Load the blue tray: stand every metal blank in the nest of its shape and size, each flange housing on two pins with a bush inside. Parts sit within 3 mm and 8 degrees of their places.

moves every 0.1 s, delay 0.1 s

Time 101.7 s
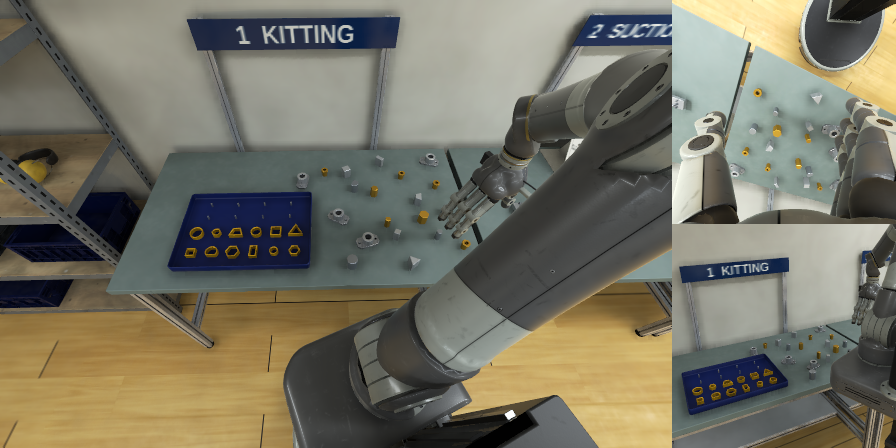C554 R593650372501600501409501460152t500408676i530590678m500590678r470590678e562530294 E477554

hold
B501500496
B504500485
B509500470
R501500500 B513500456
B516499444
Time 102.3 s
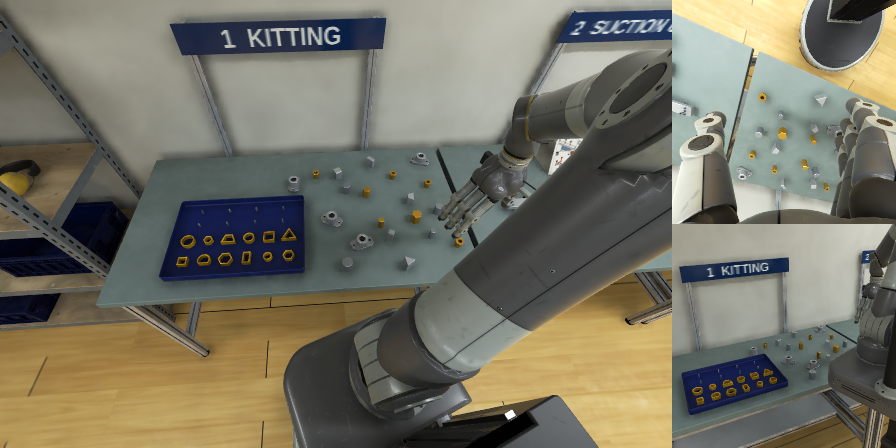C554 R593650372501600501409501460152t500408676i530590678m500590678r470590678e562529294 E477554

B518499435
B520499431
R500500500 B521499429
B520499429
B519499434
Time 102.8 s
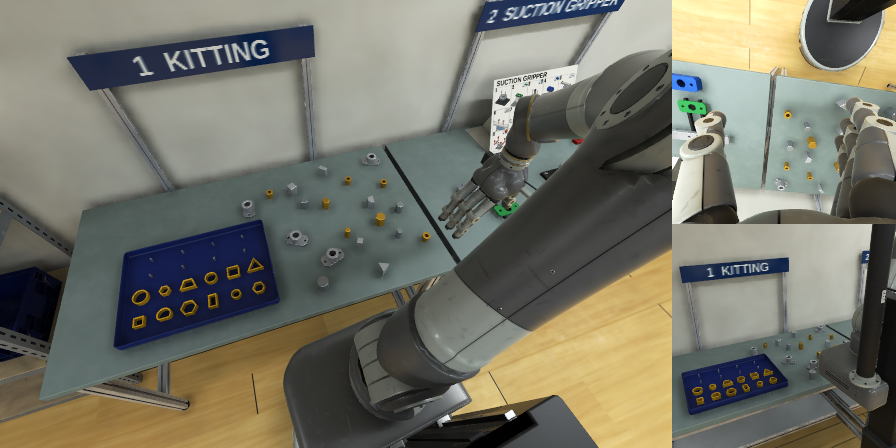C554 R593650372501600501409501460152t500408676i530590678m500590678r470590678e562529294 E477554

B517499442
B514499452
B510499465
B506500480
R499500500
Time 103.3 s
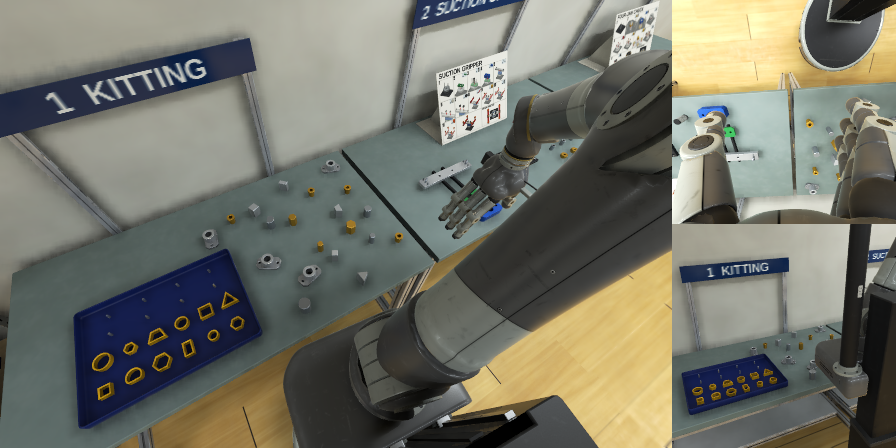C554 R593650372500600501409501460152t500408676i530590678m500590678r470590678e562530294 E477554

hold
hold
R500500500
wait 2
E501500
E514501
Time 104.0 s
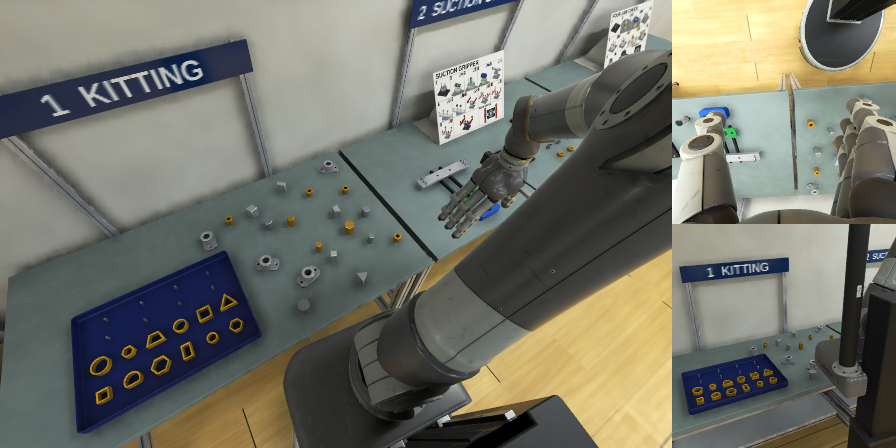C554 R593650372501600501409501460152t500408676i530590678m500590678r470590678e562530294 E477554

E541503
E574505
E599506
E607506
E595505
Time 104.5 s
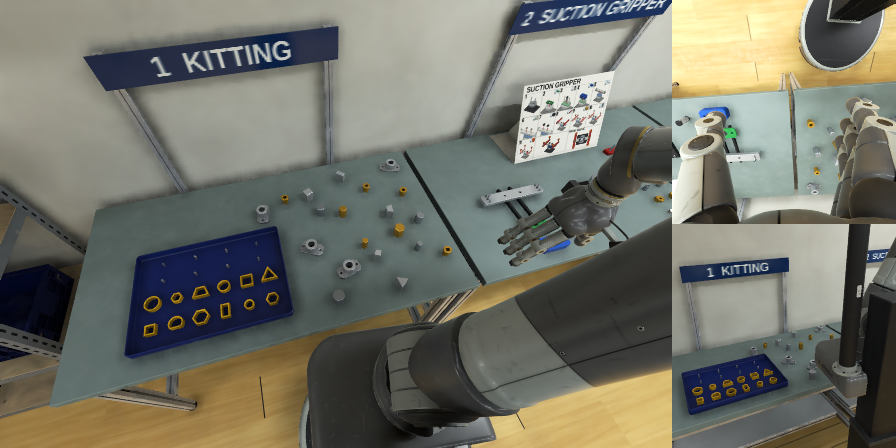C555 R632650337501600500400501490152t500408676i530590678m500590678r470590678e578529272 E495555

E566504
hold
hold
hold
hold
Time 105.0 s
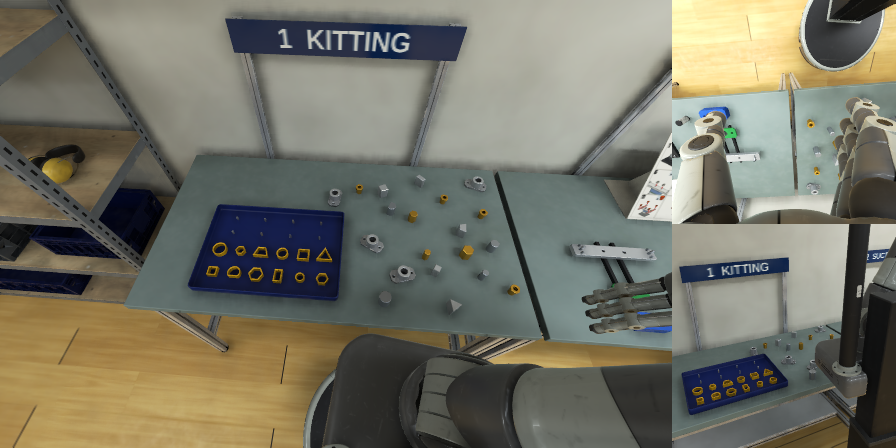C556 R656649295501600500402501519152t500408676i530590678m500590678r470590678e586529249 E512556

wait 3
Ri500504499r500504499
Ri500514494r500514494
Ri500522488r500522488
Ri500520488r500520488
Ri500516489r500516489
Ri500514489r500514489
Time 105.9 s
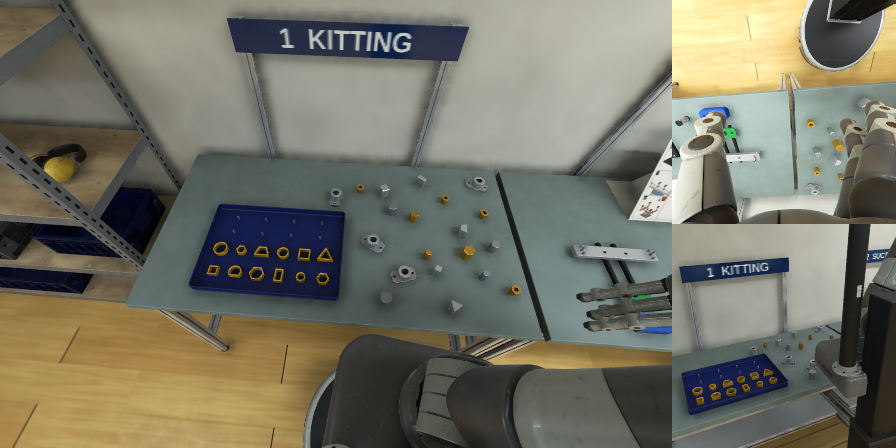C556 R656649295501600500402501519152t500407676i530612667m500590678r470612667e586529249 E512556

Ri500511491r500511491
hold
Rt500502500m500499500
R497503504t500510500m500490500
R493507509500501500500t500512500m500488500
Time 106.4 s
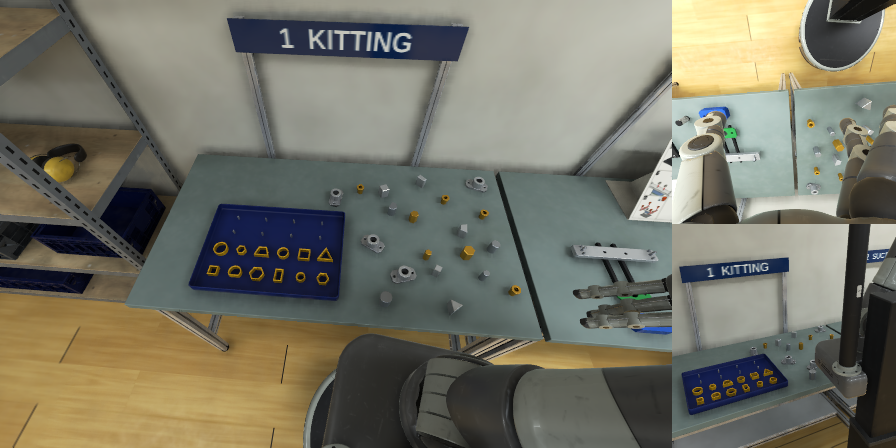C556 R656650295501600500402501519152t500409676i530625657m500589678r470625657e586529249 E512556

R487513517500501501500t500511499m500489499
R481518525500502501500t500509499m500490499
R477522530500502501500t500507500m500489500
R475524532501502501500t500507500m500488500
R475525534501502501500t500507500m500488500
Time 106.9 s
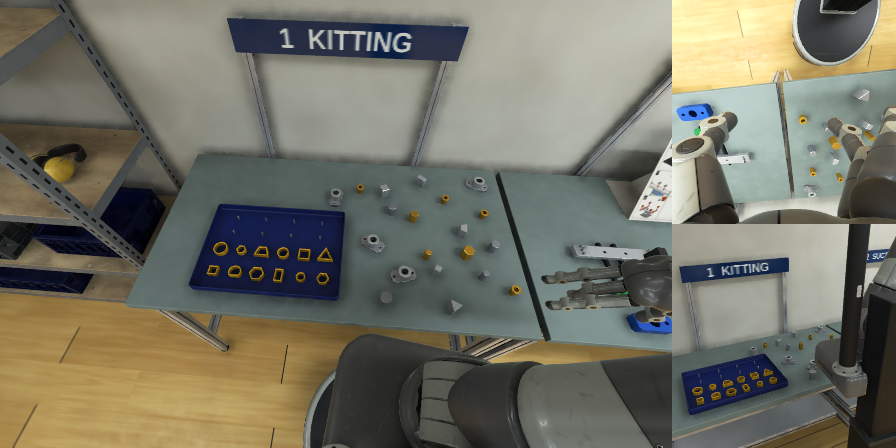C556 R646659307499600500403499522122t500424676i530625657m500570678r470625657e589530253 E512556

R475526535501502501500t500507500m500488500
R476526536501502501500t500507500m500488500
R476525535501502501500t500508500m500488500
R475525534501502501500t500509500m500488500
R474525534501502501500t500509500m500488500
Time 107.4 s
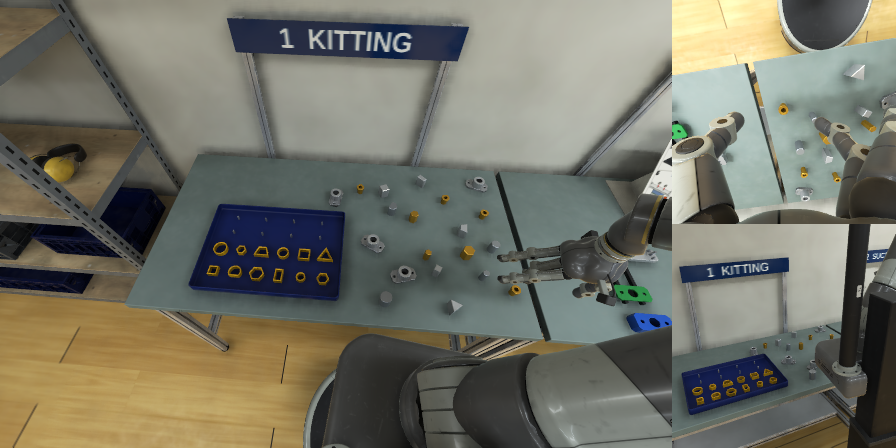C556 R633673326497600501404497527094t500434676i530625657m500552678r470625657e598536263 E512556

R475527534501503501500t500510499m500488500
R475529534t500510500m500488500
R477530531501502501500t500510500m500488500
R480530527t500509500m500488500
R485526520t500511500m500495500
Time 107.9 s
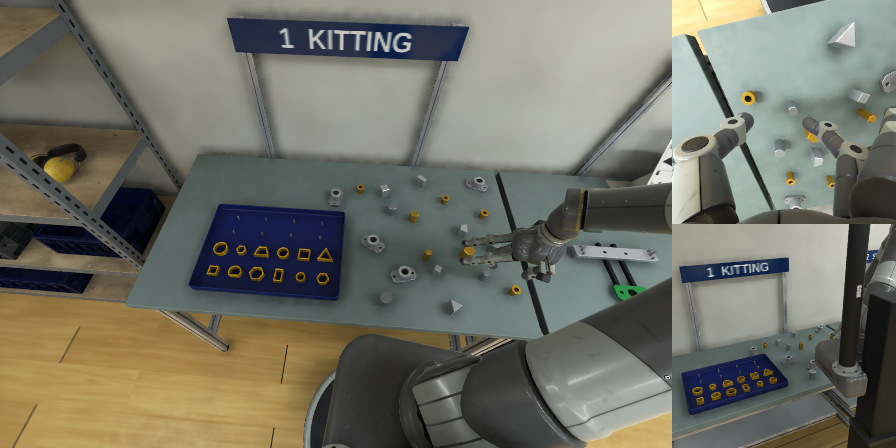C556 R619689344495600501405495531063t500447676i530625657m500534678r470625657e605544279 E512556

R490520512t500512500m500495500
R495514505t500512500m500497500e506509508
R499509500t500512500
R500505499t500512500
R499503499t500503499i500499501m500494499r500499501
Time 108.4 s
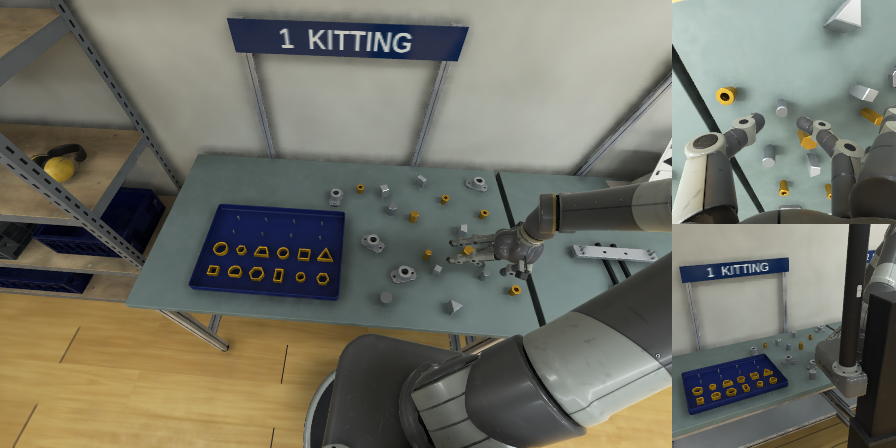C556 R615698349495600502405495531041t500463676i530625657m500527678r470625657e609551288 E512556

Rt500502500i500500501m500499500r500500501
Rt500503499m500498499
R500500500t500509498i500497503m500491497r500497503
Rt500504500i500500499m500502500r500499500
Rt500502500i500500499m500498500r500500499
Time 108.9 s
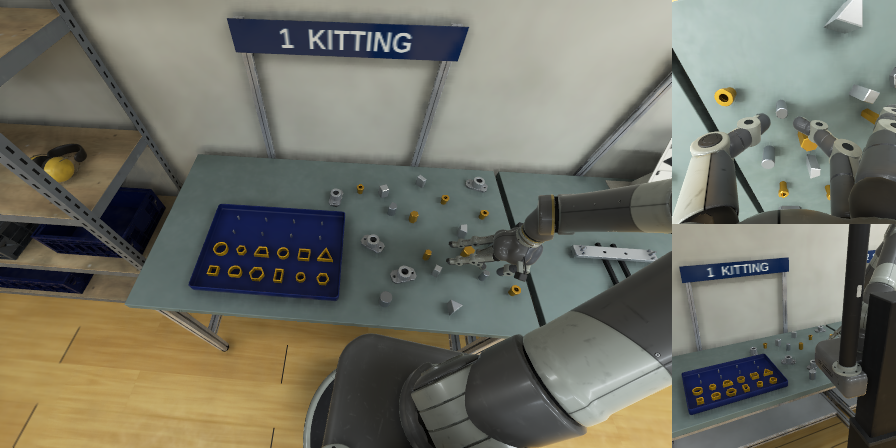C556 R615699349495600502405495531026t500471675i530623659m500520676r470623659e609551288 E512556

R500504500t500500501i500503497m500506502r500502498
R501509500i500503497m500504501
R501513500i500503497
R501514499i500503497
R500514499500501500500i500503497
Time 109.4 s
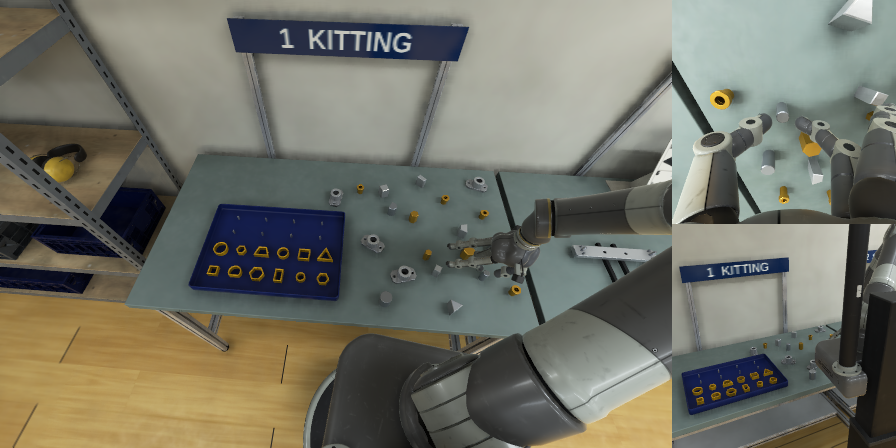C556 R615703348495600502405494531031t500471676i530619662m500526678r470624657e610553290 E512556

R500512500i500503497
R500509500
R500506499i500503497
R500503500i500504497
hold
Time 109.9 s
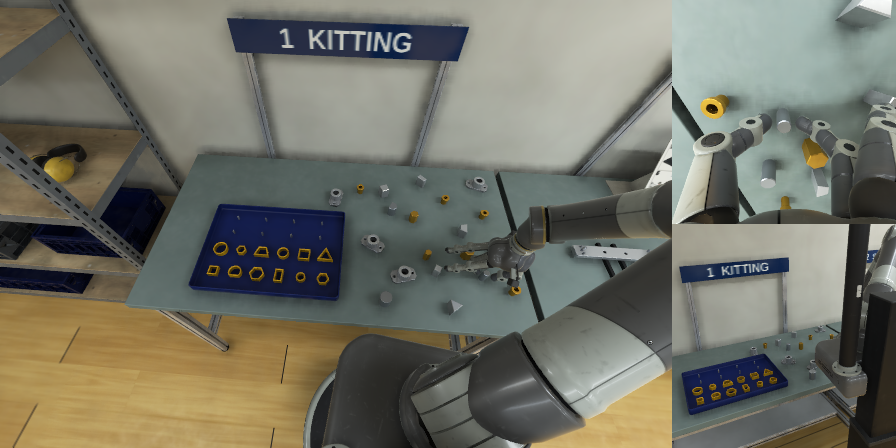C556 R615708348495600502405494532031t500472676i530616664m500526678r470624657e612557293 E512556

hold
Ri500505496
Rt500501500i500505495m500499500
Rt500510500m500490500
Rt500512500m500488500
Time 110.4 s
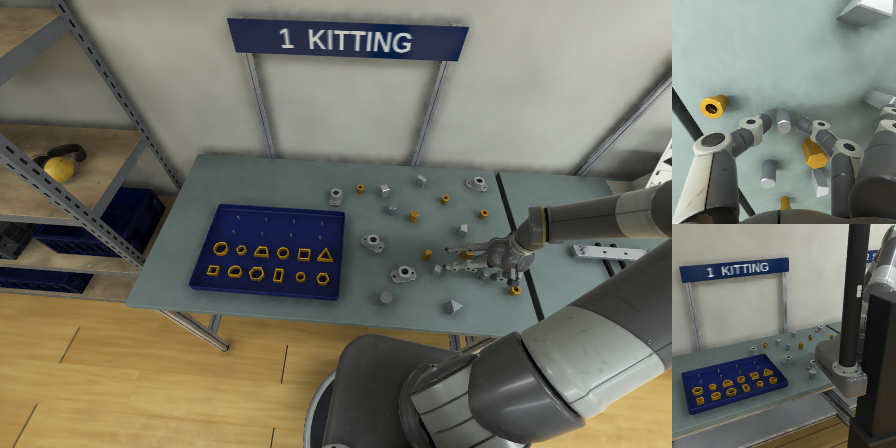C556 R615708348495600502405494532030t500472676i530623659m500526678r470624657e612557293 E512556

Rt500502500m500499500
Rt500504499i500498502m500494498r500498502
Rt500508497i500495505m500487495r500493506
Rt500512495i500493506m500481492r500493506
R500496500t500512495i500492506m500483493r500492506
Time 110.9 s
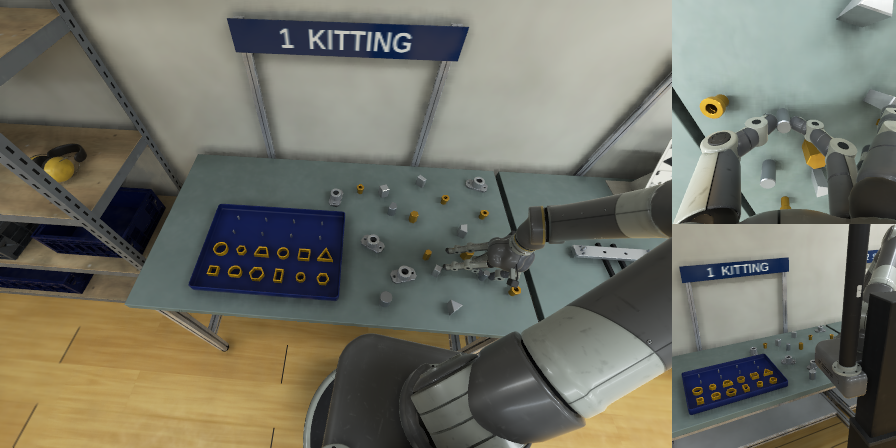C556 R615708348495600502405494532015t500479676i530622659m500517677r470621661e612557293 E512556

R500491500t500513495i500492506m500483493r500492506
R499483500i500492506r500492506
R496475499t500512496i500492505r500492505
R485469499i500492505r500492505
R468468499i500492505r500492505
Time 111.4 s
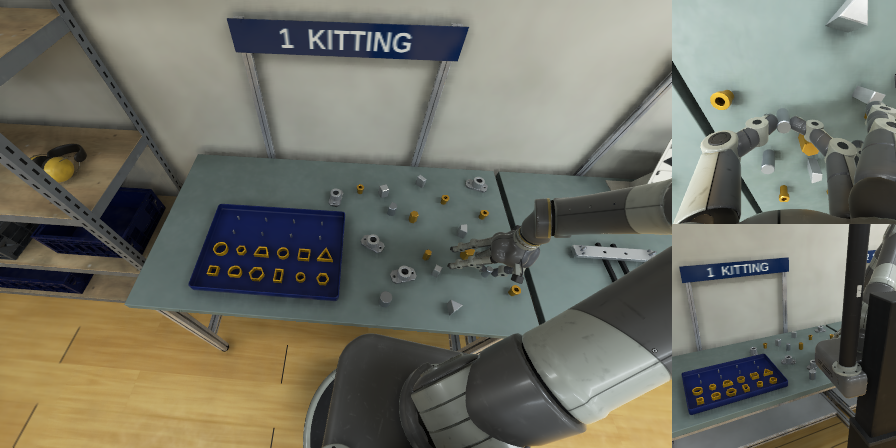C556 R614700348495600503405495532014t500480675i530609669m500517677r470608669e609552290 E512556

R456476500i500492505r500492505
R449487501i500492504r500493504
R446495501
R445498501
R445499500i500496502
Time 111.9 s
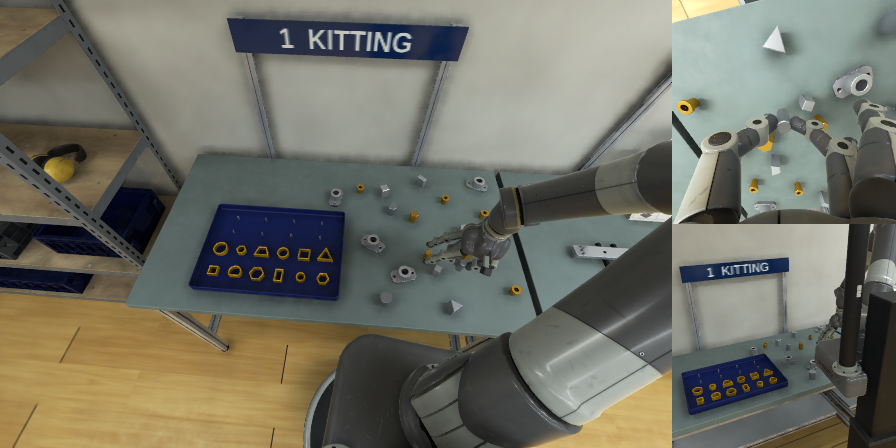C556 R588691348495600502405495532014t500480675i530598675m500517677r470599675e595541290 E512556

R445500499
R445500499
R445501499
R445501499
R444501499e474499515
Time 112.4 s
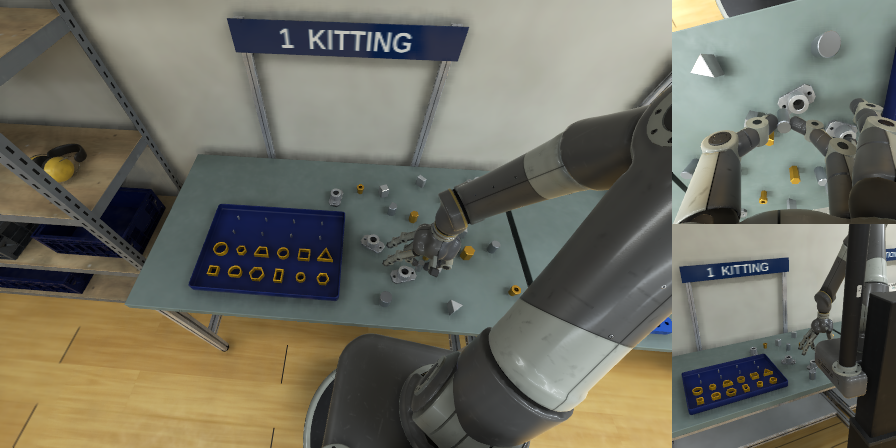C556 R558691348496600502405495532014t500480675i530594677m500517677r470599675e579537299 E512556

R445500499
R445500499
R445500499
R445500500
R445499500
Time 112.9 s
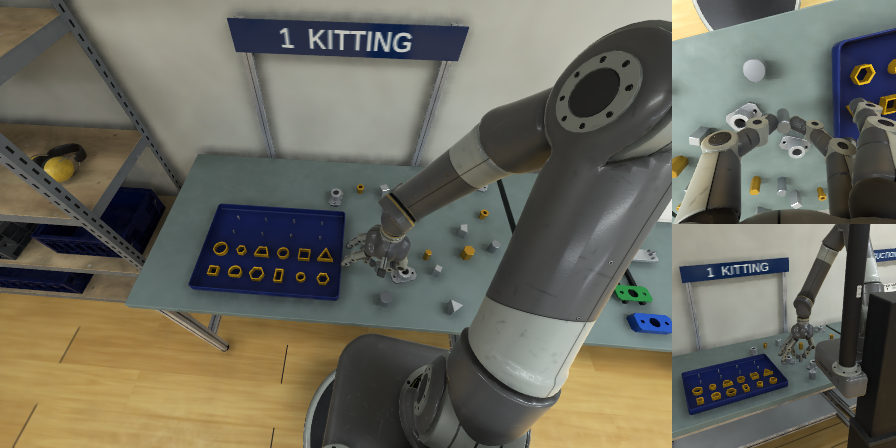C556 R527691347496600502405495532014t500480675i530594677m500517677r470599675e562536306 E512556

R446499500
R445500499
R444500499
R445500499
R446500499
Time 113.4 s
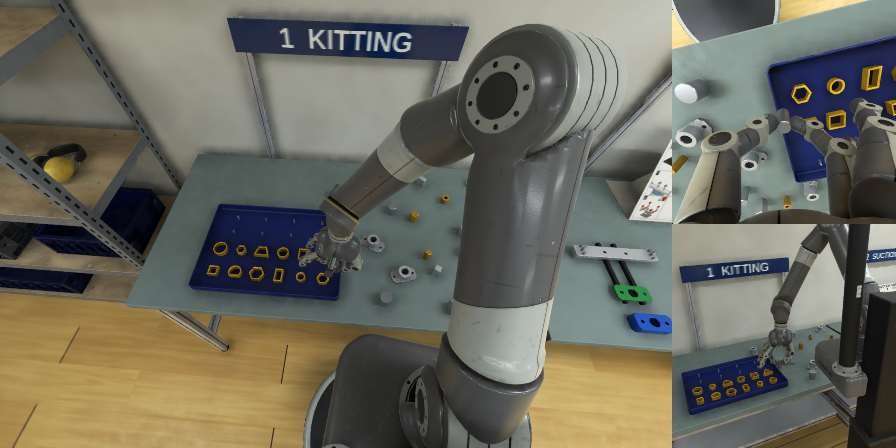C556 R497691346496600502405495532014t500480675i530594677m500517677r470599675e544538313 E512556

R450505499
R454511500
R466515500
R479516501
R491514500
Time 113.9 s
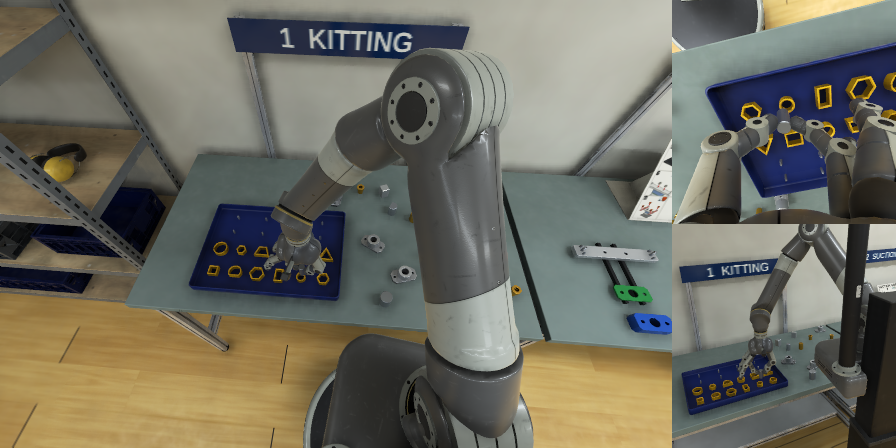C556 R473697346496600502405495532014t500480675i530594677m500517677r470599675e528545319 E512556

R498509500
R499505500
hold
R500501500
hold
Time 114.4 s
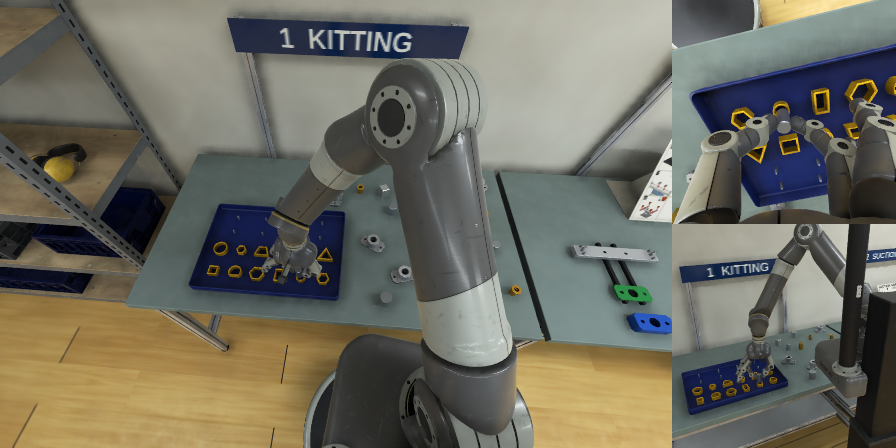C556 R471701346495600502405495532014t500480675i530594677m500517677r470599675e524549321 E512556

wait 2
R501500500
R502502500
R502504499
R501504499
R500504500
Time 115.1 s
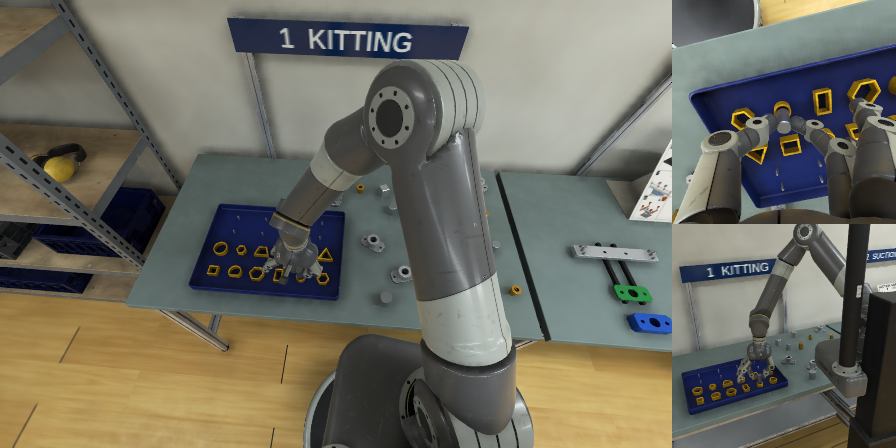C556 R472702346495600502405495532014t500480675i530594677m500517677r470599675e523549322 E512556

R500504500
R500504499
R500503500
R500503500
R500504500
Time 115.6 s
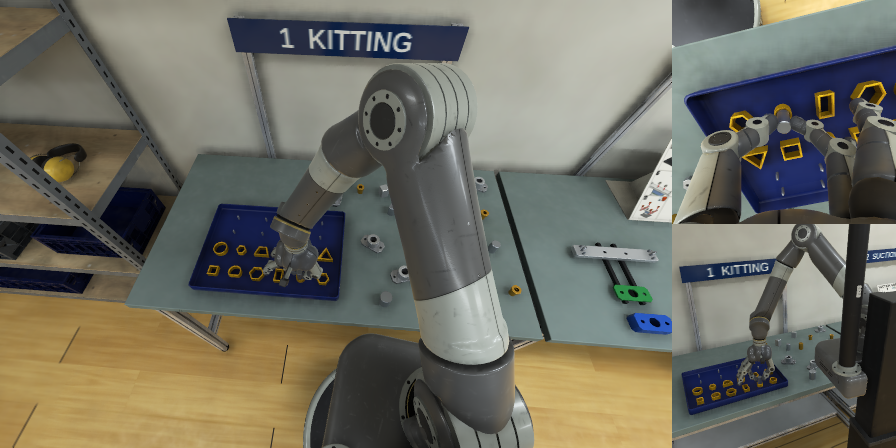C556 R472704346495600502405495532014t500480675i530594677m500517677r470599675e522550323 E512556

R501505500
R500504500e501504505
R500503500e502503504
Re500502501
hold
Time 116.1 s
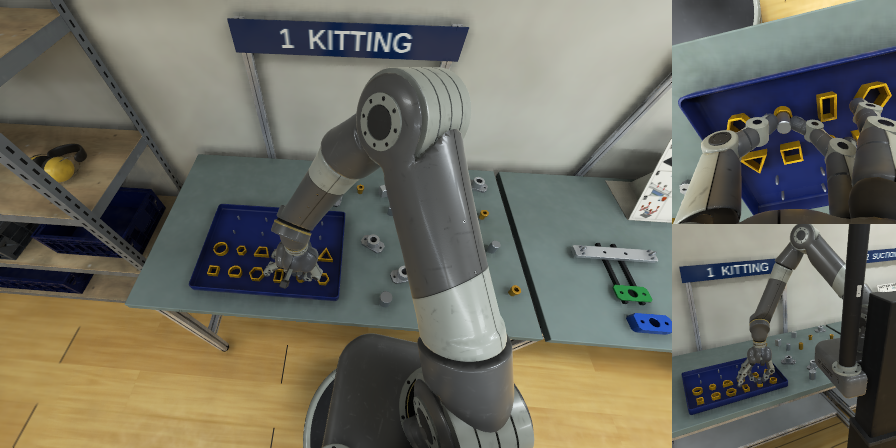C556 R472707346495600502405495532014t500480675i530594677m500517677r470599675e521552324 E512556

hold
Rt500511496m500485494r500499500
R501501500t500505498m500493498
Rt500499500m500501500r500501500
R500499500t500498500m500501500r500501500
R500494500t500497500m500502500
R501488500t500496500m500503500
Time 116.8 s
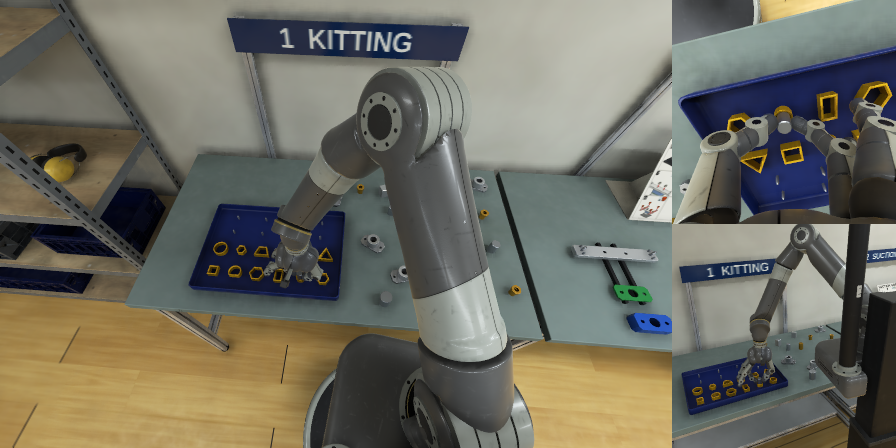C556 R472706346495600502405495532017t500479676i530594677m500519678r470599675e522552324 E512556

R503481501t500492500i500511494m500507500r500509494
R508477503i500517491r500517489
R522478508t500495500i500517490r500520487
R537482512499499500500i500516489m500502500r500516489
R547490515i500514489r500510492
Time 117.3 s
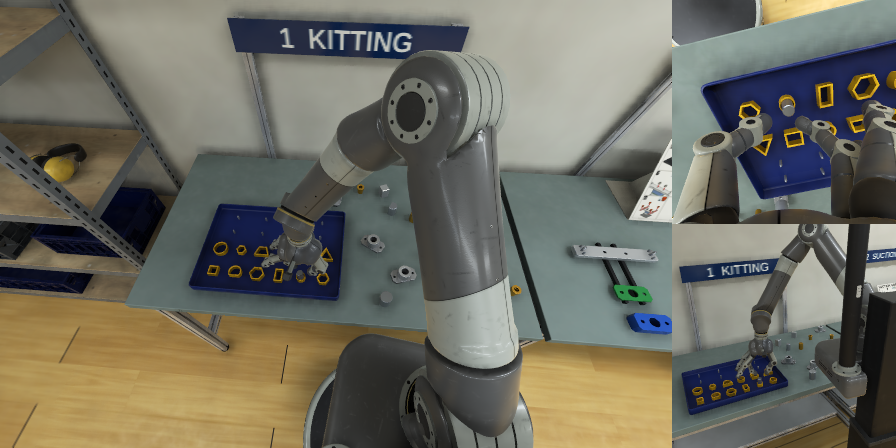C556 R477697348495600503405494532032t500471676i530609669m500526678r470614666e530546320 E512556

R551498516500499500500i500511491
R551501516500499500500m500501500r500503497
R551501515500499499500i500503497r500503497
R551500515500499499500i500502499r500504497
R550500515500499500500r500505496
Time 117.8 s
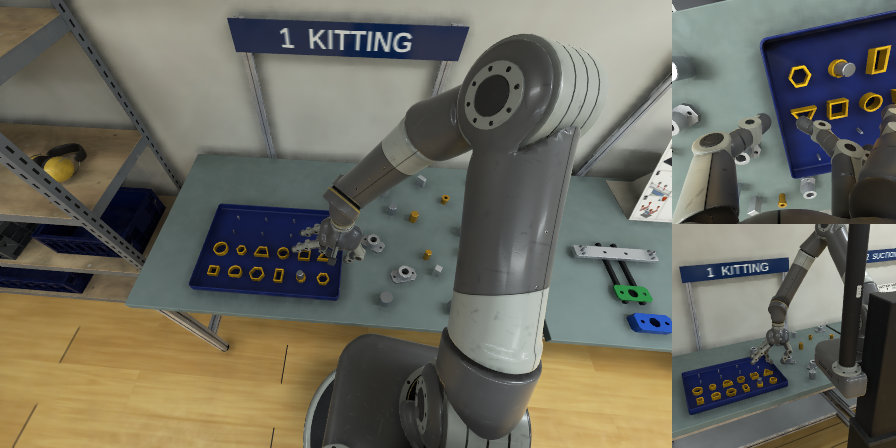C556 R503694356495600502405494529034t500470676i530623658m500527678r470621660e549543319 E512556

R550500515500499500500r500503497
R551500516500498499500
R551500517
R551499517500499500500r500503497
R552499516
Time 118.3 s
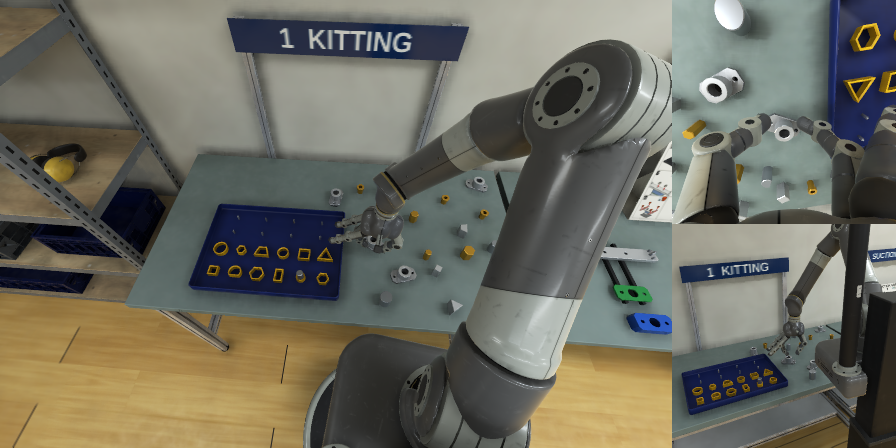C556 R531694365495600502404494526034t500470676i530624657m500528678r470622659e567544317 E512556

R552499515500499499500
R550499515500499499500
R550500515500499500500
R551500516500499500500
R552501516500499499500
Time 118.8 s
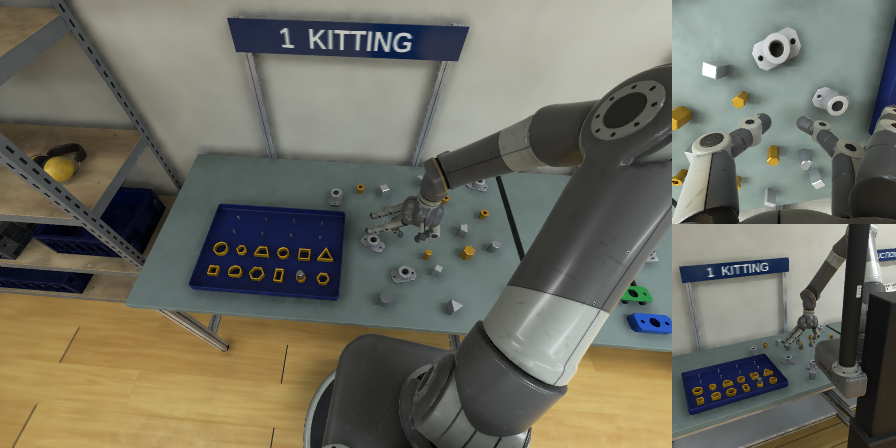C556 R559694374494600502403494524034t500470676i530624658m500528678r470623659e584549313 E512556

R552501516500499499500
R552501515e526516496
R551500515500499500500
R550501516
R546504515501499499500
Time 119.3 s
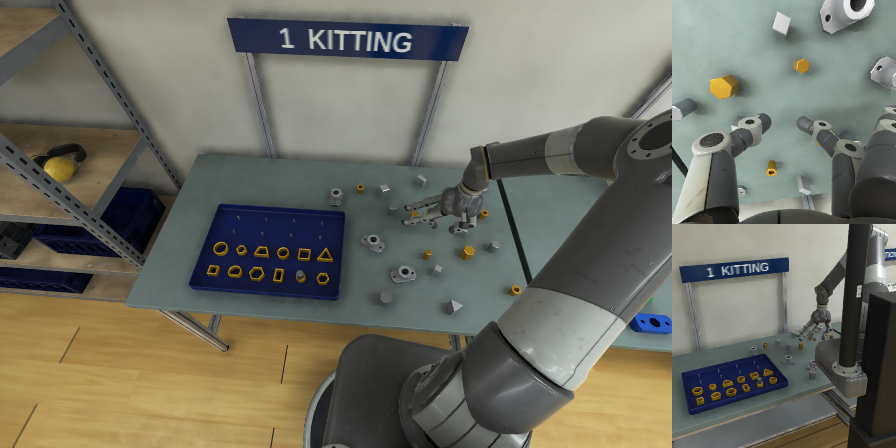C556 R588694383494600501403494522034t500470676i530624658m500528678r470623659e598557311 E512556

R540507513501499499500
R530509509
R520511506
R510510504
R503507502
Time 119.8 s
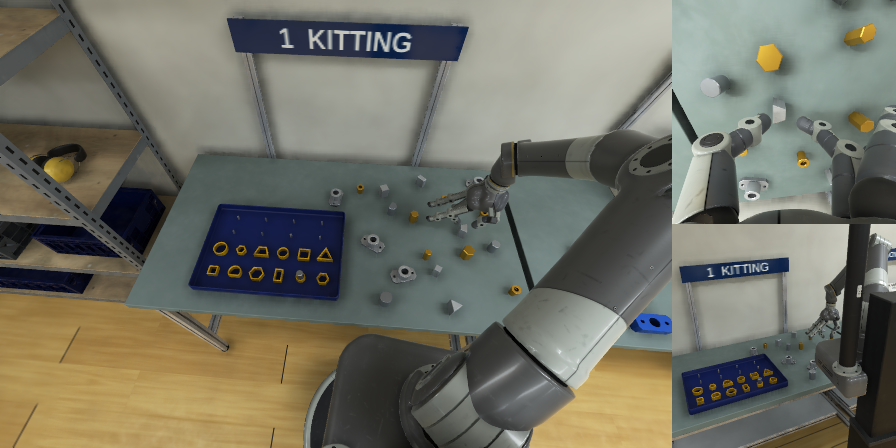C556 R607698389494600501402494521034t500470676i530624658m500528678r470623659e605566313 E512556

R500504501
R500502500
R500501500
hold
hold
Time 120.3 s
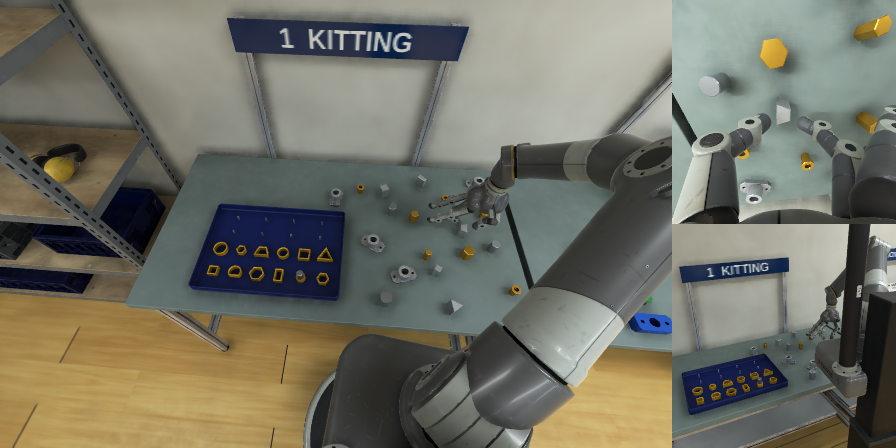C556 R608700390495600502402495521034t500470676i530624658m500528678r470623659e606568314 E512556

R499504500
R499508501500499500500
R499512501
R500513501500499500500
R500512500500499500500
R501510500
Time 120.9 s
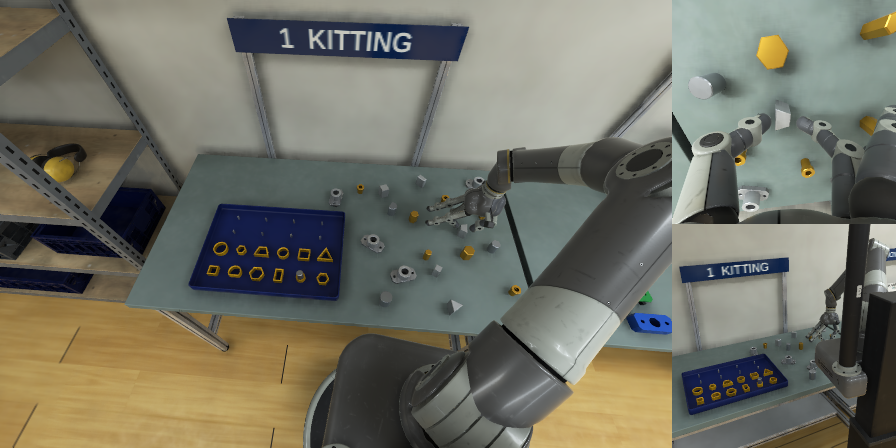C556 R608705390495600501402494520034t500470676i530624658m500528678r470623659e607571315 E512556

R501507500
hold
R500501499
hold
hold
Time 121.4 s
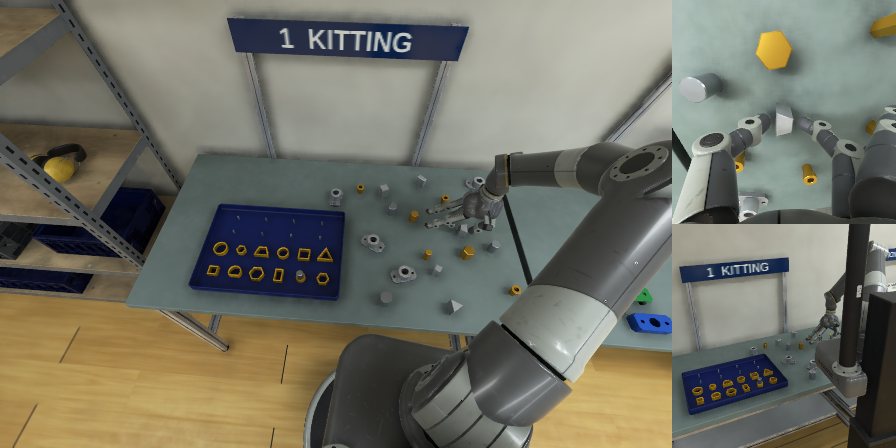C556 R608708390495600501402494519034t500470676i530624658m500528678r470623659e607573316 E512556

hold
Rt500508500m500492500r500502498
Rt500511500m500489500
Rt500511500m500489500
Rt500504499m500494498r500502498
Rt500508496i500497503m500487494r500499501
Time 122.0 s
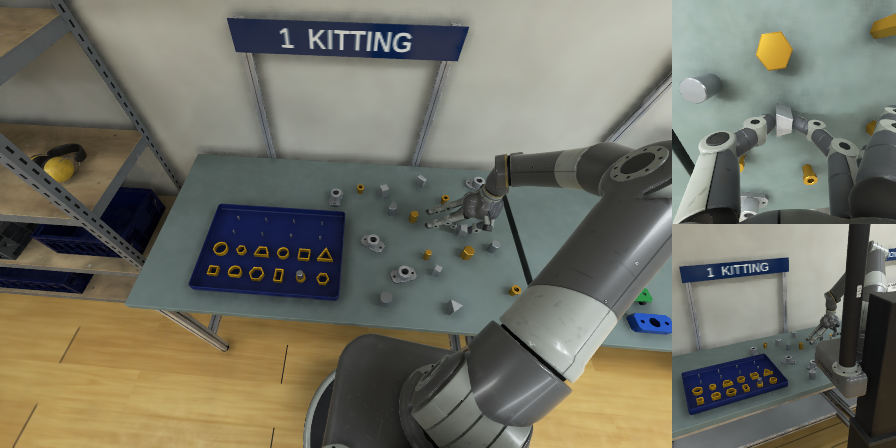C556 R608708390495600501402494519019t500478676i530624658m500520678r470622660e607573316 E512556

Rt500513494i500493506m500477490r500496504
R500498500t500515493i500490508m500477489r500493506
R500493500t500516494i500492507m500476490r500492506
R498484500i500492506r500492506
R497475500i500492505r500493505
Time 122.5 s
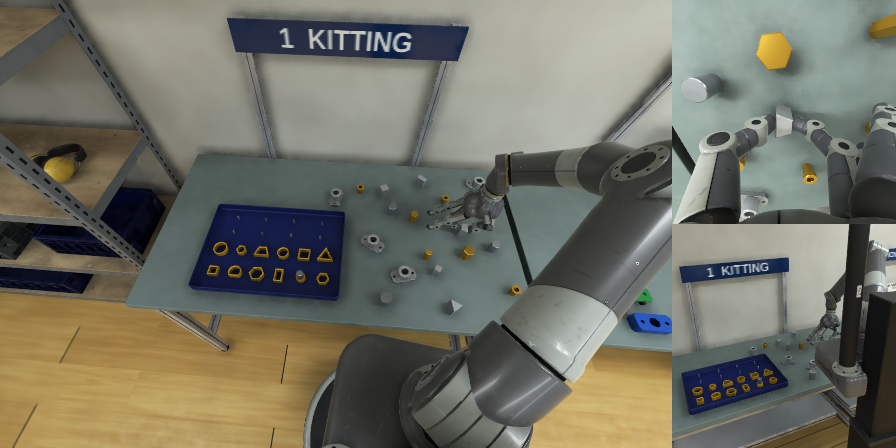C556 R608707390495600501402494519016t500479675i530615665m500518677r470615665e607572316 E512556

R487469499500501500500i500495504r500494504
R470468496500504500500
R455474494500508500500
R448486494499512500500i500503498r500498501e476478501
R446495494499514500500e475484506
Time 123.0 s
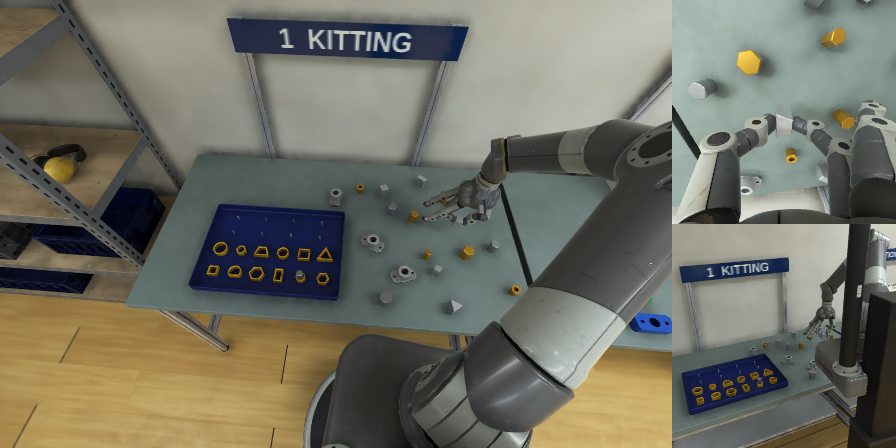C556 R596692389495600503403495525016t500479675i530606672m500518677r470607671e599559312 E512556

R445499495500514500500r500497501
R445499494500514500500r500497502
R445499494500514501500r500496502
R446500494500514501500r500496502
R446501494499514500500r500498501
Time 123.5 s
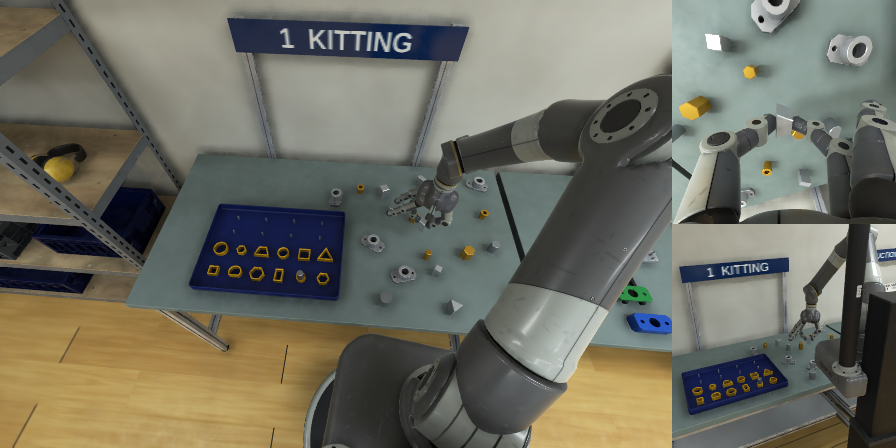C556 R566691385496600504414495551016t500479675i530606672m500518677r470603673e584551316 E512556

R444500494500514500500r500498501
R443499494500514500500
R444500493500514501500
R445501492500514501500
R445501491500514500500
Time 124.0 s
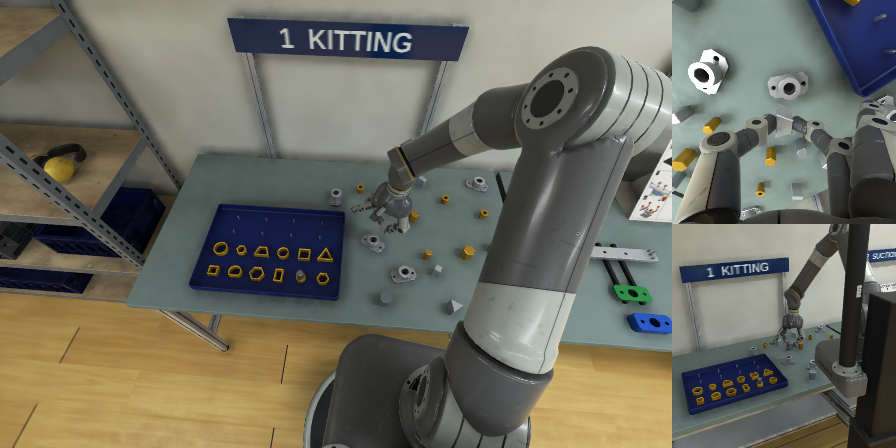C556 R535691382497600504431495572016t500479675i530606672m500518677r470599675e563547320 E512556

R446500492500514500500
R445500493500514500500
R445500494500514500500
R445499493500514500500e465503501
R443497493500514501500
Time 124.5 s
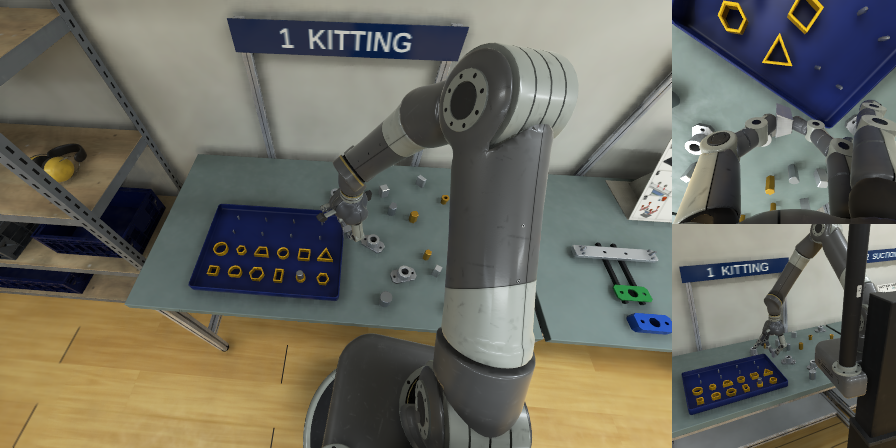C556 R505692377498600505453495588016t500479675i530606672m500518677r470599675e541546322 E512556

R444497493501513501500
R444499492501513500500
R444500491500514500500
R444501493500514500500
R445501493500514501500
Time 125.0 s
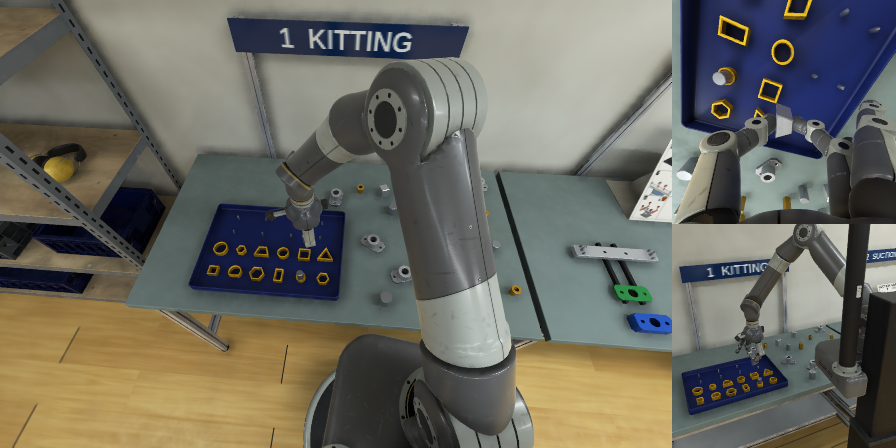C556 R474691373500600505478495598016t500479675i530606672m500518677r470599675e521549321 E512556

R446500492501514501500
R449502492501512500500
R452508492500510500500
R463514495500507500500
R477517498
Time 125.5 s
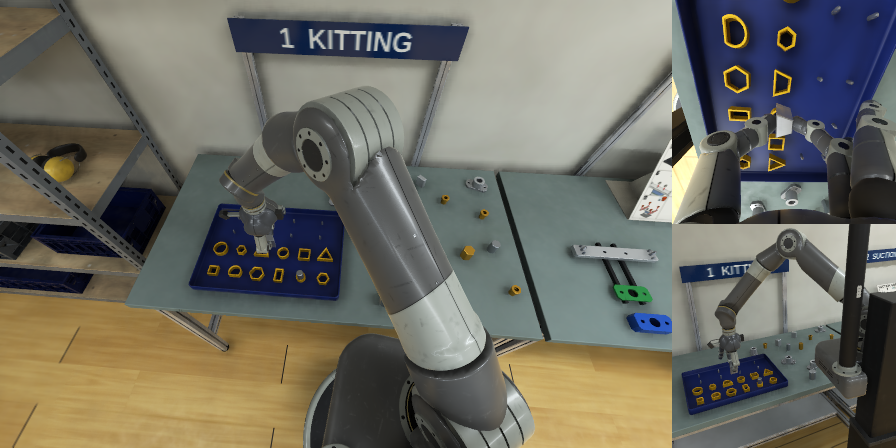C556 R446693369501600505503495600016t500479675i530606672m500518677r470599675e502557319 E512556

R489515499
R496511500501500501500
R499506501
R500503500
hold
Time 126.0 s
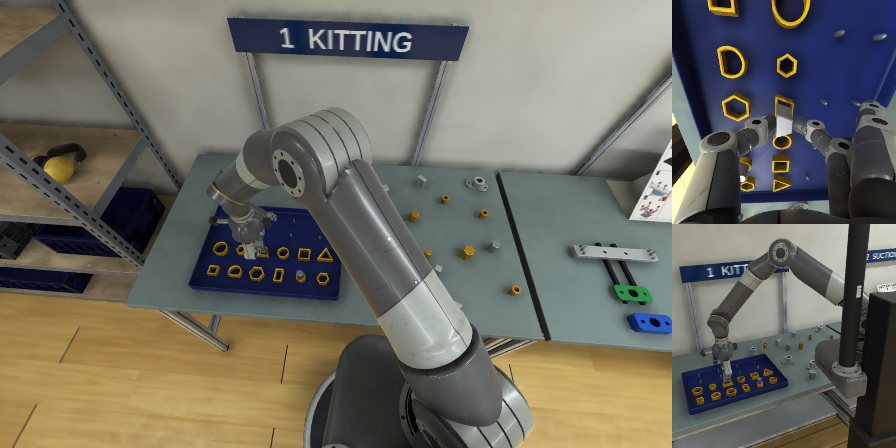C556 R439700368501600505506494600016t500479675i530606672m500518677r470599675e495564320 E512556

hold
hold
R500500501
R500502502
R500504502
R500505501
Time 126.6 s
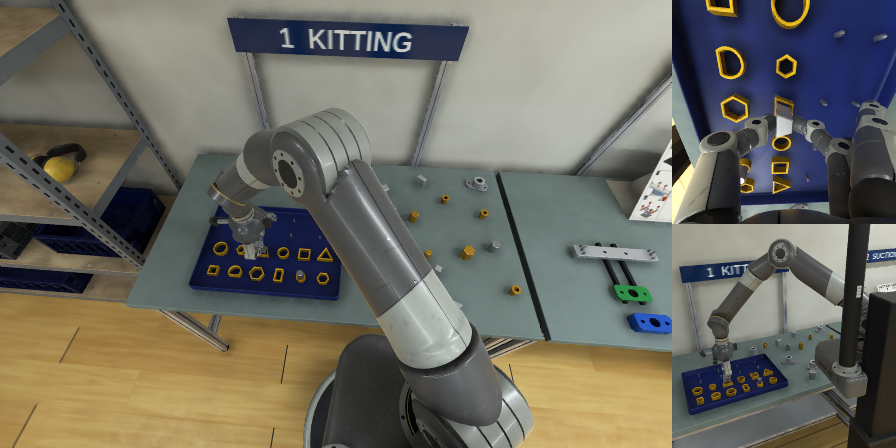C556 R438701369501600506506494600016t500479675i530606672m500518677r470599675e495564320 E512556

R500504500
R500504500
R500504500
R500504500
R500504500
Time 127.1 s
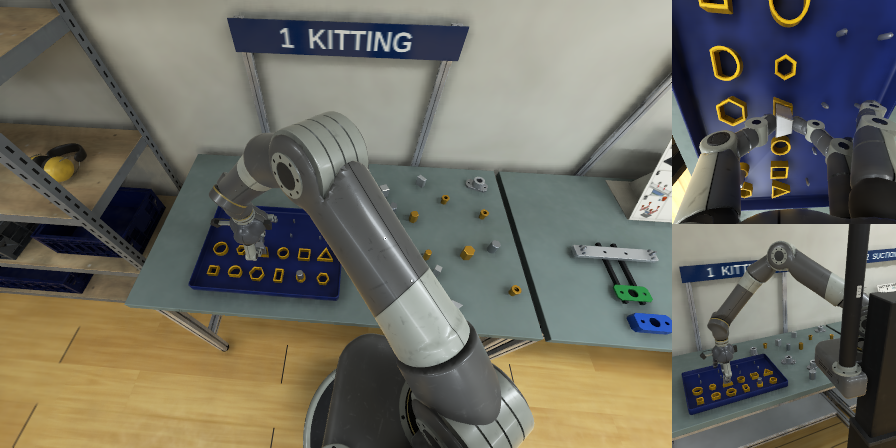C556 R438704369501600506506494600016t500479675i530606672m500518677r470599675e494566321 E512556

R500504500
R500504500
R500505499
hold
R500501500
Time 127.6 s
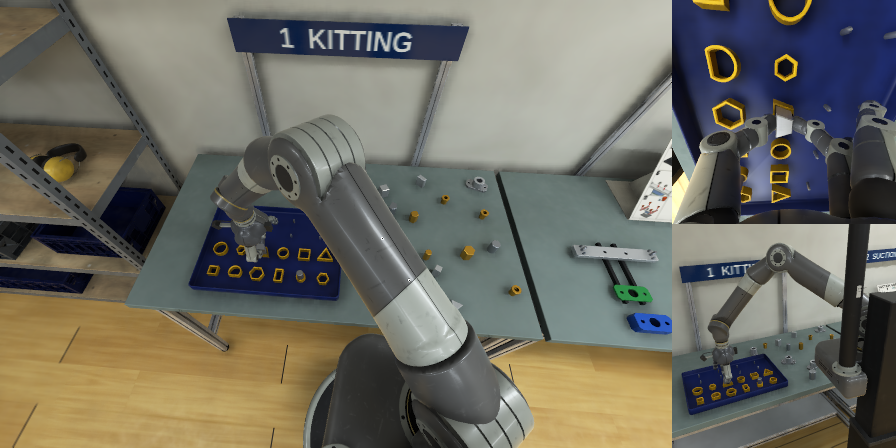C556 R438706369501600506506494600016t500479675i530606672m500518677r470599675e494568322 E512556

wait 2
R500501500t500508497i500501499m500487495
Rt500501500i500501500m500499500
Rt500498500i500501500m500501500
R500499500t500497500m500502500
R500494500t500496500m500503500
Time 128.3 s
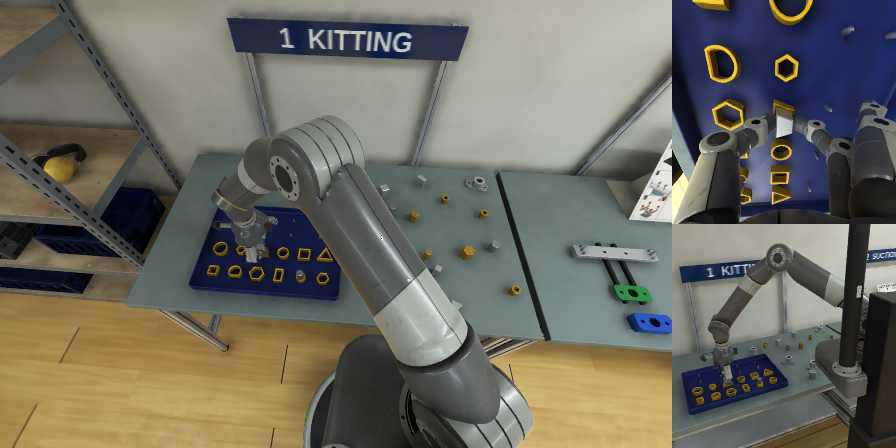C556 R438707369501600506506494600019t500478675i530605672m500520678r470599675e493568322 E512556

R500487500t500492500i500505497m500508500r500507496
R503480500t500492500i500512491m500509500r500515491e510488499
R509477499i500510493r500520487e514484498
R525478501499499500500t500496500i500509493r500514490e520478496
R541483500499498500500i500509492r500510492e527476497
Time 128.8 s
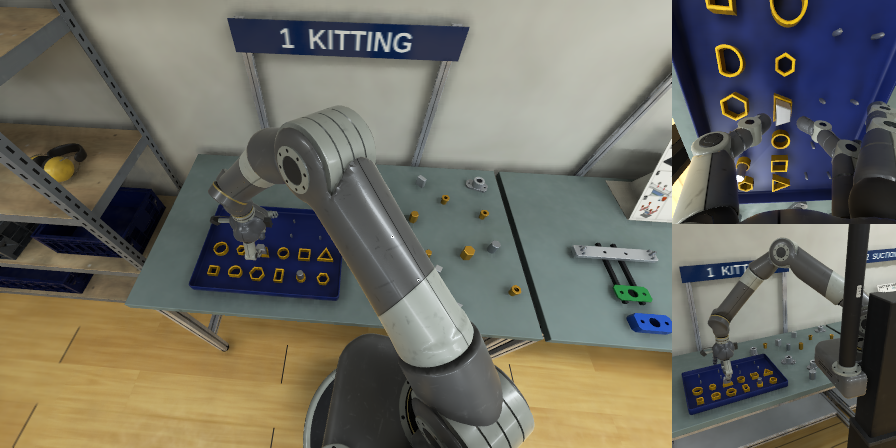C556 R440699369501600506506494600036t500470675i530614666m500529678r470612667e498562320 E512556

R551491501i500506495r500507494
R554497501500498500500i500509492
R553500502r500503497
R553500502499498499500i500504496
R554500502499498499500
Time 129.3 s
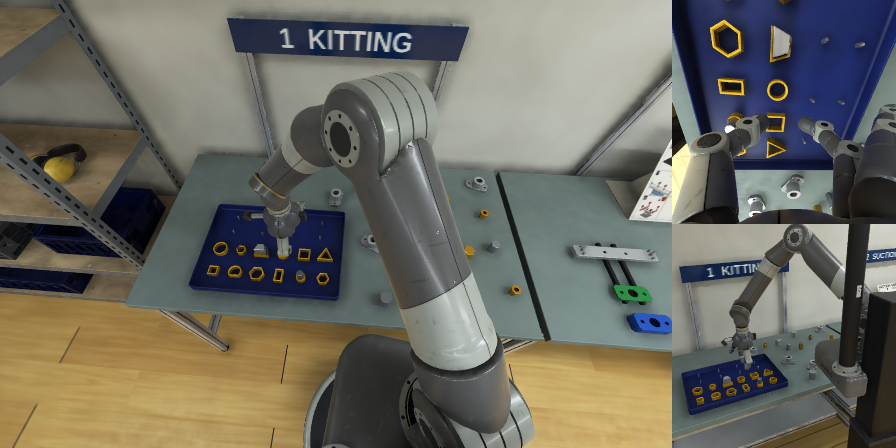C556 R466694370500600506502494600039t500468675i530623659m500530678r470624658e513551319 E512556

R554500502500498500500i500503497
R554500502500498500500i500503497
R554500502499498499500
R553500502499498499500
R553500501500498500500
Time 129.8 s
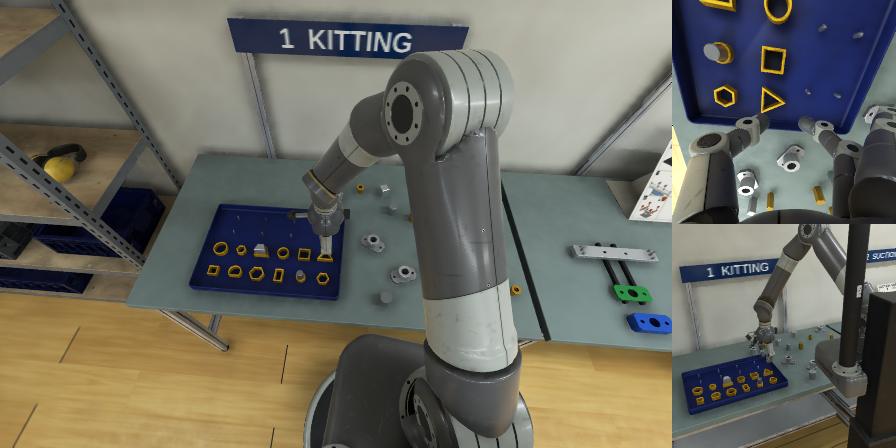C556 R495694371500600506498494600039t500468675i530621660m500530678r470624657e529545319 E512556

R554499501500498500500i500503497
R554498501500498500500
R553500500
R553501499500498499500i500503497
R554501500500498499500e535500496
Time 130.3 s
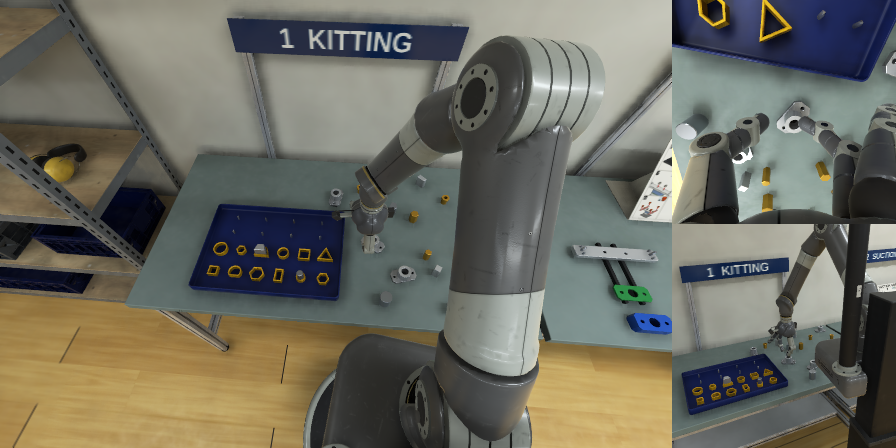C556 R525694372499600506494494600039t500468675i530620661m500530678r470624657e546542318 E512556

R555500501499498500500e537501495
R554501501499498500500i500503497e533502495
R553501502500498500500
R552501501500498500500i500503497
R554501500i500503497
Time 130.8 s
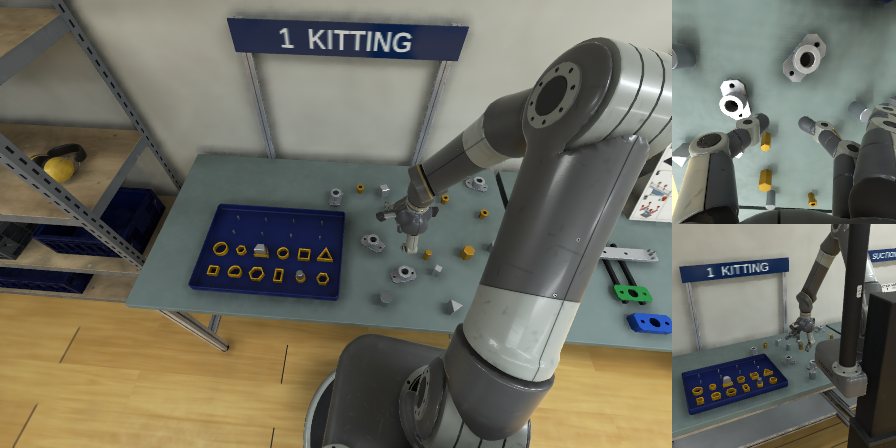C556 R554695372499600505489495599039t500468675i530618663m500530678r470624657e565543315 E512556

R555500500500498499500
R555499502
R554499501500498500500
R554499501500498500500i500506495
R555499501500498500500
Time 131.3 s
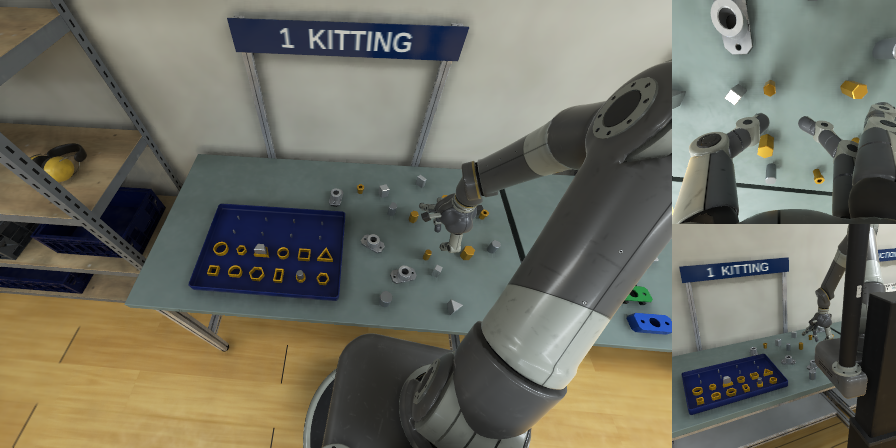C556 R584694373499600505485495599039t500468675i530615665m500530678r470624657e583546310 E512556

R555499501500498499500
R554500501500498499500i500505496
R553501501500498500500i500505496
R549503501i500505496
R544506500501499500500i500504496e524516494
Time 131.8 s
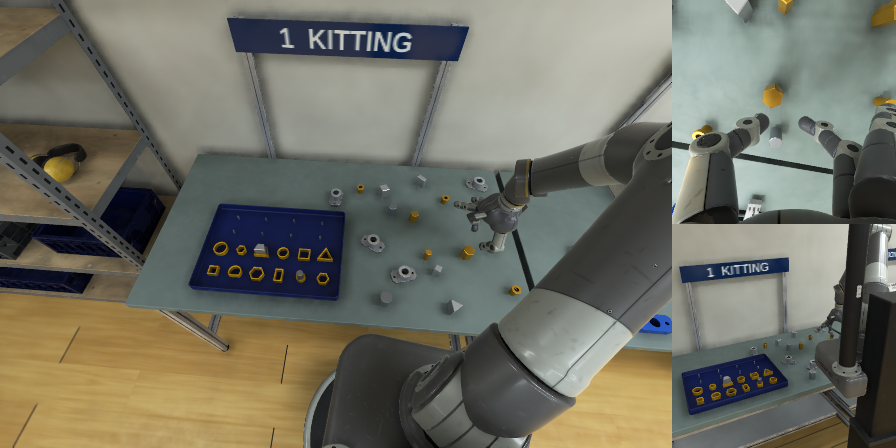C556 R614694374499600505481495598039t500468675i530620661m500530678r470624657e598552306 E512556

R533509500e519515496
R523511500e513513500
R512510500500500499500e507509503
R504508500e503506503
R501505500
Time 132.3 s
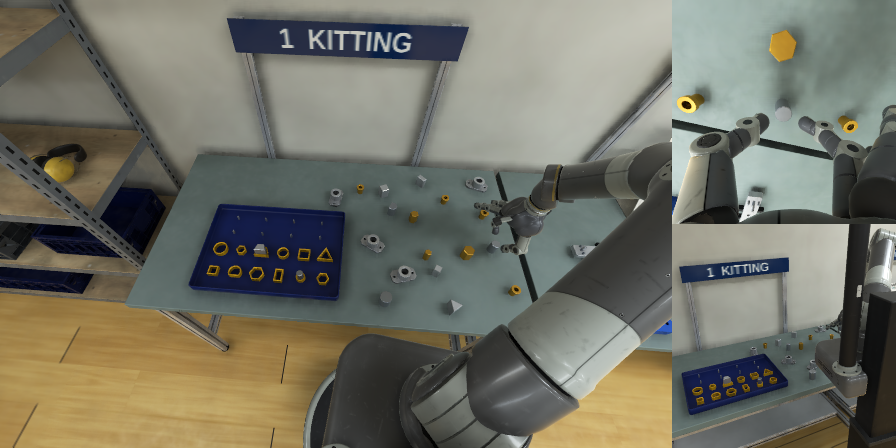C556 R630699374499600505480495598039t500468675i530624657m500530678r470624657e607560305 E512556

hold
R500500501
hold
hold
hold
R500504500
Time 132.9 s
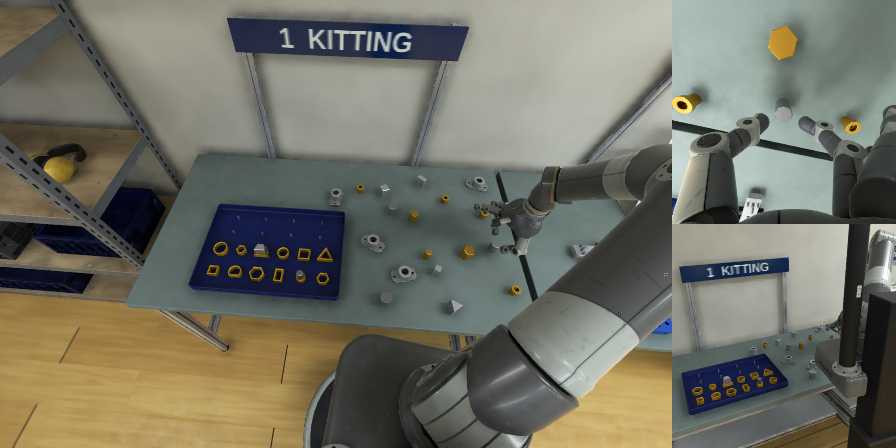C556 R631700374499600505480495598039t500468675i530624657m500530678r470624657e607561305 E512556

R499508501
R499511501
R500512501
R500512500
R500510500
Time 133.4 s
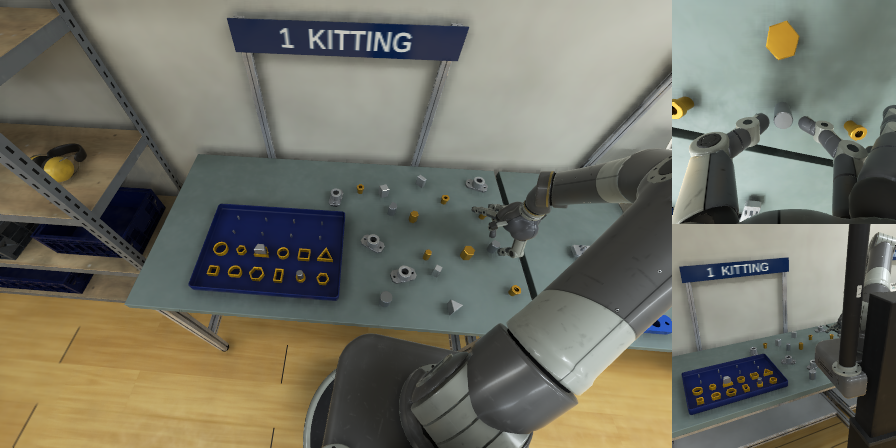C556 R631706375499600505480495598039t500468675i530624657m500530678r470624657e608564307 E512556

R500506500
R500504500
hold
hold
hold
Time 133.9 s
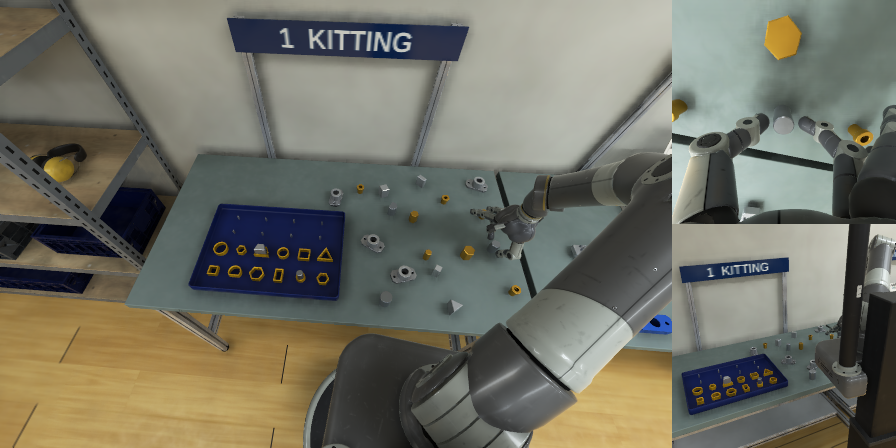C556 R631708375499600505480495598039t500468675i530624657m500530678r470624657e609566308 E512556

Rt500503500m500497500
Rt500511500m500489500
hold
Rt500501500m500499500
Rt500504499i500497503m500493498r500497503
Rt500509497i500493506m500484494r500493506
Rt500514495i500493506m500478492r500493506
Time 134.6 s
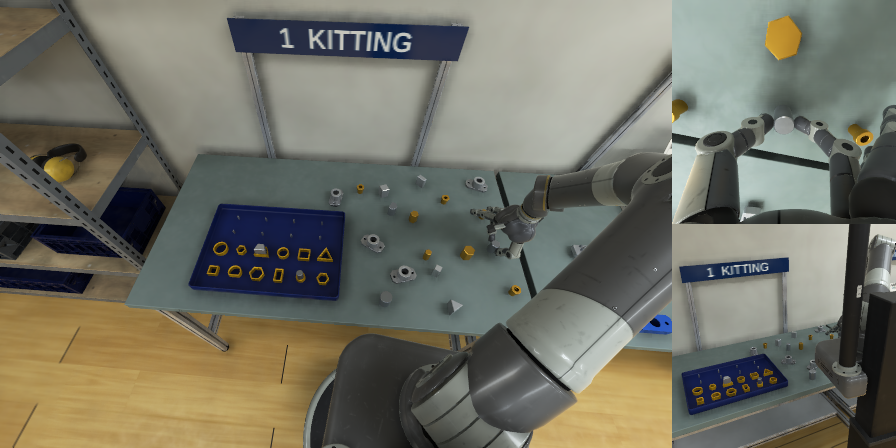C556 R631708375499600505480495598026t500474676i530624657m500523678r470624657e609566308 E512556

R500495500i500492506r500492506
R500490500t500515495i500492506m500479492r500492506
R498480501i500492506r500492506
R494471501i500492505r500492505
R481467500i500492505r500492505
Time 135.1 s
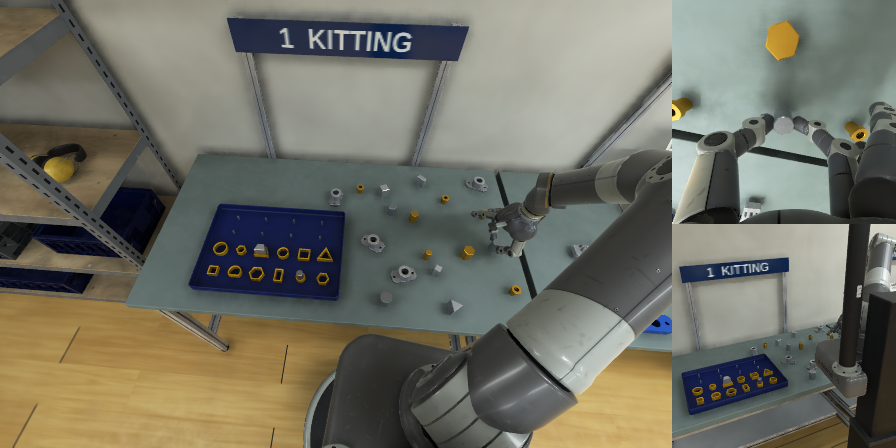C556 R630704375499600505480495598022t500476675i530612667m500521677r470612667e607563307 E512556

R467469498i500492505r500492505
R455479498i500492505r500492505
R449490498i500493504r500493504
R447497498
R448498497
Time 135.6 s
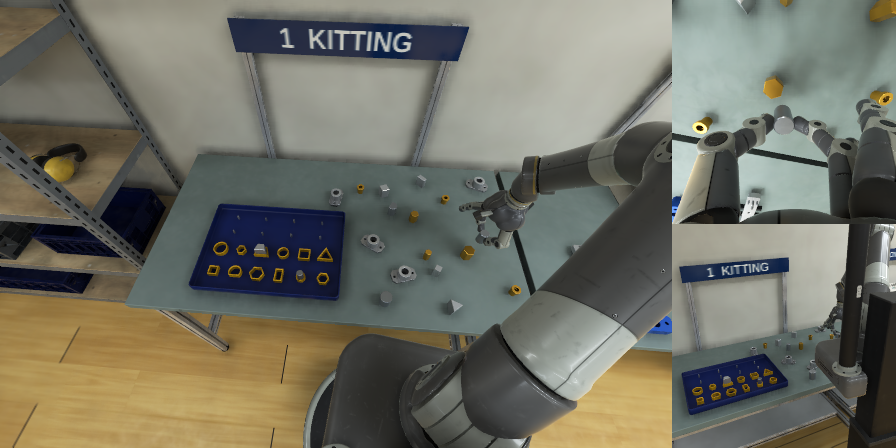C556 R611691374500600506480494598022t500476675i530601674m500521677r470600674e596550305 E512556

R447499497
R447499499
R446499500e477492507
R446498499
R446498498
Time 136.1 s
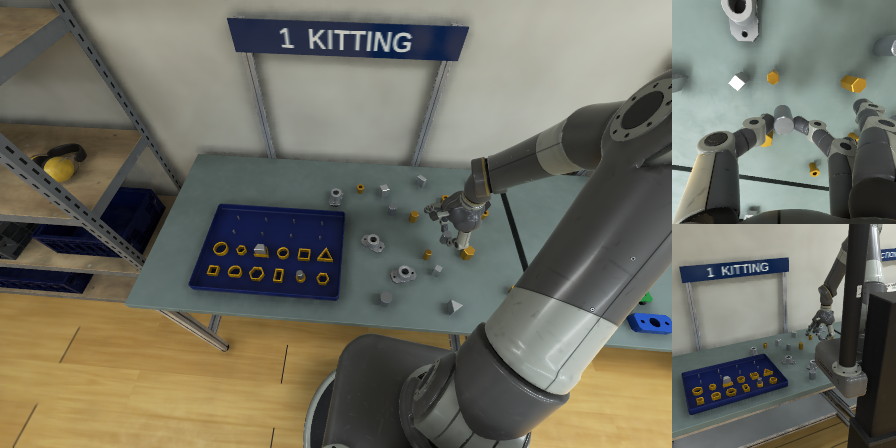C556 R582691373500600505480495598022t500476675i530599675m500521677r470599675e581544308 E512556

R445498498
R446498499i500498500r500499500
R447498500
R446499499i500498501r500498500
R446500498i500498501r500497501
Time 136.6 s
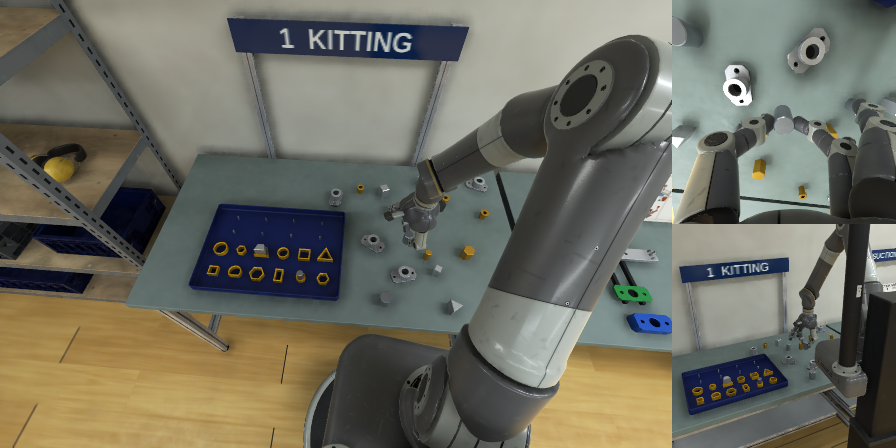C556 R552691372500600505480495598022t500476675i530596675m500521677r470597675e565541312 E512556

R447501497
R448500497
R448500498
R447500498
R446500498
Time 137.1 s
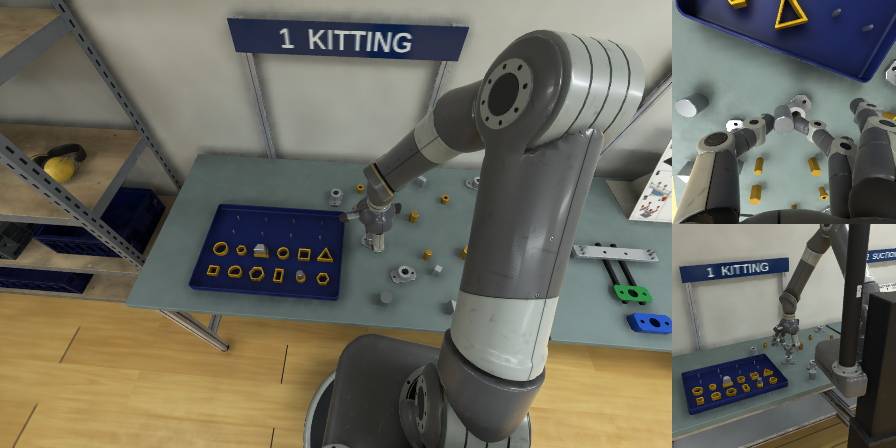C556 R523691371500600505480495598022t500476675i530595676m500521677r470595676e548541316 E512556

R446499498e474506506
R446498498
R446498498
R446499498
R447500498
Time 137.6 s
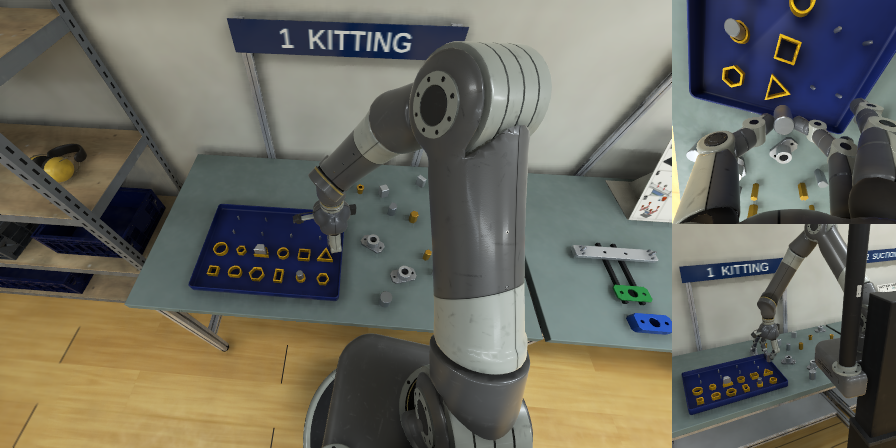C556 R493691369500600505480495598022t500476675i530595676m500521677r470595676e532544318 E512556

R448501498
R449502498
R451507499
R456512499
R470516499
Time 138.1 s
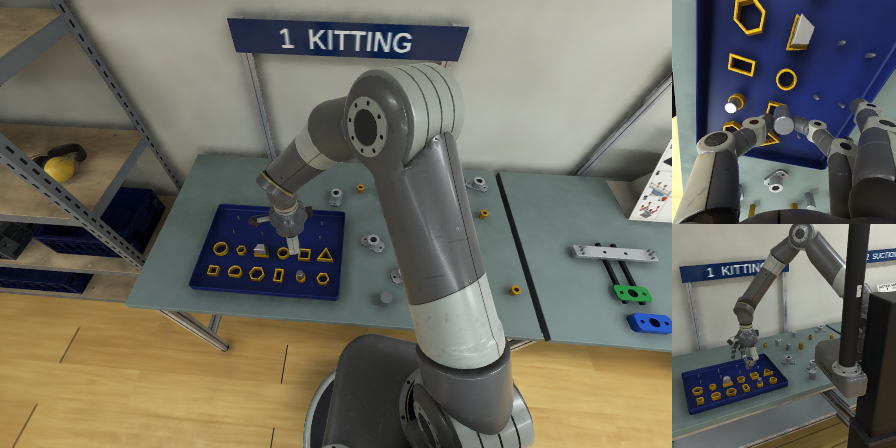C556 R465693368500600505480495598022t500476675i530595676m500521677r470595676e516551321 E512556

R485516499
R495512499
R498507500
R499503500
R500501500
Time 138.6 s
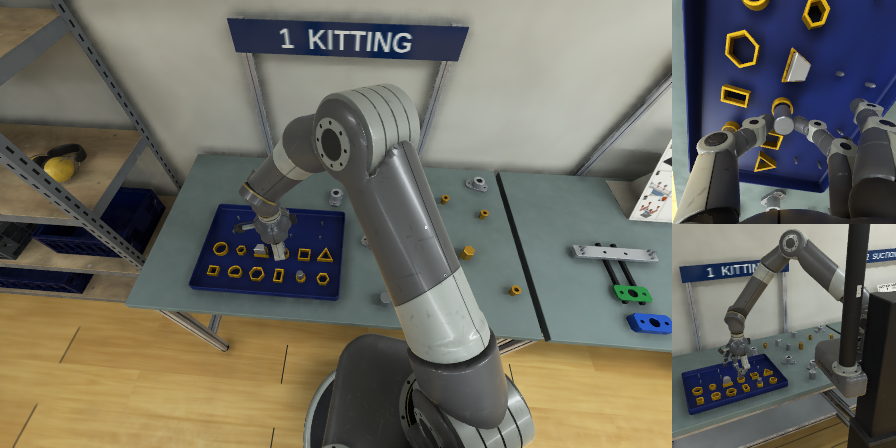C556 R456700368500600505480495598022t500476675i530595676m500521677r470595676e508558323 E512556

hold
hold
hold
R500500500
R501502500
R502504500
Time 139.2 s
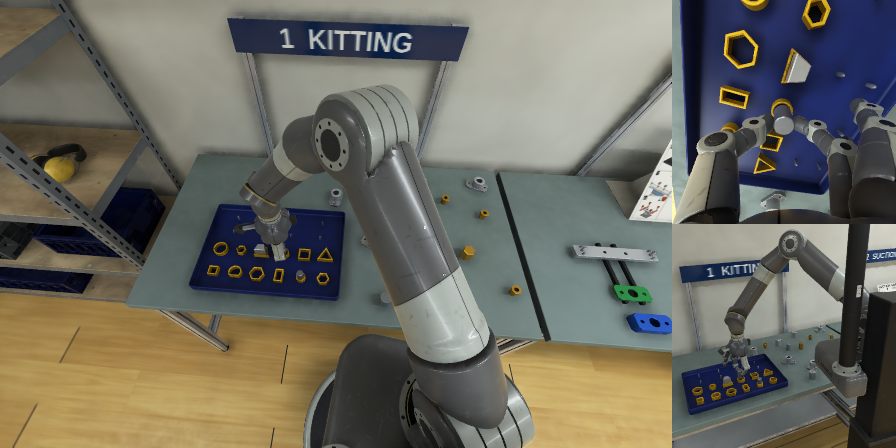C556 R456701368499600505480495598022t500476675i530595676m500521677r470595676e508558323 E512556

R501504500
R500503500
R500503500
R500504500
R500504500
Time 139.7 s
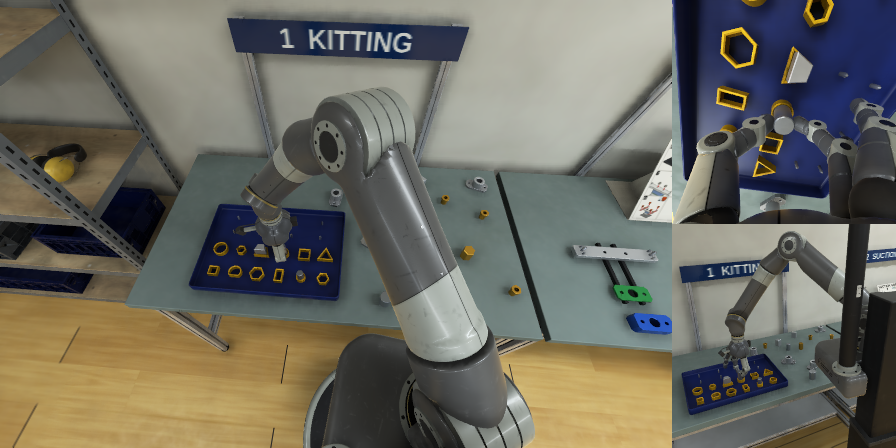C556 R456703368499600505480495598022t500476675i530595676m500521677r470595676e508559324 E512556

R501504500
R501504500
R501504499
R500504499
R500503499
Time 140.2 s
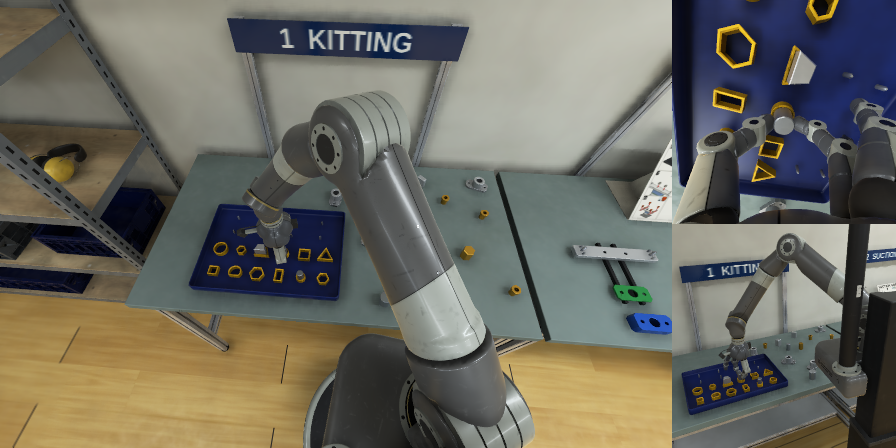C556 R456706368499600505480495598022t500476675i530595676m500521677r470595676e507561325 E512556

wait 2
R500502500t500507498m500489497
Rt500499500m500499500
R500501500t500498500m500501500
R500499500t500497500m500502500
R500494500t500497500m500503500
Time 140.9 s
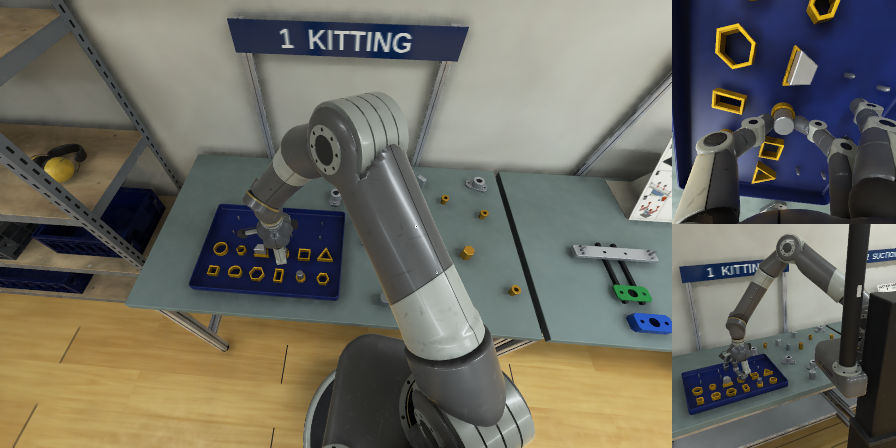C556 R456707368499600505480494598025t500474675i530595676m500522678r470595676e506561325 E512556

R501487500t500494500i500509496m500507500r500509496
R503480502i500517491r500519490
R507476505i500520488r500523486e515487496
R519478514i500519487r500518487
R533483524499499500500i500513490m500501500r500511491
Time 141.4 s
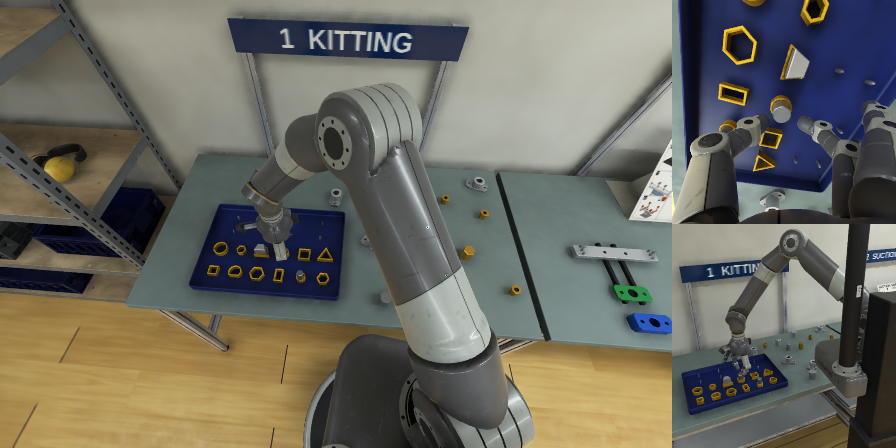C556 R457699369499600506480494598038t500468676i530609669m500529678r470611668e511556323 E512556

R540491529499498500500i500509493r500507494
R542497531500498500500i500505496r500505496
R543499532500497500500
R545499534i500501499
R545500534500498500500
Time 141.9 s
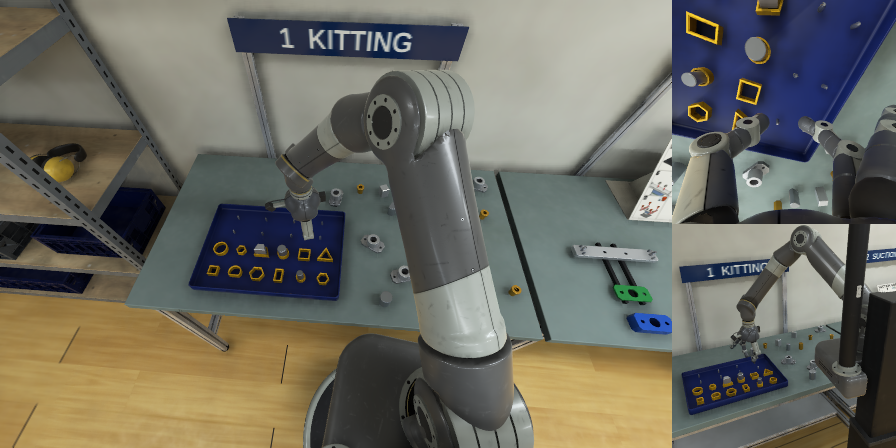C556 R478694384499600505476495597039t500468675i530624658m500530678r470624657e526555328 E512556

R543501533500498500500
R543501532500498499500i500502498
R544500531500498499500
R544500531501497500500
R543500531501497500500
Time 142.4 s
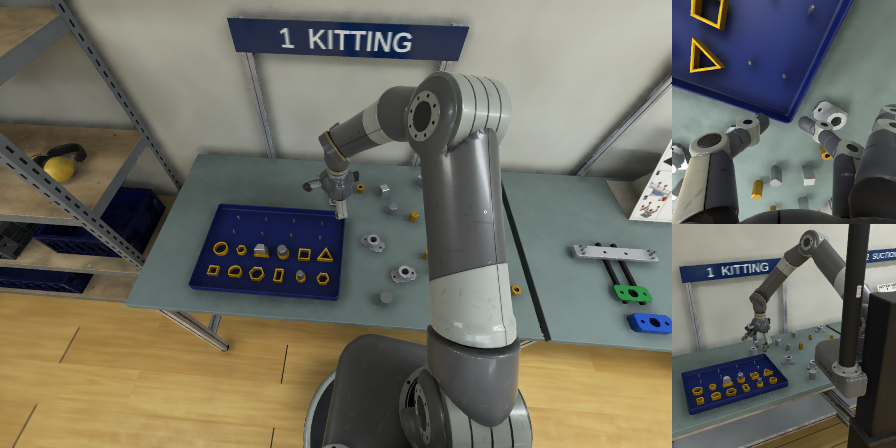C556 R502694403499600505472495596039t500468675i530623659m500530678r470625657e540560334 E512556

R542500532500498500500i500503497
R543500534500498500500
R543500533500498500500
R543500531501498500500
R541502529501498500500
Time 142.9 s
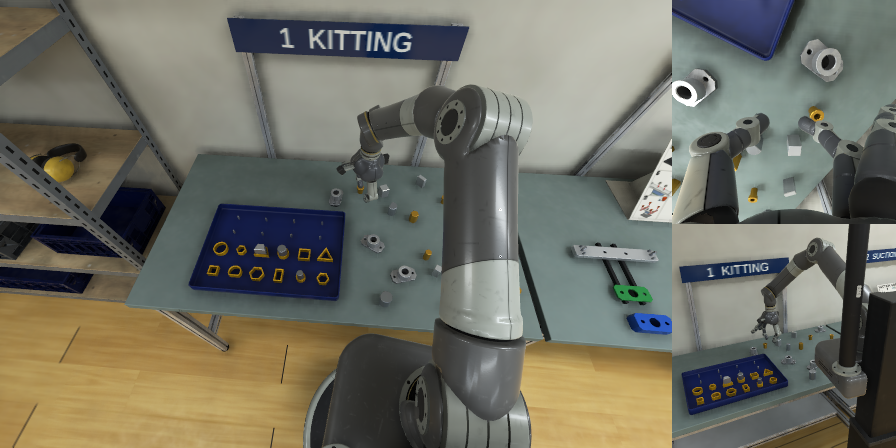C556 R525694421498600504468495594039t500468675i530622659m500530678r470625657e552569340 E512556

R537506527
R528510520
R518512512
R509510505501499499500e506511504
R504507502
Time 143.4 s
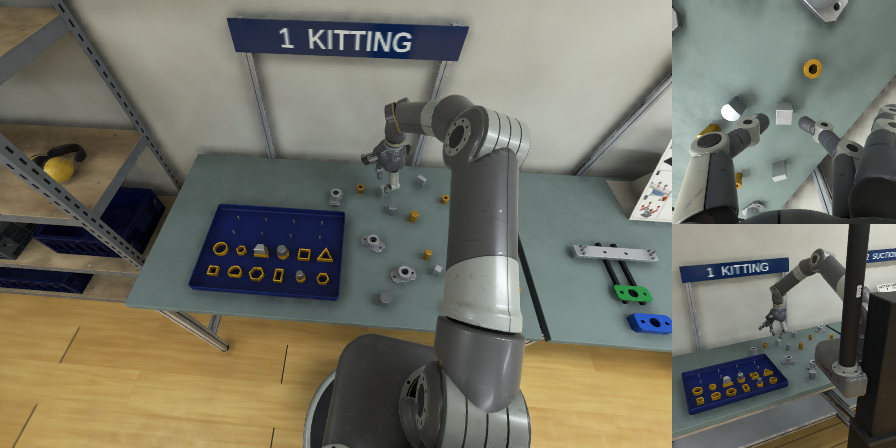C556 R542698433498600505466495594039t500468675i530622659m500530678r470625657e559580344 E512556

R502504501
R500502500
hold
hold
R500504501500501500500
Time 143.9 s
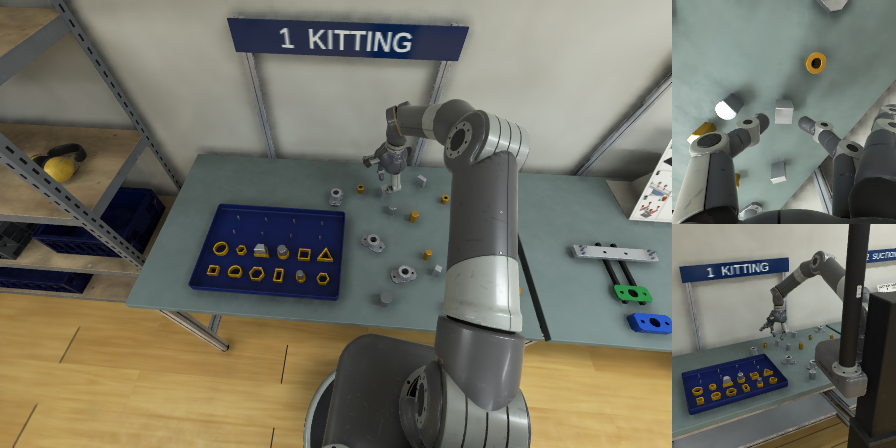C556 R544700434499600505465495593039t500468675i530622659m500530678r470625657e560582345 E512556

R500508501
R500512500
R500514500
R501512500
R501510500500501500500
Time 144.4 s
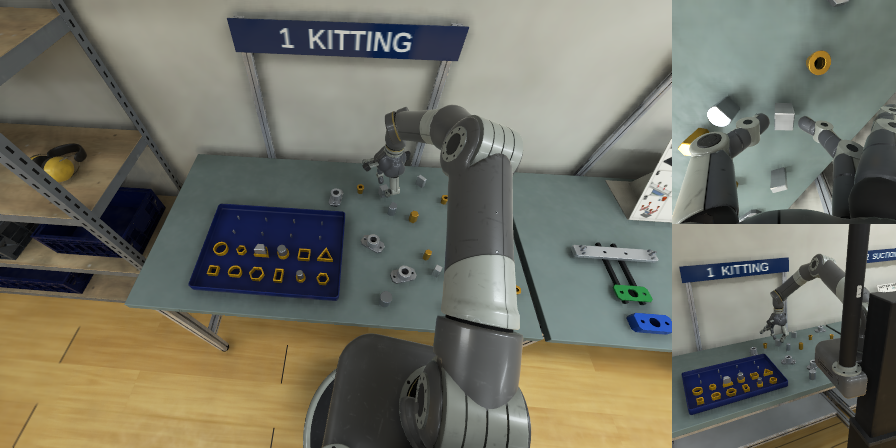C556 R544706434499600505466495594039t500468675i530622659m500530678r470625657e560585346 E512556

R500506500
R499504500
hold
hold
hold
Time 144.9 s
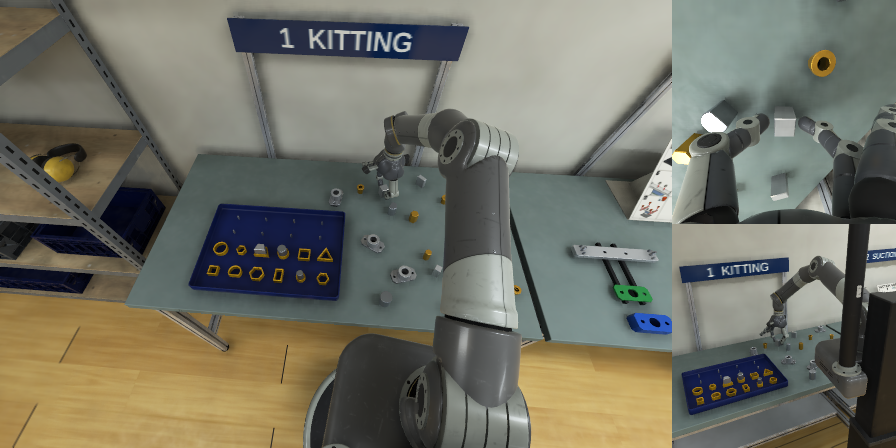C556 R544708434499600505467495594039t500468675i530622659m500530678r470625657e560588347 E512556

Rt500503500i500502498m500496500
Rt500511500m500488500
hold
Rt500502500m500497499
Rt500505498i500501499m500491496r500497503
Rt500511496i500497502m500481492r500493506
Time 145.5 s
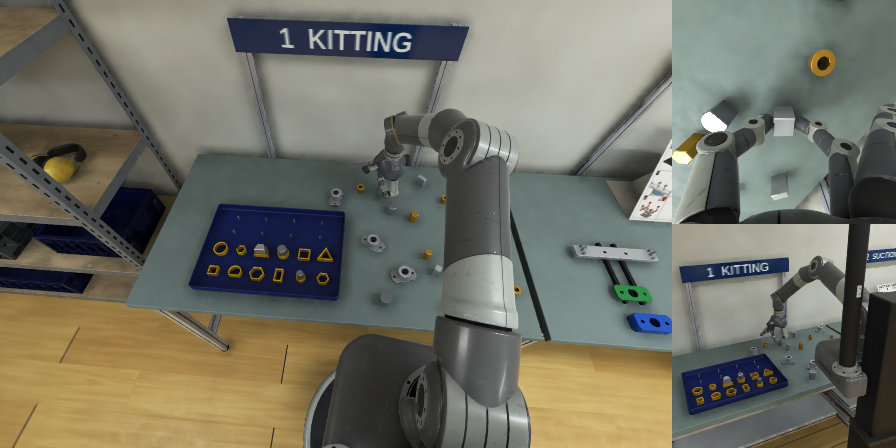C556 R544708434499600505467495594026t500474676i530621660m500523678r470625657e560587347 E512556

R500499500t500515494i500494505m500477490r500493506
R500495500i500493506r500492506
R500490500t500517494i500495504m500477491r500492506
R500482499i500495503r500492506
R498474497i500496503r500492505
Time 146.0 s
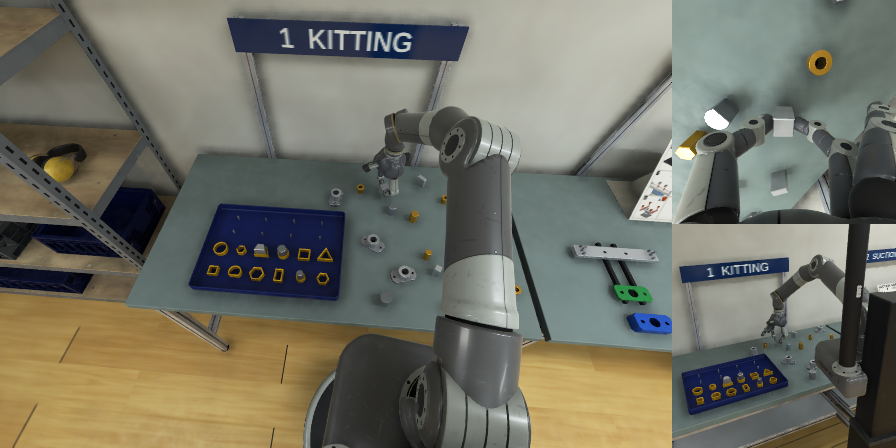C556 R544706434499600505467495594022t500475675i530612668m500521677r470614666e560586347 E512556

R489469488500501500500i500496502r500492505
R478469479500502500500i500495503r500493504
R469477471500504500500i500498501r500493504
R464488467499506500500
R463495466499507500500r500495503
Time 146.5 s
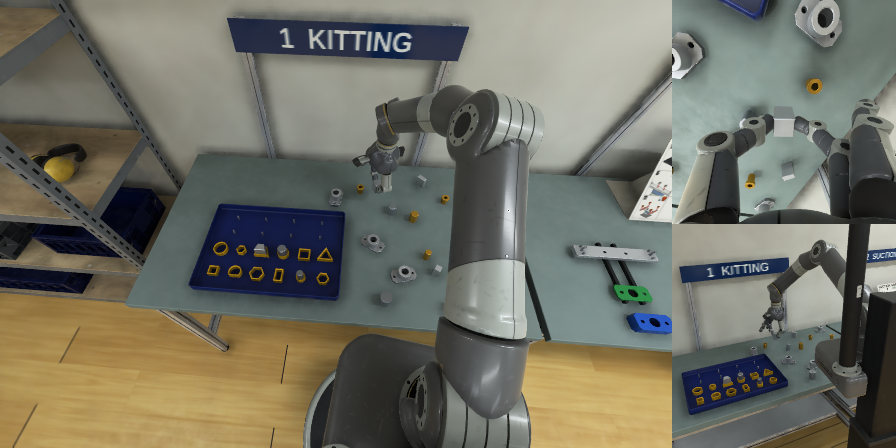C556 R533692424499600506471494596022t500476675i530602674m500521677r470602673e557570340 E512556

R462498466499506500500
R463499466499506500500
R463499466499507500500
R464500466499507500500
R464500466500506500500e481486489
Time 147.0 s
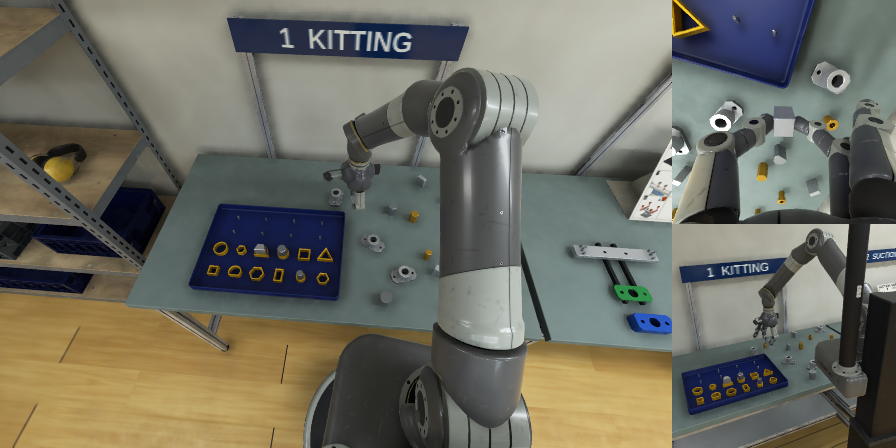C556 R513691405500600505484495599022t500476675i530603674m500521677r470599675e545558333 E512556

R463499465500506500500
R463498465499506500500
R463499465499507500500
R463500466500507501500
R464501465500506500500
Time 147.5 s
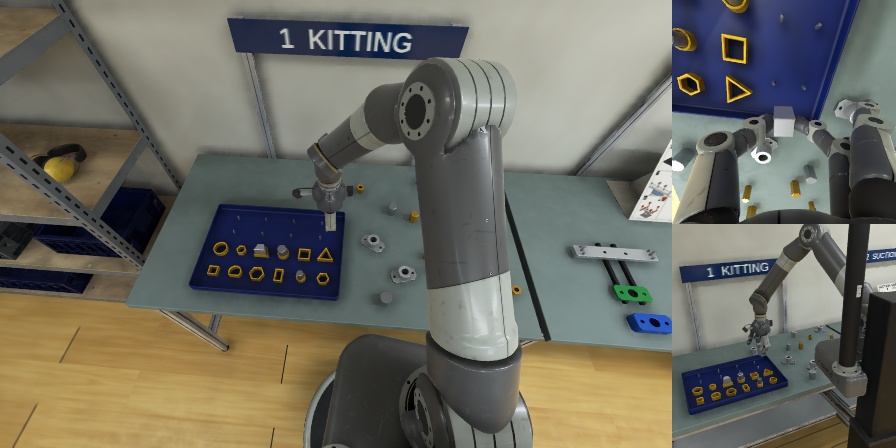C556 R493691386500600505497495600022t500476675i530603674m500521677r470599675e533551326 E512556

R465502465499506500500
R466507469499505500500
R470512474500503500500
R479516482500502500500
R489516489
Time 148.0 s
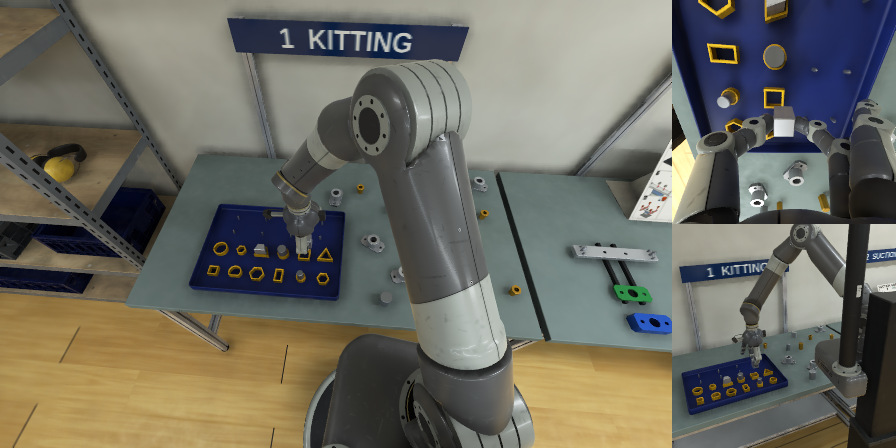C556 R475695369501600505506495600022t500476675i530603674m500521677r470599675e519549320 E512556

R495513495
R499509498
R499504499
R500502499
hold
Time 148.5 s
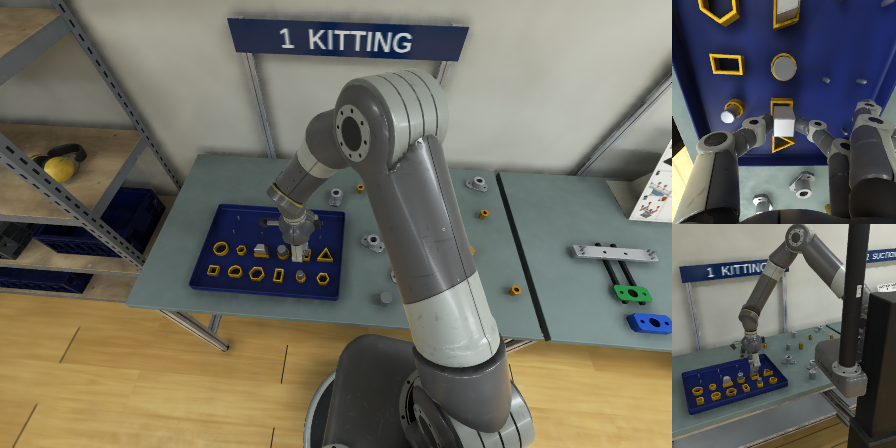C556 R473700367501600505506495600022t500476675i530603674m500521677r470599675e515552321 E512556

hold
hold
R500500499
R500502499
R500504498500501500500
R500504499
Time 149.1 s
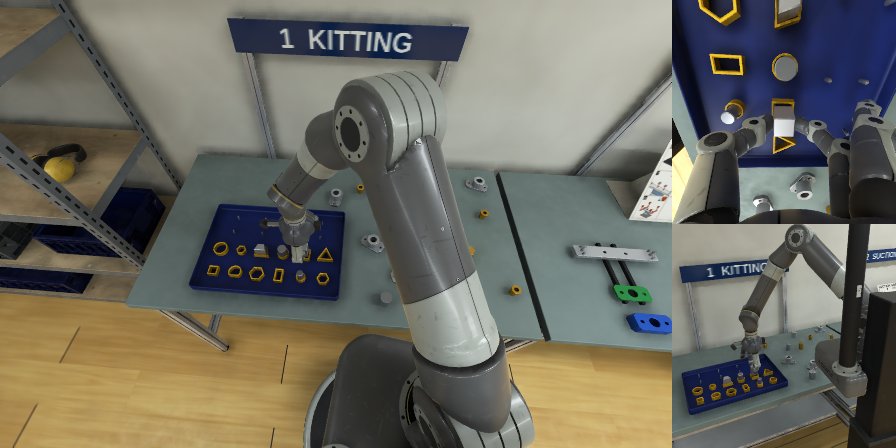C556 R473701366501600505506495600022t500476675i530603674m500521677r470599675e514552322 E512556

R500504499
R500505500
R500505500
R499505499
R500505498
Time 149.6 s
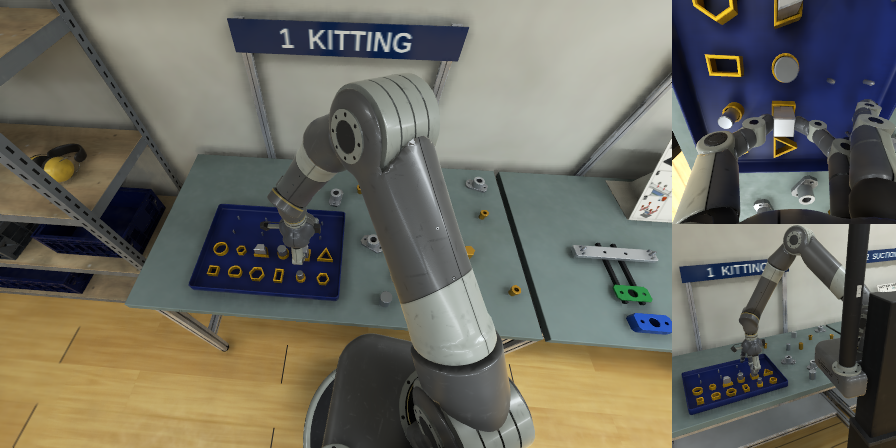C556 R473704366501600505507495600022t500476675i530603674m500521677r470599675e513554322 E512556

R500504499
R500505499
R500506499
R501504499
hold
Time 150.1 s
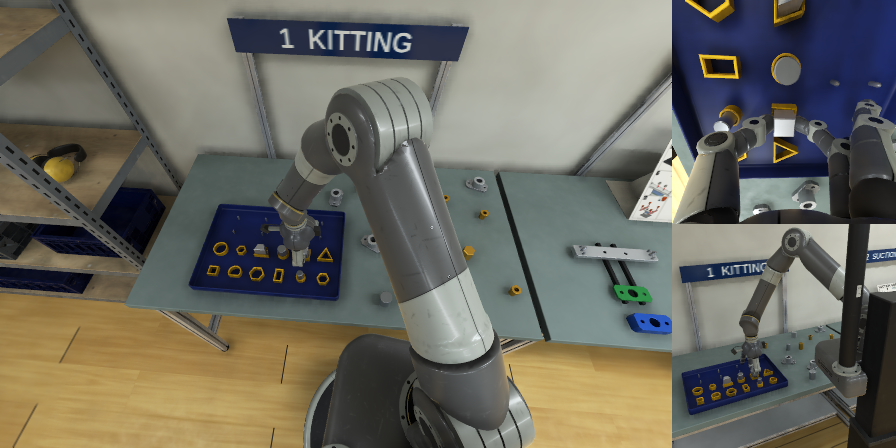C556 R473707366501600505507495600022t500476675i530603674m500521677r470599675e512556323 E512556

hold
R500502498t500512496i500504497m500482494
Rt500504499i500502499m500494498
R500501498500500500500t500499500i500501500m500501500
R500499499t500497500m500501500
R500494500t500496500m500502500
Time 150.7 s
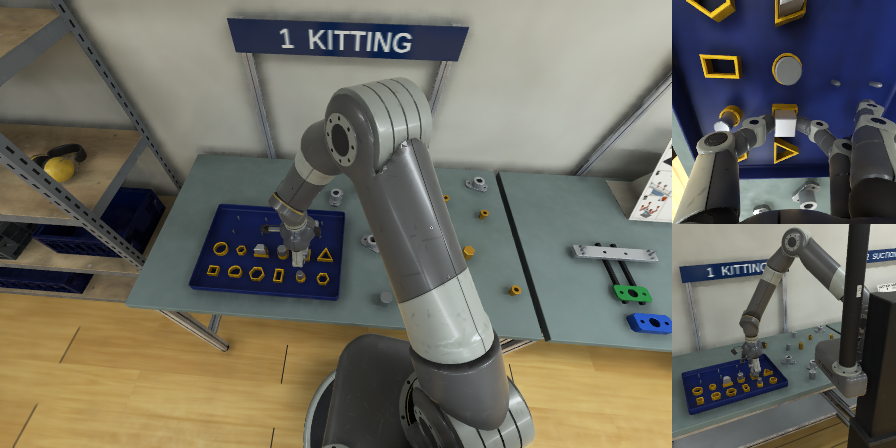C556 R473707366501600505507495600025t500476675i530602674m500524678r470599675e512556323 E512556

R501488500t500495500i500499500m500502500
R502482500t500495501i500511493m500505500r500513492
R506478501t500495501i500514491r500519488
R519477508500501500500i500513491r500519487
R534480514500502500500i500508494r500512491
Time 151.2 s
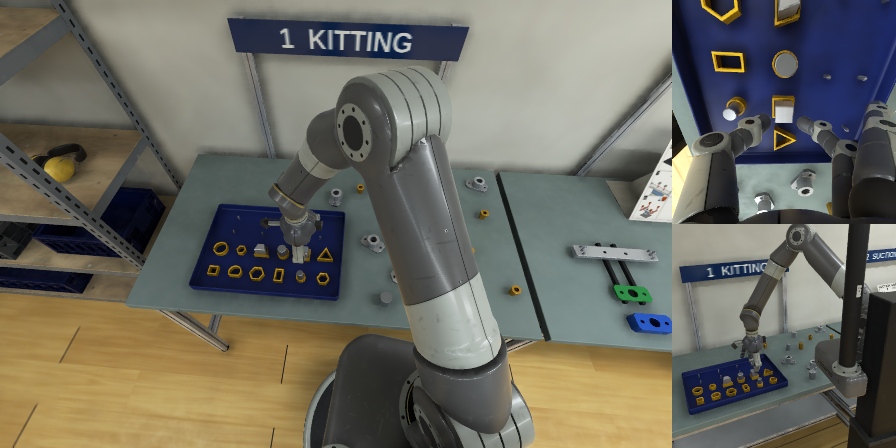C556 R475698367501600506507494600036t500470676i530613667m500529678r470613667e515551320 E512556

R544488518500503500500i500508493r500506495e532492502
R547495519500503500500i500508493r500508493e532497506
R547499519499503500500i500505496r500505496e528499507
R546500520499504500500r500504496
R547501519500504500500i500504496
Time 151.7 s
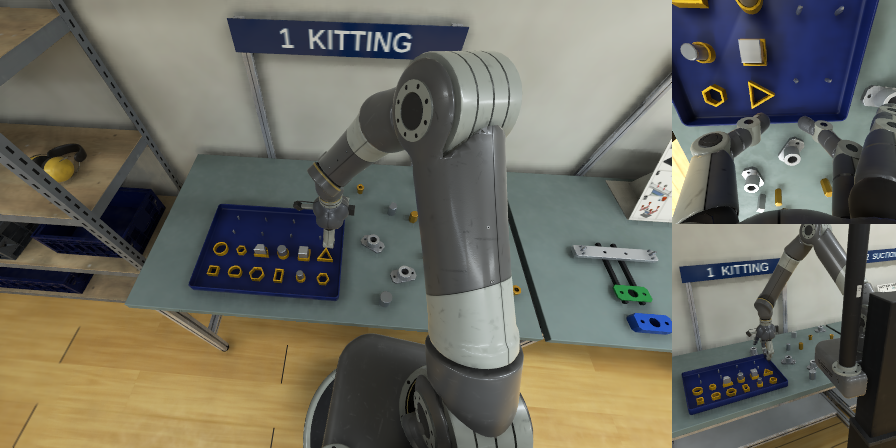C556 R499694377501600505513495599038t500468676i530622660m500530678r470623659e531547321 E512556

R548501519500503500500
R548500519500503500500
R548500519500504500500
R548501519500504500500
R548500519500504499500
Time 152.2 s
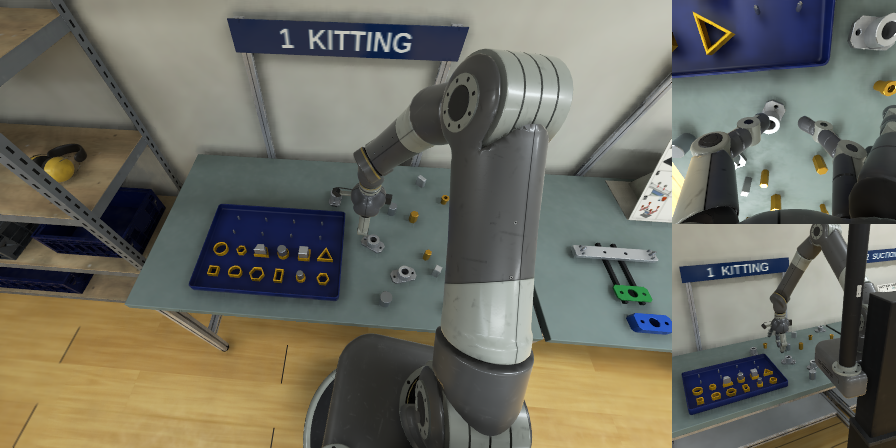C556 R525694387501600505519495598038t500468676i530624657m500530678r470624657e545548324 E512556

R548500519500503499500
R548500519501503500500
R548500518501504500500
R547501516500504500500
R544504516500503500500
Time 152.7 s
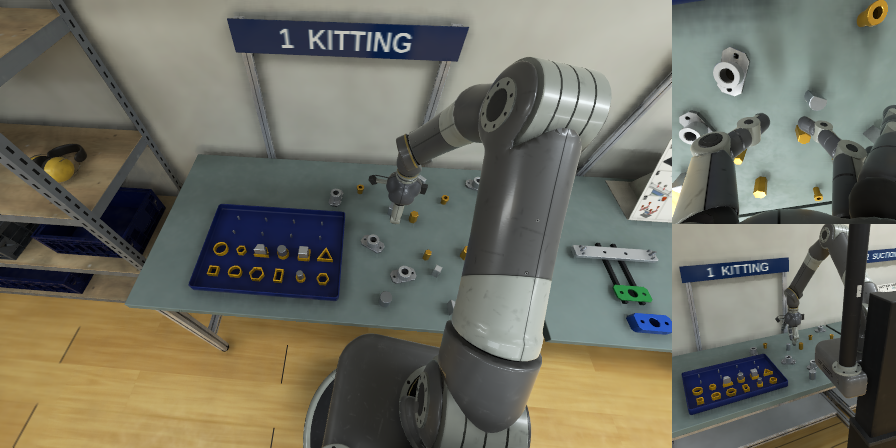C556 R551694398502600505526495596038t500468676i530624657m500530678r470624657e558552327 E512556

R540506516
R530509511500501499500
R519511507
R509510504
R503507502501500500500e506505502
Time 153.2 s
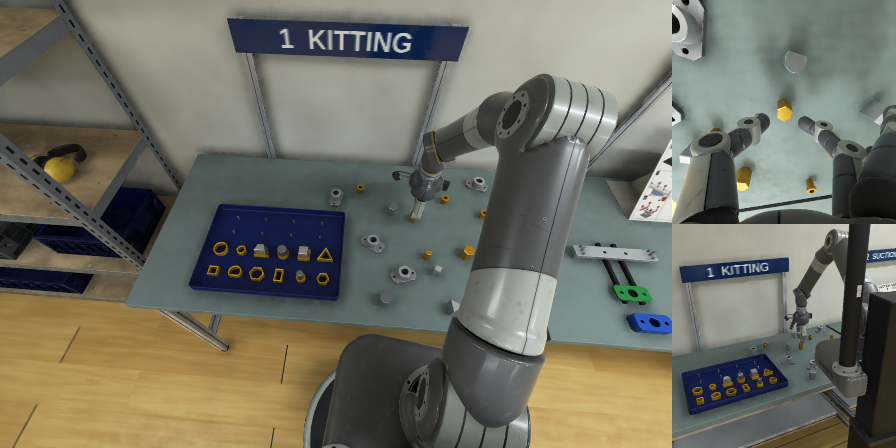C556 R568699404502600504528495596038t500468676i530624657m500530678r470624657e568559331 E512556

R501504500
hold
hold
hold
R500500500
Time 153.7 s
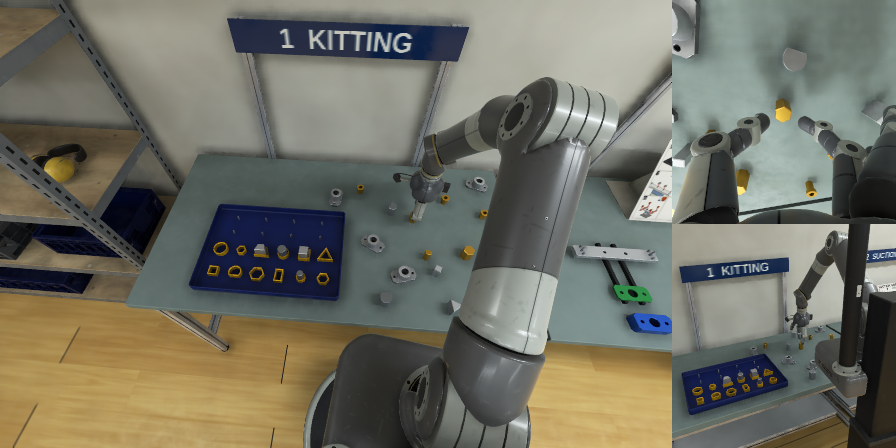C556 R568700405502600505528495596038t500468676i530624657m500530678r470624657e569561331 E512556

hold
R500501500t500501500
R499504500500502500500t500503499i500499502m500495499r500498502
R499508499500504500500t500501500i500501500m500498500r500501500
R500512499500505500500t500503499i500499501m500496499r500499501
R500514499500505500500t500500501i500500499m500501500r500500499
R500512500500503500500i500500499r500500499
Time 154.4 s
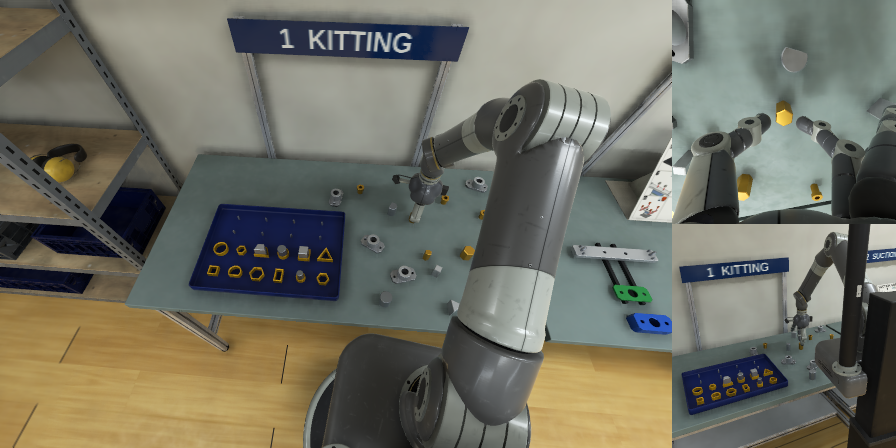C556 R568704404502600505533495594034t500470676i530624657m500527677r470625657e569563333 E512556

R500510500i500501499m500502501r500504496
R500507500m500501501r500505496
R500504500
Rt500500499r500504496
Rr500501499
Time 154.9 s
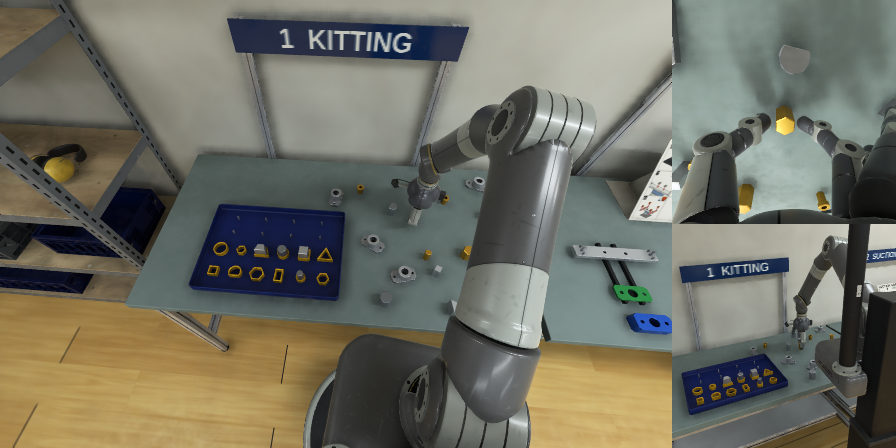C556 R568709404502600505536495593035t500470676i530625656m500528678r470623658e568566335 E512556

R501500500
hold
hold
hold
Rt500508500m500491500
Rt500511500m500488500
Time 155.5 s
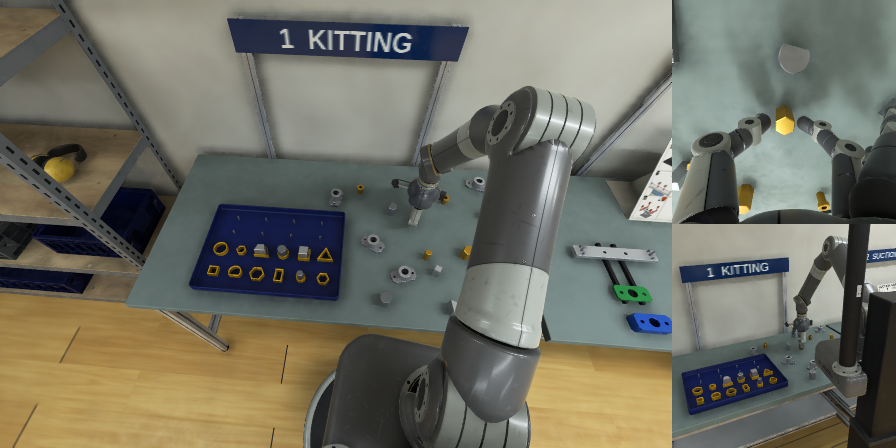C556 R568709404502600505536495593035t500470675i530625657m500528678r470625657e568566335 E512556

Rt500501500m500497499
Rt500505498i500496503m500490496r500497503
Rt500511496i500493506m500482492r500493506
Rt500516494i500493506m500475490r500493506
R500497500i500492506m500478490r500492506
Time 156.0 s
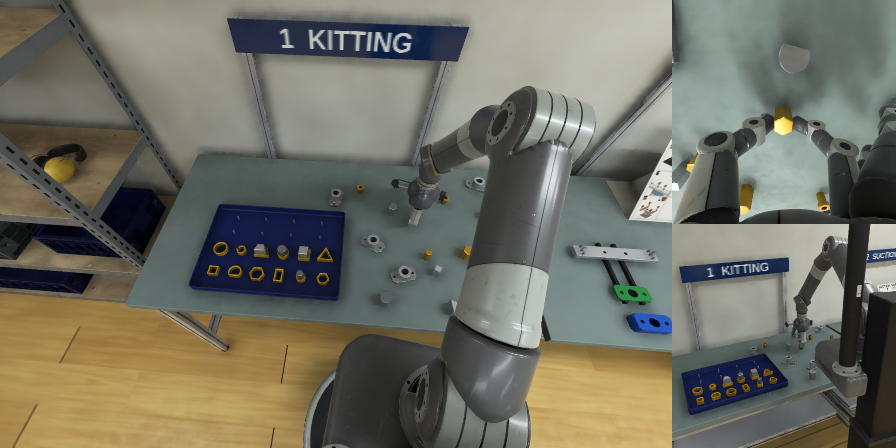C556 R568709404502600505536495593020t500476675i530620660m500519677r470620661e568566335 E512556

R500492500t500516494i500492506m500477490r500492506
R499484500i500492506r500492506
R498476500i500492505r500492505
R491470494i500492505r500492505
R481467487500499500500i500492505r500493504
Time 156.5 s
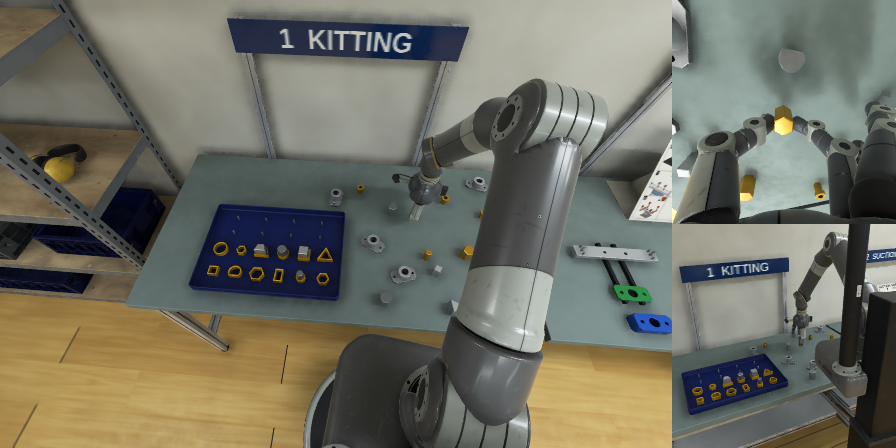C556 R568701404502600505536495593019t500477675i530608669m500519677r470608670e568562332 E512556

R470472479500498500500i500492505r500493504
R463482472500496500500i500492504r500494503
R460491469499495500500
R459497469499495500500i500496502r500496502
R459499470499495500500i500497501r500496502
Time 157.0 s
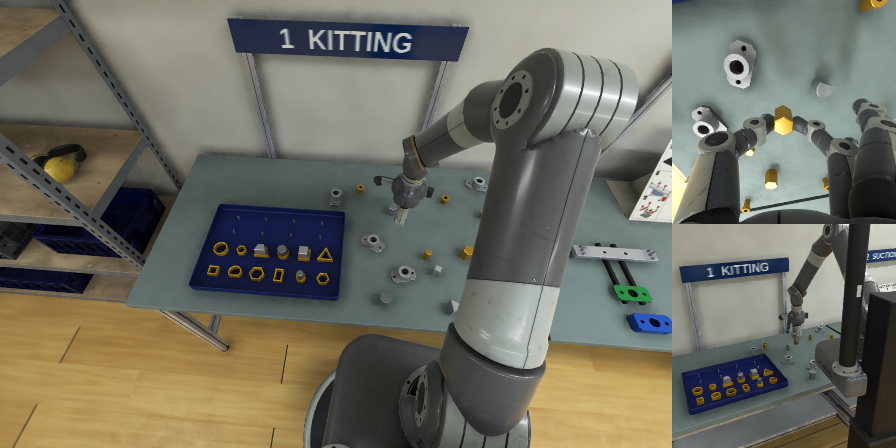C556 R550691390502600506530494595019t500477675i530597675m500519677r470600674e559548323 E512556

R459500470499495500500
R459500470500495500500
R459500470500495500500
R458500469499495501500
R458499469499495501500
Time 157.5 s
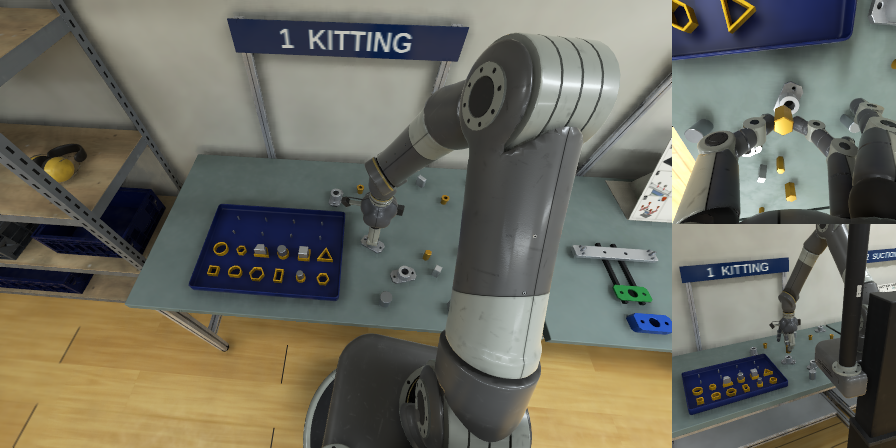C556 R527691374502600506520494598019t500477675i530595676m500519677r470596676e546541317 E512556

R459498470499495500500e481493490
R460498470500495500500e481495490
R460500470500495500500
R460501470499494501500
R461505472499495501500
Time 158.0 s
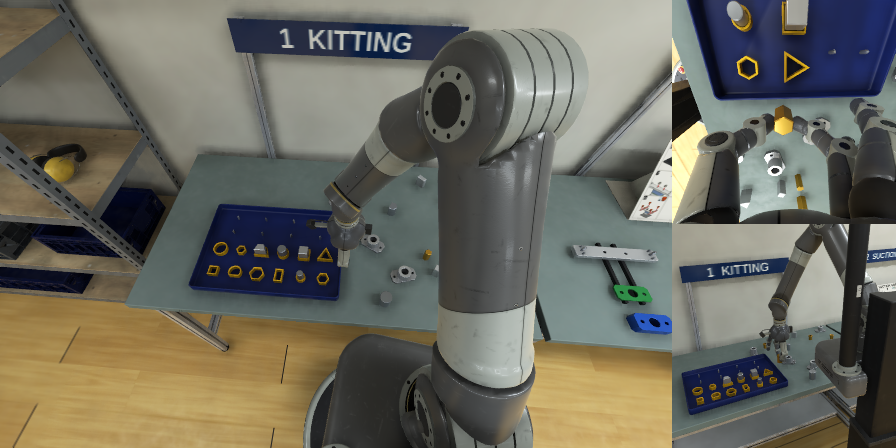C556 R504691357501600506511494599019t500477675i530595676m500519677r470596676e534537311 E512556

R465511475500497500500
R473515480500498500500
R483516487
R492514493
R498511497
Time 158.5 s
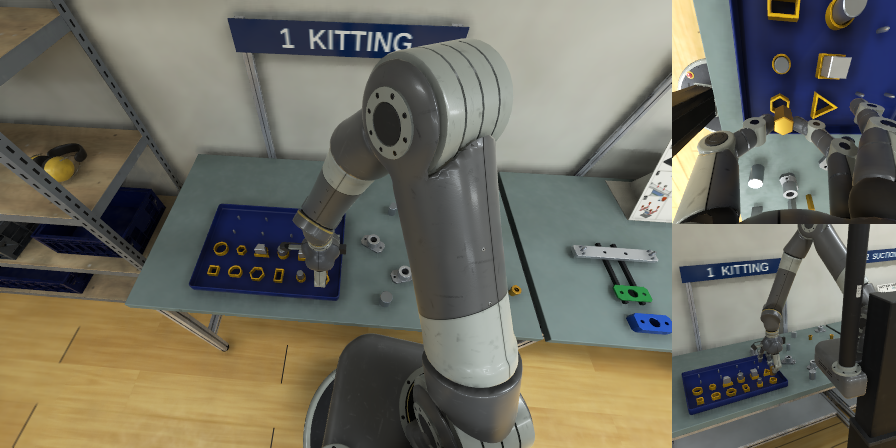C556 R490698346501600505506495600019t500477675i530595676m500519677r470596676e522540310 E512556

R499506499
R499503499
hold
hold
R500499500
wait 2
R501501500
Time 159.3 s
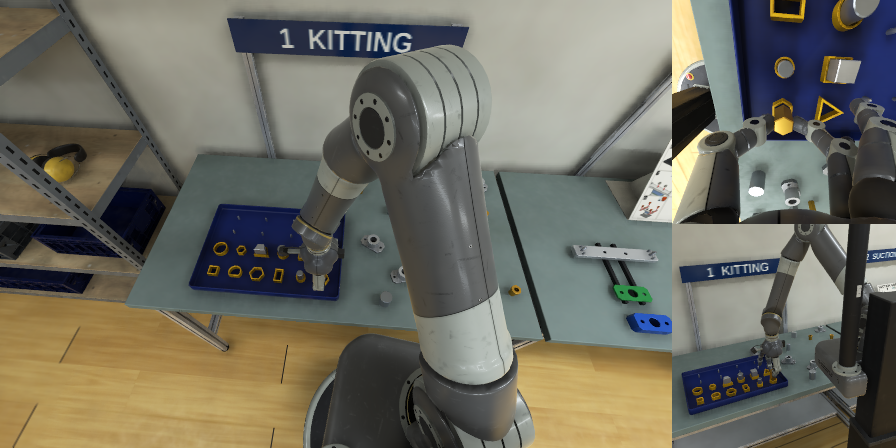C556 R489701345501600505506495600019t500477675i530595676m500519677r470596676e519542312 E512556

R501503500500499500500
R501504499500498500500
R501504499
R501504499
R501504500
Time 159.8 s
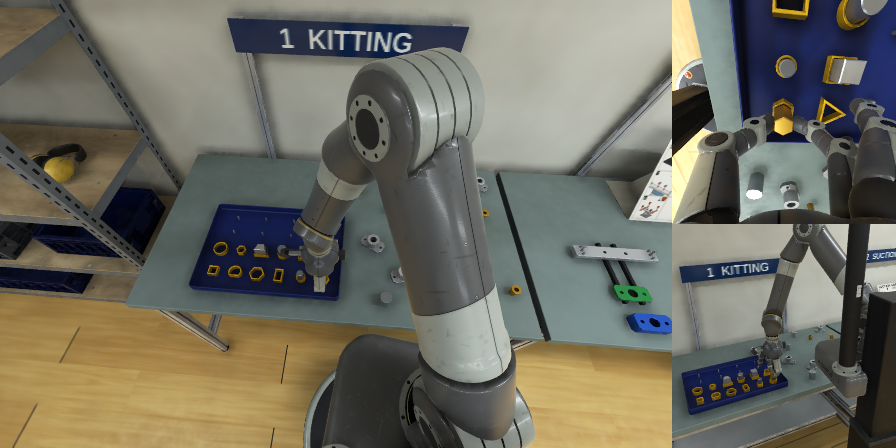C556 R490703345500600505505495600019t500477675i530595676m500519677r470596676e518543313 E512556

R500504500
R500504500
R500504499
R501505499
R501505499
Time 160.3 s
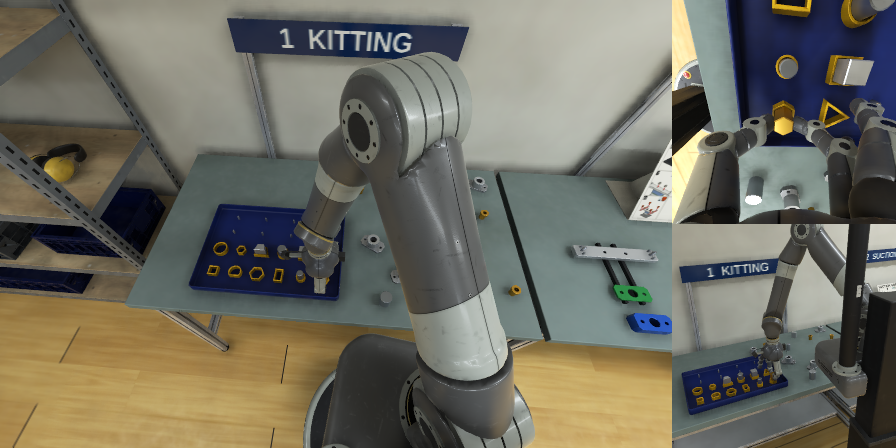C556 R490705345500600505505495600019t500477675i530595676m500519677r470596676e516545314 E512556

R500505500
R500503499
R500501499
hold
hold
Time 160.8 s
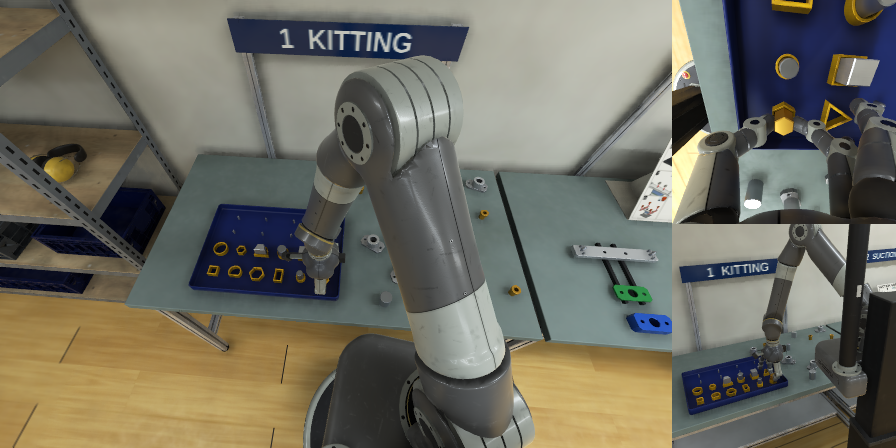C556 R490707345500600505505495600019t500477675i530595676m500519677r470596676e515546315 E512556

R500502499t500508497m500488496r500499500
Rt500500501m500499500r500500501
R500500500t500498500m500501500r500501500
R500498500t500497500m500502500
R500494500t500496500m500503500r500499500
R500488500t500495500i500509496m500505500r500508495
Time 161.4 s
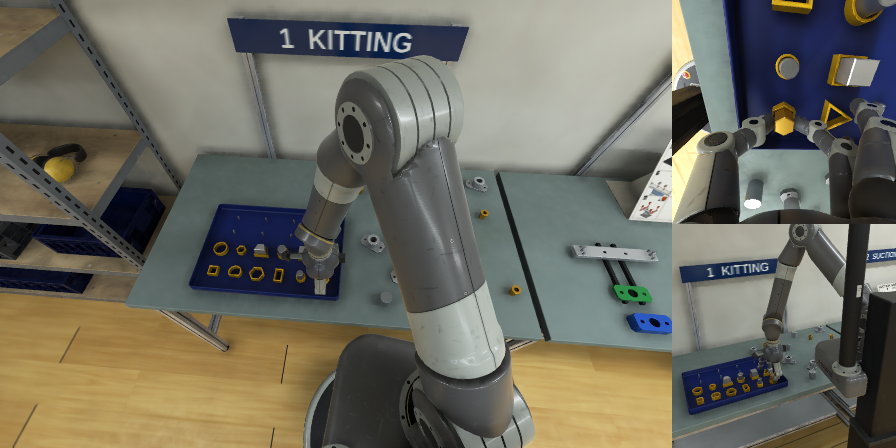C556 R490707345500600505505495600023t500475675i530595676m500522677r470597676e515546315 E512556

R502480500i500519490m500505500r500518489
R507475502500502500500i500520488r500520487
R523477505500505500500t500498501i500516489r500516489
R540483509500509500500i500513490m500501501r500512491
R550491512499512500500i500509493r500508493
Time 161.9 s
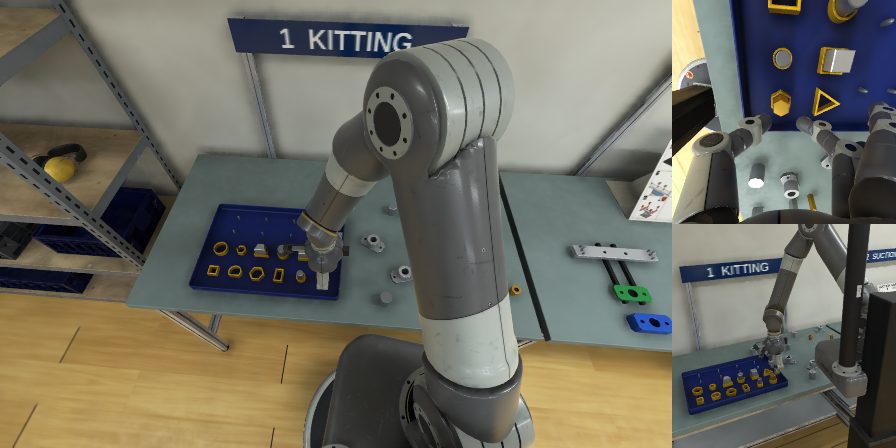C556 R494696346501600506508494599034t500471675i530615665m500527677r470615664e523539309 E512556

R552497513499514500500i500506495r500505496
R552500512500515500500
R553500511500515499500r500502499
R554499513500515499500
R554499515500514500500e531501503
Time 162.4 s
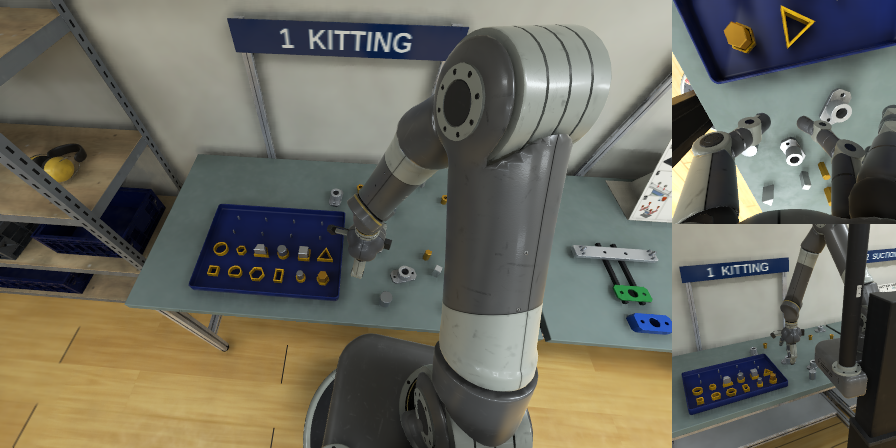C556 R522694353502600505534495594035t500470676i530624657m500528678r470625657e538536309 E512556

R554499515500514500500
R554499514500515500500r500502498
R553499513500515499500r500502498
R553501513500514499500
R549504512500513500500
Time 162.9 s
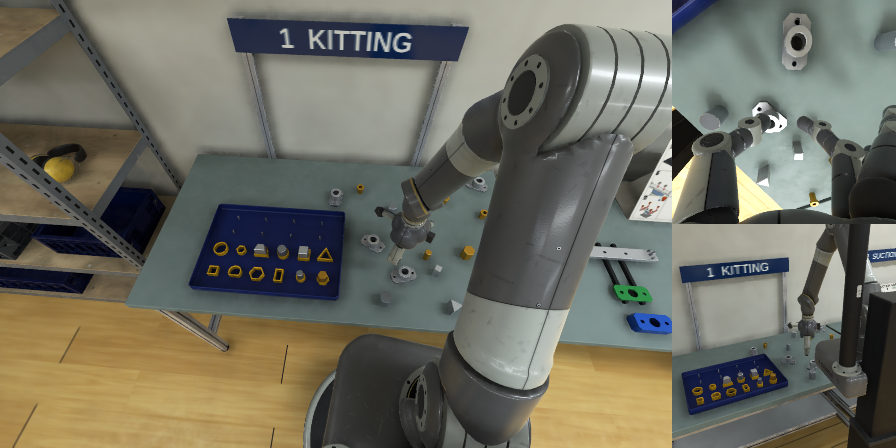C556 R552694361503600504558495581035t500470676i530624657m500528678r470623658e554537311 E512556

R544507510500510500500
R533510508500506499500
R521511505
R511510503
R504507500
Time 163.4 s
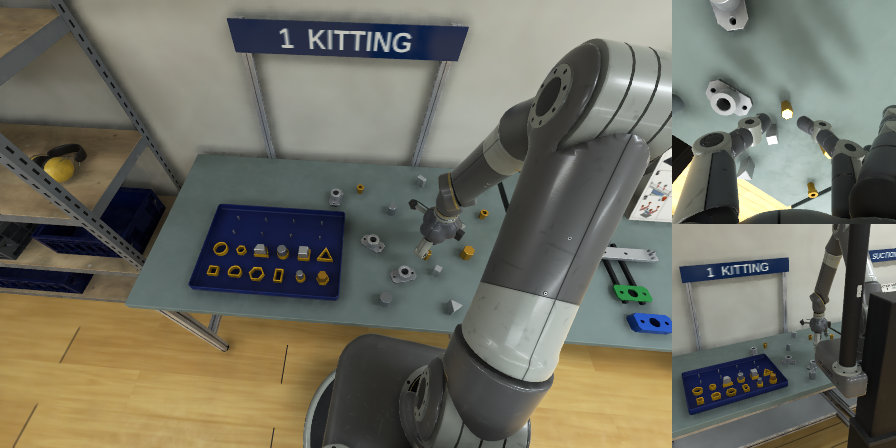C556 R573698366504600503570495571035t500470676i530624657m500528678r470623659e564543315 E512556

R501505500
R499503500
hold
hold
hold
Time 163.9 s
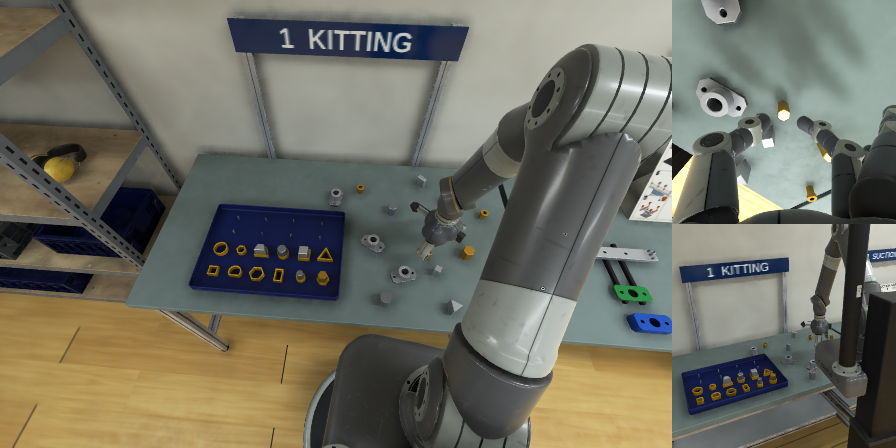C556 R574700366504600503570495571035t500470676i530624657m500528678r470623659e565544317 E512556

R500504500t500502499m500497499r500502498
R499508501500501500500t500506498i500497503m500491497r500499500
R499512501500502500500t500503499i500499500m500496499r500502498
R500513500t500506499i500496503m500492498r500501499
R501512500501501500500t500500501i500501499m500501501r500505495
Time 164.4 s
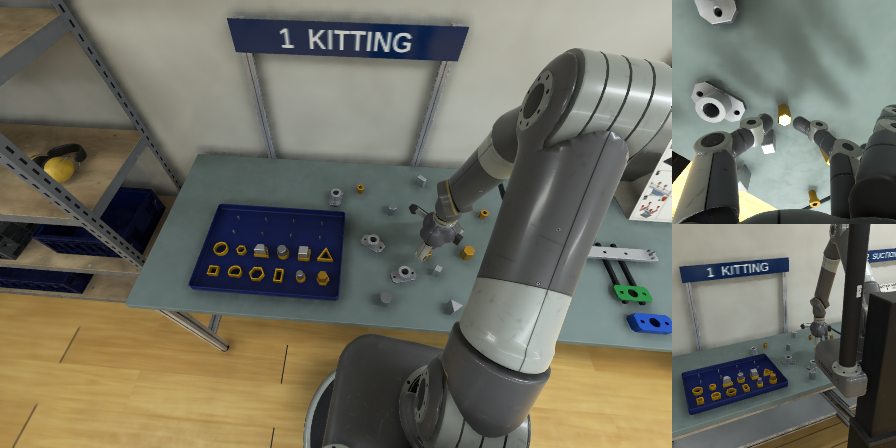C556 R574704366504600503571495570026t500473675i530622659m500523677r470620661e565546320 E512556

R501509500t500504499i500502498m500495499r500502498
R500507500t500498501i500505496m500505502r500505496
R499504500500500500500i500505496r500503497
R499502500r500505496
Rr500505496
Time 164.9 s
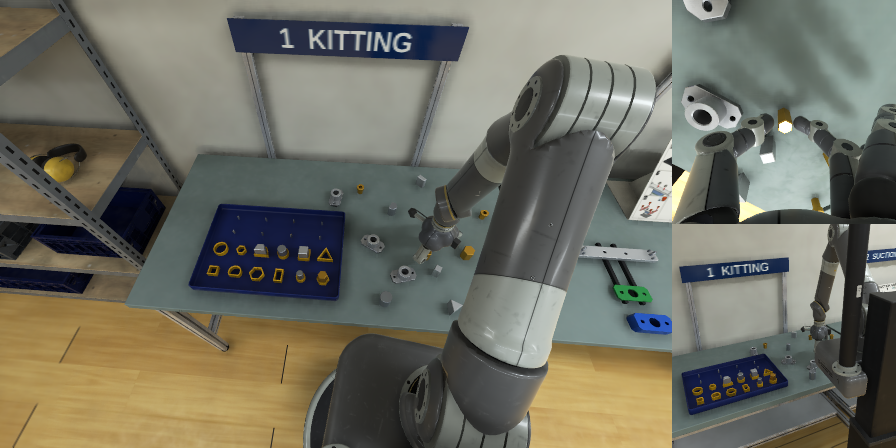C556 R574708367504600503572495569027t500474675i530622659m500524678r470620661e565549323 E512556

Ri500502498
hold
Rt500504500m500495500
Rt500511500m500488500
Rt500504499i500498501m500493498r500499501
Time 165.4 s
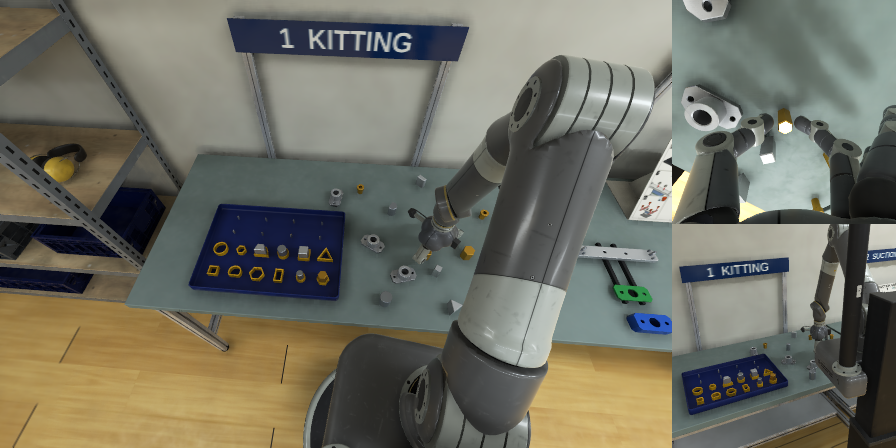C556 R574709367504600504572495569025t500475676i530625657m500523678r470625657e565550323 E512556

Rt500502500i500499500m500497500r500500499
Rt500503499m500493498r500499501
Rt500511496i500497503m500484494r500495504
Rt500517494i500496504m500475489r500493506
Rt500517493i500492506m500475488r500493506
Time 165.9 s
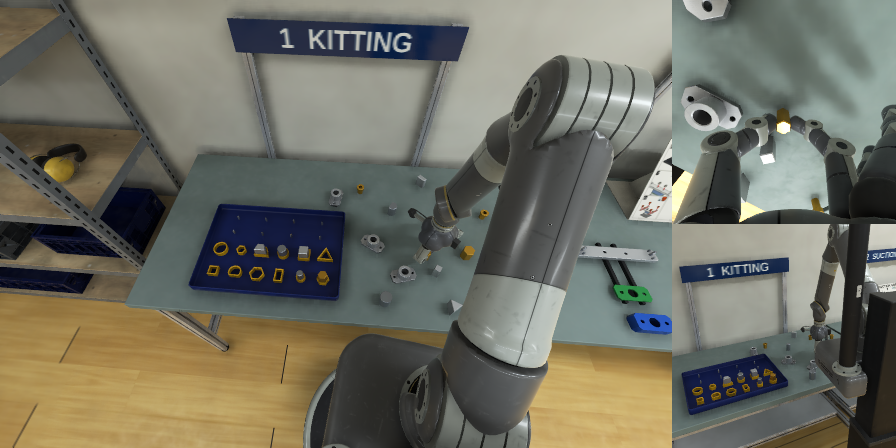C556 R574709367504600504572495569014t500479675i530622658m500517678r470622659e565550323 E512556

R500499500i500492506r500492506
R500495500i500492506r500492506
R500489499i500492505r500492506
R499480499i500492505r500492505
R496472500i500492505r500492505
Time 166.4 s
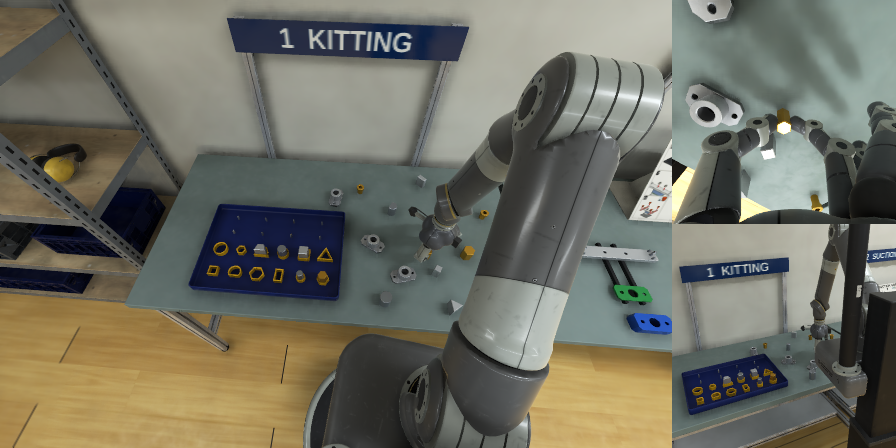C556 R574705366504600504572495569013t500480675i530610667m500517678r470610668e565548321 E512556

R482468501i500493504
R466469502499501500500i500493504r500494504e481481481
R453479502499503500500i500493504r500495503
R448490503500503500500
R446496503500503500500i500494503r500499500
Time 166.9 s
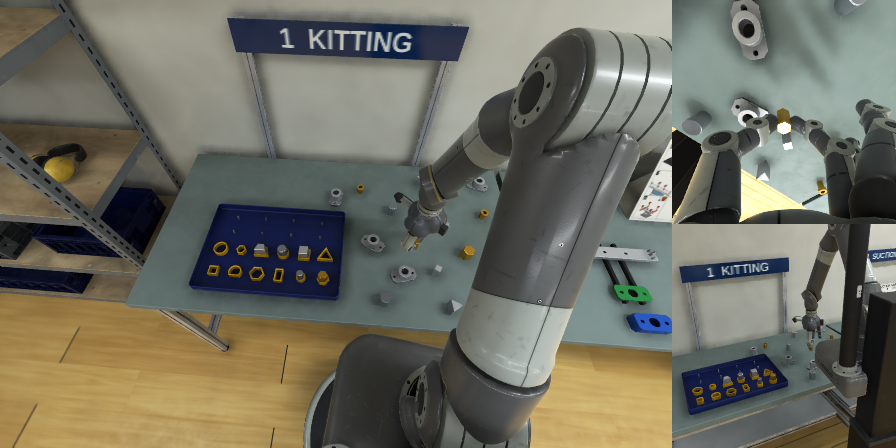C556 R557691367504600503574495567013t500480675i530600674m500517678r470601674e556539312 E512556

R445498503500503500500
R444500502500503501500r500499500
R445501500500503501500r500498501
R446501500500503500500r500497501
R445501501500503500500
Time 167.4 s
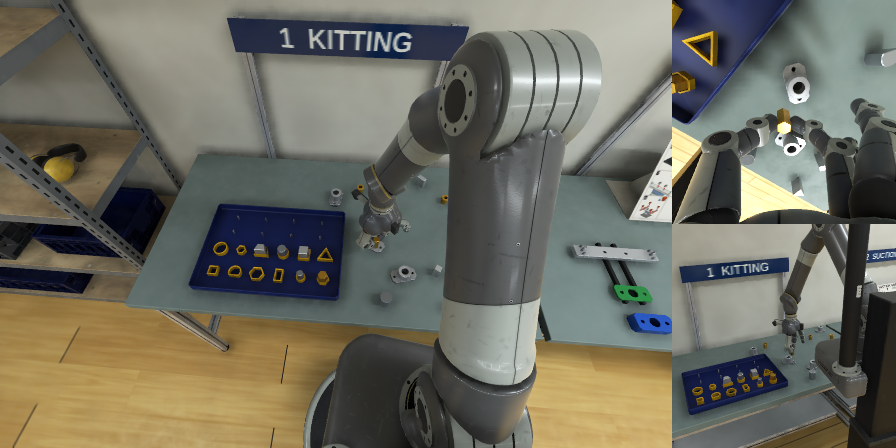C556 R527691368504600503578495563013t500480675i530595676m500517678r470599675e539539313 E512556

R445500502500503501500r500497501
R447500503500503501500
R447500502500503500500e475508503
R446500501500503500500
R446499501500503501500
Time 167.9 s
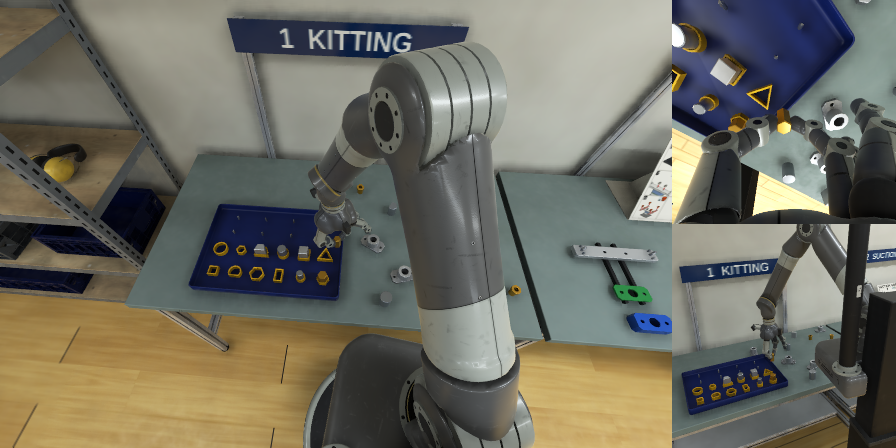C556 R497691368505600503582495558013t500480675i530595676m500517678r470596676e523542314 E512556

R447499501500503501500
R448500502501503500500
R448501502501503500500
R447500502500503501500
R447499502500503501500
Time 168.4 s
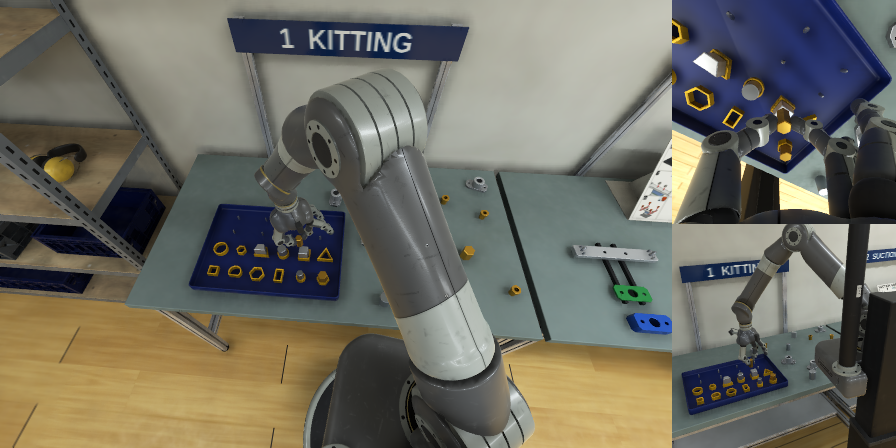C556 R468692369505600503585494552013t500480675i530595676m500517678r470596676e507549314 E512556

R447499502500504500500
R446500501500504500500
R447501501501503501500
R449502501501502501500
R452506501500502501500
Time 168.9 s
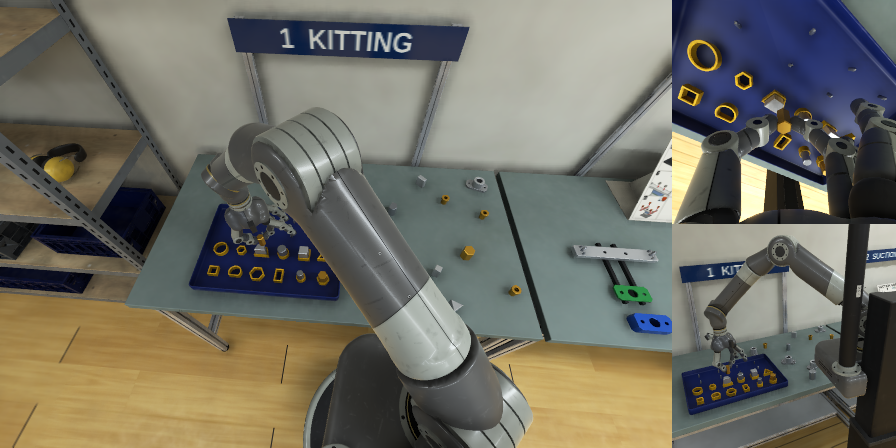C556 R439692370505600502588495547013t500480675i530595676m500517678r470596676e492560313 E512556

R458511501500502501500
R471515501e484525504
R484516500e491519505
R494512501e495512504
R498508501e498505502
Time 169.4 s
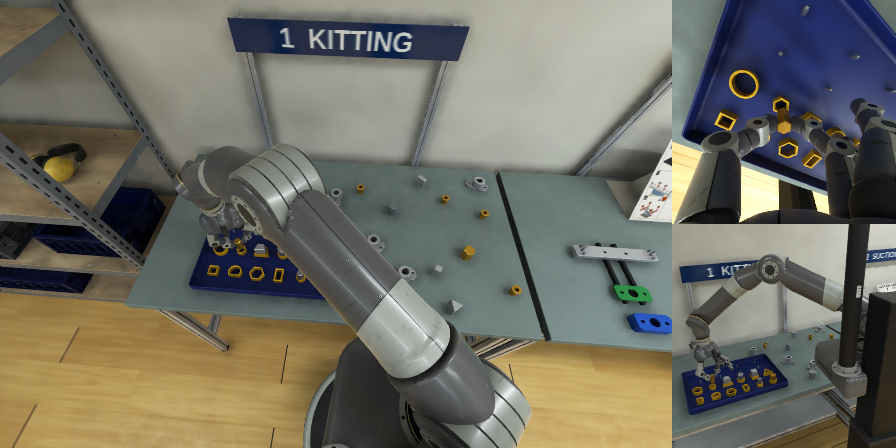C556 R422699370505600502589495545013t500480675i530595676m500517678r470596676e481574315 E512556

R499504500e498503502
R500502499e499501501
Re500500501
hold
R500499500
hold
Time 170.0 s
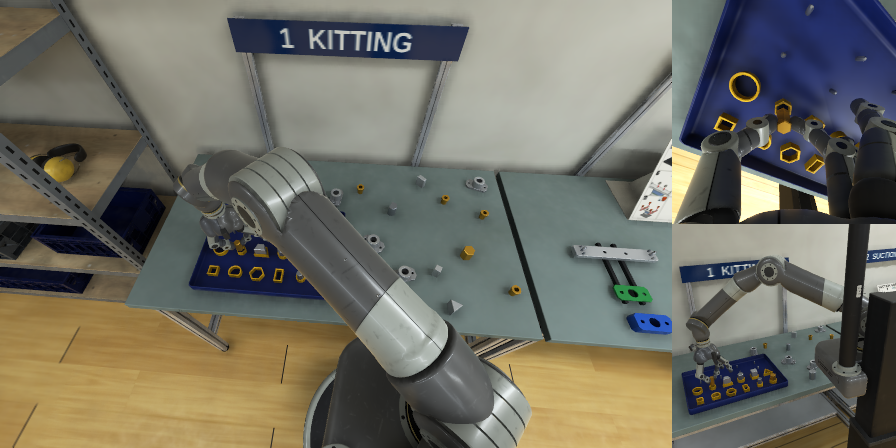C556 R421701370504600502589495545013t500480675i530595676m500517678r470596676e480576315 E512556

hold
R500501501500501499500
R499503503500502499500
R499504502
R500504501
R501504500
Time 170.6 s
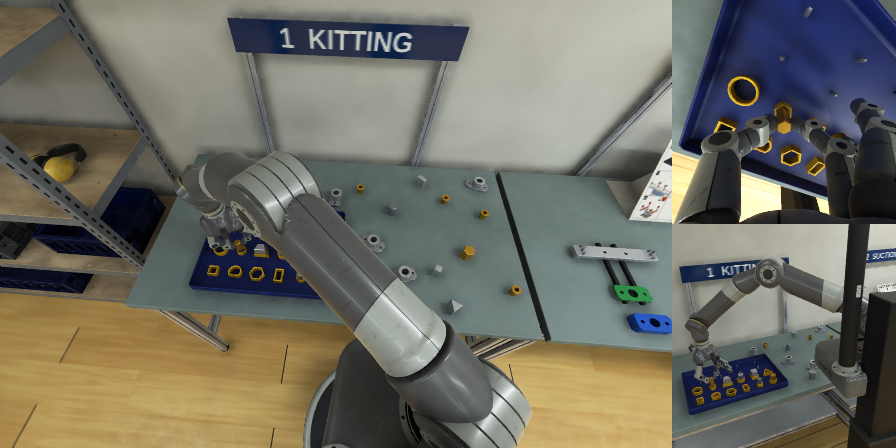C556 R421702371505600502590494543013t500480675i530595676m500517678r470596676e480578315 E512556

R500504500
R500504500
R500504500
R500504500
R500504500
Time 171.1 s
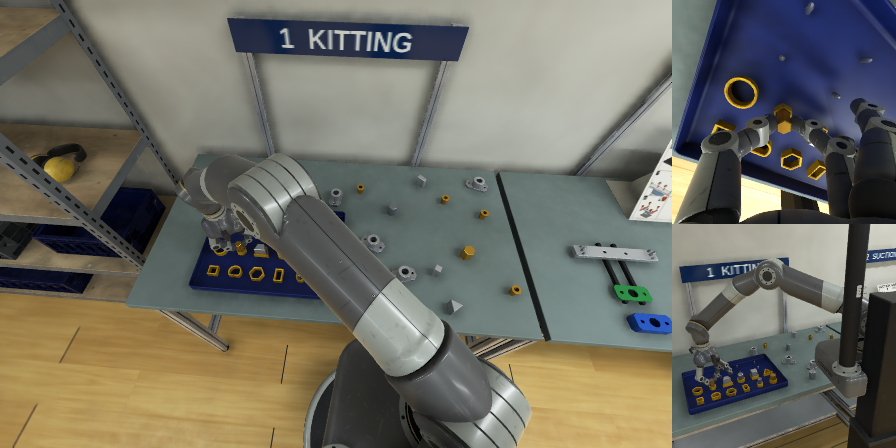C556 R421705371505600502590494543013t500481675i530595676m500517678r470596676e479580316 E512556

R500505500
R500504500
R500502500
hold
hold
R500501500t500508497m500487495
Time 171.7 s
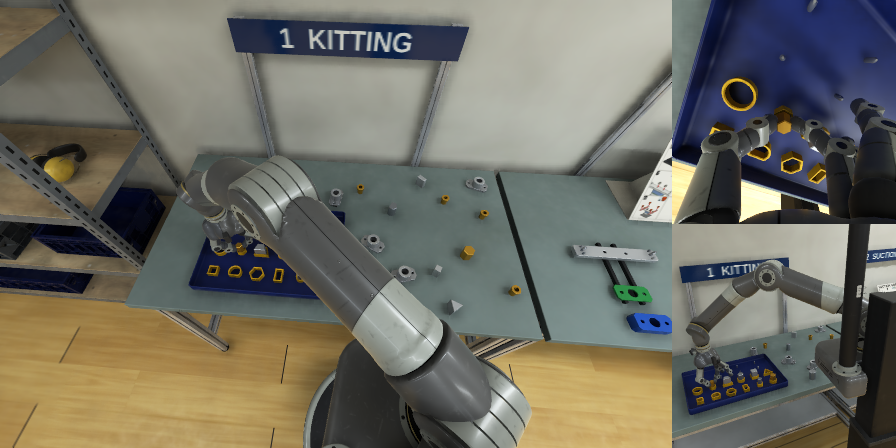C556 R421707371505600502590494543013t500481675i530595676m500517678r470596676e478581316 E512556

R500502500t500499500m500499500
R500500500t500498500m500501500
R500498500t500497500m500502500
R500493500t500496500m500503500
R500487500t500494500i500508496m500506499r500508496
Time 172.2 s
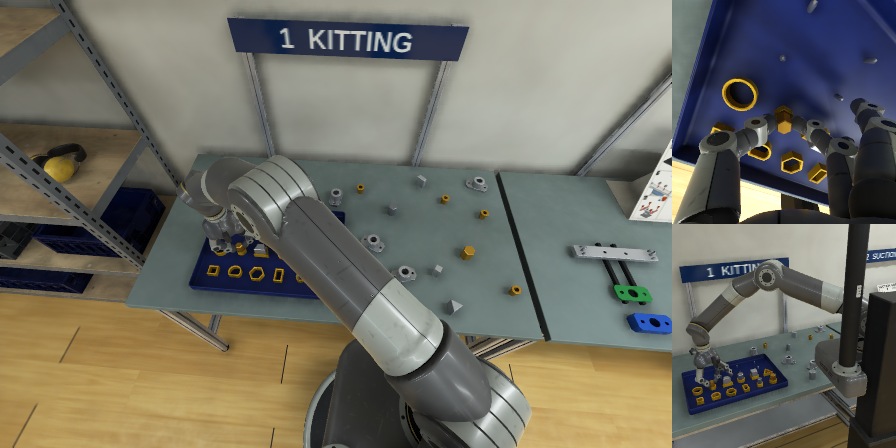C556 R421706371505600502590494543018t500478675i530595676m500519678r470596676e479581316 E512556

R502481501i500519490m500506500r500517491
R507477503i500520488r500517490
R523479509501499501500i500518488r500516489
R539484515i500512491r500513490
R549491518502498501500t500500501i500509493r500511492
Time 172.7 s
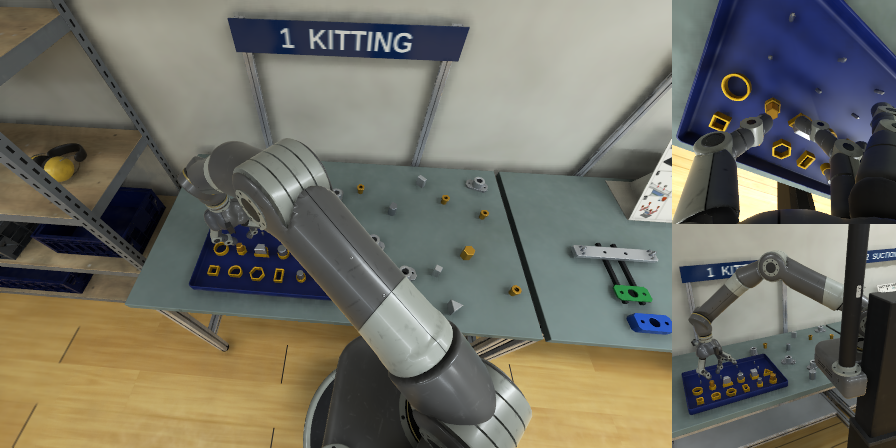C556 R428696374504600503590495544029t500473675i530618663m500525678r470615664e483572315 E512556

R551496519502497501500
R550499519502497501500i500502498r500503498
R549500521502498501500r500501499
R549500520503498501500e529488511
R550500520503498501500i500502498e530489510
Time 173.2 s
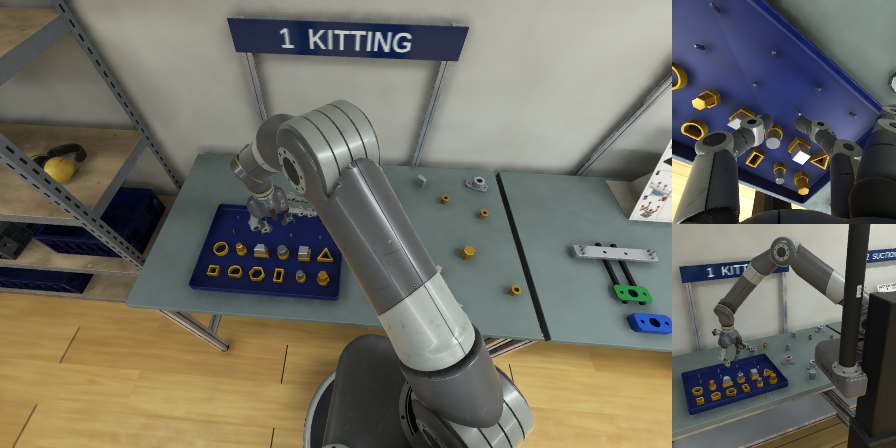C556 R455695385502600508588495548030t500473676i530623659m500525678r470624658e497561320 E512556

R550500520502497501500i500503497
R551499521502497501500
R549498521502498501500
R548497520503498501500
R548499519503498501500i500504496
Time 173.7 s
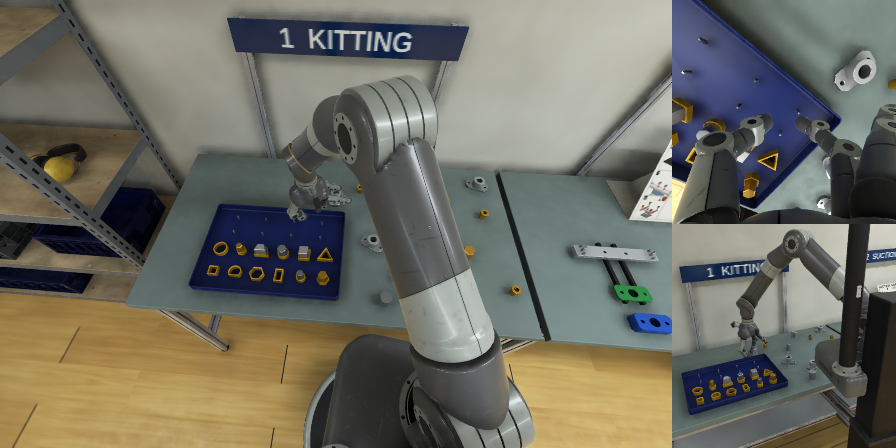C556 R482694396499599512585495552030t500473676i530622659m500526678r470624657e514556325 E512556

R548500519502498502500
R549500519502497502500
R550499520503497501500
R549499519503498501500
R550501520502498502500
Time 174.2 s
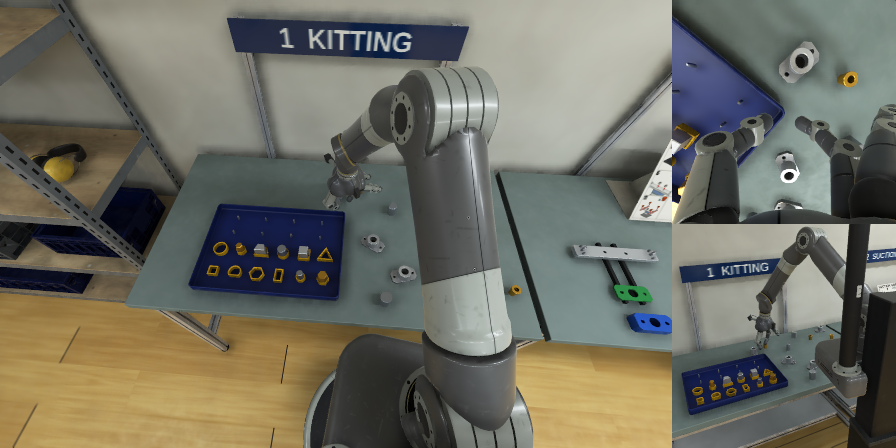C556 R508694407495598517582494556030t500473676i530622659m500526678r470624657e531555329 E512556

R551502521502497502500
R551501521502497502500
R549500519503498502500e541508505
R548500518503498502500
R549500518502498502500
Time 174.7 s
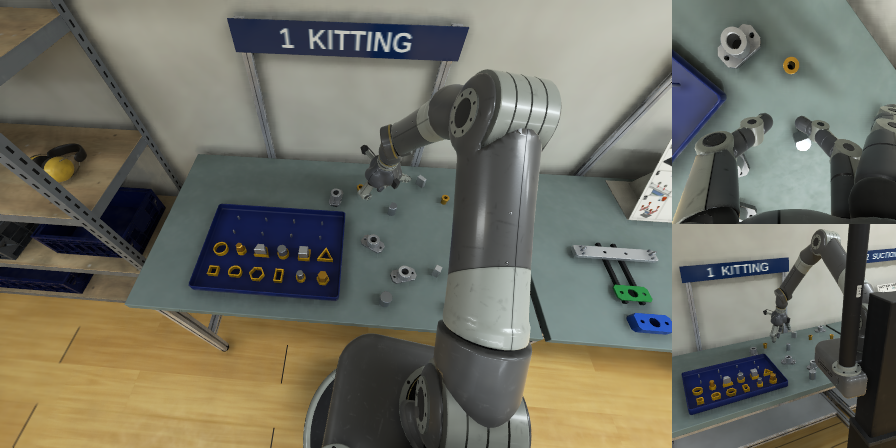C556 R535694419491597521580495560030t500473676i530622659m500526678r470625657e552559333 E512556

R549500520502498502500
R549500521503497502500
R550501521503497502500
R550501522503498502500
R547502525503498502500
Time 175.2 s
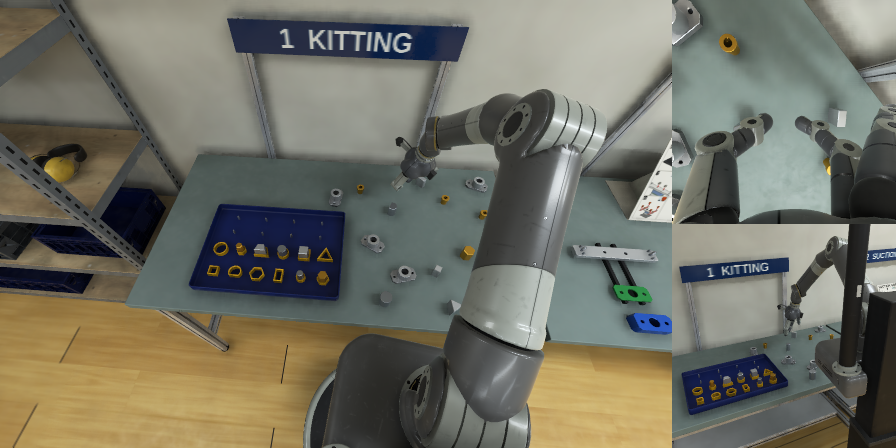C556 R562695430486596524577495564030t500473676i530622659m500526678r470625657e572567335 E512556

R541505528502498501500
R534507529502498501500
R523509523
R514509515
R506507509
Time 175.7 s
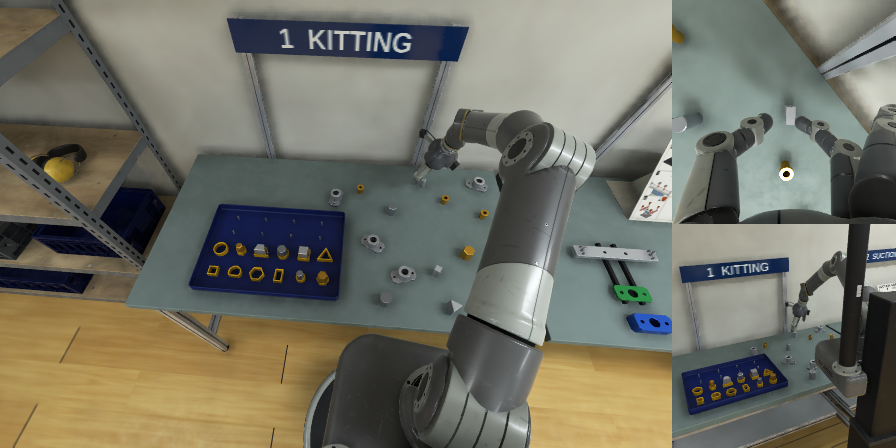C556 R580698444483595526575495566030t500473676i530622659m500526678r470625657e583584339 E512556

R503506505
R501505503
hold
R499501500
hold
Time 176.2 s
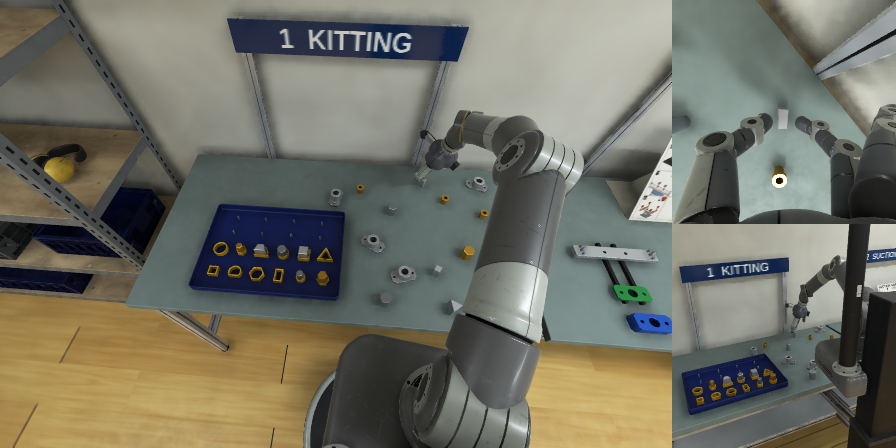C556 R582701446484595526575495566030t500473676i530622659m500526678r470625657e583589341 E512556

hold
hold
R500504500t500503499i500502498m500497499
R500508500t500506498i500499500m500493498r500497503
R500512500500499500500t500502499i500503498m500498499r500499500
R500513500t500504499i500502498m500495499r500498502
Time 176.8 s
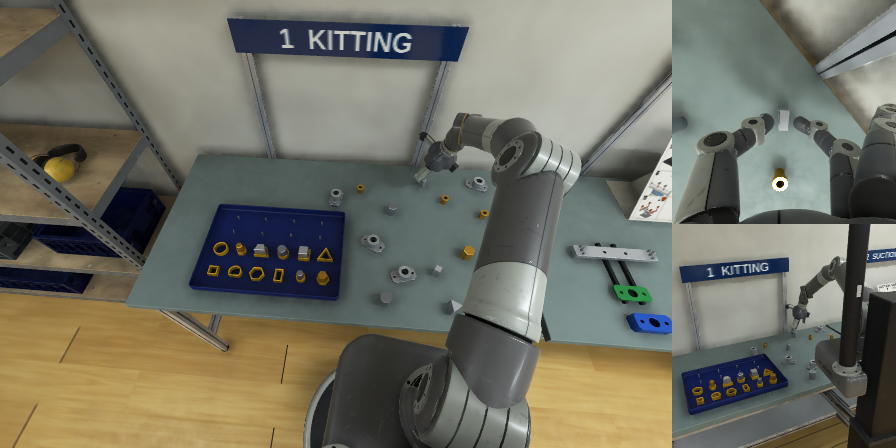C556 R582703446484595526575494566023t500476675i530619662m500522677r470624658e583590341 E512556

R500512500t500498501i500505496m500502501r500502498
R500509500i500505496
R500506501
R500504500i500503497r500503497
hold
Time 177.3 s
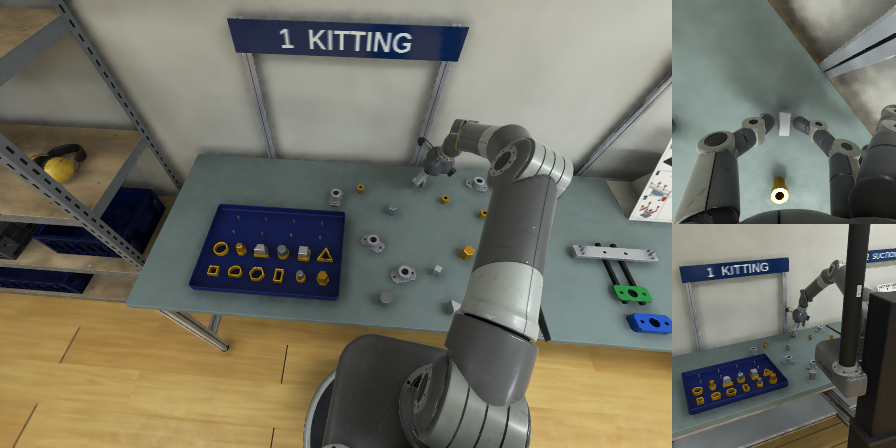C556 R582708447483595526574494567025t500475676i530624658m500523678r470622660e583594342 E512556

hold
R500500500
hold
Rt500504500m500497500r500502498
Rt500505500m500496500
Rt500505500
Rt500505500m500496500
Rt500505500m500496500
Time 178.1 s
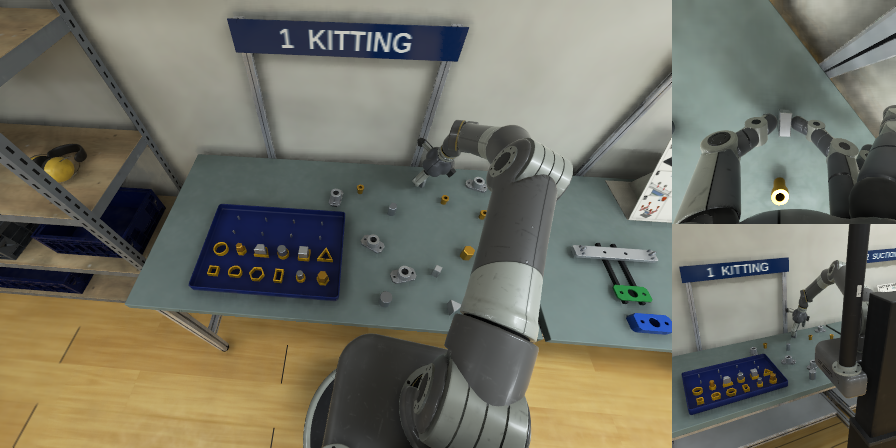C556 R581709446483595526574494567017t500479676i530625657m500519678r470621660e583594342 E512556

Rt500505500m500496500
Rt500501500m500499500
Rt500506497i500497503m500490496r500502499
Rt500512495i500493506m500480492r500498502
Rt500516493m500474488r500494505
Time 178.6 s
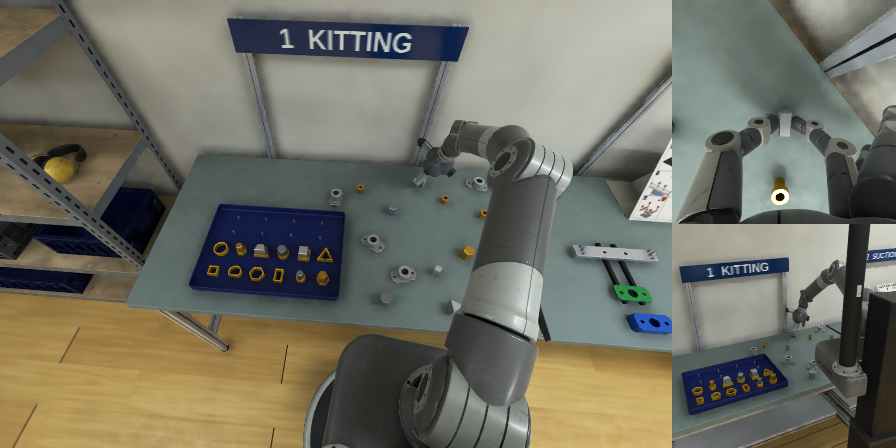C556 R581709446483595526574494567012t500482676i530624658m500517678r470622660e583594342 E512556

R500499500i500492506r500492506
R500495500t500517493i500492506r500492506
R500489500i500492506r500492506
R499480500i500492505r500492505
R496472498i500492505r500493505e501480493
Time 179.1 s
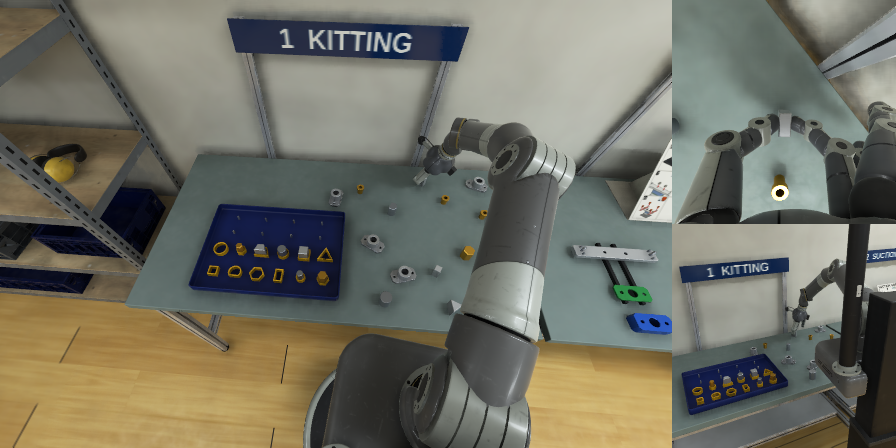C556 R581706446483595526574494567010t500483675i530611667m500516677r470612668e583593342 E512556

R485467489500501500500i500492505r500496502
R474468480500503500500i500492505r500496502
R464478473500505500500i500493504r500499500
R459491469499507500500r500496502
R458498469499508500500r500495502
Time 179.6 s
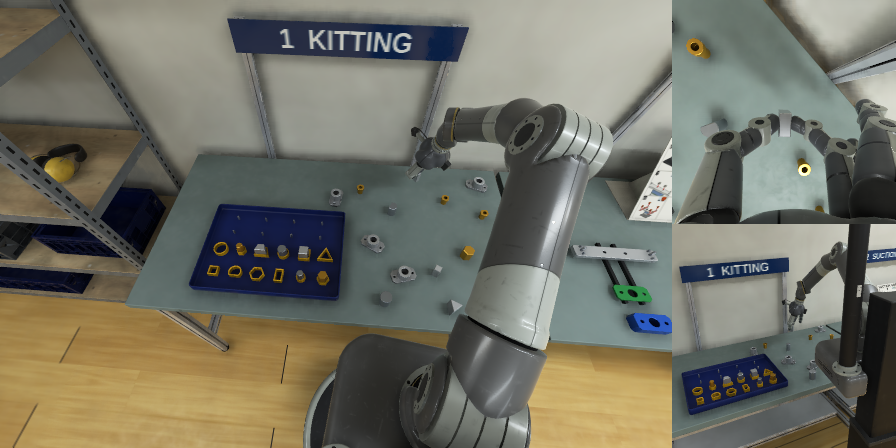C556 R569692437485595528578494562010t500483675i530600674m500516677r470604672e579573336 E512556

R459498470499508500500
R458499469499508500500i500498501r500495502
R458500469499508500500t500516493r500495502
R458499467500507500500
R458497466500507500500
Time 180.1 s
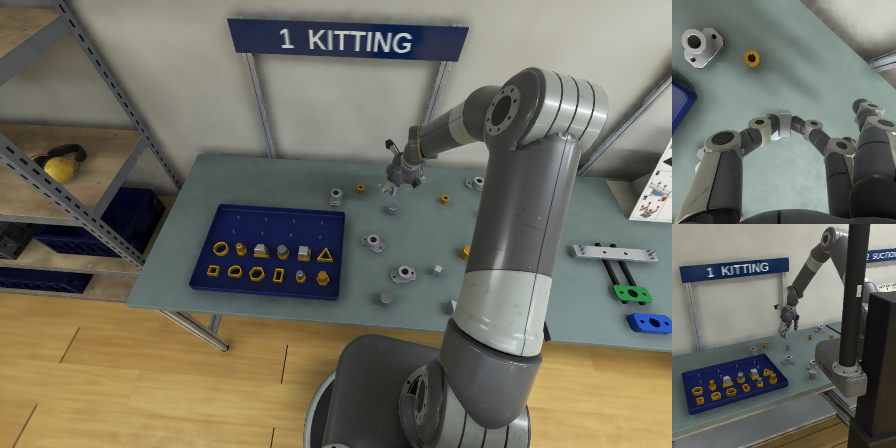C556 R546691420490595530587494549010t500483675i530598676m500516677r470596675e563557330 E512556

R458498466499508500500
R458501467499508500500
R457502467499508500500
R457500467500508500500
R458499468500507500500
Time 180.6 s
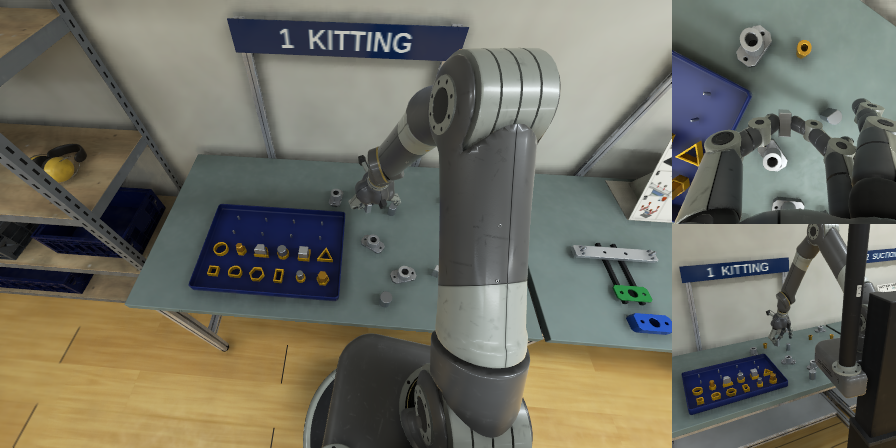C556 R523691401494595531593495535010t500483675i530597676m500516677r470595676e540547322 E512556

R459499469500507499500e457493480
R460499470499507499500e457495478
R461500470499507500500
R462500471500508500500
R463500472500508500500
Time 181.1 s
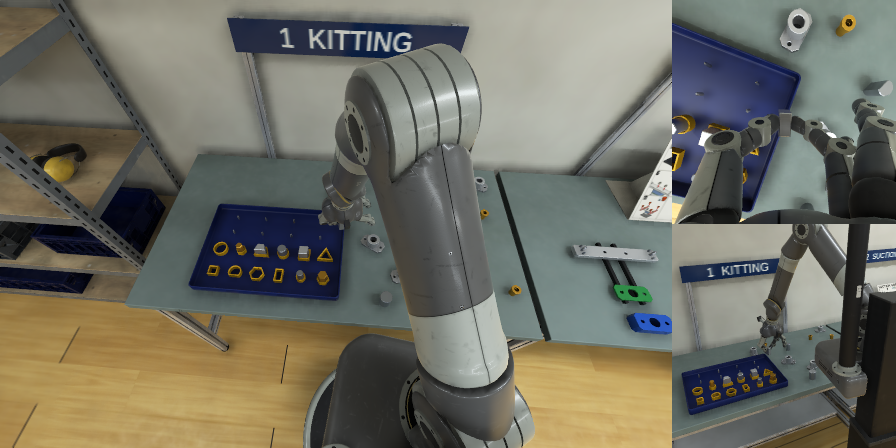C556 R501691384498595531597495522010t500483675i530597676m500516677r470595676e517542311 E512556

R462499472500507500500
R461500470500507499500
R460500469500507499500
R458500469500507500500
R457501468500508500500
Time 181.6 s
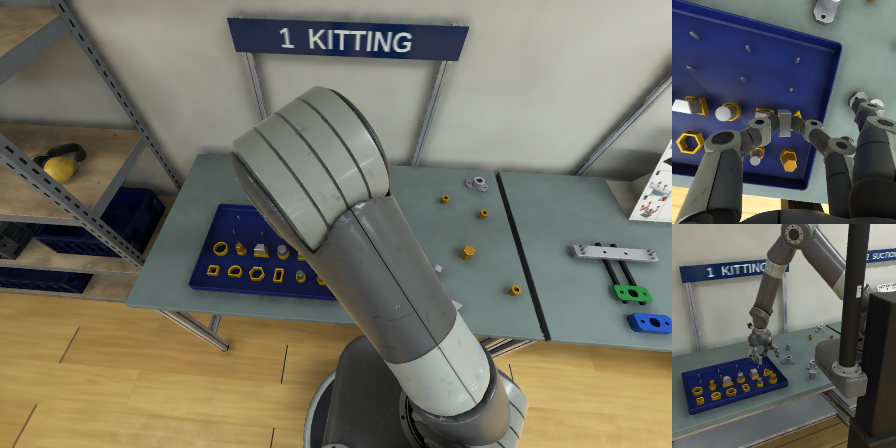C556 R480690367503595531600495508010t500483675i530597676m500516677r470595676e496543294 E512556

R458502467500508500500
R459504468500507499500e474510469
R463509472500505499500e476513476
R471514479500503500500e478515483
R481517486
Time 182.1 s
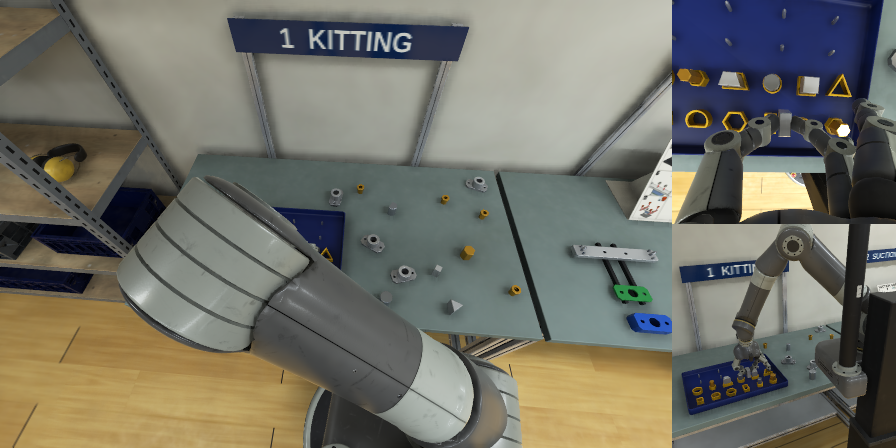C556 R459694350507595530600494495010t500483675i530597676m500516677r470595676e480548276 E512556

R491516493
R497512498
R499508499
R500504499
R500501499
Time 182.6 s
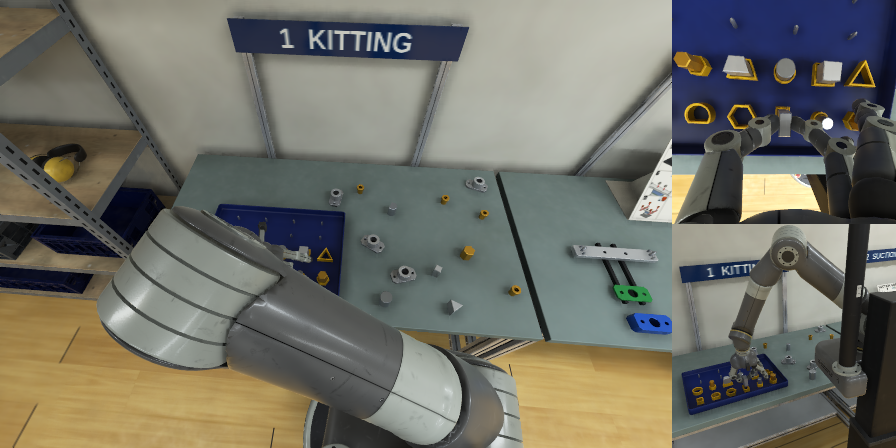C556 R455701347507595530600494494010t500483675i530597676m500516677r470595676e473554274 E512556

hold
hold
R500500500
R500502500500501500500
R500503499
R500504498
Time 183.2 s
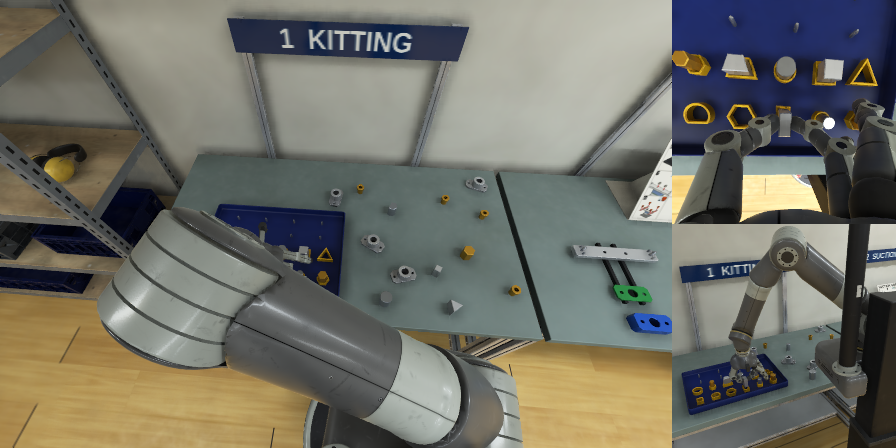C556 R454701347507595530600494493010t500483675i530597676m500516677r470595676e473555275 E512556

R501504499
R501504500
R501505500
R501505499
R500505499
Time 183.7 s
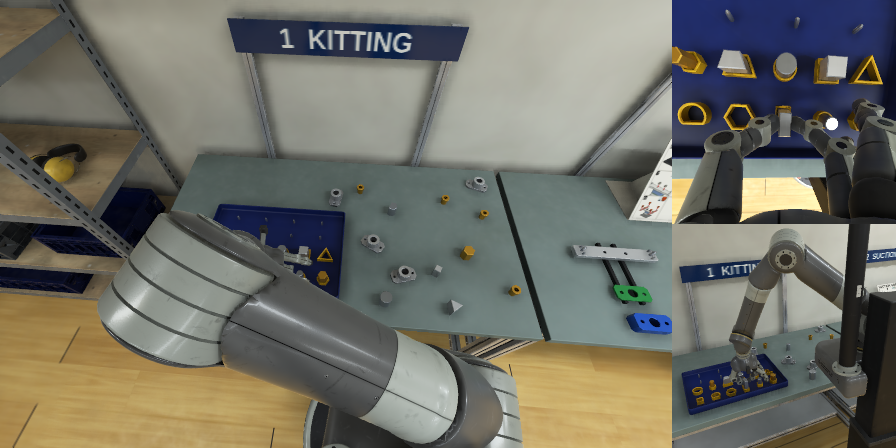C556 R455704347507595530600494493010t500483675i530597676m500516677r470595676e472556275 E512556

R500504500
R500504500
R500505499
R500505499
hold
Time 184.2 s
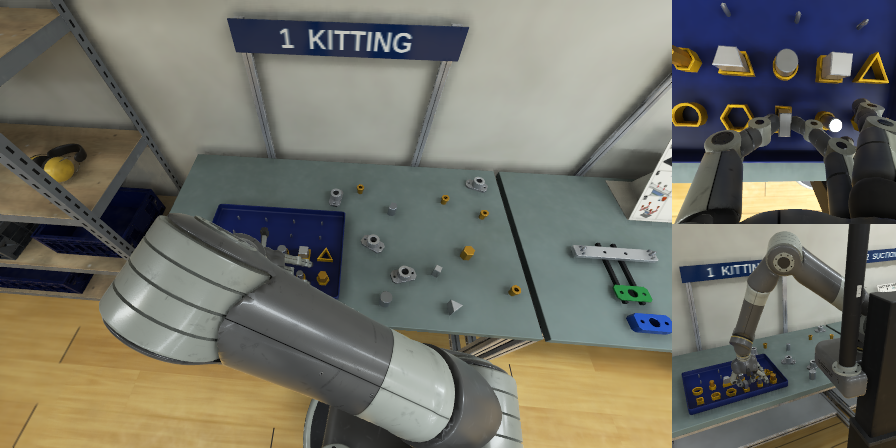C556 R455707347507595530600494493010t500483675i530597676m500516677r470595676e470558276 E512556

hold
R500501499t500513495m500480491
Rt500505498m500492497
Rt500499500m500501500
R500498499t500498500m500502500
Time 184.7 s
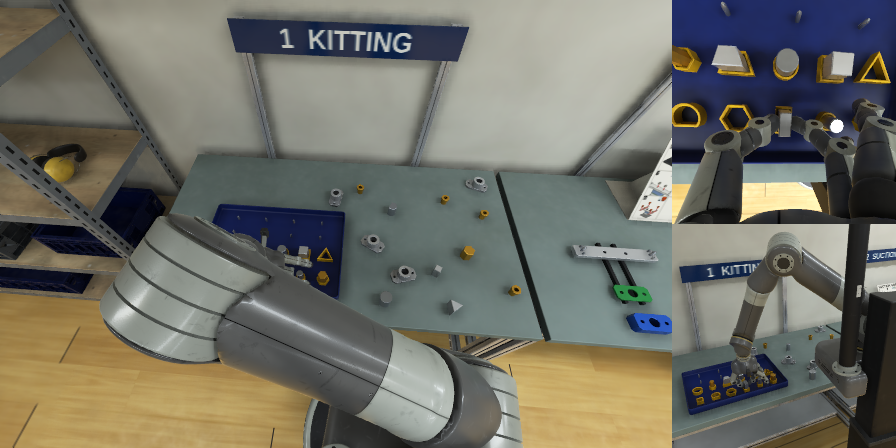C556 R455707347507595530600495493011t500483675i530597676m500517678r470595676e470559276 E512556

R500494499t500497500m500503500
R501488500t500496500m500503500
R502481501t500488500i500512493m500511500r500513493
R506477503t500486500i500520488m500512500r500520489
R522479506498500500500i500520487r500520488
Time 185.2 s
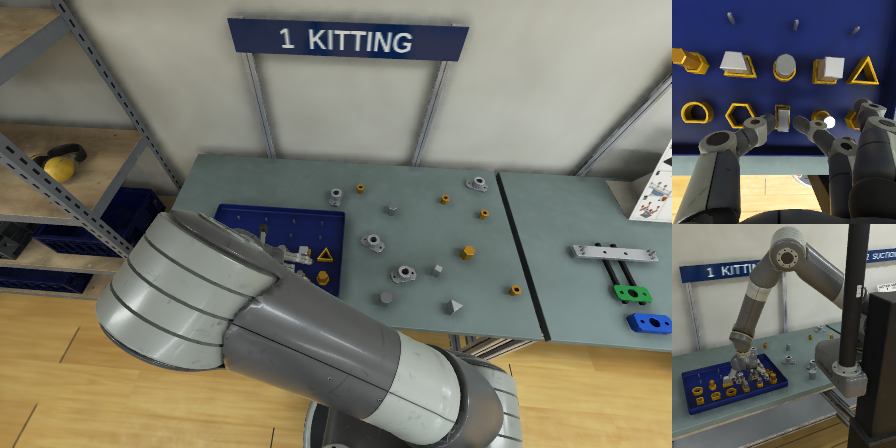C556 R455701347507595530600495494027t500475676i530603673m500525678r470601673e473555274 E512556

R539483510497500500500t500493500i500513490r500517488
R550489511496500500500r500511491
R551495509495499500500i500505496r500508494
R551498507495499500500i500506495
R551499506495499501500i500504496
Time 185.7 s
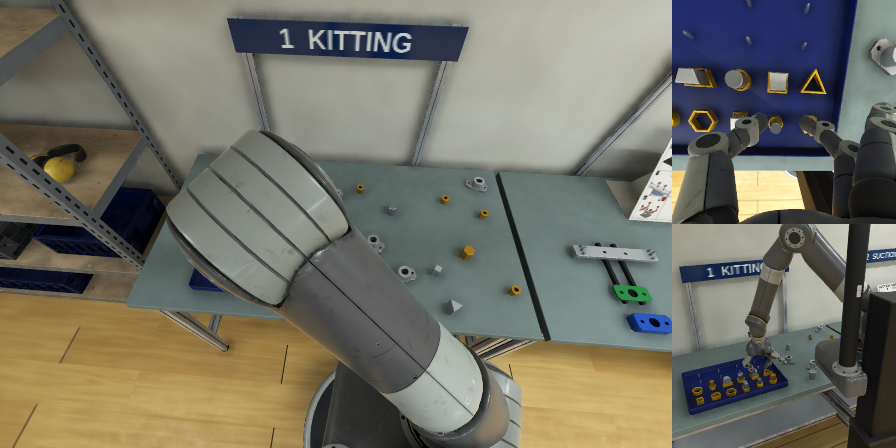C556 R478694352507597524600494495043t500466676i530617664m500532678r470624658e487544283 E512556

R552500504495499501500i500505496
R552499502495499500500
R553499499495499500500i500505496
R554500498495499500500i500505496r500500499
R554500496495499500500i500504496e542493518
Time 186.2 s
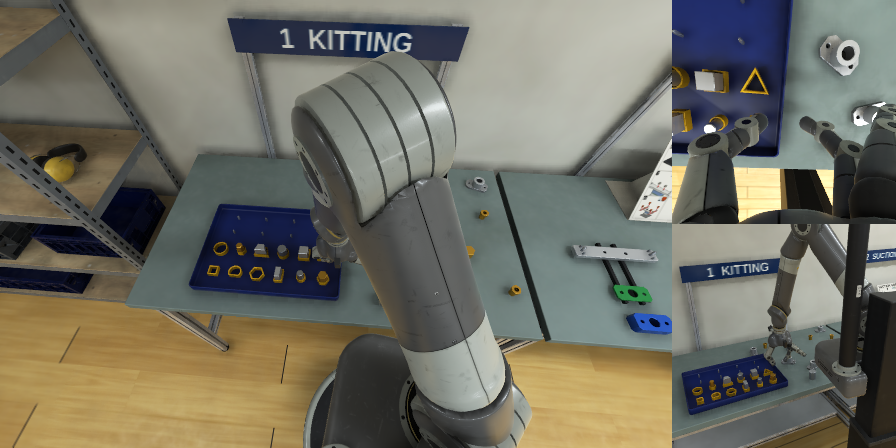C556 R507694353505599516600495498043t500466676i530621660m500532678r470624657e507538297 E512556

R553500494494499500500i500503497r500501499
R552500492494499500500i500503497
R551501489495499500500i500504496r500503497
R550500486495500500500r500504496
R550500484495500500500
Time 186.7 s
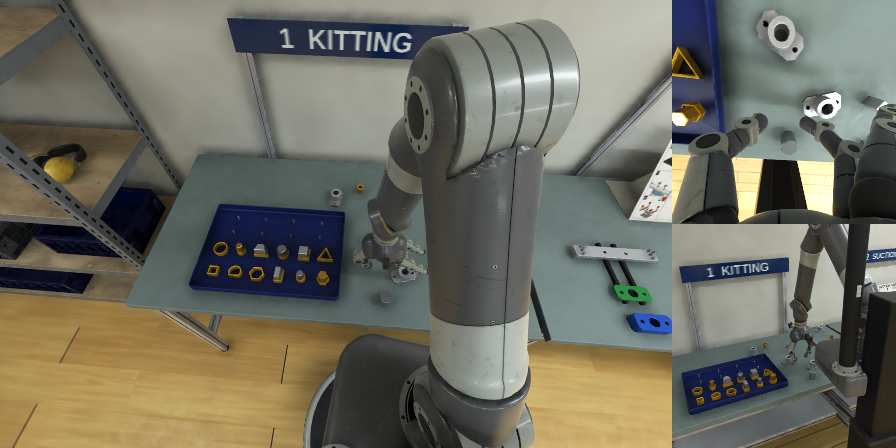C556 R535694348505600506600495501043t500466676i530622660m500532678r470621660e529535305 E512556

R549500483495499499500i500503497
R548500482495499499500
R547500480495499500500
R547501478495499500500i500503497
R547501477495499499500
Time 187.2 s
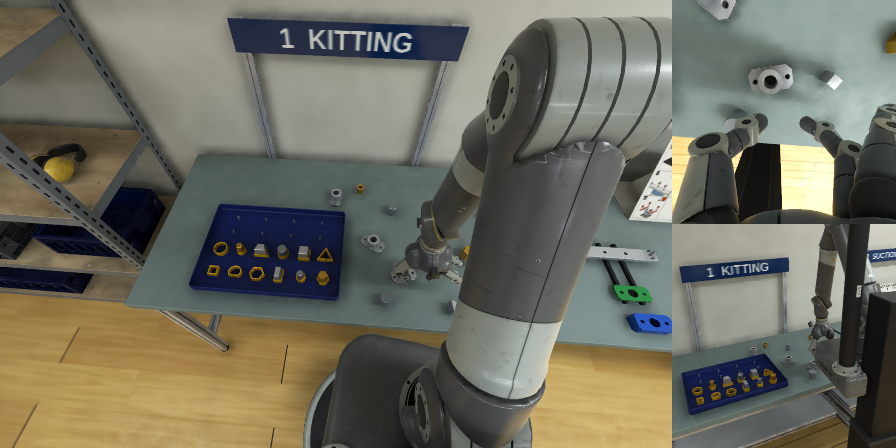C556 R562694338504600497600496503043t500466676i530621661m500532678r470621660e546533305 E512556

R546502476495499499500
R542504476495499499500i500503497
R538507477
R528509483498500499500i500503497
R517510488i500503497
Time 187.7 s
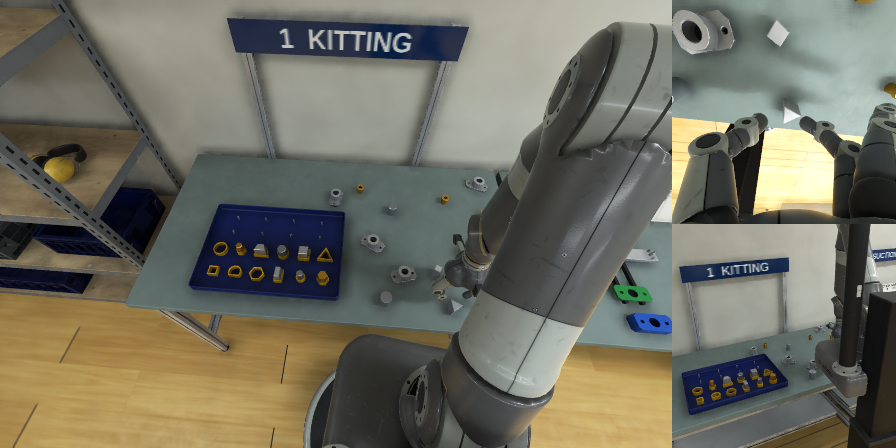C556 R585697326505599490600495505043t500466676i530619662m500532678r470621660e559535305 E512556

R508509494i500506495
R503507497
Ri500508493
R500501501i500503497
hold
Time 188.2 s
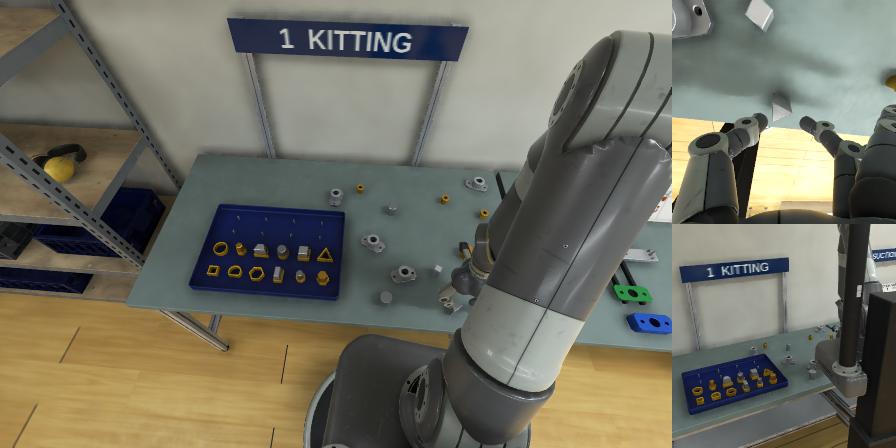C556 R588700323506599489600495505043t500466676i530625657m500532678r470621660e563537308 E512556

R500501500
hold
hold
R500504500
R500508500
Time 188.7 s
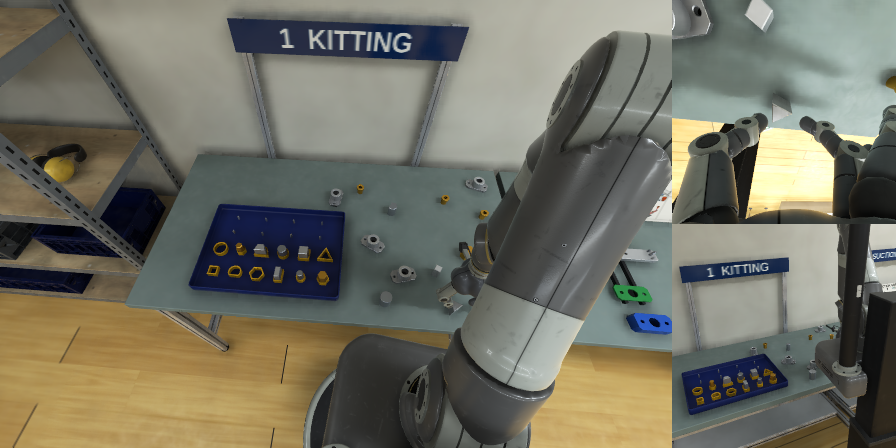C556 R588701323506599490600495505043t500466676i530624657m500532678r470621660e563538309 E512556

R500511500
R500512501
R500512500
R501510500
R501507499
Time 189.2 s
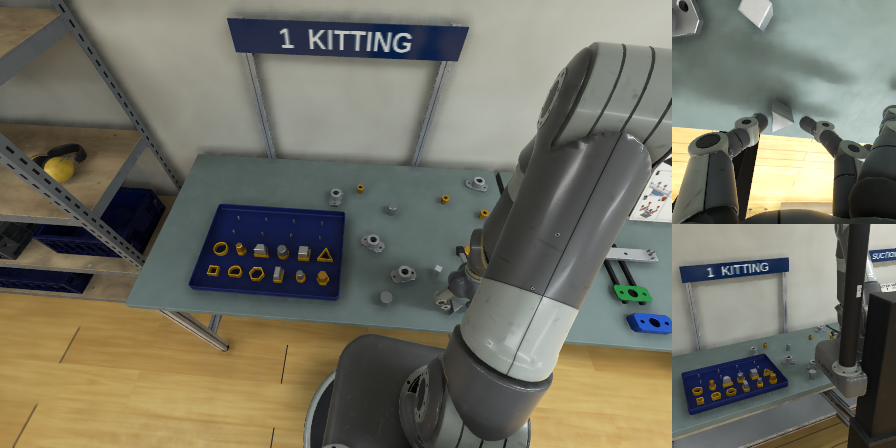C556 R588707323506599489600495505043t500466676i530624657m500532678r470621660e565542314 E512556

R500504499
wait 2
R500500500
hold
Rt500504500m500496500r500504497
Rt500512500m500489500
Rm500489500
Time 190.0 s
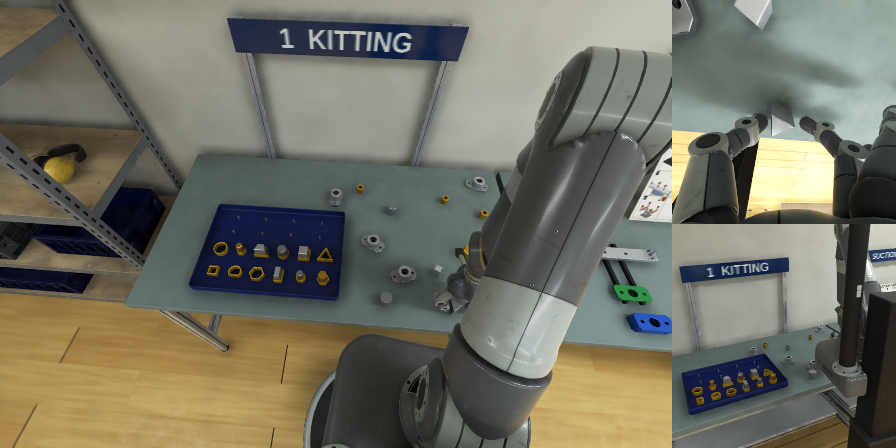C556 R588709323506599489600495505042t500466676i530624657m500531678r470622660e566544316 E512556

Rt500503499i500499501m500496499r500501499
Rt500504498i500495505m500492497r500496503
Rt500507497i500493506m500487495r500493506
R500499500i500493506m500488496r500493506
R500495500t500508498i500492506r500492506
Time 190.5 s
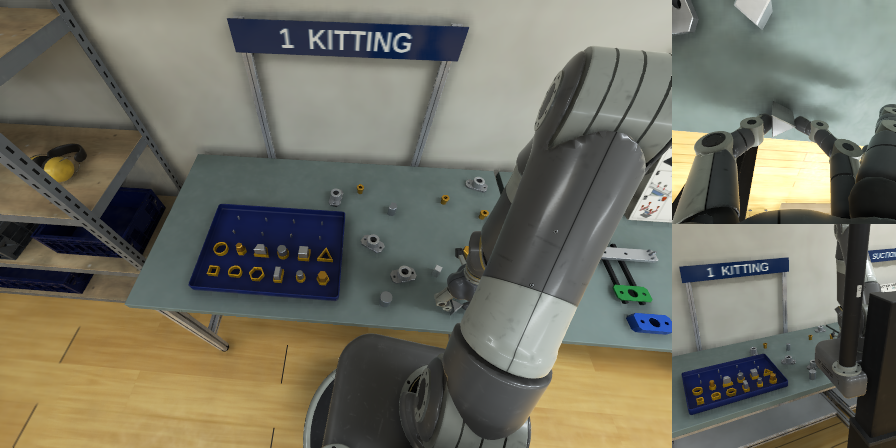C556 R588709323506599489600495505027t500473675i530621661m500523677r470621660e566544316 E512556

R500489500i500492506r500492506
R499481501i500492506m500489497r500492506
R495473504t500508498i500492505r500492505
R483468512500496500500i500493505r500492505e481478473
R471469521500490500500e476481475
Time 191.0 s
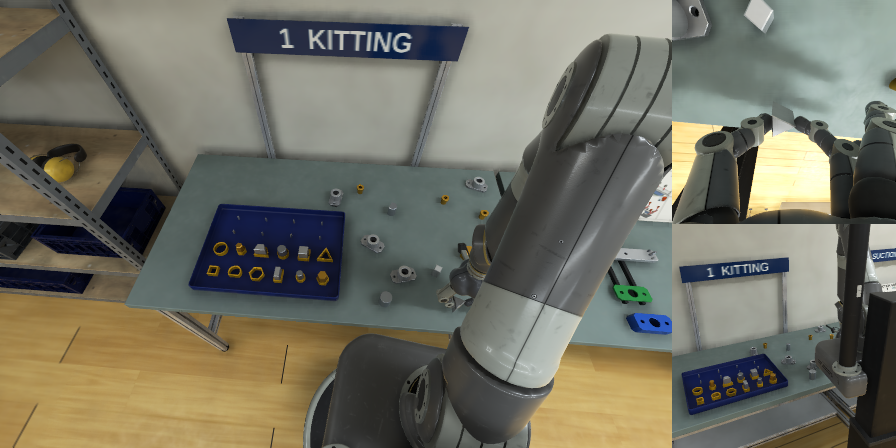C556 R587701324506599490600495505026t500474675i530609669m500523677r470609669e562538309 E512556

R462480527499483500500i500496502r500493504
R456491530499479500500i500501499
R453498530499477500500
R452500528500476501500i500498501r500497501
R452500527500476501500
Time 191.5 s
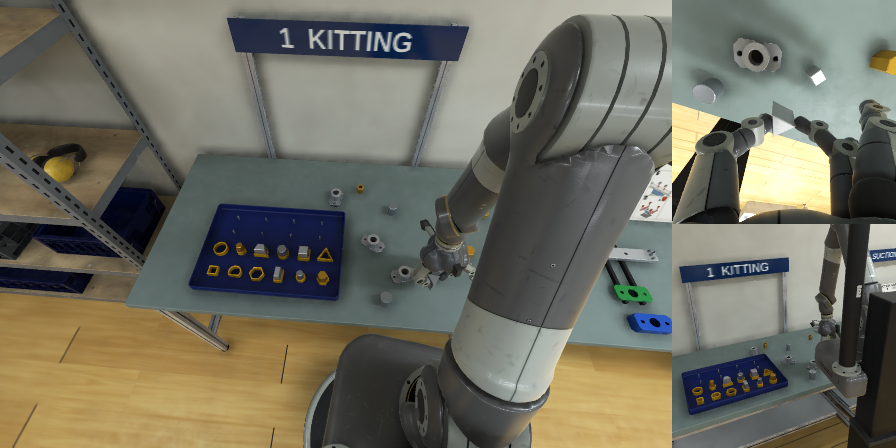C556 R567691338510599491593494536026t500474675i530606671m500523677r470600674e549533304 E512556

R452499525500477501500r500497501
R451500524500477501500i500497501r500496501
R450500523501477500500
R450500522501477500500i500498501r500498501
R449499521500476501500i500496502
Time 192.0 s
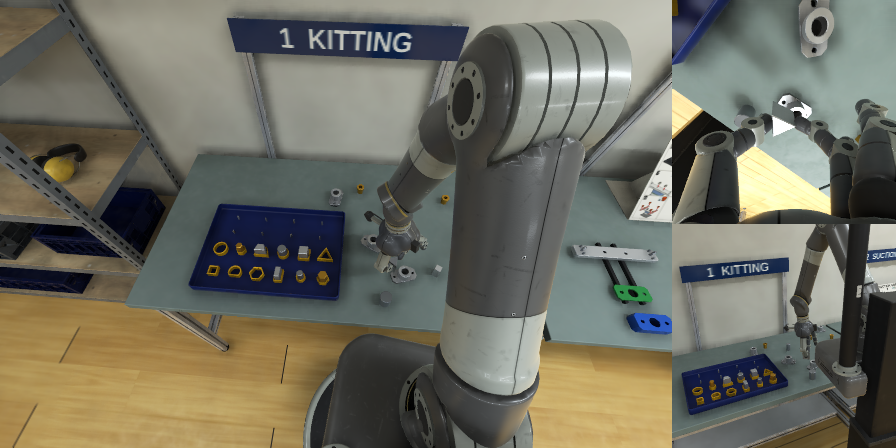C556 R539691352512599496568495573026t500474675i530600674m500523677r470595676e537535308 E512556

R450498519500477501500
R449498518500477500500
R447499516500476500500
R447503515500477501500
R452508513501481501500
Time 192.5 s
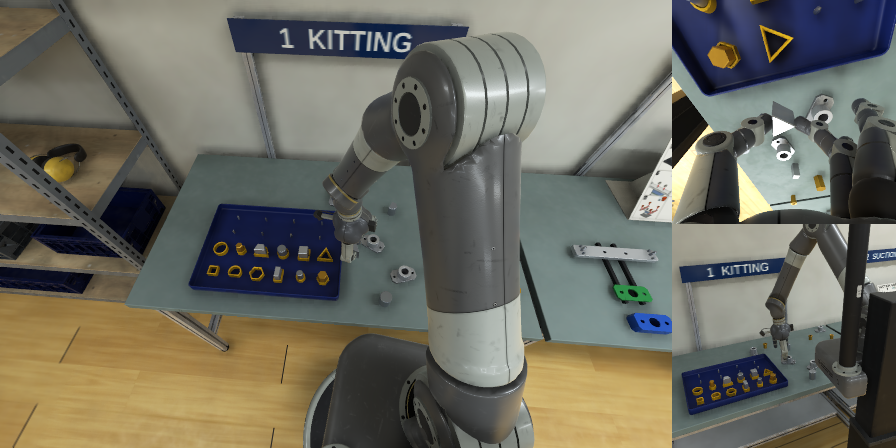C556 R511691362513599501528495596026t500474675i530597676m500523677r470594676e527540312 E512556

R459513510501486501500
R471516506500492501500t500507498i500498500m500491497
R483517503t500505499m500494499
R501499500500500500500t500497502i500529481m500507504r500530481
Rt500498502i500529482m500504503r500529482
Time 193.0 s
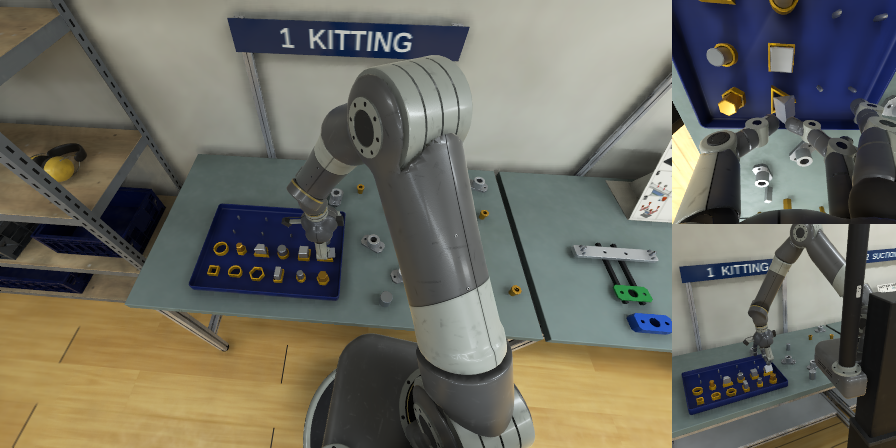C556 R491698367511599504506496600006t500482673i530595676m500511674r470594676e518548318 E512556

Rt500501500i500517490m500499500r500517489
R501501499t500506498i500497502m500491496r500498501
Ri500492506r500492506
Rt500495502i500502498m500509503r500504497
R501499500500497500500t500485502i500509492m500520504r500509492
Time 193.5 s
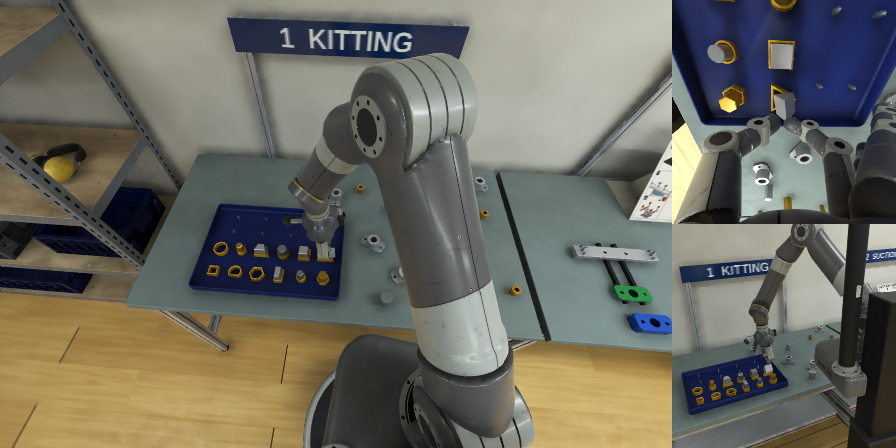C556 R493696366511599504506495600001t500484673i530615665m500508674r470615665e519546317 E512556

R501498501501493499500t500483502m500521504
R502498501501487498500i500506495
R502499499502481497500r500505496
R502499499503478497500m500503500r500505496
R501499500503476497500
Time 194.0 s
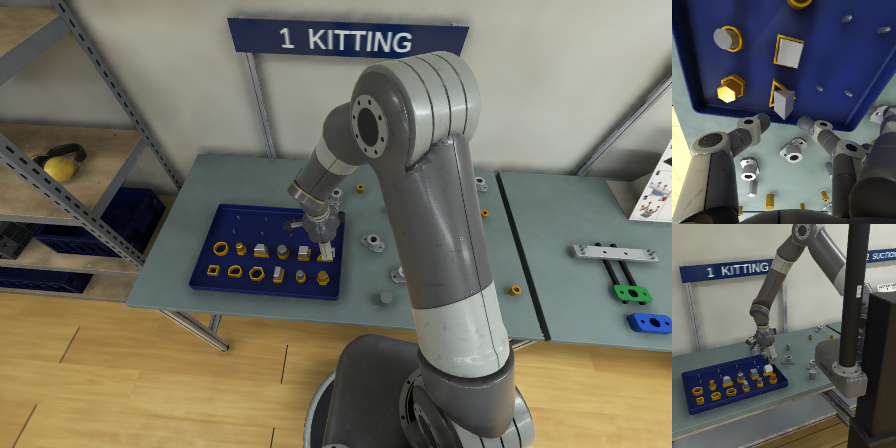C556 R493695367513599508487494599038t500468676i530625657m500530678r470620661e518545316 E512556

R502499500503473497500m500501500r500503497
R503499500504472497500
R502499500505471498500
R501500499505470498500
R502500500505470499500
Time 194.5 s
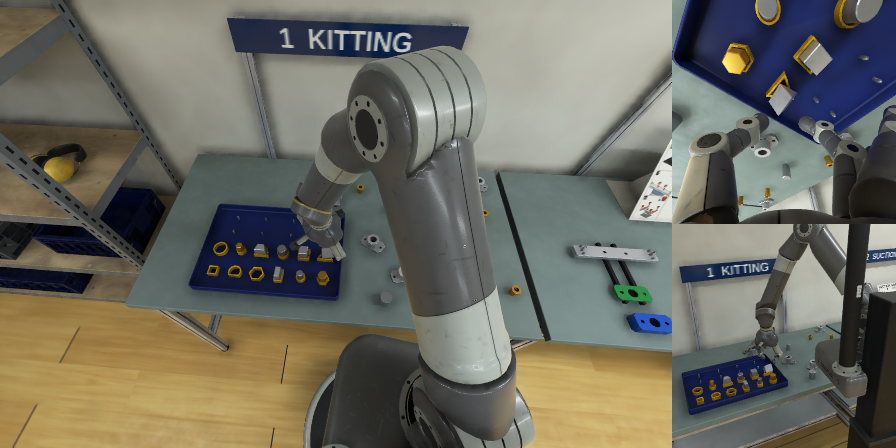C556 R494695367510597521439489579040t500467676i530625657m500531678r470624657e518542312 E512556

R503500501505471500500
R503500500505474500500
R502500500504479500500
R501501500503482501500
R502501500503480501500e468504484
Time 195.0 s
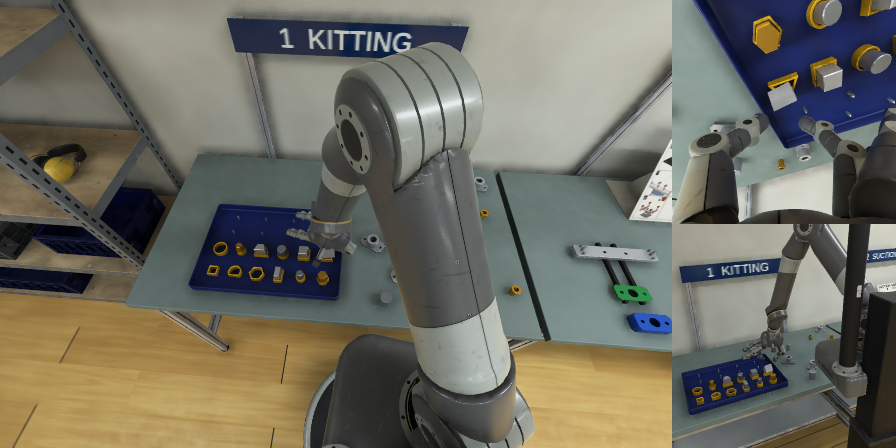C556 R495695367497595532408484537040t500467676i530625657m500531678r470625657e514540306 E512556

R503501500505475501500e471506488
R503500502506471502500e484507497
R505501503505470503500
R504501502504470504500
R503502501504470504500e506509519
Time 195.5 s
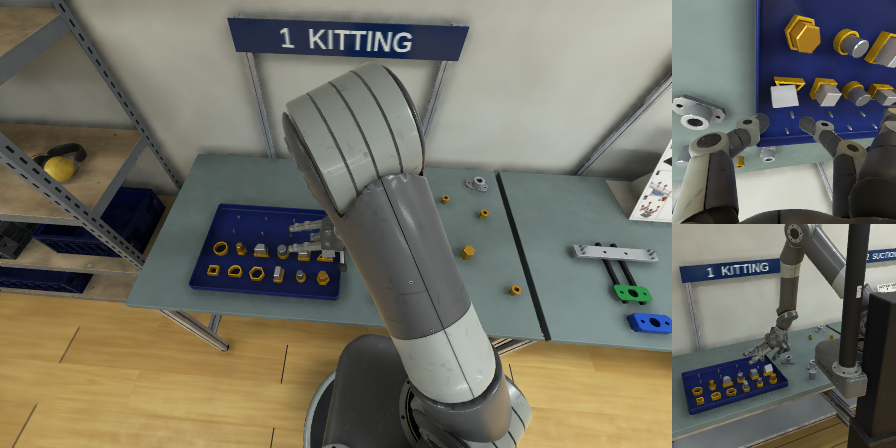C556 R496695367477592533403480488040t500467676i530625657m500531678r470625657e504543303 E512556

R503502502503470505500
R502502502502470505500
R503502502502470505500e510514523
R502501502501470505500
R501501503500471505500
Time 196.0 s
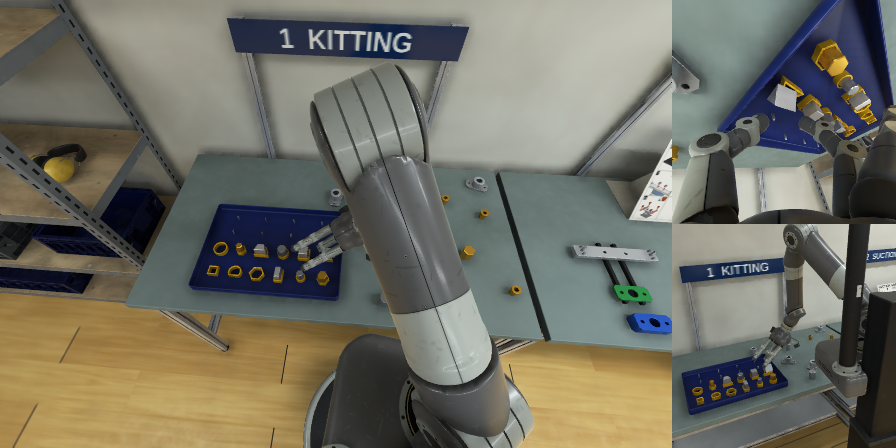C556 R497696367454587518428475436040t500467676i530625657m500531678r470625657e508549314 E512556

R502502503500471506500
R502502503499472506500
R501501502499473505500
R500501502499475504500e501520517
R500501502498477504500
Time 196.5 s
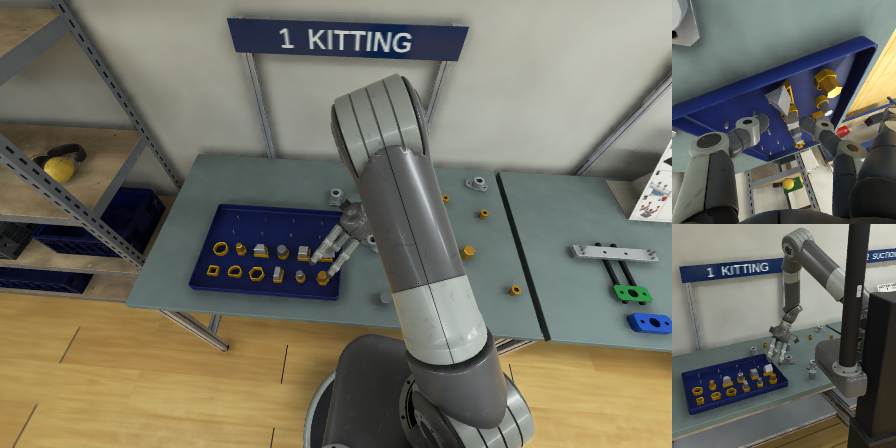C556 R498697368444582489475470408040t500467676i530625657m500531678r470625657e513558326 E512556

R500501502498481503500
R500501502499486502500
R500501501499491502500
hold
R500500500500499500500
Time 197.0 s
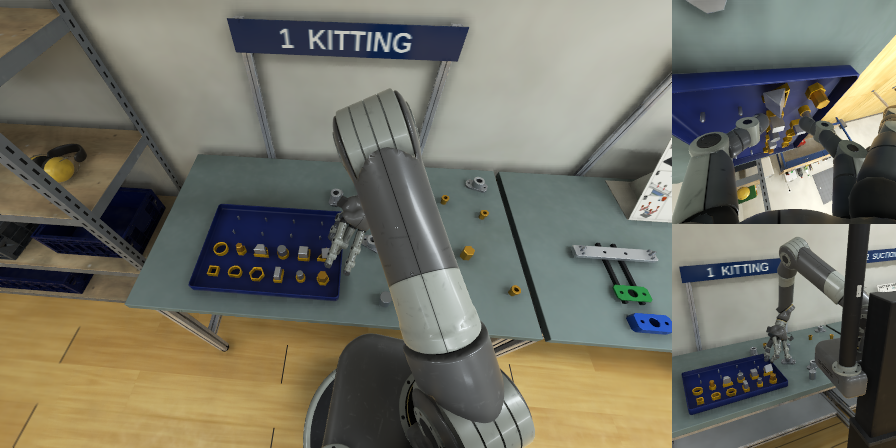C556 R498697369447579469507467406040t500467676i530625657m500531678r470625657e514566332 E512556

hold
hold
R500504500
R499508500
R499512500
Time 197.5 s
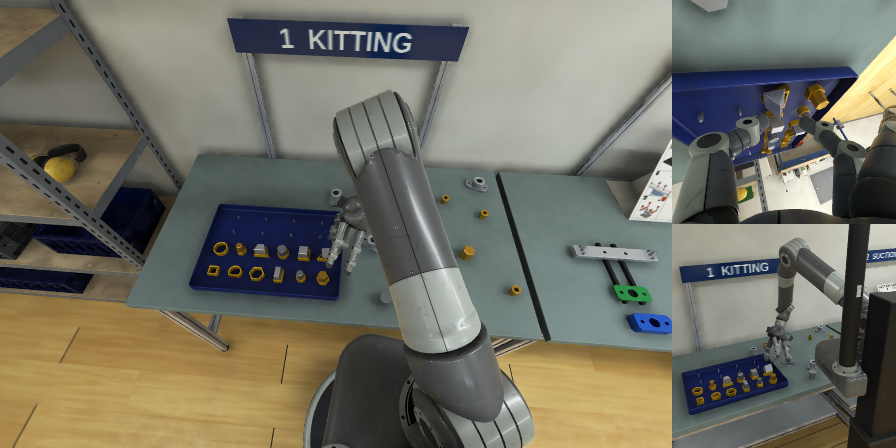C556 R498698369447579468508467406040t500467676i530625657m500531678r470625657e513567333 E512556

R500514500500499500500
R500515500
R500513500
R500511500
R500510500
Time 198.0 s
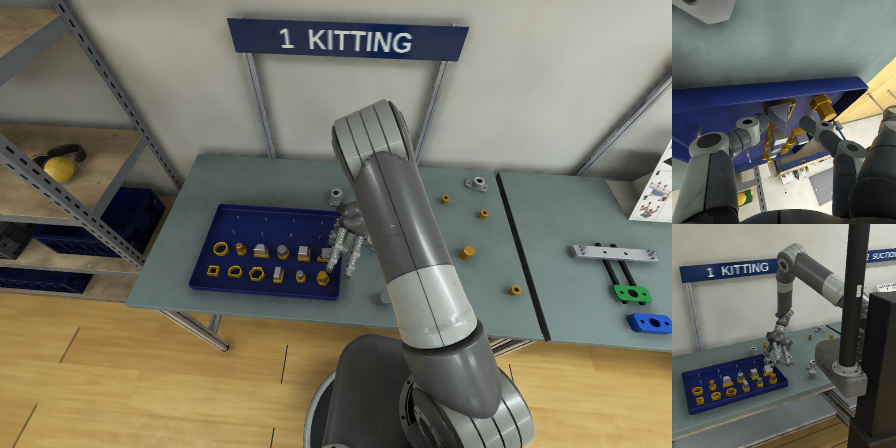C556 R498705368447579467509467406040t500467676i530625657m500531678r470625657e513572336 E512556

R500508500
R500506500
R500504500
R500504499
Rt500498501
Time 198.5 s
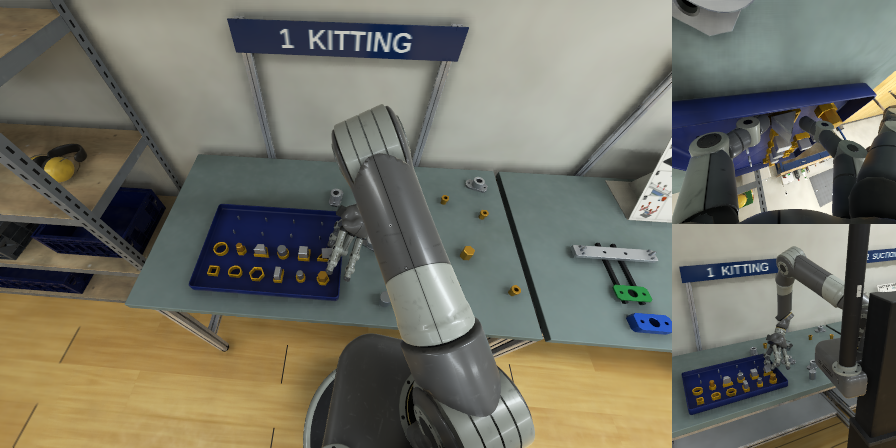C556 R498709369447579468509468406039t500469675i530625657m500531678r470625657e513575337 E512556

Rt500497502
Rt500496502
hold
Rt500501501m500496500
R500502499t500505501m500493500
R500501499t500502500i500498502m500495499r500498502
Rt500507498i500494505m500490497r500493506
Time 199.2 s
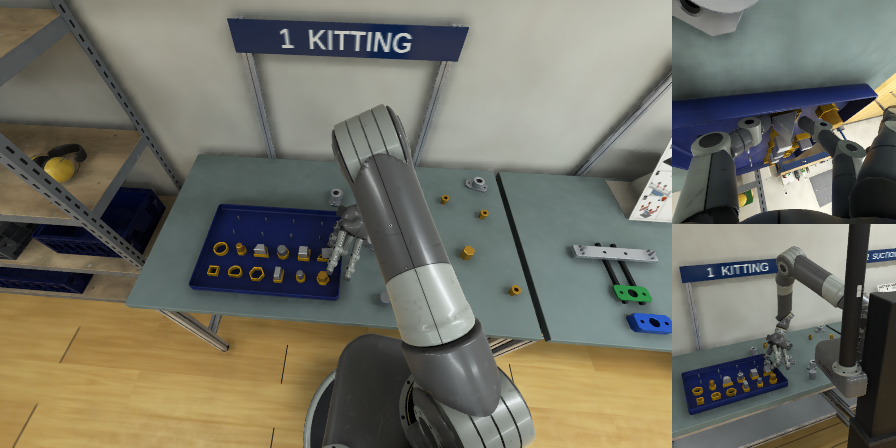C556 R498709369447579468509468406034t500471676i530625657m500528678r470625657e513575337 E512556

Rt500510497i500493506m500485495r500493506
Rt500509498i500493506m500488497r500492506
Rt500504500i500492506m500496500r500492506
Ri500492506m500500501r500492506
Rt500503500m500498500r500492505
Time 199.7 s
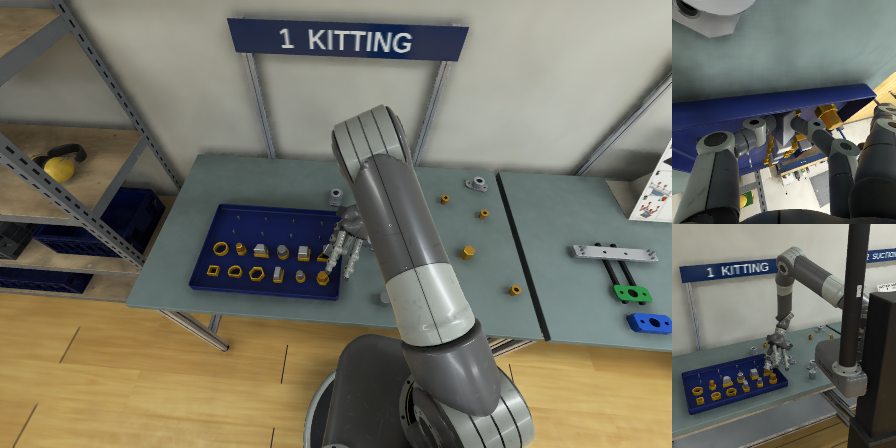C556 R498709369447579468509467406019t500477675i530617664m500519676r470615664e513575337 E512556

Rt500503500i500497502m500498500r500495503
R500499500t500501500i500501499m500499500r500501499
R500498500t500499500i500503498m500501500r500506496
R499497499t500497500m500502500
R499495499t500496500m500504500
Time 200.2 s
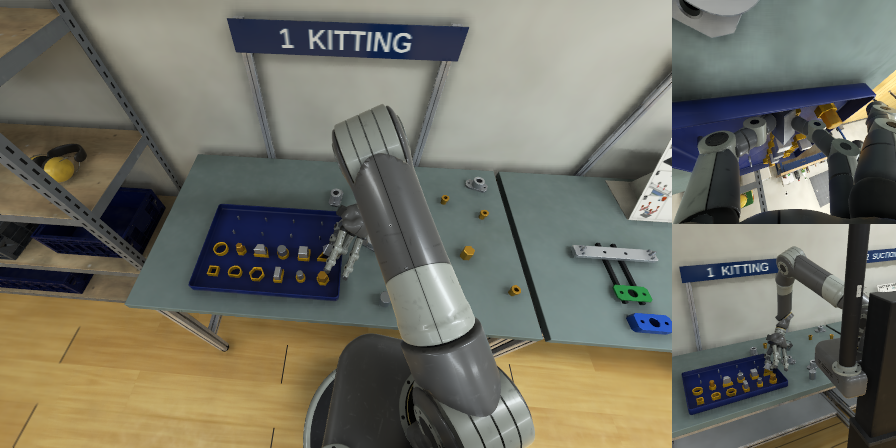C556 R498708369447579468509467406020t500477675i530612667m500520677r470611668e513575337 E512556

R500492499t500495500m500505500
R501489500t500492500i500505496m500509501r500506496
R501487500501503499500t500493500i500508494m500508501r500508494
R500484500502507497500t500494500i500508493m500506501r500508494
R500483498503513494500i500506495m500504500r500505495
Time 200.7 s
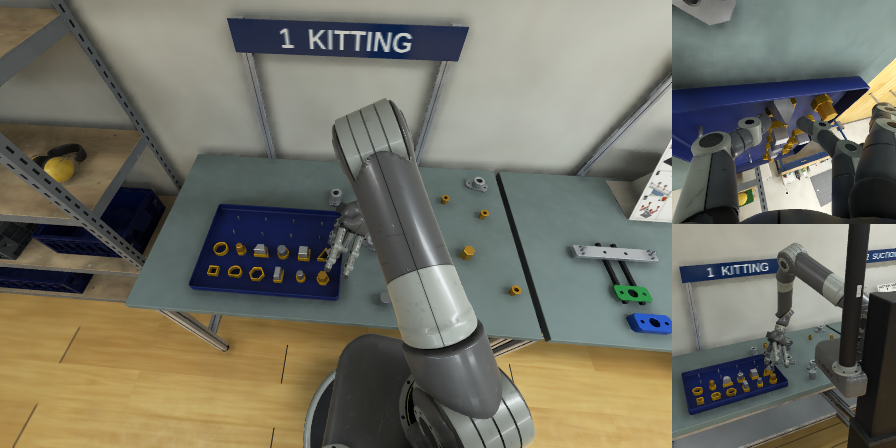C556 R498704369447579469507468406036t500469675i530618663m500529677r470619662e513570334 E512556

R499482498504519491500i500504496m500502500
R499483498505526490500r500502498e485467465
R499484498505530491500e486468463
R500488497504532493500i500505496e490472466
R500492498503532494500
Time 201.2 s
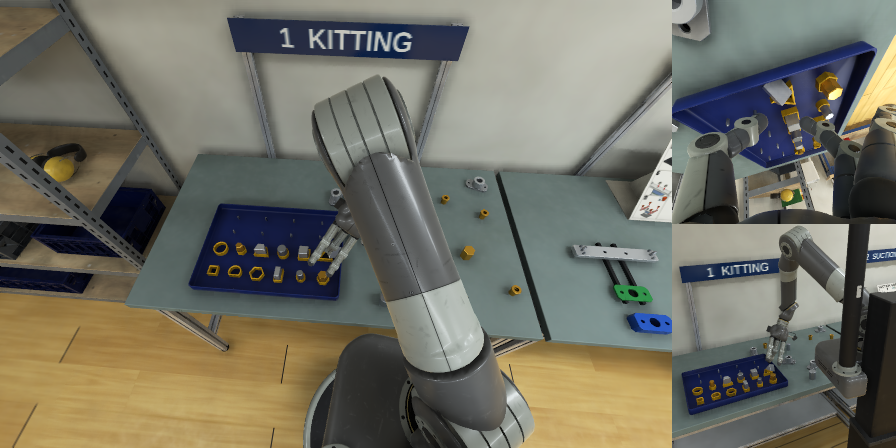C556 R497694369453588496464477409043t500466676i530621661m500532678r470624657e507554319 E512556

R500495498502532496500i500504496
R498495498501531497500i500501499
R498496498501531498500
R497496498500531499500
R497497498500531500500e492492481
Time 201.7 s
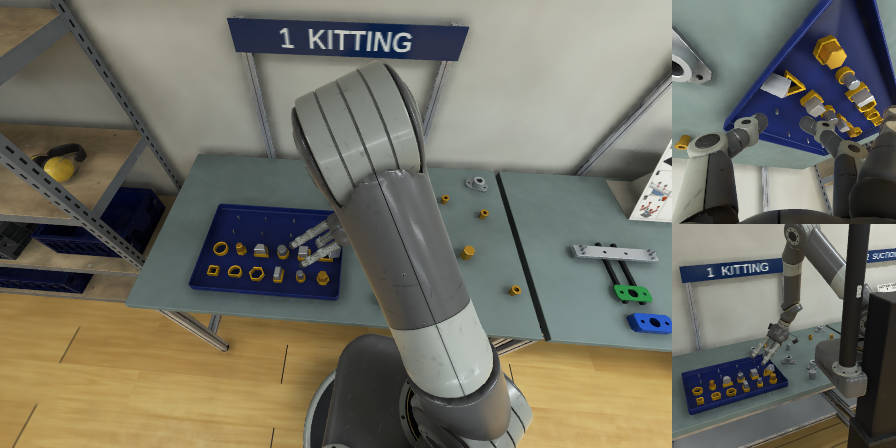C556 R497691368466591525417483446043t500466675i530625656m500532678r470624657e505543305 E512556

R497498499500531501500
R497498498499531501500
R497498498498530501500
R496498499498530501500
R495499500498530501500
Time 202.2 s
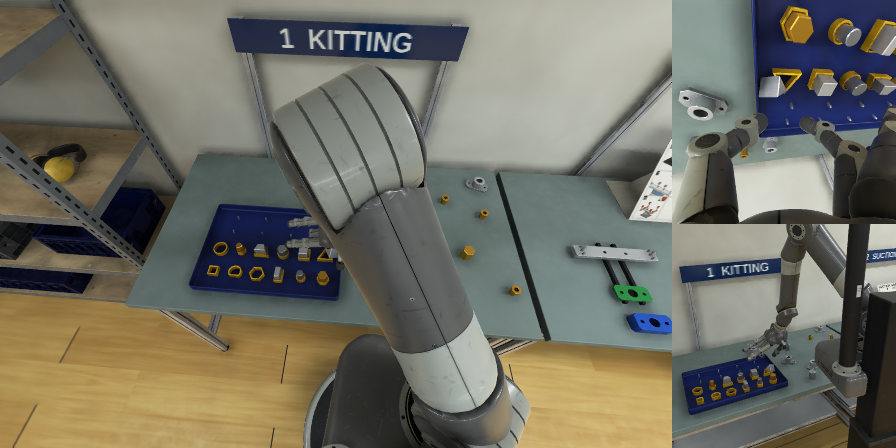C556 R496690368484591538402481503043t500466675i530625657m500532678r470624657e502540296 E512556

R495499499498531501500
R495499499498531500500
R495500500498531499500
R495501501497531498500
R494502500497531497500
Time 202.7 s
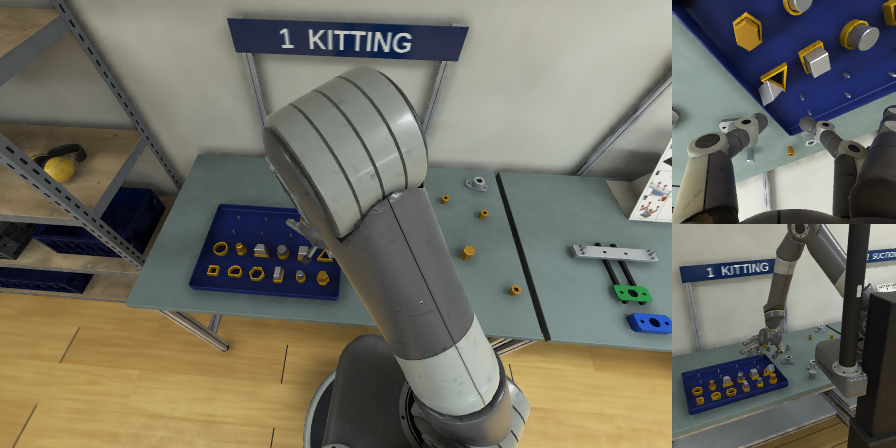C556 R494690368506592538421481559043t500466675i530625657m500532678r470624657e501540295 E512556

R495504500498532496500e487513509
R495505500498532494500e481519510
R496506502499532493500e477523511
R497507502499532490500e473529512
R499506502499531488500
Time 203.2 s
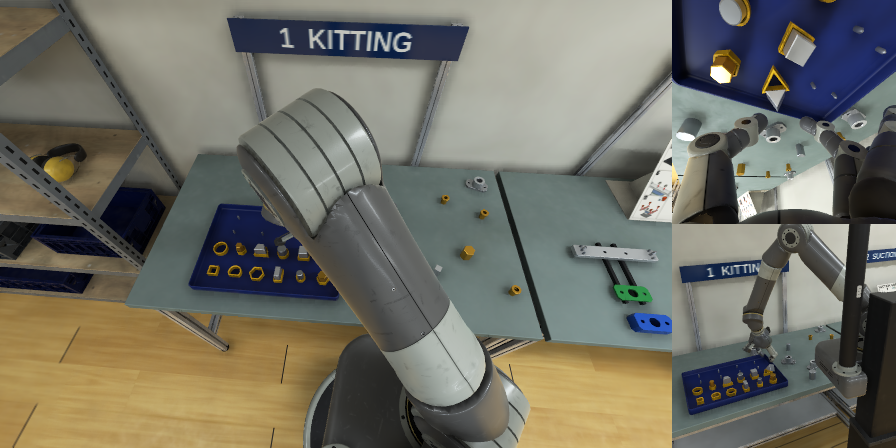C556 R492692367533592522469489594043t500466675i530625657m500532678r470624657e493548300 E512556

R499506501500527488500
R498506500500521489500
R499504500500514491500
R500503501500508494500
hold
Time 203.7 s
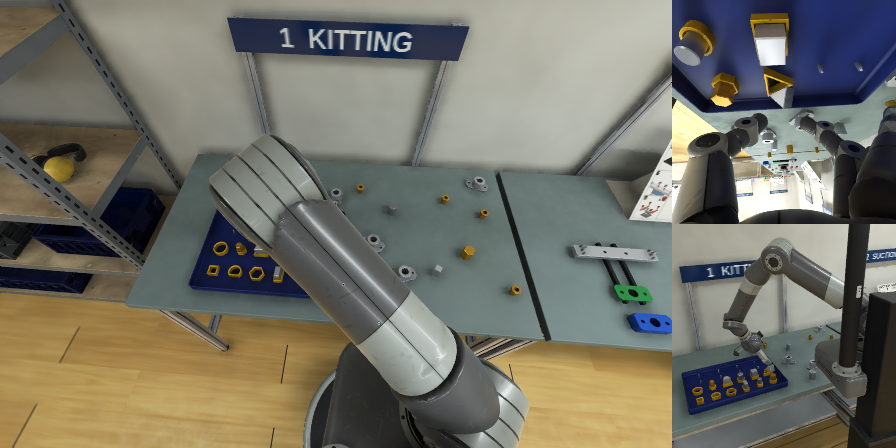C556 R491695367556583501513491599043t500466675i530625657m500532678r470624657e481564306 E512556

hold
hold
hold
hold
R502502500499497500500t500504500m500496500
R503504500499494500500
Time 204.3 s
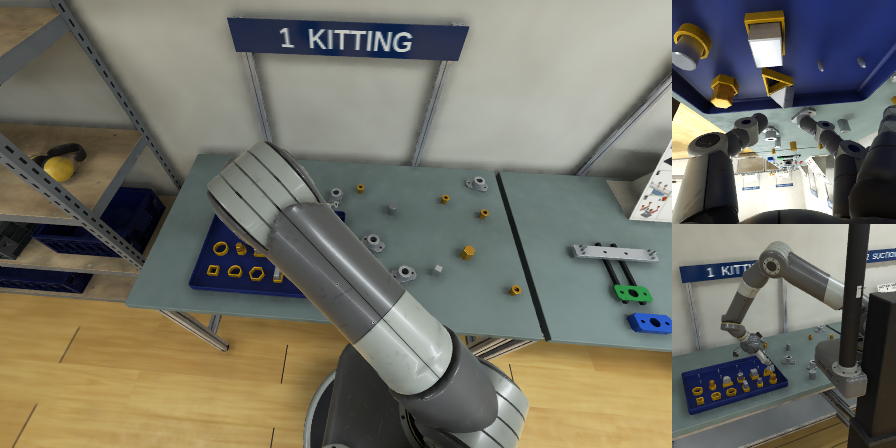C556 R491695368558581499515490598043t500466675i530625657m500532678r470624657e480566306 E512556

R504505499498490500500t500504500m500496500
R503504498498486501500t500501500m500500501
R503504498498484500500t500502499i500498502m500496499r500499501
R503504498498483500500t500502500i500499500m500498500r500501500
R503505498497483500500t500502500i500499501m500495499r500499501
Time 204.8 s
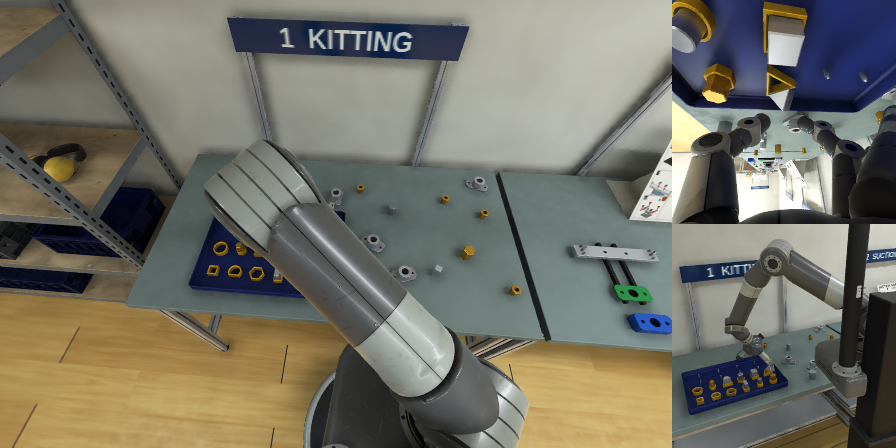C556 R493697368557582508494494600035t500469675i530625657m500528678r470624657e480564304 E512556

R503506499497483500500t500506499i500496503m500491498r500495505
R503506499498484499500t500500501i500503497m500499500r500499500
R502507498498485499500t500504499i500502498m500495499r500500499
R501507499498487500500t500499501i500503497m500505502r500504496
R501507500499490500500i500503497
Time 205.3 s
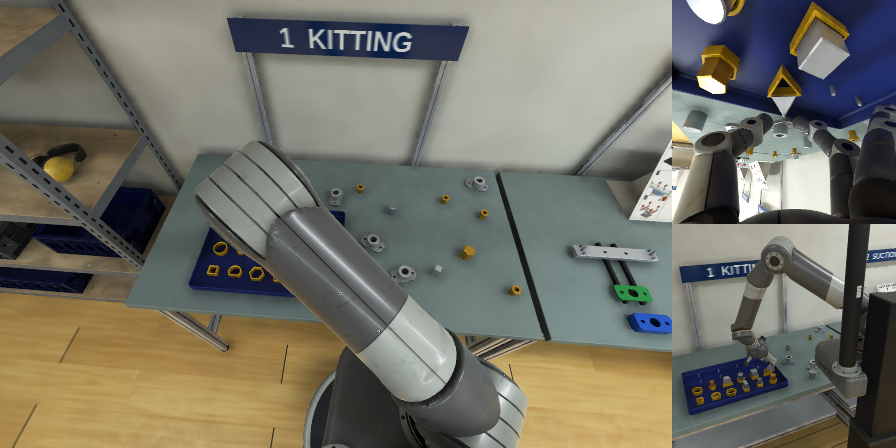C556 R494701367553582522463499593026t500473675i530620661m500522677r470622659e479562301 E512556

R501508500500495500500
R501509500i500507494m500502500
R500508501500500500500i500507494
R500507501i500505496
R501505500i500503497
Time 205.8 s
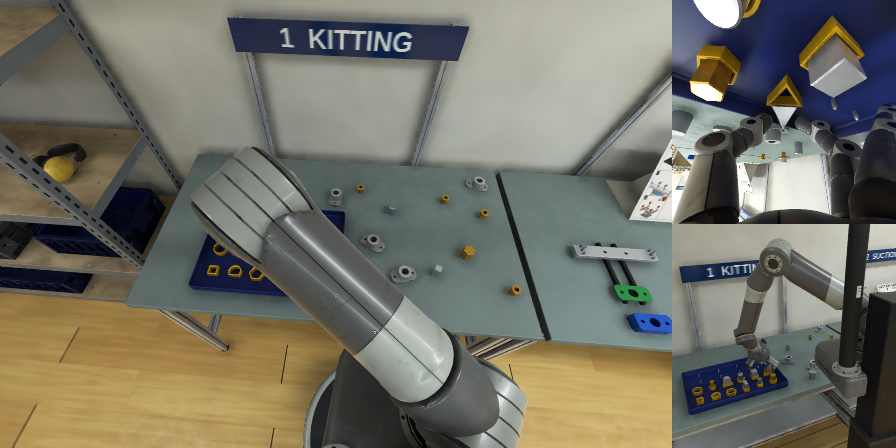C556 R494705367551582526455500589030t500472676i530622659m500526678r470624657e478564301 E512556

R501503499
hold
hold
hold
Rt500508500m500492500
R501501499t500512500m500488500
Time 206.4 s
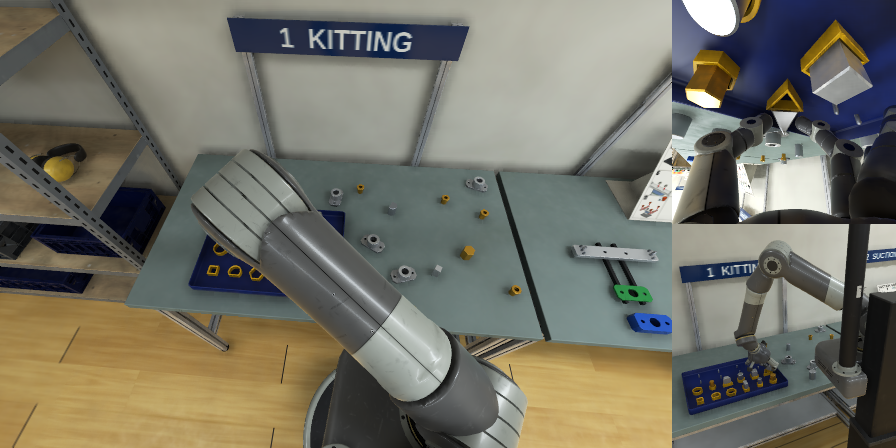C556 R495707367551582526455500589031t500472676i530625657m500526678r470624657e477565302 E512556

Rt500501500m500498500
R500501499t500504499i500497503m500495498r500498502
Rt500506497i500493506m500490495r500494505
Rt500510497m500486495r500493506
Ri500492506r500492506
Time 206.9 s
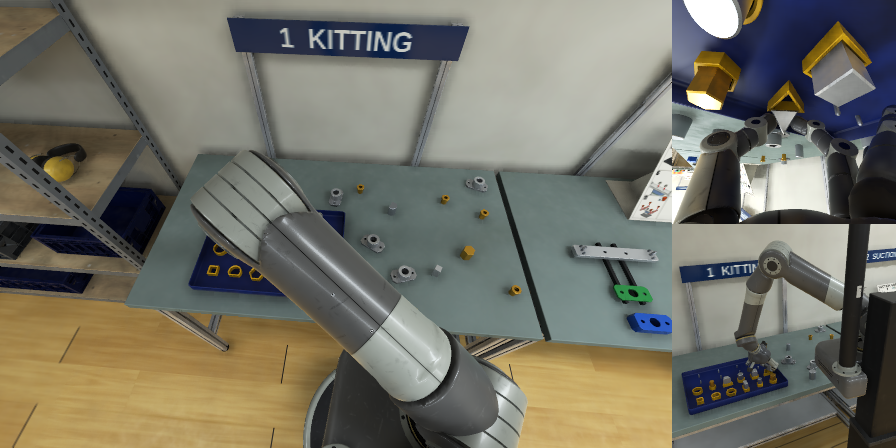C556 R495708367551582526455500589016t500479676i530623659m500518677r470623659e477565302 E512556

Ri500492506r500492506
Ri500492506r500492506
Ri500492505r500492505
Ri500492505r500492505
Ri500492505r500492505
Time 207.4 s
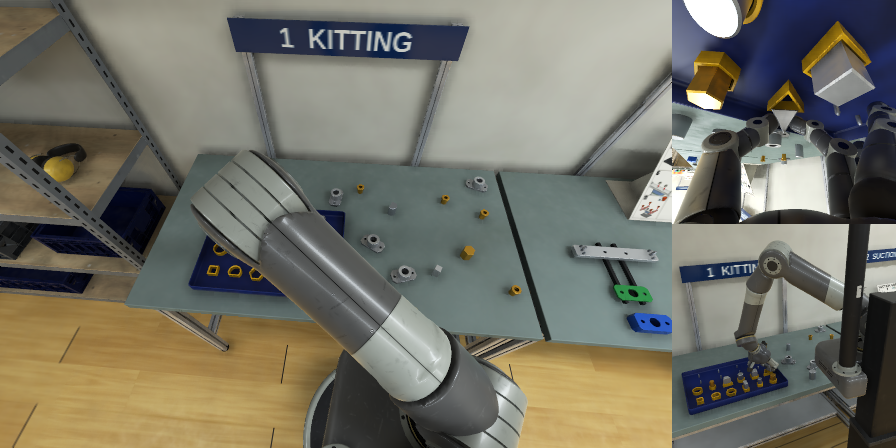C556 R495707367551582526455500589013t500481675i530610668m500517677r470611668e477565302 E512556

Ri500492505r500492505
R499499499499500501500i500492504r500492504
R498497499498500503500r500493504
R499496499497500507500i500496502r500494503
R500496499495500510500i500496502
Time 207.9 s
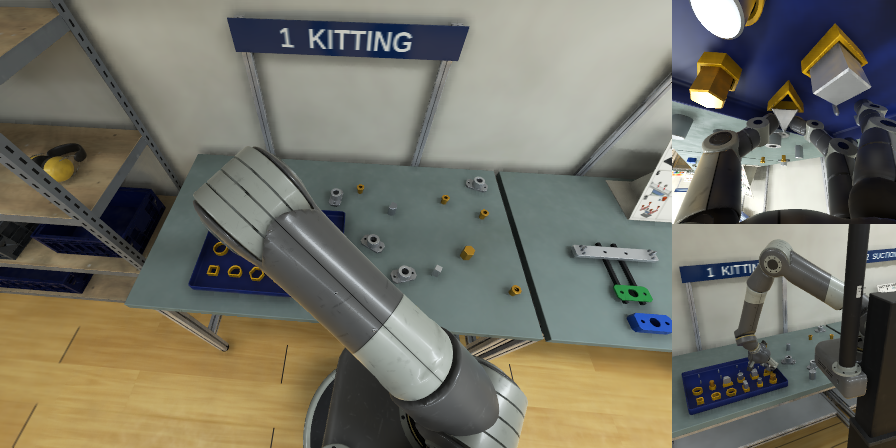C556 R494707366550583525455501589012t500481675i530598675m500517677r470599674e479564302 E512556

R501496500493500514500t500506498i500497501
R503497501492500516500t500506498m500489497
R505497502492500517500
R505497502492500517500t500506498e549484523
R506498502492501517500t500506498m500489496e550489523
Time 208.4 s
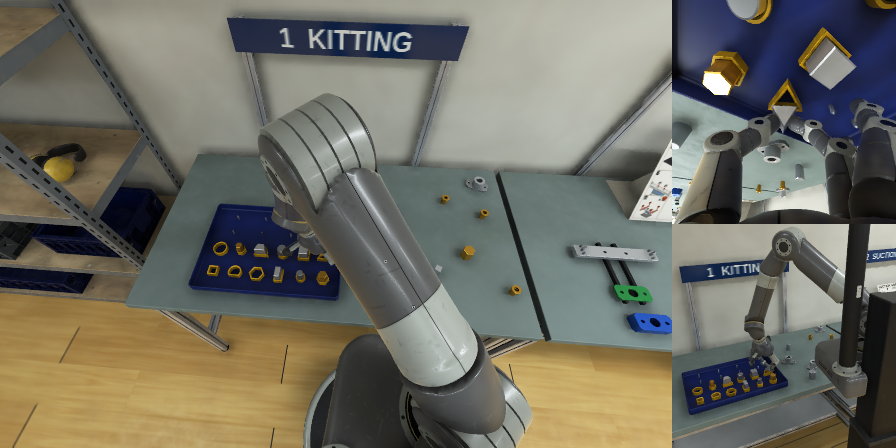C556 R494705367527595514454500589008t500483675i530594676m500515677r470595676e498553312 E512556

R506499503492501517500t500506498e552494523
R506500505492500517500e555499524
R505500506492500517500t500506498e556503524
R505501507492500517500e556508523
R505502507492500518500t500506498m500494498e555512521
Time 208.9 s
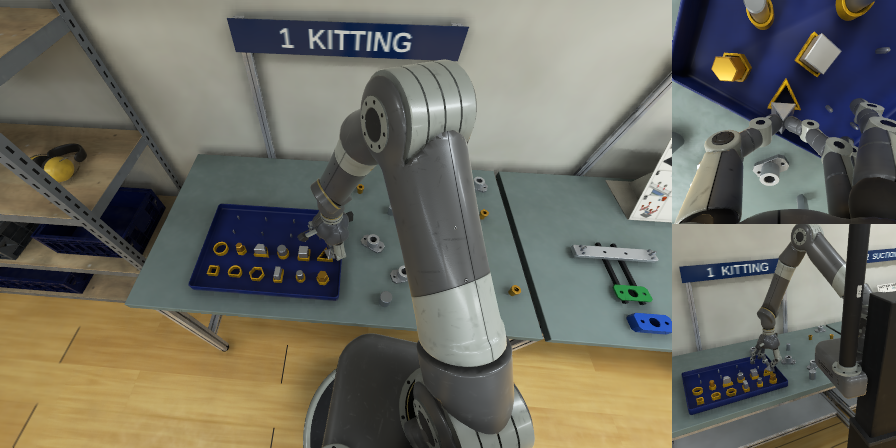C556 R496705368497600500455499589001t500486674i530595676m500510675r470595676e524551324 E512556

R505502506492501517500t500501500i500503499m500500501r500502499
R504503507492501516500t500501500i500507497r500507497
R503504506493500514500i500509496r500509495
R502503505495500512500i500507496
R500503503497500508500
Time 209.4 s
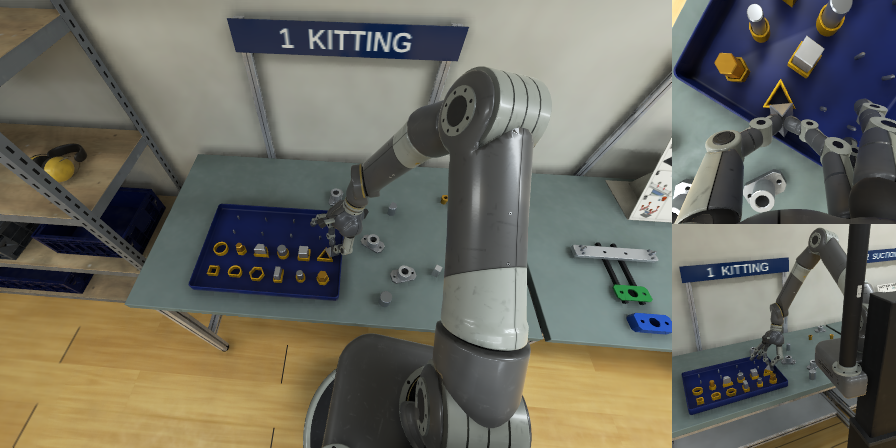C556 R498705371469594486455499589001t500486674i530601674m500510676r470601674e551559333 E512556

Ri500500499r500500499
Rt500501500i500499501r500499501
R499502499i500500501m500501500r500500501
Rt500500501i500502499r500502499
R498502501i500503498r500503498
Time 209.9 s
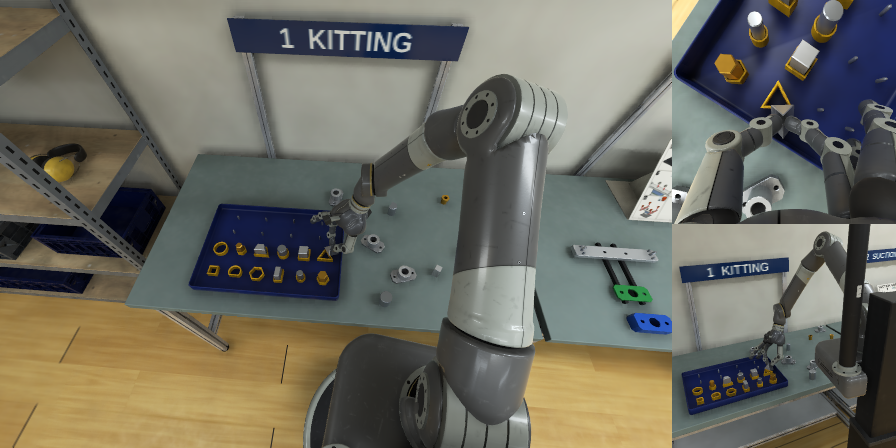C556 R498705372463591484455498589002t500486674i530604672m500511677r470604672e557562335 E512556

R497501502t500501500i500503498m500499500r500503498
R496500502
R496500502i500502499r500502499
Ri500502498m500499500r500502499
Rt500501500i500503498r500503498
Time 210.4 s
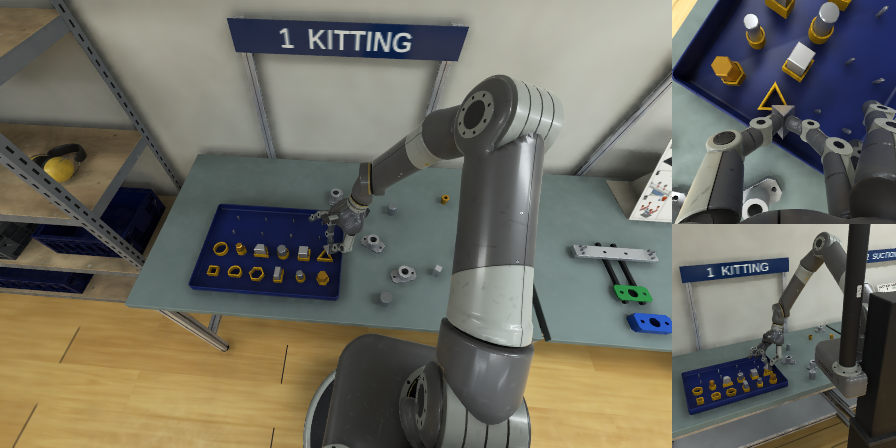C556 R497705373463591484455498589003t500485675i530607670m500512677r470607670e556562335 E512556

R499499500i500504497m500500501r500504497
R499497500i500505497r500504497
R499493499i500504497r500504497
R500488499500501500500i500504497r500504497
R501484500498505498500t500498501i500511491m500502500r500513490
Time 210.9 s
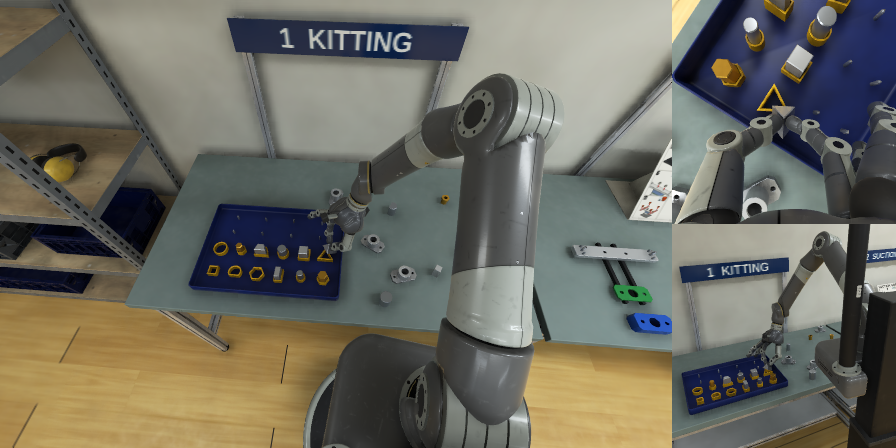C556 R496703373463591483455498589003t500486675i530612666m500512678r470612667e556561334 E512556

R501482501495510495500i500512491
R500504500501498501500i500509493r500508494
R499512499t500499500r500503498
hold
hold
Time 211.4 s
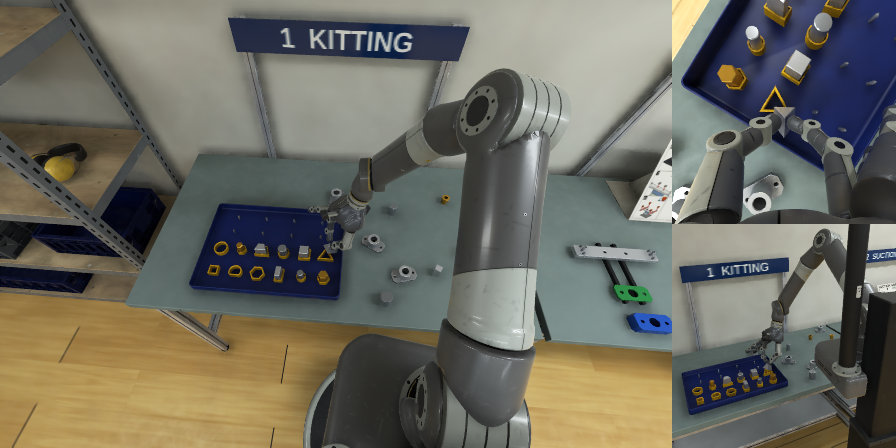C556 R497701372463591484457498590007t500484676i530624657m500514678r470625657e555559333 E512556

hold
R500496500499502499500t500494500m500505500
R501492501497505498500t500486500m500513500
R500489500495510495500t500484500m500516500
R499489500492515493500m500512500
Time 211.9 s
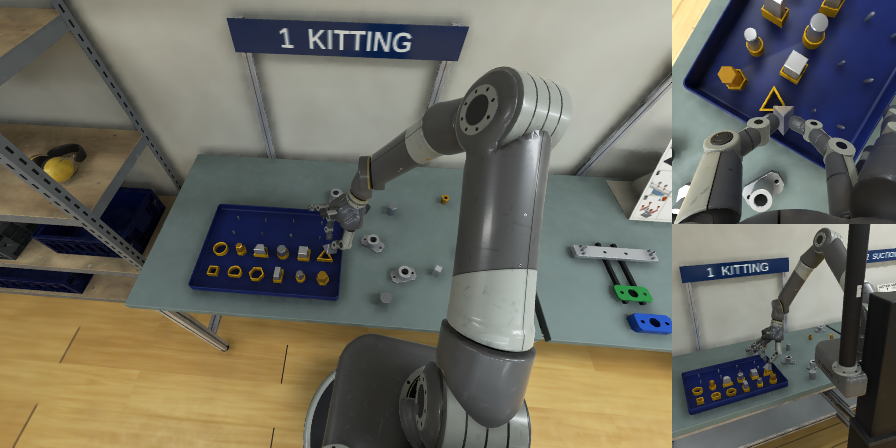C556 R497699373464592483460501592016t500479676i530625657m500519678r470624658e554558332 E512556

R498488501490521490500
R499489500489526487500
R497490499490528485500
R496491499492528485500
R496494500494528485500
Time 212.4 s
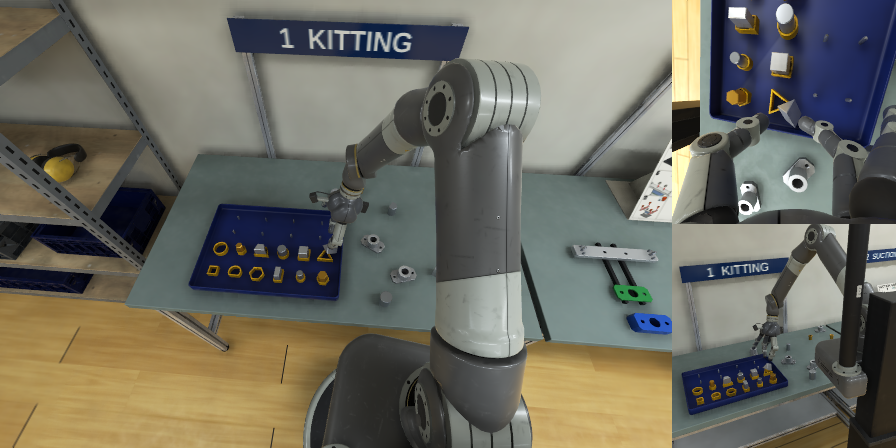C556 R496693373475595480503521598040t500467676i530625657m500530678r470624658e539552328 E512556

R497497499495528484500
R495498499496529484500
R494498499498529484500
R494499498500529483500
R494500498502529483500
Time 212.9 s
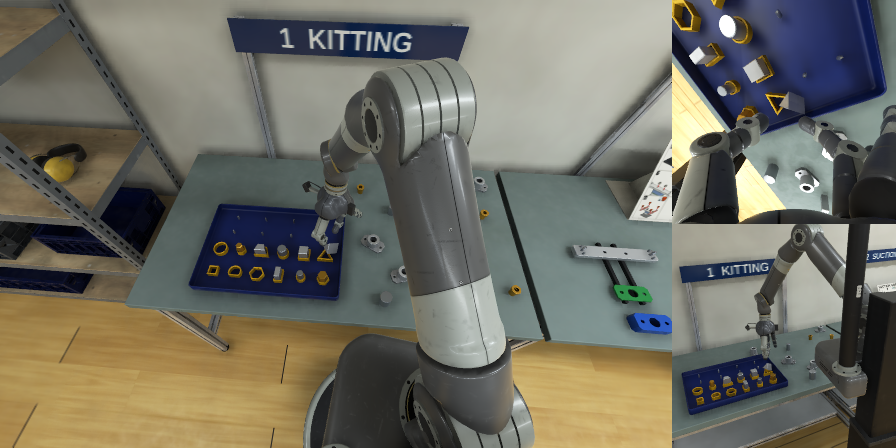C556 R495691372492598481560520577040t500467676i530625657m500531678r470624658e520550321 E512556

R494500498504529483500
R494501499506529483500
R494502499508529483500
R495504498510528483500
R496505498513528484500
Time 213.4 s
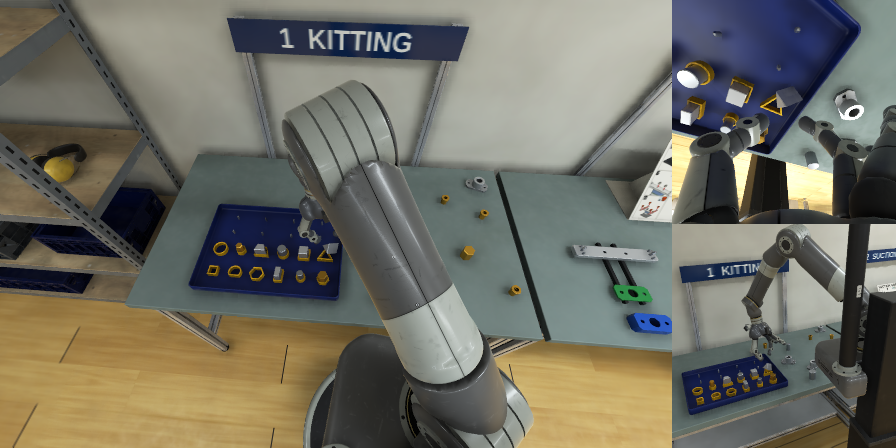C556 R492691372514598487594491531040t500467676i530625657m500531678r470624658e499553312 E512556

R496506498515528484500
R497506499516528484500
R497506499518527484500
R498506499521526483500
R498507498524525483500
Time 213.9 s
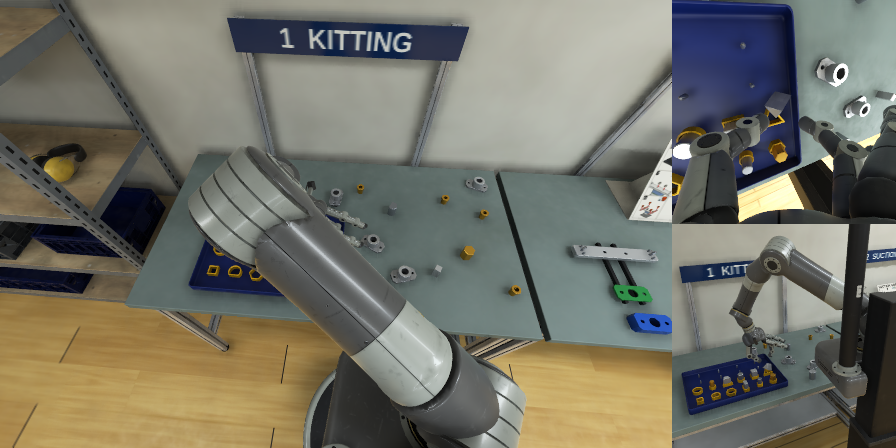C556 R491694371539592500589463473040t500467676i530625657m500531678r470624658e476564298 E512556

R498507498524522485500
R499506499523518487500
R499504500518512490500
R499503499512507493500
R500502500506503496500
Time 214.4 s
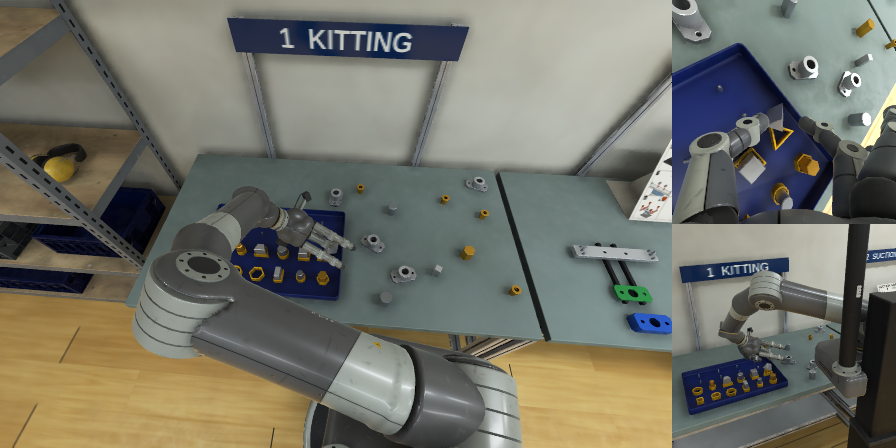C556 R490696371563576516560466428040t500467676i530625657m500531678r470624658e457586281 E512556

R501501500
hold
hold
hold
R501505500
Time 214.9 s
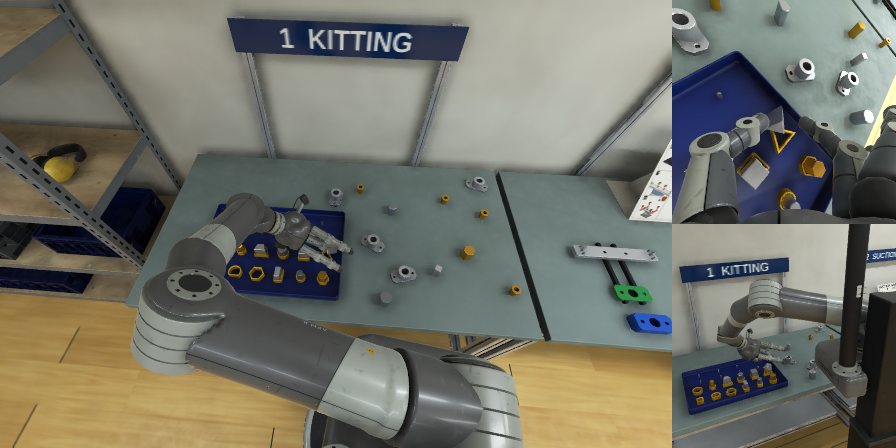C556 R490697371566573518557468424040t500467676i530625657m500531678r470624658e455590278 E512556

R501510500500501500500t500503499i500498502m500495499r500500499
R501513500t500502500i500501500m500498500r500501499
R500514500501501500500t500503499i500499501m500496499r500501499
R500514500t500499500i500500499m500501500r500503497
R500513499t500500501r500504496
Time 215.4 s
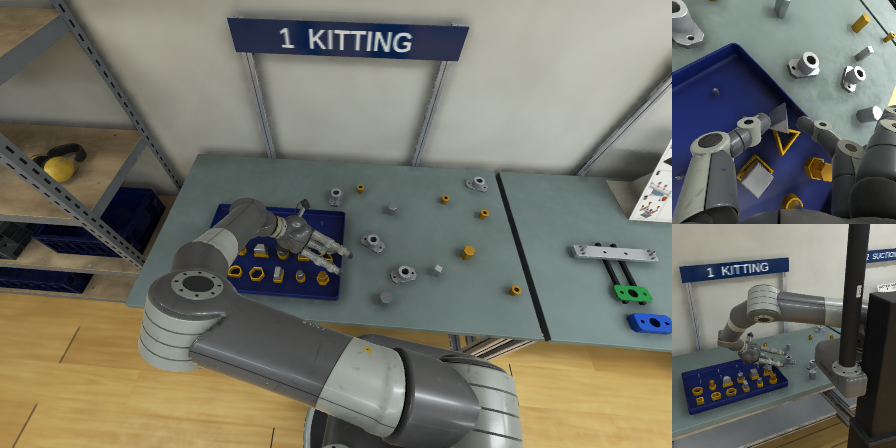C556 R490703371567572518555468423035t500469675i530623658m500527677r470622660e454594279 E512556

R500511500m500501501
R500509500500500500500i500503497m500501501
R501507500i500503497
R502505499i500503497
R501503499i500503497
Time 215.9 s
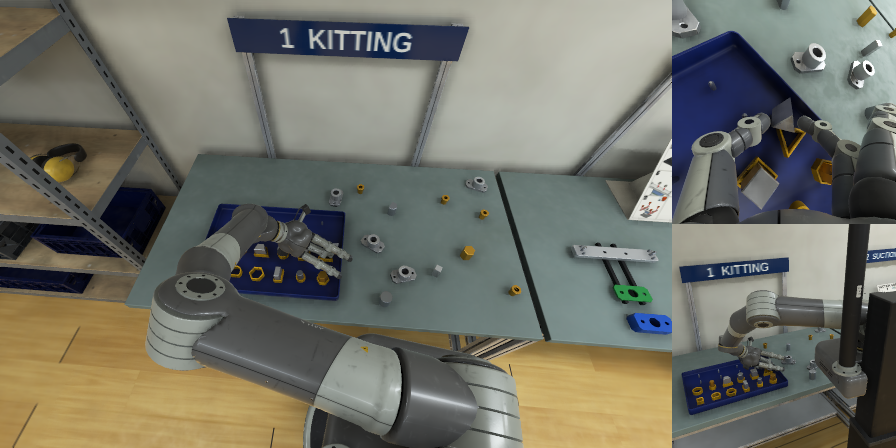C556 R491708371567572518555468423037t500469676i530618662m500529678r470621660e453599280 E512556

R501502499i500503497
Ri500503497
hold
Rt500500499i500505496
Ri500506495
Rt500505500i500509492m500495500r500503497
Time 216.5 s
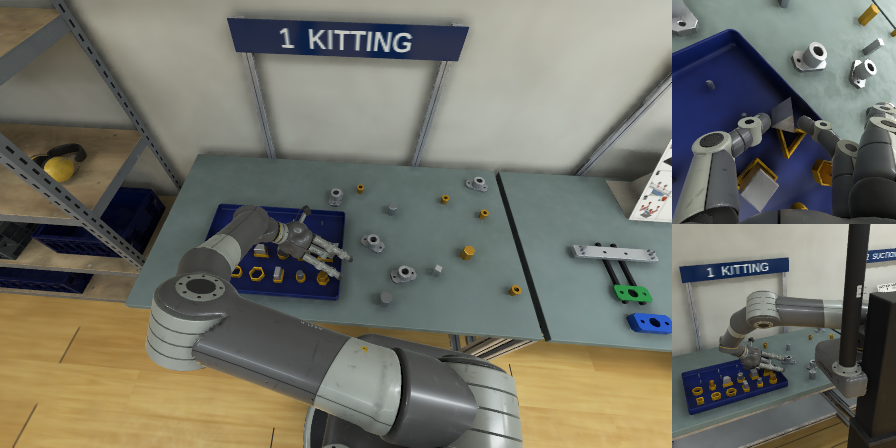C556 R491709371567572518555468423036t500470676i530617664m500529678r470621660e453599280 E512556

R500500500
Rm500495500
R500500500t500505500m500494500
Rt500503499i500504496m500495498
Rt500505498i500500499m500491497r500500499
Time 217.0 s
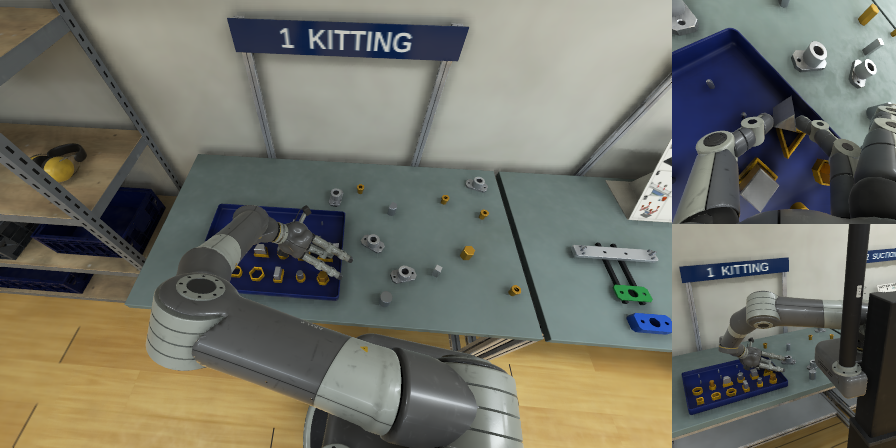C556 R491709370567572518555468423028t500474676i530620661m500525679r470620661e453599280 E512556

Rt500506497i500495504m500490496r500495504
Rt500507498i500493505m500489497r500493505
R500500500t500507498i500494504r500494504
Ri500497502m500489497r500497502
Ri500501500m500488496r500499500
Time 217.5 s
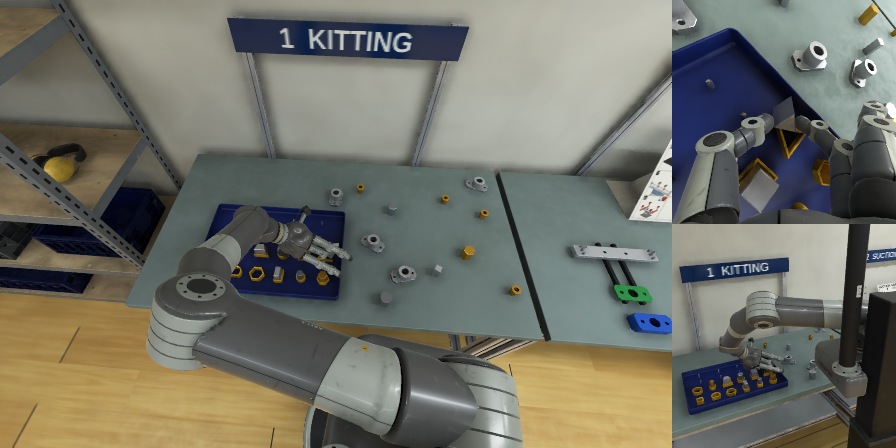C556 R491709371567572518555468423027t500474676i530607671m500524678r470607671e453599281 E512556

Rt500508498i500502498
Ri500502499
Ri500498501
Ri500495503m500487496
Ri500497502
R501499500499500502500i500497502
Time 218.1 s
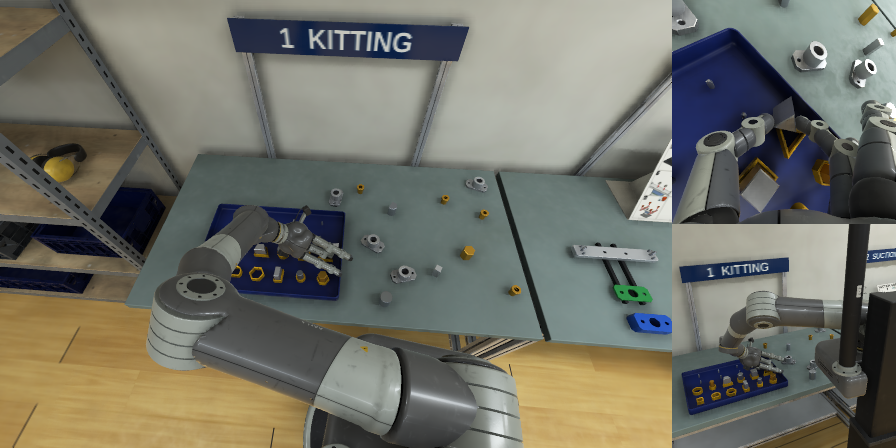C556 R491709371567572518555468423026t500474676i530606671m500524678r470602674e453599281 E512556

R502498501498500504500i500498501m500486496
R503497502496500508500t500509497i500499500
R504496502495500511500
R505495502493500514500i500498501r500506496
R506496502492500516500i500496502m500486495
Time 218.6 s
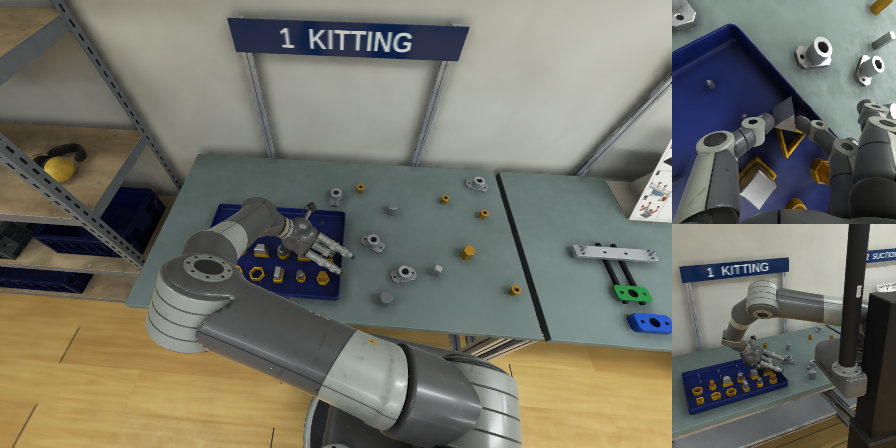C556 R492708371558580514559470425026t500474676i530603673m500524678r470602674e457591285 E512556

R506495503492500517500
R506495504492500517500
R505496504492501517500i500498501
R505496505491501517500
R505497506491500517500
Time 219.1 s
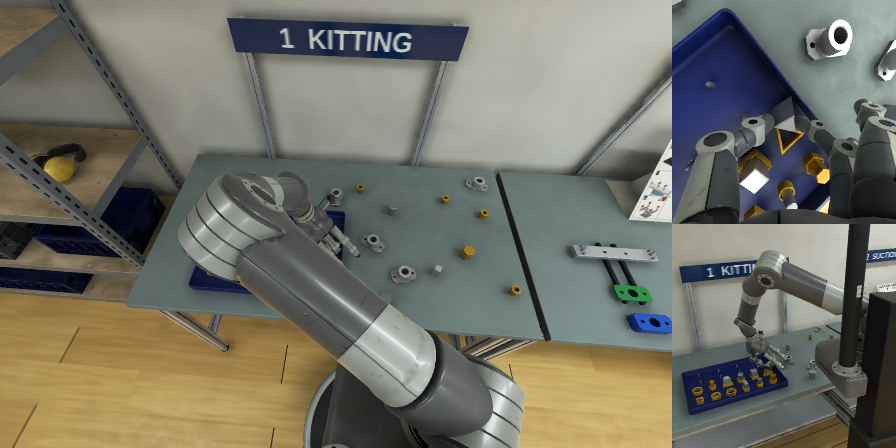C556 R494706372532595500566478428026t500474676i530599675m500523678r470603673e473572302 E512556

R505498506492500517500t500506499i500498500m500494499
R506498506492500517500
R506498507492500517500i500498501m500496499
R506500507492500516500i500498501m500497500
R506500505493501514500t500500501m500500501
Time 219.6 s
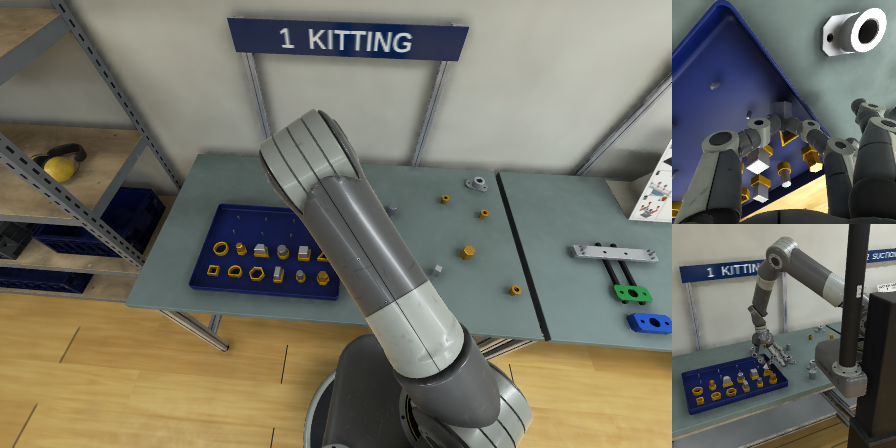C556 R496705375501599485572489431003t500484673i530596675m500511674r470603673e495564319 E512556

R504500503494501511500t500499501i500502499m500502502r500507496
R503500502496500508500t500497502i500507496m500505502r500509494
Rt500494502i500530481m500509503r500521483
R500500500500500500500r500517486
Ri500519487
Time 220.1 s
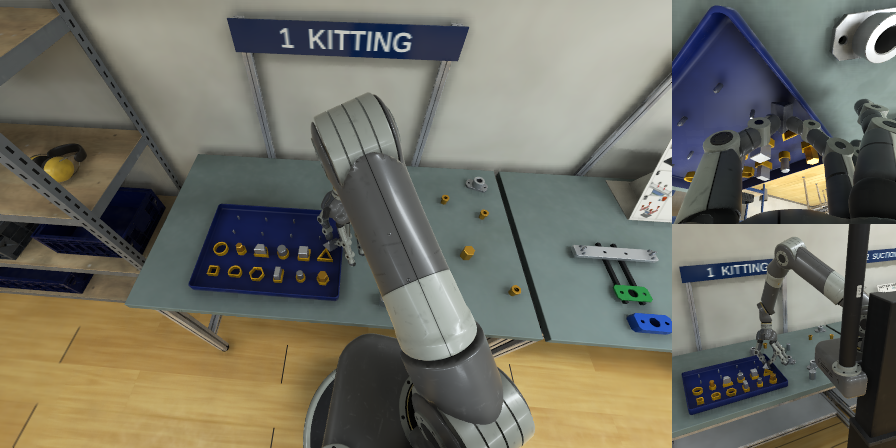C556 R497705377485596476573495432009t500482675i530605671m500514677r470612667e506565328 E512556

Ri500506494
hold
Ri500502498
hold
R500500499502500498500
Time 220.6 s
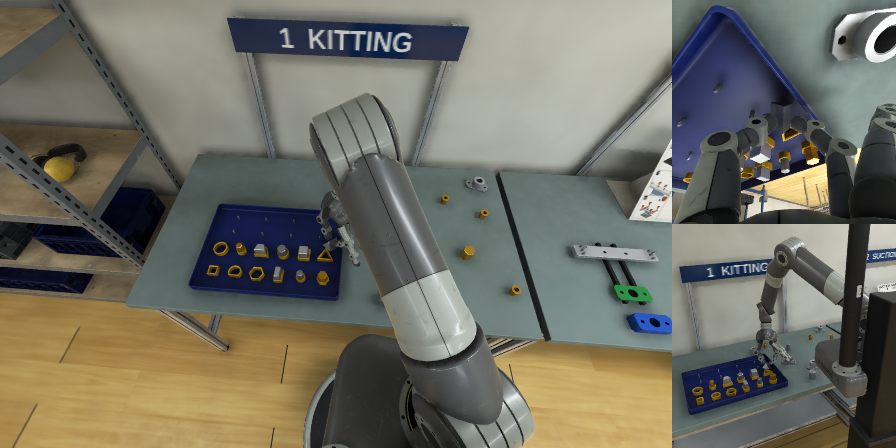C556 R497705377485596477573495432017t500479676i530620661m500519678r470624657e506565328 E512556

R500502499504500496500
R498503499507499492500
R499504499510499488500
R498504499512499486500
R498505498512499486500
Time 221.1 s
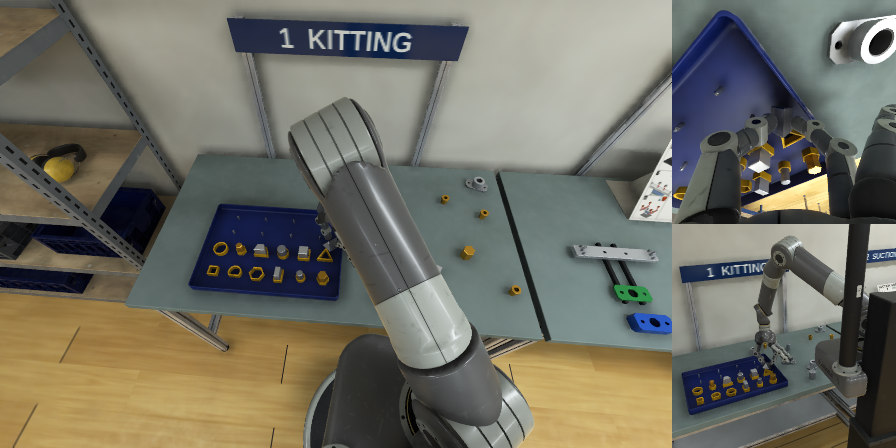C556 R497706377496599486573493432017t500479676i530623659m500519678r470624657e498563322 E512556

R499505498512499486500
R499503499512499485500
R499502499511499488500
R499502499508499491500
R501501500504499495500
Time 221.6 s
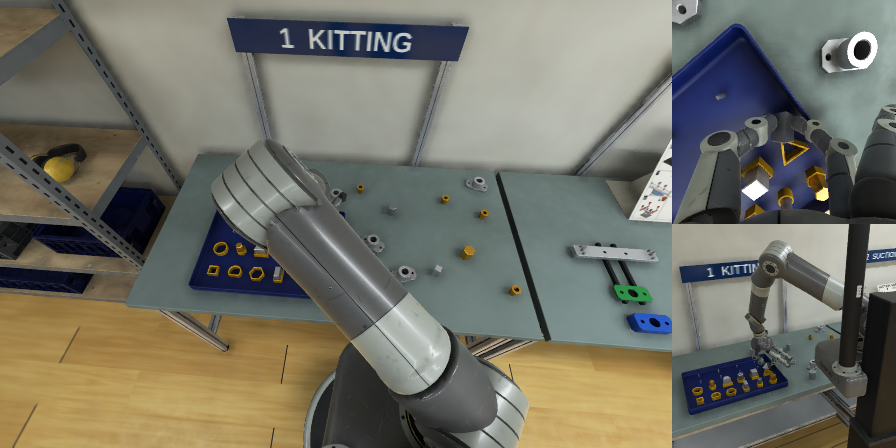C556 R497708377520598508572491432017t500479676i530623659m500519678r470624657e480567307 E512556

R500501501
R500501500501500499500
R500500500
Rt500502500i500502498m500498500
Rt500505500m500495500
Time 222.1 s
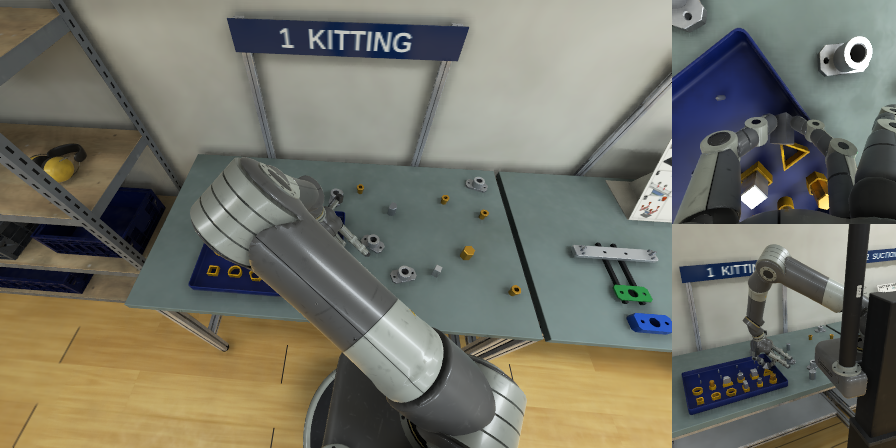C556 R497709377525596512572490432017t500478676i530623659m500519678r470624657e475569303 E512556

hold
Rt500501500m500498499
R499500500t500503498i500501499m500494497r500498502
R499500500499499501500t500506497i500496503m500489495r500494505
R498500500497497502500i500492506r500493506
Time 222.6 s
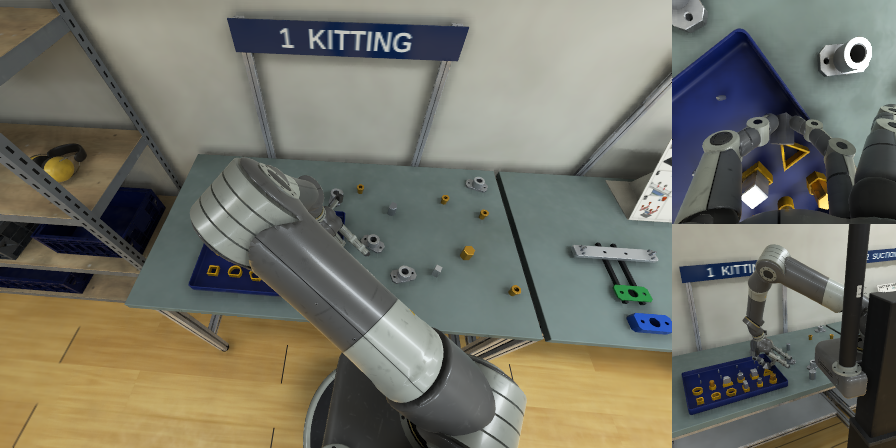C556 R497709377525596512572490432013t500481676i530621660m500517678r470623658e475569303 E512556

R498499499496495504500t500506498i500492506m500489496r500492506
R498499499494495506500t500506498i500495504r500492506
R498500499492495507500i500499501r500492506
R498500499491496507500t500506498i500500499r500492505
R499501499490498507500t500506498i500499500r500492505
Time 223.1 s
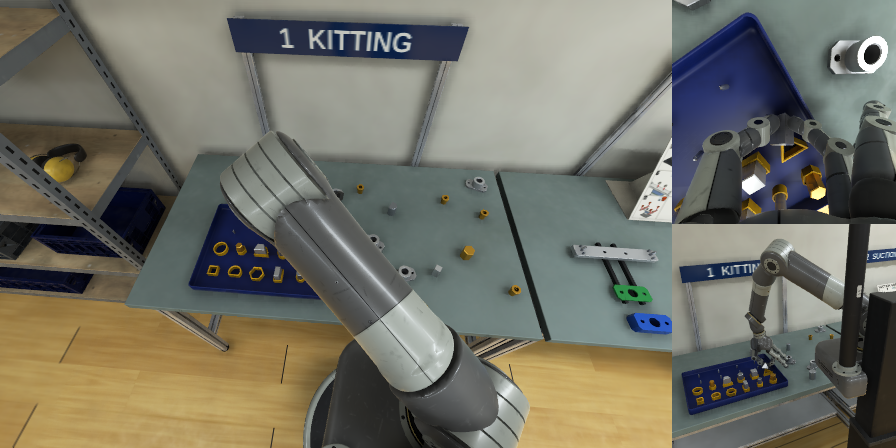C556 R496708377515599503579490439009t500482675i530609670m500515677r470612667e483565309 E512556

R499501500490499508500r500492505
R500501500489500509500i500493504r500492505
R500501500489501509500t500506498r500492504
R500502500489501509500i500493504r500492504
R500502500489501509500
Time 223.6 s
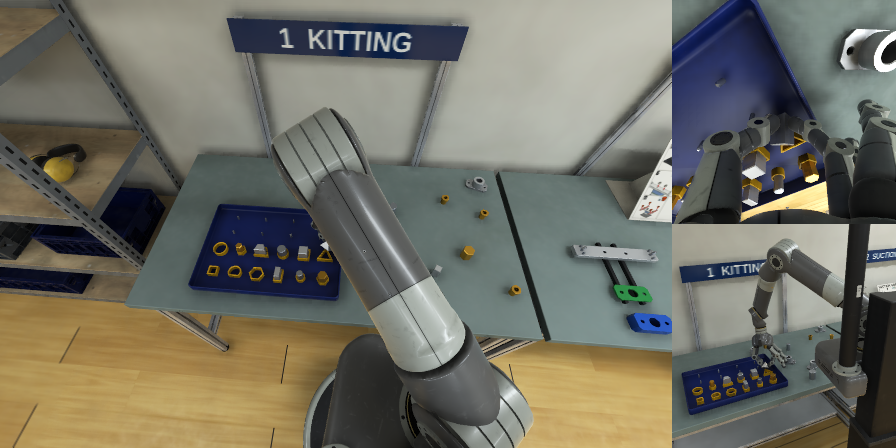C556 R495709377500599484581490442009t500482675i530602673m500515677r470599674e495566321 E512556

R500502500489501508500i500497501r500496502
R500502500491501506500
R500502499494501504500i500497501
Ri500496501
hold
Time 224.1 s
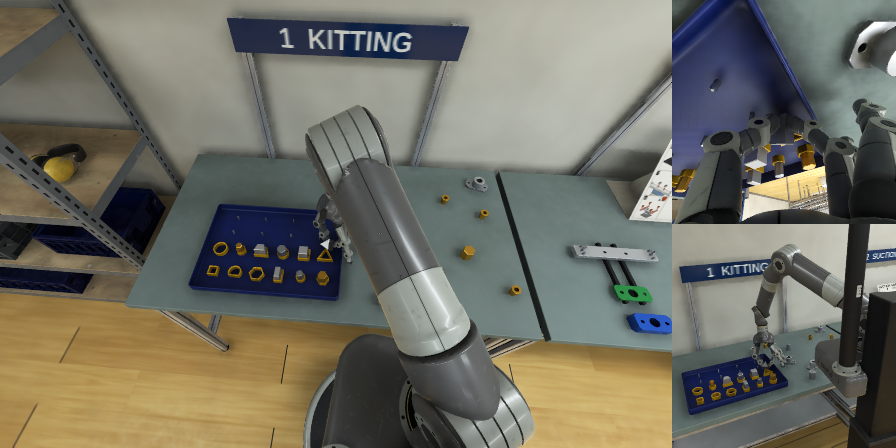C556 R496709377490595469581490442009t500482675i530597675m500515677r470595676e504571331 E512556

hold
R499502499497498502500
R499502499494496505500
R500503500492496506500
R500503500492496507500
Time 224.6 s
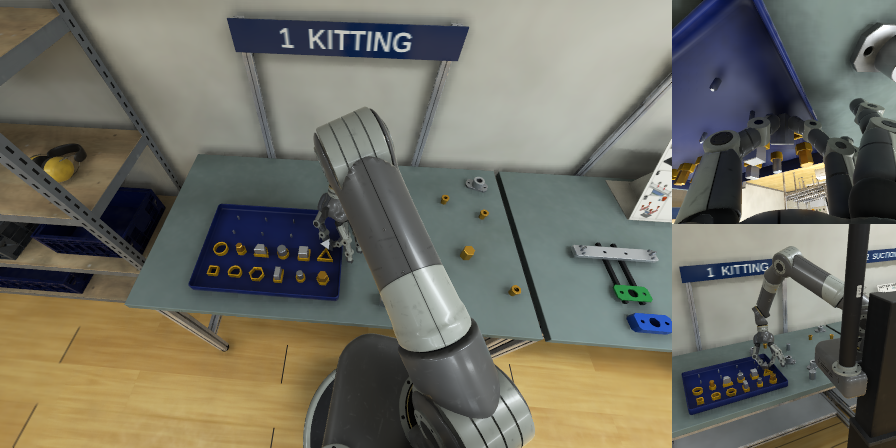C556 R496709377486592463584491446009t500482675i530594676m500515677r470595676e506574333 E512556

R499503500492496506500
R499502499492497506500
R499502499494498504500
R499502498496498503500
hold
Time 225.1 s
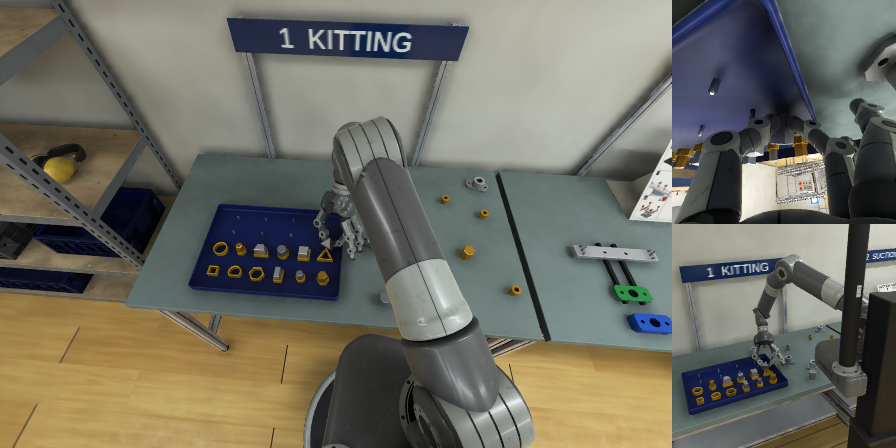C556 R495710378480585451587492452009t500482675i530594676m500515677r470595676e513582340 E512556

hold
R498499498t500505499m500493498
R498496499t500502499m500498499
R498492499t500499500m500501500
R500488500t500497500m500502500
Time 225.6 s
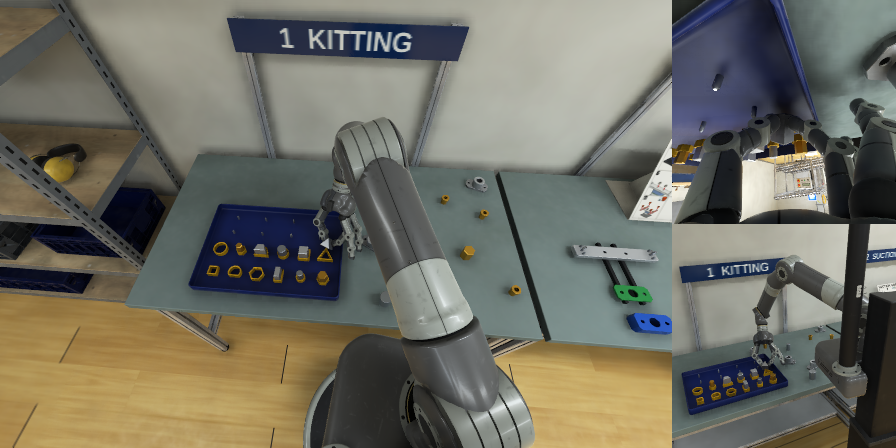C556 R495708378480584450588493453009t500483675i530594676m500515677r470595676e514583341 E512556

R501485501502499499500t500496500m500503500
R502483501504497498500t500494500i500507497m500506500r500507497
R500482498508494497500t500495500i500515492m500506500r500517491
R498483495512491496500t500496501i500521488m500505501r500520488
R497486494515489495500i500519488r500519487
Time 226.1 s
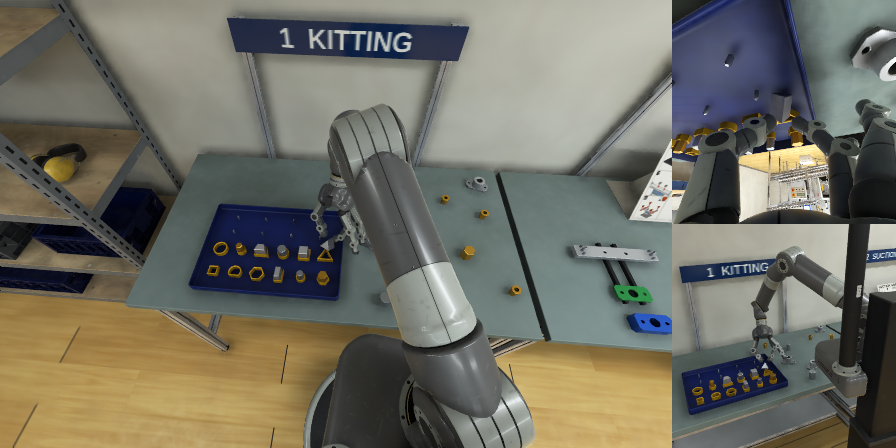C556 R495700378485589457590495458021t500477675i530604671m500521677r470605671e512574336 E512556

R496490495517487495500i500515489r500514489
R495494495518486495500t500499500i500510493r500510492
R496497495517487494500t500499500i500506495
R497499496516488494500
R498500498514490495500
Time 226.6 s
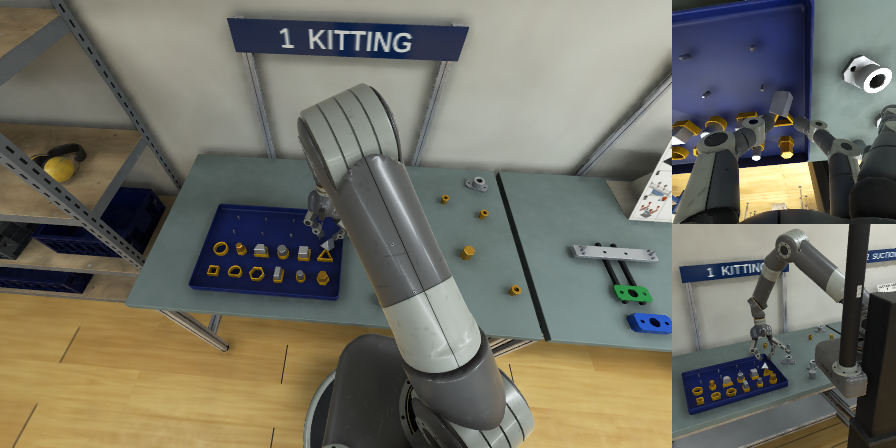C556 R493696376501599485598496479025t500475676i530624658m500523678r470623658e504557320 E512556

R500500499510493497500r500501499
R500500499506496498500
R500500500503498499500
hold
hold
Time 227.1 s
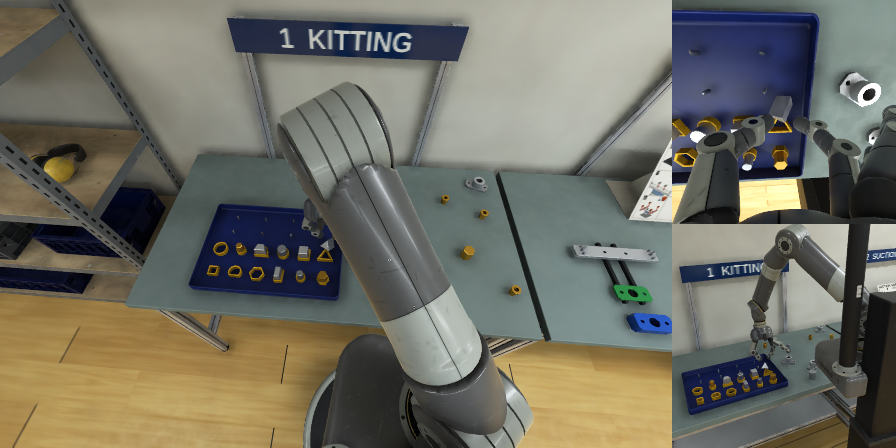C556 R493696376505600499599495489025t500474676i530624657m500523678r470625657e500553313 E512556

hold
R501502500502502499500
R501503500505505499500
R501504500508508498500
R501504500511510497500
R501505500512511496500
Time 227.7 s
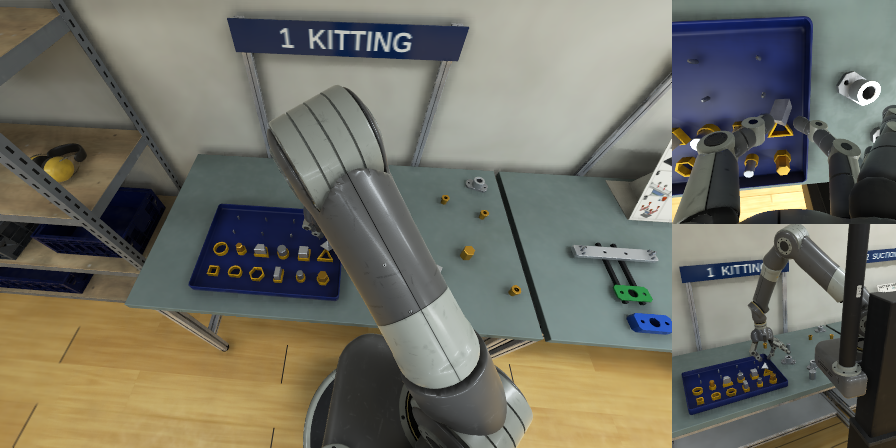C556 R493698376507600505598494481025t500474676i530624657m500523678r470625657e497552310 E512556

R501506500513512496500
R501507500513512495500
R500507499513512494500
R499507500512512493500
R499507500511511493500
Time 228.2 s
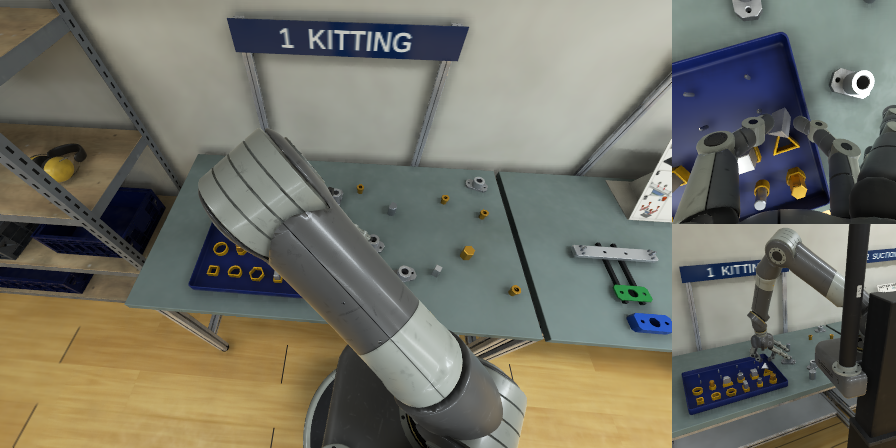C556 R494701376518595525591494458025t500474676i530624657m500523678r470625657e481558298 E512556

R500508500509509494500
R500508500507506495500
R500508500504503497500
R500508500
R501508501
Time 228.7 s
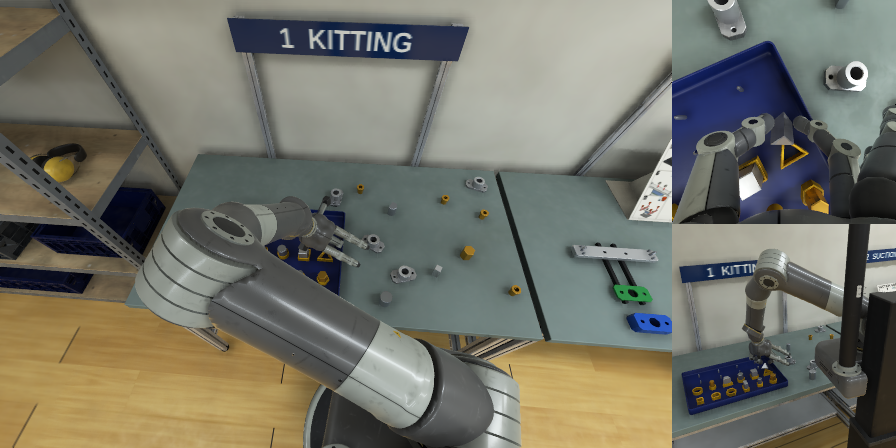C556 R494705377531588535583493445025t500474676i530624657m500523678r470625657e465571286 E512556

R501507501
R500505500
R500503499
hold
hold
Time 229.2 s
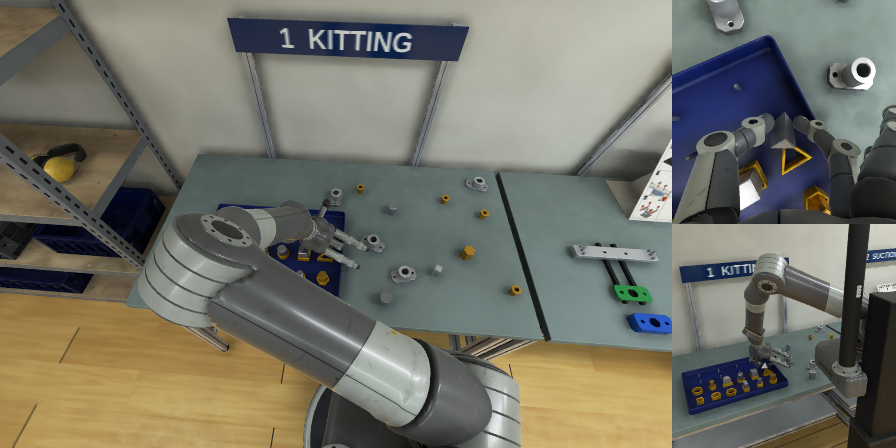C556 R494708377531588535583493445025t500474676i530624657m500523678r470625657e464574287 E512556

hold
R500501499t500505500m500496500
R500502498m500495500
R500502499t500505500m500495500
Rt500505500m500495500
R500500500498500501500t500500499m500495500
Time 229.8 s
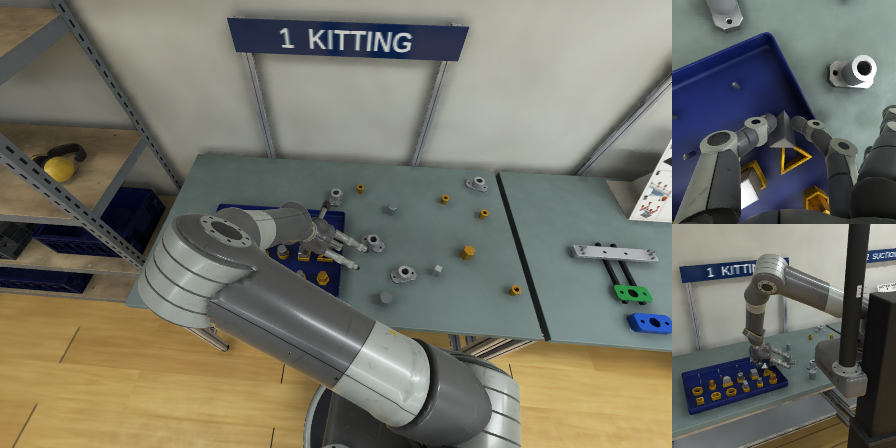C556 R494709376531588535583493445017t500478676i530624657m500519678r470625657e464574287 E512556

R500500499496501503500t500502499i500499501m500496498r500499501
R500501499492501506500t500504498i500494505m500494497r500494505
R501500500490502508500i500493506r500493506
R501500501488502509500t500506499i500492506m500494498r500492506e535480537
R501500501487502509500i500492506r500492506
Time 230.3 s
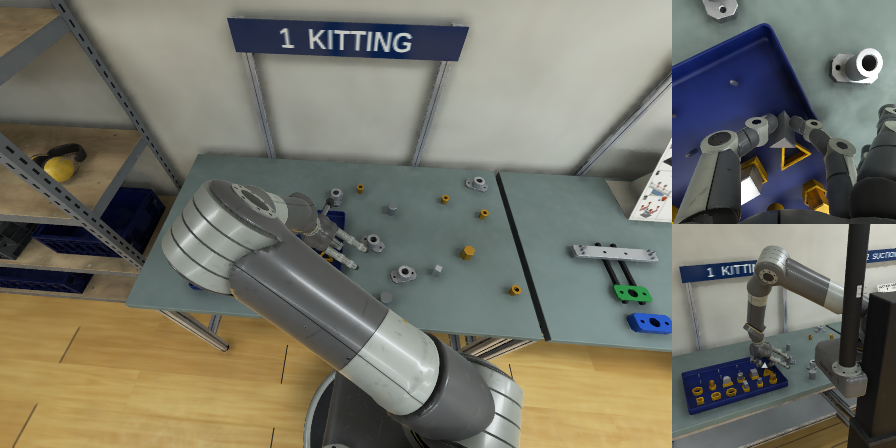C556 R494709376525594525582493444014t500479675i530620661m500517678r470620660e472568296 E512556

R501500501486502509500i500492506m500493498r500492506
R501501501486502510500t500505498i500492505m500492497r500492505
R501502501487503510500t500506498i500492505m500491497r500492505
R502502502487503510500i500492505m500490497r500492505
R501502501487502510500t500507498i500492505m500489496r500492505
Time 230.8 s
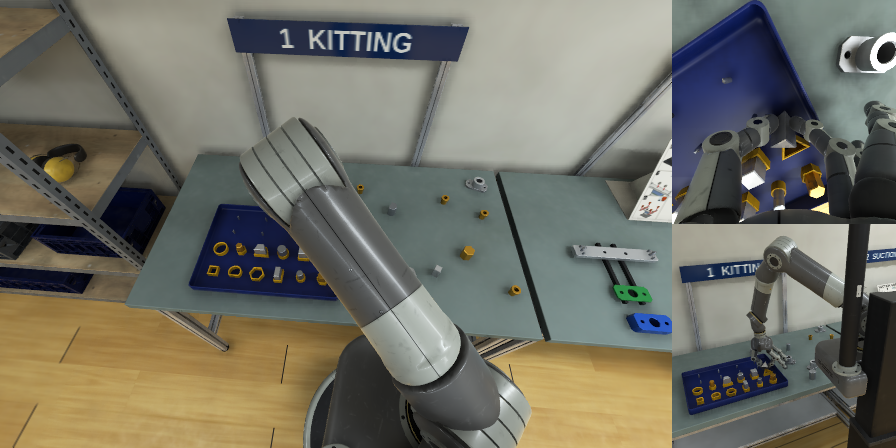C556 R494709376509600501581493442013t500481676i530608669m500517678r470608669e489563314 E512556

R501502501487501510500i500492504m500488496r500492505
R501502501487501510500i500493503r500492504
R501501501489501509500i500495502
R501501501491501508500t500507497i500497502
R500500501494501506500i500498501r500498501
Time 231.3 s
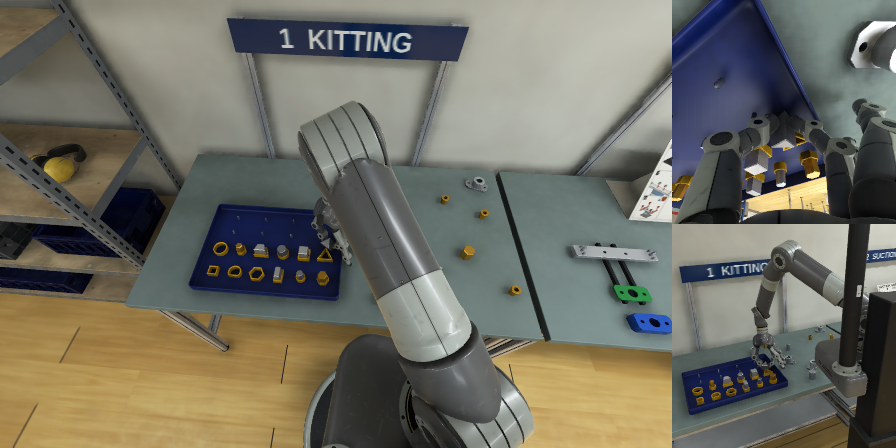C556 R495710377492597478581493441012t500481676i530597675m500517678r470597675e503568328 E512556

R500500500
R500500499499500501500
hold
hold
R500500500
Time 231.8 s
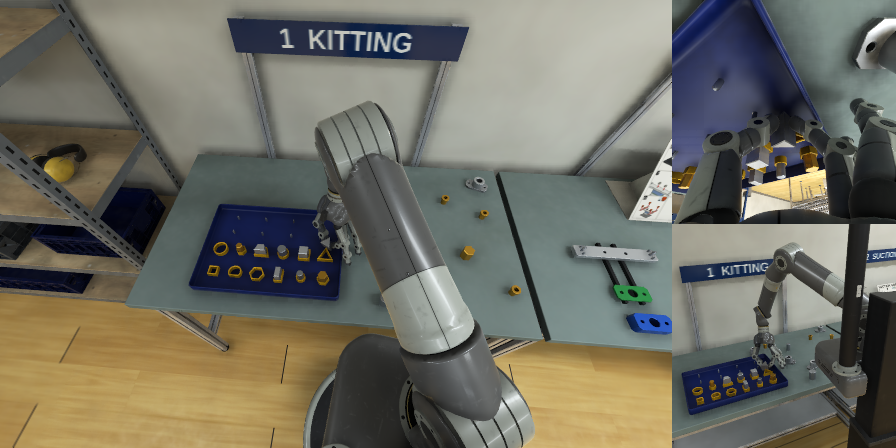C556 R495710377486595472581494441011t500481675i530595676m500516678r470595676e507570332 E512556

hold
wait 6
Rt500506498
Rt500503499m500495498
Rt500499500m500501500
Rt500498500m500502500
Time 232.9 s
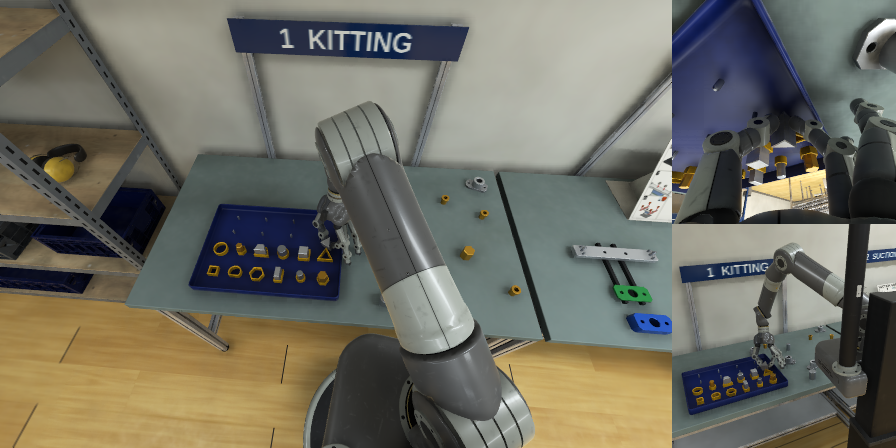C556 R495710377486595472581494441012t500481675i530595676m500516678r470595676e507570332 E512556

Rt500497500m500503500
Rt500496500m500503500
Rm500503500
hold
Ri500514493r500513493
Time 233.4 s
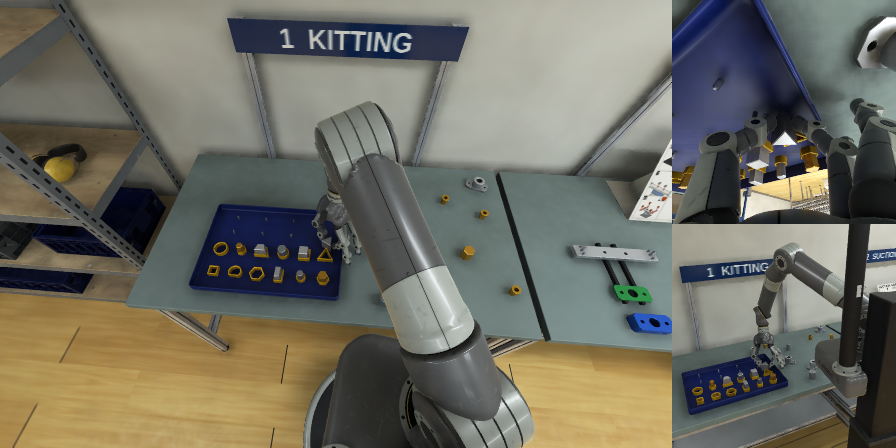C556 R495710377486595472581494441020t500477676i530595676m500521678r470595676e507570332 E512556

Rt500499500i500517491m500501500r500519489
Ri500517490r500519488
R500498499i500516489r500516489
R500497500t500499500i500513490r500512491
R501493500i500510492r500509493
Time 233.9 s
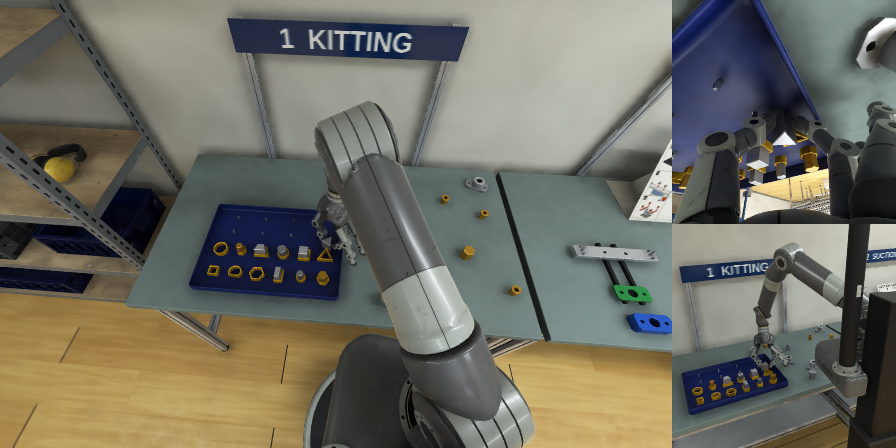C556 R495710377486595472581494441023t500476676i530614665m500522678r470616664e507570332 E512556

R501489501
R501486501500499499500i500504496
R501483501501497499500i500502498
R499482500504492499500
R498484498508486497500i500503497
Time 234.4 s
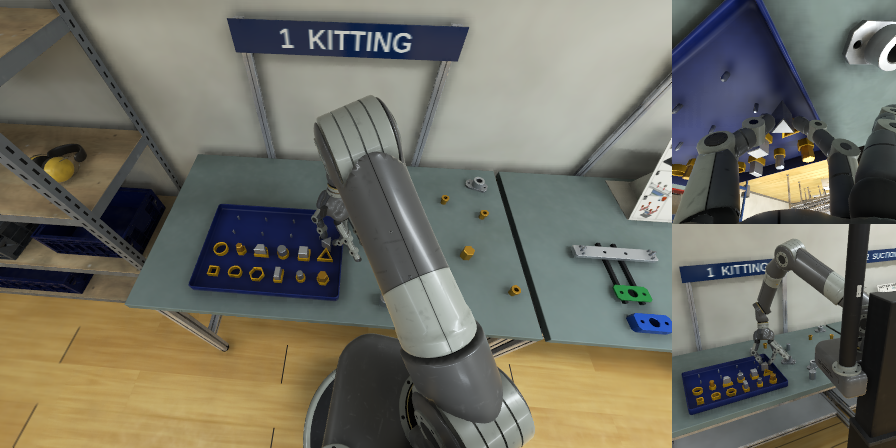C556 R495703378488595473582494443024t500475676i530623659m500522678r470624657e507566329 E512556

R495486496510483496500
R494489495511481495500
R495493496511480495500
R496495496510481496500
R497497497508485497500
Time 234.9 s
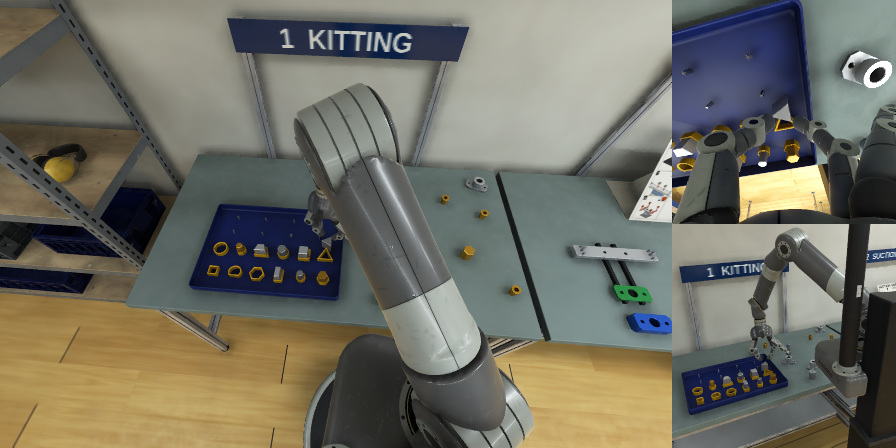C556 R493697376500599489596496471024t500475676i530622659m500522678r470624657e502556318 E512556

R498499498506489497500
R499501499504494498500
hold
R500500500
R500500500500500500500
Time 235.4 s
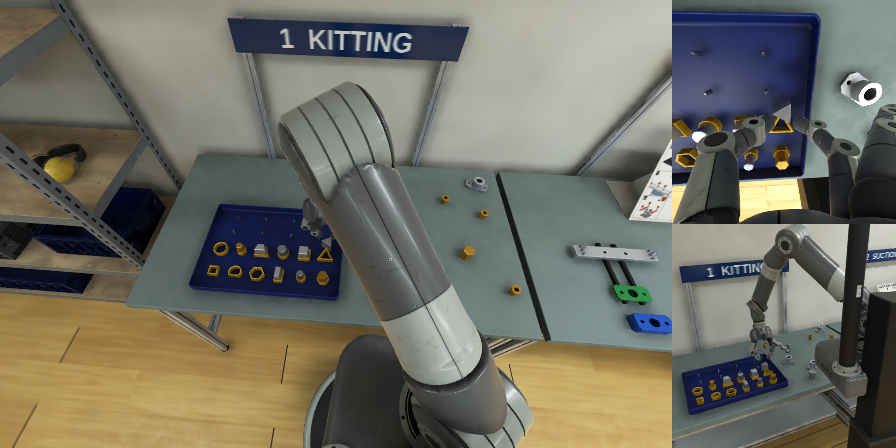C556 R492696376505600499599495488024t500475676i530622659m500522678r470624657e500553313 E512556

R500500500t500499500m500501500
R500501500t500491500m500509500
R500503499500499500500
R499505499500498500500
R499507499500498500500
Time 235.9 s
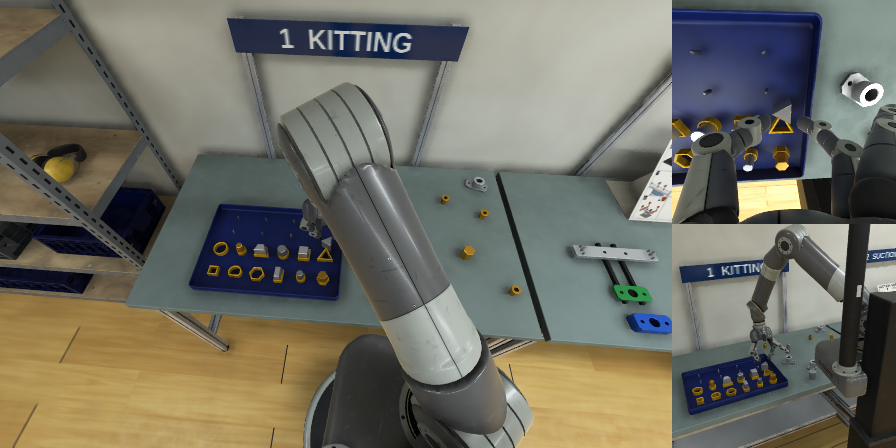C556 R492697375505600499599494489038t500469676i530622659m500530678r470624657e500553313 E512556

R499510499500498500500
R501514498
R501514499500499500500
R500513500
R500510500
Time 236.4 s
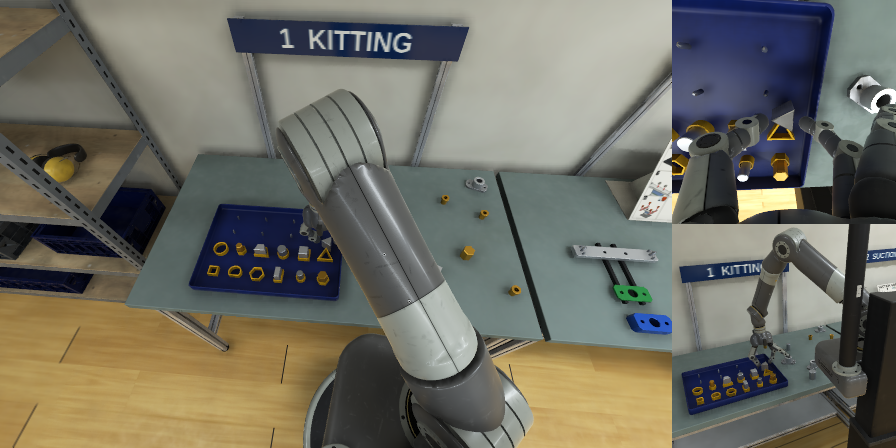C556 R492704375506600499600494492041t500466676i530622659m500531678r470624657e499556316 E512556

R500506500
R500502500
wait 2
R500500500i500503497m500499500
Rt500509500m500490500
Rt500501500i500502498m500497499
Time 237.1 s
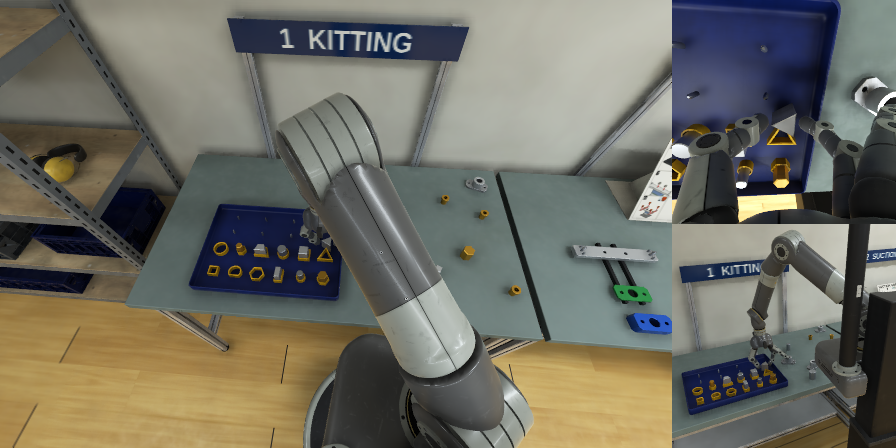C556 R492706375506600499600494492041t500466676i530622659m500531678r470624657e498558317 E512556

R500500500t500505499i500501499m500492498r500497502
Rt500505500i500503497m500495500r500501499
Rt500504500m500496500r500501499
Rt500499500m500501500
Rt500502499i500503497m500495498r500498502
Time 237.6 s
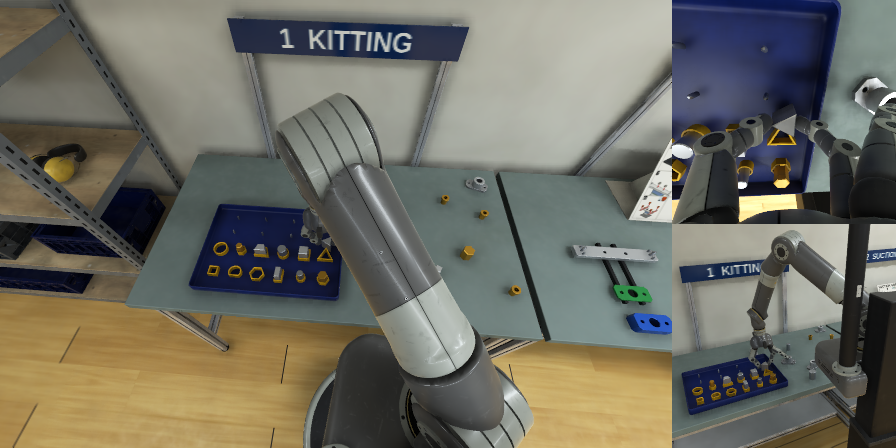C556 R492706375506600499600494492028t500472676i530620661m500524678r470624657e498558317 E512556

Rt500505498i500499501m500490496r500493506
Rt500508498i500495504m500487496
Ri500493506m500489497r500492506
Rt500508498i500492506m500489497r500492506
Rt500508498i500493505r500492506
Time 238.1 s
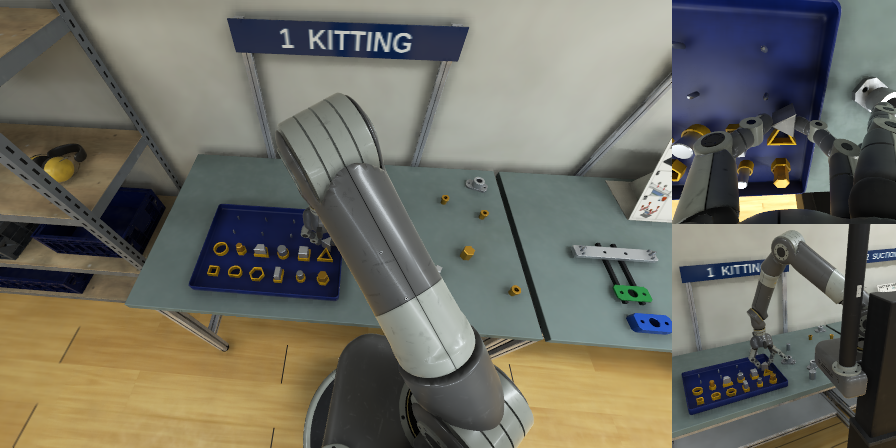C556 R492706375506600499600494492027t500472675i530615665m500522677r470616664e498558317 E512556

Rm500488496r500492505
Ri500499501r500492505
Rr500492505
Ri500501499r500492505
hold
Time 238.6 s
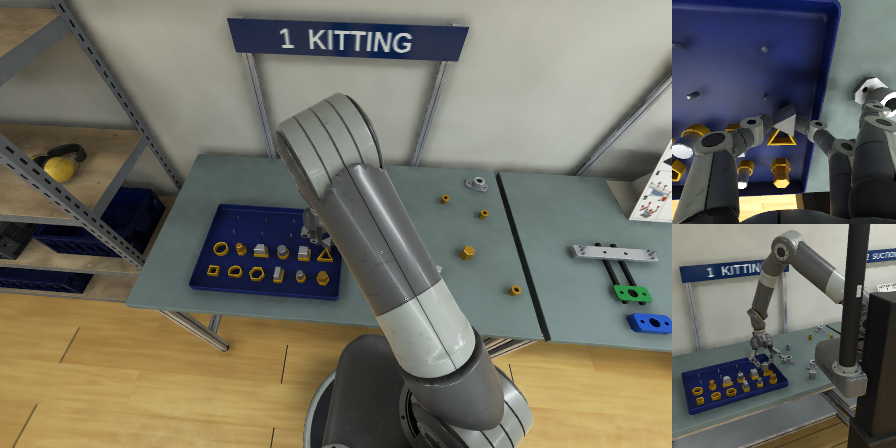C556 R492706375506600499600494492026t500473675i530608670m500522677r470604672e498558317 E512556

hold
R500498500i500497502
R500495501
R501491500
R501489500
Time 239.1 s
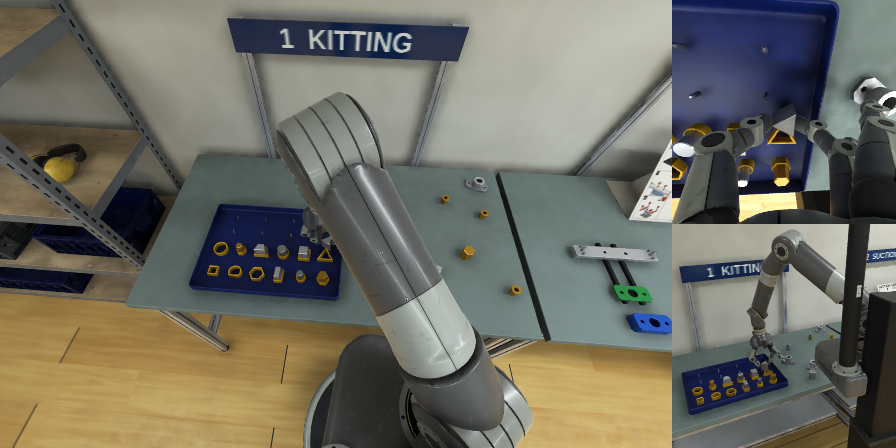C556 R492705375506600499600494492027t500473675i530605672m500522677r470600675e498558317 E512556

R500487499500499500500
R499488497500496500500
R498492494500491500500
R498496491500487500500
R498499489500484500500
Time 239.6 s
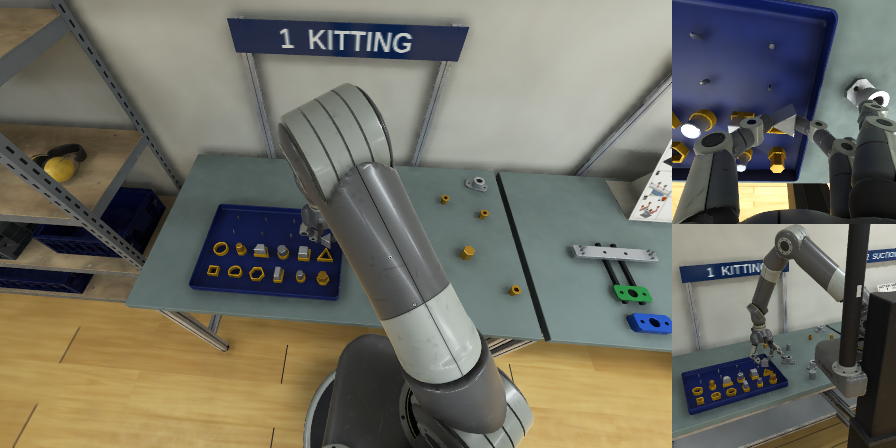C556 R492700374505600500600495502027t500473675i530604672m500522677r470600675e500553314 E512556

R497500489500482500500
R499500489499481500500
R499499490500482500500
R499499491500484500500
R498500491500488500500
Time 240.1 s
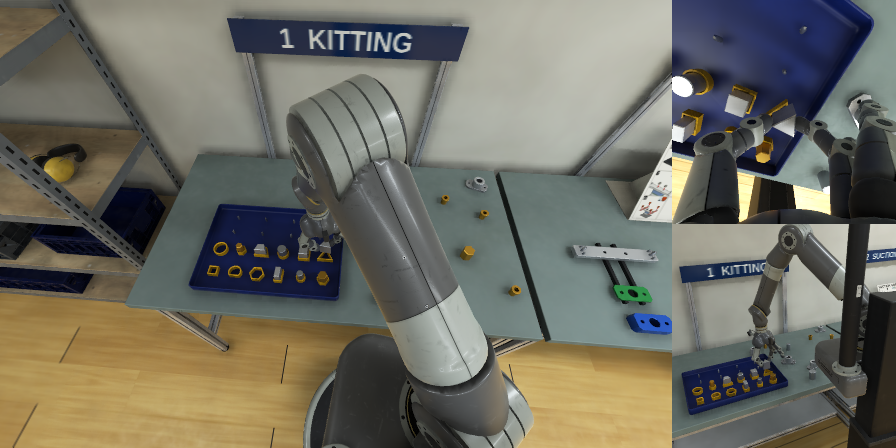C556 R490699368505600502593494535026t500473675i530604673m500522677r470600675e503550312 E512556

R499501492500493500500
R498501495
R500501497
R501501498
hold
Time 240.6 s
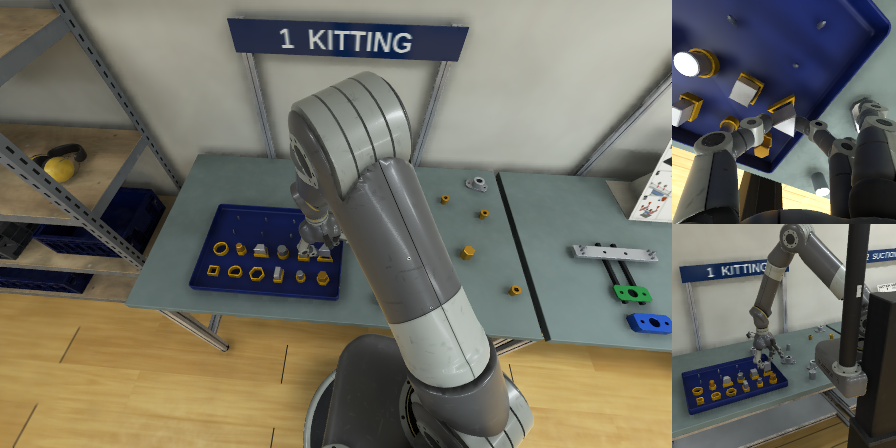C556 R490700365505600502590494544026t500473675i530604673m500522677r470600675e503549311 E512556

hold
R500500500
R501502499500499500500
R501504498500498500500
R501504499
R501504500
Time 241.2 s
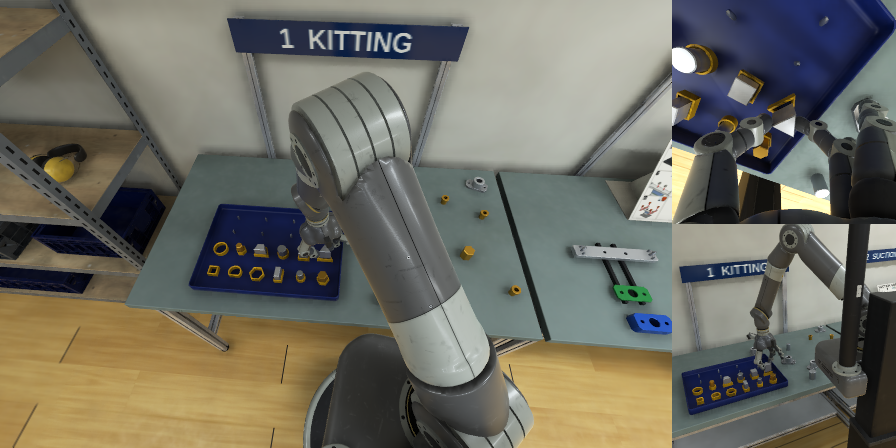C556 R490701364505600502589495545026t500473675i530604673m500522677r470600675e503549311 E512556

R500504500
R500505499
R500505500
R501505500
R500504500
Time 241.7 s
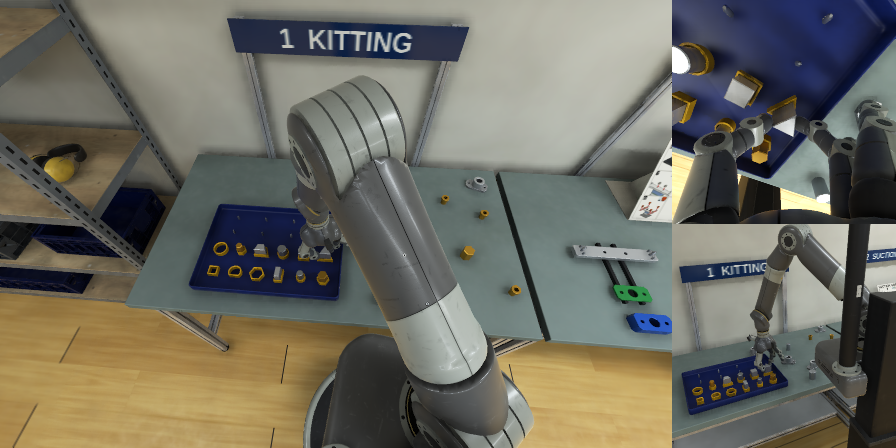C556 R490704364505600502589495545026t500473675i530604673m500522677r470600675e503551313 E512556

R500504499
R500504499
R501504499
R501503499
R500501499
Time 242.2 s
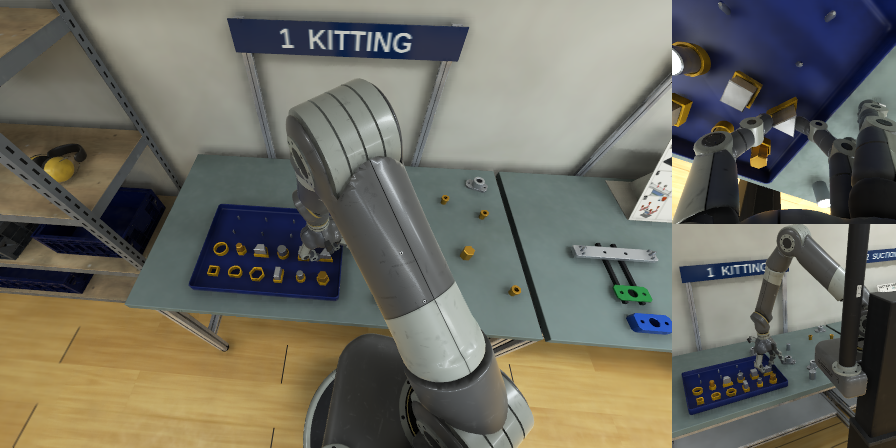C556 R490706364505600503589495545026t500473675i530604673m500522677r470600675e502552314 E512556

hold
hold
R500502499t500504499m500494498
Rt500500501m500499500
R500500499t500498500m500501500
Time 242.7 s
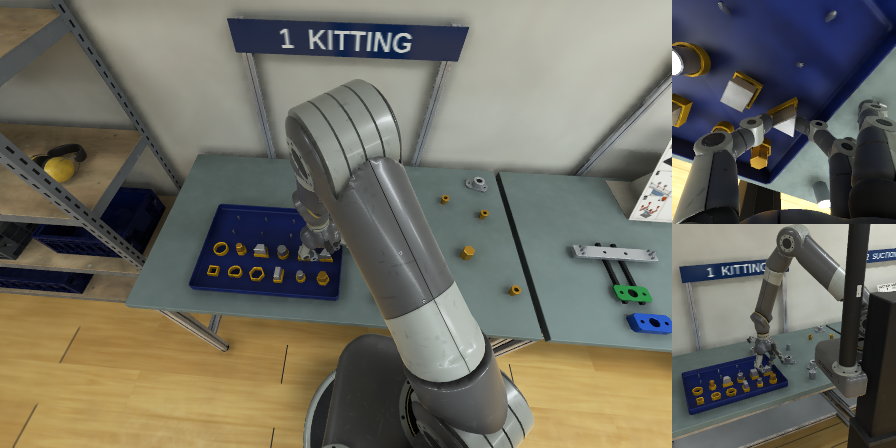C556 R490706364505600503589494545027t500473675i530604673m500523677r470600675e502552314 E512556

R501498499t500497500m500502500
R500493500t500496500m500504500
R501488501t500494500i500506496m500507500r500507496
R503481501t500496500i500510493m500507500r500514491
R508476501i500514489r500519487
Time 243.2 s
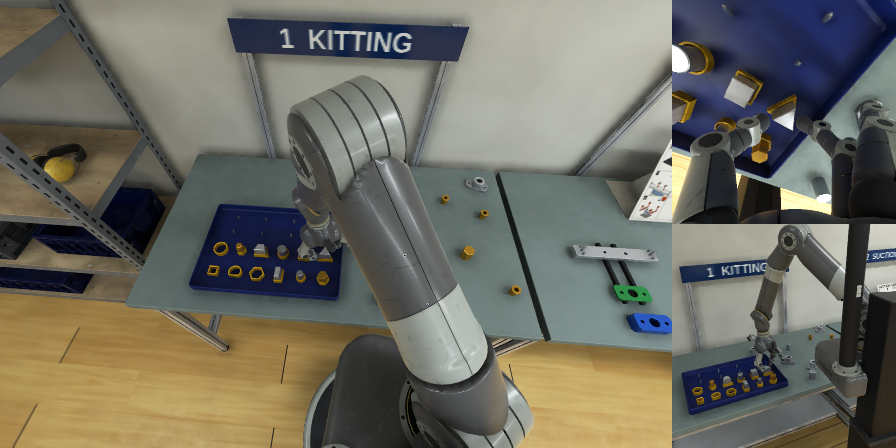C556 R491703364505600502589495545038t500467676i530607671m500529678r470603673e503551312 E512556

R524478501t500499500i500514489r500517488
R540484502500499500500i500511491r500512491
R549492503r500507494
R552498503499499500500i500503497
R552501501
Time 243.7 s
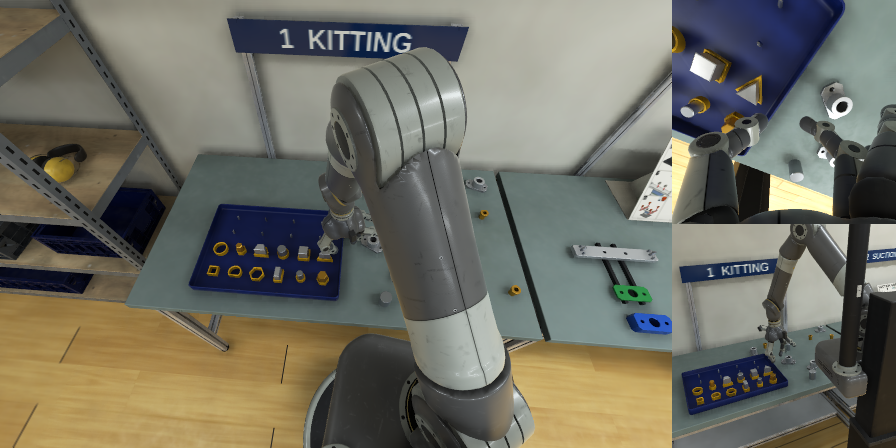C556 R509694365505600503589495546043t500466676i530623658m500532678r470623659e513543310 E512556

R552501500500499500500i500501499r500503497
R553500500r500504496
R553499502500499499500
R551498502
R551498501r500503497
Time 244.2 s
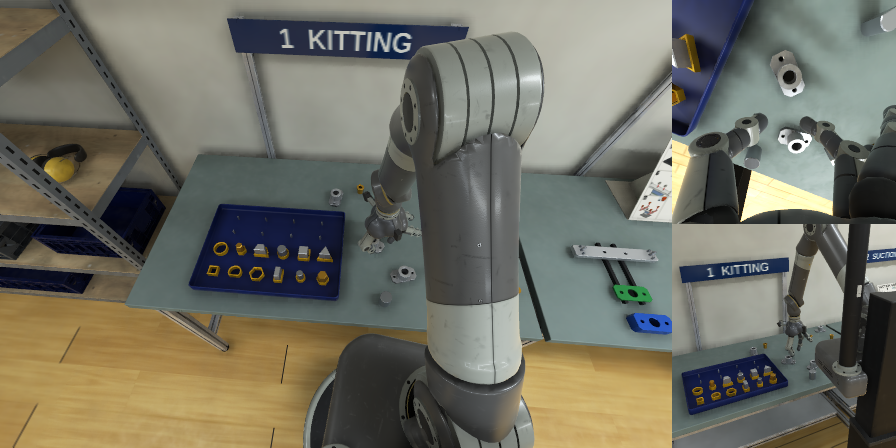C556 R538694366505600502588495548043t500466676i530625657m500532678r470622660e529540313 E512556

R551499500500499500500
R552500500
R552500501
R552500501500499499500r500503497e532502502
R551499501
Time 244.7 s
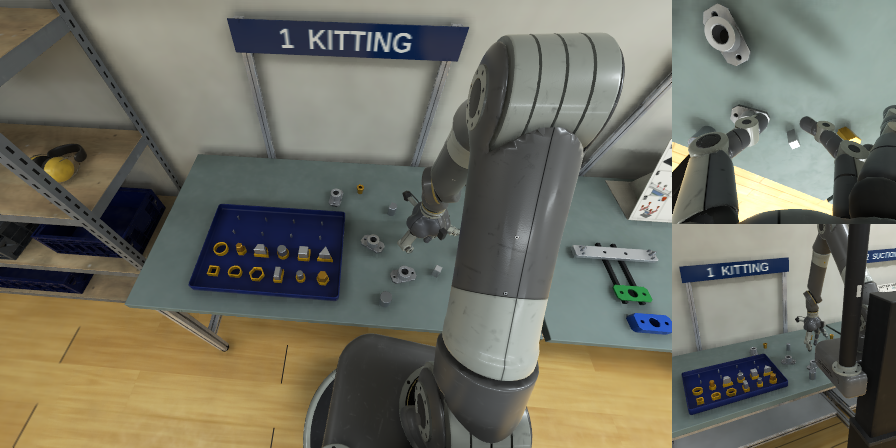C556 R566694367505600502587495549043t500466676i530625657m500532678r470621660e546540315 E512556

R551499501500499500500
R551500502r500503497
R550501502
R548503501r500503497
R545506501500499499500r500503497
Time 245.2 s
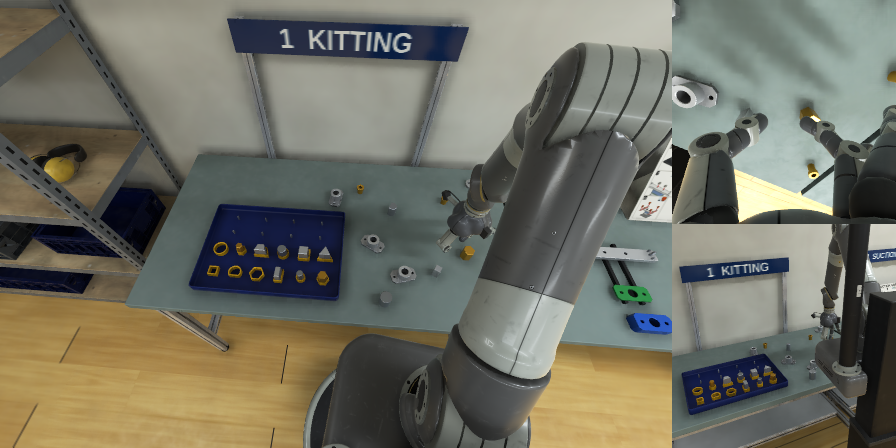C556 R594694368504600502586495550043t500466676i530625657m500532678r470619662e564543316 E512556

R533510501r500503497
R520511501r500503497
R510509501
R504507500
R501505500
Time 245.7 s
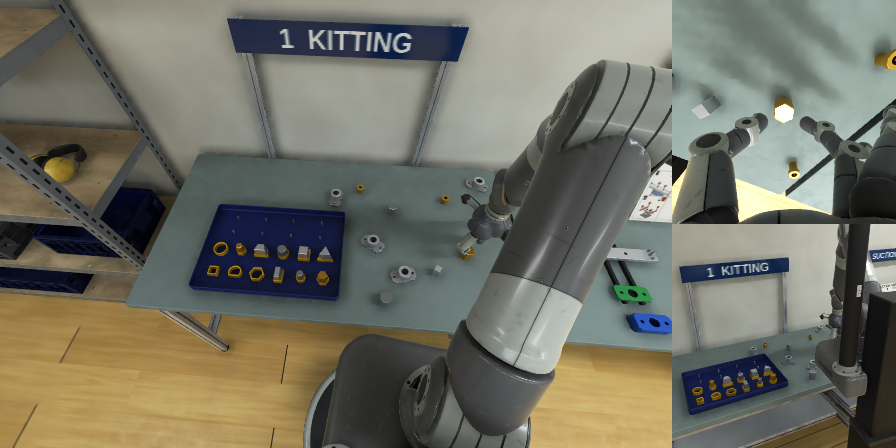C556 R607699369505600502586495551043t500466676i530625657m500532678r470616665e573549319 E512556

Rr500506495
R500501500
hold
Rr500505496
Rr500505496
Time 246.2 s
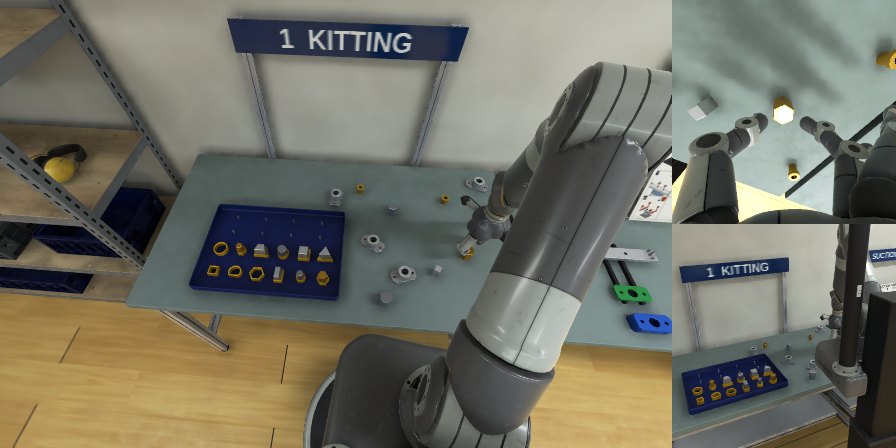C556 R607700369505600502586494551043t500466676i530625657m500532678r470618662e574549320 E512556

R500500500r500505496
R501503500r500504496
R501508501
R500512501r500503497
R500513501500501500500
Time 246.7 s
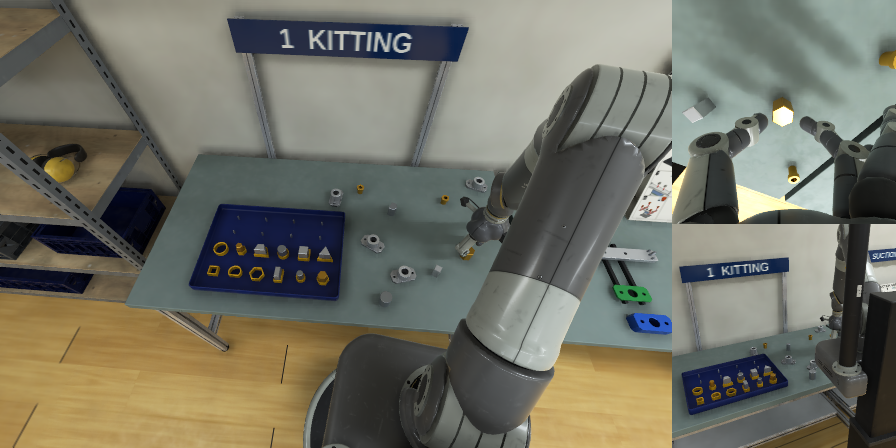C556 R608703369505600502586495551043t500466676i530625657m500532678r470621660e574551321 E512556

R500512500r500503497
R500511500r500504496
R500507500
R500504500r500503497
hold
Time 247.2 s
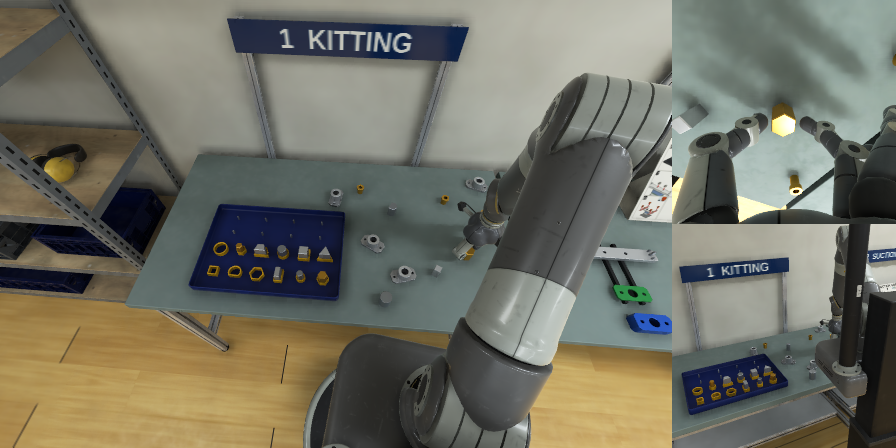C556 R608708369505600502586495550043t500466676i530625657m500532678r470621660e576555324 E512556

hold
R500500500r500503497
hold
Rt500504500m500497501r500505496
Rt500512500m500489501
Rm500489500
Rt500503499m500496499r500503497
Rt500506498i500495504m500490496r500499500
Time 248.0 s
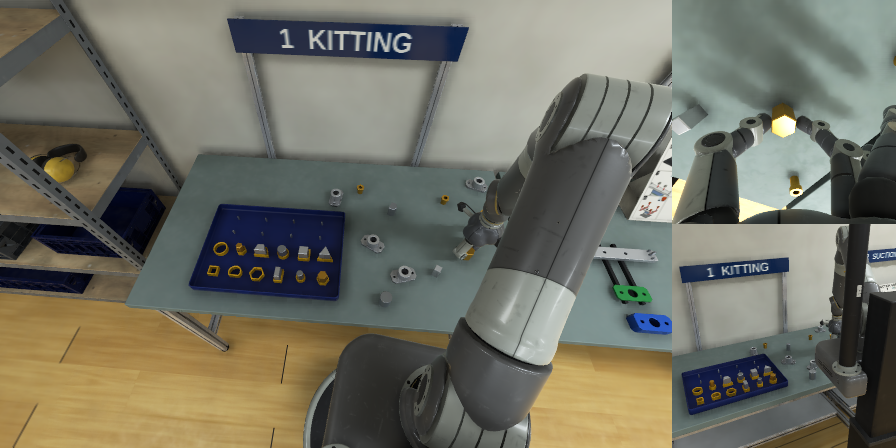C556 R608709369505600502586494550029t500473676i530625657m500525679r470622659e576555324 E512556

Rt500512495i500493506m500480492r500496504
R500499500t500516494i500492506m500476490r500493505
R499494500i500492506r500493505
R499488500t500517494i500492506m500476491r500492506
R499478500i500492505r500492505
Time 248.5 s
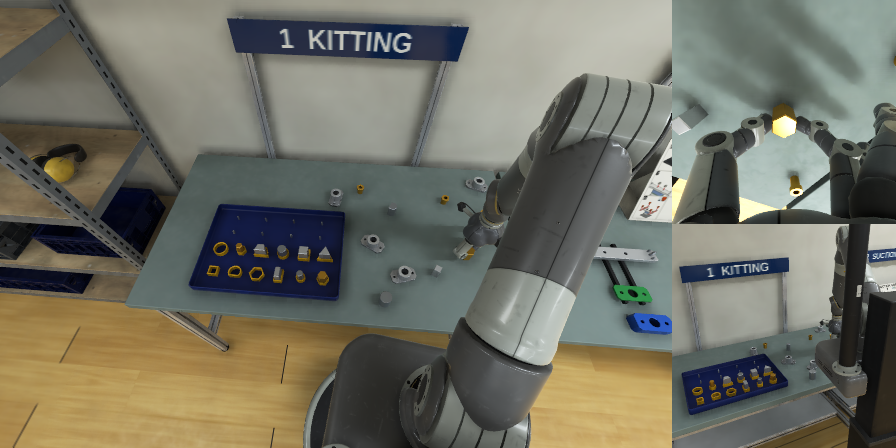C556 R607708369505600502586495550026t500474675i530616663m500523677r470614665e576554323 E512556

R495470499i500492505r500492505
R480466498500498500500i500492505r500495503
R463469496500495500500i500492505m500475490r500494503
R451478496500493500500i500492504r500494503
R446488495499491500500i500492504
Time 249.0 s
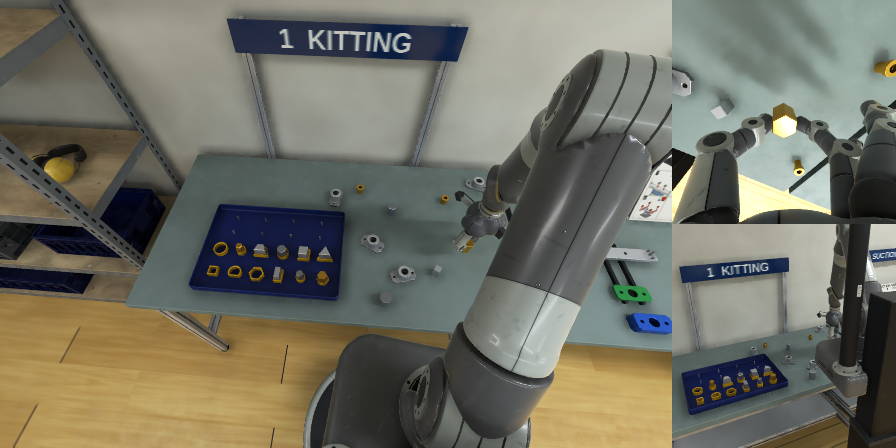C556 R599693368505600503584494553026t500474675i530604671m500524677r470604672e567544315 E512556

R446496494499491501500i500493504r500495502
R446499494500491501500
R445500493500490500500r500495502
R444499494499490500500
R443500494499490501500
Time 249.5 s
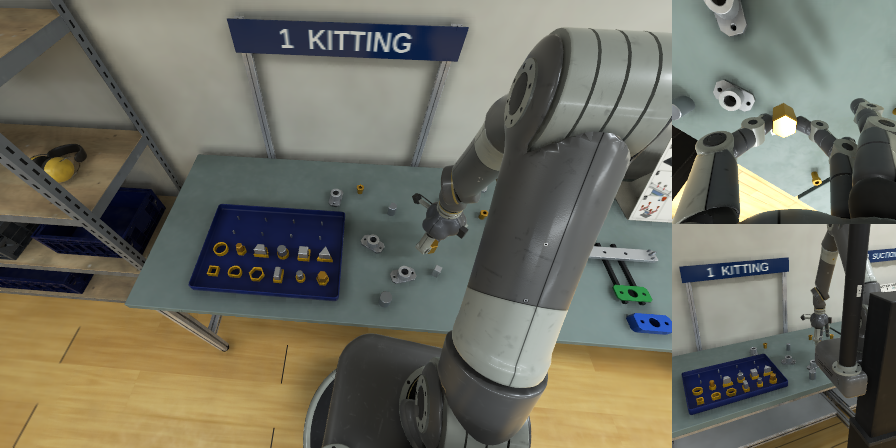C556 R569691365505600504574494567026t500474675i530595676m500524677r470597675e552537311 E512556

R444500494500490501500
R444500493500490501500
R443499493500491500500
R443498493500491500500
R444498493500490501500
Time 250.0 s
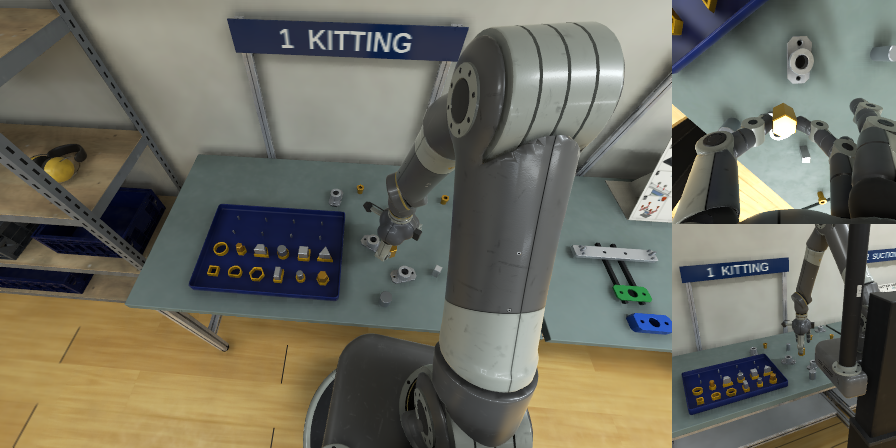C556 R538691361504600504560494580026t500474675i530595677m500524677r470595676e537536309 E512556

R445498493500490501500
R445499493500490500500
R445499493500490500500
R445499493500490501500
R446500495500491501500e480506499
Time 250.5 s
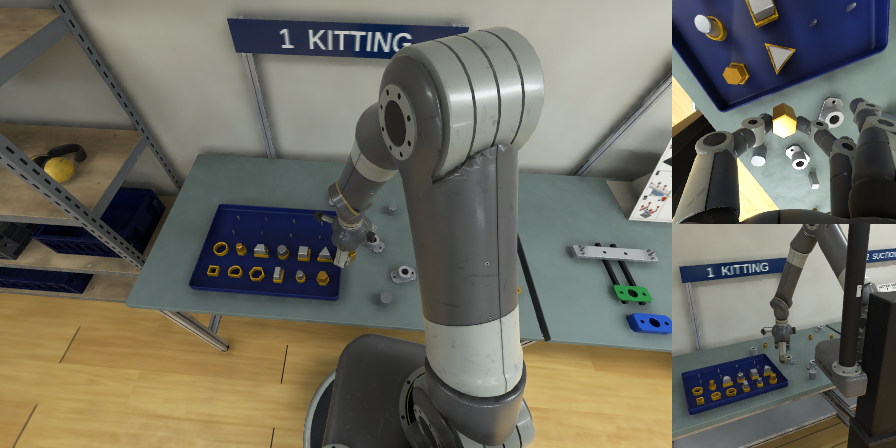C556 R507691357503600505544494590026t500474675i530595677m500524677r470595676e523537305 E512556

R446500495500491500500e479508501
R445500495500490500500e477509499
R445500493500490501500
R446500492500490501500
R447499493500490501500
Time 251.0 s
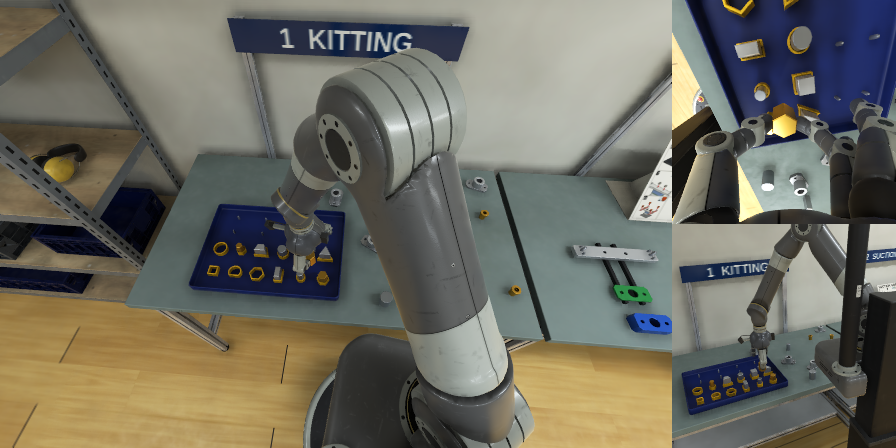C556 R477691353502600505527495596026t500474675i530595677m500524677r470595676e510541305 E512556

R445501494500490500500
R444503495500491500500
R448507495500492501500
R455510495501494501500
R470513496501497501500
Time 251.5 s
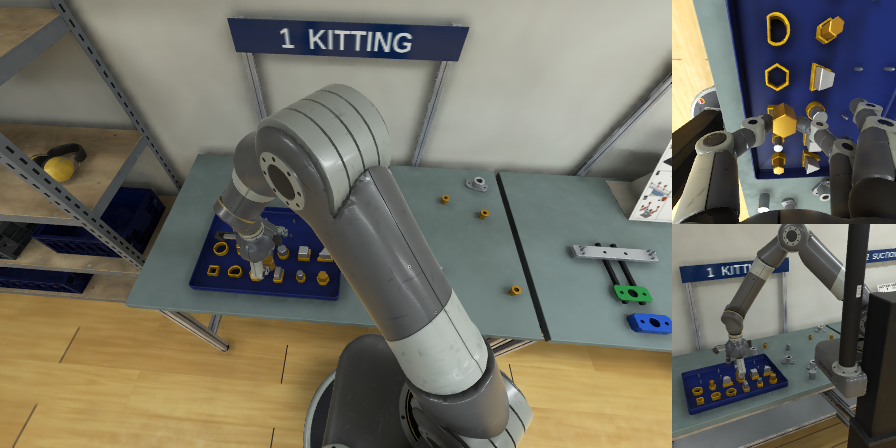C556 R447693350501600505509495599026t500474675i530595677m500524677r470595676e496549305 E512556

R483514497500499501500
R493512499
R498508500
R500503500
R500501500
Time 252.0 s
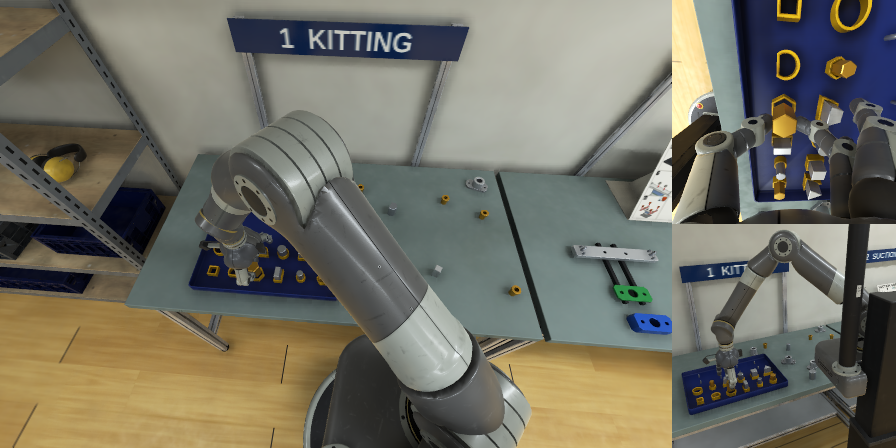C556 R437700348501600505507495600026t500474675i530595677m500524677r470595676e489556306 E512556

hold
hold
hold
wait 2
R500500500
R500501501500499499500
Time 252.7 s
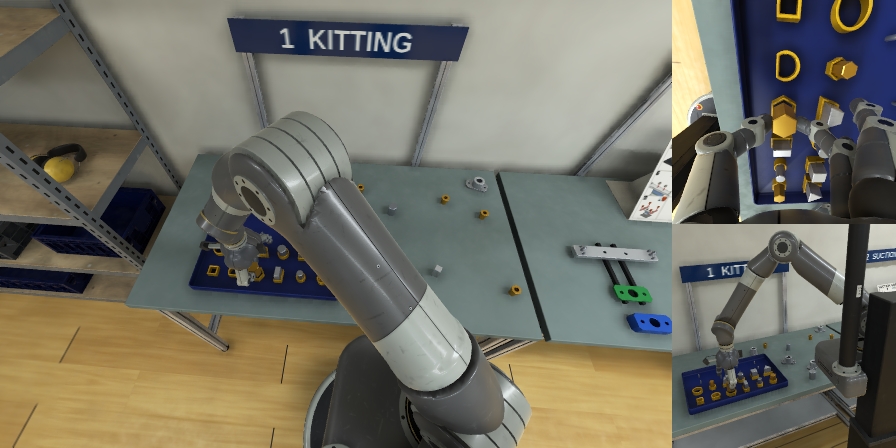C556 R437701349500600505507495600026t500474675i530595677m500524677r470595676e489556306 E512556

R500502502
R500503501
R501504500
R500503500
R500503500
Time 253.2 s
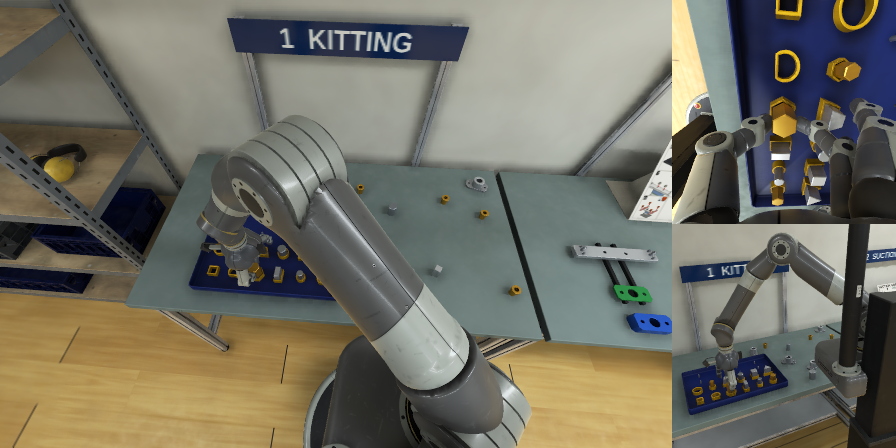C556 R437703349501600505506495600026t500474675i530595677m500524677r470595676e487558307 E512556

R500503499
R501504499
R501504500
R500503500
R500503500
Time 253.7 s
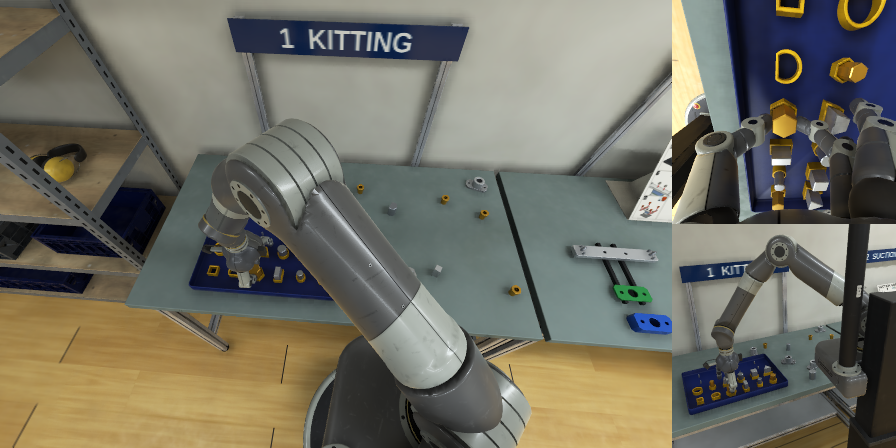C556 R437706349501600505506495600026t500474675i530595677m500524677r470595676e486559307 E512556

R500502500
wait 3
R501501500t500509497m500487496
Rt500500499m500499500
R501500500t500498500m500501500
R501498500t500497500m500503500
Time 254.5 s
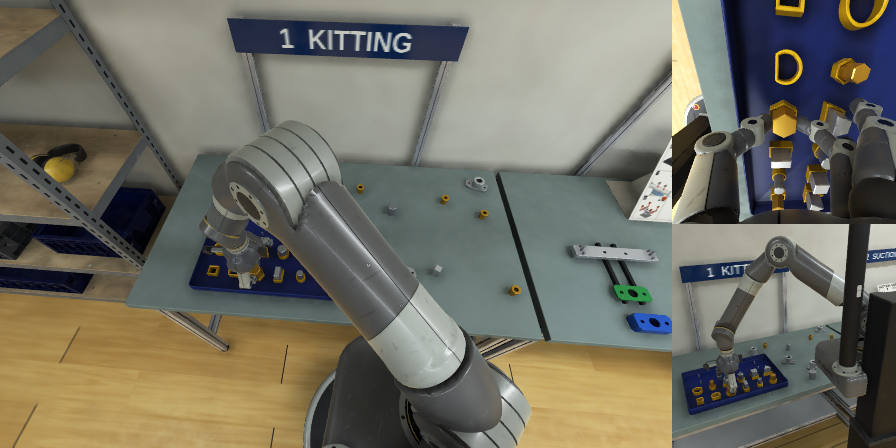C556 R437707349501600505506495600028t500473675i530595677m500525678r470595676e486560308 E512556

R501493500t500497500m500503500
R501487500t500494500i500509496m500506500r500509496
R503480500i500517491r500517491
R509476499500499500500i500521487r500517490
R525478500500496500500i500517488r500516489
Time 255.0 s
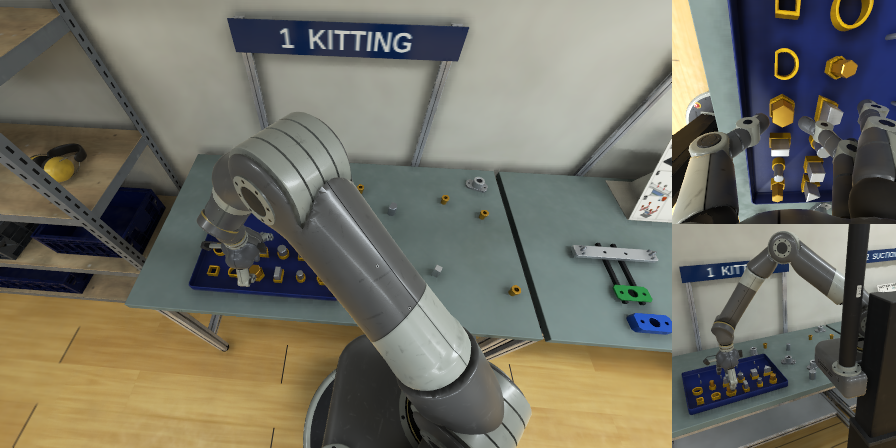C556 R438700349501600505505494600040t500467675i530607671m500531678r470606671e488557306 E512556

R541483501500493500500i500513489r500514489
R550490501500490500500i500509493r500511492
R552496500499488500500i500506495r500507494
R551500500499488500500
R551500500500488499500
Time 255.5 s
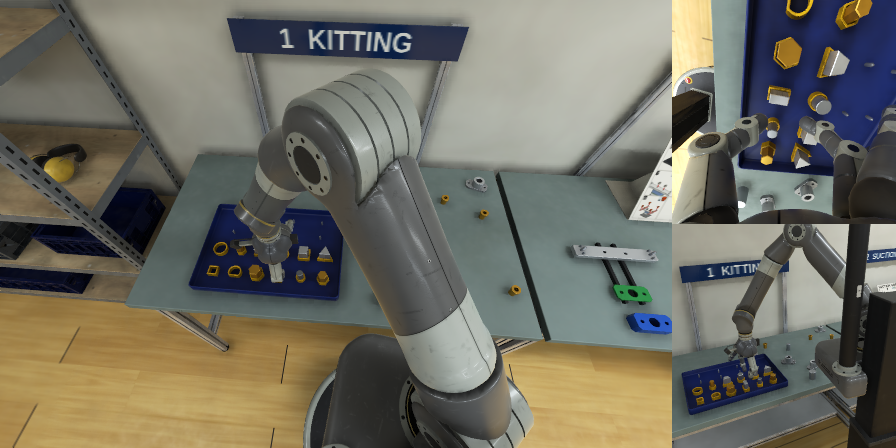C556 R462694350499600506488494599042t500466675i530624657m500532678r470623658e503545306 E512556

R552500500500488499500r500505496
R553500500499488500500r500505496
R554500500499488500500
R554500500500488499500
R552500500500488499500
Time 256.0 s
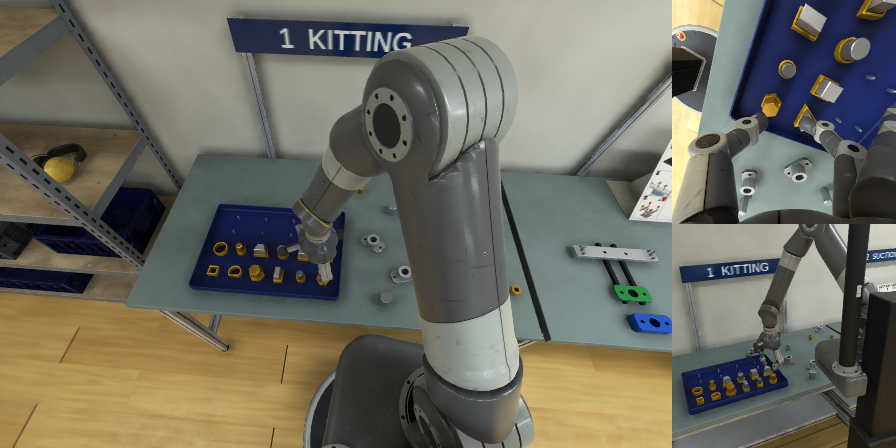C556 R490694350498600506465494594042t500466675i530624657m500532678r470624658e521539308 E512556

R552501502499488500500
R553501503499488500500
R553500503500489500500
R552499502500489499500
R552499501500488499500
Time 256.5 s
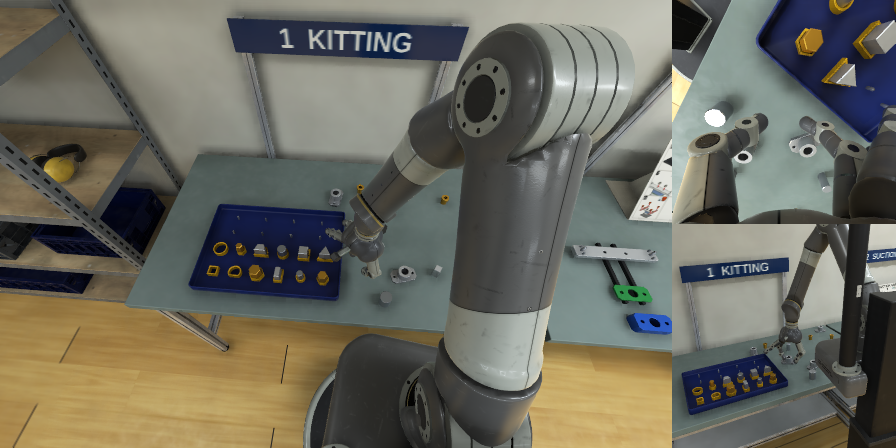C556 R519694351497600505444494583042t500466675i530624657m500532678r470625657e541536310 E512556

R553500501500488500500
R554501501500488500500
R554501501499488500500
R554500501499488499500
R554499501500488499500
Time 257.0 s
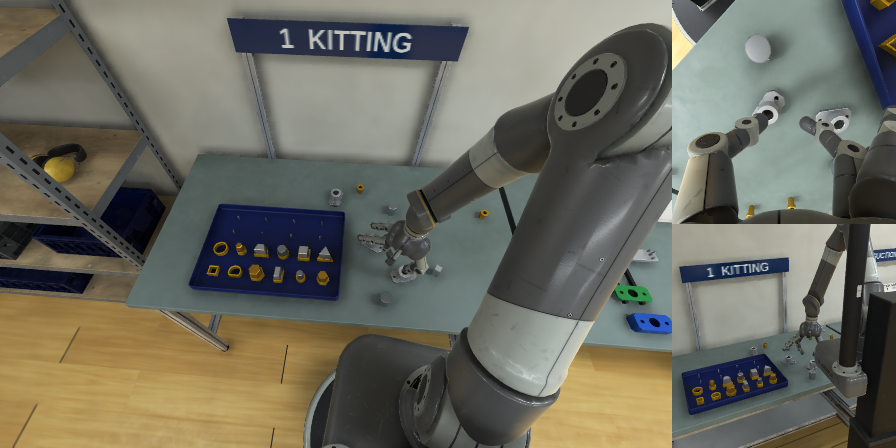C556 R549694352496600504426494567042t500466675i530624657m500532678r470625657e563536307 E512556

R552500500500488500500
R549503500500490500500
R545507501500493500500
R533510500500496499500e524510498
R521511500e515509502
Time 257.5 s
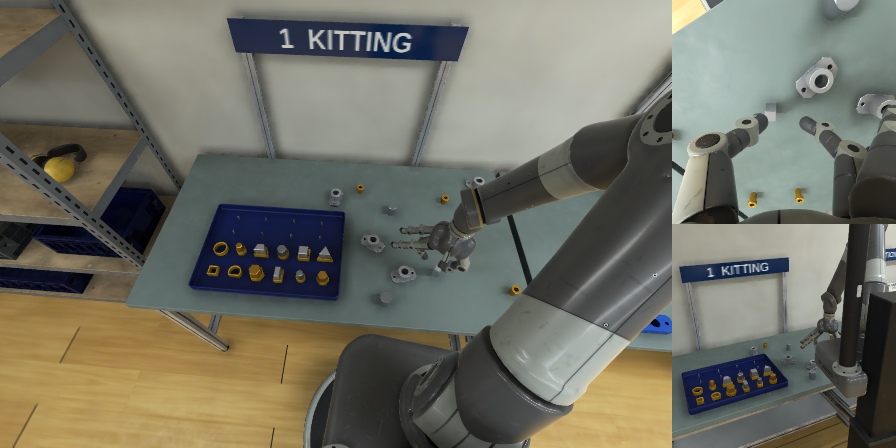C556 R575696352495600503415494553042t500466675i530624657m500532678r470625657e583540302 E512556

R510510500e506506505
R503507501e501504505
R501504500e499502504
R500502499e499500502
Re499500501
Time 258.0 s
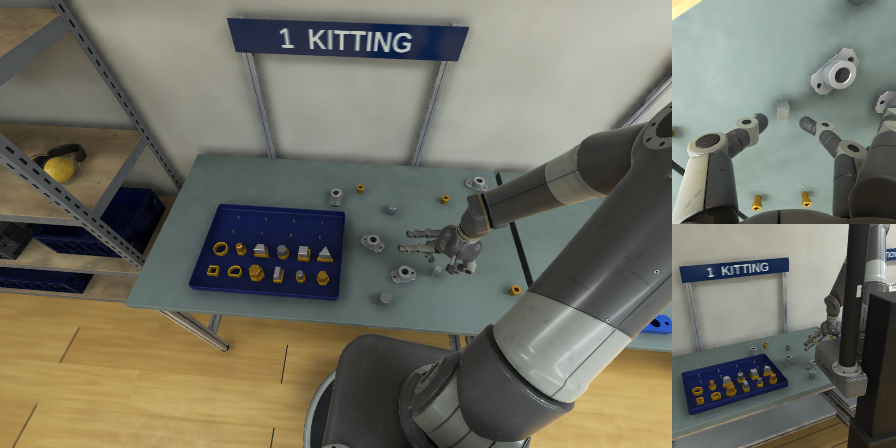C556 R580700352496600503415495552042t500466675i530624657m500532678r470625657e588544303 E512556

hold
hold
R500504500500499500500t500504500m500495500
R500509500
R500513500500499500500
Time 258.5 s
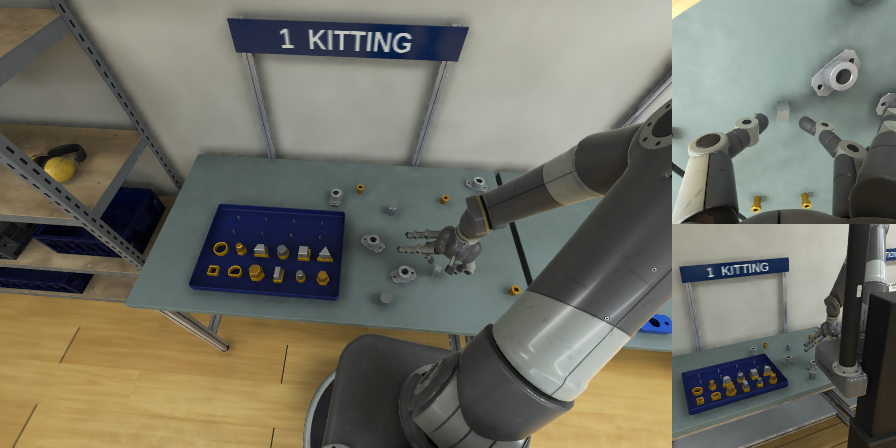C556 R579701352496600503414495551039t500467675i530624657m500530678r470625657e588544304 E512556

R500514500500498500500t500504500m500497500
R499512500i500499501m500494499r500499501
R500510499i500500499m500499500r500500499
R501507499t500503500i500499501m500495499r500499500
R500504501t500500501i500501499m500502501r500501499
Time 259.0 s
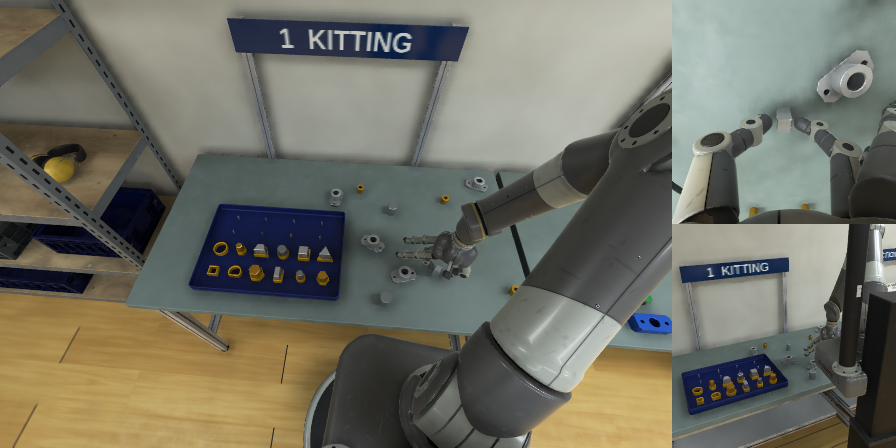C556 R579708352496600503414495550029t500472675i530623658m500524677r470623658e589549309 E512556

Rr500503497
R500500500r500503497
Rm500501500r500505496
Rr500503497
Rt500505500m500495500r500504496
Rt500512500m500489500r500503497
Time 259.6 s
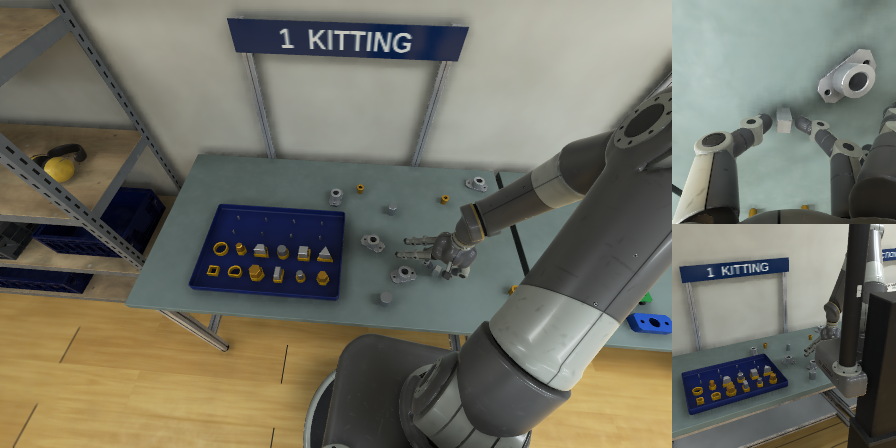C556 R579709352496600503414495550030t500472676i530625657m500525678r470621660e589549310 E512556

Rt500505498i500498501m500493498r500503497
Rt500503500i500501500m500497500r500505496
Rt500504499i500500501m500494498r500504496
Rt500511496i500496503m500484494r500501499
Rt500517493i500493506m500475489r500496503
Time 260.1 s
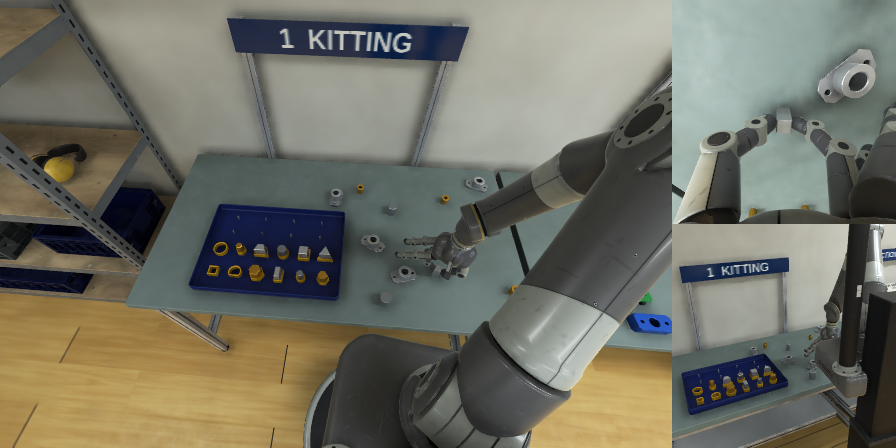C556 R579709352496600503414495550016t500478676i530625657m500518678r470621660e589549310 E512556

Rt500518493i500490509m500475489r500493505
R500499500i500493505m500475489r500493505
R500495500i500495504r500496503
R500489500t500516494i500494504
R499481500i500493504r500501499
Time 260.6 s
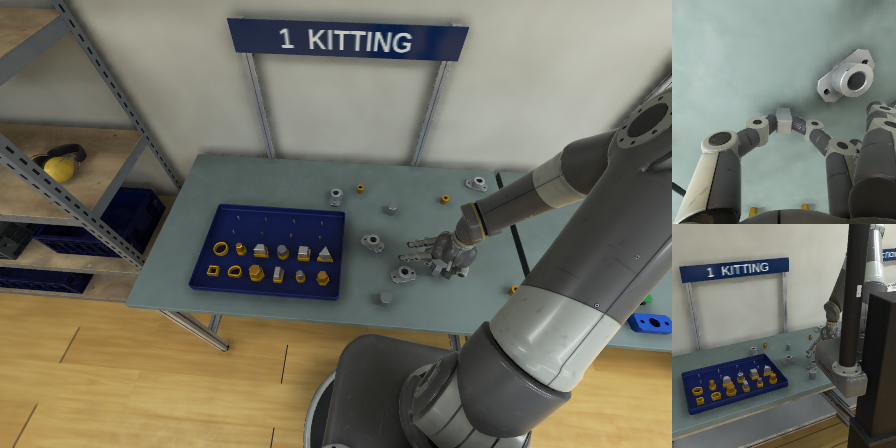C556 R579707352496600503414495550014t500480675i530611668m500517677r470607671e589549309 E512556

R495473500
R481469500i500495503
R466469500500498500500i500494503
R455479501500497500500
R449490501499496501500
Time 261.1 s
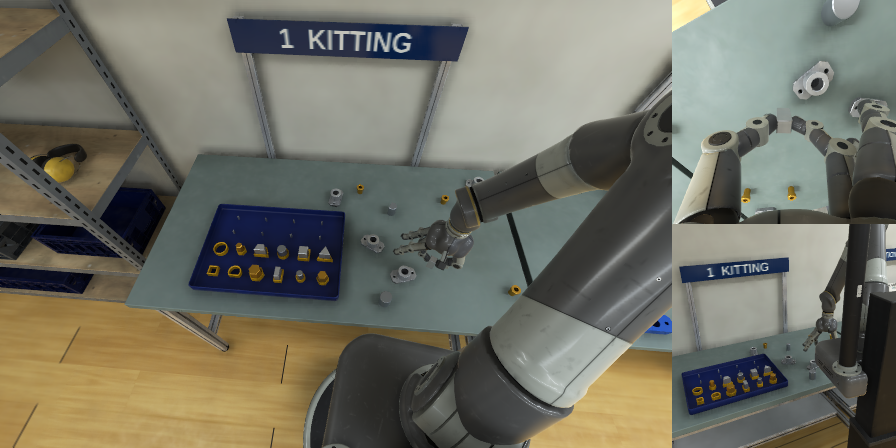C556 R569692352496600504413495548014t500480675i530601674m500517677r470603673e582539301 E512556

R446498501499496501500i500496502
R445500502500496500500
R444500501500495500500
R445499501500495501500
R447500500500496501500
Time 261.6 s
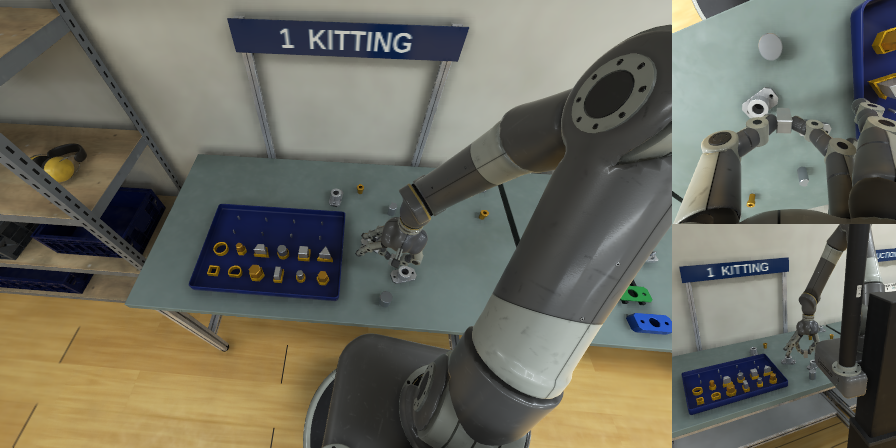C556 R539691352496600503409495541014t500480675i530597676m500517677r470603673e567536306 E512556

R447500499500496501500
R445500499500496501500
R445499500500495500500
R446500499500495500500
R446500499500496501500
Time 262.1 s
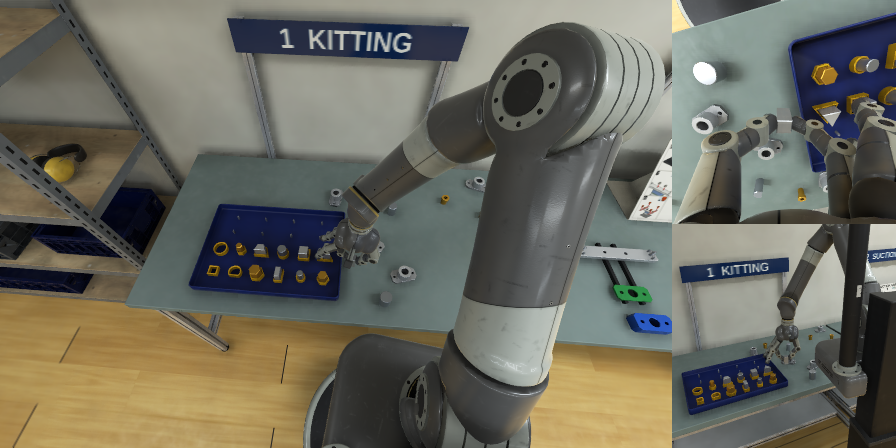C556 R509691352496600502406495533014t500480675i530597676m500517677r470603673e550538312 E512556

R446499500500496501500
R446498501500496500500
R446498500500496500500
R446499499501495501500
R447500500501495501500
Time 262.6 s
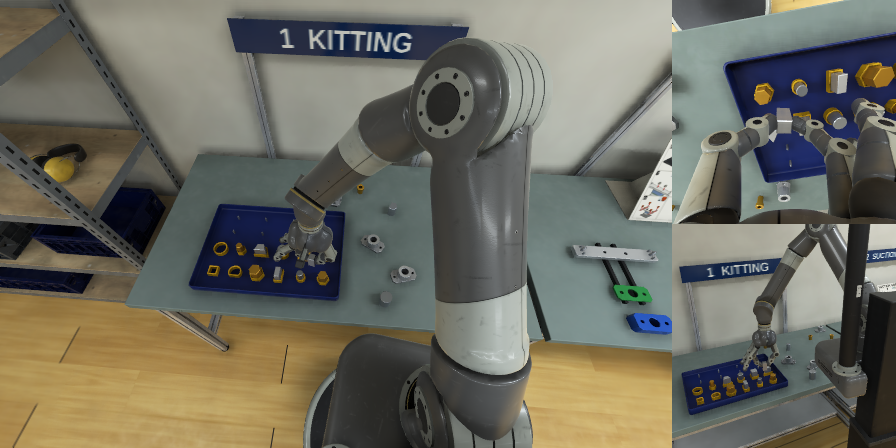C556 R479691352496600501404495526014t500480675i530597676m500517677r470603673e534542317 E512556

R447500500500495501500
R446499501500496501500
R446499502500496501500
R446499501501496500500
R445500501501496500500
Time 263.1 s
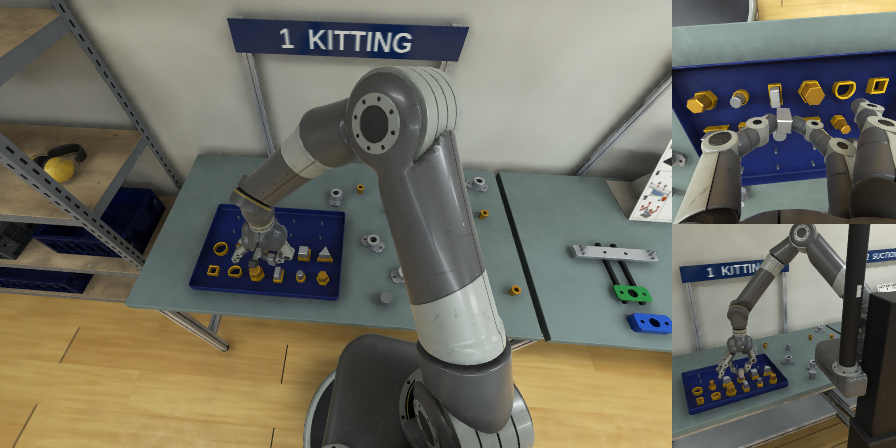C556 R449691352495600501402495518014t500480675i530597676m500517677r470603673e518551321 E512556

R445501500500495501500
R447502500500495501500
R448501500501496501500
R449502499501496501500
R452507499500496501500
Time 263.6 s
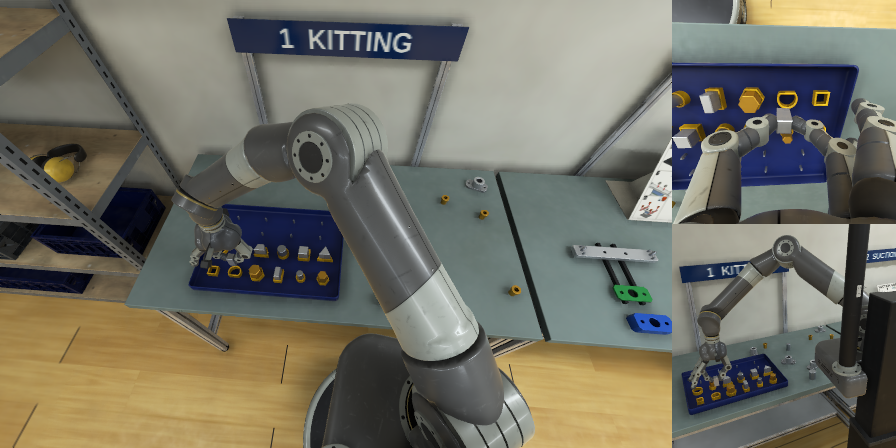C556 R419691351495600501401495510014t500480675i530597676m500517677r470603673e501563323 E512556

R457513500500497501500
R470517500
R484516500
R494512500501500501500
R498508500
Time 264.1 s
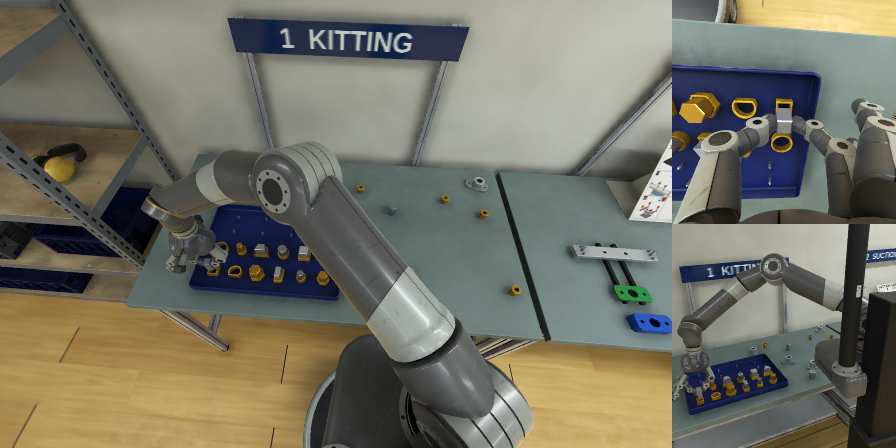C556 R403699351495600500400495506014t500480675i530597676m500517677r470603673e487578323 E512556

R499504500
R499502500
hold
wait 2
R500500500
R500502501
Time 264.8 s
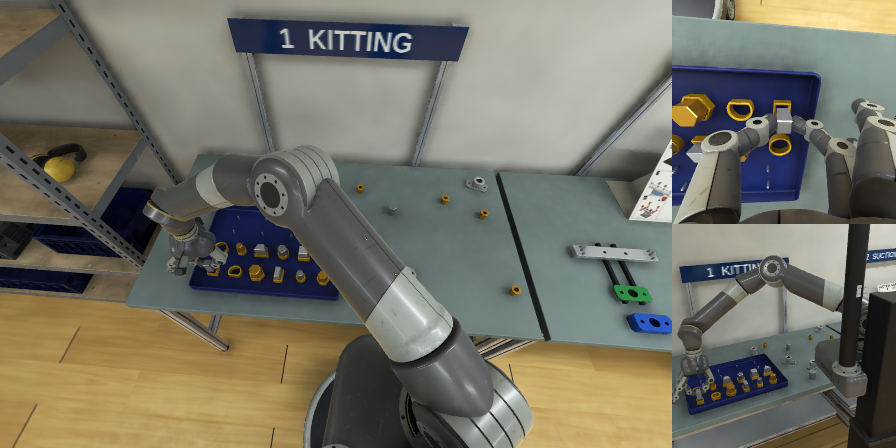C556 R402701351495600501400495506014t500480675i530597676m500517677r470603673e486580323 E512556

R500504501
R500505500e501505503
R500504499
R500504500
R500504500
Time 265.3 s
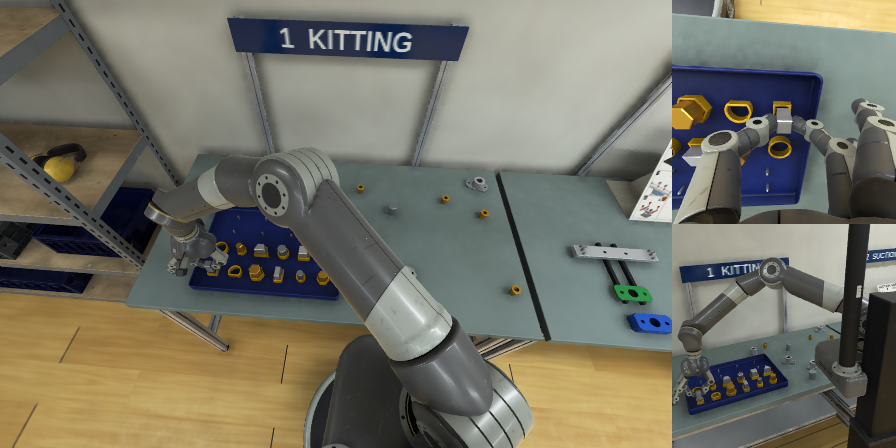C556 R402703351495600501400495506014t500480675i530597676m500517677r470603673e486581323 E512556

R501505500
R500506499
R500506499
R501504500
R501503500
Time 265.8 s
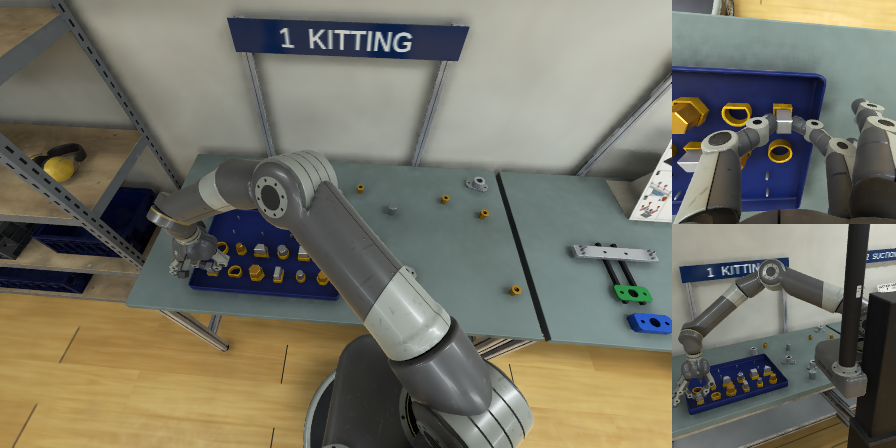C556 R402705351495600501400495506014t500480675i530597676m500517677r470603673e485583324 E512556

R500503500
hold
hold
hold
R500500500t500512495i500499500m500481492r500504498
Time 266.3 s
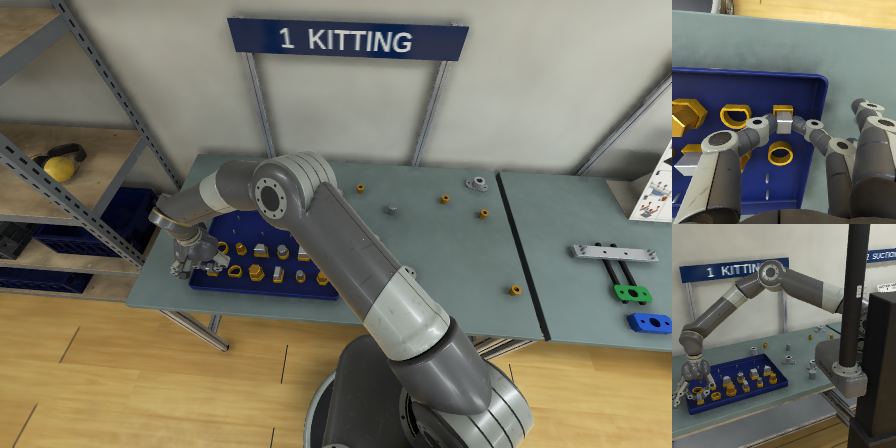C556 R402707351495600501400495506014t500480675i530597676m500517677r470603673e485583324 E512556

Rt500504499m500493498r500501499
Rt500499500i500501500m500501500r500499500
R500498500t500498500i500501500m500502500r500499501
R500493500t500497500m500503500r500496502
R500487500t500496500m500503500
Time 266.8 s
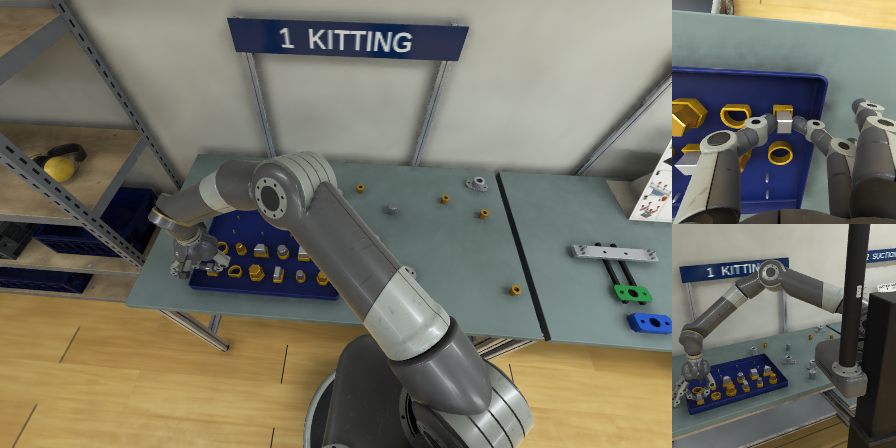C556 R402706351495600501400495506018t500478676i530597676m500520678r470604673e485583324 E512556

R503480500t500487500i500513492m500512500r500511493
R509476498t500486500i500520487m500514500r500516489
R525476496t500489500i500520487m500511500r500515490
R542482494499500500500i500514490r500511492
R552490493t500498500i500510493r500509492
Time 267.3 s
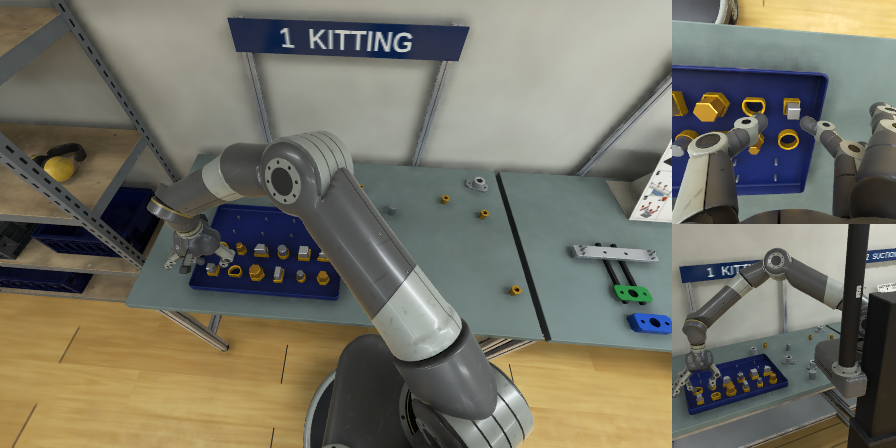C556 R410695350494600501400494506046t500464676i530616664m500533678r470616664e491573323 E512556

R554497492498500499500i500506495r500506494
R554501491498500499500
R554501491498500499500i500502498r500505496
R556501490498500499500
R556502490498500500500
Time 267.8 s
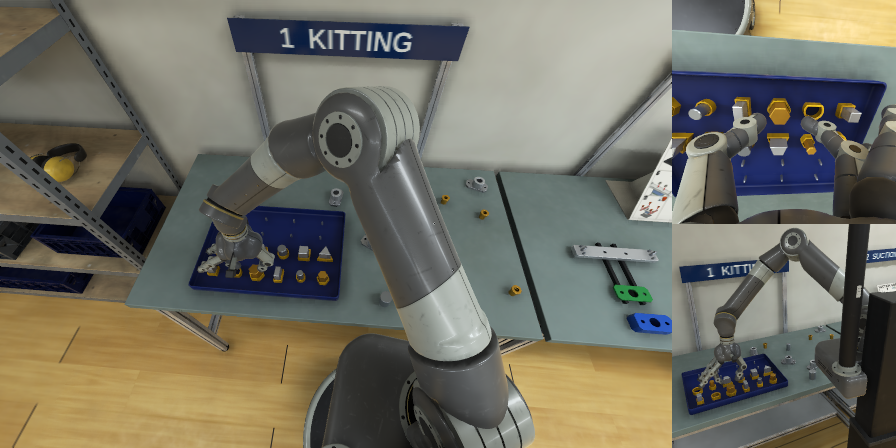C556 R439694346494600499400494506047t500463676i530624658m500534678r470620661e509557323 E512556

R555501491498500500500r500504496e535484500
R555499493498500499500
R555499492498500499500
R555500489498500499500r500504496
R555500488498500499500
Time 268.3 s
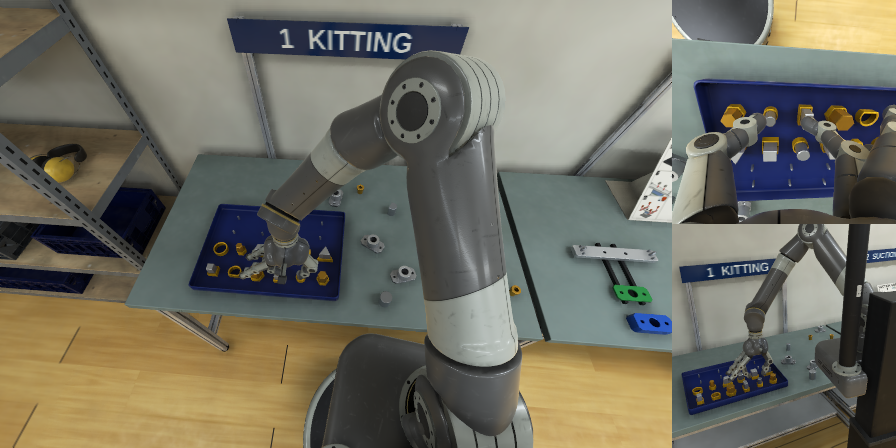C556 R470694341494600496400494506047t500463676i530624657m500534678r470621660e528547321 E512556

R556499490498500500500
R555499491498500500500
R554498491498500499500
R553498491498500499500
R553499490
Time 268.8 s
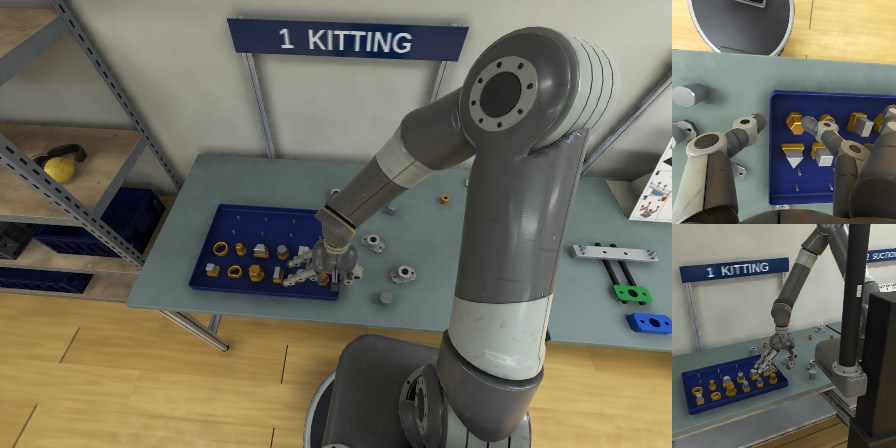C556 R500693336494600494400494506047t500463676i530624657m500534678r470621660e546540315 E512556

R554500490498500499500
R554502490
R550504491498500500500
R544507493
R533510495
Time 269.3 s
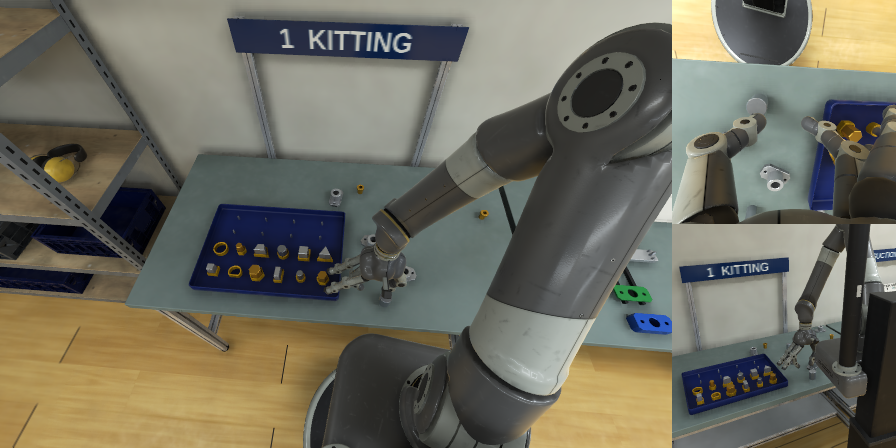C556 R528694331493599491400494506047t500463676i530624657m500534678r470621660e563537308 E512556

R521511496
R511510498
R504508499
R501505500
hold
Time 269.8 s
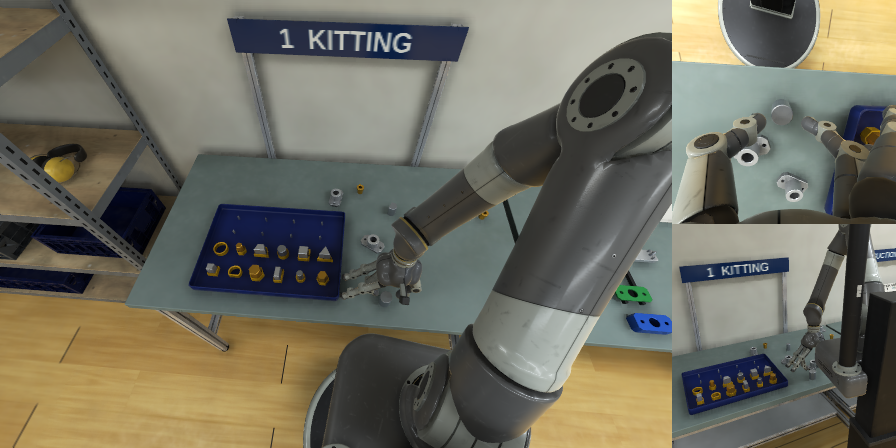C556 R537700329493599490400494506047t500463676i530624657m500534678r470621660e568540310 E512556

R500500500
R500500500
hold
hold
R500504500
R500509500
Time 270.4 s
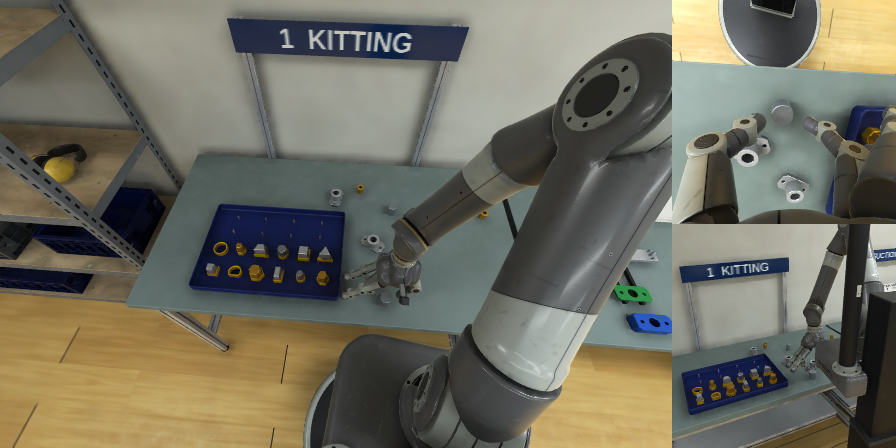C556 R537700329494599490400494506047t500463676i530624657m500534678r470621660e568540310 E512556

R501512500
R500513500
R500512501
R500510500
R500506500
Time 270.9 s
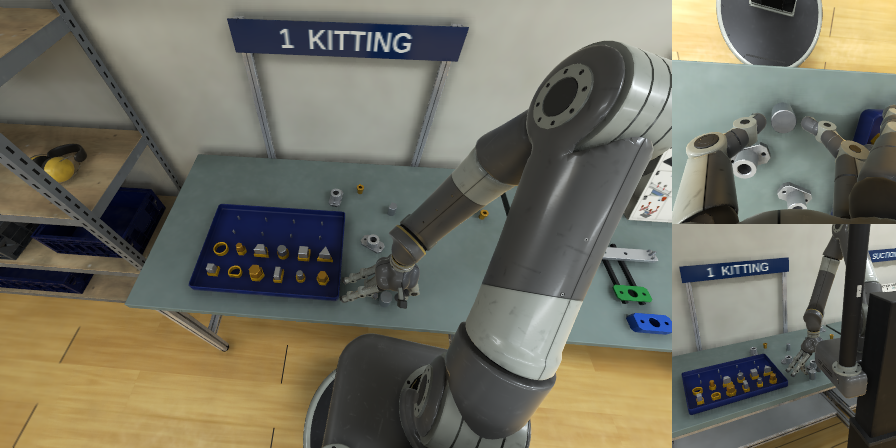C556 R537707329494599490400494506047t500463676i530624657m500534678r470621660e566544316 E512556

R500503499
hold
R500501500
hold
hold
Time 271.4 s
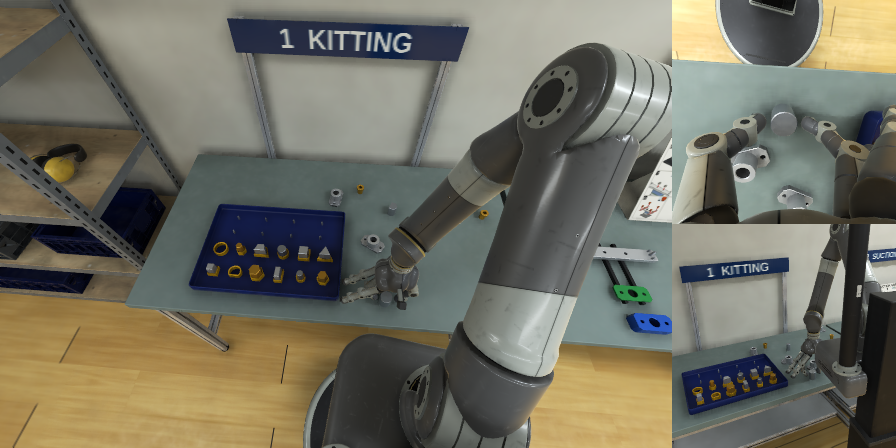C556 R537708329494599490400494506047t500463676i530624657m500534678r470621660e565545318 E512556

Rt500504500m500496500r500503497
Rt500512500m500488500
Rt500502500m500497500
Rt500507498i500497503m500490497r500502498
Rt500505500i500501500m500499500r500504496
Rt500505500m500501500
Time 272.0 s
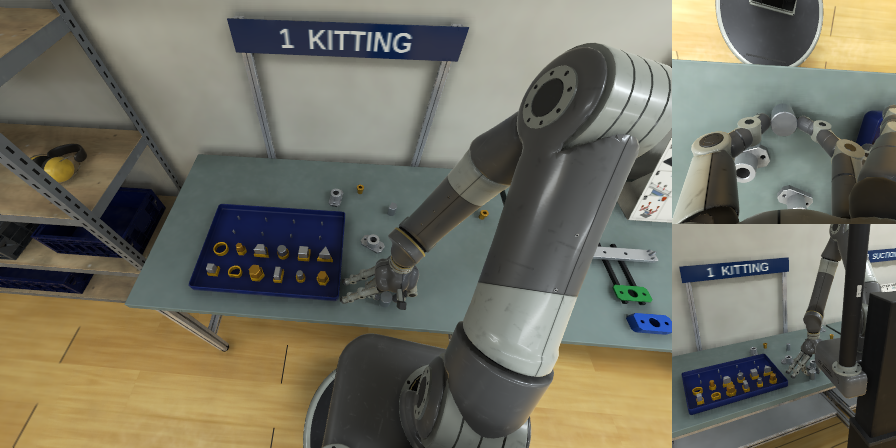C556 R537708329494599490400494506034t500469676i530624657m500527678r470620661e564545318 E512556

Rt500502499i500499500m500496499r500504496
Rt500507497i500496503m500485495r500501499
Rt500512495i500494505m500476491r500497502
Rt500513496i500494505m500477492r500494504
R500498499t500514495i500494504r500494504
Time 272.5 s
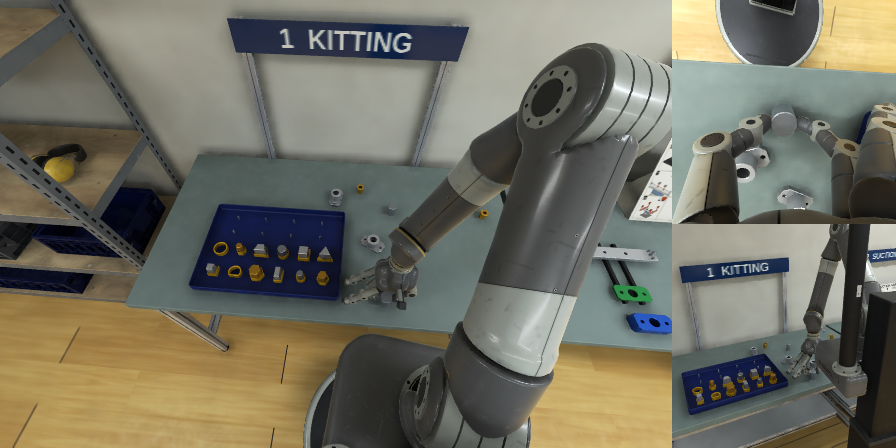C556 R537708329494599490400494506030t500472675i530617664m500525677r470617664e564545318 E512556

R500494499t500514496i500495503r500497502
R500489500i500496503
R498480501i500493504r500502499
R494471503
R481467506500501500500i500497502
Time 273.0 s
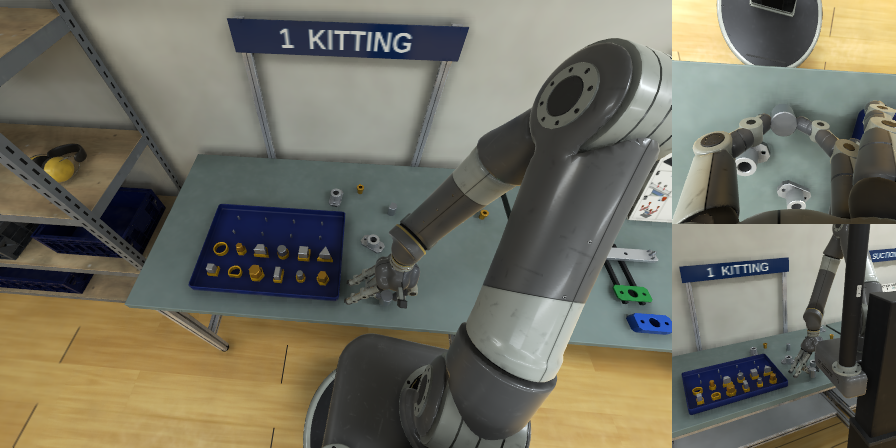C556 R536704329494599491400494506029t500472675i530609670m500525677r470606672e566542314 E512556

R468469510i500496502
R456479514499502500500
R451489516499503500500i500497501
R449496517500503500500i500497501
R450499518500503501500i500496502
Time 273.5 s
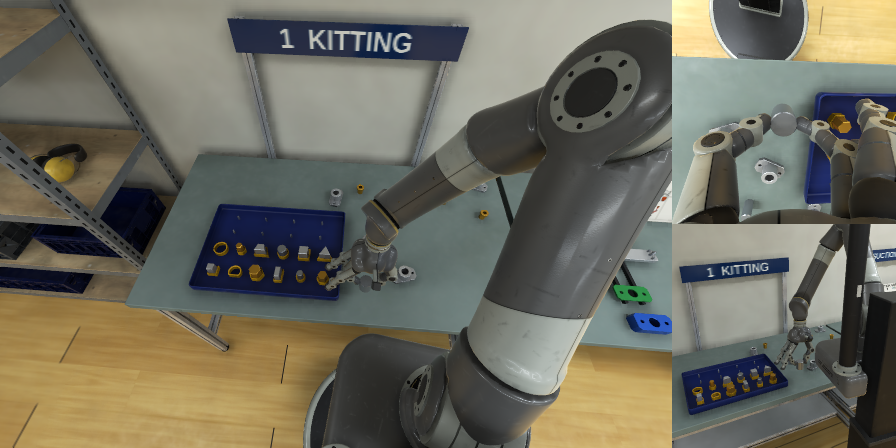C556 R518691335494599490401495509029t500472675i530601674m500525677r470608670e560537308 E512556

R449500518500503501500
R449499518500503501500i500496502
R448499516500503501500e476514518
R449499515501503501500e475515517
R450499516501503500500
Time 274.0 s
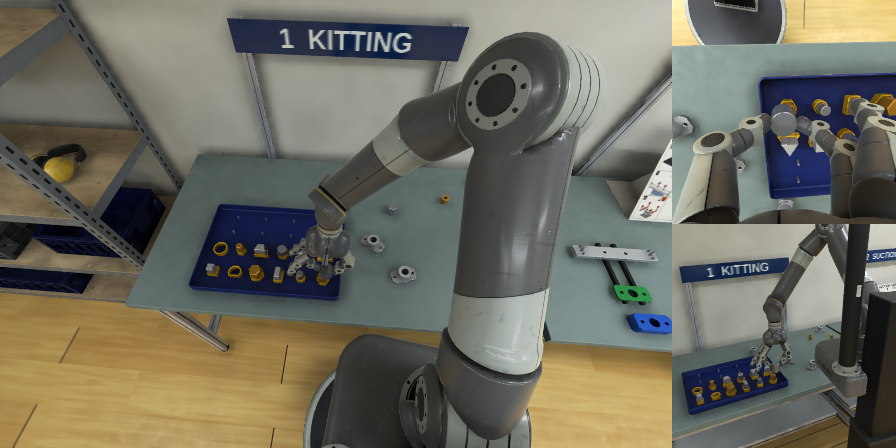C556 R490691344494599490401495515029t500472675i530596676m500525677r470608670e545543319 E512556

R449499518501503501500
R449499518501503501500
R451498517500503501500
R451497516500503501500
R450498516501503500500
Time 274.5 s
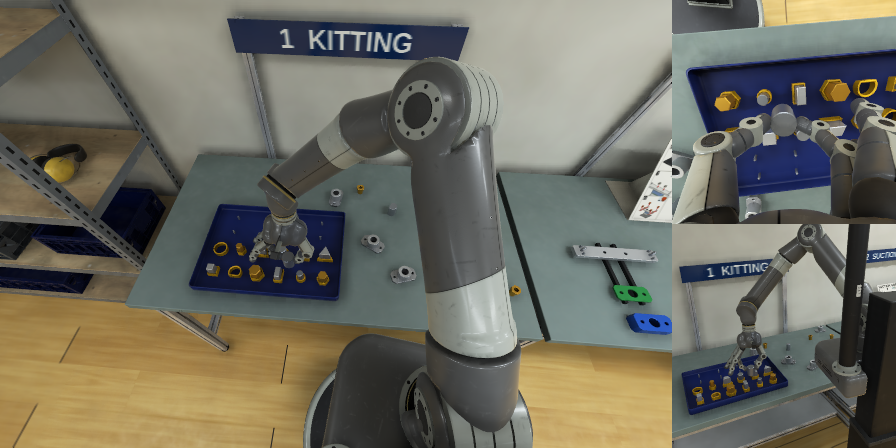C556 R462691353493599491402495521029t500472675i530596676m500525677r470608670e529553327 E512556

R449499515501503500500
R449499515501503501500
R450498516501503501500
R451498517501503501500
R450500516501503501500
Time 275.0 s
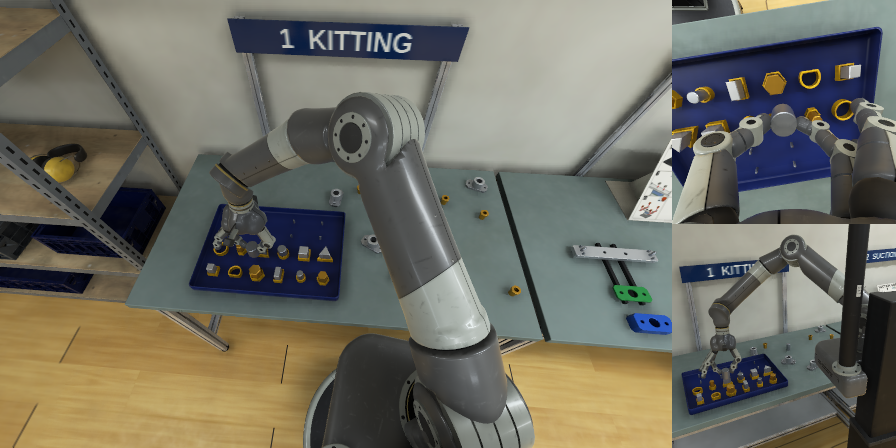C556 R434691362493599491404496527029t500472675i530596676m500525677r470608670e511565331 E512556

R450503515501503501500
R454507514
R461512512501502501500
R473515508
R485516505
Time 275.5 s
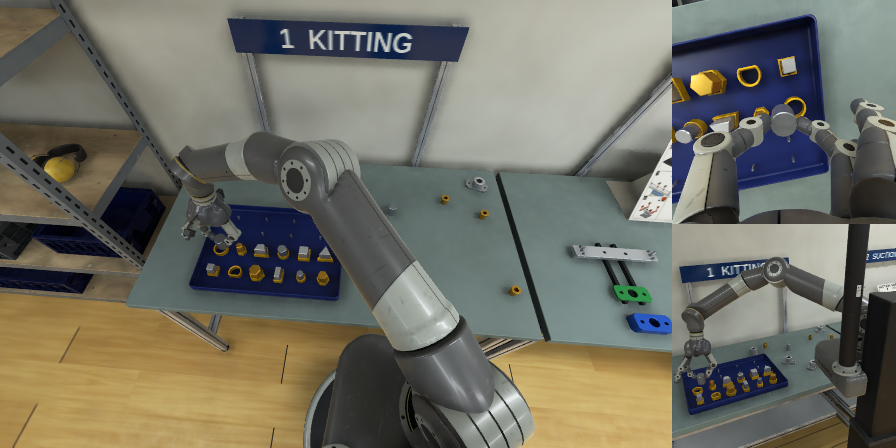C556 R408694369492599491405495531029t500472675i530596676m500525677r470608670e492585330 E512556

R494512503
R499508502
R500504501
hold
hold
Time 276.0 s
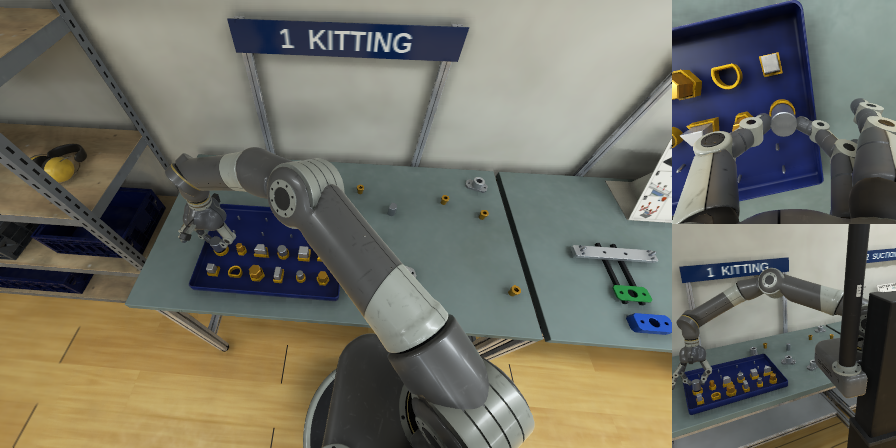C556 R404701371492599492405495532029t500472675i530596676m500525677r470608670e488592330 E512556

hold
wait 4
R501499501
R501501502
R502502502
R501503500
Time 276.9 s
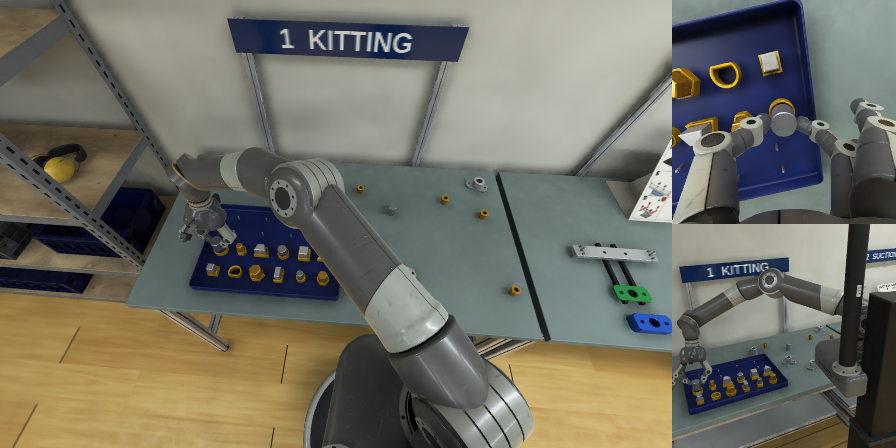C556 R404701372492599492405494532029t500472675i530596676m500525677r470608670e488593330 E512556

R501503500
R500503500
R500503500
R500504499
R501505500
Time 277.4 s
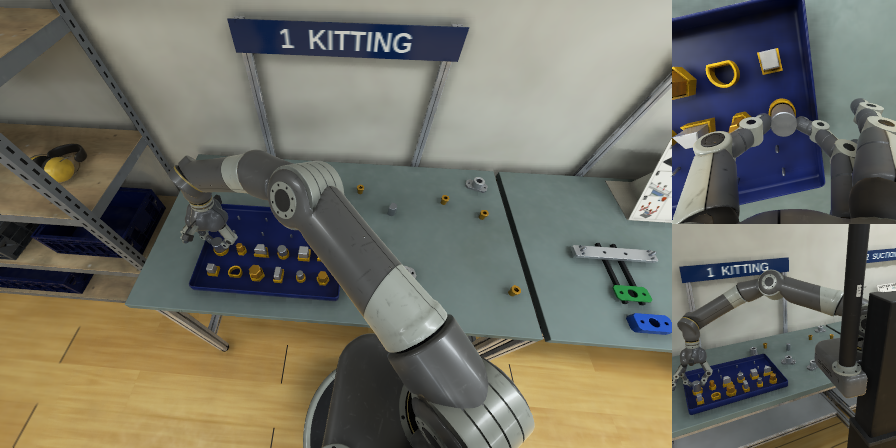C556 R404703372491599492405494532029t500472675i530596676m500525677r470608670e488594330 E512556

R501504500
R501502500
R501503500
R500503500
hold
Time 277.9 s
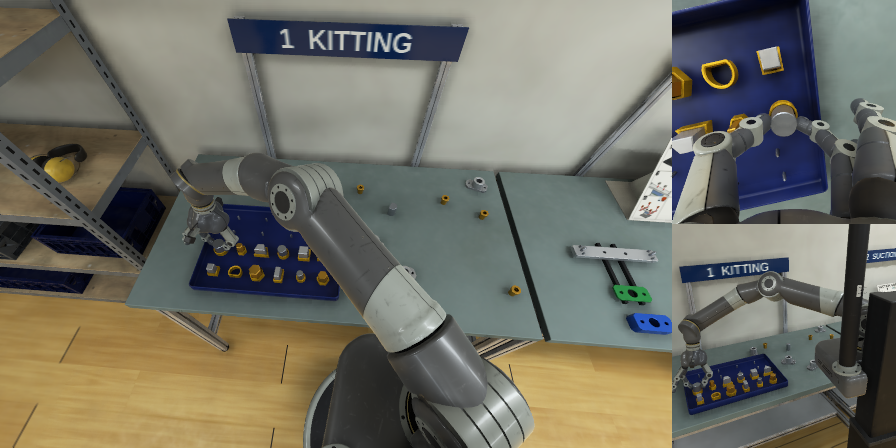C556 R404706372491599492405494532029t500472675i530596676m500525677r470608670e487596331 E512556

hold
R501501500t500511497i500499500m500484495
Rt500504499m500494499
Rt500499500i500501500m500501500
R500498500t500498500i500501500m500502500
R500494500t500496500m500502500
R501488499t500495500m500503500
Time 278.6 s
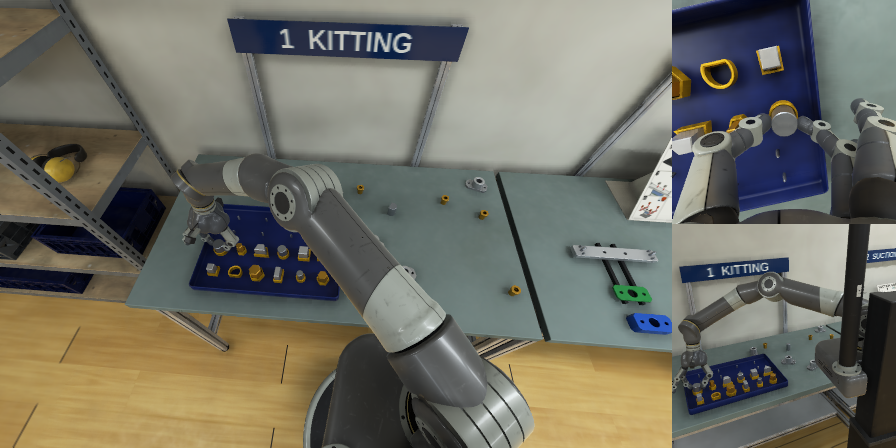C556 R404706372492599492405494532033t500471676i530596676m500527678r470608670e487596331 E512556

R503481500t500494500i500514492m500505500r500508494
R507476502i500517490m500505500r500511492e510484502
R523478506i500516490r500508494
R539484510500501499500i500516489m500502500
R548490512501502499500i500513490r500505496
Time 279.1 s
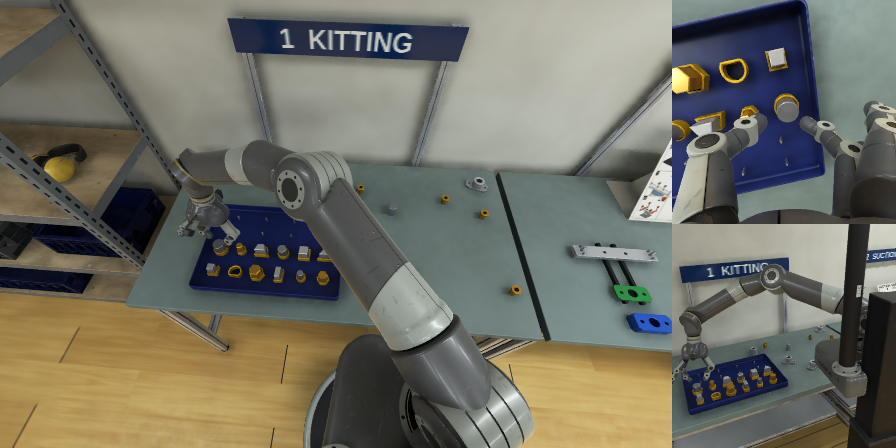C556 R409697373491599493405494532045t500464676i530611668m500533678r470615665e493587332 E512556

R550495512501502499500
R551498513500502499500i500504497r500505496
R551499514500502499500i500505496r500505495
R550499515501502499500i500503497r500505495
R549499515
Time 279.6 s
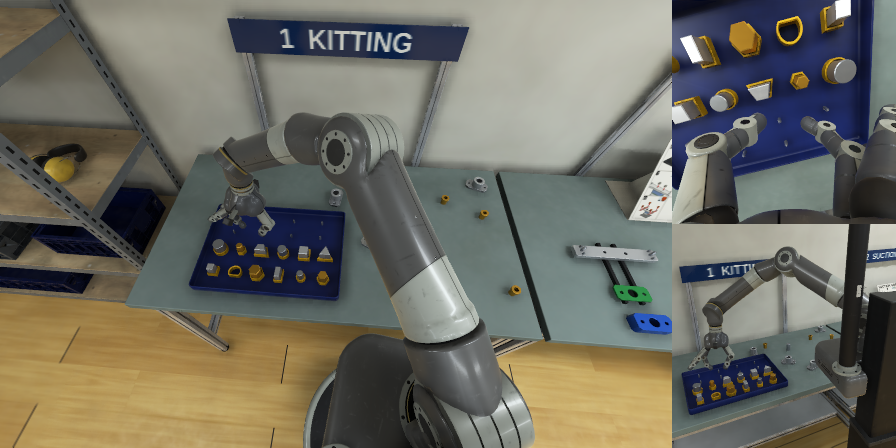C556 R435694380492600495407494535046t500464676i530623658m500534678r470620661e511573335 E512556

R550500515500502499500i500501499r500503497
R551500514500502499500
R550500513501502499500i500504496r500503497e532490502
R549500511501502499500i500503497r500503497e531491501
R549499512501502499500r500503497
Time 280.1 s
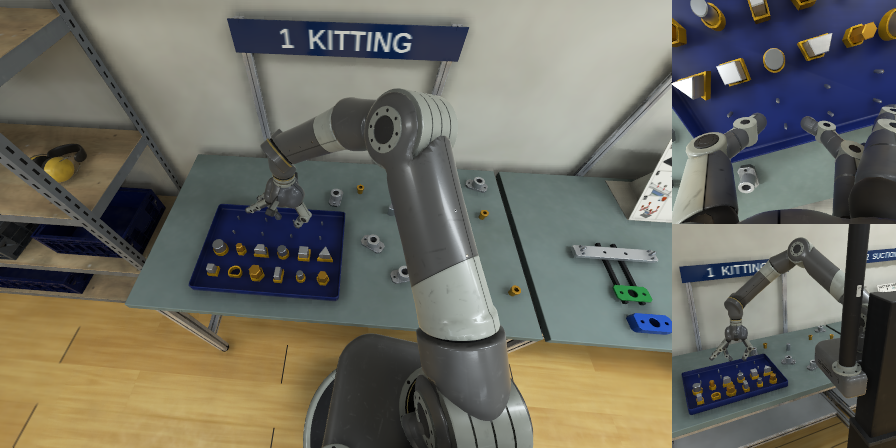C556 R463694388493600497408495538046t500464676i530623659m500534678r470618663e528567337 E512556

R550499513501502499500i500504497
R551500514501502500500r500505496
R552500514500502500500i500502498
R551499515500502499500
R550499514501502499500r500505496
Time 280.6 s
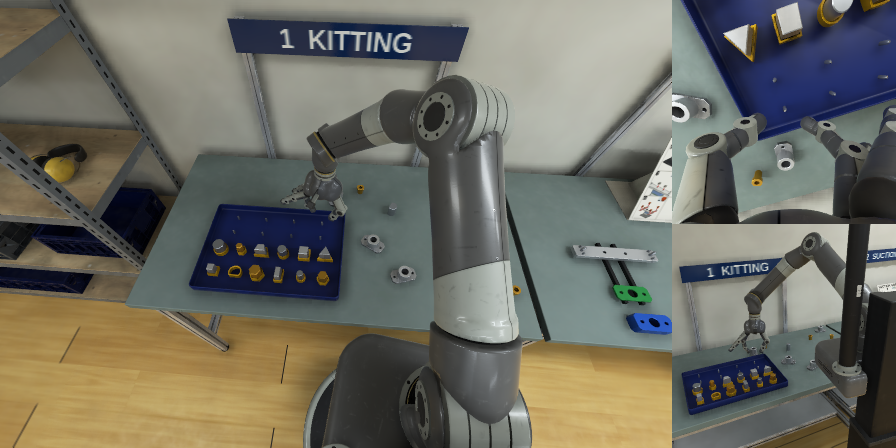C556 R490694396493600499409494541046t500464676i530625656m500534678r470619662e544563336 E512556

R549499513501502499500r500505496
R550500513501502499500
R551500514501502499500
R551500514501502499500
R551500513501502499500r500502498
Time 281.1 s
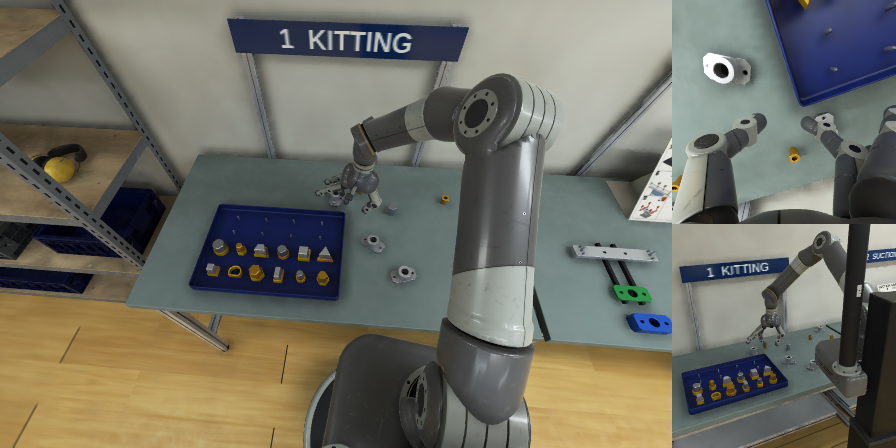C556 R518693404494600501411494545046t500464676i530625657m500534678r470623658e557562335 E512556

R551501513501502499500
R549504513501502499500
R544507512
R532509509r500503497
R520510505500501500500
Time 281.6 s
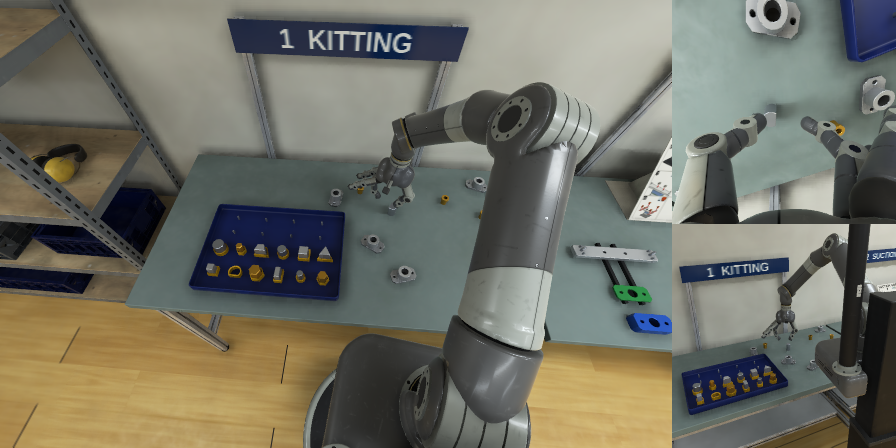C556 R545695411495600503412495547046t500464676i530625657m500534678r470623659e569565334 E512556

R509510502
R503508501
R501505500
R500502500
R500501500
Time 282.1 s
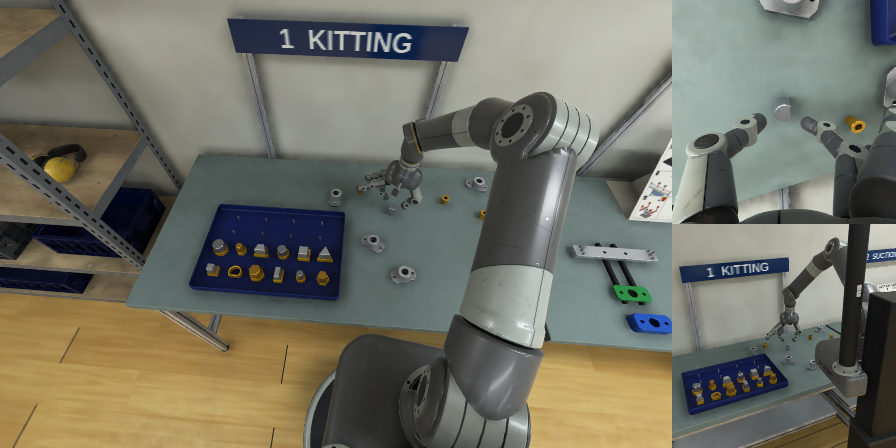C556 R550700413495600502412495548046t500464676i530625657m500534678r470622659e572569336 E512556

hold
hold
hold
R500504499501501500500t500505500m500496500r500502498
R499509499501502500500
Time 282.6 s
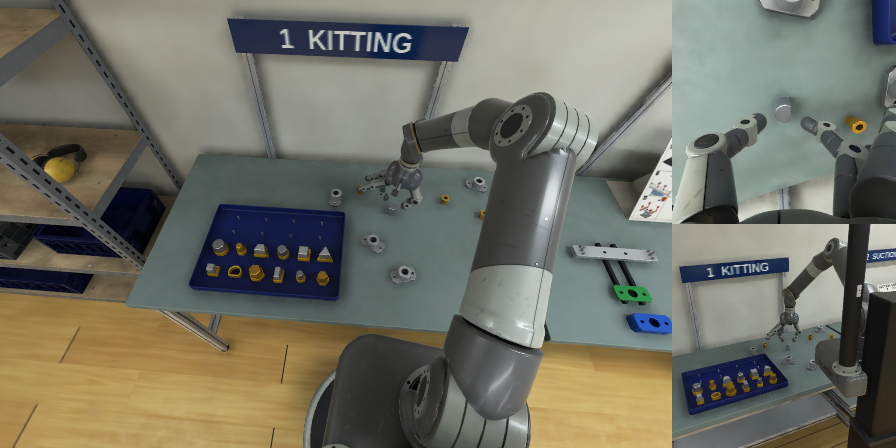C556 R550700413495600503413495548046t500464676i530625657m500534678r470622659e572569336 E512556

R499512500500502500500m500496500
R499513500500502500500t500501500i500499501m500497500
R499512500500502500500t500506499i500495504m500490498r500501499
R500510500t500502500i500499501m500497500r500503497
R500507500t500506499i500496503m500492498r500501499
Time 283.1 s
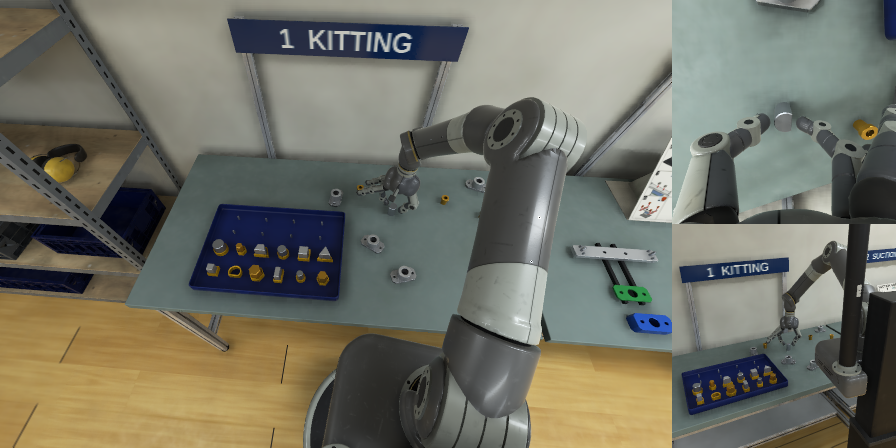C556 R550707413496600503414495552032t500470675i530622659m500525677r470621661e571572338 E512556

R500504500t500499500i500503498m500504501r500505496
R500502499t500498501
hold
hold
hold
Rt500509500m500492500
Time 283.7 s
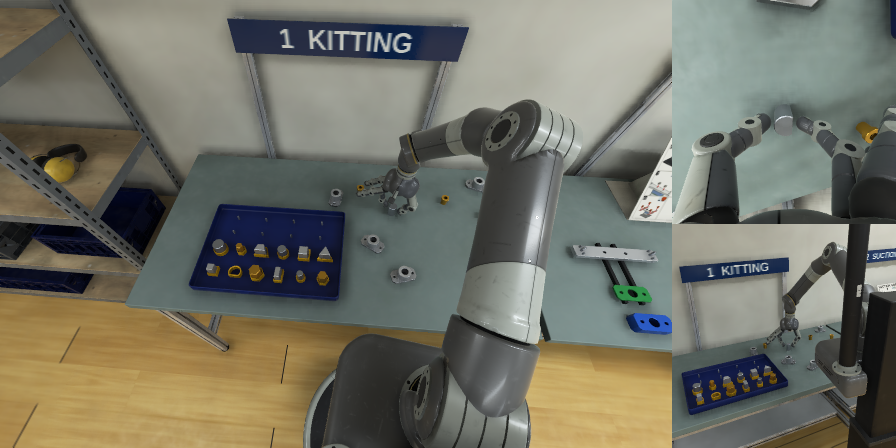C556 R550708413496600503414495552034t500470676i530625657m500528678r470625657e571574339 E512556

Rt500502499m500498499r500499500
Rt500508498i500496503m500489497r500496503
Rt500505500i500499500m500496501r500501500
Rt500504500i500501499m500498501
Rt500503499i500501499m500497499r500501500
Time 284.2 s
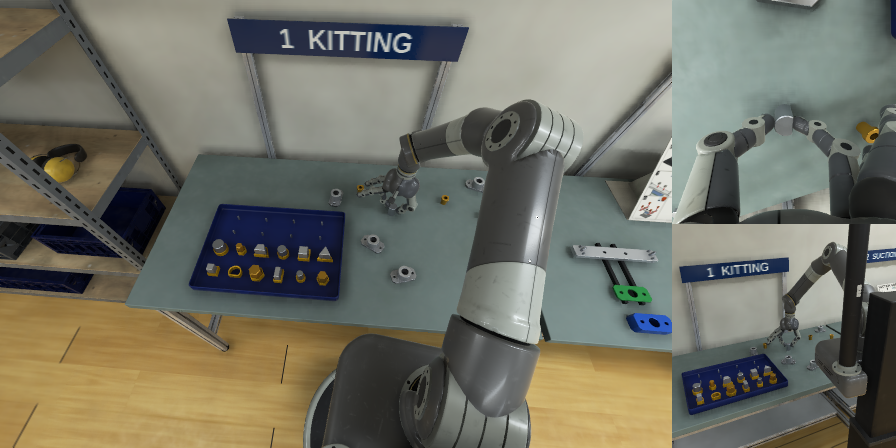C556 R550708413496600503414495552022t500476676i530622658m500521678r470623658e571574339 E512556

Rt500508497i500496503m500486494r500495504
Rt500514494i500493506m500477489r500493506
R500497500t500514494i500492506m500477490r500493506
R500492500t500516494i500492506m500476490r500492506
R500484500i500492506r500492506
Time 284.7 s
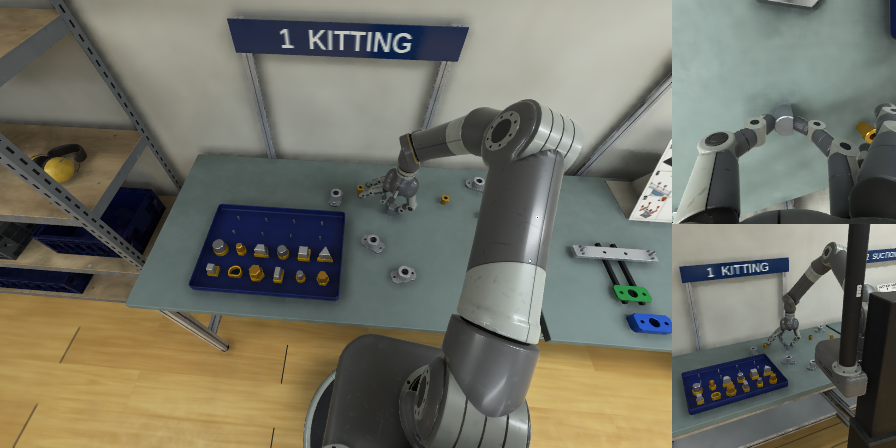C556 R550708412496600503414495551019t500477675i530617663m500519676r470618663e571573338 E512556

R499475499i500492505r500492506e503486491
R490468495500497500500i500492505r500492505
R475467488500492500500i500492505r500492505
R461474483500487500500i500492504r500493504
R453484480499481500500i500492504r500492504
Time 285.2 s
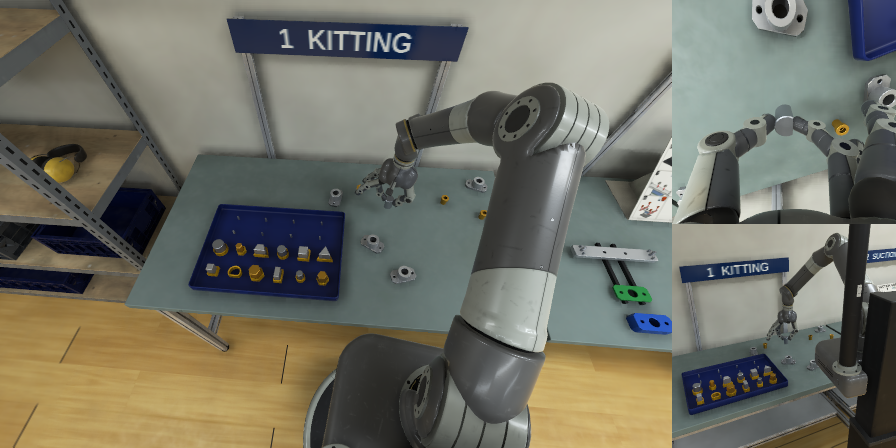C556 R543693409495600504410494544019t500477675i530605671m500519677r470605671e570564333 E512556

R450493478499477500500i500493504
R449497478500476500500i500495503r500495503
R448499477500476500500i500495503r500495502
R450500476499476500500
R450500476499476500500
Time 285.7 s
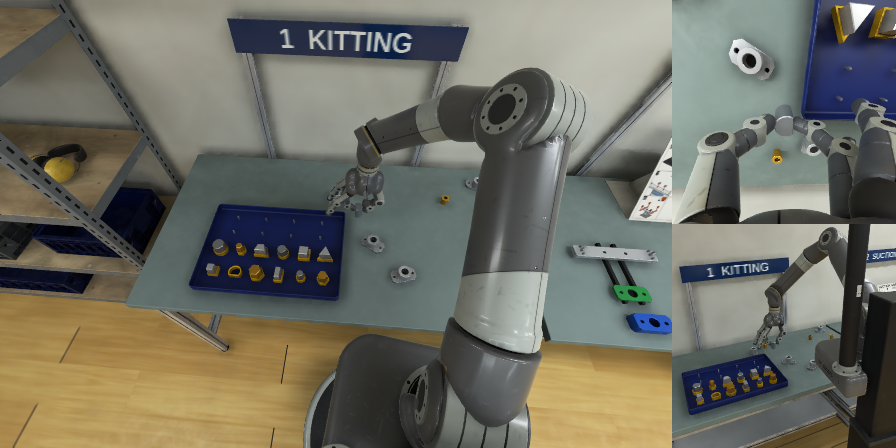C556 R515691397495600501400495502019t500477675i530596676m500519677r470596676e561559332 E512556

R450499476500476500500
R450499476500476500500
R450500476500476501500
R450500476500477501500
R450500476500477500500
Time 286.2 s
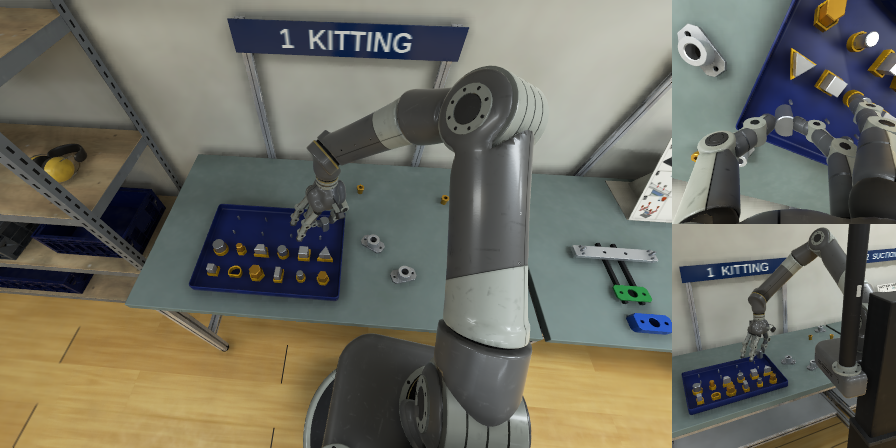C556 R488691383495600498410495457019t500477675i530594677m500519677r470595676e550559333 E512556

R450500477500476500500
R450500477499476500500e476512507
R451500477500477500500
R451500477500476501500
R450499477500476501500
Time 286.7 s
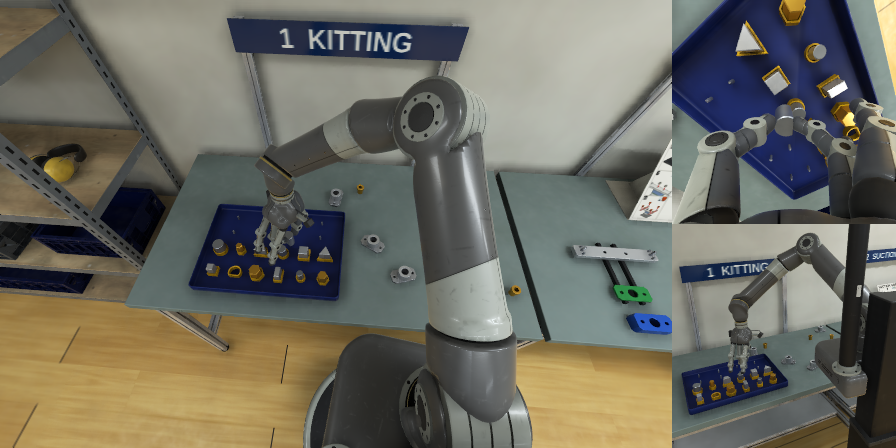C556 R461691370497600496438495422019t500477675i530594677m500519677r470595676e535563336 E512556

R450499477500476500500
R450499477500476500500
R449501476500477501500
R452504477501479501500
R457508479501483500500
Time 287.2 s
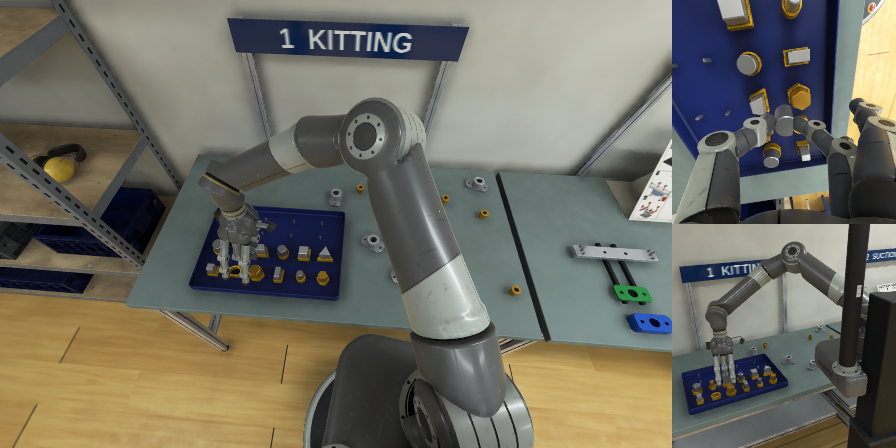C556 R433692357498600495479494402019t500477675i530594677m500519677r470595676e517571336 E512556

R466512484500488500500
R479516491
R491515496
R497510498
R499505499
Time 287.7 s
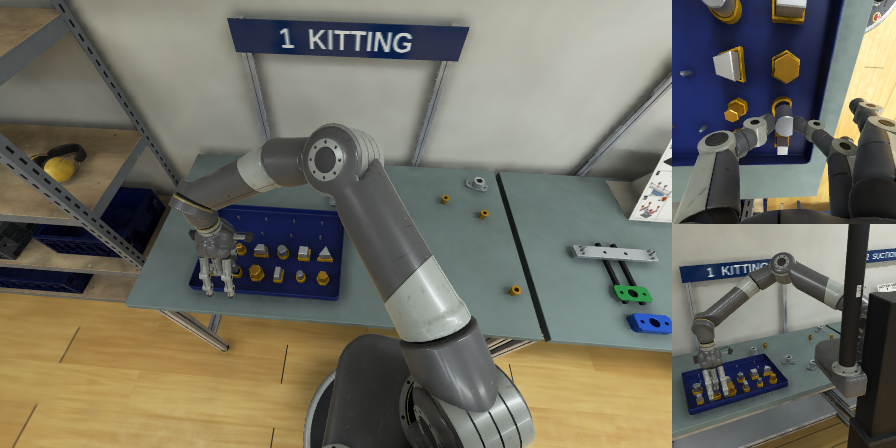C556 R420699350500600495493495400019t500477675i530594677m500519677r470595676e503580335 E512556

hold
R501501500
hold
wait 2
R500499501
R501501501
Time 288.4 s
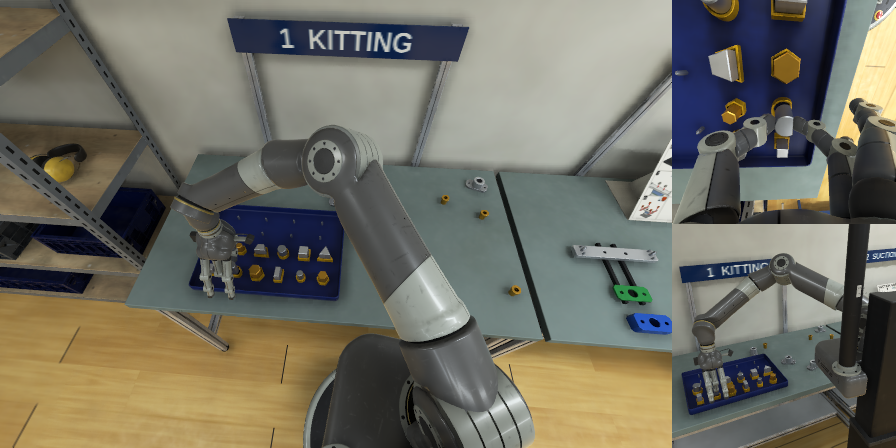C556 R420701350499600495493495400019t500477675i530594677m500519677r470595676e503581335 E512556

R501502501
R501503501
R500503501
R500504500
R501503499
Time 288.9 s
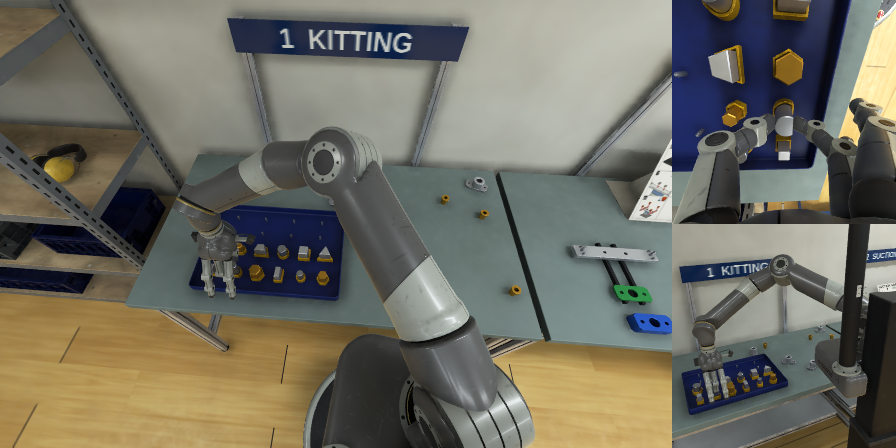C556 R420702351499600495493495400019t500477675i530594677m500519677r470595676e502582335 E512556

R501503499
R500503500
R500504500
R500504500
R500504500
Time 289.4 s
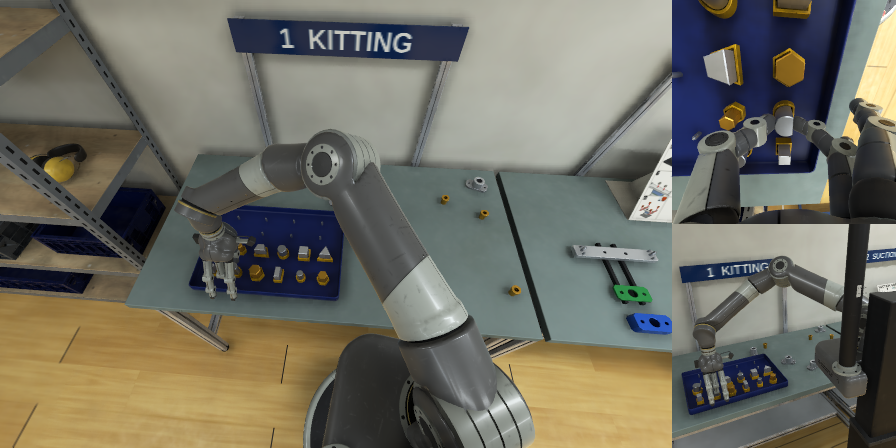C556 R420705351499600495493495400019t500477675i530594677m500519677r470595676e502583336 E512556

R500503500
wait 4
R501501500t500511497m500481493
Rt500504499m500493498
R501500500t500499500m500501500
R501498500t500498500m500502500
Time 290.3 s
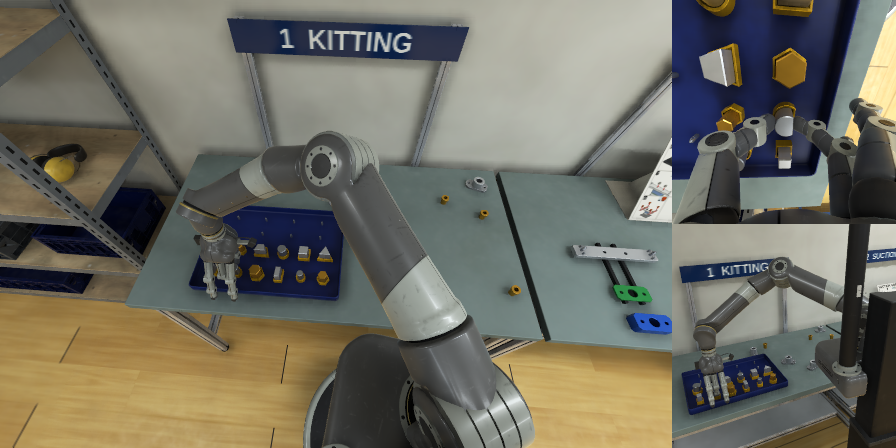C556 R420706351499600495493495400020t500477675i530594677m500520677r470595676e501584336 E512556

R501494500t500497500m500503500
R501488500t500496500m500503500
R502481501t500488500i500515492m500513500r500514493e507491500
R506476503t500488500i500520489r500520489
R522478506500502500500i500523485r500520488
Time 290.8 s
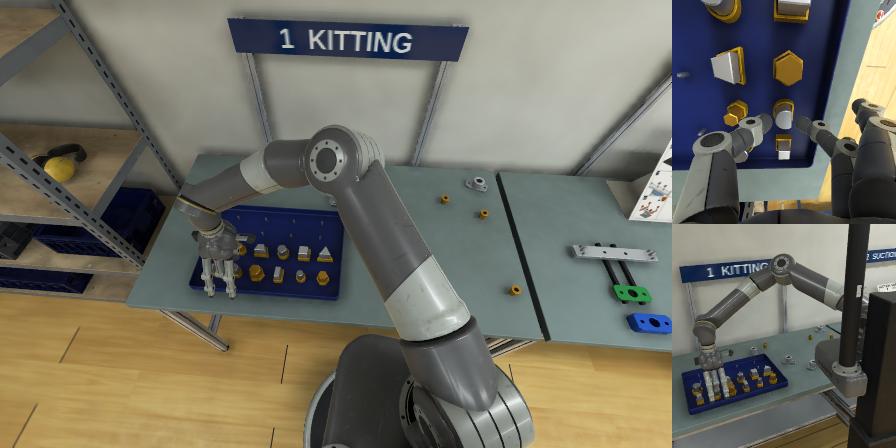C556 R421700351499600495493495400037t500469675i530601673m500529677r470602673e503581336 E512556

R538482507500504500500i500516489m500505500r500516489
R547490510500506500500i500511491m500502501r500511491
R550497511499507500500i500506495r500507494
R551501511499507499500t500499500i500502498r500503497
R550500512500507499500i500505496r500505496
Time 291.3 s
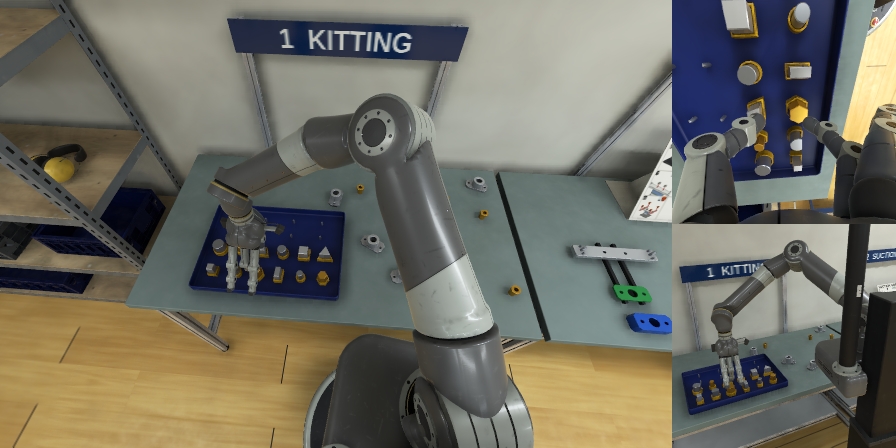C556 R443694357498600495484495401051t500462675i530620661m500536678r470620661e520570337 E512556

R550499511500507500500
R549499510499507500500e536490499
R550500511499508499500i500501499r500501499e535491498
R551501512500508499500
R550501512500507500500
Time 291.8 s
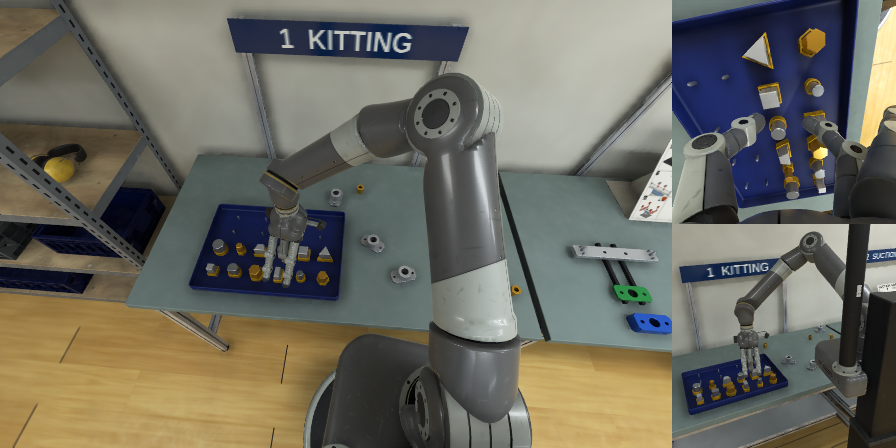C556 R471694363498600495470495405051t500462675i530625657m500536678r470625657e539562336 E512556

R549501511499507500500
R549500513500507500500
R549500513500507499500
R549500512500507499500
R549500511500508500500
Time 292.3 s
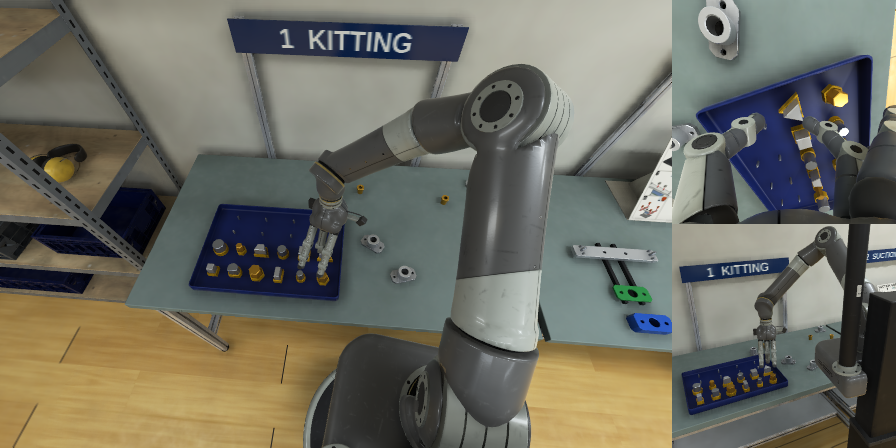C556 R498694370497600496457495410051t500462675i530625657m500536678r470625657e556558332 E512556

R550501511500508500500
R550502511500507500500
R546505511500506500500
R540508510500505499500
R529512508
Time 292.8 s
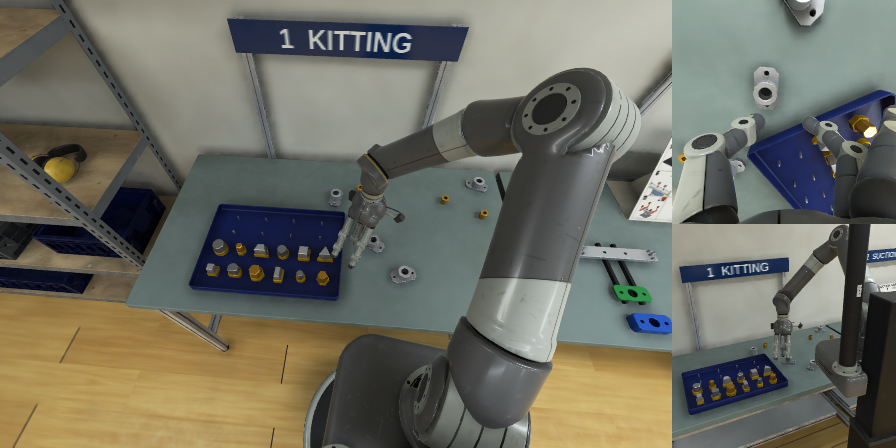C556 R524696376496600496446495416051t500462675i530625657m500536678r470625657e571557327 E512556

R517513506
R508511503500500500500
R503507501
R501504500
R500502500
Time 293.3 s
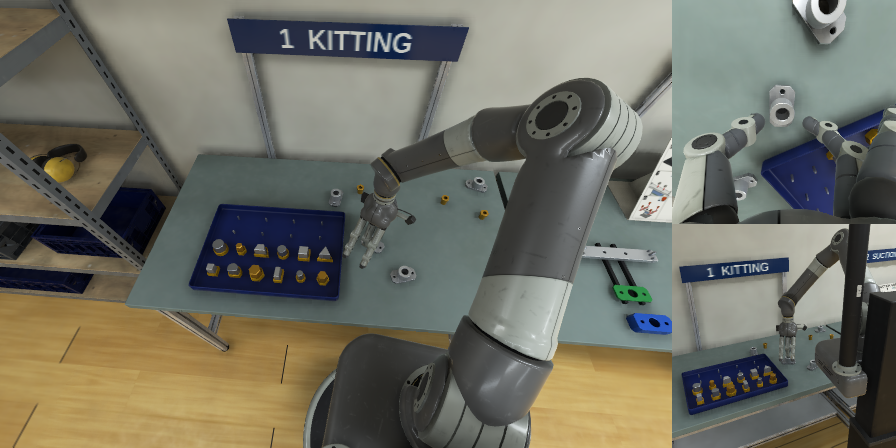C556 R531701378496600496445495417051t500462675i530625657m500536678r470625657e575560329 E512556

hold
hold
hold
R500504500
R500508501
R500511501
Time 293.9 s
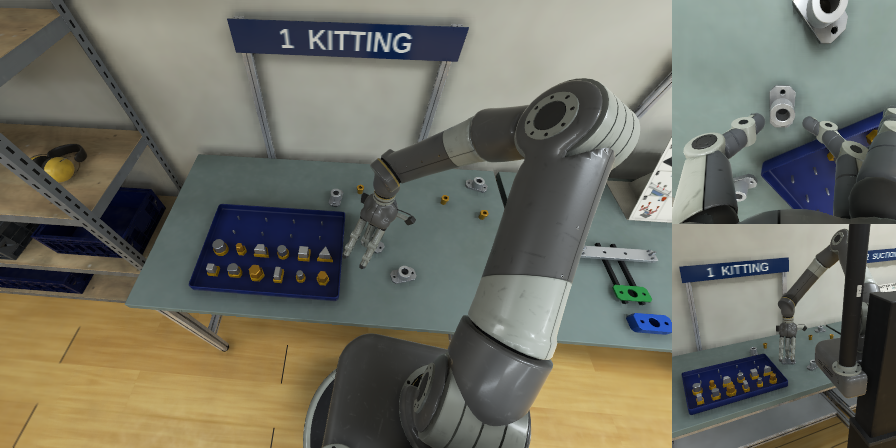C556 R531702379497600496445495417051t500462675i530625657m500536678r470625657e575561329 E512556

R500512501e501510506
R500512500e502510506
R500510500
R500507499
R500504499
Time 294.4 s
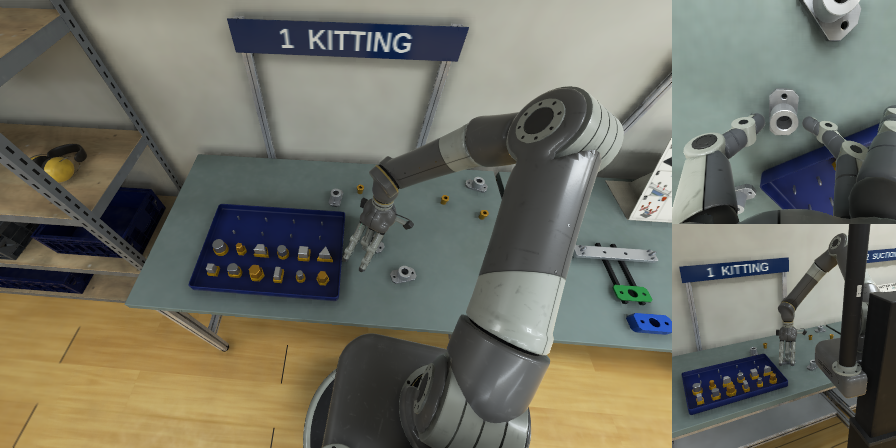C556 R531709379497600496445495417051t500462675i530625657m500536678r470625657e575566332 E512556

hold
hold
hold
Rt500508501m500491500
Rt500511501m500488500
Rt500508500m500493500
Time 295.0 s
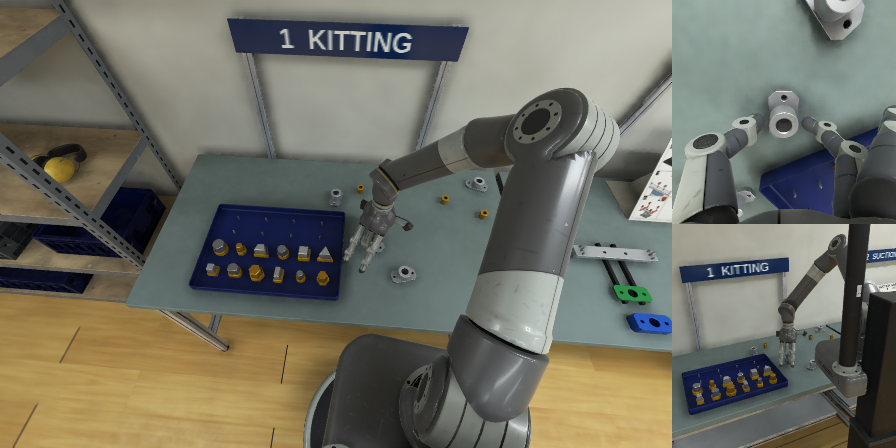C556 R531710379497600496445495417044t500465676i530625657m500532678r470625657e575566333 E512556

Rt500505499i500498502m500492498r500498501
Rt500510496i500495505m500483494r500495504
Rt500516494i500493506m500474490r500493506
R500497500t500516494i500492507r500492506
R500493500t500517494i500492506m500474490r500492506
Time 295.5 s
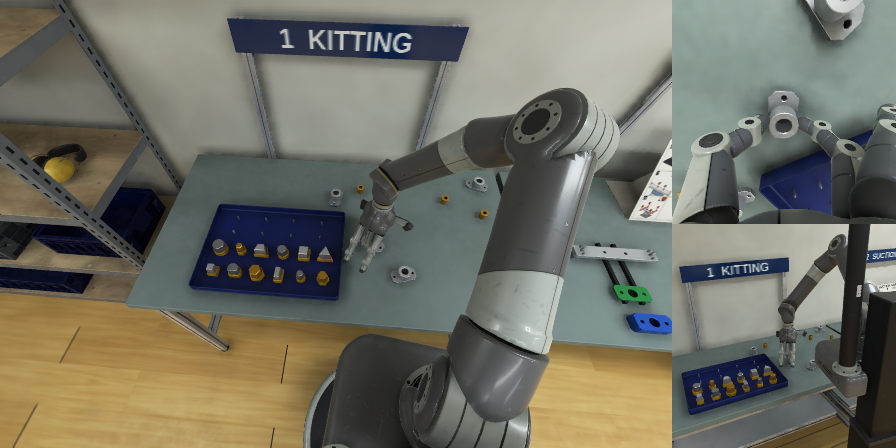C556 R531710379497600496445495417034t500470675i530619662m500527678r470619662e575566333 E512556

R500485499t500517495i500492506m500473490r500492506
R498476499i500492506r500492505
R489469502500503500500i500492505r500492505
R473468507499508500500r500492505
R459474511499515500500i500498501r500492505
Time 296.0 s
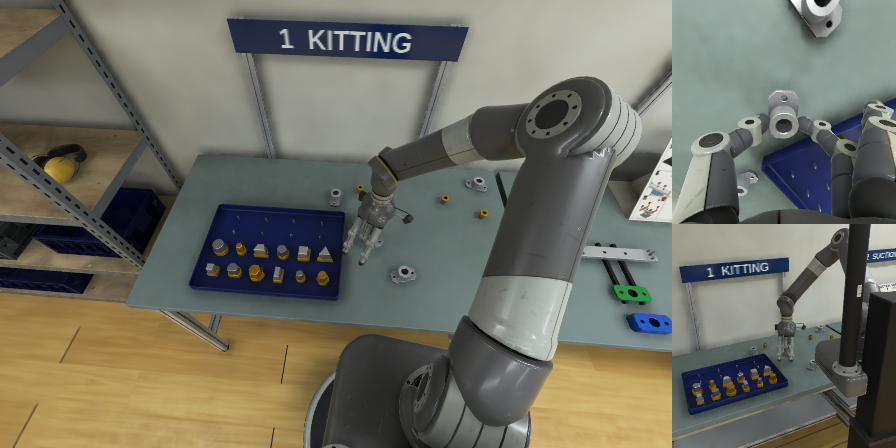C556 R527698379496600497442495419034t500470675i530607671m500527678r470607670e574560329 E512556

R451486512500522500500i500496502r500492504
R448495511500525500500i500495503r500494503
R447498511500526500500r500495502
R446499512500527500500i500496502r500496502
R445499511500527500500
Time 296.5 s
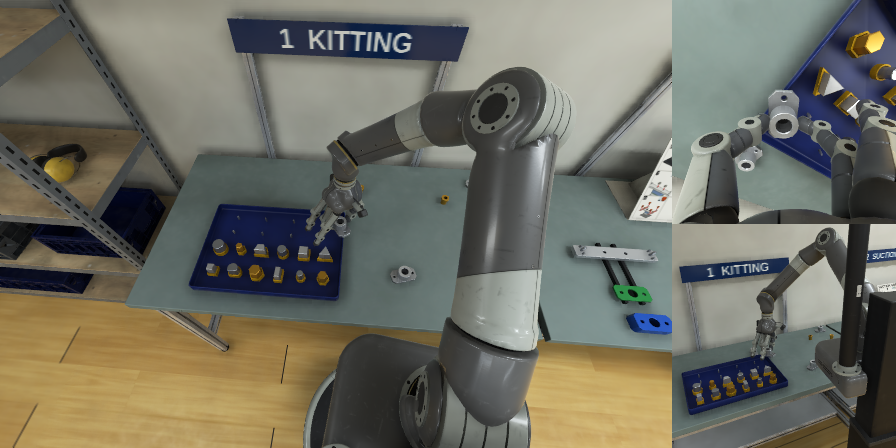C556 R500692385495600498413495452034t500470675i530601674m500527678r470597675e557559333 E512556

R446500509501526500500
R446501509501526500500i500498501
R448504510501524501500e463516508
R453510510501519501500
R465514508501513500500
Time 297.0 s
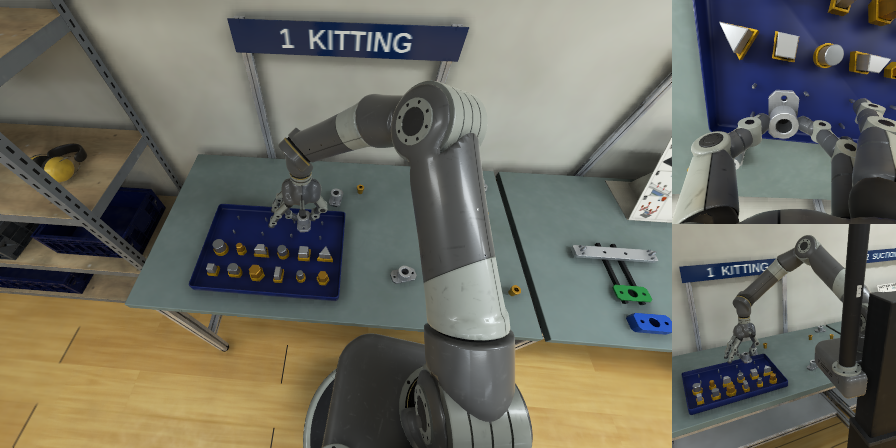C556 R470694391495600500400495498034t500470675i530598675m500527678r470595676e535565337 E512556

R478515504
R490514501501501501500
R498510501
R500505500
R500503499
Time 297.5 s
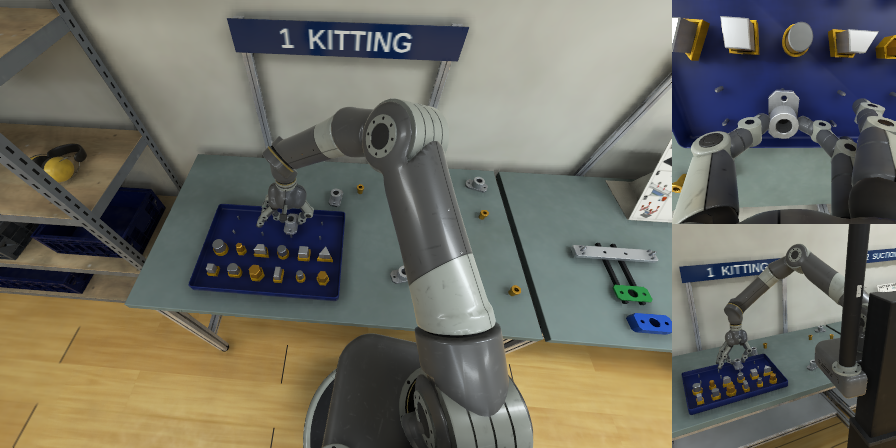C556 R461701393495600501400495507034t500470675i530598675m500527678r470595676e525573340 E512556

hold
R501500500
hold
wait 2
R501500499
R501502498
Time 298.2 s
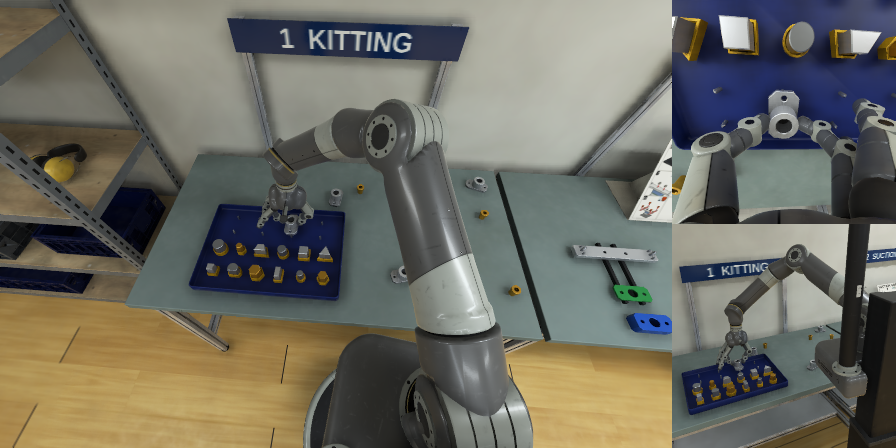C556 R461702392495600501400495506034t500470675i530598675m500527678r470595676e526573340 E512556

R501503498
R500504499
R500504500
R500503500
R500503500
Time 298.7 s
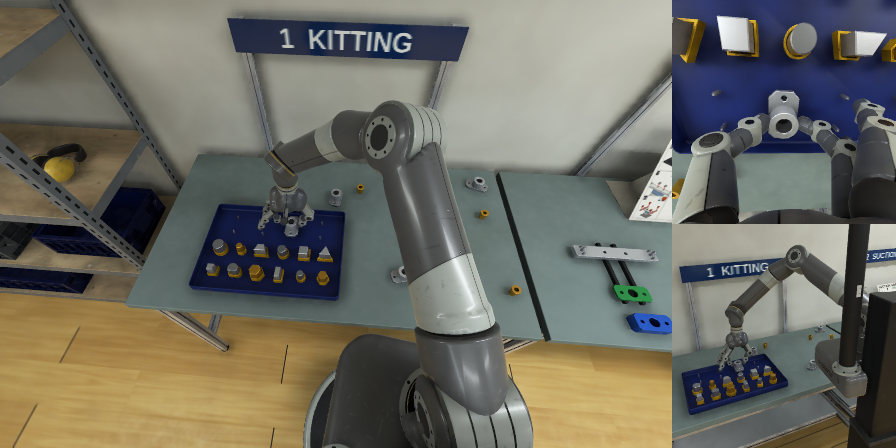C556 R462704392495600501400495506034t500470675i530598675m500527678r470595676e525574341 E512556

R501504499
R501504499
R501504500
R500504500
R500504500
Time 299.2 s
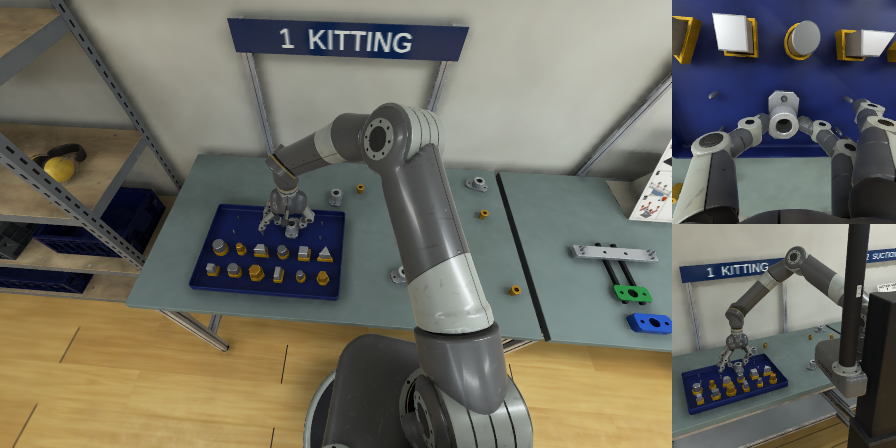C556 R462706392495600501400495506034t500470675i530598675m500527678r470595676e525576341 E512556

R500503500
hold
hold
R501500500t500513496i500499500m500480493
Rt500504499m500493498
Rt500499500i500501500m500501500
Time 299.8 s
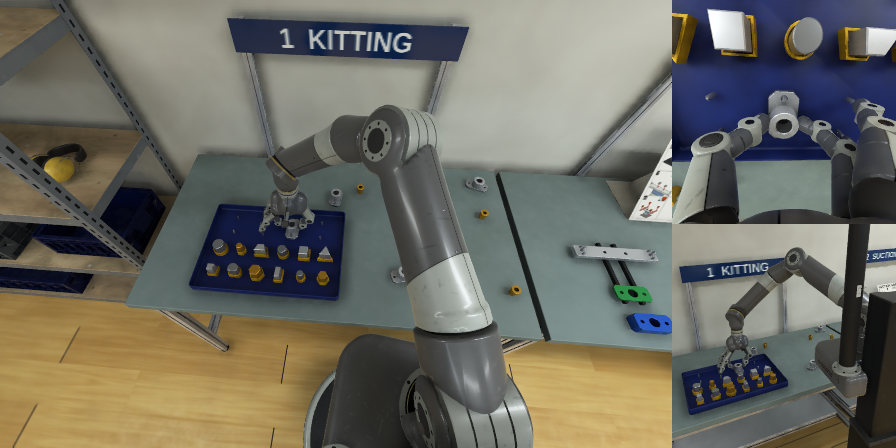C556 R462708392495600501400495506034t500470675i530597676m500528678r470595676e525577342 E512556

R500498500t500498500i500501500m500502500
R500494500t500497500m500502500
R500489500t500496500m500503500
R501482500t500493500i500513492m500507500r500515492
R503476502i500515491m500506500r500517491
R513476511499502500500t500496500i500516490r500517490
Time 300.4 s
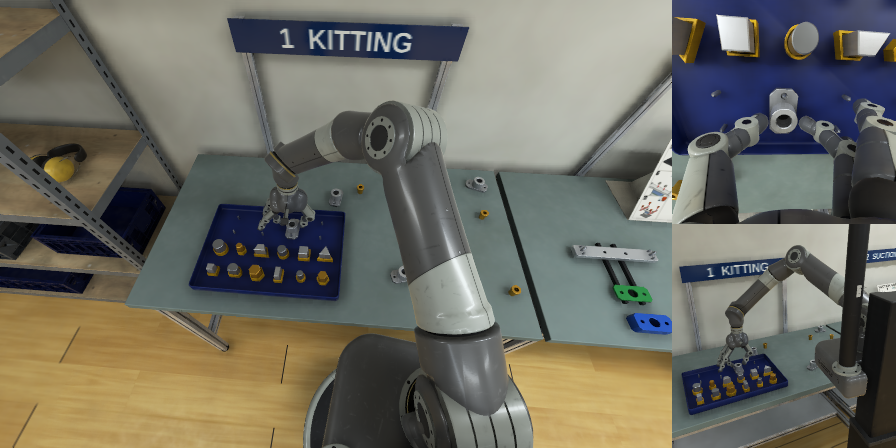C556 R462703392495600501400494506044t500465676i530600674m500533678r470597675e526573340 E512556

R524480522499504500500i500514490r500515489
R532488530500506500500i500511491r500513490
R534496532500508500500i500508493r500510492
R535500533500509500500
R535501534500509500500i500503497
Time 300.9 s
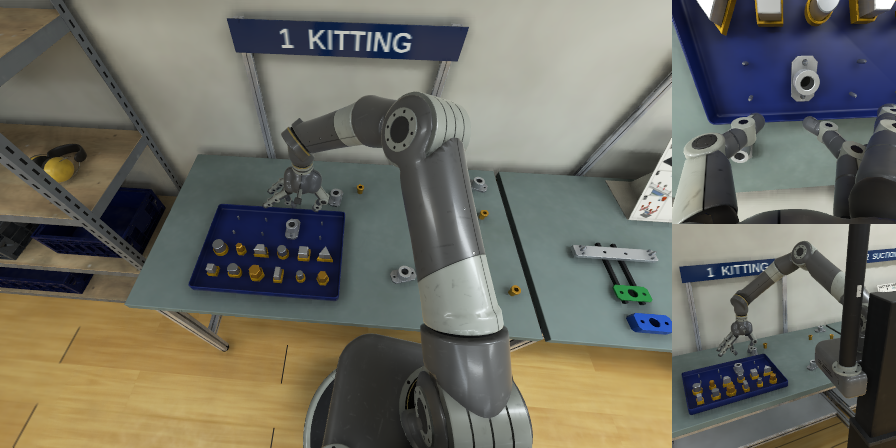C556 R474694404494600502401494515052t500461676i530622660m500537678r470622659e533571341 E512556

R534500533500508500500r500502499
R533500531500508499500
R530503530500507499500
R527509528500505500500
R520513520
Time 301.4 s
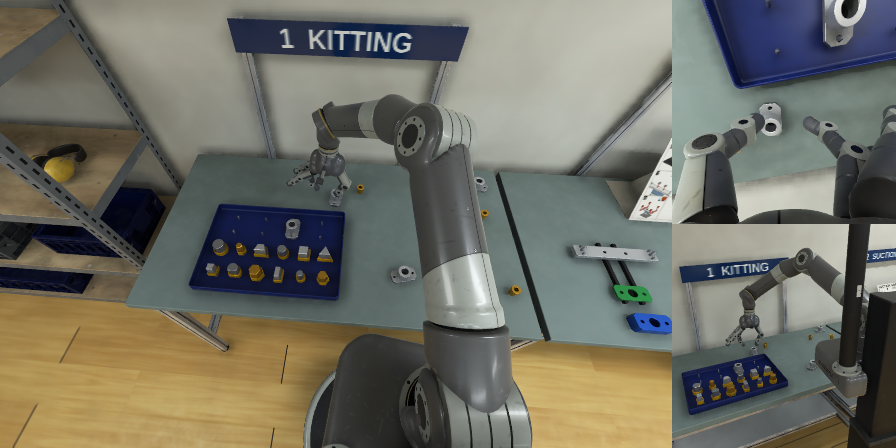C556 R492695422495600502405495530052t500461676i530624657m500537678r470624657e539579345 E512556

R511513512
R505510505
R502508502
R501504501
R501502500
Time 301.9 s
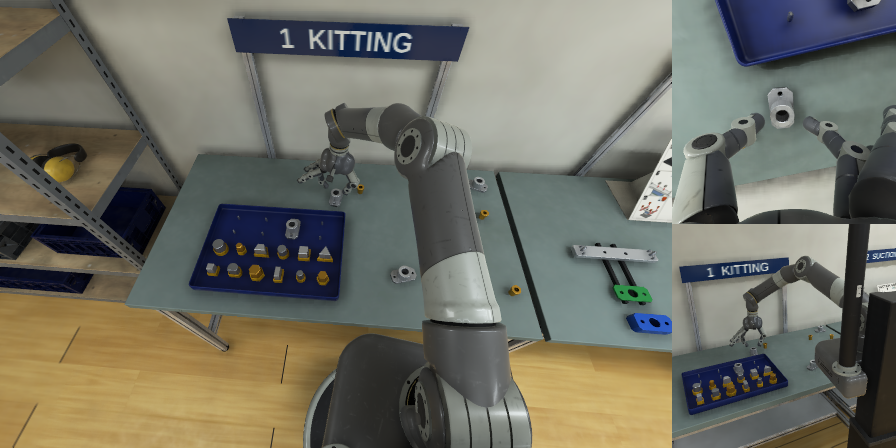C556 R499701428495600502405495532052t500461676i530624657m500537678r470624658e541587348 E512556

hold
hold
hold
R500504500
R500508501
R500511501
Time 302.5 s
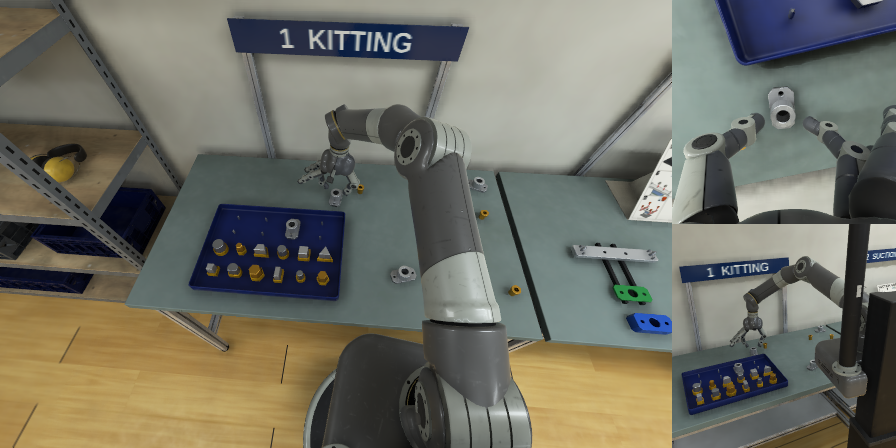C556 R499702428495600502405495532052t500461676i530624657m500537678r470624658e541587348 E512556

R500512501
R500511501
R500509501
R501507500e504505501
R501505499
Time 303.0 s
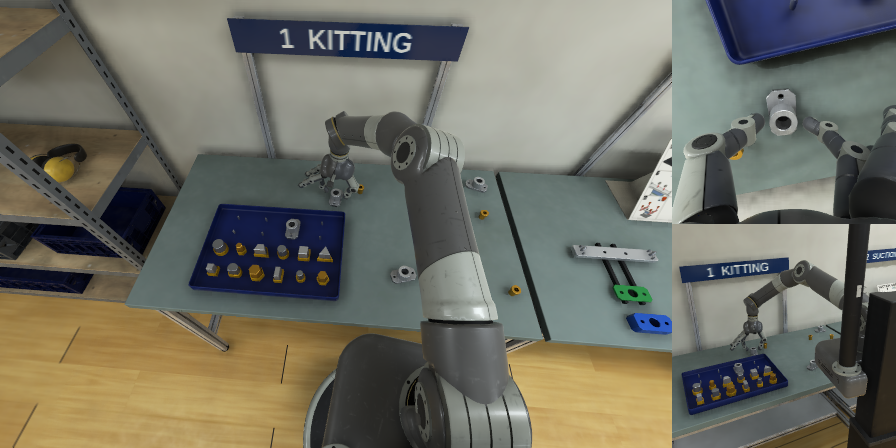C556 R499708429495600502405495532052t500461676i530624657m500537678r470624658e540592349 E512556

hold
hold
hold
Rt500508500m500492500
Rt500512500m500488500
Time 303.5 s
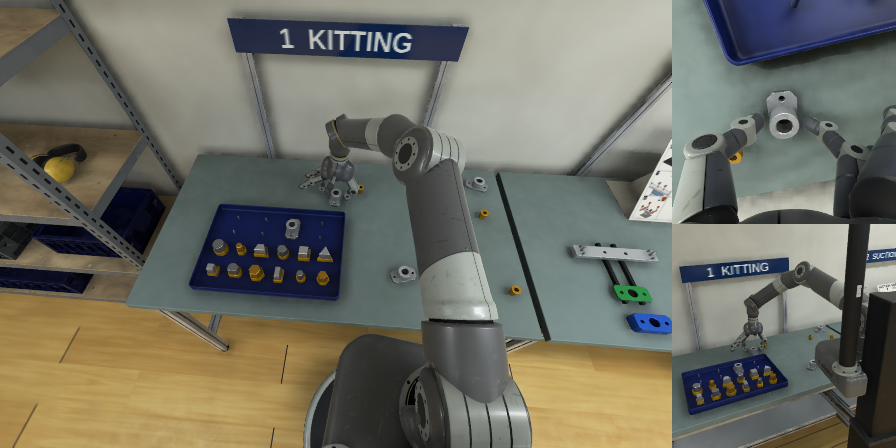C556 R499710429495600502405495532052t500461676i530624657m500536678r470624658e541593350 E512556

Rm500489500
Rt500504499i500499501m500493498r500500499
Rt500508497i500495505m500486495r500497503
Rt500514495i500493506m500477491r500494505
R500497500t500516495i500493506m500477491r500492506
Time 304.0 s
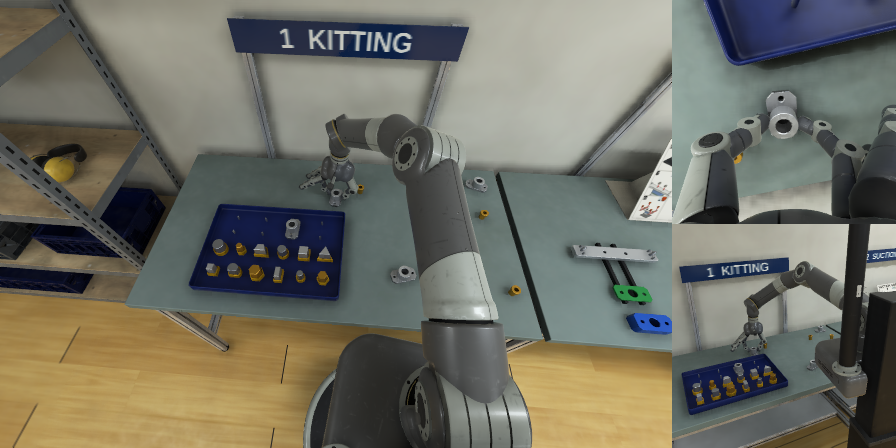C556 R499710429495600502405495532034t500470675i530623659m500527677r470620661e541593350 E512556

R500492501t500517495i500492506m500475491r500492506
R499484501i500492506r500492506
R498475499i500492506r500492505
R489469494i500492505r500492505
R475468487500499500500i500492505
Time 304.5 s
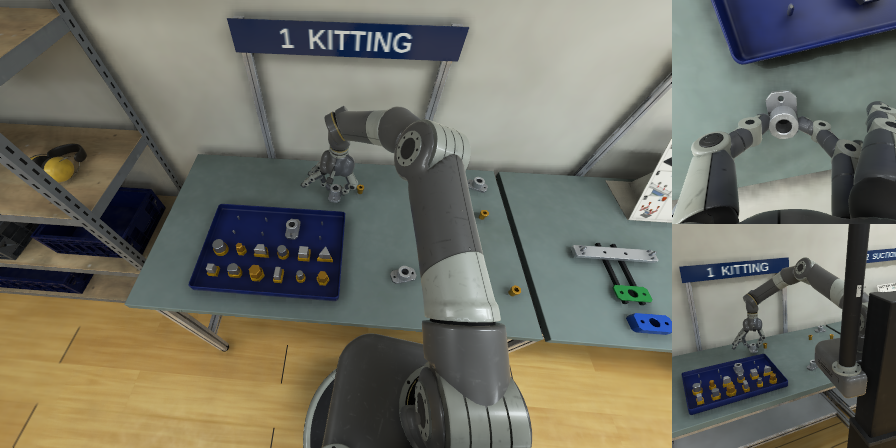C556 R498702429495600502405495532033t500470675i530611668m500527677r470608670e541589348 E512556

R462474479500498500500i500493504r500494503
R455485474500497500500i500493504r500495503
R452493472499497500500r500495503
R450497473499497500500i500496502r500495502
R450498474500497500500i500497501r500498501
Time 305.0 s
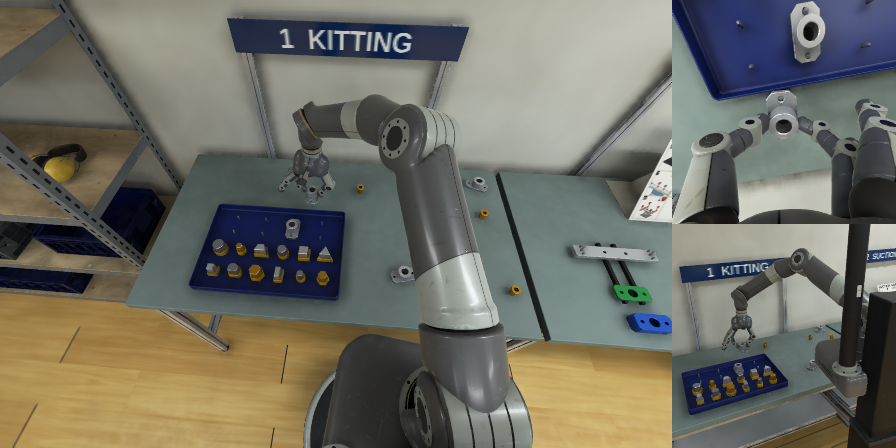C556 R476692416495600502404495528033t500470675i530600674m500527677r470600674e532578344 E512556

R452500473500497500500
R453501473500496500500i500497501r500497501
R453501473500496500500i500497501r500498501
R455504474500497500500
R459508477500498501500i500498501r500498500
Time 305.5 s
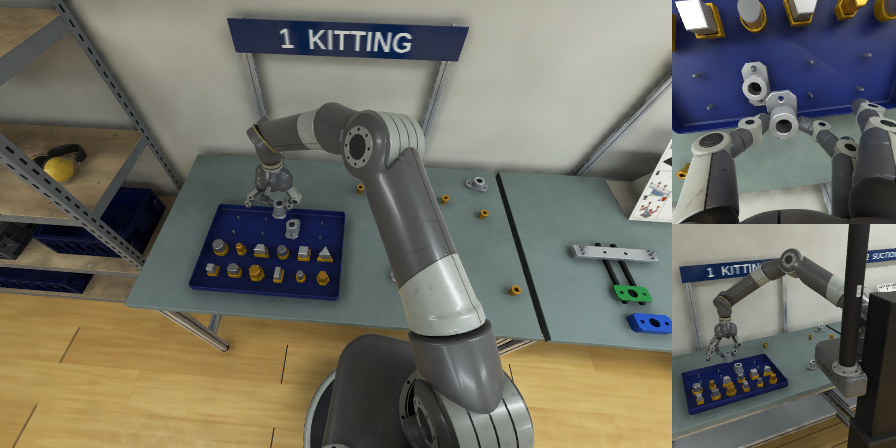C556 R449693401495600502402495522033t500471675i530596676m500527677r470597676e518577340 E512556

R469512482500498501500e483511499
R481515488e489512501
R490515493e493511502
R496511498
R498507500
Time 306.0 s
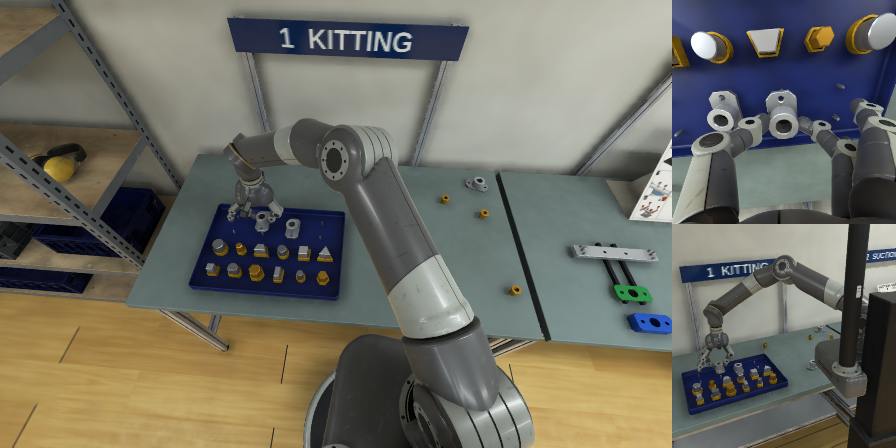C556 R437700394495600501402495519033t500471675i530594676m500527677r470594676e509582339 E512556

R500503500
hold
hold
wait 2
R500501500500501500500
R500503499500502500500
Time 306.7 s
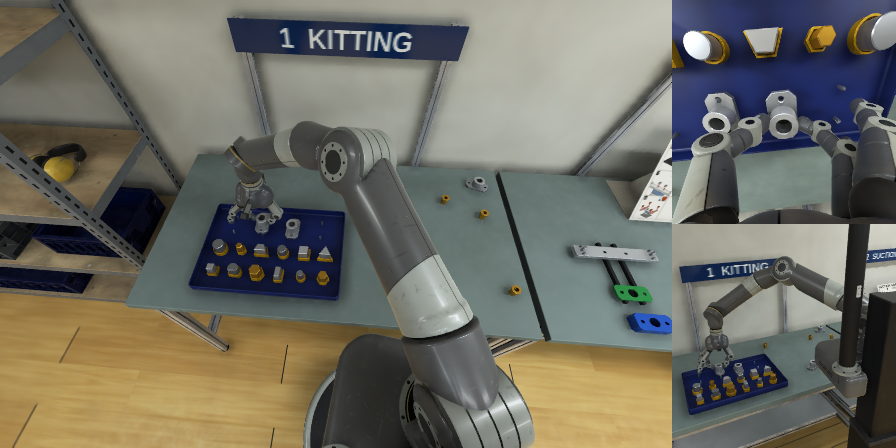C556 R437701394495600501402494519033t500471675i530594676m500527677r470594676e508584339 E512556

R500504499500502500500
R500504499
R501504499
R501504500
R500504500
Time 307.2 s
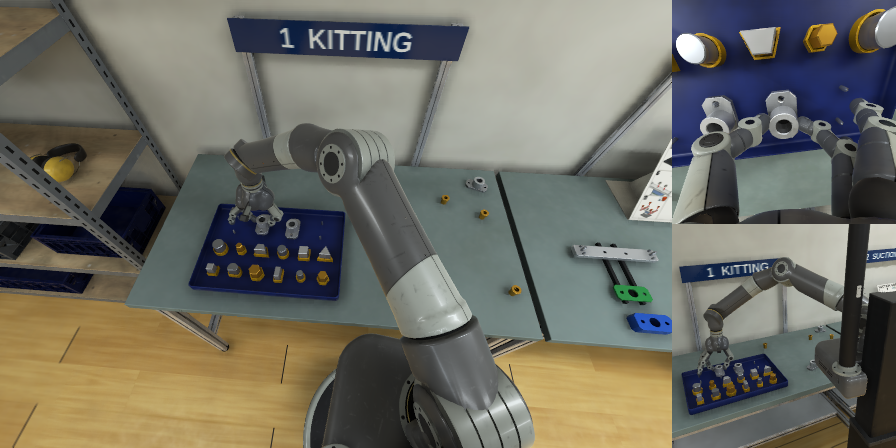C556 R437704393495600502403494522033t500471675i530594676m500527677r470594676e508585339 E512556

R500505500
R500505500
R500504500
R500504500
R501504500
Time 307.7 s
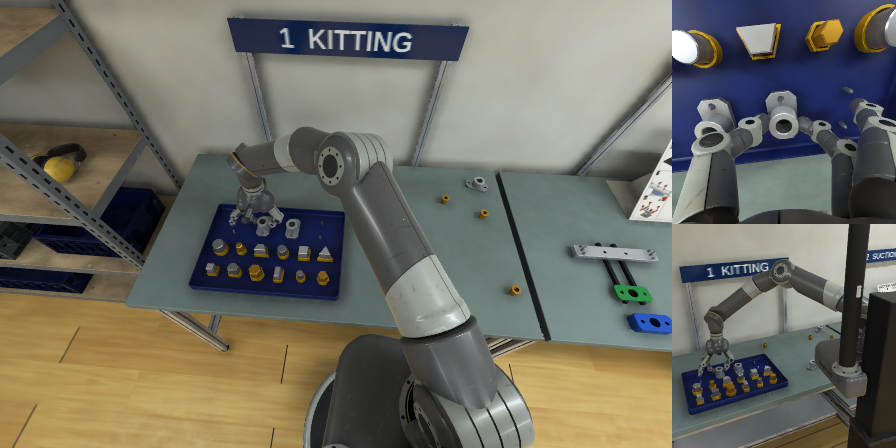C556 R436706393495600501403494522033t500471675i530594676m500527677r470594676e507586340 E512556

R501503500
hold
hold
R500502500t500508498m500487497
Rt500499500m500499500
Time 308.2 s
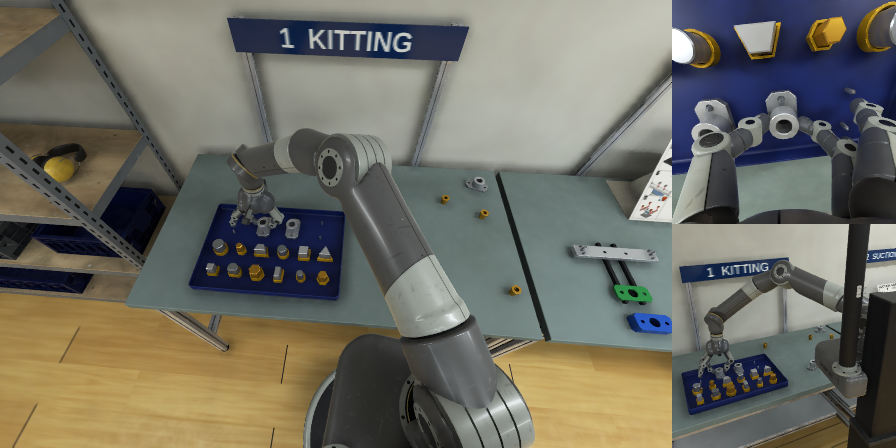C556 R436708394495600502403494522033t500471675i530594676m500527677r470594676e507587340 E512556

R501501500t500498500m500501500
R500499500t500497500m500502500
R500494500t500496500m500503500
R500488499t500493500i500509496m500506500r500509496
R501481499i500517491m500506500r500516492
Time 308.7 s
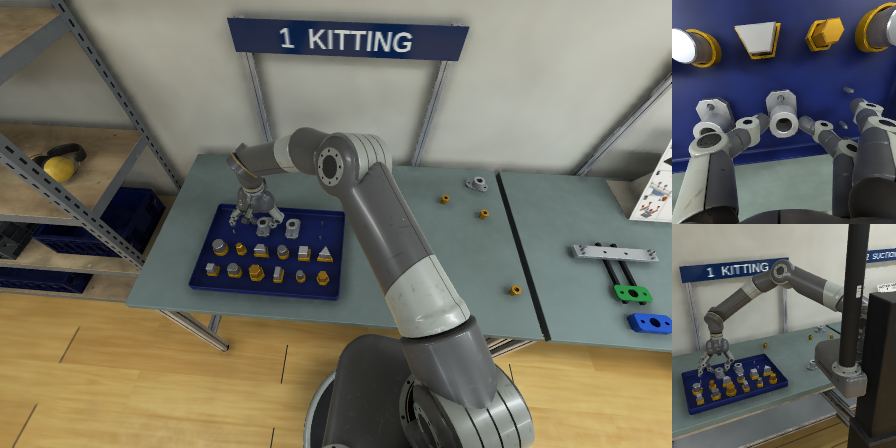C556 R437706393495600502403494522040t500467675i530595676m500531678r470594676e507587340 E512556

R503476499500501500500i500517490r500521488
R517474494i500516489r500519488
R532476487499502500500i500514489m500501500r500514490
R543484484498504500500i500511491r500509493
R547495483498505500500i500507494r500504496
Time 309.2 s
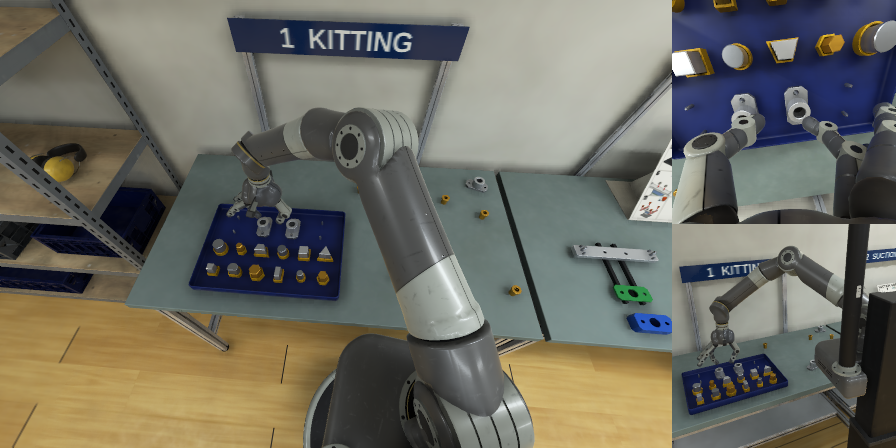C556 R446694390494600502403494524051t500462675i530619661m500536678r470621660e514574337 E512556

R548501482498505500500i500504497
R550500482498504500500r500502498
R551499482498504500500r500503497e533480493
R550500481498505500500r500503497e533482492
R550501481498505500500r500505496
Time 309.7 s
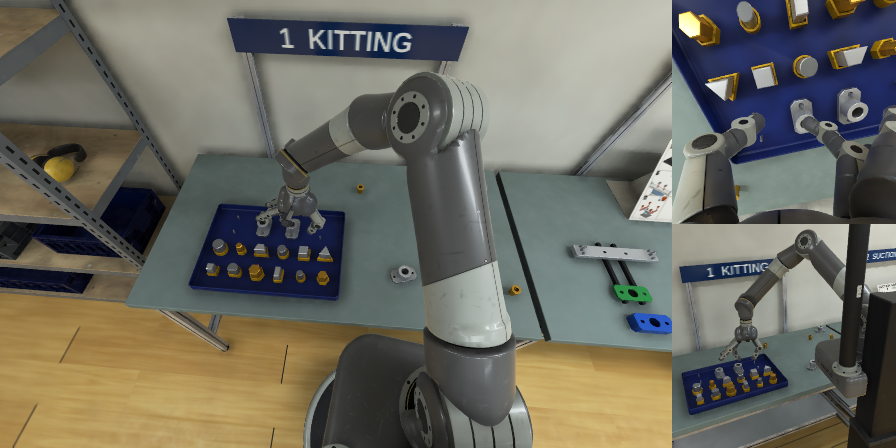C556 R473693380494600500406494533051t500462675i530625657m500536678r470621661e532559333 E512556

R550500482498504500500r500503497
R549499482498505500500
R547499481498505500500r500505496
R547499481498504500500r500505496
R548499482498504500500
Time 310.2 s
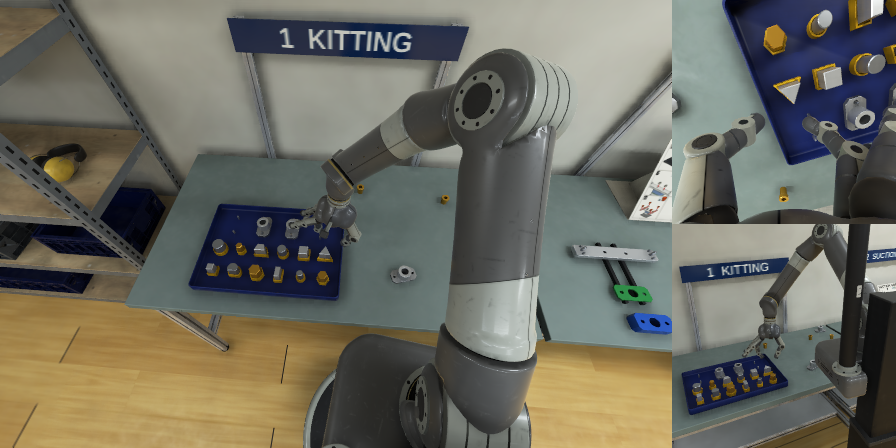C556 R500693370493600498409494541051t500462675i530625657m500536678r470621660e548550326 E512556

R549499483498505500500
R549500482498505500500
R548501482498504500500
R548502482498504500500
R547502481498505501500
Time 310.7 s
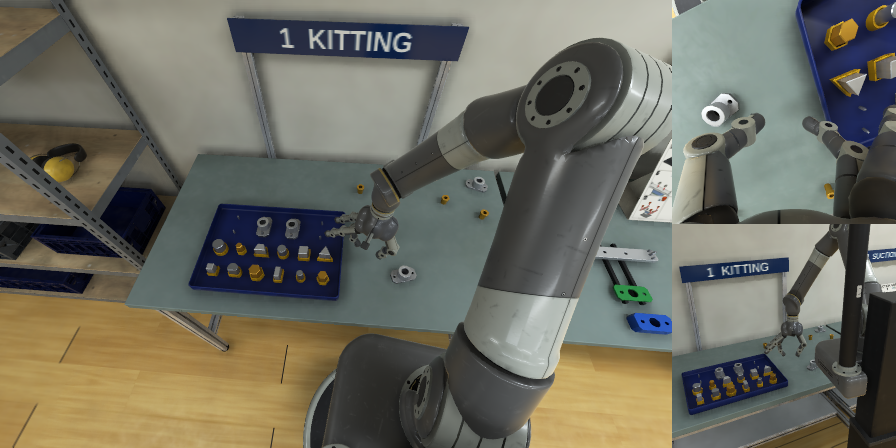C556 R527693361491600496413494549051t500462675i530625657m500536678r470625657e563544317 E512556

R545503481498505501500
R543506482499504500500
R538509486499503500500
R528512490
R518514493
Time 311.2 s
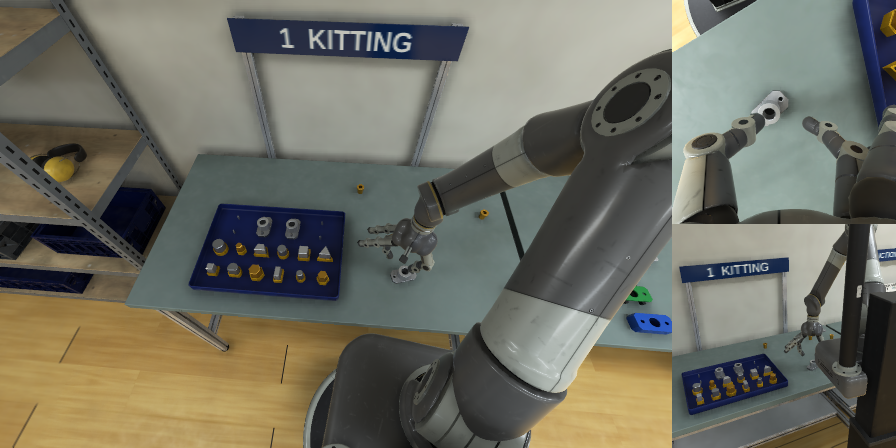C556 R550696352489599495417494555051t500462675i530625657m500536678r470625657e577542310 E512556

R509511496
R503507499
R501504499
R500503500
R500501500
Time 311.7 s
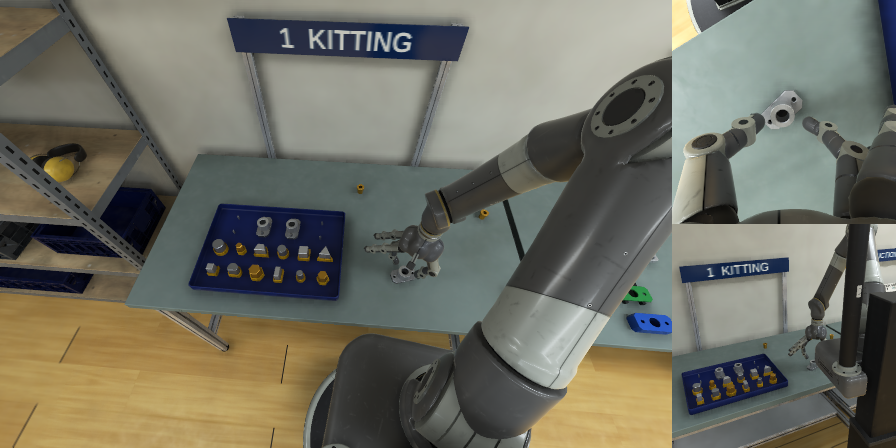C556 R553701350490599494417494555051t500462675i530625657m500536678r470625657e580545311 E512556

hold
hold
hold
R500504500
R500508501
R501512501
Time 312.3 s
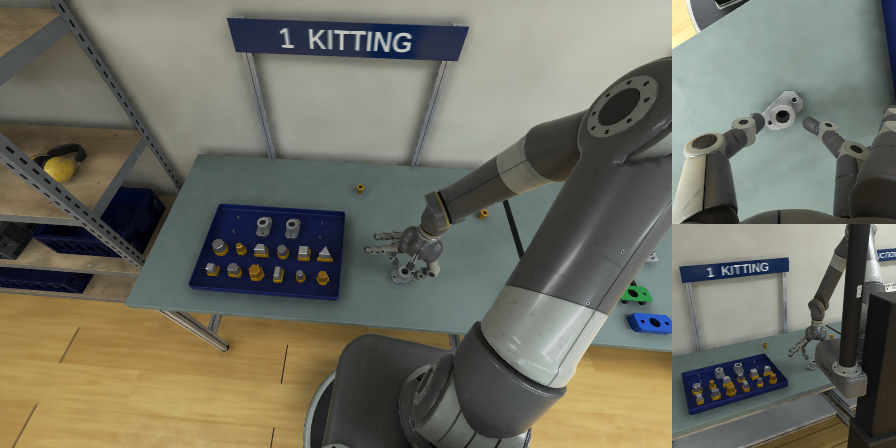C556 R553703350490599494417495555051t500462675i530625657m500536678r470625657e579546312 E512556

R501513500
R500512499
R500509500
R500506501
R500504501
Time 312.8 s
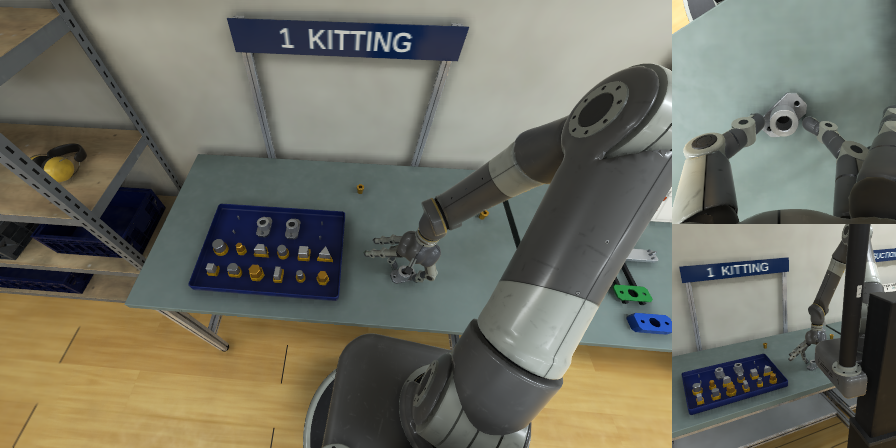C556 R554709350490599494417495555051t500462675i530625657m500536678r470625657e580550317 E512556

hold
hold
R500500499
hold
hold
hold
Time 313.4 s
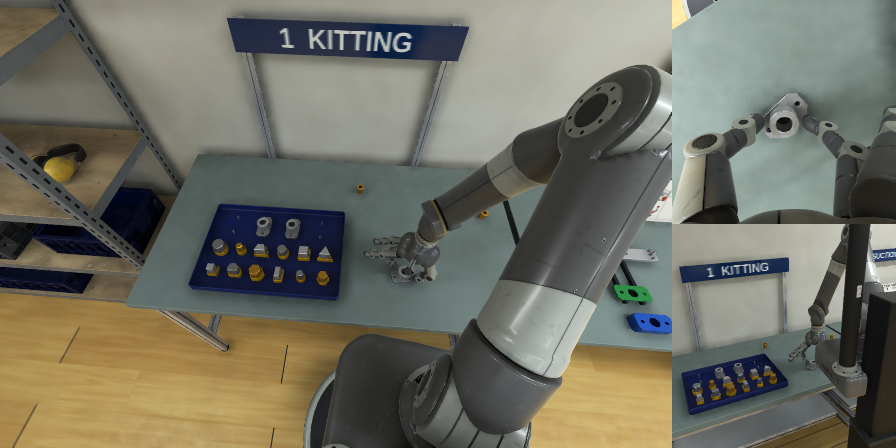C556 R554709350490599495417495555051t500462675i530625657m500536678r470625657e579551318 E512556

Rt500508500m500492500
Rt500511500m500488500
Rt500511500
Rt500504499i500499501m500494498r500499501
Rt500508497i500494505m500486495r500495504
Rt500514495i500493506m500477491r500493506
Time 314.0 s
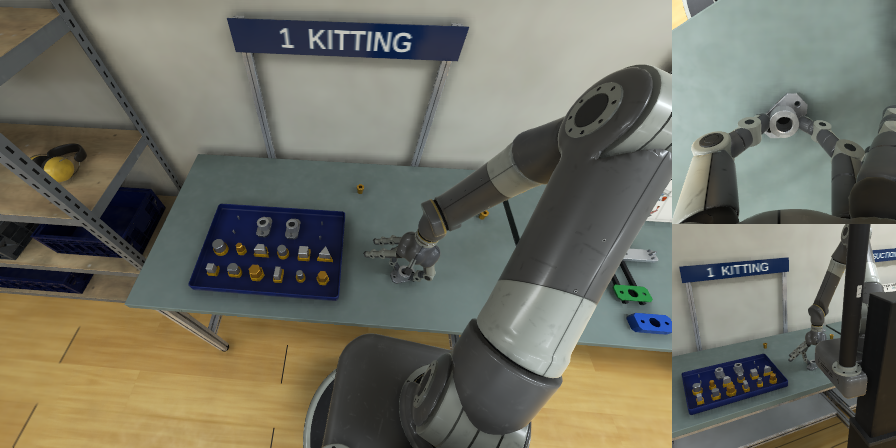C556 R554709350490599495417494555035t500469676i530624657m500528678r470624657e579551318 E512556

R501497500t500516495i500492506m500476491r500493506
R501493500t500517495i500492506m500475491r500492506
R500486500i500492506r500492506
R498477500i500492505r500492506
R490470503500502500500i500492505r500492505
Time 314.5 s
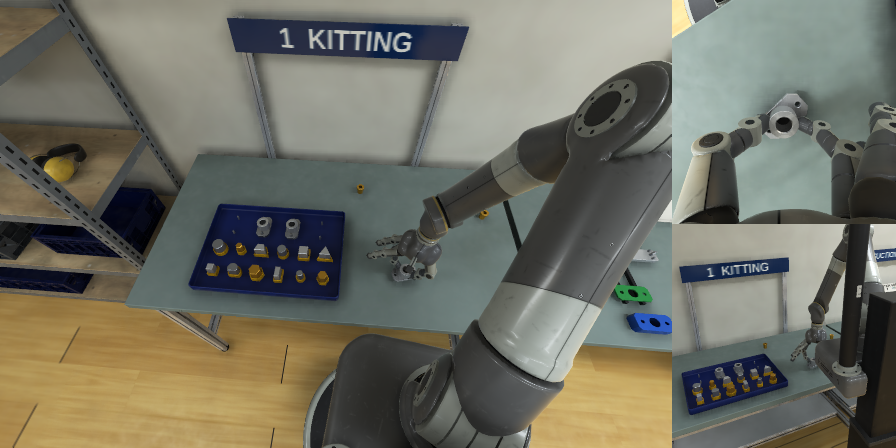C556 R554705350490599495417495555032t500471675i530612667m500526677r470613667e579548315 E512556

R478468507500505500500i500492505r500493505
R466474510500510500500i500492505
R458484513499515500500i500492505r500496502
R455493514499517500500i500494503r500501499
R455498514500518500500
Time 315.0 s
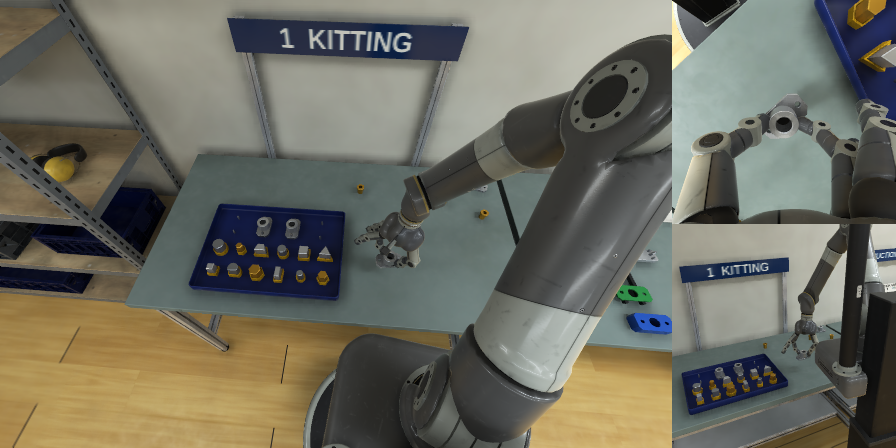C556 R537692355490599496428495569032t500471675i530600674m500526677r470604673e570540310 E512556

R455499514501519501500r500498501
R453500514501519501500i500498501
R453500515500518500500
R454500515500518500500e468505511
R454499515501519500500i500498500r500498501
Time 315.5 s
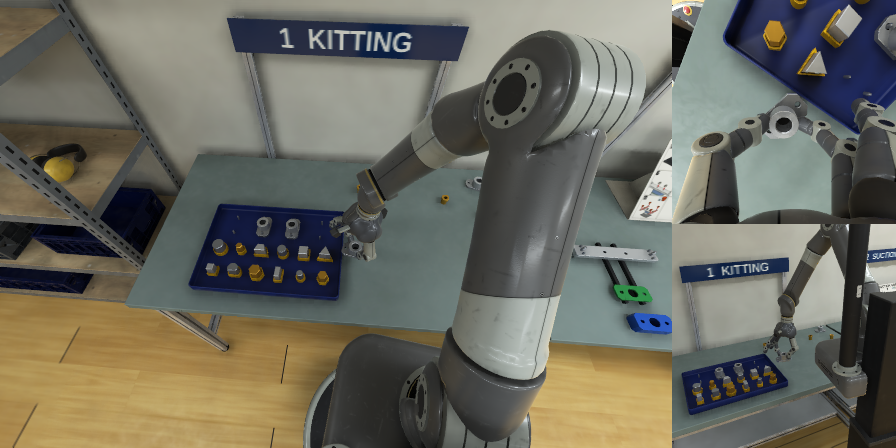C556 R512692363489599500457495590032t500471675i530596676m500526677r470602673e552541316 E512556

R454499515501519500500
R453499515501518501500
R453499515500518501500
R454499515500519500500r500498501
R453500515501519500500
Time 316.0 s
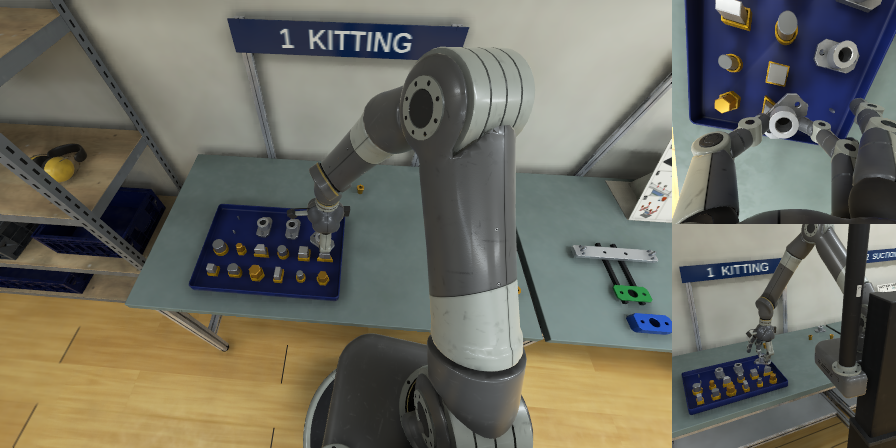C556 R486692372490599504492496600032t500471675i530594676m500526677r470601674e532545320 E512556

R452500514501518500500
R453499514501518500500
R455499516501518500500
R454499516501519500500
R454499516501519500500
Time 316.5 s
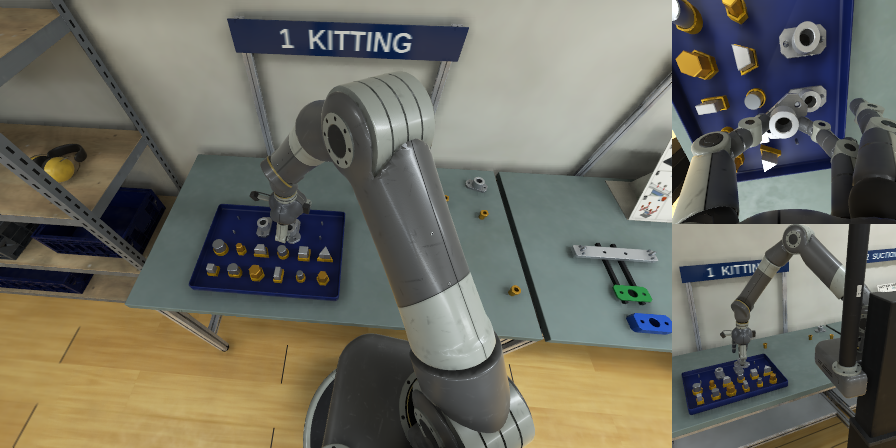C556 R461693380492599507528495596032t500471675i530594676m500526677r470599675e511553320 E512556

R453499515501518500500
R454499515501518500500
R454499515501518500500
R455499515501518501500
R455500515501518501500
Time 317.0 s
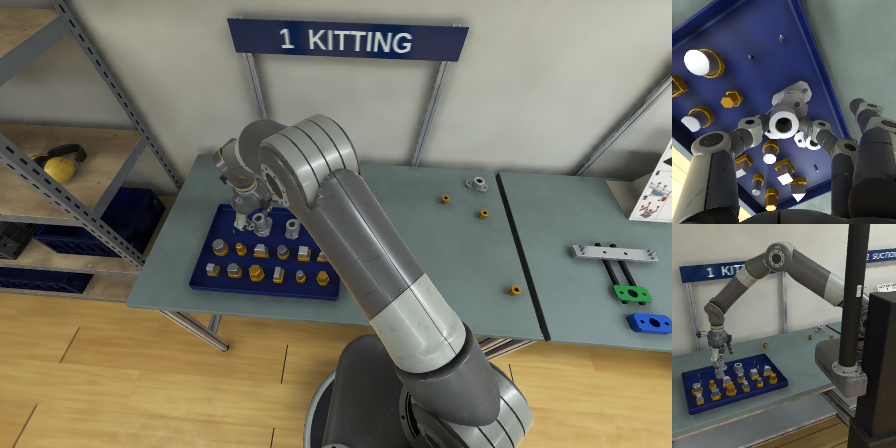C556 R435692388496599509560495580032t500471675i530594676m500526677r470599675e492566319 E512556

R457503515501516500500
R459509513501513500500
R467514510501508501500
R479516507501503501500
R490514505
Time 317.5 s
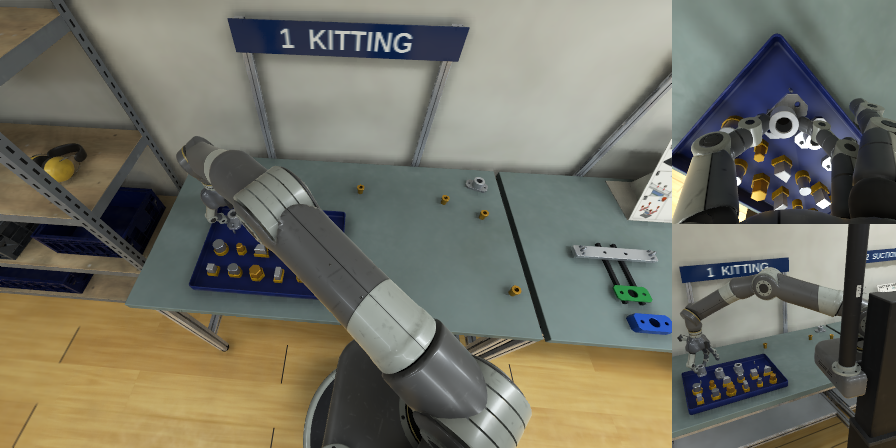C556 R414697395499599510577495563032t500471675i530594676m500526677r470599675e478589319 E512556

R496511502
R499507501
R500503500
hold
hold
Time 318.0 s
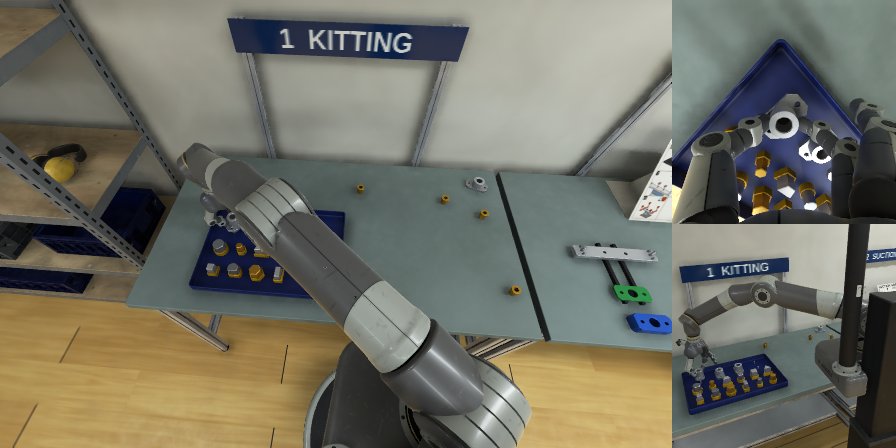C556 R412702395498599511577495563032t500471675i530594676m500526677r470599675e476596320 E512556

R500499500
R500500501
R499502501
R500503501
R500504500
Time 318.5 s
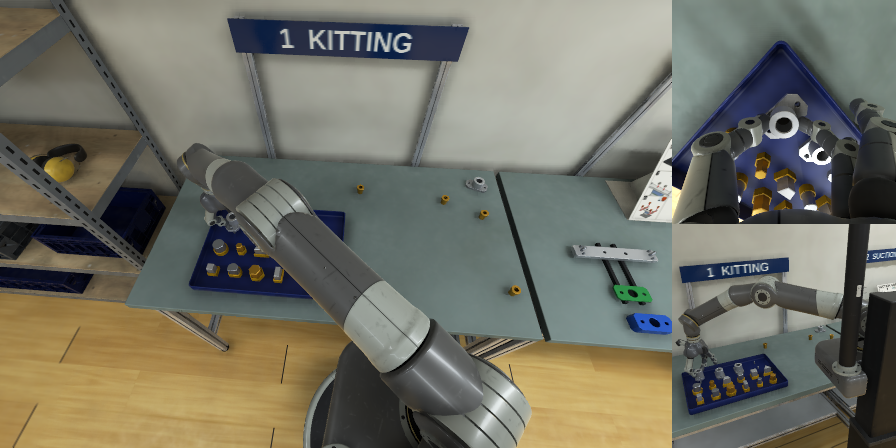C556 R412703396498599511577495563032t500471675i530594676m500526677r470599675e476597320 E512556

R501504499
R500504499
R500504500
R500505500
R500504500
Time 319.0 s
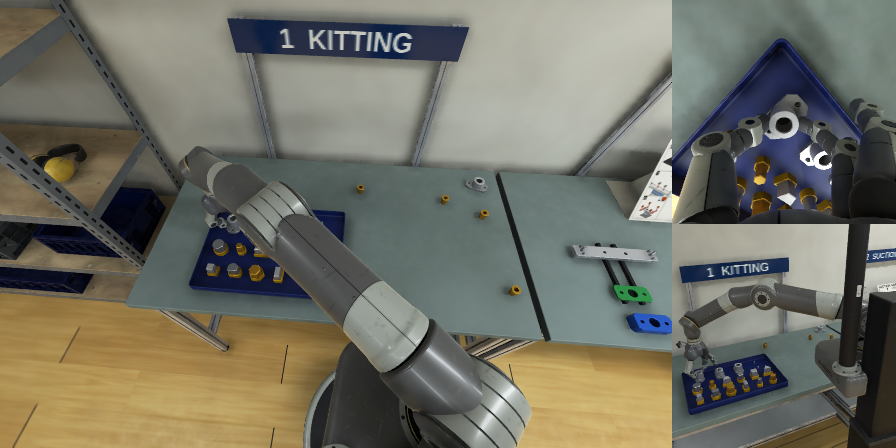C556 R412705396498599511577495563032t500471675i530594676m500526677r470599675e475599321 E512556

R500503500
R500503500
R500504500
hold
hold
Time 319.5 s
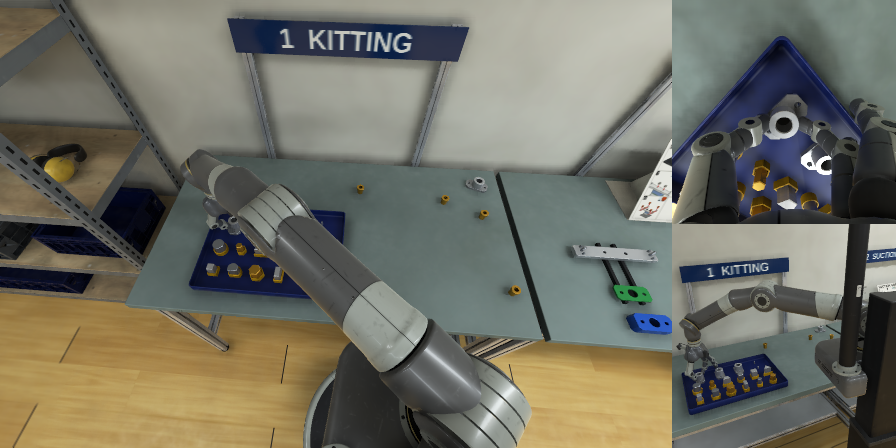C556 R412708396498599511577495563032t500471675i530594676m500526677r470599675e475601321 E512556

hold
R500501500t500508498m500487497
Rt500499500m500499500
R500500500t500498500m500501500
R500498500t500497500m500502500
R500493500t500496500m500503500
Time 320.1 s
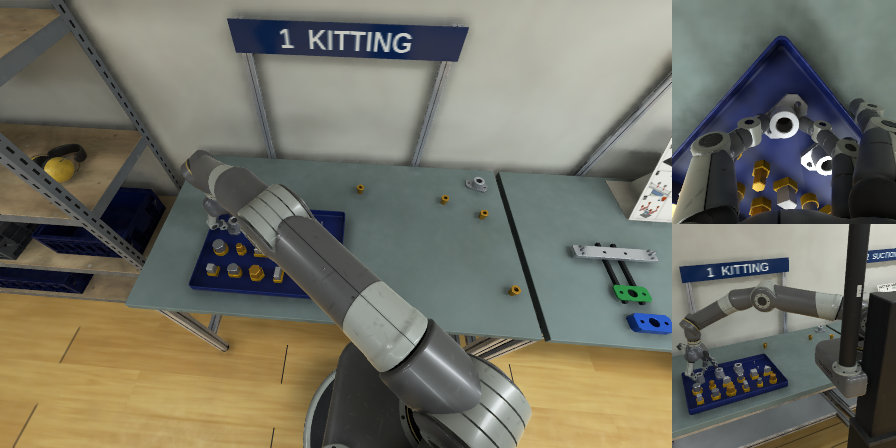C556 R412708396498599511577495563036t500469675i530594676m500528678r470599675e475601321 E512556

R500487499t500493500i500509496m500507500r500507496
R502479500i500516491r500515491
R506475501i500517491r500516490
R523476504500501500500i500516490r500513491
R540480507501502500500i500513491m500501500r500509493
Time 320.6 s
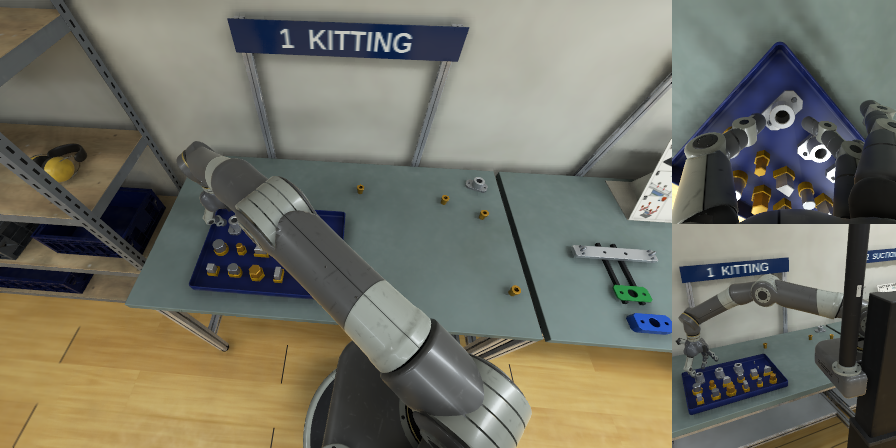C556 R413699396498599511577495563050t500462675i530608669m500535678r470612668e476594320 E512556

R550488511501503501500i500511491r500507494e526461506
R551496511501503501500i500508494r500506494
R553499512501503500500i500505496r500505496
R553499511501504500500
R555499511501504501500r500503497
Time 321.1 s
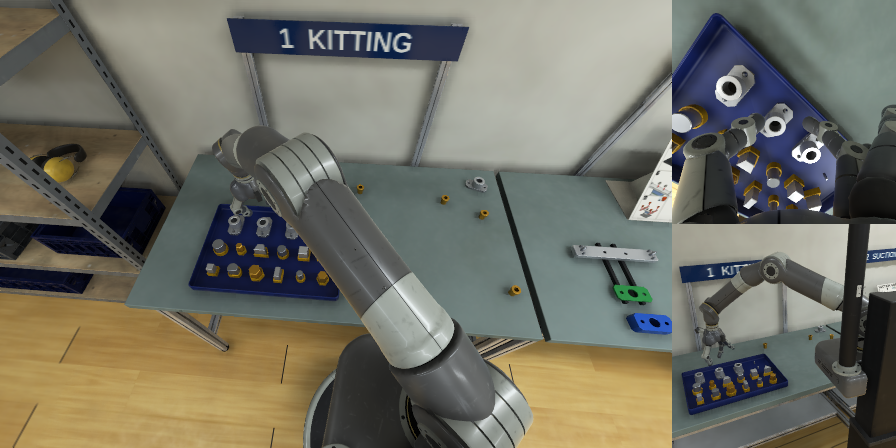C556 R438694402497599514580494559051t500462675i530624657m500536678r470620661e489574322 E512556

R557500512500503501500r500504496
R557500512500503500500r500504496
R555500512501504500500r500503497
R554500511501504500500r500503497
R555500510501504500500
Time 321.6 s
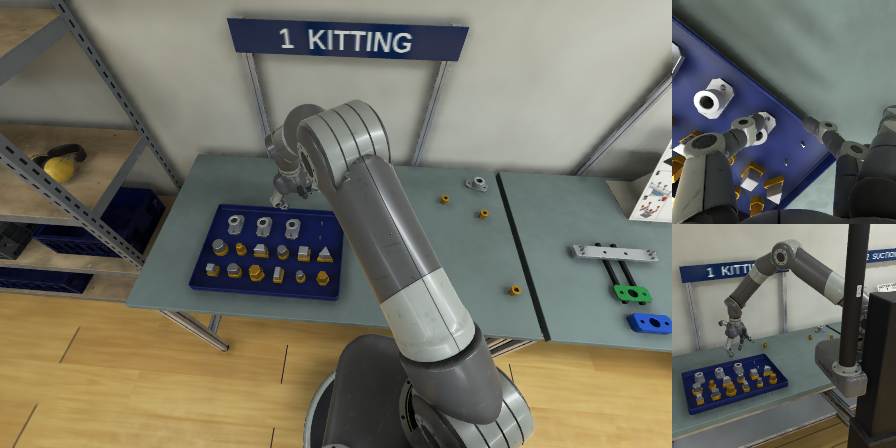C556 R468694408496599516584495554051t500462675i530625657m500536678r470620661e504565326 E512556

R555500510501503501500r500503497
R554499510502503501500r500503497
R553499510501504500500r500503497
R553500511501504500500r500507494
R553500512501503501500
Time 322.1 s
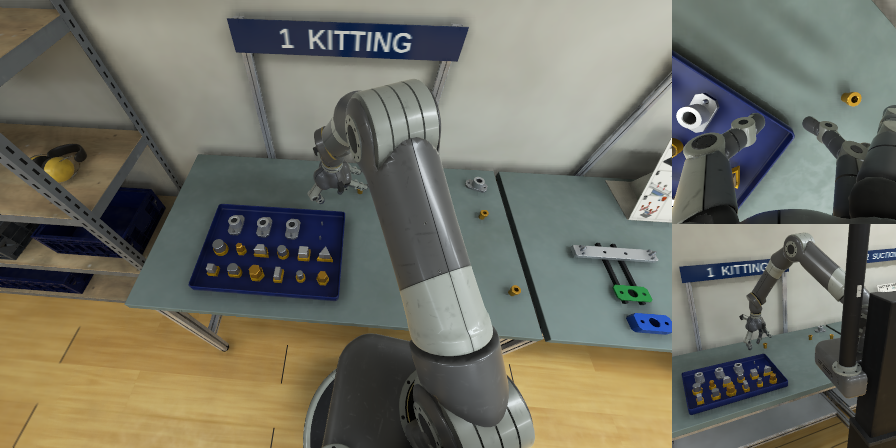C556 R498694414496598518588495548051t500462675i530625657m500536678r470617663e519560330 E512556

R554499511501503501500r500508493
R554499512502504500500r500503497e533499506
R552501512502504500500e532502506
R553501511501503501500e531503505
R553500511501503501500e530504504
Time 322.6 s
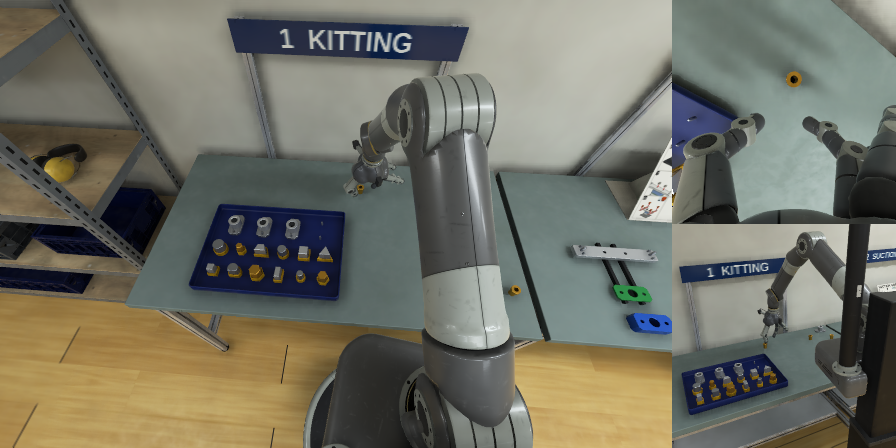C556 R527694422497598521591494542051t500462675i530625657m500536678r470624657e536560334 E512556

R553499511502504500500e530504504
R553500510502504500500e530505503
R554500510501503501500e531507503
R555501510501503501500e531509503
R555500511502504500500
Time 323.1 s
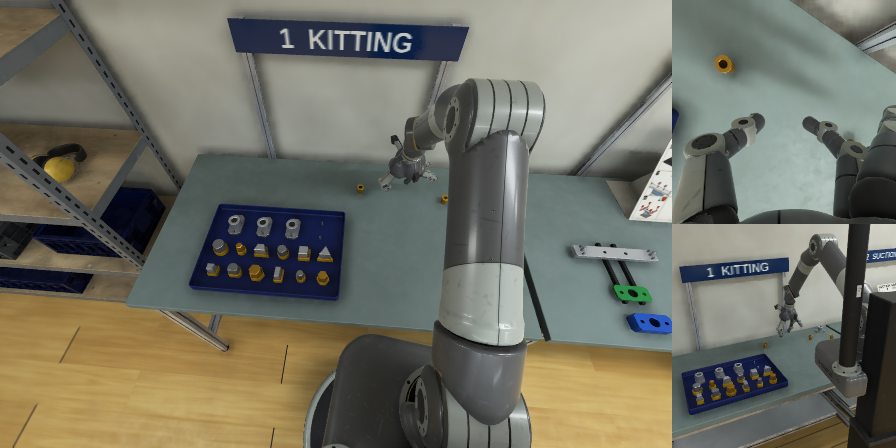C556 R557694428497597523593495536051t500462675i530625657m500536678r470624657e553563336 E512556

R553499511502504500500
R552498510502503500500
R553498511502503500500
R553499511502504501500
R553500511502504501500
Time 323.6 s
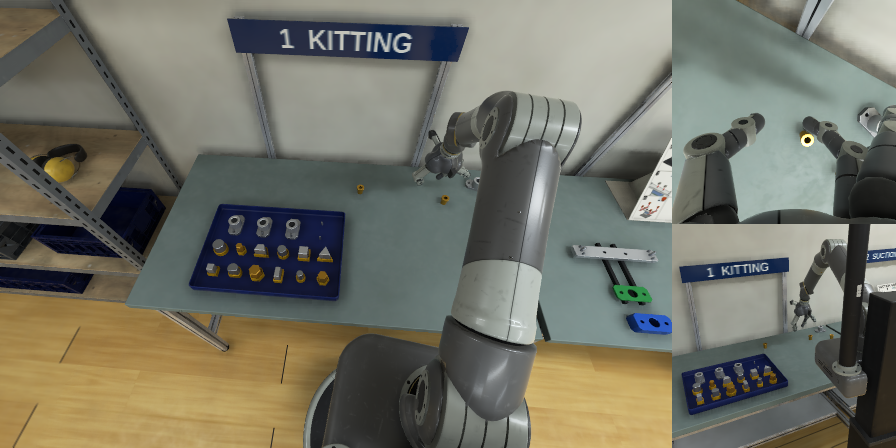C556 R586694434497596526595494530051t500462675i530625657m500536678r470625657e568569337 E512556

R553500511502503500500
R553500510502503500500
R553501510502503500500
R552503511502503500500
R549506510502503500500
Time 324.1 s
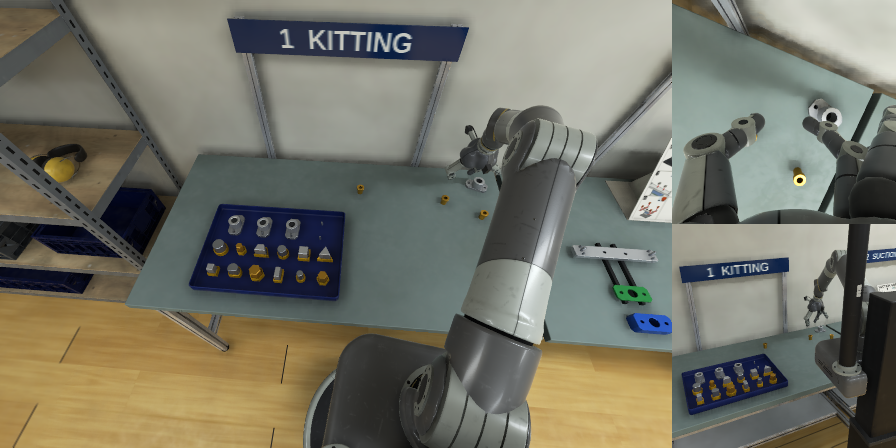C556 R615694440498596529597495524051t500462675i530625657m500536678r470625657e583582338 E512556

R544509508502503499500
R532512506
R519514505
R509512503
R504509502
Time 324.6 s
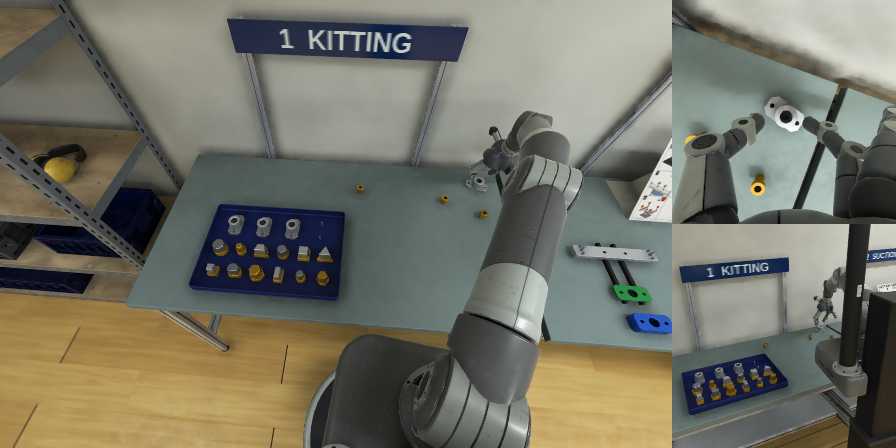C556 R635699444499595531598495520051t500462675i530625657m500536678r470625657e591602340 E512556

R501505501
R500503500
hold
hold
hold
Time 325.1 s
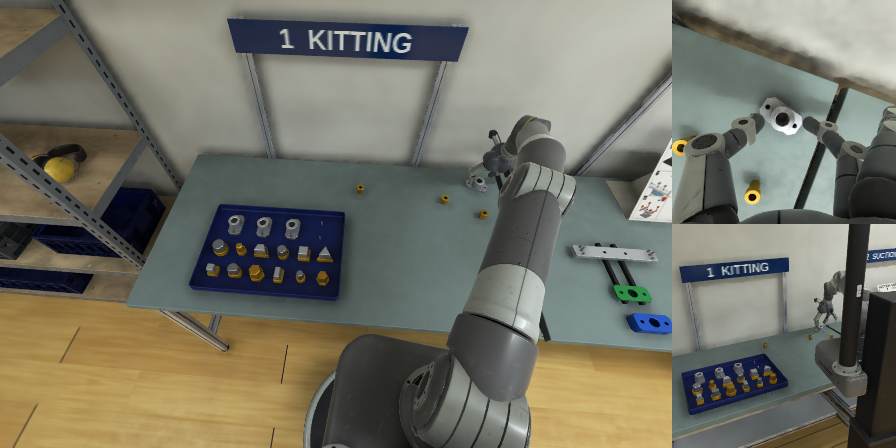C556 R636702445499595531598494520051t500462675i530625657m500536678r470625657e592605340 E512556

hold
R500504500
R500508500
R500511500
R500512500
R500512500
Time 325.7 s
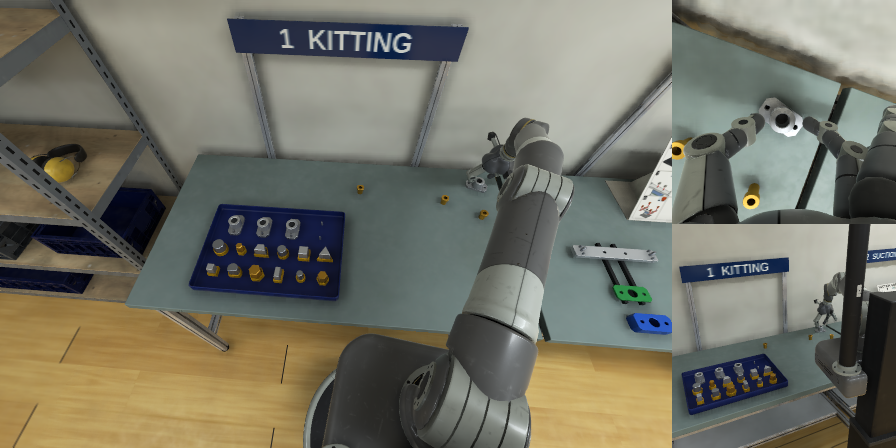C556 R637705445500595531598494520051t500462675i530625657m500536678r470625657e592607340 E512556

R500510500
R500507500
R500504500
R500501500
hold
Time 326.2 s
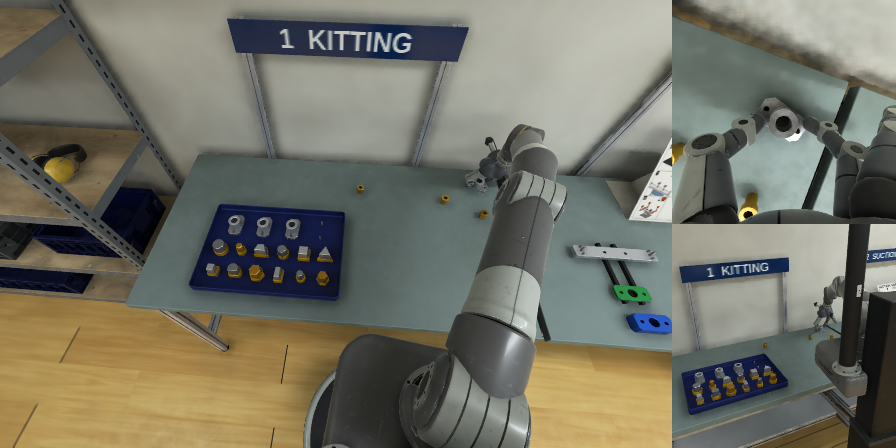C556 R637710445500595531598494520051t500462675i530625657m500536678r470625657e592612341 E512556

hold
R500500500t500503500m500496500
Rt500511500m500488500
hold
Rt500501500m500497499
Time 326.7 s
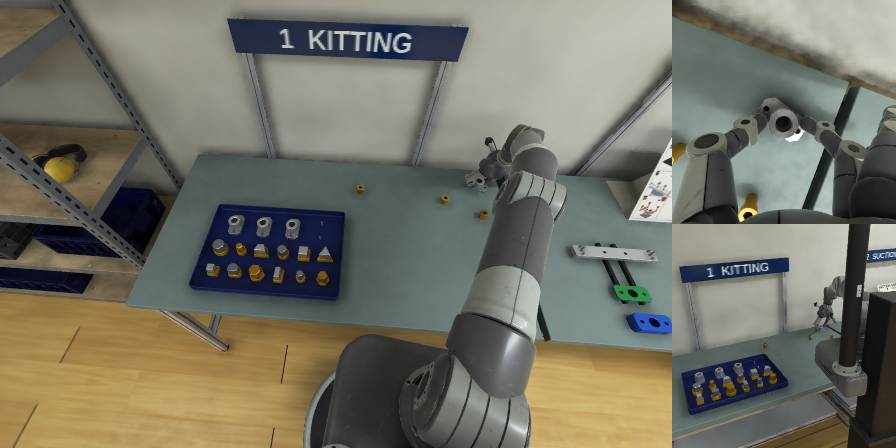C556 R637710445500595531598494520040t500467675i530625657m500530678r470625657e592611341 E512556

Rt500506499i500497503m500490497r500496503
Rt500512496i500493506m500480493r500493506
R500499500t500517495i500493506m500475491r500492506
R500495500i500492506r500492506
R499489500t500518494i500492506m500476491r500492506
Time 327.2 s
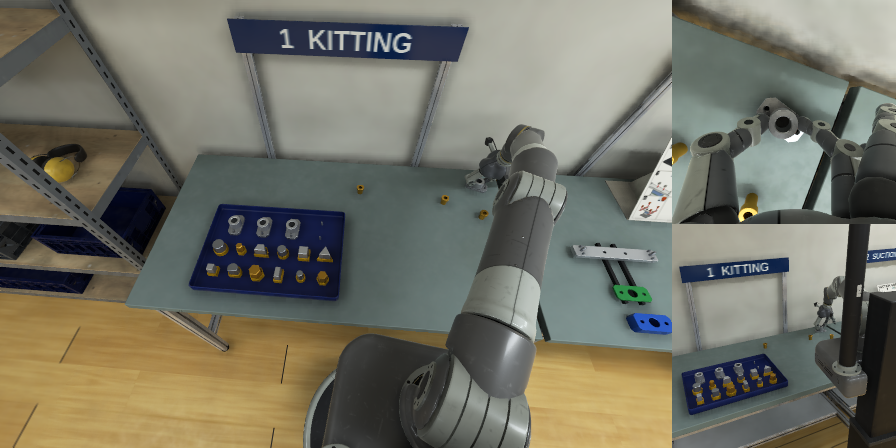C556 R636710445500595531598494520033t500469675i530618662m500526677r470617663e592612341 E512556

R499479500i500492506r500492505
R496471498i500492505r500492505
R483467494500496500500t500517495i500492505r500492505
R469469489499492501500i500493504r500492505
R459477485499488501500i500492504r500492505
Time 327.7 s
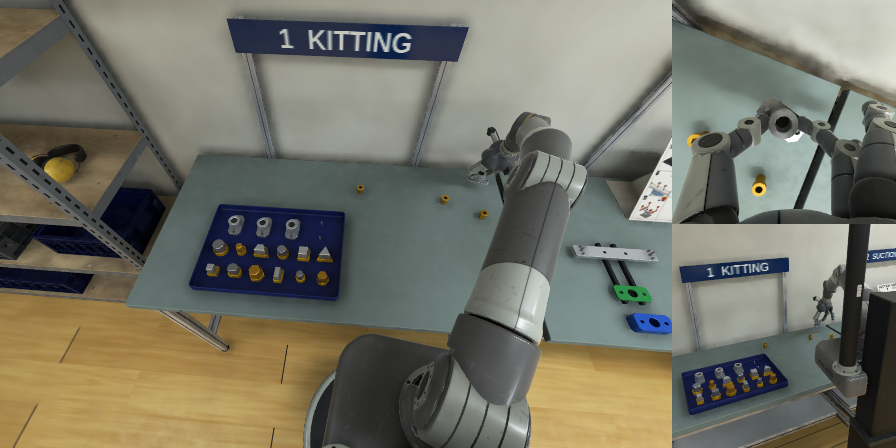C556 R631697443498595532597494524033t500470675i530606671m500526677r470606670e591598339 E512556

R454488483499484500500r500491504e495459487
R452496482499482500500i500494503r500493503e496468488
R451498482499481501500i500494503r500495502
R450499482499481501500
R450500482500481501500
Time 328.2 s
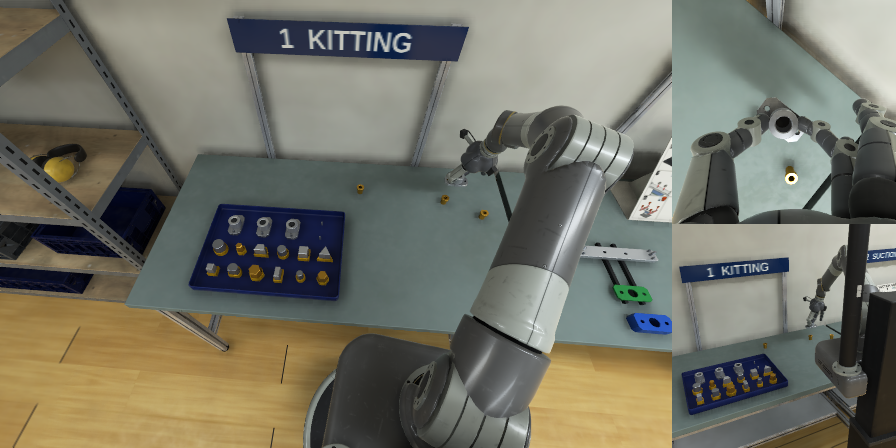C556 R606692434489595529585494553033t500470675i530597676m500526677r470595676e587576333 E512556

R451501482500481501500
R451501481499481500500
R451501482499481500500
R452500482499481501500
R453500483499481501500
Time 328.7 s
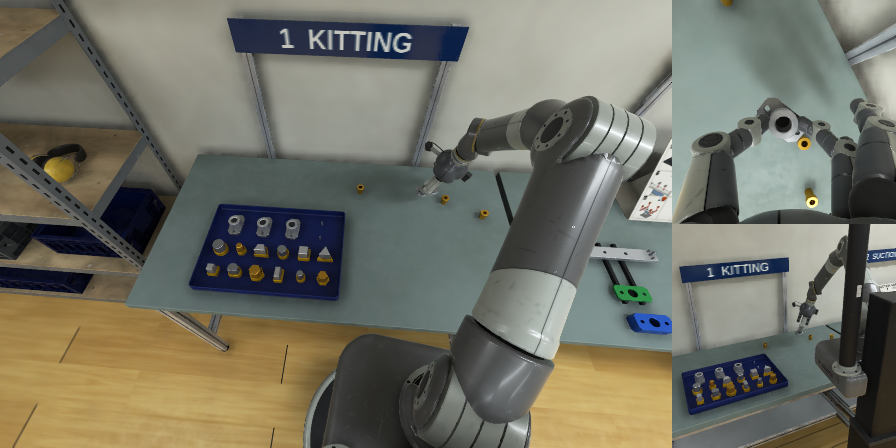C556 R578692423480595523560493579033t500470675i530595676m500526677r470595676e584566329 E512556

R453500484499481501500
R452501485500481500500
R452501485500481500500
R450500484499481501500
R451500484499482501500
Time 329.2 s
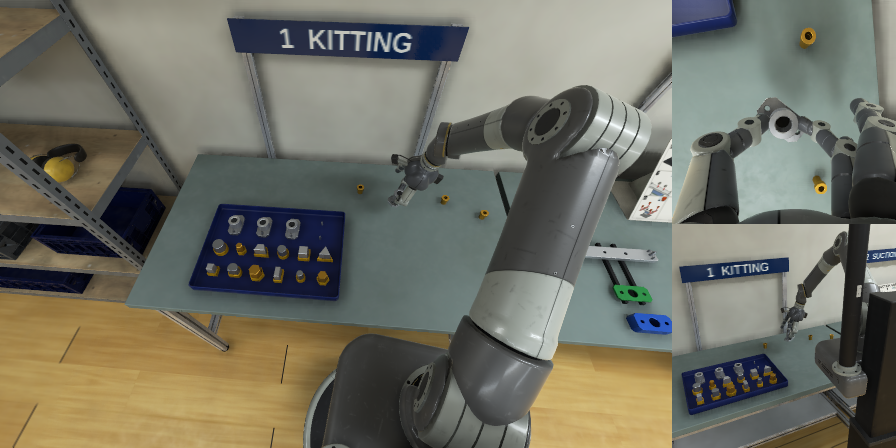C556 R552693414473595514528494596033t500470675i530595676m500526677r470595676e579563329 E512556

R450499483499482500500
R450498483500481500500
R450498483500481500500
R452499483499481500500
R452500483499481501500e486504507
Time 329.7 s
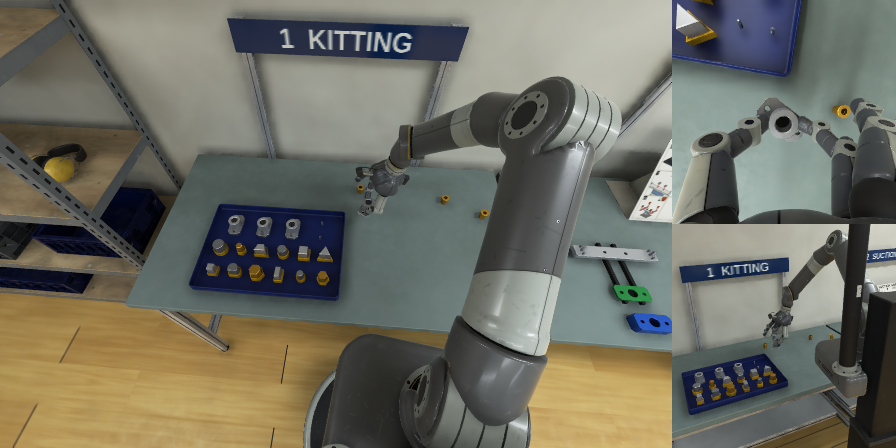C556 R524692404470595503492494600033t500470675i530595676m500526677r470595676e570561331 E512556

R452501484500482501500e486505508
R451501485500482500500e481505509
R451501485500482500500
R454506485500484500500
R461510487500488500500
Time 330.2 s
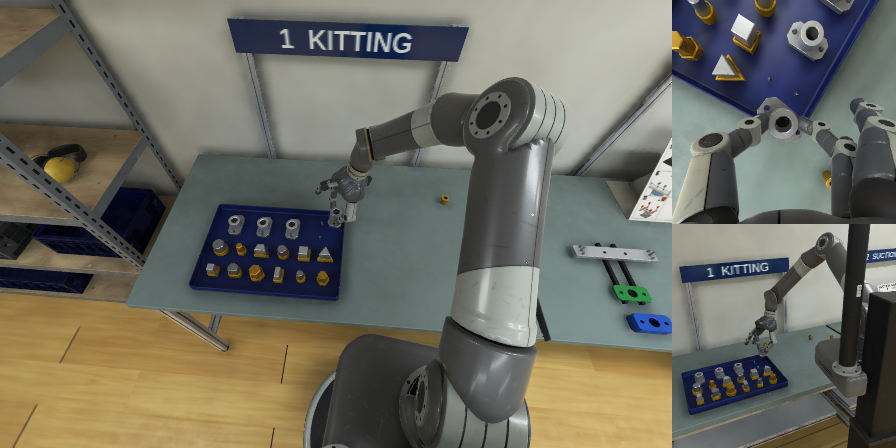C556 R498694395470595492458495591033t500470675i530595676m500526677r470595676e560564336 E512556

R473514490500494501500
R484516494500498501500
R494513497
R499509499
R500505499
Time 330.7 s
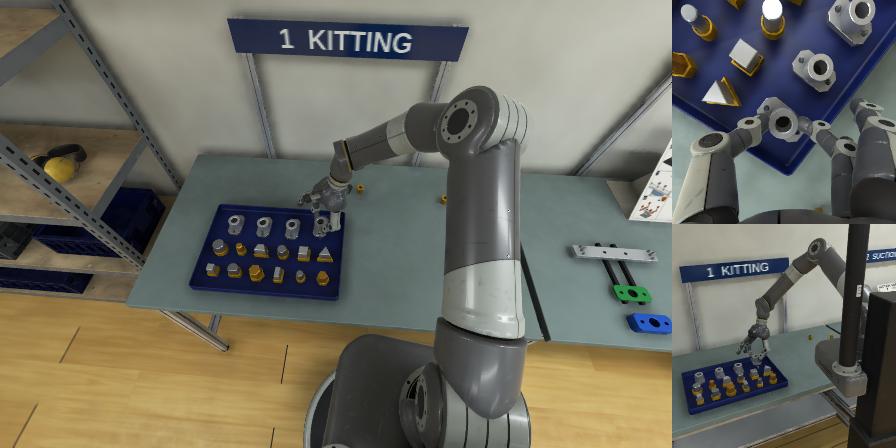C556 R487701391471595489451495587033t500470675i530595676m500526677r470595676e553569340 E512556

R501502500
hold
hold
hold
R500500500500499500500
R500501500500496500500
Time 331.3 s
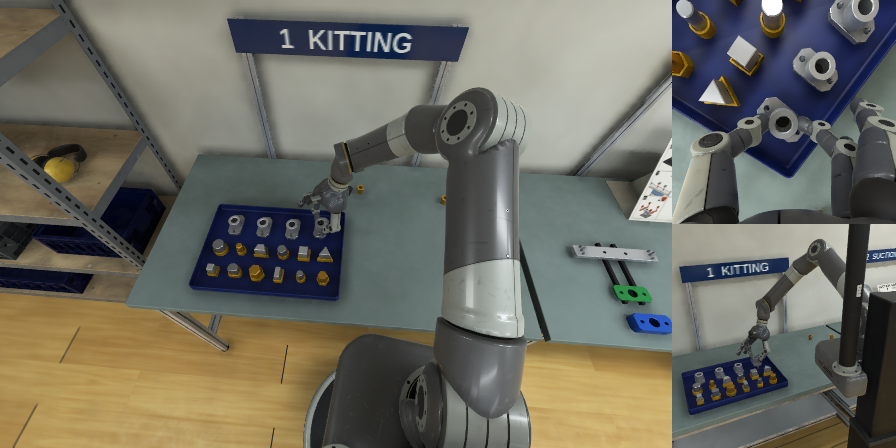C556 R487702391471595490451494587033t500470675i530595676m500526677r470595676e553570340 E512556

R501502500500495500500
R501503500
R501504500
R501505500
R501505500
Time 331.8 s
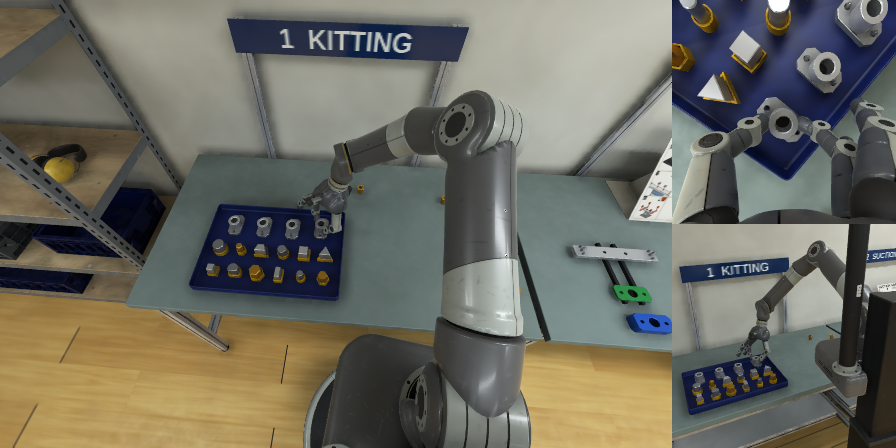C556 R487704391471595488446494584033t500470675i530595676m500526677r470595676e553572341 E512556

R501504500
R500504500
R500505500
R500505500
R500504500
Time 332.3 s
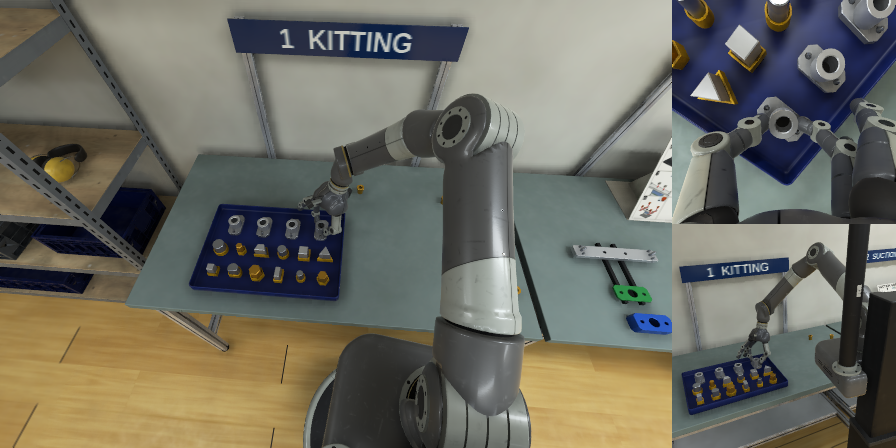C556 R487707391471595488446494584033t500470675i530595676m500526677r470595676e553574342 E512556

R500502500
R501501500
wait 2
R501502500t500510497m500487496
Rt500501500m500499500
R501501500t500499500m500501500
R500499500t500497500m500502500
R500494500t500496500m500502500
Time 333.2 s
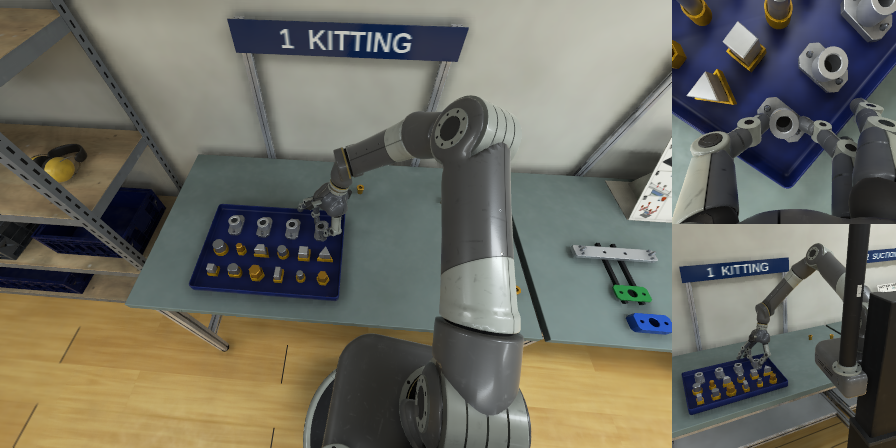C556 R487708391471595488446494584036t500469675i530595676m500528678r470595676e553575343 E512556

R500487499t500493500i500507497m500506500r500507497
R500480499i500517491m500506500r500516491
R503476500t500496500i500518489m500505500r500517491
R518475503i500515490r500516490
R535478504i500512491r500513490
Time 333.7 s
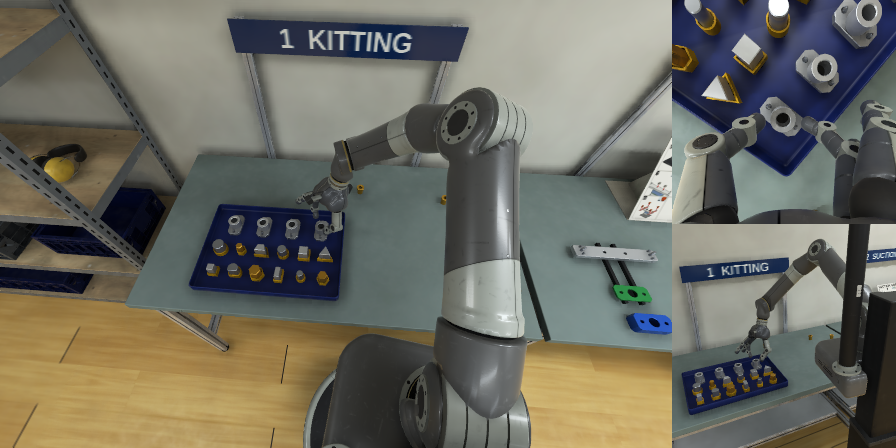C556 R488700391471595489447494584049t500462675i530609669m500535678r470608669e553569340 E512556

R546486506i500511491r500512491
R549494507i500508493
R548499506r500505496
R545500505
R535500503i500501499
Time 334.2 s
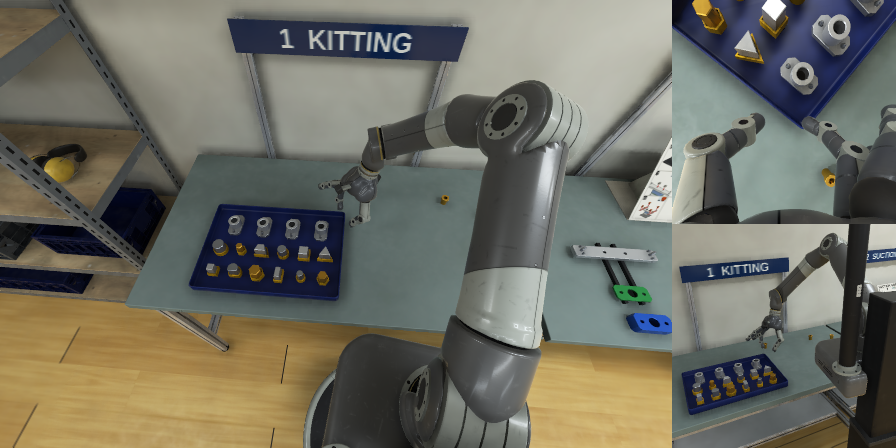C556 R511693394471595489447494584050t500462675i530623658m500535678r470624657e567565334 E512556

R525500503r500502498
R516500502
R509500501r500503497
R505501501
R503501501
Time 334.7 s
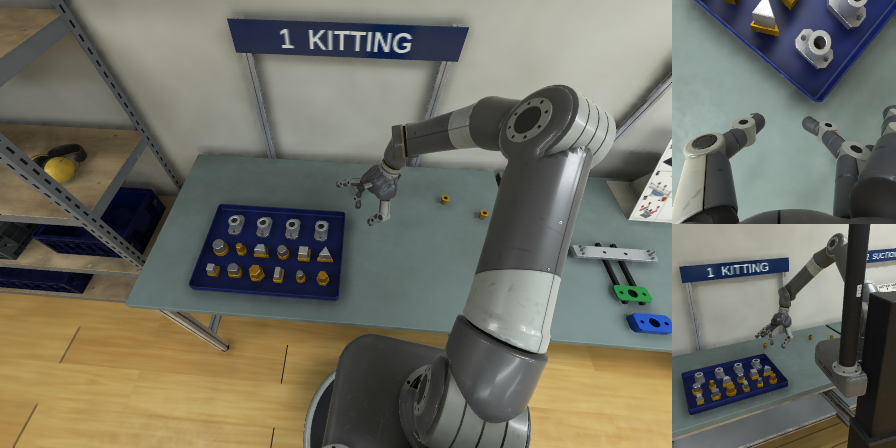C556 R524693396471595488446494584050t500462675i530624657m500535678r470623659e573565333 E512556

hold
hold
hold
Rt500497501m500503501
Rt500488504m500516504
Rt500464505m500536504
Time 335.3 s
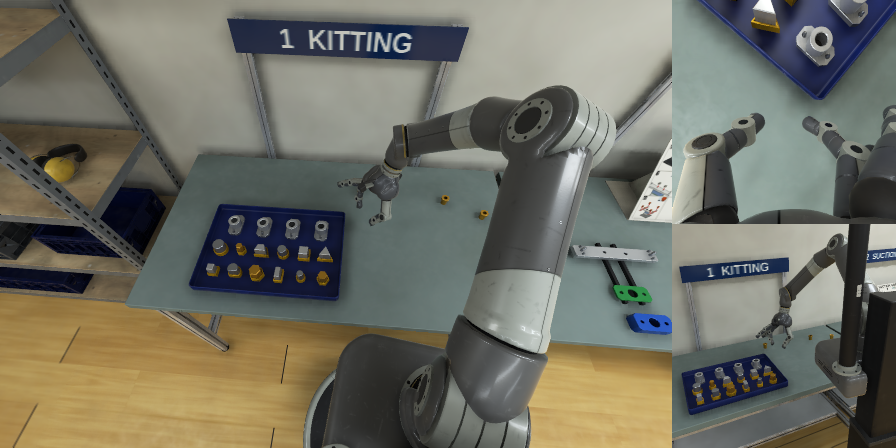C556 R524694396471595488447494584053t500460676i530624657m500537678r470622659e573565333 E512556

Rt500453501m500541501
Rt500460497m500538496
Rt500477496m500523496
Rt500488497m500512497
Rt500492497
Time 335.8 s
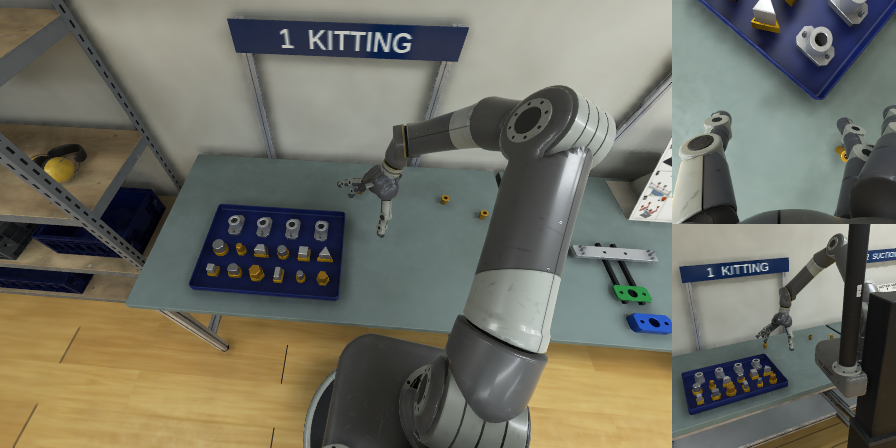C556 R524694396471595488447494584152t500413678i530624657m500588679r470622659e573565333 E512556

Rt500495498
R504500500500499499500t500506499m500492500r500503498
R512501501t500511500m500488500
R523502502501499498500t500511499m500489499
R535502503502499497500t500509499m500490499
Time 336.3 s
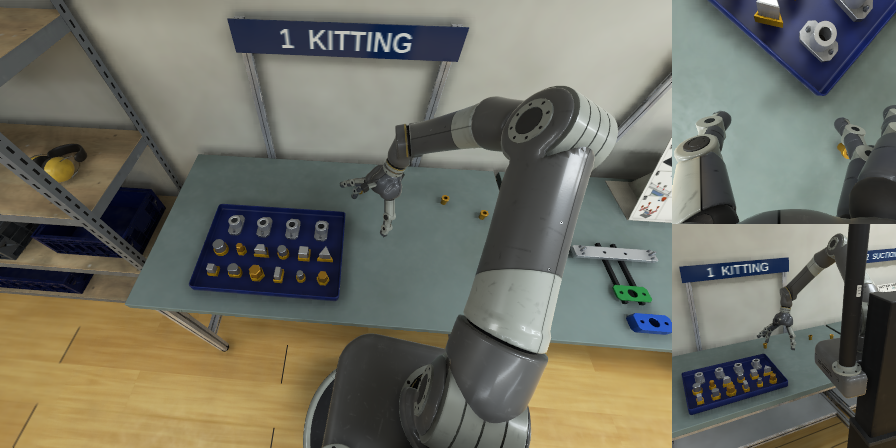C556 R528694396473595488446495584140t500416677i530624657m500580679r470624658e574565333 E512556

R543500504503498496500t500507499m500489499e516499492
R550499505503498496500t500507500m500488500
R553499506502498496500t500507500m500487500
R554500506502498496500t500507500m500487501
R553501506502498496500t500508499m500487500
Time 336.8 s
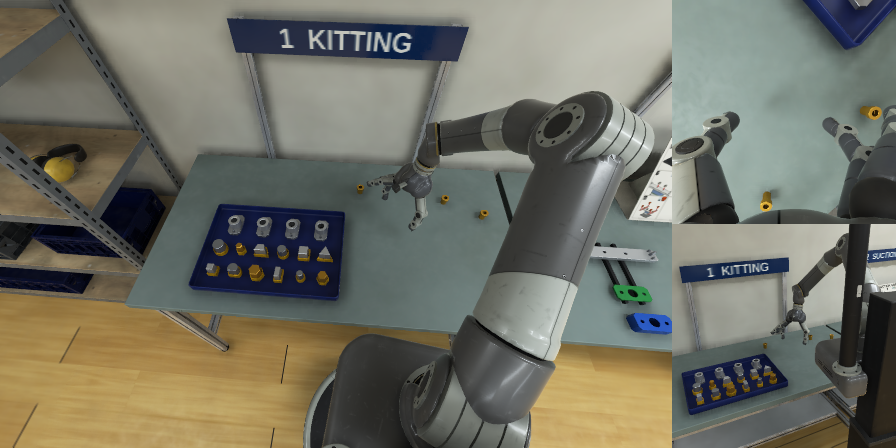C556 R554694400479598492442494581112t500427676i530624657m500563678r470625657e582565329 E512556

R553500505503498496500t500508499m500488500
R554499505503498496500t500508500m500488498
R554499506503498496500t500509500m500488492
R553499507503499496500t500510500m500488487
R551499507502499496500t500511500m500488485
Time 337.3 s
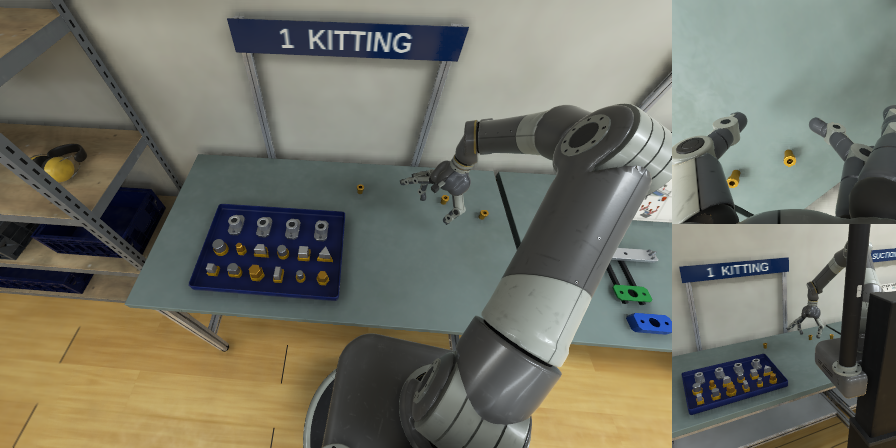C556 R583694403486599497439494579081t500438676i530624657m500542673r470625657e591567325 E512556

R550500507502498496500t500510500m500489490
R551501506503498496500t500510498m500490495
R552501506503498496500t500512491m500498498
R553501505503498496500t500512487m500496499
R550505504503498496500t500512484
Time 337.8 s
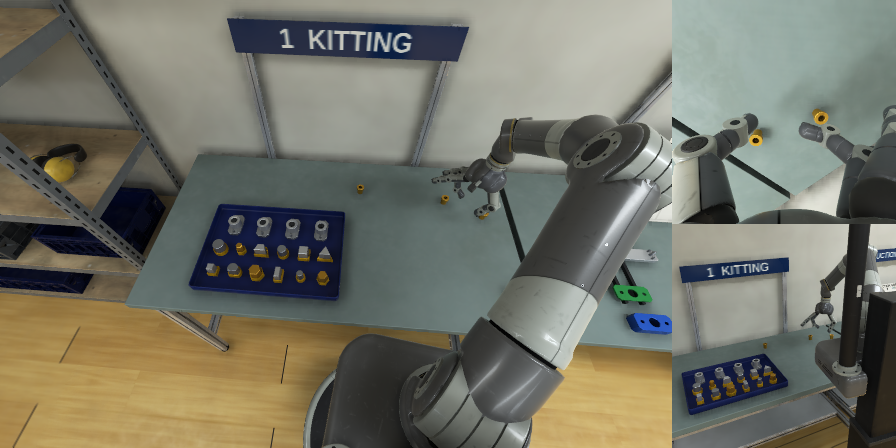C556 R612694407493600501436495576051t500455671i530624657m500529660r470625657e598573324 E512556

R545511504503499497500t500511489
R534516503502499498500t500508494m500499500
R520519502501500498500t500505499
R509517501t500496505i500499502m500495499r500498502
R503511501t500494503i500501500m500500501r500501500
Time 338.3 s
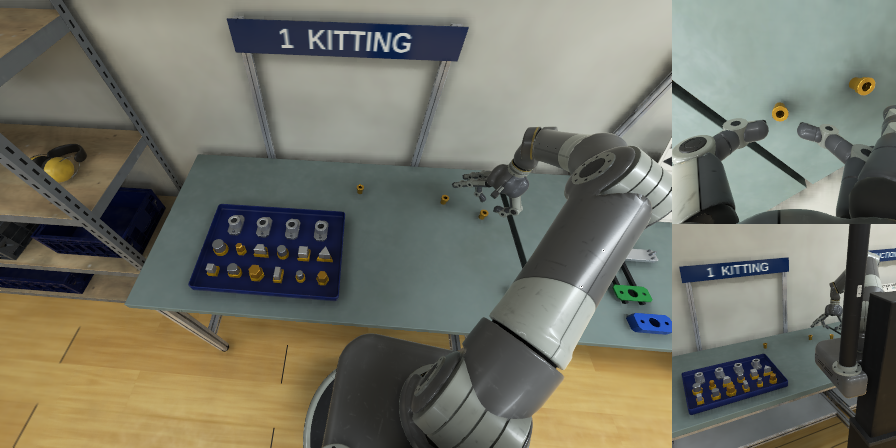C556 R630701409496600504434495575035t500469657i530624657m500527660r470625657e605583324 E512556

R501506500t500503499m500501500
R500504500
Rt500506498m500501500
hold
hold
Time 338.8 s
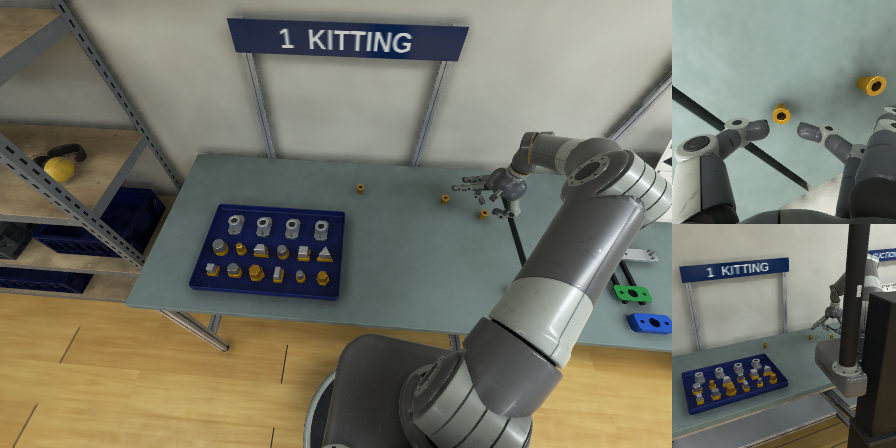C556 R631704409497600504434495575033t500470658i530624658m500527660r470624658e605586325 E512556

R500503500r500501499e504504498
R500507500e504506499
R500511500
R500511500
R500511500
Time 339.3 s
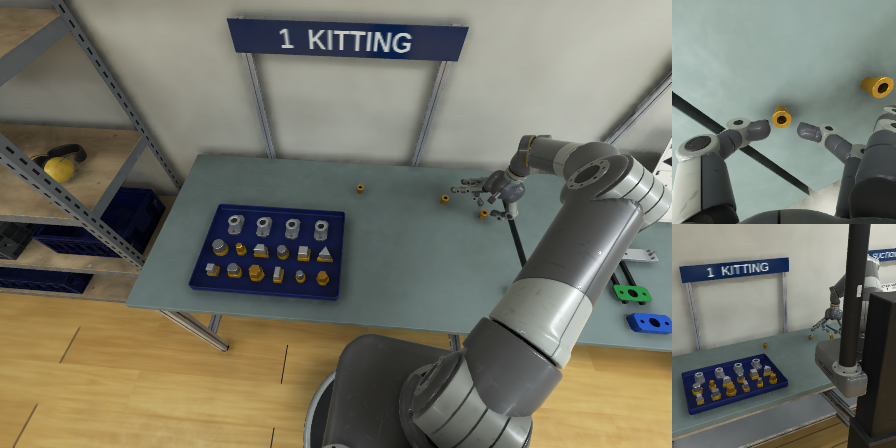C556 R631708409497600504434495575032t500471658i530624658m500527660r470623658e606588325 E512556

R500509500
R500506499
R500503499
hold
hold
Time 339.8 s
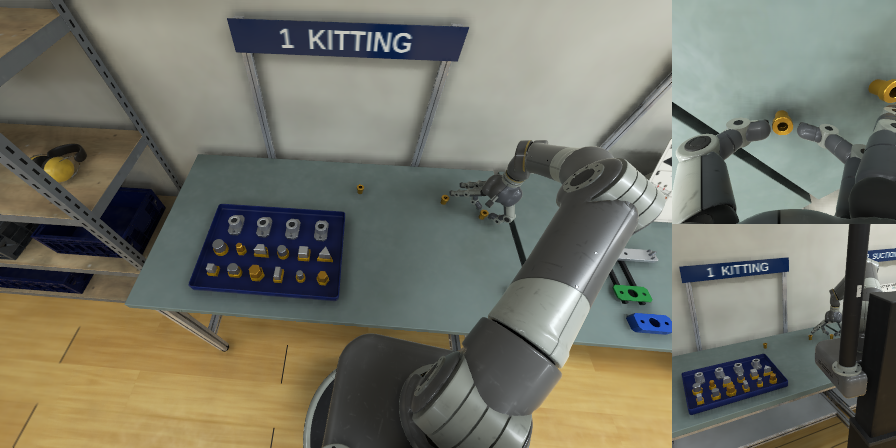C556 R631711409497600504434495575032t500471658i530624658m500527660r470623658e607590326 E512556

hold
Rt500508500i500501499m500492500
Rt500512500m500488500
Rm500488500
Rt500497500m500499500
Rt500498498i500501499m500495497r500500499
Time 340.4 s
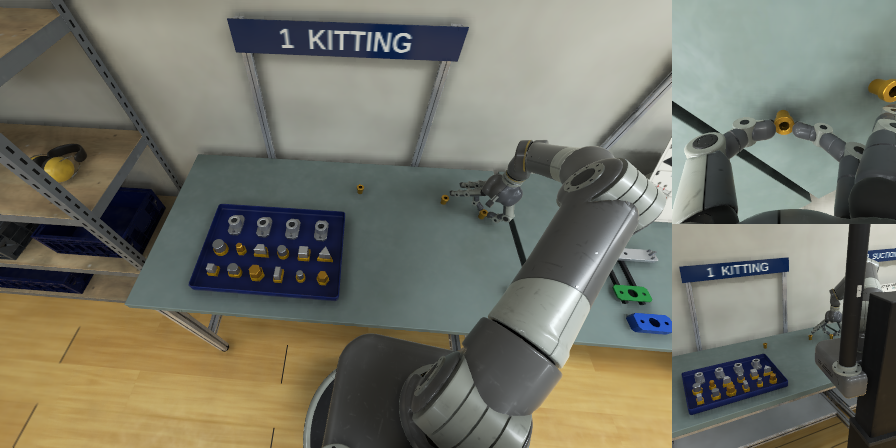C556 R631711409497600504434495575020t500478660i530623659m500521662r470623658e607590326 E512556

Rt500501497i500497502m500493495r500497502
R500498500t500501498i500496503m500496497r500496503
R500493500t500504498i500496503m500494498r500498502
R499485500t500505498i500499501m500494498r500499500
R497476499i500499500m500493498r500499500
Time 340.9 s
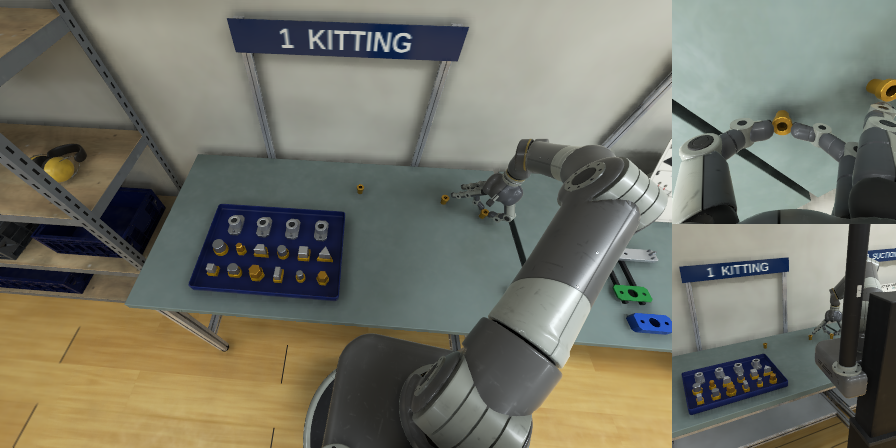C556 R631709409497600504434495575020t500475658i530614666m500519660r470615665e606589326 E512556

R487470498t500506497i500499500m500492496r500498501
R470468497t500506497i500498501m500490495r500499500
R456474496t500507497i500492505r500501499
R449484494i500492505m500489495r500502499
R447492493i500492505r500503498
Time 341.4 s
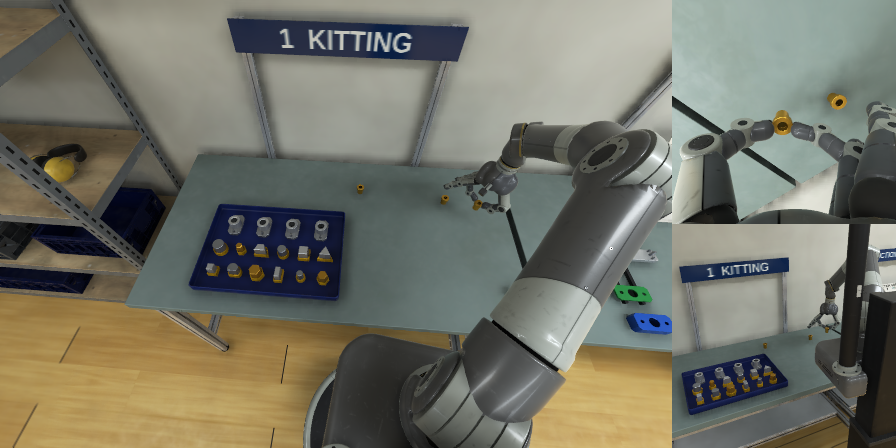C556 R617695407497600505434495575020t500476658i530609669m500519661r470606672e601574323 E512556

R447497493i500492505r500503498
R447499493i500493504r500501499
R447500493
R447499494
R446499495e481490504
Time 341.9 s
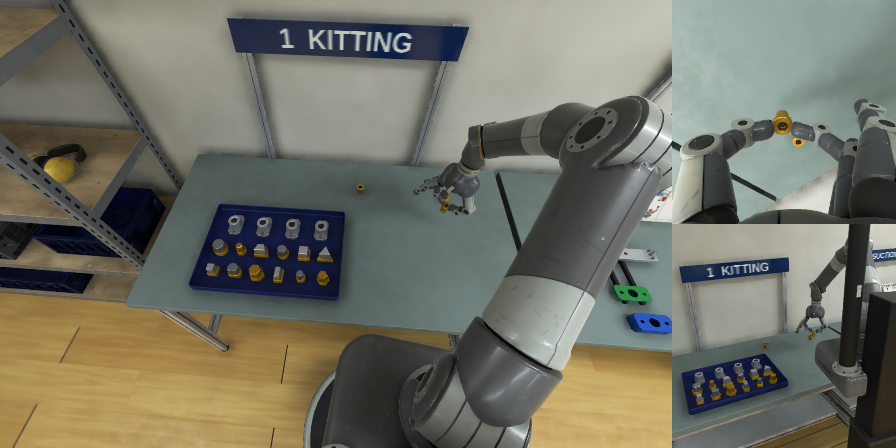C556 R587694403497600504434495575020t500476658i530599675m500519661r470604673e589563323 E512556

R446499495i500498501e480491504
R447500494
R447500495
R447500494
R448500493
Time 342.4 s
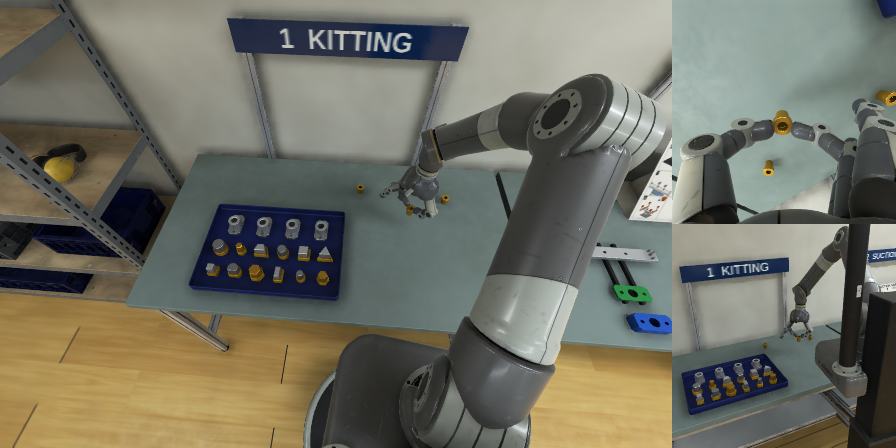C556 R558694400497600504434495575020t500476658i530597676m500519661r470603673e576557326 E512556

R447500493
R446501494
R444502494500499501500
R445501493
R446500493
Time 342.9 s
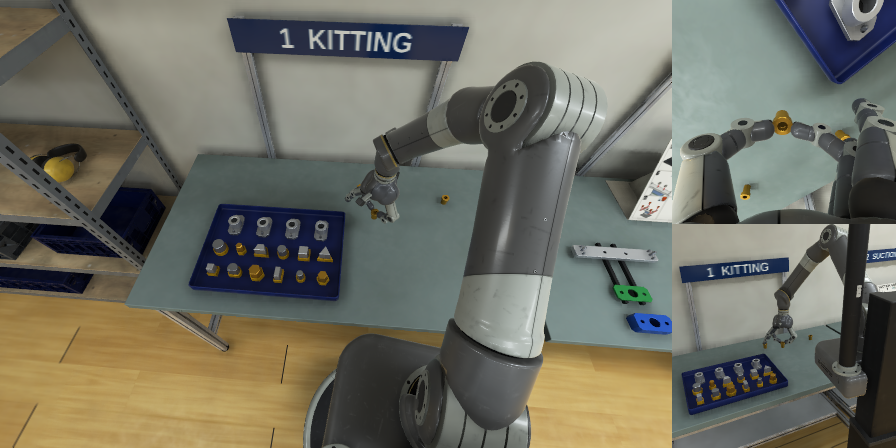C556 R528695396497600504434495575020t500476658i530597676m500519661r470603674e561555329 E512556

R446499493
R447499493
R449500494
R452502494
R459504495
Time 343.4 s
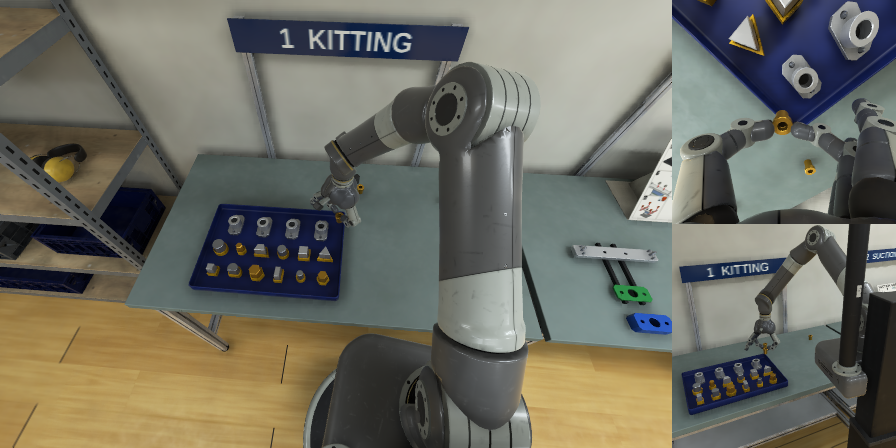C556 R499695392497600504434495575020t500476658i530597676m500519661r470603674e544556331 E512556

R470504496
R482504498
R490504500
R495504500
R499503499
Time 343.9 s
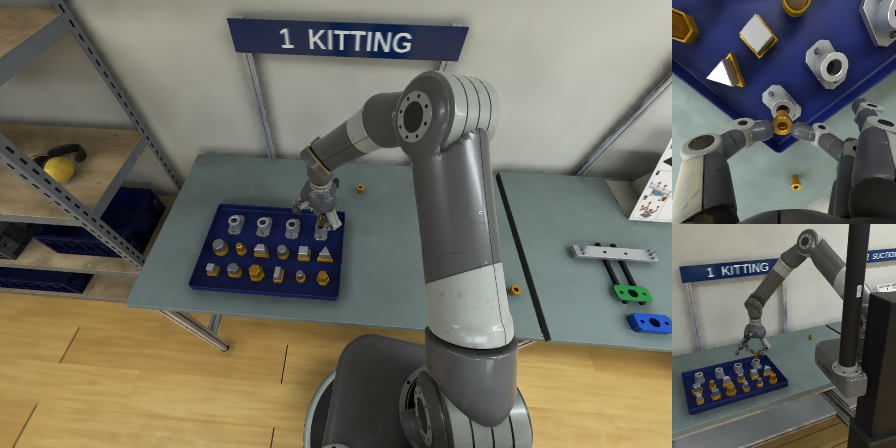C556 R486697391497600504434495575020t500476658i530597676m500519661r470603674e534559333 E512556

R500501500
R501500500
hold
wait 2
R500501500
R499503501
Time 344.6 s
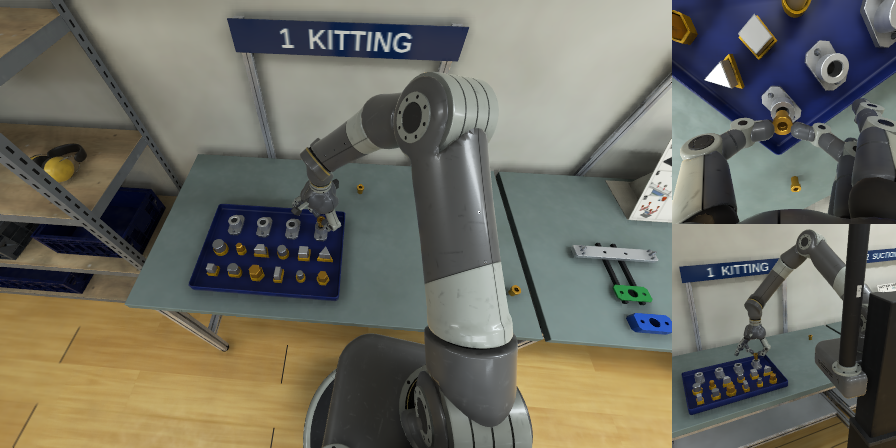C556 R487698390496600504434495575020t500476658i530597676m500519661r470603674e534559333 E512556

R499504501
R500504501
R501505500
R501505500e501504503
R500505500e501504503
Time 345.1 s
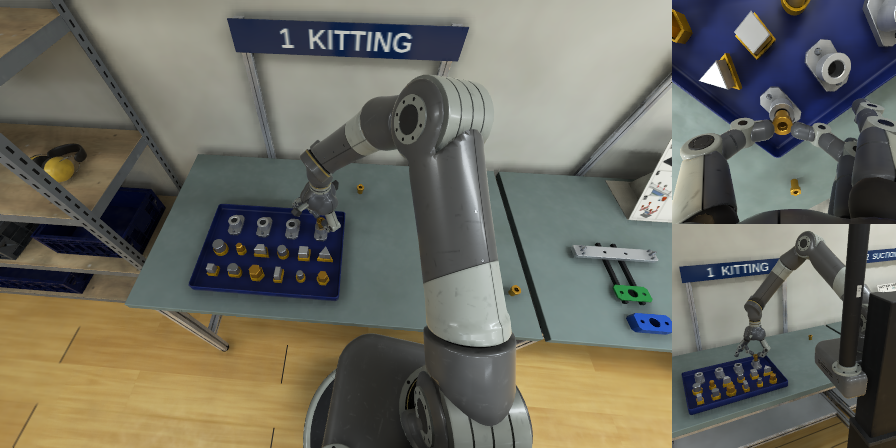C556 R486700391496600504434495575020t500476658i530597676m500519661r470603674e534561334 E512556

R500505500e500504503
R500505500e499503502
R500504500e498503502
R500504500e499503502
R500504500e499503502
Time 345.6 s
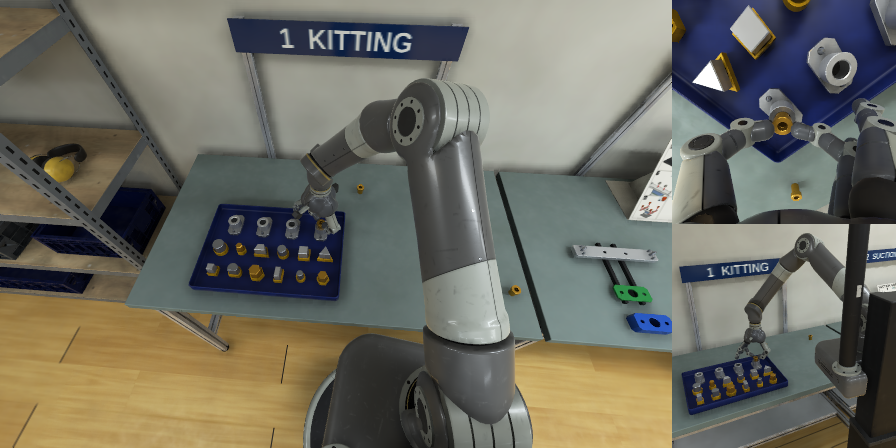C556 R486703391496600504434495575020t500476658i530597676m500519661r470603674e534563335 E512556

R500505500e499503502
R500505500e499503502
R500504500e499503502
Re499501501
hold
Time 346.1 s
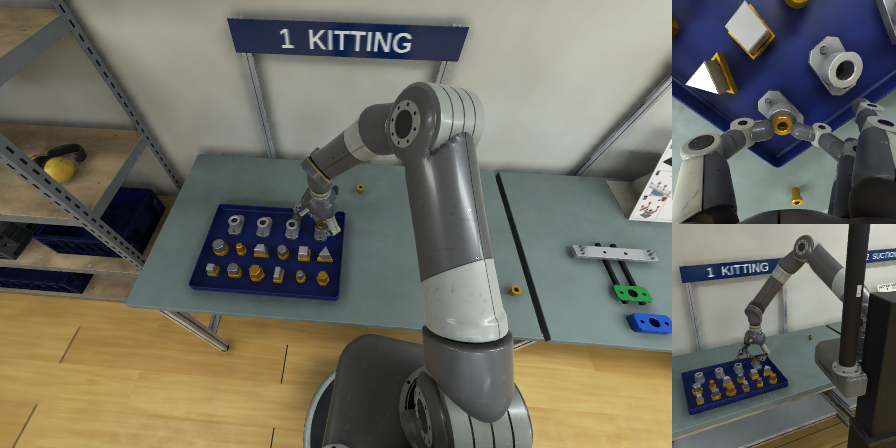C556 R486706391496600504434495575020t500476658i530597676m500519661r470603674e533564337 E512556

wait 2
R500501500t500503499m500494497r500503498
R500502500t500499500m500499500r500501500
R501501500t500498500m500502500
R501498500t500497500m500503500
R501493499t500496500m500505500r500501500
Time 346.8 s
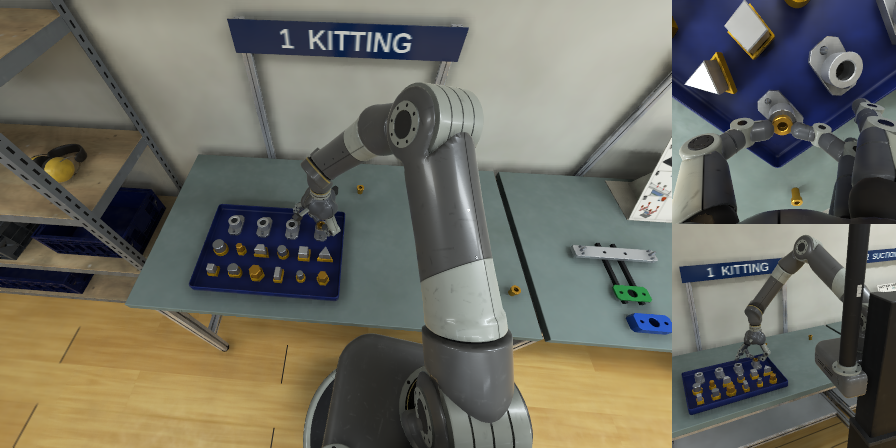C556 R486706391496600504434495575020t500475658i530597676m500519661r470603674e533565337 E512556

R501487499t500495500i500508496m500507500r500506496
R504481498t500497500i500516491r500512492
R510477496t500499500i500516490m500503499r500508494
R526480490i500512492r500514489
R541486485i500506495r500509493
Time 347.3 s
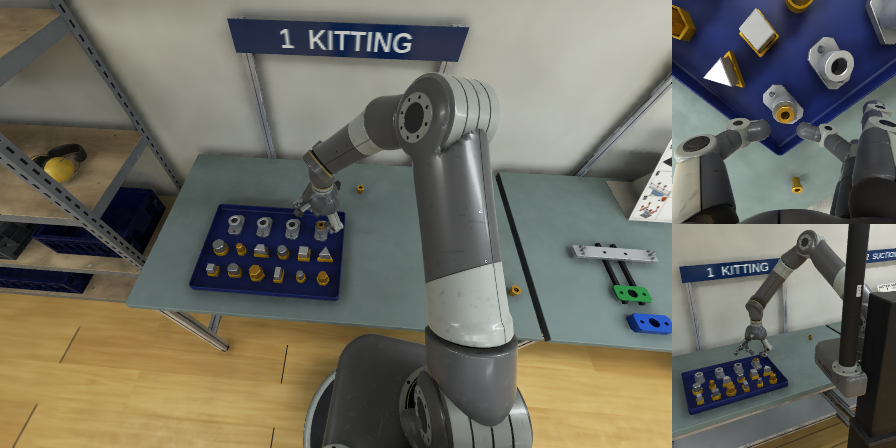C556 R489698390496600505434494575032t500471658i530612668m500526661r470610669e536559333 E512556

R549493482i500507494r500509493
R550498481i500505496
R551500481i500506495r500505496
R551500481r500505496
R552500481i500505496r500505496
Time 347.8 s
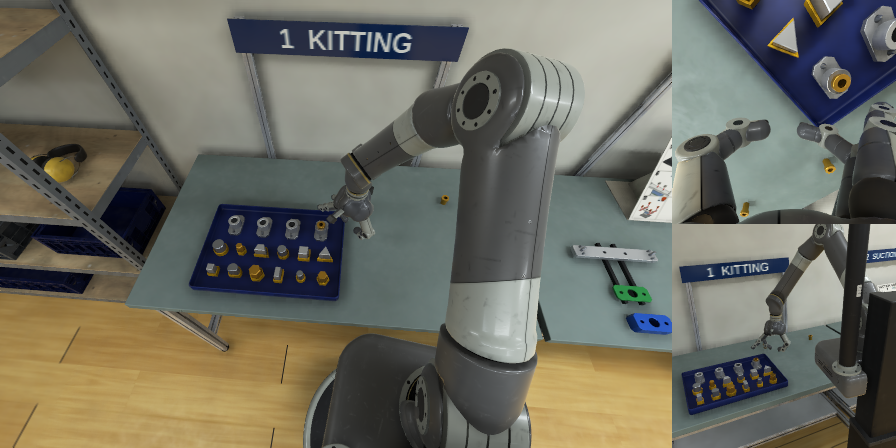C556 R514694381496600505434494575032t500471658i530615665m500526660r470616664e551548324 E512556

R552500481i500505496r500505496
R552499481i500505496r500505495e529492483
R552499481i500505496e529493482
R551499480i500505496r500504496e527494482
R551500480r500503497e526495482
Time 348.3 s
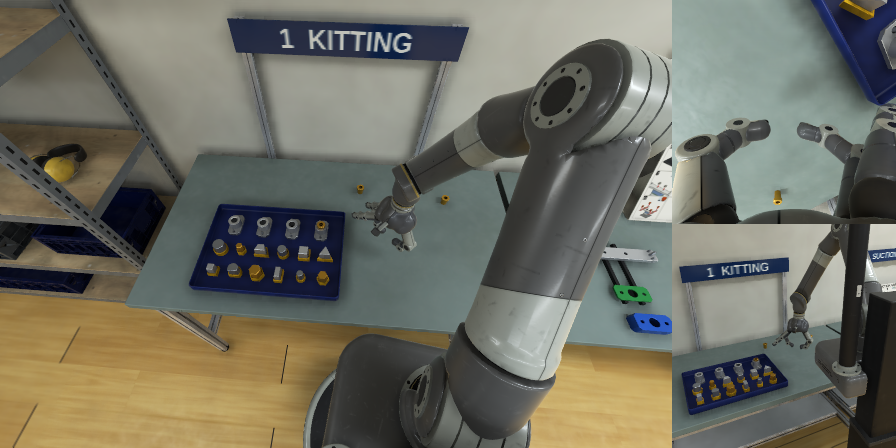C556 R543694370496600505434494575032t500471658i530621660m500526660r470620661e566543315 E512556

R551500480r500503497e526496481
R552500481e527497480
R552500482500501499500r500503497e526499480
R551500482r500503497
R551500482r500503497
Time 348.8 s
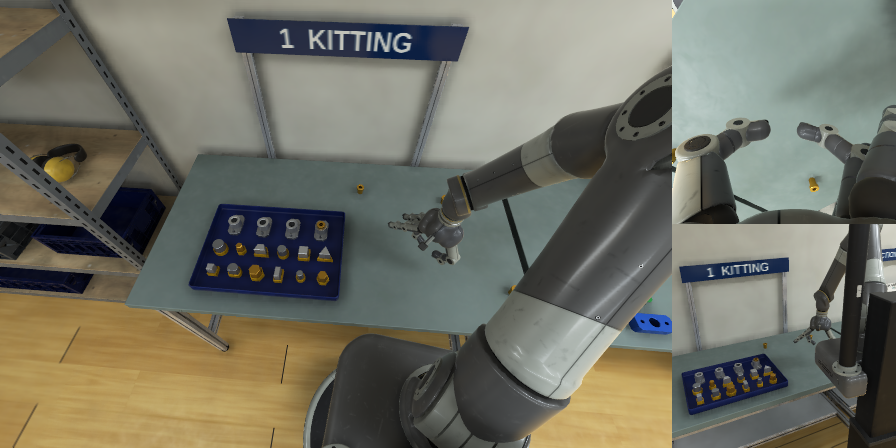C556 R571694360496600505434494575032t500471658i530624657m500526660r470618663e581541304 E512556

R552500482r500503497
R553500482r500505496
R552501482
R552501482r500505496
R552501481r500505496
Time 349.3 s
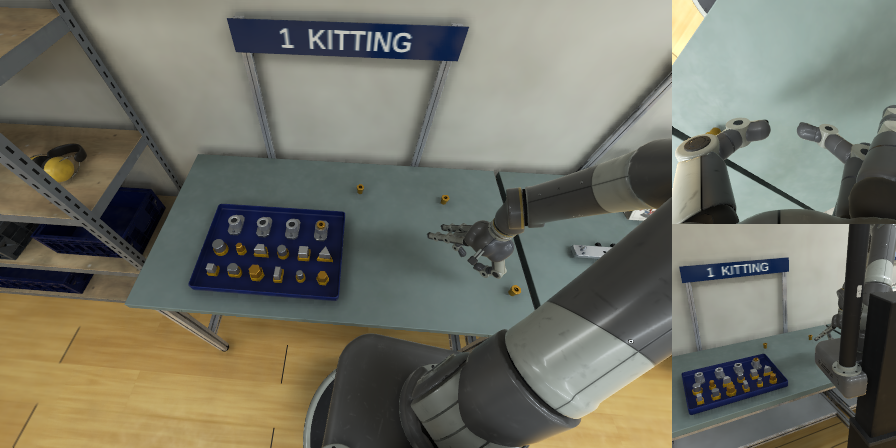C556 R600694351497600505434494575032t500471658i530625657m500526660r470619662e595542293 E512556

R551501482r500504496
R550502482
R546508483r500504496
R540515485
R528519490
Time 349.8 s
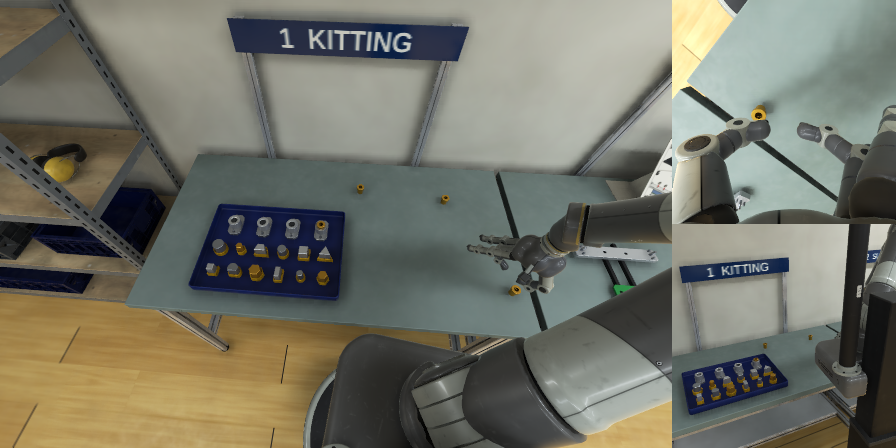C556 R627695341496600505434494575032t500471658i530625657m500526660r470621661e608548282 E512556

R516518494
R506513498
R501508499
R500505499
hold
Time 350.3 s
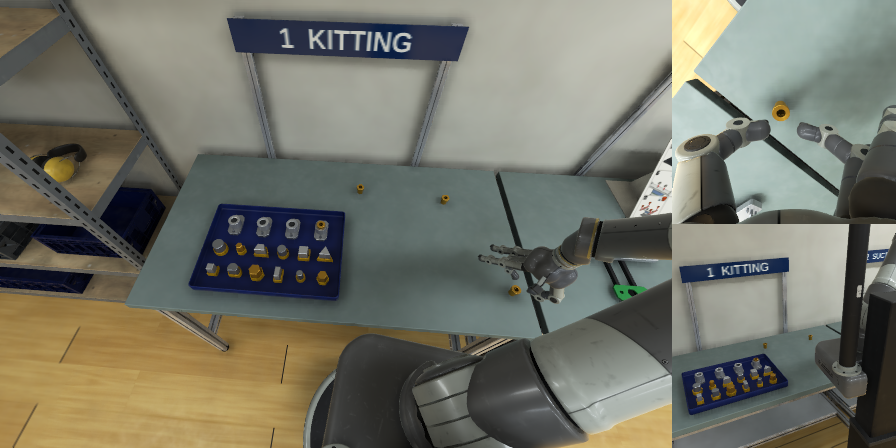C556 R636704338497600505434494575032t500471658i530625657m500526660r470621660e614554282 E512556

R499501500
hold
hold
hold
R499503500
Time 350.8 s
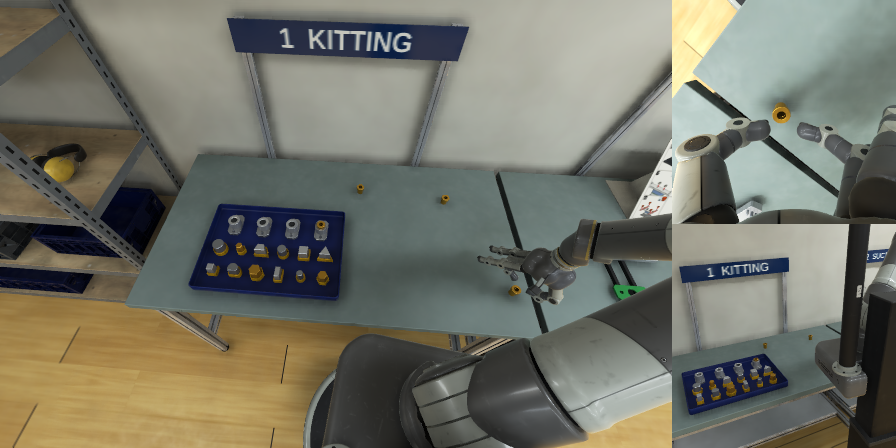C556 R636704337497600505434495575032t500471658i530625657m500526660r470621660e614554283 E512556

R499507500
R499510500
R499510499
R499509499
R500508500
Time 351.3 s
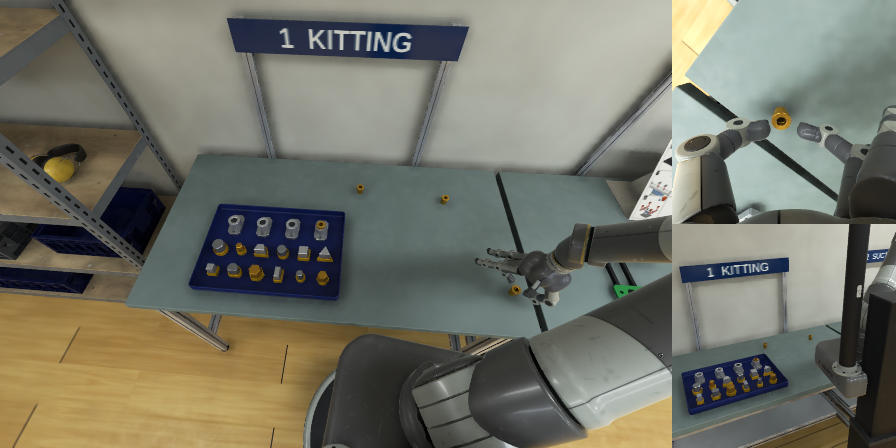C556 R635709337497600504434495575032t500471658i530625657m500526660r470621660e616557285 E512556

R500505500
R500503500
hold
R500501500
hold
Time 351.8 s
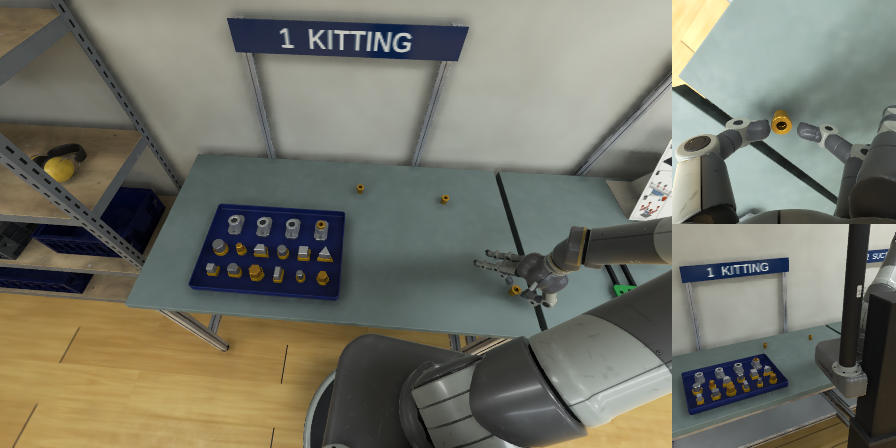C556 R635711337497600505434495575032t500471658i530625657m500526660r470621660e617558286 E512556

hold
Rt500504500m500496500r500503497
Rt500512500m500488500
Rt500512500m500488500
Rt500503500m500493500
Rt500499498i500499501m500497497r500503497
Rt500501496i500495505m500493494r500500499
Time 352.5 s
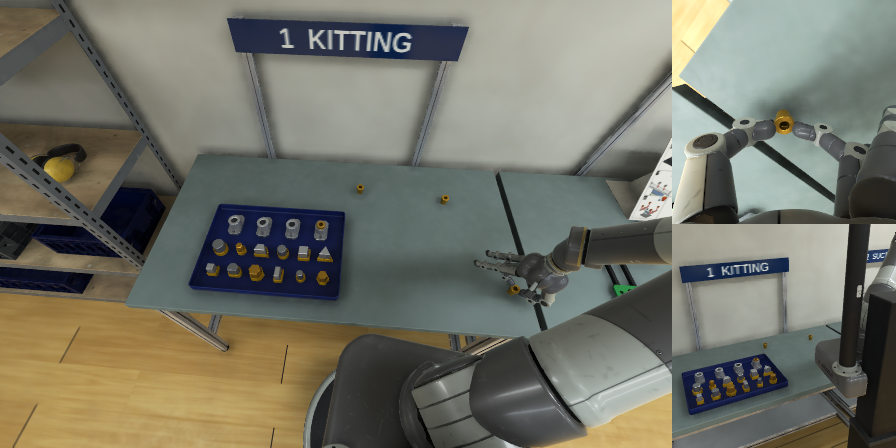C556 R635711337497600505434495575019t500478659i530625657m500520662r470620661e617558286 E512556

R500500499t500504496i500493506m500491494r500496503
R500495499i500492507m500492496r500494505
R500489500t500507497i500491507m500491496r500495504
R499480501i500493505r500496502
R495473503i500494504r500497502
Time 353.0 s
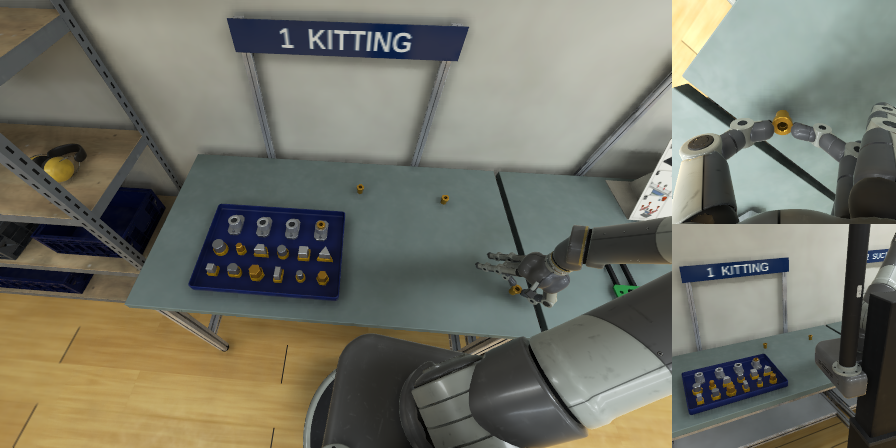C556 R635709337497600505434495575020t500476658i530615665m500519659r470612668e616557285 E512556

R480469506i500496503r500498501
R465470510i500495503r500494503
R454479514
R449489516i500498501r500494503e478486513
R448496516i500497501r500494503
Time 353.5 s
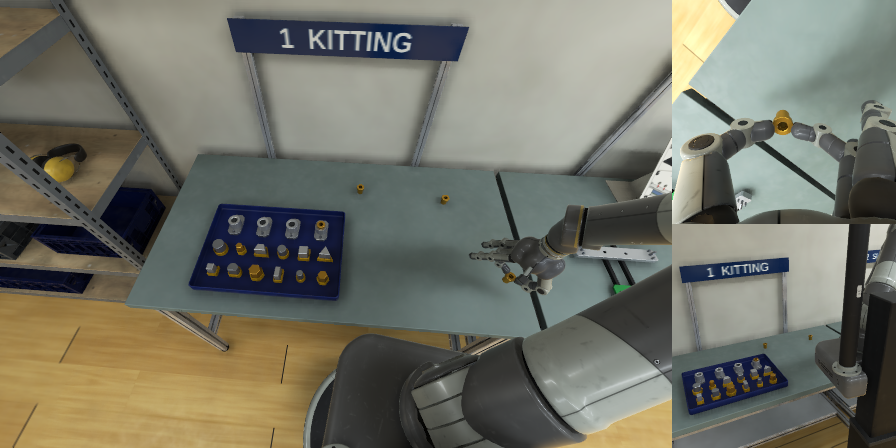C556 R622694341497600505434495575020t500476658i530606671m500519660r470604672e604545284 E512556

R448499515i500497502r500493503
R448500516i500496502
R448500516i500496502r500496502
R448500515
R447500514i500497501r500498501
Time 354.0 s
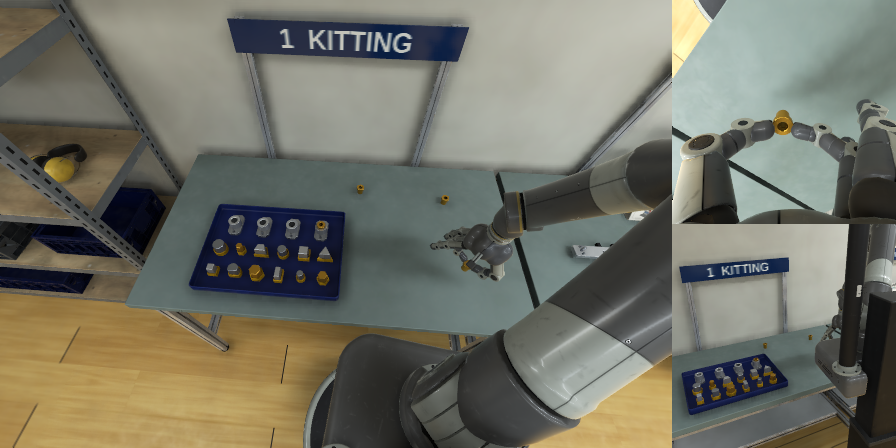C556 R593694350497600504434495575020t500476658i530601674m500519660r470596675e591541295 E512556

R447500515
R447500516i500497501
R448500515i500496501
R448499515
R447499515
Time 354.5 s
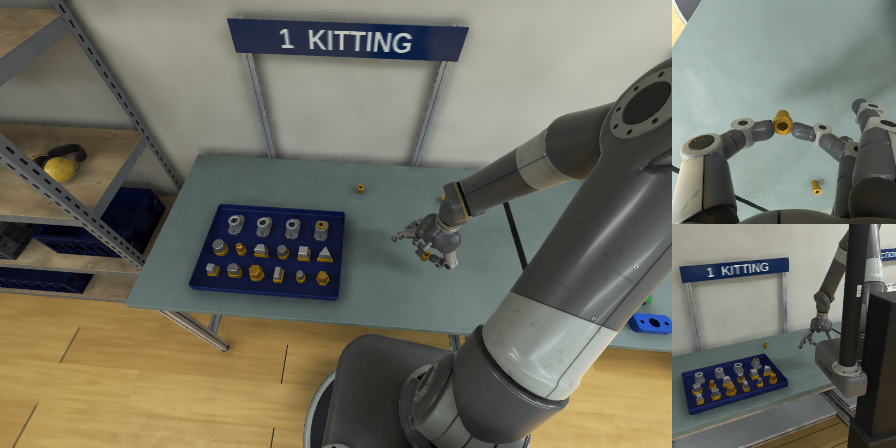C556 R564694358497600504434495575020t500476658i530596676m500519660r470594676e576539306 E512556

R447500515
R447500516
R447500516
R448500516e477509516
R449501516e478510515
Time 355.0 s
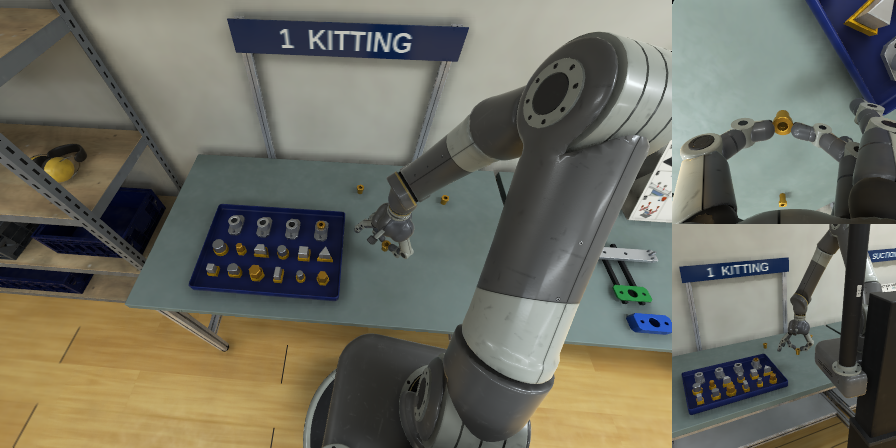C556 R535694366497600504434495575020t500476658i530594676m500519660r470594676e559541315 E512556

R450500515e475509514
R449499515e473509513
R449499516
R450499516
R449499515
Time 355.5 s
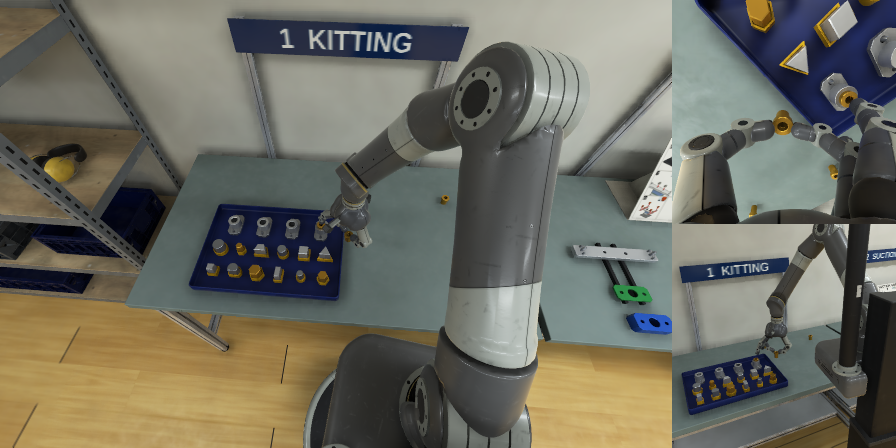C556 R506694375497600504434495575020t500476658i530594676m500519660r470594676e545547323 E512556

R447499514
R446500515
R446499516
R447500516
R447501515
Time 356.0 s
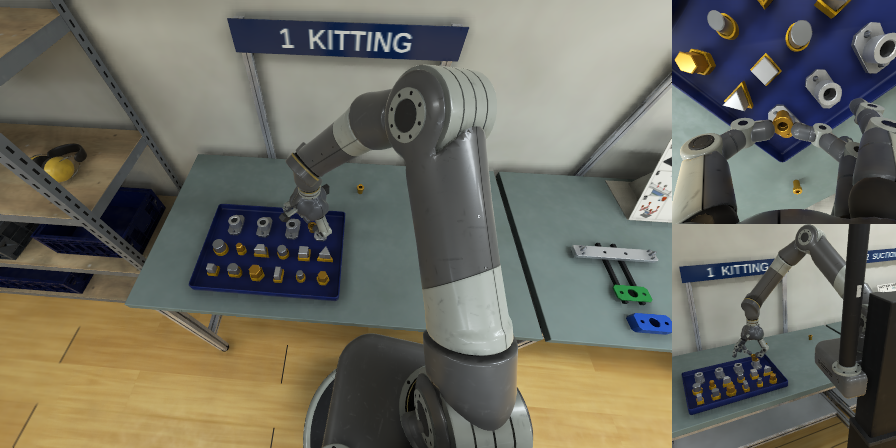C556 R477694383497600504434495575020t500476658i530594676m500519660r470594676e529555329 E512556

R447501515
R447500516
R451501515
R456503513
R467504509
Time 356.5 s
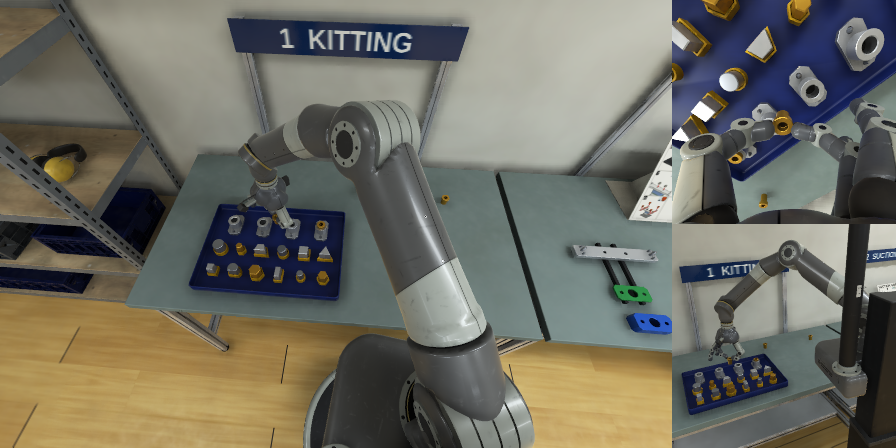C556 R448694391498600504434496575020t500476658i530594676m500519660r470594676e511569333 E512556

R478506506
R488506504
R494505502
R498503501
R499501500
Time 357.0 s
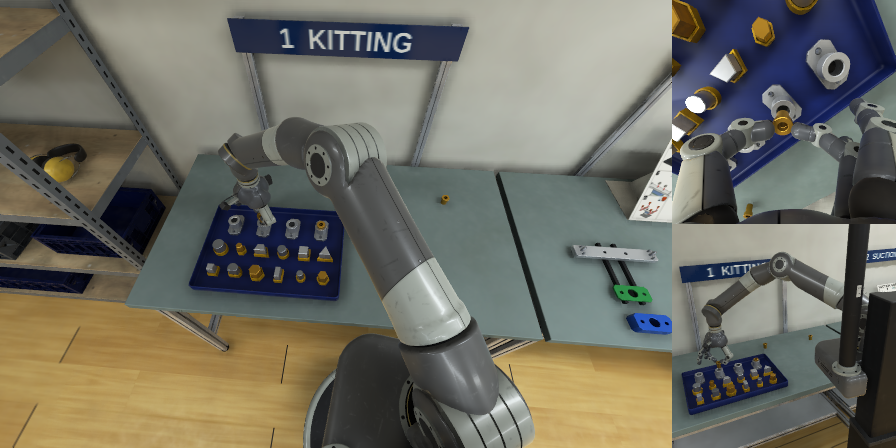C556 R437698394497600504434495575020t500476658i530594676m500519660r470594676e503578334 E512556

R500500500
hold
hold
R500500500
R500502499499500499500
R500504499499500498500
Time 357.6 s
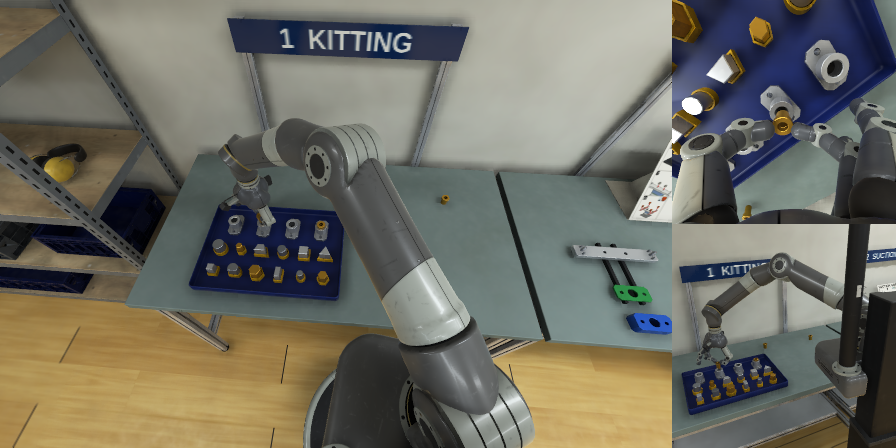C556 R436698394497600504434495575020t500476658i530594676m500519660r470594676e503579335 E512556

R499505500
R499505500
R501504500
R501504500
R501504500
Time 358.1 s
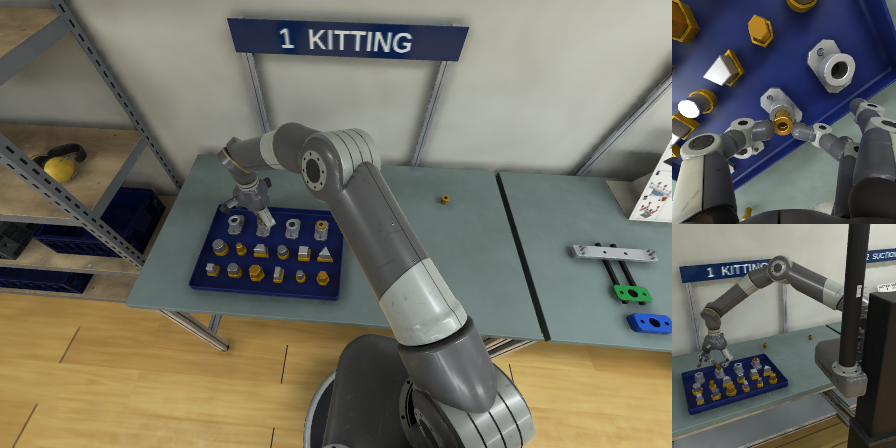C556 R436701394499600504434496575020t500476658i530594676m500519660r470594676e501581335 E512556

R501505500
R501505500
R500505500
R500504500
R500504500
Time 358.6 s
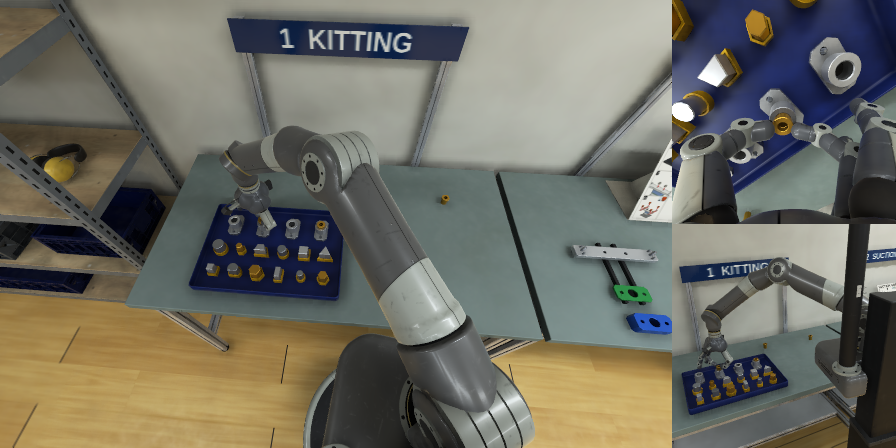C556 R436704394499600504434496575020t500476658i530594676m500519660r470594676e501583335 E512556

R500504500
R500503500
hold
hold
R501500500t500505497m500493497
Rt500502499m500498499
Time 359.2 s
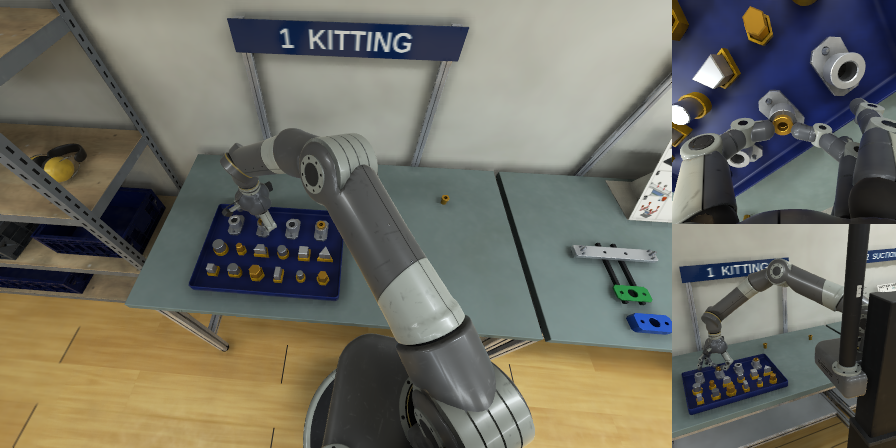C556 R436705394499600504434496575020t500476658i530594676m500519660r470594676e501584336 E512556

Rt500499500m500501500
R500497499t500497500m500502500
R500493499t500496500m500504500
R501488500t500494500i500507497m500506500r500507497
R505482501t500496500i500515492r500517491
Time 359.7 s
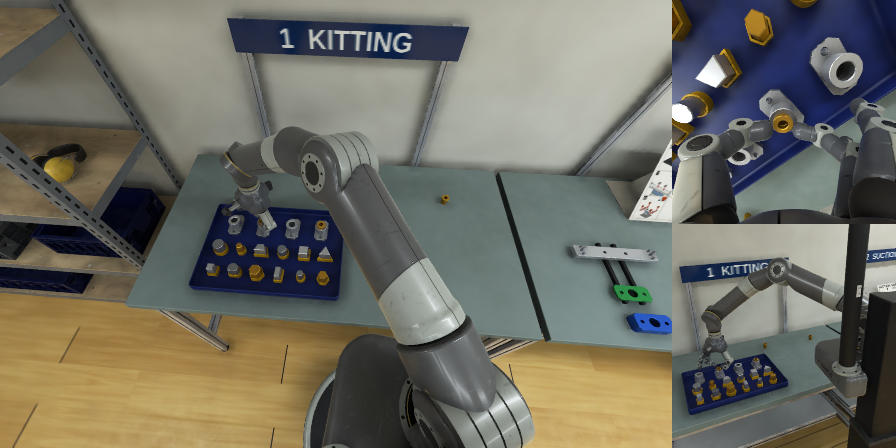C556 R436704394499600504434496575025t500474658i530594676m500522660r470594676e501583335 E512556

R511478504t500498500i500521488m500504500r500520488
R524480512i500519488r500519487e520487504
R537486518i500516489r500515489
R546493524
R549498525i500505495r500506495
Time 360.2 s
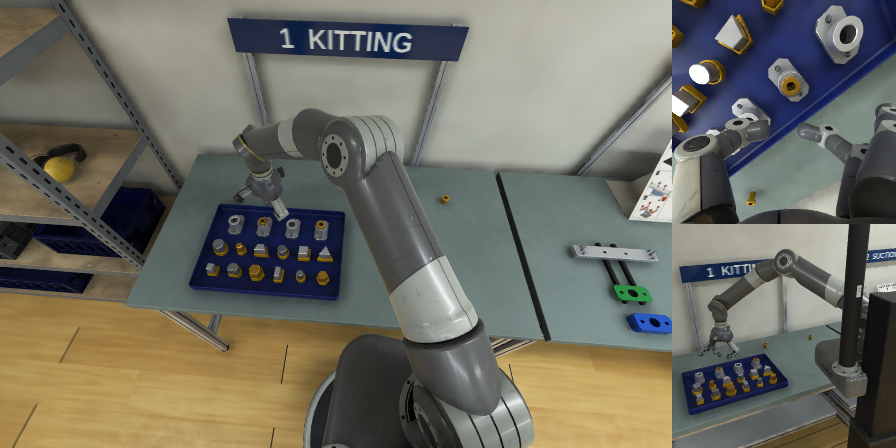C556 R449694400499600504434496575033t500471658i530621660m500527660r470621660e509576336 E512556

R549500524i500502498
R548500524
R548500523500500501500
R548500523
R548499523
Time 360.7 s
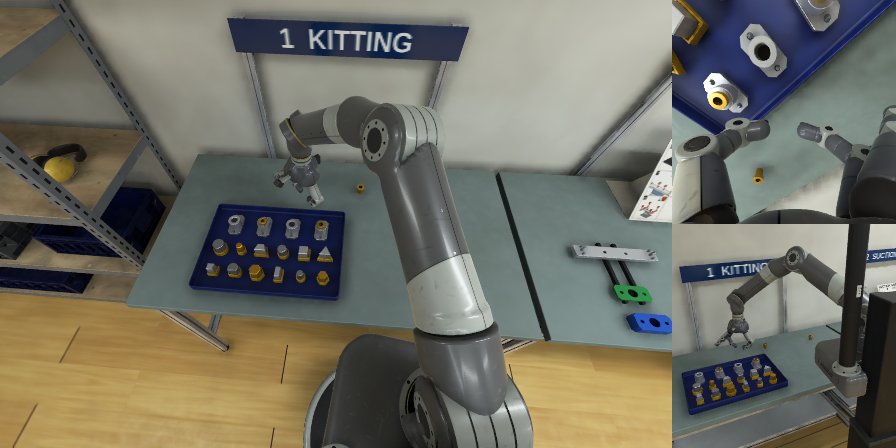C556 R475694414498600504434496575033t500471658i530625657m500527660r470624657e525575341 E512556

R547500523
R547500523
R547500522
R547501523
R547503523501500500500
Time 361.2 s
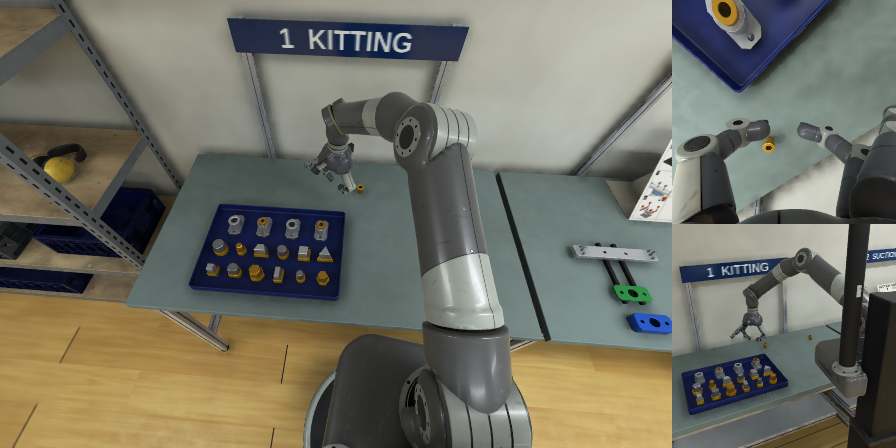C556 R501694427497600504434496575033t500471658i530625657m500527660r470624657e538577344 E512556

R544507521
R539512518
R526516513
R514518508500500500500
R506514504
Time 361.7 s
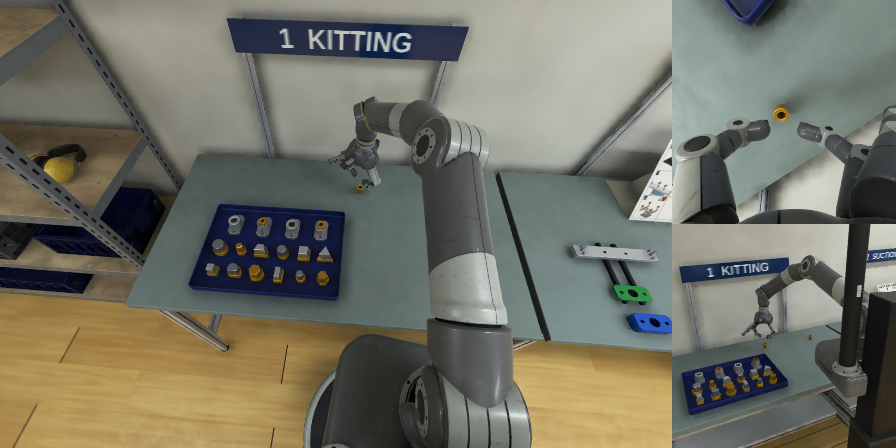C556 R520700436497600504434495575033t500471658i530625657m500527660r470624657e547586348 E512556

R502509502
R500505500
R500503500
hold
hold
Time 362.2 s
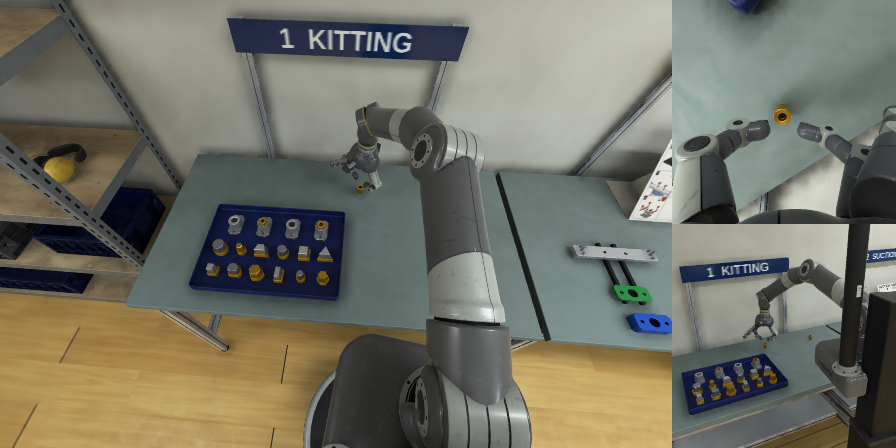C556 R522704437497600504434495575033t500471658i530625657m500527660r470624657e548590349 E512556

hold
R500503500
R500507500
R501510500
R501511501
R500510501
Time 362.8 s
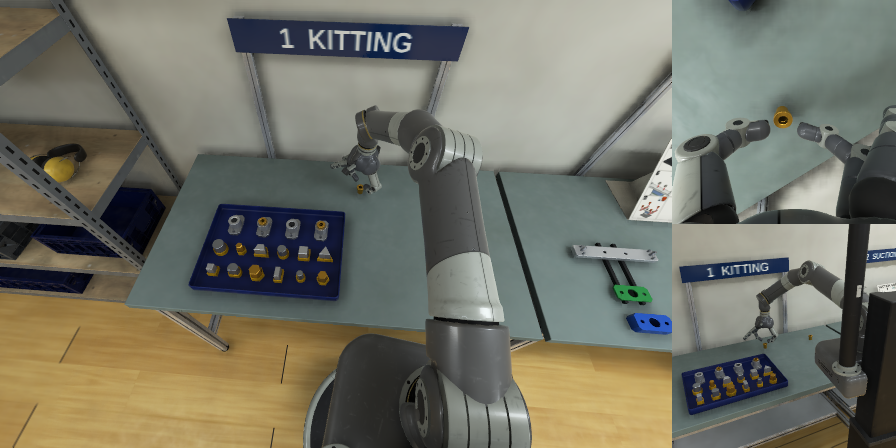C556 R522708437497600504434495575033t500471658i530625657m500527660r470624657e548592350 E512556

R500508501
R500506500
R500504500
hold
hold
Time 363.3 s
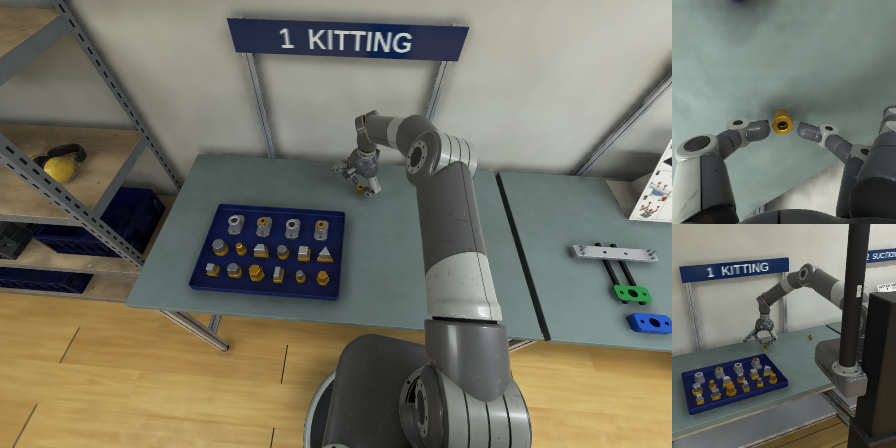C556 R522711438497600504434495575033t500471658i530625657m500527660r470624657e547595350 E512556

hold
Rt500509500m500492500
Rt500512500m500488500
Rt500511500m500488500
Rt500497500m500495500
Rt500498498i500499501m500495497r500499501
Rt500501496i500493506m500492494r500494505
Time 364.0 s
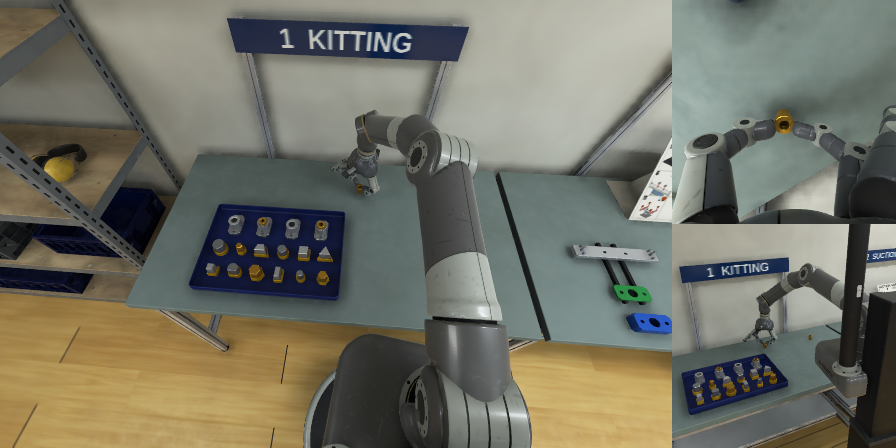C556 R522711438497600504434495575019t500477659i530625657m500520662r470624657e547595350 E512556

Rt500505496m500492494r500493506
Ri500492506m500493496r500492506
R500497500t500508497i500492506m500491496r500492506
R500493500i500492506r500492506
R499485499i500492505r500492505
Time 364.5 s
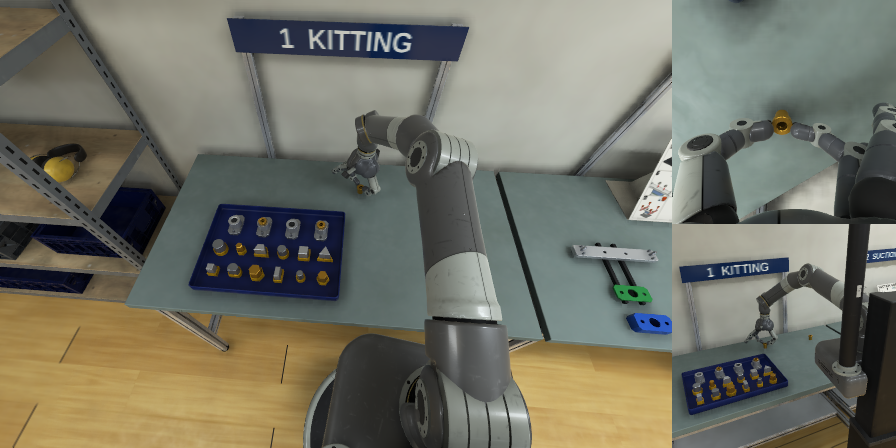C556 R522711438497600504434495575020t500475658i530615664m500518660r470615664e547595350 E512556

R498476498i500492505r500492505
R489469495i500492505m500490495r500492505e501479494
R476465491i500492505r500492505e495475492
R463471486i500492505r500492505
R454483483i500494503r500493504
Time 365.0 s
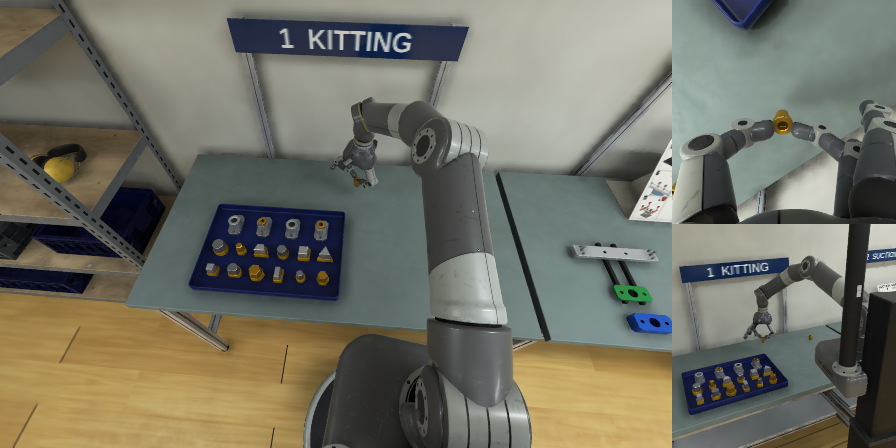C556 R516698435497600505434495575020t500476658i530603672m500519660r470604672e546585347 E512556

R451494481
R451498482
R451500482i500498501r500499500
R450501482
R450501482
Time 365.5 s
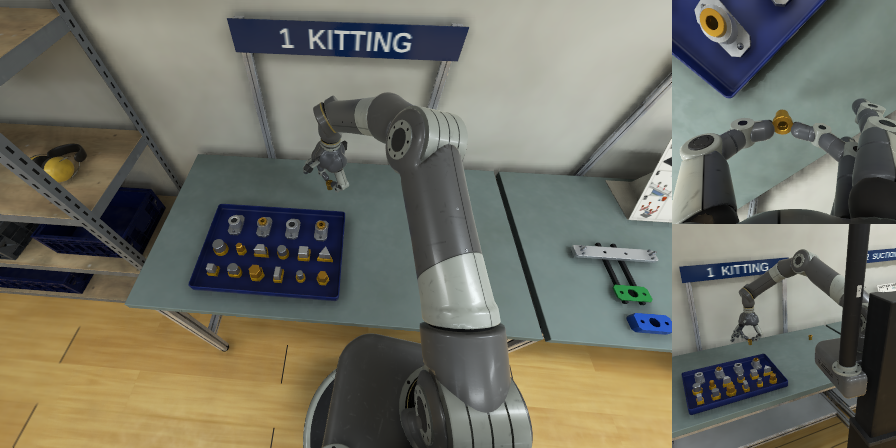C556 R491693426497600504434495575020t500476658i530597676m500519660r470597676e534579344 E512556

R449500481500500501500i500499500r500498500
R449499481
R451499482
R451500483
R451501483
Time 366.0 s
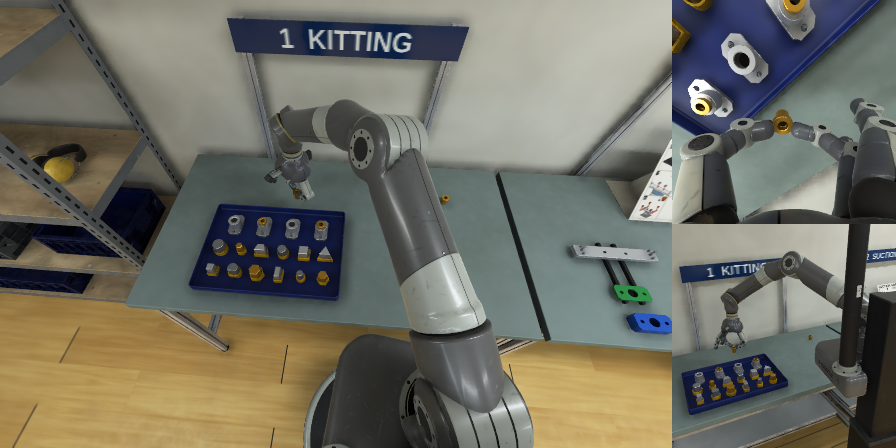C556 R463693415497600504434495575020t500476658i530595676m500519660r470594676e518580341 E512556

R451500482
R451500481
R451501480
R451501480
R453502482
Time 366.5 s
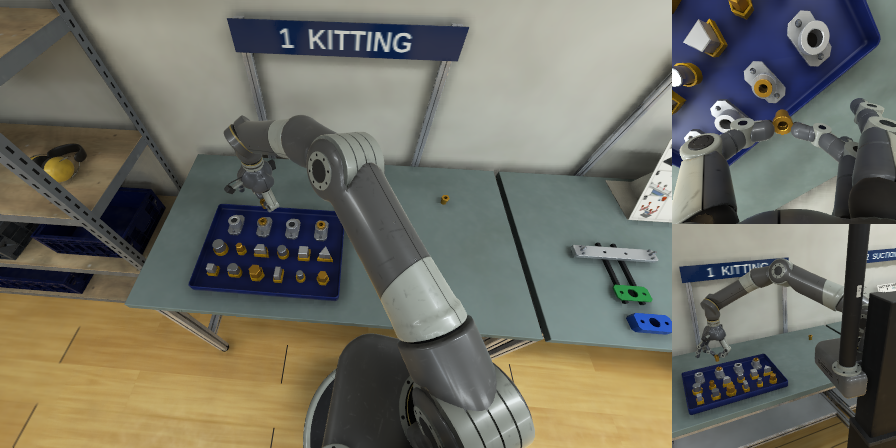C556 R436694405497600504434495575020t500476658i530595676m500519660r470594676e502585337 E512556

R455504483
R462505486
R473505491
R483505495
R491505497
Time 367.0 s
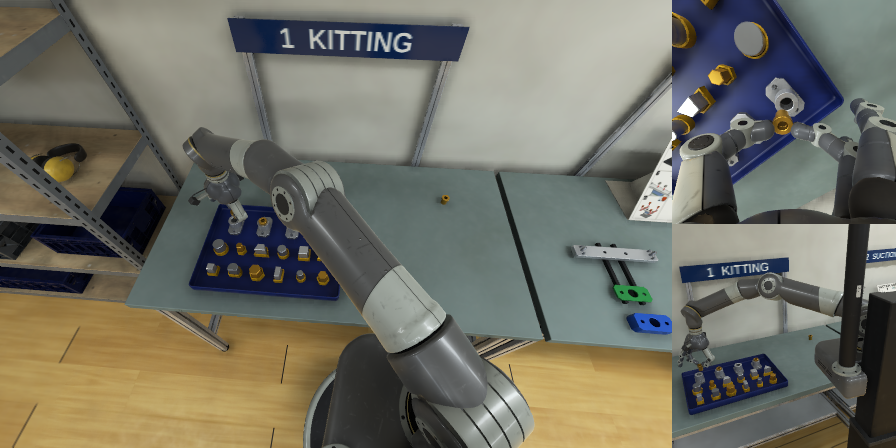C556 R414696396497600504434495575020t500476658i530595676m500519660r470594676e487597331 E512556

R496505498
hold
R500500500
hold
hold
R500501501
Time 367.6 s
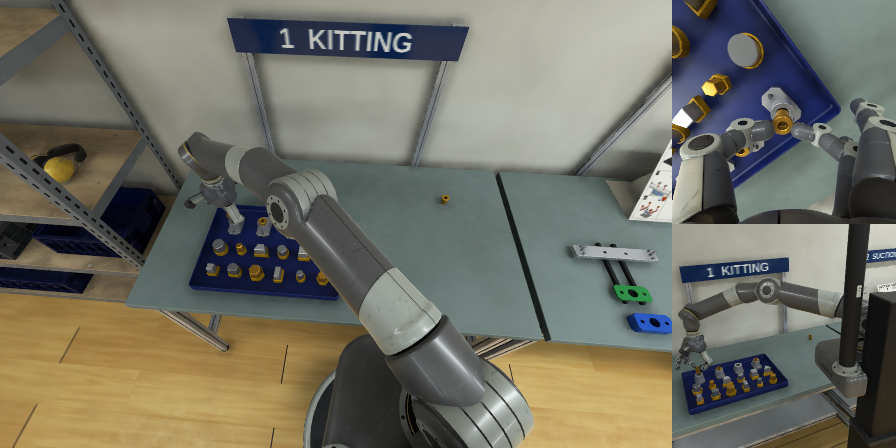C556 R411698396497600504434495575020t500476658i530595676m500519660r470594676e485600330 E512556

R501502501
R501504501
R501504501
R501505500
R501504499
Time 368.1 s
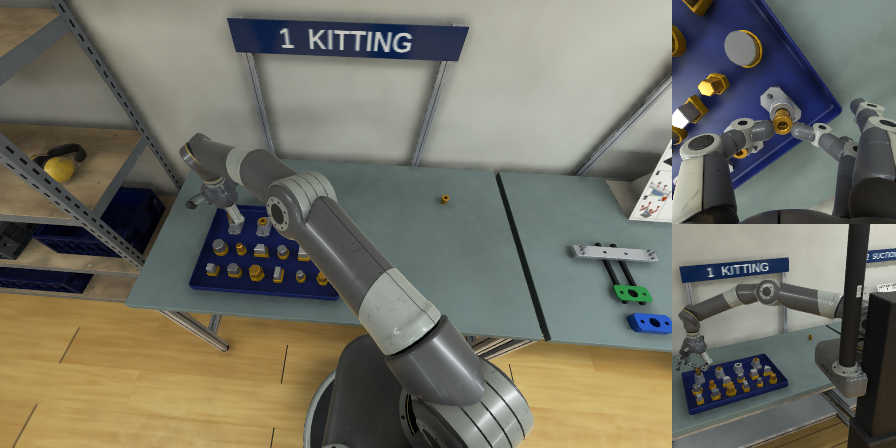C556 R411700396497600504434495575020t500476658i530595676m500519660r470594676e485601330 E512556

R501504499
R500504500
R500505501
R500505501
R500505500
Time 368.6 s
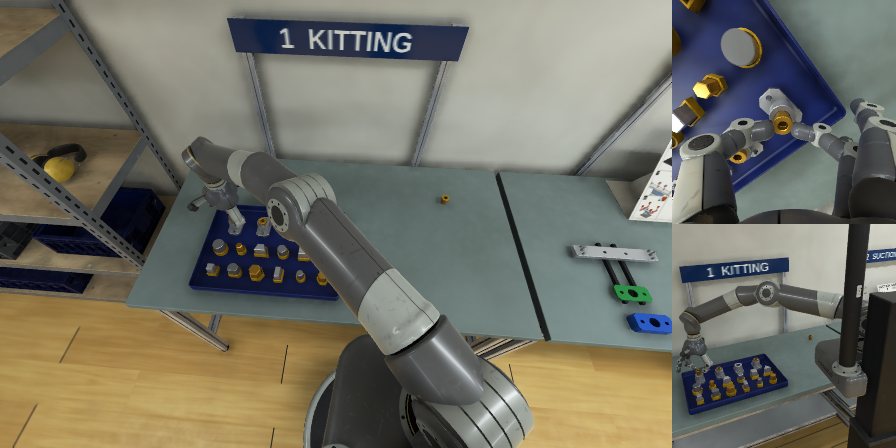C556 R412702396497600504434495575020t500476658i530595676m500519660r470594676e485603330 E512556

R500504500
R500504500
R501504500
R501503500
hold
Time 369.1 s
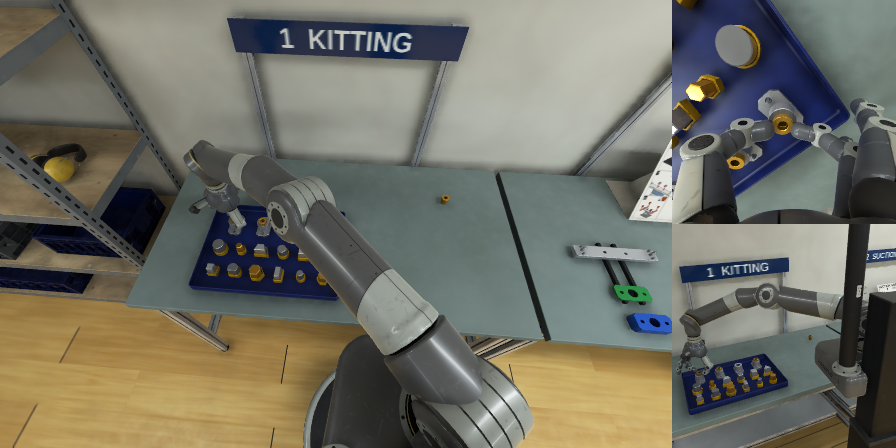C556 R412705396497600504434495575020t500476658i530595676m500519660r470594676e485605331 E512556

R500500500
hold
hold
Rt500503499m500494498
R500501500t500500499m500499500
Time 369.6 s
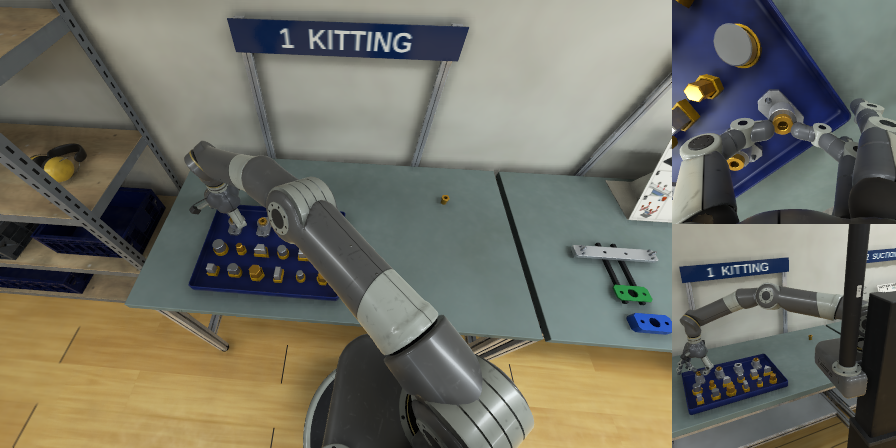C556 R412705396497600504434495575020t500476658i530595676m500519660r470594676e485605331 E512556

R500500500t500498500m500502500
R500497500t500497500m500503500
R501492500t500495500m500505500
R502487500i500514492m500507499r500514493
R505481500i500520489r500520489
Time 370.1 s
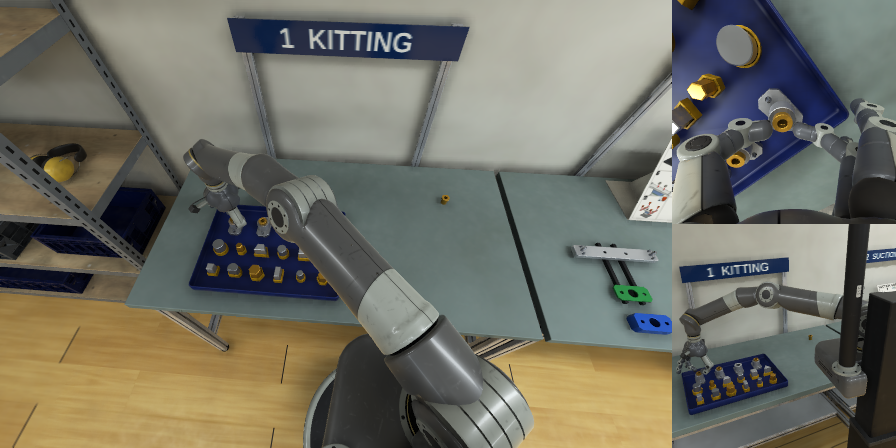C556 R412703396497600504434494575026t500473658i530595676m500522661r470594676e485604331 E512556

R512479500t500499500i500520488e514475504
R528480503i500516489m500501500r500517488
R543485505i500510492
R550491507i500507494r500509493
R552497507i500503497r500505496
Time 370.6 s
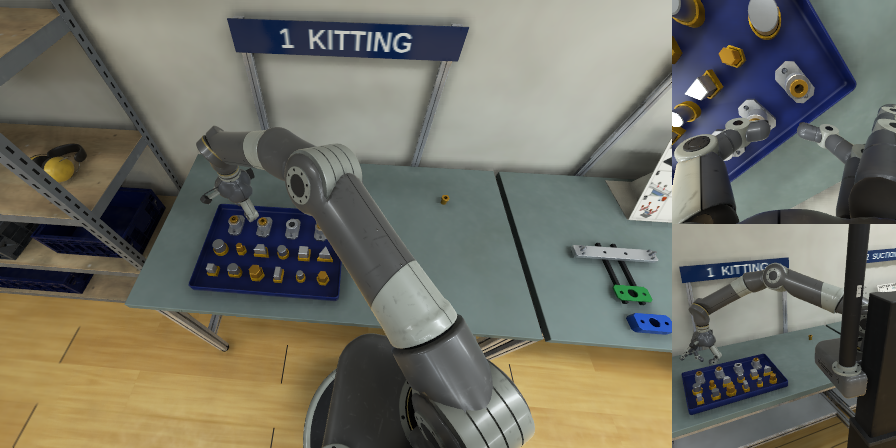C556 R426694398496600505434494575033t500471658i530622660m500527660r470621660e495588333 E512556

R553500507i500504497
R553499507i500504496
R553499508i500503497
R552499509
R553500509
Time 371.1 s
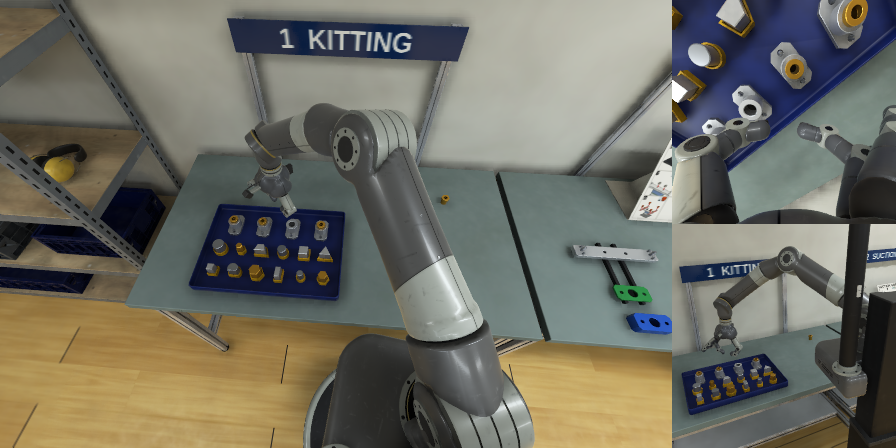C556 R455694403496600505434494575033t500471658i530625657m500527660r470624657e514574337 E512556

R554501508e533489504
R554501508e534491503
R554500509e532492501
R553500508e531493500
R553500508
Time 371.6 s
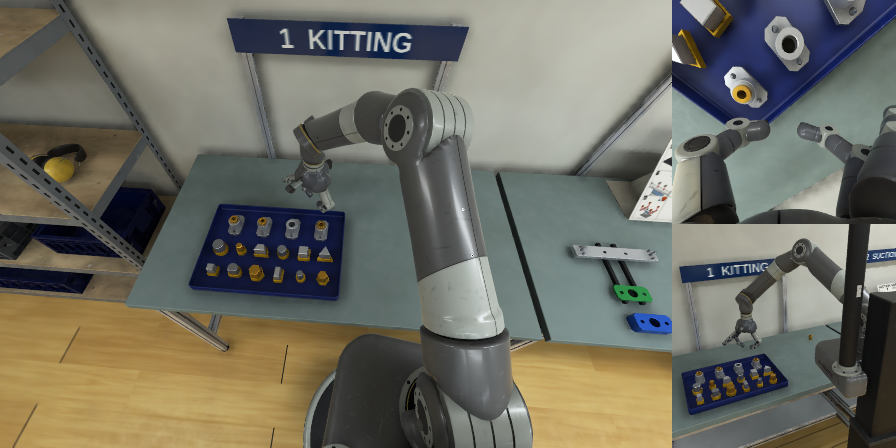C556 R484694407496600505434494575033t500471658i530625657m500527660r470624657e532568338 E512556

R553500509
R553501509
R553500508
R552500508
R552500509
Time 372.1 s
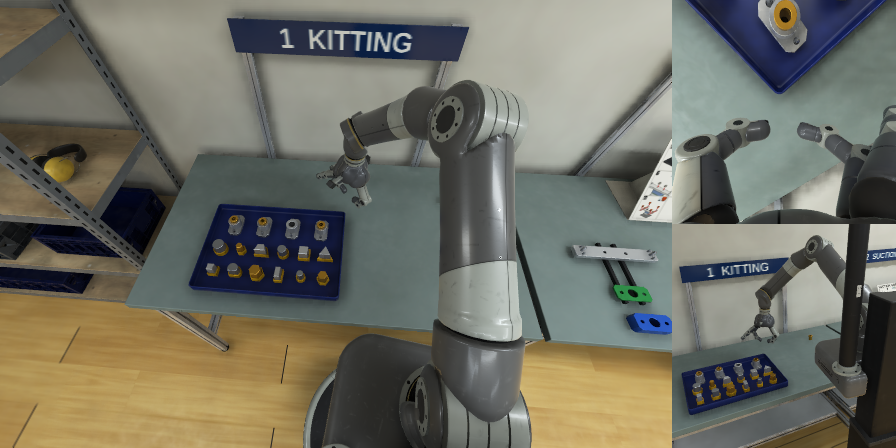C556 R513694412496600504434494575033t500471658i530625657m500527660r470624657e548565338 E512556

R552500509
R553500509
R554499508
R554499507
R552499508
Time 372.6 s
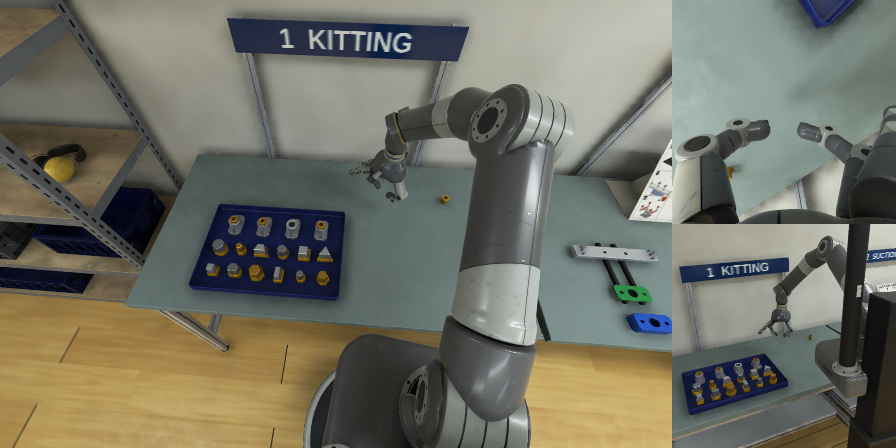C556 R542694417496600504434494575033t500471658i530625657m500527660r470624657e563567337 E512556

R552499508
R553499508e526510497
R554501507e526512497
R554502506e524513498
R553502507e522514497
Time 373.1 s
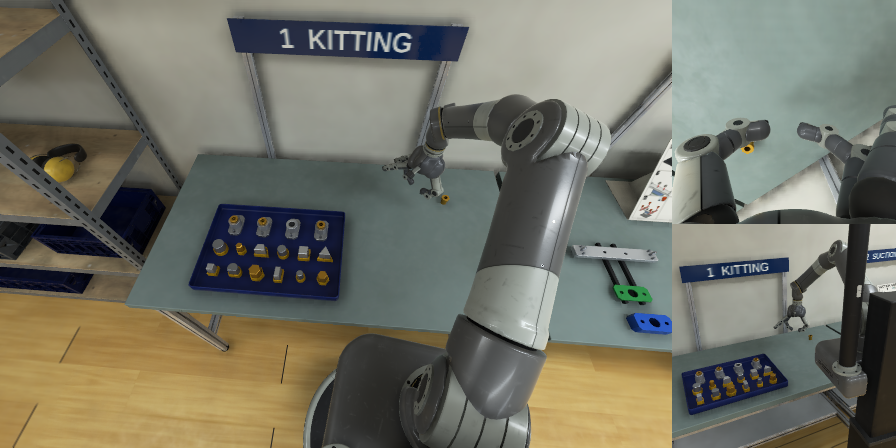C556 R571694422496600504434494575033t500471658i530625657m500527660r470624657e577571335 E512556

R552503507
R548509506
R542515504
R528519502
R515518502
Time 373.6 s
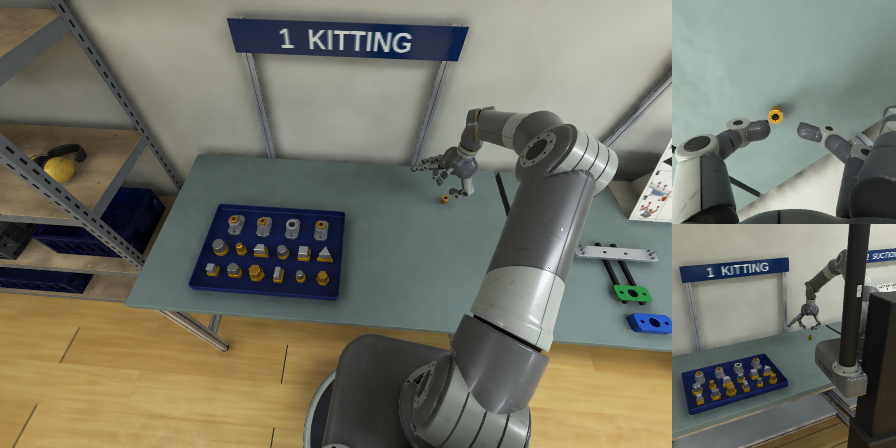C556 R597699425496600504434495575032t500471658i530625657m500527660r470624657e588582336 E512556

R506513501
R502508500
R500504500
R499502500
hold
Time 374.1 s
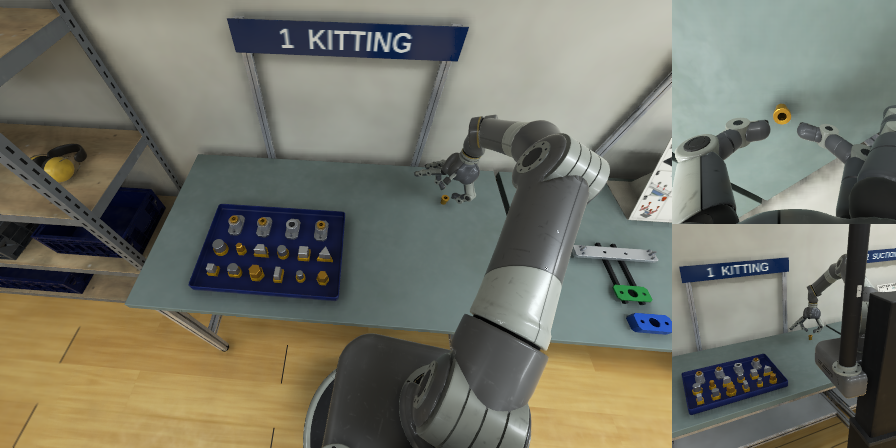C556 R600704425496600504434495575032t500471658i530625657m500527660r470624657e590587337 E512556

hold
R500500500
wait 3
R500503500
R501507501
R501510501
R501511500
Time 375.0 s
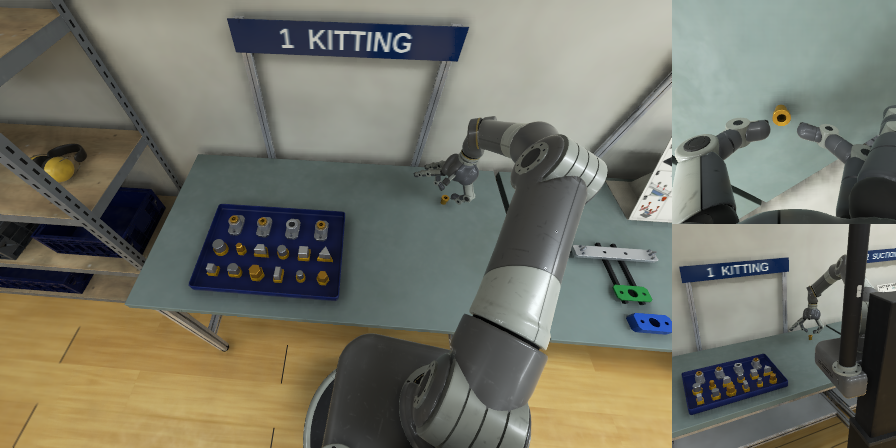C556 R600706426497600504434495575032t500471658i530625657m500527660r470624657e590589337 E512556

R500510500
R500508500
R500505500
R500503500
hold
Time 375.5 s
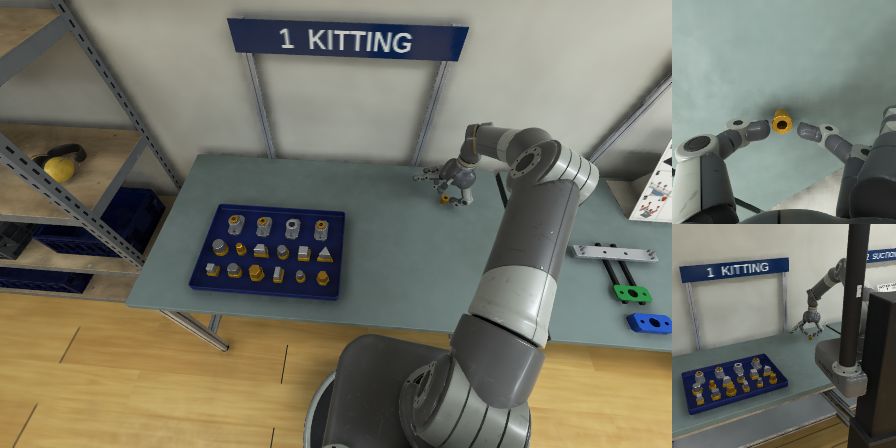C556 R600711426497600504434495575032t500471658i530625657m500527660r470624657e590592338 E512556

hold
R500500500
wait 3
Rt500508500m500492500
Rt500512500m500488500
Rt500511500m500488500
Rt500509500m500495500
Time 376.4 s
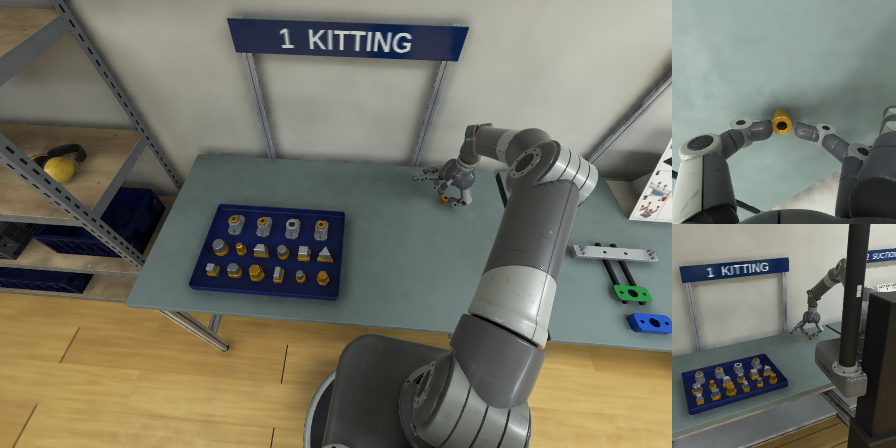C556 R600711426497600504434495575021t500476658i530625657m500521660r470624657e590592338 E512556

Rt500498498i500499501m500496497
Rt500500497i500494505m500492495r500495504
Rt500502496i500493506m500488493r500493506
Ri500492506m500490495r500492506
R500497499t500507497i500492506m500490496r500492506
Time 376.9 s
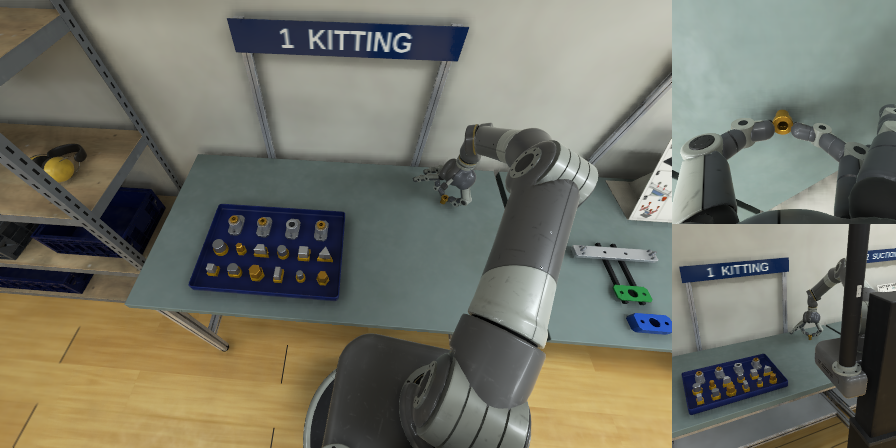C556 R600711426497600504434495575020t500476658i530620660m500519660r470621660e590592338 E512556

R501493499i500492506r500492506
R500485500i500492505r500492505
R497476499i500492505m500490495r500492505
R488469497i500492505m500489495r500492505
R474467494i500492505r500492505
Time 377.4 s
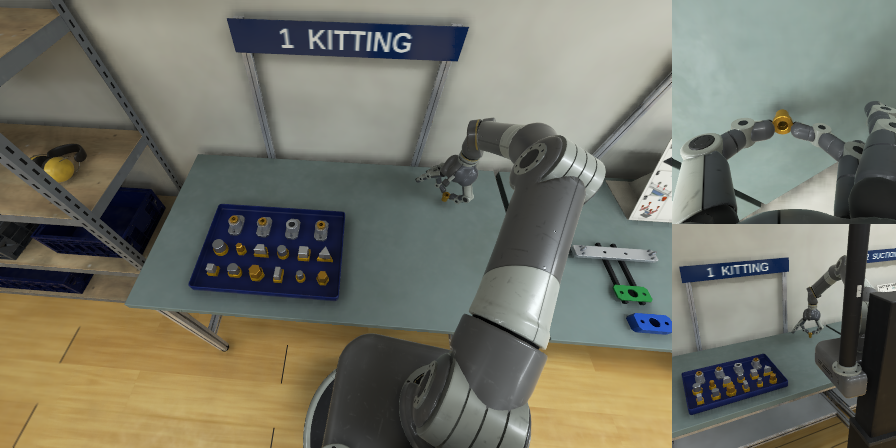C556 R599705425497600504434494575019t500476658i530608669m500519661r470608669e589587337 E512556

R460473491i500492505r500492505
R452483489i500492504r500492504
R448493488e483479497
R448498488
R449499488i500498501r500498501
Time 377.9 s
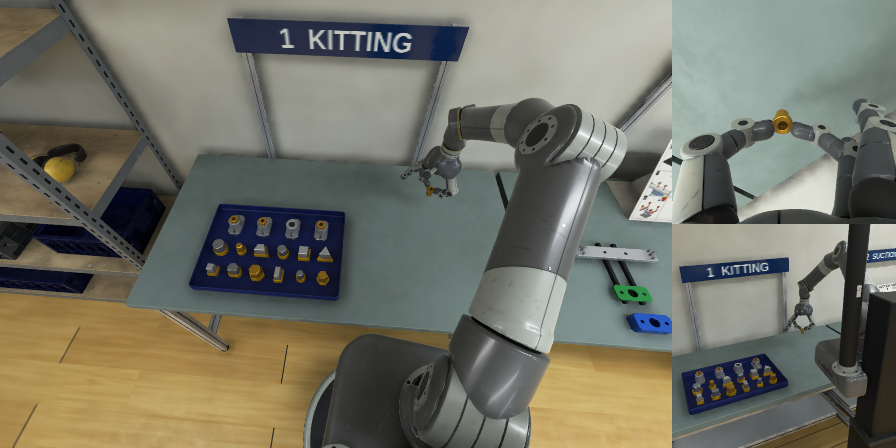C556 R578693420497600505434494575019t500476658i530597675m500519661r470597675e582571333 E512556

R448499489
R448499489
R448498489
R448499489
R448500488
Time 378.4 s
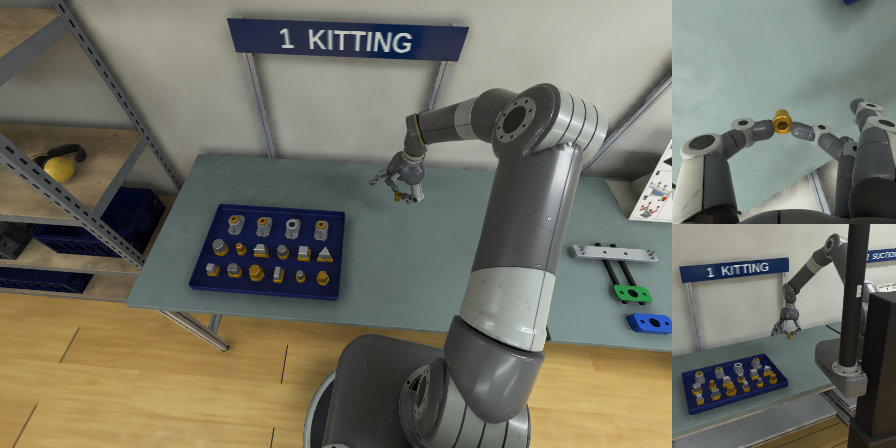C556 R550693414497600504434495575019t500476658i530595676m500519661r470595676e569564334 E512556

R449501487
R449500487
R449500487
R449501487
R449501488
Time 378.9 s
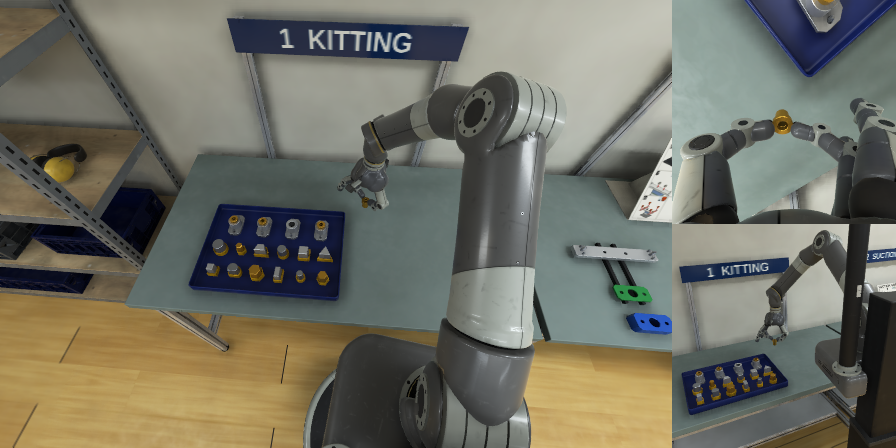C556 R521693407497600504434495575019t500476658i530595676m500519661r470595676e554560334 E512556

R448500488
R448499488e474501501
R448498488e474502500
R448499487e471503500
R447500486e470504499
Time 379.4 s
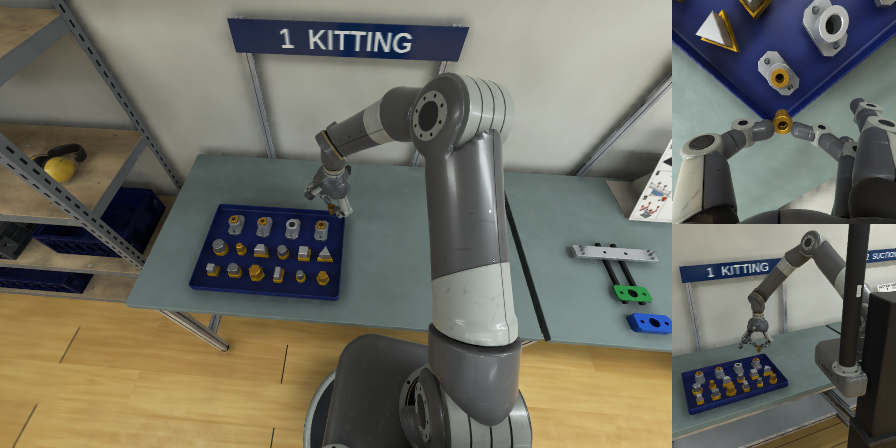C556 R493693400497600504434495575019t500476658i530595676m500519661r470595676e539561334 E512556

R449501487e471506499
R453503488e472507499
R461504490e476508500
R472506493e483508501
R483507496
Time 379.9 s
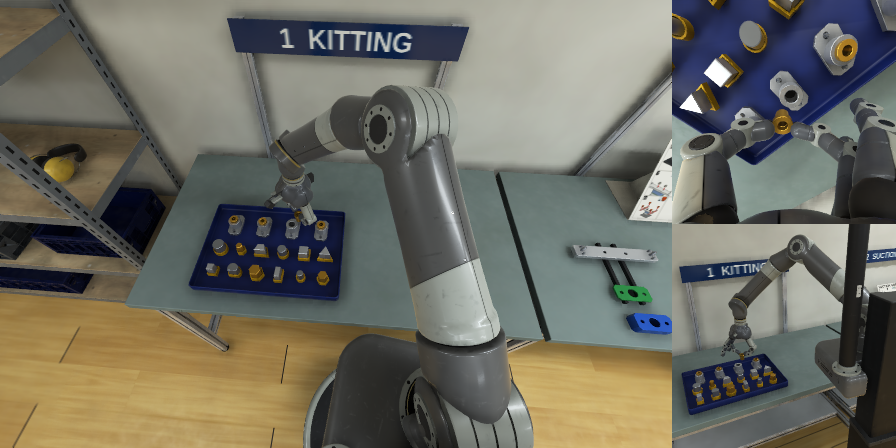C556 R467695393497600504434495575019t500476658i530595676m500519661r470595676e523564334 E512556

R491506498
R497505499
R499503500
hold
hold
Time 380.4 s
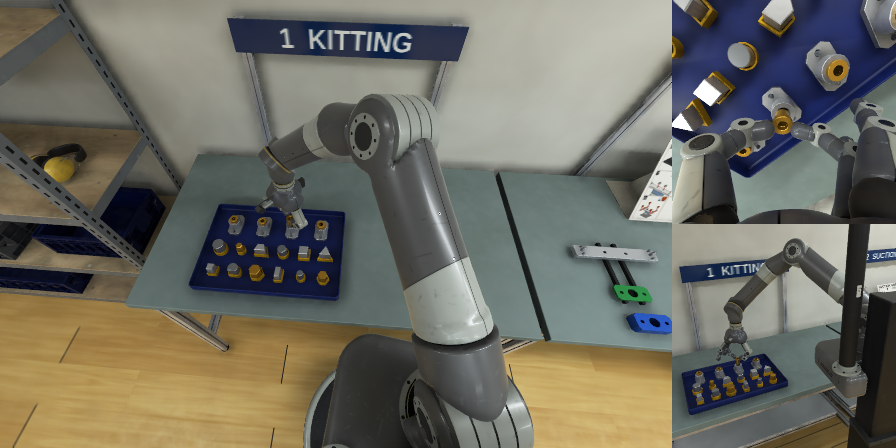C556 R461698392497600504434495575019t500476658i530595676m500519661r470595676e519567335 E512556

hold
R501500501
R501500502
R501501503
R500502502
R500504500
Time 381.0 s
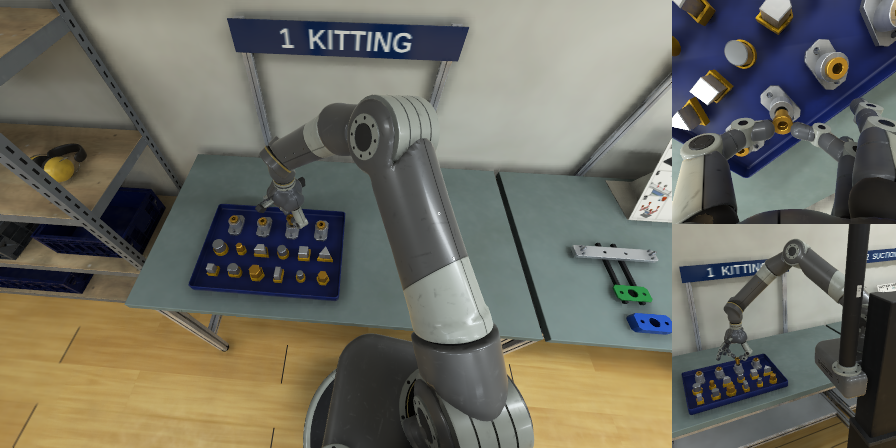C556 R461698393497600504434495575019t500476658i530595676m500519661r470595676e519567335 E512556

R500505499
R501505499
R501505500
R500505500
R500505499
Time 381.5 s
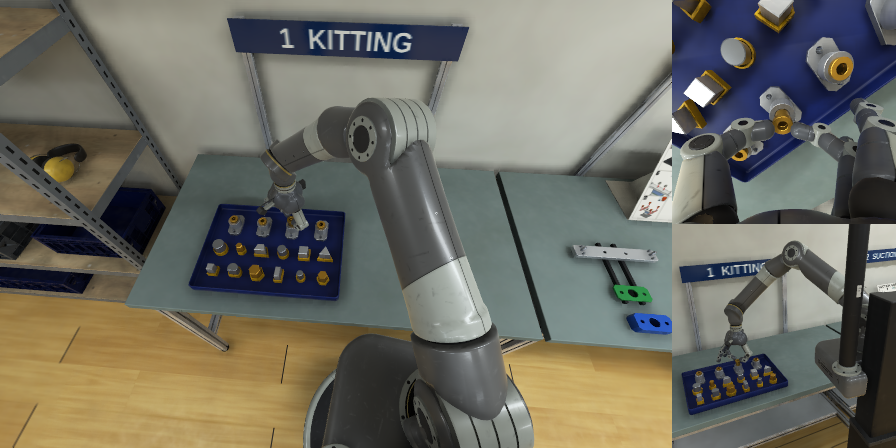C556 R462701393497600504434495575019t500476658i530595676m500519661r470595676e519569336 E512556

R500505499
R501505500
R501504500
R500504500
R500504500
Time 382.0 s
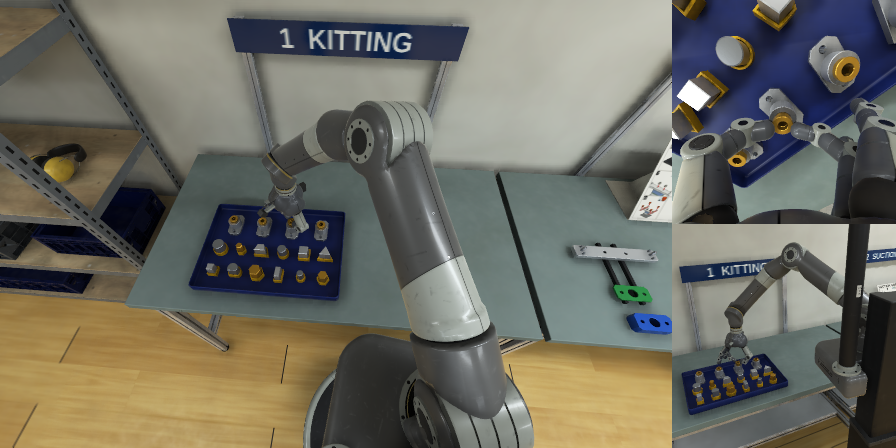C556 R462704393497600504434495575019t500476658i530595676m500519661r470595676e518570337 E512556

R500505500
R500504500
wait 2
R500501500t500503498m500494497
R500502500t500499500m500499500
R500501500t500498500m500502500
R500499500t500497500m500503500
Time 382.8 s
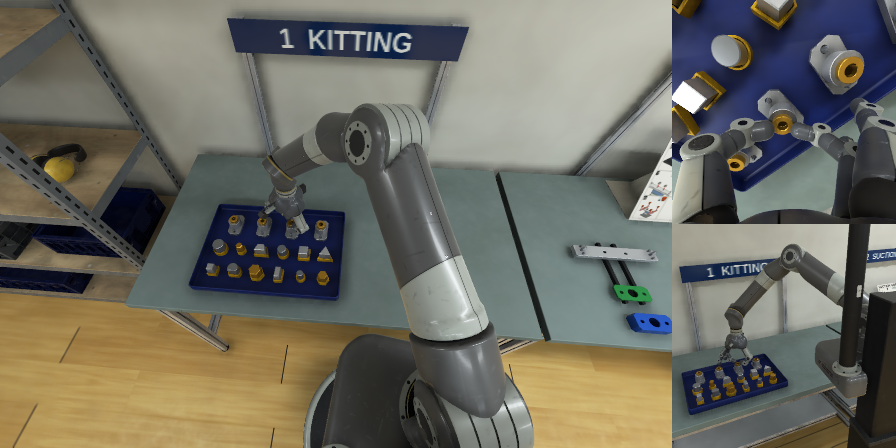C556 R461706393497600504434495575019t500476658i530595676m500519661r470595676e518572337 E512556

R500494500t500496500m500505500
R500488500t500492500i500508496m500509500r500508496
R500482500t500489500i500517491m500513499r500517491
R499476500t500491501i500520488r500517490
R500466500t500495501i500519487r500516489
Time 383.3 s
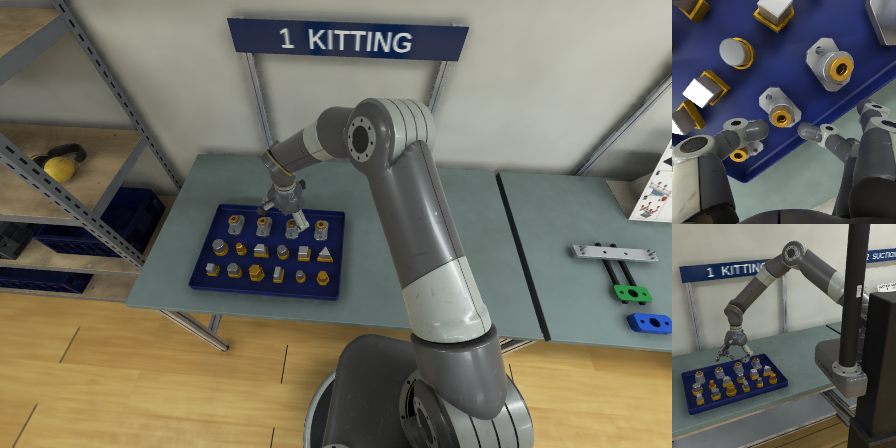C556 R461700393496600504434494575040t500467658i530606671m500530660r470606671e519569336 E512556

R500458499t500498500r500513490
R501456499i500509493r500511491
R501460500i500505495r500507494
R501469501r500504497
R501478500i500502498
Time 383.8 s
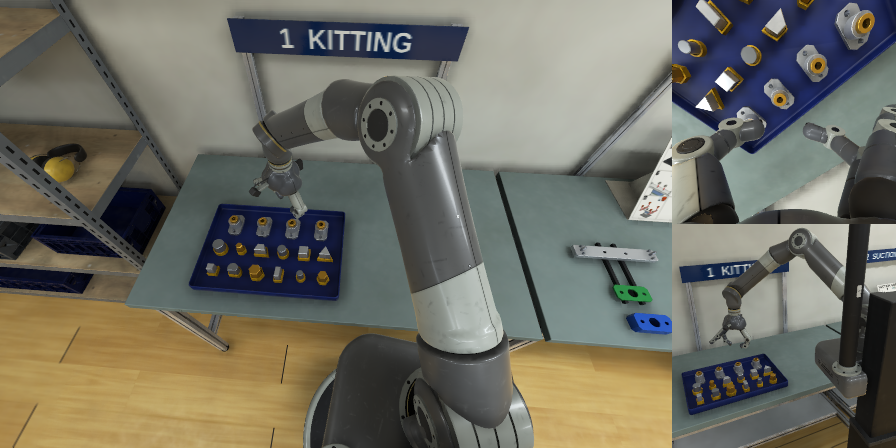C556 R461678393496600505434494575047t500463658i530622659m500534660r470623658e522557329 E512556

R500486500i500503497
R500492501i500503497
R500495501i500505496
R500497500
Ri500505496
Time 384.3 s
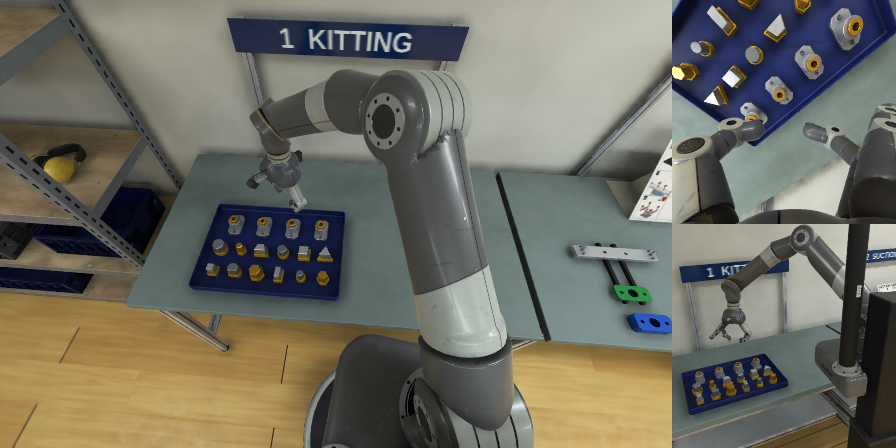C556 R462672393497600504434495575047t500463658i530621661m500534660r470624657e523554327 E512556

Ri500504496
Ri500502498
hold
hold
hold
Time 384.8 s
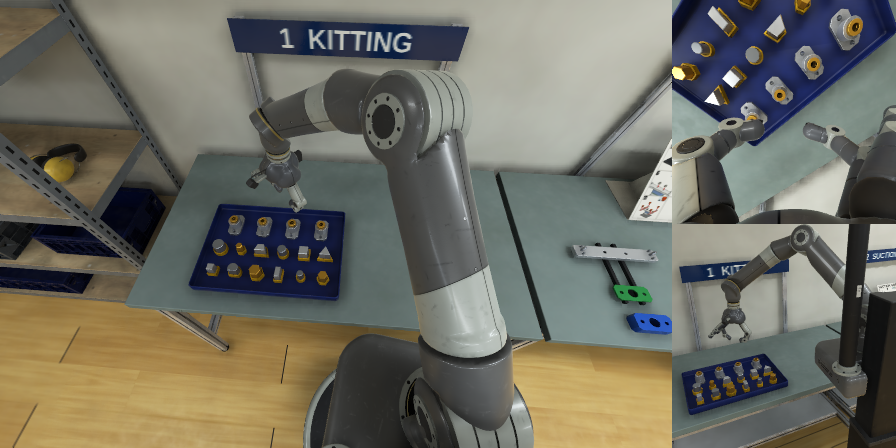C556 R462672393497600504434495575047t500463658i530625657m500534660r470624657e523554327 E512556

hold
hold
hold
hold
hold
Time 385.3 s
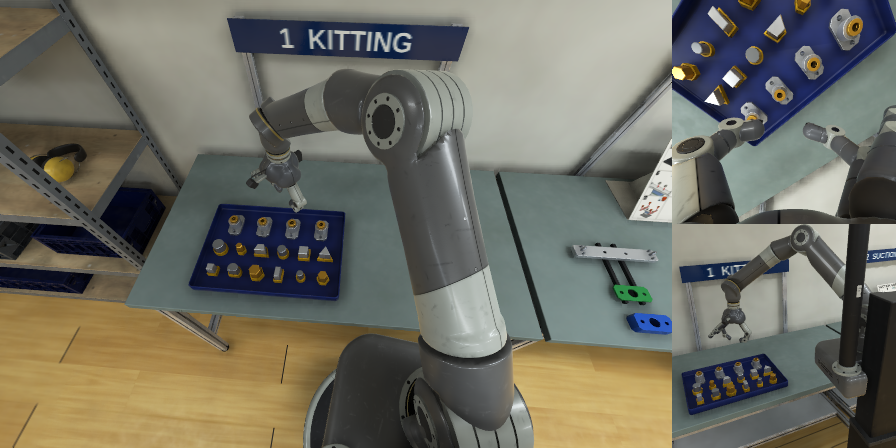C556 R462672393497600504434495575047t500463658i530625656m500534660r470624657e523554327 E512556

done
